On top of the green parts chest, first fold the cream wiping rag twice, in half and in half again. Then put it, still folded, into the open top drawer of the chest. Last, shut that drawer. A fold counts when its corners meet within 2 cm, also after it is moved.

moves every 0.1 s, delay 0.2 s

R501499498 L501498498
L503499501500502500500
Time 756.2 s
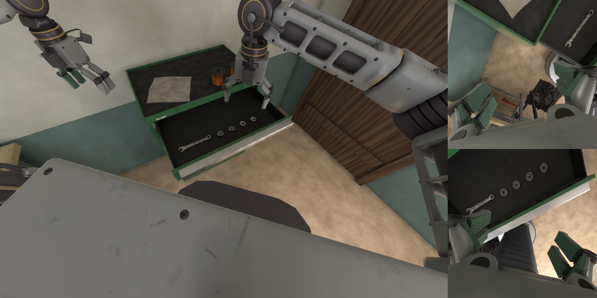C558 R517584351501600500596499472112e600547297 L386580363500600500596500473112e355520266

L506500507500505500492
R501498499 L509501512500507500500
L510502515500509500500
L510502516500509500500
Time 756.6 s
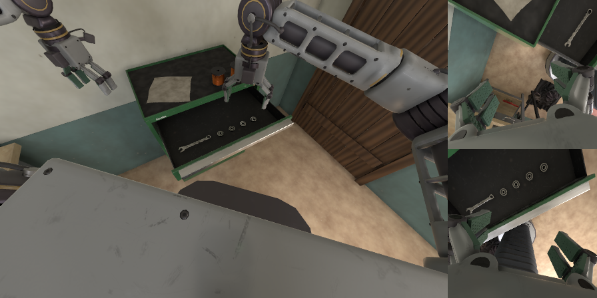C558 R517584351501600500596499472112e600547297 L388580365500600500595500469104e355522268

L511502516501509500500
L511501515501509500492
L509501512501508501500
L507501509500507501500
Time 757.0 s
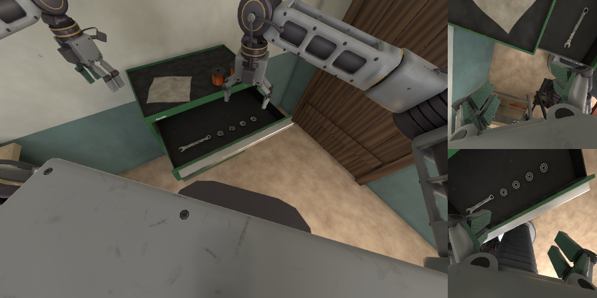C558 R517584351501600500596499472112e600547297 L393581373501600500589500455097e355537280

L506501508500506500500e510550524
L507502508500506500500e512537522
L507500508501506501500e512528519
L508500508501506500500
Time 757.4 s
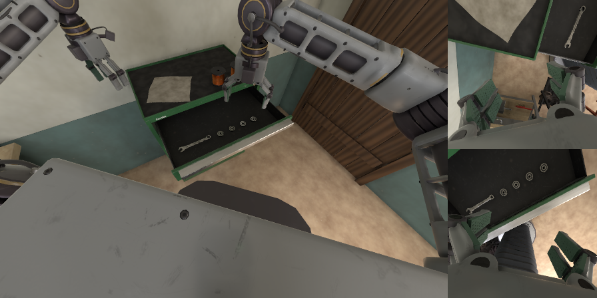C558 R517584351501600500596499472112e600547297 L395582377501600500585499448096e357553287

L507500509500506500500
L507501509500506500500
L507501509500505500500
L510501513500508501492
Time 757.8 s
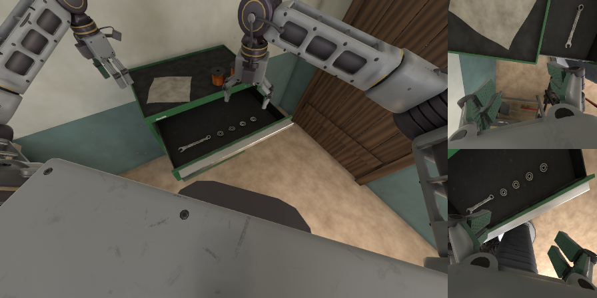C558 R517584351501600500596499472112e600547297 L398584382501600500580499439096e362563295

L516503522501513501500
L521505531501518500500e527511533
L525506538500521500492e532506537
L527507544500524500500
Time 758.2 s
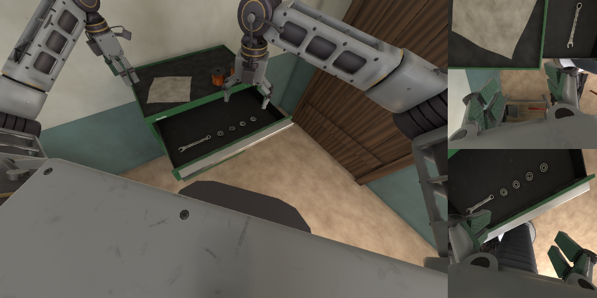C558 R517584351501600500596499472112e600547297 L403586392500600500568500427088e370569305

L530508548501527500492
L532509550501528500500
L531508547502527501493
L527507543502525501500
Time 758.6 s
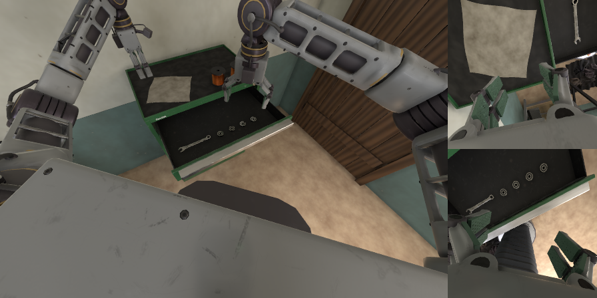C558 R517584351501600500596499472112e599547297 L413589409501600499541499409073e382569317

L521505533502520500500
L514503522501513500500
L507501511502507500500
L502499503
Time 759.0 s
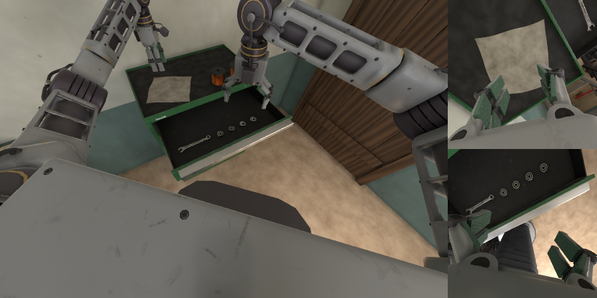C558 R517584351501600500596499472112e599547296 L423592425500600499510499400066e400564330

L500499499501501500497
L500499498500500500497
hold
hold
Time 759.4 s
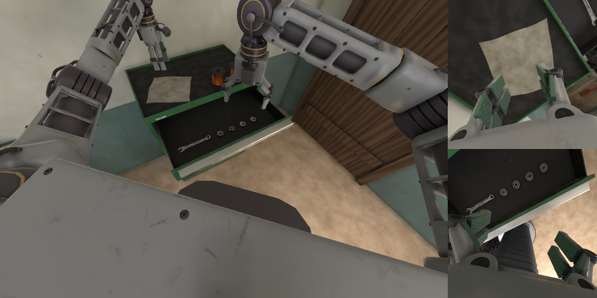C558 R517584351501600500596499472112e599547297 L424593428500600500505500400063e404563332

L502498498
L501498498
hold
hold
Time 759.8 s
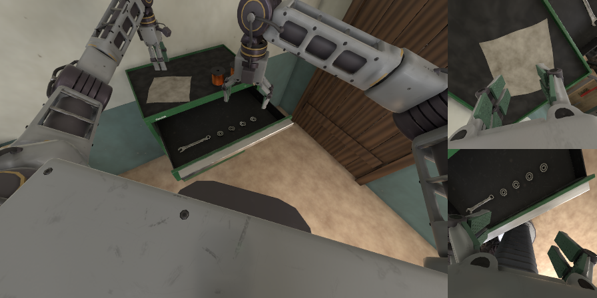C558 R517584351501600500596499472112e599547297 L425593428500600500506500400063e404563332

hold
hold
L501497497
L502496496
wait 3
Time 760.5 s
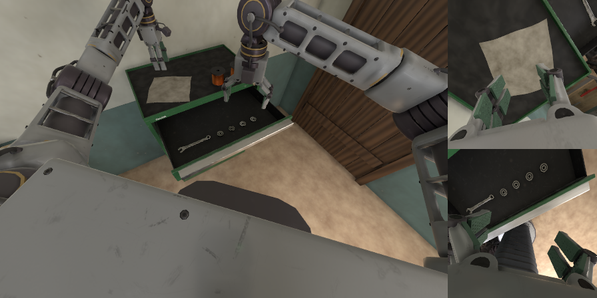C558 R517584351501600500596499472112e599547297 L425592427500600500506500400063e404563332

L501503498
L501510498
L501522498
L501530499501500500497
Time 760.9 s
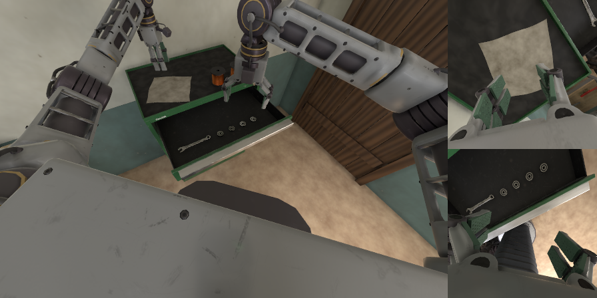C558 R517584351501600500596499472112e599547297 L425594427500600500506500400063e404563332

L501537499
L501537499
L501534498
L501528498
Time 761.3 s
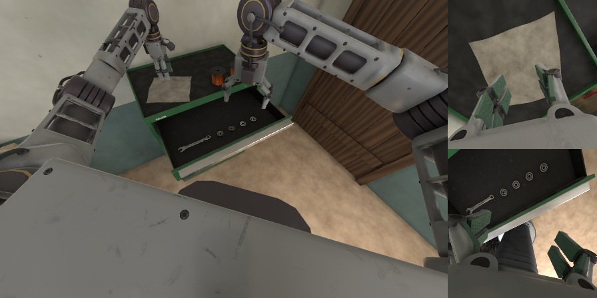C558 R517584351501600500596499472112e599547297 L425607427500600500506500400060e403569330

L501520498
L501512498
L501505498
hold
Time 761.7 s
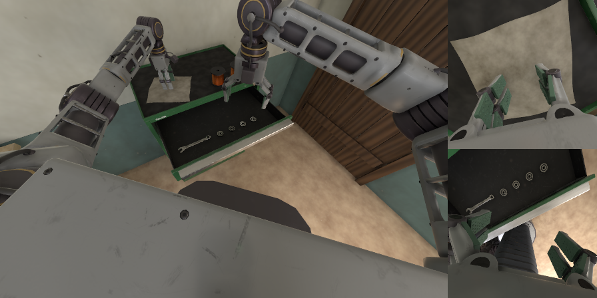C558 R517584351501600500596499472112e599547297 L425619428500600500506500400060e403574329

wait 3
L501499498
L501501498
L501504498
L501504498
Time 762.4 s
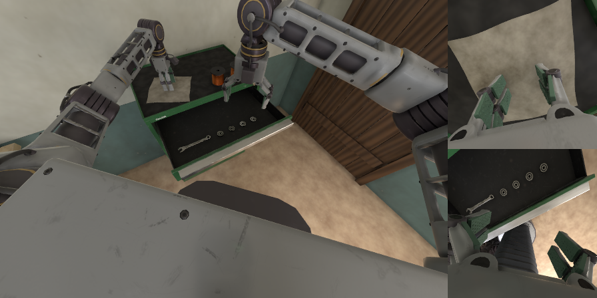C558 R517584351501600500596499472112e599547297 L425620428500600500506500400060e403574329

L501504498
L500504499
L500504498
L501504498
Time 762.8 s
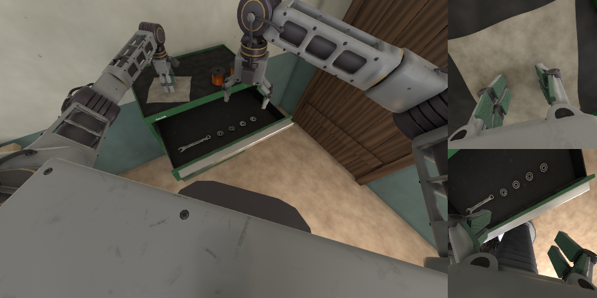C558 R517584351501600500596499472112e599547297 L425623428500600500506500400060e403575329

L501504498
L501498498
hold
hold
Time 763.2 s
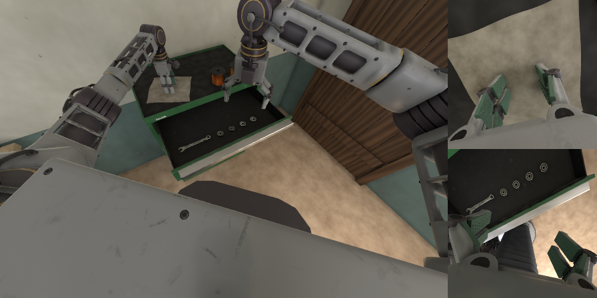C558 R517584351501600500596499472112e599547297 L425624428500600500506500400060e404576329

L500498498
hold
hold
L500500498
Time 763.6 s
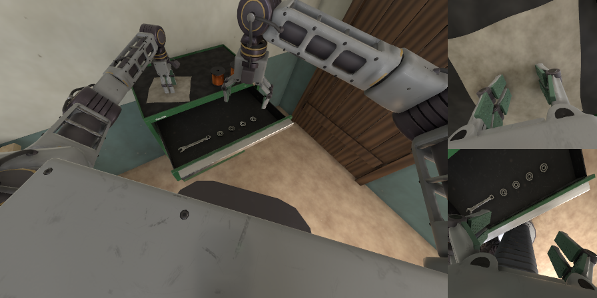C558 R517584351501600500596499472112e599547297 L425624428500600500506500400060e404576328

L500501498
L500501498
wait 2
L498501499500498500500
L494501500500494500500
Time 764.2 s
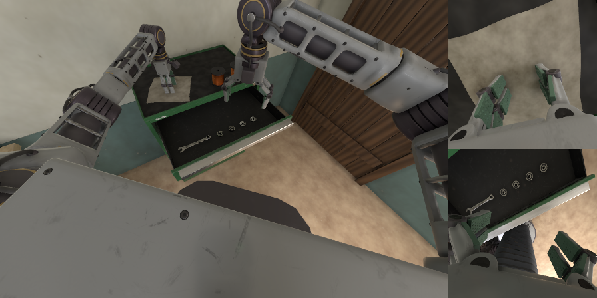C558 R517584351501600500596499472112e599547297 L425624428500600500506500400060e404576329

L489501502500490500500
L485501503500486500500
L483501504500484500500
L482501504500483501500
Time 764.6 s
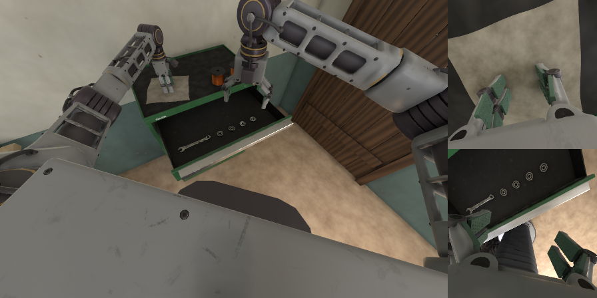C558 R517584351501600500596499472112e599547297 L422624429500600500516500401060e404575329

L482501504500483501500
L483501503500484500500
L487501502500488500500
L491501501500492500500
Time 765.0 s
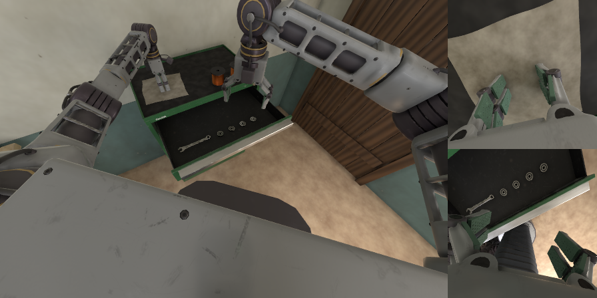C558 R517584351501600500596499472112e599547297 L414624432500600500541500409060e405573330

L496501499500495501500
hold
hold
L501501496500500500490
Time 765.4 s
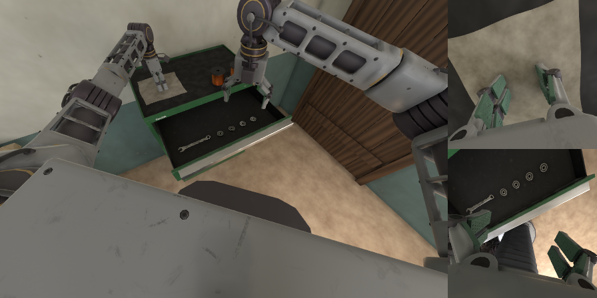C558 R517584351501600500596499472112e599547297 L412624432500600500548500412060e406572331

L502500495500500500490
L502500494500500500490
L503501495500500500490
L503501495500500500490
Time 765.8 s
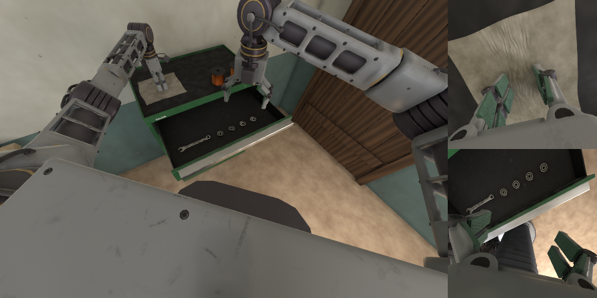C558 R517584351501600500596499472112e599547297 L412624432500600500548500412049e405572330

L503501494500500500490
L502501494500500500490
L502501495500500500490
L502502495500500500490
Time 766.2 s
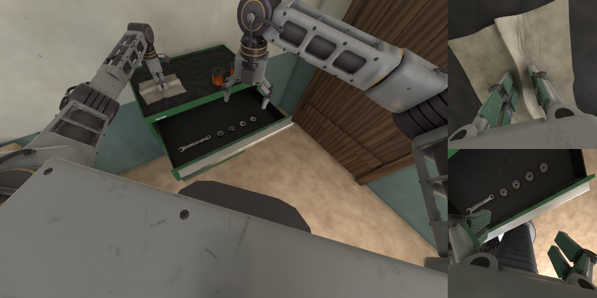C558 R517584351501600500596499472112e599547297 L413624430500600500548500412029e403574329

L503502495500500500490
L503502494500500500491
L503502495500500500494
L503502495500500500495
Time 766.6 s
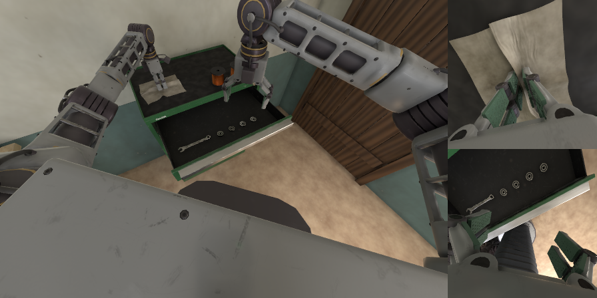C558 R517584351501600500596499472112e599547297 L413624429500600500548500412010e402575328

L502502495
L502502495
hold
hold
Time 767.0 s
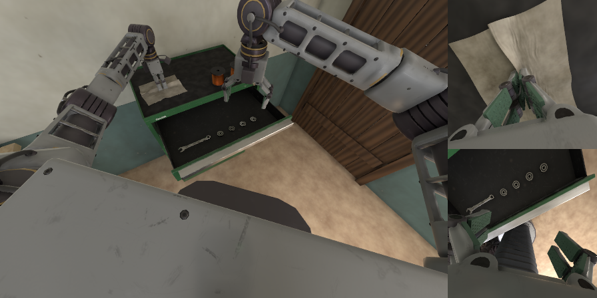C558 R517584351501600500596499472112e599547297 L414624428500600501548501412002e401576327

hold
L501490497
L500477499
L496464507504500502500
L493457514509500505500
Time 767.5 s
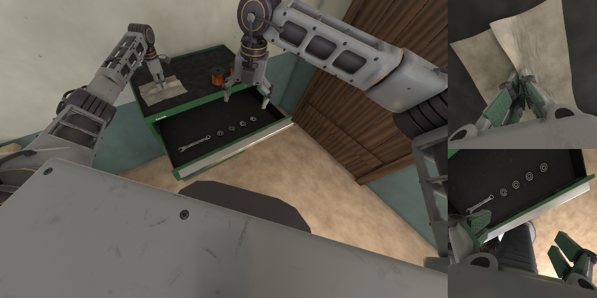C558 R517584351501600500596499472112e599547297 L414621428500600500548500412002e401575327

L490450518514500508500
L490447518517500509500
L496464505516500508500
L505488490513500507500
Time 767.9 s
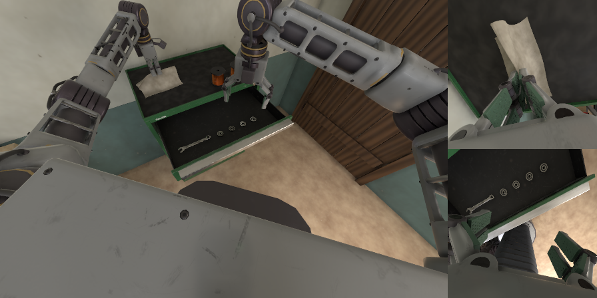C558 R517584351501600500596499472112e599547297 L411604434492599514547516413002e399570328

L510504481512500507500e474514479
L512509478512500507500e473511477
L513512475513500507500e474511476
L515516473514500507500
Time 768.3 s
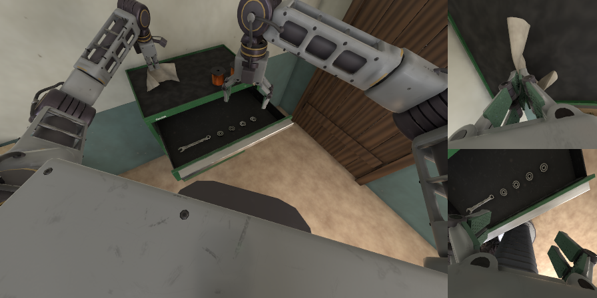C558 R517584351501600500596499472112e599547297 L413600430480591536544541420002e386573319

L516522470515500508500
L518527467516501508500
L518526466515501508500
L518523466514500508500
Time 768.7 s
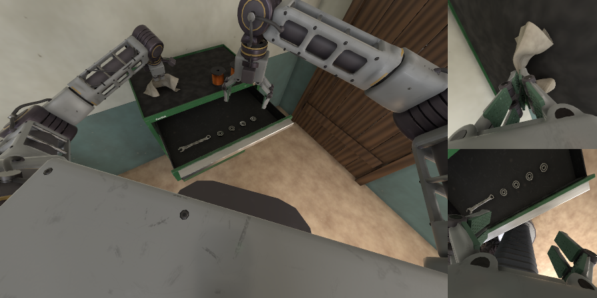C558 R517584351501600500596499472112e599547297 L418608420471581552539559429002e378576310

L518519467513500507500
L517515469511500505500
L516510471507500504500
L514507474504500503500
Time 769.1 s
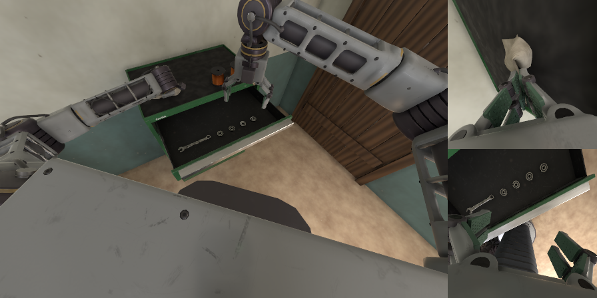C558 R517584351501600500596499472112e599547297 L427618405464563568530577444002e370579300

L512503478503500502500
L509502481502500501500
L506500487
L504499492
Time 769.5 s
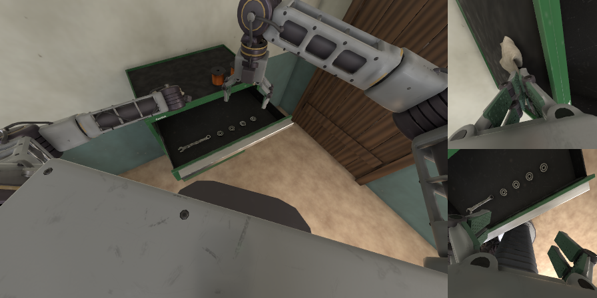C558 R517584351501600500596499472112e599547297 L431621397462559571528581448002e370580299

hold
L501499498500499500507
hold
hold
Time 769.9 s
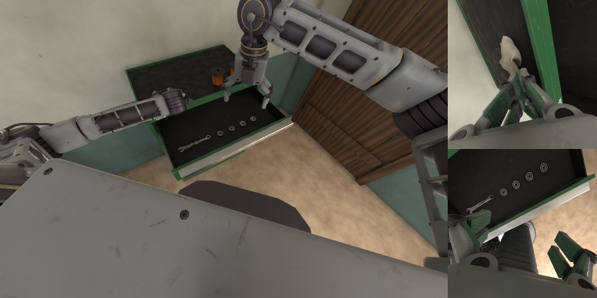C558 R517584351501600500596499472112e599547297 L432621394462559571528581448002e370580298

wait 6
L501498500
hold
hold
L500498498
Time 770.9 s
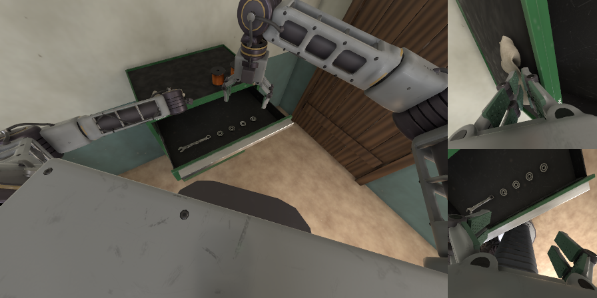C558 R517584351501600500596499472112e599547297 L432621394461559571528581449009e370581299

L500498498500500500513
L502494496
L504490492500500501517
L507485487
L509482483500500500504
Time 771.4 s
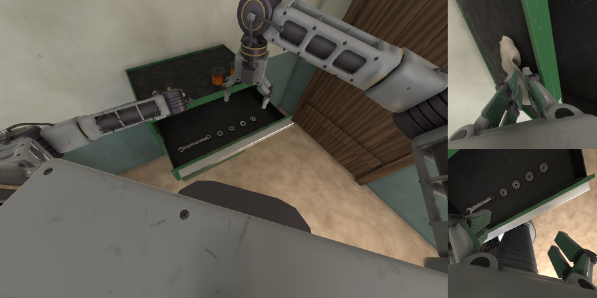C558 R517584351501600500596499472112e599547297 L433620394461559571528581449026e370581299

L511479481
L511477480
L508474484499493495500
L503472493497482488500
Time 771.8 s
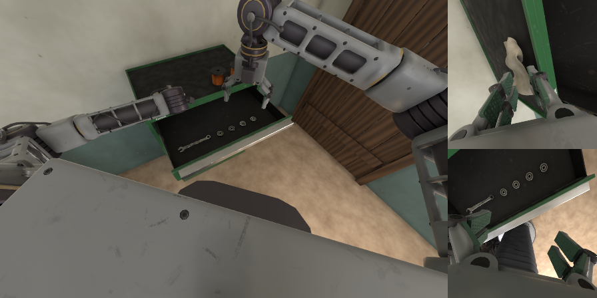C558 R517584351501600500596499472112e599547297 L436613387461559571528581448030e370579299

L499473501495475483500e523512521
L498476505494473482500
L496480507494475483500
L495486508495478485500e516498518
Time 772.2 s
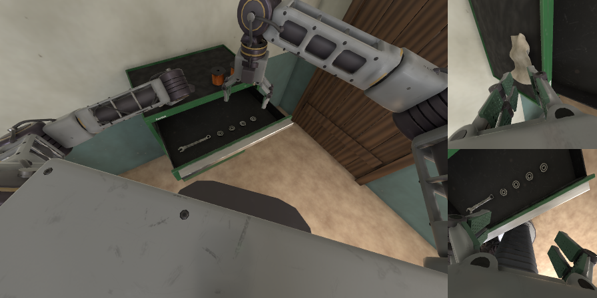C558 R517584351501600500596499472112e599547297 L437604385457567560549573453030e374582304

L494488510496480487500e506481518
L491488514496478486500e504475518
L489490518495475483500e506480516
L489491521495474482500e510486515
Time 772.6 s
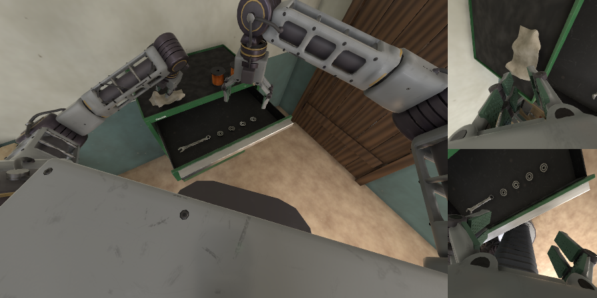C558 R517584351501600500596499472112e599547297 L435598389458582538580554472030e381578313

L488492523495474482500e512491514
L488492524495474482500e511490513
L488493523495474481500e508484513
L488492523495474482500e506478512
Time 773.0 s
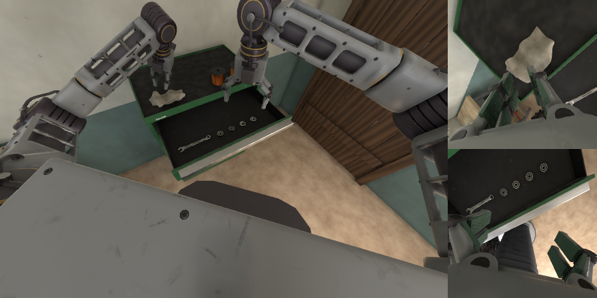C558 R517584351501600500596499472112e599547297 L430595397468593519594533499030e383574317

L488492522495474482500e505476511
L491492518497479486500e505482508
L493494512498484490500e505490506
L497496506499492494500
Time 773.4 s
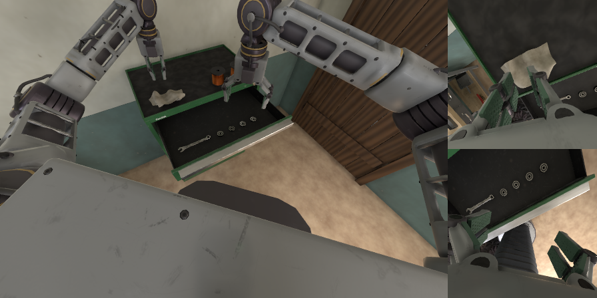C558 R517584351501600500596499472112e599547297 L425593408490599502594508534030e386566321

hold
hold
hold
L498501497501504501500
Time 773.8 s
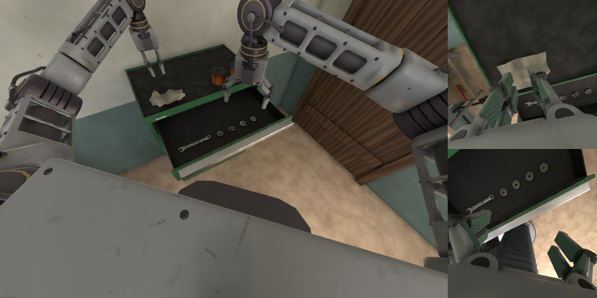C558 R517584351501600500596499472112e599547297 L423591412501600499588500548030e386563322

L496503496500509500500
L493506495500514500500
L491507495500518500503
L491508495500520500500
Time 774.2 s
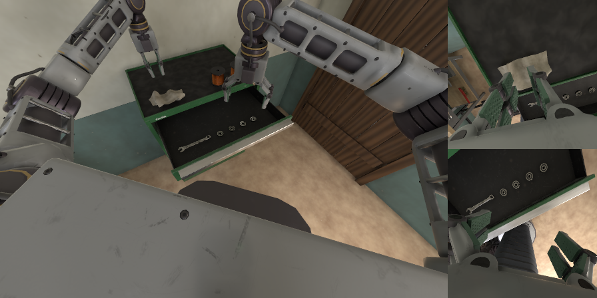C558 R517584351501600500596499472112e599547297 L422592411500600499591500542030e385563321

L491508495500520500500
L492508494500520500500
L491507494500519500500
L491507494500519500500
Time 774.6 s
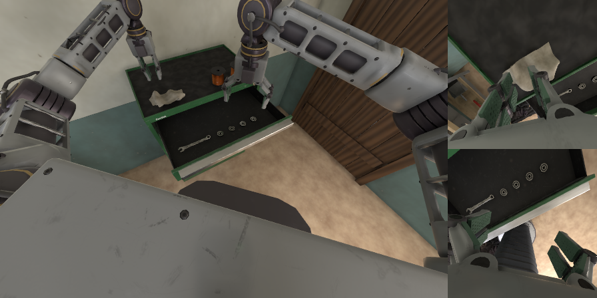C558 R517584351501600500596499472112e599547297 L418596410500600499599500516033e382564319

L491508494500519500503
L491508494500520499500
L491508495500519499500
L491508495500519500500
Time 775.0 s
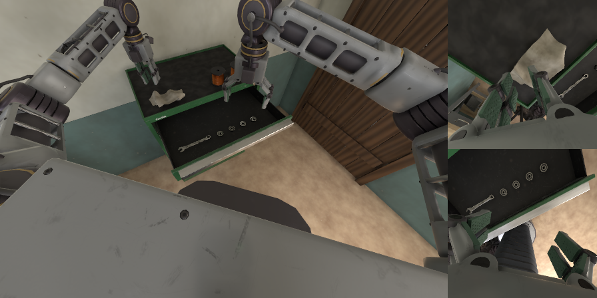C558 R517584351501600500596499472112e599547297 L414600408500600499599500488035e379564316

L490508495500519500500
L491507494500519500500
L491508494500520500503
L491507494500520500500
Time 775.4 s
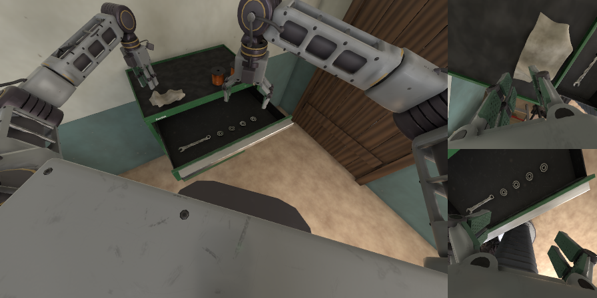C558 R517584351501600500596499472112e599547297 L410605407500600499592499461036e376565313

L491508495500519500500
L492508495500519500500e497498497
L492508495500519500500
L492508495500519500500
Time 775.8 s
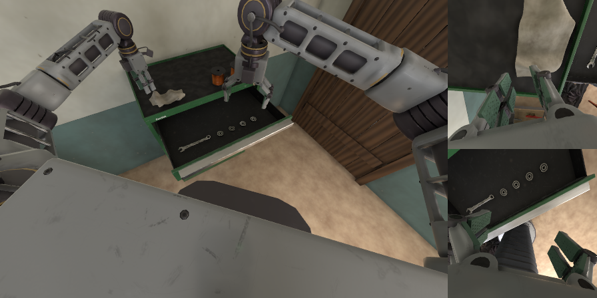C558 R517584351501600500596499472112e599547297 L406609405500600499577499436039e373565310

L493510495500519500503
L493513496500515499500
L494516496500510499500
L496518496500505500500
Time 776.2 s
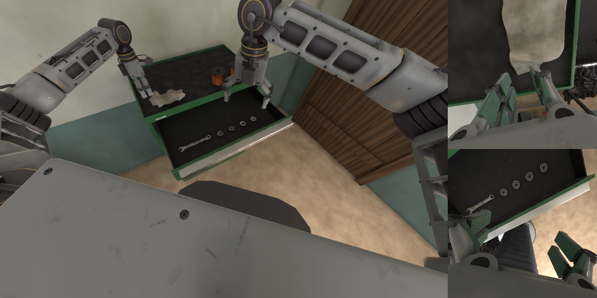C558 R517584351501600500596499472112e599547297 L402613403500600499556499417041e371564308

L499515498
L500512498
L501508499
L501504498
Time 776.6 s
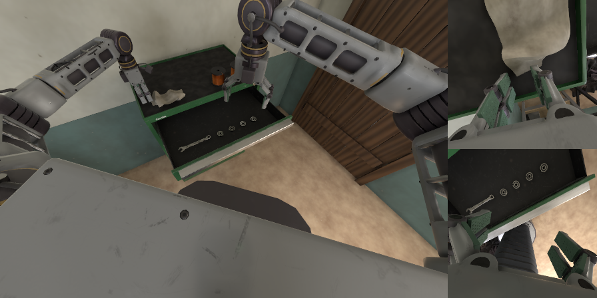C558 R517584351501600500596499472112e600547297 L400621403500600499548499412042e371565306

hold
hold
L501500499
L501501499
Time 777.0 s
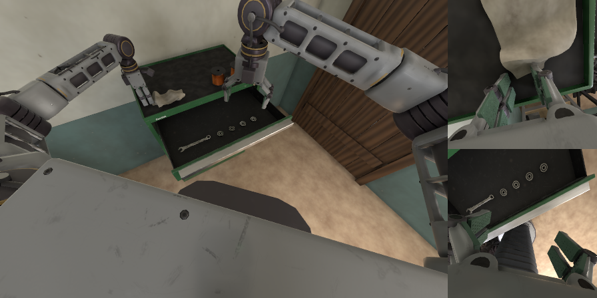C558 R517584351501600500596499472112e600547297 L400624403500600499548499412042e370566306

hold
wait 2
L501502499
L501502498501500500500
hold
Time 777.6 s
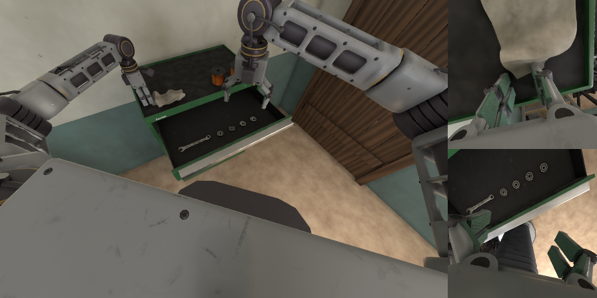C558 R517584351501600500596499472112e599547297 L400624403501600499548498412042e371566307

hold
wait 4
L501501499
L501501499500500500500
hold
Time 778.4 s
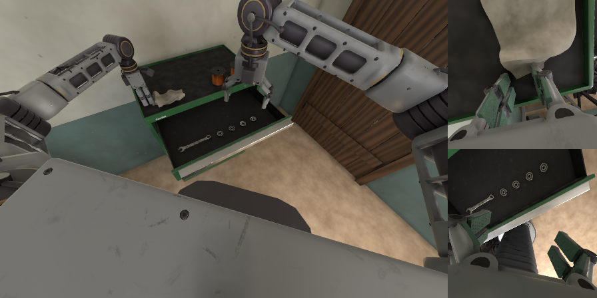C558 R517584351501600500596499472112e599547297 L400624403501600499548499412042e370566306

L501501498501500500493
L502501497
L502501496500500500486
L502501495
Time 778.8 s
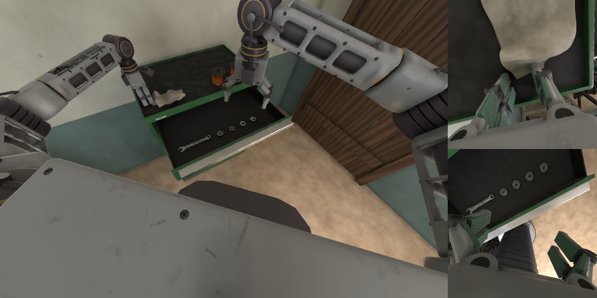C558 R517584351501600500596499472112e599547297 L401624403502600500548499412035e370566306

L502501495500500501492
L502501494
L502501494500500501492
L502501494
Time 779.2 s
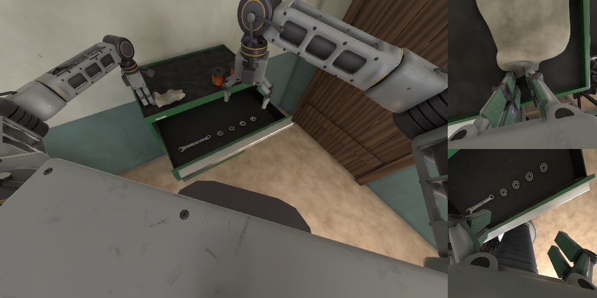C558 R517584351501600500596499472112e599547297 L401624401502600500548499412021e369566305

L502501494500500500495
L502501494
L502501494500500500495
L503502494
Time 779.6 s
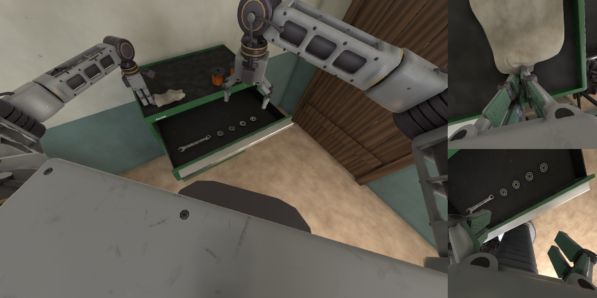C558 R517584351501600500596499472112e599547297 L402624400502600500548499412006e368565304

L503502495
hold
L501502497
hold
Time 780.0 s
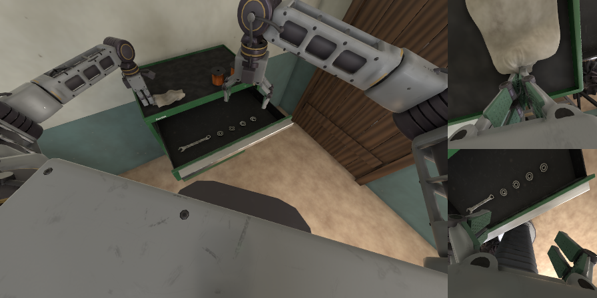C558 R517584351501600500596499472112e599547297 L403624399502600500548499412002e368565303

hold
L501495498
L502489497500500501500
L504479498500499502500
L505473497500499502500
L507470496502500502500
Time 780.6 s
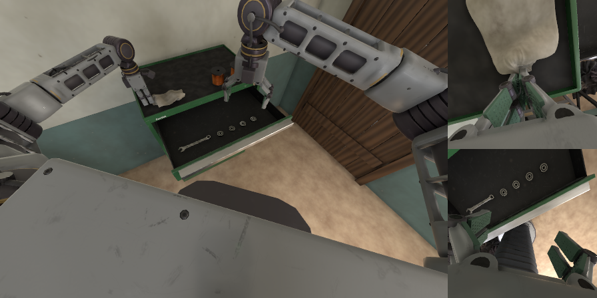C558 R517584351501600500596499472112e599547297 L403623398501600500548499412002e368564303

L509471494505500503500
L512472493510500506500
L514473493514500508500
L516473492516500509500
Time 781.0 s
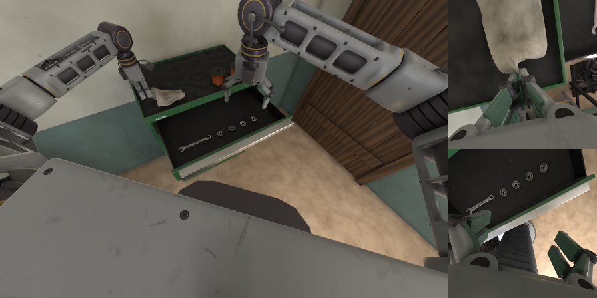C558 R517584351501600500596499472112e599547297 L406612397498600503548503412002e367562302

L517474491517500509500
L518474491517500509500
L517475491516500508500
L514479493513500507500
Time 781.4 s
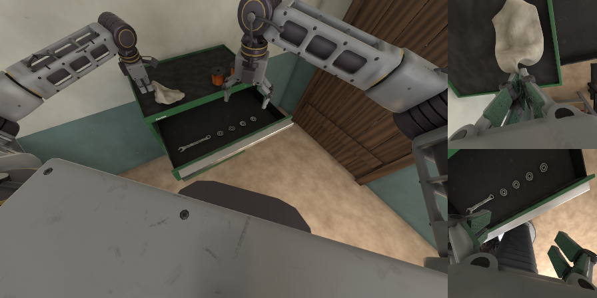C558 R517584351501600500596499472112e599547297 L412601394485596524546528416002e363558298

L510484494510501505500
L506491497505501503500
L502496498
hold
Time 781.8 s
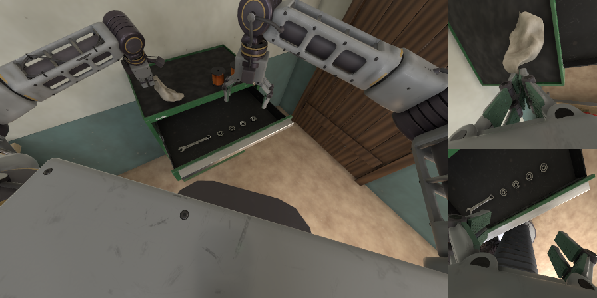C558 R517584351501600500596499472112e599547297 L418593391476587543541550424002e361556296

hold
hold
hold
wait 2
L502492500501500500500
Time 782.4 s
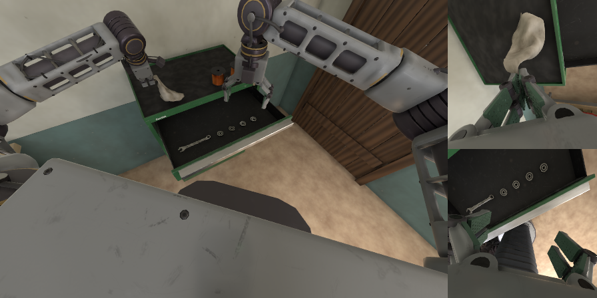C558 R517584351501600500596499472112e599547297 L418593392476587543541550424002e361556296

L504485502502500501500
L508473504504499502500e508501513
L511465506505499503500
L512457508505500503500
L512457508505500503500
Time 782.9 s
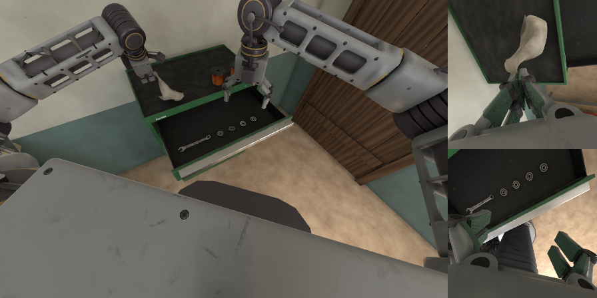C558 R517584351501600500596499472112e599547297 L420585393474585546541553426002e364556300

L511455508506500503500
L511455507507500503500
L511454506507500503500
L511454504507500503500
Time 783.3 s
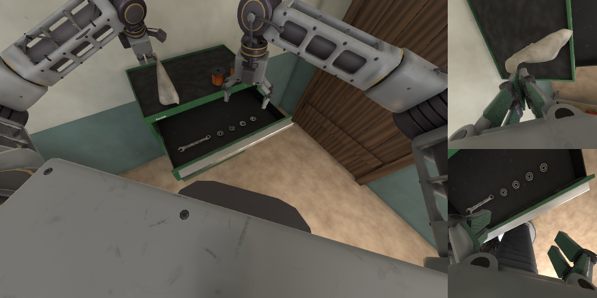C558 R517584351501600500596499472112e599547297 L424570397471581552539559429002e368557306

L510455503506500503500
L509459502506500503500
L507468501505500503500
L505480500
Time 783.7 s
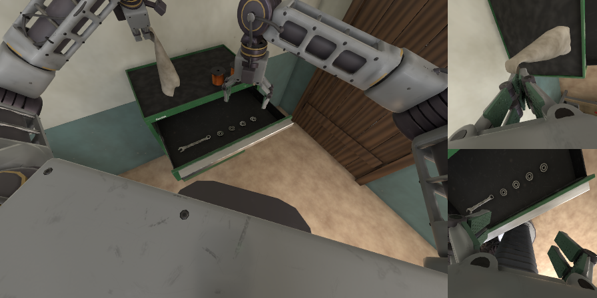C558 R517584351501600500596499472112e599547297 L428552399468575559536567435002e374555313

L502489500502500501500
Le501496501
hold
hold
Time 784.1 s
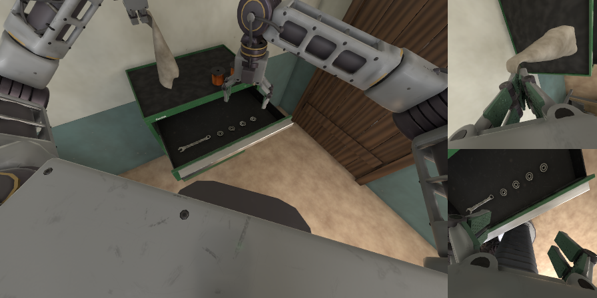C558 R517584351501600500596499472112e599547297 L430542400466571562534571438002e377553316

hold
hold
hold
hold
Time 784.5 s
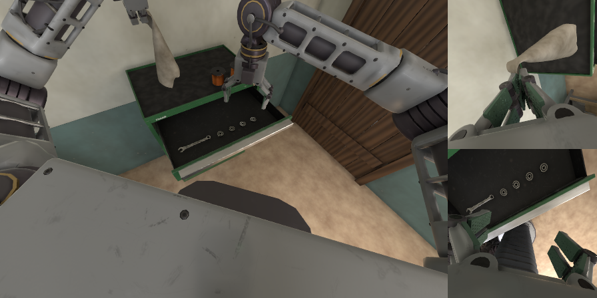C558 R517585351501600500596499472112e599547297 L430543400466571562534571438002e377552316

hold
hold
hold
hold
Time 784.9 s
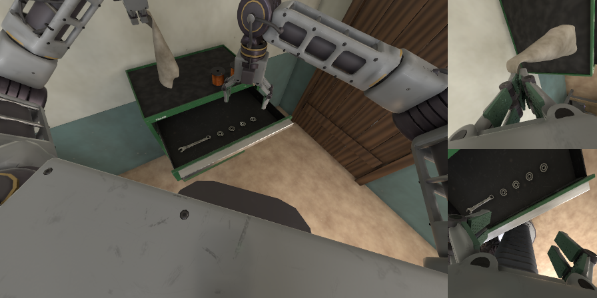C558 R517585351501600500596499472112e599547297 L430543400466571562534571438002e377552316

hold
hold
hold
hold
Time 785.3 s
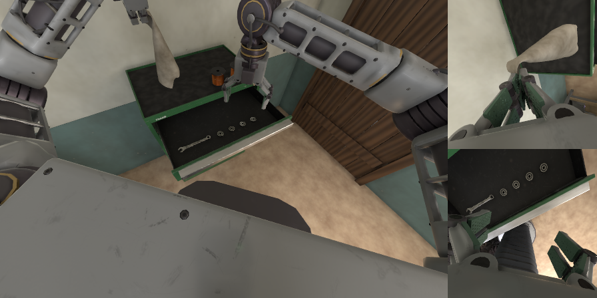C558 R517585351501600500596499472112e599547297 L430543400466571562534571438002e377552316

hold
hold
hold
hold
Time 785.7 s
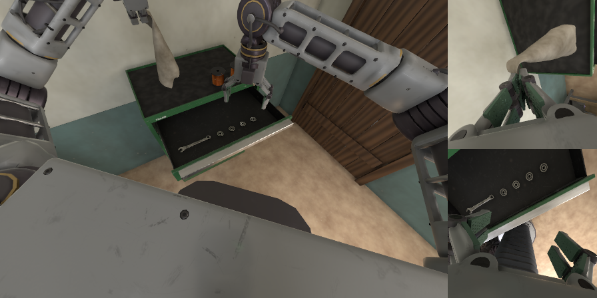C558 R517585351501600500596499472112e599547297 L430543400466571562534571438002e377552316

hold
hold
hold
hold
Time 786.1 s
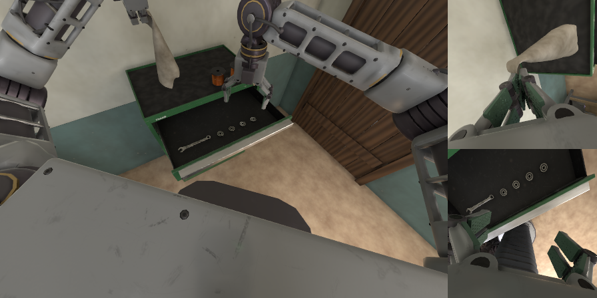C558 R517585351501600500596499472112e599547297 L430543400466571562534571438002e377552316

hold
hold
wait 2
R495498500503504504497 L502498498499494496500
R489498501505509509490 L502497498498488491500e512497511
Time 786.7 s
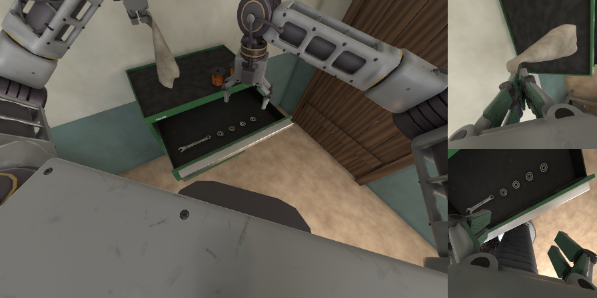C558 R517585351501600500596499472112e599547297 L430543400466571562534571438002e377552316

R484499502507513513500 L503497499497484488500e510488510
R482499503509515515500e504511498 L503496499497482487500e507479506
R480499503510516516493e510515494 L503495498497480485500e505474504
R478499505511519518500 L502495498496477482500e504472502
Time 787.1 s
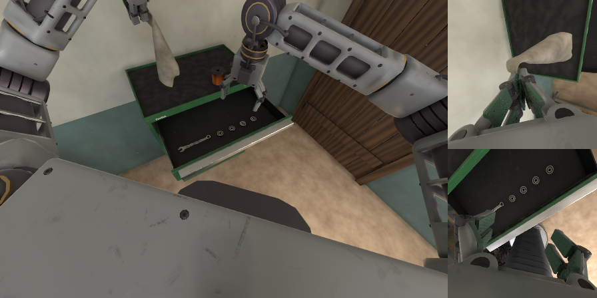C558 R511584352486598510589517458102e602551295 L431542400465578552557561445002e380548319

R475502505512520520492 L502497498495474480500e507476503
R474501507512519520500 L503495499496473480500e508480504
R472505509513515520488 L504497499496473480500e508485504
R467505514515508519500 L505495500496473479500e507489504
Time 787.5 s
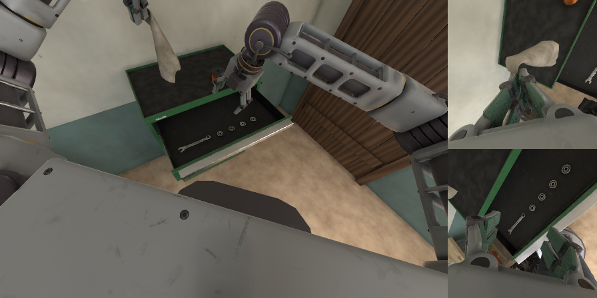C558 R502585355469590530570543443087e606556293 L431541400471588537583542464002e381539320

R463511516516503517484 L504497499496472480500e506490503
R460513518517501517500 L503497500498470485500e505485501
R460515519518500517485 L503498500499468491500e506480500
R464514518518500516500 L504498500499467494500e508479500
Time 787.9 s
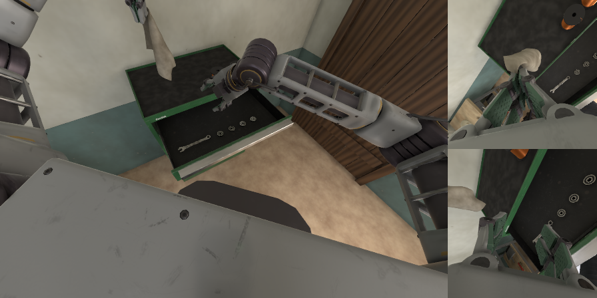C558 R485590362450569553547573450064e604570291 L433540401486597522599513506002e384532320

R469513515516500514494 L505498500500466494500e509480501
R478509510511500510500 L504499500500466494500e509483501
R487505506507500506500 L503499500500466495500e510487503
R495502502504500503500 L502498500500466495500
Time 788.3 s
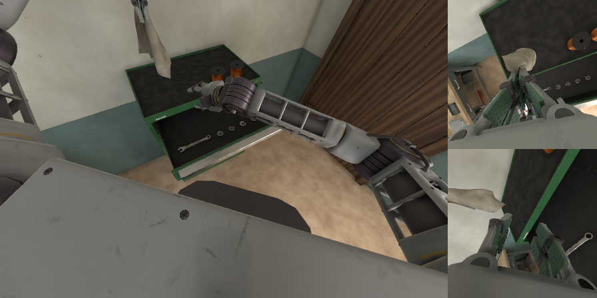C558 R473595369439547564532588465050e599581290 L434541402486598515589506546002e385525320

R499500499 L503499500500467495500e510492505
L504499500499467494500e509489502
L504498500500466494500
L503499500500466494500
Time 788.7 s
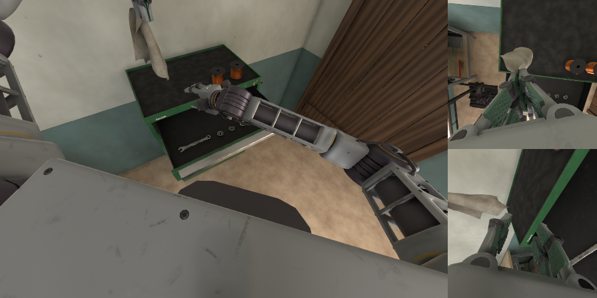C558 R471596370438542566529591469050e596586289 L435541403489599506552500585002e389520320

L503500500499466495500
L503499501499466495500
L504498500500468495500
L503499500500474496500
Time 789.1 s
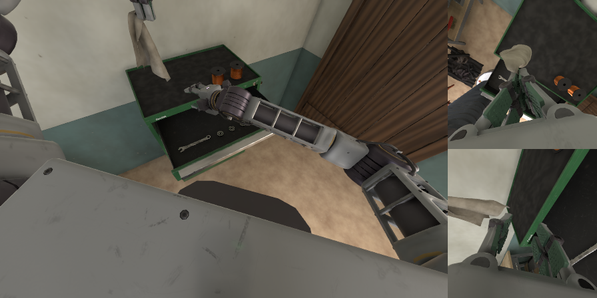C558 R471596370438542566529591469050e596586289 L436541403495600501511499599002e390520321

L502499499500482497500e503498502
L502498498500490498500
hold
L501498498
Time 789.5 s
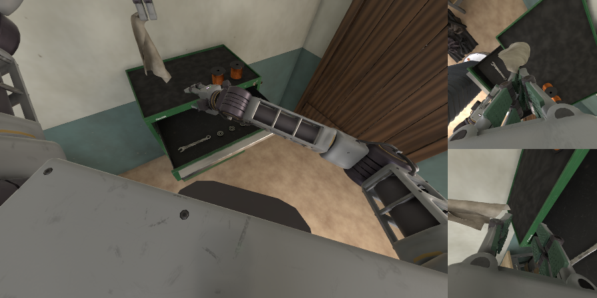C558 R471596370438542566529591469050e596586289 L437542404500600500478500598002e391520322

hold
hold
hold
R501497498
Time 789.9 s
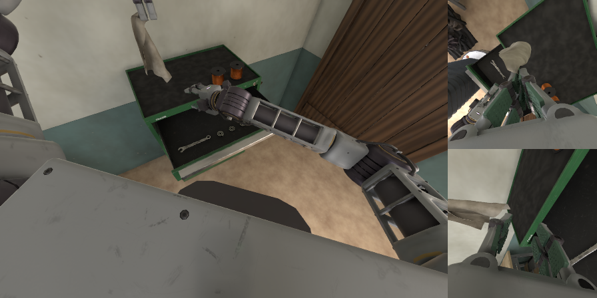C558 R471596370438542566529591469050e596586289 L437542404500600500476500597002e391520321

R501496497 L501498497
hold
hold
hold
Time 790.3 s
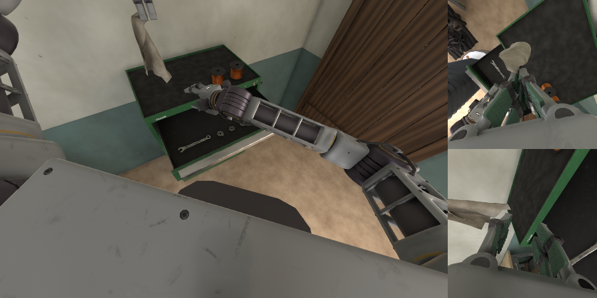C558 R471596369438542566529591469050e596586289 L437542404500600500476500597002e391520321

R497496499496502504500
R491492500492505509497
R483487500487509514497
R479483501484512518500
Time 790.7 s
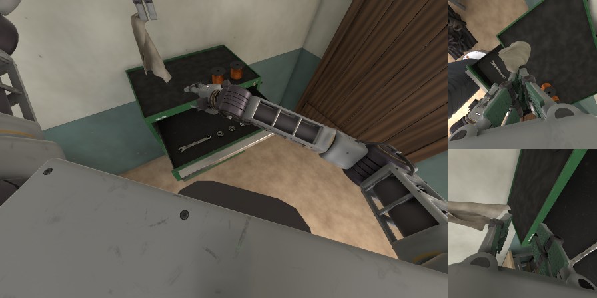C558 R470595370437542565525590465050e596586289 L437542404500600500476500597002e390520321

R476481501482514521500
R476481501481514522500
R476481500481514522500
R477481500481514522497
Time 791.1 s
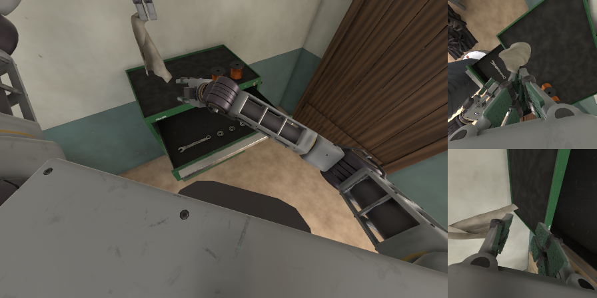C558 R460589371438541566494582443047e584593289 L437542404500600500476500597002e391520321

R477481501482514522500
R478481501483514523500
R477482500484514523500e468502500
R477482500484514523497e478490508
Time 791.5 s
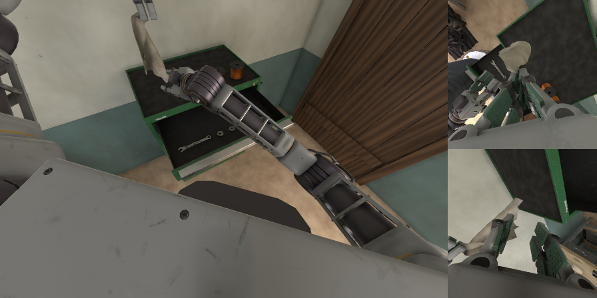C558 R450581372438540568458556429044e567600288 L437542404500600500477500597002e391520321

R480482500485513521500e485484511
R482484500487512520500e485485509
R484486499488510517500e490482511
R487489499490508514500e496479513
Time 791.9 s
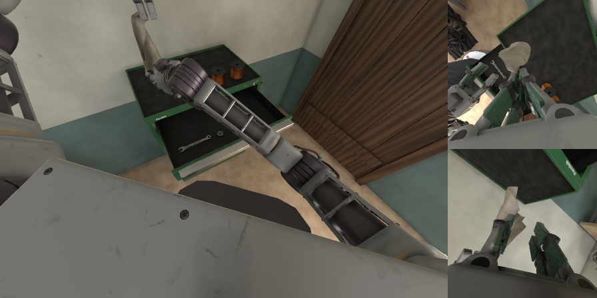C558 R441575372440536571431521431041e557598289 L437541404500600500477500597002e391520321

R491491499493506510500e499482511
R497495499
hold
hold
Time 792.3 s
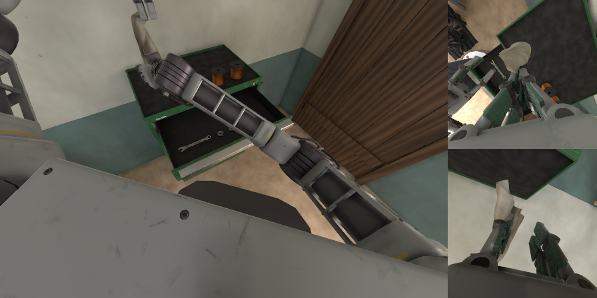C558 R436571373441534573422500438041e554591294 L437541404500600500476500597002e391520321

R501498498
hold
hold
hold
hold
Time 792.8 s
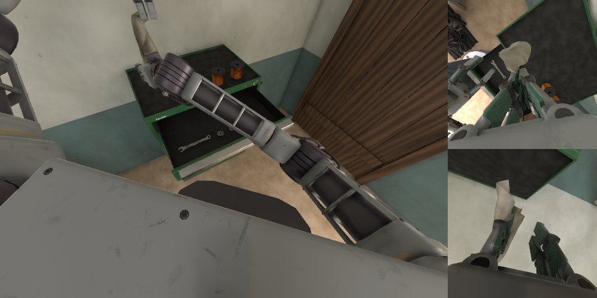C558 R436571373441534573422500437041e554591294 L437541404500600500477500597002e391520321

hold
R506498496500498500500e511493504
R513497493500496500500e524489507 L501498498500501501500
R524497488501494500500e536493504 L502498498500507501500
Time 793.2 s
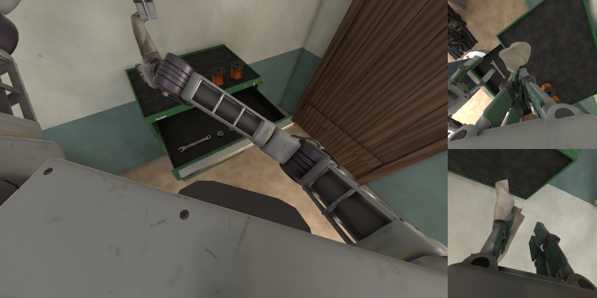C558 R436571373441534573422500437041e554591294 L437541404500600500477500597002e391520321

R533498485500491500500 L502498498500514500500
R537497483500489500500 L501498498500522500500
R537497483500489500500 L501498498500528500500
R537497483500489500500 L500499498500532500500
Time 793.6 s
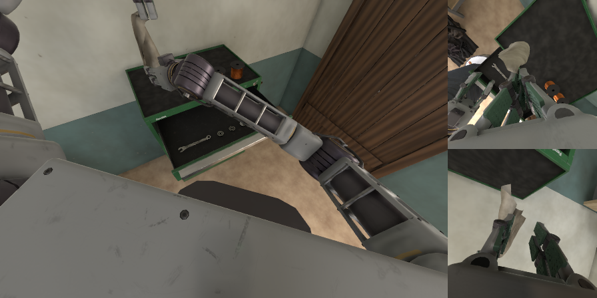C558 R446571368434534567429500430041e568589295 L437541404500600500490500600002e391520322

R537497486500488500500e542499488 L500499498500534500500e503500502
R531497495500486500500e533500489 L500499498500534500500
R525498505500484500500e519499493 L501497498500532500500
R517498514500484500500e505499499 L501498499499532500500
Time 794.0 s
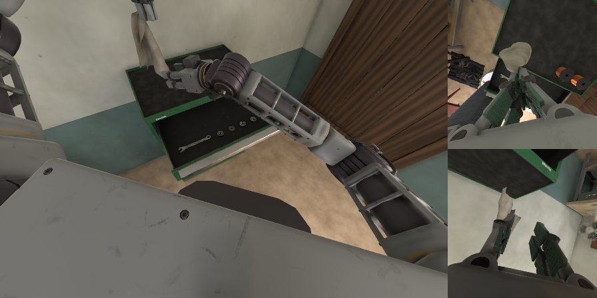C558 R462570363423534553444500417041e589589290 L437541404500600500542500591002e391521322

R510497521500484500500e495495505 L501499499499534500500
R505497524501485501500 L501499499500536500500
R504496524501486501500 L500498498500536500500
R504498520500488500500 L500498497500535500500
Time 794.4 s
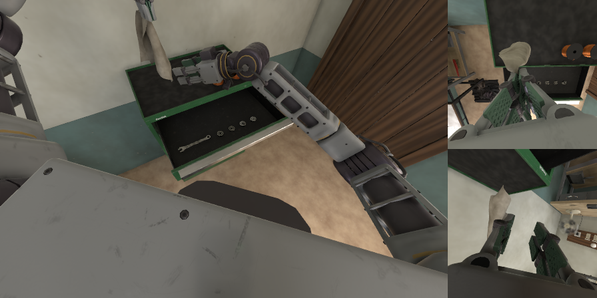C558 R467570370413535536461500408041e590588290 L437541404500600499575501566002e391521322

R503497515500491500500 L501498497500535500500e503499502
R502498508501495500500 L501498498500535500500
R501497502501498500500 L502497498500536500500
L502498498500536500500
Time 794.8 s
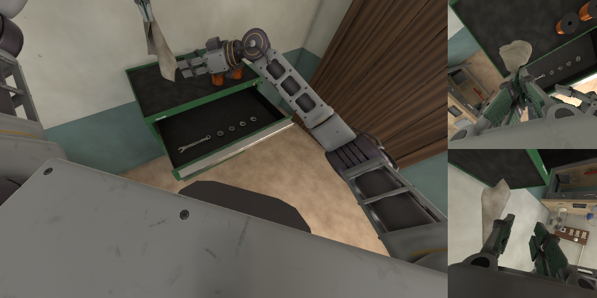C558 R468570378409534522476500403041e584585294 L437542404500600500598500521002e391522322

R501498498 L501498498500536500500
L500498498500535500500
L500498498500536500500e504499502
L501499498500536500500
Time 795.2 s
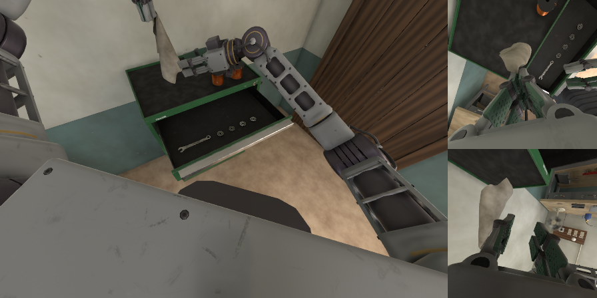C558 R468570378408534521477500403041e583585294 L437541404500600500595500469002e391523322

L501498498500535500500
L501498498500535500500
L501498498500535500500e504499503
L501498498500536500500
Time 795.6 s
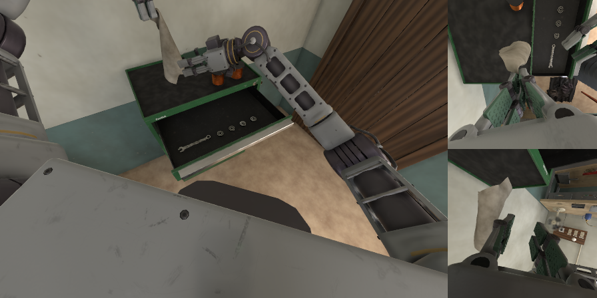C558 R468569378409534522477500403041e583584294 L437541404500600500568500427002e391523322

L501497498500536500500
L501498498500536500500
L501499498500536500500
L501499498500536500500e504499503
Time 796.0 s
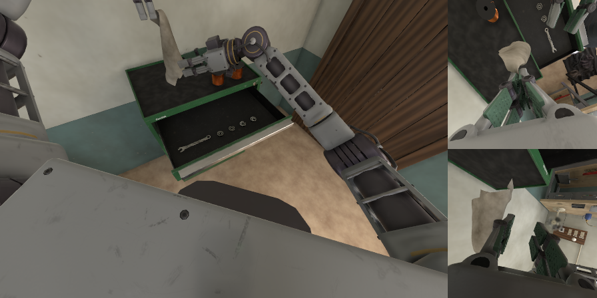C558 R468569378409534522477500403041e583584294 L437541404500600500523500403002e391523323

L501498498500536500500
L501497498500535500500
L501498498500535500500
L501499498500536500500
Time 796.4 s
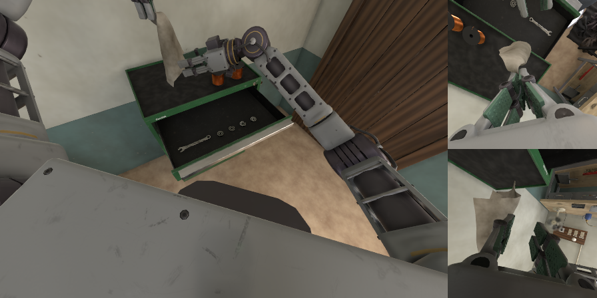C558 R468569378409534522477500403041e583584294 L437541404500600500472500404002e391523323

L501499498500536500500e504498503
L501498498500536500500
L501497498500535500500e504493501
L501498498500535500500
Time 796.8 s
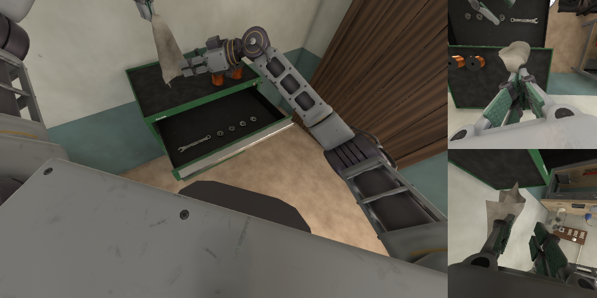C558 R468570378409534522477500403041e583585294 L437541404500600500424500435002e391524323

L501498498500535500500e504496501
L501498498500536500500
L501498498500536500500
L501498498500535500500
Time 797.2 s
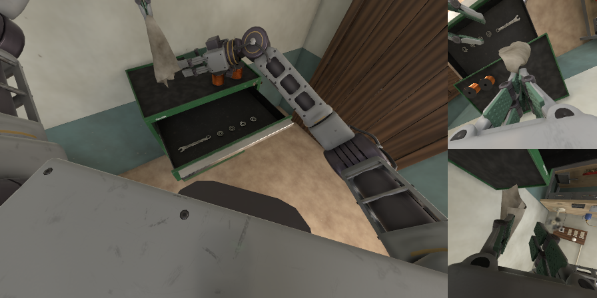C558 R468569378409534522477500403041e583584294 L437541404500600500402500481002e391522322

L500499498499532500500
L501498498500527500500e504499503
L501498498500522500500
L501498498500514500500
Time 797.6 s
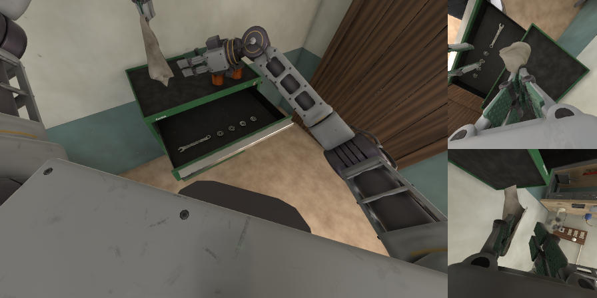C558 R468569378409534522477500403041e583584294 L437541404500600500402500522002e391523323

hold
L501498498
hold
hold
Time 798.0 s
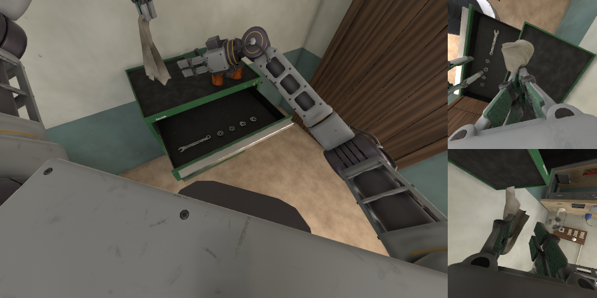C558 R468570378409534522477500403041e583585294 L437541404500600500407500538002e391523323

R500498498
R496500499
R490502500500500500496
R481504501
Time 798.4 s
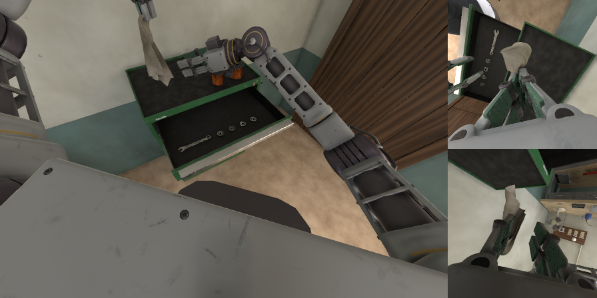C558 R467570379409534522477500403041e582585295 L437541404500600500407500538002e391523323

R474505502500500500496
R470507503
R469507503
R471507502
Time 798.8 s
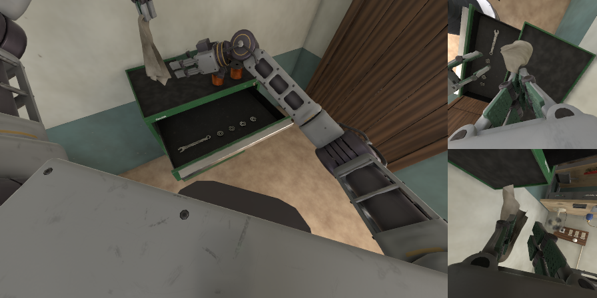C558 R459572380409534521477500403035e577584296 L437541404500600500407500538002e391523323

R473507502
R479505502
R484504501500500500497
R487503501
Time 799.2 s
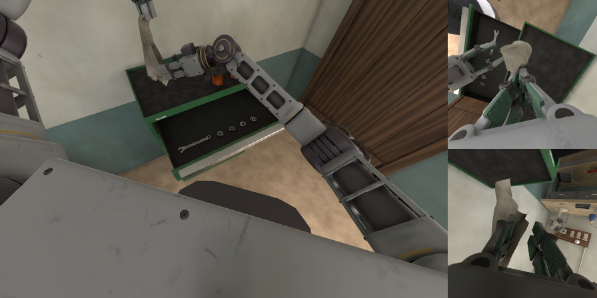C558 R447576382408534521477500403035e567582298 L437541404500600500407500538002e391523322

R488502501
R490502500
R492502500
R496500499
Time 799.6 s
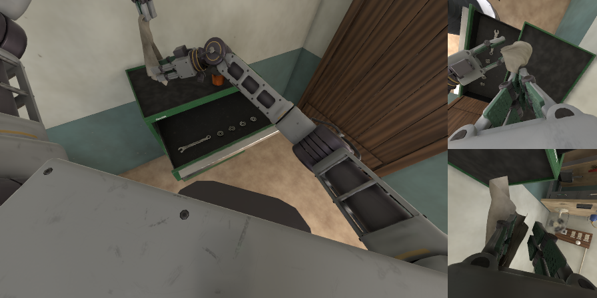C558 R441578383408534521478500403032e561581299 L437541404500600500407500538002e391523322

R498498498
hold
R502498499500501500484
R502498499
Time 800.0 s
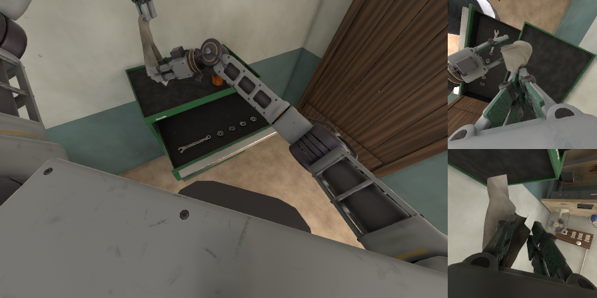C558 R439579383408534521477500403032e559581299 L437541404500600500407500538002e391523323

hold
hold
R501498498501500500492
R501498498501500500492
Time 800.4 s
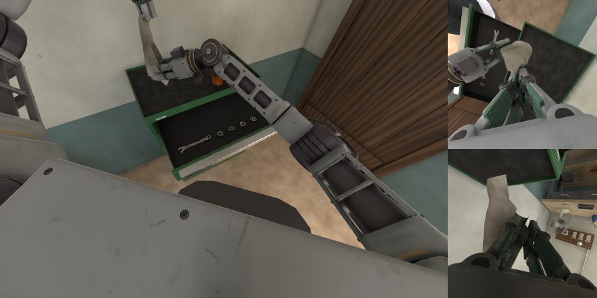C558 R439579383409534522477500403016e559581299 L437541404500600500407500538002e391523323

hold
R501498498500500501495
hold
hold
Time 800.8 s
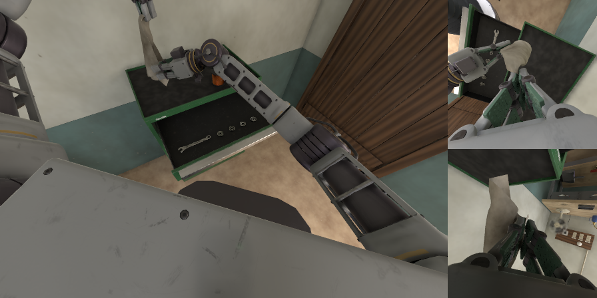C558 R439579383409534522477501403003e559581299 L437541404500600500407500538002e391523323

hold
hold
hold
R501497498501499499500 L500499498501499500500
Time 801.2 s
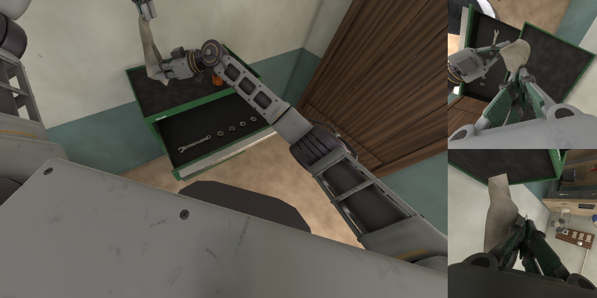C558 R439579383408534522477500403002e559581299 L437541404500600500407500538002e391523323

R502497499502499498500 L500499498501496500500
R504496500503500497500 L499500497500492501500
R506496502505500497500 L498500497500489501500
R508495503507499496500 L497502496501485500500
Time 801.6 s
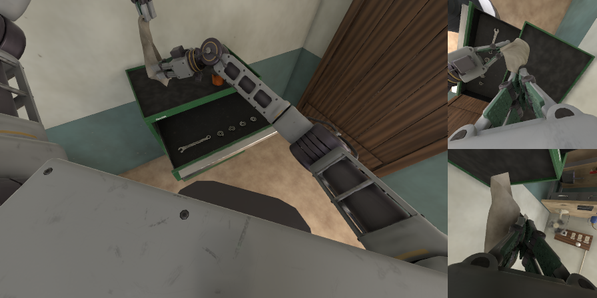C558 R439578384409535522478503403002e559581299 L437542404500600500406500534002e391523322

R509494503508499494500 L496502496501481500500
R510493504510499493500 L494503495502478501500e496500498
R511492505512498492500 L494503494502475501500e494499495
R512492506513498492500 L493503493503473501500
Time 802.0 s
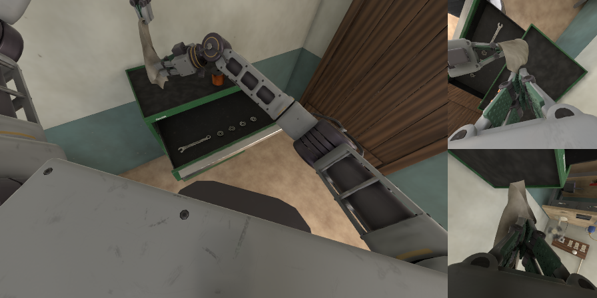C558 R443577386412540525480516403002e562577300 L434543403499600501400499507002e388524321

R513491506513498491500 L493503493504471501500
R513491507514498491500 L492504492506468502500
R514490507515498490500 L492504490507467502500
R515490507515498489500 L492504489508466502500
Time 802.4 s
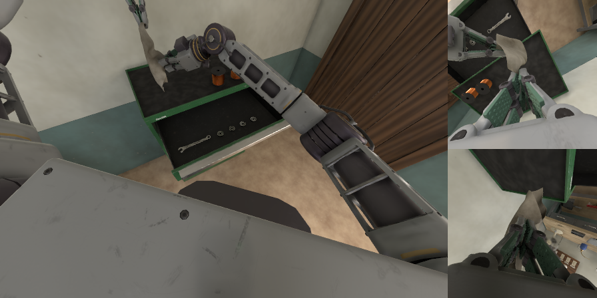C558 R447574389416545530486536408002e565572302 L431546400495600506406498465002e383525317

R515488507516498489500 L493504488510465502500e488503490
R514488507516498490500 L494504487512465501500
R514489507516498489500 L494503486514464501500
R514488507516498489500 L495504486516465500500
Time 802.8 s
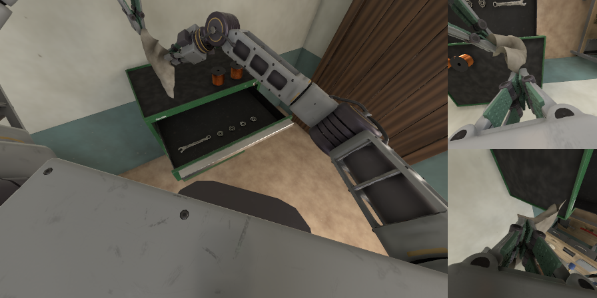C558 R453570393422550538495555417002e568568303 L428548397489598514430502429002e379527314

R514488507516498490500 L496505486517466500500
R514488507515498490500 L496505486518467499500
R514488507515498490500 L497505486520469499500
R512488505515498490500 L499505486521471498500e491505490
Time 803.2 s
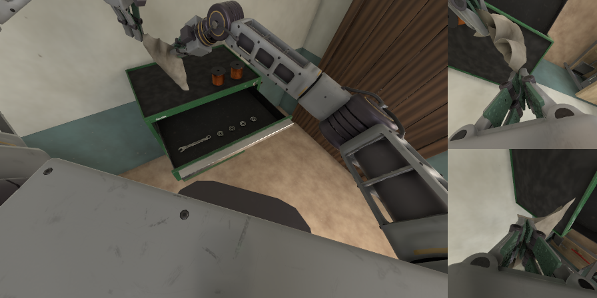C558 R459566397429552548509574433002e573561304 L425551391476592531478526406002e371531307

R512490505514498491500 L500505487521473497500
R511490505513498492500 L500505488522476497500
R510490504512499492500 L500506490521478497500
R509491503511499493500 L500506491520481497500
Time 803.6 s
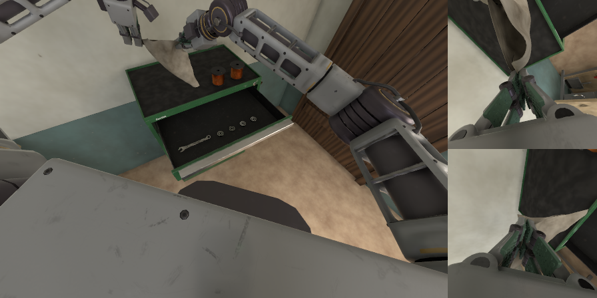C558 R463562400434550556521584450002e576557304 L425554386464581546514554417002e367534303

R509492503509499494500 L500505492518484497500
R510494503507499495500 L499504493516487497500
R509494502506500495500 L498503494513489498500
R508495502505500496500 L498502496509492499500
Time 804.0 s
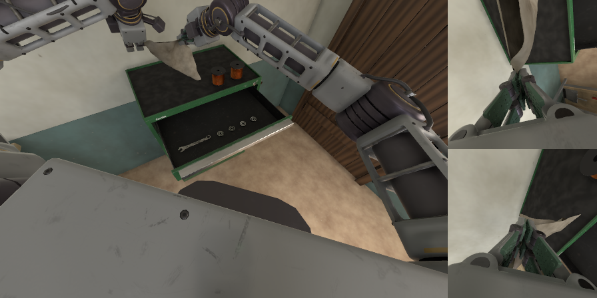C558 R465559402437548561530587462002e577554304 L425556384456569558534572439002e365536301

R508496502503500498500 L497501497506494499500
hold
hold
L496499498499497501500
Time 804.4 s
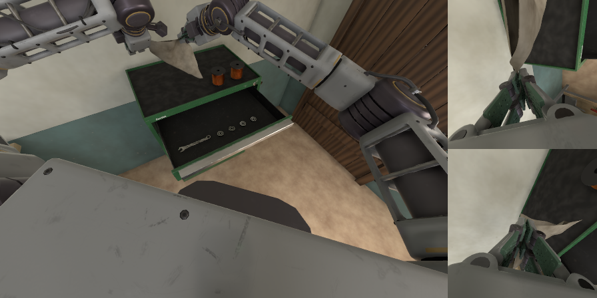C558 R466558402438547563533588466002e578553304 L426557383454564562539577449002e365537301

hold
hold
hold
hold
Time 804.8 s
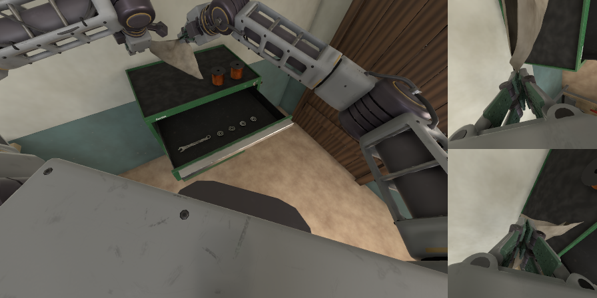C558 R466558402438547563533588466002e578553304 L426557383454564561539577449002e365537301

hold
hold
hold
R511501501499502500500 L493499499497498501500
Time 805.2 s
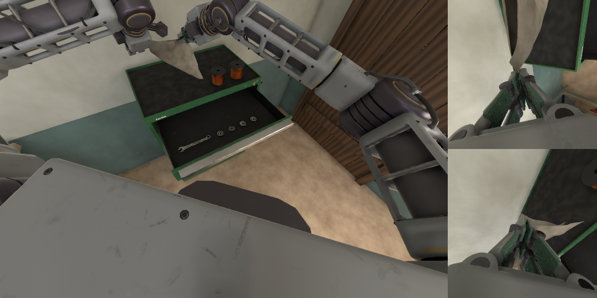C558 R466558402438547563533588466002e578554304 L426557383454564561539577449002e365537301

R513502502499502501500 L492498500494498502500
R511503501497502502500 L492496501491501503500
R508503501495503503500e497508500 L493495502488504503500
R505504499493503504500 L493494503485508503500
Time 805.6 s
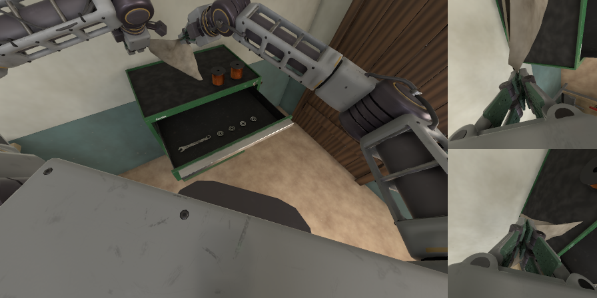C558 R467559402438547563531588464002e579554304 L425557383454567558537574443002e365537301

R502505498491502505500 L494492504482511504500
R500506496490502507500 L496491505480515504500e506490506
R498507495489502508500 L497491507478518504500
R495508493487502509500 L499490509477522503500
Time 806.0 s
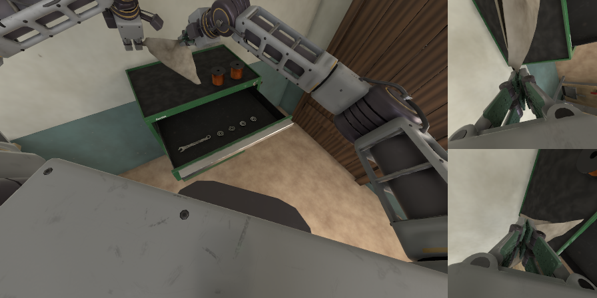C558 R466561401436549559525586455002e577557304 L424555385459577550525562426002e366536302

R492508492486502509500 L501490510477525502500
R490508491485502510500 L502490510478528502500
R488508490485502510500 L503491510479530501500
R488509489485502511500 L504491511481532500500
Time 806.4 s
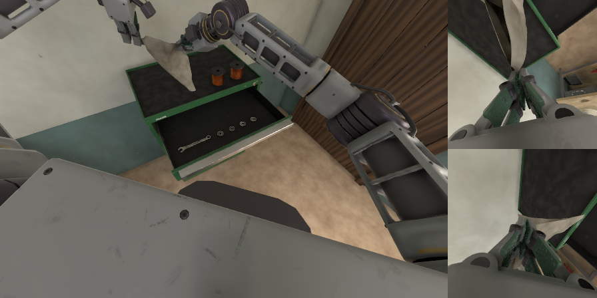C558 R463565399432551552513579440002e575560304 L424552389470589535495535406002e369532305

R488508489485502511500 L505492511482533500500e515491514
R488508489484502511500 L507492511484534499500e516490514
R487508489484502512500 L508492511486536499500e517491515
R488508489484502511500 L508492510488535498500
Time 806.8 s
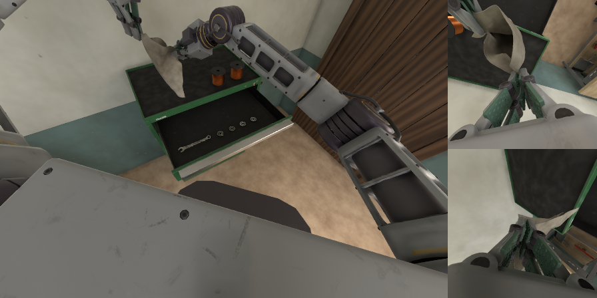C558 R457569395425551543500564424002e572565303 L425550395483597519452509413002e374529310

R487508488484502511500 L509493509489535498500
R487507489485502511500 L509493507491534498500
R488506490485502511500 L509492507493534498500
R488506490486502510500 L509492505494533498500
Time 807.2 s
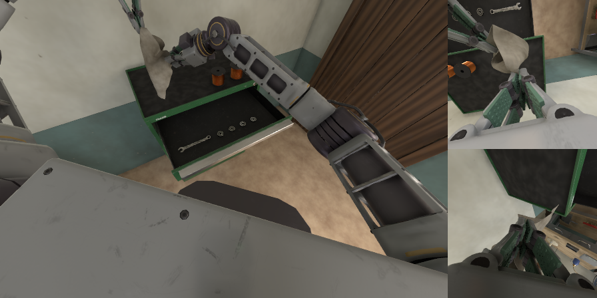C558 R451573391419547534488544411002e568570302 L428547399493599508415498447002e380526315

R488505489487502509500 L509493504495532499500e516494510
R490505490488502509500 L509493503497529499500
R491504491488502508500 L508492503498526499500
R492503492490502507500 L508493502498524499500
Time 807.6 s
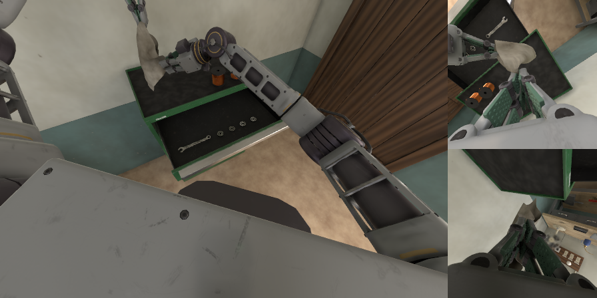C558 R445577387413541527480521404002e564577300 L432544402497600501400498495002e387524320

R492502492491501506500 L507494501499521499500
R494502493492501506500 L506495500499517499500
R495501495494501505500 L504495499500514500500
R497500495496501503500 L503496499500510500500
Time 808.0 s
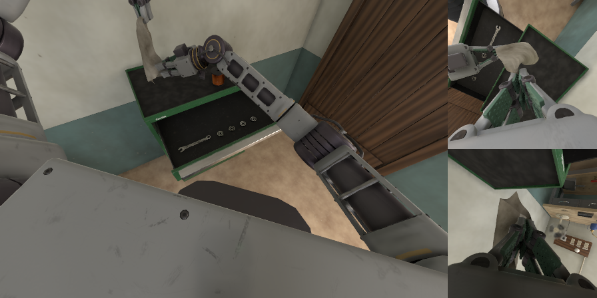C558 R442578385410536524477507403002e562579299 L434542404499600500403499524002e390523322

R499499496498500502500 L503496499500506500500
R500498497499500501500
R501499498499500500518 L502498498500501500500
R502498498500500500500
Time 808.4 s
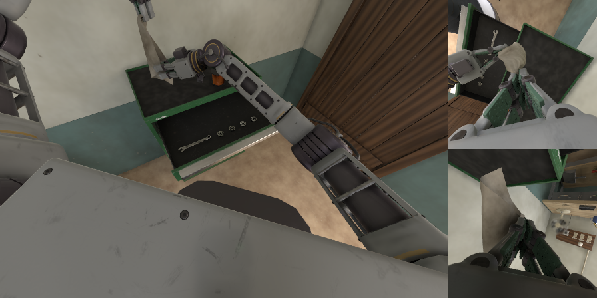C558 R441579384409534523476500403002e560582299 L435542404499600500407499536002e391523323

R505497498500500500529
R511496496
R518496494
R521496494 L501498498
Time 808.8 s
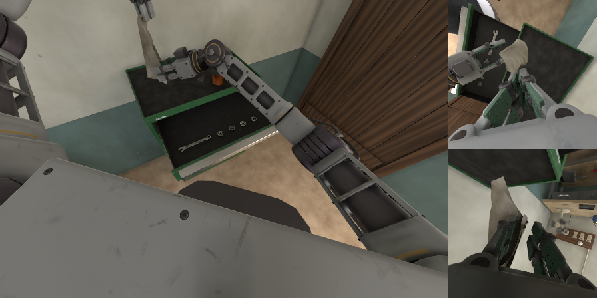C558 R442579384409534523476500403032e562582298 L436542404499600500407500536002e391523322

R519496494
R511497495
hold
hold
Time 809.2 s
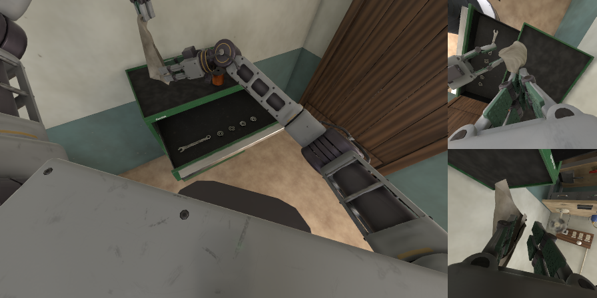C558 R449578382409534523476500403032e568583298 L435542404499600500407500536002e391523323

hold
hold
R499501498
R495505498
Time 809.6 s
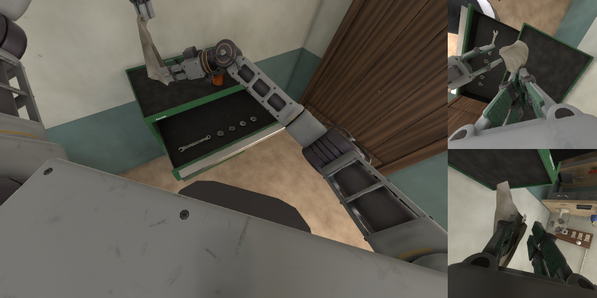C558 R449578382409534523476500403032e569584297 L435542404499600500407500536002e391523322

R491508498
R490508499
R491507499501500500500
R493506499
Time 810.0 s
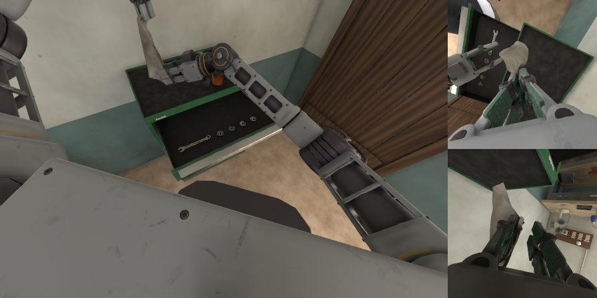C558 R446581382409534522476500403032e567584297 L435542404499600500407499536002e391523323

hold
hold
hold
R501498498500500500484
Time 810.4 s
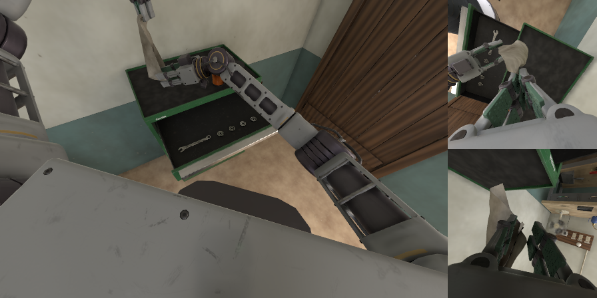C558 R444583382409534523476501403032e564585297 L435542404499600500407500536002e391523322

hold
hold
hold
R501498498500500500484
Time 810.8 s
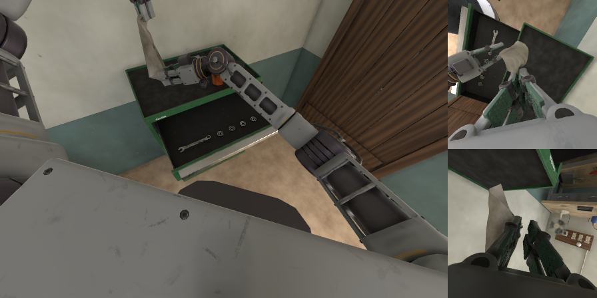C558 R444583382409534523476500403016e564585297 L435542404499600500407500536002e391523322

hold
hold
hold
hold
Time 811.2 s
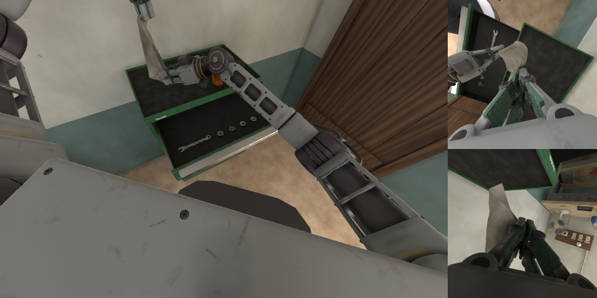C558 R444583382409534523476500403001e564585297 L435542404499600500407500536002e391523322

hold
hold
R502498499501500500500 L500499498500498500500
R503497499502500499500 L500499497500496499500
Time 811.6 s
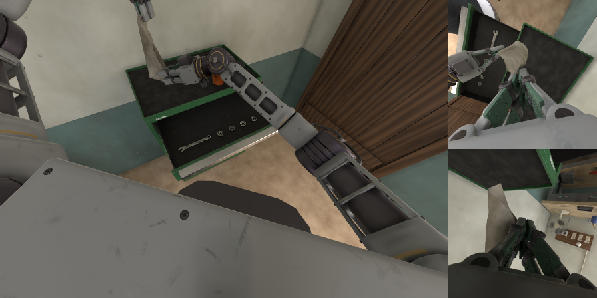C558 R444583382409534523476500403001e564585297 L435542404499600500407500536002e391523322

R504496500504500497500 L499500497500492499500e500497499
R504495501505499496500 L498500497501489500500
R506493503507499495500 L497500496501485501500
R508493504509499495500 L496502495501481501500
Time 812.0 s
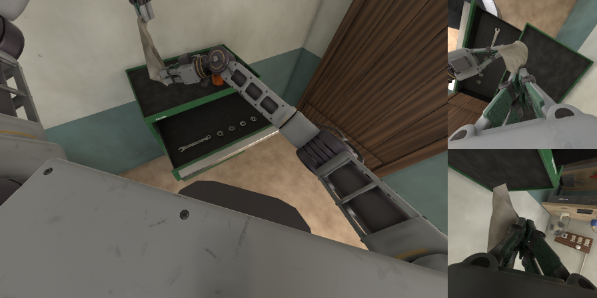C558 R445583383410536524477506403001e565583298 L435542404500600500403500526002e390522321

R509492505510499494500 L495503495501478501500
R510491506511498492500 L494504494502475501500
R510490506512498491500 L494504493503473501500
R511489507513498491500 L493503492504471502500
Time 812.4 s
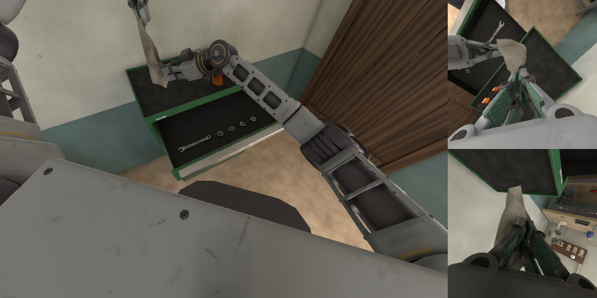C558 R447581385412540527479519404001e567581299 L433544403499600501400499500002e388523320

R512489507514498491500 L493503491506469502500
R513488508515498490500e502488504 L493503490507467502500e488501491
R513487508516498490500e501488504 L494504489508466502500
R513486508516498489500 L494503488510465502500
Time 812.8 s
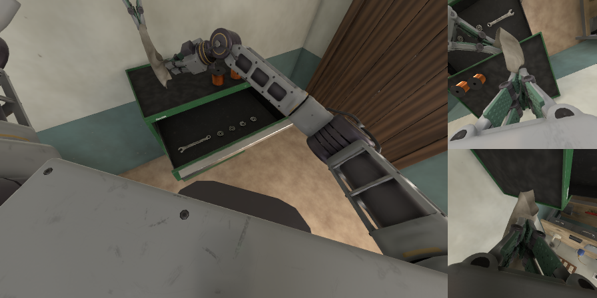C558 R452577389417546532486539409001e569575301 L430546400495600507409498458002e383526317

R513486508516498489500 L494504486512465502500
R513486508516498489500 L494504486513465501500
R512486508516498489500 L496504486515466500500
R512486508516498489500 L497504485517466500500
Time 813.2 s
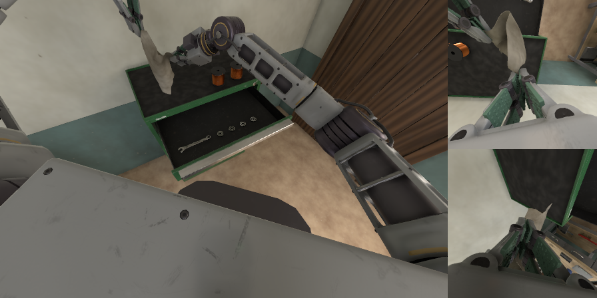C558 R457572394423550541497560420001e572569302 L427549395486598517441506420002e377527312

R512486508516498490500 L498504485519467500500
R512486507515498490500 L498505485520469499500
R511487506514498490500 L499505486520471498500e491505490
R510487506514498491500 L500506487521473498500
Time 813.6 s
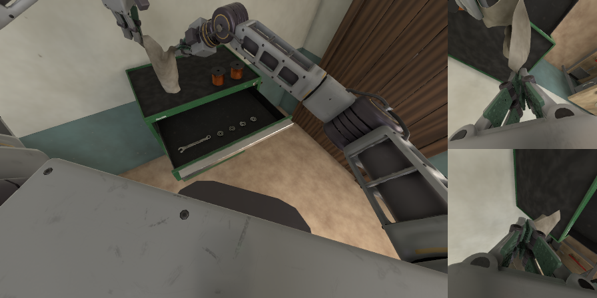C558 R462566398431551551511577438001e575562303 L425552390473590534489532406002e370532306

R510489505513499492500 L501505488522476498500
R509488504512499492500 L501505490521479497500
R508489504511499493500 L501505491520481496500
R506491503509498494500 L501505492518484497500
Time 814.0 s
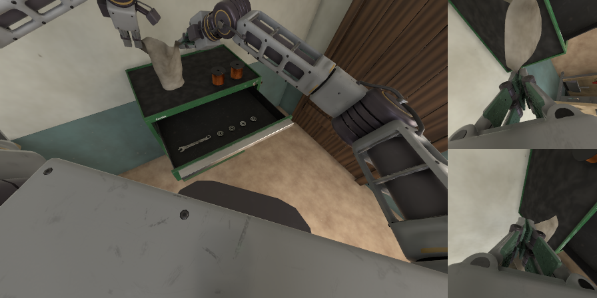C558 R466562401436549559523585453001e578558303 L424554385461578549521559422002e366534302

R506492502508499495500 L501505493516487498500
R505493501506499496500 L501503494513490498500
R504495500505499497500 L501502495509493498500
R503496500503500498500 L501500496506496499500
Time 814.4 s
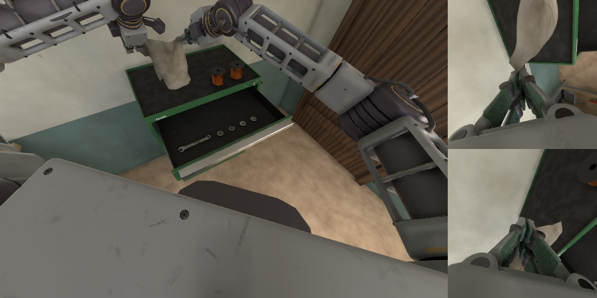C558 R468559403438547563530588463001e579556303 L425557383454568557536573442002e365536301

hold
hold
L501498499501500500500
hold
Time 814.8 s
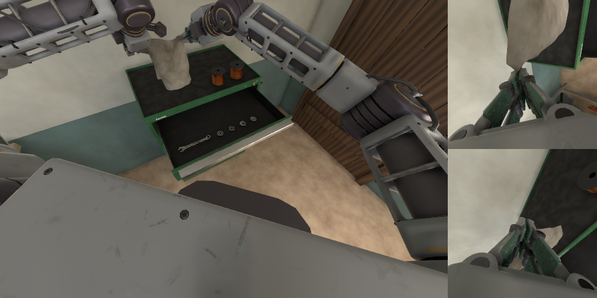C558 R469558403439547564532588466001e579555303 L425558382452565559540576449002e365537301

hold
hold
hold
R502498498 L500498498
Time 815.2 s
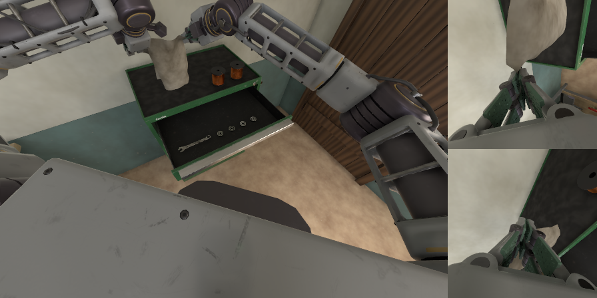C558 R469558403439547564532588466001e579555303 L425558382452564560540577450002e365537301

R502498499 L499498497
R503498499 L498498497
R502498499 L498498497
R503498499 L497498496
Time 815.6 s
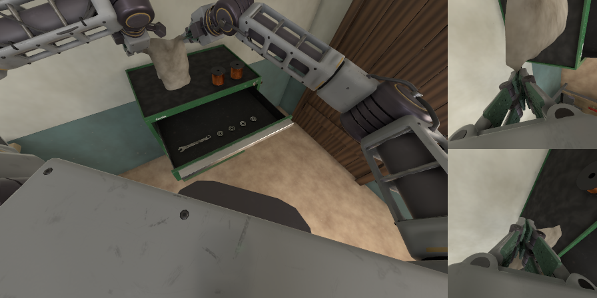C558 R469558404439547564532588466001e580555303 L424558382452564560540577450002e365537300

L497498496
R503498499 L497498496
R502498499 L498498497
R503499499 L498498497
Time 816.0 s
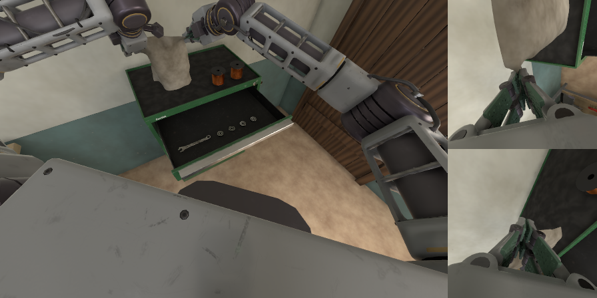C558 R470558404439547564532588466001e580555303 L422558381452564560540577450002e364538299

R502499499 L498498497
R502498499 L498498496
R502498499 L498498496
R503498499 L498499496
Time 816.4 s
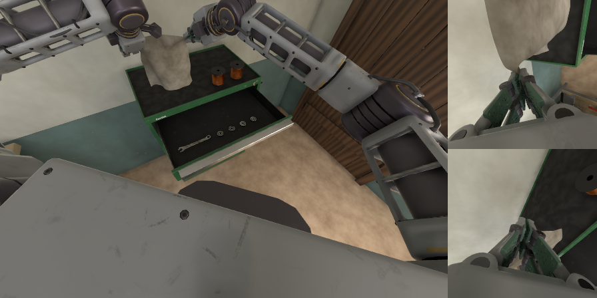C558 R471558404439547564532588466001e580555303 L421558381452564560540577450002e363538298

L498499497
R503498499 L498498497
L497498497
R503498500 L497498497
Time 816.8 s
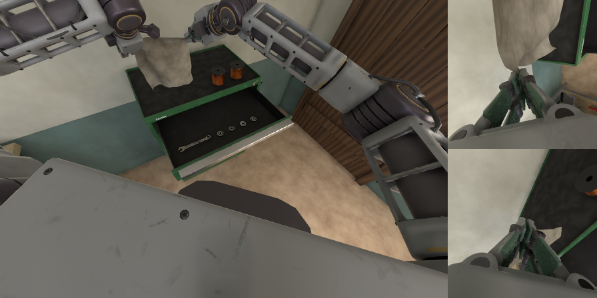C558 R471558405439547564532588466001e580555303 L420558380452564560540577450002e362539297

R501498498 L502498499
L503498499
hold
hold
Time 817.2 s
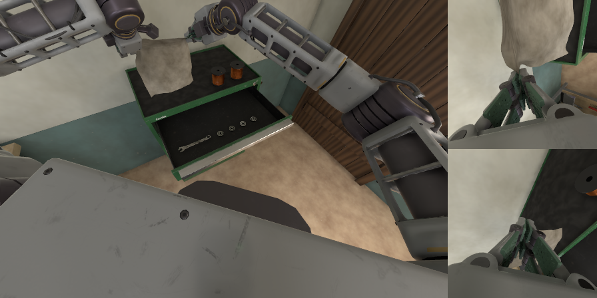C558 R471558405439547564532588466001e581555303 L420558380452564560540577450002e362539296

hold
hold
hold
hold
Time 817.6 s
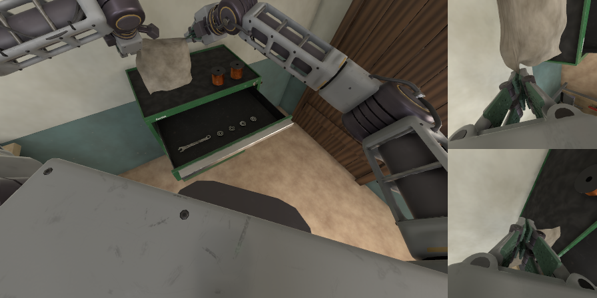C558 R471558405439547564532588466001e581555303 L420558380452564560540577450002e362539296

hold
hold
hold
hold
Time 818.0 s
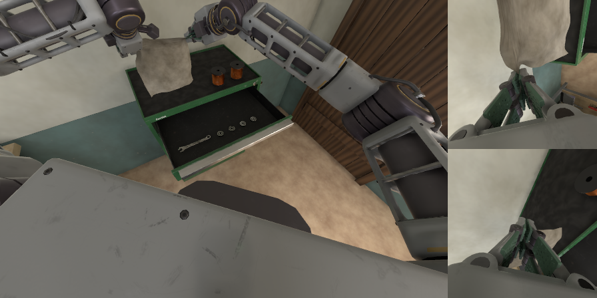C558 R471558405439547564532588466001e581555303 L420558380452564560540577450002e362539296

hold
hold
hold
hold
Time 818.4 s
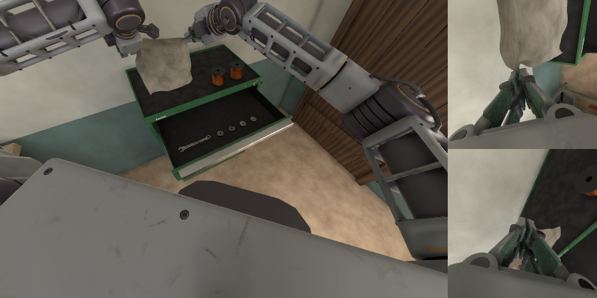C558 R471558405439547564532588466001e581555303 L420558380452564560540577450002e362539296

hold
hold
hold
hold
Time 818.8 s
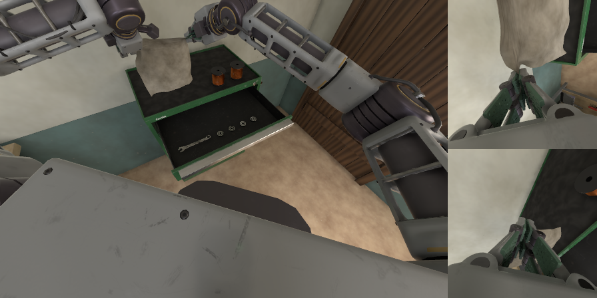C558 R471558405439547564532588466001e581555303 L420558380452564560540577450002e362539296

hold
hold
hold
hold
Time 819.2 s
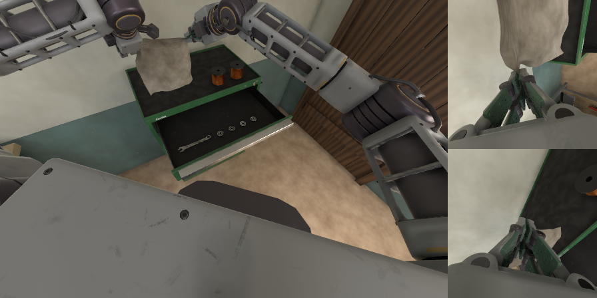C558 R471558405439547564532588466001e581555303 L420558380452564560540577450002e362539296

hold
hold
hold
hold
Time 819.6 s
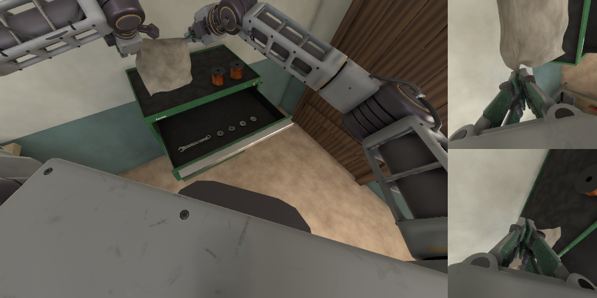C558 R471558405439547564532588466001e581555303 L420558380452564560540577450002e362539296

R504501489 L504501489
R507504479 L507504479
R509506474 L508506474
R508508476 L507507477
R506510481 L506509481
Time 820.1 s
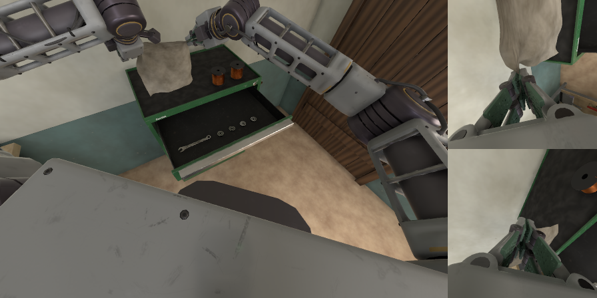C558 R473560398439546564532589466001e586557301 L422560373452564560540577450002e361540295

R505512486 L504511485
R504515489 L503514488
R503518490 L502518490
R502521491 L502522491
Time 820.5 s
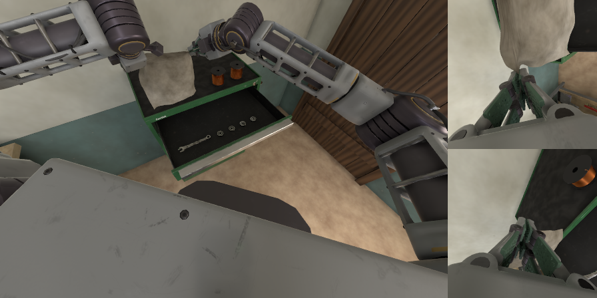C558 R475566392439547564532588466001e591561300 L424565367452564560540577450002e360542294

R503524492 L502523492
R502524493 L502523493
R502521495 L502521494
R501517497 L501516496
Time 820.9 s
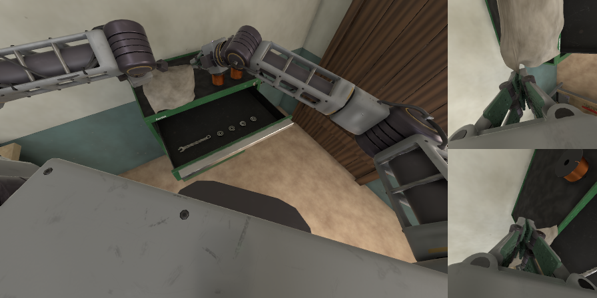C558 R476574390439547564532588466001e593565298 L424574365452564560540577450002e359543293

R500512499 L500512499
R499508502 L498508503
R497505505 L496506505
R496503508 L495503508
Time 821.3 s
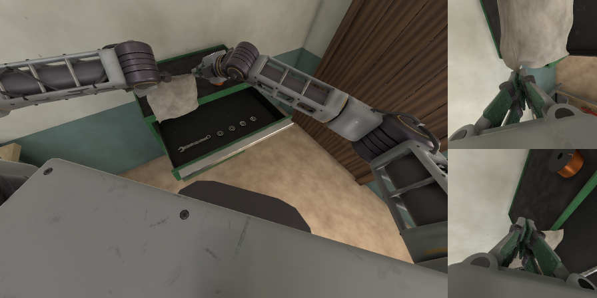C558 R475582389439547564532588466001e593569297 L424581365452564560540577450002e359545292

R495501510 L495501510
R495499511 L494499511
R494497512 L493497511
R493495513501500500500 L493495513
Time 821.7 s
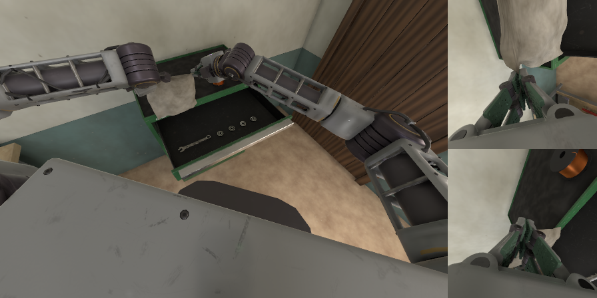C558 R473584394439547564532588466001e590569298 L422583369452564560540577449002e359546292

R492494515 L492494515
R491494515 L491494516
R491493516501500501500 L491494516
R492494515502500501500 L491495515
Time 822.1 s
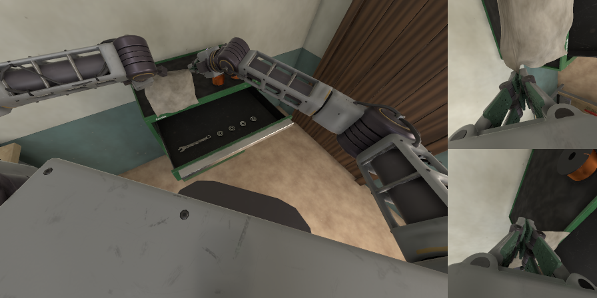C558 R470582400439547564532588466001e584567300 L419582375452564560540577449002e359546291

R493495514 L492495514
R493496513502500501500 L493496514
R494497513 L493497513
R494498512502500501500 L493497512
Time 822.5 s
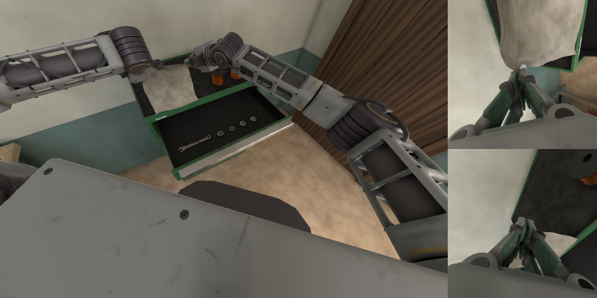C558 R465581408438545565531589468001e576565303 L414580383452564560540577449002e359546292

R493497511 L493497512
R494498511502501501500 L494499511
R494500510502501501500 L494501511
R495507509 L494506510
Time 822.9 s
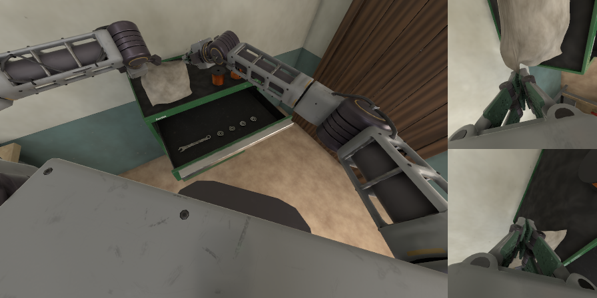C558 R463581413438543565530590469001e571564304 L412580388452564560540577449002e359545292

R496511508502500501500 L495510509
R496513507 L496513507
R497512507 L497512506
R497510505501500500500 L497510505
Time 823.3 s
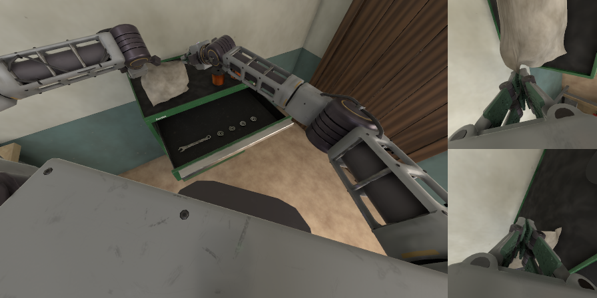C558 R460584418437541566529591471001e565565304 L409584393452564560540577450002e360546293

R498509504 L497509505e503498503
R498508503501500500500 L497509504e503497503
R498508503 L498507504
R499509502501500501500 L498508503
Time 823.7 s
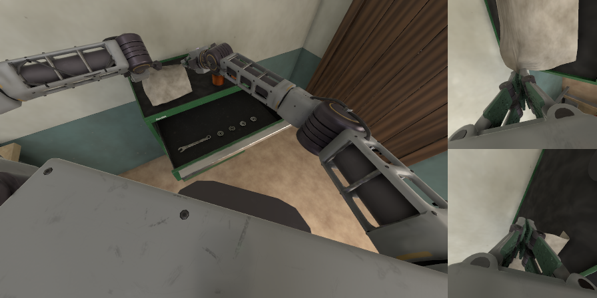C558 R458590421437540567529591472001e559567303 L407589395452564560540577450002e360546294

R499506501 L499506502
L500503500
R501499498 L500500499
hold
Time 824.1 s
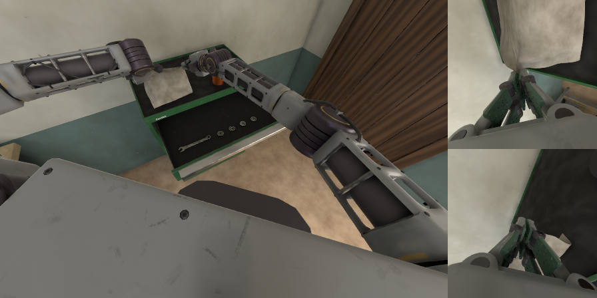C558 R458594423437539567529592473001e555568303 L407593397452564560540577450002e361546294

hold
hold
hold
R501497496
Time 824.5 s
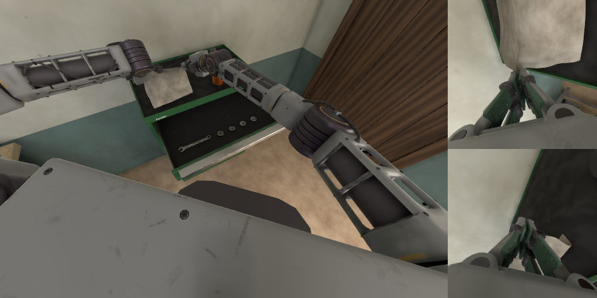C558 R458594423437539567529592473001e555568303 L406593397452564560540577450002e361546294

R502497495 L501498498
hold
hold
hold
hold
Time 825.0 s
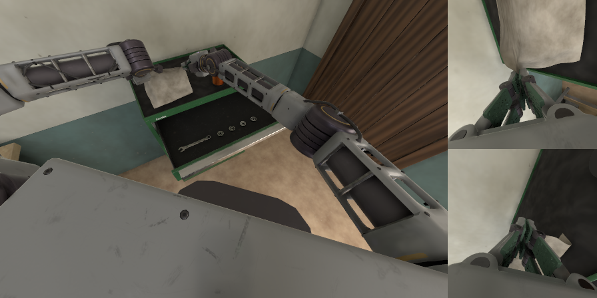C558 R458593422437539567529592473001e556568303 L406593397452564560540577450002e361546294

hold
R502492496500501500500 L501492497
R503486494 L502486496
R504482492500501499500 L503483494500500499500
R505483490499500499500 L504483492
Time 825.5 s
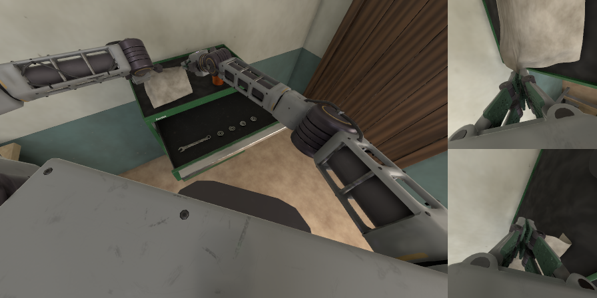C558 R458592422437539567528592472001e556568303 L407592397452564560540577450002e361546294

R505483489 L504482491
R506482489499500500500 L505482490
R506482488499500499500 L506482490
R507482487499500499500 L506482488
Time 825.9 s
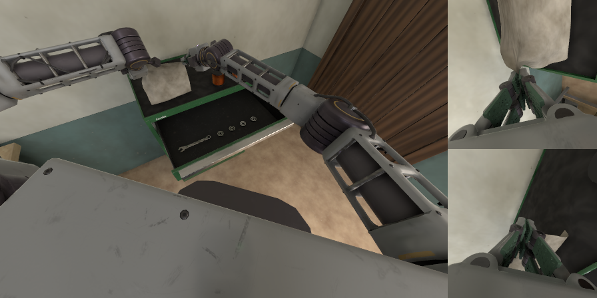C558 R459586419438541567529591471001e561565304 L408585394453565560540576450002e360545293

R507480486499500499500 L507479487
R509477484498500499500 L508477485
R509475481498499499500 L509475482
R511475480498499499500 L510475480
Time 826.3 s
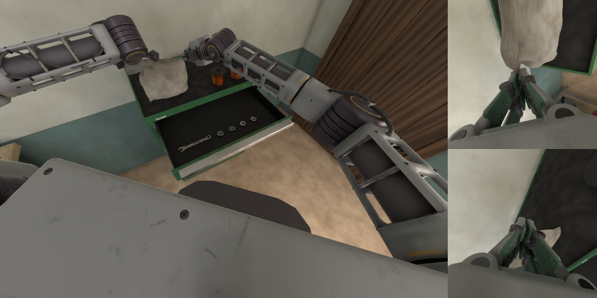C558 R462577413439543566530590469001e569561304 L411576389453565560540576449002e359544292

R512477479498500499500 L511477479
R512480478498500499500 L511481480500499501500
R511487479 L511487480
R510493481 L510493481
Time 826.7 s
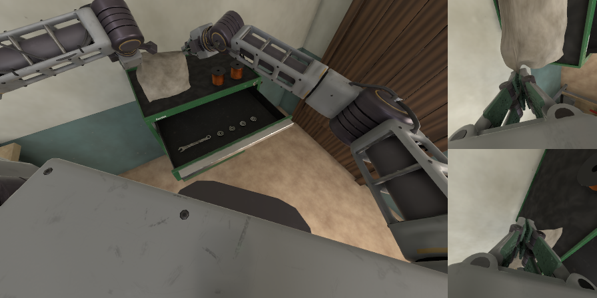C558 R467568405440546565531589466001e578558304 L415568381453565560540576450002e359543292

R510498482 L509497482
R510499482 L509498482
R510499482 L510498482
R510498482 L510498482
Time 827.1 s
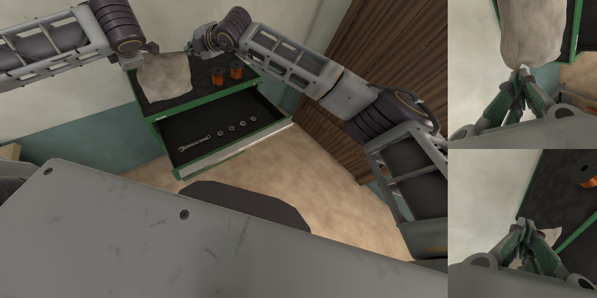C558 R470567398440546565532589466001e585558302 L419566374452564560540576450002e359543292

R510498482 L510498482
R509499482 L509498483
R510499483 L509499483
R509498484 L508499484
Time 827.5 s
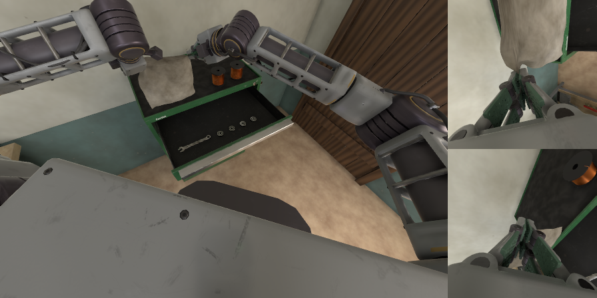C558 R474567392440546565532589466001e590559300 L422566368452564560540577450002e359543292

R506498489 L505498489
hold
hold
hold
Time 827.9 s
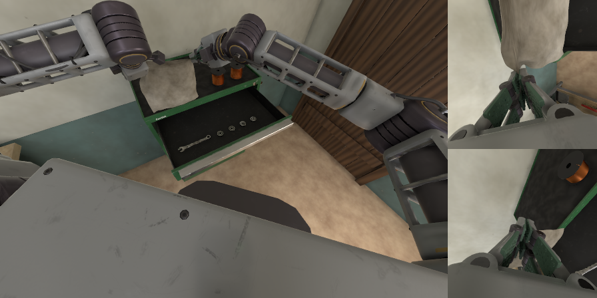C558 R476567387439546565532589466001e595560298 L425566363452564560540576450002e359542293

hold
R501508500 L502508498
R501518500500499500500 L502518498
R501523500 L501523498
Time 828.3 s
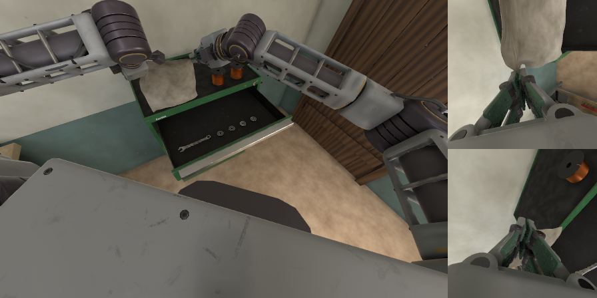C558 R476567387439546565532589466001e595560298 L425566363452565559540576450002e360542293

R501521500500500500500 L500521499
R501519499 L500519499
R501517499 L500517499
R501515499 L501515498
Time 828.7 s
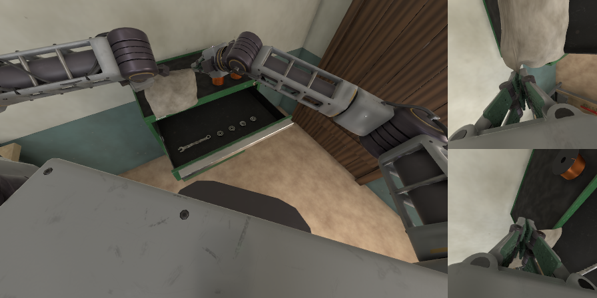C558 R476577388439547564532588466001e595564297 L425576363452564559540577450002e359544293

R501513499 L501512498
R501509499 L500508499
R501505499 L500505499500501500500
R500501500 L500502500
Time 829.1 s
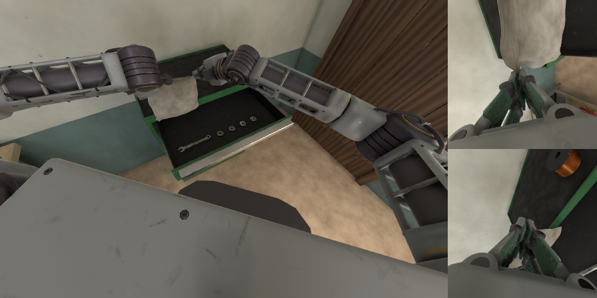C558 R476584388439547564532588466001e595568296 L425583363452564559540577450002e359546292

R499500501 L499500501
R498499503 L498499503
R498499505 L497499505
R497499507 L496499506
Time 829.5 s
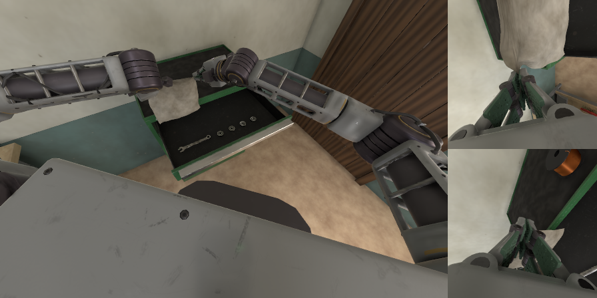C558 R475585389439547564532588466001e594569297 L424584364452564560540576449002e359546292

R496499507 L496499508
R495498509 L495499509
R494498510 L494498511
R494499512 L493498512
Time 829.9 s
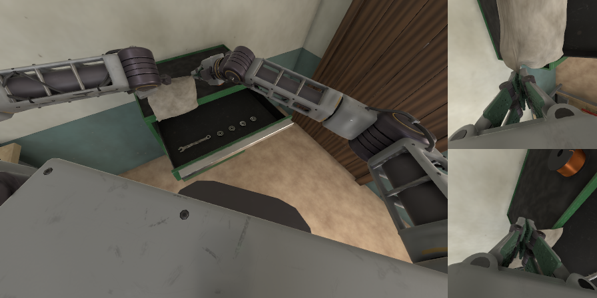C558 R474585393439547564532588466001e591568298 L423584368452565560540576449002e359546291

R493499513501500500500 L493498513
R493499514 L492499514
R492498514 L492499515
R492498515501500501500 L491498515
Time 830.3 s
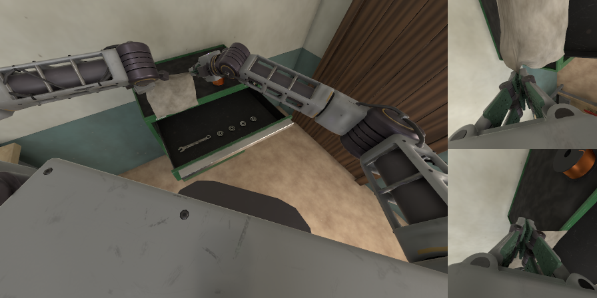C558 R470585399439547564532588466001e585567300 L419585374452565560540576449002e359546291

R492498514 L492498514e502497502
R495498508 L495498508e501497501
R499497502 Le501498501
L501498498
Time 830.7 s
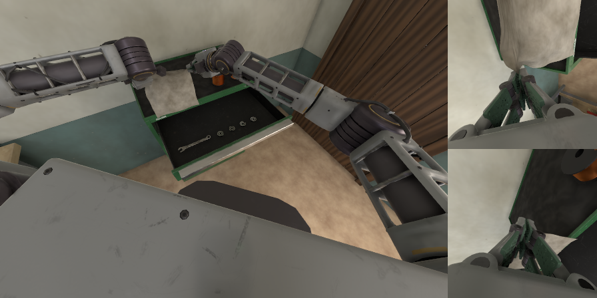C558 R467586405438546564532589467001e579566302 L416585380452565560540576449002e359547291

hold
hold
R499499501501501500500 L499499502
R497499505502501500500 L497499506501499500500
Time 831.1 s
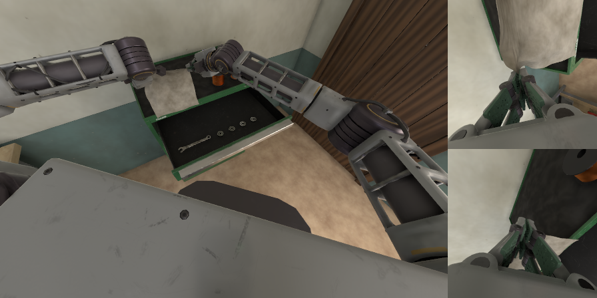C558 R467586405439546564531589467001e578566302 L416585380452564560540577449002e359546291

R496500507502500501500 L495500508
R496500507 L495500508
R496500507501500501500 L496500507500500500500
R497500507 L496500507
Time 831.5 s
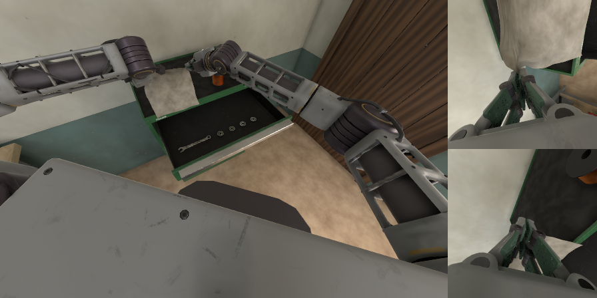C558 R465586409438544565531590468001e575566303 L414586384452564560540577450002e359546292

R496500507502500500500 L496501507
R496501507 L496502508
R496502507501500501500 L496501508
R496502507501500501500 L495501507
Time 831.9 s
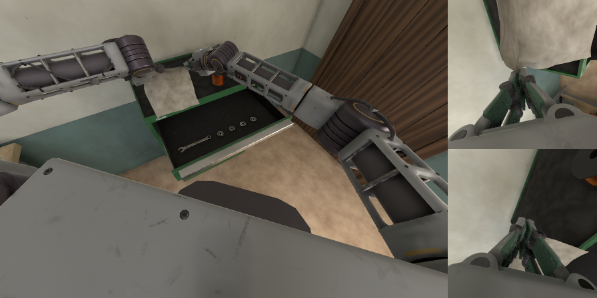C558 R463587412438543566530590470001e572566303 L412587387452564560540577450002e359546292

R497502507 L496502507
R496502506502501500500 L496503507
R497502506 L496503507
R496503506501500501500 L496503506
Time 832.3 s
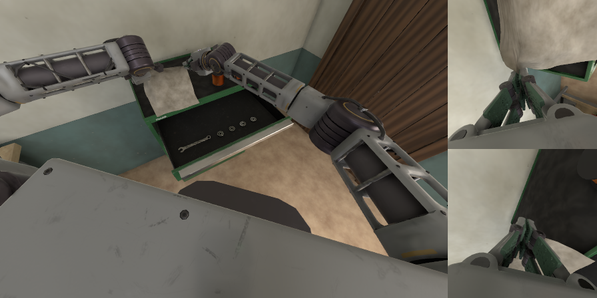C558 R461589416438542567530591471001e566566304 L410589391452564560540577450002e360546293

R497503506 L497503506
R497503505 L497503505
R498503504501500500500 L497503505
R499504502 L498504504
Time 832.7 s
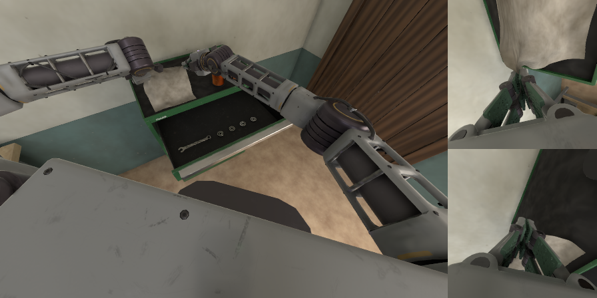C558 R459591419438541567529591471001e562566304 L408591394452564560540577450002e360547294

R499505502 L498505503
R499505502501501501500 L498505503
R498505501 L498505502
R499505501501500500500 L499505502
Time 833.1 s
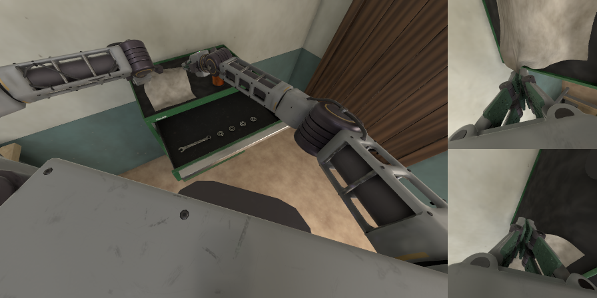C558 R458594422438540567529592472001e558567303 L407593396452564560540577450002e360547294

R501502499501500500500 L500503500
R501499497
hold
hold
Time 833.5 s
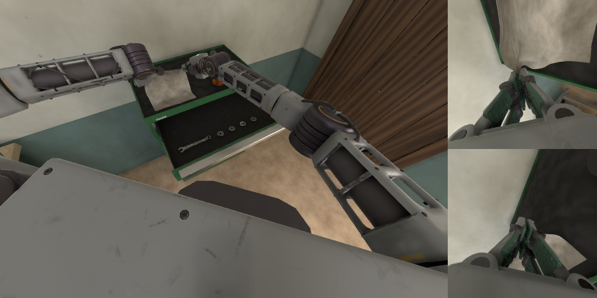C558 R458596423438539568528592473001e555568303 L407596398452564560540577450002e361547295

hold
L500498499
hold
R501500498 L500500500
R500504499 L499504500
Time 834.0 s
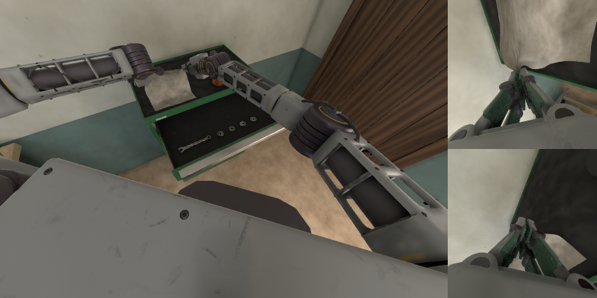C558 R457596423438539568528592473001e555568303 L406595398452564560540577450002e361547295

R499507499 L498507501501500501500
R499508499 L498508501
R500509499 L500508500502500501500
R501508498e490504498 L501508499e502498503
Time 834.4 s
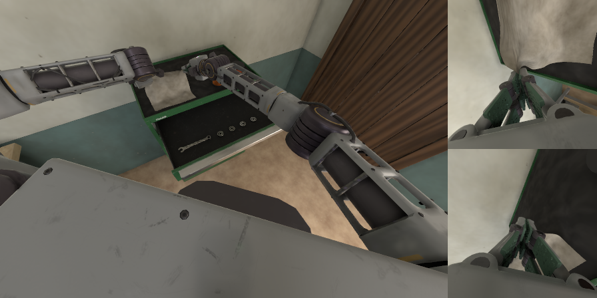C558 R457599424438539568528592473001e553569303 L406598398451563560539577450002e361548295

R502508498e489507497 L501508498
R502507497e490508497 L501507497501500500500
R502508496500500500500e491506497 L502509496502500501500
R502509495e494504498 L502510495
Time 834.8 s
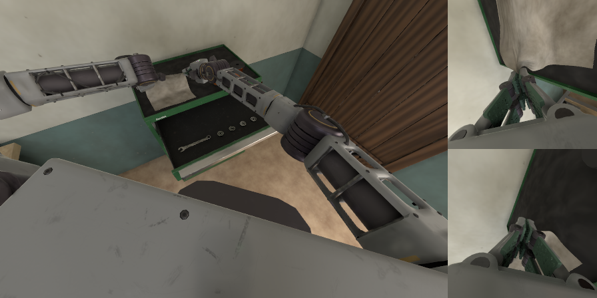C558 R457603424438539568528592473001e549571301 L406602398451562561539578452002e361547296

R502508494 L503509495
R504508493499500499500 L503508494501500501500
R504508492 L504508493502500501500
R504507492 L504509492
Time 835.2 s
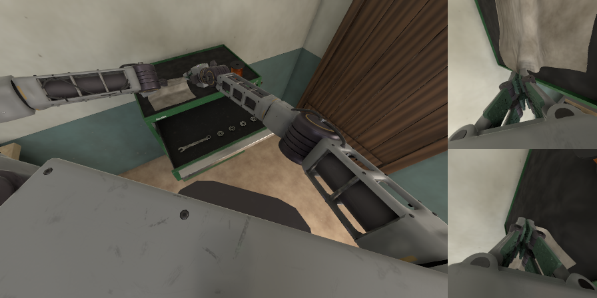C558 R457607424438539567528592472001e549573301 L406606397450560562538580453002e362548296

R505508491 L504509492502500501500
R505508490499500500500 L505508491502500501500
R505507489 L506507489
R506506489499500499500 L506507489502500501500
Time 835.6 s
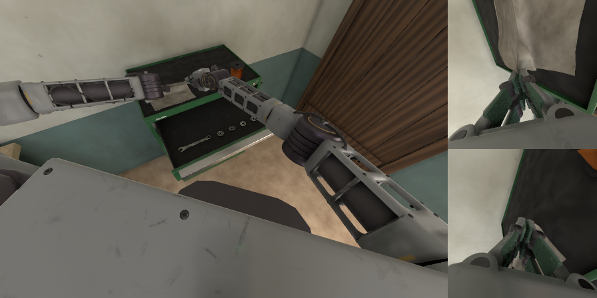C558 R458612421438541567529591471001e553575301 L408612394450558564537582455002e362549297

R506505488 L506506489
R505505488 L505506489
R506504489 L505504490501500500500
R505504489 L505504491
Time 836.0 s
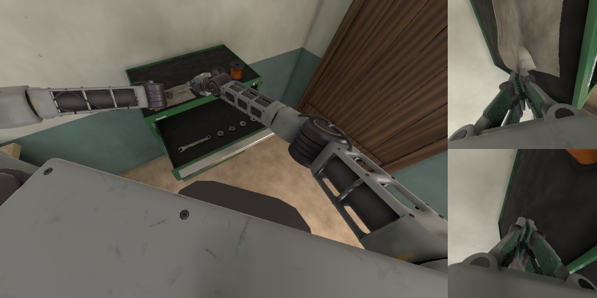C558 R460615418438542566530591470001e557577301 L410614391449556565536583457002e362550297

R505503490499500500500 L505503491501500501500
R505503490 L505503491501500501500
R505502490 L505503491502500501500
R505502490500500499500 L505502492
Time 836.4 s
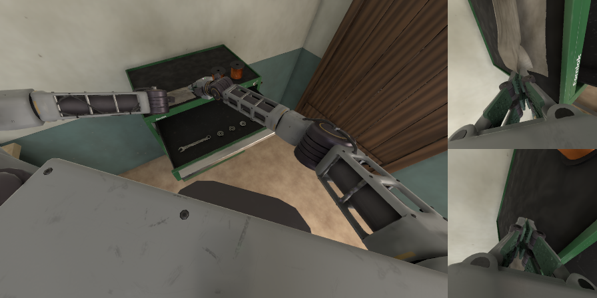C558 R462618415438543566530590469001e562579300 L412617387449555566535583458002e362551297

R505501491 L504501492
R504500491 L504501492
R503500493 L503500493
L502499496501500500500
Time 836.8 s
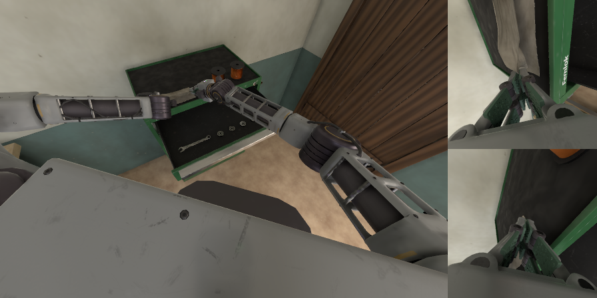C558 R463619412439544566530590469001e565581299 L414618384448554567535584459002e363551298

R501498497
hold
hold
hold
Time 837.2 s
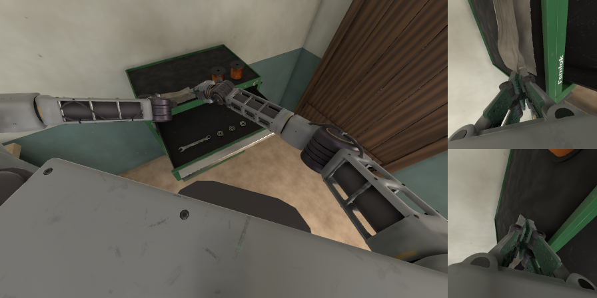C558 R464620411439543566530590469001e567582299 L414619383448553567535584459002e363551298

R501498498500499500510 L501498498500500501510
R501498498500500500508 L501498498500500501508
R501498498500500500500 L501498499
R500498497
hold
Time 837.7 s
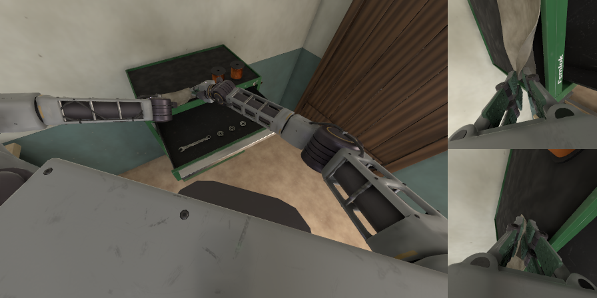C558 R464619411438544566531590469009e567581299 L414619383448553567534585459012e363551298

hold
hold
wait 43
R501498497500500500508 L500498499500500500507
R501496497 L500496499
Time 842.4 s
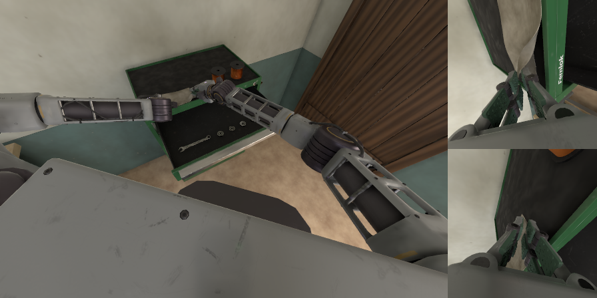C558 R464619411438544565531590469009e567581299 L414619384448553567534585459010e363551298

R501495497500500500509 L501494497500500500507
R503493494 L503493494
R507491491 L504492490
R511489487 L505490486
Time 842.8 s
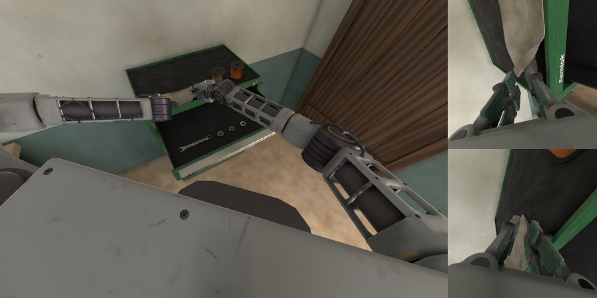C558 R464619411438544565531590469020e567581299 L414618383448553567534585459020e363551298

R514488485500500500503 L507488482501500500504
R515485483 L507484480
R515483482 L507480481500498498500
R517483479498500498500 L504474488498491493500
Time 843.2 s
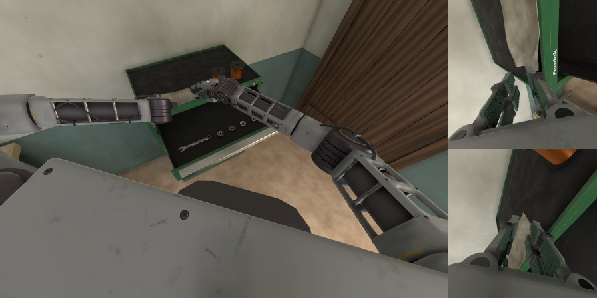C558 R468615406439544565531590469023e574582297 L416614377448553567534585460024e361551296

R519486476496500496500 L502470496497483487500
R522486474494499495500 L503467505496478482500
R523486473494499495500 L505470511495476480503
R524485471493499495500 L508476519495475479500
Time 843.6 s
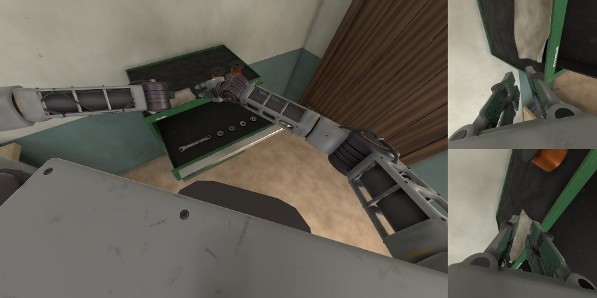C558 R477608396441550563535587464023e588581295 L418602374446564555556576466024e361548296

R524486471493499495500 L510483525495475479500e520485527
R523486472494499494500 L512488531495475480500
R521487474494499494500 L514490536496475480500
R516488480495500496500 L515492537496475479500
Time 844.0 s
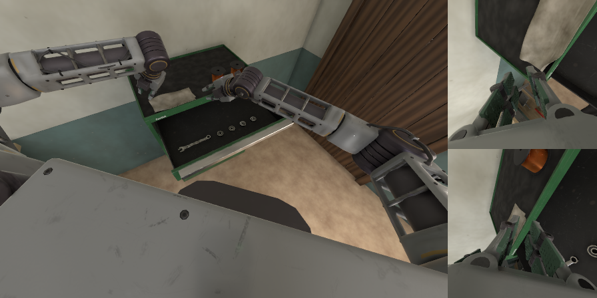C558 R487602385444559558541580457023e600575292 L421594385453583531584553486027e368542306

R510493487497500498500 L514494536496476479503
R504496493 L514494537496476479503
L514494537496476480500
L514494536496476480500
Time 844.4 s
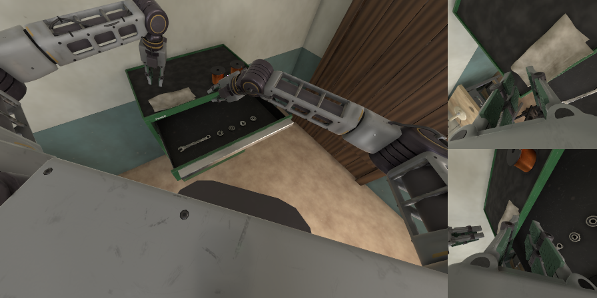C558 R491599379447564555544577454023e604572290 L427592401473596511595525517030e378541317

L513495532497479482500e525500519
R501499498 L510496523498485487500
L506497514499490492500
L502499504
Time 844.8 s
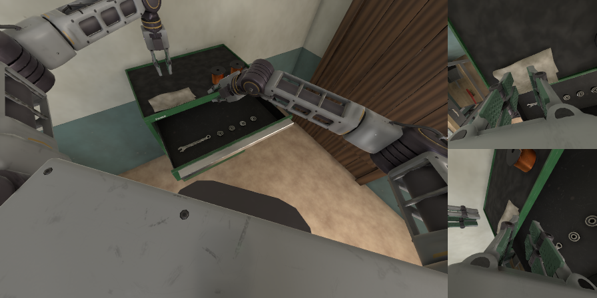C558 R491600379447564555544577454023e604572290 L432590414496600500590503544030e388541324

L500498500501499499500
hold
hold
hold
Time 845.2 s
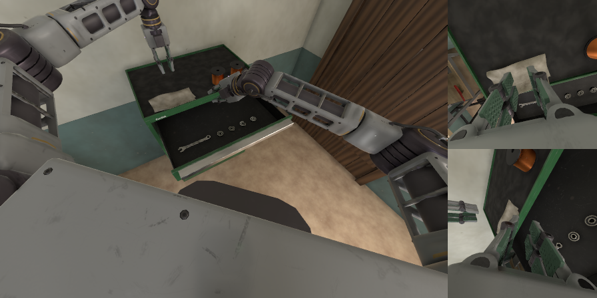C558 R491600379447564555544577454023e605572290 L433590416500600500588500548030e389542325

hold
R500498500
R500499500
hold
R501499499
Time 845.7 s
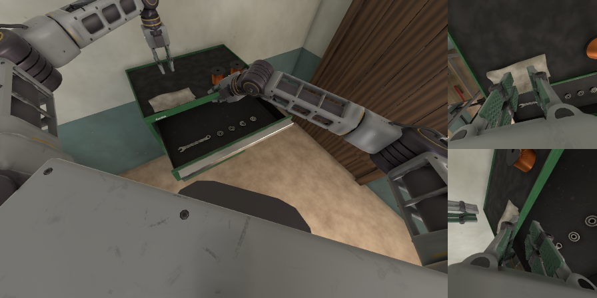C558 R491600379447564555544577454023e604572290 L433591416500600500588500548030e389542325

hold
hold
L503502498
L506507498500500500497
L512518498
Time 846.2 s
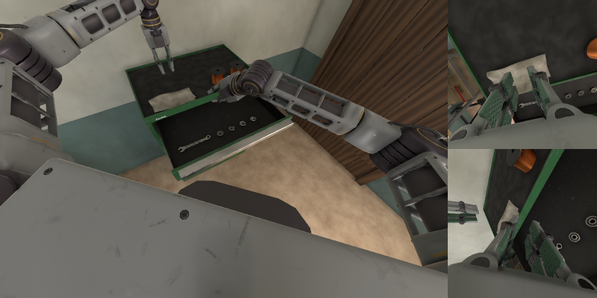C558 R491600379447564555544577454023e604572290 L433591416500600500588500548030e389542325

L518529499
L522537498
L522539498501500500500e514512508
L519537498
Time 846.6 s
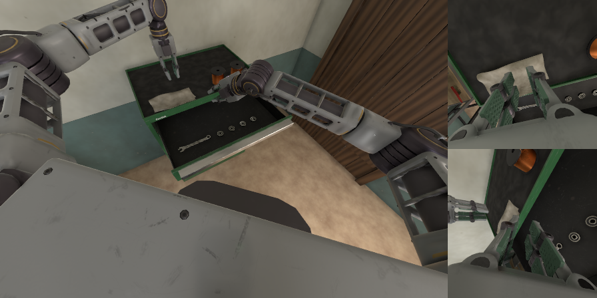C558 R491600379447564555544577454023e604572290 L439602416500600499588501548027e391546327

L514533498501500500497
L507527498501500500497
L503520499
L502514498
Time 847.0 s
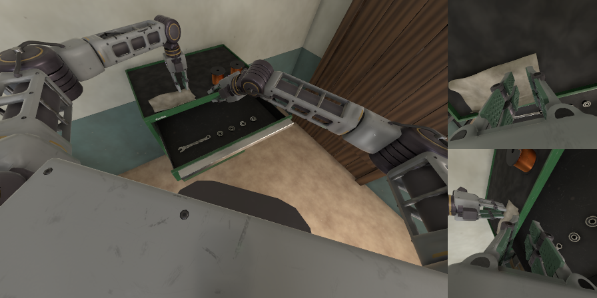C558 R491600379447564555544577454023e604572290 L445616416499600500588501548024e394549329

L502510498
L501506498
hold
hold
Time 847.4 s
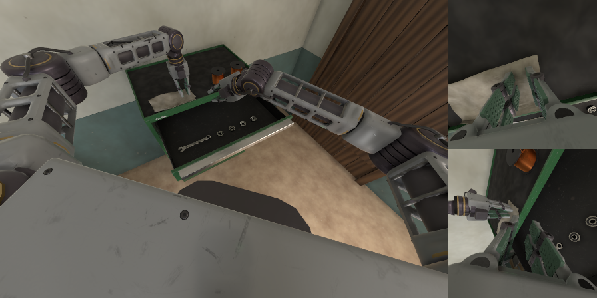C558 R491600379447564555544577454023e604572290 L445623416499600500588500548024e394553329

hold
hold
hold
L500498499
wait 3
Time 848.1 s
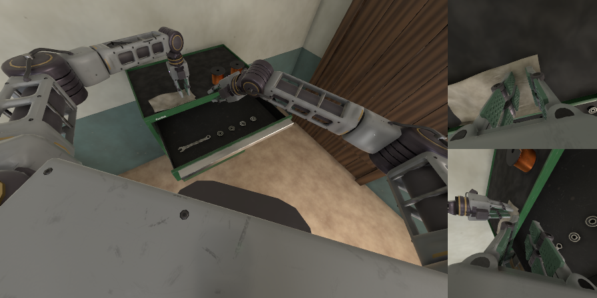C558 R491600379447564555544577454023e604572290 L445623416500600501588500548024e394553329

hold
L501500499
hold
hold
hold
L500500498
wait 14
L500501499
hold
hold
L501501496
L503501493
L505501490
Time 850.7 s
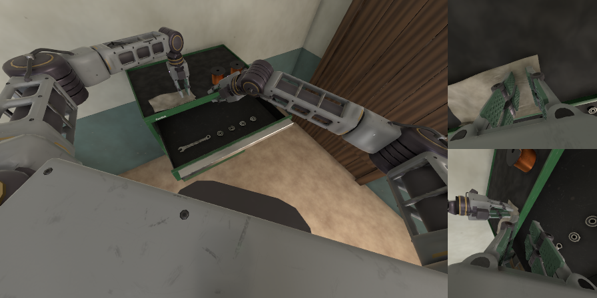C558 R491600380447564555544577454023e604572290 L445623417500600501588500548024e395553329

L506501488499500500500
L506501487
L506501487
L506500487
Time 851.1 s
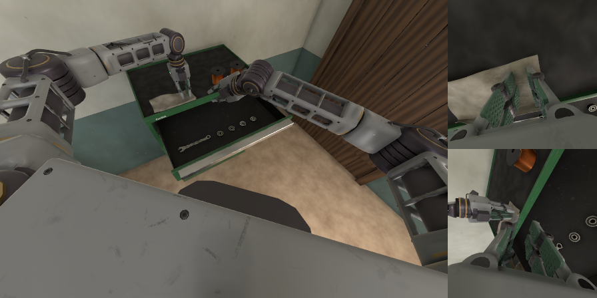C558 R491600379447564555544577454023e604572290 L447623413500600501588500548024e393553328

L506500488
L505501489e501498501
L504501491
hold
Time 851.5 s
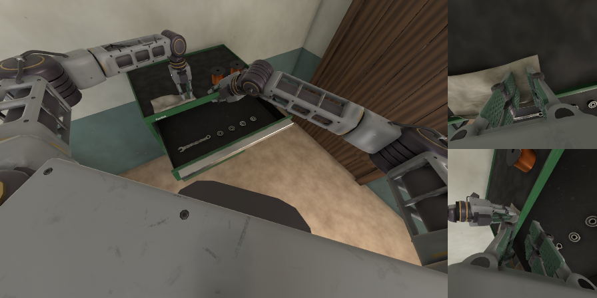C558 R491600379447564555544577454023e604572290 L449623409500600500588500548024e391553327

hold
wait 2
L501501497
L501498497
L501492497
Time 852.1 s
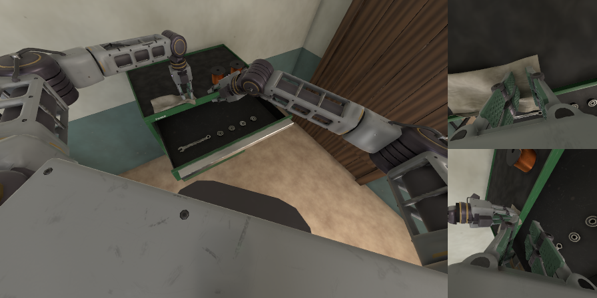C558 R491600379447564555544577454023e604572290 L450623408500600500588500548024e391551327

L500484498500500500504
L499474498
L496471495500504500500
L491472491500511500500
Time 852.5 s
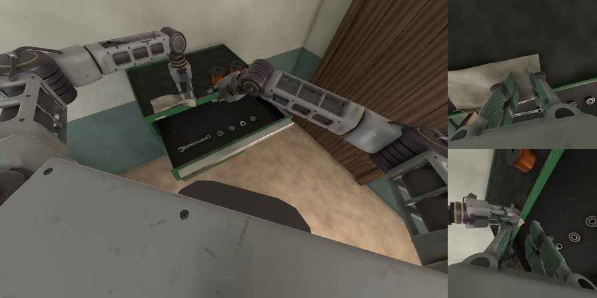C558 R491600379447564555544577454023e604572290 L450617407500600500588500548028e390550326

R499500499501500500500 L485477487500520500503
R495503500502501502500 L480481484500527500500
R489509500505501504505 L477485481499531500500e482495486
R485514501507502506500 L476486480499532500500e482494485
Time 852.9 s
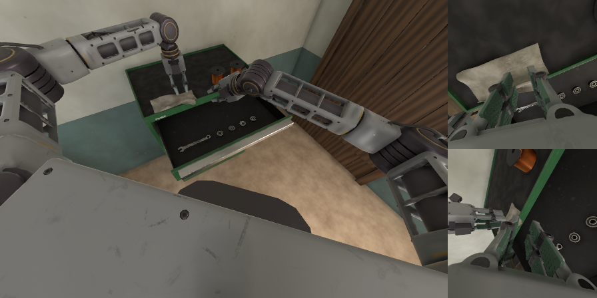C558 R490600380446564556544577454023e604572290 L445609404500600501596500529031e385548323

R481516502509502508506 L476486480500532500504
R480518502509502509500 L476487480500532500500
R480517502510502509503 L476486480499532500500
R481517502510502508500 L476486480499532500500
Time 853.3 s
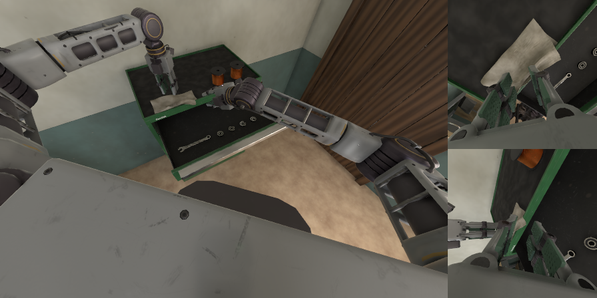C558 R483607381442552563535585461031e601580289 L435604396500600501599500483035e376546315

R483515502509502507500 L476486480500532501504
R487511501507502506500 L476486480500532501500
R492506500504501504500 L480488483499528500500
L486490487499521500500
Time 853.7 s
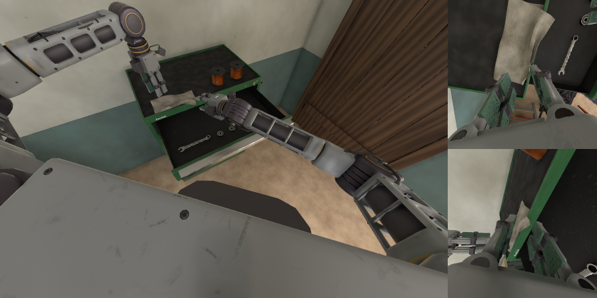C558 R475615382439537570524593473034e592597284 L423598387500600501577501436039e366546304

L492494492500512500500
R502499499
L500498498
hold
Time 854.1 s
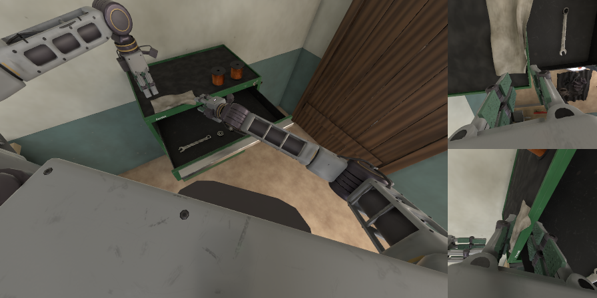C558 R474615383439535571523594474034e591599283 L419596384500600500562500422039e363546300

hold
hold
R500498498
R500498498
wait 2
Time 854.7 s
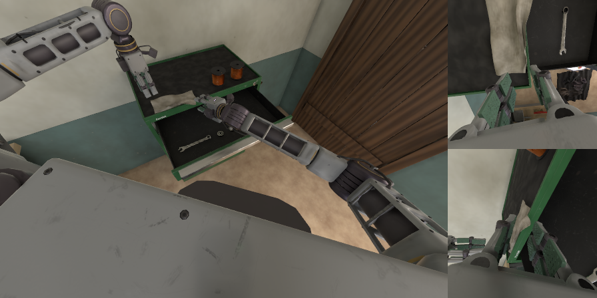C558 R474615383439535571523594474034e591599283 L419596384500600500563500422039e363546300

R499502500500500500504
R496507502500500500510
R494512504
R493514505500500500505
R492514507
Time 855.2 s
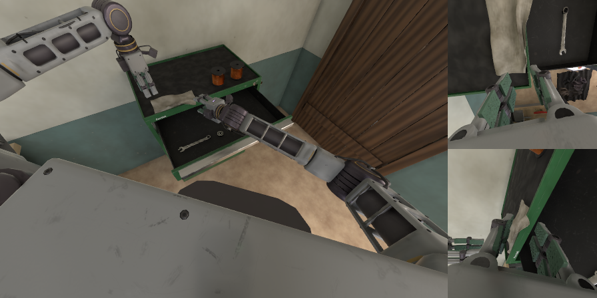C558 R473618384439535571523594474044e590599283 L419596384500600500563500422039e363546300

R492513508
R492509509
R493505511
R493500512
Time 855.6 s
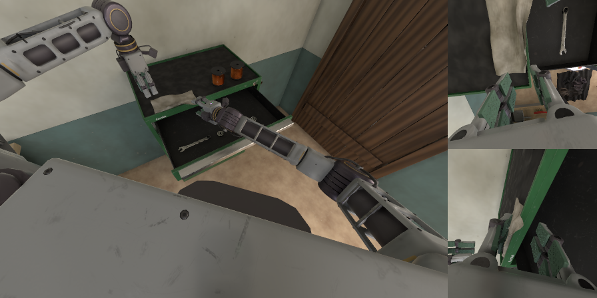C558 R469625388439535571523594474049e583601284 L419596384500600500563500422039e364546300

R494499512
R494499510
R496499508
R497497504
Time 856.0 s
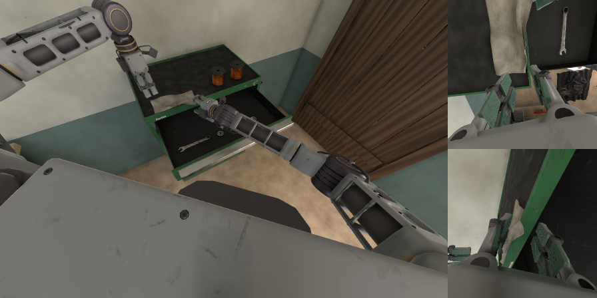C558 R466626393439535571523594474049e578599287 L419596384500600500563500422039e364546300

hold
hold
hold
hold
R501496500
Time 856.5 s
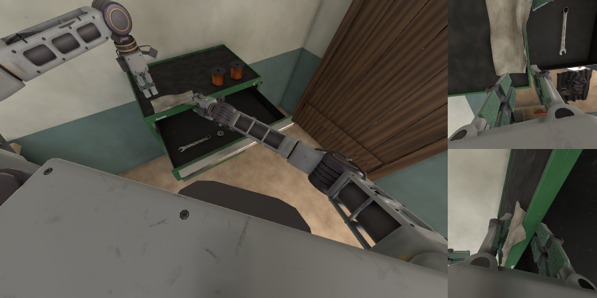C558 R465625395439535571523594474049e577598288 L419596384500600500563500422039e364546300

R500493502501501501491
R500489502
R501488500500500500467
R503487499
R503491498
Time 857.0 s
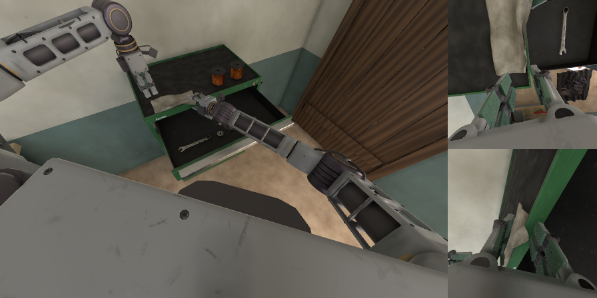C558 R465624396439534572522594474040e576598288 L419596384500600500563500422039e364546300

R502494498
hold
hold
R500499498500500500488
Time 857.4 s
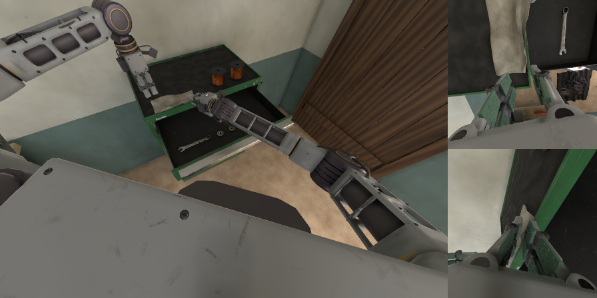C558 R466620396439534571522594474012e578596289 L419596384500600500563500422039e364546300

hold
hold
hold
hold
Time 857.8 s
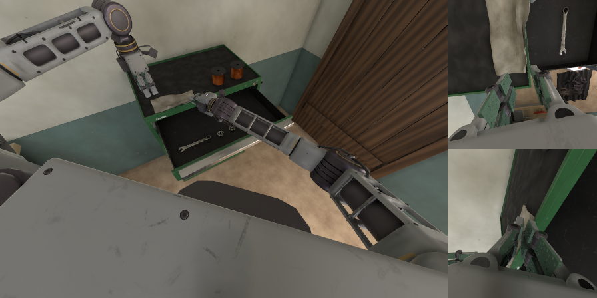C558 R465620396439535571523594474001e578596289 L419596384500600500563500422039e364546300

hold
R500494500
R499489502
R498485504
R497484505
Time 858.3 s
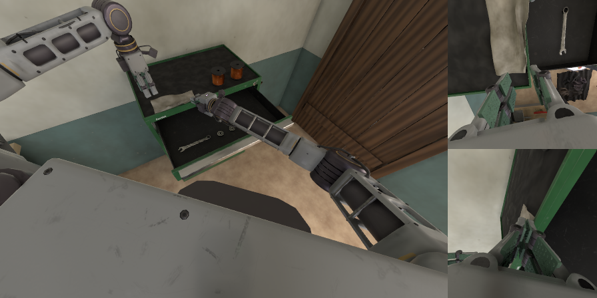C558 R465620396439535571523594474001e578596290 L419596384500600500563500422039e364546300

R497485504e496486509
R498487502
R499491501
hold
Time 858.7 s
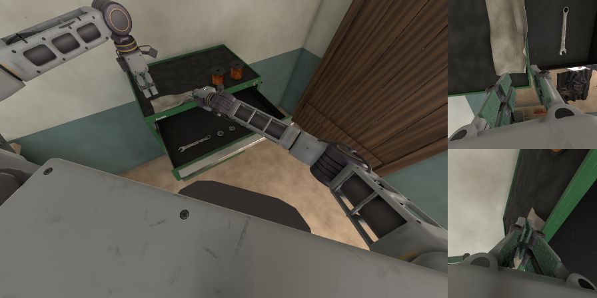C558 R464614398439535571523594474001e577592292 L419596384500600500563500422039e364546300

hold
hold
L499504501500502500496
L498512504500504500484
L496524508500507500500
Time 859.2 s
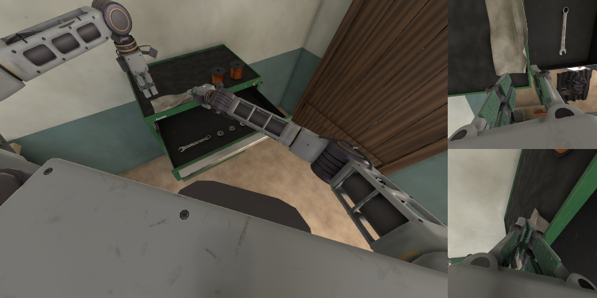C558 R464612399439535571523594474001e577590293 L419596384500600500563500422039e364546300

L495531512500510500473e506504510
L495534512500510501500e506504511
L496533510500509501500e507504510
L497529506500506500500
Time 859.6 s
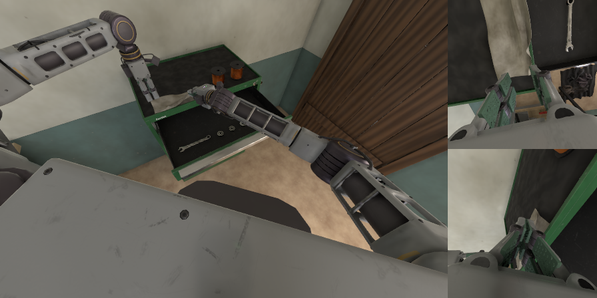C558 R464613399439535571523594474001e577590293 L417608389500600499553499415039e365548302

L498522504
R501498498 L499516501
L500512499
L501508499
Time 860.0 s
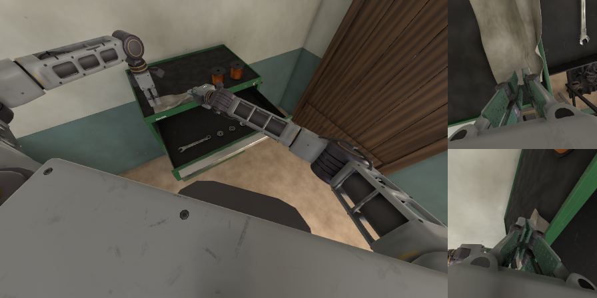C558 R464613399439535571523594474001e577590293 L416620392500600499547499412012e367550304

L501507499
hold
hold
hold
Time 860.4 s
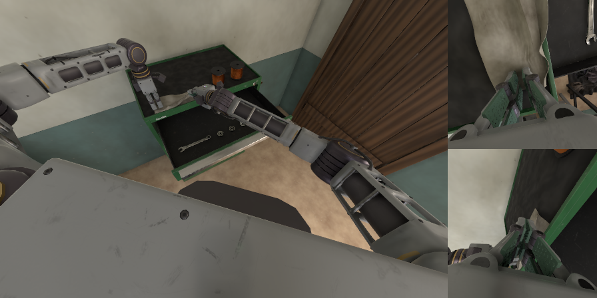C558 R464613399439535571523594474001e577590293 L416624392500600499547499412012e367551305

L500501499
L499502501501499500500
L497502504
L496502506
L495502507
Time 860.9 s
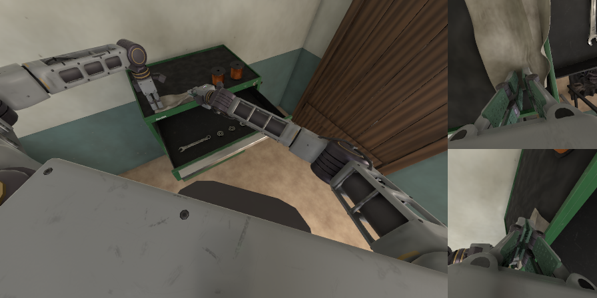C558 R464613399439534571522594474001e576590294 L415624393500600501548500412012e367551305

L496502507
L496501505
L497499503
L498492501
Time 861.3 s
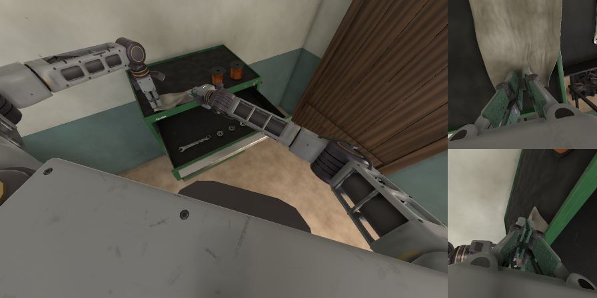C558 R464613399439534571523594474001e576590294 L413624396500600500548500412012e368551306

L500484499500500501503
L502477496500500500503
L504476493500500500509
L507481487
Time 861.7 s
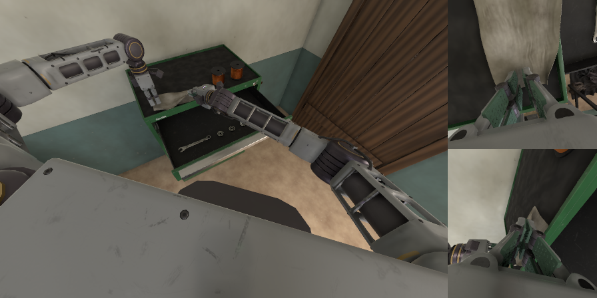C558 R464613399439535571523594474001e577590293 L413620396500600500548500412015e368550306

L510486483500500500504
L509490483
L507492487
L504495492
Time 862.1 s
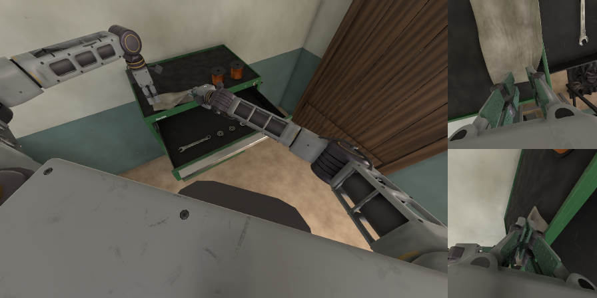C558 R464613399439535571522594474001e577590293 L416613391500600500548500412026e366549303

L502497496
hold
hold
L497501496500503500500
L494503492500506501495
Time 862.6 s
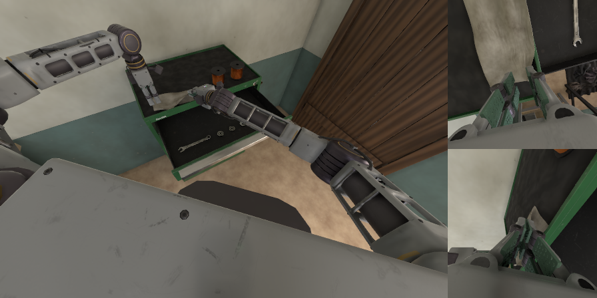C558 R464613399439535571523594474001e577590293 L417612389500600500548500412026e365549302

L490506488500508501500
L490508487500509500496
L492509490500507500500
L496509493500504500500
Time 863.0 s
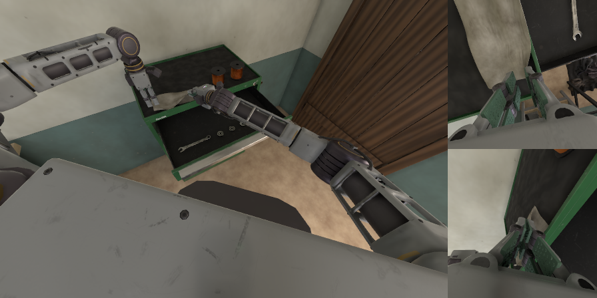C558 R464613399439535571523594474001e577590293 L414615386499600500540500408020e363549298

L498509496
L500509498
L501508499
L500506499
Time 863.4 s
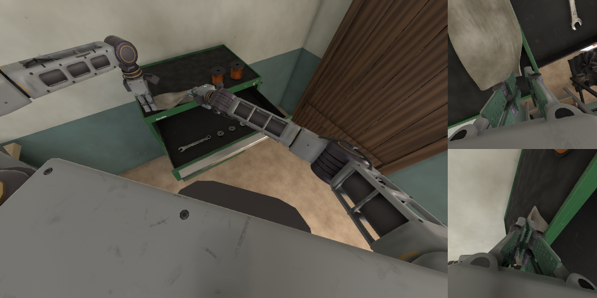C558 R464613399439535571523594474001e577590293 L412619384500600500535500406020e362550297

L500503499
hold
hold
L501498498
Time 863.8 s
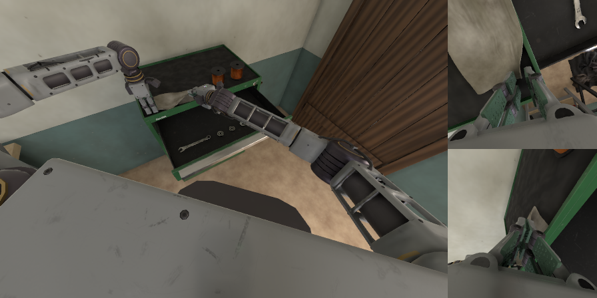C558 R464613399439535571523594474001e577590293 L412622384500600500536500407020e362550297

L501498498500501500493
hold
L500499499500500500488
L501500499
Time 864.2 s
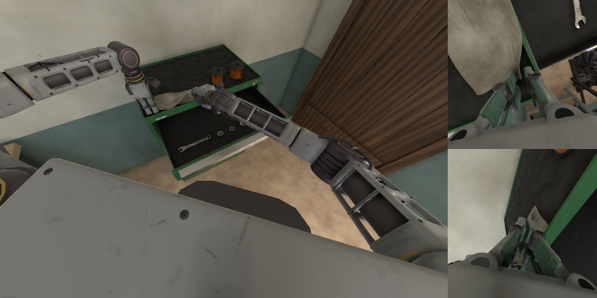C558 R464613399439535571523594474001e577590293 L412622384500600500535500406016e362550297

L501500499
hold
L500498498500500500495
hold
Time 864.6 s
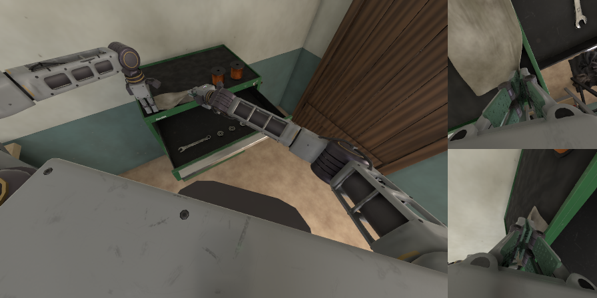C558 R464613399439535571523594474001e577590293 L412623384500600500535500406005e362551297

L501499499
L501499499
hold
hold
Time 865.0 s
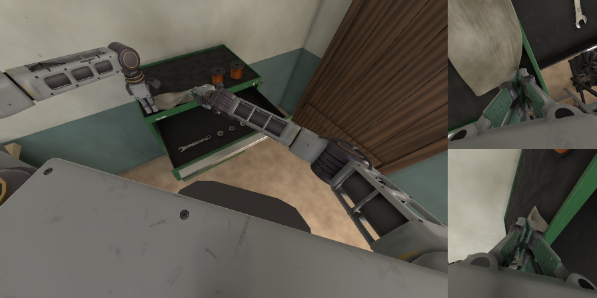C558 R464613399439535571523594474001e577590293 L412623384500600500535500406001e362551297

L501494498
L501489499501500500500
L501486499503500502500
L500485499506500503500
L501484500510500505500
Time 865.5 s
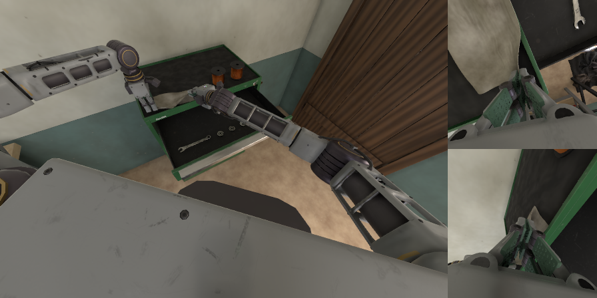C558 R464613399439535571523594474001e577590293 L412621384500600501535501406001e362550297

L500484501513500507500
L501485501514500508500
L501485500514500508500
L501487500511500506500
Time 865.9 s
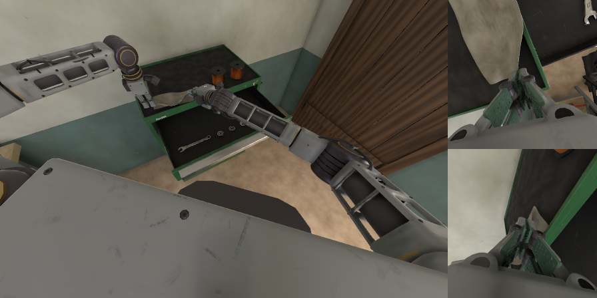C558 R464613399439534571523594474001e577590293 L412615385491598515534517408001e360549293

L501490500508500504500
L500494500505500503500
L500497499502500501500
hold
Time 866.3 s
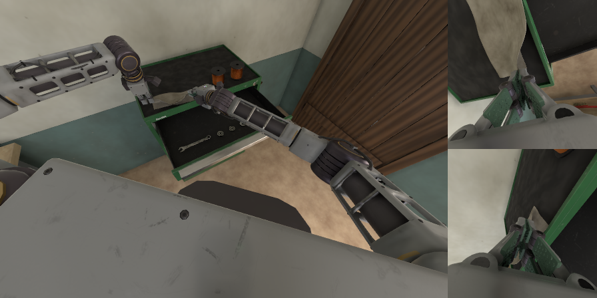C558 R464613399439534571523594474001e577590293 L412611385484594529532533411001e358549290

hold
hold
R501497498 L501497499501500500500
R501493501 L499494501503501498500
R500488504501499501500 L498490503505502497500
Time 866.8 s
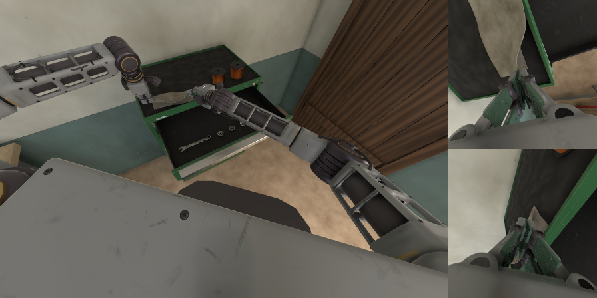C558 R464613399439535571523594474001e577590293 L412611385483594530532534412001e358549289

R499485506 L496488505506501498500
R499485507500499500500 L497487506505501500500
R499485507 L497488507505501501500
R499487508500498500500 L498488508504501502500
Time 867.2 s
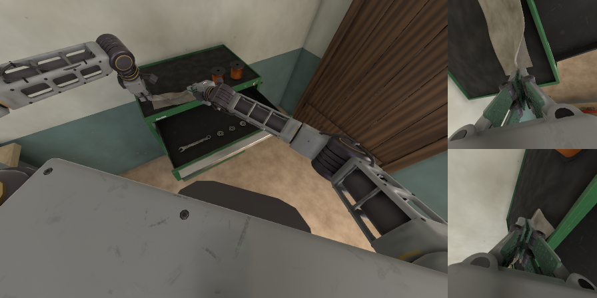C558 R463608402438534571522594475001e576586296 L410607388486592537532539414001e357548287

R499489507 L498489507504500502500
R499487508500499500500 L497489507505500502500
R498489507 L496490508505500502500
R498489508500499500500 L497490509505500501500
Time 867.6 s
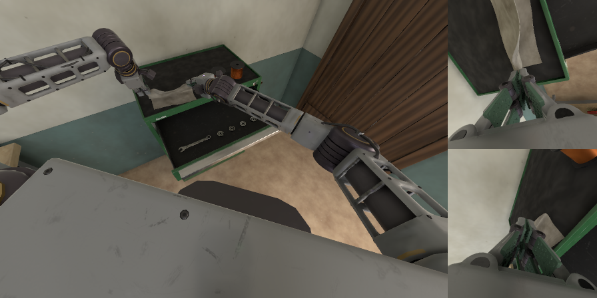C558 R463604406437534570523594475001e575581298 L409603391485590541530544415001e357548287

R497490510 L497490510505500501500
R497488512 L496490511505500502500
R496490511500499500500 L496490512505500502500
R497491511 L496491512505500502500
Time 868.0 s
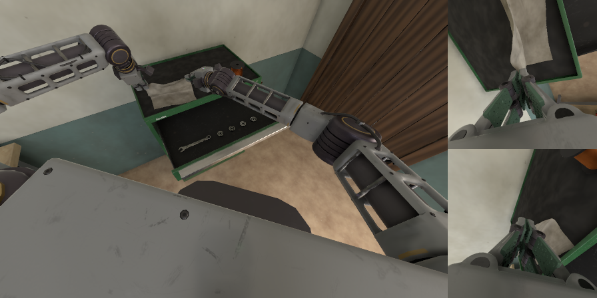C558 R461599411436534569523594475001e571573301 L407600396483586548529551419001e357548287

R497492511 L497492511505500502500
R497493510 L497493510505500502500
R497494508 L497495509505500502500
R498496507 L497497508504500501500
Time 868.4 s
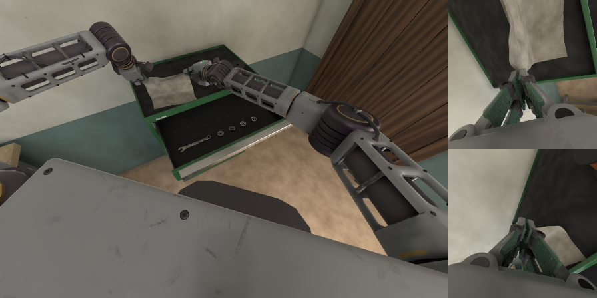C558 R460597416435534568523594475001e567567303 L405597401481583553528556422001e357548288

R499497506 L498498507504500501500
R499498505e484495501 L499498506504500501500
R498498504 L499498506503500501500
R498499504 L498499506503500501500
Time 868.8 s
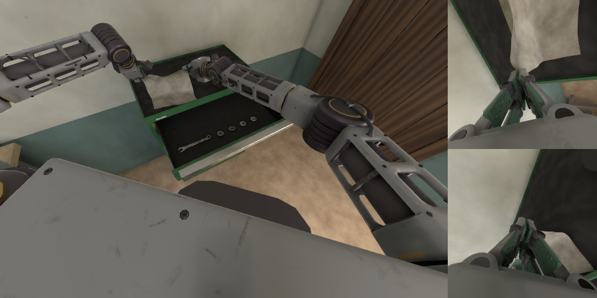C558 R459596421435534568523594475001e561564304 L404597405479579557527561425001e358548289

R499499504 L498499506503500501500
R499500503 L499500505503500501500
R499500502 L499500504503501501500e501498505
R499501501 L499501503502501501500e501498504
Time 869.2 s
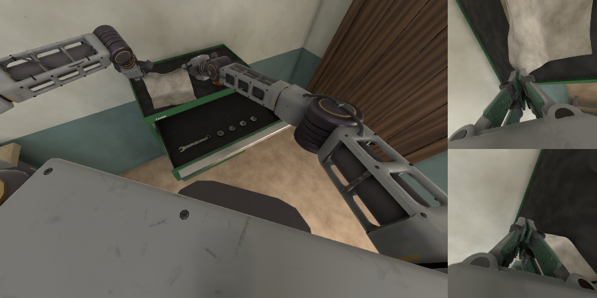C558 R457596424435534568523594475001e556564304 L403597408478577560526564428001e358549290

R500502501 L499500503502500501500e501499505
R500504499 L500502502502500501500e501502505
L500501501e502501504
hold
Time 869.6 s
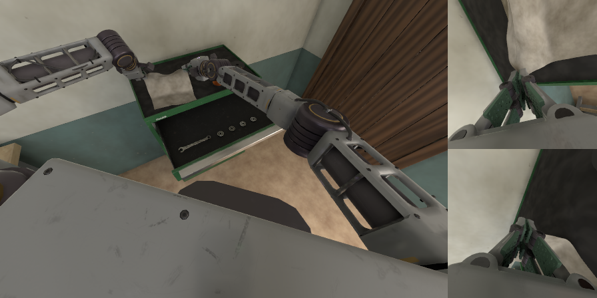C558 R457599426435534568523594475001e550567303 L402599410478575563525567430001e359549290

hold
R502497496
hold
hold
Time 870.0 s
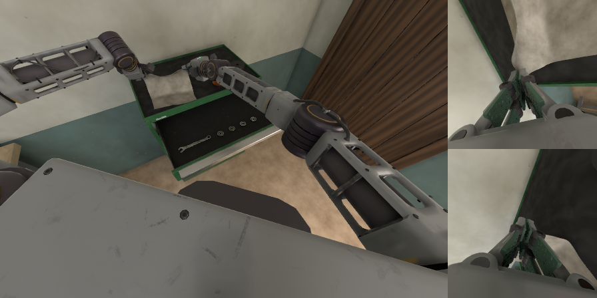C558 R457599426435534568523594475001e549567303 L402599410478574563524567430001e359549290

hold
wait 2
R501499495 L500500500
R501502495 L499502500500499500500
R501504496501499500500 L500503500
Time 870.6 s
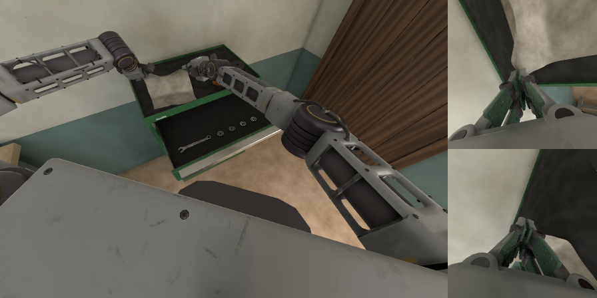C558 R457599426435534568523594475001e549567302 L402599410478574563525567430001e359549290

R501503497 L500503500
R501503497500500500500 L501503501501500500500
R501503497 L501503500
R501503497 L501504500
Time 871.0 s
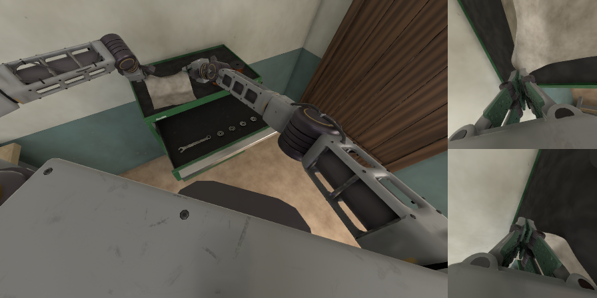C558 R456601426435534568524594476001e548569302 L402601411477574563525567430001e359549291

R501502497 L500504500
R502502497 L500504500
R501502497 L500503500
R501501496
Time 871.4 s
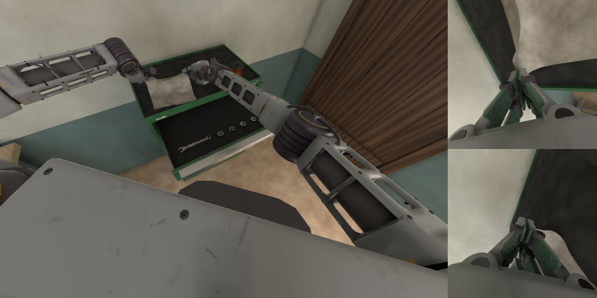C558 R456604427435534568524594476001e544570301 L402604412477574563525567430001e359549292

L500499499
R503497496
L501498498
hold
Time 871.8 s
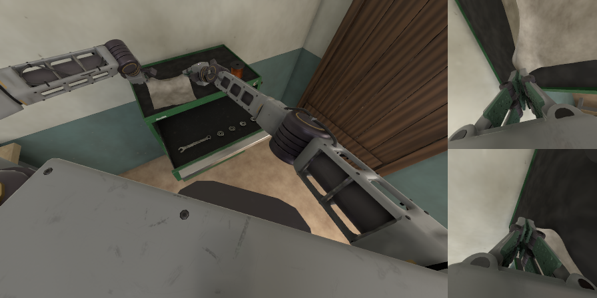C558 R456605427435534568524594475001e543571300 L401605412477574563525567430001e359549292

hold
hold
R503496494 L500499496501501500500
R504497492500501500500 L501499494503501501500
R505498491 L501499493504501501500
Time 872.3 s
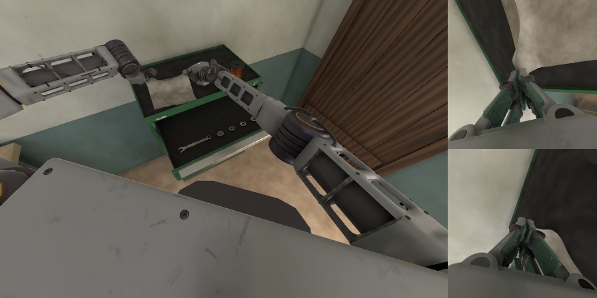C558 R456605427435534568524594475001e543571300 L402605412477574563525567430001e359549291

R503498491 L502499493503500501500
R504498492 L500500493503500501500
R503499492500501500500 L501500493504500501500
R503499492 L501500493504500501500
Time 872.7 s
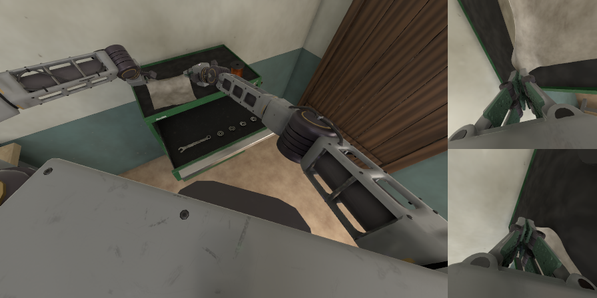C558 R457605426435534568523594475001e548570302 L402605410477571566524570433001e358550289

R502498492 L501499493503500502500
R503499493 L500499495502500501500
hold
hold
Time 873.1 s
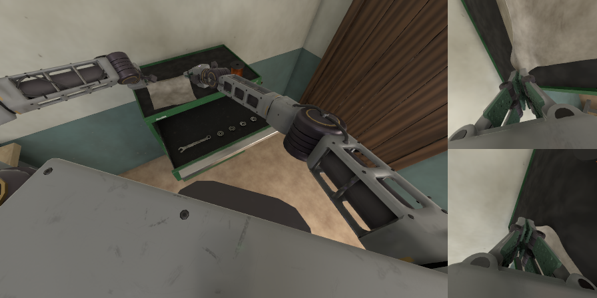C558 R458606424436534569523594475001e552569302 L402606407476567570522574436001e357550287

R501497496
L501497499
hold
hold
hold
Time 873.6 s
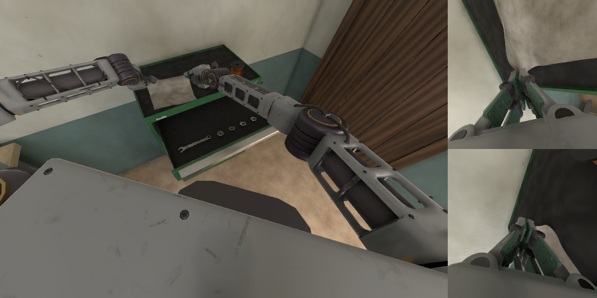C558 R458606424436534569523594475001e552570302 L402606408476567570523574437001e357550287

hold
R502498493 L502499495501499501500
R503499489 L504500491502499502500
R504500487500501500500 L505501489503500502500
R505501486 L504501489
R504502485 L504502488501500500500
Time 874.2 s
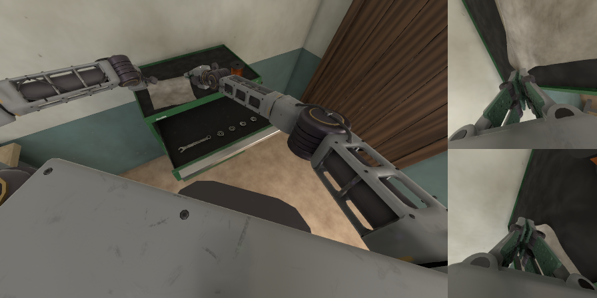C558 R458607423436534569523594475001e554569303 L402606406474566570522575438001e357550286

R505503486500500500500 L504503488501500500500
R504503486 L504504488
R505503486 L504504488
R504505486 L505504488
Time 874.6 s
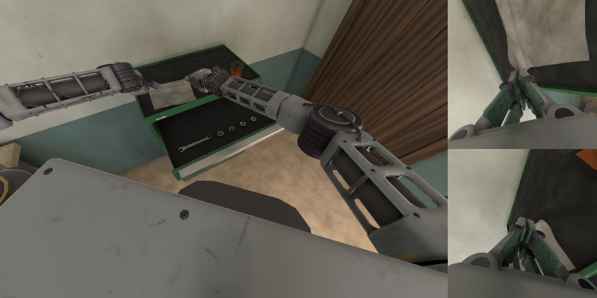C558 R459608419437534569523594475001e560569303 L404608402474564572521576439001e356550284

R505506486 L505505488
R504506487500500499500 L505506487
R504506488499500499500 L505506488
R504506489 L504506489
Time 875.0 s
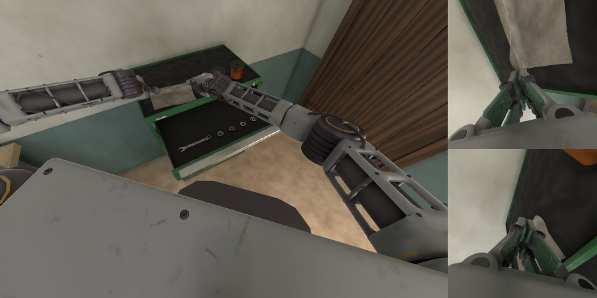C558 R461611414437534569523594475001e566577301 L406611397474564572521577439001e355550282

R505505490 L505506490
R504505490 L504505491
R503505491499500499500 L504505491
R503505492 L504505491
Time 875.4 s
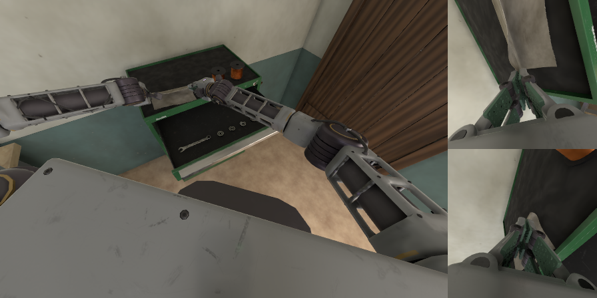C558 R462614411437536569524593474001e569580299 L407614393474564572521577439001e355550281

R502504491 L503505492
R503504492 L502504493
R502502493 L502504493
R502501496
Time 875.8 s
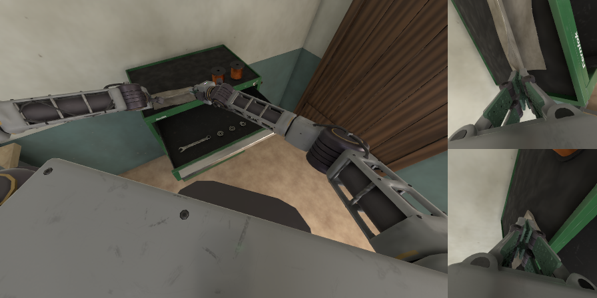C558 R464617408438537569525593473001e571583298 L408617390474564572521577439001e355550281

R501500497
L501498499
hold
hold
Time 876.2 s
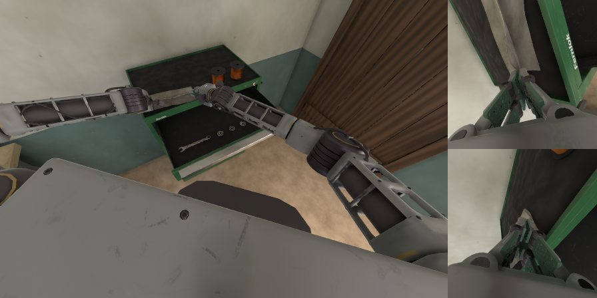C558 R464618407437537569525593473001e572584297 L409618389474564572521577439001e354550281

hold
hold
L501499498
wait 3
R502500497499500499500 L502499496
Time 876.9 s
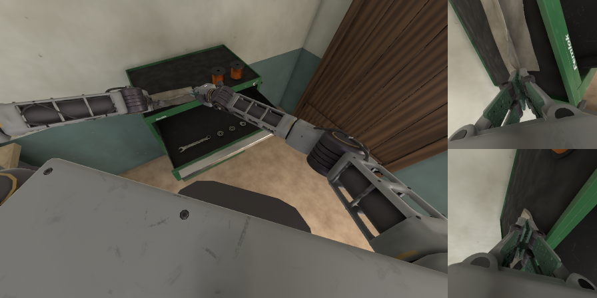C558 R464618407437537569525593473001e572584297 L409619389474564572521577439001e354550281

R503502495499499499500 L504501493501499500500
R504502493499499499500 L504502492
R504501493499500499500 L504502493
R503501493499500499500 L503502494500500500500
R503501494 L502501494
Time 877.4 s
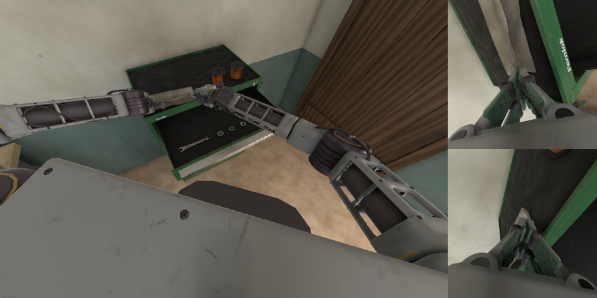C558 R465619405437539568526592472001e574584297 L410620387474564572522577440001e354550281

R502500495 L502500495
R502499495499500499500 L502500495
R502499496 L502500496
R502499496 L502500496
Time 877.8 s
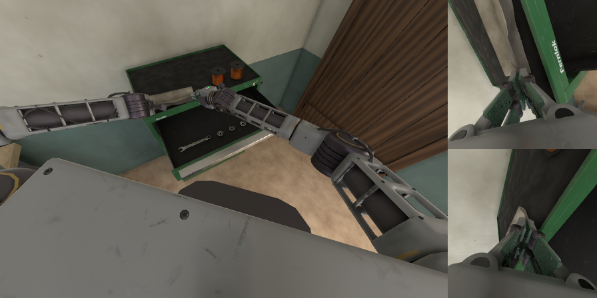C558 R466620404438540567527592471001e575585297 L410621385474564572522577440001e354550280

hold
R501499497 L501499497
hold
hold
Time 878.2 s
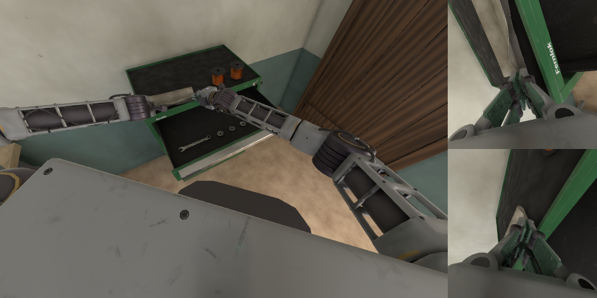C558 R466621403438541567528591470001e576585296 L411621384474564572522577440001e354550280

hold
hold
R501497498500500500510 L501497499500500500510
R501495498500500500513 L501496498500500500512
R501494497 L501495498
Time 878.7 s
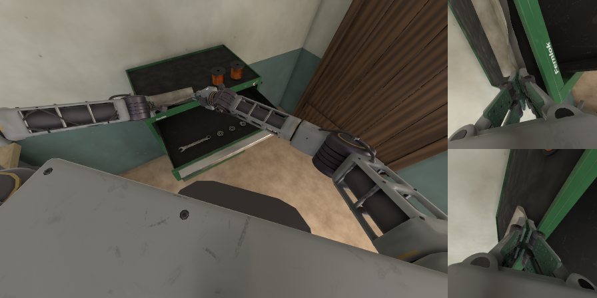C558 R466621403438541567528591470002e576585296 L411622384474564572522577440001e354550280

R502493496 L501494497
R504494495 L502493496
R505495494 L503493494
R506495492 L503492492
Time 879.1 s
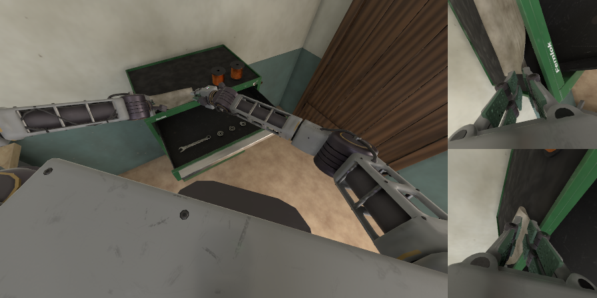C558 R466619402438541567528591470014e577584296 L411620383474564572522577440014e354550280

R507494491 L503490490500500500503
R510491488 L504485488
R512489487 L505482488
R508491490 L503486492
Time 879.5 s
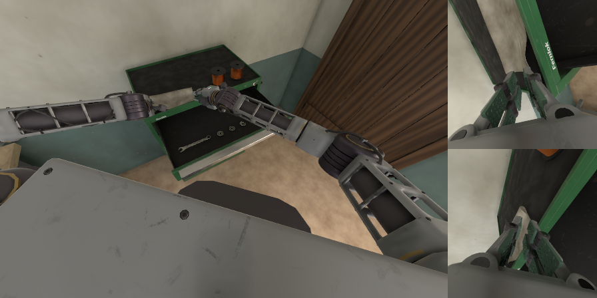C558 R470617399438541567528591470014e582585295 L413616380474564572522577440017e353549277

L502493496
L501498499
R500499500
hold
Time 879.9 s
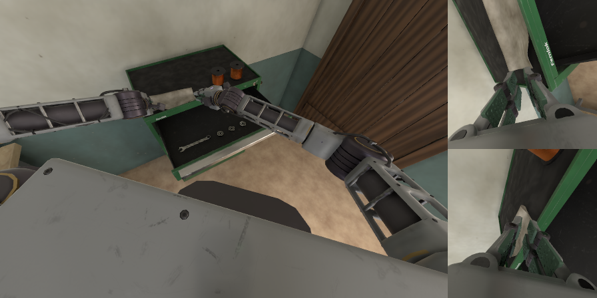C558 R471615397438541567528591470014e585585294 L413613378474564572522577440017e353549276

hold
R502498498
hold
hold
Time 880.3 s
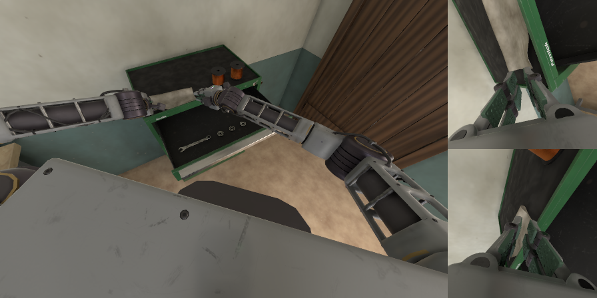C558 R471615397438541567528591470014e585585294 L413613378474564572522577440017e353549275

hold
R504494495 L501492498498499500500e501503501
R509488490 L501484498496498499506e501502501
R516480483 L503473499492497497500e502500505
R522474477 L505465501488494495509e504498512
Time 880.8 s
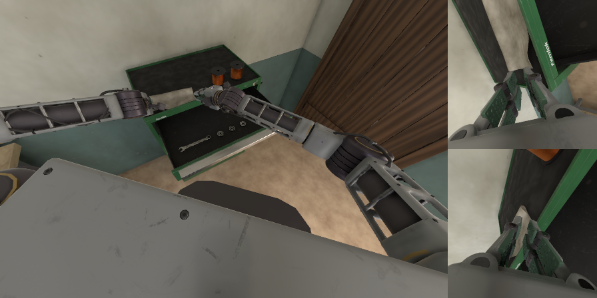C558 R472614397438541567528591470014e586585294 L413612378474565571522576439017e353549275

R530474474498500498500 L507469504488487491500
R537476474495499495500 L508477508490479488500
R545478476492499492500e541461493 L509485511492473487500
R551482476489499490500e539458491 L510488513493471486505
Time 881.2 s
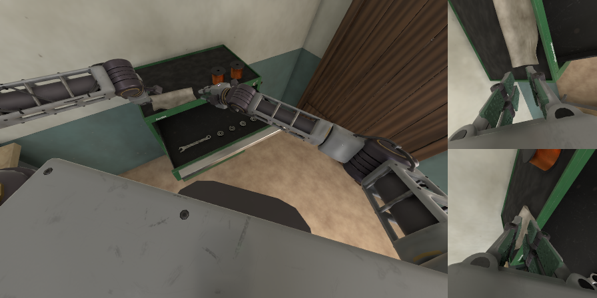C558 R481606389439542567529591469014e597583290 L415601379473576559535565432026e354548280

R555483476488499488500 L512490515493469485500
R554483475487499488500 L513492515493469485500
R554483475487499488500 L513493516494470486503
R554483476487499489500e514483490 L513493517494470486505e521495530
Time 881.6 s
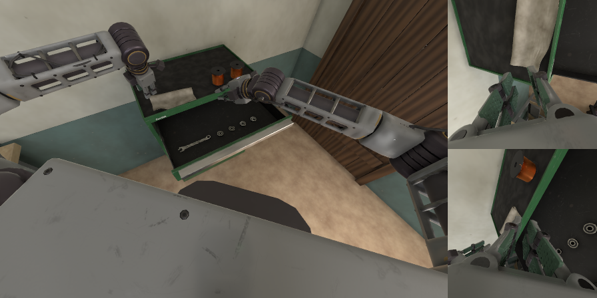C558 R504597378446561559542579456014e617564283 L419596385471589535576543451031e363547299

R552483478488499489500e521477483 L513492517494469485500
R545487480490499491500e517477485 L513491517494469485503
R534489485493499493500e512482489 L514492517494469485500
R521494489495499495500e505492495 L514493517494470485500
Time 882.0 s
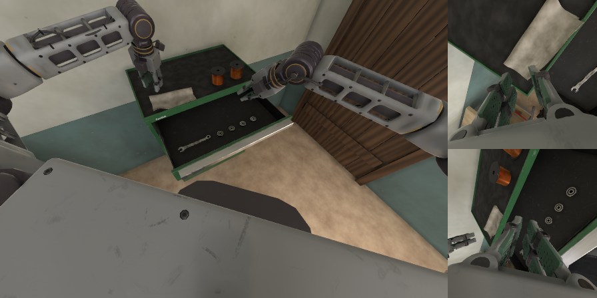C558 R522592370455576548552565445014e625558277 L424594392479596517595524482036e368546307

R510497495e501498499 L511495514495475488500
R503496498e498499502 L508493511497481491500
R501499498499500500500e498501502 L505496505498490495500
Re499499502
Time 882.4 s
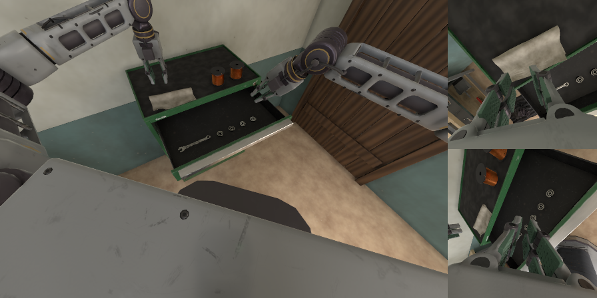C558 R532589365460582542557558441014e629553273 L429592400496600501597503526039e376545315

hold
hold
L501495499501500500500
hold
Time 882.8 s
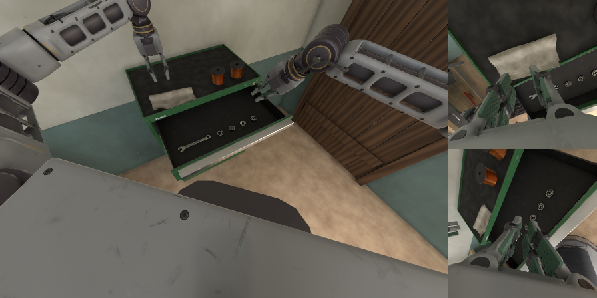C558 R532588365461582541557557441014e629551274 L430590401499600499595501531039e377545316

R500501499
hold
hold
hold
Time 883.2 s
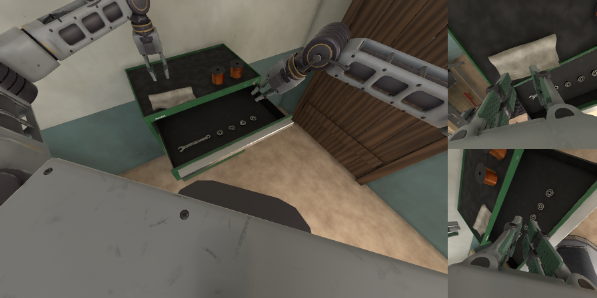C558 R532588365460582541557557441014e629551274 L430589401500600500595500531039e376545316

L505502500
L509506502500500500503
L517513506
L523519510500500500504
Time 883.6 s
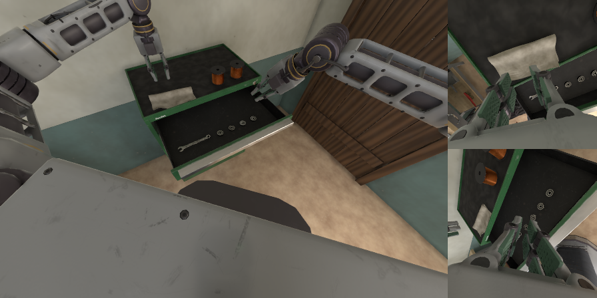C558 R532588366460582541557557441014e629551274 L431590401500600500595500531039e377545316

L529523513
L530524514
L530525513500499501500
L529524512500499501503
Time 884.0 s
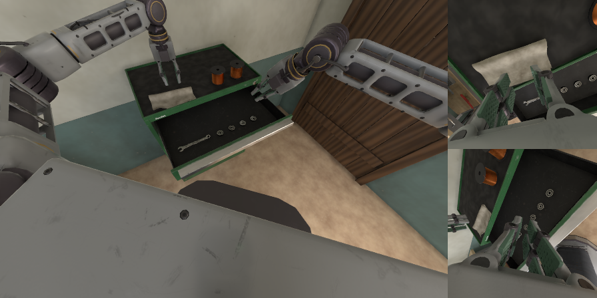C558 R532588366461582541557557441014e629551274 L441599406500600499595501531043e383547322

L528525512
L524525511e527507515
L517525507
L510521503
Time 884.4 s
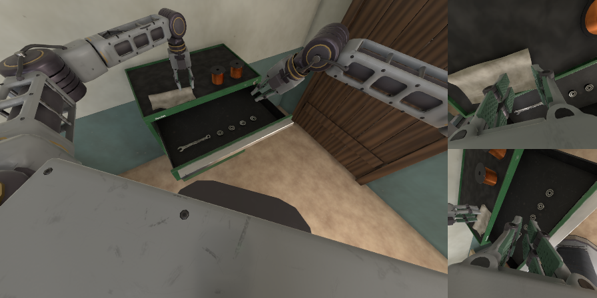C558 R532588365460582541557557441014e628551274 L453612413498600499595502532046e396551330

L504517500
L502512499
R500499498 L501509498
L501507498
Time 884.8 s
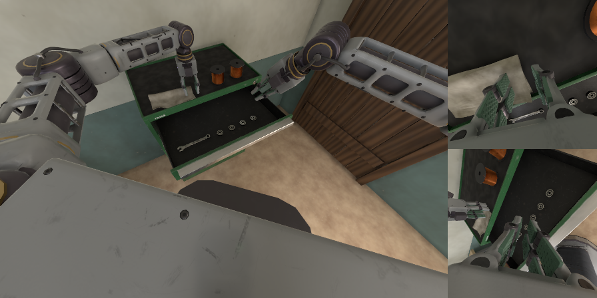C558 R532587365460582541557557441014e629551274 L456620414498600499595502532046e399554331

hold
L500500499
hold
hold
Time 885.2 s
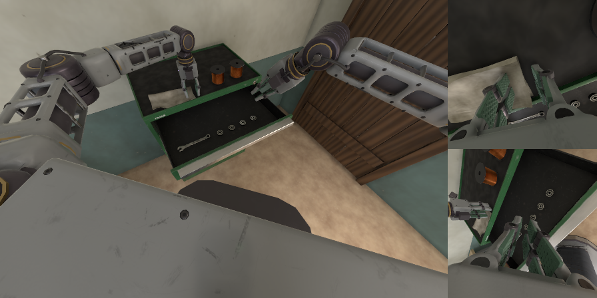C558 R532587365460582541557557441014e628551274 L456622414498600499595502532046e399555332

L501500499
L501501499
hold
L500501498
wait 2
L500497499
L499493498500500499487
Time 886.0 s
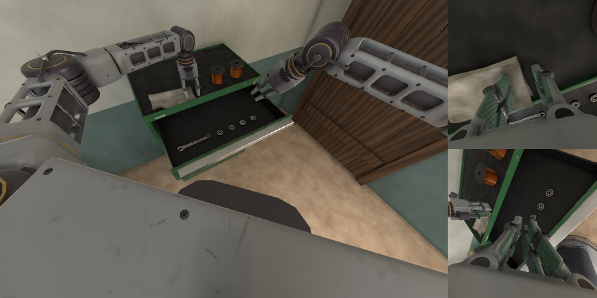C558 R532587365460582541557557441014e628551274 L456622414498600499595502532046e399555332

L497492497
L494492496501500498475
L493495496
L493498496
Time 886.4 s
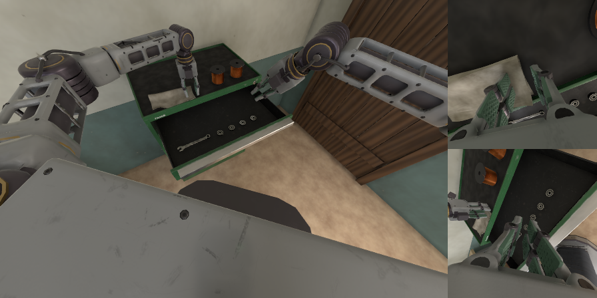C558 R532587365460582541557557441014e628551273 L455620414499600499595501532027e397554330

L497502497
L499504499
L500505499
L500505498
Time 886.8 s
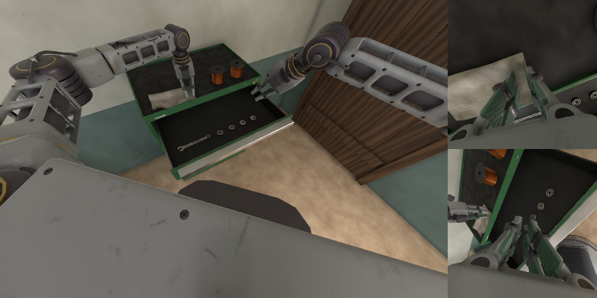C558 R532587365460582541557557441014e629551274 L453620413500600500595500532021e396555330

L501503498
hold
hold
hold
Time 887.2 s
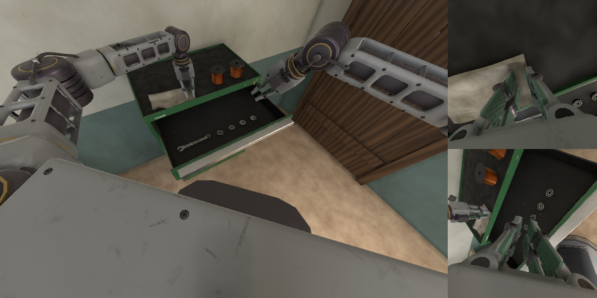C558 R532587365460582541557557441014e628551274 L453622414500600500595500532021e396555330

L500503498
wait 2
L500502498
L500502498499500501500
hold
L500502498500500500496
hold
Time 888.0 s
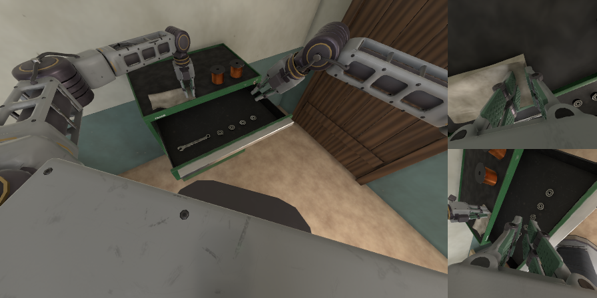C558 R532587366460582541557557441014e628551274 L453621414500600500595500532021e396555330

L499502497500500500492
L498502497
L498502497500500500497
L498502497
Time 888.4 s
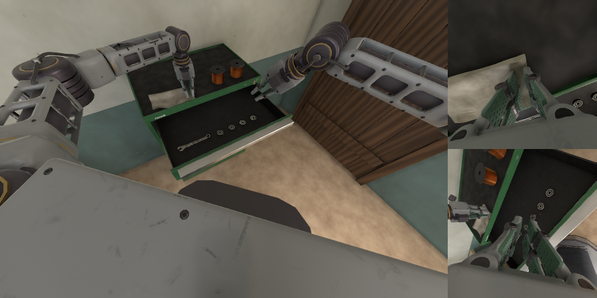C558 R532587365460582541557557441014e628551274 L453622413500600500595500532012e396555330

L498502497500500500497
L498503497
L498502497
L497502497499500501500
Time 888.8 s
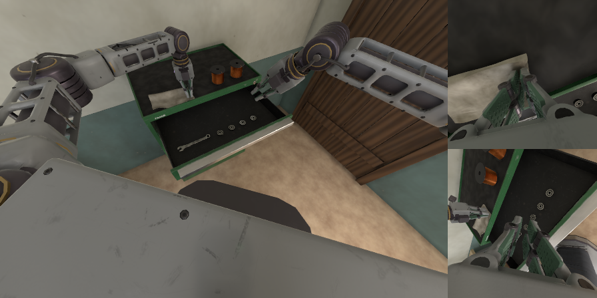C558 R532587365460582541557557441014e628551274 L452622413500600500595500532000e395555329

hold
hold
hold
hold
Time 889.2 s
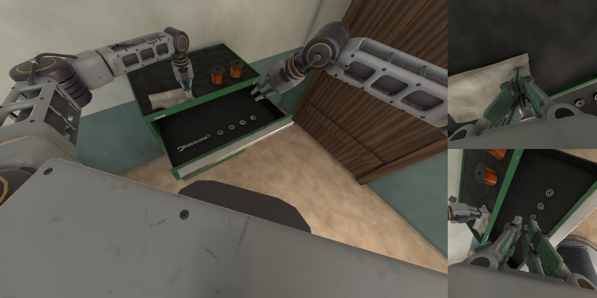C558 R532587365460582541557557441014e628551274 L451622413500600500595500532000e395555329

Re500495501 L498496498500500500506e503495501
L497489498500500500517
L493481496
L486479492500499500534
L475482489500498500500
L466489487500498500530
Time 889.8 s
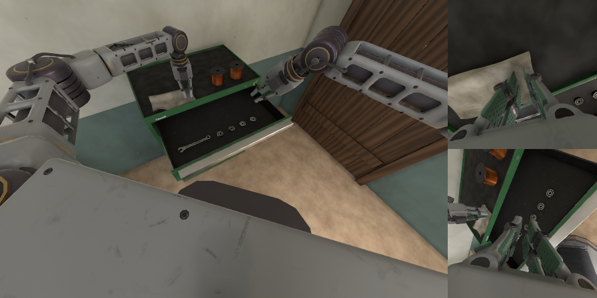C558 R532589365460582541557557441014e629551273 L450621412500600500595500532017e393555328

L466498487
L473503489500499500500
L481506492
L488506494
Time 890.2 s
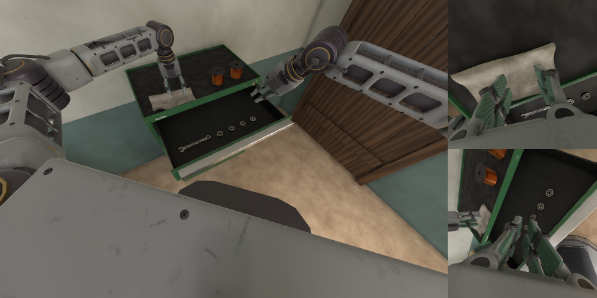C558 R532589365460582541557557441014e629551274 L436616407500600500594500534055e382553321

L494503496
hold
hold
L503501499500499500500
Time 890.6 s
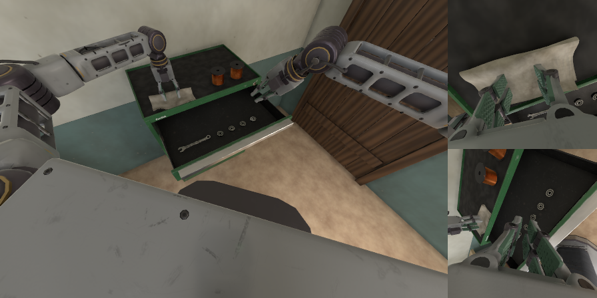C558 R532589365460582541557557441014e629551273 L432619405500600500594500535055e380554319

L505504500500498500500
L505507500
L503507500
L502507499
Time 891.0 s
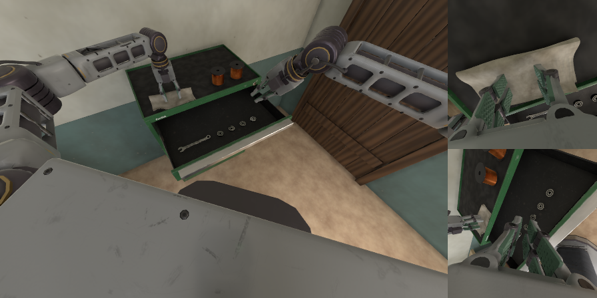C558 R532589365460582541557557441014e629551274 L433621406500600500593500536055e381555319

L501505498
L501502498
L500500498
Le504497504
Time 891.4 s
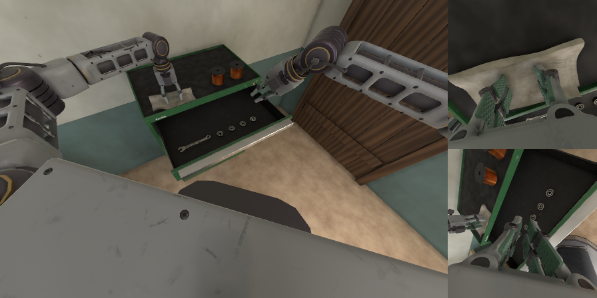C558 R532589365460582541557557441014e629551274 L433624406500600500593500536055e381556320

hold
hold
L500496498
L500493498
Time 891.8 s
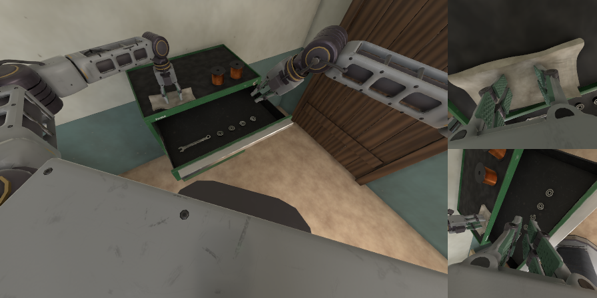C558 R532589365460582541557557441014e629551274 L433623406500600500593500536055e381554320

L499493498
L498496497
L498500497
L500503498
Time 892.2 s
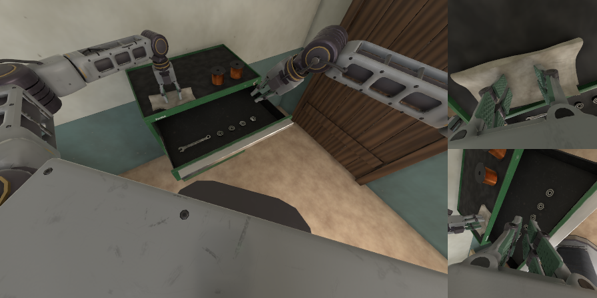C558 R532589365460582541557557441014e629551274 L433622406500600500593500536055e381554319

L501505498
L501505498
L501504498
hold
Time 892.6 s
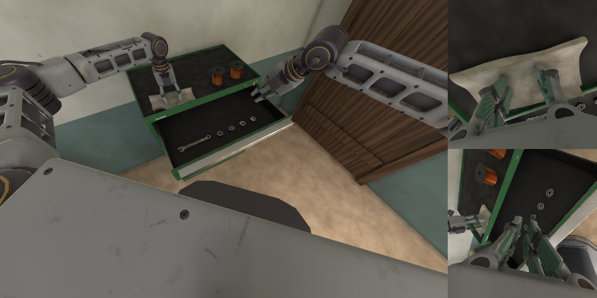C558 R532589365460582541557557441014e629551274 L432623406500600500593500536055e380554319

hold
hold
L500503498499499500500
hold
L501503498500500500490
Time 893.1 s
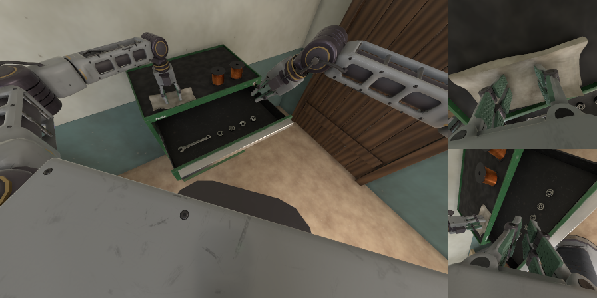C558 R532589366460582541557557441014e629551274 L432623406500600500593500537055e380554320

L501502498500500500490
hold
hold
L500503498500500500493
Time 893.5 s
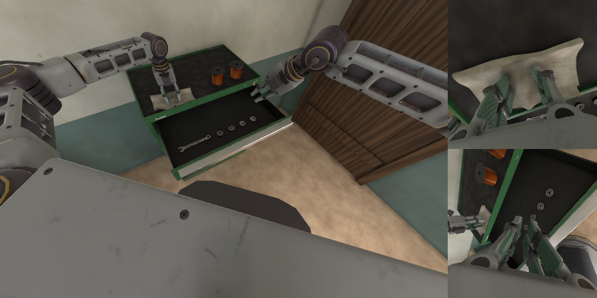C558 R532589366460582541557557441014e629551274 L432623406500600500593500537046e380554320

hold
hold
L500503498
L500503498499500500490
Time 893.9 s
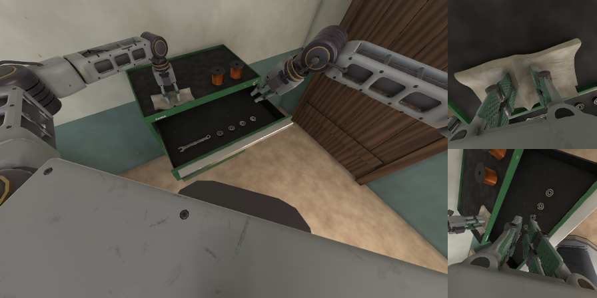C558 R532589366460582541557557441014e629551274 L432623406501600500593499537039e380554320

L500503498499500500490
L500503498500500501490
L500503498500500501505
hold
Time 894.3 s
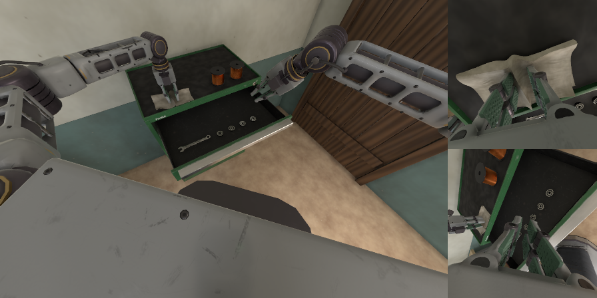C558 R532589366460582541557557441014e629551274 L432623406501600500593499537027e380554320

hold
L500503498500501500494
hold
hold
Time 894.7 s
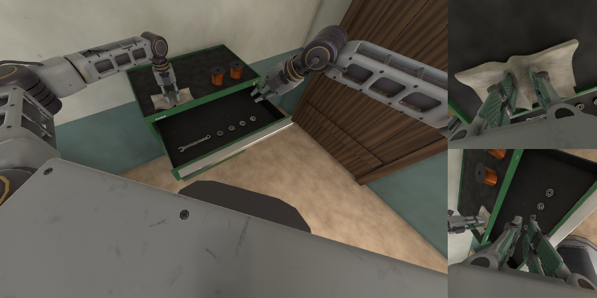C558 R532589366460582541557557441014e629551274 L432623406500600500593500537031e380554320

hold
L500503497499500500490
L500503497499500500490
hold
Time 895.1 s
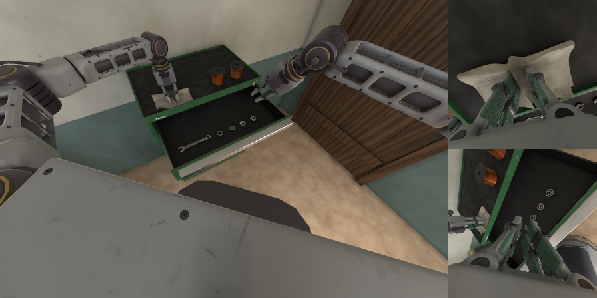C558 R532589366460582541557557441014e629551274 L432623406500600500593499536021e380554320

L500503498
L500503498500500501495
hold
L500504498
hold
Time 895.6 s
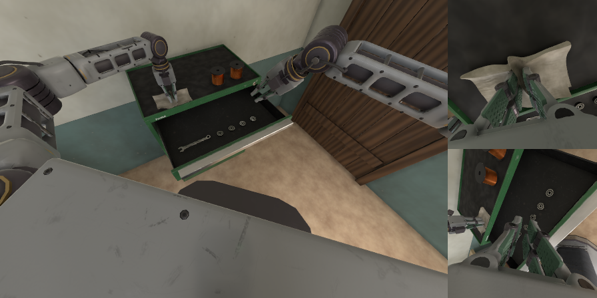C558 R532589366460582541557557441014e629551274 L432623406500600500593499536012e380554320

L500503497499500500495
L500504497499500500495
L500504498
hold
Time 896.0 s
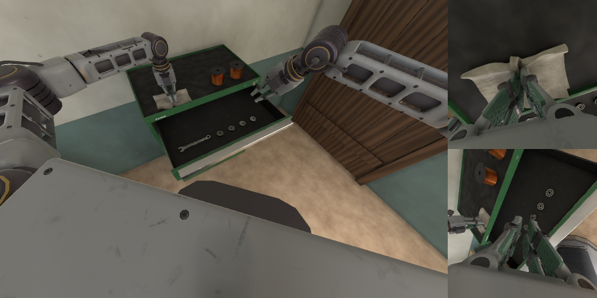C558 R532589366460582541557557441014e629551274 L432623406500600500593500536003e380555320

hold
L500504498500500500490
hold
hold
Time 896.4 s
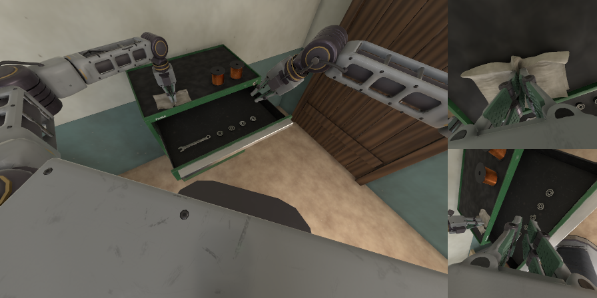C558 R532589366460582541557557441014e629551274 L432623406500600500593500536003e380555320

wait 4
L500497498
L500490498
L501483499
L501478498
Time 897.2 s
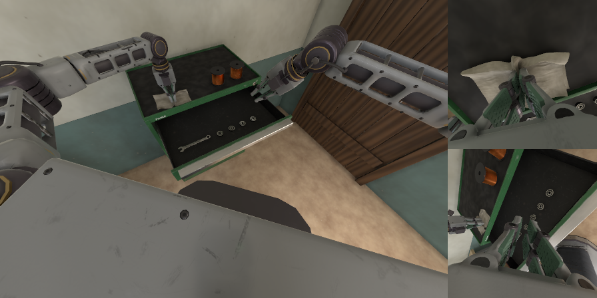C558 R532589366460582541557557441014e629551274 L432623406500600500593500536003e380555319

L501474498
L500471498
L500469499
L501467499
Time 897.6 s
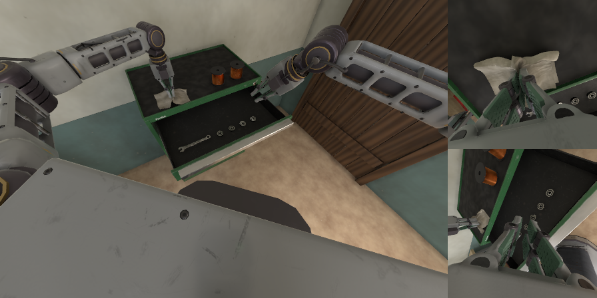C558 R532589365460582541557557441014e629551274 L432613405501600500593499536003e379552319

L500468499e504490504
L499470498e503488504
L497475497e502492503
L496480496
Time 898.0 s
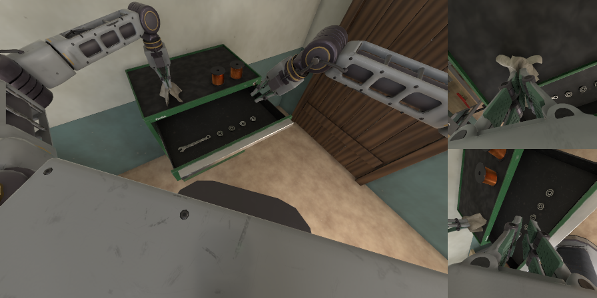C558 R532589365460582541557557441014e629551273 L432601406501600500593499536003e379548319

L496485497
L497490498
L499495498
L500497498
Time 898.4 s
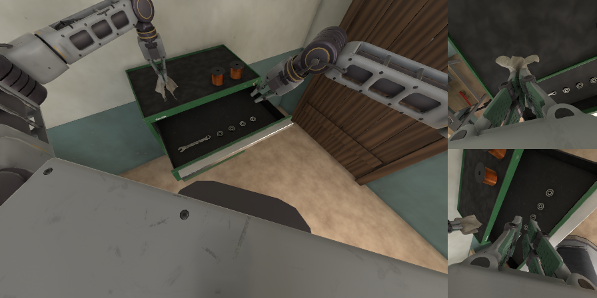C558 R532589365460582541557557441014e629551274 L430595405501600500593499536003e379547318

hold
hold
hold
hold
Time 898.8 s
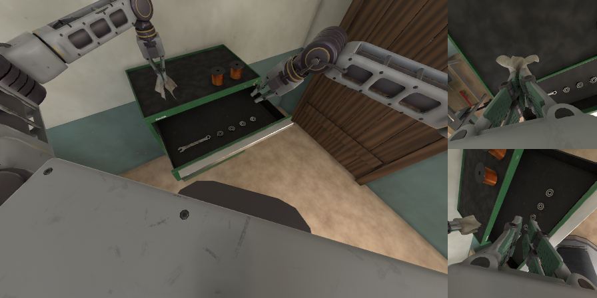C558 R532589365460582541557557441014e629551274 L430594405501600500593500536003e378547318

hold
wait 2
L500498498500499501500
L497498497
L493498495499499502500
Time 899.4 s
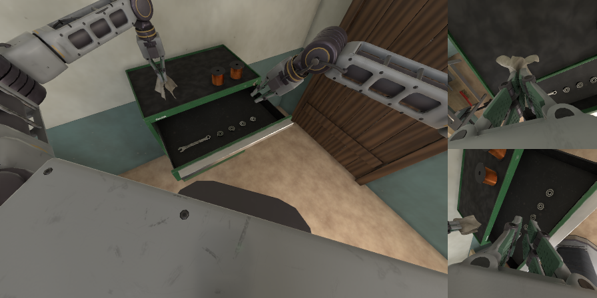C558 R532589365460582541557557441014e629551274 L430595405501600500593500536003e378547318

L484498491498498503500
L476498487498497505500
L468497483498496506500
L463497481497496507500
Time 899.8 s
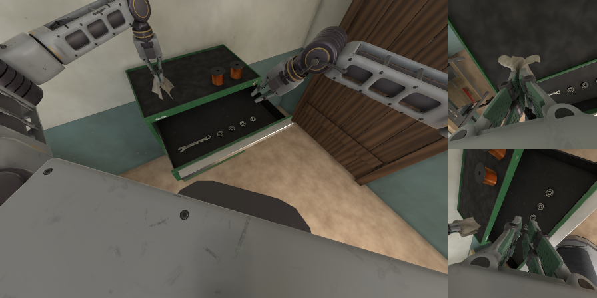C558 R532589365460582541557557441014e629551273 L425595403497600498592504539003e377547317

L460497480496496507500
L461498480496496508500
L462498480496495508500
L464498481496495508500
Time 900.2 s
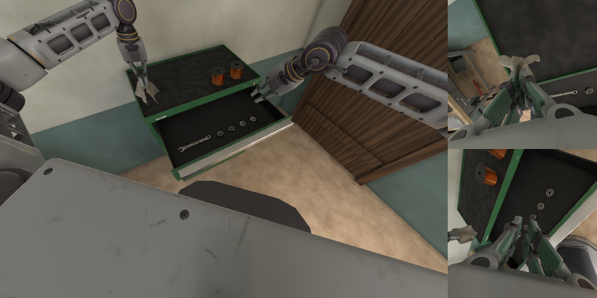C558 R532589365460582541557557441014e629551274 L407594394487599493589515544003e370547308

L468499482496497507500
L471500483496499508500
L474500484496500508500
L475500485496500508500
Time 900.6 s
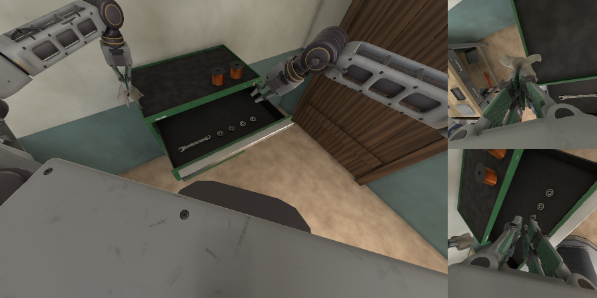C558 R532589365460582541557557441014e629551274 L395594388478597487585525547003e366547304

L475501485496500508500
L477504485496500508500
L483508489496500507500
L491512493496500507500
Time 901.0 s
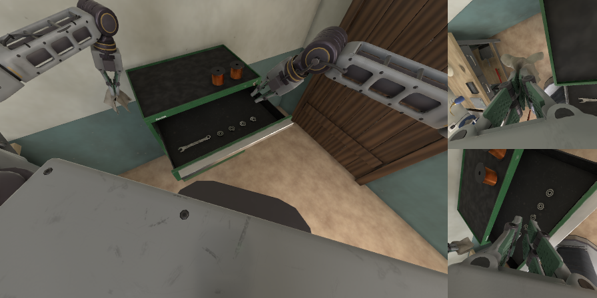C558 R532589366460582541557557441014e629551274 L382596381466592481581539545003e363548299

L498515497497500506500
L501516499498500506500e506501511
L503516500498500505500e507500512
L503515500498500505500
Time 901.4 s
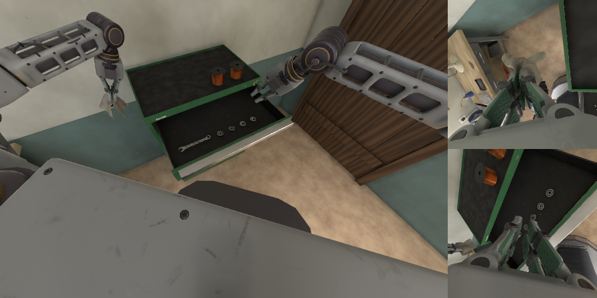C558 R532589366460582541557557441014e629551274 L380602380459589477578546543003e363549300

L503513499498500504500
L502509499499500503500
L502504499
hold
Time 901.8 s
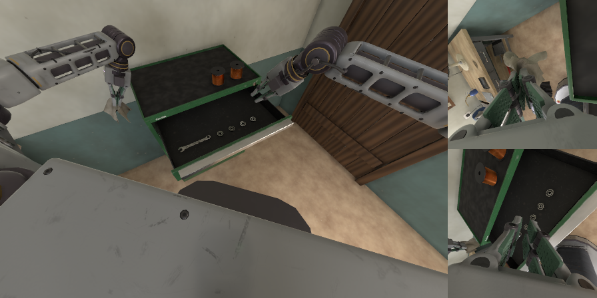C558 R532589365460582541557557441014e629551274 L381609380453585474574553541003e366549303

hold
hold
hold
hold
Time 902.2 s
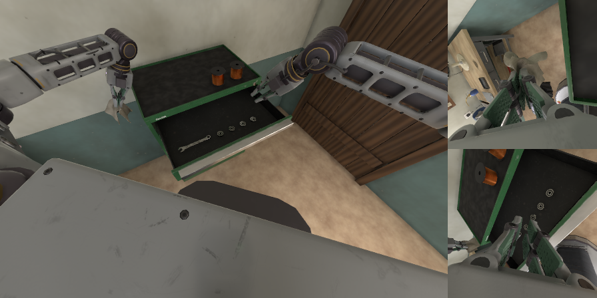C558 R532589365460582541557557441014e629551274 L381609381453585474574553541003e366550304

hold
L500502498
L501507498499500500500
L501514499
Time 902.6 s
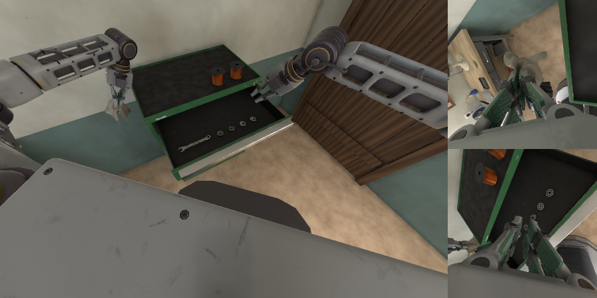C558 R532589365460582541557557441014e629551274 L381610381453585475574553541003e366550304

L502517500499501501500
L505516501499501503500
L510511504499501503500
L514504506498500504500
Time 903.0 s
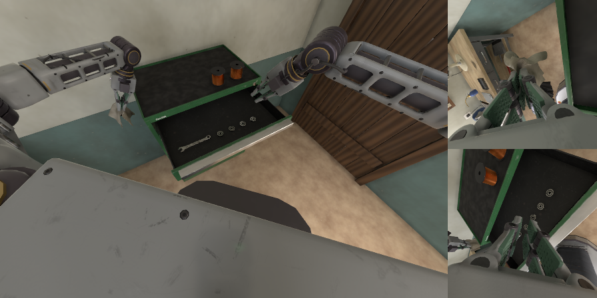C558 R532589366460582541557557441014e629551274 L381616381453584473574554540003e367551305

L516497507498500505500
L517493507498500505500
L517493507498500505500
L517494507498500504500
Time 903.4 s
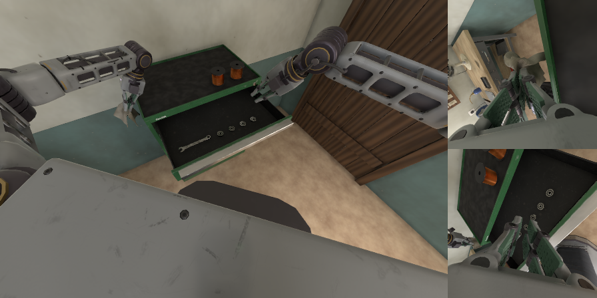C558 R532589365460582541557557441014e629551274 L387618384447580471570560538003e372552311

L518494508498500504500
L518494508498500505500e523496521
L519496508498500505500e524492520
L519496508498501505500e526491521
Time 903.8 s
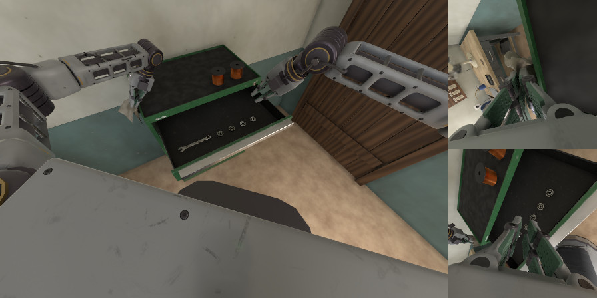C558 R532589365461582541557557441014e629551274 L395616388442575468566566536003e380552319

L519496509498500504500e528493521
L519498509498500504500e529493520
L518499508498500504500e530495519
L519499508498501504500e530497518
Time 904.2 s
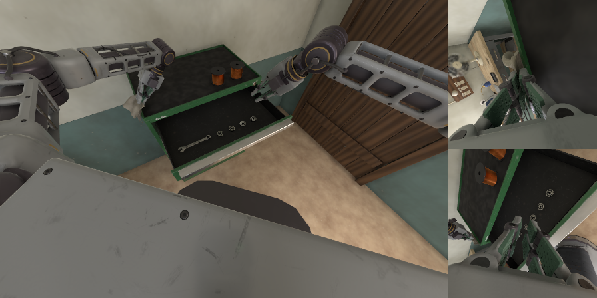C558 R532589365461582541557557441014e629551274 L402615392438570465562571533003e390548327

L519501508498500504500e532500517
L519503508498500504500e533502516
L519503508498500504500e534504514
L518503508499500504500e533505512
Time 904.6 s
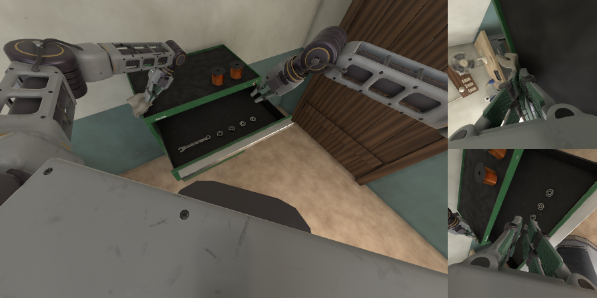C558 R532589365461582541557557441014e629551274 L410617397434565463557576531003e402548333

L518504507499500503500e534506512
L516504507499501502500e530509509
L515503506e526510507
L514503505
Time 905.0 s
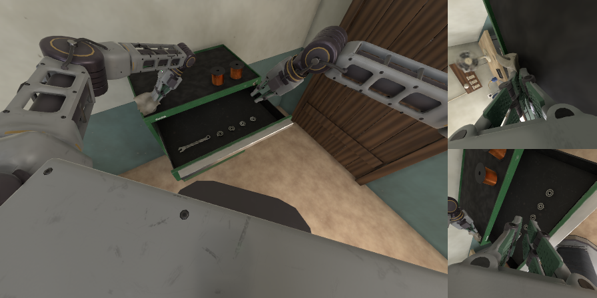C558 R532589365460582541557557441014e629551273 L417619400431562462554579529003e413549337

L514502505
L512502504
L510501503
L506499501
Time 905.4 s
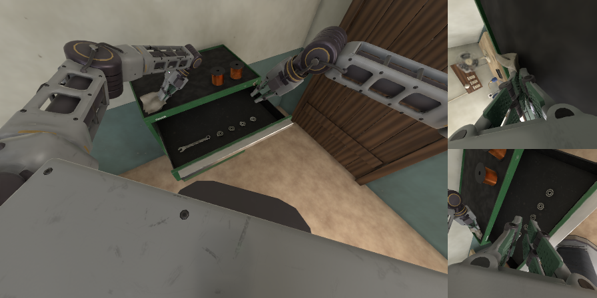C558 R532589365460582541557557441014e629551273 L422621403431561462554579529003e419552338

hold
hold
hold
hold
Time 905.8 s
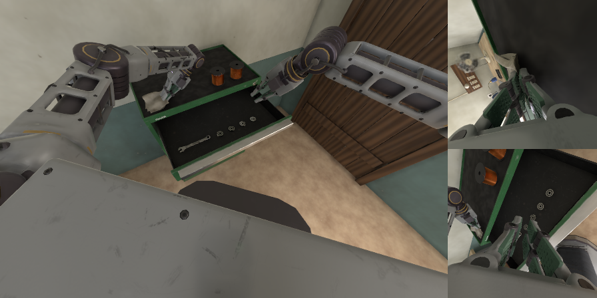C558 R532589365460582541557557441014e628551273 L424621404431561462554579529003e422553339

hold
L500498498
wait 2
R496500500501499501500 L498493497503501498500
R490502501502497503500 L496488497507503496500
R480506503504494506500 L493482496510505493500
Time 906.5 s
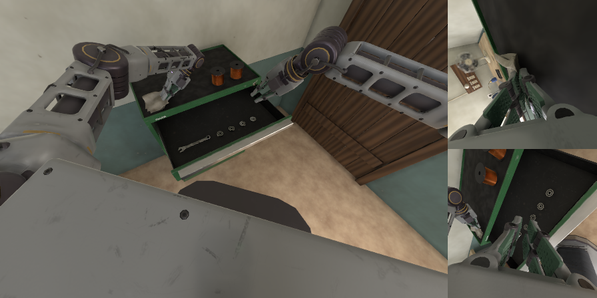C558 R531589365460582541557558441014e628551273 L424621404431562464555578529003e420552338

R473509506505492508500 L492479495512506492500
R468512508506490509500 L492476495513506491500
R466512509507489510500 L492476496513506491500e462482482
R465513508507488510500 L493477496514506491500e464483480
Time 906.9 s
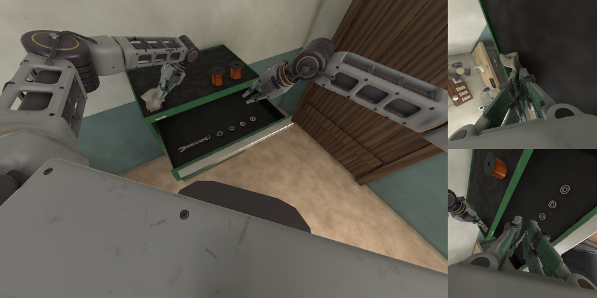C558 R521593368447575541557567451014e625558277 L421613403436574481566566537003e402543333

R465513508507488511500 L494478496515505491500
R465514508507489511500 L494479496515504492500
R465512509508489511500 L493478496516504492500
R467511508508489510500 L493479496516504492500
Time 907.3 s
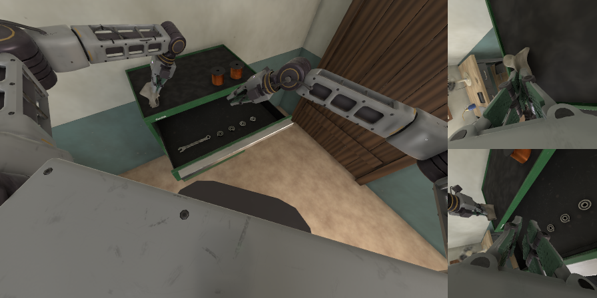C558 R508599372432564537554577466014e620565280 L418605402444583500575550542003e389538326

R469511508507490510500 L493479496516504492500
R476508505505493508500 L494478496516504492500
R486505503503495505500 L494479496515504492500
R494501500 L495481496513503493500
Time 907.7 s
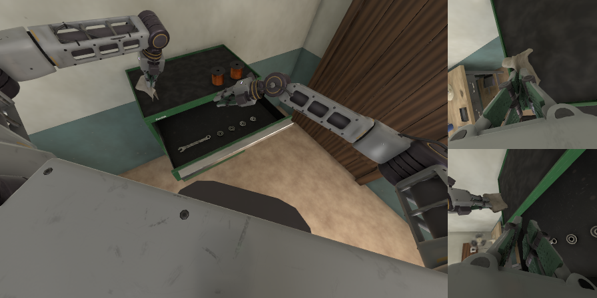C558 R493605376418549531546587482014e609580284 L415596401456586526583528547003e373538311

L497485497510502495500
L499492498506501497500
R502499499 L500496499
hold
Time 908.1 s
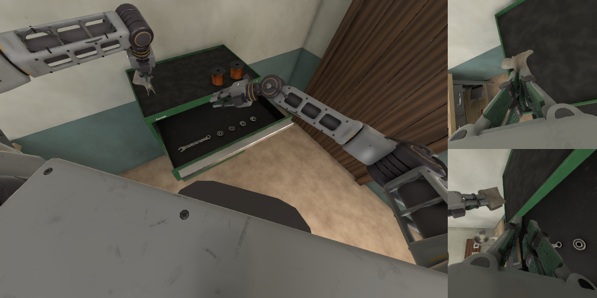C558 R491605377417547530544588484014e607582285 L413591400464584540587514548003e366541303

hold
hold
hold
hold
R501497498
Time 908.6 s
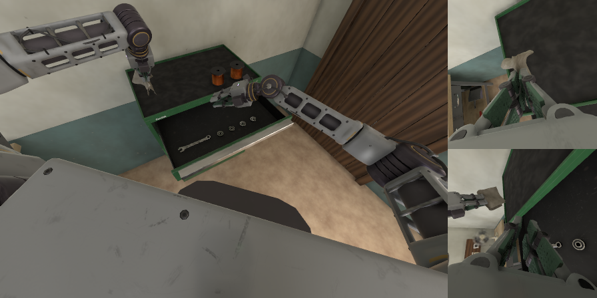C558 R491606377417547530544588484014e607582285 L413591400464584540587514548003e365541302

hold
hold
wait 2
R500498499500501501503 L501498498
R496498498495504505500 L505496498499500498500
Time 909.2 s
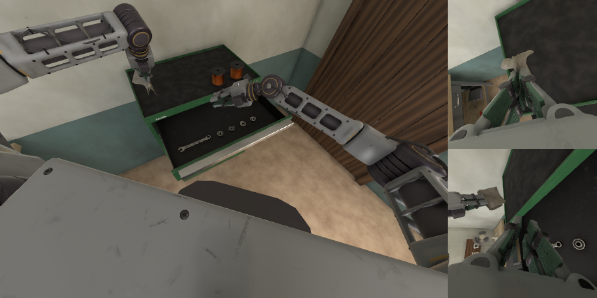C558 R491605377417547530544588484014e607581285 L413591400464584540587514548003e365541302

R491499497490509510500 L510494498496500496500
R485499496484514515500 L517491498492499492500
R483499496481517518500e496506499 L522488498490499490500
R483499496482516517500e498499502 L523488497491499490500
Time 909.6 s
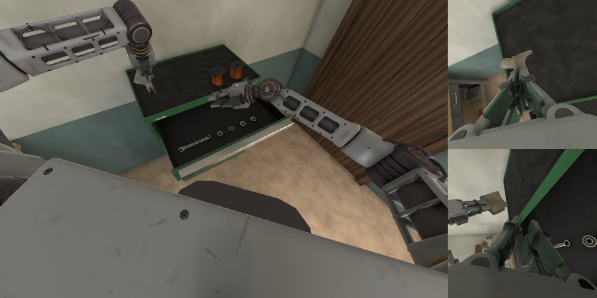C558 R489606376415542533534590472017e607583284 L416590400467587537587513547003e366540303

R486500497485514515500e498495504 L519489497492499491500e511491512
R488500496486512513503e497496504 L517491497492500492500
R489498497487511512500e495501503 L515491498493500492500
R490499497488510511500e493511499 L514493498494499493500
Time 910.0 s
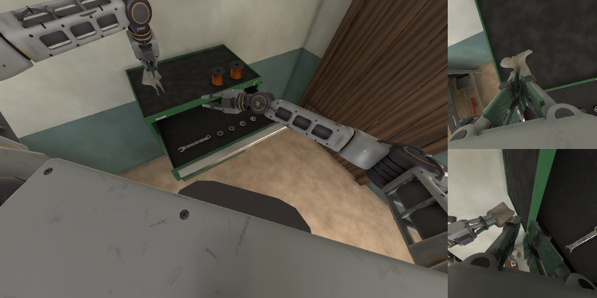C558 R482606375415531543504584446017e607583284 L424586399480595524588507548003e370537308

R490499496489509510500e489524494 L513493498495499494500
R490498496489509510500e485532490 L513492498495500495500
R490499496488511511500e480538487 L511493497495500495500
R489500497487512512500e476541484 L509494497496500496500
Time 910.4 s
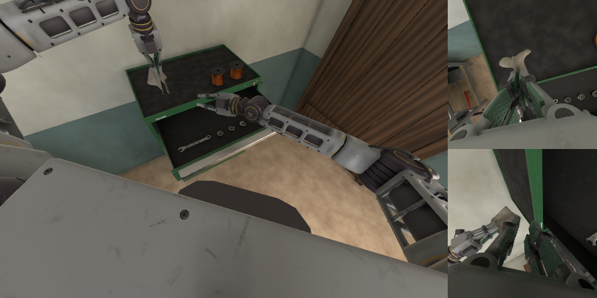C558 R477606375417526550483573433020e604587284 L430583399489598515588503548003e373535311

R488499497487513513503e470544481 L508495498497500496500
R488499497486514514500e465542479 L506496498
R487500497485514515500
R487500497484514515500
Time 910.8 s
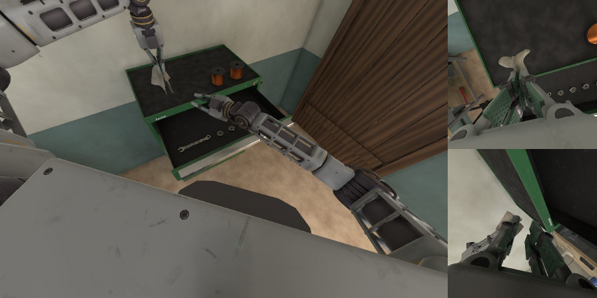C558 R472606374422523559460554426023e595604277 L433581399495599510588500547003e375534313

R486501497483516516500e447535472
R485500497482517517500
R486500497484515516500e434526467
R492500497490510510500e445518471
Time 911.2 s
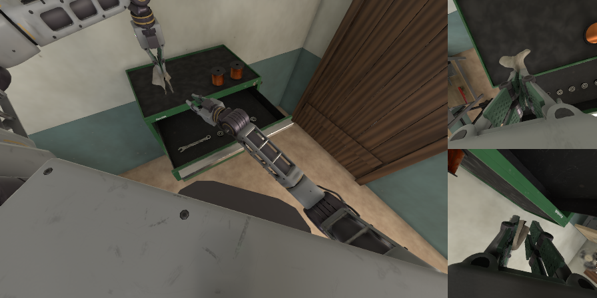C558 R466607374431522569435524428023e577620266 L434581399495599510588500547003e376534313

Re469508484
hold
hold
hold
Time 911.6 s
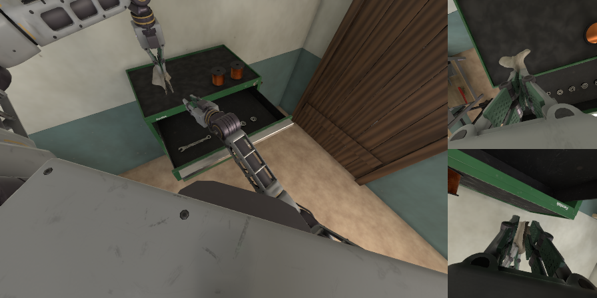C558 R464608373437523574425507434023e557628254 L434581399495599510588500547003e376534314

hold
hold
hold
R499498499
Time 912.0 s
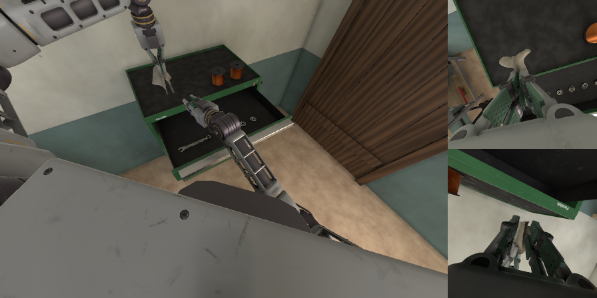C558 R463608373437523574425507434023e557628254 L434581399495599510588500547003e376534314

Re495499501
hold
R501499498
hold
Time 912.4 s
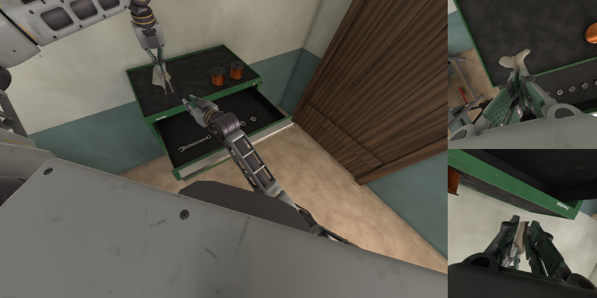C558 R463608373437523574425507434023e556628254 L434581399495599510588500547003e376534314

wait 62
R501498499
R502498499
hold
hold
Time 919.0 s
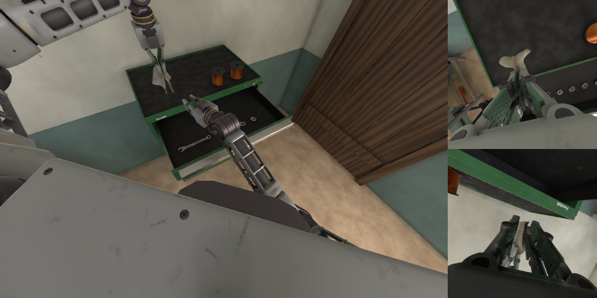C558 R463608373437523574425507434023e556628254 L434581399495599510588500547003e376534314

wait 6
R504497501497495499500
R508495503494489498500
R509494506492486497500e527481536
R507495507491484496500e520477536
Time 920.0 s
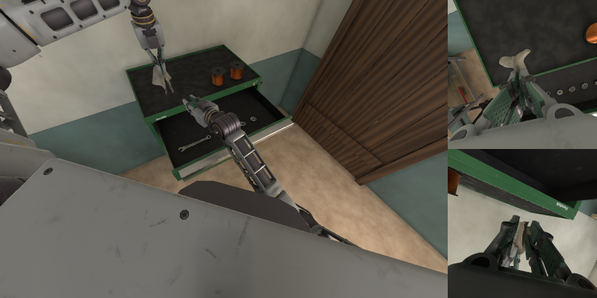C558 R464607374434525571428506431023e562626259 L434581399495599510588500547003e376534314

R503495508492484497500
R496495510496490498500
R489499511
R484501509
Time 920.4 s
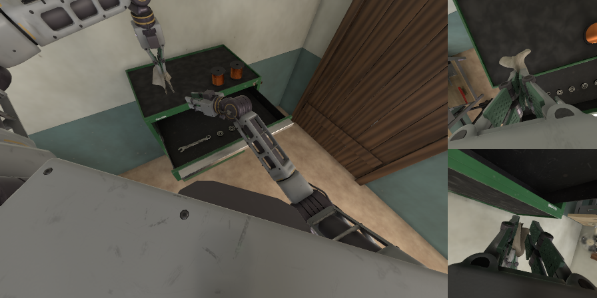C558 R466606378422536552444500417023e567617271 L434581399495599510588500547003e376534313

R483502508
R483502508
R483503508
R483503508
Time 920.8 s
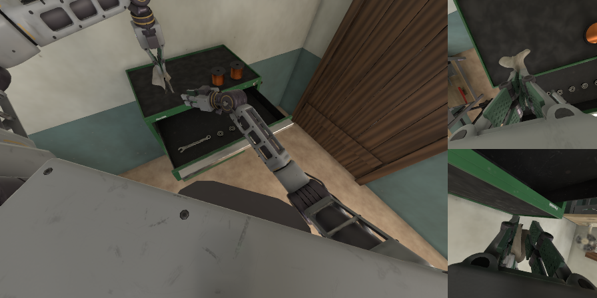C558 R460607382422536551445500416023e563615275 L434581399495599510588500547003e376534313

R484502508
R487501506
R490500503
R496499501
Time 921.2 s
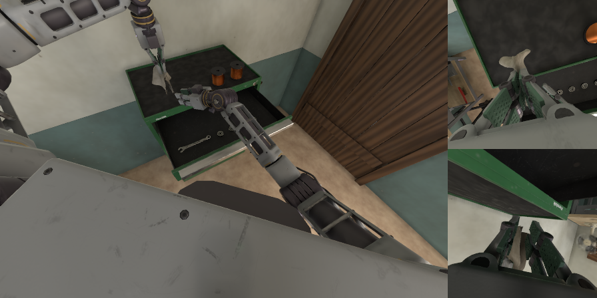C558 R452609386422536551445500416023e556611279 L434581399495599510588500547003e376534313

hold
hold
R498500500
R494502502
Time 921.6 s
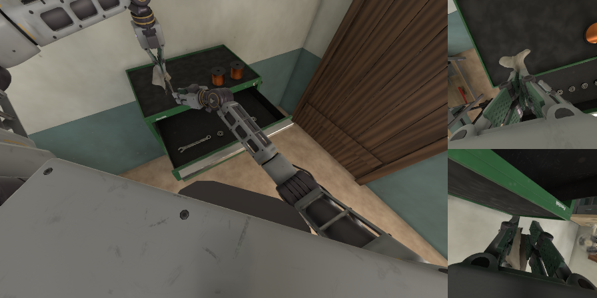C558 R450610387422536551445500416023e555610279 L434581399495599510588500547003e376534313

R491503503
R492503504499500500497
R494501503e495492507
R497500502e497493506
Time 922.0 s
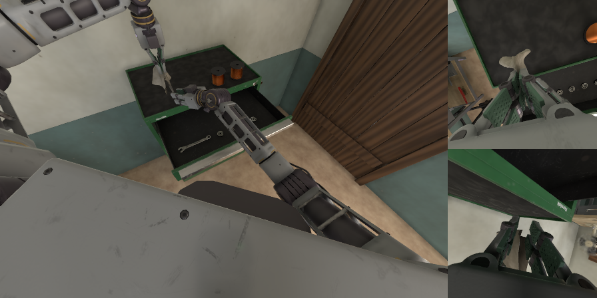C558 R447612389422537551445500416023e552609280 L434581399495599510588500547003e376534313

R499500500e498496504
hold
hold
R501497498501500500492
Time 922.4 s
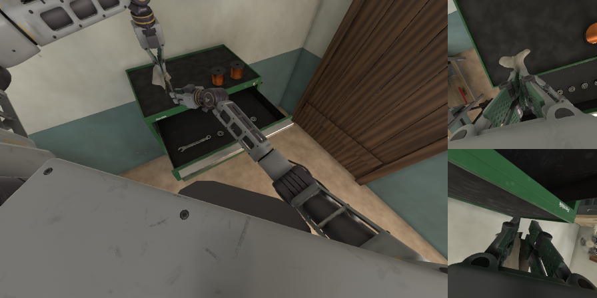C558 R445612390422537551445500416020e552607282 L434581399495599510588500547003e376534313

R501498499
hold
hold
hold
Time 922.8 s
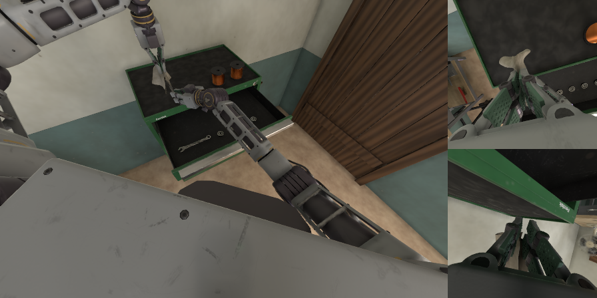C558 R445612390422536551445500416012e552607282 L434581399495599510588500547003e376534313

R500498498500500501495
Re501495504
R500498498500500500500
hold
hold
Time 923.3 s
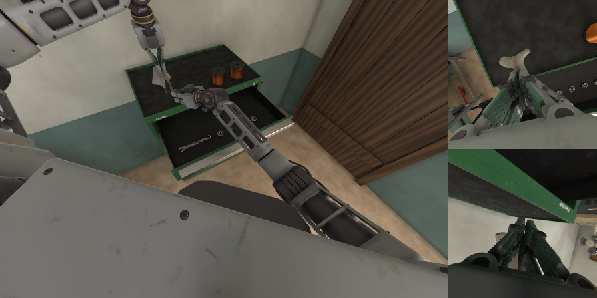C558 R445612390422536551445500416004e553607282 L434581399495599510588500547003e376534313

R501498499500500500495
hold
R500498499
hold
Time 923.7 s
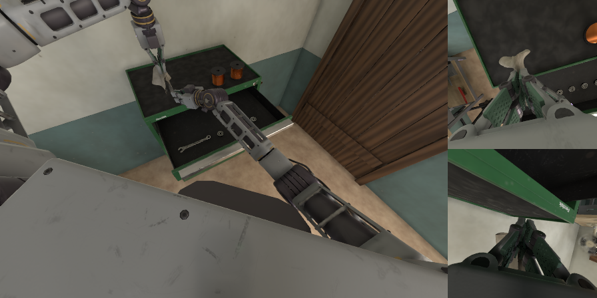C558 R445612390422536551445500416001e552607282 L434581399495599510588500547003e376534313

hold
hold
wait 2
R501498496504499498500 L497501495499499499500
R500498493508498495500 L492504490498499499500
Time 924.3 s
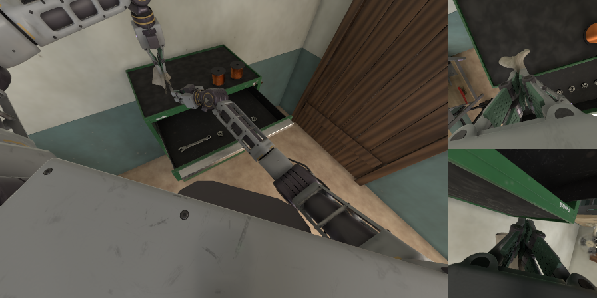C558 R445612390422536551445500416001e552607283 L434581399495599510588500547003e376534313

R499499492509497494500 L490505488497499499500
R499498492509496494500 L491505488498500499500
R500498493509496493500 L492505489498500499500
R501498493510497493500 L492506490498500499500
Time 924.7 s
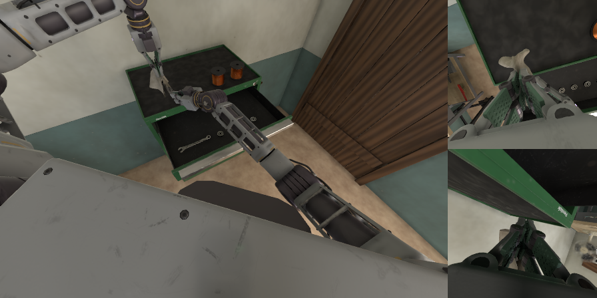C558 R445613388423536552448512415001e554607282 L431584396496600507587500548003e374536311

R501499493510497492500 L493506490498500499500
R500499493510496492500 L493507490498500499500
R500499493511496492500 L493507491498500499500
R501499494511496492500 L493507491
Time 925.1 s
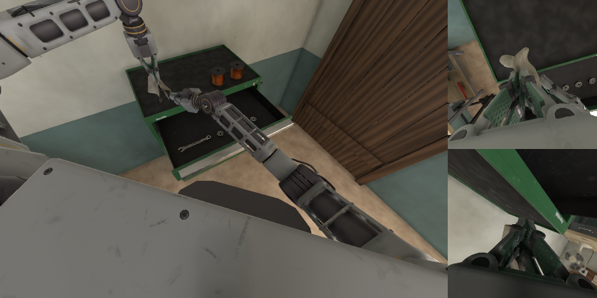C558 R444612386424537553456531416001e557607283 L427587392498600504588500548003e370538307

R501499493511496491500 L493508491499500499500
R501499493512496491500 L493508491499500499500
R501501493512496491500 L493509491498500499500
R501500494512495490500 L494509492
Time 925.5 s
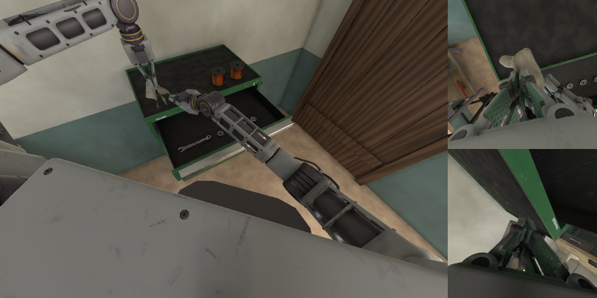C558 R445613384426538555466550420001e561606284 L423592388499600502588500548003e367540304

R501500495512495490500 L495510493499500499500
R502500497512496490500 L497510495
R503501499512496490500 L500510497
R505501500512495489500 L504510500
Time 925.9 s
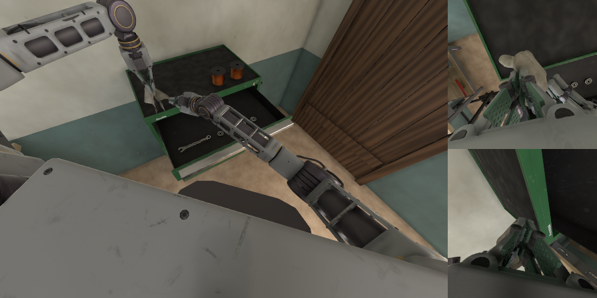C558 R445614382428539557479567428001e564604285 L421596386500600500588500548003e365542302

R510502503513495489500 L507510502
R513502504513494489500 L510511503
R515502506512494489500 L512511504
R515502507511495489500 L512511505
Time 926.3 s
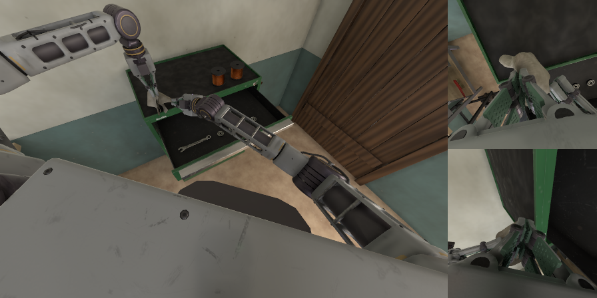C558 R448616384430540559496581441001e568601288 L423602387500600500588500548003e367542304

R515502507511496490500 L512510505e509497511
R514502506510496491500 L511510505
R513502505509496492500 L511509504
R513501505508497493500 L512510504
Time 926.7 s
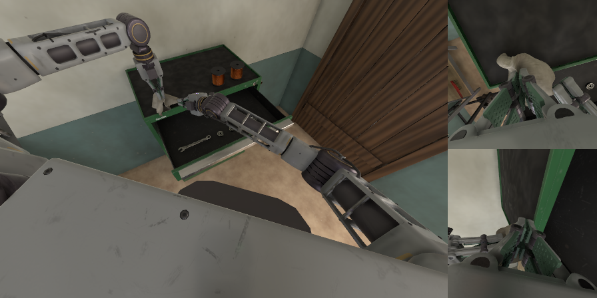C558 R453617387431540560510588453001e572597290 L427606390500600500588500548003e369542307

R512502504507498494500 L512510505
R512501505506498495500 L512510505
R511501505505498495500 L512509504
R510501504505498496500 L511508504
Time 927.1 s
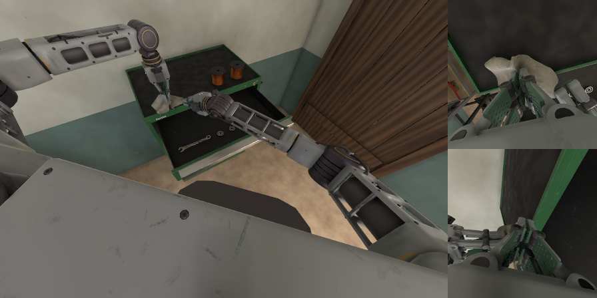C558 R458618390433540562521591463001e576594291 L432611392500600500588500548003e372542311

R509501503504499497500 L509507503
R508500502503499497500 L508505503
R507499501 L507504502
R507499501501499499500 L507503502
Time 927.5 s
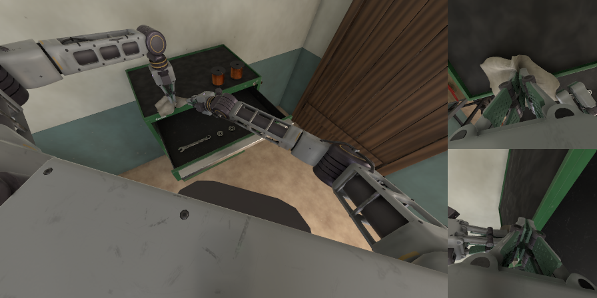C558 R462619392434540563526591469001e578592292 L436615394500600500588500548003e375543314

R506499501501499499500 L507503501
R505499501 L506502501
R504498500 L505501501
R503498500501500500500 L504500501
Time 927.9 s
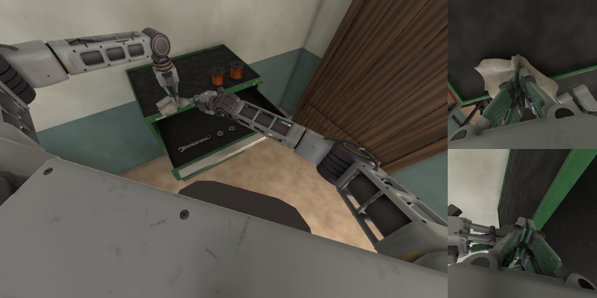C558 R465620393434541563529591471001e580590292 L439618396500600500588500548003e378543317

R502498499
hold
hold
hold
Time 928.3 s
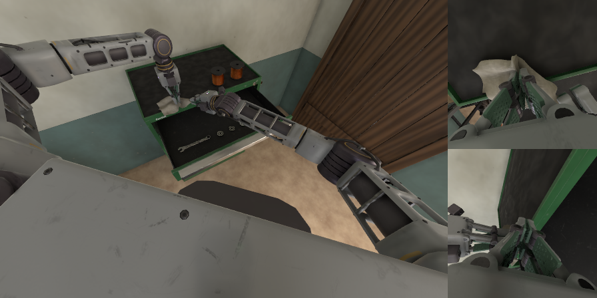C558 R466620394434540563529592472001e581590292 L440618396500600500588500548003e379543317

L501497499500500500512
L501496499500500500529
L501495498
L500494498500500500528
L500490498
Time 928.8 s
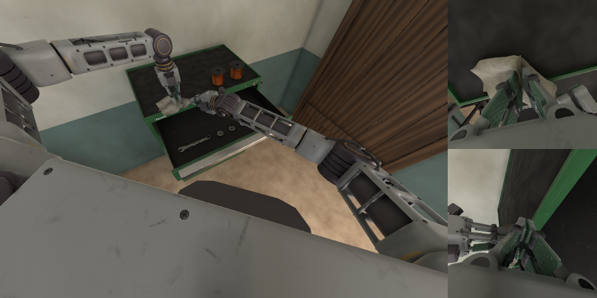C558 R466620394434540563529592472001e581590292 L440617397500600500588500548020e379543318

L501485499
L501480499
L500476498500501500500
L493472493500507500500e495491494
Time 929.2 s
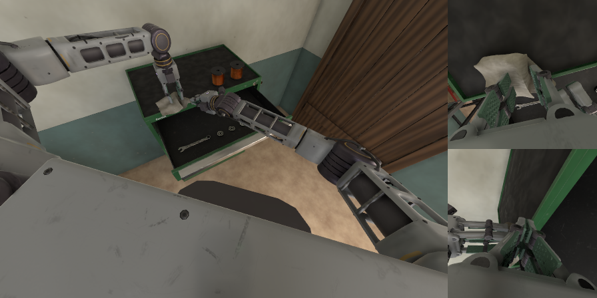C558 R466620394434540563529592472001e581590292 L440612396500600500588500548040e378542317

L486470487500515501500
L483475482501521504500
L485483479502524509500
L489491477503527515500
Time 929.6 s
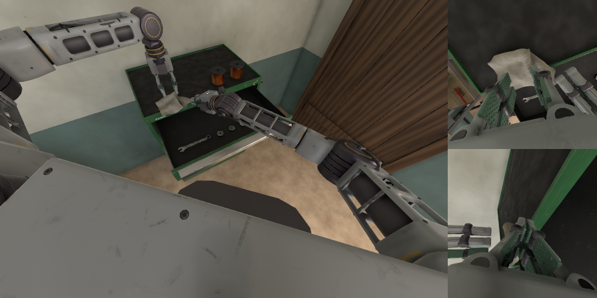C558 R466619394434540563529592472001e581590292 L435601392498600501595501531040e374539312

L492496477504528518500
L494501476505529520500
L493504474505530520500
L494504473505530520500e494501492
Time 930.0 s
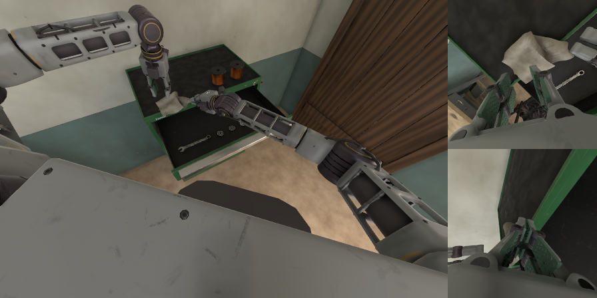C558 R466619394434540563529592472001e581590292 L431600383477597512597524493040e370539308

L494504473505529520500
L495505475505528520500
L496508476505527520500
L499511480507524519500
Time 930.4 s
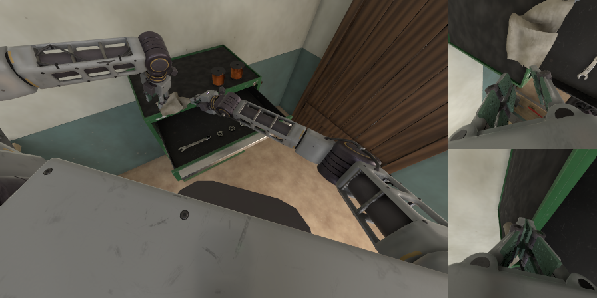C558 R466620394434540563529592472001e581590293 L428603373459585533574552458040e366542303

L501515482510519517500
L503519485513513515500
L505521489514509513500
L507519492512507511500
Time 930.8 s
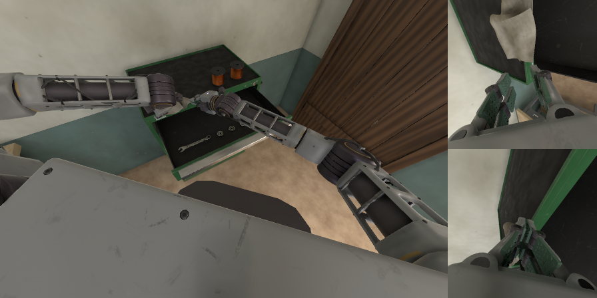C558 R466620394434540563529592472001e581590293 L428608366453570553548571448040e364545300

L506514494510505508500
L503506496
L501501498
hold
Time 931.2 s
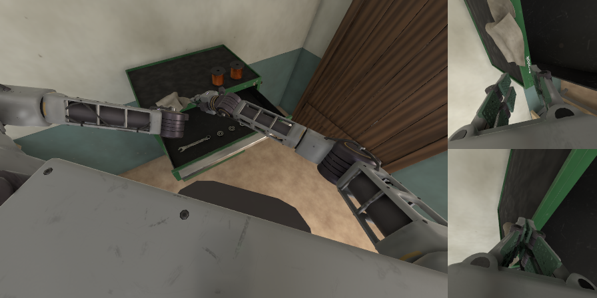C558 R466620394434540563529592472001e581590293 L430616363449553568532585457040e367548305

L500498499500500500500
L500499499
L499502502
L498506506
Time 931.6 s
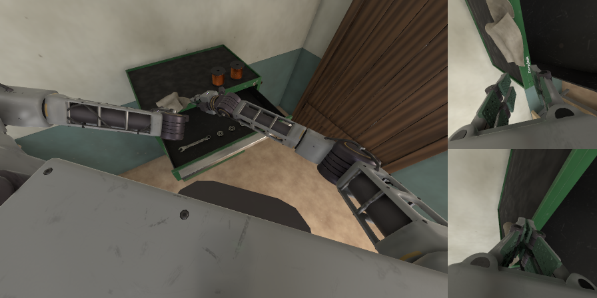C558 R466620394434540563529592472001e581590293 L429616364449553568532585457040e367548306

L497509509
L496511510
L495509511e501506500
L495506511e500507499
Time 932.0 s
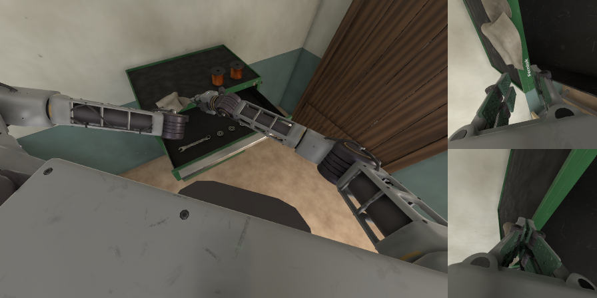C558 R466620394434540563529592472001e581590293 L428621367449553568532585457040e368549306

L495502510
L495500510
L495498509
L496498507
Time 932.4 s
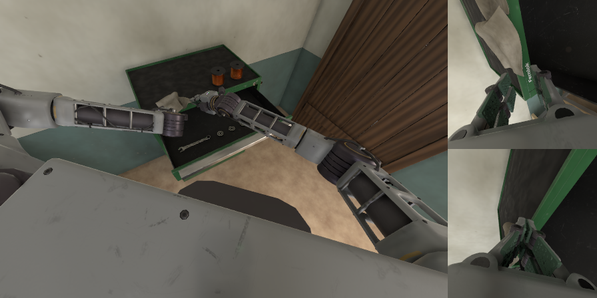C558 R466620394434540563529592472001e581590293 L426623372449553568532585457040e368551306

L498498503
hold
L501498499
hold
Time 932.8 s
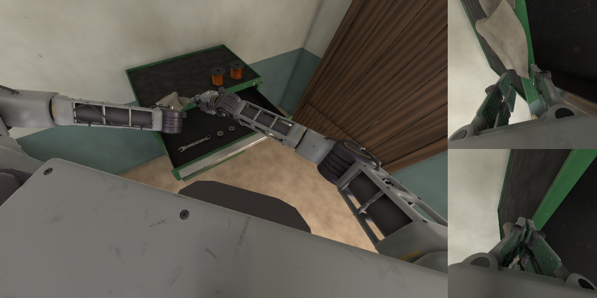C558 R466620394434540563529592472001e581590293 L424623375449553568532585457040e367551305

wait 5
L502498498501500500490
L503497497501500501480
hold
L502497497500500500482
L501498497
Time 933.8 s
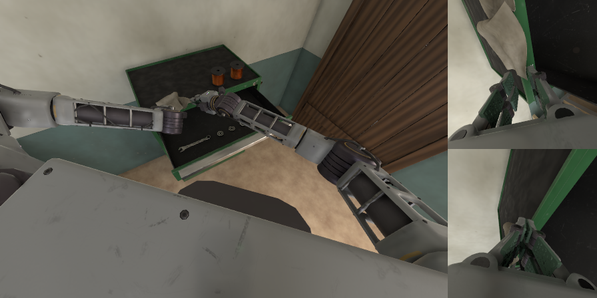C558 R466620394434540563529592472001e581590293 L425622374449552568531585458021e367551305

L501497497
hold
L501498498
L501498498500500500490
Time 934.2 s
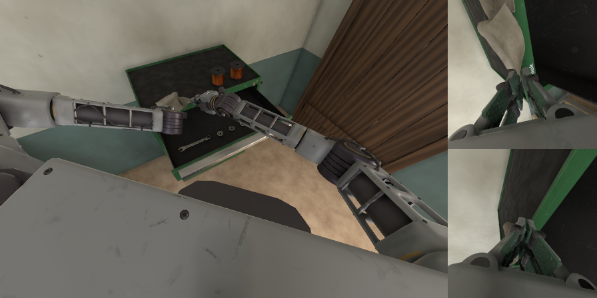C558 R466620394434540563529592472001e581590293 L425622374449553568531585458010e367551305

hold
hold
hold
hold
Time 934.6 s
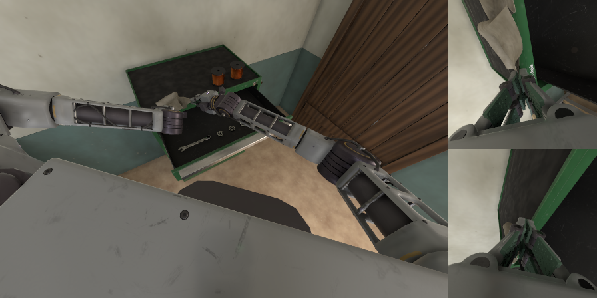C558 R466620394434540563529592472001e581590293 L425622374449553568532585458001e367551305

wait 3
R500493499500499499500 L498492499498501499500
R499487500 L495486498496502498500
R498483501500500499500 L493481498495502497500
R498482500 L492479497495501496500
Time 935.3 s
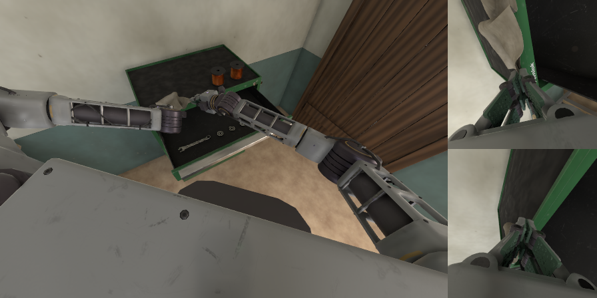C558 R465618394434541563530591472001e581589293 L424620374450555568532584456001e366550304

R498480501 L491477497495501496500
R497479502499501500500 L491476498495502496500
R497477502 L491475498494502496500
R497476501 L490474497494501496500
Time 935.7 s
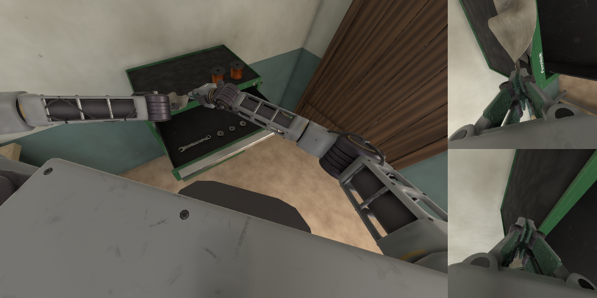C558 R464612395434541563530591472001e581585295 L421612373455562564536578449001e360549295

R497475501500500499500 L488472497493501496500
R495473502 L487470498493501496500
R492469502499501499500 L486467498492501495500
R489466501499501499500 L484464498491501494500
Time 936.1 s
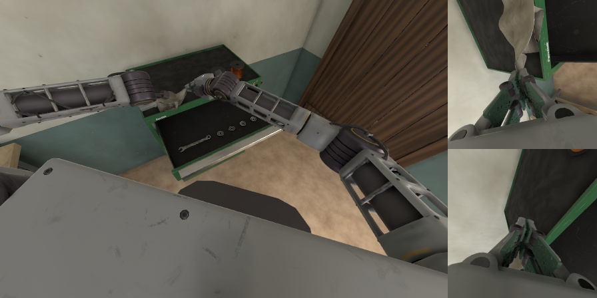C558 R462601397435543563531590470001e579579298 L415600372462572558539570440001e355549282

R487463500499501499500 L482461498490502494500
R487463500 L482460497491502494500
R488464498499500499500 L484462496491501495500
R490467496499501499500 L486465496492500496500
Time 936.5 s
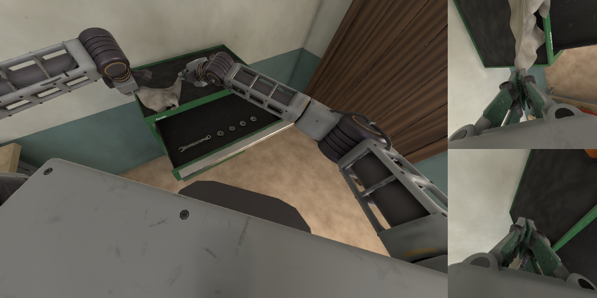C558 R457587398436544563531590469001e574571302 L408585372470582549543557430001e353550275

R493470494500501499500 L489469494493500497500
R494472492500501499500 L491471492494501497500
R495473490 L493473489495501497500e501502502
R495473487 L494473488495501497500
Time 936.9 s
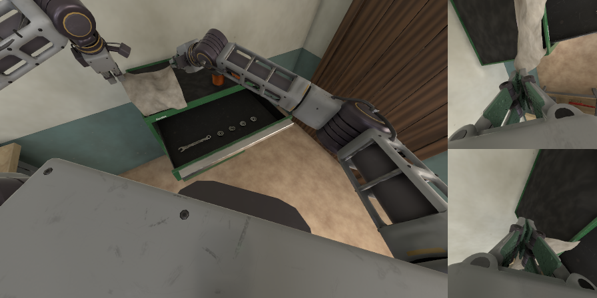C558 R454576397438546563532589467001e572566303 L403573370475588541546548425001e353549275

R497476486 L495476487495500498500
R499477487500501499500 L497477488496500498500
R502484488 L500484488497500499500
R502489489 L501489488498500499500
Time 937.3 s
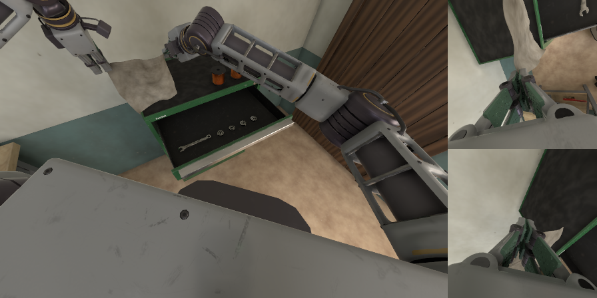C558 R452565393438546564533589467001e571560304 L401562366479591535547541422001e353549275

R503494490 L502494489498500499500
R504497490 L503497491498500499500
R504498490 L504499491
R504499491 L504499491499500500500
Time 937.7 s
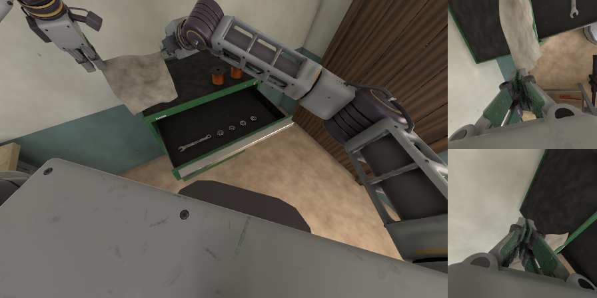C558 R453561388439547564533588466001e573558304 L401559361481593532547537420001e353549274

R504499491 L503499490499500499500
R505500491 L504499490
R505500490 L504500490499500499500
R505500490499500500500 L505500491
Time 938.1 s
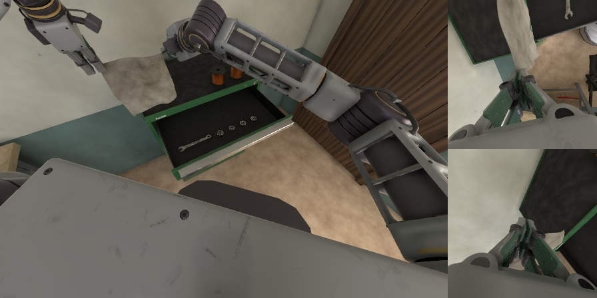C558 R454561385439547564533588467001e576559304 L402559358482593531547536420001e352549273

R505501490 L505501491499500500500
R505501491 L505501490499500500500
R505502490 L505502490
R505502491 L505502490
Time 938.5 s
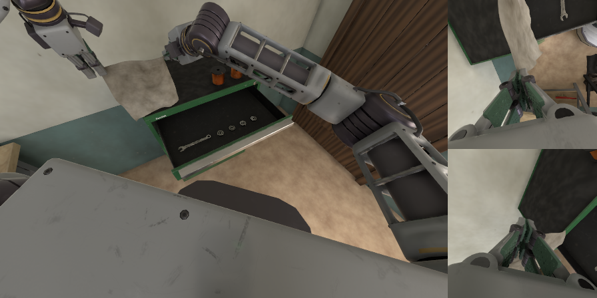C558 R456562382439548564533588466001e578560303 L404560355482594530547535419001e352550272

R504502493 L504502493
hold
hold
L500498499
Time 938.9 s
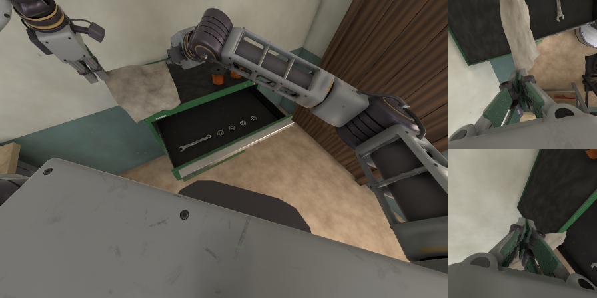C558 R457564380439547564533588466001e581562303 L405562352482594530548535419001e352551271

R500498498
hold
hold
hold
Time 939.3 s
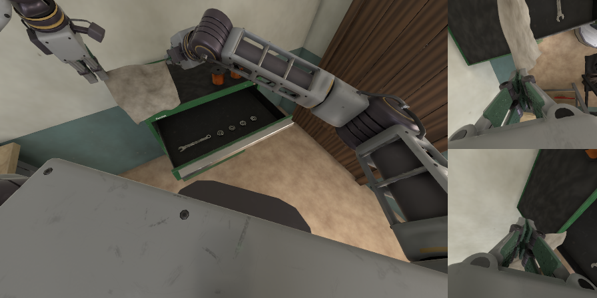C558 R457564380439548564533588466001e581561303 L405562352482594529548534419001e352551270

R501498498
hold
hold
hold
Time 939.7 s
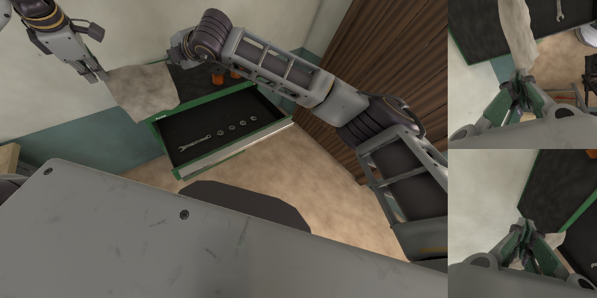C558 R457564379439548564533588466001e581561303 L405562352482594530548534419001e352551271

hold
hold
hold
hold
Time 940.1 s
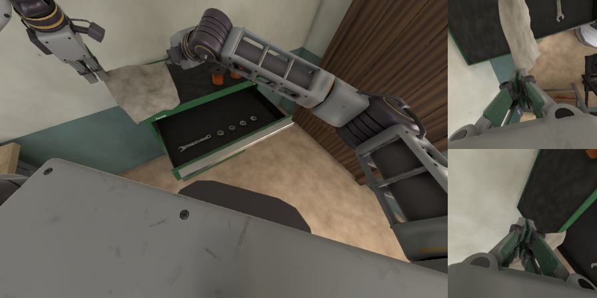C558 R457564379439548564533588466001e581561303 L405562352482594530548534419001e352551271

hold
hold
hold
hold
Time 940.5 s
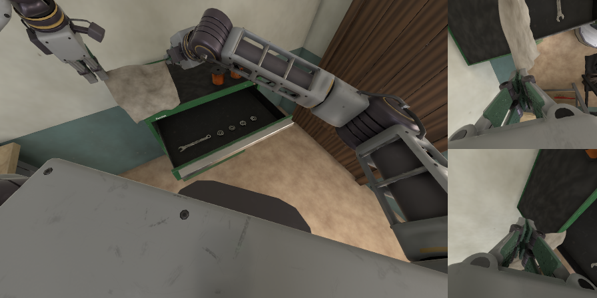C558 R457564379439548564533588466001e581561303 L405562352482594530548534419001e352551271

hold
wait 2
R502503496501500500500 L502503497
R504508494 L502508495501500500500
R504511494 L502511494
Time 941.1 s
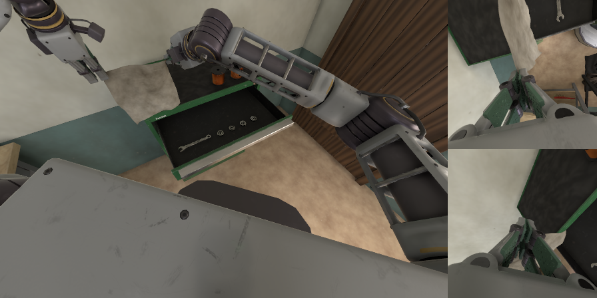C558 R457564379439548564533588466001e581561303 L405562352482594530548534419001e352551271

R504511496 L502511494501500500500
R502510496 L502510496501500501500
R502510497 L501510497
R502510498 L501510498501500501500
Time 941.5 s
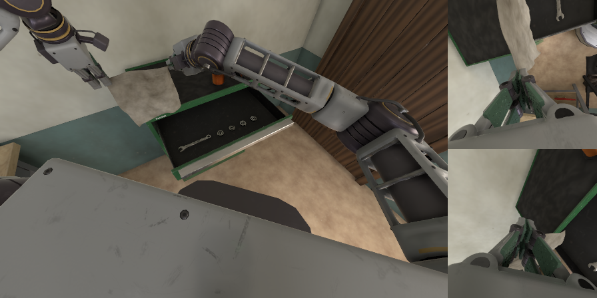C558 R458568378439547564533588466001e583564302 L405566351482593531548536420001e351552267

R502510499 L501510498502500500500
R501510499 L501510498502500501500
R500510500 L500509499502500501500
R499510501 L499509501502500501500
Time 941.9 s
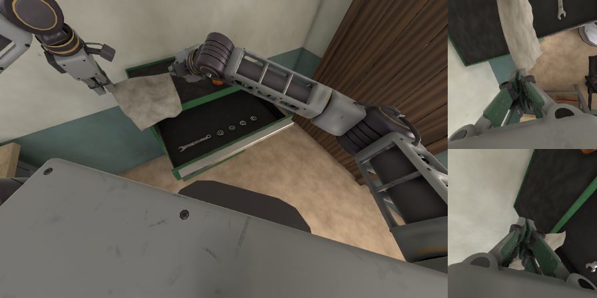C558 R458573377439547564533588466001e584567301 L406571351481593532547538420001e351553265

R499509502 L499509502
R499508503 L499508502502500501500
R499506503 L499506502502500501500
R497504505501500501500 L498504503502500501500
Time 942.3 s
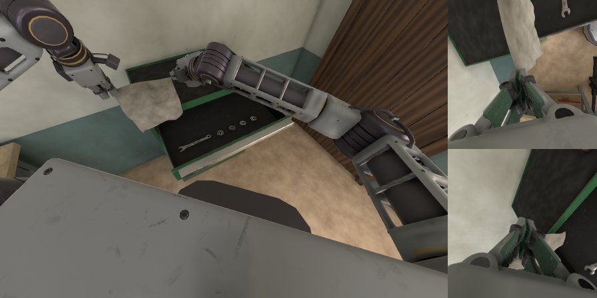C558 R458578379439547564533588466001e583569301 L405576352480592535547540421001e351554262

R496502507 L496502506502500501500
R494502510 L495502510503500502500
R493501513501500501500 L494502512503500502500
R492501514 L493501514503500502500
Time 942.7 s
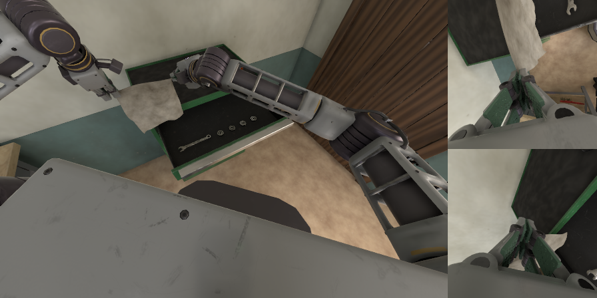C558 R456580381439546564532589467001e581570301 L404579354478590537546543422001e350554261

R492501515501500501500 L492500514503500501500
R492500514501500501500 L492501514503500501500e501502505
R493501513502500501500 L493501513503500502500
R494502512502500501500 L494502512503500502500
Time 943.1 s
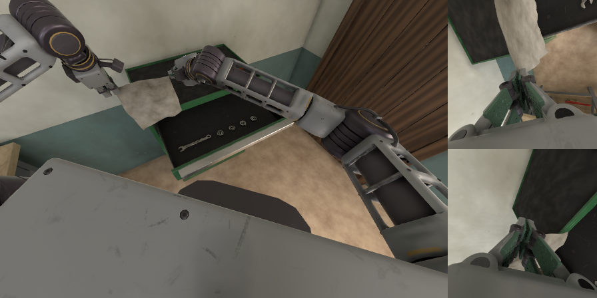C558 R453582388438545565531589468001e576570302 L401580360476588541545547424001e351553262

R494503511 L494502511503500502500
R494503510501500502500 L494503511503500502500
R494503510502500502500 L495504510503501502500
R495504510 L495505509503501501500
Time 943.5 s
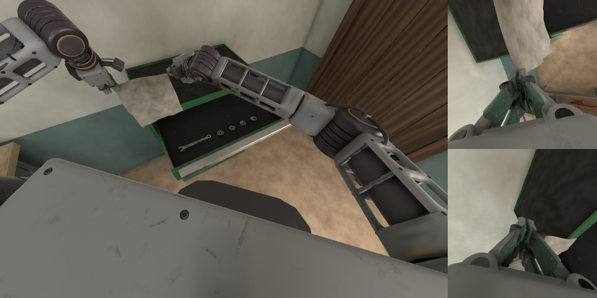C558 R450583394438543565530590469001e570569303 L397581366474586544544551426001e351553264

R495505509502500501500 L495505509503500501500
R496505509502500502500 L494504509503500501500
R495505509502500502500 L495504509503500502500
R495504508 L496504508503500502500
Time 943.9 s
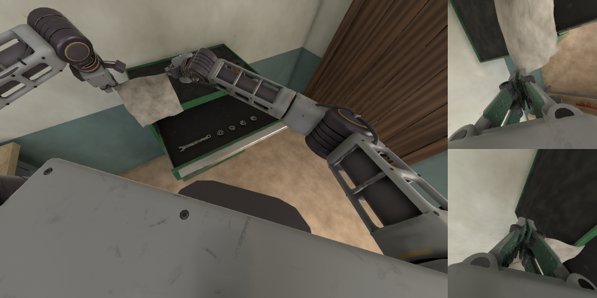C558 R447585399437541566528591471001e566570303 L395584370472584547543555428001e351553264

R496505508502500501500 L496505508
R496504507 L496505508502500501500
R497505507502501501500 L496504507502500501500
R496504506 L497504506502500501500
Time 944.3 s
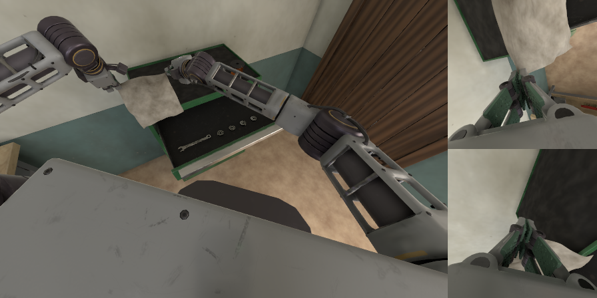C558 R444588403436538567526593473001e561571303 L392587375470581550541558430001e351552265

R497505506501500502500 L497505506502500501500
R497505506501500502500 L497505506502500501500
R498505505502500501500 L497504505502500501500
R499502501 L499502503
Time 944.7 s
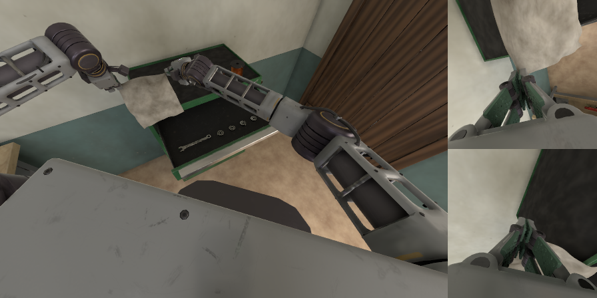C558 R443591407435535568524594474001e556572302 L390590379469580552541560431001e351552266

L500499500
R501498497500500501500
hold
hold
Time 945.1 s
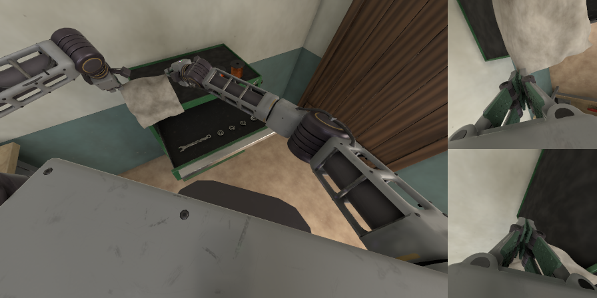C558 R442593408435534568524594476001e555572302 L390591380469579553540561432001e351552266

hold
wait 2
R501498498
hold
hold
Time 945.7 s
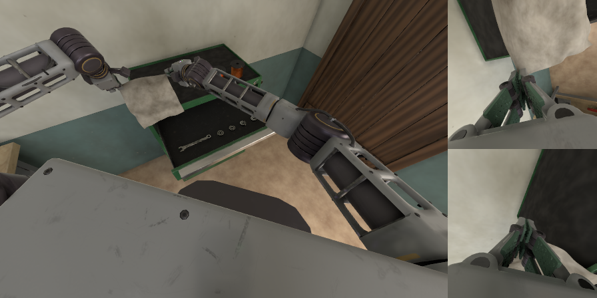C558 R442593409435534568523594476001e555572302 L390591380469579553540561432001e351552266

hold
R500498500 L500498501501500500500
R499498502500501500500 L499498504
R499498504 L498498505501500501500
R499498504501501500500 L498497505
R500497504 L498497504502500501500
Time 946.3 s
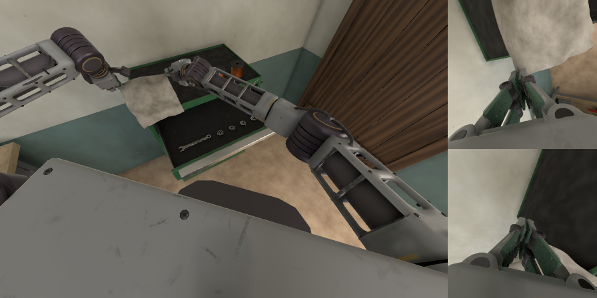C558 R441593410435534568523594475001e553572302 L389591382468578553540562433001e351551267

R499496503501500501500 L499496504
R499496503501500501500 L499497504
R499497504501501501500 L499496505501500501500
R499497504501501501500 L499497505
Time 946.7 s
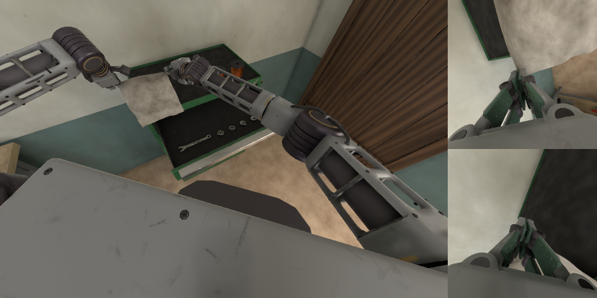C558 R441592412435533569522594476001e551571302 L388591384468577555540563434001e351551268

R499497503 L499497504
R500497500501500500500 L499497502501500500500
hold
hold
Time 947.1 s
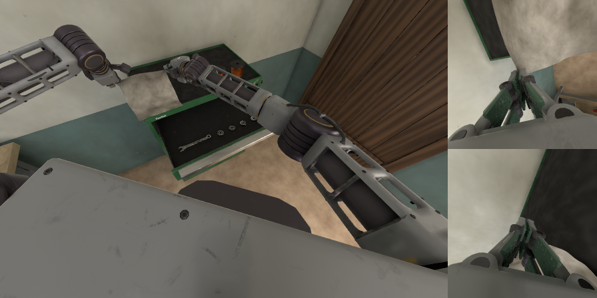C558 R440592415436532570521595477001e547569302 L387590386467577555539564434001e352551270

R501499497
hold
hold
R501498497
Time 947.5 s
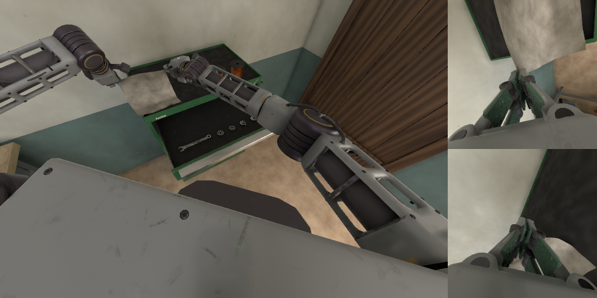C558 R440592415436531570522595477001e547569302 L387590386467577555539564434001e352551269

hold
hold
R502498496
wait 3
R502488494499500500500 L502489496499500500500
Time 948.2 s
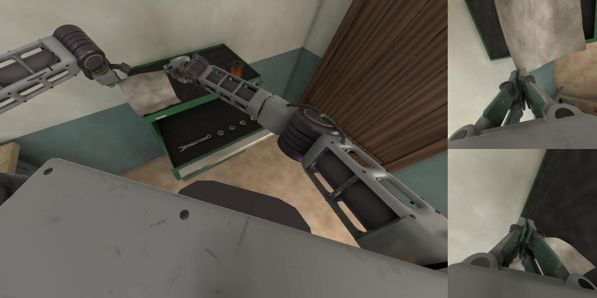C558 R440592415436531570522595477001e548569302 L387590386467577555539564434001e352551269

R503478491498499499500 L504479494497500499500
R505473489498499498500 L505474491496500498500
R506475489498499497500 L505475491495500498500
R506477488497499497500 L505477490496500498500
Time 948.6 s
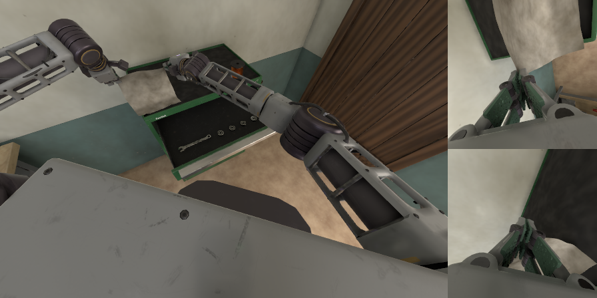C558 R440588414436533569522594476001e550568302 L388587385468578554540563433001e352551270

R505478488497499498500 L506479490496500497500
R506480487498499498500 L506480488496500497500
R507481486498500498500 L506481488496500498500
R507482485498500498500 L508482486496500498500
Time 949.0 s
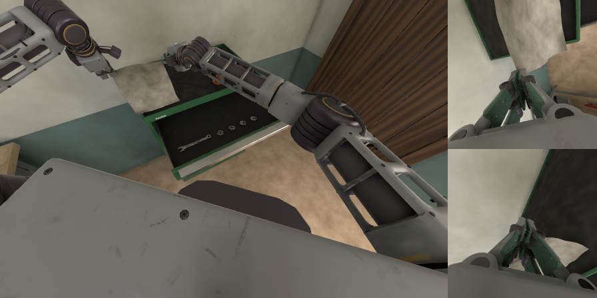C558 R442579410436538567526593472001e555562304 L390578382471582549542557429001e352550271

R508482483498500498500 L509482484495500498500
R510482481498499498500 L509482481495500498500
R511483479498500498500 L510482480495500497500
R512484478498500498500 L511484479495500497500
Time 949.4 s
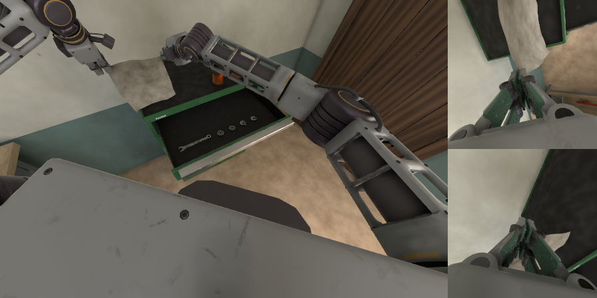C558 R445572404437542566528591470001e561559305 L392571377474586544544551426001e352549272

R511486478498500498500 L511486479495500498500
R511489480 L510490480496500498500
R510493480499499499500e506499501 L510492481497500498500e501503502
R510496482e513502498 L509495482497500498500
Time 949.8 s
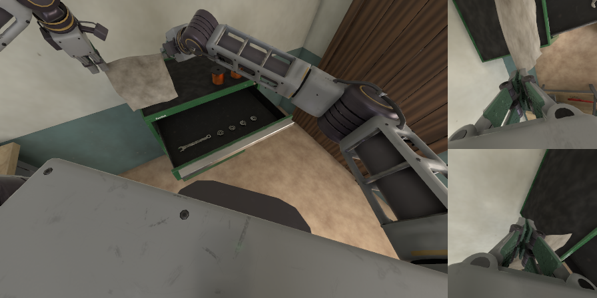C558 R450566395439546565531589467001e571556305 L397564368478590537545544422001e352549272

R510497483 L510497482497500498500
R510500483 L510501482497500499500
R509497483 L509498484497500499500
R509499483 L509498484497500499500
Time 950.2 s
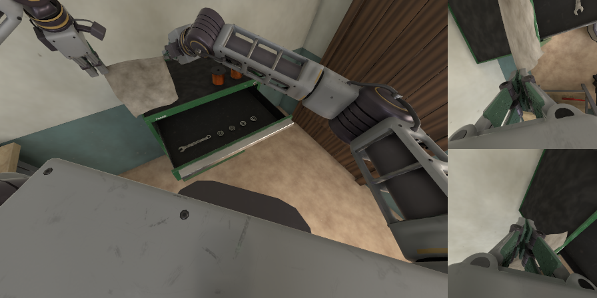C558 R453565389439546564532589466001e576557304 L400563362480592534546540421001e352551272

R508499484 L508498485498499499500
R508498486 L507498486498500499500
R507498487 L506498487498500499500
R506498490 L505498490
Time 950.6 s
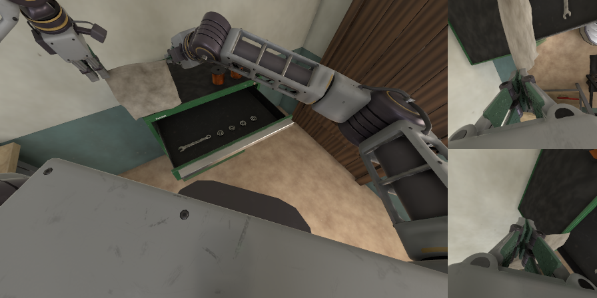C558 R457565382439546564532589466001e582558303 L404563355481593531547536420001e352551271

R504499492 L504499493
R503499494 L503499495
R502500495 L502500496
R502502496 L502501496
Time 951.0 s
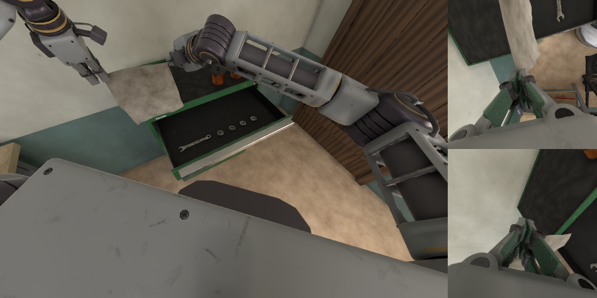C558 R459565379439546564532589466001e585559302 L405563352482594530547535419001e352552270

R502503497 L502503496
R502503497 L502503497501500500500
R501503497 L501503498
R501502498
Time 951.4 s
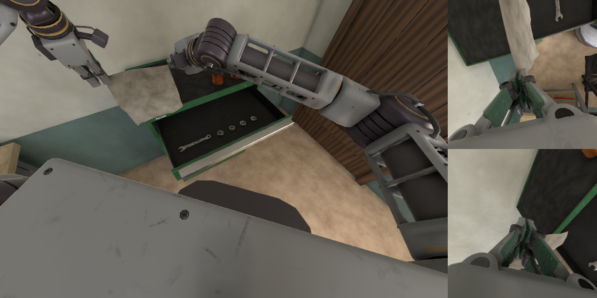C558 R459566378439546564532589466001e585560302 L406565351482594530547535419001e351552269

hold
hold
hold
R501498498
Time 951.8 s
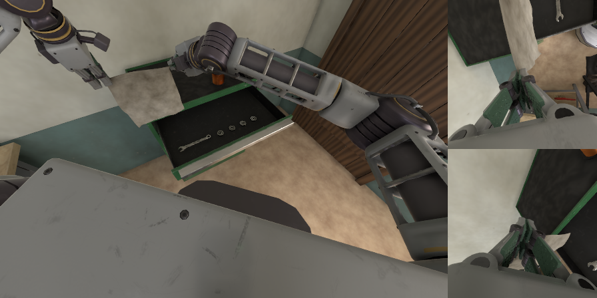C558 R459568377439546564532589466001e586560302 L406566351482593531547536419001e351553269

hold
R501498499 L501499498
hold
hold
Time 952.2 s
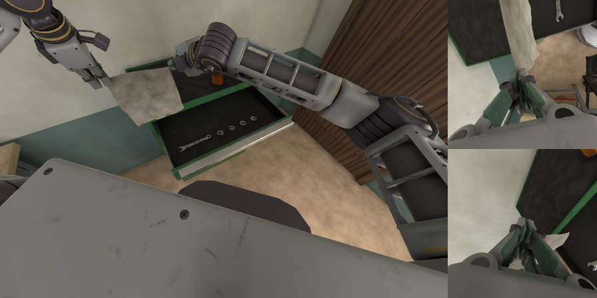C558 R459567377439546564532589466001e586560302 L406565351482593531547535419001e351553268

hold
hold
hold
hold
hold
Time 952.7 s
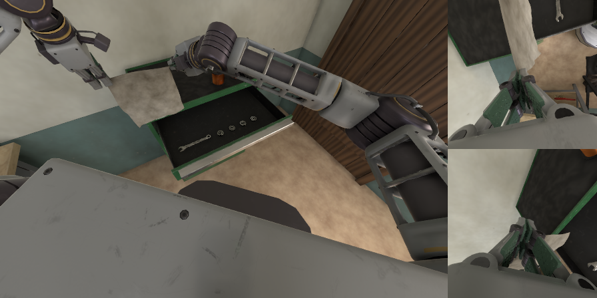C558 R459567378439546564532589466001e586560302 L406566351482593531547535419001e351553268

hold
R501499499 L501499499
R501505500 L501504499501500501500
R500511500501500500500 L500511500
R500515501502501501500 L500514501501500501500
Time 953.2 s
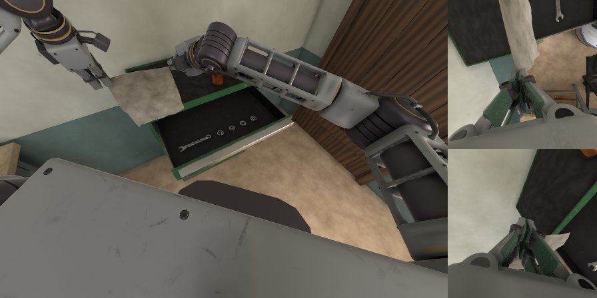C558 R459568378439546564532589466001e586560302 L406566351482593531547535419001e351553268

R499515501502501502500 L499514501502500501500
R499514502502500502500 L499513501502500501500
R499512503503500502500 L499512502503500501500
R499512504503500502500 L499511504503500502500
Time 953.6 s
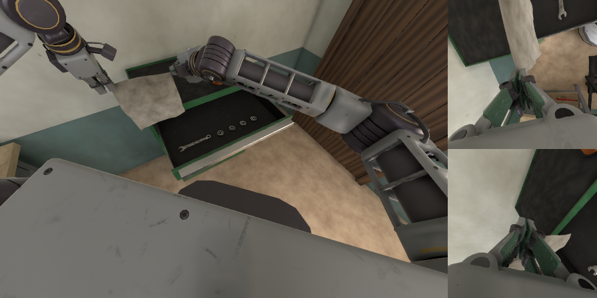C558 R459574379439544565530590468001e585565301 L406572352480593532547538420001e351554266

R497511506502500502500 L497511505503500502500
R495510510502500502500 L495510509504500502500
R492509515503501502500 L492509514505500503500
R490509519503501502500 L491508518506500504500
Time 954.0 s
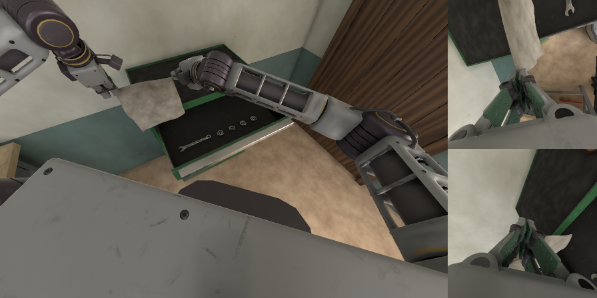C558 R457580382437540567528592471001e583570300 L404578354478591536546543422001e351554263

R489509520503501503500 L490508519507500504500
R490509520 L490509519507500503500
R491509518502501502500 L491510517506501503500
R492510517502500502500 L492511516505501503500
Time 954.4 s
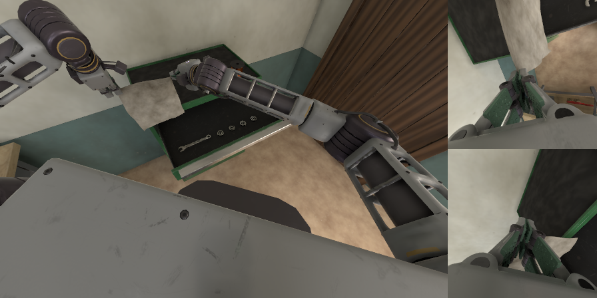C558 R453585390437536569524593474001e576573301 L400582362473586544544551426001e351554263

R492513516502500502500 L492512516505500503500
R492513516 L492512516505500502500
R492513515502500501500 L492512515505500502500
R493512515 L492511515504500502500
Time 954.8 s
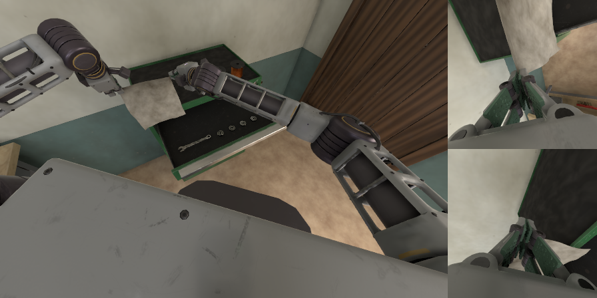C558 R449589397436533569522594476001e571575301 L397587369471582549542557429001e351553263

R492511514 L492511514504500503500
R492509513 L492511514504500503500
R493509513 L493509513504500502500
R493509513 L493508513504500501500
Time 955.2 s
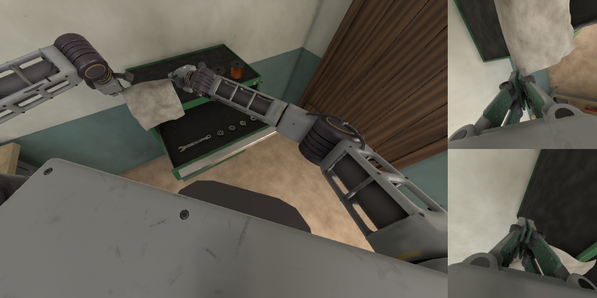C558 R445596405436531570522595477001e560574302 L392594377467578554539563433001e351552265

R494508511 L494508512503500501500
R495506509 L495506510502500501500
R496504507 L496503507
R497502505 L496502505501500501500
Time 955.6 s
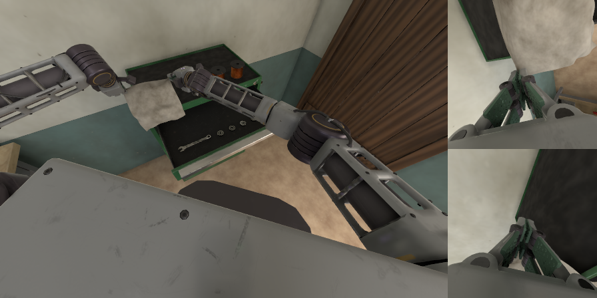C558 R442600410436531570522595477001e554572302 L390598382466575557538566436001e351552267

R498501503 L497501505
R499501502 L499501504
R499500501 L499500503
hold
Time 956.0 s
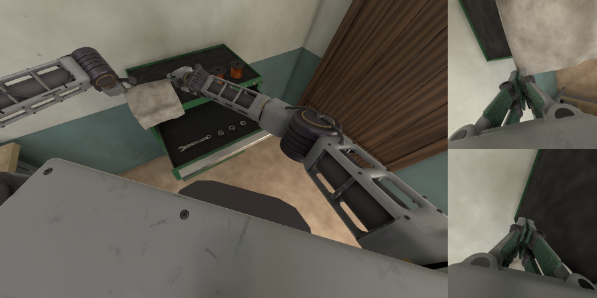C558 R440602414436531570522595478001e547569302 L388600386465574558538567436001e352551269

hold
hold
hold
hold
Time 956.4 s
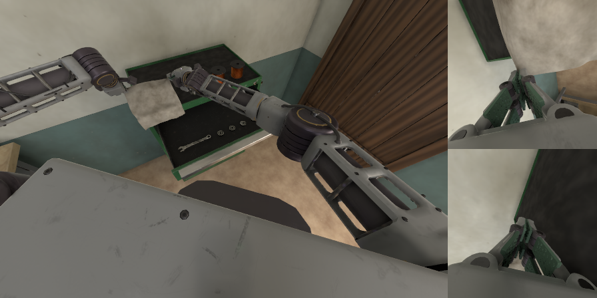C558 R440602415436531570522595477001e546568302 L387600386465574558538567436001e352551269

R501498495
R502498495
R502498495
hold
hold
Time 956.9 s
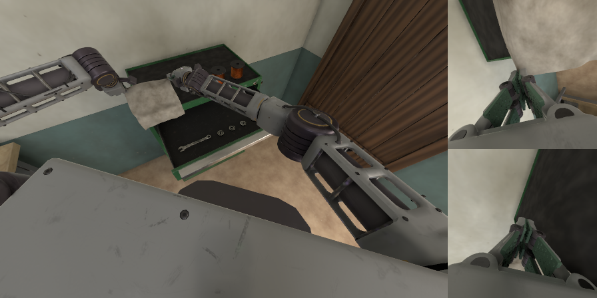C558 R440602415436531570522595477001e547569302 L387600386465574558538567436001e352551269

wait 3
R500497497500501501500 L501497498
R499495497 L501495498500501500500
R499495497 L501494498
R501494497 L500494499
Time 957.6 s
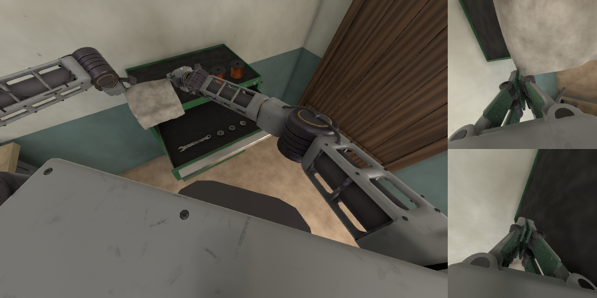C558 R440602415436531570521595477001e547569302 L387600386465574558538567436001e352551269

R501495497 L500494500
R501494497 L500494500
R501494497 L501494499
R501494497 L501494499
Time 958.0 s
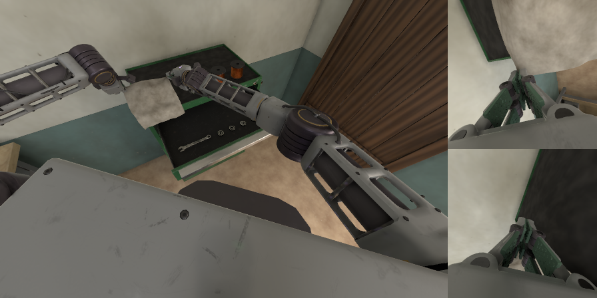C558 R440600415436531570521595477001e546569302 L387598386466574558537567436001e352551269

R501495498 L500495499
R500495497 L500495500
R500494497 L500495500
R501494497 L501494499
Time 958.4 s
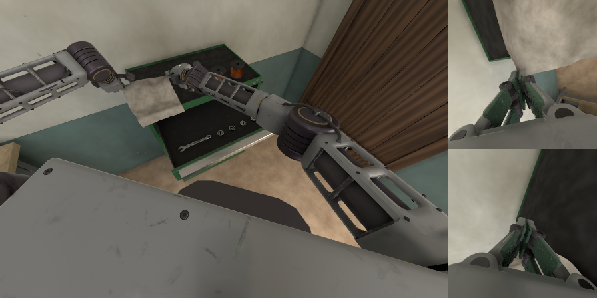C558 R439599415436531570521595477001e546567302 L387597387466574558537567436001e352551269

hold
hold
hold
hold
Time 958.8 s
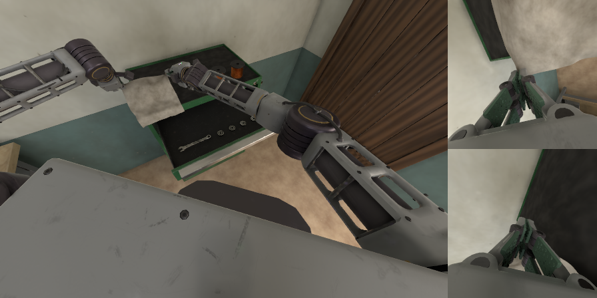C558 R439598416436531570521595477001e546567302 L387596387466574558537567436001e352551269

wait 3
R501497496500499500500 L500497500501499500500
R501495497 L500496500
R501494497 L500495500
R501495496 L501495499
R501496496 L501495499
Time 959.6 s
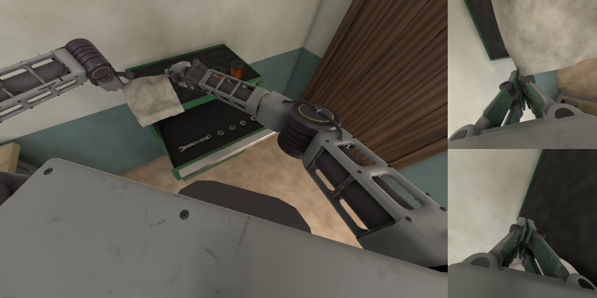C558 R439597416435531570521595477001e546565302 L387595387466574558538567436001e352551269

R501495497 L501495499
R501495497 L500495499
R501495497 L500495499
R501495496 L500495499
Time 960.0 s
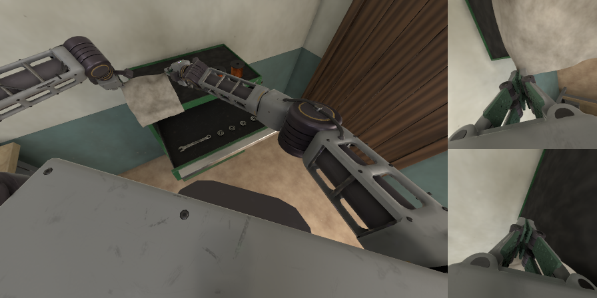C558 R439596416435531570521595477001e546565303 L387594388466574558538567436001e352551269

R501495496 L500495499
R501495497 L500495499
R501495497 L500495499
hold
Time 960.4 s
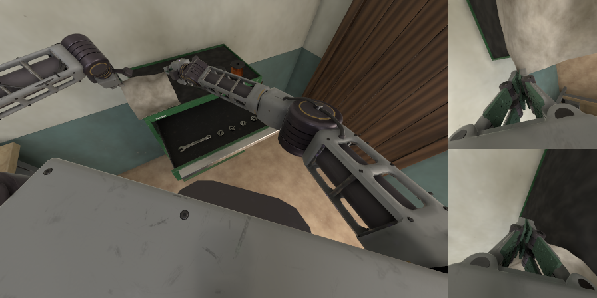C558 R439595416435531570521595477001e546564303 L386593388466574558538567436001e352551269

hold
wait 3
R502501496 L502500499
R503503496501500500500 L502503498
R503505496 L502504498501500501500
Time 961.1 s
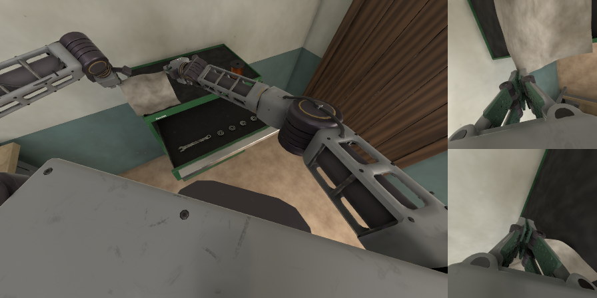C558 R439594416435531570521595477001e545563303 L386592388466574558538567436001e352551269

R502505496 L501504498502501501500
R501505495 L501504498502501501500
R501505495 L501505498502500501500e501504501
R501504495 L502505498502500501500
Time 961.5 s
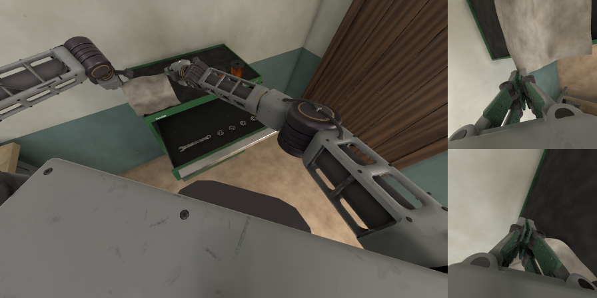C558 R439596416435531570521595478001e545565302 L387594388465573559537568437001e352551269

R502504496 L502505498502500501500
R502504495 L501505498502500501500
R502505495 L501505498
R502505495 L501505497502500501500
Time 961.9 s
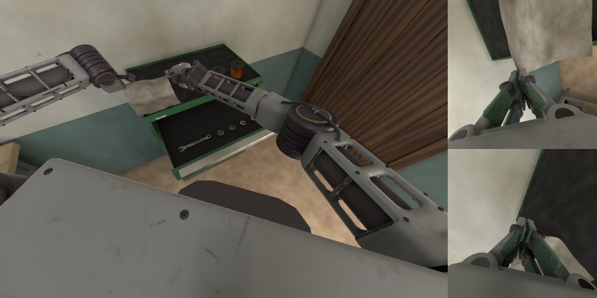C558 R439599416435531570521595478001e545567302 L387598387464571561536570439001e352552268

R502505495 L502504497502500501500
R502505494 L502505497502500501500
R502505494 L502505496502500501500
R502505495 L502505496
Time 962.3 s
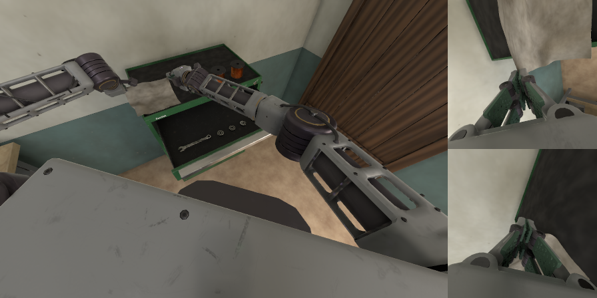C558 R439602415435531570521595478001e545569301 L387600387463569562535572441001e352552268

R503504495 L502504496502500501500
R502502495 L502502498
L501500498
R501498496
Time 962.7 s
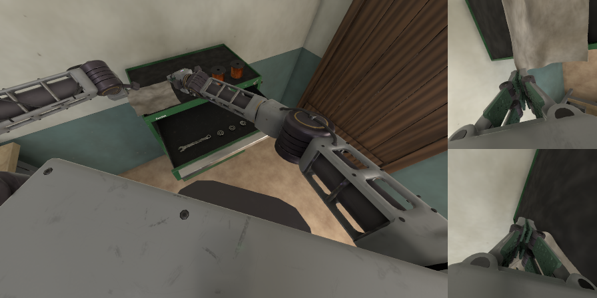C558 R440605415435531570521595478001e546571301 L388603386463567564534574442001e351552267

hold
hold
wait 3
R502498494 L501498497
R503498492 L502499496
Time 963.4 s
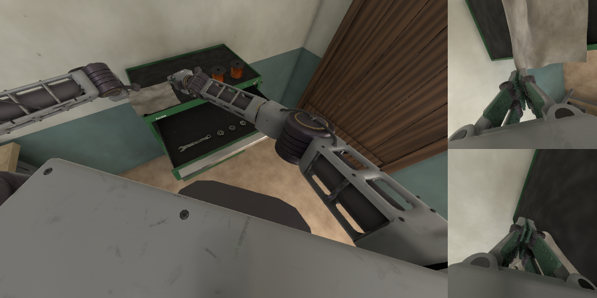C558 R440605415435531570521595478001e545571301 L388603386463567564534574442001e351552267

R504499491 L503499494
R504500490 L504499493
R505502490500500500500 L504500492
R505503489 L504501491
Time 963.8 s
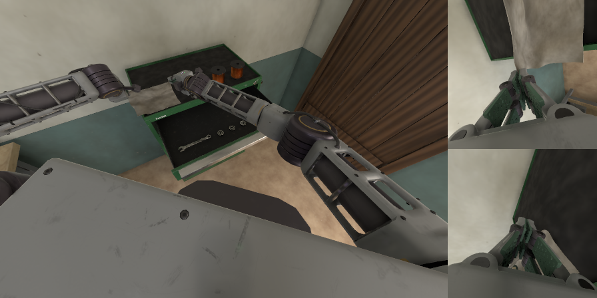C558 R441605413435531570521595478001e548573301 L388604385463567564534574442001e351552267

R506505488499500499500 L505504490
R507508487 L506506489
R507509487499500499500 L506507489
R507510488498500499500 L506507489
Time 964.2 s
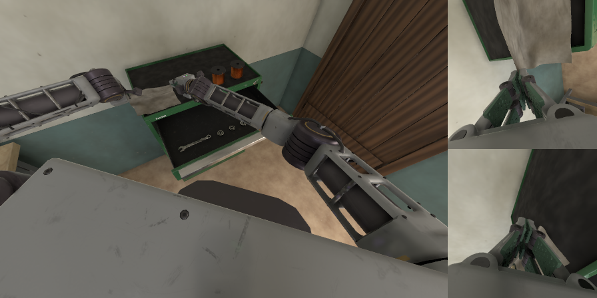C558 R443607409436532570522595477001e553578300 L390606381463567564534574442001e351552265

R505508488498500498500 L506507490
R505507490 L504506491
R504505491499500499500 L504505492
R505505492499500499500 L504505492
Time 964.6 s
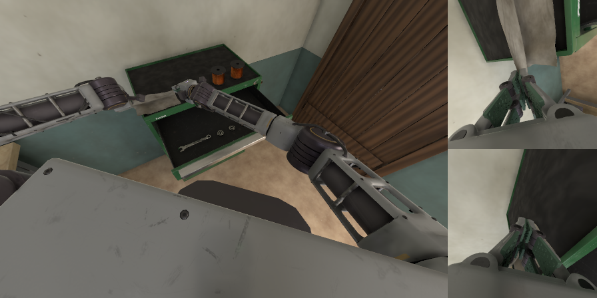C558 R445612405437535569524594474001e557582299 L392609378462567564534574442001e351552264

R504504492499500499500e503497501 L504504493
R503504493499500499500e501497501 L503503494
R502501496 L502501496
hold
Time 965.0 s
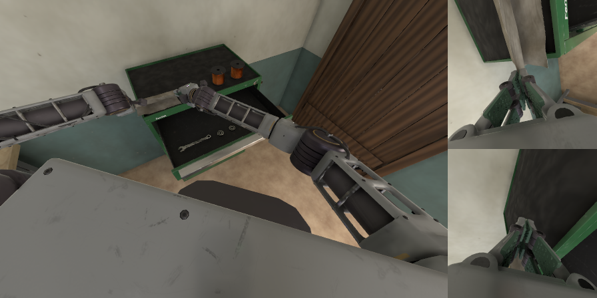C558 R446615402437537569525593473001e560584298 L393612375463567564534574442001e351552263

R501498498
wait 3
L501499498
R501500497499499499500 L502501496501500501500
R502502496498499497500 L503503494
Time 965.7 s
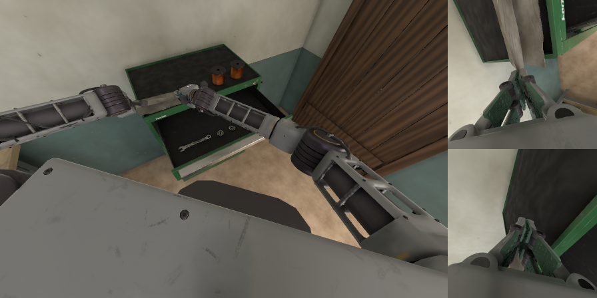C558 R447616402437537568525593472001e560584298 L394613375463567564534574442001e351552263

R504503495498499497500 L504504494502500502500
R503504494497498497500 L503505494
R503504495497498497500 L503504494502500501500e501503502
R502503495498499498500 L503504495e501504502
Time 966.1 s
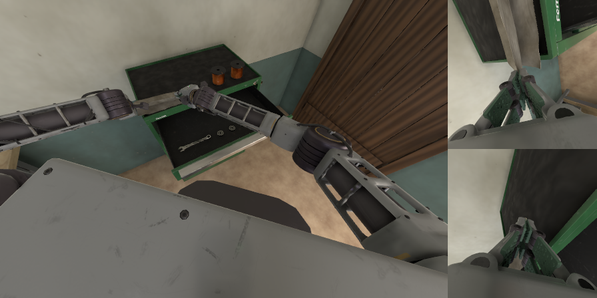C558 R447617401438541567528591471001e561582299 L394614373462566565533576443001e351552263

R502502495498499498500 L502504496502499501500
R502502495498499498500 L502503496502500501500
R503502496498499498500 L502503496502500501500
R502502496498499498500 L502502497502500501500
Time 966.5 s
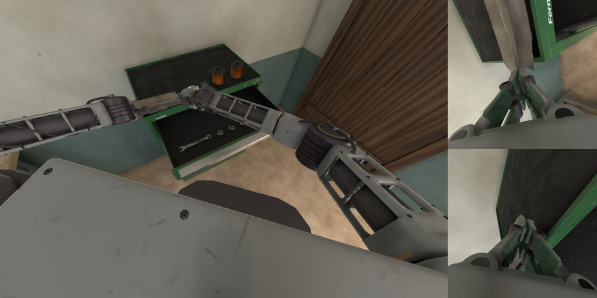C558 R448619400438545564532589468001e562579300 L395617372460564566532577445001e351553264

L501501498
hold
hold
R501498498
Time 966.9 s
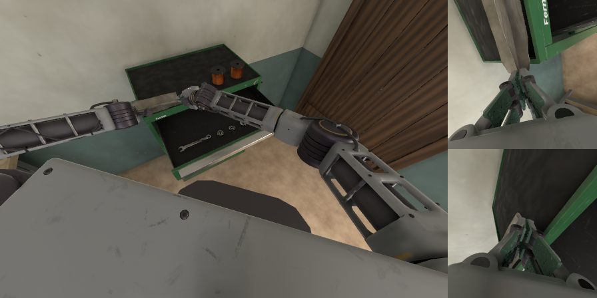C558 R448620399438548562534588466001e562577301 L396619371460562568532579447001e351553264

hold
hold
R501498499
R500498500
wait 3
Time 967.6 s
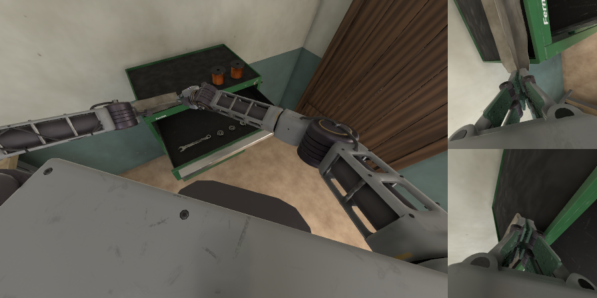C558 R448620399438548562534588466001e562577301 L395619371460562568532579447001e351553264

R503499496 L502498498
R504499494 L502498497
R503499494 L502498496
R502498495 L502499496
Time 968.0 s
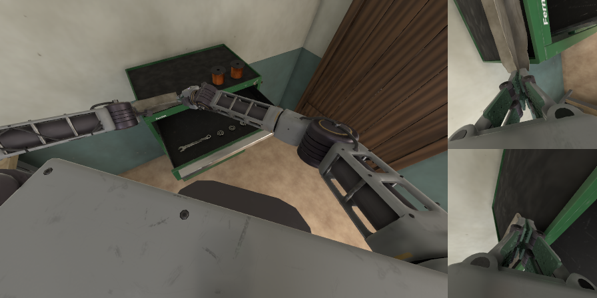C558 R449620399438548562534588466001e562577301 L396619371460562568532579447001e351553264

R502498495 L502499496
R503498496 L502499497
hold
hold
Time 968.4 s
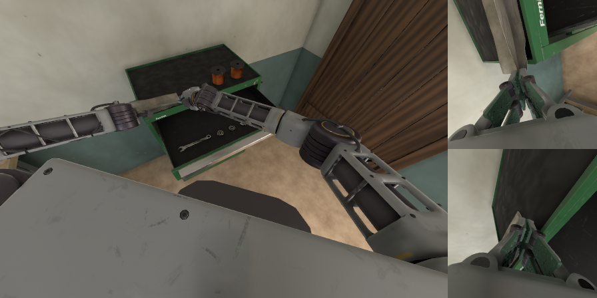C558 R449620397438548562534588466001e564578301 L396619370460562568531579447001e351553264

hold
R498495500501501500500 L498494502
R496491503502501501500 L496490505
R494488506503501502500 L495488508499501500500
R495487508503501503500 L495487508
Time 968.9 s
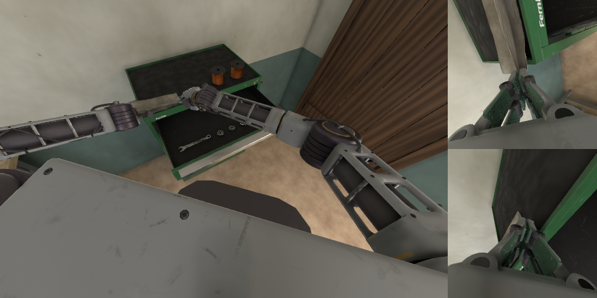C558 R449619398439548563534588466001e563578301 L396618371460562568531579447001e351553264

R494486508503501504500 L495485510498500499500
R495485509503501504500 L494484510
R495484510504501504500 L494482512498500499500
R494482512505501504500 L493482512498500499500
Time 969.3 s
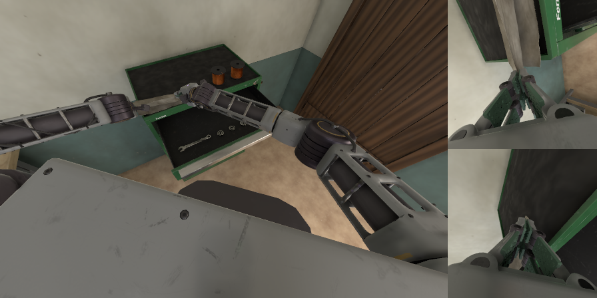C558 R447615401438543565530590469001e561578301 L394614374461563567532577445001e351552263

R493481512505501504500 L492480514497500498500
R493480512505501504500 L492480514497500498500
R493481512504501503500 L493481513497500498500
R494483510503501502500 L495483511498500499500
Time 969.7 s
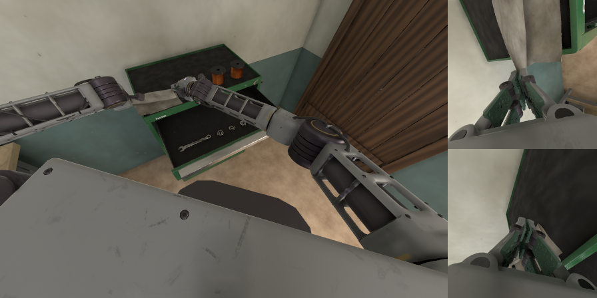C558 R443608408436535569524594474001e554576301 L390606381462567564534574442001e351552265

R495484508502501502500 L496484510498500499500
R496486506 L496485508
R497487506501501500500 L496486507499500499500
R497487505501501500500 L497488506
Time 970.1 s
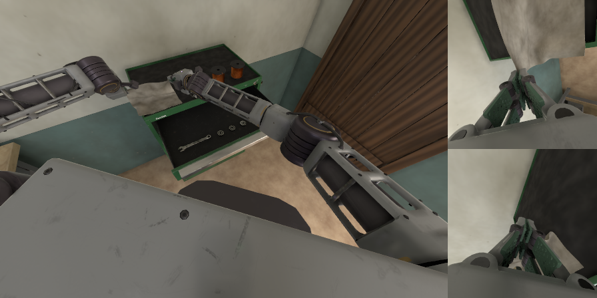C558 R441602412436531570521595477001e550574301 L388600385464570561535571439001e351552267

R498488503 L497488506
R498488502 L498489504500500500500
L499493501
hold
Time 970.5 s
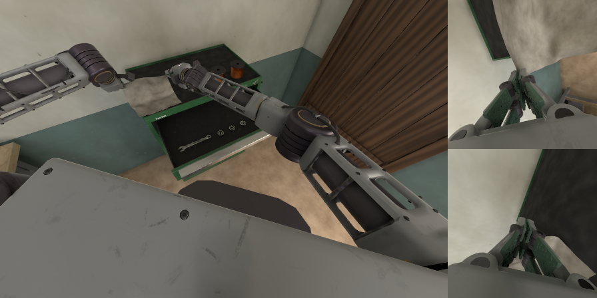C558 R439597416436530571520595478001e545568302 L386595389465571560536570438001e352551269

hold
hold
hold
hold
R501498495
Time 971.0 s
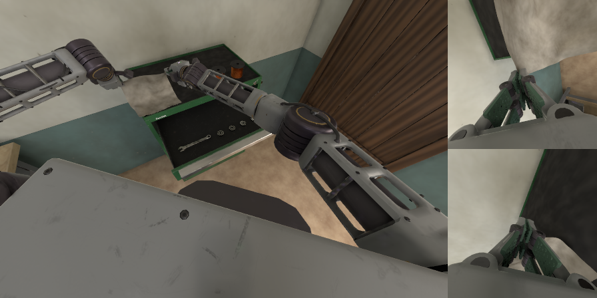C558 R439596416437530571520595478001e544567302 L386594389465571560536570438001e352551269

L501498499
hold
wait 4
R502500496501501501500 L500501498
R503503496 L500504498
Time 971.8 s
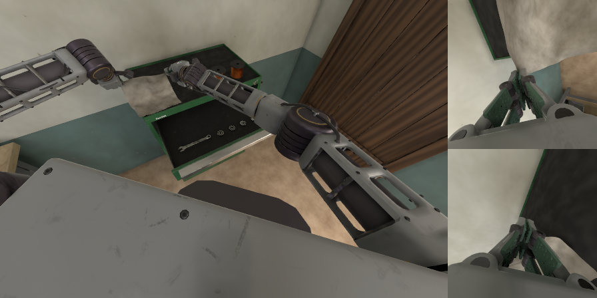C558 R439596416437530571520595478001e545568302 L386595389465572560536570438001e352551270

R502506496 L500506498
R502505496 L501505498501499501500
R501505496 L501505498
R502505496 L502506498501500501500
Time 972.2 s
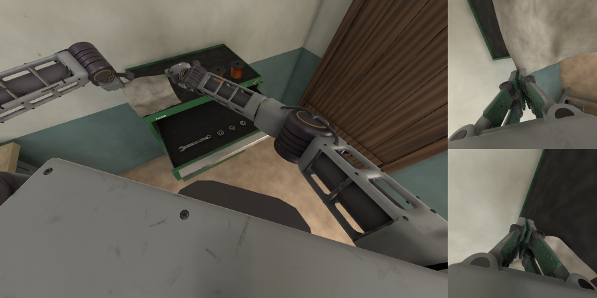C558 R439598416437529572519596478001e545570301 L385597389465571560536570438001e352551269

R502506496 L501505498502500501500
R502507496 L501505497502500501500
R502507495500499500500 L502504496
R502507495 L503504496502500501500
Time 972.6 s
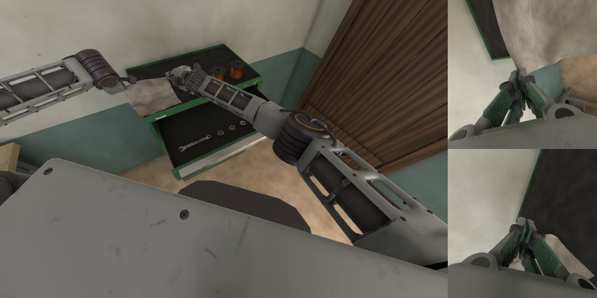C558 R439601416437529572519596478001e545572301 L386600389463570561536571440001e352551270

R503507495 L503505495
R502507494500499499500 L503505494502500501500e500504498
R502507493499499499500 L503505493
R503507493 L504505492
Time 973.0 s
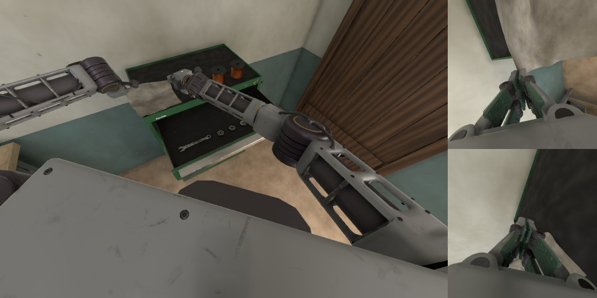C558 R440606415436529571520596478001e545574300 L386603388462568563535573441001e352552268

R504507492 L505506491
R505507492499500499500 L506507490
R505506490 L507508489
R504506490499499498500 L507509488
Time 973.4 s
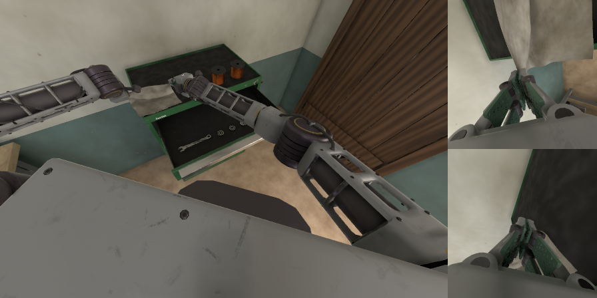C558 R440609414436531571520595477001e546575300 L388605385462567563534574442001e352552267

R505507490498500498500 L506508489
R504505491 L505507489
R504506490498500499500 L505506490
R505505491498499498500 L505505491501500501500
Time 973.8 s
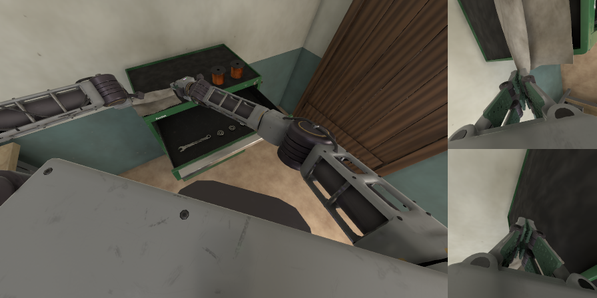C558 R442612411437534570523594475001e549577300 L390610381462567563534574442001e351552266

R505504491498499498500 L505505492
R504504492498499498500 L505505493502500501500
R504504492498499498500 L504504493502500501500
R504503493498499498500 L503503494502500501500
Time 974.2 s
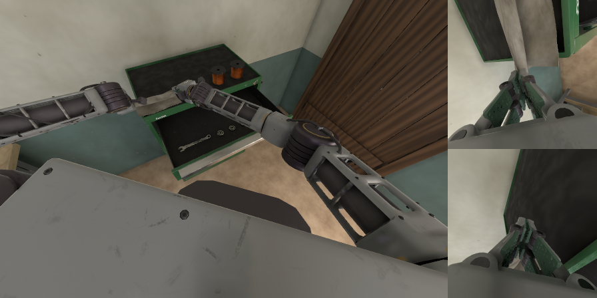C558 R444615408437537568525593473001e553578300 L392613378461567564534575443001e351552266

R502501494499499499500 L502501496
hold
hold
hold
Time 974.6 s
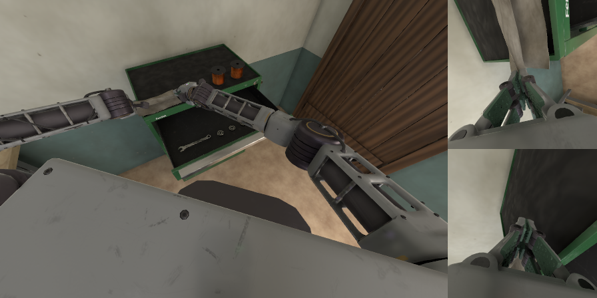C558 R445617406437540567528592471001e555578300 L393615376461565565533576445001e351552265

hold
R501498498
R501497499
hold
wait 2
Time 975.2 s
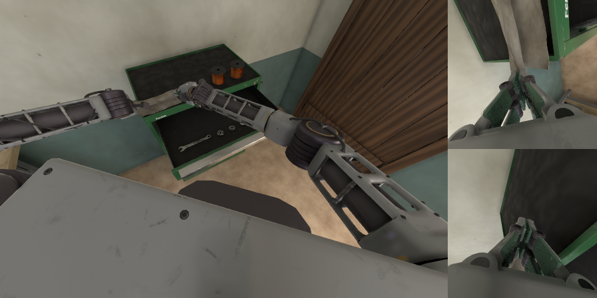C558 R445617406437540566528592471001e554577300 L393615376461565565533576444001e351552265

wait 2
R502501495500500499500 L502500496501501501500
R504503492499500498500 L504503493
R505504490498500498500 L505504491502500501500
R505504491 L504503492
R505504492499499499500 L504502493
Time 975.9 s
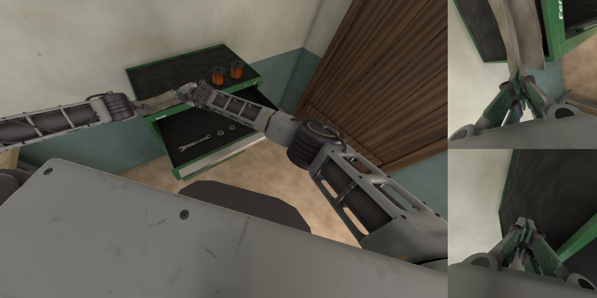C558 R445618405438542566529591470001e556578300 L394616375461564566532577445001e351552265

R504502492499499499500 L504501494
R504501493498499498500 L503501494501500501500
R504502493 L503502494
R503501493499499499500 L503501495
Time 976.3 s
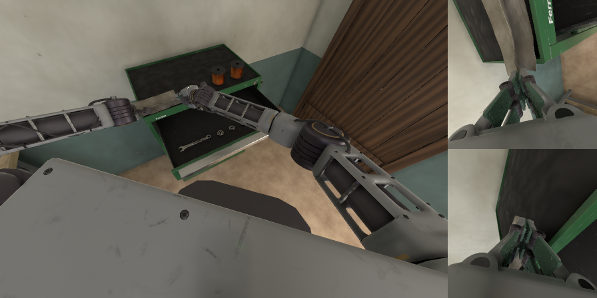C558 R447620402438544565531590468001e558578300 L395618372460563567532578446001e351552265

R503501494499499499500 L503500495501500500500
R502499496499499499500
L501499498
hold
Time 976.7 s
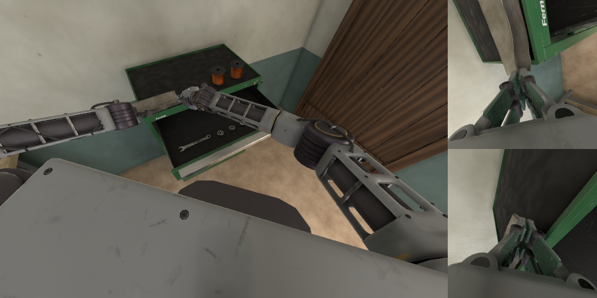C558 R448621401438547563533588466001e560578301 L396619371460562568531579447001e351552265

R501498498
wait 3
R501498497 L502498497
R502497497 L503498496
R502497497 L503498495
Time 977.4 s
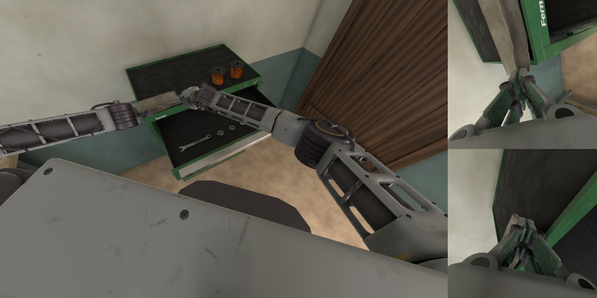C558 R448621401438547563533588466001e561577301 L396619371460562568531579447001e351552265

R502498497 L503498495
hold
hold
R501498498501500500500
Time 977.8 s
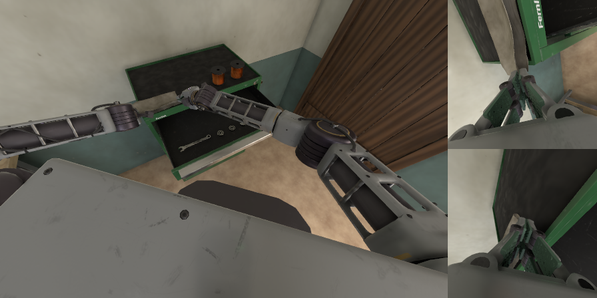C558 R448621400438547563533588466001e561578301 L397619369460562568531579447001e351552264

hold
hold
R501496498500500500510 L501496498501500501510
R502494497499500500513 L501494498501500501512
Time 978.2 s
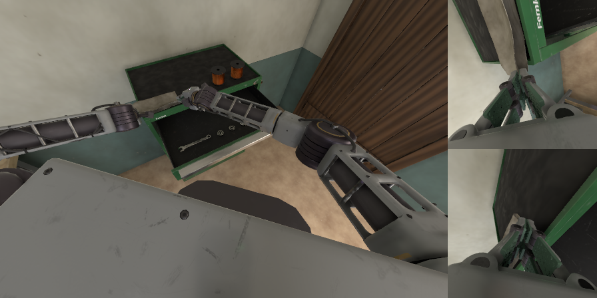C558 R448621400438547563533588467001e562578301 L397619369460562568531579447001e351552264

R502493497 L501494497
R502495497 L501495497500500500505
R501496497
R501497496 L502497497
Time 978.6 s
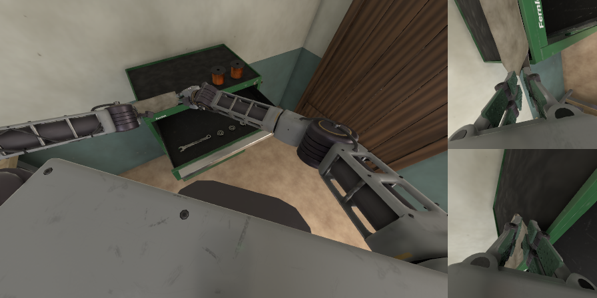C558 R449620400438547563533588466014e563577301 L397618369459561568531579447015e351552264

R503496495 L503496495
R505495493 L504494492500500499500e500504495
R508493490 L504492489499500499500
R510492488501500500503 L504490488498500499500
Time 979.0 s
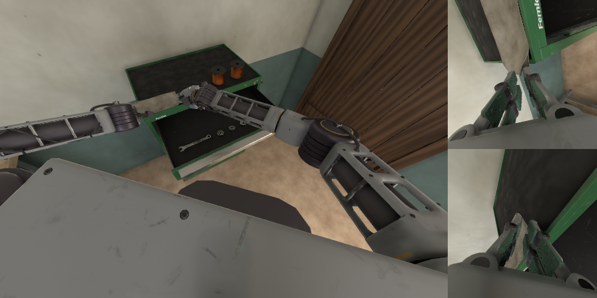C558 R449619399438547563533588466014e564577301 L398617368460561568531579447015e351552263

R511491487 L504489489497501499500
R512490489500500500500 L501488491497501498504
R513488490 L497486493496502497500
R514485491499499500500 L493485493494504497509
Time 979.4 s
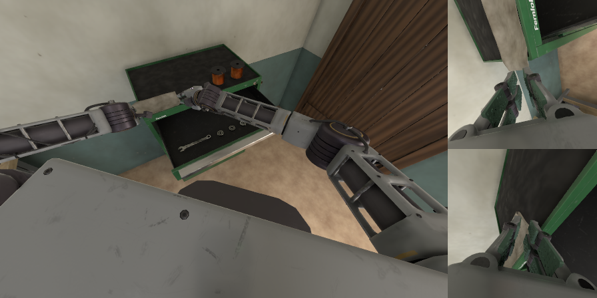C558 R453616394438547563533588467017e572578300 L399614364461564566532577444015e350553257

R517483491499499499500 L490483492492506497500
R518481492499498499503e519482502 L488482491491507496505
R519479492499498499500 L486481491490509495500
R519479493499498499500 L485480492489509495500
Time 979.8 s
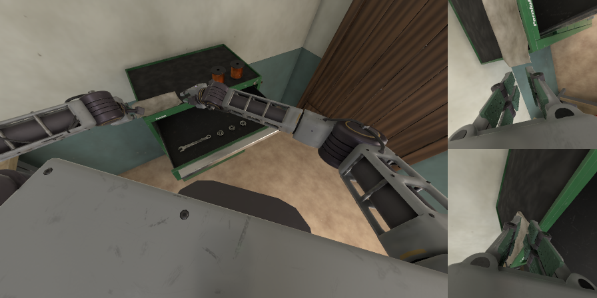C558 R459611391438548562534588466017e580574300 L396608361469572562532569435027e350554246

R513487495 L490486495493506497500
hold
hold
hold
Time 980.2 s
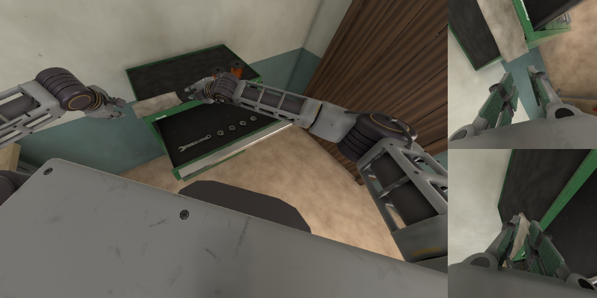C558 R465604389437550560536587466020e586570300 L391602359479580556528559425030e351554240

hold
hold
hold
L501498498
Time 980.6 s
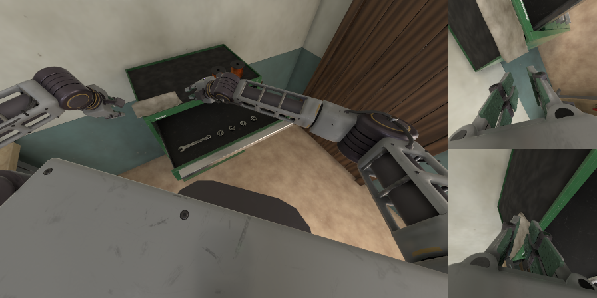C558 R465605389437550560536587466020e586570300 L391602359479580556528559425030e351554240

R501498499
R501498498 L500499499500501500500
R505499495500499500500 L498501500502507499500e503505493
R510501492500499500505 L496503502504513498503
R518504487500499500500 L493506503506520498500
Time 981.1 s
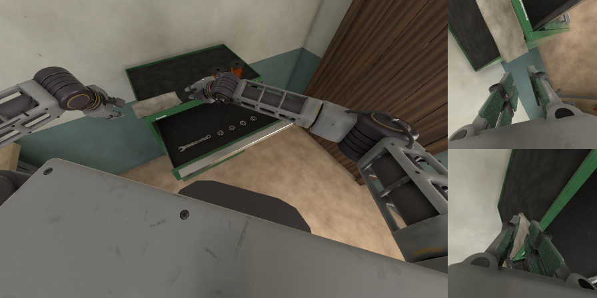C558 R465605389437550560536587466020e586570300 L391602359479580556528559425030e351554240

R522505482501498501509 L492507504507524497500
R524506482501498501500 L491507504507523497500e505489481
R520505484501498501500 L493505504506520498500e501481489
R517504486500498500500 L494504503506517498500e500477498
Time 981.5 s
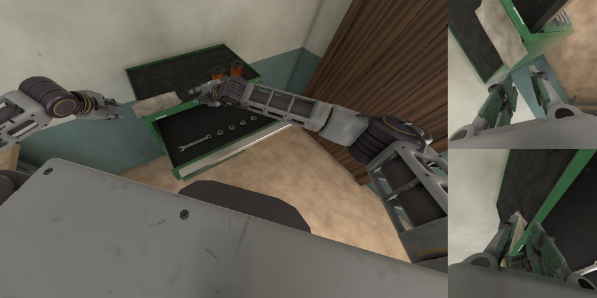C558 R473607384436549559536587467029e596572295 L388605361501576565507565424033e354553228

R517507486500498500504e508499497 L495506503505516498500e499480502
R517500488e516496492 L494502504505516498503e499487504
R517505487500499501500e516501491 L495505502505515498503e499505504
R515504488500498501500e513502492 L496504503505515498500e500520502
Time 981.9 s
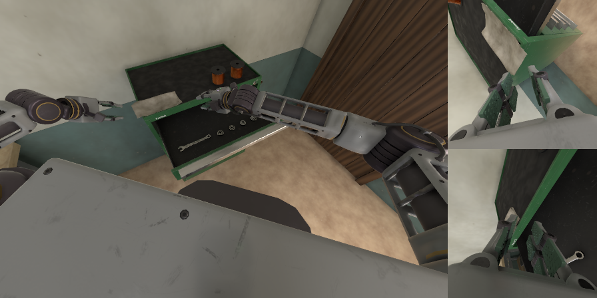C558 R480609379434548557537588468033e604572291 L385609363519571568491571430033e354546227

R513501489e512499492 L497502503505514499500e499524504
R513502490501499500500e511498493 L497504503505515499500
R511502492e508499495 L498506505505517498500
R508501493500499500500e506499496 L498507506505519498500
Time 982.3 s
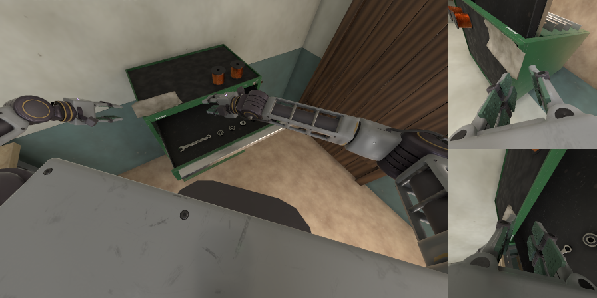C558 R485611375432548556536588469033e609573288 L383610365533566568481575437036e354552227

R506500495500499500500e504498498 L499507507506520498500
L500509509507523498500
L501511511508525497500
L502508510506520498500
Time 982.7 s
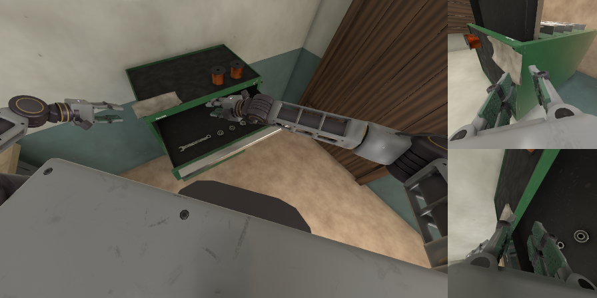C558 R489612372432547556537588470033e612572286 L382614368555559560466581452036e353565236

L502504506504512499500
R501498497 L503501502503507500500
R502498497 L503501501502505500500
L503501502502505500500e501506513
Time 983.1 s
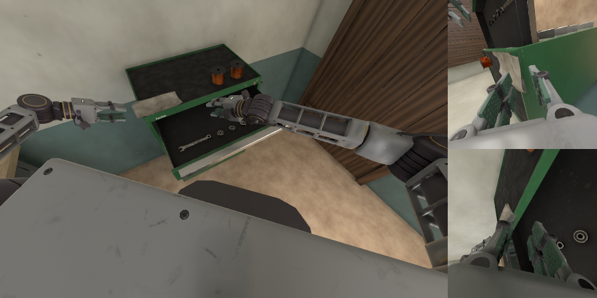C558 R489612372432547556537588470033e613572285 L382618372570553548459585467036e353569245

L502501502502506499500e503514512
L501501502502506499500e506522511
L503502503502505499500e508526512
L509502506e507520512
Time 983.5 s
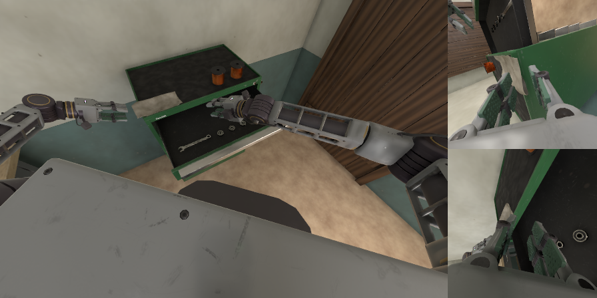C558 R489612372432547556537588470033e613572286 L383619373574551544457586473036e353572249

L513503508501501499500e504512513
L513502508501500498500e502506511
L511501506e502505509
hold
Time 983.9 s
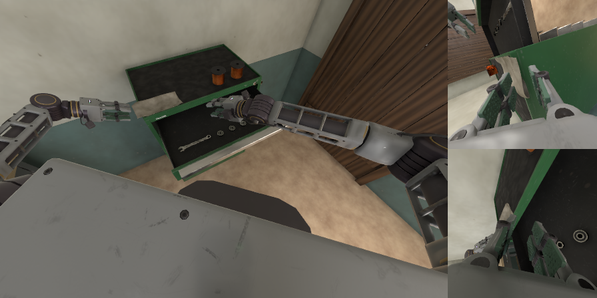C558 R489612372432547556537588470033e613572285 L386621376577549542457587477036e356580252

L502498500
hold
hold
hold
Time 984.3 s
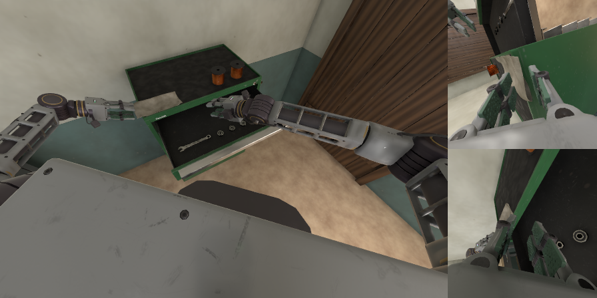C558 R489612372432547556537588470033e613572285 L388622378577547542459588477036e356581254

hold
R501499499
hold
R500499499
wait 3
L502499499501500500506
L504500500
L506500500
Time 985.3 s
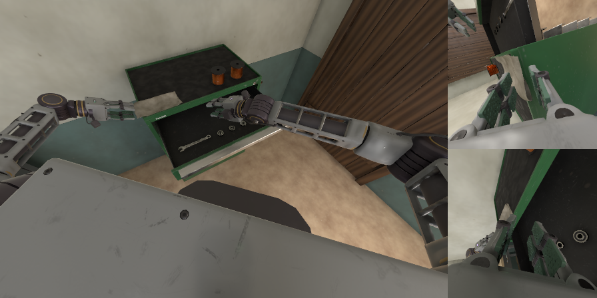C558 R489612372432547556537588470033e612572285 L388622378577547542459588477036e356581254

L506499501
L506499501
L505498501
L504498500
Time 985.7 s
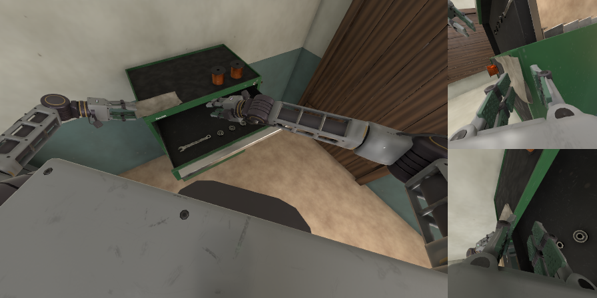C558 R489612372432547556537588470033e612572285 L390623379577547542459588478042e356582254

L504498500
L505498501
L505498501
L504498501
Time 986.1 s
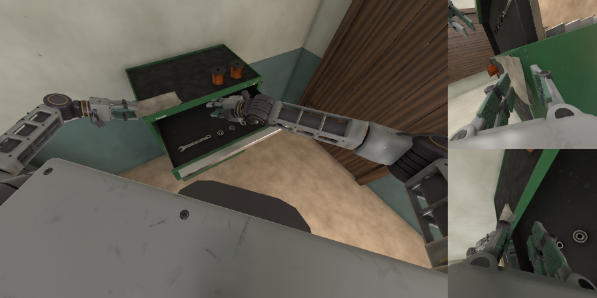C558 R489612372432547556537588470033e612572285 L392623379577547542459588478042e356582255

L504498500
L504498500
L504498500
L504498501
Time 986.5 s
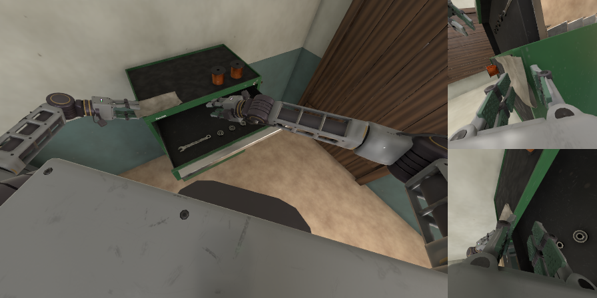C558 R489612372432547556537588470033e612572285 L393623380577547542459588478042e356581256

L505498501
L505498500
L504498500
L504498500
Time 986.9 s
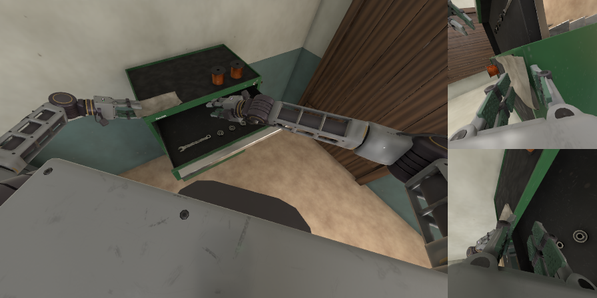C558 R489612372432547556537588470033e612572285 L395623381577547542459588478042e356581257

L504498500
L504498500
L501498498
hold
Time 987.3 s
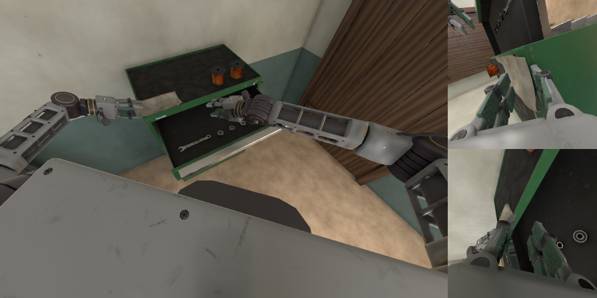C558 R489612372432547556537588470033e612572285 L396623382577547543459588477042e356581257

hold
hold
hold
hold
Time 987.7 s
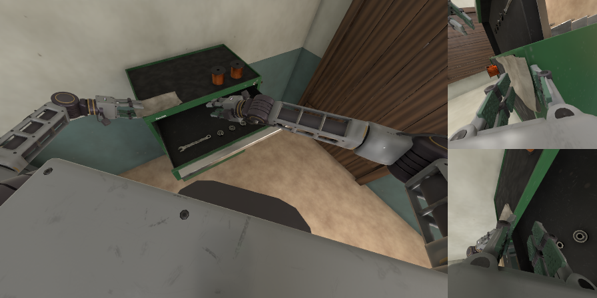C558 R489612372432547556537588470033e612572285 L396623382577547543459588477042e356581257

L499495498500501499497
L498493498500501499490
L497492498
L498492498501500500490
L498494497
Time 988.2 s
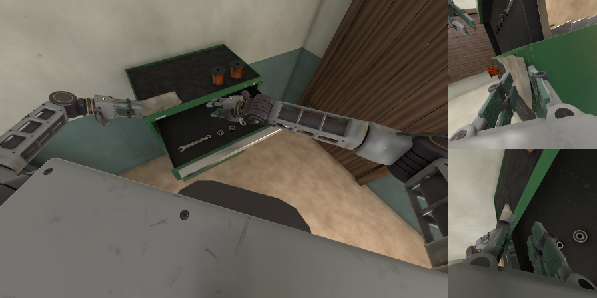C558 R489612372432547556537588470033e613572285 L395622382578547542459588478032e356581257

L499496496500500500489
L499498497
L500500498500500500487
L500502498
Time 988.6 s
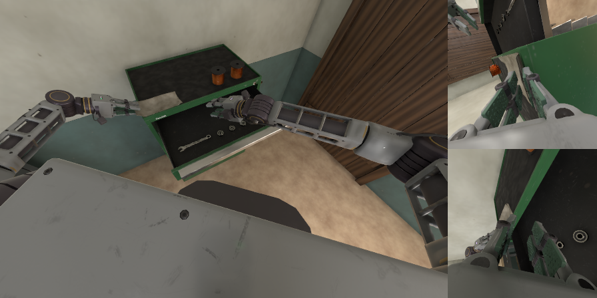C558 R489612372432547556537588470033e612572285 L394620381578546542459589478012e356581256

L500503498
hold
hold
hold
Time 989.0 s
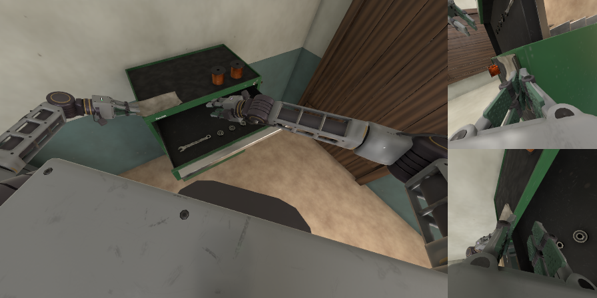C558 R489612372432547556537588470033e612572285 L394622381578546542459589478002e356581256

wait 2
L502495499498500503500
L504492500496499507500
L506490502496500509500
L508489502496500510500
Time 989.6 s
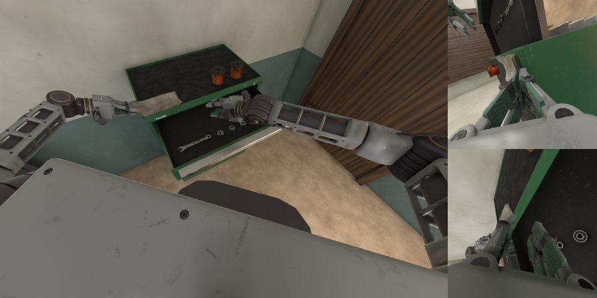C558 R489612372432547556537588470033e613572285 L394621381577549541457587476002e356580257

L508489503495500511500
L509489503493500512500
L510488504493500513500e495471520
L511488504493500514500e496467523
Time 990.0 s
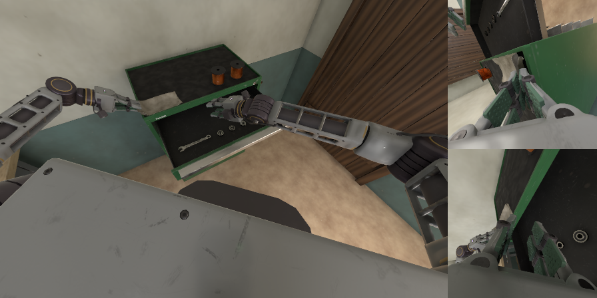C558 R489612372432547556537588470033e612572285 L397618383568563538445578470002e354573259

L512488504492500515500e498467526
L512488504492500515500e501471529
L512488504492500515500e503473530
L511488505492500516500
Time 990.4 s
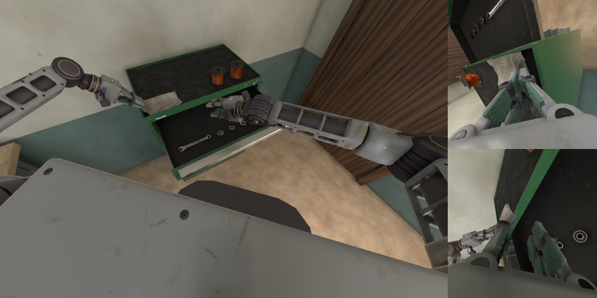C558 R489612372432547556537588470033e612572285 L402613385552581528429559461002e352558270

L511489505491500516500
L512488505492500516500
L512489505492500516500
L512489505491500516500
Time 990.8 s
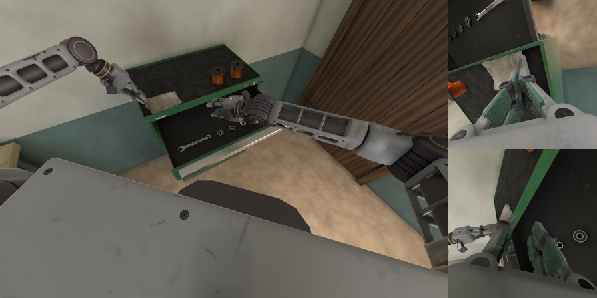C558 R489612372432547556537588470033e612572285 L406609388532593518418537455002e355549282

L511489505491500516500
L512489505492500516500
L512490505492500516500
L512491505492500516500
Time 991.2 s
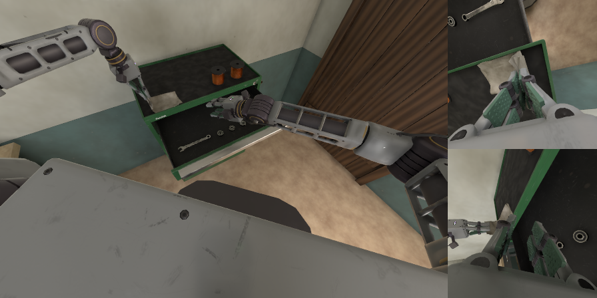C558 R489612372432547556537588470033e612572285 L410605390513599507413515452002e359543293

L512493505492500516500
L512496505492500515500
L512499505492500515500
L512501505492500515500e538485534
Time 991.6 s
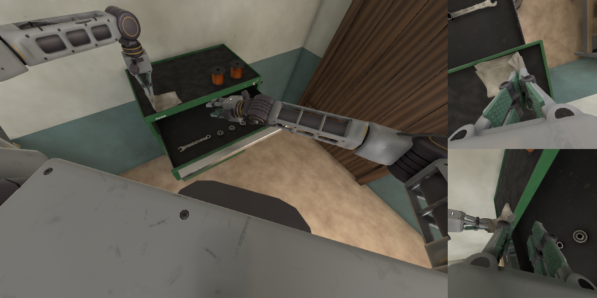C558 R489612372432547556537588470033e612572285 L415603393490599495413489452002e369536306

L512503505492500515500e540489533
L512502505492500515500
L512506504492500515500
L512508505493501515500
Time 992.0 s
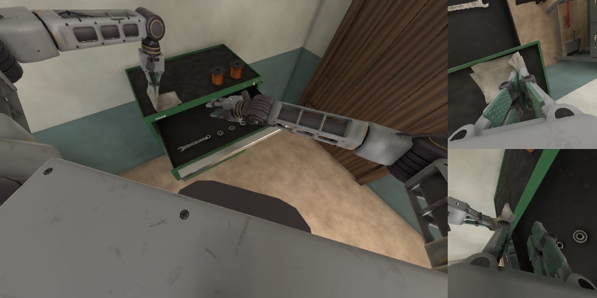C558 R489612372432547556537588470033e612572285 L420604396470594483418465455002e383530319

L512510506493501514500
L513510505493500513500
L512510504494500512500
L511509504495501511500
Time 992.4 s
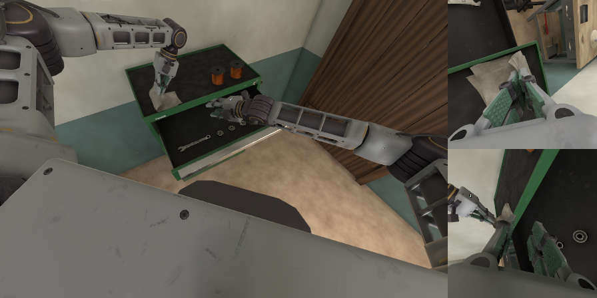C558 R489612372432547556537588470033e612572285 L425609399450582471428442461002e404532332

L511508504496500509500
L511508504496500508500
L510508503497500507500
L509507503497501506500
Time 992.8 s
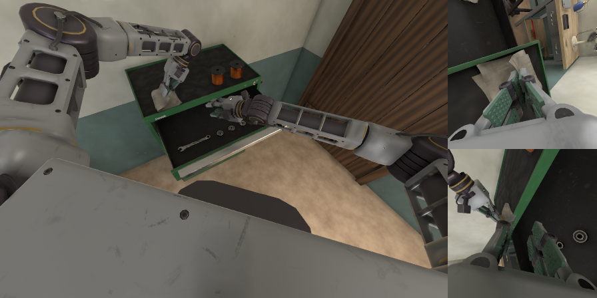C558 R489612372432547556537588470033e612572285 L429614401439572466437430466002e417538337

L506503501498501504500
hold
hold
hold
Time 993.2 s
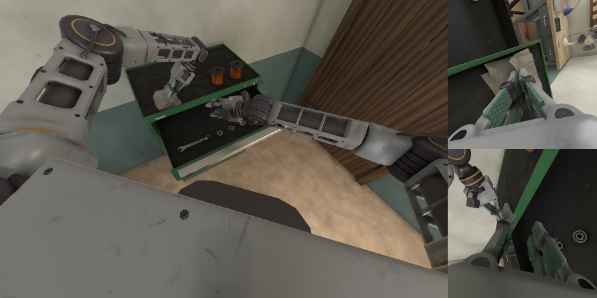C558 R488612371432547556537588470033e611572285 L432616402435567464441426468002e424542339

hold
hold
L504501500500499501500
L506504501
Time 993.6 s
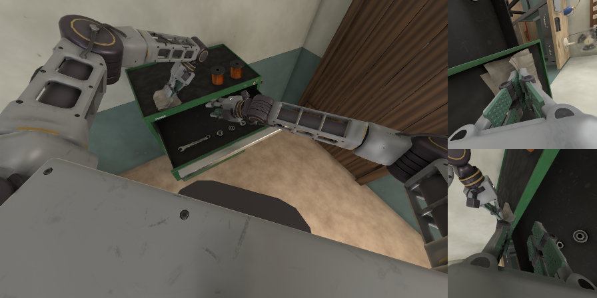C558 R488612372432547556537588470033e612573285 L432616402435567464441426468002e424541339

L507505501500500501500
L507503501500500501500
L506502501500500501500
L505502500
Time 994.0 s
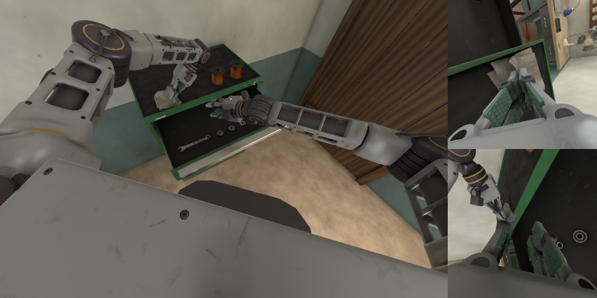C558 R488612372432547556537588470033e612572285 L434618404434566464442425468002e428544340

L505501500
L504500500
L504500500
L504501500
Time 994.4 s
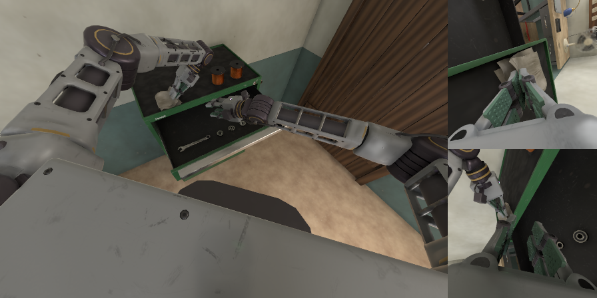C558 R488612372432547556537588470033e612573285 L436620405434566464442425468002e431547340

hold
hold
hold
hold
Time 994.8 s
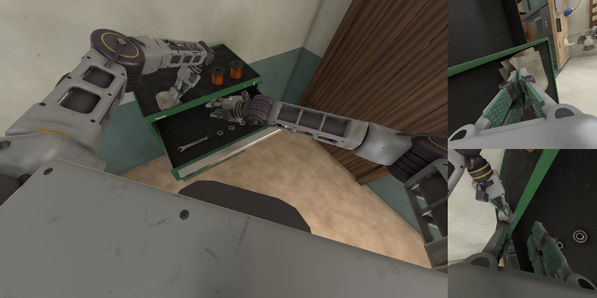C558 R488612372432547556537588470033e611573285 L437620405434566464442425468002e433548340

hold
L500497497
hold
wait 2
L502498498
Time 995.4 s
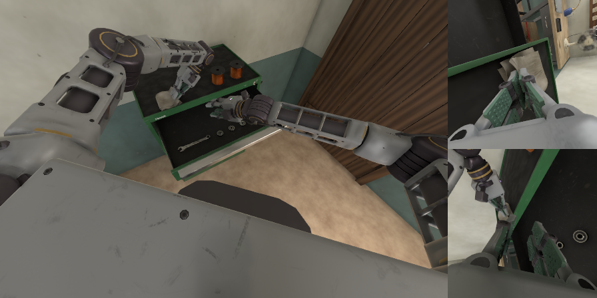C558 R488612372432547556537588470033e612573285 L437620405434566464442425468002e433547340

L503498499500501501500
L504498499
L503498499
L502498499
hold
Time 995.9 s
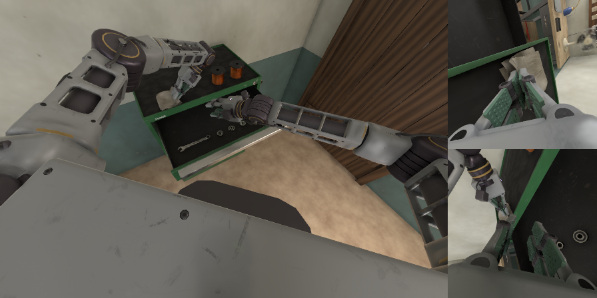C558 R488612372432547556537588470033e612572285 L438620405433565464443424469002e434548340

hold
hold
L500496497500500500510
L499494497500500499512
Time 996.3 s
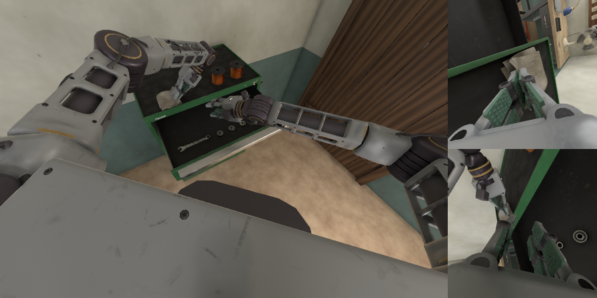C558 R488612372432547556537588470033e612572285 L438620406433565464443424469002e435548340

L498493497
L498494497500499500500
L500496497
L501497498
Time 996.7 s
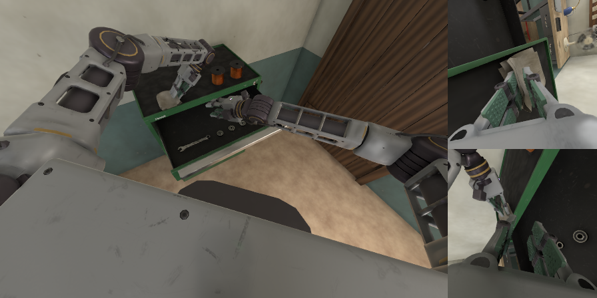C558 R488612372432547556537588470033e612573285 L438619405434566464442425469014e433547340

L503496499
L505494500
L507492501
L508491502500500499500
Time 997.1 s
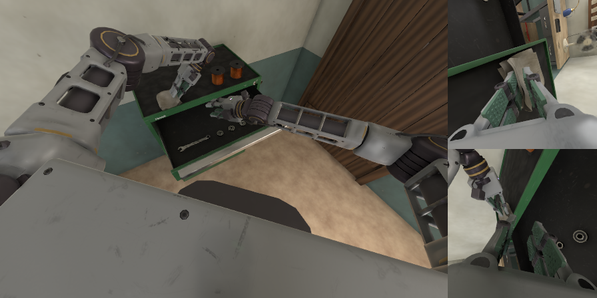C558 R488612372432547556537588470033e612572285 L438618406434566463442425468014e434547340

L509490502
L508489502501500499503
Re499497502 L507487502502500498500e511496500
L506484501503500496504
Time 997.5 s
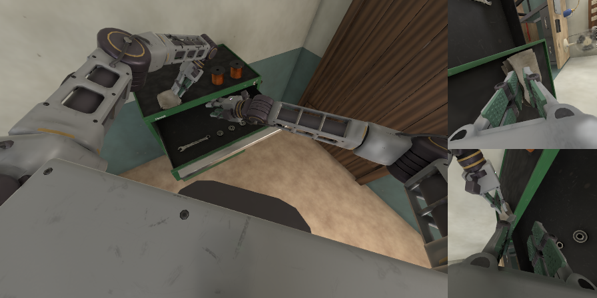C558 R488612372432547556537588470033e611572285 L442614408435567464441425468016e438547340

L505481500504500494500
L503479499505500492504
L502477500505500490500
L502477499505500489500
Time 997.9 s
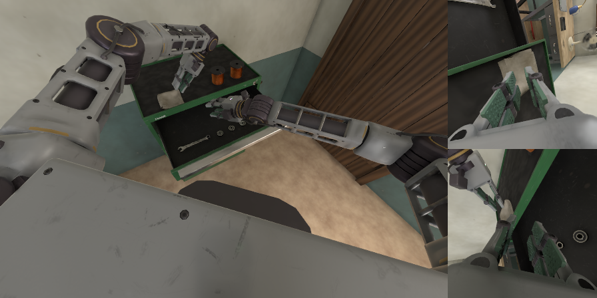C558 R488612371432547556537588470033e611572285 L444608409441574468436432464025e433540340

L502484499504500493500
hold
hold
hold
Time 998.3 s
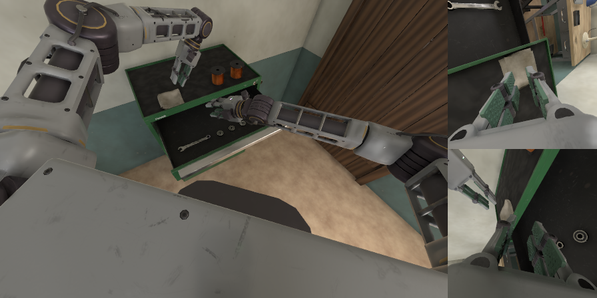C558 R489612372432547556537588470033e612572285 L445602409448581472429441461025e426534339

hold
L498499495501500498512
L497499493502500495523
L496499493503500494500
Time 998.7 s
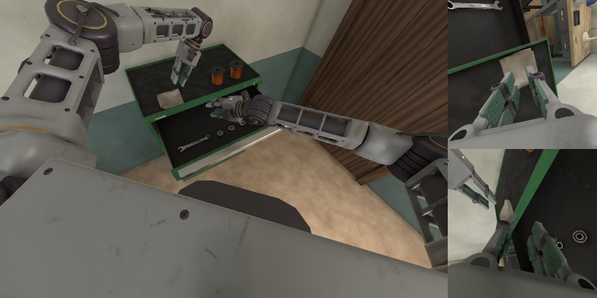C558 R488612372432547556537588470033e611572285 L445602409448581472429441461025e426534338

L496499493503500494534
L496500494503500495500
L497500494503499495540e488497496
L497501493503500495539e488496496
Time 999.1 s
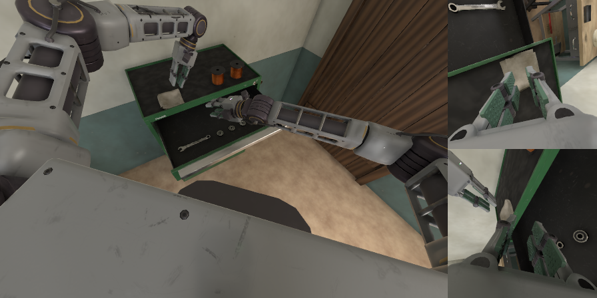C558 R489612372432547556537588470033e612572285 L443602407455586475424449459026e418532337

L497500493503500495500
hold
hold
hold
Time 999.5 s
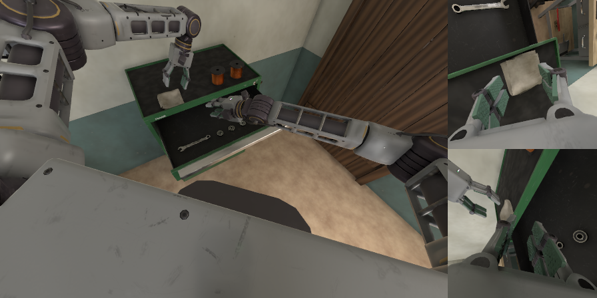C558 R489612372432547556537588470033e612572285 L441604405461590479421456457070e409530334

hold
hold
L498502499502500497500
L496506501503500494503
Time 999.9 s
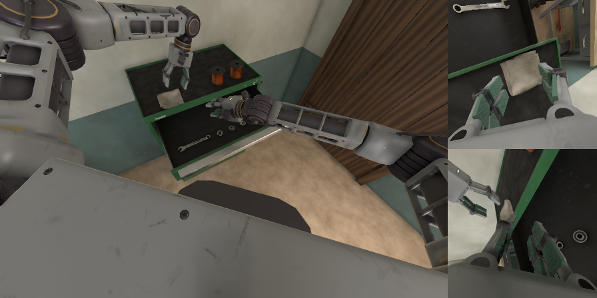C558 R489612372432547556537588470033e612572285 L442604405461590479421456457070e410530334

L494511503505500490500
L494515504507500487504
L494518504508500486500
L495518503508500487500
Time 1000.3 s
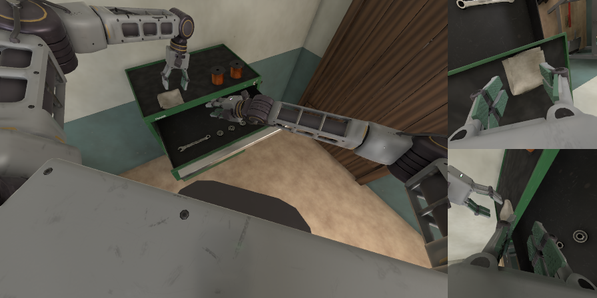C558 R488612372432547556537588470033e612572285 L440607407471594484417467455075e405531332

L496516502505500491500
L497516502503500494500
L499514501502500496500
L500510500502500497500
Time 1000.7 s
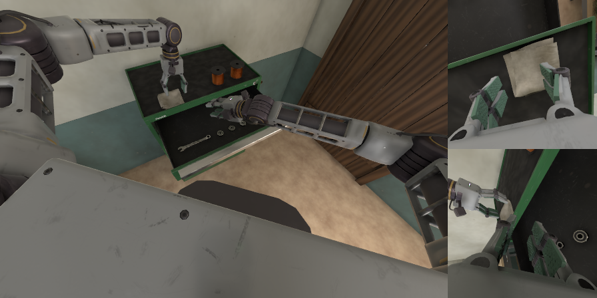C558 R489612372432547556537588470033e612572285 L438615409486599492413484453075e395536328

L500504499
L500500498
hold
hold
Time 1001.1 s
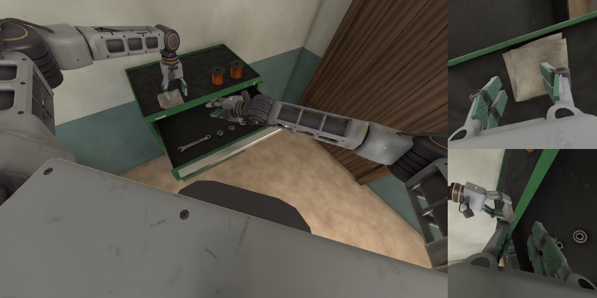C558 R489612372432547556537588470033e612572285 L437620409490599494413488453075e393538327

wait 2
L501498499e507498504
hold
L501498499
hold
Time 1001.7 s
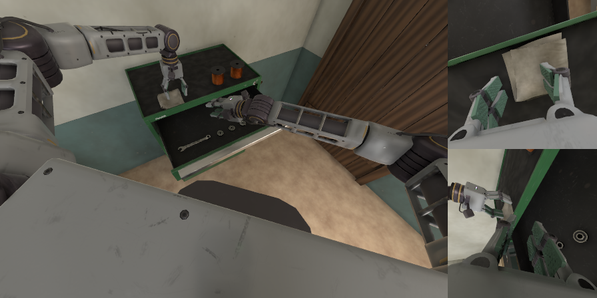C558 R489612372432547556537588470033e612572285 L437620409490599494413488453075e393538328

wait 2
L501500498
L501500498500500501500
L501501498
L501500499
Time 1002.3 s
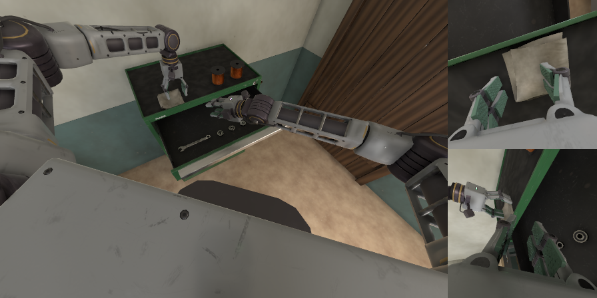C558 R489612372432547556537588470033e612572285 L437620409490599494413488453075e393537328

L501501499
L501500498
L500501498
hold
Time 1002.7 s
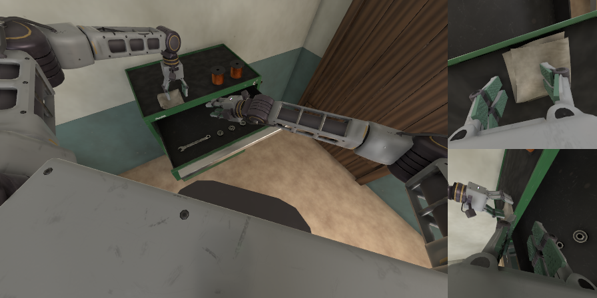C558 R489612372432547556537588470033e612572285 L438621409489599494413487453075e394538328

L500500498
L501500498
L501501498
L501501499
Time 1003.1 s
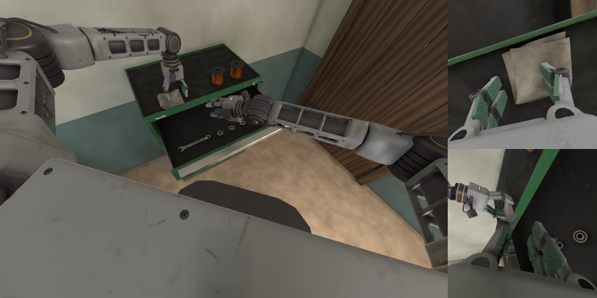C558 R489612372432547556537588470033e612572285 L437622409489599494413488453075e394538328

L501498498
L500498498
L500498499
hold
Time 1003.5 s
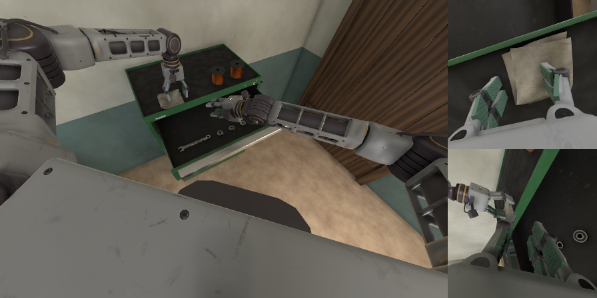C558 R489612372432547556537588470033e612572285 L438622409489599494413488453075e394538328

hold
hold
L501498498500500500496
L500497498
L499497497500499501493
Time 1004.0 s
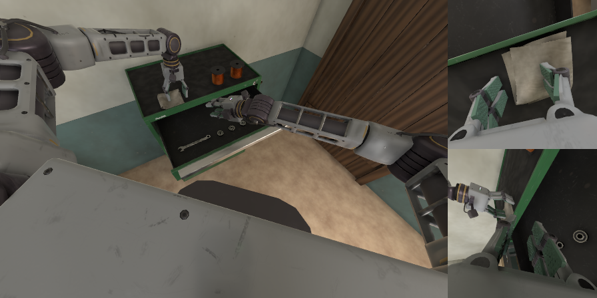C558 R489612372432547556537588470033e612572285 L437622409489599494413488453075e394538328

L498497497
L499497497500500501497
L499497498
L499498498
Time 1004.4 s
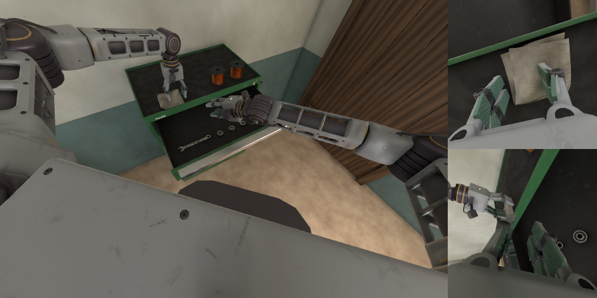C558 R489612372432547556537588470033e612572285 L437622409488599494413487452065e393538328

L498498498
L498498497499500501496
L499497497
L499497497500500501497
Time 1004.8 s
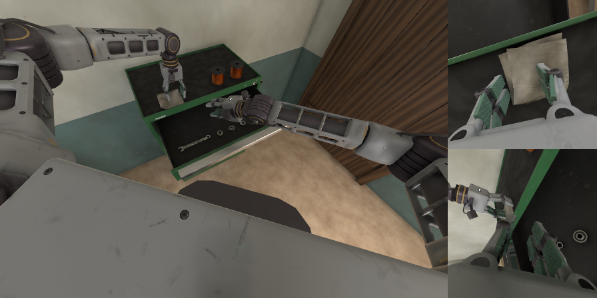C558 R489612372432547556537588470033e612572285 L436622408488599494413486452061e393538328

L499497498500500501500
L499498498
L499498497
L499498497500500501500
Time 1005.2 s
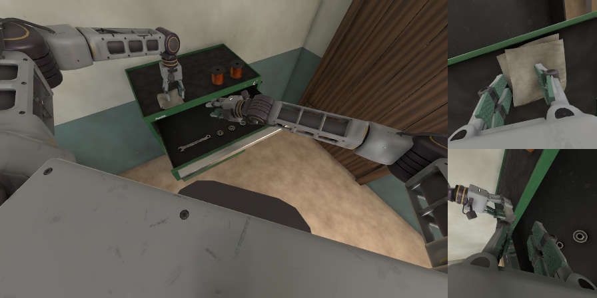C558 R489612372432547556537588470033e612572285 L435622408486599493413485452056e393538328

L499498498
hold
hold
hold
L500498498499500500497
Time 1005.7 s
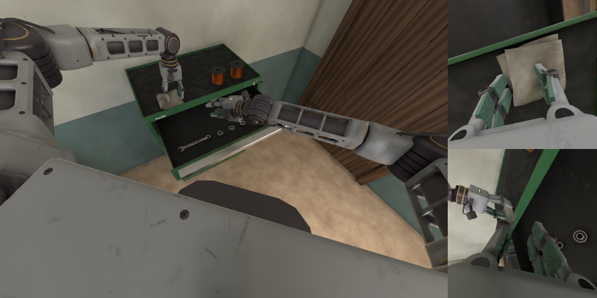C558 R489612372432547556537588470033e612572285 L435622408486599493414484452056e393538328

L500497497499500500495
hold
L500498498500500501500
L499498498500500501497
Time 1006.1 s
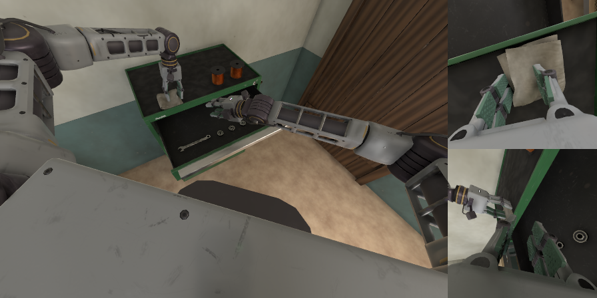C558 R489612372432547556537588470033e612572285 L434621407486599492414484453051e393538328

hold
hold
hold
L501497499497500506500
L503495500494501511500
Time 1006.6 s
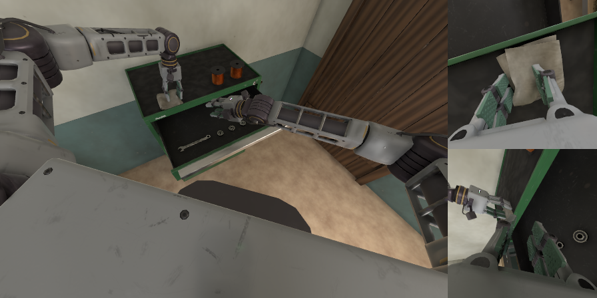C558 R489612372432547556537588470033e612572285 L434621407485599492414483453048e393538328

L505495501494501512500
L504495500495500510500
L502495499497500507500
L501495499498500505503
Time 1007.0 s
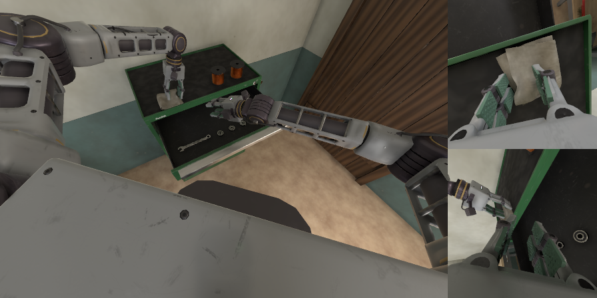C558 R489612372432547556537588470033e612572285 L435621408474595486416470455048e401538332

L500494498499500502500
L502492498500500500507
L502490497501500498500
L503489497502500497506
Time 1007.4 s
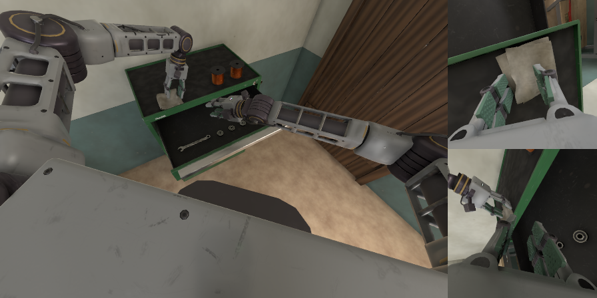C558 R489612372432547556537588470033e612572285 L435619408467593482419462456051e405538334

L501490495502500497500
L500492494502500497509e494494496
L500494492502500495500e490497495
L500494491503500494514e486498493
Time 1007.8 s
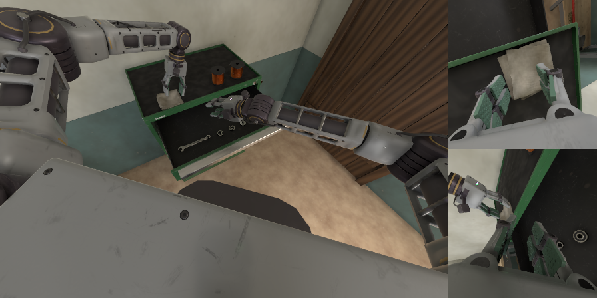C558 R489612372432547556537588470033e612572285 L436616407471594484417467455065e401535331

L499496488504500494500
L499497487504500493518
L499499485504500492500
L499501485504500492500
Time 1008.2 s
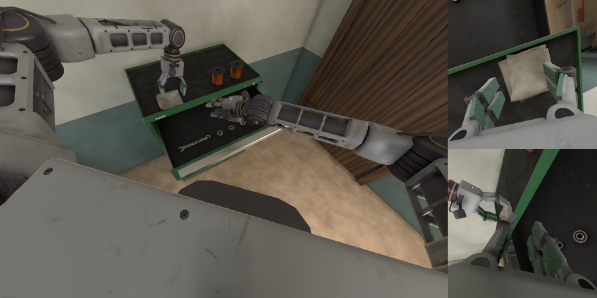C558 R489612372432547556537588470033e612572285 L436614404477597488415474454084e395534328

L500500490
hold
hold
hold
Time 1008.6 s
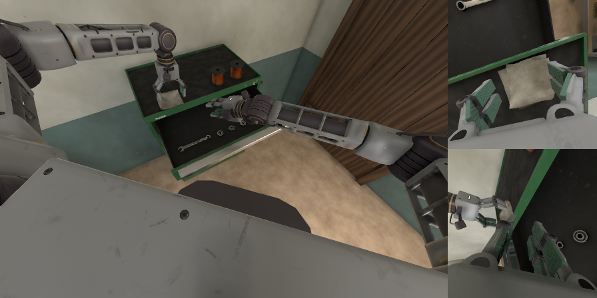C558 R489612372432547556537588470033e612572285 L435615399487599493413485453098e386535322

L501498506500499500489
L500497514499499501480
L500496517499499502500
L501497516499500502487
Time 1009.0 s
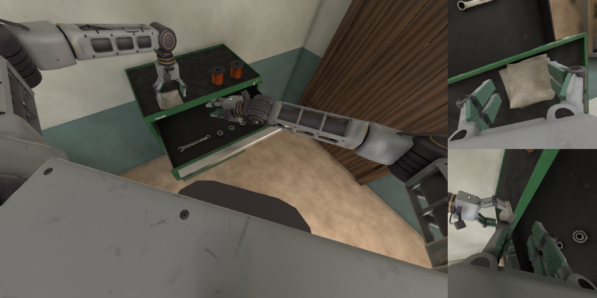C558 R489612372432547556537588470033e612572285 L435615401487599493413485452090e388535324

L500497515499500502500
L499498514499500502494
L497500514500500502500e520501511
L497502513500500502497
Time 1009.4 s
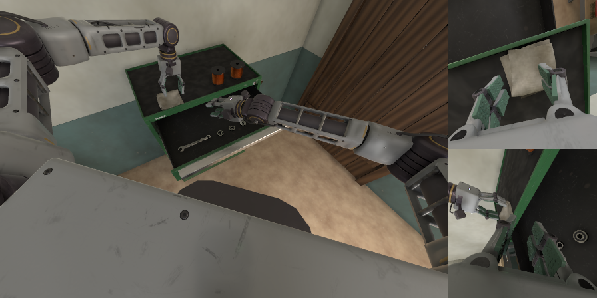C558 R489612372432547556537588470033e612572285 L435614408484598490414482453067e395536328

L497503512
L498505508
L498506504
L500506501
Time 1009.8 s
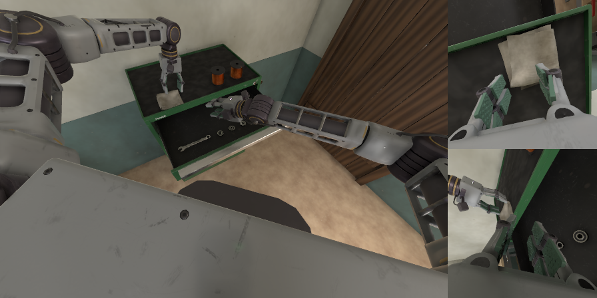C558 R489612372432547556537588470033e612572285 L434616414482598490414480453061e400537331

L500506499
L501505498
L501504498
L501503499
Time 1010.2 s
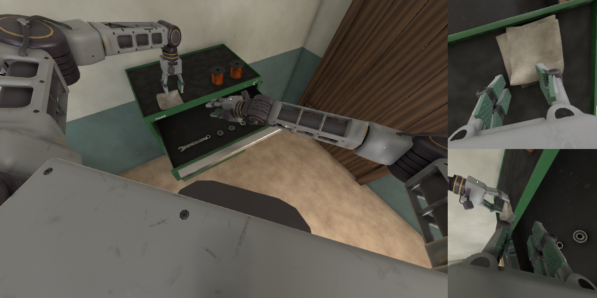C558 R489612372432547556537588470033e612572285 L433620415482598490414480453061e401539332

L500501498
L500500498
L500499498
hold
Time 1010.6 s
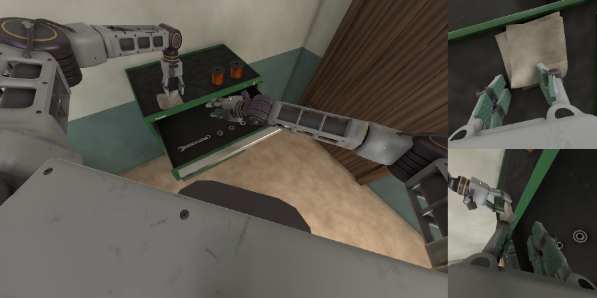C558 R489612372432547556537588470033e612572285 L433621415482598490414480453061e401540332

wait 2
L499499498499500501497
L499499497499501502500
L498499497
L497499497
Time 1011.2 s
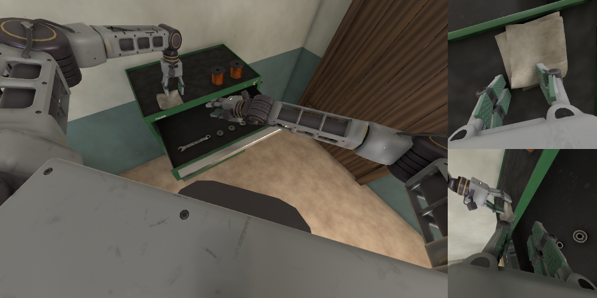C558 R489612372432547556537588470033e612572285 L433621416482598490414480453060e401540332

L496499497
L496499497
L497499497
L497499497
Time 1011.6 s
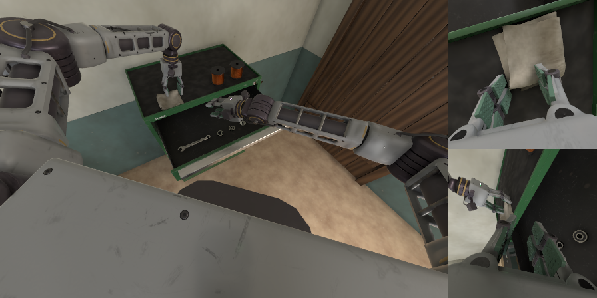C558 R489612372432547556537588470033e612572285 L432621415481598490414479454058e401539332

L496499497
L496499497
L496499497
L496499497
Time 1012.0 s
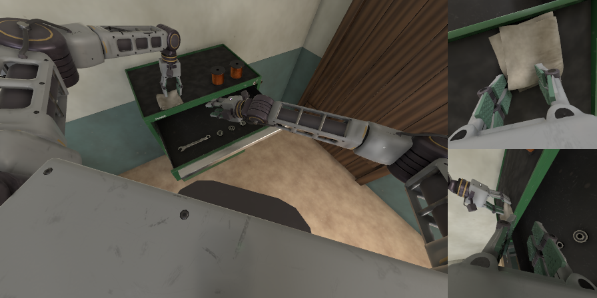C558 R489612372432547556537588470033e612572285 L431621415481598490414478454058e400539331

L496499497
L496499497
L497499497
L497499498
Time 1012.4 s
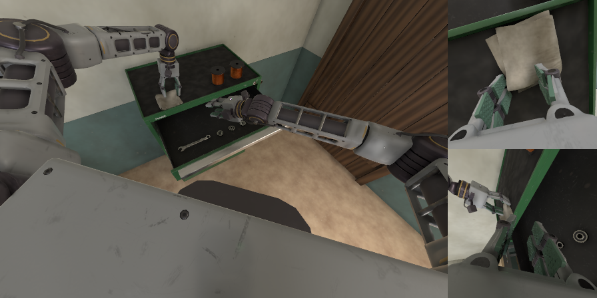C558 R489612372432547556537588470033e612572285 L429621414481598490414478454058e398539331

L498499498
hold
hold
hold
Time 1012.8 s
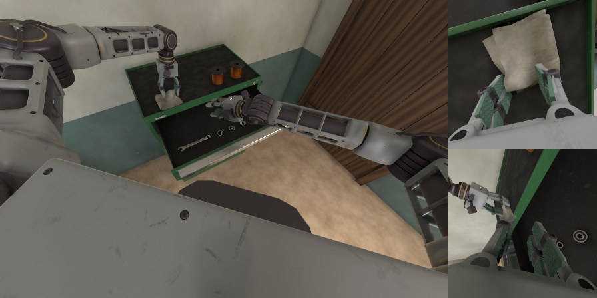C558 R489612372432547556537588470033e612572285 L428621414481598490414478454058e397539330

L501497499497499506500
L502495499494499512500
L504494500494499512500
L504494500496500508500
L502493499498500503500e516498505
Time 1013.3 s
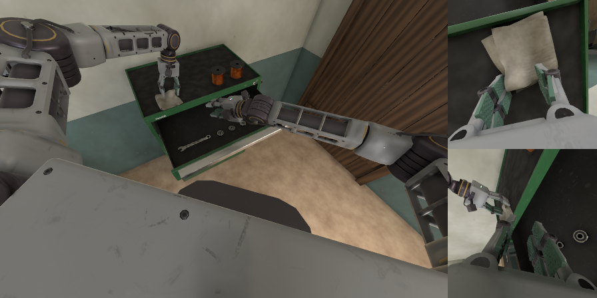C558 R489612372432547556537588470033e612572285 L428621414474595486416470454058e403540333

L500491498500500499504e506497502
L500489499502500496500
L499489499503500495504
L498490499504500494500
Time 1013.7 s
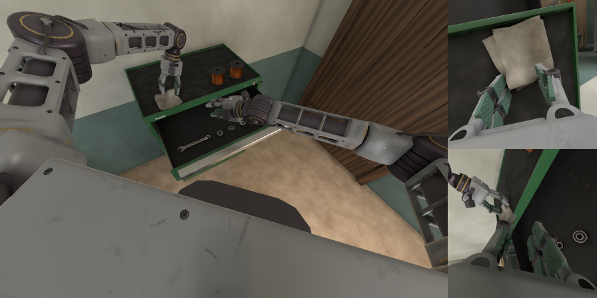C558 R489612371432547556537588470033e612572285 L428619414468593482418463455062e407538334

L497491498504500494506
L495492498504500494500
L494494497503500493508
L493494497504500492500
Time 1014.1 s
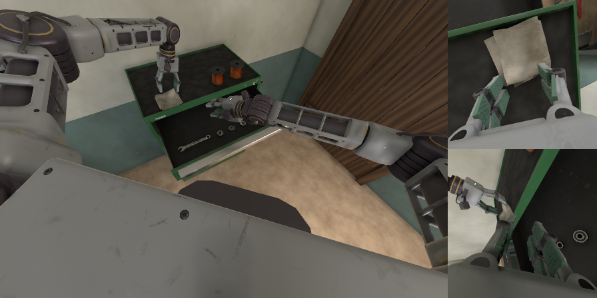C558 R489612372432547556537588470033e612572285 L428615415476596487416473454072e401537332

L492495497504500493500
L495496497503500496500
hold
hold
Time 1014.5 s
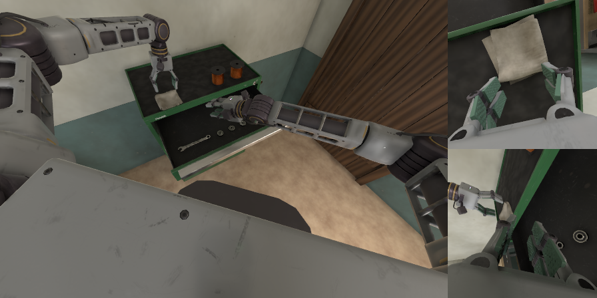C558 R489612372432547556537588470033e612572285 L424614414487599493413485452080e392537327

hold
L499499499500496499495
L496499499500492499486
L494499499501488499500
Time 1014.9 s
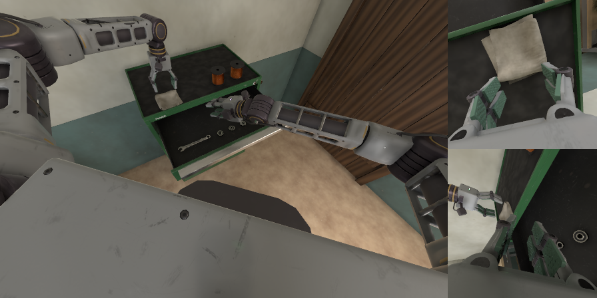C558 R489612372432547556537588470033e612572285 L424614414487599493414485452080e391537326

L493498499501485499492
L493498499501483499500e502502501
L494499499502483498492e501500501
L495500500502484499500
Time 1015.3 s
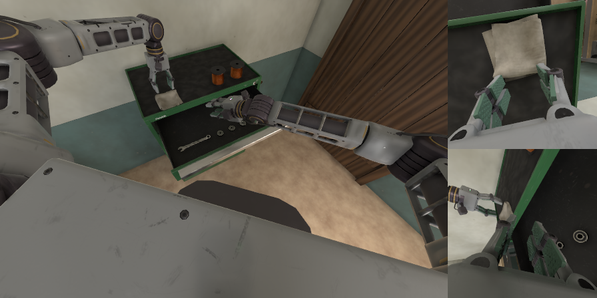C558 R489612372432547556537588470033e612572285 L421614414490599492424487436057e390537326

L495502499501486499500
L497506499501492499500
L497509499
L499509498
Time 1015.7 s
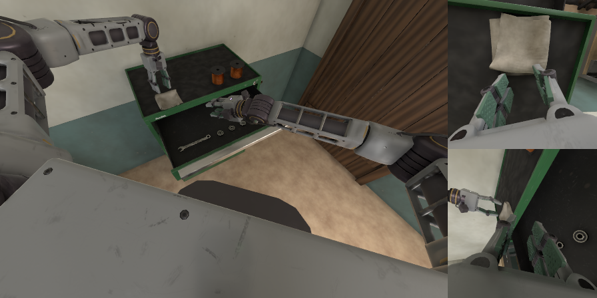C558 R489612372432547556537588470033e612572285 L419615415494599492438490422050e390537325

L500507498
L501503498
L501500498
hold
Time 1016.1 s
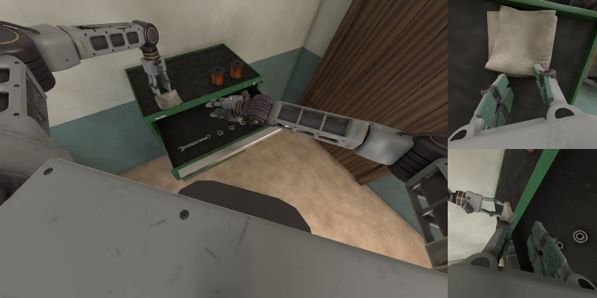C558 R489612372432547556537588470033e612572285 L418619415495600492439491421050e389539325

hold
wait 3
L501499499
L501500499
L501500498
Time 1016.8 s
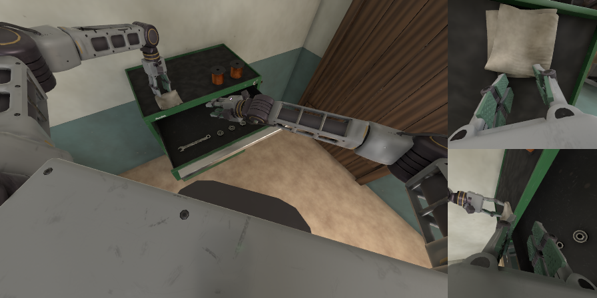C558 R489612372432547556537588470033e612572285 L418619415495600492439491421050e389539325

L500500498
hold
L500500498
L501500498
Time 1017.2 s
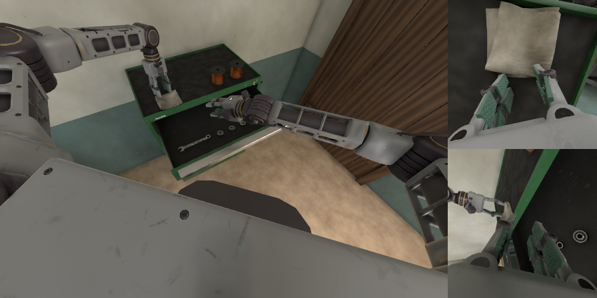C558 R489612372432547556537588470033e612572285 L418620415495600492439491421050e389540325

L501500498
hold
L501500498
hold
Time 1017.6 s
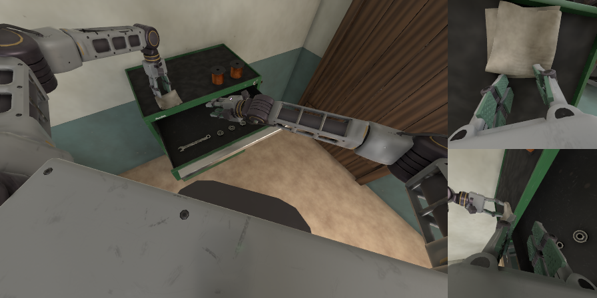C558 R489612372432547556537588470033e612572285 L418621415495600492439491421050e389540325

L500500498
L500500499
hold
L501498498
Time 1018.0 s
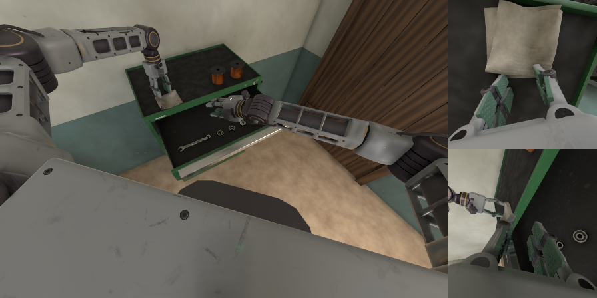C558 R489612372432547556537588470033e612572285 L418622415495600492439491421050e389540326

hold
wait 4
L500498498500500500503
L500499498501500500503
L500499498501501500504
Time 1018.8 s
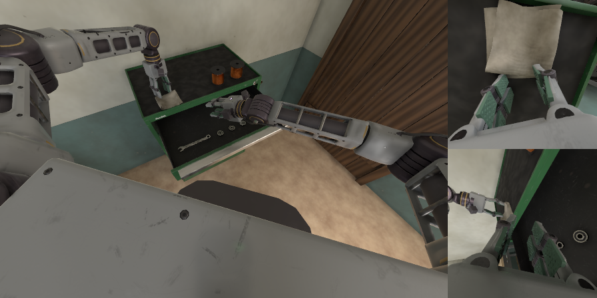C558 R489612372432547556537588470033e612572285 L418622415495600492439491421050e389540326

L500499498501502500500
L499499498500503500500
L499499498500503500500
L500499498500503500504
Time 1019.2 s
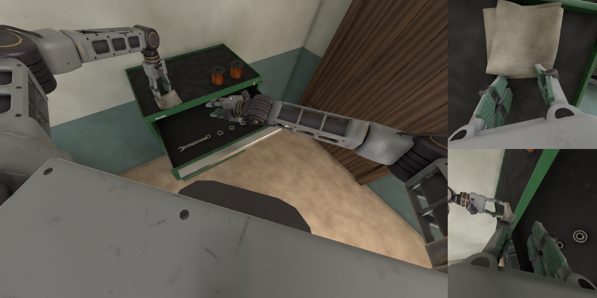C558 R489612372432547556537588470033e612572285 L418622415495600494438492422054e389540325

L500499498501502500500
L500499498501502500500
L499500498500503500500
L499499499500503500503
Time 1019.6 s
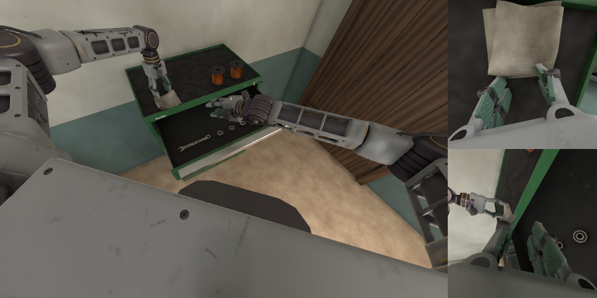C558 R489612372432547556537588470033e612572285 L418622415495600494435492425058e388540325

L499499499500502500500
L500499498501502500500
L500499498501502500500
L499500498501502500504
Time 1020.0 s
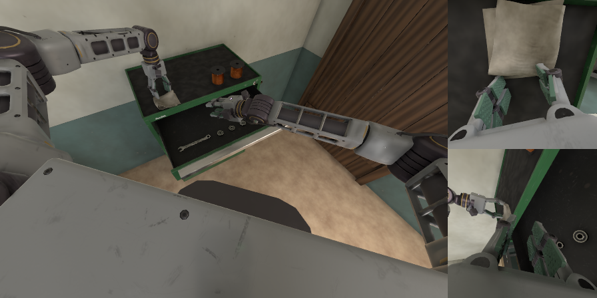C558 R489612372432547556537588470033e612572285 L417622415495600494432492427061e388541324

L499500498500502500500
L499499498500502500500
L499499498500502500500
L499499498500502500504
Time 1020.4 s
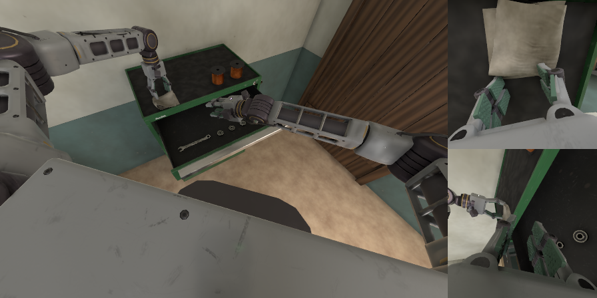C558 R489612372432547556537588470033e612572285 L417622415495600495430493429065e387541324

hold
L500499499501501500500
L500499499501502500500
L500499498501502500504
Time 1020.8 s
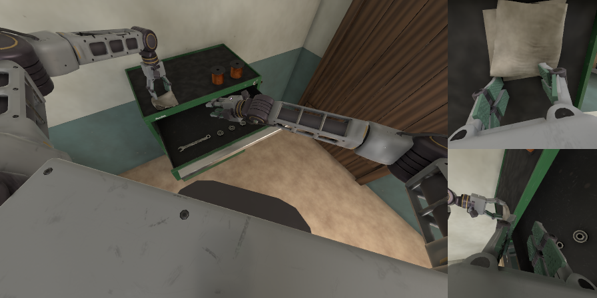C558 R489612372432547556537588470033e612572285 L416623414495600495429493430069e387541324

L500499498500502500500
L499499498
L500499498500501499500
hold
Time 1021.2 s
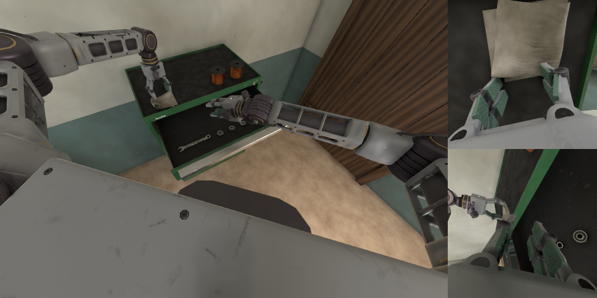C558 R489612372432547556537588470033e612572285 L416623414495600495427493432073e386541324

hold
hold
L501492498500500500497
L501487498500500501495
L502481499501497500500
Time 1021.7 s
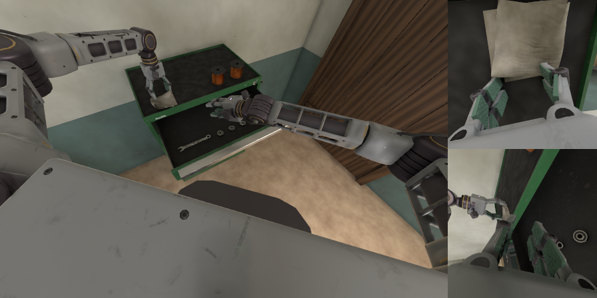C558 R489612372432547556537588470033e612572285 L416623414496600496426494433073e386541323

L505480497501494500500
L508480496501488500500
L510483496502483499495
L511485496502481499500
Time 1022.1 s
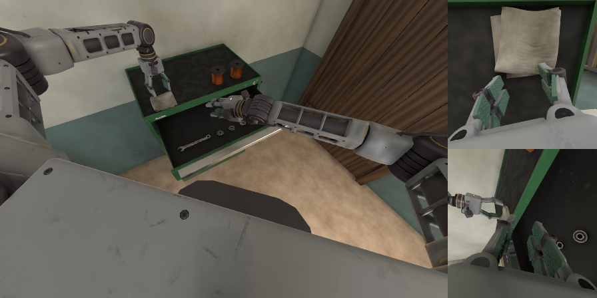C558 R489612372432547556537588470033e612572285 L417616414496600496430494428068e385539322

L512486496502481499500e502494500
L512486496502481499500e503493501
L512486495502482499496
L510487496501485499500
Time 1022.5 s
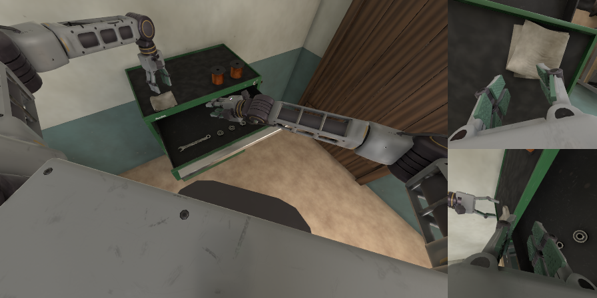C558 R489612372432547556537588470033e612572285 L421611413498600498449497414063e384537321

L507490497501489499500
L504494498501493500500
hold
L501498498500500500500
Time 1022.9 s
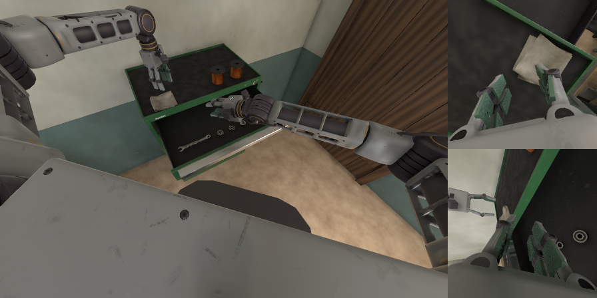C558 R489612372432547556537588470033e612572285 L425607412500600500470500405059e383535320

hold
L501498498500499500500
L503500499500494500500
L505503499500487500494
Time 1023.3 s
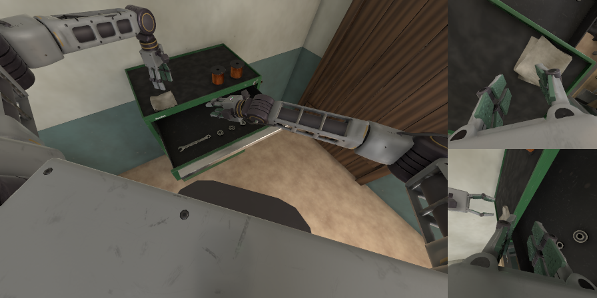C558 R489612372432547556537588470033e612572285 L425606412500600500473500404059e383535320

L509506500500478500500
L511507501500472500490e511500508
L512508501500469500500e513500510
L511508501500469500497e512501509
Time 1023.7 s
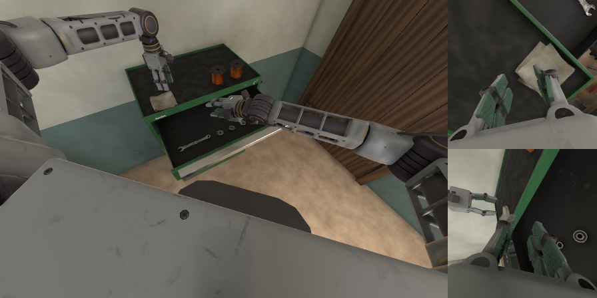C558 R489612372432547556537588470033e612572285 L428609412500600500495500400051e384536321

L511510500500470500500e511503508
L509510500501473500500e509504507
L506512499501483500500e508506507
L504513498e507506506
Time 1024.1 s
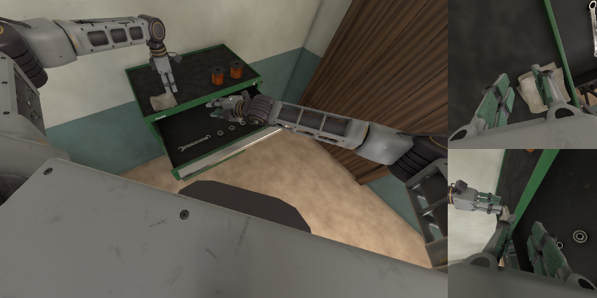C558 R489612372432547556537588470033e612572285 L432614413500600500542500409046e388536324

L502512498500499500500
L501509498
L500504499
L500500499
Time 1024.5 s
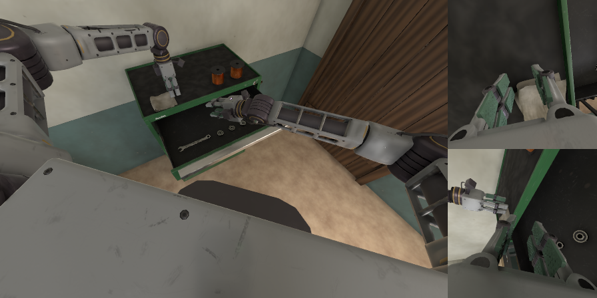C558 R489612372432547556537588470033e612572285 L433619413500600500548500412046e389538325

hold
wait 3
L501499499
L501500499
L501500498
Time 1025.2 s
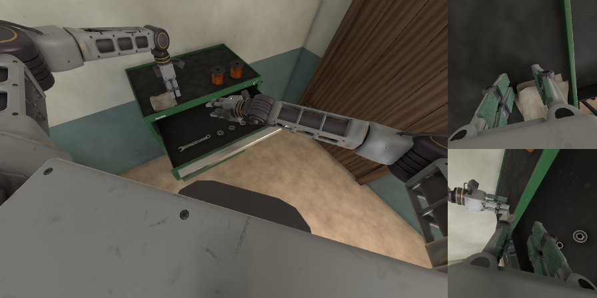C558 R489612372432547556537588470033e612572285 L433620414500600500548500412046e389538325

L500500498
L500500498
hold
L501499498
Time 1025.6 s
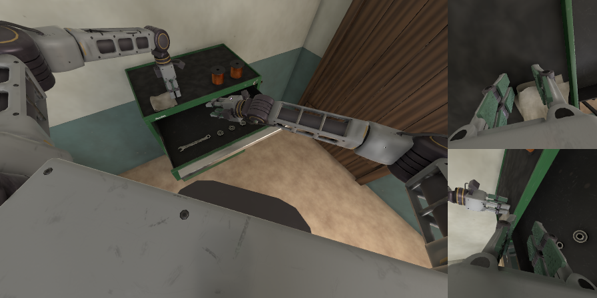C558 R489612372432547556537588470033e612572285 L433621414500600500548500412046e389539325

L501500498
hold
L500500499
L500500499
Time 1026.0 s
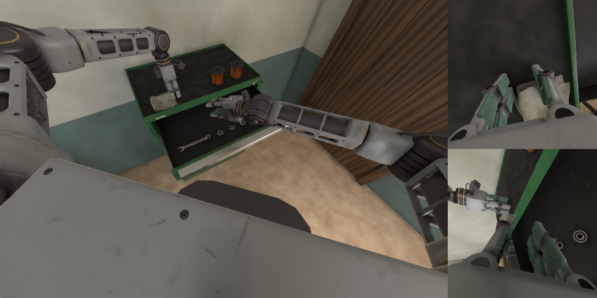C558 R489612372432547556537588470033e612572285 L433622413500600500548500412046e389539325

L501501498
L501498498
hold
hold
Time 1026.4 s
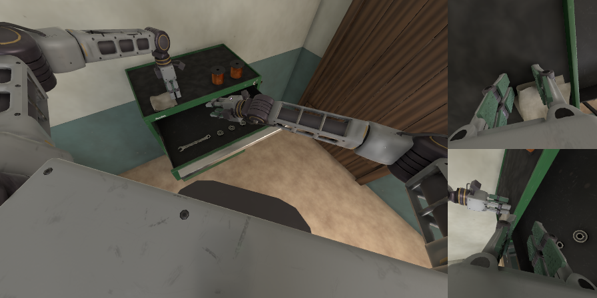C558 R489612372432547556537588470033e612572285 L433622414500600500548500412046e389539326

hold
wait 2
L501498497500500500493
L502498496501500501486
L503498495
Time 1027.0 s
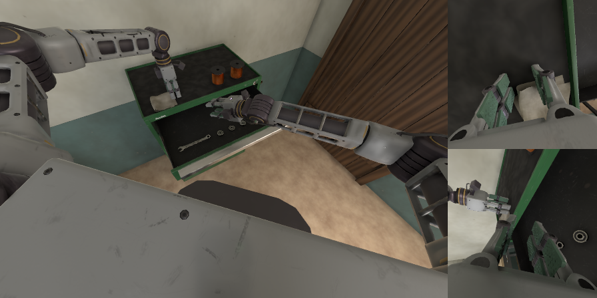C558 R489612372432547556537588470033e612572285 L433622413500600500548500412046e389539325

L503498495500500500487
L503498495
L503498495500500500490
L503498494
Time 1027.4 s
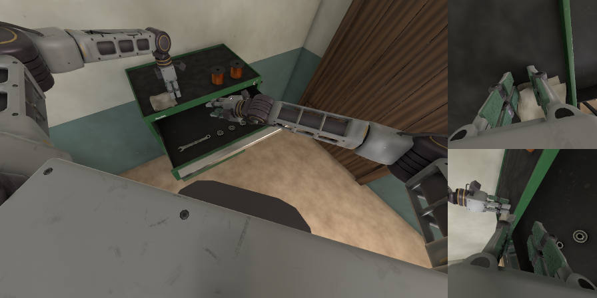C558 R489612372432547556537588470033e612572285 L434622412500600500548500412024e388539325

L503499494500500500492
L503499494
L503498494
L503499495501500500495
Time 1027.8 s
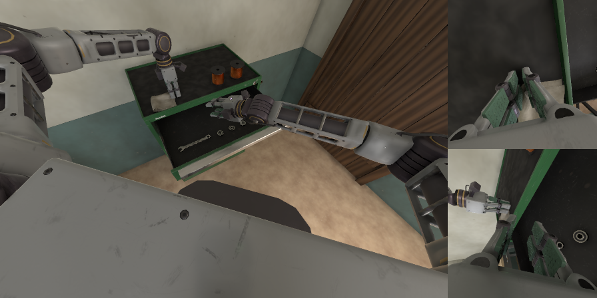C558 R489612372432547556537588470033e612572285 L435622411500600500548500412007e388539324

L502499496
L501499497500500500500
hold
L501499498
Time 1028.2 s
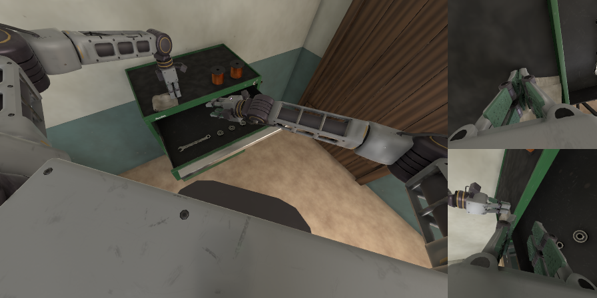C558 R489612372432547556537588470033e612572285 L436622409500600501548501412002e387539324

hold
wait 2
L499492497
L497486495
L495480494
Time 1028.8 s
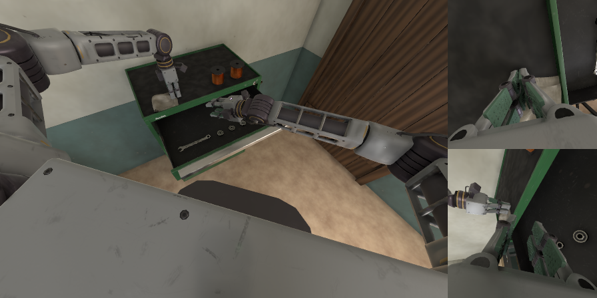C558 R489612372432547556537588470033e612572285 L436622409500600500548500412002e387539324

L493479493
L491477493
L490476492
L486474489499500502500e494492494
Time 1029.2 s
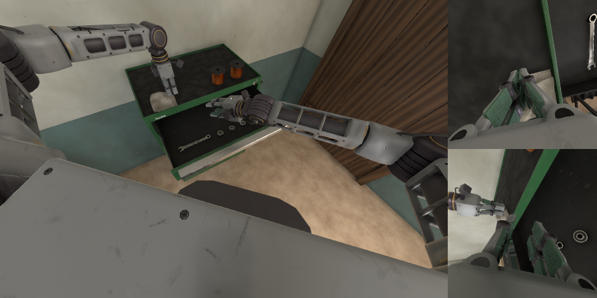C558 R489612372432547556537588470033e612572285 L433615407500600500548500412002e383537321

L483472487498500503500e493491492
L482469485497500504500e494492493
L484469485497500505500e495492493
L489468488497500505500
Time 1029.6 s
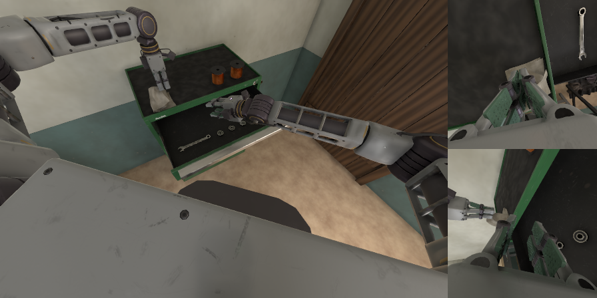C558 R489612372432547556537588470033e612572285 L426603402497600499548500412002e378533315

L494468490497500506500
L498467491496500507500
L500465490495500508500
L502465490495500508500
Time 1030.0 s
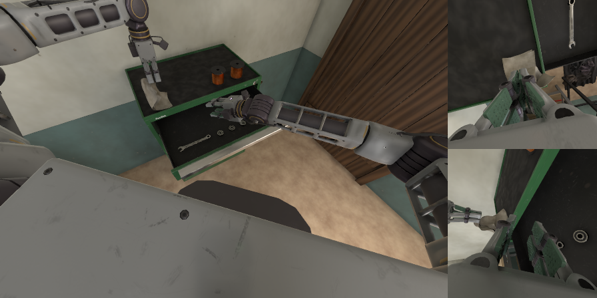C558 R489612372432547556537588470033e612572285 L422592398490599495548500412002e377531314

L503466490496500508500e514484508
L505467490496500507500e514484507
L506468490497500506500e514486507
L508470490497500505500e514488507
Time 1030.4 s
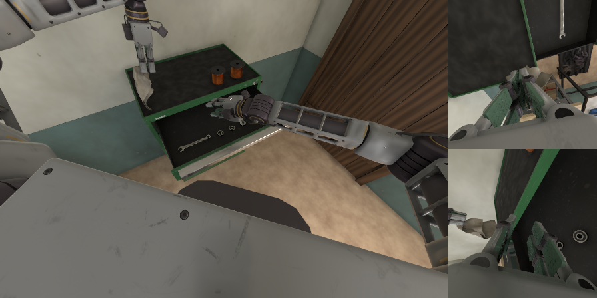C558 R489612372432547556537588470033e612572285 L423578395479597489548500412002e380526315

L509471491497500505500
L511472491498500505500
L512476490498500504500
L512481488
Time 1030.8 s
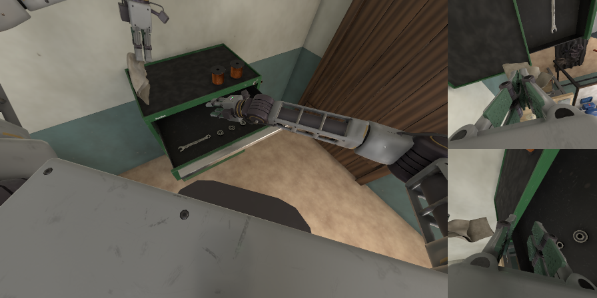C558 R489612372432547556537588470033e612572285 L426565391472595485548500412002e385519317

L511485487
L511489486
L512491485
L513492483
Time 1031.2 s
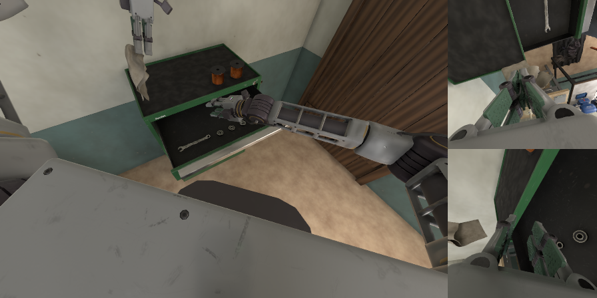C558 R489612372432547556537588470033e612572285 L430559387470594484548500412002e386517317

L514493482e503494500
L515495480e502493499
L514496480e502495499
L509498487
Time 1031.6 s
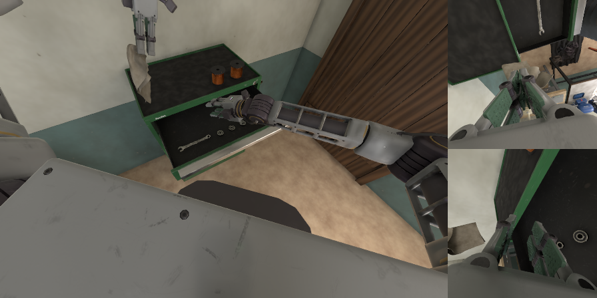C558 R489612372432547556537588470033e612572285 L436557381470594484548500412002e385516316

hold
L501498499
hold
hold
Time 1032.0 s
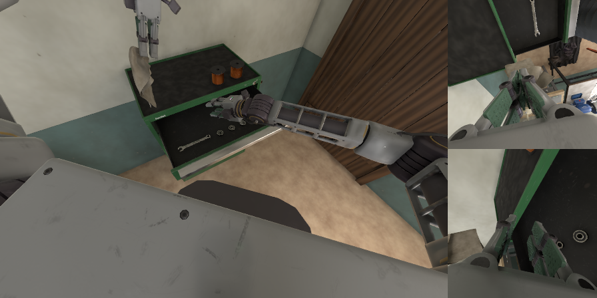C558 R489612372432547556537588470033e612572285 L439556377470594484548500412002e385515315

hold
hold
hold
hold
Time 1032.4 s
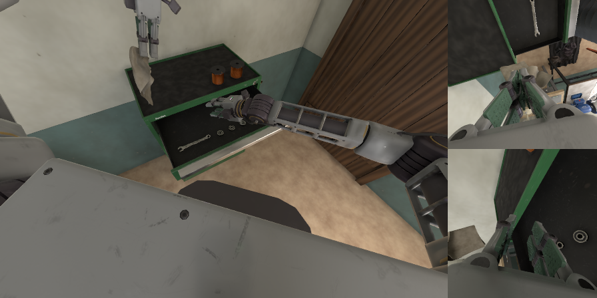C558 R489612372432547556537588470033e612572285 L439556377470594484548500412002e385515315

hold
hold
hold
hold
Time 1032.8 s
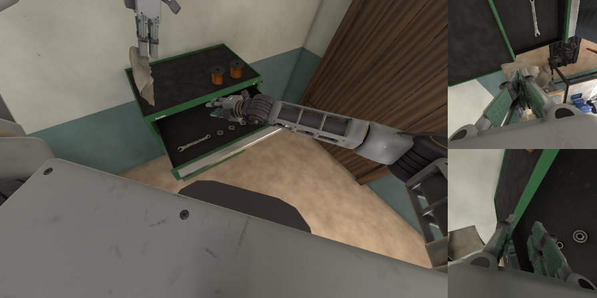C558 R489612372432547556537588470033e612572285 L439556377470594484548500412002e385515315

hold
hold
hold
hold
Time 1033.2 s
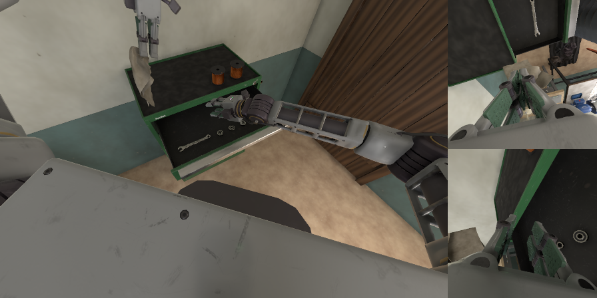C558 R489612372432547556537588470033e612572285 L439556377470594484548500412002e385515315

hold
hold
hold
hold
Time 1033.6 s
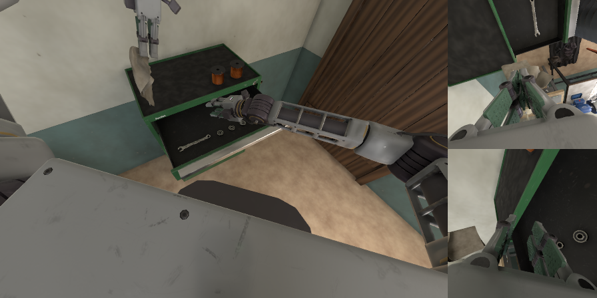C558 R489612372432547556537588470033e612572285 L439556377470594484548500412002e385515315

hold
hold
hold
hold
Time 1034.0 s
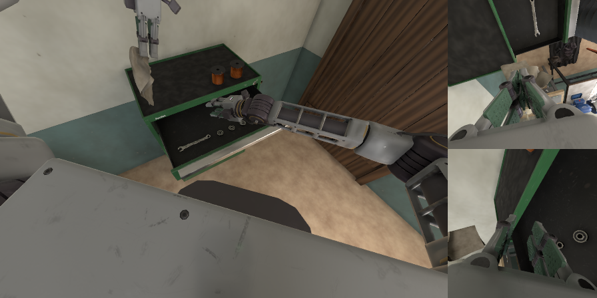C558 R489612372432547556537588470033e612572285 L439556377470594484548500412002e385515315

hold
hold
hold
hold
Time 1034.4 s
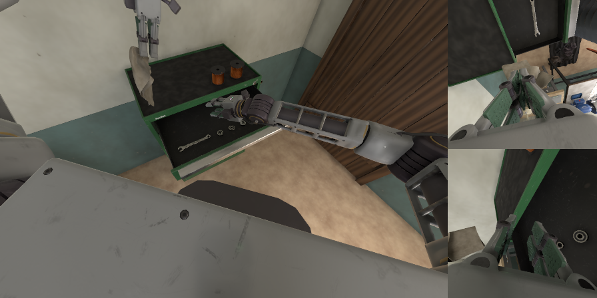C558 R489612372432547556537588470033e612572285 L439556377470594484548500412002e385515315

hold
hold
hold
hold
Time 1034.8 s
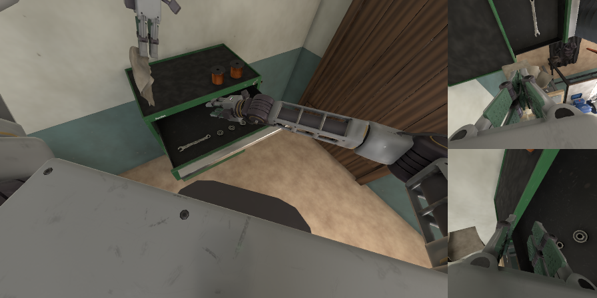C558 R489612372432547556537588470033e612572285 L439556377470594484548500412002e385515315

hold
hold
hold
hold
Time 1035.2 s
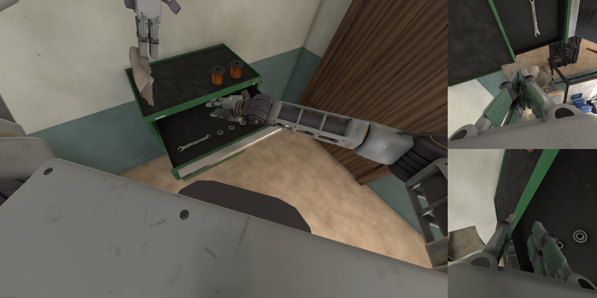C558 R489612372432547556537588470033e612572285 L439556377470594484548500412002e385515315

hold
R499493495504498498503
R496486491509495496500
R492475485517491493500
R489467480523487490500
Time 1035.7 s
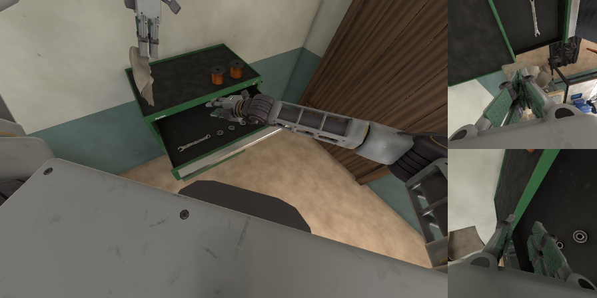C558 R488611371432547556538588472036e612572285 L439556377470594484548500412002e385515315

R487461477527485488500
R486460476529485487504
R483460477530484487500
R481461480529485488500
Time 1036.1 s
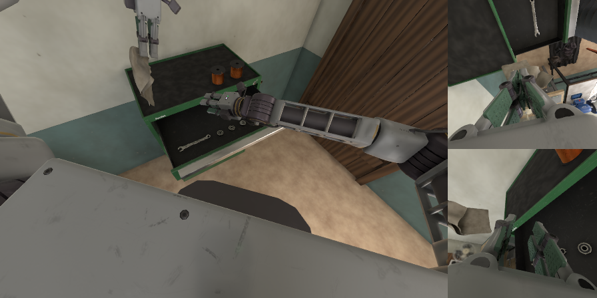C558 R483597363427538557553584512039e615565285 L439556377470594484548500412002e385515315

R478462483531489490500e493502505
R477465485532493492503e488529502
R478469488530495494500e485541500 L501498498
R481472493526496495500e482542499
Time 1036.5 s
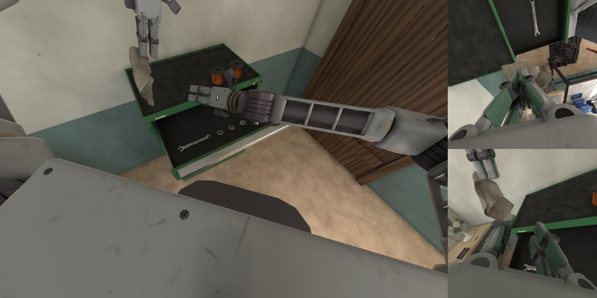C558 R476583357423528557560563550040e614561287 L439556377470594484548500412002e385515315

R480475493524497496500e477548497
R480476494524497496500e472553494
R480476494525497496500e469550492
R480477496523497496500e468539494
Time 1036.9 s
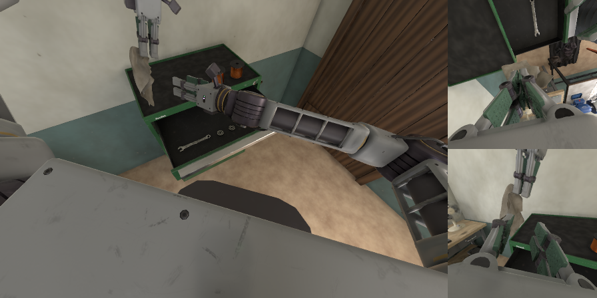C558 R465571353420510559559529575043e604583286 L439557377470594484548500412002e385515315

R478481501517498498500e469524500
R478487505511499499500e471515504
R482493508506500499500e475511504
R488497506502500500500e481508502
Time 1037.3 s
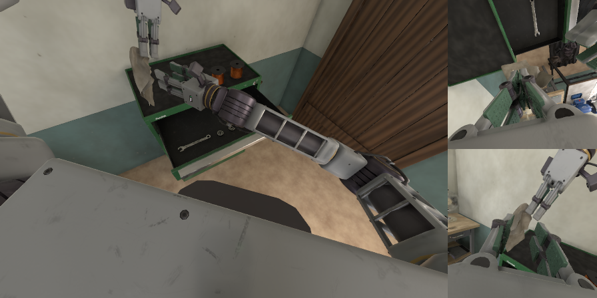C558 R456563353418498557557503582043e591595286 L439557377470594484548500412002e385515315

R495498502e490504501
Re497501500
hold
hold
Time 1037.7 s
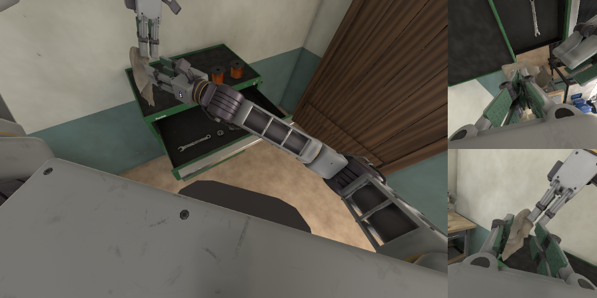C558 R452562355418497557557500582043e586598286 L439557377470594484548500412002e386515315

hold
hold
hold
hold
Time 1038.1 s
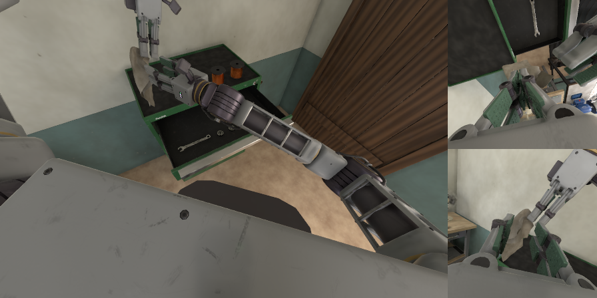C558 R452562355418496557557500582043e586598286 L439557377470594484548500412002e385515315

hold
hold
hold
hold
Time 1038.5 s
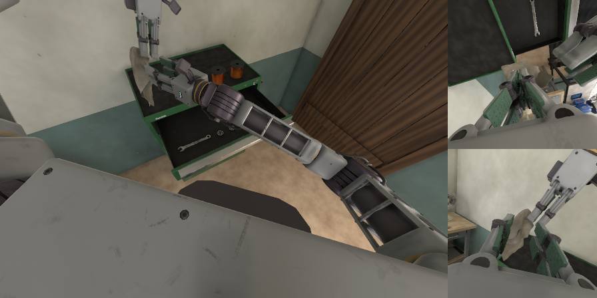C558 R452562355418496557557500582043e586598286 L439557377470594484548500412002e385515315

hold
hold
hold
hold
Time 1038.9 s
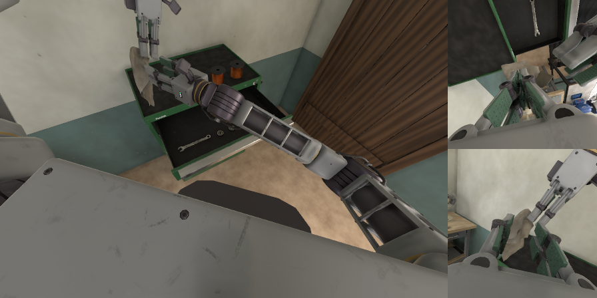C558 R452562355418496557557500582043e586598286 L439557377470594484548500412002e385515315

hold
hold
hold
hold
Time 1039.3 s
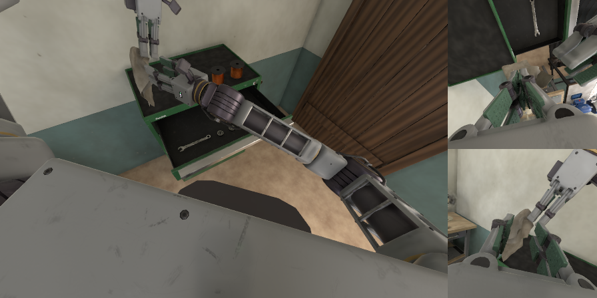C558 R452562355418496557557500582043e586598286 L439557377470594484548500412002e385515315

hold
R497498501500500500497
R493498503500500500489
R489498506
R488498507500500500491
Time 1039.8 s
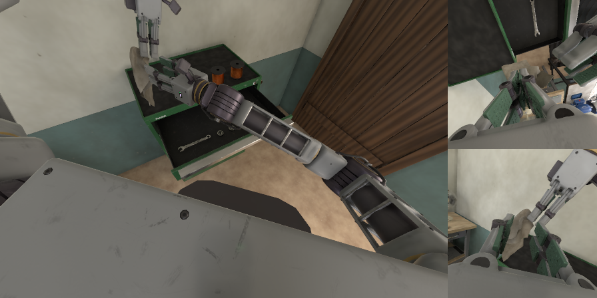C558 R451562356418497557557500582043e586598286 L439557377470594484548500412002e385515315

R488497506
R490498505500500500492
R493498503 L501498498
R496498502
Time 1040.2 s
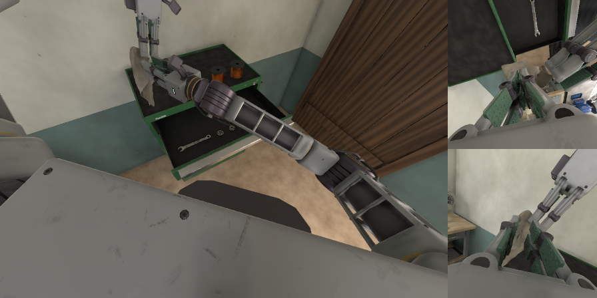C558 R446562359418497556556500583024e581596289 L439557377470594484548500412002e385515315

R498498500
hold
hold
R501498499500500500493
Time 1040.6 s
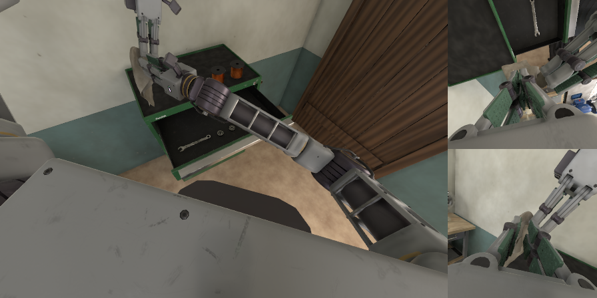C558 R443562360418497556556500583016e578595290 L439557377470594484548500412002e385515315

hold
hold
hold
R500499498500500500491
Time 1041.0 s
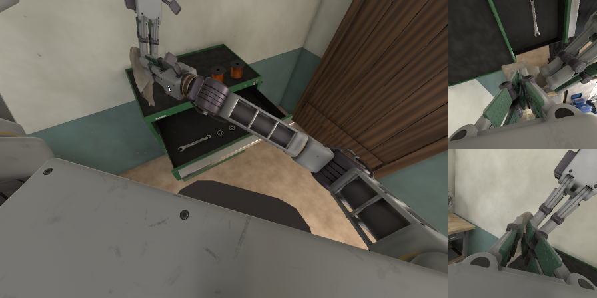C558 R443561361418497556556500583009e578595290 L439557377470594484548500412002e385515315

hold
R500498499
hold
hold
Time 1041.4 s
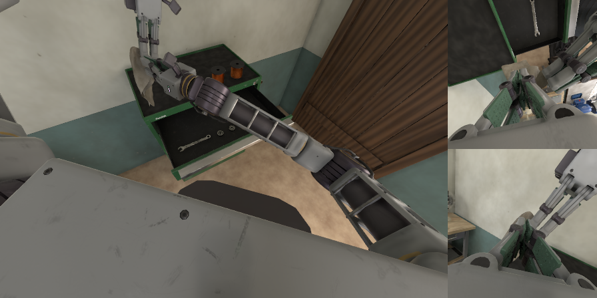C558 R443562360417497556556500583001e578595290 L439557377470594484548500412002e385515315

hold
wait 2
L501497498500500501510
R501499498501500501500 L501496499500500501511
L501495499
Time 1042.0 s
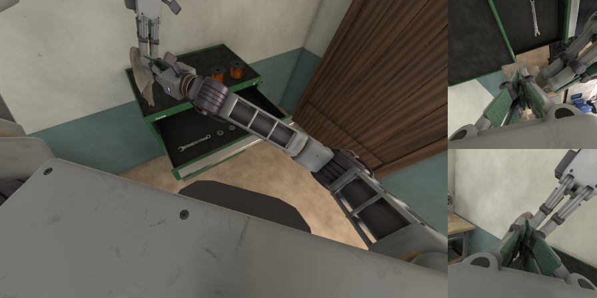C558 R443561361418497556556500583001e578595290 L439557377470594484548500412003e385515315

L501495498500500500506
R501497499500500500500 L501494498
L500492498501500499506
R502498498498500499500 L499488496503500497500e496497494
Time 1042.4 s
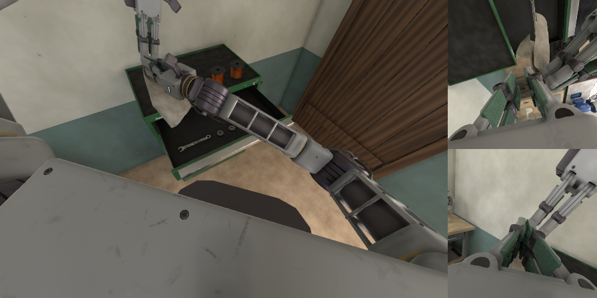C558 R443562361418496556556500583001e578596290 L439555377470594483548500412019e386514315

R503498497497500499500 L497485494505500494504e490498490
R505497497495500500500 L495485492506501493500
R506496498493500500500 L493487490506501492500
R508495500488500501500 L489489487508500490500
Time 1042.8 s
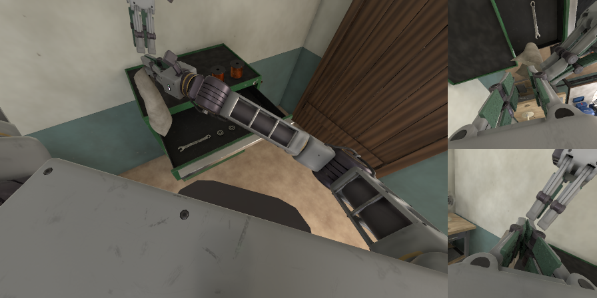C558 R444561360418499557557503582001e579594290 L437550375476597489548502412030e381514311

R511492502483501503500 L486490483510500488504
R512490502480503504500 L483491480511500487500
R513488502478504504500e497495504 L482493478511500487500
R512487502478504504500e495496504 L481495477511500486500
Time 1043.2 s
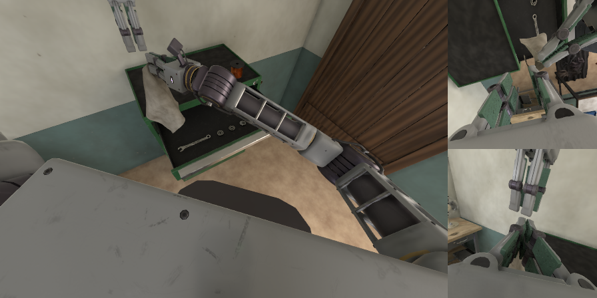C558 R447559362418507557557520580001e581591292 L433547370490599501548506412034e372519304

R511488502480504504500e494495504 L481499478510500487504
R510487503482505504500e493494505 L480503479510500487500
R509487503483506504500 L480507479509500488500
R508488502483506504500 L480509479509500488500
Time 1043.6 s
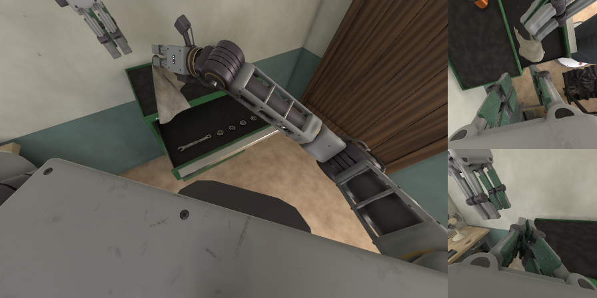C558 R453554363421521558560548564001e580588294 L423547361512597519550511414038e357539286

R508487502484505504500 L480511480509499488500
R508488502485505504500 L480512480509499488500e494546457
R507489501487505504500 L481513480508499489503e498542456
R505491500489505504500 L483513482507499489500e503540460
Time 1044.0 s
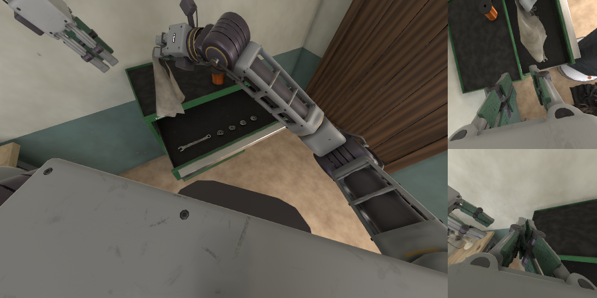C558 R456550365424530558561563548001e577586296 L416551354526591531552513416038e353555274

R504493500491505503500 L486512484507500490500
R504495501493504503500 L489511487506500491500
R504496500494504502500 L490511488505500491500
R503497500495503502500 L492510489505500492500
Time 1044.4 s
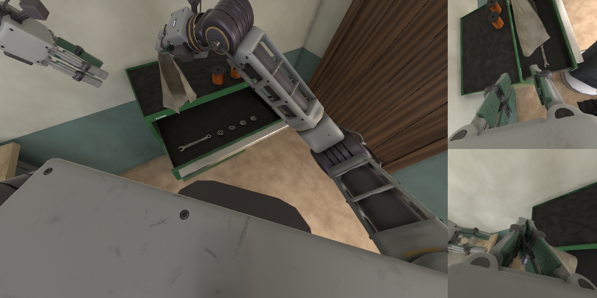C558 R457547366427535558561572533001e575584297 L409557347540582541555514418041e354573257

R502496499496502502500 L493511490504499493500
L495509492503499495500
R501498499499501500500 Le506511494
hold
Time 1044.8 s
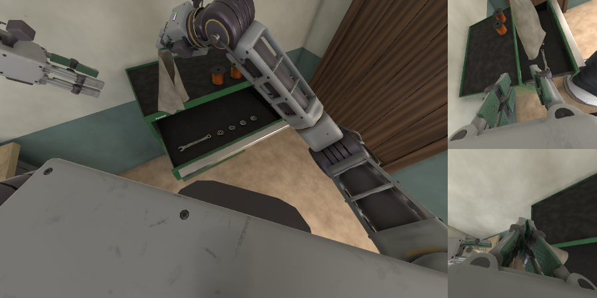C558 R458546366428537559560576526001e573584298 L405563343549574547558513419041e360587243

hold
hold
hold
L501498498
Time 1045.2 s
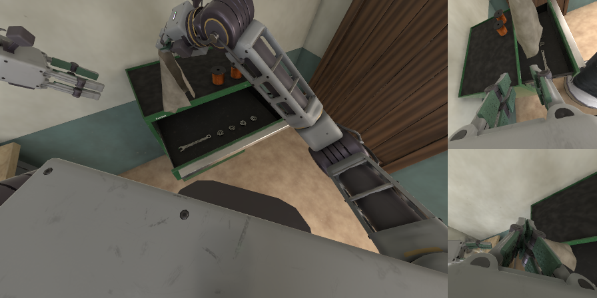C558 R458547366428537559560576525001e573584298 L404563343549574547558513419041e360588243

hold
R501498498
hold
hold
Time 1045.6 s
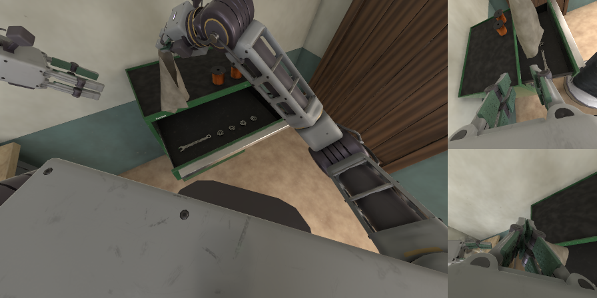C558 R458547366428537559560576525001e573584298 L405563343549574547558513419041e360588244

hold
hold
hold
hold
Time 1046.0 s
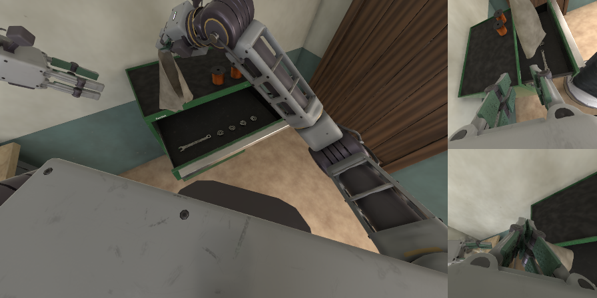C558 R458546366428537559560576525001e573584298 L405563343549574547558513419041e360588244

hold
hold
hold
hold
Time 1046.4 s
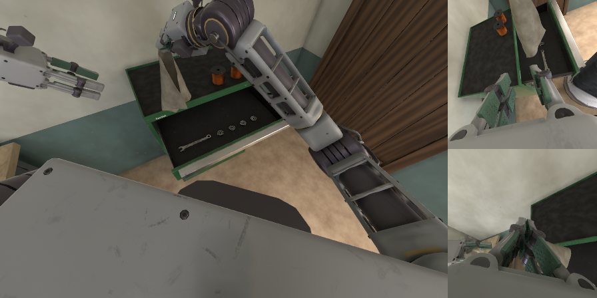C558 R458546366428537559560576525001e573584298 L405563343549574547558513419041e360588244

hold
hold
hold
hold
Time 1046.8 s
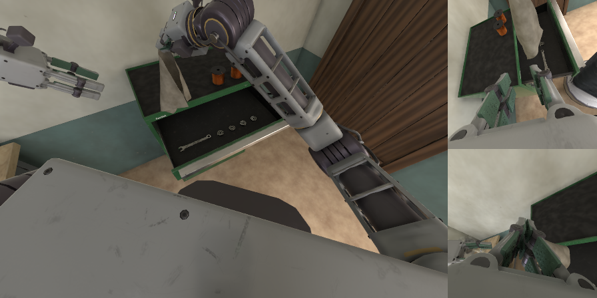C558 R458546366428537559560576525001e573584298 L405563343549574547558513419041e360588244

hold
hold
hold
hold
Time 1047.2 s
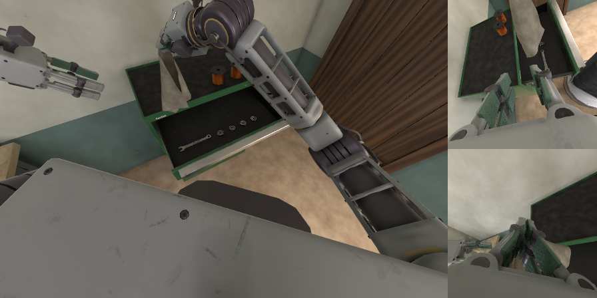C558 R458546366428537559560576525001e573584298 L405563343549574547558513419041e360588244

hold
hold
hold
hold
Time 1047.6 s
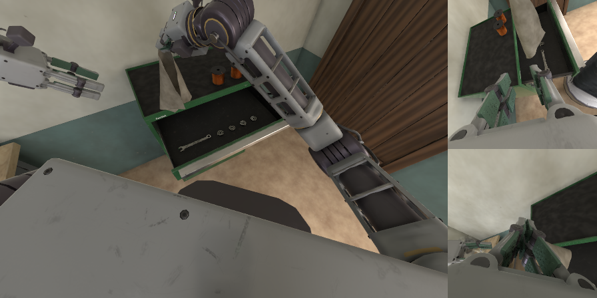C558 R458546366428537559560576525001e573584298 L405563343549574547558513419041e360588244

hold
hold
hold
hold
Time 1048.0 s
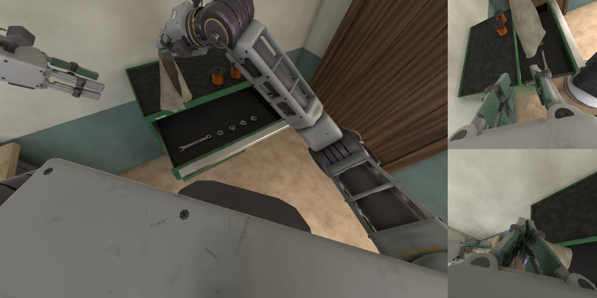C558 R458546366428537559560576525001e573584298 L405563343549574547558513419041e360588244

hold
hold
hold
hold
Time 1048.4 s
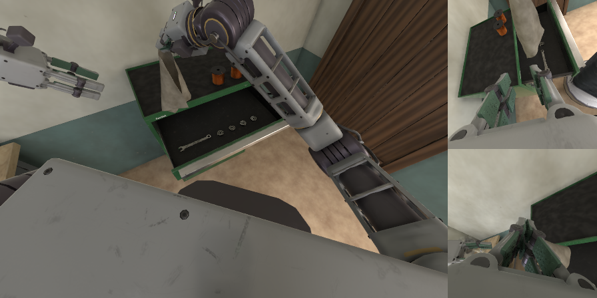C558 R458546366428537559560576525001e573584298 L405563343549574547558513419041e360588244

hold
hold
hold
hold
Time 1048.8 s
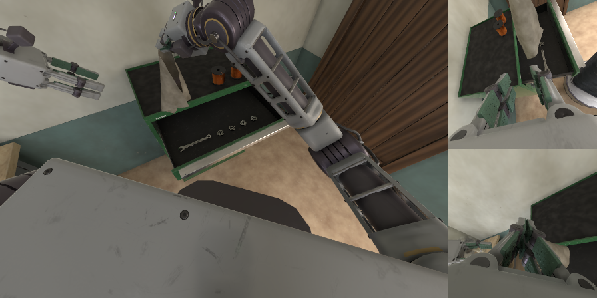C558 R458546366428537559560576525001e573584298 L405563343549574547558513419041e360588244

hold
hold
hold
hold
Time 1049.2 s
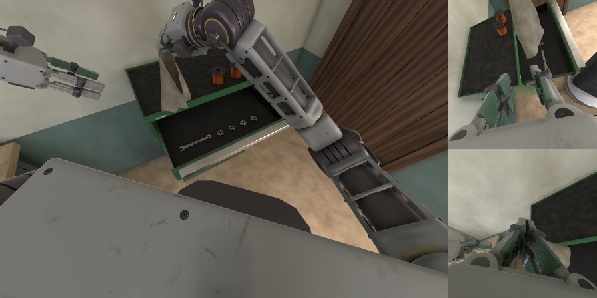C558 R458546366428537559560576525001e573584298 L405563343549574547558513419041e360588244

hold
hold
hold
hold
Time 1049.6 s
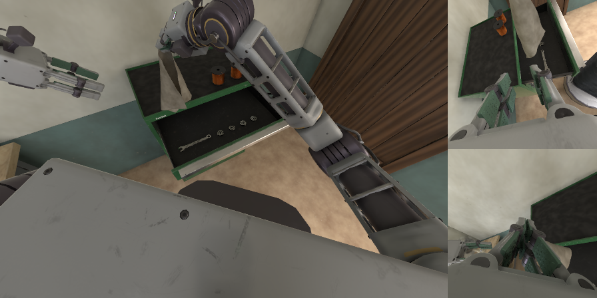C558 R458546366428537559560576525001e573584298 L405563343549574547558513419041e360588244

hold
hold
R501497501497504502500 L503501501501500499500
R502495504494508504500 L505503505
R501494506492511506500 L506505507501500499500
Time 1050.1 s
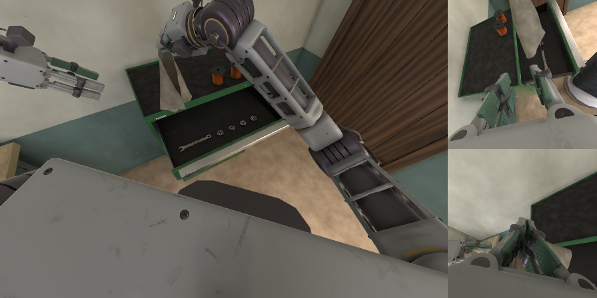C558 R458546366428537559560576525001e573584298 L405563343549574547558513419041e360588244

R501494508491512506500e482501501 L507505507502499499500
R502495509491513507500e482499502 L508506508502498499500
R502495510491514508500e489493504 L508506508502498499500
R503495511490516509500e497484507 L509507508501497499500
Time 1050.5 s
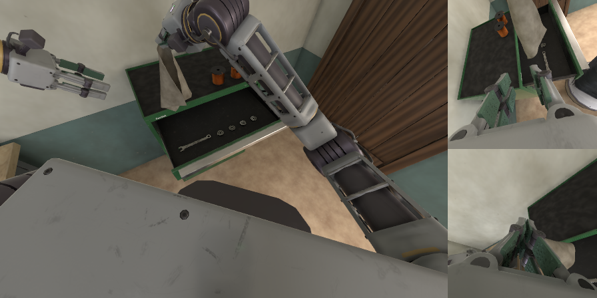C558 R458545370435539565556583506001e567584298 L407566347550572549558514420041e360589243

R502495512490518510500e500476509 L511507509501497499500
R503496515489520512500e502471510 L512508511501496498500
R503496518488523515500e498469510 L513510512501494498500
R504496521488525517500e487478507 L514512512501493497500
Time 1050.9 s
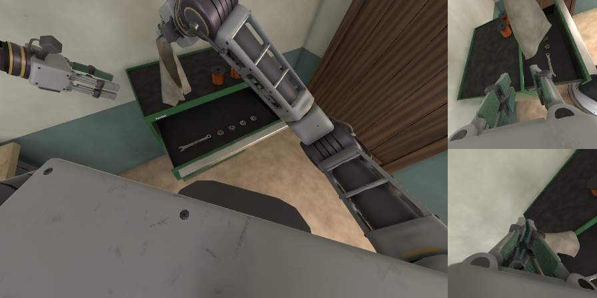C558 R459544376446541574543589482001e567575302 L411570351549570552562514423041e360588243

R503496522489527518500e483476506 L515511513501492497500
R503497522490527518500e486470506 L515511513501491497500
R504496521492526518500e488464506 L516511513501491497500
R504497519494523517500e488468504 L515511512501492496500
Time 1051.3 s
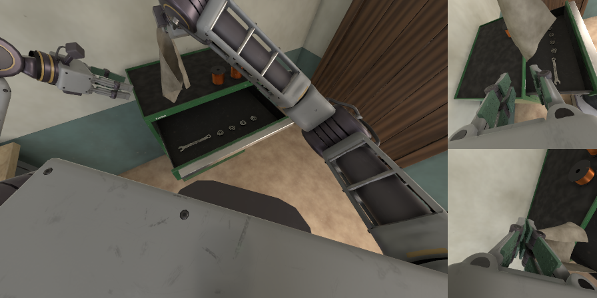C558 R460543384462543582514590459001e563567304 L416574356546568556569512429041e360588243

R504497517496520515500e486469503 L515508511501493497500
R504498514497517513500e488475501 L514508510501493497500
R503497511498515511500e487478500 L513506510501494497500
R503499509498513510500e487484499 L512507509501494498500
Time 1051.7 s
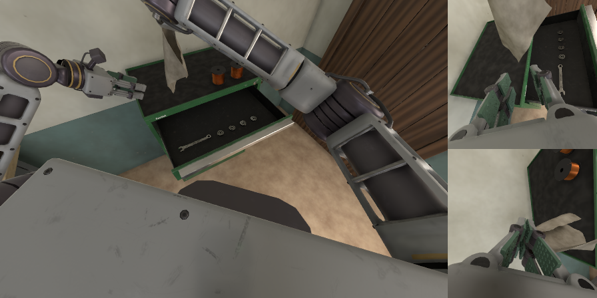C558 R461542394483544588474585453001e557551306 L423580363542566563578509438041e359586246

R503498509499512510500e487483499 L513506510501494498500
R503498509499511509500e487483498 L513506509501494498500e494488509
R503498508499510507500e487483498 L512505508501495498500e492482508
R503499506500509506500e487487498 L510504507501496498500e492481507
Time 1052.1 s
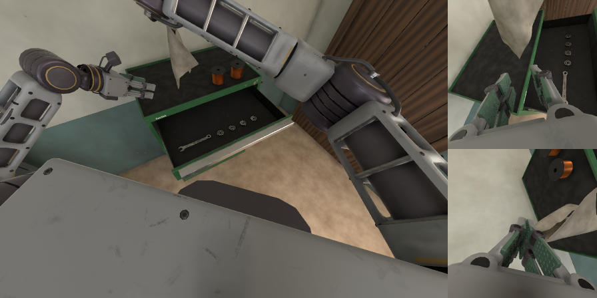C558 R463542399494544590454579459001e553544305 L428584368539564567584507445041e357583249

R503499504500507505500e489491498 L509503505501497498500e494484508
R502499503500505504500e491492498 L507502504501497499500e494485507
R502498502500504503500 L505501502e496487507
R502497501e493492498 L504499501500498500500e497489506
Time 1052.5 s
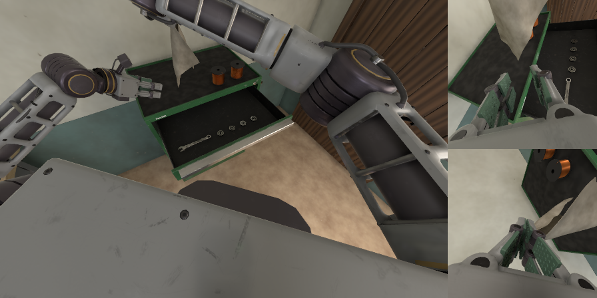C558 R463542402500544590444575464001e550540305 L431586371537562569586505450041e355577251

R502498501500502501500e495492498 L503499501e496489505
Re496491498 Le497489504
R501499499500501501500 L501500500
R501498499
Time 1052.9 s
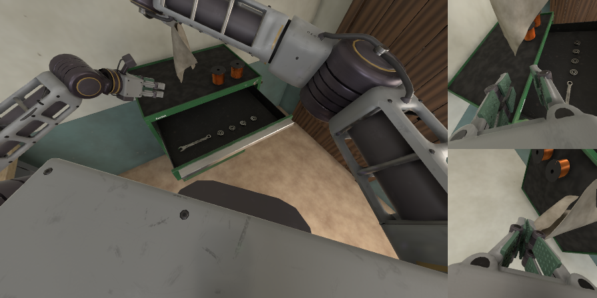C558 R464542404503544590440573466001e549536304 L433587372535562571588505452041e354572253

hold
L501498498
hold
hold
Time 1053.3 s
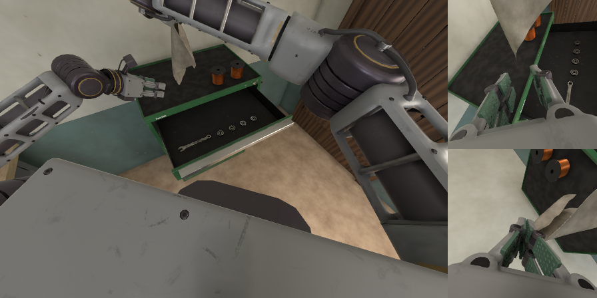C558 R464542404504544590440572467001e549535304 L433587373535562571588505453041e353571253

hold
hold
R502498497
hold
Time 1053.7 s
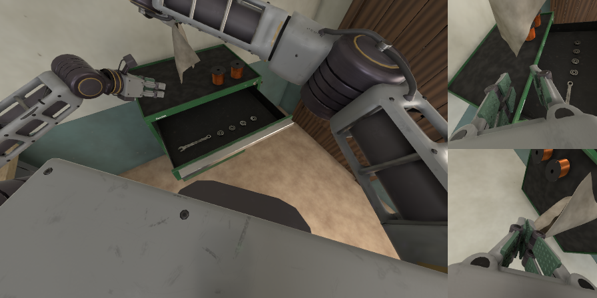C558 R464542404504544590440573467001e549535304 L433587373535562571588505452041e353571253

hold
hold
hold
hold
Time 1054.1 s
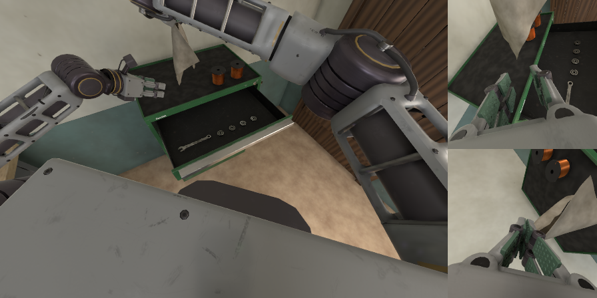C558 R464542404504544590440573467001e549535304 L433587373535562571588505452041e353571253

hold
hold
hold
hold
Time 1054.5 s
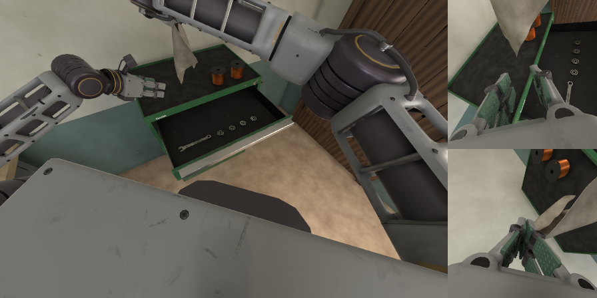C558 R464542404504544590440573467001e549535304 L433587373535562571588505452041e353571253

hold
hold
hold
hold
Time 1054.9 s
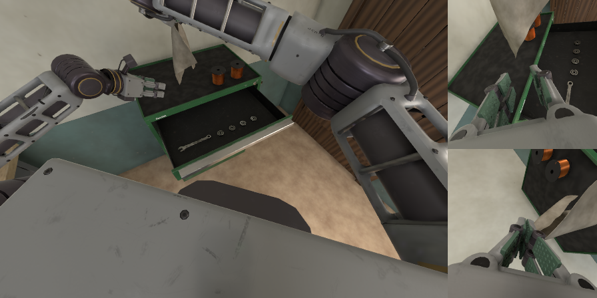C558 R464542404504544590440573467001e549535304 L433587373535562571588505452041e353571253

hold
hold
hold
hold
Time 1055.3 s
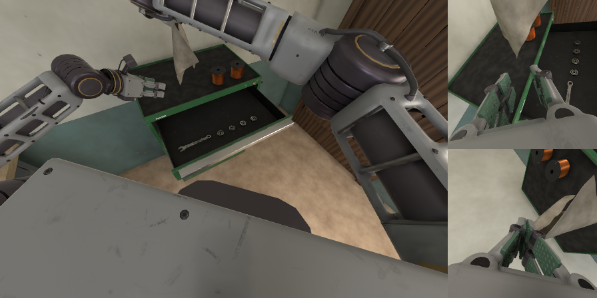C558 R464542404504544590440573467001e549535304 L433587373535562571588505452041e353571253

hold
hold
hold
hold
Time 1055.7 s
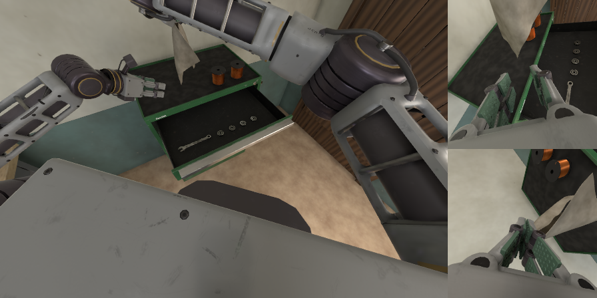C558 R464542404504544590440573467001e549535304 L433587373535562571588505452041e353571253

hold
hold
hold
hold
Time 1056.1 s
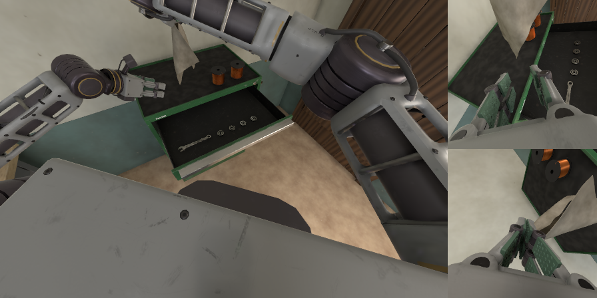C558 R464542404504544590440573467001e549535304 L433587373535562571588505452041e353571253

hold
hold
hold
hold
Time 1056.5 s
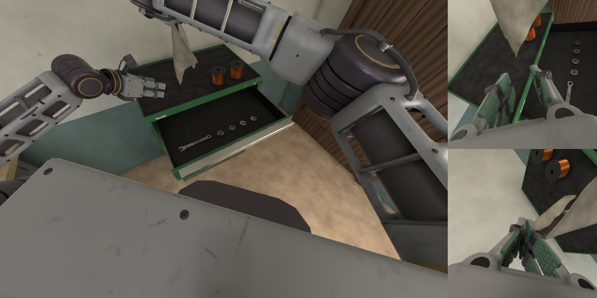C558 R464542404504544590440573467001e549535304 L433587373535562571588505452041e353571253

hold
R504497495499500501500e502494499 L501498499500499500500
R508497491497501502500e506491499
R511497489495502504500e509492499 L502499499500499501500
R512498489495502504500e508494500 L503498498
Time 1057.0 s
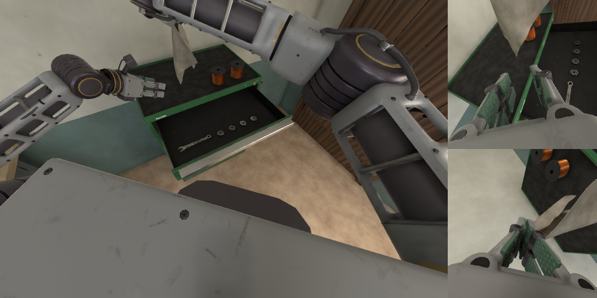C558 R464542403503544590439572467001e550534304 L433587373534562571588505453041e353571254

R512497490494503505500e506496500 L503499499500499500500
R513498490494503505500 L503499499500499500500
R514498490493503506500 L503499500499498501500
R515498490493504507500 L504499499
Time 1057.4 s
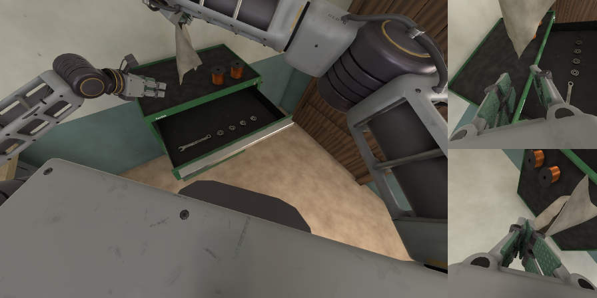C558 R468541399503551586434566464001e555531304 L433587373533562571589505454041e353571255

R517498490492505508500 L505500499499499501500
R519499490491506509500 L506500499499498501500
R522499490489508510500 L507500499498498501500e498486513
R523500490488508511500 L508500499498498501500e498484514
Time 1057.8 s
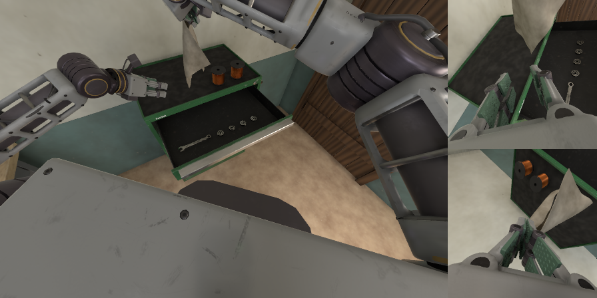C558 R475541395502561579425554461001e561532304 L435588373531564571590506456041e352568258

R524501491488509511500 L509501499498498501500e498484514
R524501492489510511500 L510501499498498501500e499486515
R523501493489510510500 L511501499497498501500
R523501493489510510500 L511501499497498501500
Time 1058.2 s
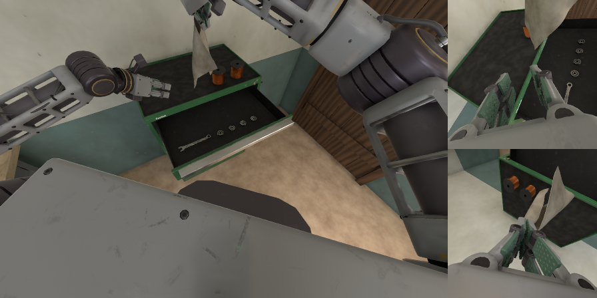C558 R483542392501572570415537463001e565534305 L438588373528566570591506458041e352563262

R521501495489510509500 L512501498498498501500
R520501496490510508500 L513501498498498501500
R519501496490510507500 L515502498498497501500
R520501497491510507500 L516502498498497501500
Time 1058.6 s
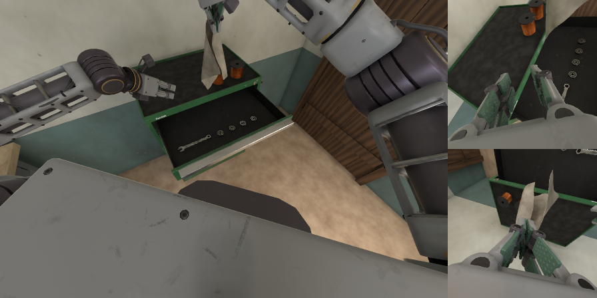C558 R493543390499583556405517473001e570536305 L443590373525569568592505461041e352557270

R520501498491510507500 L519502497498497501500
R520502498491511506500 L520501497497496501500
R519501499491511505500 L521502496497496500500
R517501499491510504500 L521502497498496500500
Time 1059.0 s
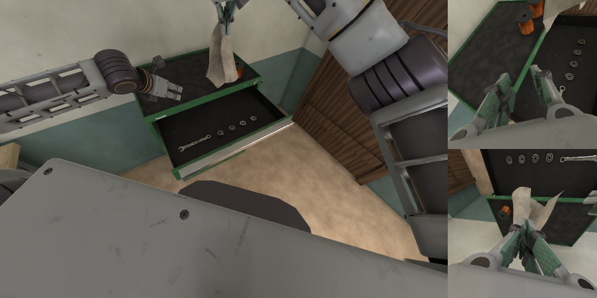C558 R501545390497590544401504486001e572537305 L450591373521572567594505465041e354550281

R515501498493509504500 L519502496499497501500
R513501498494508503500 L518501497499497501500
R511501498495507502500 L516500497499497500500
R507499498496506502500 L514500497
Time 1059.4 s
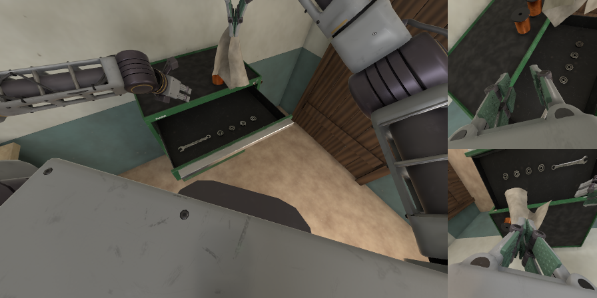C558 R508546390497594534400497500001e571537304 L457593372516574565595505470041e359543291

R505499498497505501500 L511500497500498500500
R504499497498505501500 L510500497500498500500
R503499497499504501500 L509500498500498500500
R503500498499502501500 L508499498
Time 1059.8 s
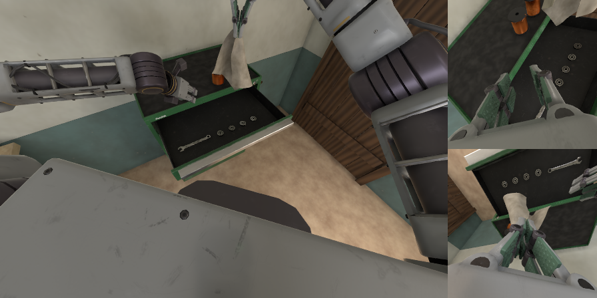C558 R510546390498596529400495509001e571536304 L463594372514574565596505474041e362540297

R502499499499501501500 L505499498501499500500
hold
L500499498500500500500
hold
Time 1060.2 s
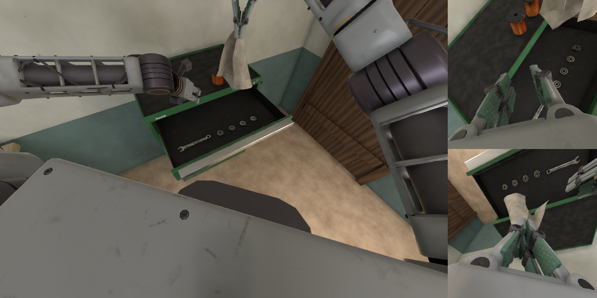C558 R511547390497596527401494512001e570536304 L465594372513574566597505476041e364538300

hold
hold
R502499498
hold
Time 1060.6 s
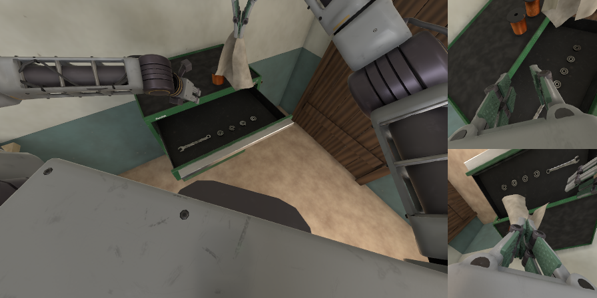C558 R511547390497596527401494512001e570536304 L465594372513574566597505475041e364538300

hold
hold
hold
hold
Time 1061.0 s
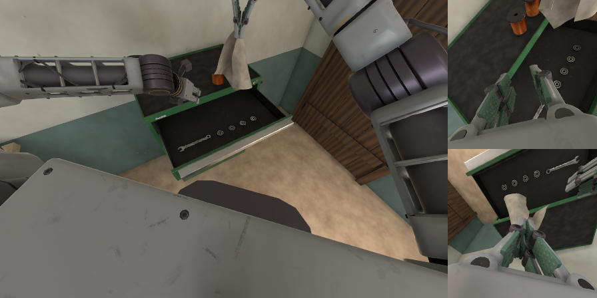C558 R511547390497596527401494512001e571536304 L465594372513574566597505475041e364538300

R501498498
hold
hold
hold
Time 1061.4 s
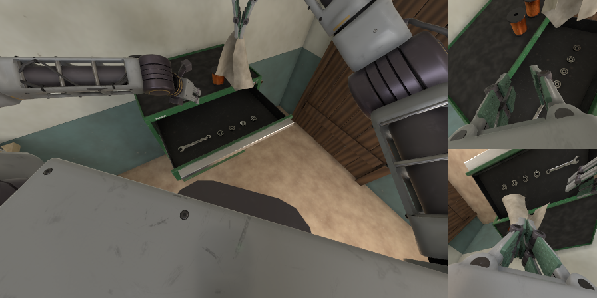C558 R511547390497596527401494512001e571536304 L465594372513574566597505475041e364538300

hold
hold
hold
hold
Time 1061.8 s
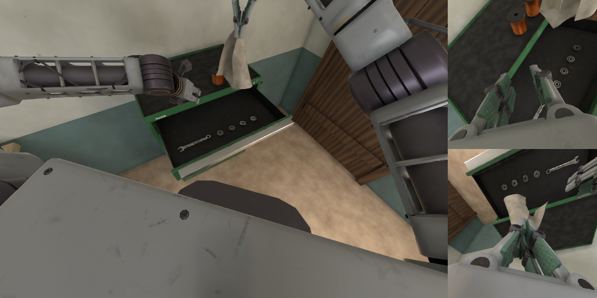C558 R511547390497596527401494512001e571536304 L465594372513574566597505475041e364538300

hold
hold
hold
hold
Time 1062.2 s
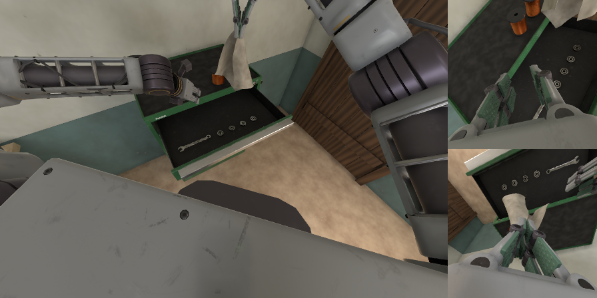C558 R511547390497596527401494512001e571536304 L465594372513574566597505475041e364538300

hold
hold
hold
hold
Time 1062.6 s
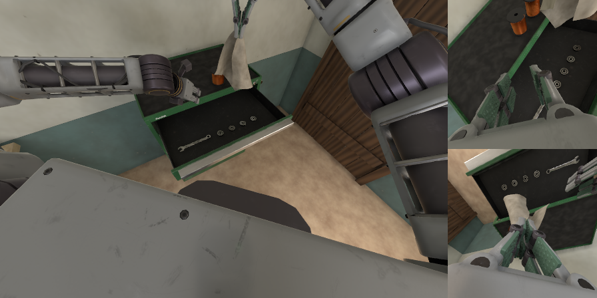C558 R511547390497596527401494512001e571536304 L465594372513574566597505475041e364538300

hold
hold
hold
hold
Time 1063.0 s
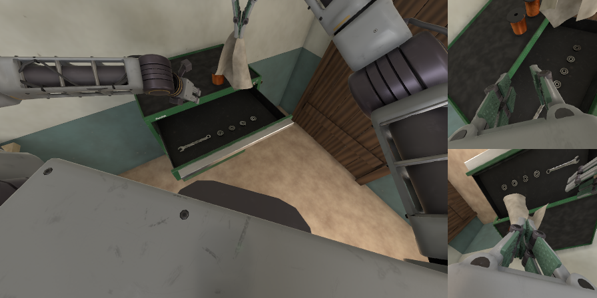C558 R511547390497596527401494512001e571536304 L465594372513574566597505475041e364538300

hold
hold
hold
hold
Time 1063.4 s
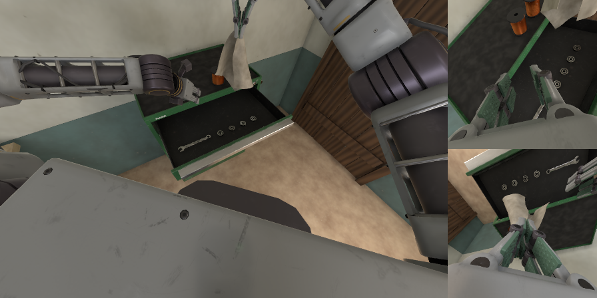C558 R511547390497596527401494512001e571536304 L465594372513574566597505475041e364538300

hold
hold
hold
hold
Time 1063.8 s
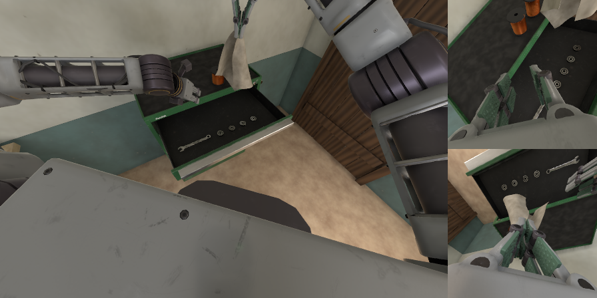C558 R511547390497596527401494512001e571536304 L465594372513574566597505475041e364538300

hold
hold
hold
hold
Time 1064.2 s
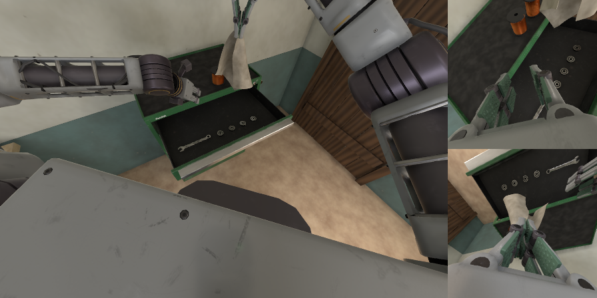C558 R511547390497596527401494512001e571536304 L465594372513574566597505475041e364538300

hold
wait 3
L505494499502502500500
L510489499505505501500
L518482499509510502500
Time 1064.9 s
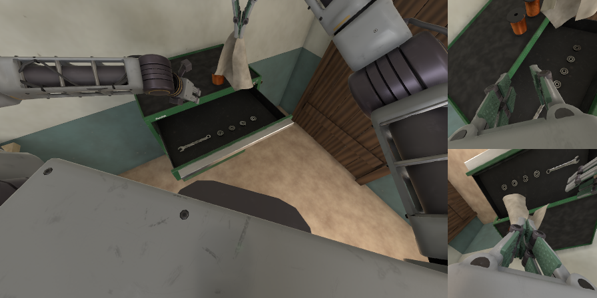C558 R511547390497596527401494512001e571536304 L465594372513574566597505475041e364538300

L524476500512514502500
L527472500513516502500
L528472500514516502500
L527476504513515502500
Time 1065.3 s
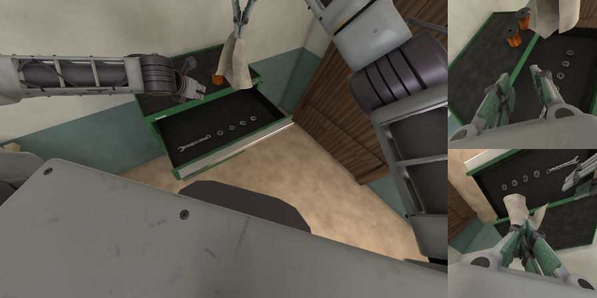C558 R511547390497596527401494512001e571536304 L473587372522565573592511462041e365537301

L524483508510512502500
L517491511506507501500
L511497510
hold
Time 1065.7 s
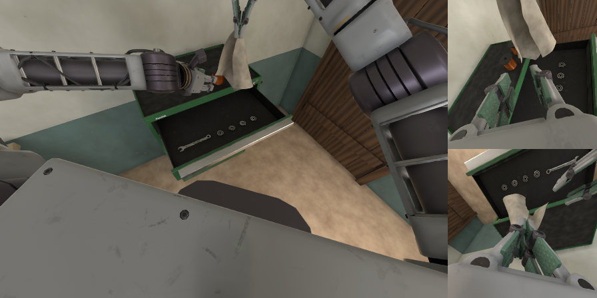C558 R511547390497596527401494512001e571536304 L482579374534555577583521448041e367536303

L501499500
hold
hold
hold
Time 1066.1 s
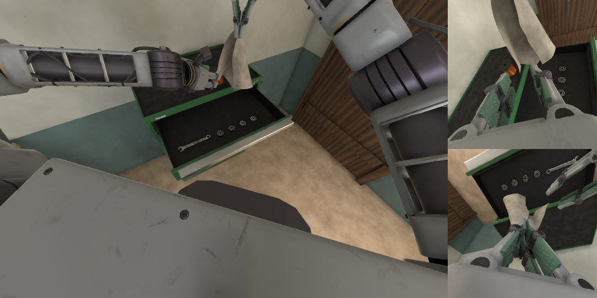C558 R511547390497596527401494512001e570536304 L485578377535553577582522447041e368535305

hold
hold
L503500503500501500497
L504502506500501500491
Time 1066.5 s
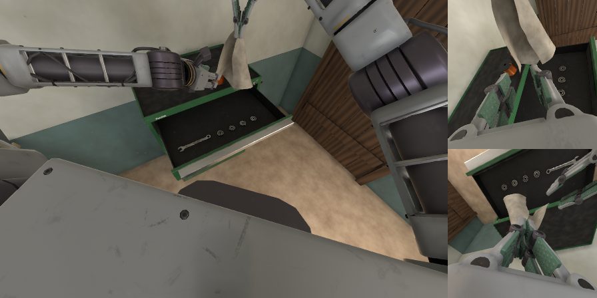C558 R511547390497596527401494512001e570536304 L485579377535553577582522447041e369535305

L506504509
L507505511500500500493
L506505511
L505504509501500500492
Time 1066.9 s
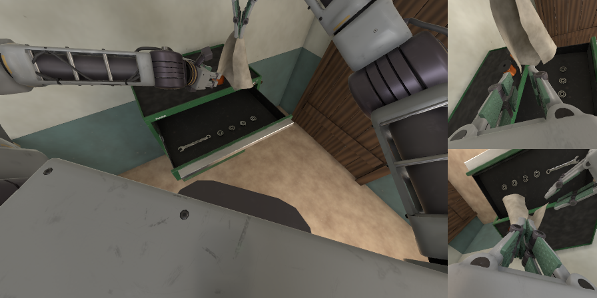C558 R511547390497596527401494512001e571536304 L486580381536553576582522446029e371534308

L505502506
L504501504
hold
L501499499
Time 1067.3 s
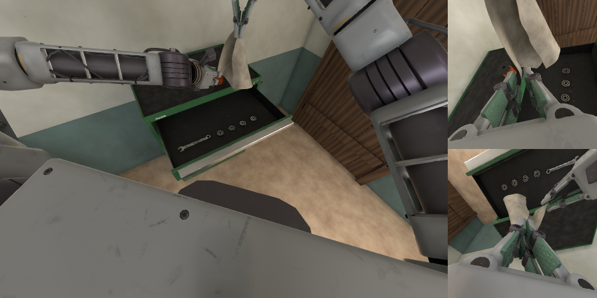C558 R511547390497596527401494512001e570536304 L488582384536553577582522446016e373534310

hold
L501499499500500500493
Le503496502
hold
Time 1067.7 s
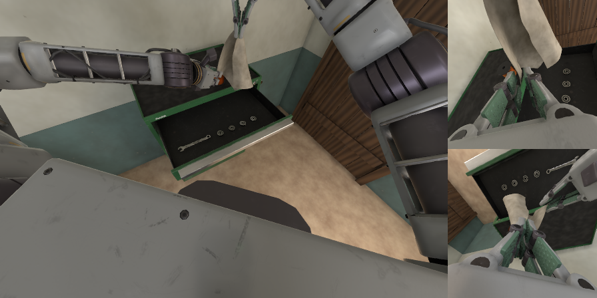C558 R511547390497596527401494512001e570536304 L488583385536553577582522446016e373534311

hold
hold
L500498498500500501491
L501498499
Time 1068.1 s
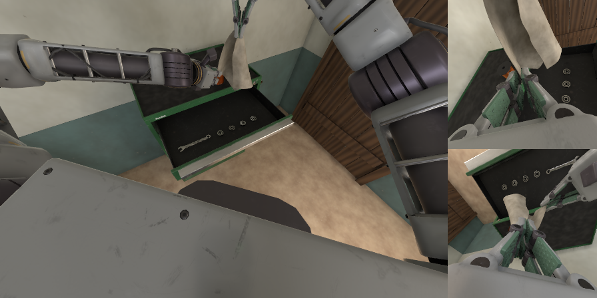C558 R511547390497596527401494512001e570536304 L488583385536553577582522446009e374533311

L501499499500500500500
L501499499
hold
hold
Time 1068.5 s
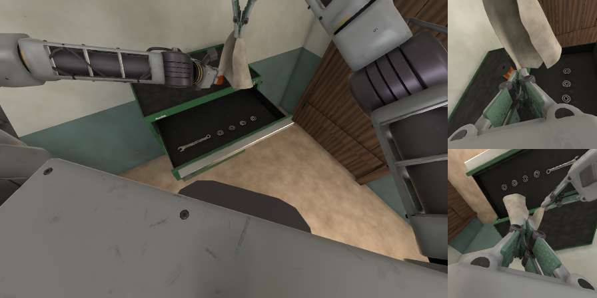C558 R511547390497596527401494512001e570536304 L488583385536553577581522446002e374533311

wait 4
R501499498501498500500 L499498499499501503500
R501500498501496499500 L498497499499503505500
R500501499501493498500 L496495498499503506500
R500501500501491498500 L494495497498503507500
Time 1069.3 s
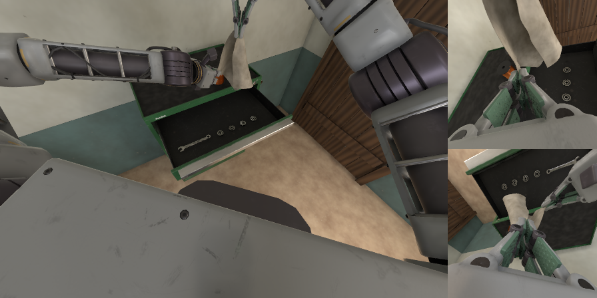C558 R511547389497596528401494510001e571536304 L488583386535555576580524445002e374533311

R499501500502489498500 L492495497497503508500
R500502500503487498500 L491494497497503509500
R499503500504483497500 L489493496497503509500
R497504500506478496500e504509501 L487491495497503510500
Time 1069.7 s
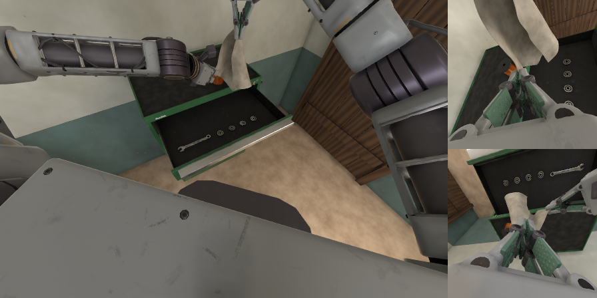C558 R510548390496596529400497496001e571537304 L485581385533561572575530441002e373531310

R495506500507474495500 L484490494496503511500
R494507501508471495500 L482490493495502511500
R494507501509470494500 L481489492495502511500
R493507500510470494500 L480489491495502511500e496494493
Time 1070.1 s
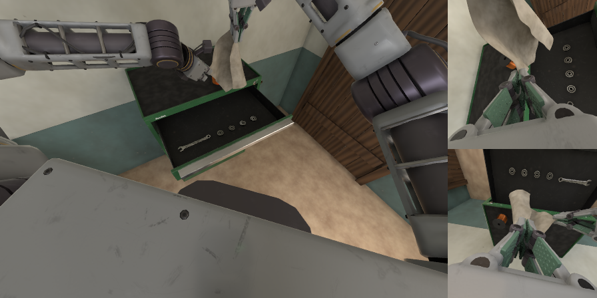C558 R509551391492593535407506464001e575540304 L479578383527568568567537436002e371529307

R493507500510472494500 L479489491495502510500e496496493
R492507499511473495500 L479490491495502510500e495498493
R490507499512473495500 L478490490495502510500e496499494
R488507497513473495500 L476491488495501510500e495500493
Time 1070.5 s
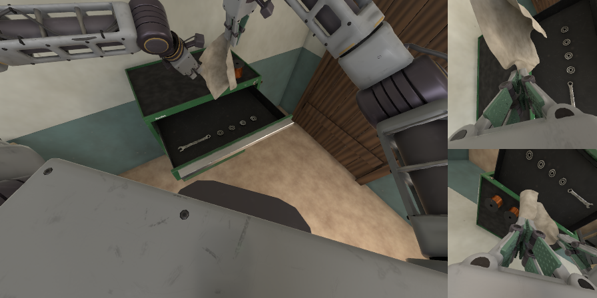C558 R505555392482588544435523428001e581545303 L469574380517577561559541431002e368528302

R486506496514473494500 L474490487495499510500
R484507495515474494500 L473491487495498510500
R482507494516475495500 L472491487494498509500
R481507494516476495500 L472491486494498508500
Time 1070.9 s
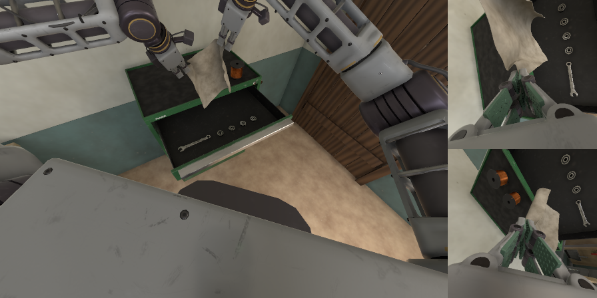C558 R499558391471581551468542415001e586550302 L458571375506583555553544427002e365529298

R481506493516478495500 L472492486494498507500
R480505492515480496500 L471492485494498507500
R480504491514483497500 L471493486495498507500
R480504491513485497500 L472494486495499506500
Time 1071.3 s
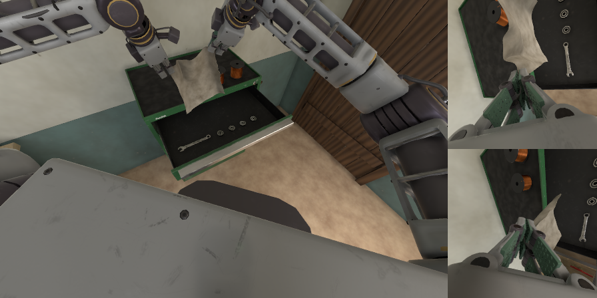C558 R490562389459571557499562422001e590555301 L446568370497588547550542425002e361533294

R478504490512486497500 L471495485495499505500
R476503488512487497500 L470495485496499505500
R474504487512488497500 L469496485496498505500
R473504486512489497500 L469496484495498504500
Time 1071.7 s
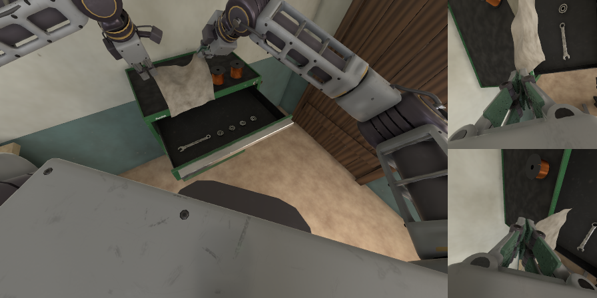C558 R480564386450563560517575436001e590559300 L433567364490591541548541422002e357540288

R474502487512491498500 L470496484496498504500
R475502487511492499500e490509502 L472496485496499503500
R477502487509493499500e490508502 L474497486497499503500
R479502488508494499500e490506502 L477497488497499502500
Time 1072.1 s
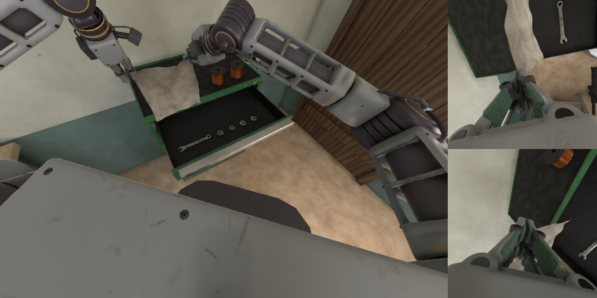C558 R469566381444555562528583452001e588562301 L421566358485592535548538421002e354548281

R483500491507496499500 L481497490498499502500
R486500492505497500500 L484497492e500512494
R489499493504498500500 L487499492499500501500
R491499494503499500500 L489499493499500501500
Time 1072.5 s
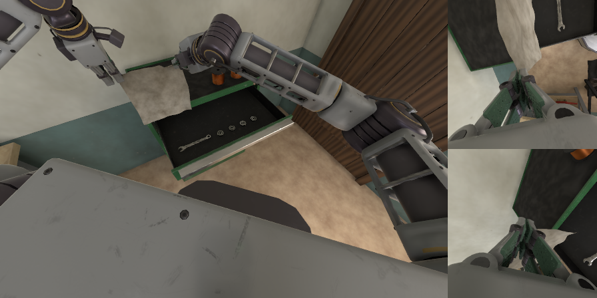C558 R462567378441550563532587461001e585563301 L413565355483593532548537420001e353552277

R493498495503499500500 L491498493
R494499495 L494498495
L497498496
hold
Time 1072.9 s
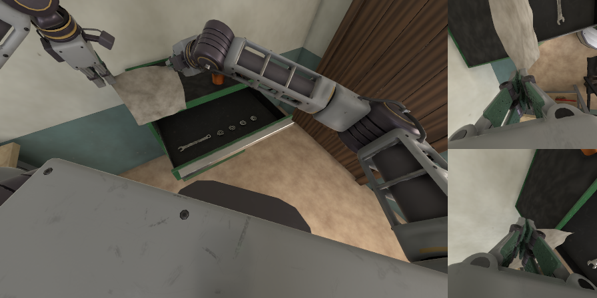C558 R457567376439547564533588466001e583564302 L408565352482593532547536420001e353558273

hold
hold
L501498499499500500500
hold
hold
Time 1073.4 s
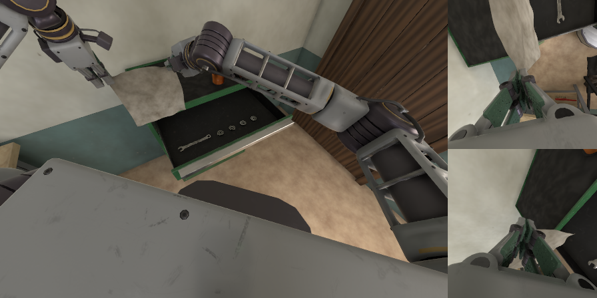C558 R457567376439547564533588466001e583564302 L407565352482593531547536420001e353558273

hold
hold
hold
hold
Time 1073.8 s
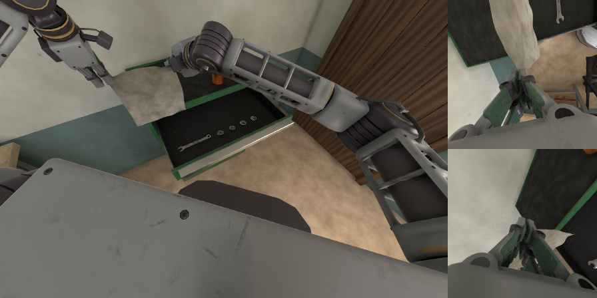C558 R457567376439547564533588466001e583564302 L407565352482594531547535419001e353557273

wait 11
R500503498501500501500 L500504498
R500509499502500502500 L500510498500500501500
R499512500 L500513498501499501500
R499511501502500502500 L500512498502500501500
R499510501 L499512499502500501500
R499511501502500502500 L499512499502500501500
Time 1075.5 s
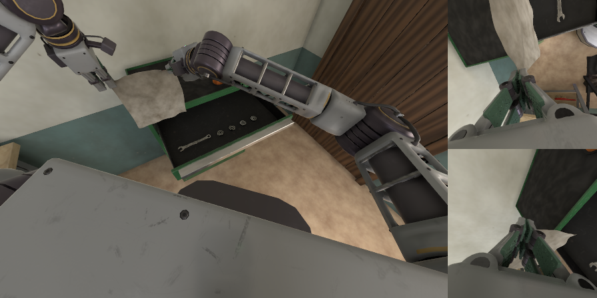C558 R457571376439545565531589467001e583568301 L407570352481593531548536420002e353560271

R498510502 L500511500502500502500
R498510504502500502500 L500511500503501502500
R498509505502500502500 L499511501503500502500
R497510506503500502500 L497510503503500502500
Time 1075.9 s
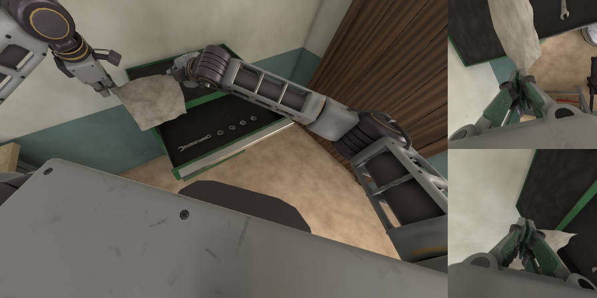C558 R456576377438543566529590469001e583571300 L407575352479592534547539421002e352562269

R494509510503500502500 L495509508504500502500
R491509515503501502500 L492509514505500502500
R489509519503501502500 L490510518506500503500
R488509520503501503500 L489510520506501504500
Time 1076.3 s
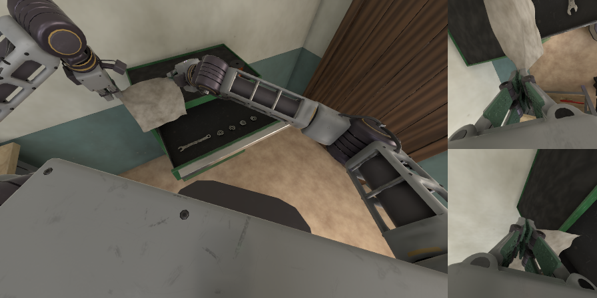C558 R453581382436538567526592472001e579575300 L405580355477589538546545423002e352564266

R490510520502501503500 L489510519506501503500
R491510518502501502500 L490510518505500503500
R491511516502500502500 L491511517505500503500
R491512516502500502500 L491512517505500503500
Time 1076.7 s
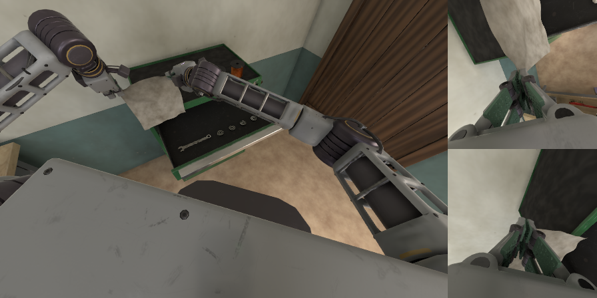C558 R448586391436534569523594475001e571577300 L400585364473585545543552427001e352563265

R492513516 L491512516505500502500
R492512515502500501500 L492512515505500502500
R492511515 L492511515504501502500
R492510514 L493510514504501503500
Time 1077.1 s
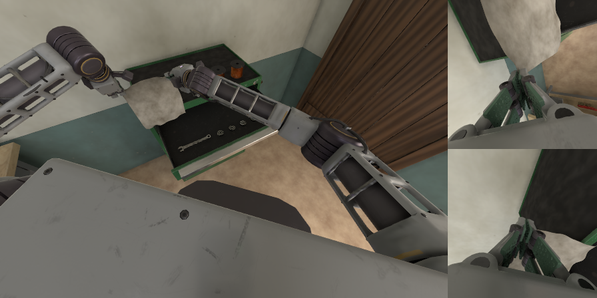C558 R444592398435532570521595477001e563578300 L396591372470581550542558430001e352562265

R492510514 L492510514504500503500
R493511514 L493510513504500502500
R494509513 L493509512504500501500
R494507511 L494507511503500501500
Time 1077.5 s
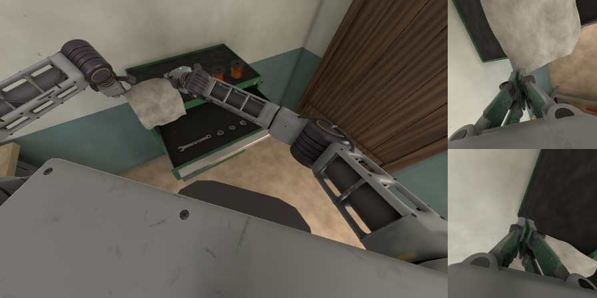C558 R441596404435531570521595478001e557577301 L393596377467578554539563433001e352561266

R494503508 L495504509502500501500e500490507
R496500506 L496500508
R498499505 L497499506501500501500
R498498504 L498498505
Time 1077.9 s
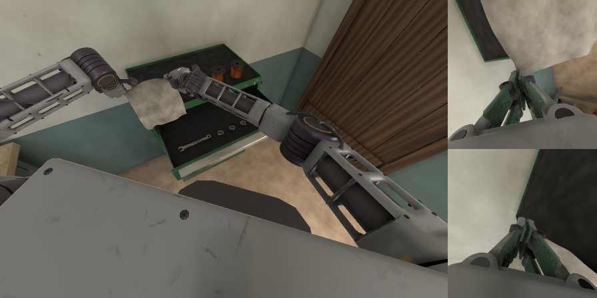C558 R438600410435531570521595478001e548573301 L389600383466575557538566435001e352558267

R498498503 L498498503
R499497501 L498497502
R500497499500501500500 L499497501
R500496498 L500496501
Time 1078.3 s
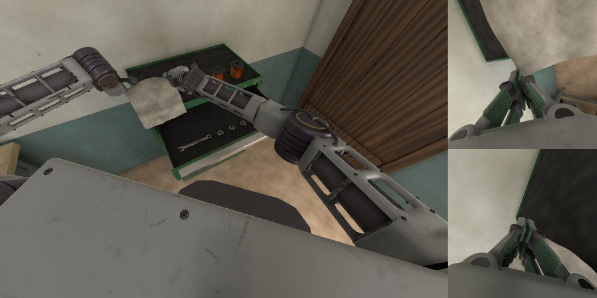C558 R436600413435530570521595478001e544570301 L388600386465574557538567436001e352557269

R500495498 L500495501
R501494498 L500494500
R501493497 L500493499
R501493496 L500493499
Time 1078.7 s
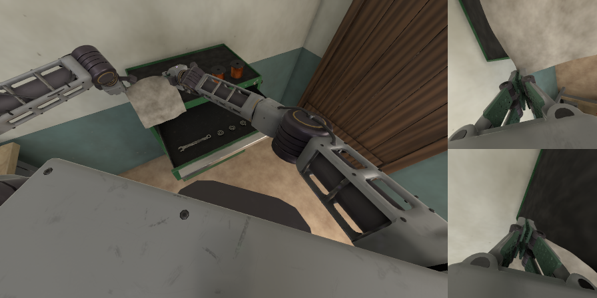C558 R436599414436531570521595477001e543569301 L388599387465574557538567436001e352557269

R501494496 L500494499
hold
R502498497
hold
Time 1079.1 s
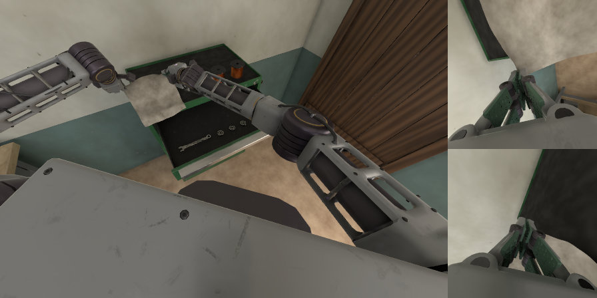C558 R436597414436531570521595477001e543568301 L387597387465574557538567436001e352557269

hold
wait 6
L501497499501501500500
R502497495 L501495500502501500500
L501494500
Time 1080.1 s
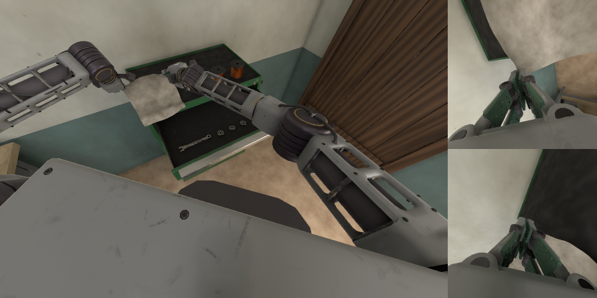C558 R436597414436531570521595477001e543568301 L387597387465574557538567436001e352557269

R502497496 L500494499502500501500
R501496496 L500494499
L500494499502500501500
R501496496 L500494499
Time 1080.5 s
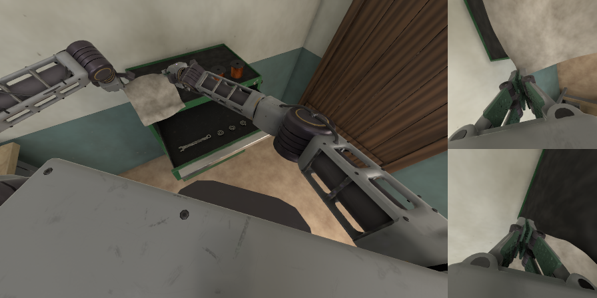C558 R436597414436531570521595477001e544568301 L387596387466573559537568437001e352557269

R501497497 L500494499502500501500
R501496497 L500494500
L500494500502500501500
R501496497 L500494499
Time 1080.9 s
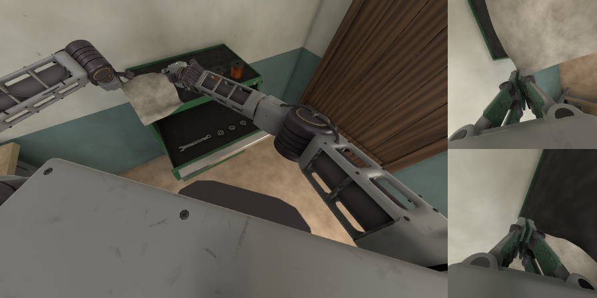C558 R436596414436531570521595477001e544568302 L387594388465572560536570438001e352557268

L500494499501500501500
R501497497500499500500 L500495499501500501500
hold
hold
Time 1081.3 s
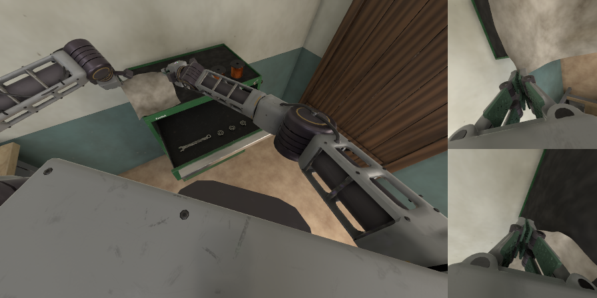C558 R436596414436531570521595477001e544568302 L387593388464570562536571440001e352557268

hold
hold
hold
R501498495
R501498494
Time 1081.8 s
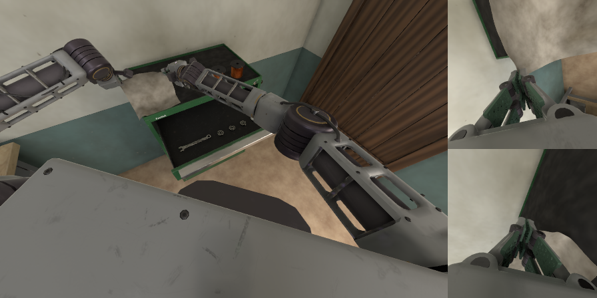C558 R436596414435531570521595477001e544567302 L386592388464570562535572440001e352557268

hold
hold
R502498497
hold
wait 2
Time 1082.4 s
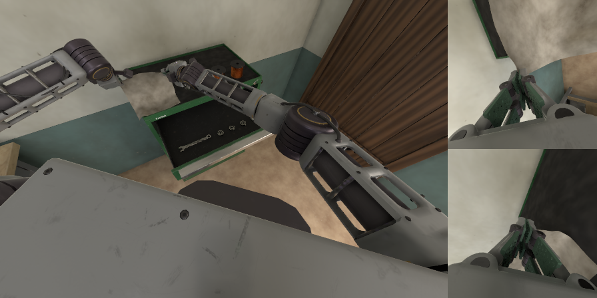C558 R436596413435531570521595477001e545567302 L386592388464570562535572440001e352557268

hold
R501501498500501501500 L501501498
R501504499501502501500 L501505498501500501500
R501506498501502501500 L501507498
R501505497 L501506499
R501505496 L501507499501500500500
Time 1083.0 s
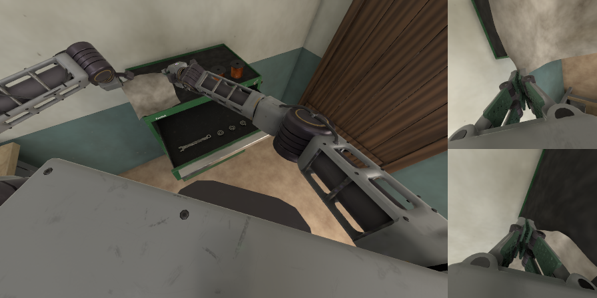C558 R436597414436530571520595478001e544569301 L386594388463569562535572440001e352557268

R501506496501501500500 L501507498
R502507496 L501508498
R502507496 L502507498
R502506497 L502507498501500501500
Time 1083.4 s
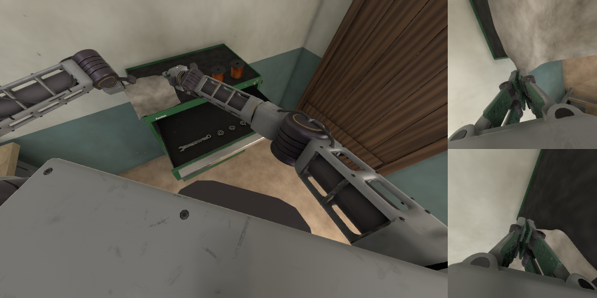C558 R436600414437530572520596478001e543572300 L386598388463569563535573441001e352557268

R502508496500499500500 L502507497
R502508496 L502507495
R503508496499499500500 L502507494501500500500
R502508494 L503508494
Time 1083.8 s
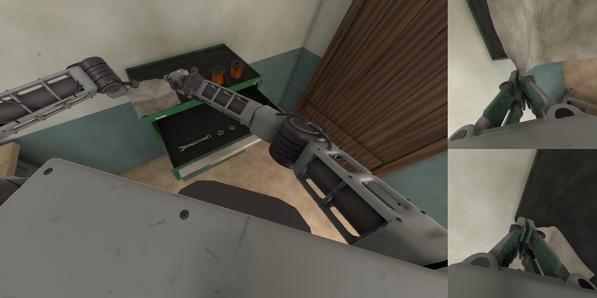C558 R437605414436530571520596478001e543574300 L387602387462568563534573441001e352557268

R502508494499499499500 L503508494501500501500
R503508493 L504508493501500501500
R504507492499500499500 L505507492e499495500
R505507490499500499500 L506507490501500500500
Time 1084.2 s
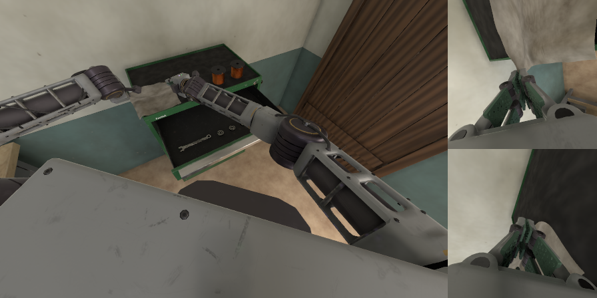C558 R437608413436531570521595477001e543574300 L388606386462567564534574442001e352557267

R505506489499500499500 L506507489501500501500
R505506489499500499500 L505506489
R505506490499500498500 L505506490501500501500
R504505491498499498500 L505506491
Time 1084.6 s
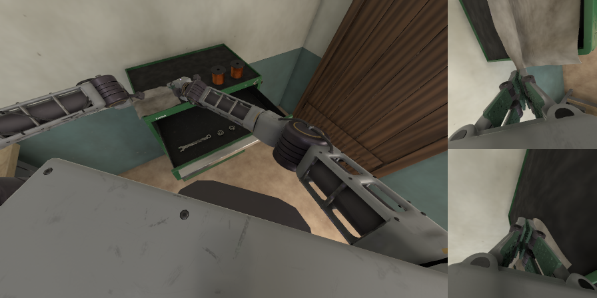C558 R439612410437534570522594475001e547578299 L390610381462566565533575443001e351557265

R504505491498499498500 L504505492501500500500
R504504491498499499500 L504504492501500500500
R504504491498499498500 L504504492
R505504492498499498500 L504504493e500496503
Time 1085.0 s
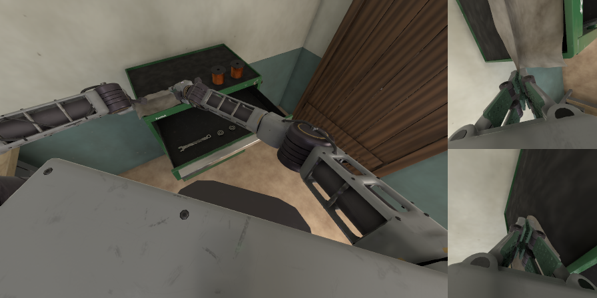C558 R440615407437537568525593473001e550579299 L392613379461565566533576444001e351557264

R504502492498499498500 L503503494501500501500e500494504
R502500494 L503501496
R501499496
hold
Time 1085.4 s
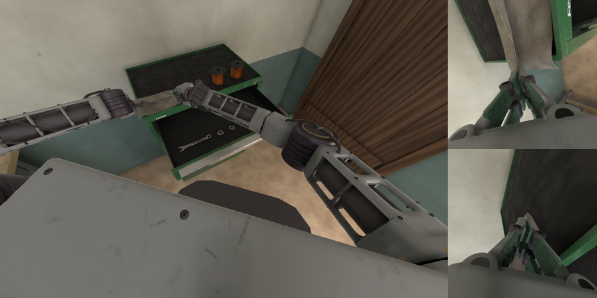C558 R441617405437540566527591470001e552578300 L393615377461564566532577445001e351555264

hold
hold
hold
R501498499
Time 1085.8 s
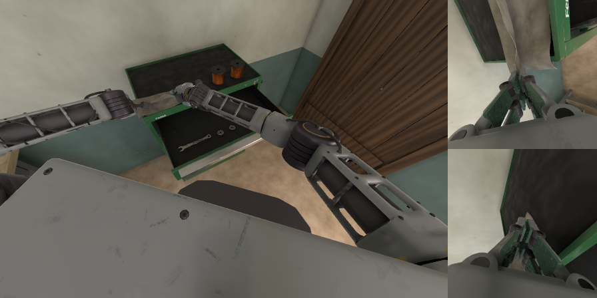C558 R441617405437541566528591470001e552578300 L393615377461564566532577445001e351555264

R501498500
L500498498
hold
hold
hold
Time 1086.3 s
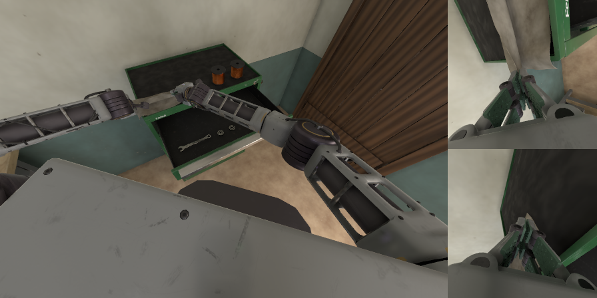C558 R441617405437541566528591470001e552578300 L393615376461564566532577445001e351555264

R502500494500500499500 L503500496
R504502490500500498500 L504503493501499500500
R504503489499500498500 L505504491
R504503491 L504503492501500500500
R503502493499499499500 L503502494501500500500
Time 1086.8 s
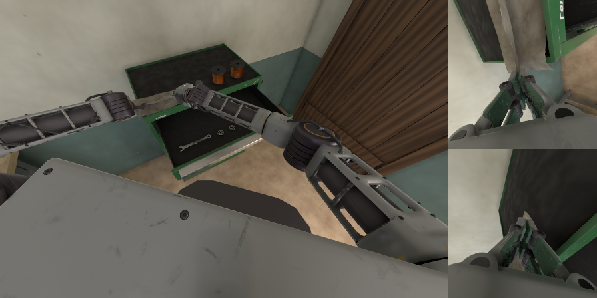C558 R442618403438542566529591469001e554579300 L394616374460564566533577446001e351555264

R503501494499499499500 L502501495
R503499495499500499500 L503500495501500501500
R503500495499500499500 L503500495
R502500495 L502499496501500501500
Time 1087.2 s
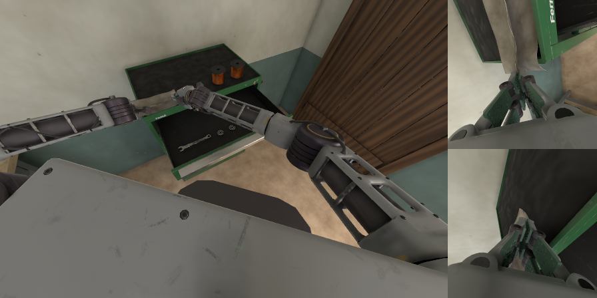C558 R443619401438544565531590468001e556579300 L395618373460563567533578446001e351555263

R502499496 L501499497
L501499498501500500500
hold
hold
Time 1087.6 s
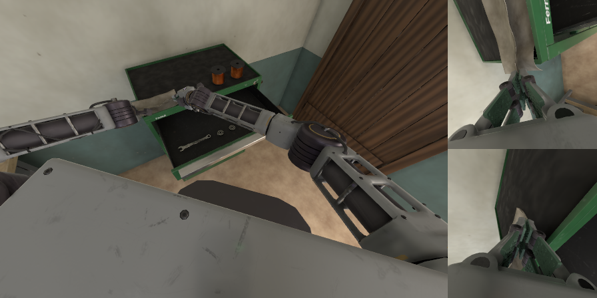C558 R443620400438545565531589468001e557579300 L395618372460562567532579447001e351555263

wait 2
R501499498499500499500 L501498497
R502499497 L502498496501501501500
R503500497 L503499495
R503500497500499500500 L503499495500500501500
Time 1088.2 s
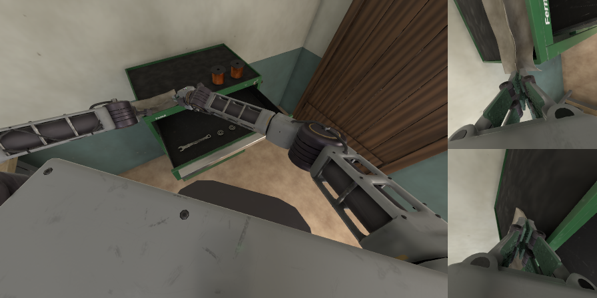C558 R444620400439546564532589467001e557579300 L395618371460562568532579447001e351555263

R503500497 L504499495
R503500498499499499500 L504499496
R503500498 L502499497
hold
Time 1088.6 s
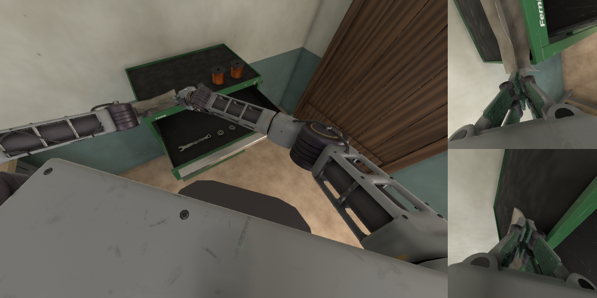C558 R444621400438547563533588466001e558578300 L397619370460561568531579447001e351555263

hold
hold
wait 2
R502496497501500501510 L501496498500500500510
R502494497501500501513 L501495497500500499513
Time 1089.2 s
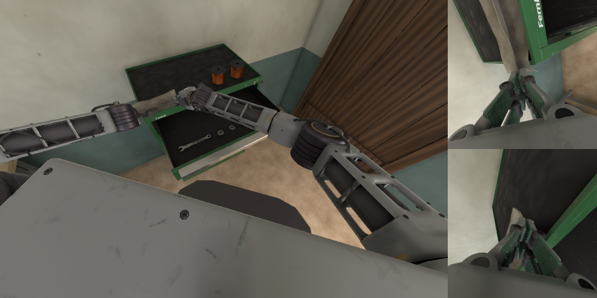C558 R445621400438548563533588466001e558578300 L397619370460561568531579447001e351555263

R502494497 L502495497
R501494496 L502495498
L501496498
R502497497 L501497497
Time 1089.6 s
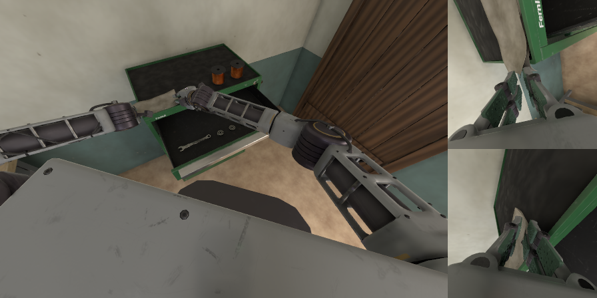C558 R445620399438547563533589467015e559578300 L397618369460562568532579447015e351555262

R504496495 L503496494
R506494492 L504494492
R508493490 L505491489499500500500
R510492489 L505490488498500499500
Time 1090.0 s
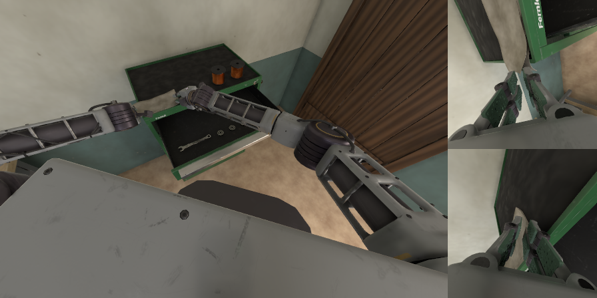C558 R446618398438547563533589467014e562579300 L398616368460562568532579447015e351555261

R511491488 L504489489498500498500
R512490488500500500503 L501489492498501498504
R513488488500499500500 L498487493496502498500
R515486488500499499504 L495485493494504497509
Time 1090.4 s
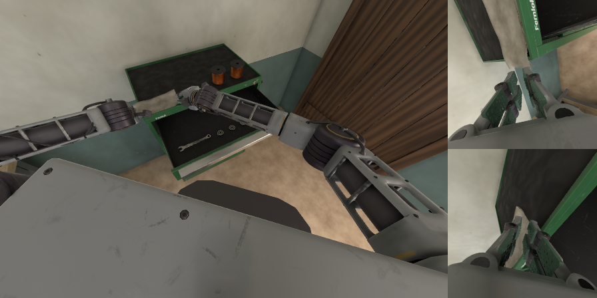C558 R450616394438547563533589467014e567579300 L399613364461564566533577445015e350556258

R518483489499498499500 L491483492492506496500
R521481489499498499500e522483502 L489481492491507496506
R523479489499498499500 L487479491489509496500
R522480489499498498500 L488479492489510495500e503506483
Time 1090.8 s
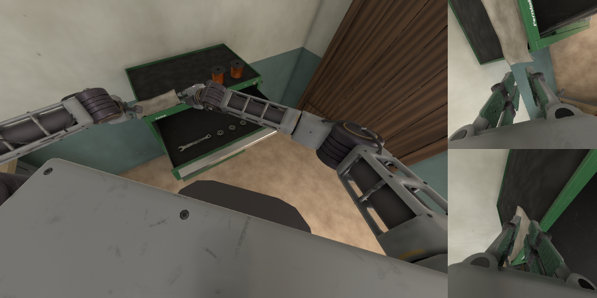C558 R457610390437548562534588467019e576578299 L396608361469572562533569436026e350557249

R515486493 L492486494493506496500
R506493497499499500500 L497494497497502499500
hold
hold
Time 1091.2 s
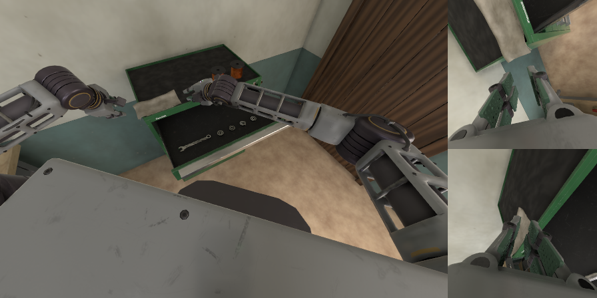C558 R464605387437549560536587466019e585572299 L392602359480581556529559425030e351559241

hold
hold
R501498498
L501498498
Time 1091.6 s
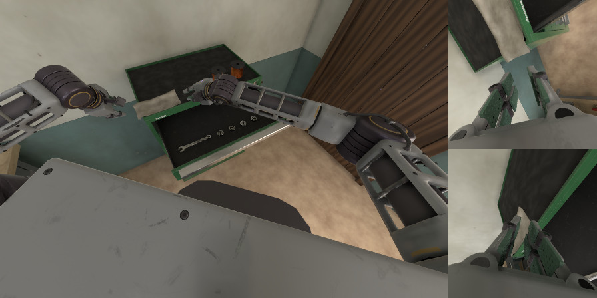C558 R464605387437550559536587466019e586571299 L392602359479581555529559424030e351559241

hold
hold
R505500496500500500503 L498501500502507499500
R511501492501499500507 L495504502504514498500
R519503488 L492506503506520498500
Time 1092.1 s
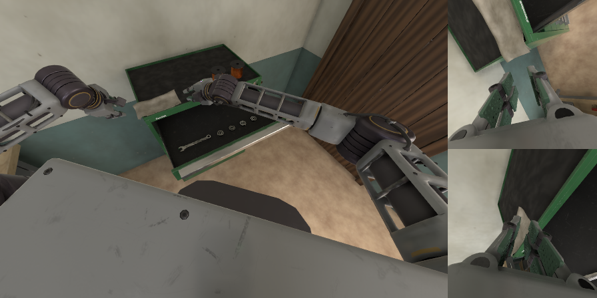C558 R464605387437550559536587466019e586571299 L392602359479581555529559424030e351559241

R523504484501498501504 L491507504508524497503
R526506484 L490507504508524497500e506492478
R523506486500498501500 L491506504507521497500e502482487
R520505488 L493505504506518498500e499477495
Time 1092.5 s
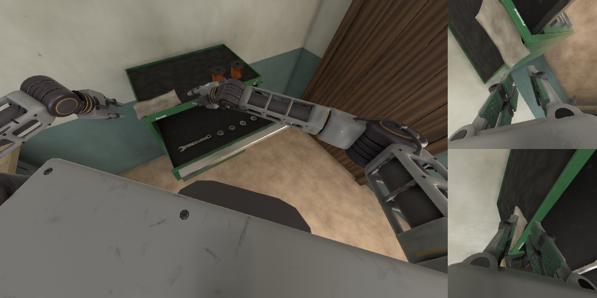C558 R472607382435549559536587467030e596574295 L388605361501576565507565424033e354559228

R520505488500498500504 L493505504505517498500e498480501
R518503488501498500500 L494504504505516498500e498489503
R517503489 L494504503505515498500e499503504
R516503489501499500500 L495503503505515498500e500518504
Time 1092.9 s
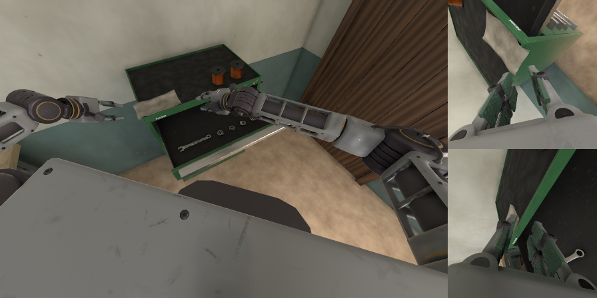C558 R480609377434548557536588468034e605574290 L385608364521570568490571430033e354551226

R516503490500499500500 L495504503505515499503e501527505
R513503492500499501500 L496506505506517499500e500527510
R510500494500499501500 L497506506506519498500e499524516
R507502494500499500500 L498507507506520498500e499525520
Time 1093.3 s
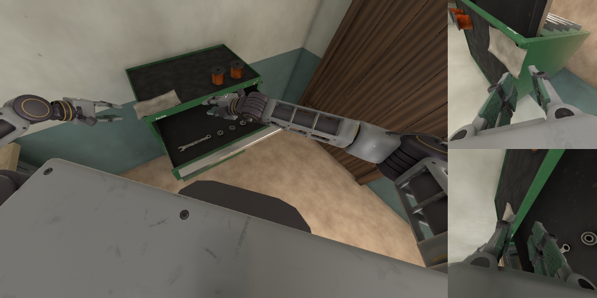C558 R486611374433548557537588470034e609574287 L382610365535566567480575437033e354557227

R505499496 L499508509507522498500
L500511511508524497500
L501510511507523498500
L502505508505515499503
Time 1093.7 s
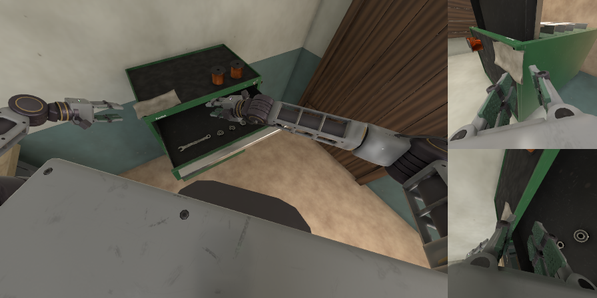C558 R489612372432547556537588470034e612574285 L381614369555559560466581452036e354568234

R501498499 L503502504503509499500
L503501501502506499500
L503501502502506500500
L502501503502506500500e501505514
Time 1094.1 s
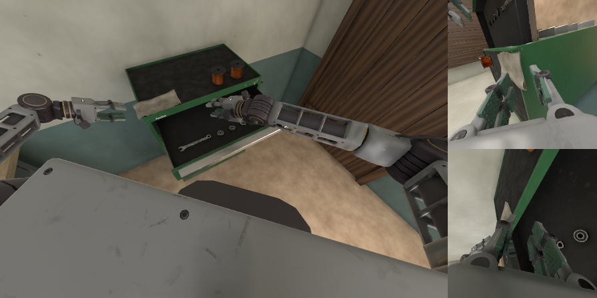C558 R489612372432547556537588470034e613574285 L382618373571552548459585468039e353571246

L502501503502506500500e504515513
L502502503502505499500e507523512
L506503505502504499500e507521513
L510503508502502498500e506515513
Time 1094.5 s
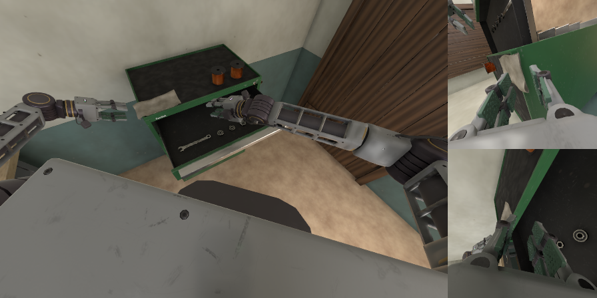C558 R489612372432547556537588470034e612574285 L382619374574551544457586474039e354574250

L512503509e504510512
L512503507501500499500e503507509
L508501504
hold
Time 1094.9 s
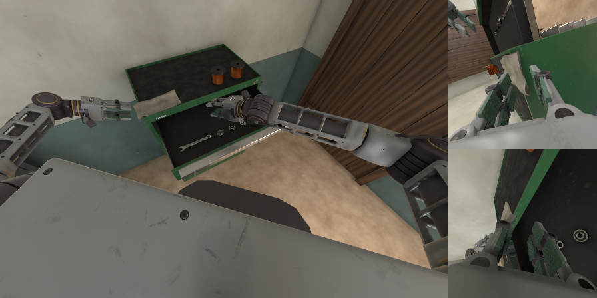C558 R489612372432547556537588470034e613574285 L386621378577548542458588477039e357582255

hold
hold
hold
hold
R500499499
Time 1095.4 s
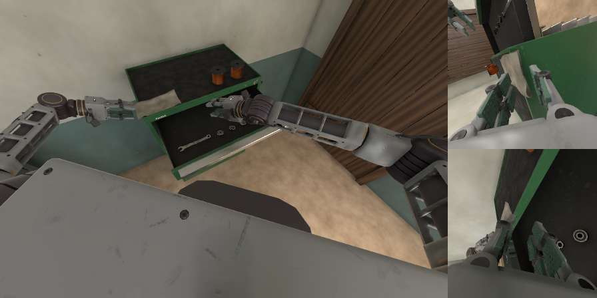C558 R489612372432547556537588470034e613574285 L388622379578547542458588478039e357582255

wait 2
L505498498500499499503
L508499499
L510500501
L510499503
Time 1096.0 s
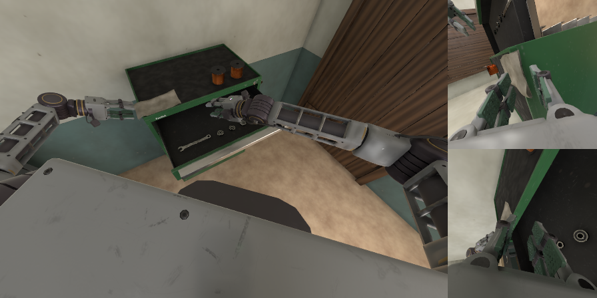C558 R489612372432547556537588470034e612574285 L388622379578547542459588478042e357582255

L511499504
L511498504
L510497504
L507496502500500500497
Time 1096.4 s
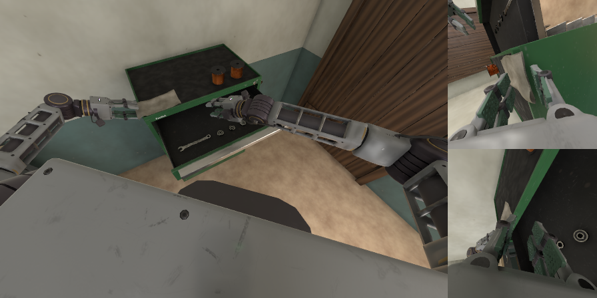C558 R489612372432547556537588470034e612574285 L393623381578547543459589477042e357582257

L504495500
L502495499500500500492
L500494498
L498493497500500501490
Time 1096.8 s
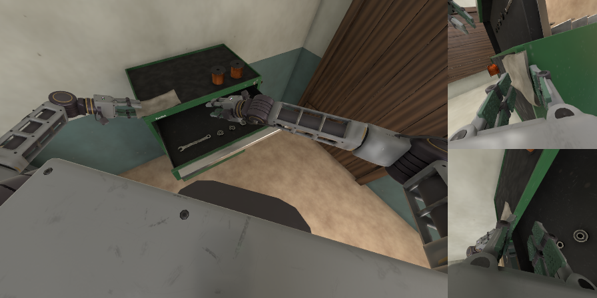C558 R489612372432547556537588470034e612574285 L395622382578546542459589477039e357582257

L498494497
L499496497500500500488
hold
L499499498501500500486
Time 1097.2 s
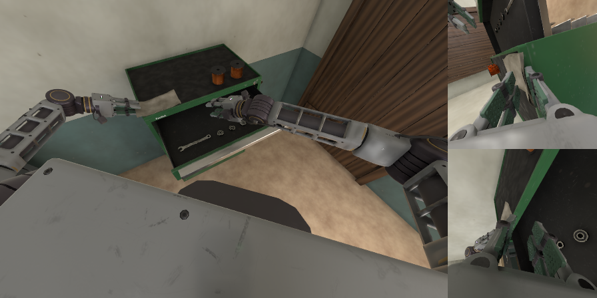C558 R489612372432547556537588470034e612574285 L394620382577547542459588477020e356581257

L500502498
L500504498
hold
hold
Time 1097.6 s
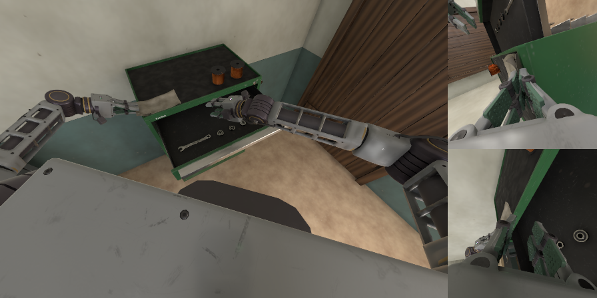C558 R489612372432547556537588470034e612574285 L394621381577547543459588478002e357582256

hold
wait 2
L502495500498500503500
L504491501496500506500
L506489502495500508500
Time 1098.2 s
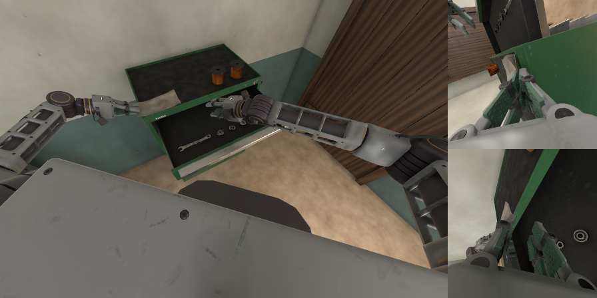C558 R489612372432547556537588470034e612574285 L394622382577547543459588478002e357582257

L507490502495500509500
L508489502494500511500
L509488503494500512500
L510489504493500513500
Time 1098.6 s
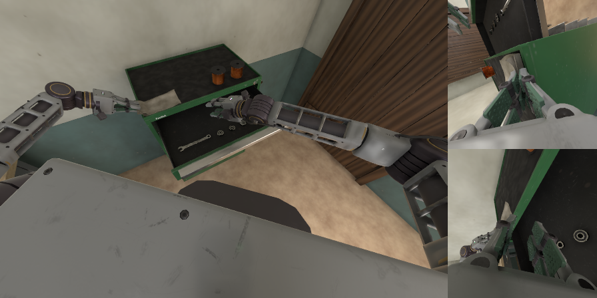C558 R489612372432547556537588470034e612574285 L395619383572557539450582472002e354576259

L511489505492500514500e496467523
L511488505492499515500e497462525
L512488505492499515500e500466527
L512488505492500515500e503472530
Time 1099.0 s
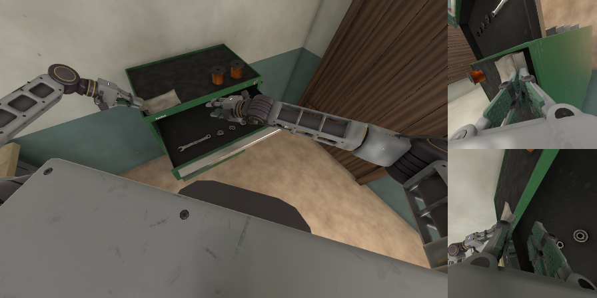C558 R489612372432547556537588470034e612574285 L399615385560573533437569464002e353565266

L511487505492500516500e505474532
L511489504491500516500
L512488505491500516500
L512488506491500516500
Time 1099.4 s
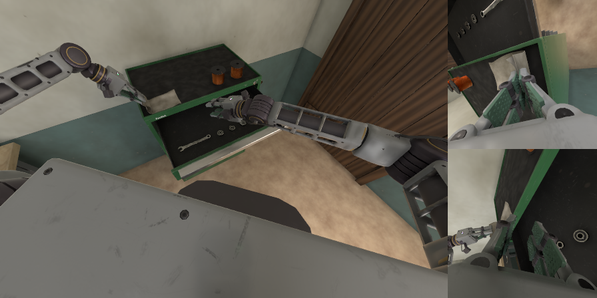C558 R489612372432547556537588470034e612574285 L403610388542587524424549457002e353553276

L512489505491500516500
L511490505491499516500
L511489505492499516500
L512490506492499516500e525476537
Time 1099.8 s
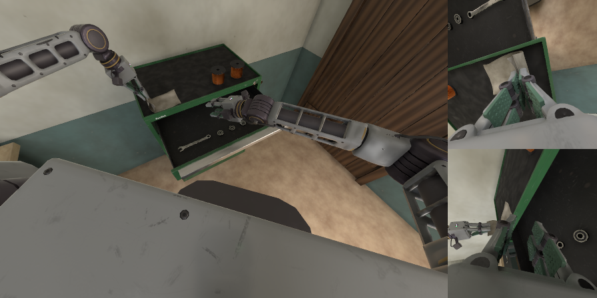C558 R489612372432547556537588470034e612574285 L408606390522597511416524452002e358545290

L512491506491499515500
L512494506491499515500
R501499499 L511498505491499515500e531490534
L511500505492500515500e533494534
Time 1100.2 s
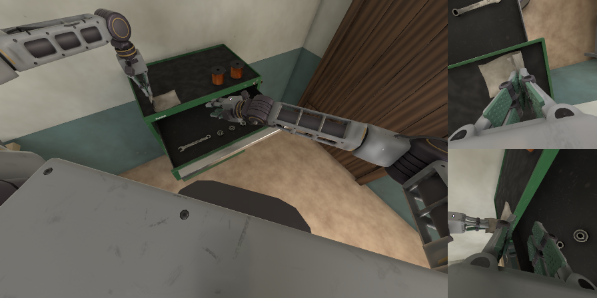C558 R489612371432547556537588470034e612574285 L413603393499600499414499449002e367536304

L511501505492499515500
L511502505492499515500
L511504505491499515500
L511506505491499514500
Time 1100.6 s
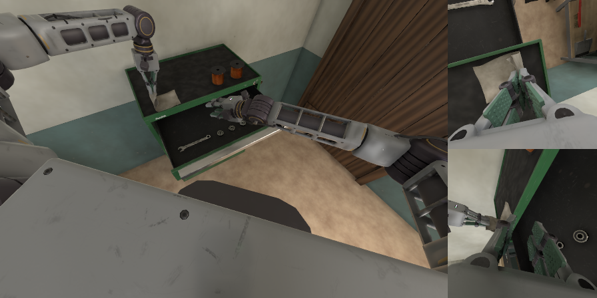C558 R489612372432547556537588470034e612574285 L417604396478597486417474450002e380532317

L512508505492499514500
L511510505492500514500
L511510505493500513500
L511509505493500511500
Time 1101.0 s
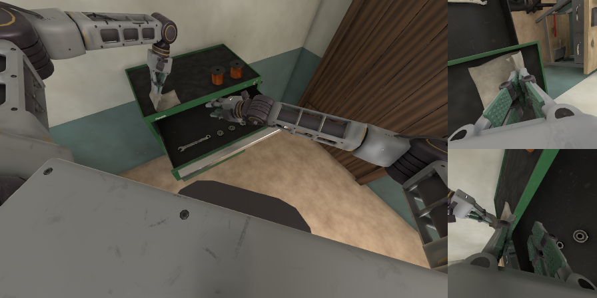C558 R489612371432547556537588470034e612574285 L422608399458586472427449454002e400533331

L511508504494500510500
L510508504495500509500
L510508504496500508500
L509508503496500507500
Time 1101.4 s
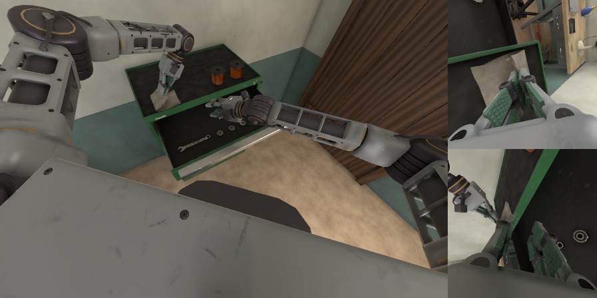C558 R488612371432547556537588470034e612574284 L426612402445575463437434460002e415539337

L508507503497501506500
L505503501498501504500
hold
hold
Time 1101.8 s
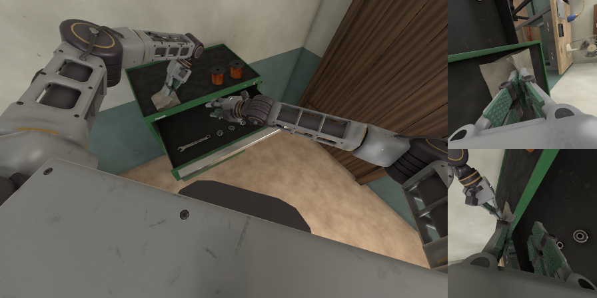C558 R488612371432547556537588470034e611574284 L429616404439568460442427464002e424544339

hold
hold
hold
L504501499500500501500
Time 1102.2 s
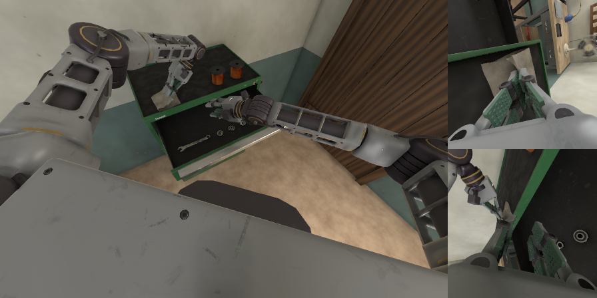C558 R488612371432547556537588470034e612574285 L430616404438567460443426464002e426544339

L506503500500501502500
L507504501
L506503502500501501500
L505502502500501501500
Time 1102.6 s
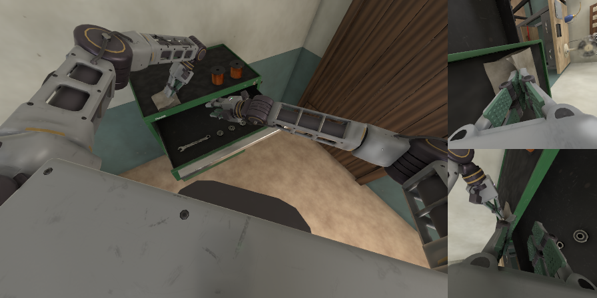C558 R488612371432547556537588470034e611574284 L431617405436566460444425465002e429547340

L505501501
L504500500500501500500
L504500500500501500500
L504500500
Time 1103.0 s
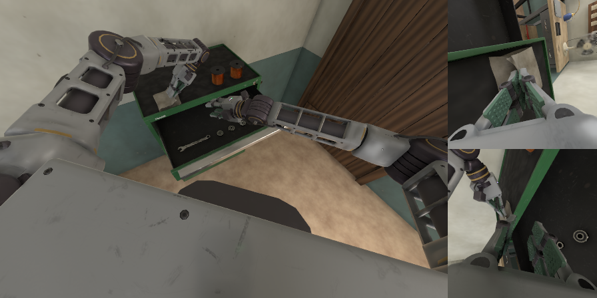C558 R488612371432547556537588470034e611574284 L433619406436565460444424466002e432549340

L504500500
L504500499500501500500
L503499499
hold
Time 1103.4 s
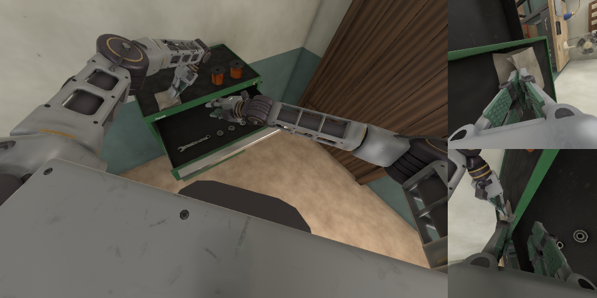C558 R488612371432547556537588470034e611574284 L435620407435565461444424466002e435551340

hold
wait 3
L499497497
hold
hold
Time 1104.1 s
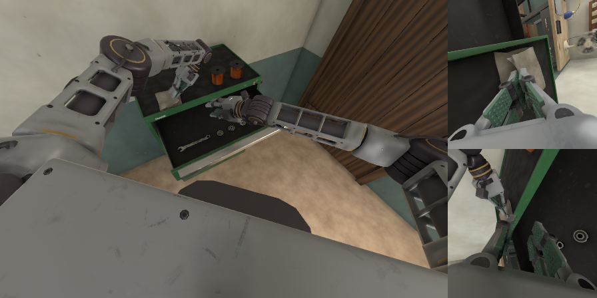C558 R488612371432547556537588470034e611574284 L435620408435566461444424467002e436551340

hold
L499493496501501499500
Re499498502 L497488494502503497500e487484500
L495485493503503495500
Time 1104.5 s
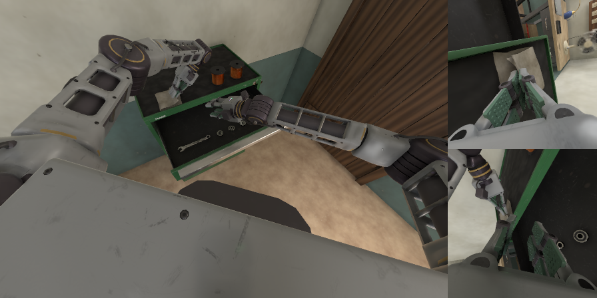C558 R488612371432547556537588470034e611574284 L435620408435566461444425467002e434550340

L494485492503502495500
L494485493503502494500
L493485494503502493500
L492485494504503492500
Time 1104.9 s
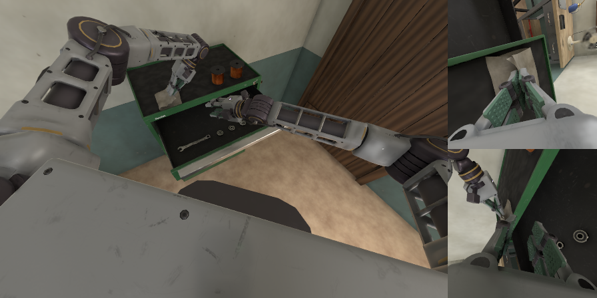C558 R488612371432547556537588470034e612574285 L433614406438571467437430466002e422539339

L491484493505503491500
L490484492505502489500
L489484491505502488500
L488486491505502487500
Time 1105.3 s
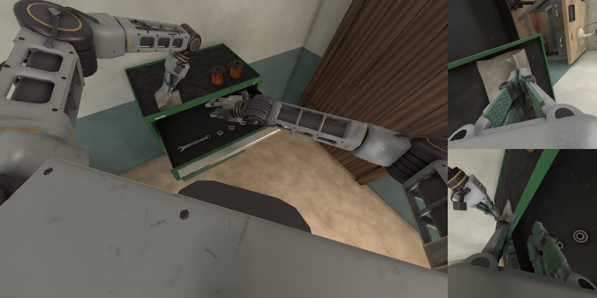C558 R488612371432547556537588470034e612573285 L430610404445579474429439465002e412534335

L488487492506503487500
L487489492506503485500e465496479
L487489492507503484500
L487490492507502483500
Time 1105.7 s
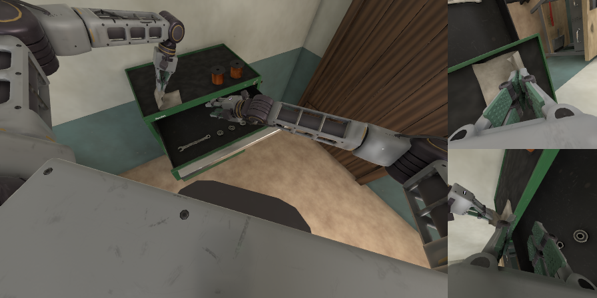C558 R488612371432547556537588470034e612574285 L424604401461591484417458463002e391530325

L487491492507502483500
L487494492506502483500
L487496492506501484500
L486498492506500484500
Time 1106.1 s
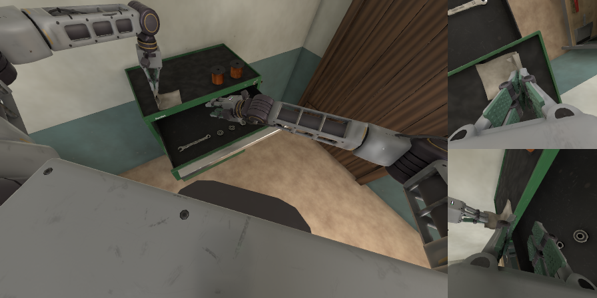C558 R489612372432547556537588470034e612573285 L418601398484599494408483463002e375533313

L487499493506500484500
L487500493506500484500
L487501493506500485500
L488502493505500486500
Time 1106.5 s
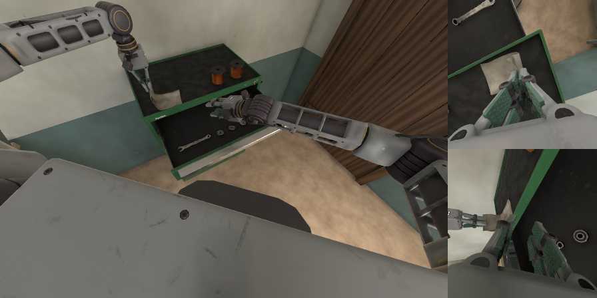C558 R489612372432547556537588470034e612573285 L413601396504600502407505464002e367538303

L490502494505500487500
L491502495505500488500
L491503495505500489500
L492504494504500489500
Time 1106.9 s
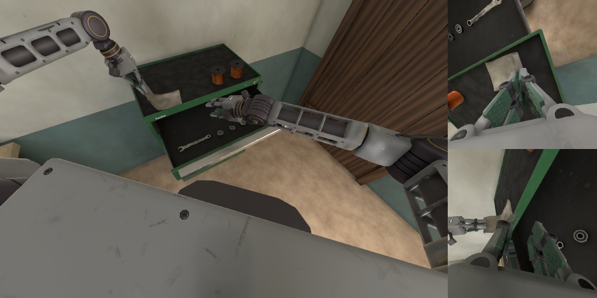C558 R489612372432547556537588470034e612573285 L408602394524596510410526465002e360544293

L493504495504500490500
L493505495504500490500
L495505496503500491500
L497503497502500495500
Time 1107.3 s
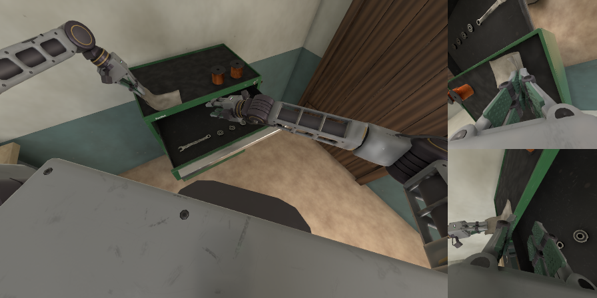C558 R489612372432547556537588470034e612573285 L404604392541590517416544467002e355548283

hold
hold
hold
hold
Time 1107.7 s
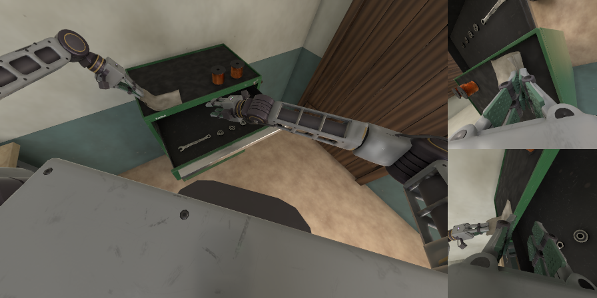C558 R489612372432547556537588470034e612573285 L402606391546587519419550468002e355549282

hold
L501498499
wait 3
L504494500499500503500
L507489501497500507500
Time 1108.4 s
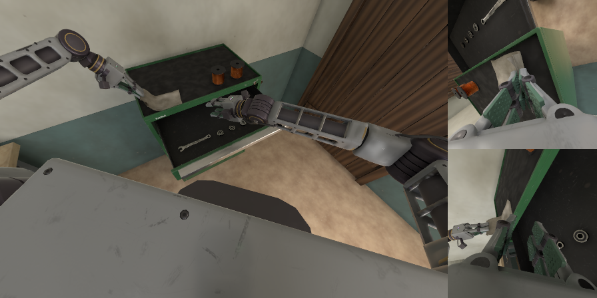C558 R489612372432547556537588470034e612573285 L403606392546587519419550468002e355549282

L510487502496501510500
L511489503496501511500
L511490503496501512500
L512491503495501513500
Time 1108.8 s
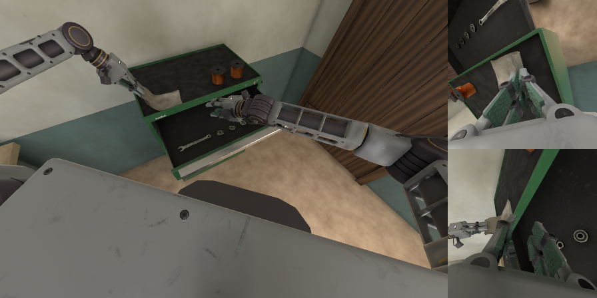C558 R489612372432547556537588470034e612573285 L405603393537592514414540467002e357546288

L513491504495502515500e517480529
L515492505494502516500e521478533
L516492505495501517500
L517495504494501517500
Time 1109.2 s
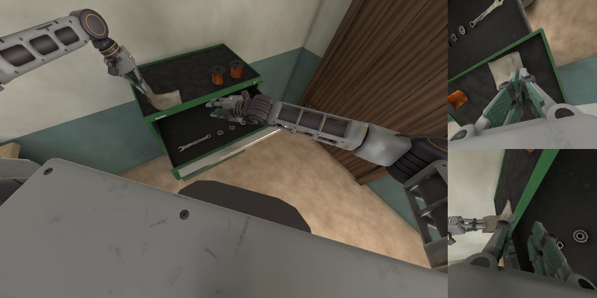C558 R489612372432547556537588470034e612573285 L410601394522597508409523467002e361542295

L516496505495502516500
L516498505495502516500
L515499504495501516500
L515500504495501515500
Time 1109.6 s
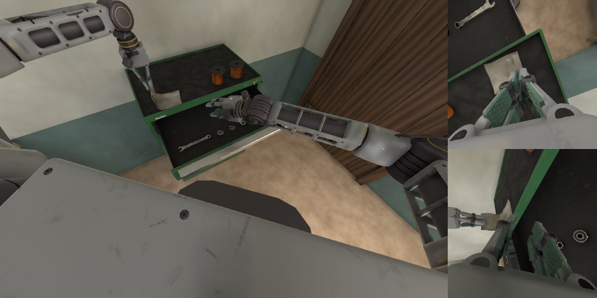C558 R489612372432547556537588470034e612573285 L416599397498600499405498468002e370535308

L514501504496501514500
L514502504496501514500
L514502503496501514500
L514503503496501514500
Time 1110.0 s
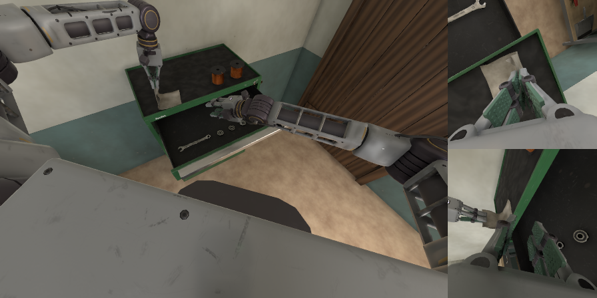C558 R489612372432547556537588470034e612574285 L422600400474596491408473471002e385530321

L513504503496500513500
L513505503496500513500
L512507503497501512500e537502519
L512508503497501512500
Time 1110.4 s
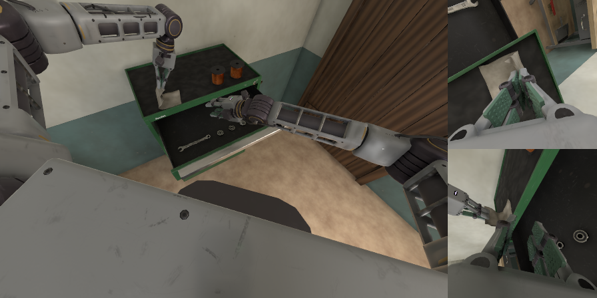C558 R488612371432547556537588470034e612574285 L428602402456589486415454473002e399529329

L511508503497500511500
L511509502497500510500
L507506501499501507500
hold
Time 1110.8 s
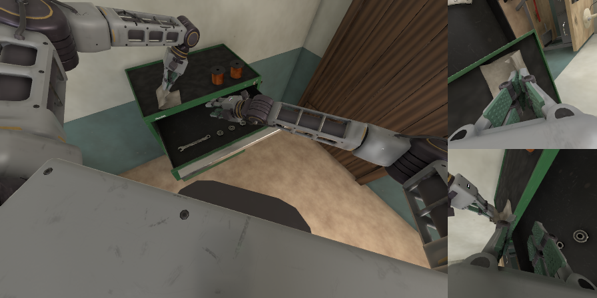C558 R488612371432547556537588470034e612574285 L432606404442580481424439476002e412531335

hold
L500497498
hold
hold
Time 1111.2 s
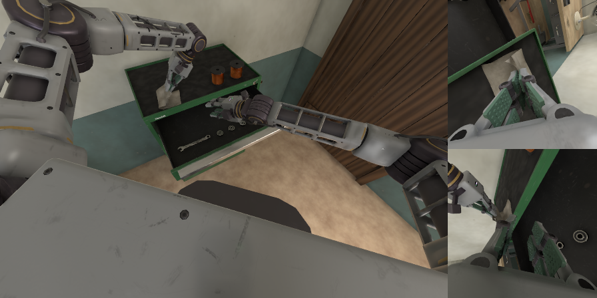C558 R488612371432547556537588470034e611574284 L433608404439577482427436477002e413532335

L498494497500499497500
L492489494502499492500
L487486493503499489500
L486487492504498488500
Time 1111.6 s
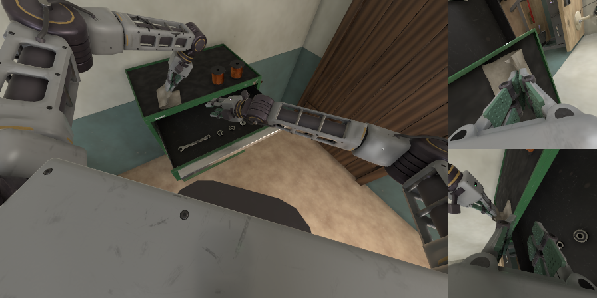C558 R488612371432547556537588470034e611574284 L433606404441579482425438477002e409531334

L488488493504498487500
L488489493504498487500
L489491493504499487500
L489493493505499486500e472502483
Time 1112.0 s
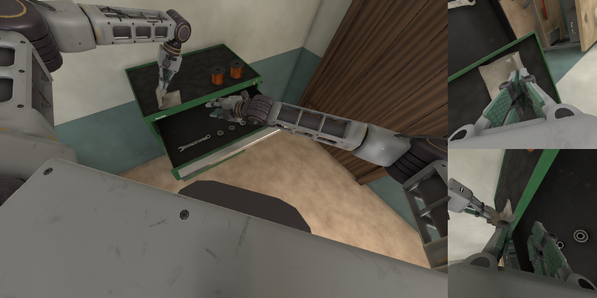C558 R488612371432547556537588470034e612574285 L428602402455588485417452472002e398529329

L488494493505498485500e471503480
L487494493505497484500e471507479
L487494492505497484500e471509477
L487495492506498484500
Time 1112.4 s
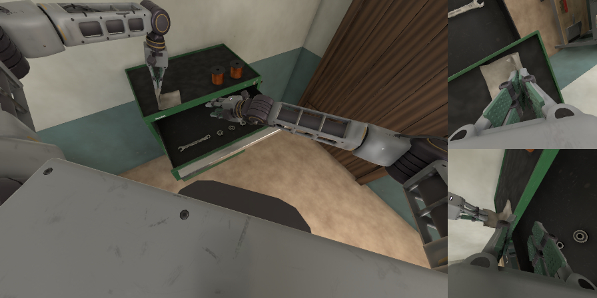C558 R488612371432547556537588470034e612573285 L422600399476597491409475468002e381531317

L487496492506498485500
L487498491506497485500
L487498490506497485500
L486499490506497486500
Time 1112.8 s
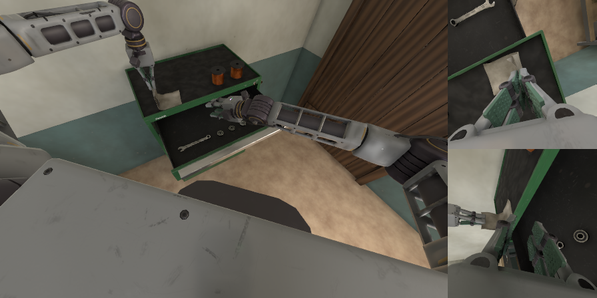C558 R489612372432547556537588470034e612574285 L417599397496600498407496464002e371534309

L485499490505496487500
L485500490505496487500
L486499490505497489500
L487499490504497491500
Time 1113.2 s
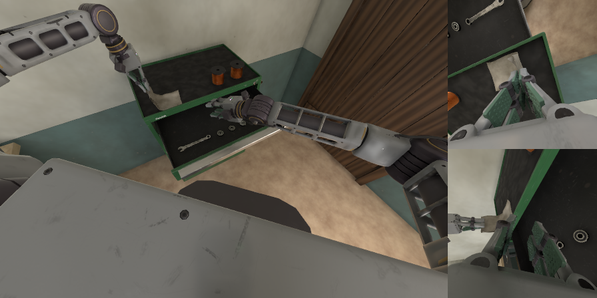C558 R489612372432547556537588470034e612574285 L410599393518598508411520459002e360543293

L489499491503498493500
L490500491503498494500
L490500492503498495500
L489500492503498495500
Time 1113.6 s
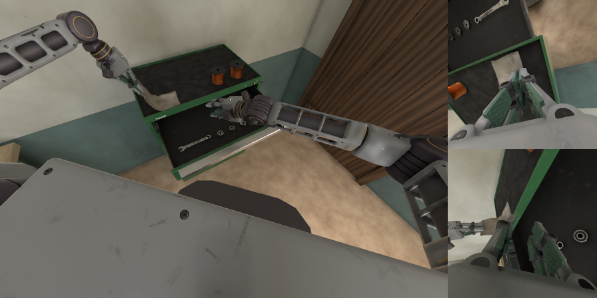C558 R489612372432547556537588470034e612574285 L405600390529595514415532458002e356547286

L490499492502498496500
L491499492501498497500
L495499494
hold
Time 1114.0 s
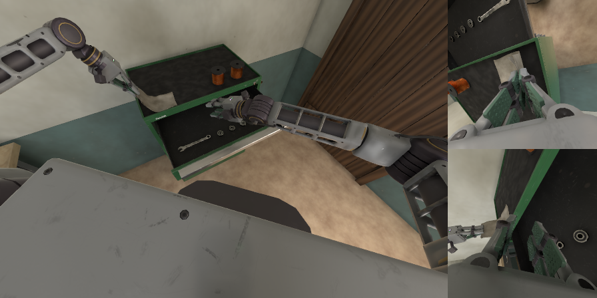C558 R489612372432547556537588470034e612574285 L400600387535592519419540456002e353551278

hold
L501498499
L501497499500500502500
L504495501498500505500
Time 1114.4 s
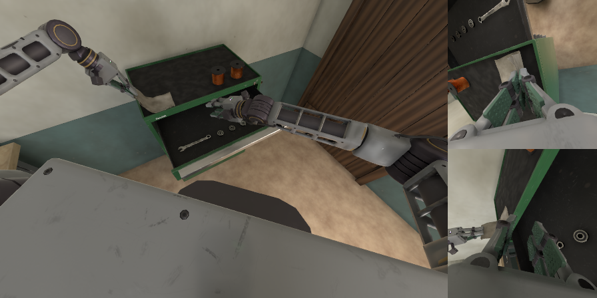C558 R489612372432547556537588470034e612574285 L399601386536591519420541456002e353551277

L508494504496500509500
L511493505495501511500
L511494505494501512500
L511494504494500512500
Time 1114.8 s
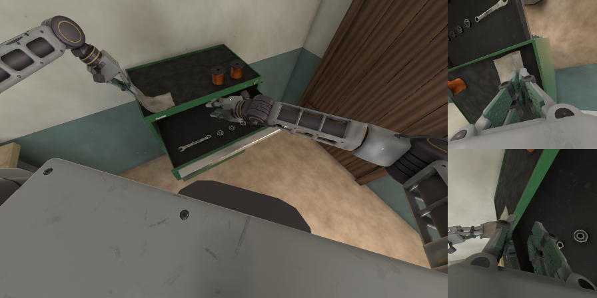C558 R489612372432547556537588470034e612574285 L401600387530594516418534455002e355549281

L511495504494500513500
L512496505494501513500
L513497505493501514500e520482532
L514498505493501515500e524481535
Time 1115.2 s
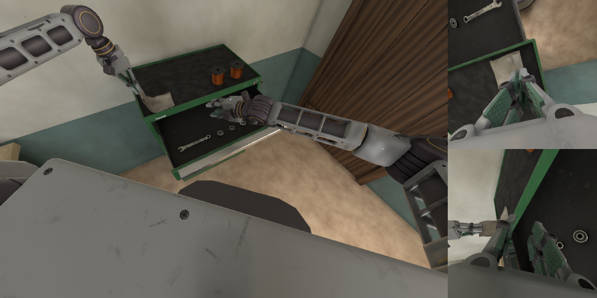C558 R489612372432547556537588470034e612574285 L405598390511599506412512453002e361542295

L514498506493501515500e527481535
L515500506492502516500
L515500506492502516500
L516501506492501516500
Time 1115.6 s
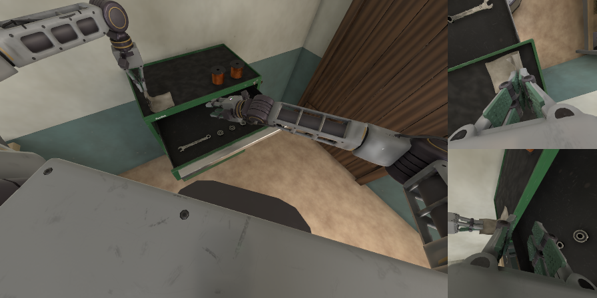C558 R489612372432547556537588470034e612574285 L410598393493600497411492454002e368536304

L515501506493501516500
L515502505493501516500
L515504505493501516500
L515507506493501516500
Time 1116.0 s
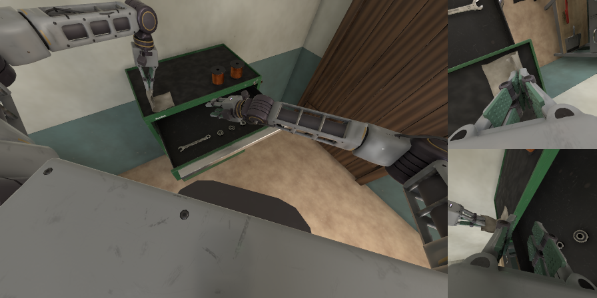C558 R489612372432547556537588470034e612574285 L417599396468593485416464459002e385531321

L515509506493501516500
L514510505493501515500
L513510504494501513500
L511510503496501511500
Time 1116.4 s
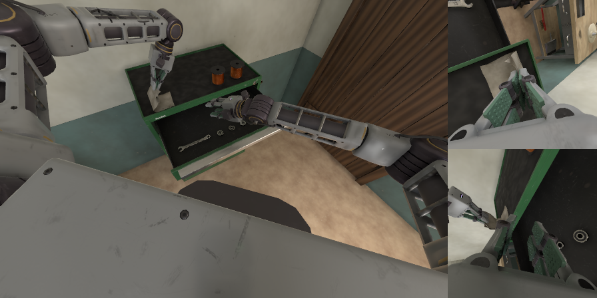C558 R488612371432547556537588470034e612574285 L422602399450583476425444464002e398531329

L509509502496501509500
L507509502497500508500e532511511
L506508502497500507500
L505508501498501506500
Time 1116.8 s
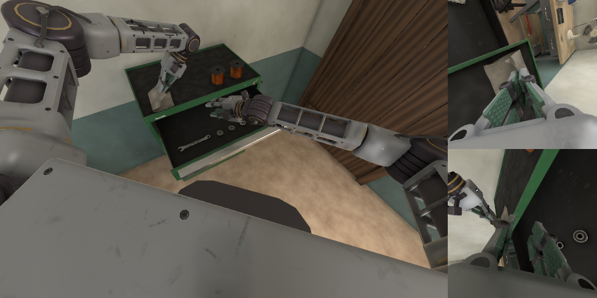C558 R488612371432547556537588470034e612574285 L426607401437571471435430470002e411535335

L504506500499501504500
L502503499499500502500
L501500498
hold
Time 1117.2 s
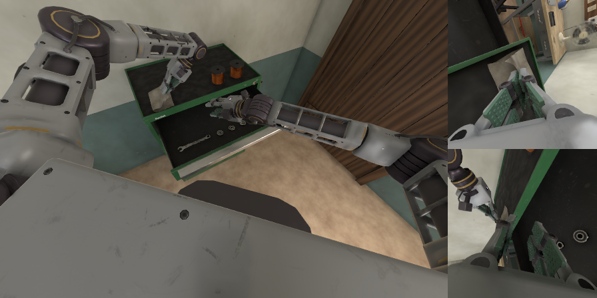C558 R488612371432547556537588470034e611573285 L428611402430564468441424473002e420539338

hold
L502501499501501501500
L503504500501503501500
L504506500500503500500
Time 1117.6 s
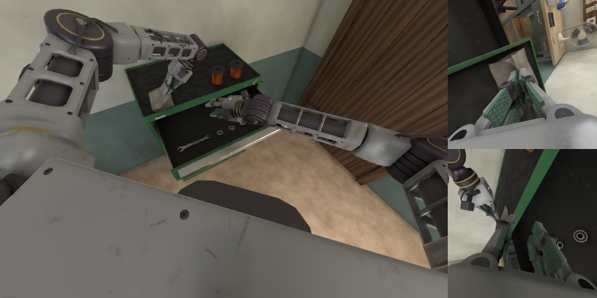C558 R488612371432547556537588470034e612573285 L429611402430564468442423473002e420539338

L504506500500503500500
L503506499500503500500
L501506499
L501505499500502500500
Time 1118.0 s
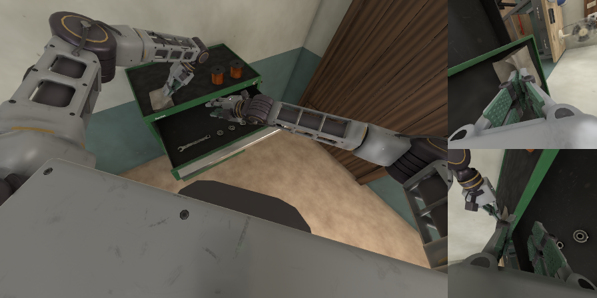C558 R488612371432547556537588470034e612573285 L430615403429564471441423475002e422540339

L501505499
L501504499
L500503499
L500502498
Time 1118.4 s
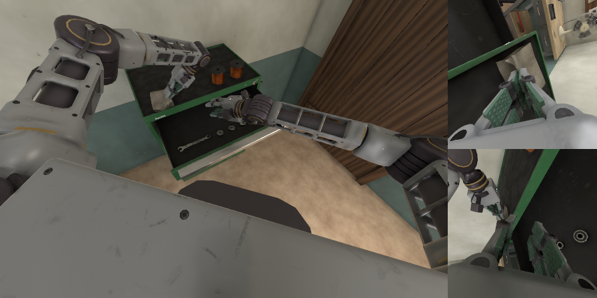C558 R488612371432547556537588470034e612573285 L430618403428564473440423477002e422542339

L500502498
L500500498500501500500
hold
L501498498
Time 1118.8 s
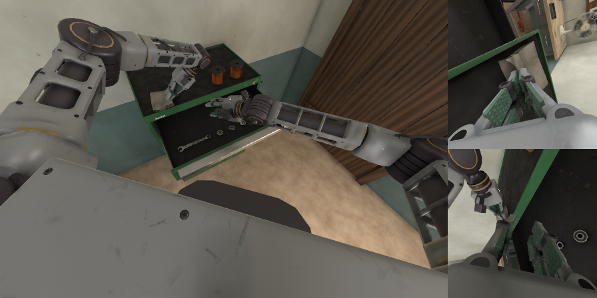C558 R488612371432547556537588470034e612574285 L430620403428564473440423477002e422543339

hold
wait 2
L500495498500499500510
L499493498500499500512
L498493497
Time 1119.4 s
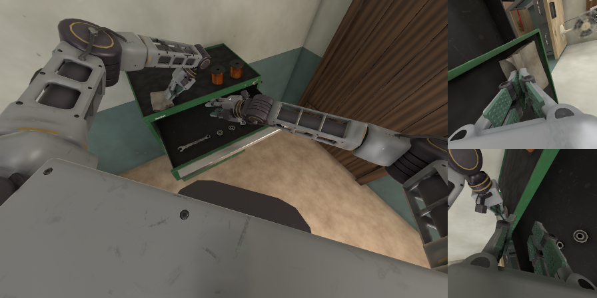C558 R488612371432547556537588470034e612573285 L430620403428564473440423477002e422543339

L499495497
L500496498
L501496498
L502496499
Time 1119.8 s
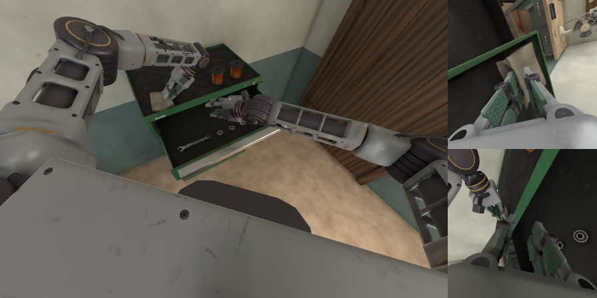C558 R488612371432547556537588470034e612573285 L429618403428564473440423477014e421542339

L504495500
L508494500
L509492501
L509491501
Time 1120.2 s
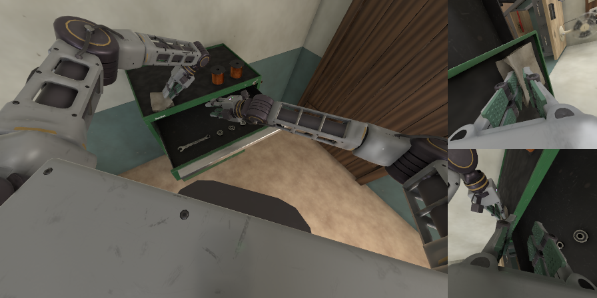C558 R488612371432547556537588470034e612573285 L430617403428564473440423477014e422542339

L507490501e512499501
L504487500501500498500e506495501
L502484500502500496500e498492499
L500483499503500493500e490489497
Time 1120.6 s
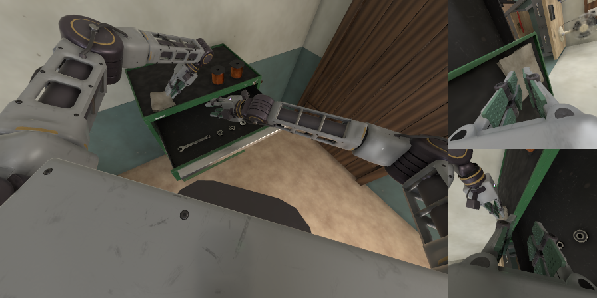C558 R488612371432547556537588470034e611573285 L434614404428564473440423477014e424540339

L500483498503500491500
L497483498504500489500
L495483498505500488500
L489484497505500486500
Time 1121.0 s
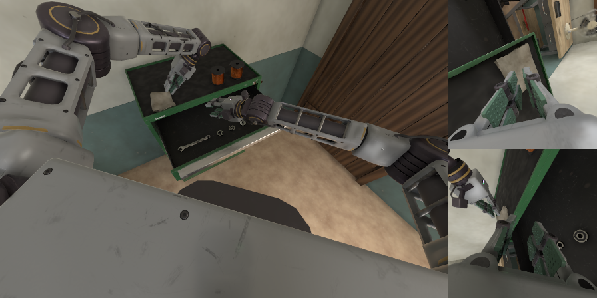C558 R488612371432547556537588470034e611574285 L434608405436573476432431474014e416534337

L485485496505500484500
L481487496506500483500
L480489496506500484500
L482491495506499485500
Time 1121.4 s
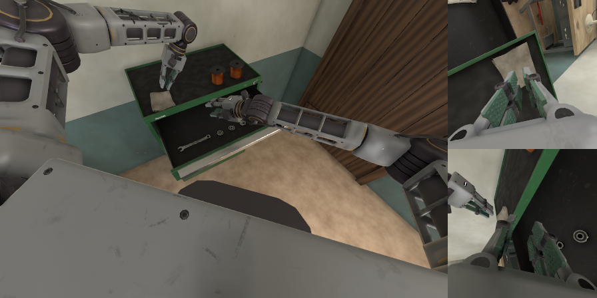C558 R488612371432547556537588470034e611574285 L430603404450585481421447470014e404531332

L485494496505499487500
L486497496504500488500
L486498496504500488500
L487498496504500489500
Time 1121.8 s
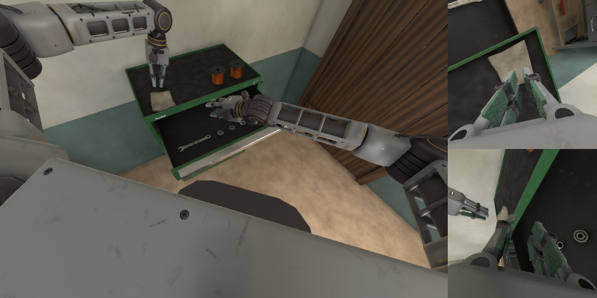C558 R489612371432547556537588470034e612574285 L422600403470595489412468466014e388531323

L486498497504500490500
L487499497504500490500
L487499496504500490500e485504486
L488501496503500491500
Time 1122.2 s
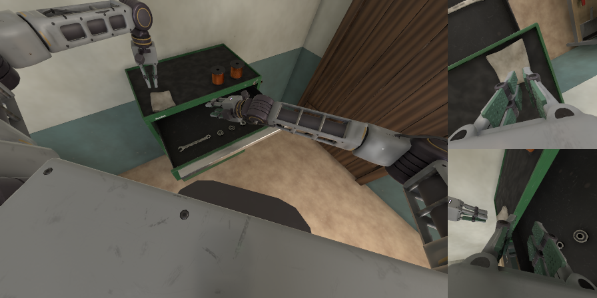C558 R489612372432547556537588470034e612573285 L416600402485599495408484465014e378534316

L489501496503500493500
L494500497502500496500
hold
hold
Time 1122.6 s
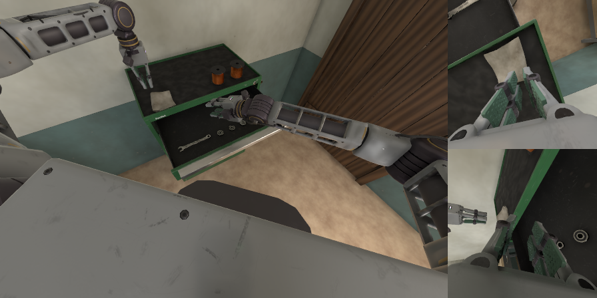C558 R489612372432547556537588470034e612573285 L410600401499600500407499465014e370537308

L501498499
L500499499500500500494
L499506499
L498513499499500499489
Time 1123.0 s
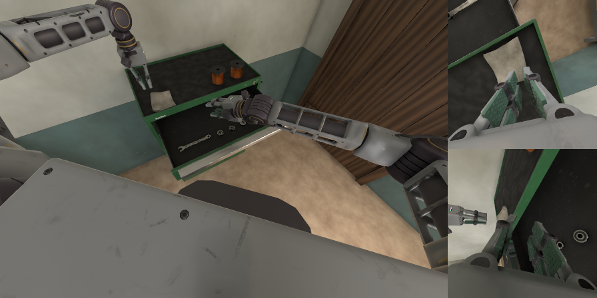C558 R489612372432547556537588470034e612573285 L410601401499600500406500465014e370537308

L498516498
L499515499500500500500
L499513499
L499512498
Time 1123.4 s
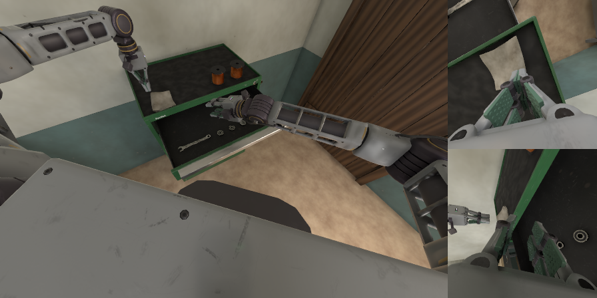C558 R489612372432547556537588470034e612573285 L409606402501600499406500465000e371538309

L499510498
L500509499
L500508499
L500507499
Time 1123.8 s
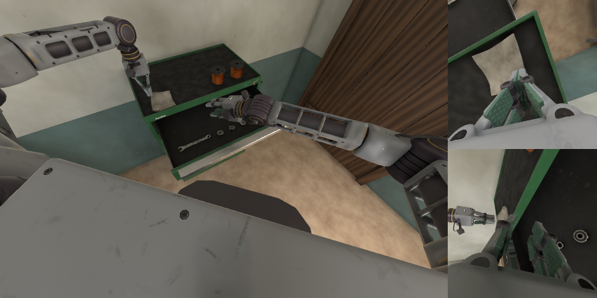C558 R489612372432547556537588470034e612573285 L409612402500600500406500465000e371540309

L500506498
L501506498
L501507498
L501506498
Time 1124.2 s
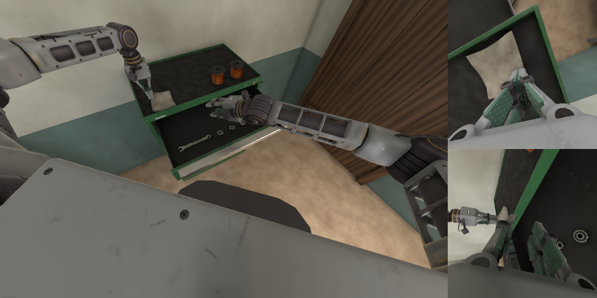C558 R489612372432547556537588470034e612573285 L408615402500600500406500465000e371541309

hold
L501499499
hold
hold
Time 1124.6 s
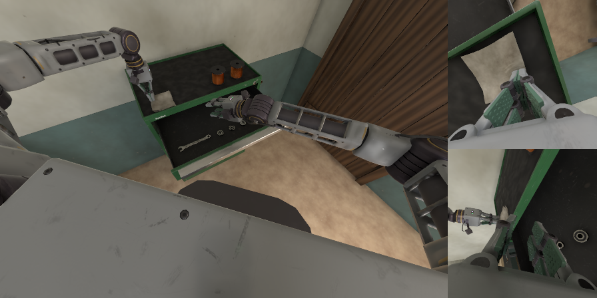C558 R489612372432547556537588470034e612573285 L409618402500600499406500465000e371541310

L500501498
L500503498e503499503
L500504498e503499503
L500503498e503499503
L500503498
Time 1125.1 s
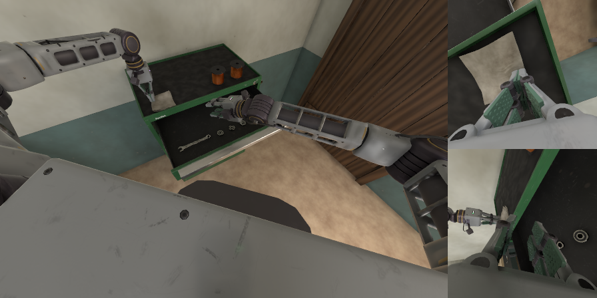C558 R489612372432547556537588470034e612573285 L408620402500600500406500465000e371541310

L500502498
L500501499
L500501499
hold
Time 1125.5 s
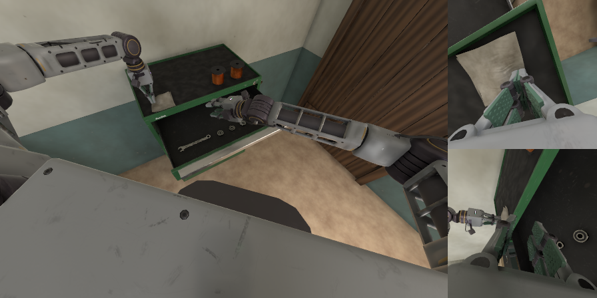C558 R489612372432547556537588470034e612574285 L408622402500600500406500465000e371541310

L501499498
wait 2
L500500498
hold
L501500498
hold
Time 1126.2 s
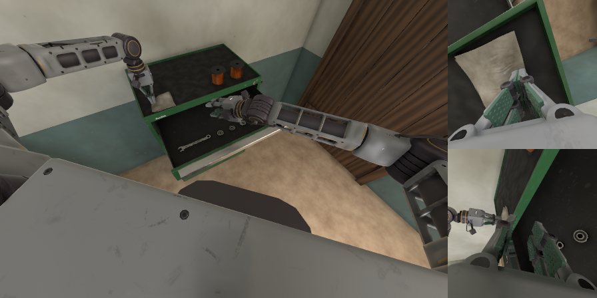C558 R489612372432547556537588470034e612574285 L408622402500600500406500465000e371542310

hold
L500497498
L500493498501500501500
L500488498
L501484498501500500510
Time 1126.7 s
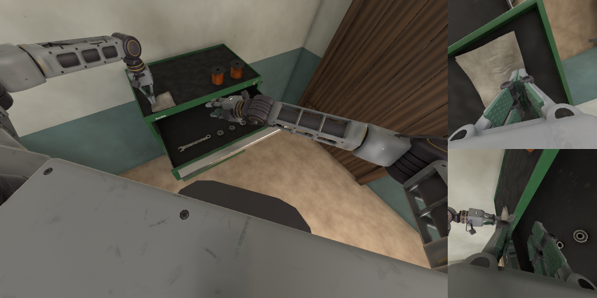C558 R489612372432547556537588470034e612574285 L408622402500600500406500465000e371542310

L501479498500500500507
L502477497500500500510
L502477496
L502478494500500500514
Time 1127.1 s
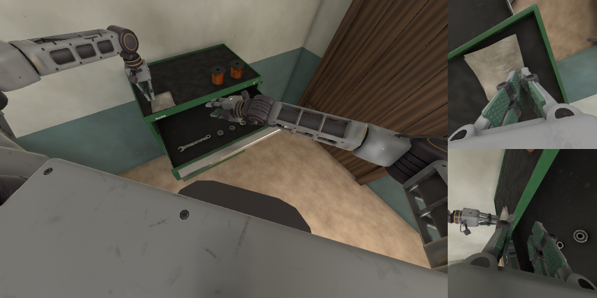C558 R489612372432547556537588470034e612574285 L408614401500600501406500465007e370541308

L502481494
L502486493500500500520
L502490493
L502492493499500500531
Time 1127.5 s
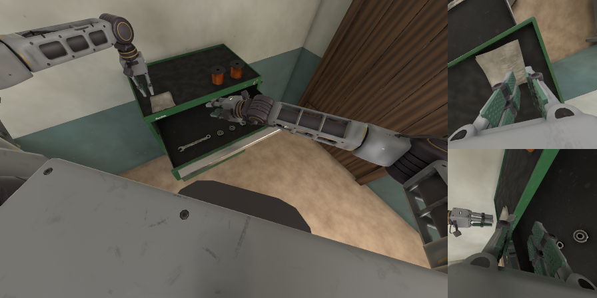C558 R489612372432547556537588470034e612574285 L409608399500600501406500465023e369540307

L502494492
L503496492500500500500
L502498494
hold
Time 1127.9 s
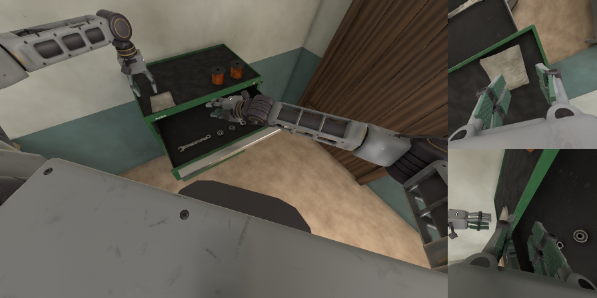C558 R489612372432547556537588470034e612574285 L409606397500600500406500465060e367540305

hold
hold
L501503497e503498504
L502509495500501500500e502497502
L503516494500501499500e501503502
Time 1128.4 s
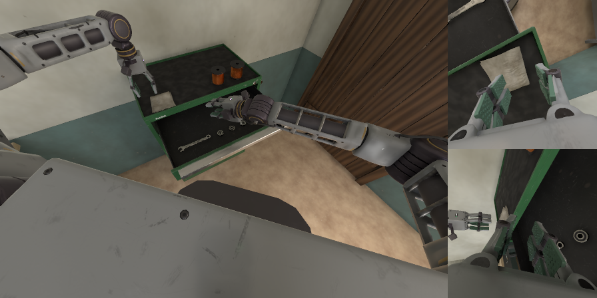C558 R489612372432547556537588470034e612574285 L409606396500600500406500465060e367540304

L503522493e501505502
L502525494500500499500
L502523496
L501517497
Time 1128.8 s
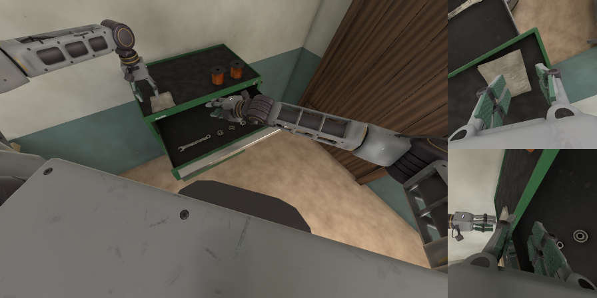C558 R489612372432547556537588470034e612574285 L410613395501600500406501466060e366541304

L501512498
L501508498
L501506499
hold
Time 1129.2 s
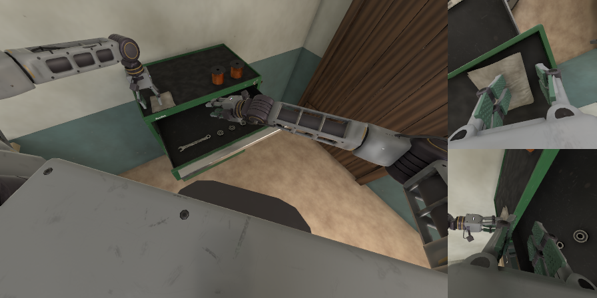C558 R489612372432547556537588470034e612573285 L411621394501600500406501466060e367542304

hold
hold
L500502498
hold
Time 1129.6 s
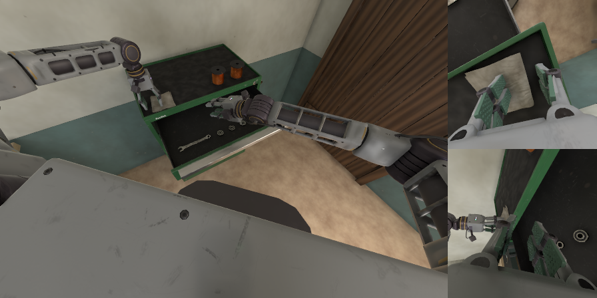C558 R489612372432547556537588470034e612574285 L411622394502600501406502466060e367543305

L500502498
L500502498500500501489
L502502499
L504501500500500501479
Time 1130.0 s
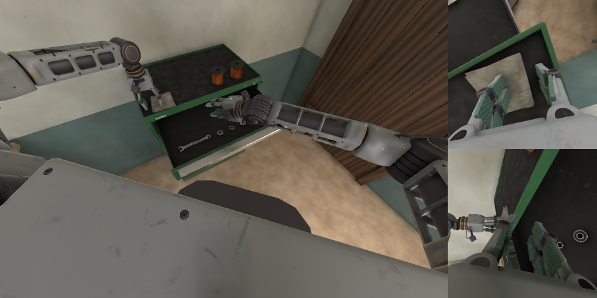C558 R489612372432547556537588470034e612574285 L411623394502600501406502466060e367543305

L505502500
L504503499499500501490
L505502500
L505502500499500501490
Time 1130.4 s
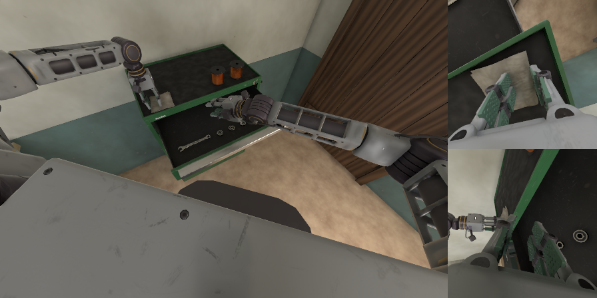C558 R489612372432547556537588470034e612574285 L412622395502600502406503466039e367543305

L507503500499500501490
L507503500499500501490
L506503500500500501490
L506504500500500501493
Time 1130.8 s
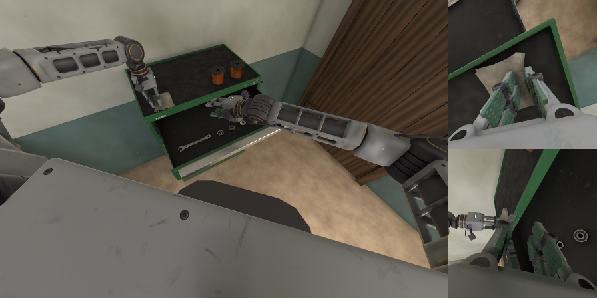C558 R489612372432547556537588470034e612574285 L414622396502600501406502466020e369542307

L506504500500500500494
L506504500
L504504499
hold
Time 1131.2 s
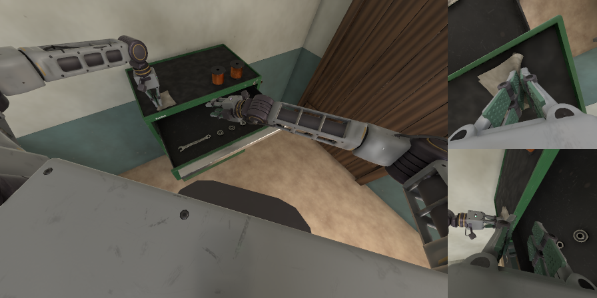C558 R489612372432547556537588470034e612574285 L417622397501600501406502466006e370542309

hold
hold
L501498498
L501491498
L502480499499500500490e502492501
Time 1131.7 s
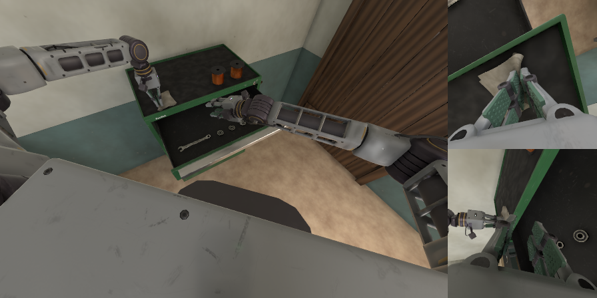C558 R489612372432547556537588470034e612574285 L417622397501600501406502466006e370542309

L501471498
L501465498
R501498497 L501467497
L501466499
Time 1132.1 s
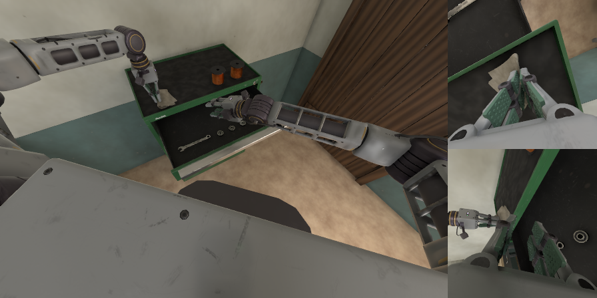C558 R489612372432547556537588470034e612574285 L417612396502600500406502466005e369539307

L500468499
L500473500
L501482499
L501489499
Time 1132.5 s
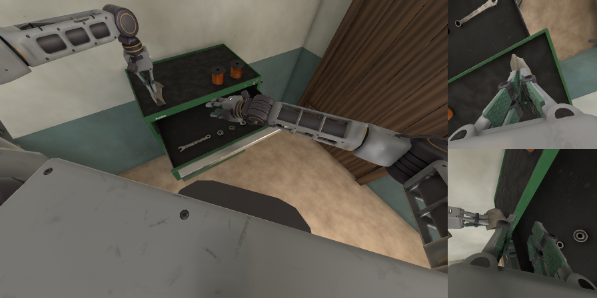C558 R489612372432547556537588470034e612574285 L417601397502600500406502466004e369538307

L501495498
hold
hold
hold
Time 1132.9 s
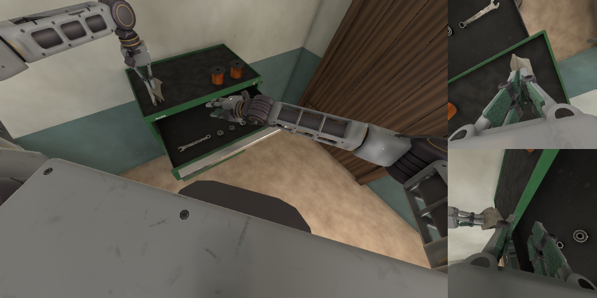C558 R489612372432547556537588470034e612574285 L418598397502600500406502466004e369537307

hold
hold
hold
hold
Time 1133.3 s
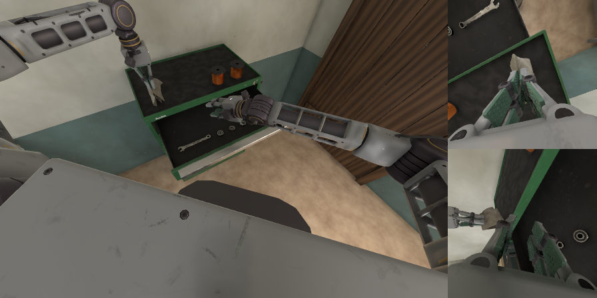C558 R489612371432547556537588470034e612574285 L418598396502600500406502466004e369537307

hold
R505498494499501499500 L501491499
R512497489497502498494 L501484499498499500500
R523496481495505496500 L503477497497496500500e507490506
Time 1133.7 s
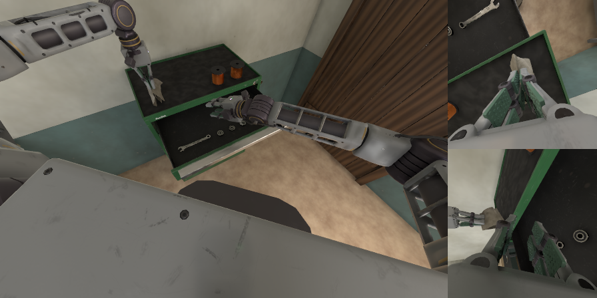C558 R489612371432547556537588470034e612574285 L418598396502600500406501466004e369537307

R533495473493507494488 L504476494496492499500
R540495467490508492500 L505481492496481498500
R543493465489509491494 L505490490496471497500
R544494464489509491500e525476480 L506496490497465497500
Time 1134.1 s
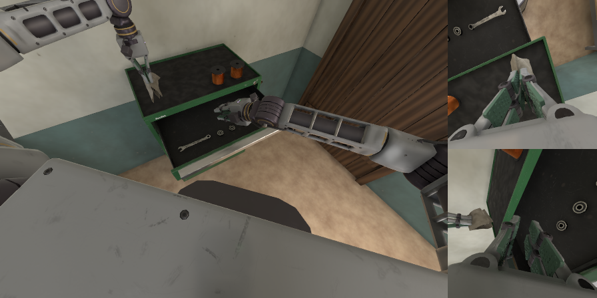C558 R499611363440556557540583460022e619572280 L418589395503600496409501458004e370534307

R544495464489509491494e523477479 L506497489498465497500
R544494464489509490500 L507497488498465497500
R544495463488509490491 L507497488498465497500
R544501464487510490500 L508498488497464496500e494502492
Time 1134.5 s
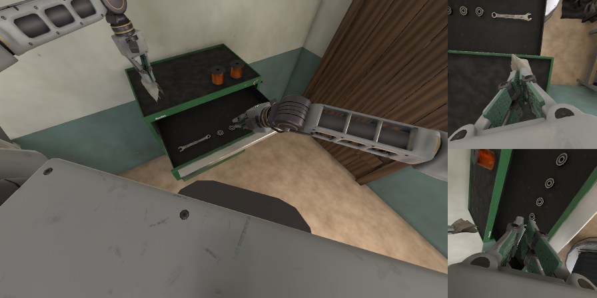C558 R519608347458573553543568441009e632562268 L421588391511599495445502417004e367536305

R541511467487511490500 L508497488498464496500e493501490
R532524475490508492500 L508498487499464496500
R521535484 L508498487500465497500
R511543493 L508499487501464497500
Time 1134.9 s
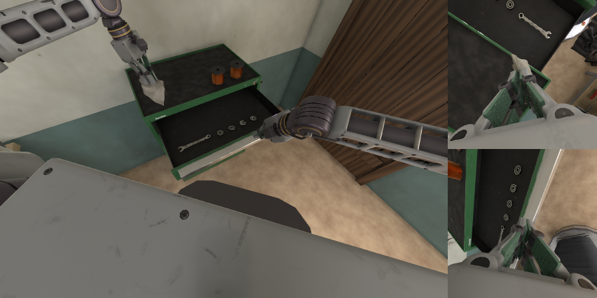C558 R535613334474585545541552425000e638558259 L424588387518598500493501400004e363537299

R504544499 L509498486502464497500
R500544501e494518504 L509498486502464497500
R499541501e493515506 L509498486502465496500
R500530501 L508498487501465496500
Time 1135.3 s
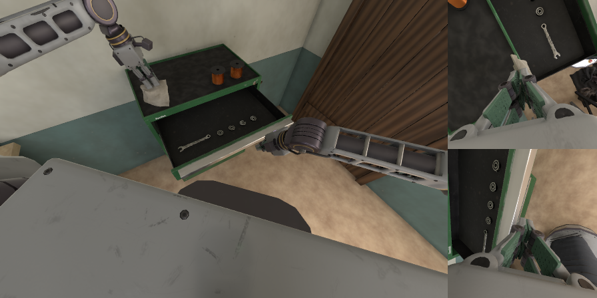C558 R538631333475587544542550424000e638565258 L427588382519597512543502410004e359542292

R500518500 L508499487501466497500
R501508499 L508500487501466498500
R501502499 L509500488502466498500
L509500488502466499500
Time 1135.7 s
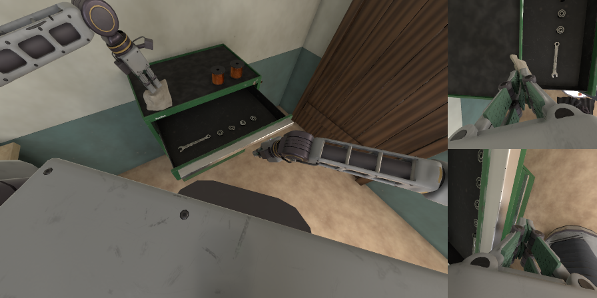C558 R538641334476586544542550424000e637569258 L430588377516596521577501436004e357544288

L508500489501467500500
L508501489501467500500
L509501489501466500500
L509501488501466500500e508487514
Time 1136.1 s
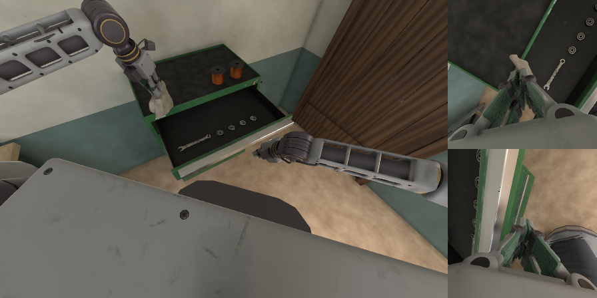C558 R538641334476586544542550424000e636569259 L433589373505596529598501480004e357544288

L509501488501466500500
L508500489502467500500
L507501490501473500500
L505500493501481500500
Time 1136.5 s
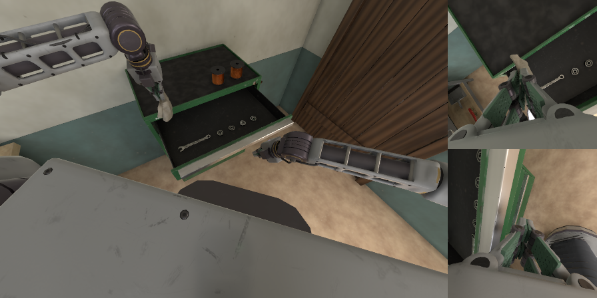C558 R538641334476586544542550424000e636569259 L437590369489595529595501532003e360540295

hold
hold
hold
hold
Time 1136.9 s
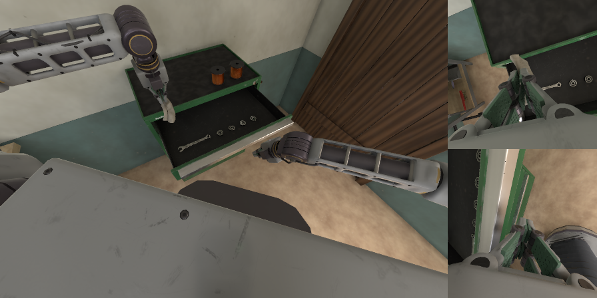C558 R538641334476586544542550424000e636569259 L438590367484595528588501548003e362538297

L501498498500499500500
hold
hold
hold
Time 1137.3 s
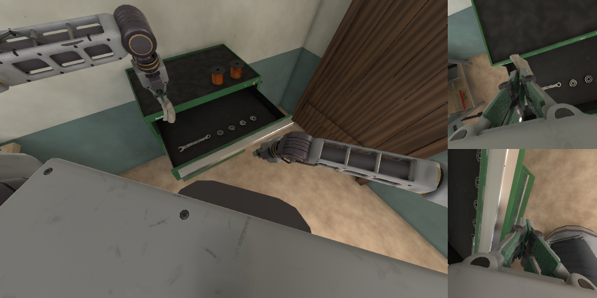C558 R538641334476586544542550424000e636569259 L438590367485595527588500548003e362538297

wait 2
L501505499499500503500
L502513499496500506500
L503525500493500512500
L505533500491500516500
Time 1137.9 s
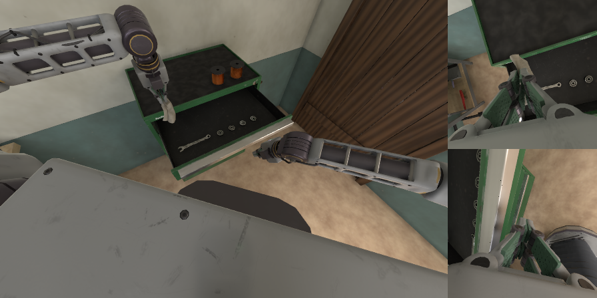C558 R538641334476586544542550424000e636569259 L438591367483595527588502548003e363538298

L507538501490500519500e539487544
L509538502490500519500e547490546
L512533504490500518500e551494544
R500499498 L515529505491500517500
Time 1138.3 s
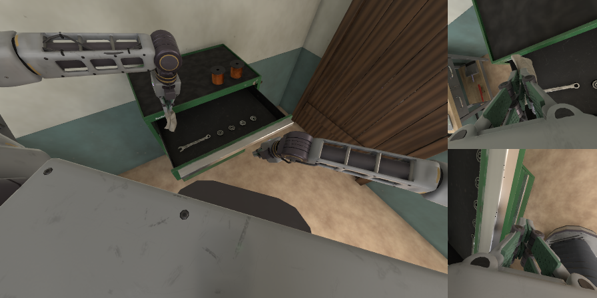C558 R538641334476586544542550424000e636569259 L440605368464592515585526546003e374534312

L517525507491500517500
L519523508492500515500
L521521509494500512500
L520520509496501509500
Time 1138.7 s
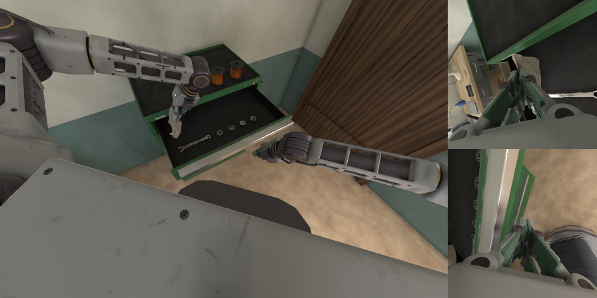C558 R537641333476586544542550424000e636569258 L445618370441581502574553541003e395533329

L519519509497501507500
L519518509497501506500
L520517510497500505500e542516510
L520517510497500505500
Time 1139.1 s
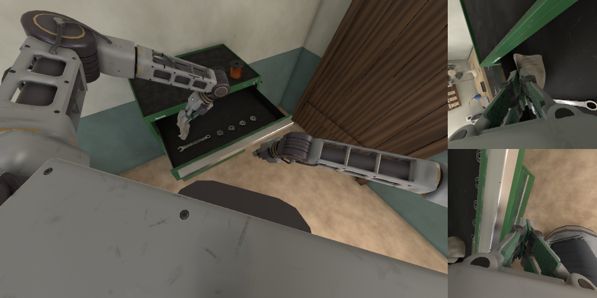C558 R537641333476586544542550424000e636569258 L455629375429570496565568536003e418541338

L520516510498500504500
L519515509498501504500
L519514510499501503500
L519514510499501503500
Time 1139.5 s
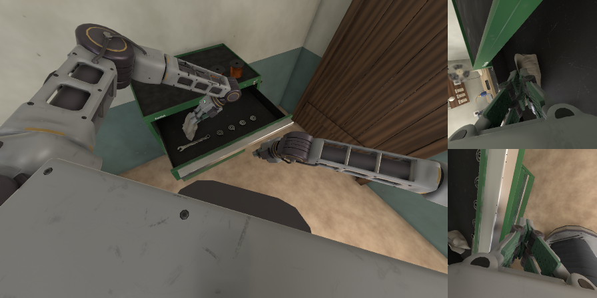C558 R537641333476586544542550424000e636569258 L462635379424565493560573533003e430546340

L519512509499500502500
L518510508
L518507509
L516505509
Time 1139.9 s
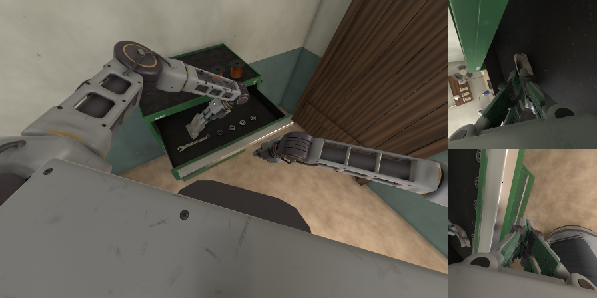C558 R537641333476586544542550424000e636569258 L471642384422561491556577531003e446556340

L514503507
L511502505
L506500502
L501499500
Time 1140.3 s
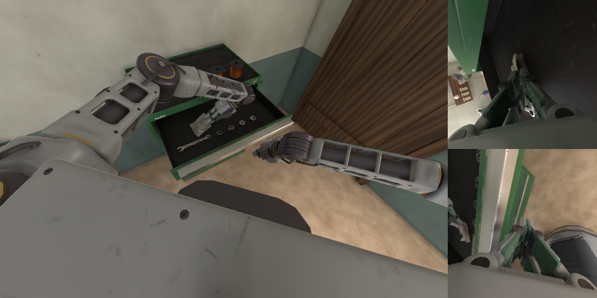C558 R537641333476586544542550424000e636569258 L477644388422561491556577531003e453560338

hold
hold
hold
hold
L498498499
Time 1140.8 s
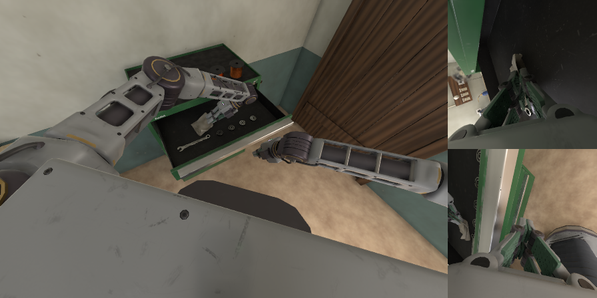C558 R537641333475586544542550424000e636569258 L479645389422562492557576531003e455561338

L497499499
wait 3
L499498499500500500511
hold
hold
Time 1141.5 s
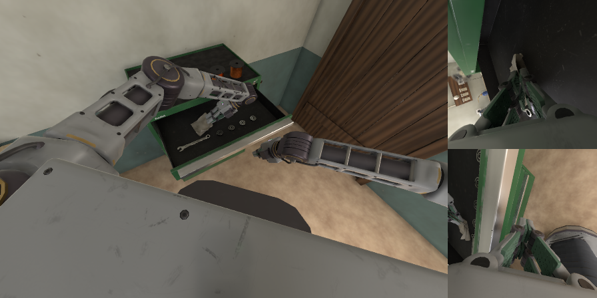C558 R537641333475586544542550424000e636569258 L479645389422562492557576531003e454561338

hold
L500498499500500500505
L504495499
L510490499500500500508
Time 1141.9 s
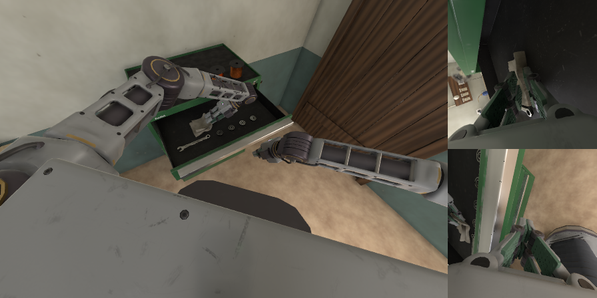C558 R537641333475586544542550424000e636569258 L479645389422562492557576531017e455561338

L515484500e518497496
L516481500501500499503
L511481500503500492500
L503483498505499485500
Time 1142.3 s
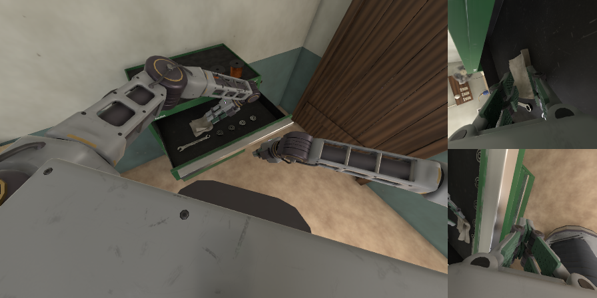C558 R537641333476586544542550424000e636569258 L483642389422562491557576531028e458560337

L496483498506498481500
Re500500501 L493484497507498479500e450472506
L491484497507498477500e447470502
L491483496507497477500e443476497
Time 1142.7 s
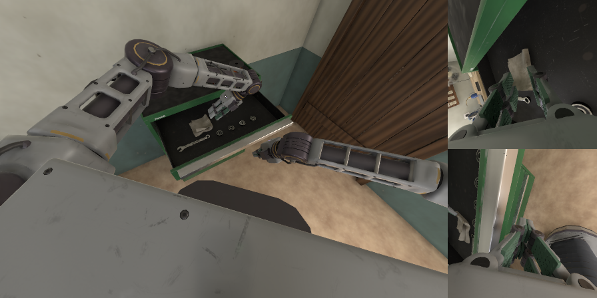C558 R537641333475586544541550424000e635569258 L485635389433574495568564536030e447551340

L491482496507497476500
L491482496507497475500
L491482497507498476500
L491483497507498478500
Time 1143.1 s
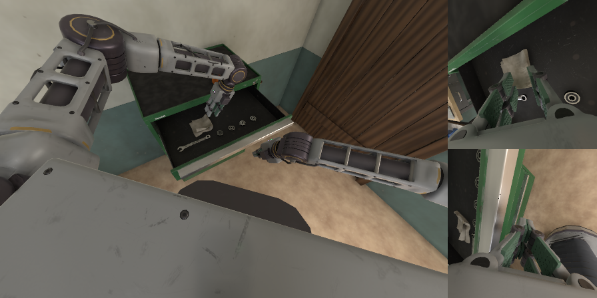C558 R537641333475586544542550424000e636569258 L482628388465594504585530544030e416539338

L494487497506498483500
L497492498503499491500
hold
hold
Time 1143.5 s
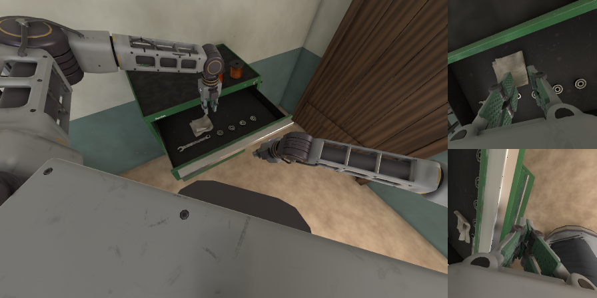C558 R537641333476586544542550424000e636569258 L480622387491599512588502548030e400539332

hold
hold
L497499496499506500496
L495500494498514499488e496500498
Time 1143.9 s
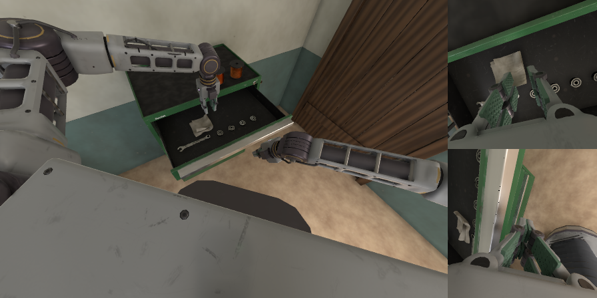C558 R537641333475586544542550424000e636569258 L479622387493599513588500548030e398539331

L493502492496522499500e492501496
L492503490495528500492e492502496
L491504489494531500500
L491504489494532499495
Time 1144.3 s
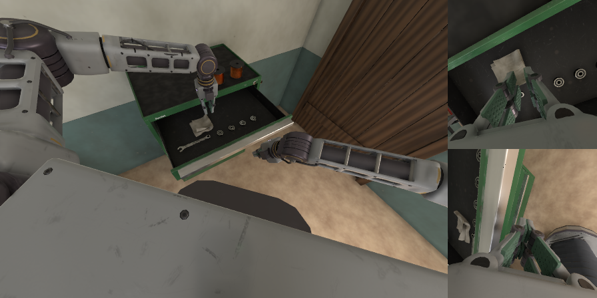C558 R537641333476586544542550424000e636569258 L477623385496599510596501526016e395539329

L491504490495532499500
L491504490495532500495
L490506490496532500500e495502497
L491507491498531500500
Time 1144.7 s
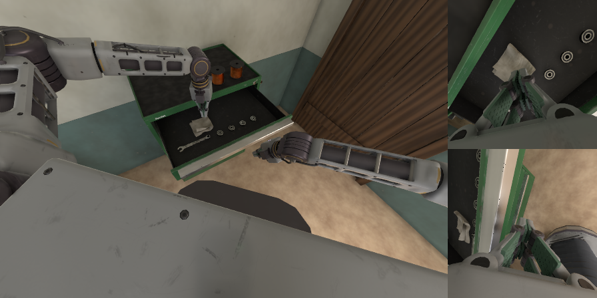C558 R537641333476586544542550424000e636569258 L474625381500600504599501486001e391541328

L490508492499532500500
L490508493500532500500
L490509494500532500500
L491509495500531500500e497501498
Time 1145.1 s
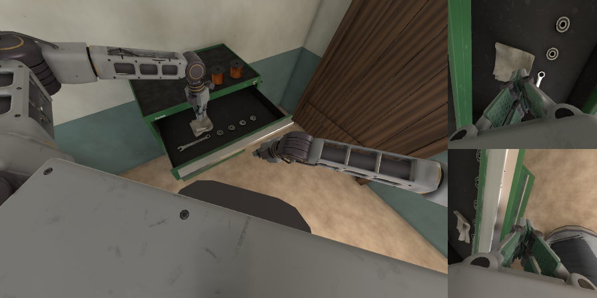C558 R537641333476586544542550424000e636569258 L469629378500600500579500439000e387543325

L492507495500526500500
L494504496500519500500
L497502497500510500500
hold
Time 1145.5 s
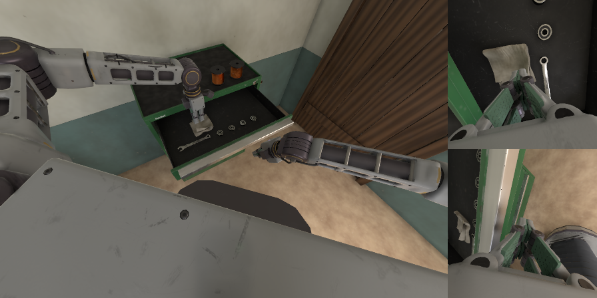C558 R537641333476586544542550424000e636569258 L466633376500600500548500412000e385544323

hold
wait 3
L501498499
hold
hold
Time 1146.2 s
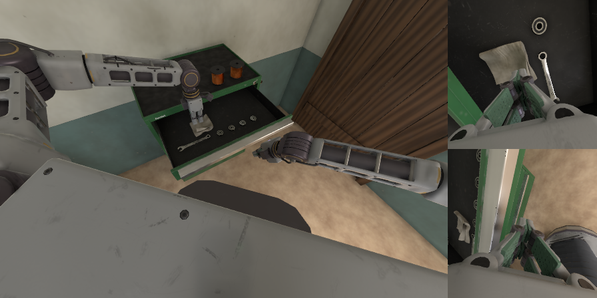C558 R537641333476586544542550424000e636569258 L465633376500600500543500410000e385544323

hold
L498504504
L496510509
L495513509500500501500
L497512506
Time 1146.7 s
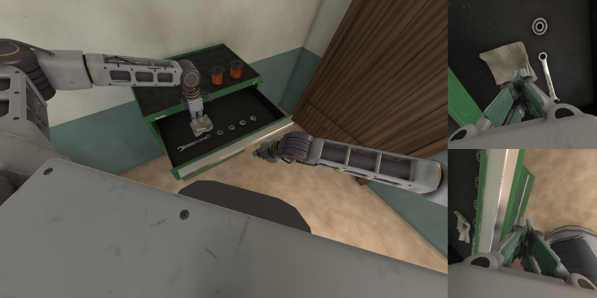C558 R537641334476586544542550424000e636569259 L465635377500600500543500410000e386545324

L499512502
L500512499
L500510499
L500508499
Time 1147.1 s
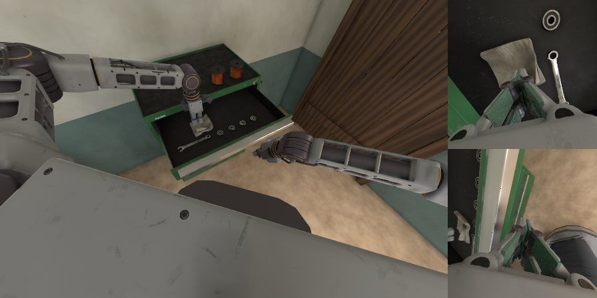C558 R537641333476586544542550424000e636569258 L464641380500600499543500410000e387547325

L501505497
L502503494
L504501492
L504500491
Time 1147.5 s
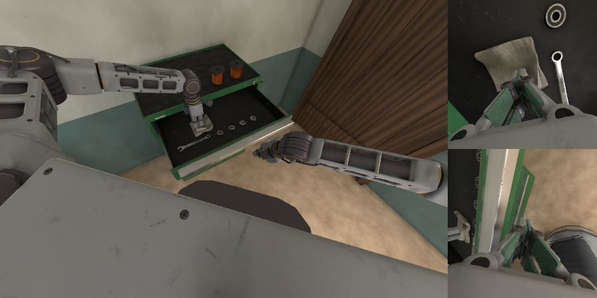C558 R537641333476586544542550424000e636569258 L464644379499600500543500410000e388548326

L504499491
L504500491
L504500491
L503499491
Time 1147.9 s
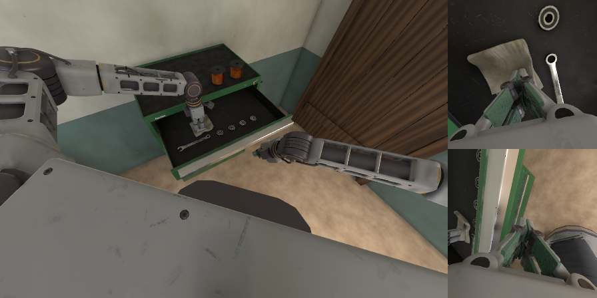C558 R537641333476586544542550424000e636569258 L466645376500600500543500410000e388548325

L502499494
Le503496503
hold
hold
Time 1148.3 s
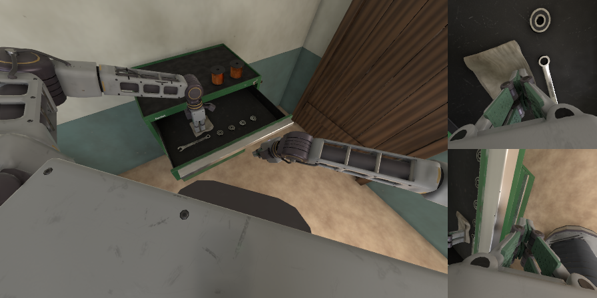C558 R537641333476586544542550424000e636569258 L467645374500600500543500410000e388548326

hold
hold
hold
L500499497
L501500496501501499500
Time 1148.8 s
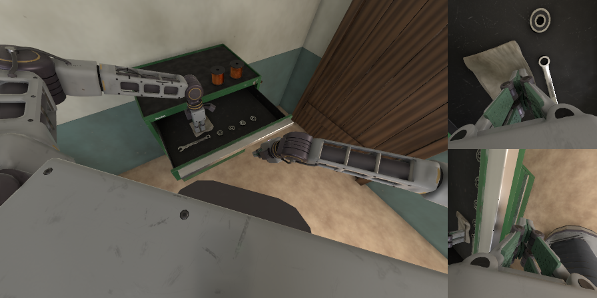C558 R537641333476586544542550424000e636569258 L467646374500600500543500410000e388548326

L501502495
L500502495500500500500
L500503495
L500503496
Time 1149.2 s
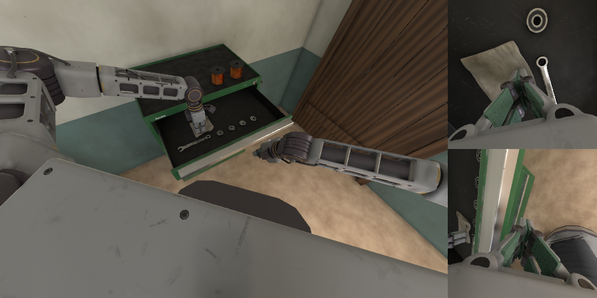C558 R537641333476586544542550424000e636569258 L467647372501600500543500410000e387548325

L500502496
L499502497
L499502497
L499503498
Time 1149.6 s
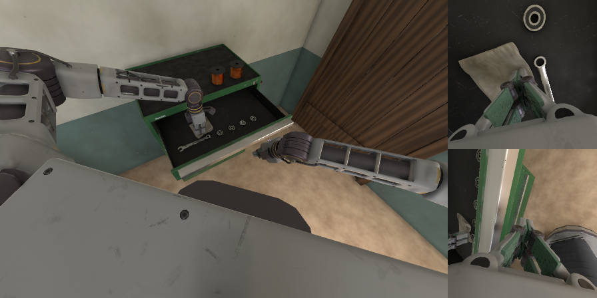C558 R537641333476586544542550424000e636569258 L467648371500600500543500410000e387549325

L500503498
L500503498
L500503498
L500498499
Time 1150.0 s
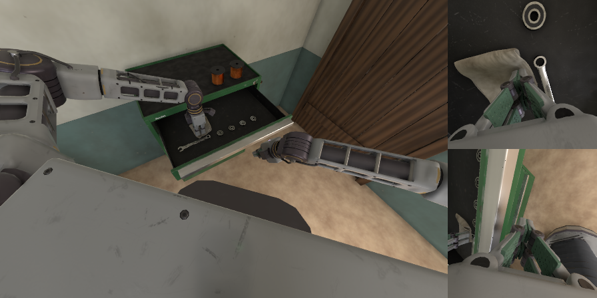C558 R537641334476586544542550424000e636569259 L467649371500600500543500410000e387549325

L500498499
hold
hold
hold
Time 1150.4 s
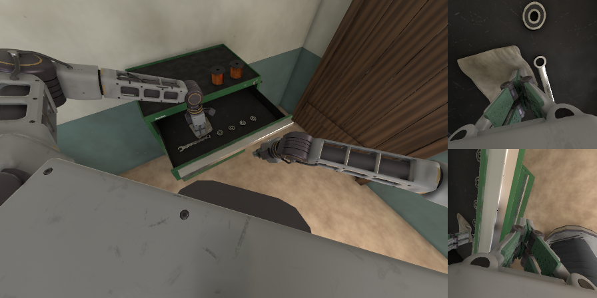C558 R537641334476586544542550424000e636569258 L467649371500600500543500410000e387549325

hold
L500498498
L500496498
L500493499
L500490499
L501485499
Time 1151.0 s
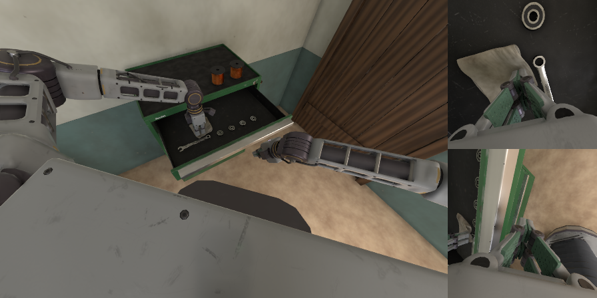C558 R537641333476586544542550424000e636569258 L467649371500600500543500410000e387549325

L502482500
L503479501
L504478501
L506478502
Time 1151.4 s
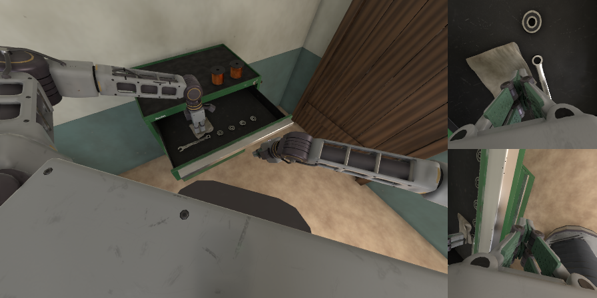C558 R537641333476586544542550424000e636569258 L467643371500600500543500410000e386548324

L508479503
L510480504
L512481505e511492507
L515481507e514492509
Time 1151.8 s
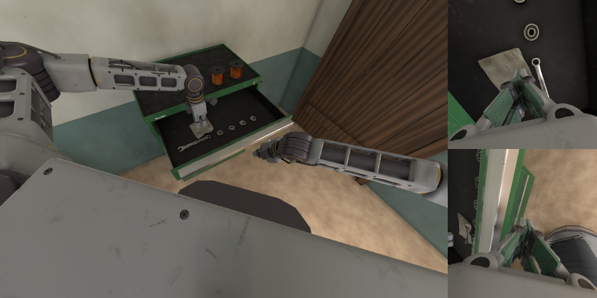C558 R537641333476586544542550424000e636569258 L470634373500600500543500410000e387545325

L515482507e515493509
L510488504
hold
L500498499
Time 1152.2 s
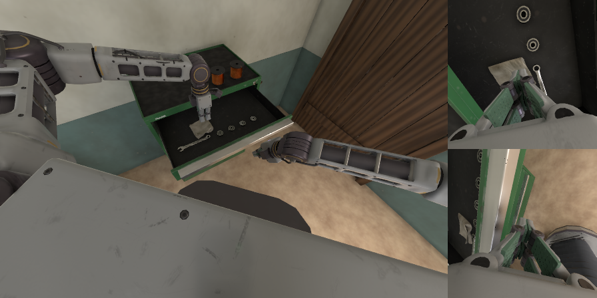C558 R537641334476586544542550424000e636569258 L476627375500600500543500410000e390542327

hold
L499499498
L493506493500499500500
L487514488500498500500
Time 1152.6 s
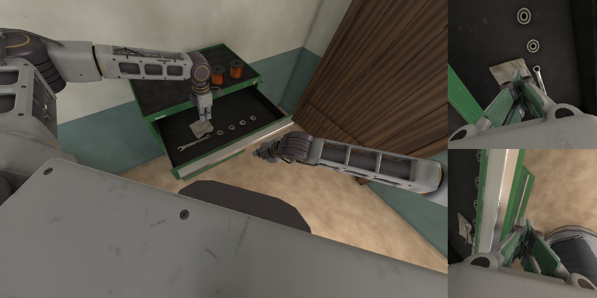C558 R537641333476586544542550424000e636569258 L476627375500600500543500410000e391541328

L484518486501498500500
L486517487501498500500
L489516488500498500500
L492515490
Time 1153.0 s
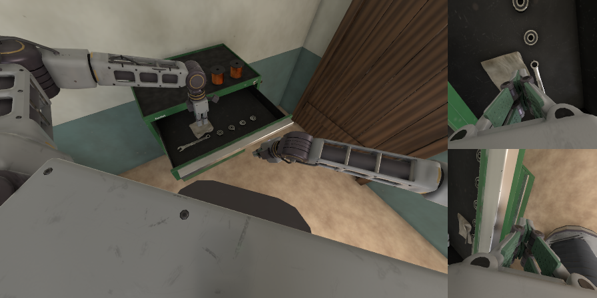C558 R537641333476586544542550424000e636569258 L470634371500600501546501411000e386544324

L495513493500499500500
L498512495500498500500
L499510497
L499509497
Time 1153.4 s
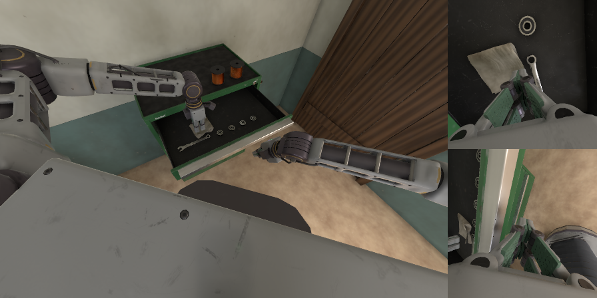C558 R537641334476586544542550424000e636569258 L468640368500600500547500412000e384546323

L499509497
L500509497e505501504
L501508497
L501506498
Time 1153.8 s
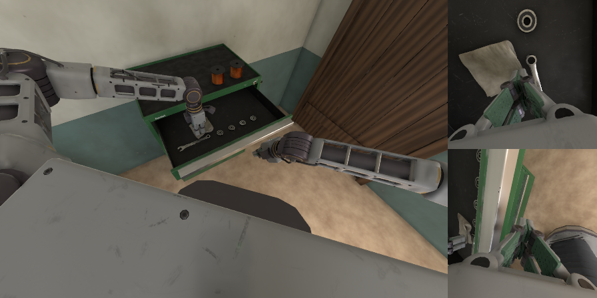C558 R537641334476586544542550424000e636569258 L467644367500600500548500412000e385548323

L501505498
L500503499
L500502499
L500503499
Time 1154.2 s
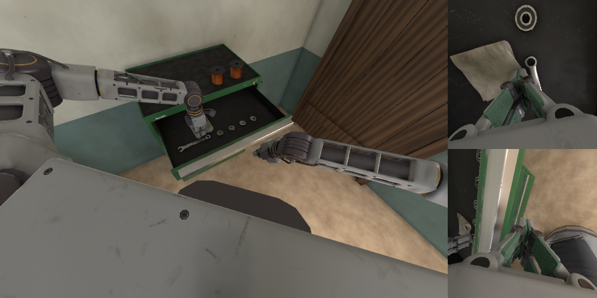C558 R537641333476586544542550424000e636569258 L468648367500600500548500412000e386549324

L500502499
L500502499
L500501499
L500501498
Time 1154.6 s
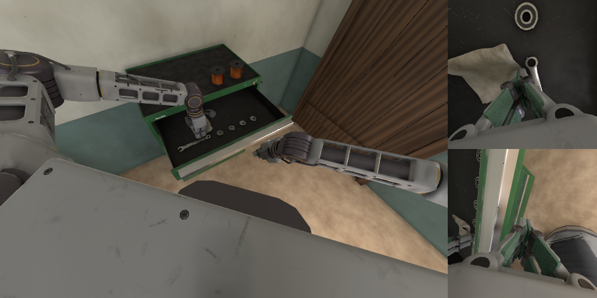C558 R537641333476586544542550424000e636569258 L468649367500600500548500412000e386549324

L500501498
hold
hold
L500502499
L500503499
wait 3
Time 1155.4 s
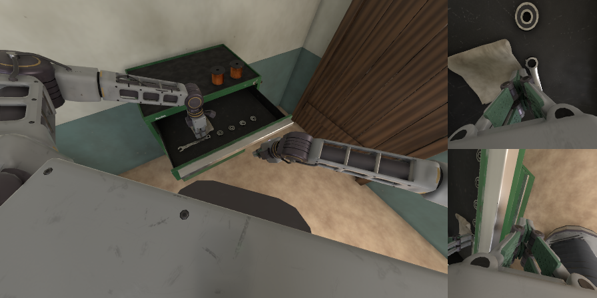C558 R537641334476586544542550424000e636569259 L468650367500600501548501412000e386550325

hold
hold
L500503498
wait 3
L500503498499499500500
L500501498
L500498498
L500495498
L500492498
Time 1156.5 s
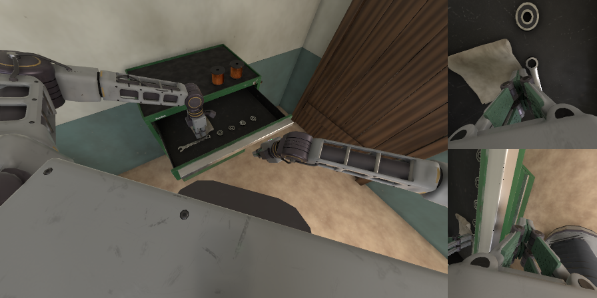C558 R537641334476586544542550424000e636569259 L468650367500600500549500413000e386550325

L500489498
L500487499
L501484501
L502481503
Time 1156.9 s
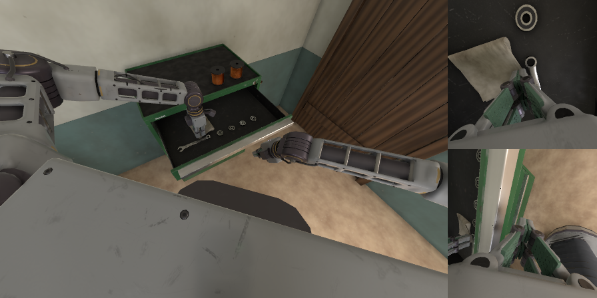C558 R537641333476586544542550424000e636569258 L468647367500600500549500413000e385549324

L504478505e505491503
L506477506
L507479507500501501500
L507482507
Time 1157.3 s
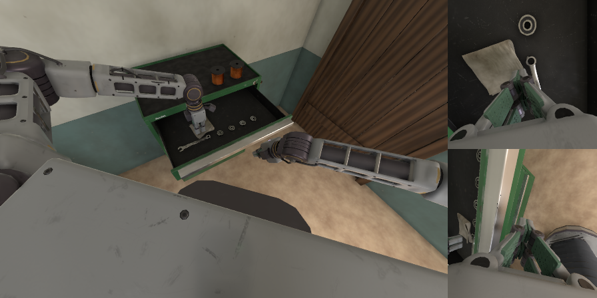C558 R537641334476586544542550424000e636569258 L468640368500600500549500413000e385546324

L509483509500502500500
L510484510500502500500
L511486510500503500500
L512488509500503500500
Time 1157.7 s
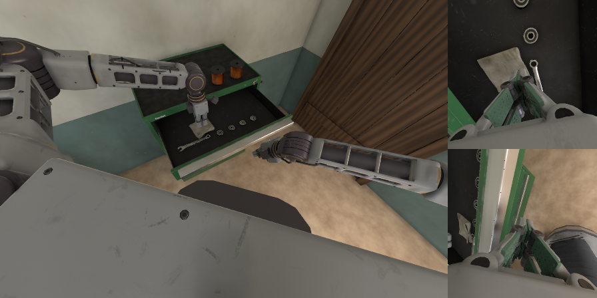C558 R537641334476586544542550424000e636569258 L472632372500600500547500412000e389543326

L508492505500502500500
L503496501
hold
hold
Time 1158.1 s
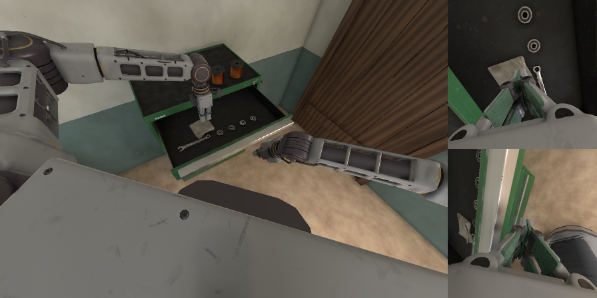C558 R537641333476586544542550424000e636569258 L476628376500600499544500410000e391542328

L498498499501489500513
L497497499501477500526e500498500
L497497499501471500500
L498498499501470500538
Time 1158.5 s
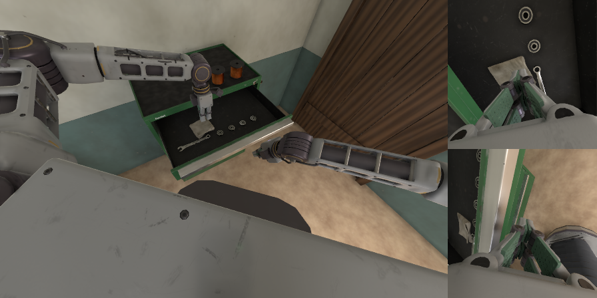C558 R537641333476586544542550424000e636569258 L475628376500600500553500415000e391542327

L499500499500471500500
L499500499500472500540e502499501
L499501499500472500540
L499501499500472500540
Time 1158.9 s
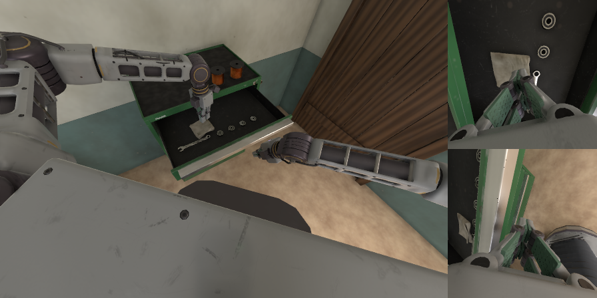C558 R537642333476586544542550424000e636569258 L475628376500600500580500440002e390543327

L500502500500471500525
L500504500501471500519
L500508500501471499500e503502502
L501510500500470499518e506502504
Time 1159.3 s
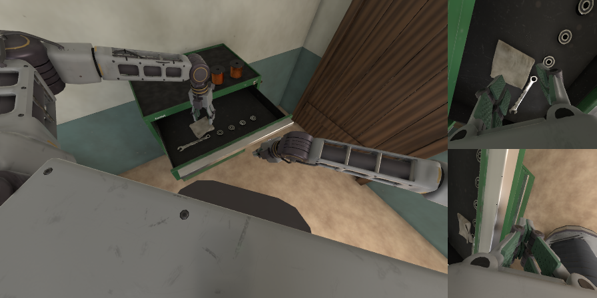C558 R537641333476586544542550424000e636569258 L474629376500600500598500483065e391543327

L501512500500471500500
L501514500500473500511
L500514499500478499500
L500513499500482499503
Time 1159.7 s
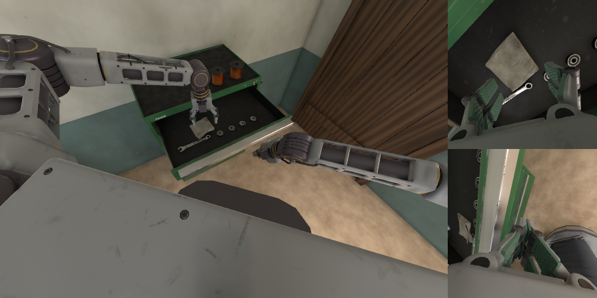C558 R537642334476586544542550424000e636569258 L475634376500600500598500520089e392544328

L500512500501486500500
L499513499501489500500
L499512499500492500500
L500512499500495500500e506503504
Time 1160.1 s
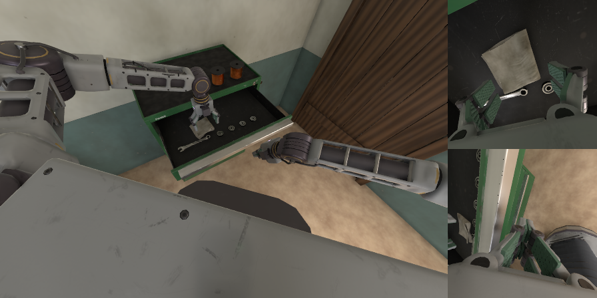C558 R537642333476586544542550424000e636569258 L475641377501600501588499548098e393548329

L500511499
L500511498
L500508499
L500508499
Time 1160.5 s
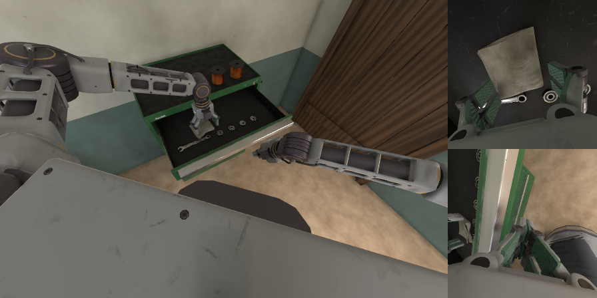C558 R537641333476586544542550424000e636569258 L474646377501600501584499554098e394548329

L499506499
L500505499
L500504499
L500503499
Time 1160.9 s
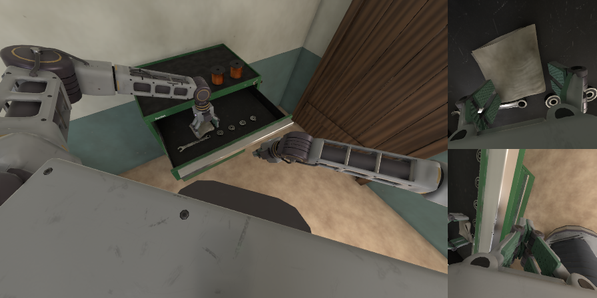C558 R537641333476586544542550424000e636569258 L474650377501600501585499553098e395550330

L500502499
L500501499
L500501498
hold
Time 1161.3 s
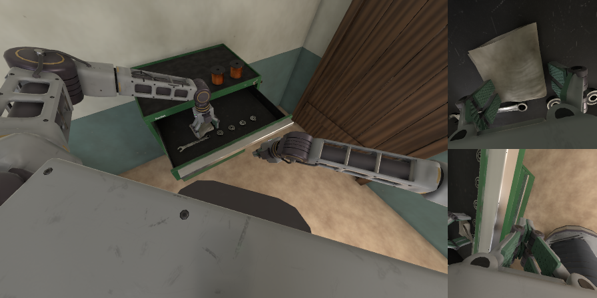C558 R537641333476586544542550424000e636569258 L474652377501600501585499553099e395551330

hold
L500500498500499499500
L501499498
L500497498
L500495498
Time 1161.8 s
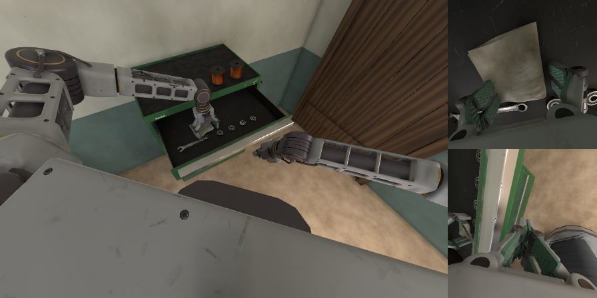C558 R537641333476586544542550424000e636569258 L474652377501600501584499554099e395551330

L500493498
L500491499
L500490499
L499489499
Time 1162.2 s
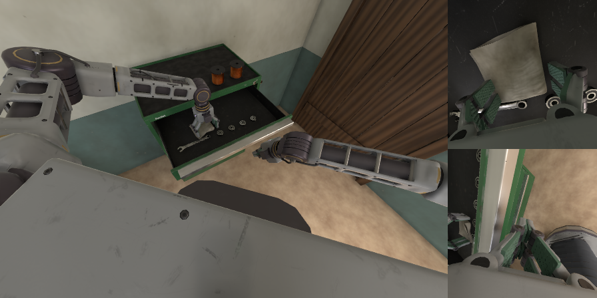C558 R537641333476586544542550424000e636569258 L474650376501600501584499554098e394551330

L499489498
L500489499
L500489499e501494501
L500490499
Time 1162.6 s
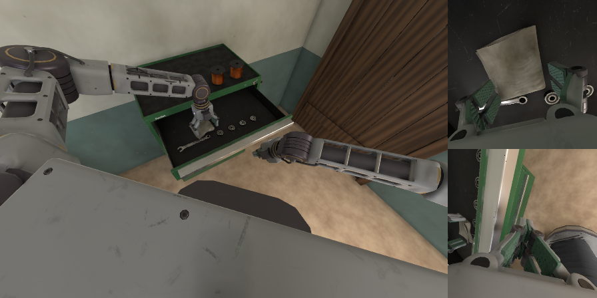C558 R537641333476586544542550424000e636569258 L474646376501600501584499554098e393549329

L500493499
hold
hold
L500498499
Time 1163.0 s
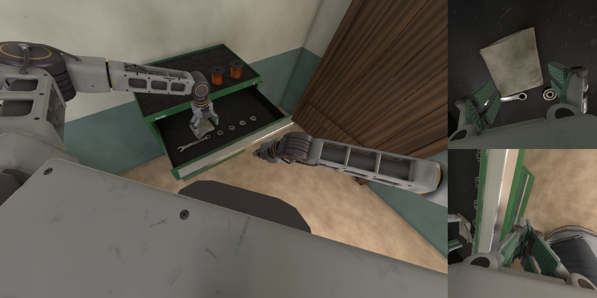C558 R537641333476586544542550424000e636569258 L474644376501600501584499554098e393548329

L500499498
L501503498
L502508497500500501500
L503509498
L502508498
L501508499
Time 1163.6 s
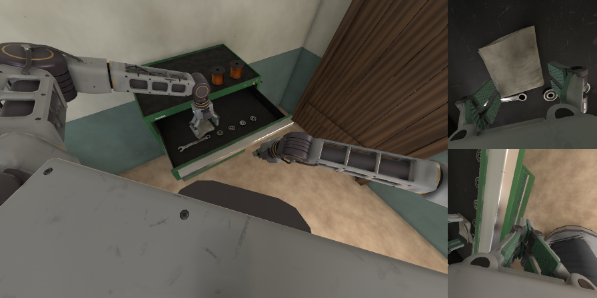C558 R537641333476586544542550424000e636569258 L474645376501600500584499554098e393548329

L500507498
L500506499
L500504499
L500504499
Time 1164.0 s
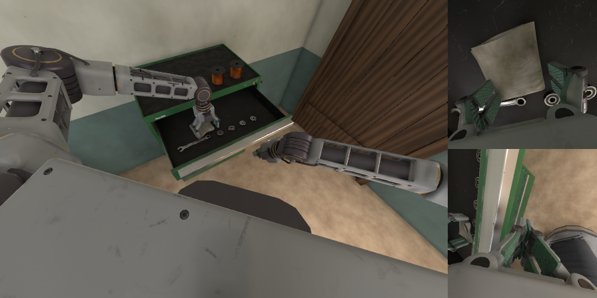C558 R537641333476586544542550424000e636569258 L475650376500600500584499554098e395550330

L500503499
L500502499
L500501499500500500497
L499500498
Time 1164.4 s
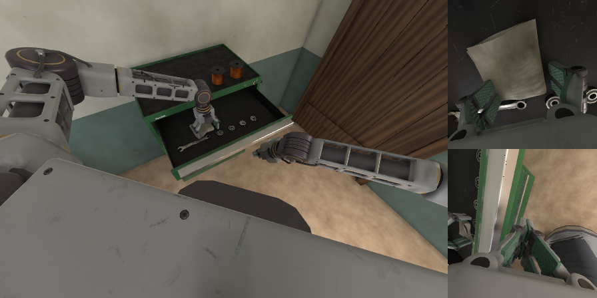C558 R537641333476586544542550424000e636569258 L475652376500600500584499554098e395551330

L499499498500500499493
L498499497
L497499497501500499494
L497499497
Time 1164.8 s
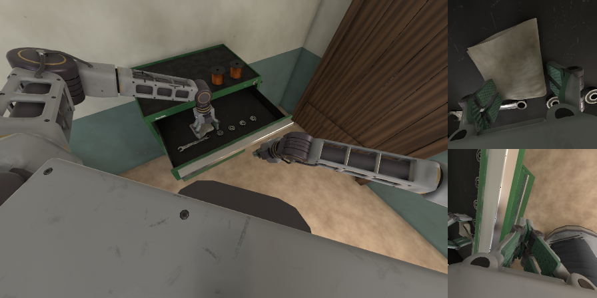C558 R537641334476586544542550424000e636569259 L475651376500600500584500554091e395551330

L497499497500500499494
L497499497
L497500497500500499497
L498500497
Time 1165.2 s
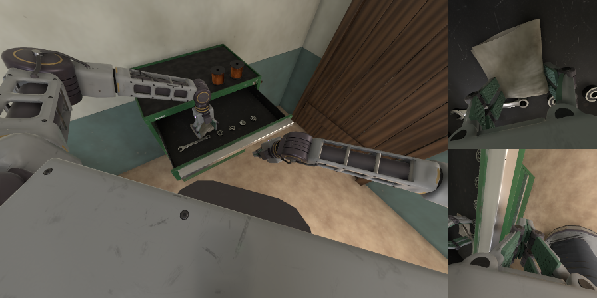C558 R537641334476586544542550424000e636569259 L474651375500600500584500554081e394551330

L498500497
hold
hold
hold
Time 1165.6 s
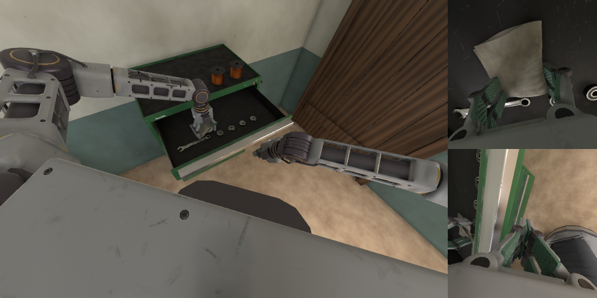C558 R537641334476586544542550424000e636569258 L473650375501600500584500554078e393551329

L501502500501500500510
L502504501501501500516
L503504501
L503502501500500499506
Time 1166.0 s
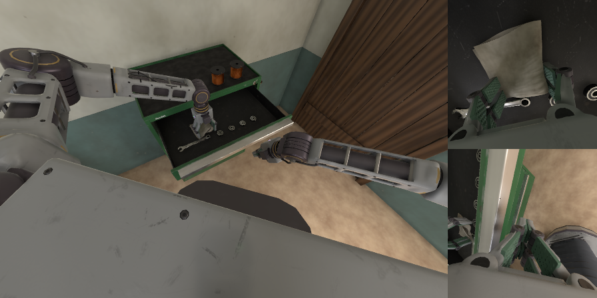C558 R537641334476586544542550424000e636569259 L473651375500600501584499554085e393551329

L503500500
L502498500
L502497500501500500500
L501495500e503495502
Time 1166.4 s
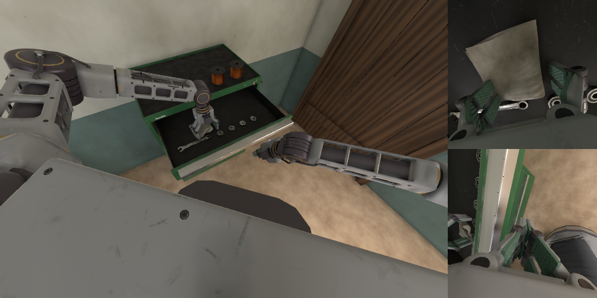C558 R537641333476586544542550424000e636569258 L474652375501600500584499554098e395551330

L500493500
L500491499
L499489499500500500503
L498489499
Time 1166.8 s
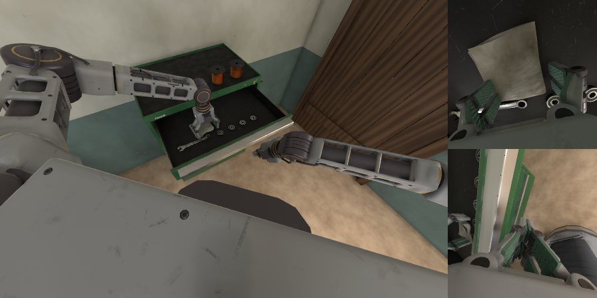C558 R537640333476586544542550424000e636569258 L475649376500600501584499554098e395549330

L498488500
L498488500
L498487500
L498488499
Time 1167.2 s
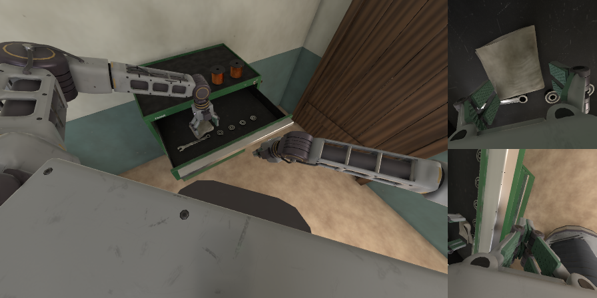C558 R537641333476586544542550424000e636569258 L474645376501600501584499554101e394548329

L499492499
L499496499
hold
hold
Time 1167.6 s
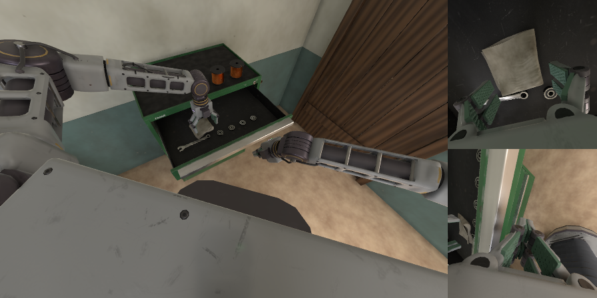C558 R537641333476586544542550424000e636569258 L473642376501600501584499554101e392547328

Re498497501 L500493499e503495502
L500486499e502491501
L500474499500501500500
L498468497
L494459497500502500500
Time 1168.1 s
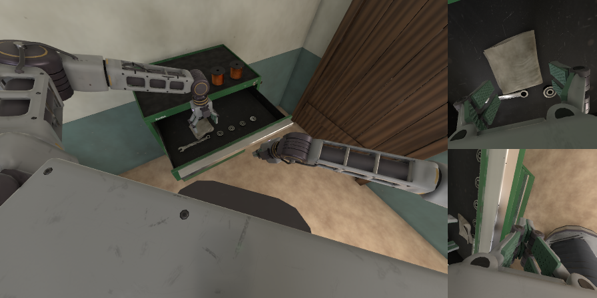C558 R537642334476586544542551424000e636570258 L473641376501600501584499554101e392546328

L488458494
L479459490499502500500
L472460487e476488480
L467463485500502501500
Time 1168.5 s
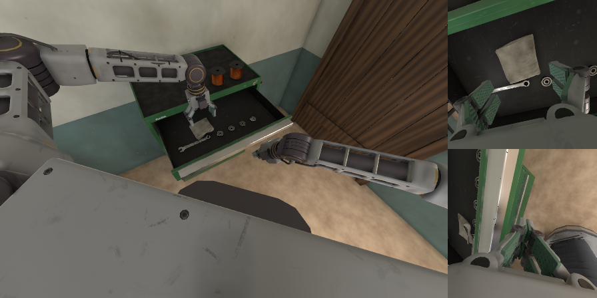C558 R537642333476586544542550424000e636570258 L471626375501600501586499552101e386542324

L466464484500502501500
L468467485
L472471488499501500500
L481479491
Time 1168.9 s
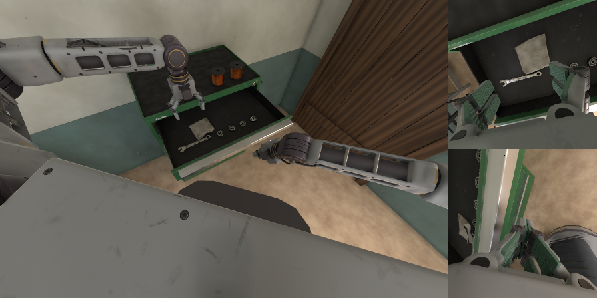C558 R537642333476586544542550424000e636570258 L456609369501600501587499549101e372539311

L488487494499501501500
L495493497
hold
hold
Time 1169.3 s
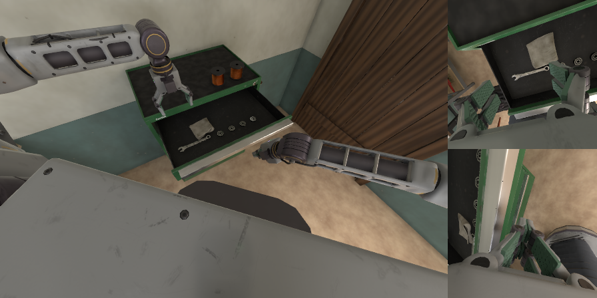C558 R538642334476586544542550424000e636570259 L449602366501600500588499548101e368539306

L500498498
hold
R499498502
R496498506
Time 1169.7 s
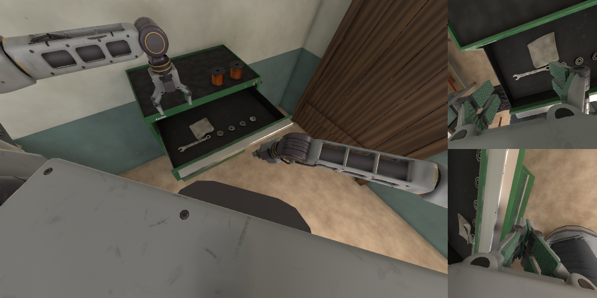C558 R537642334476586544542550424000e636570258 L449601366500600500588500548101e367539306

R494498511
R492499514
R492498515
R491498515
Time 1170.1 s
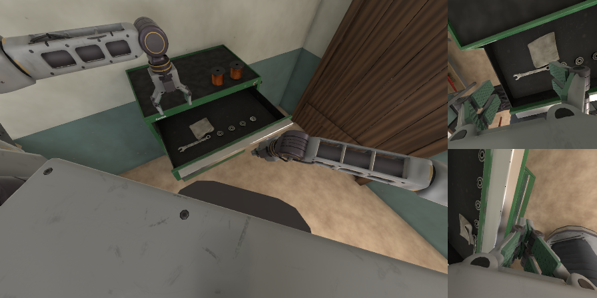C558 R536642336476586544542550424000e634570261 L449601366500600500588500548101e367539306

R490498517
R488498521
R485498526
R482498532
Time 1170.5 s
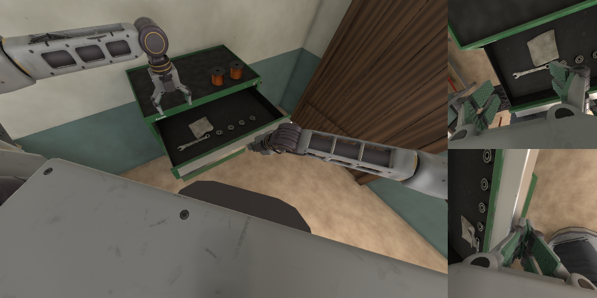C558 R532642343476587544542550424000e630571267 L449601366500600500588500548101e367539306

R480498536e474501528
R479498538e472498529
R479498537e471501526
R480498536
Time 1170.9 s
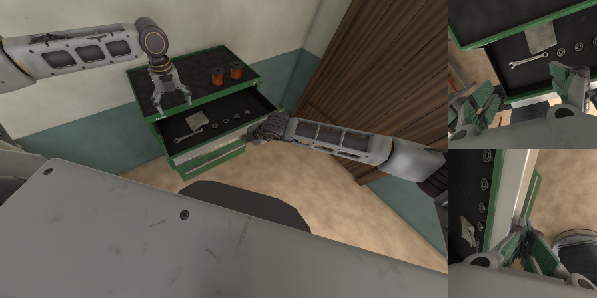C558 R525642356476587543542550424000e622572277 L449601366500600500588500548101e367539306

R480497536
R480497536
R479496537
R480496537
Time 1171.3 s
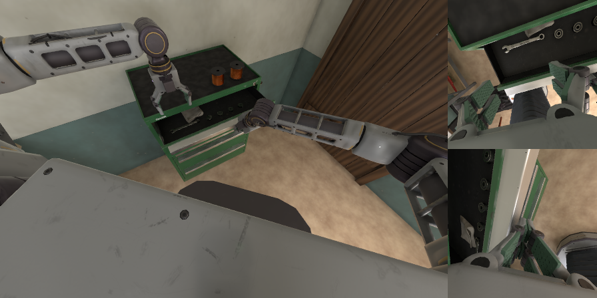C558 R517643371476587543542549424000e610572287 L449601366500600500588500548101e368539306

R480496536
R481497535501501501500
R483497531
R487497524
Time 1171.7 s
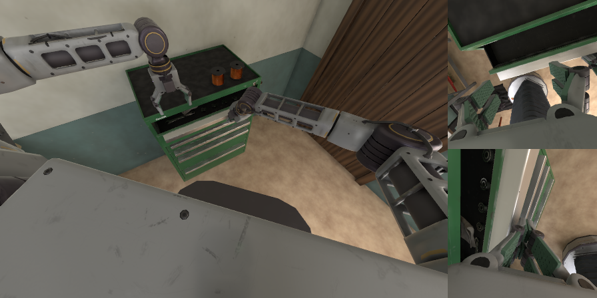C558 R507643389476587543542549424000e591573297 L449601365500600500588500548101e368539305

R491497516
R495497509
R498497503
R500497500
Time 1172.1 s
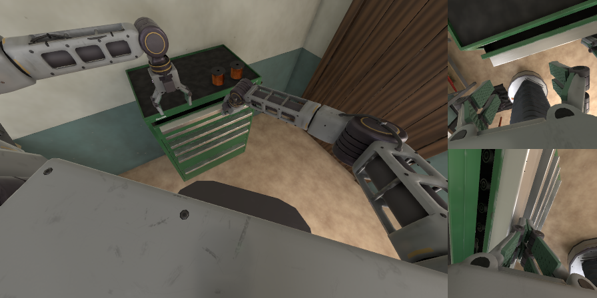C558 R502642399476587544542550424000e582573299 L449601365500600500588500548101e368539305

hold
hold
R500497500
R499497502
R498497504
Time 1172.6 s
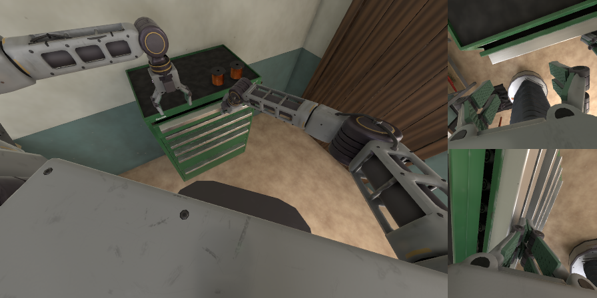C558 R502642399476587544542550424000e581573300 L449601365500600500588500548101e368539305

R498497505
R498497505
R498497504
R498497504
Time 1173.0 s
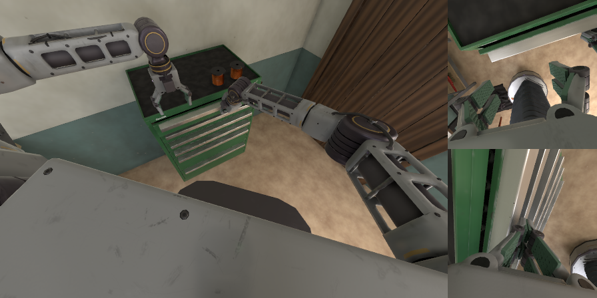C558 R501642401476587544542550424000e579573300 L449601365500600500588500548101e368539305

R498497504
R498497504
R498499503
R498499503
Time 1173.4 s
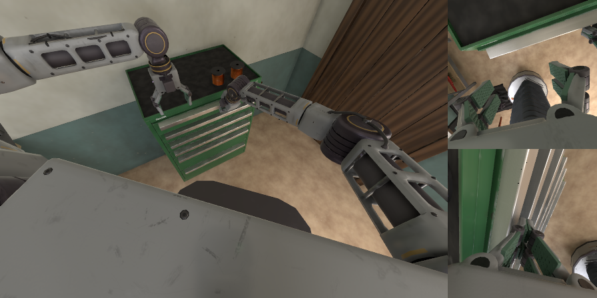C558 R499642404476586544542550424000e576573301 L449601365500600500588500548101e368539305

R498499503
R498498503
R498498503500500500500
R498498504
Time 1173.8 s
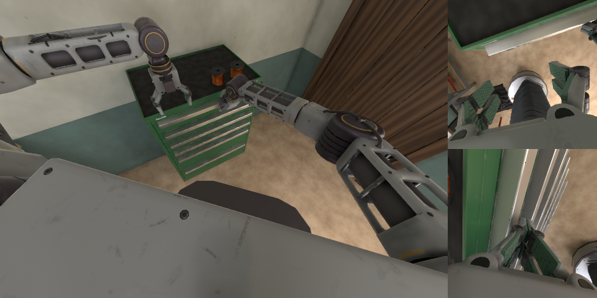C558 R498642406476587544542550424000e573573301 L449601365500600500588500548101e368539305

R497497506
R500499499500500500500
R501498499
hold
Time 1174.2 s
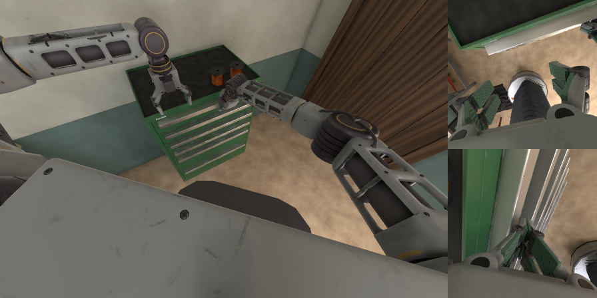C558 R497642407476587543543549424000e570573302 L449601366500600500588500548101e368539306

hold
R500497499
hold
R500497499501501501500
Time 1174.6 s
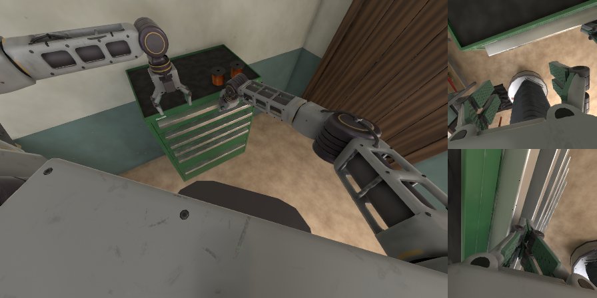C558 R498643406476587543543549424000e571573301 L449601365500600500588500548101e368539305

R502496496
R505496491501501501500
R511496481501501500500
R516495471501501500500
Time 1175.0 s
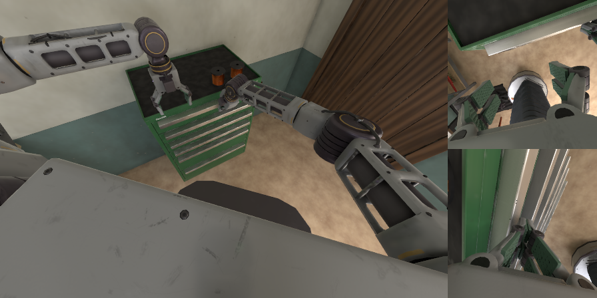C558 R499642405476587544542550424000e574573301 L449601365500600500588500548101e368539305

R520489464501501501540
R522480461500500501540
R521473462500500500540
R518470466500500500540
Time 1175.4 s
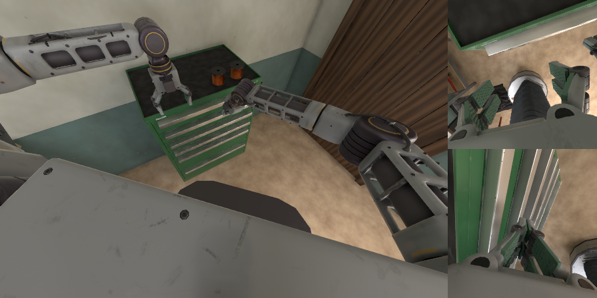C558 R505640394476586546540552424004e587572298 L449601365500600500588500548101e368539305

R514475472499500500540
R510482481499500500540
R506489489
hold
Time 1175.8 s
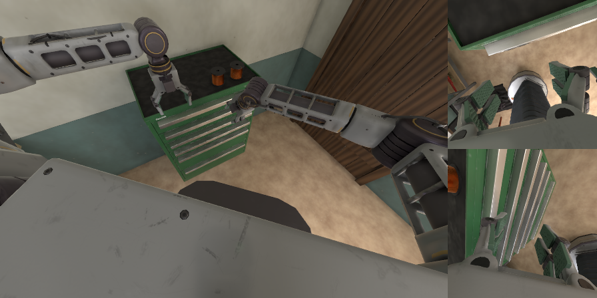C558 R511629381476585546540552424074e602567293 L449601365500600500588500548101e368539306

hold
R500499498
hold
hold
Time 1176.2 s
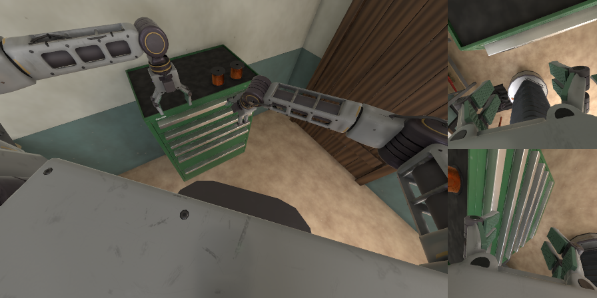C558 R512628380476586545540551424090e605566292 L449601365500600500588500548101e368539305

hold
hold
hold
hold
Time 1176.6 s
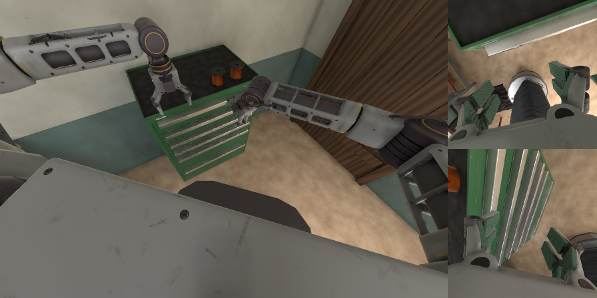C558 R512628380476586545540551424090e605566292 L449601365500600500588500548101e368539305

hold
hold
hold
hold
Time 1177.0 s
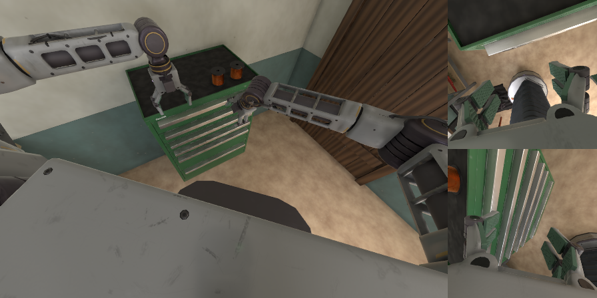C558 R512628380476586545540551424090e605566292 L449601365500600500588500548101e368539305

done
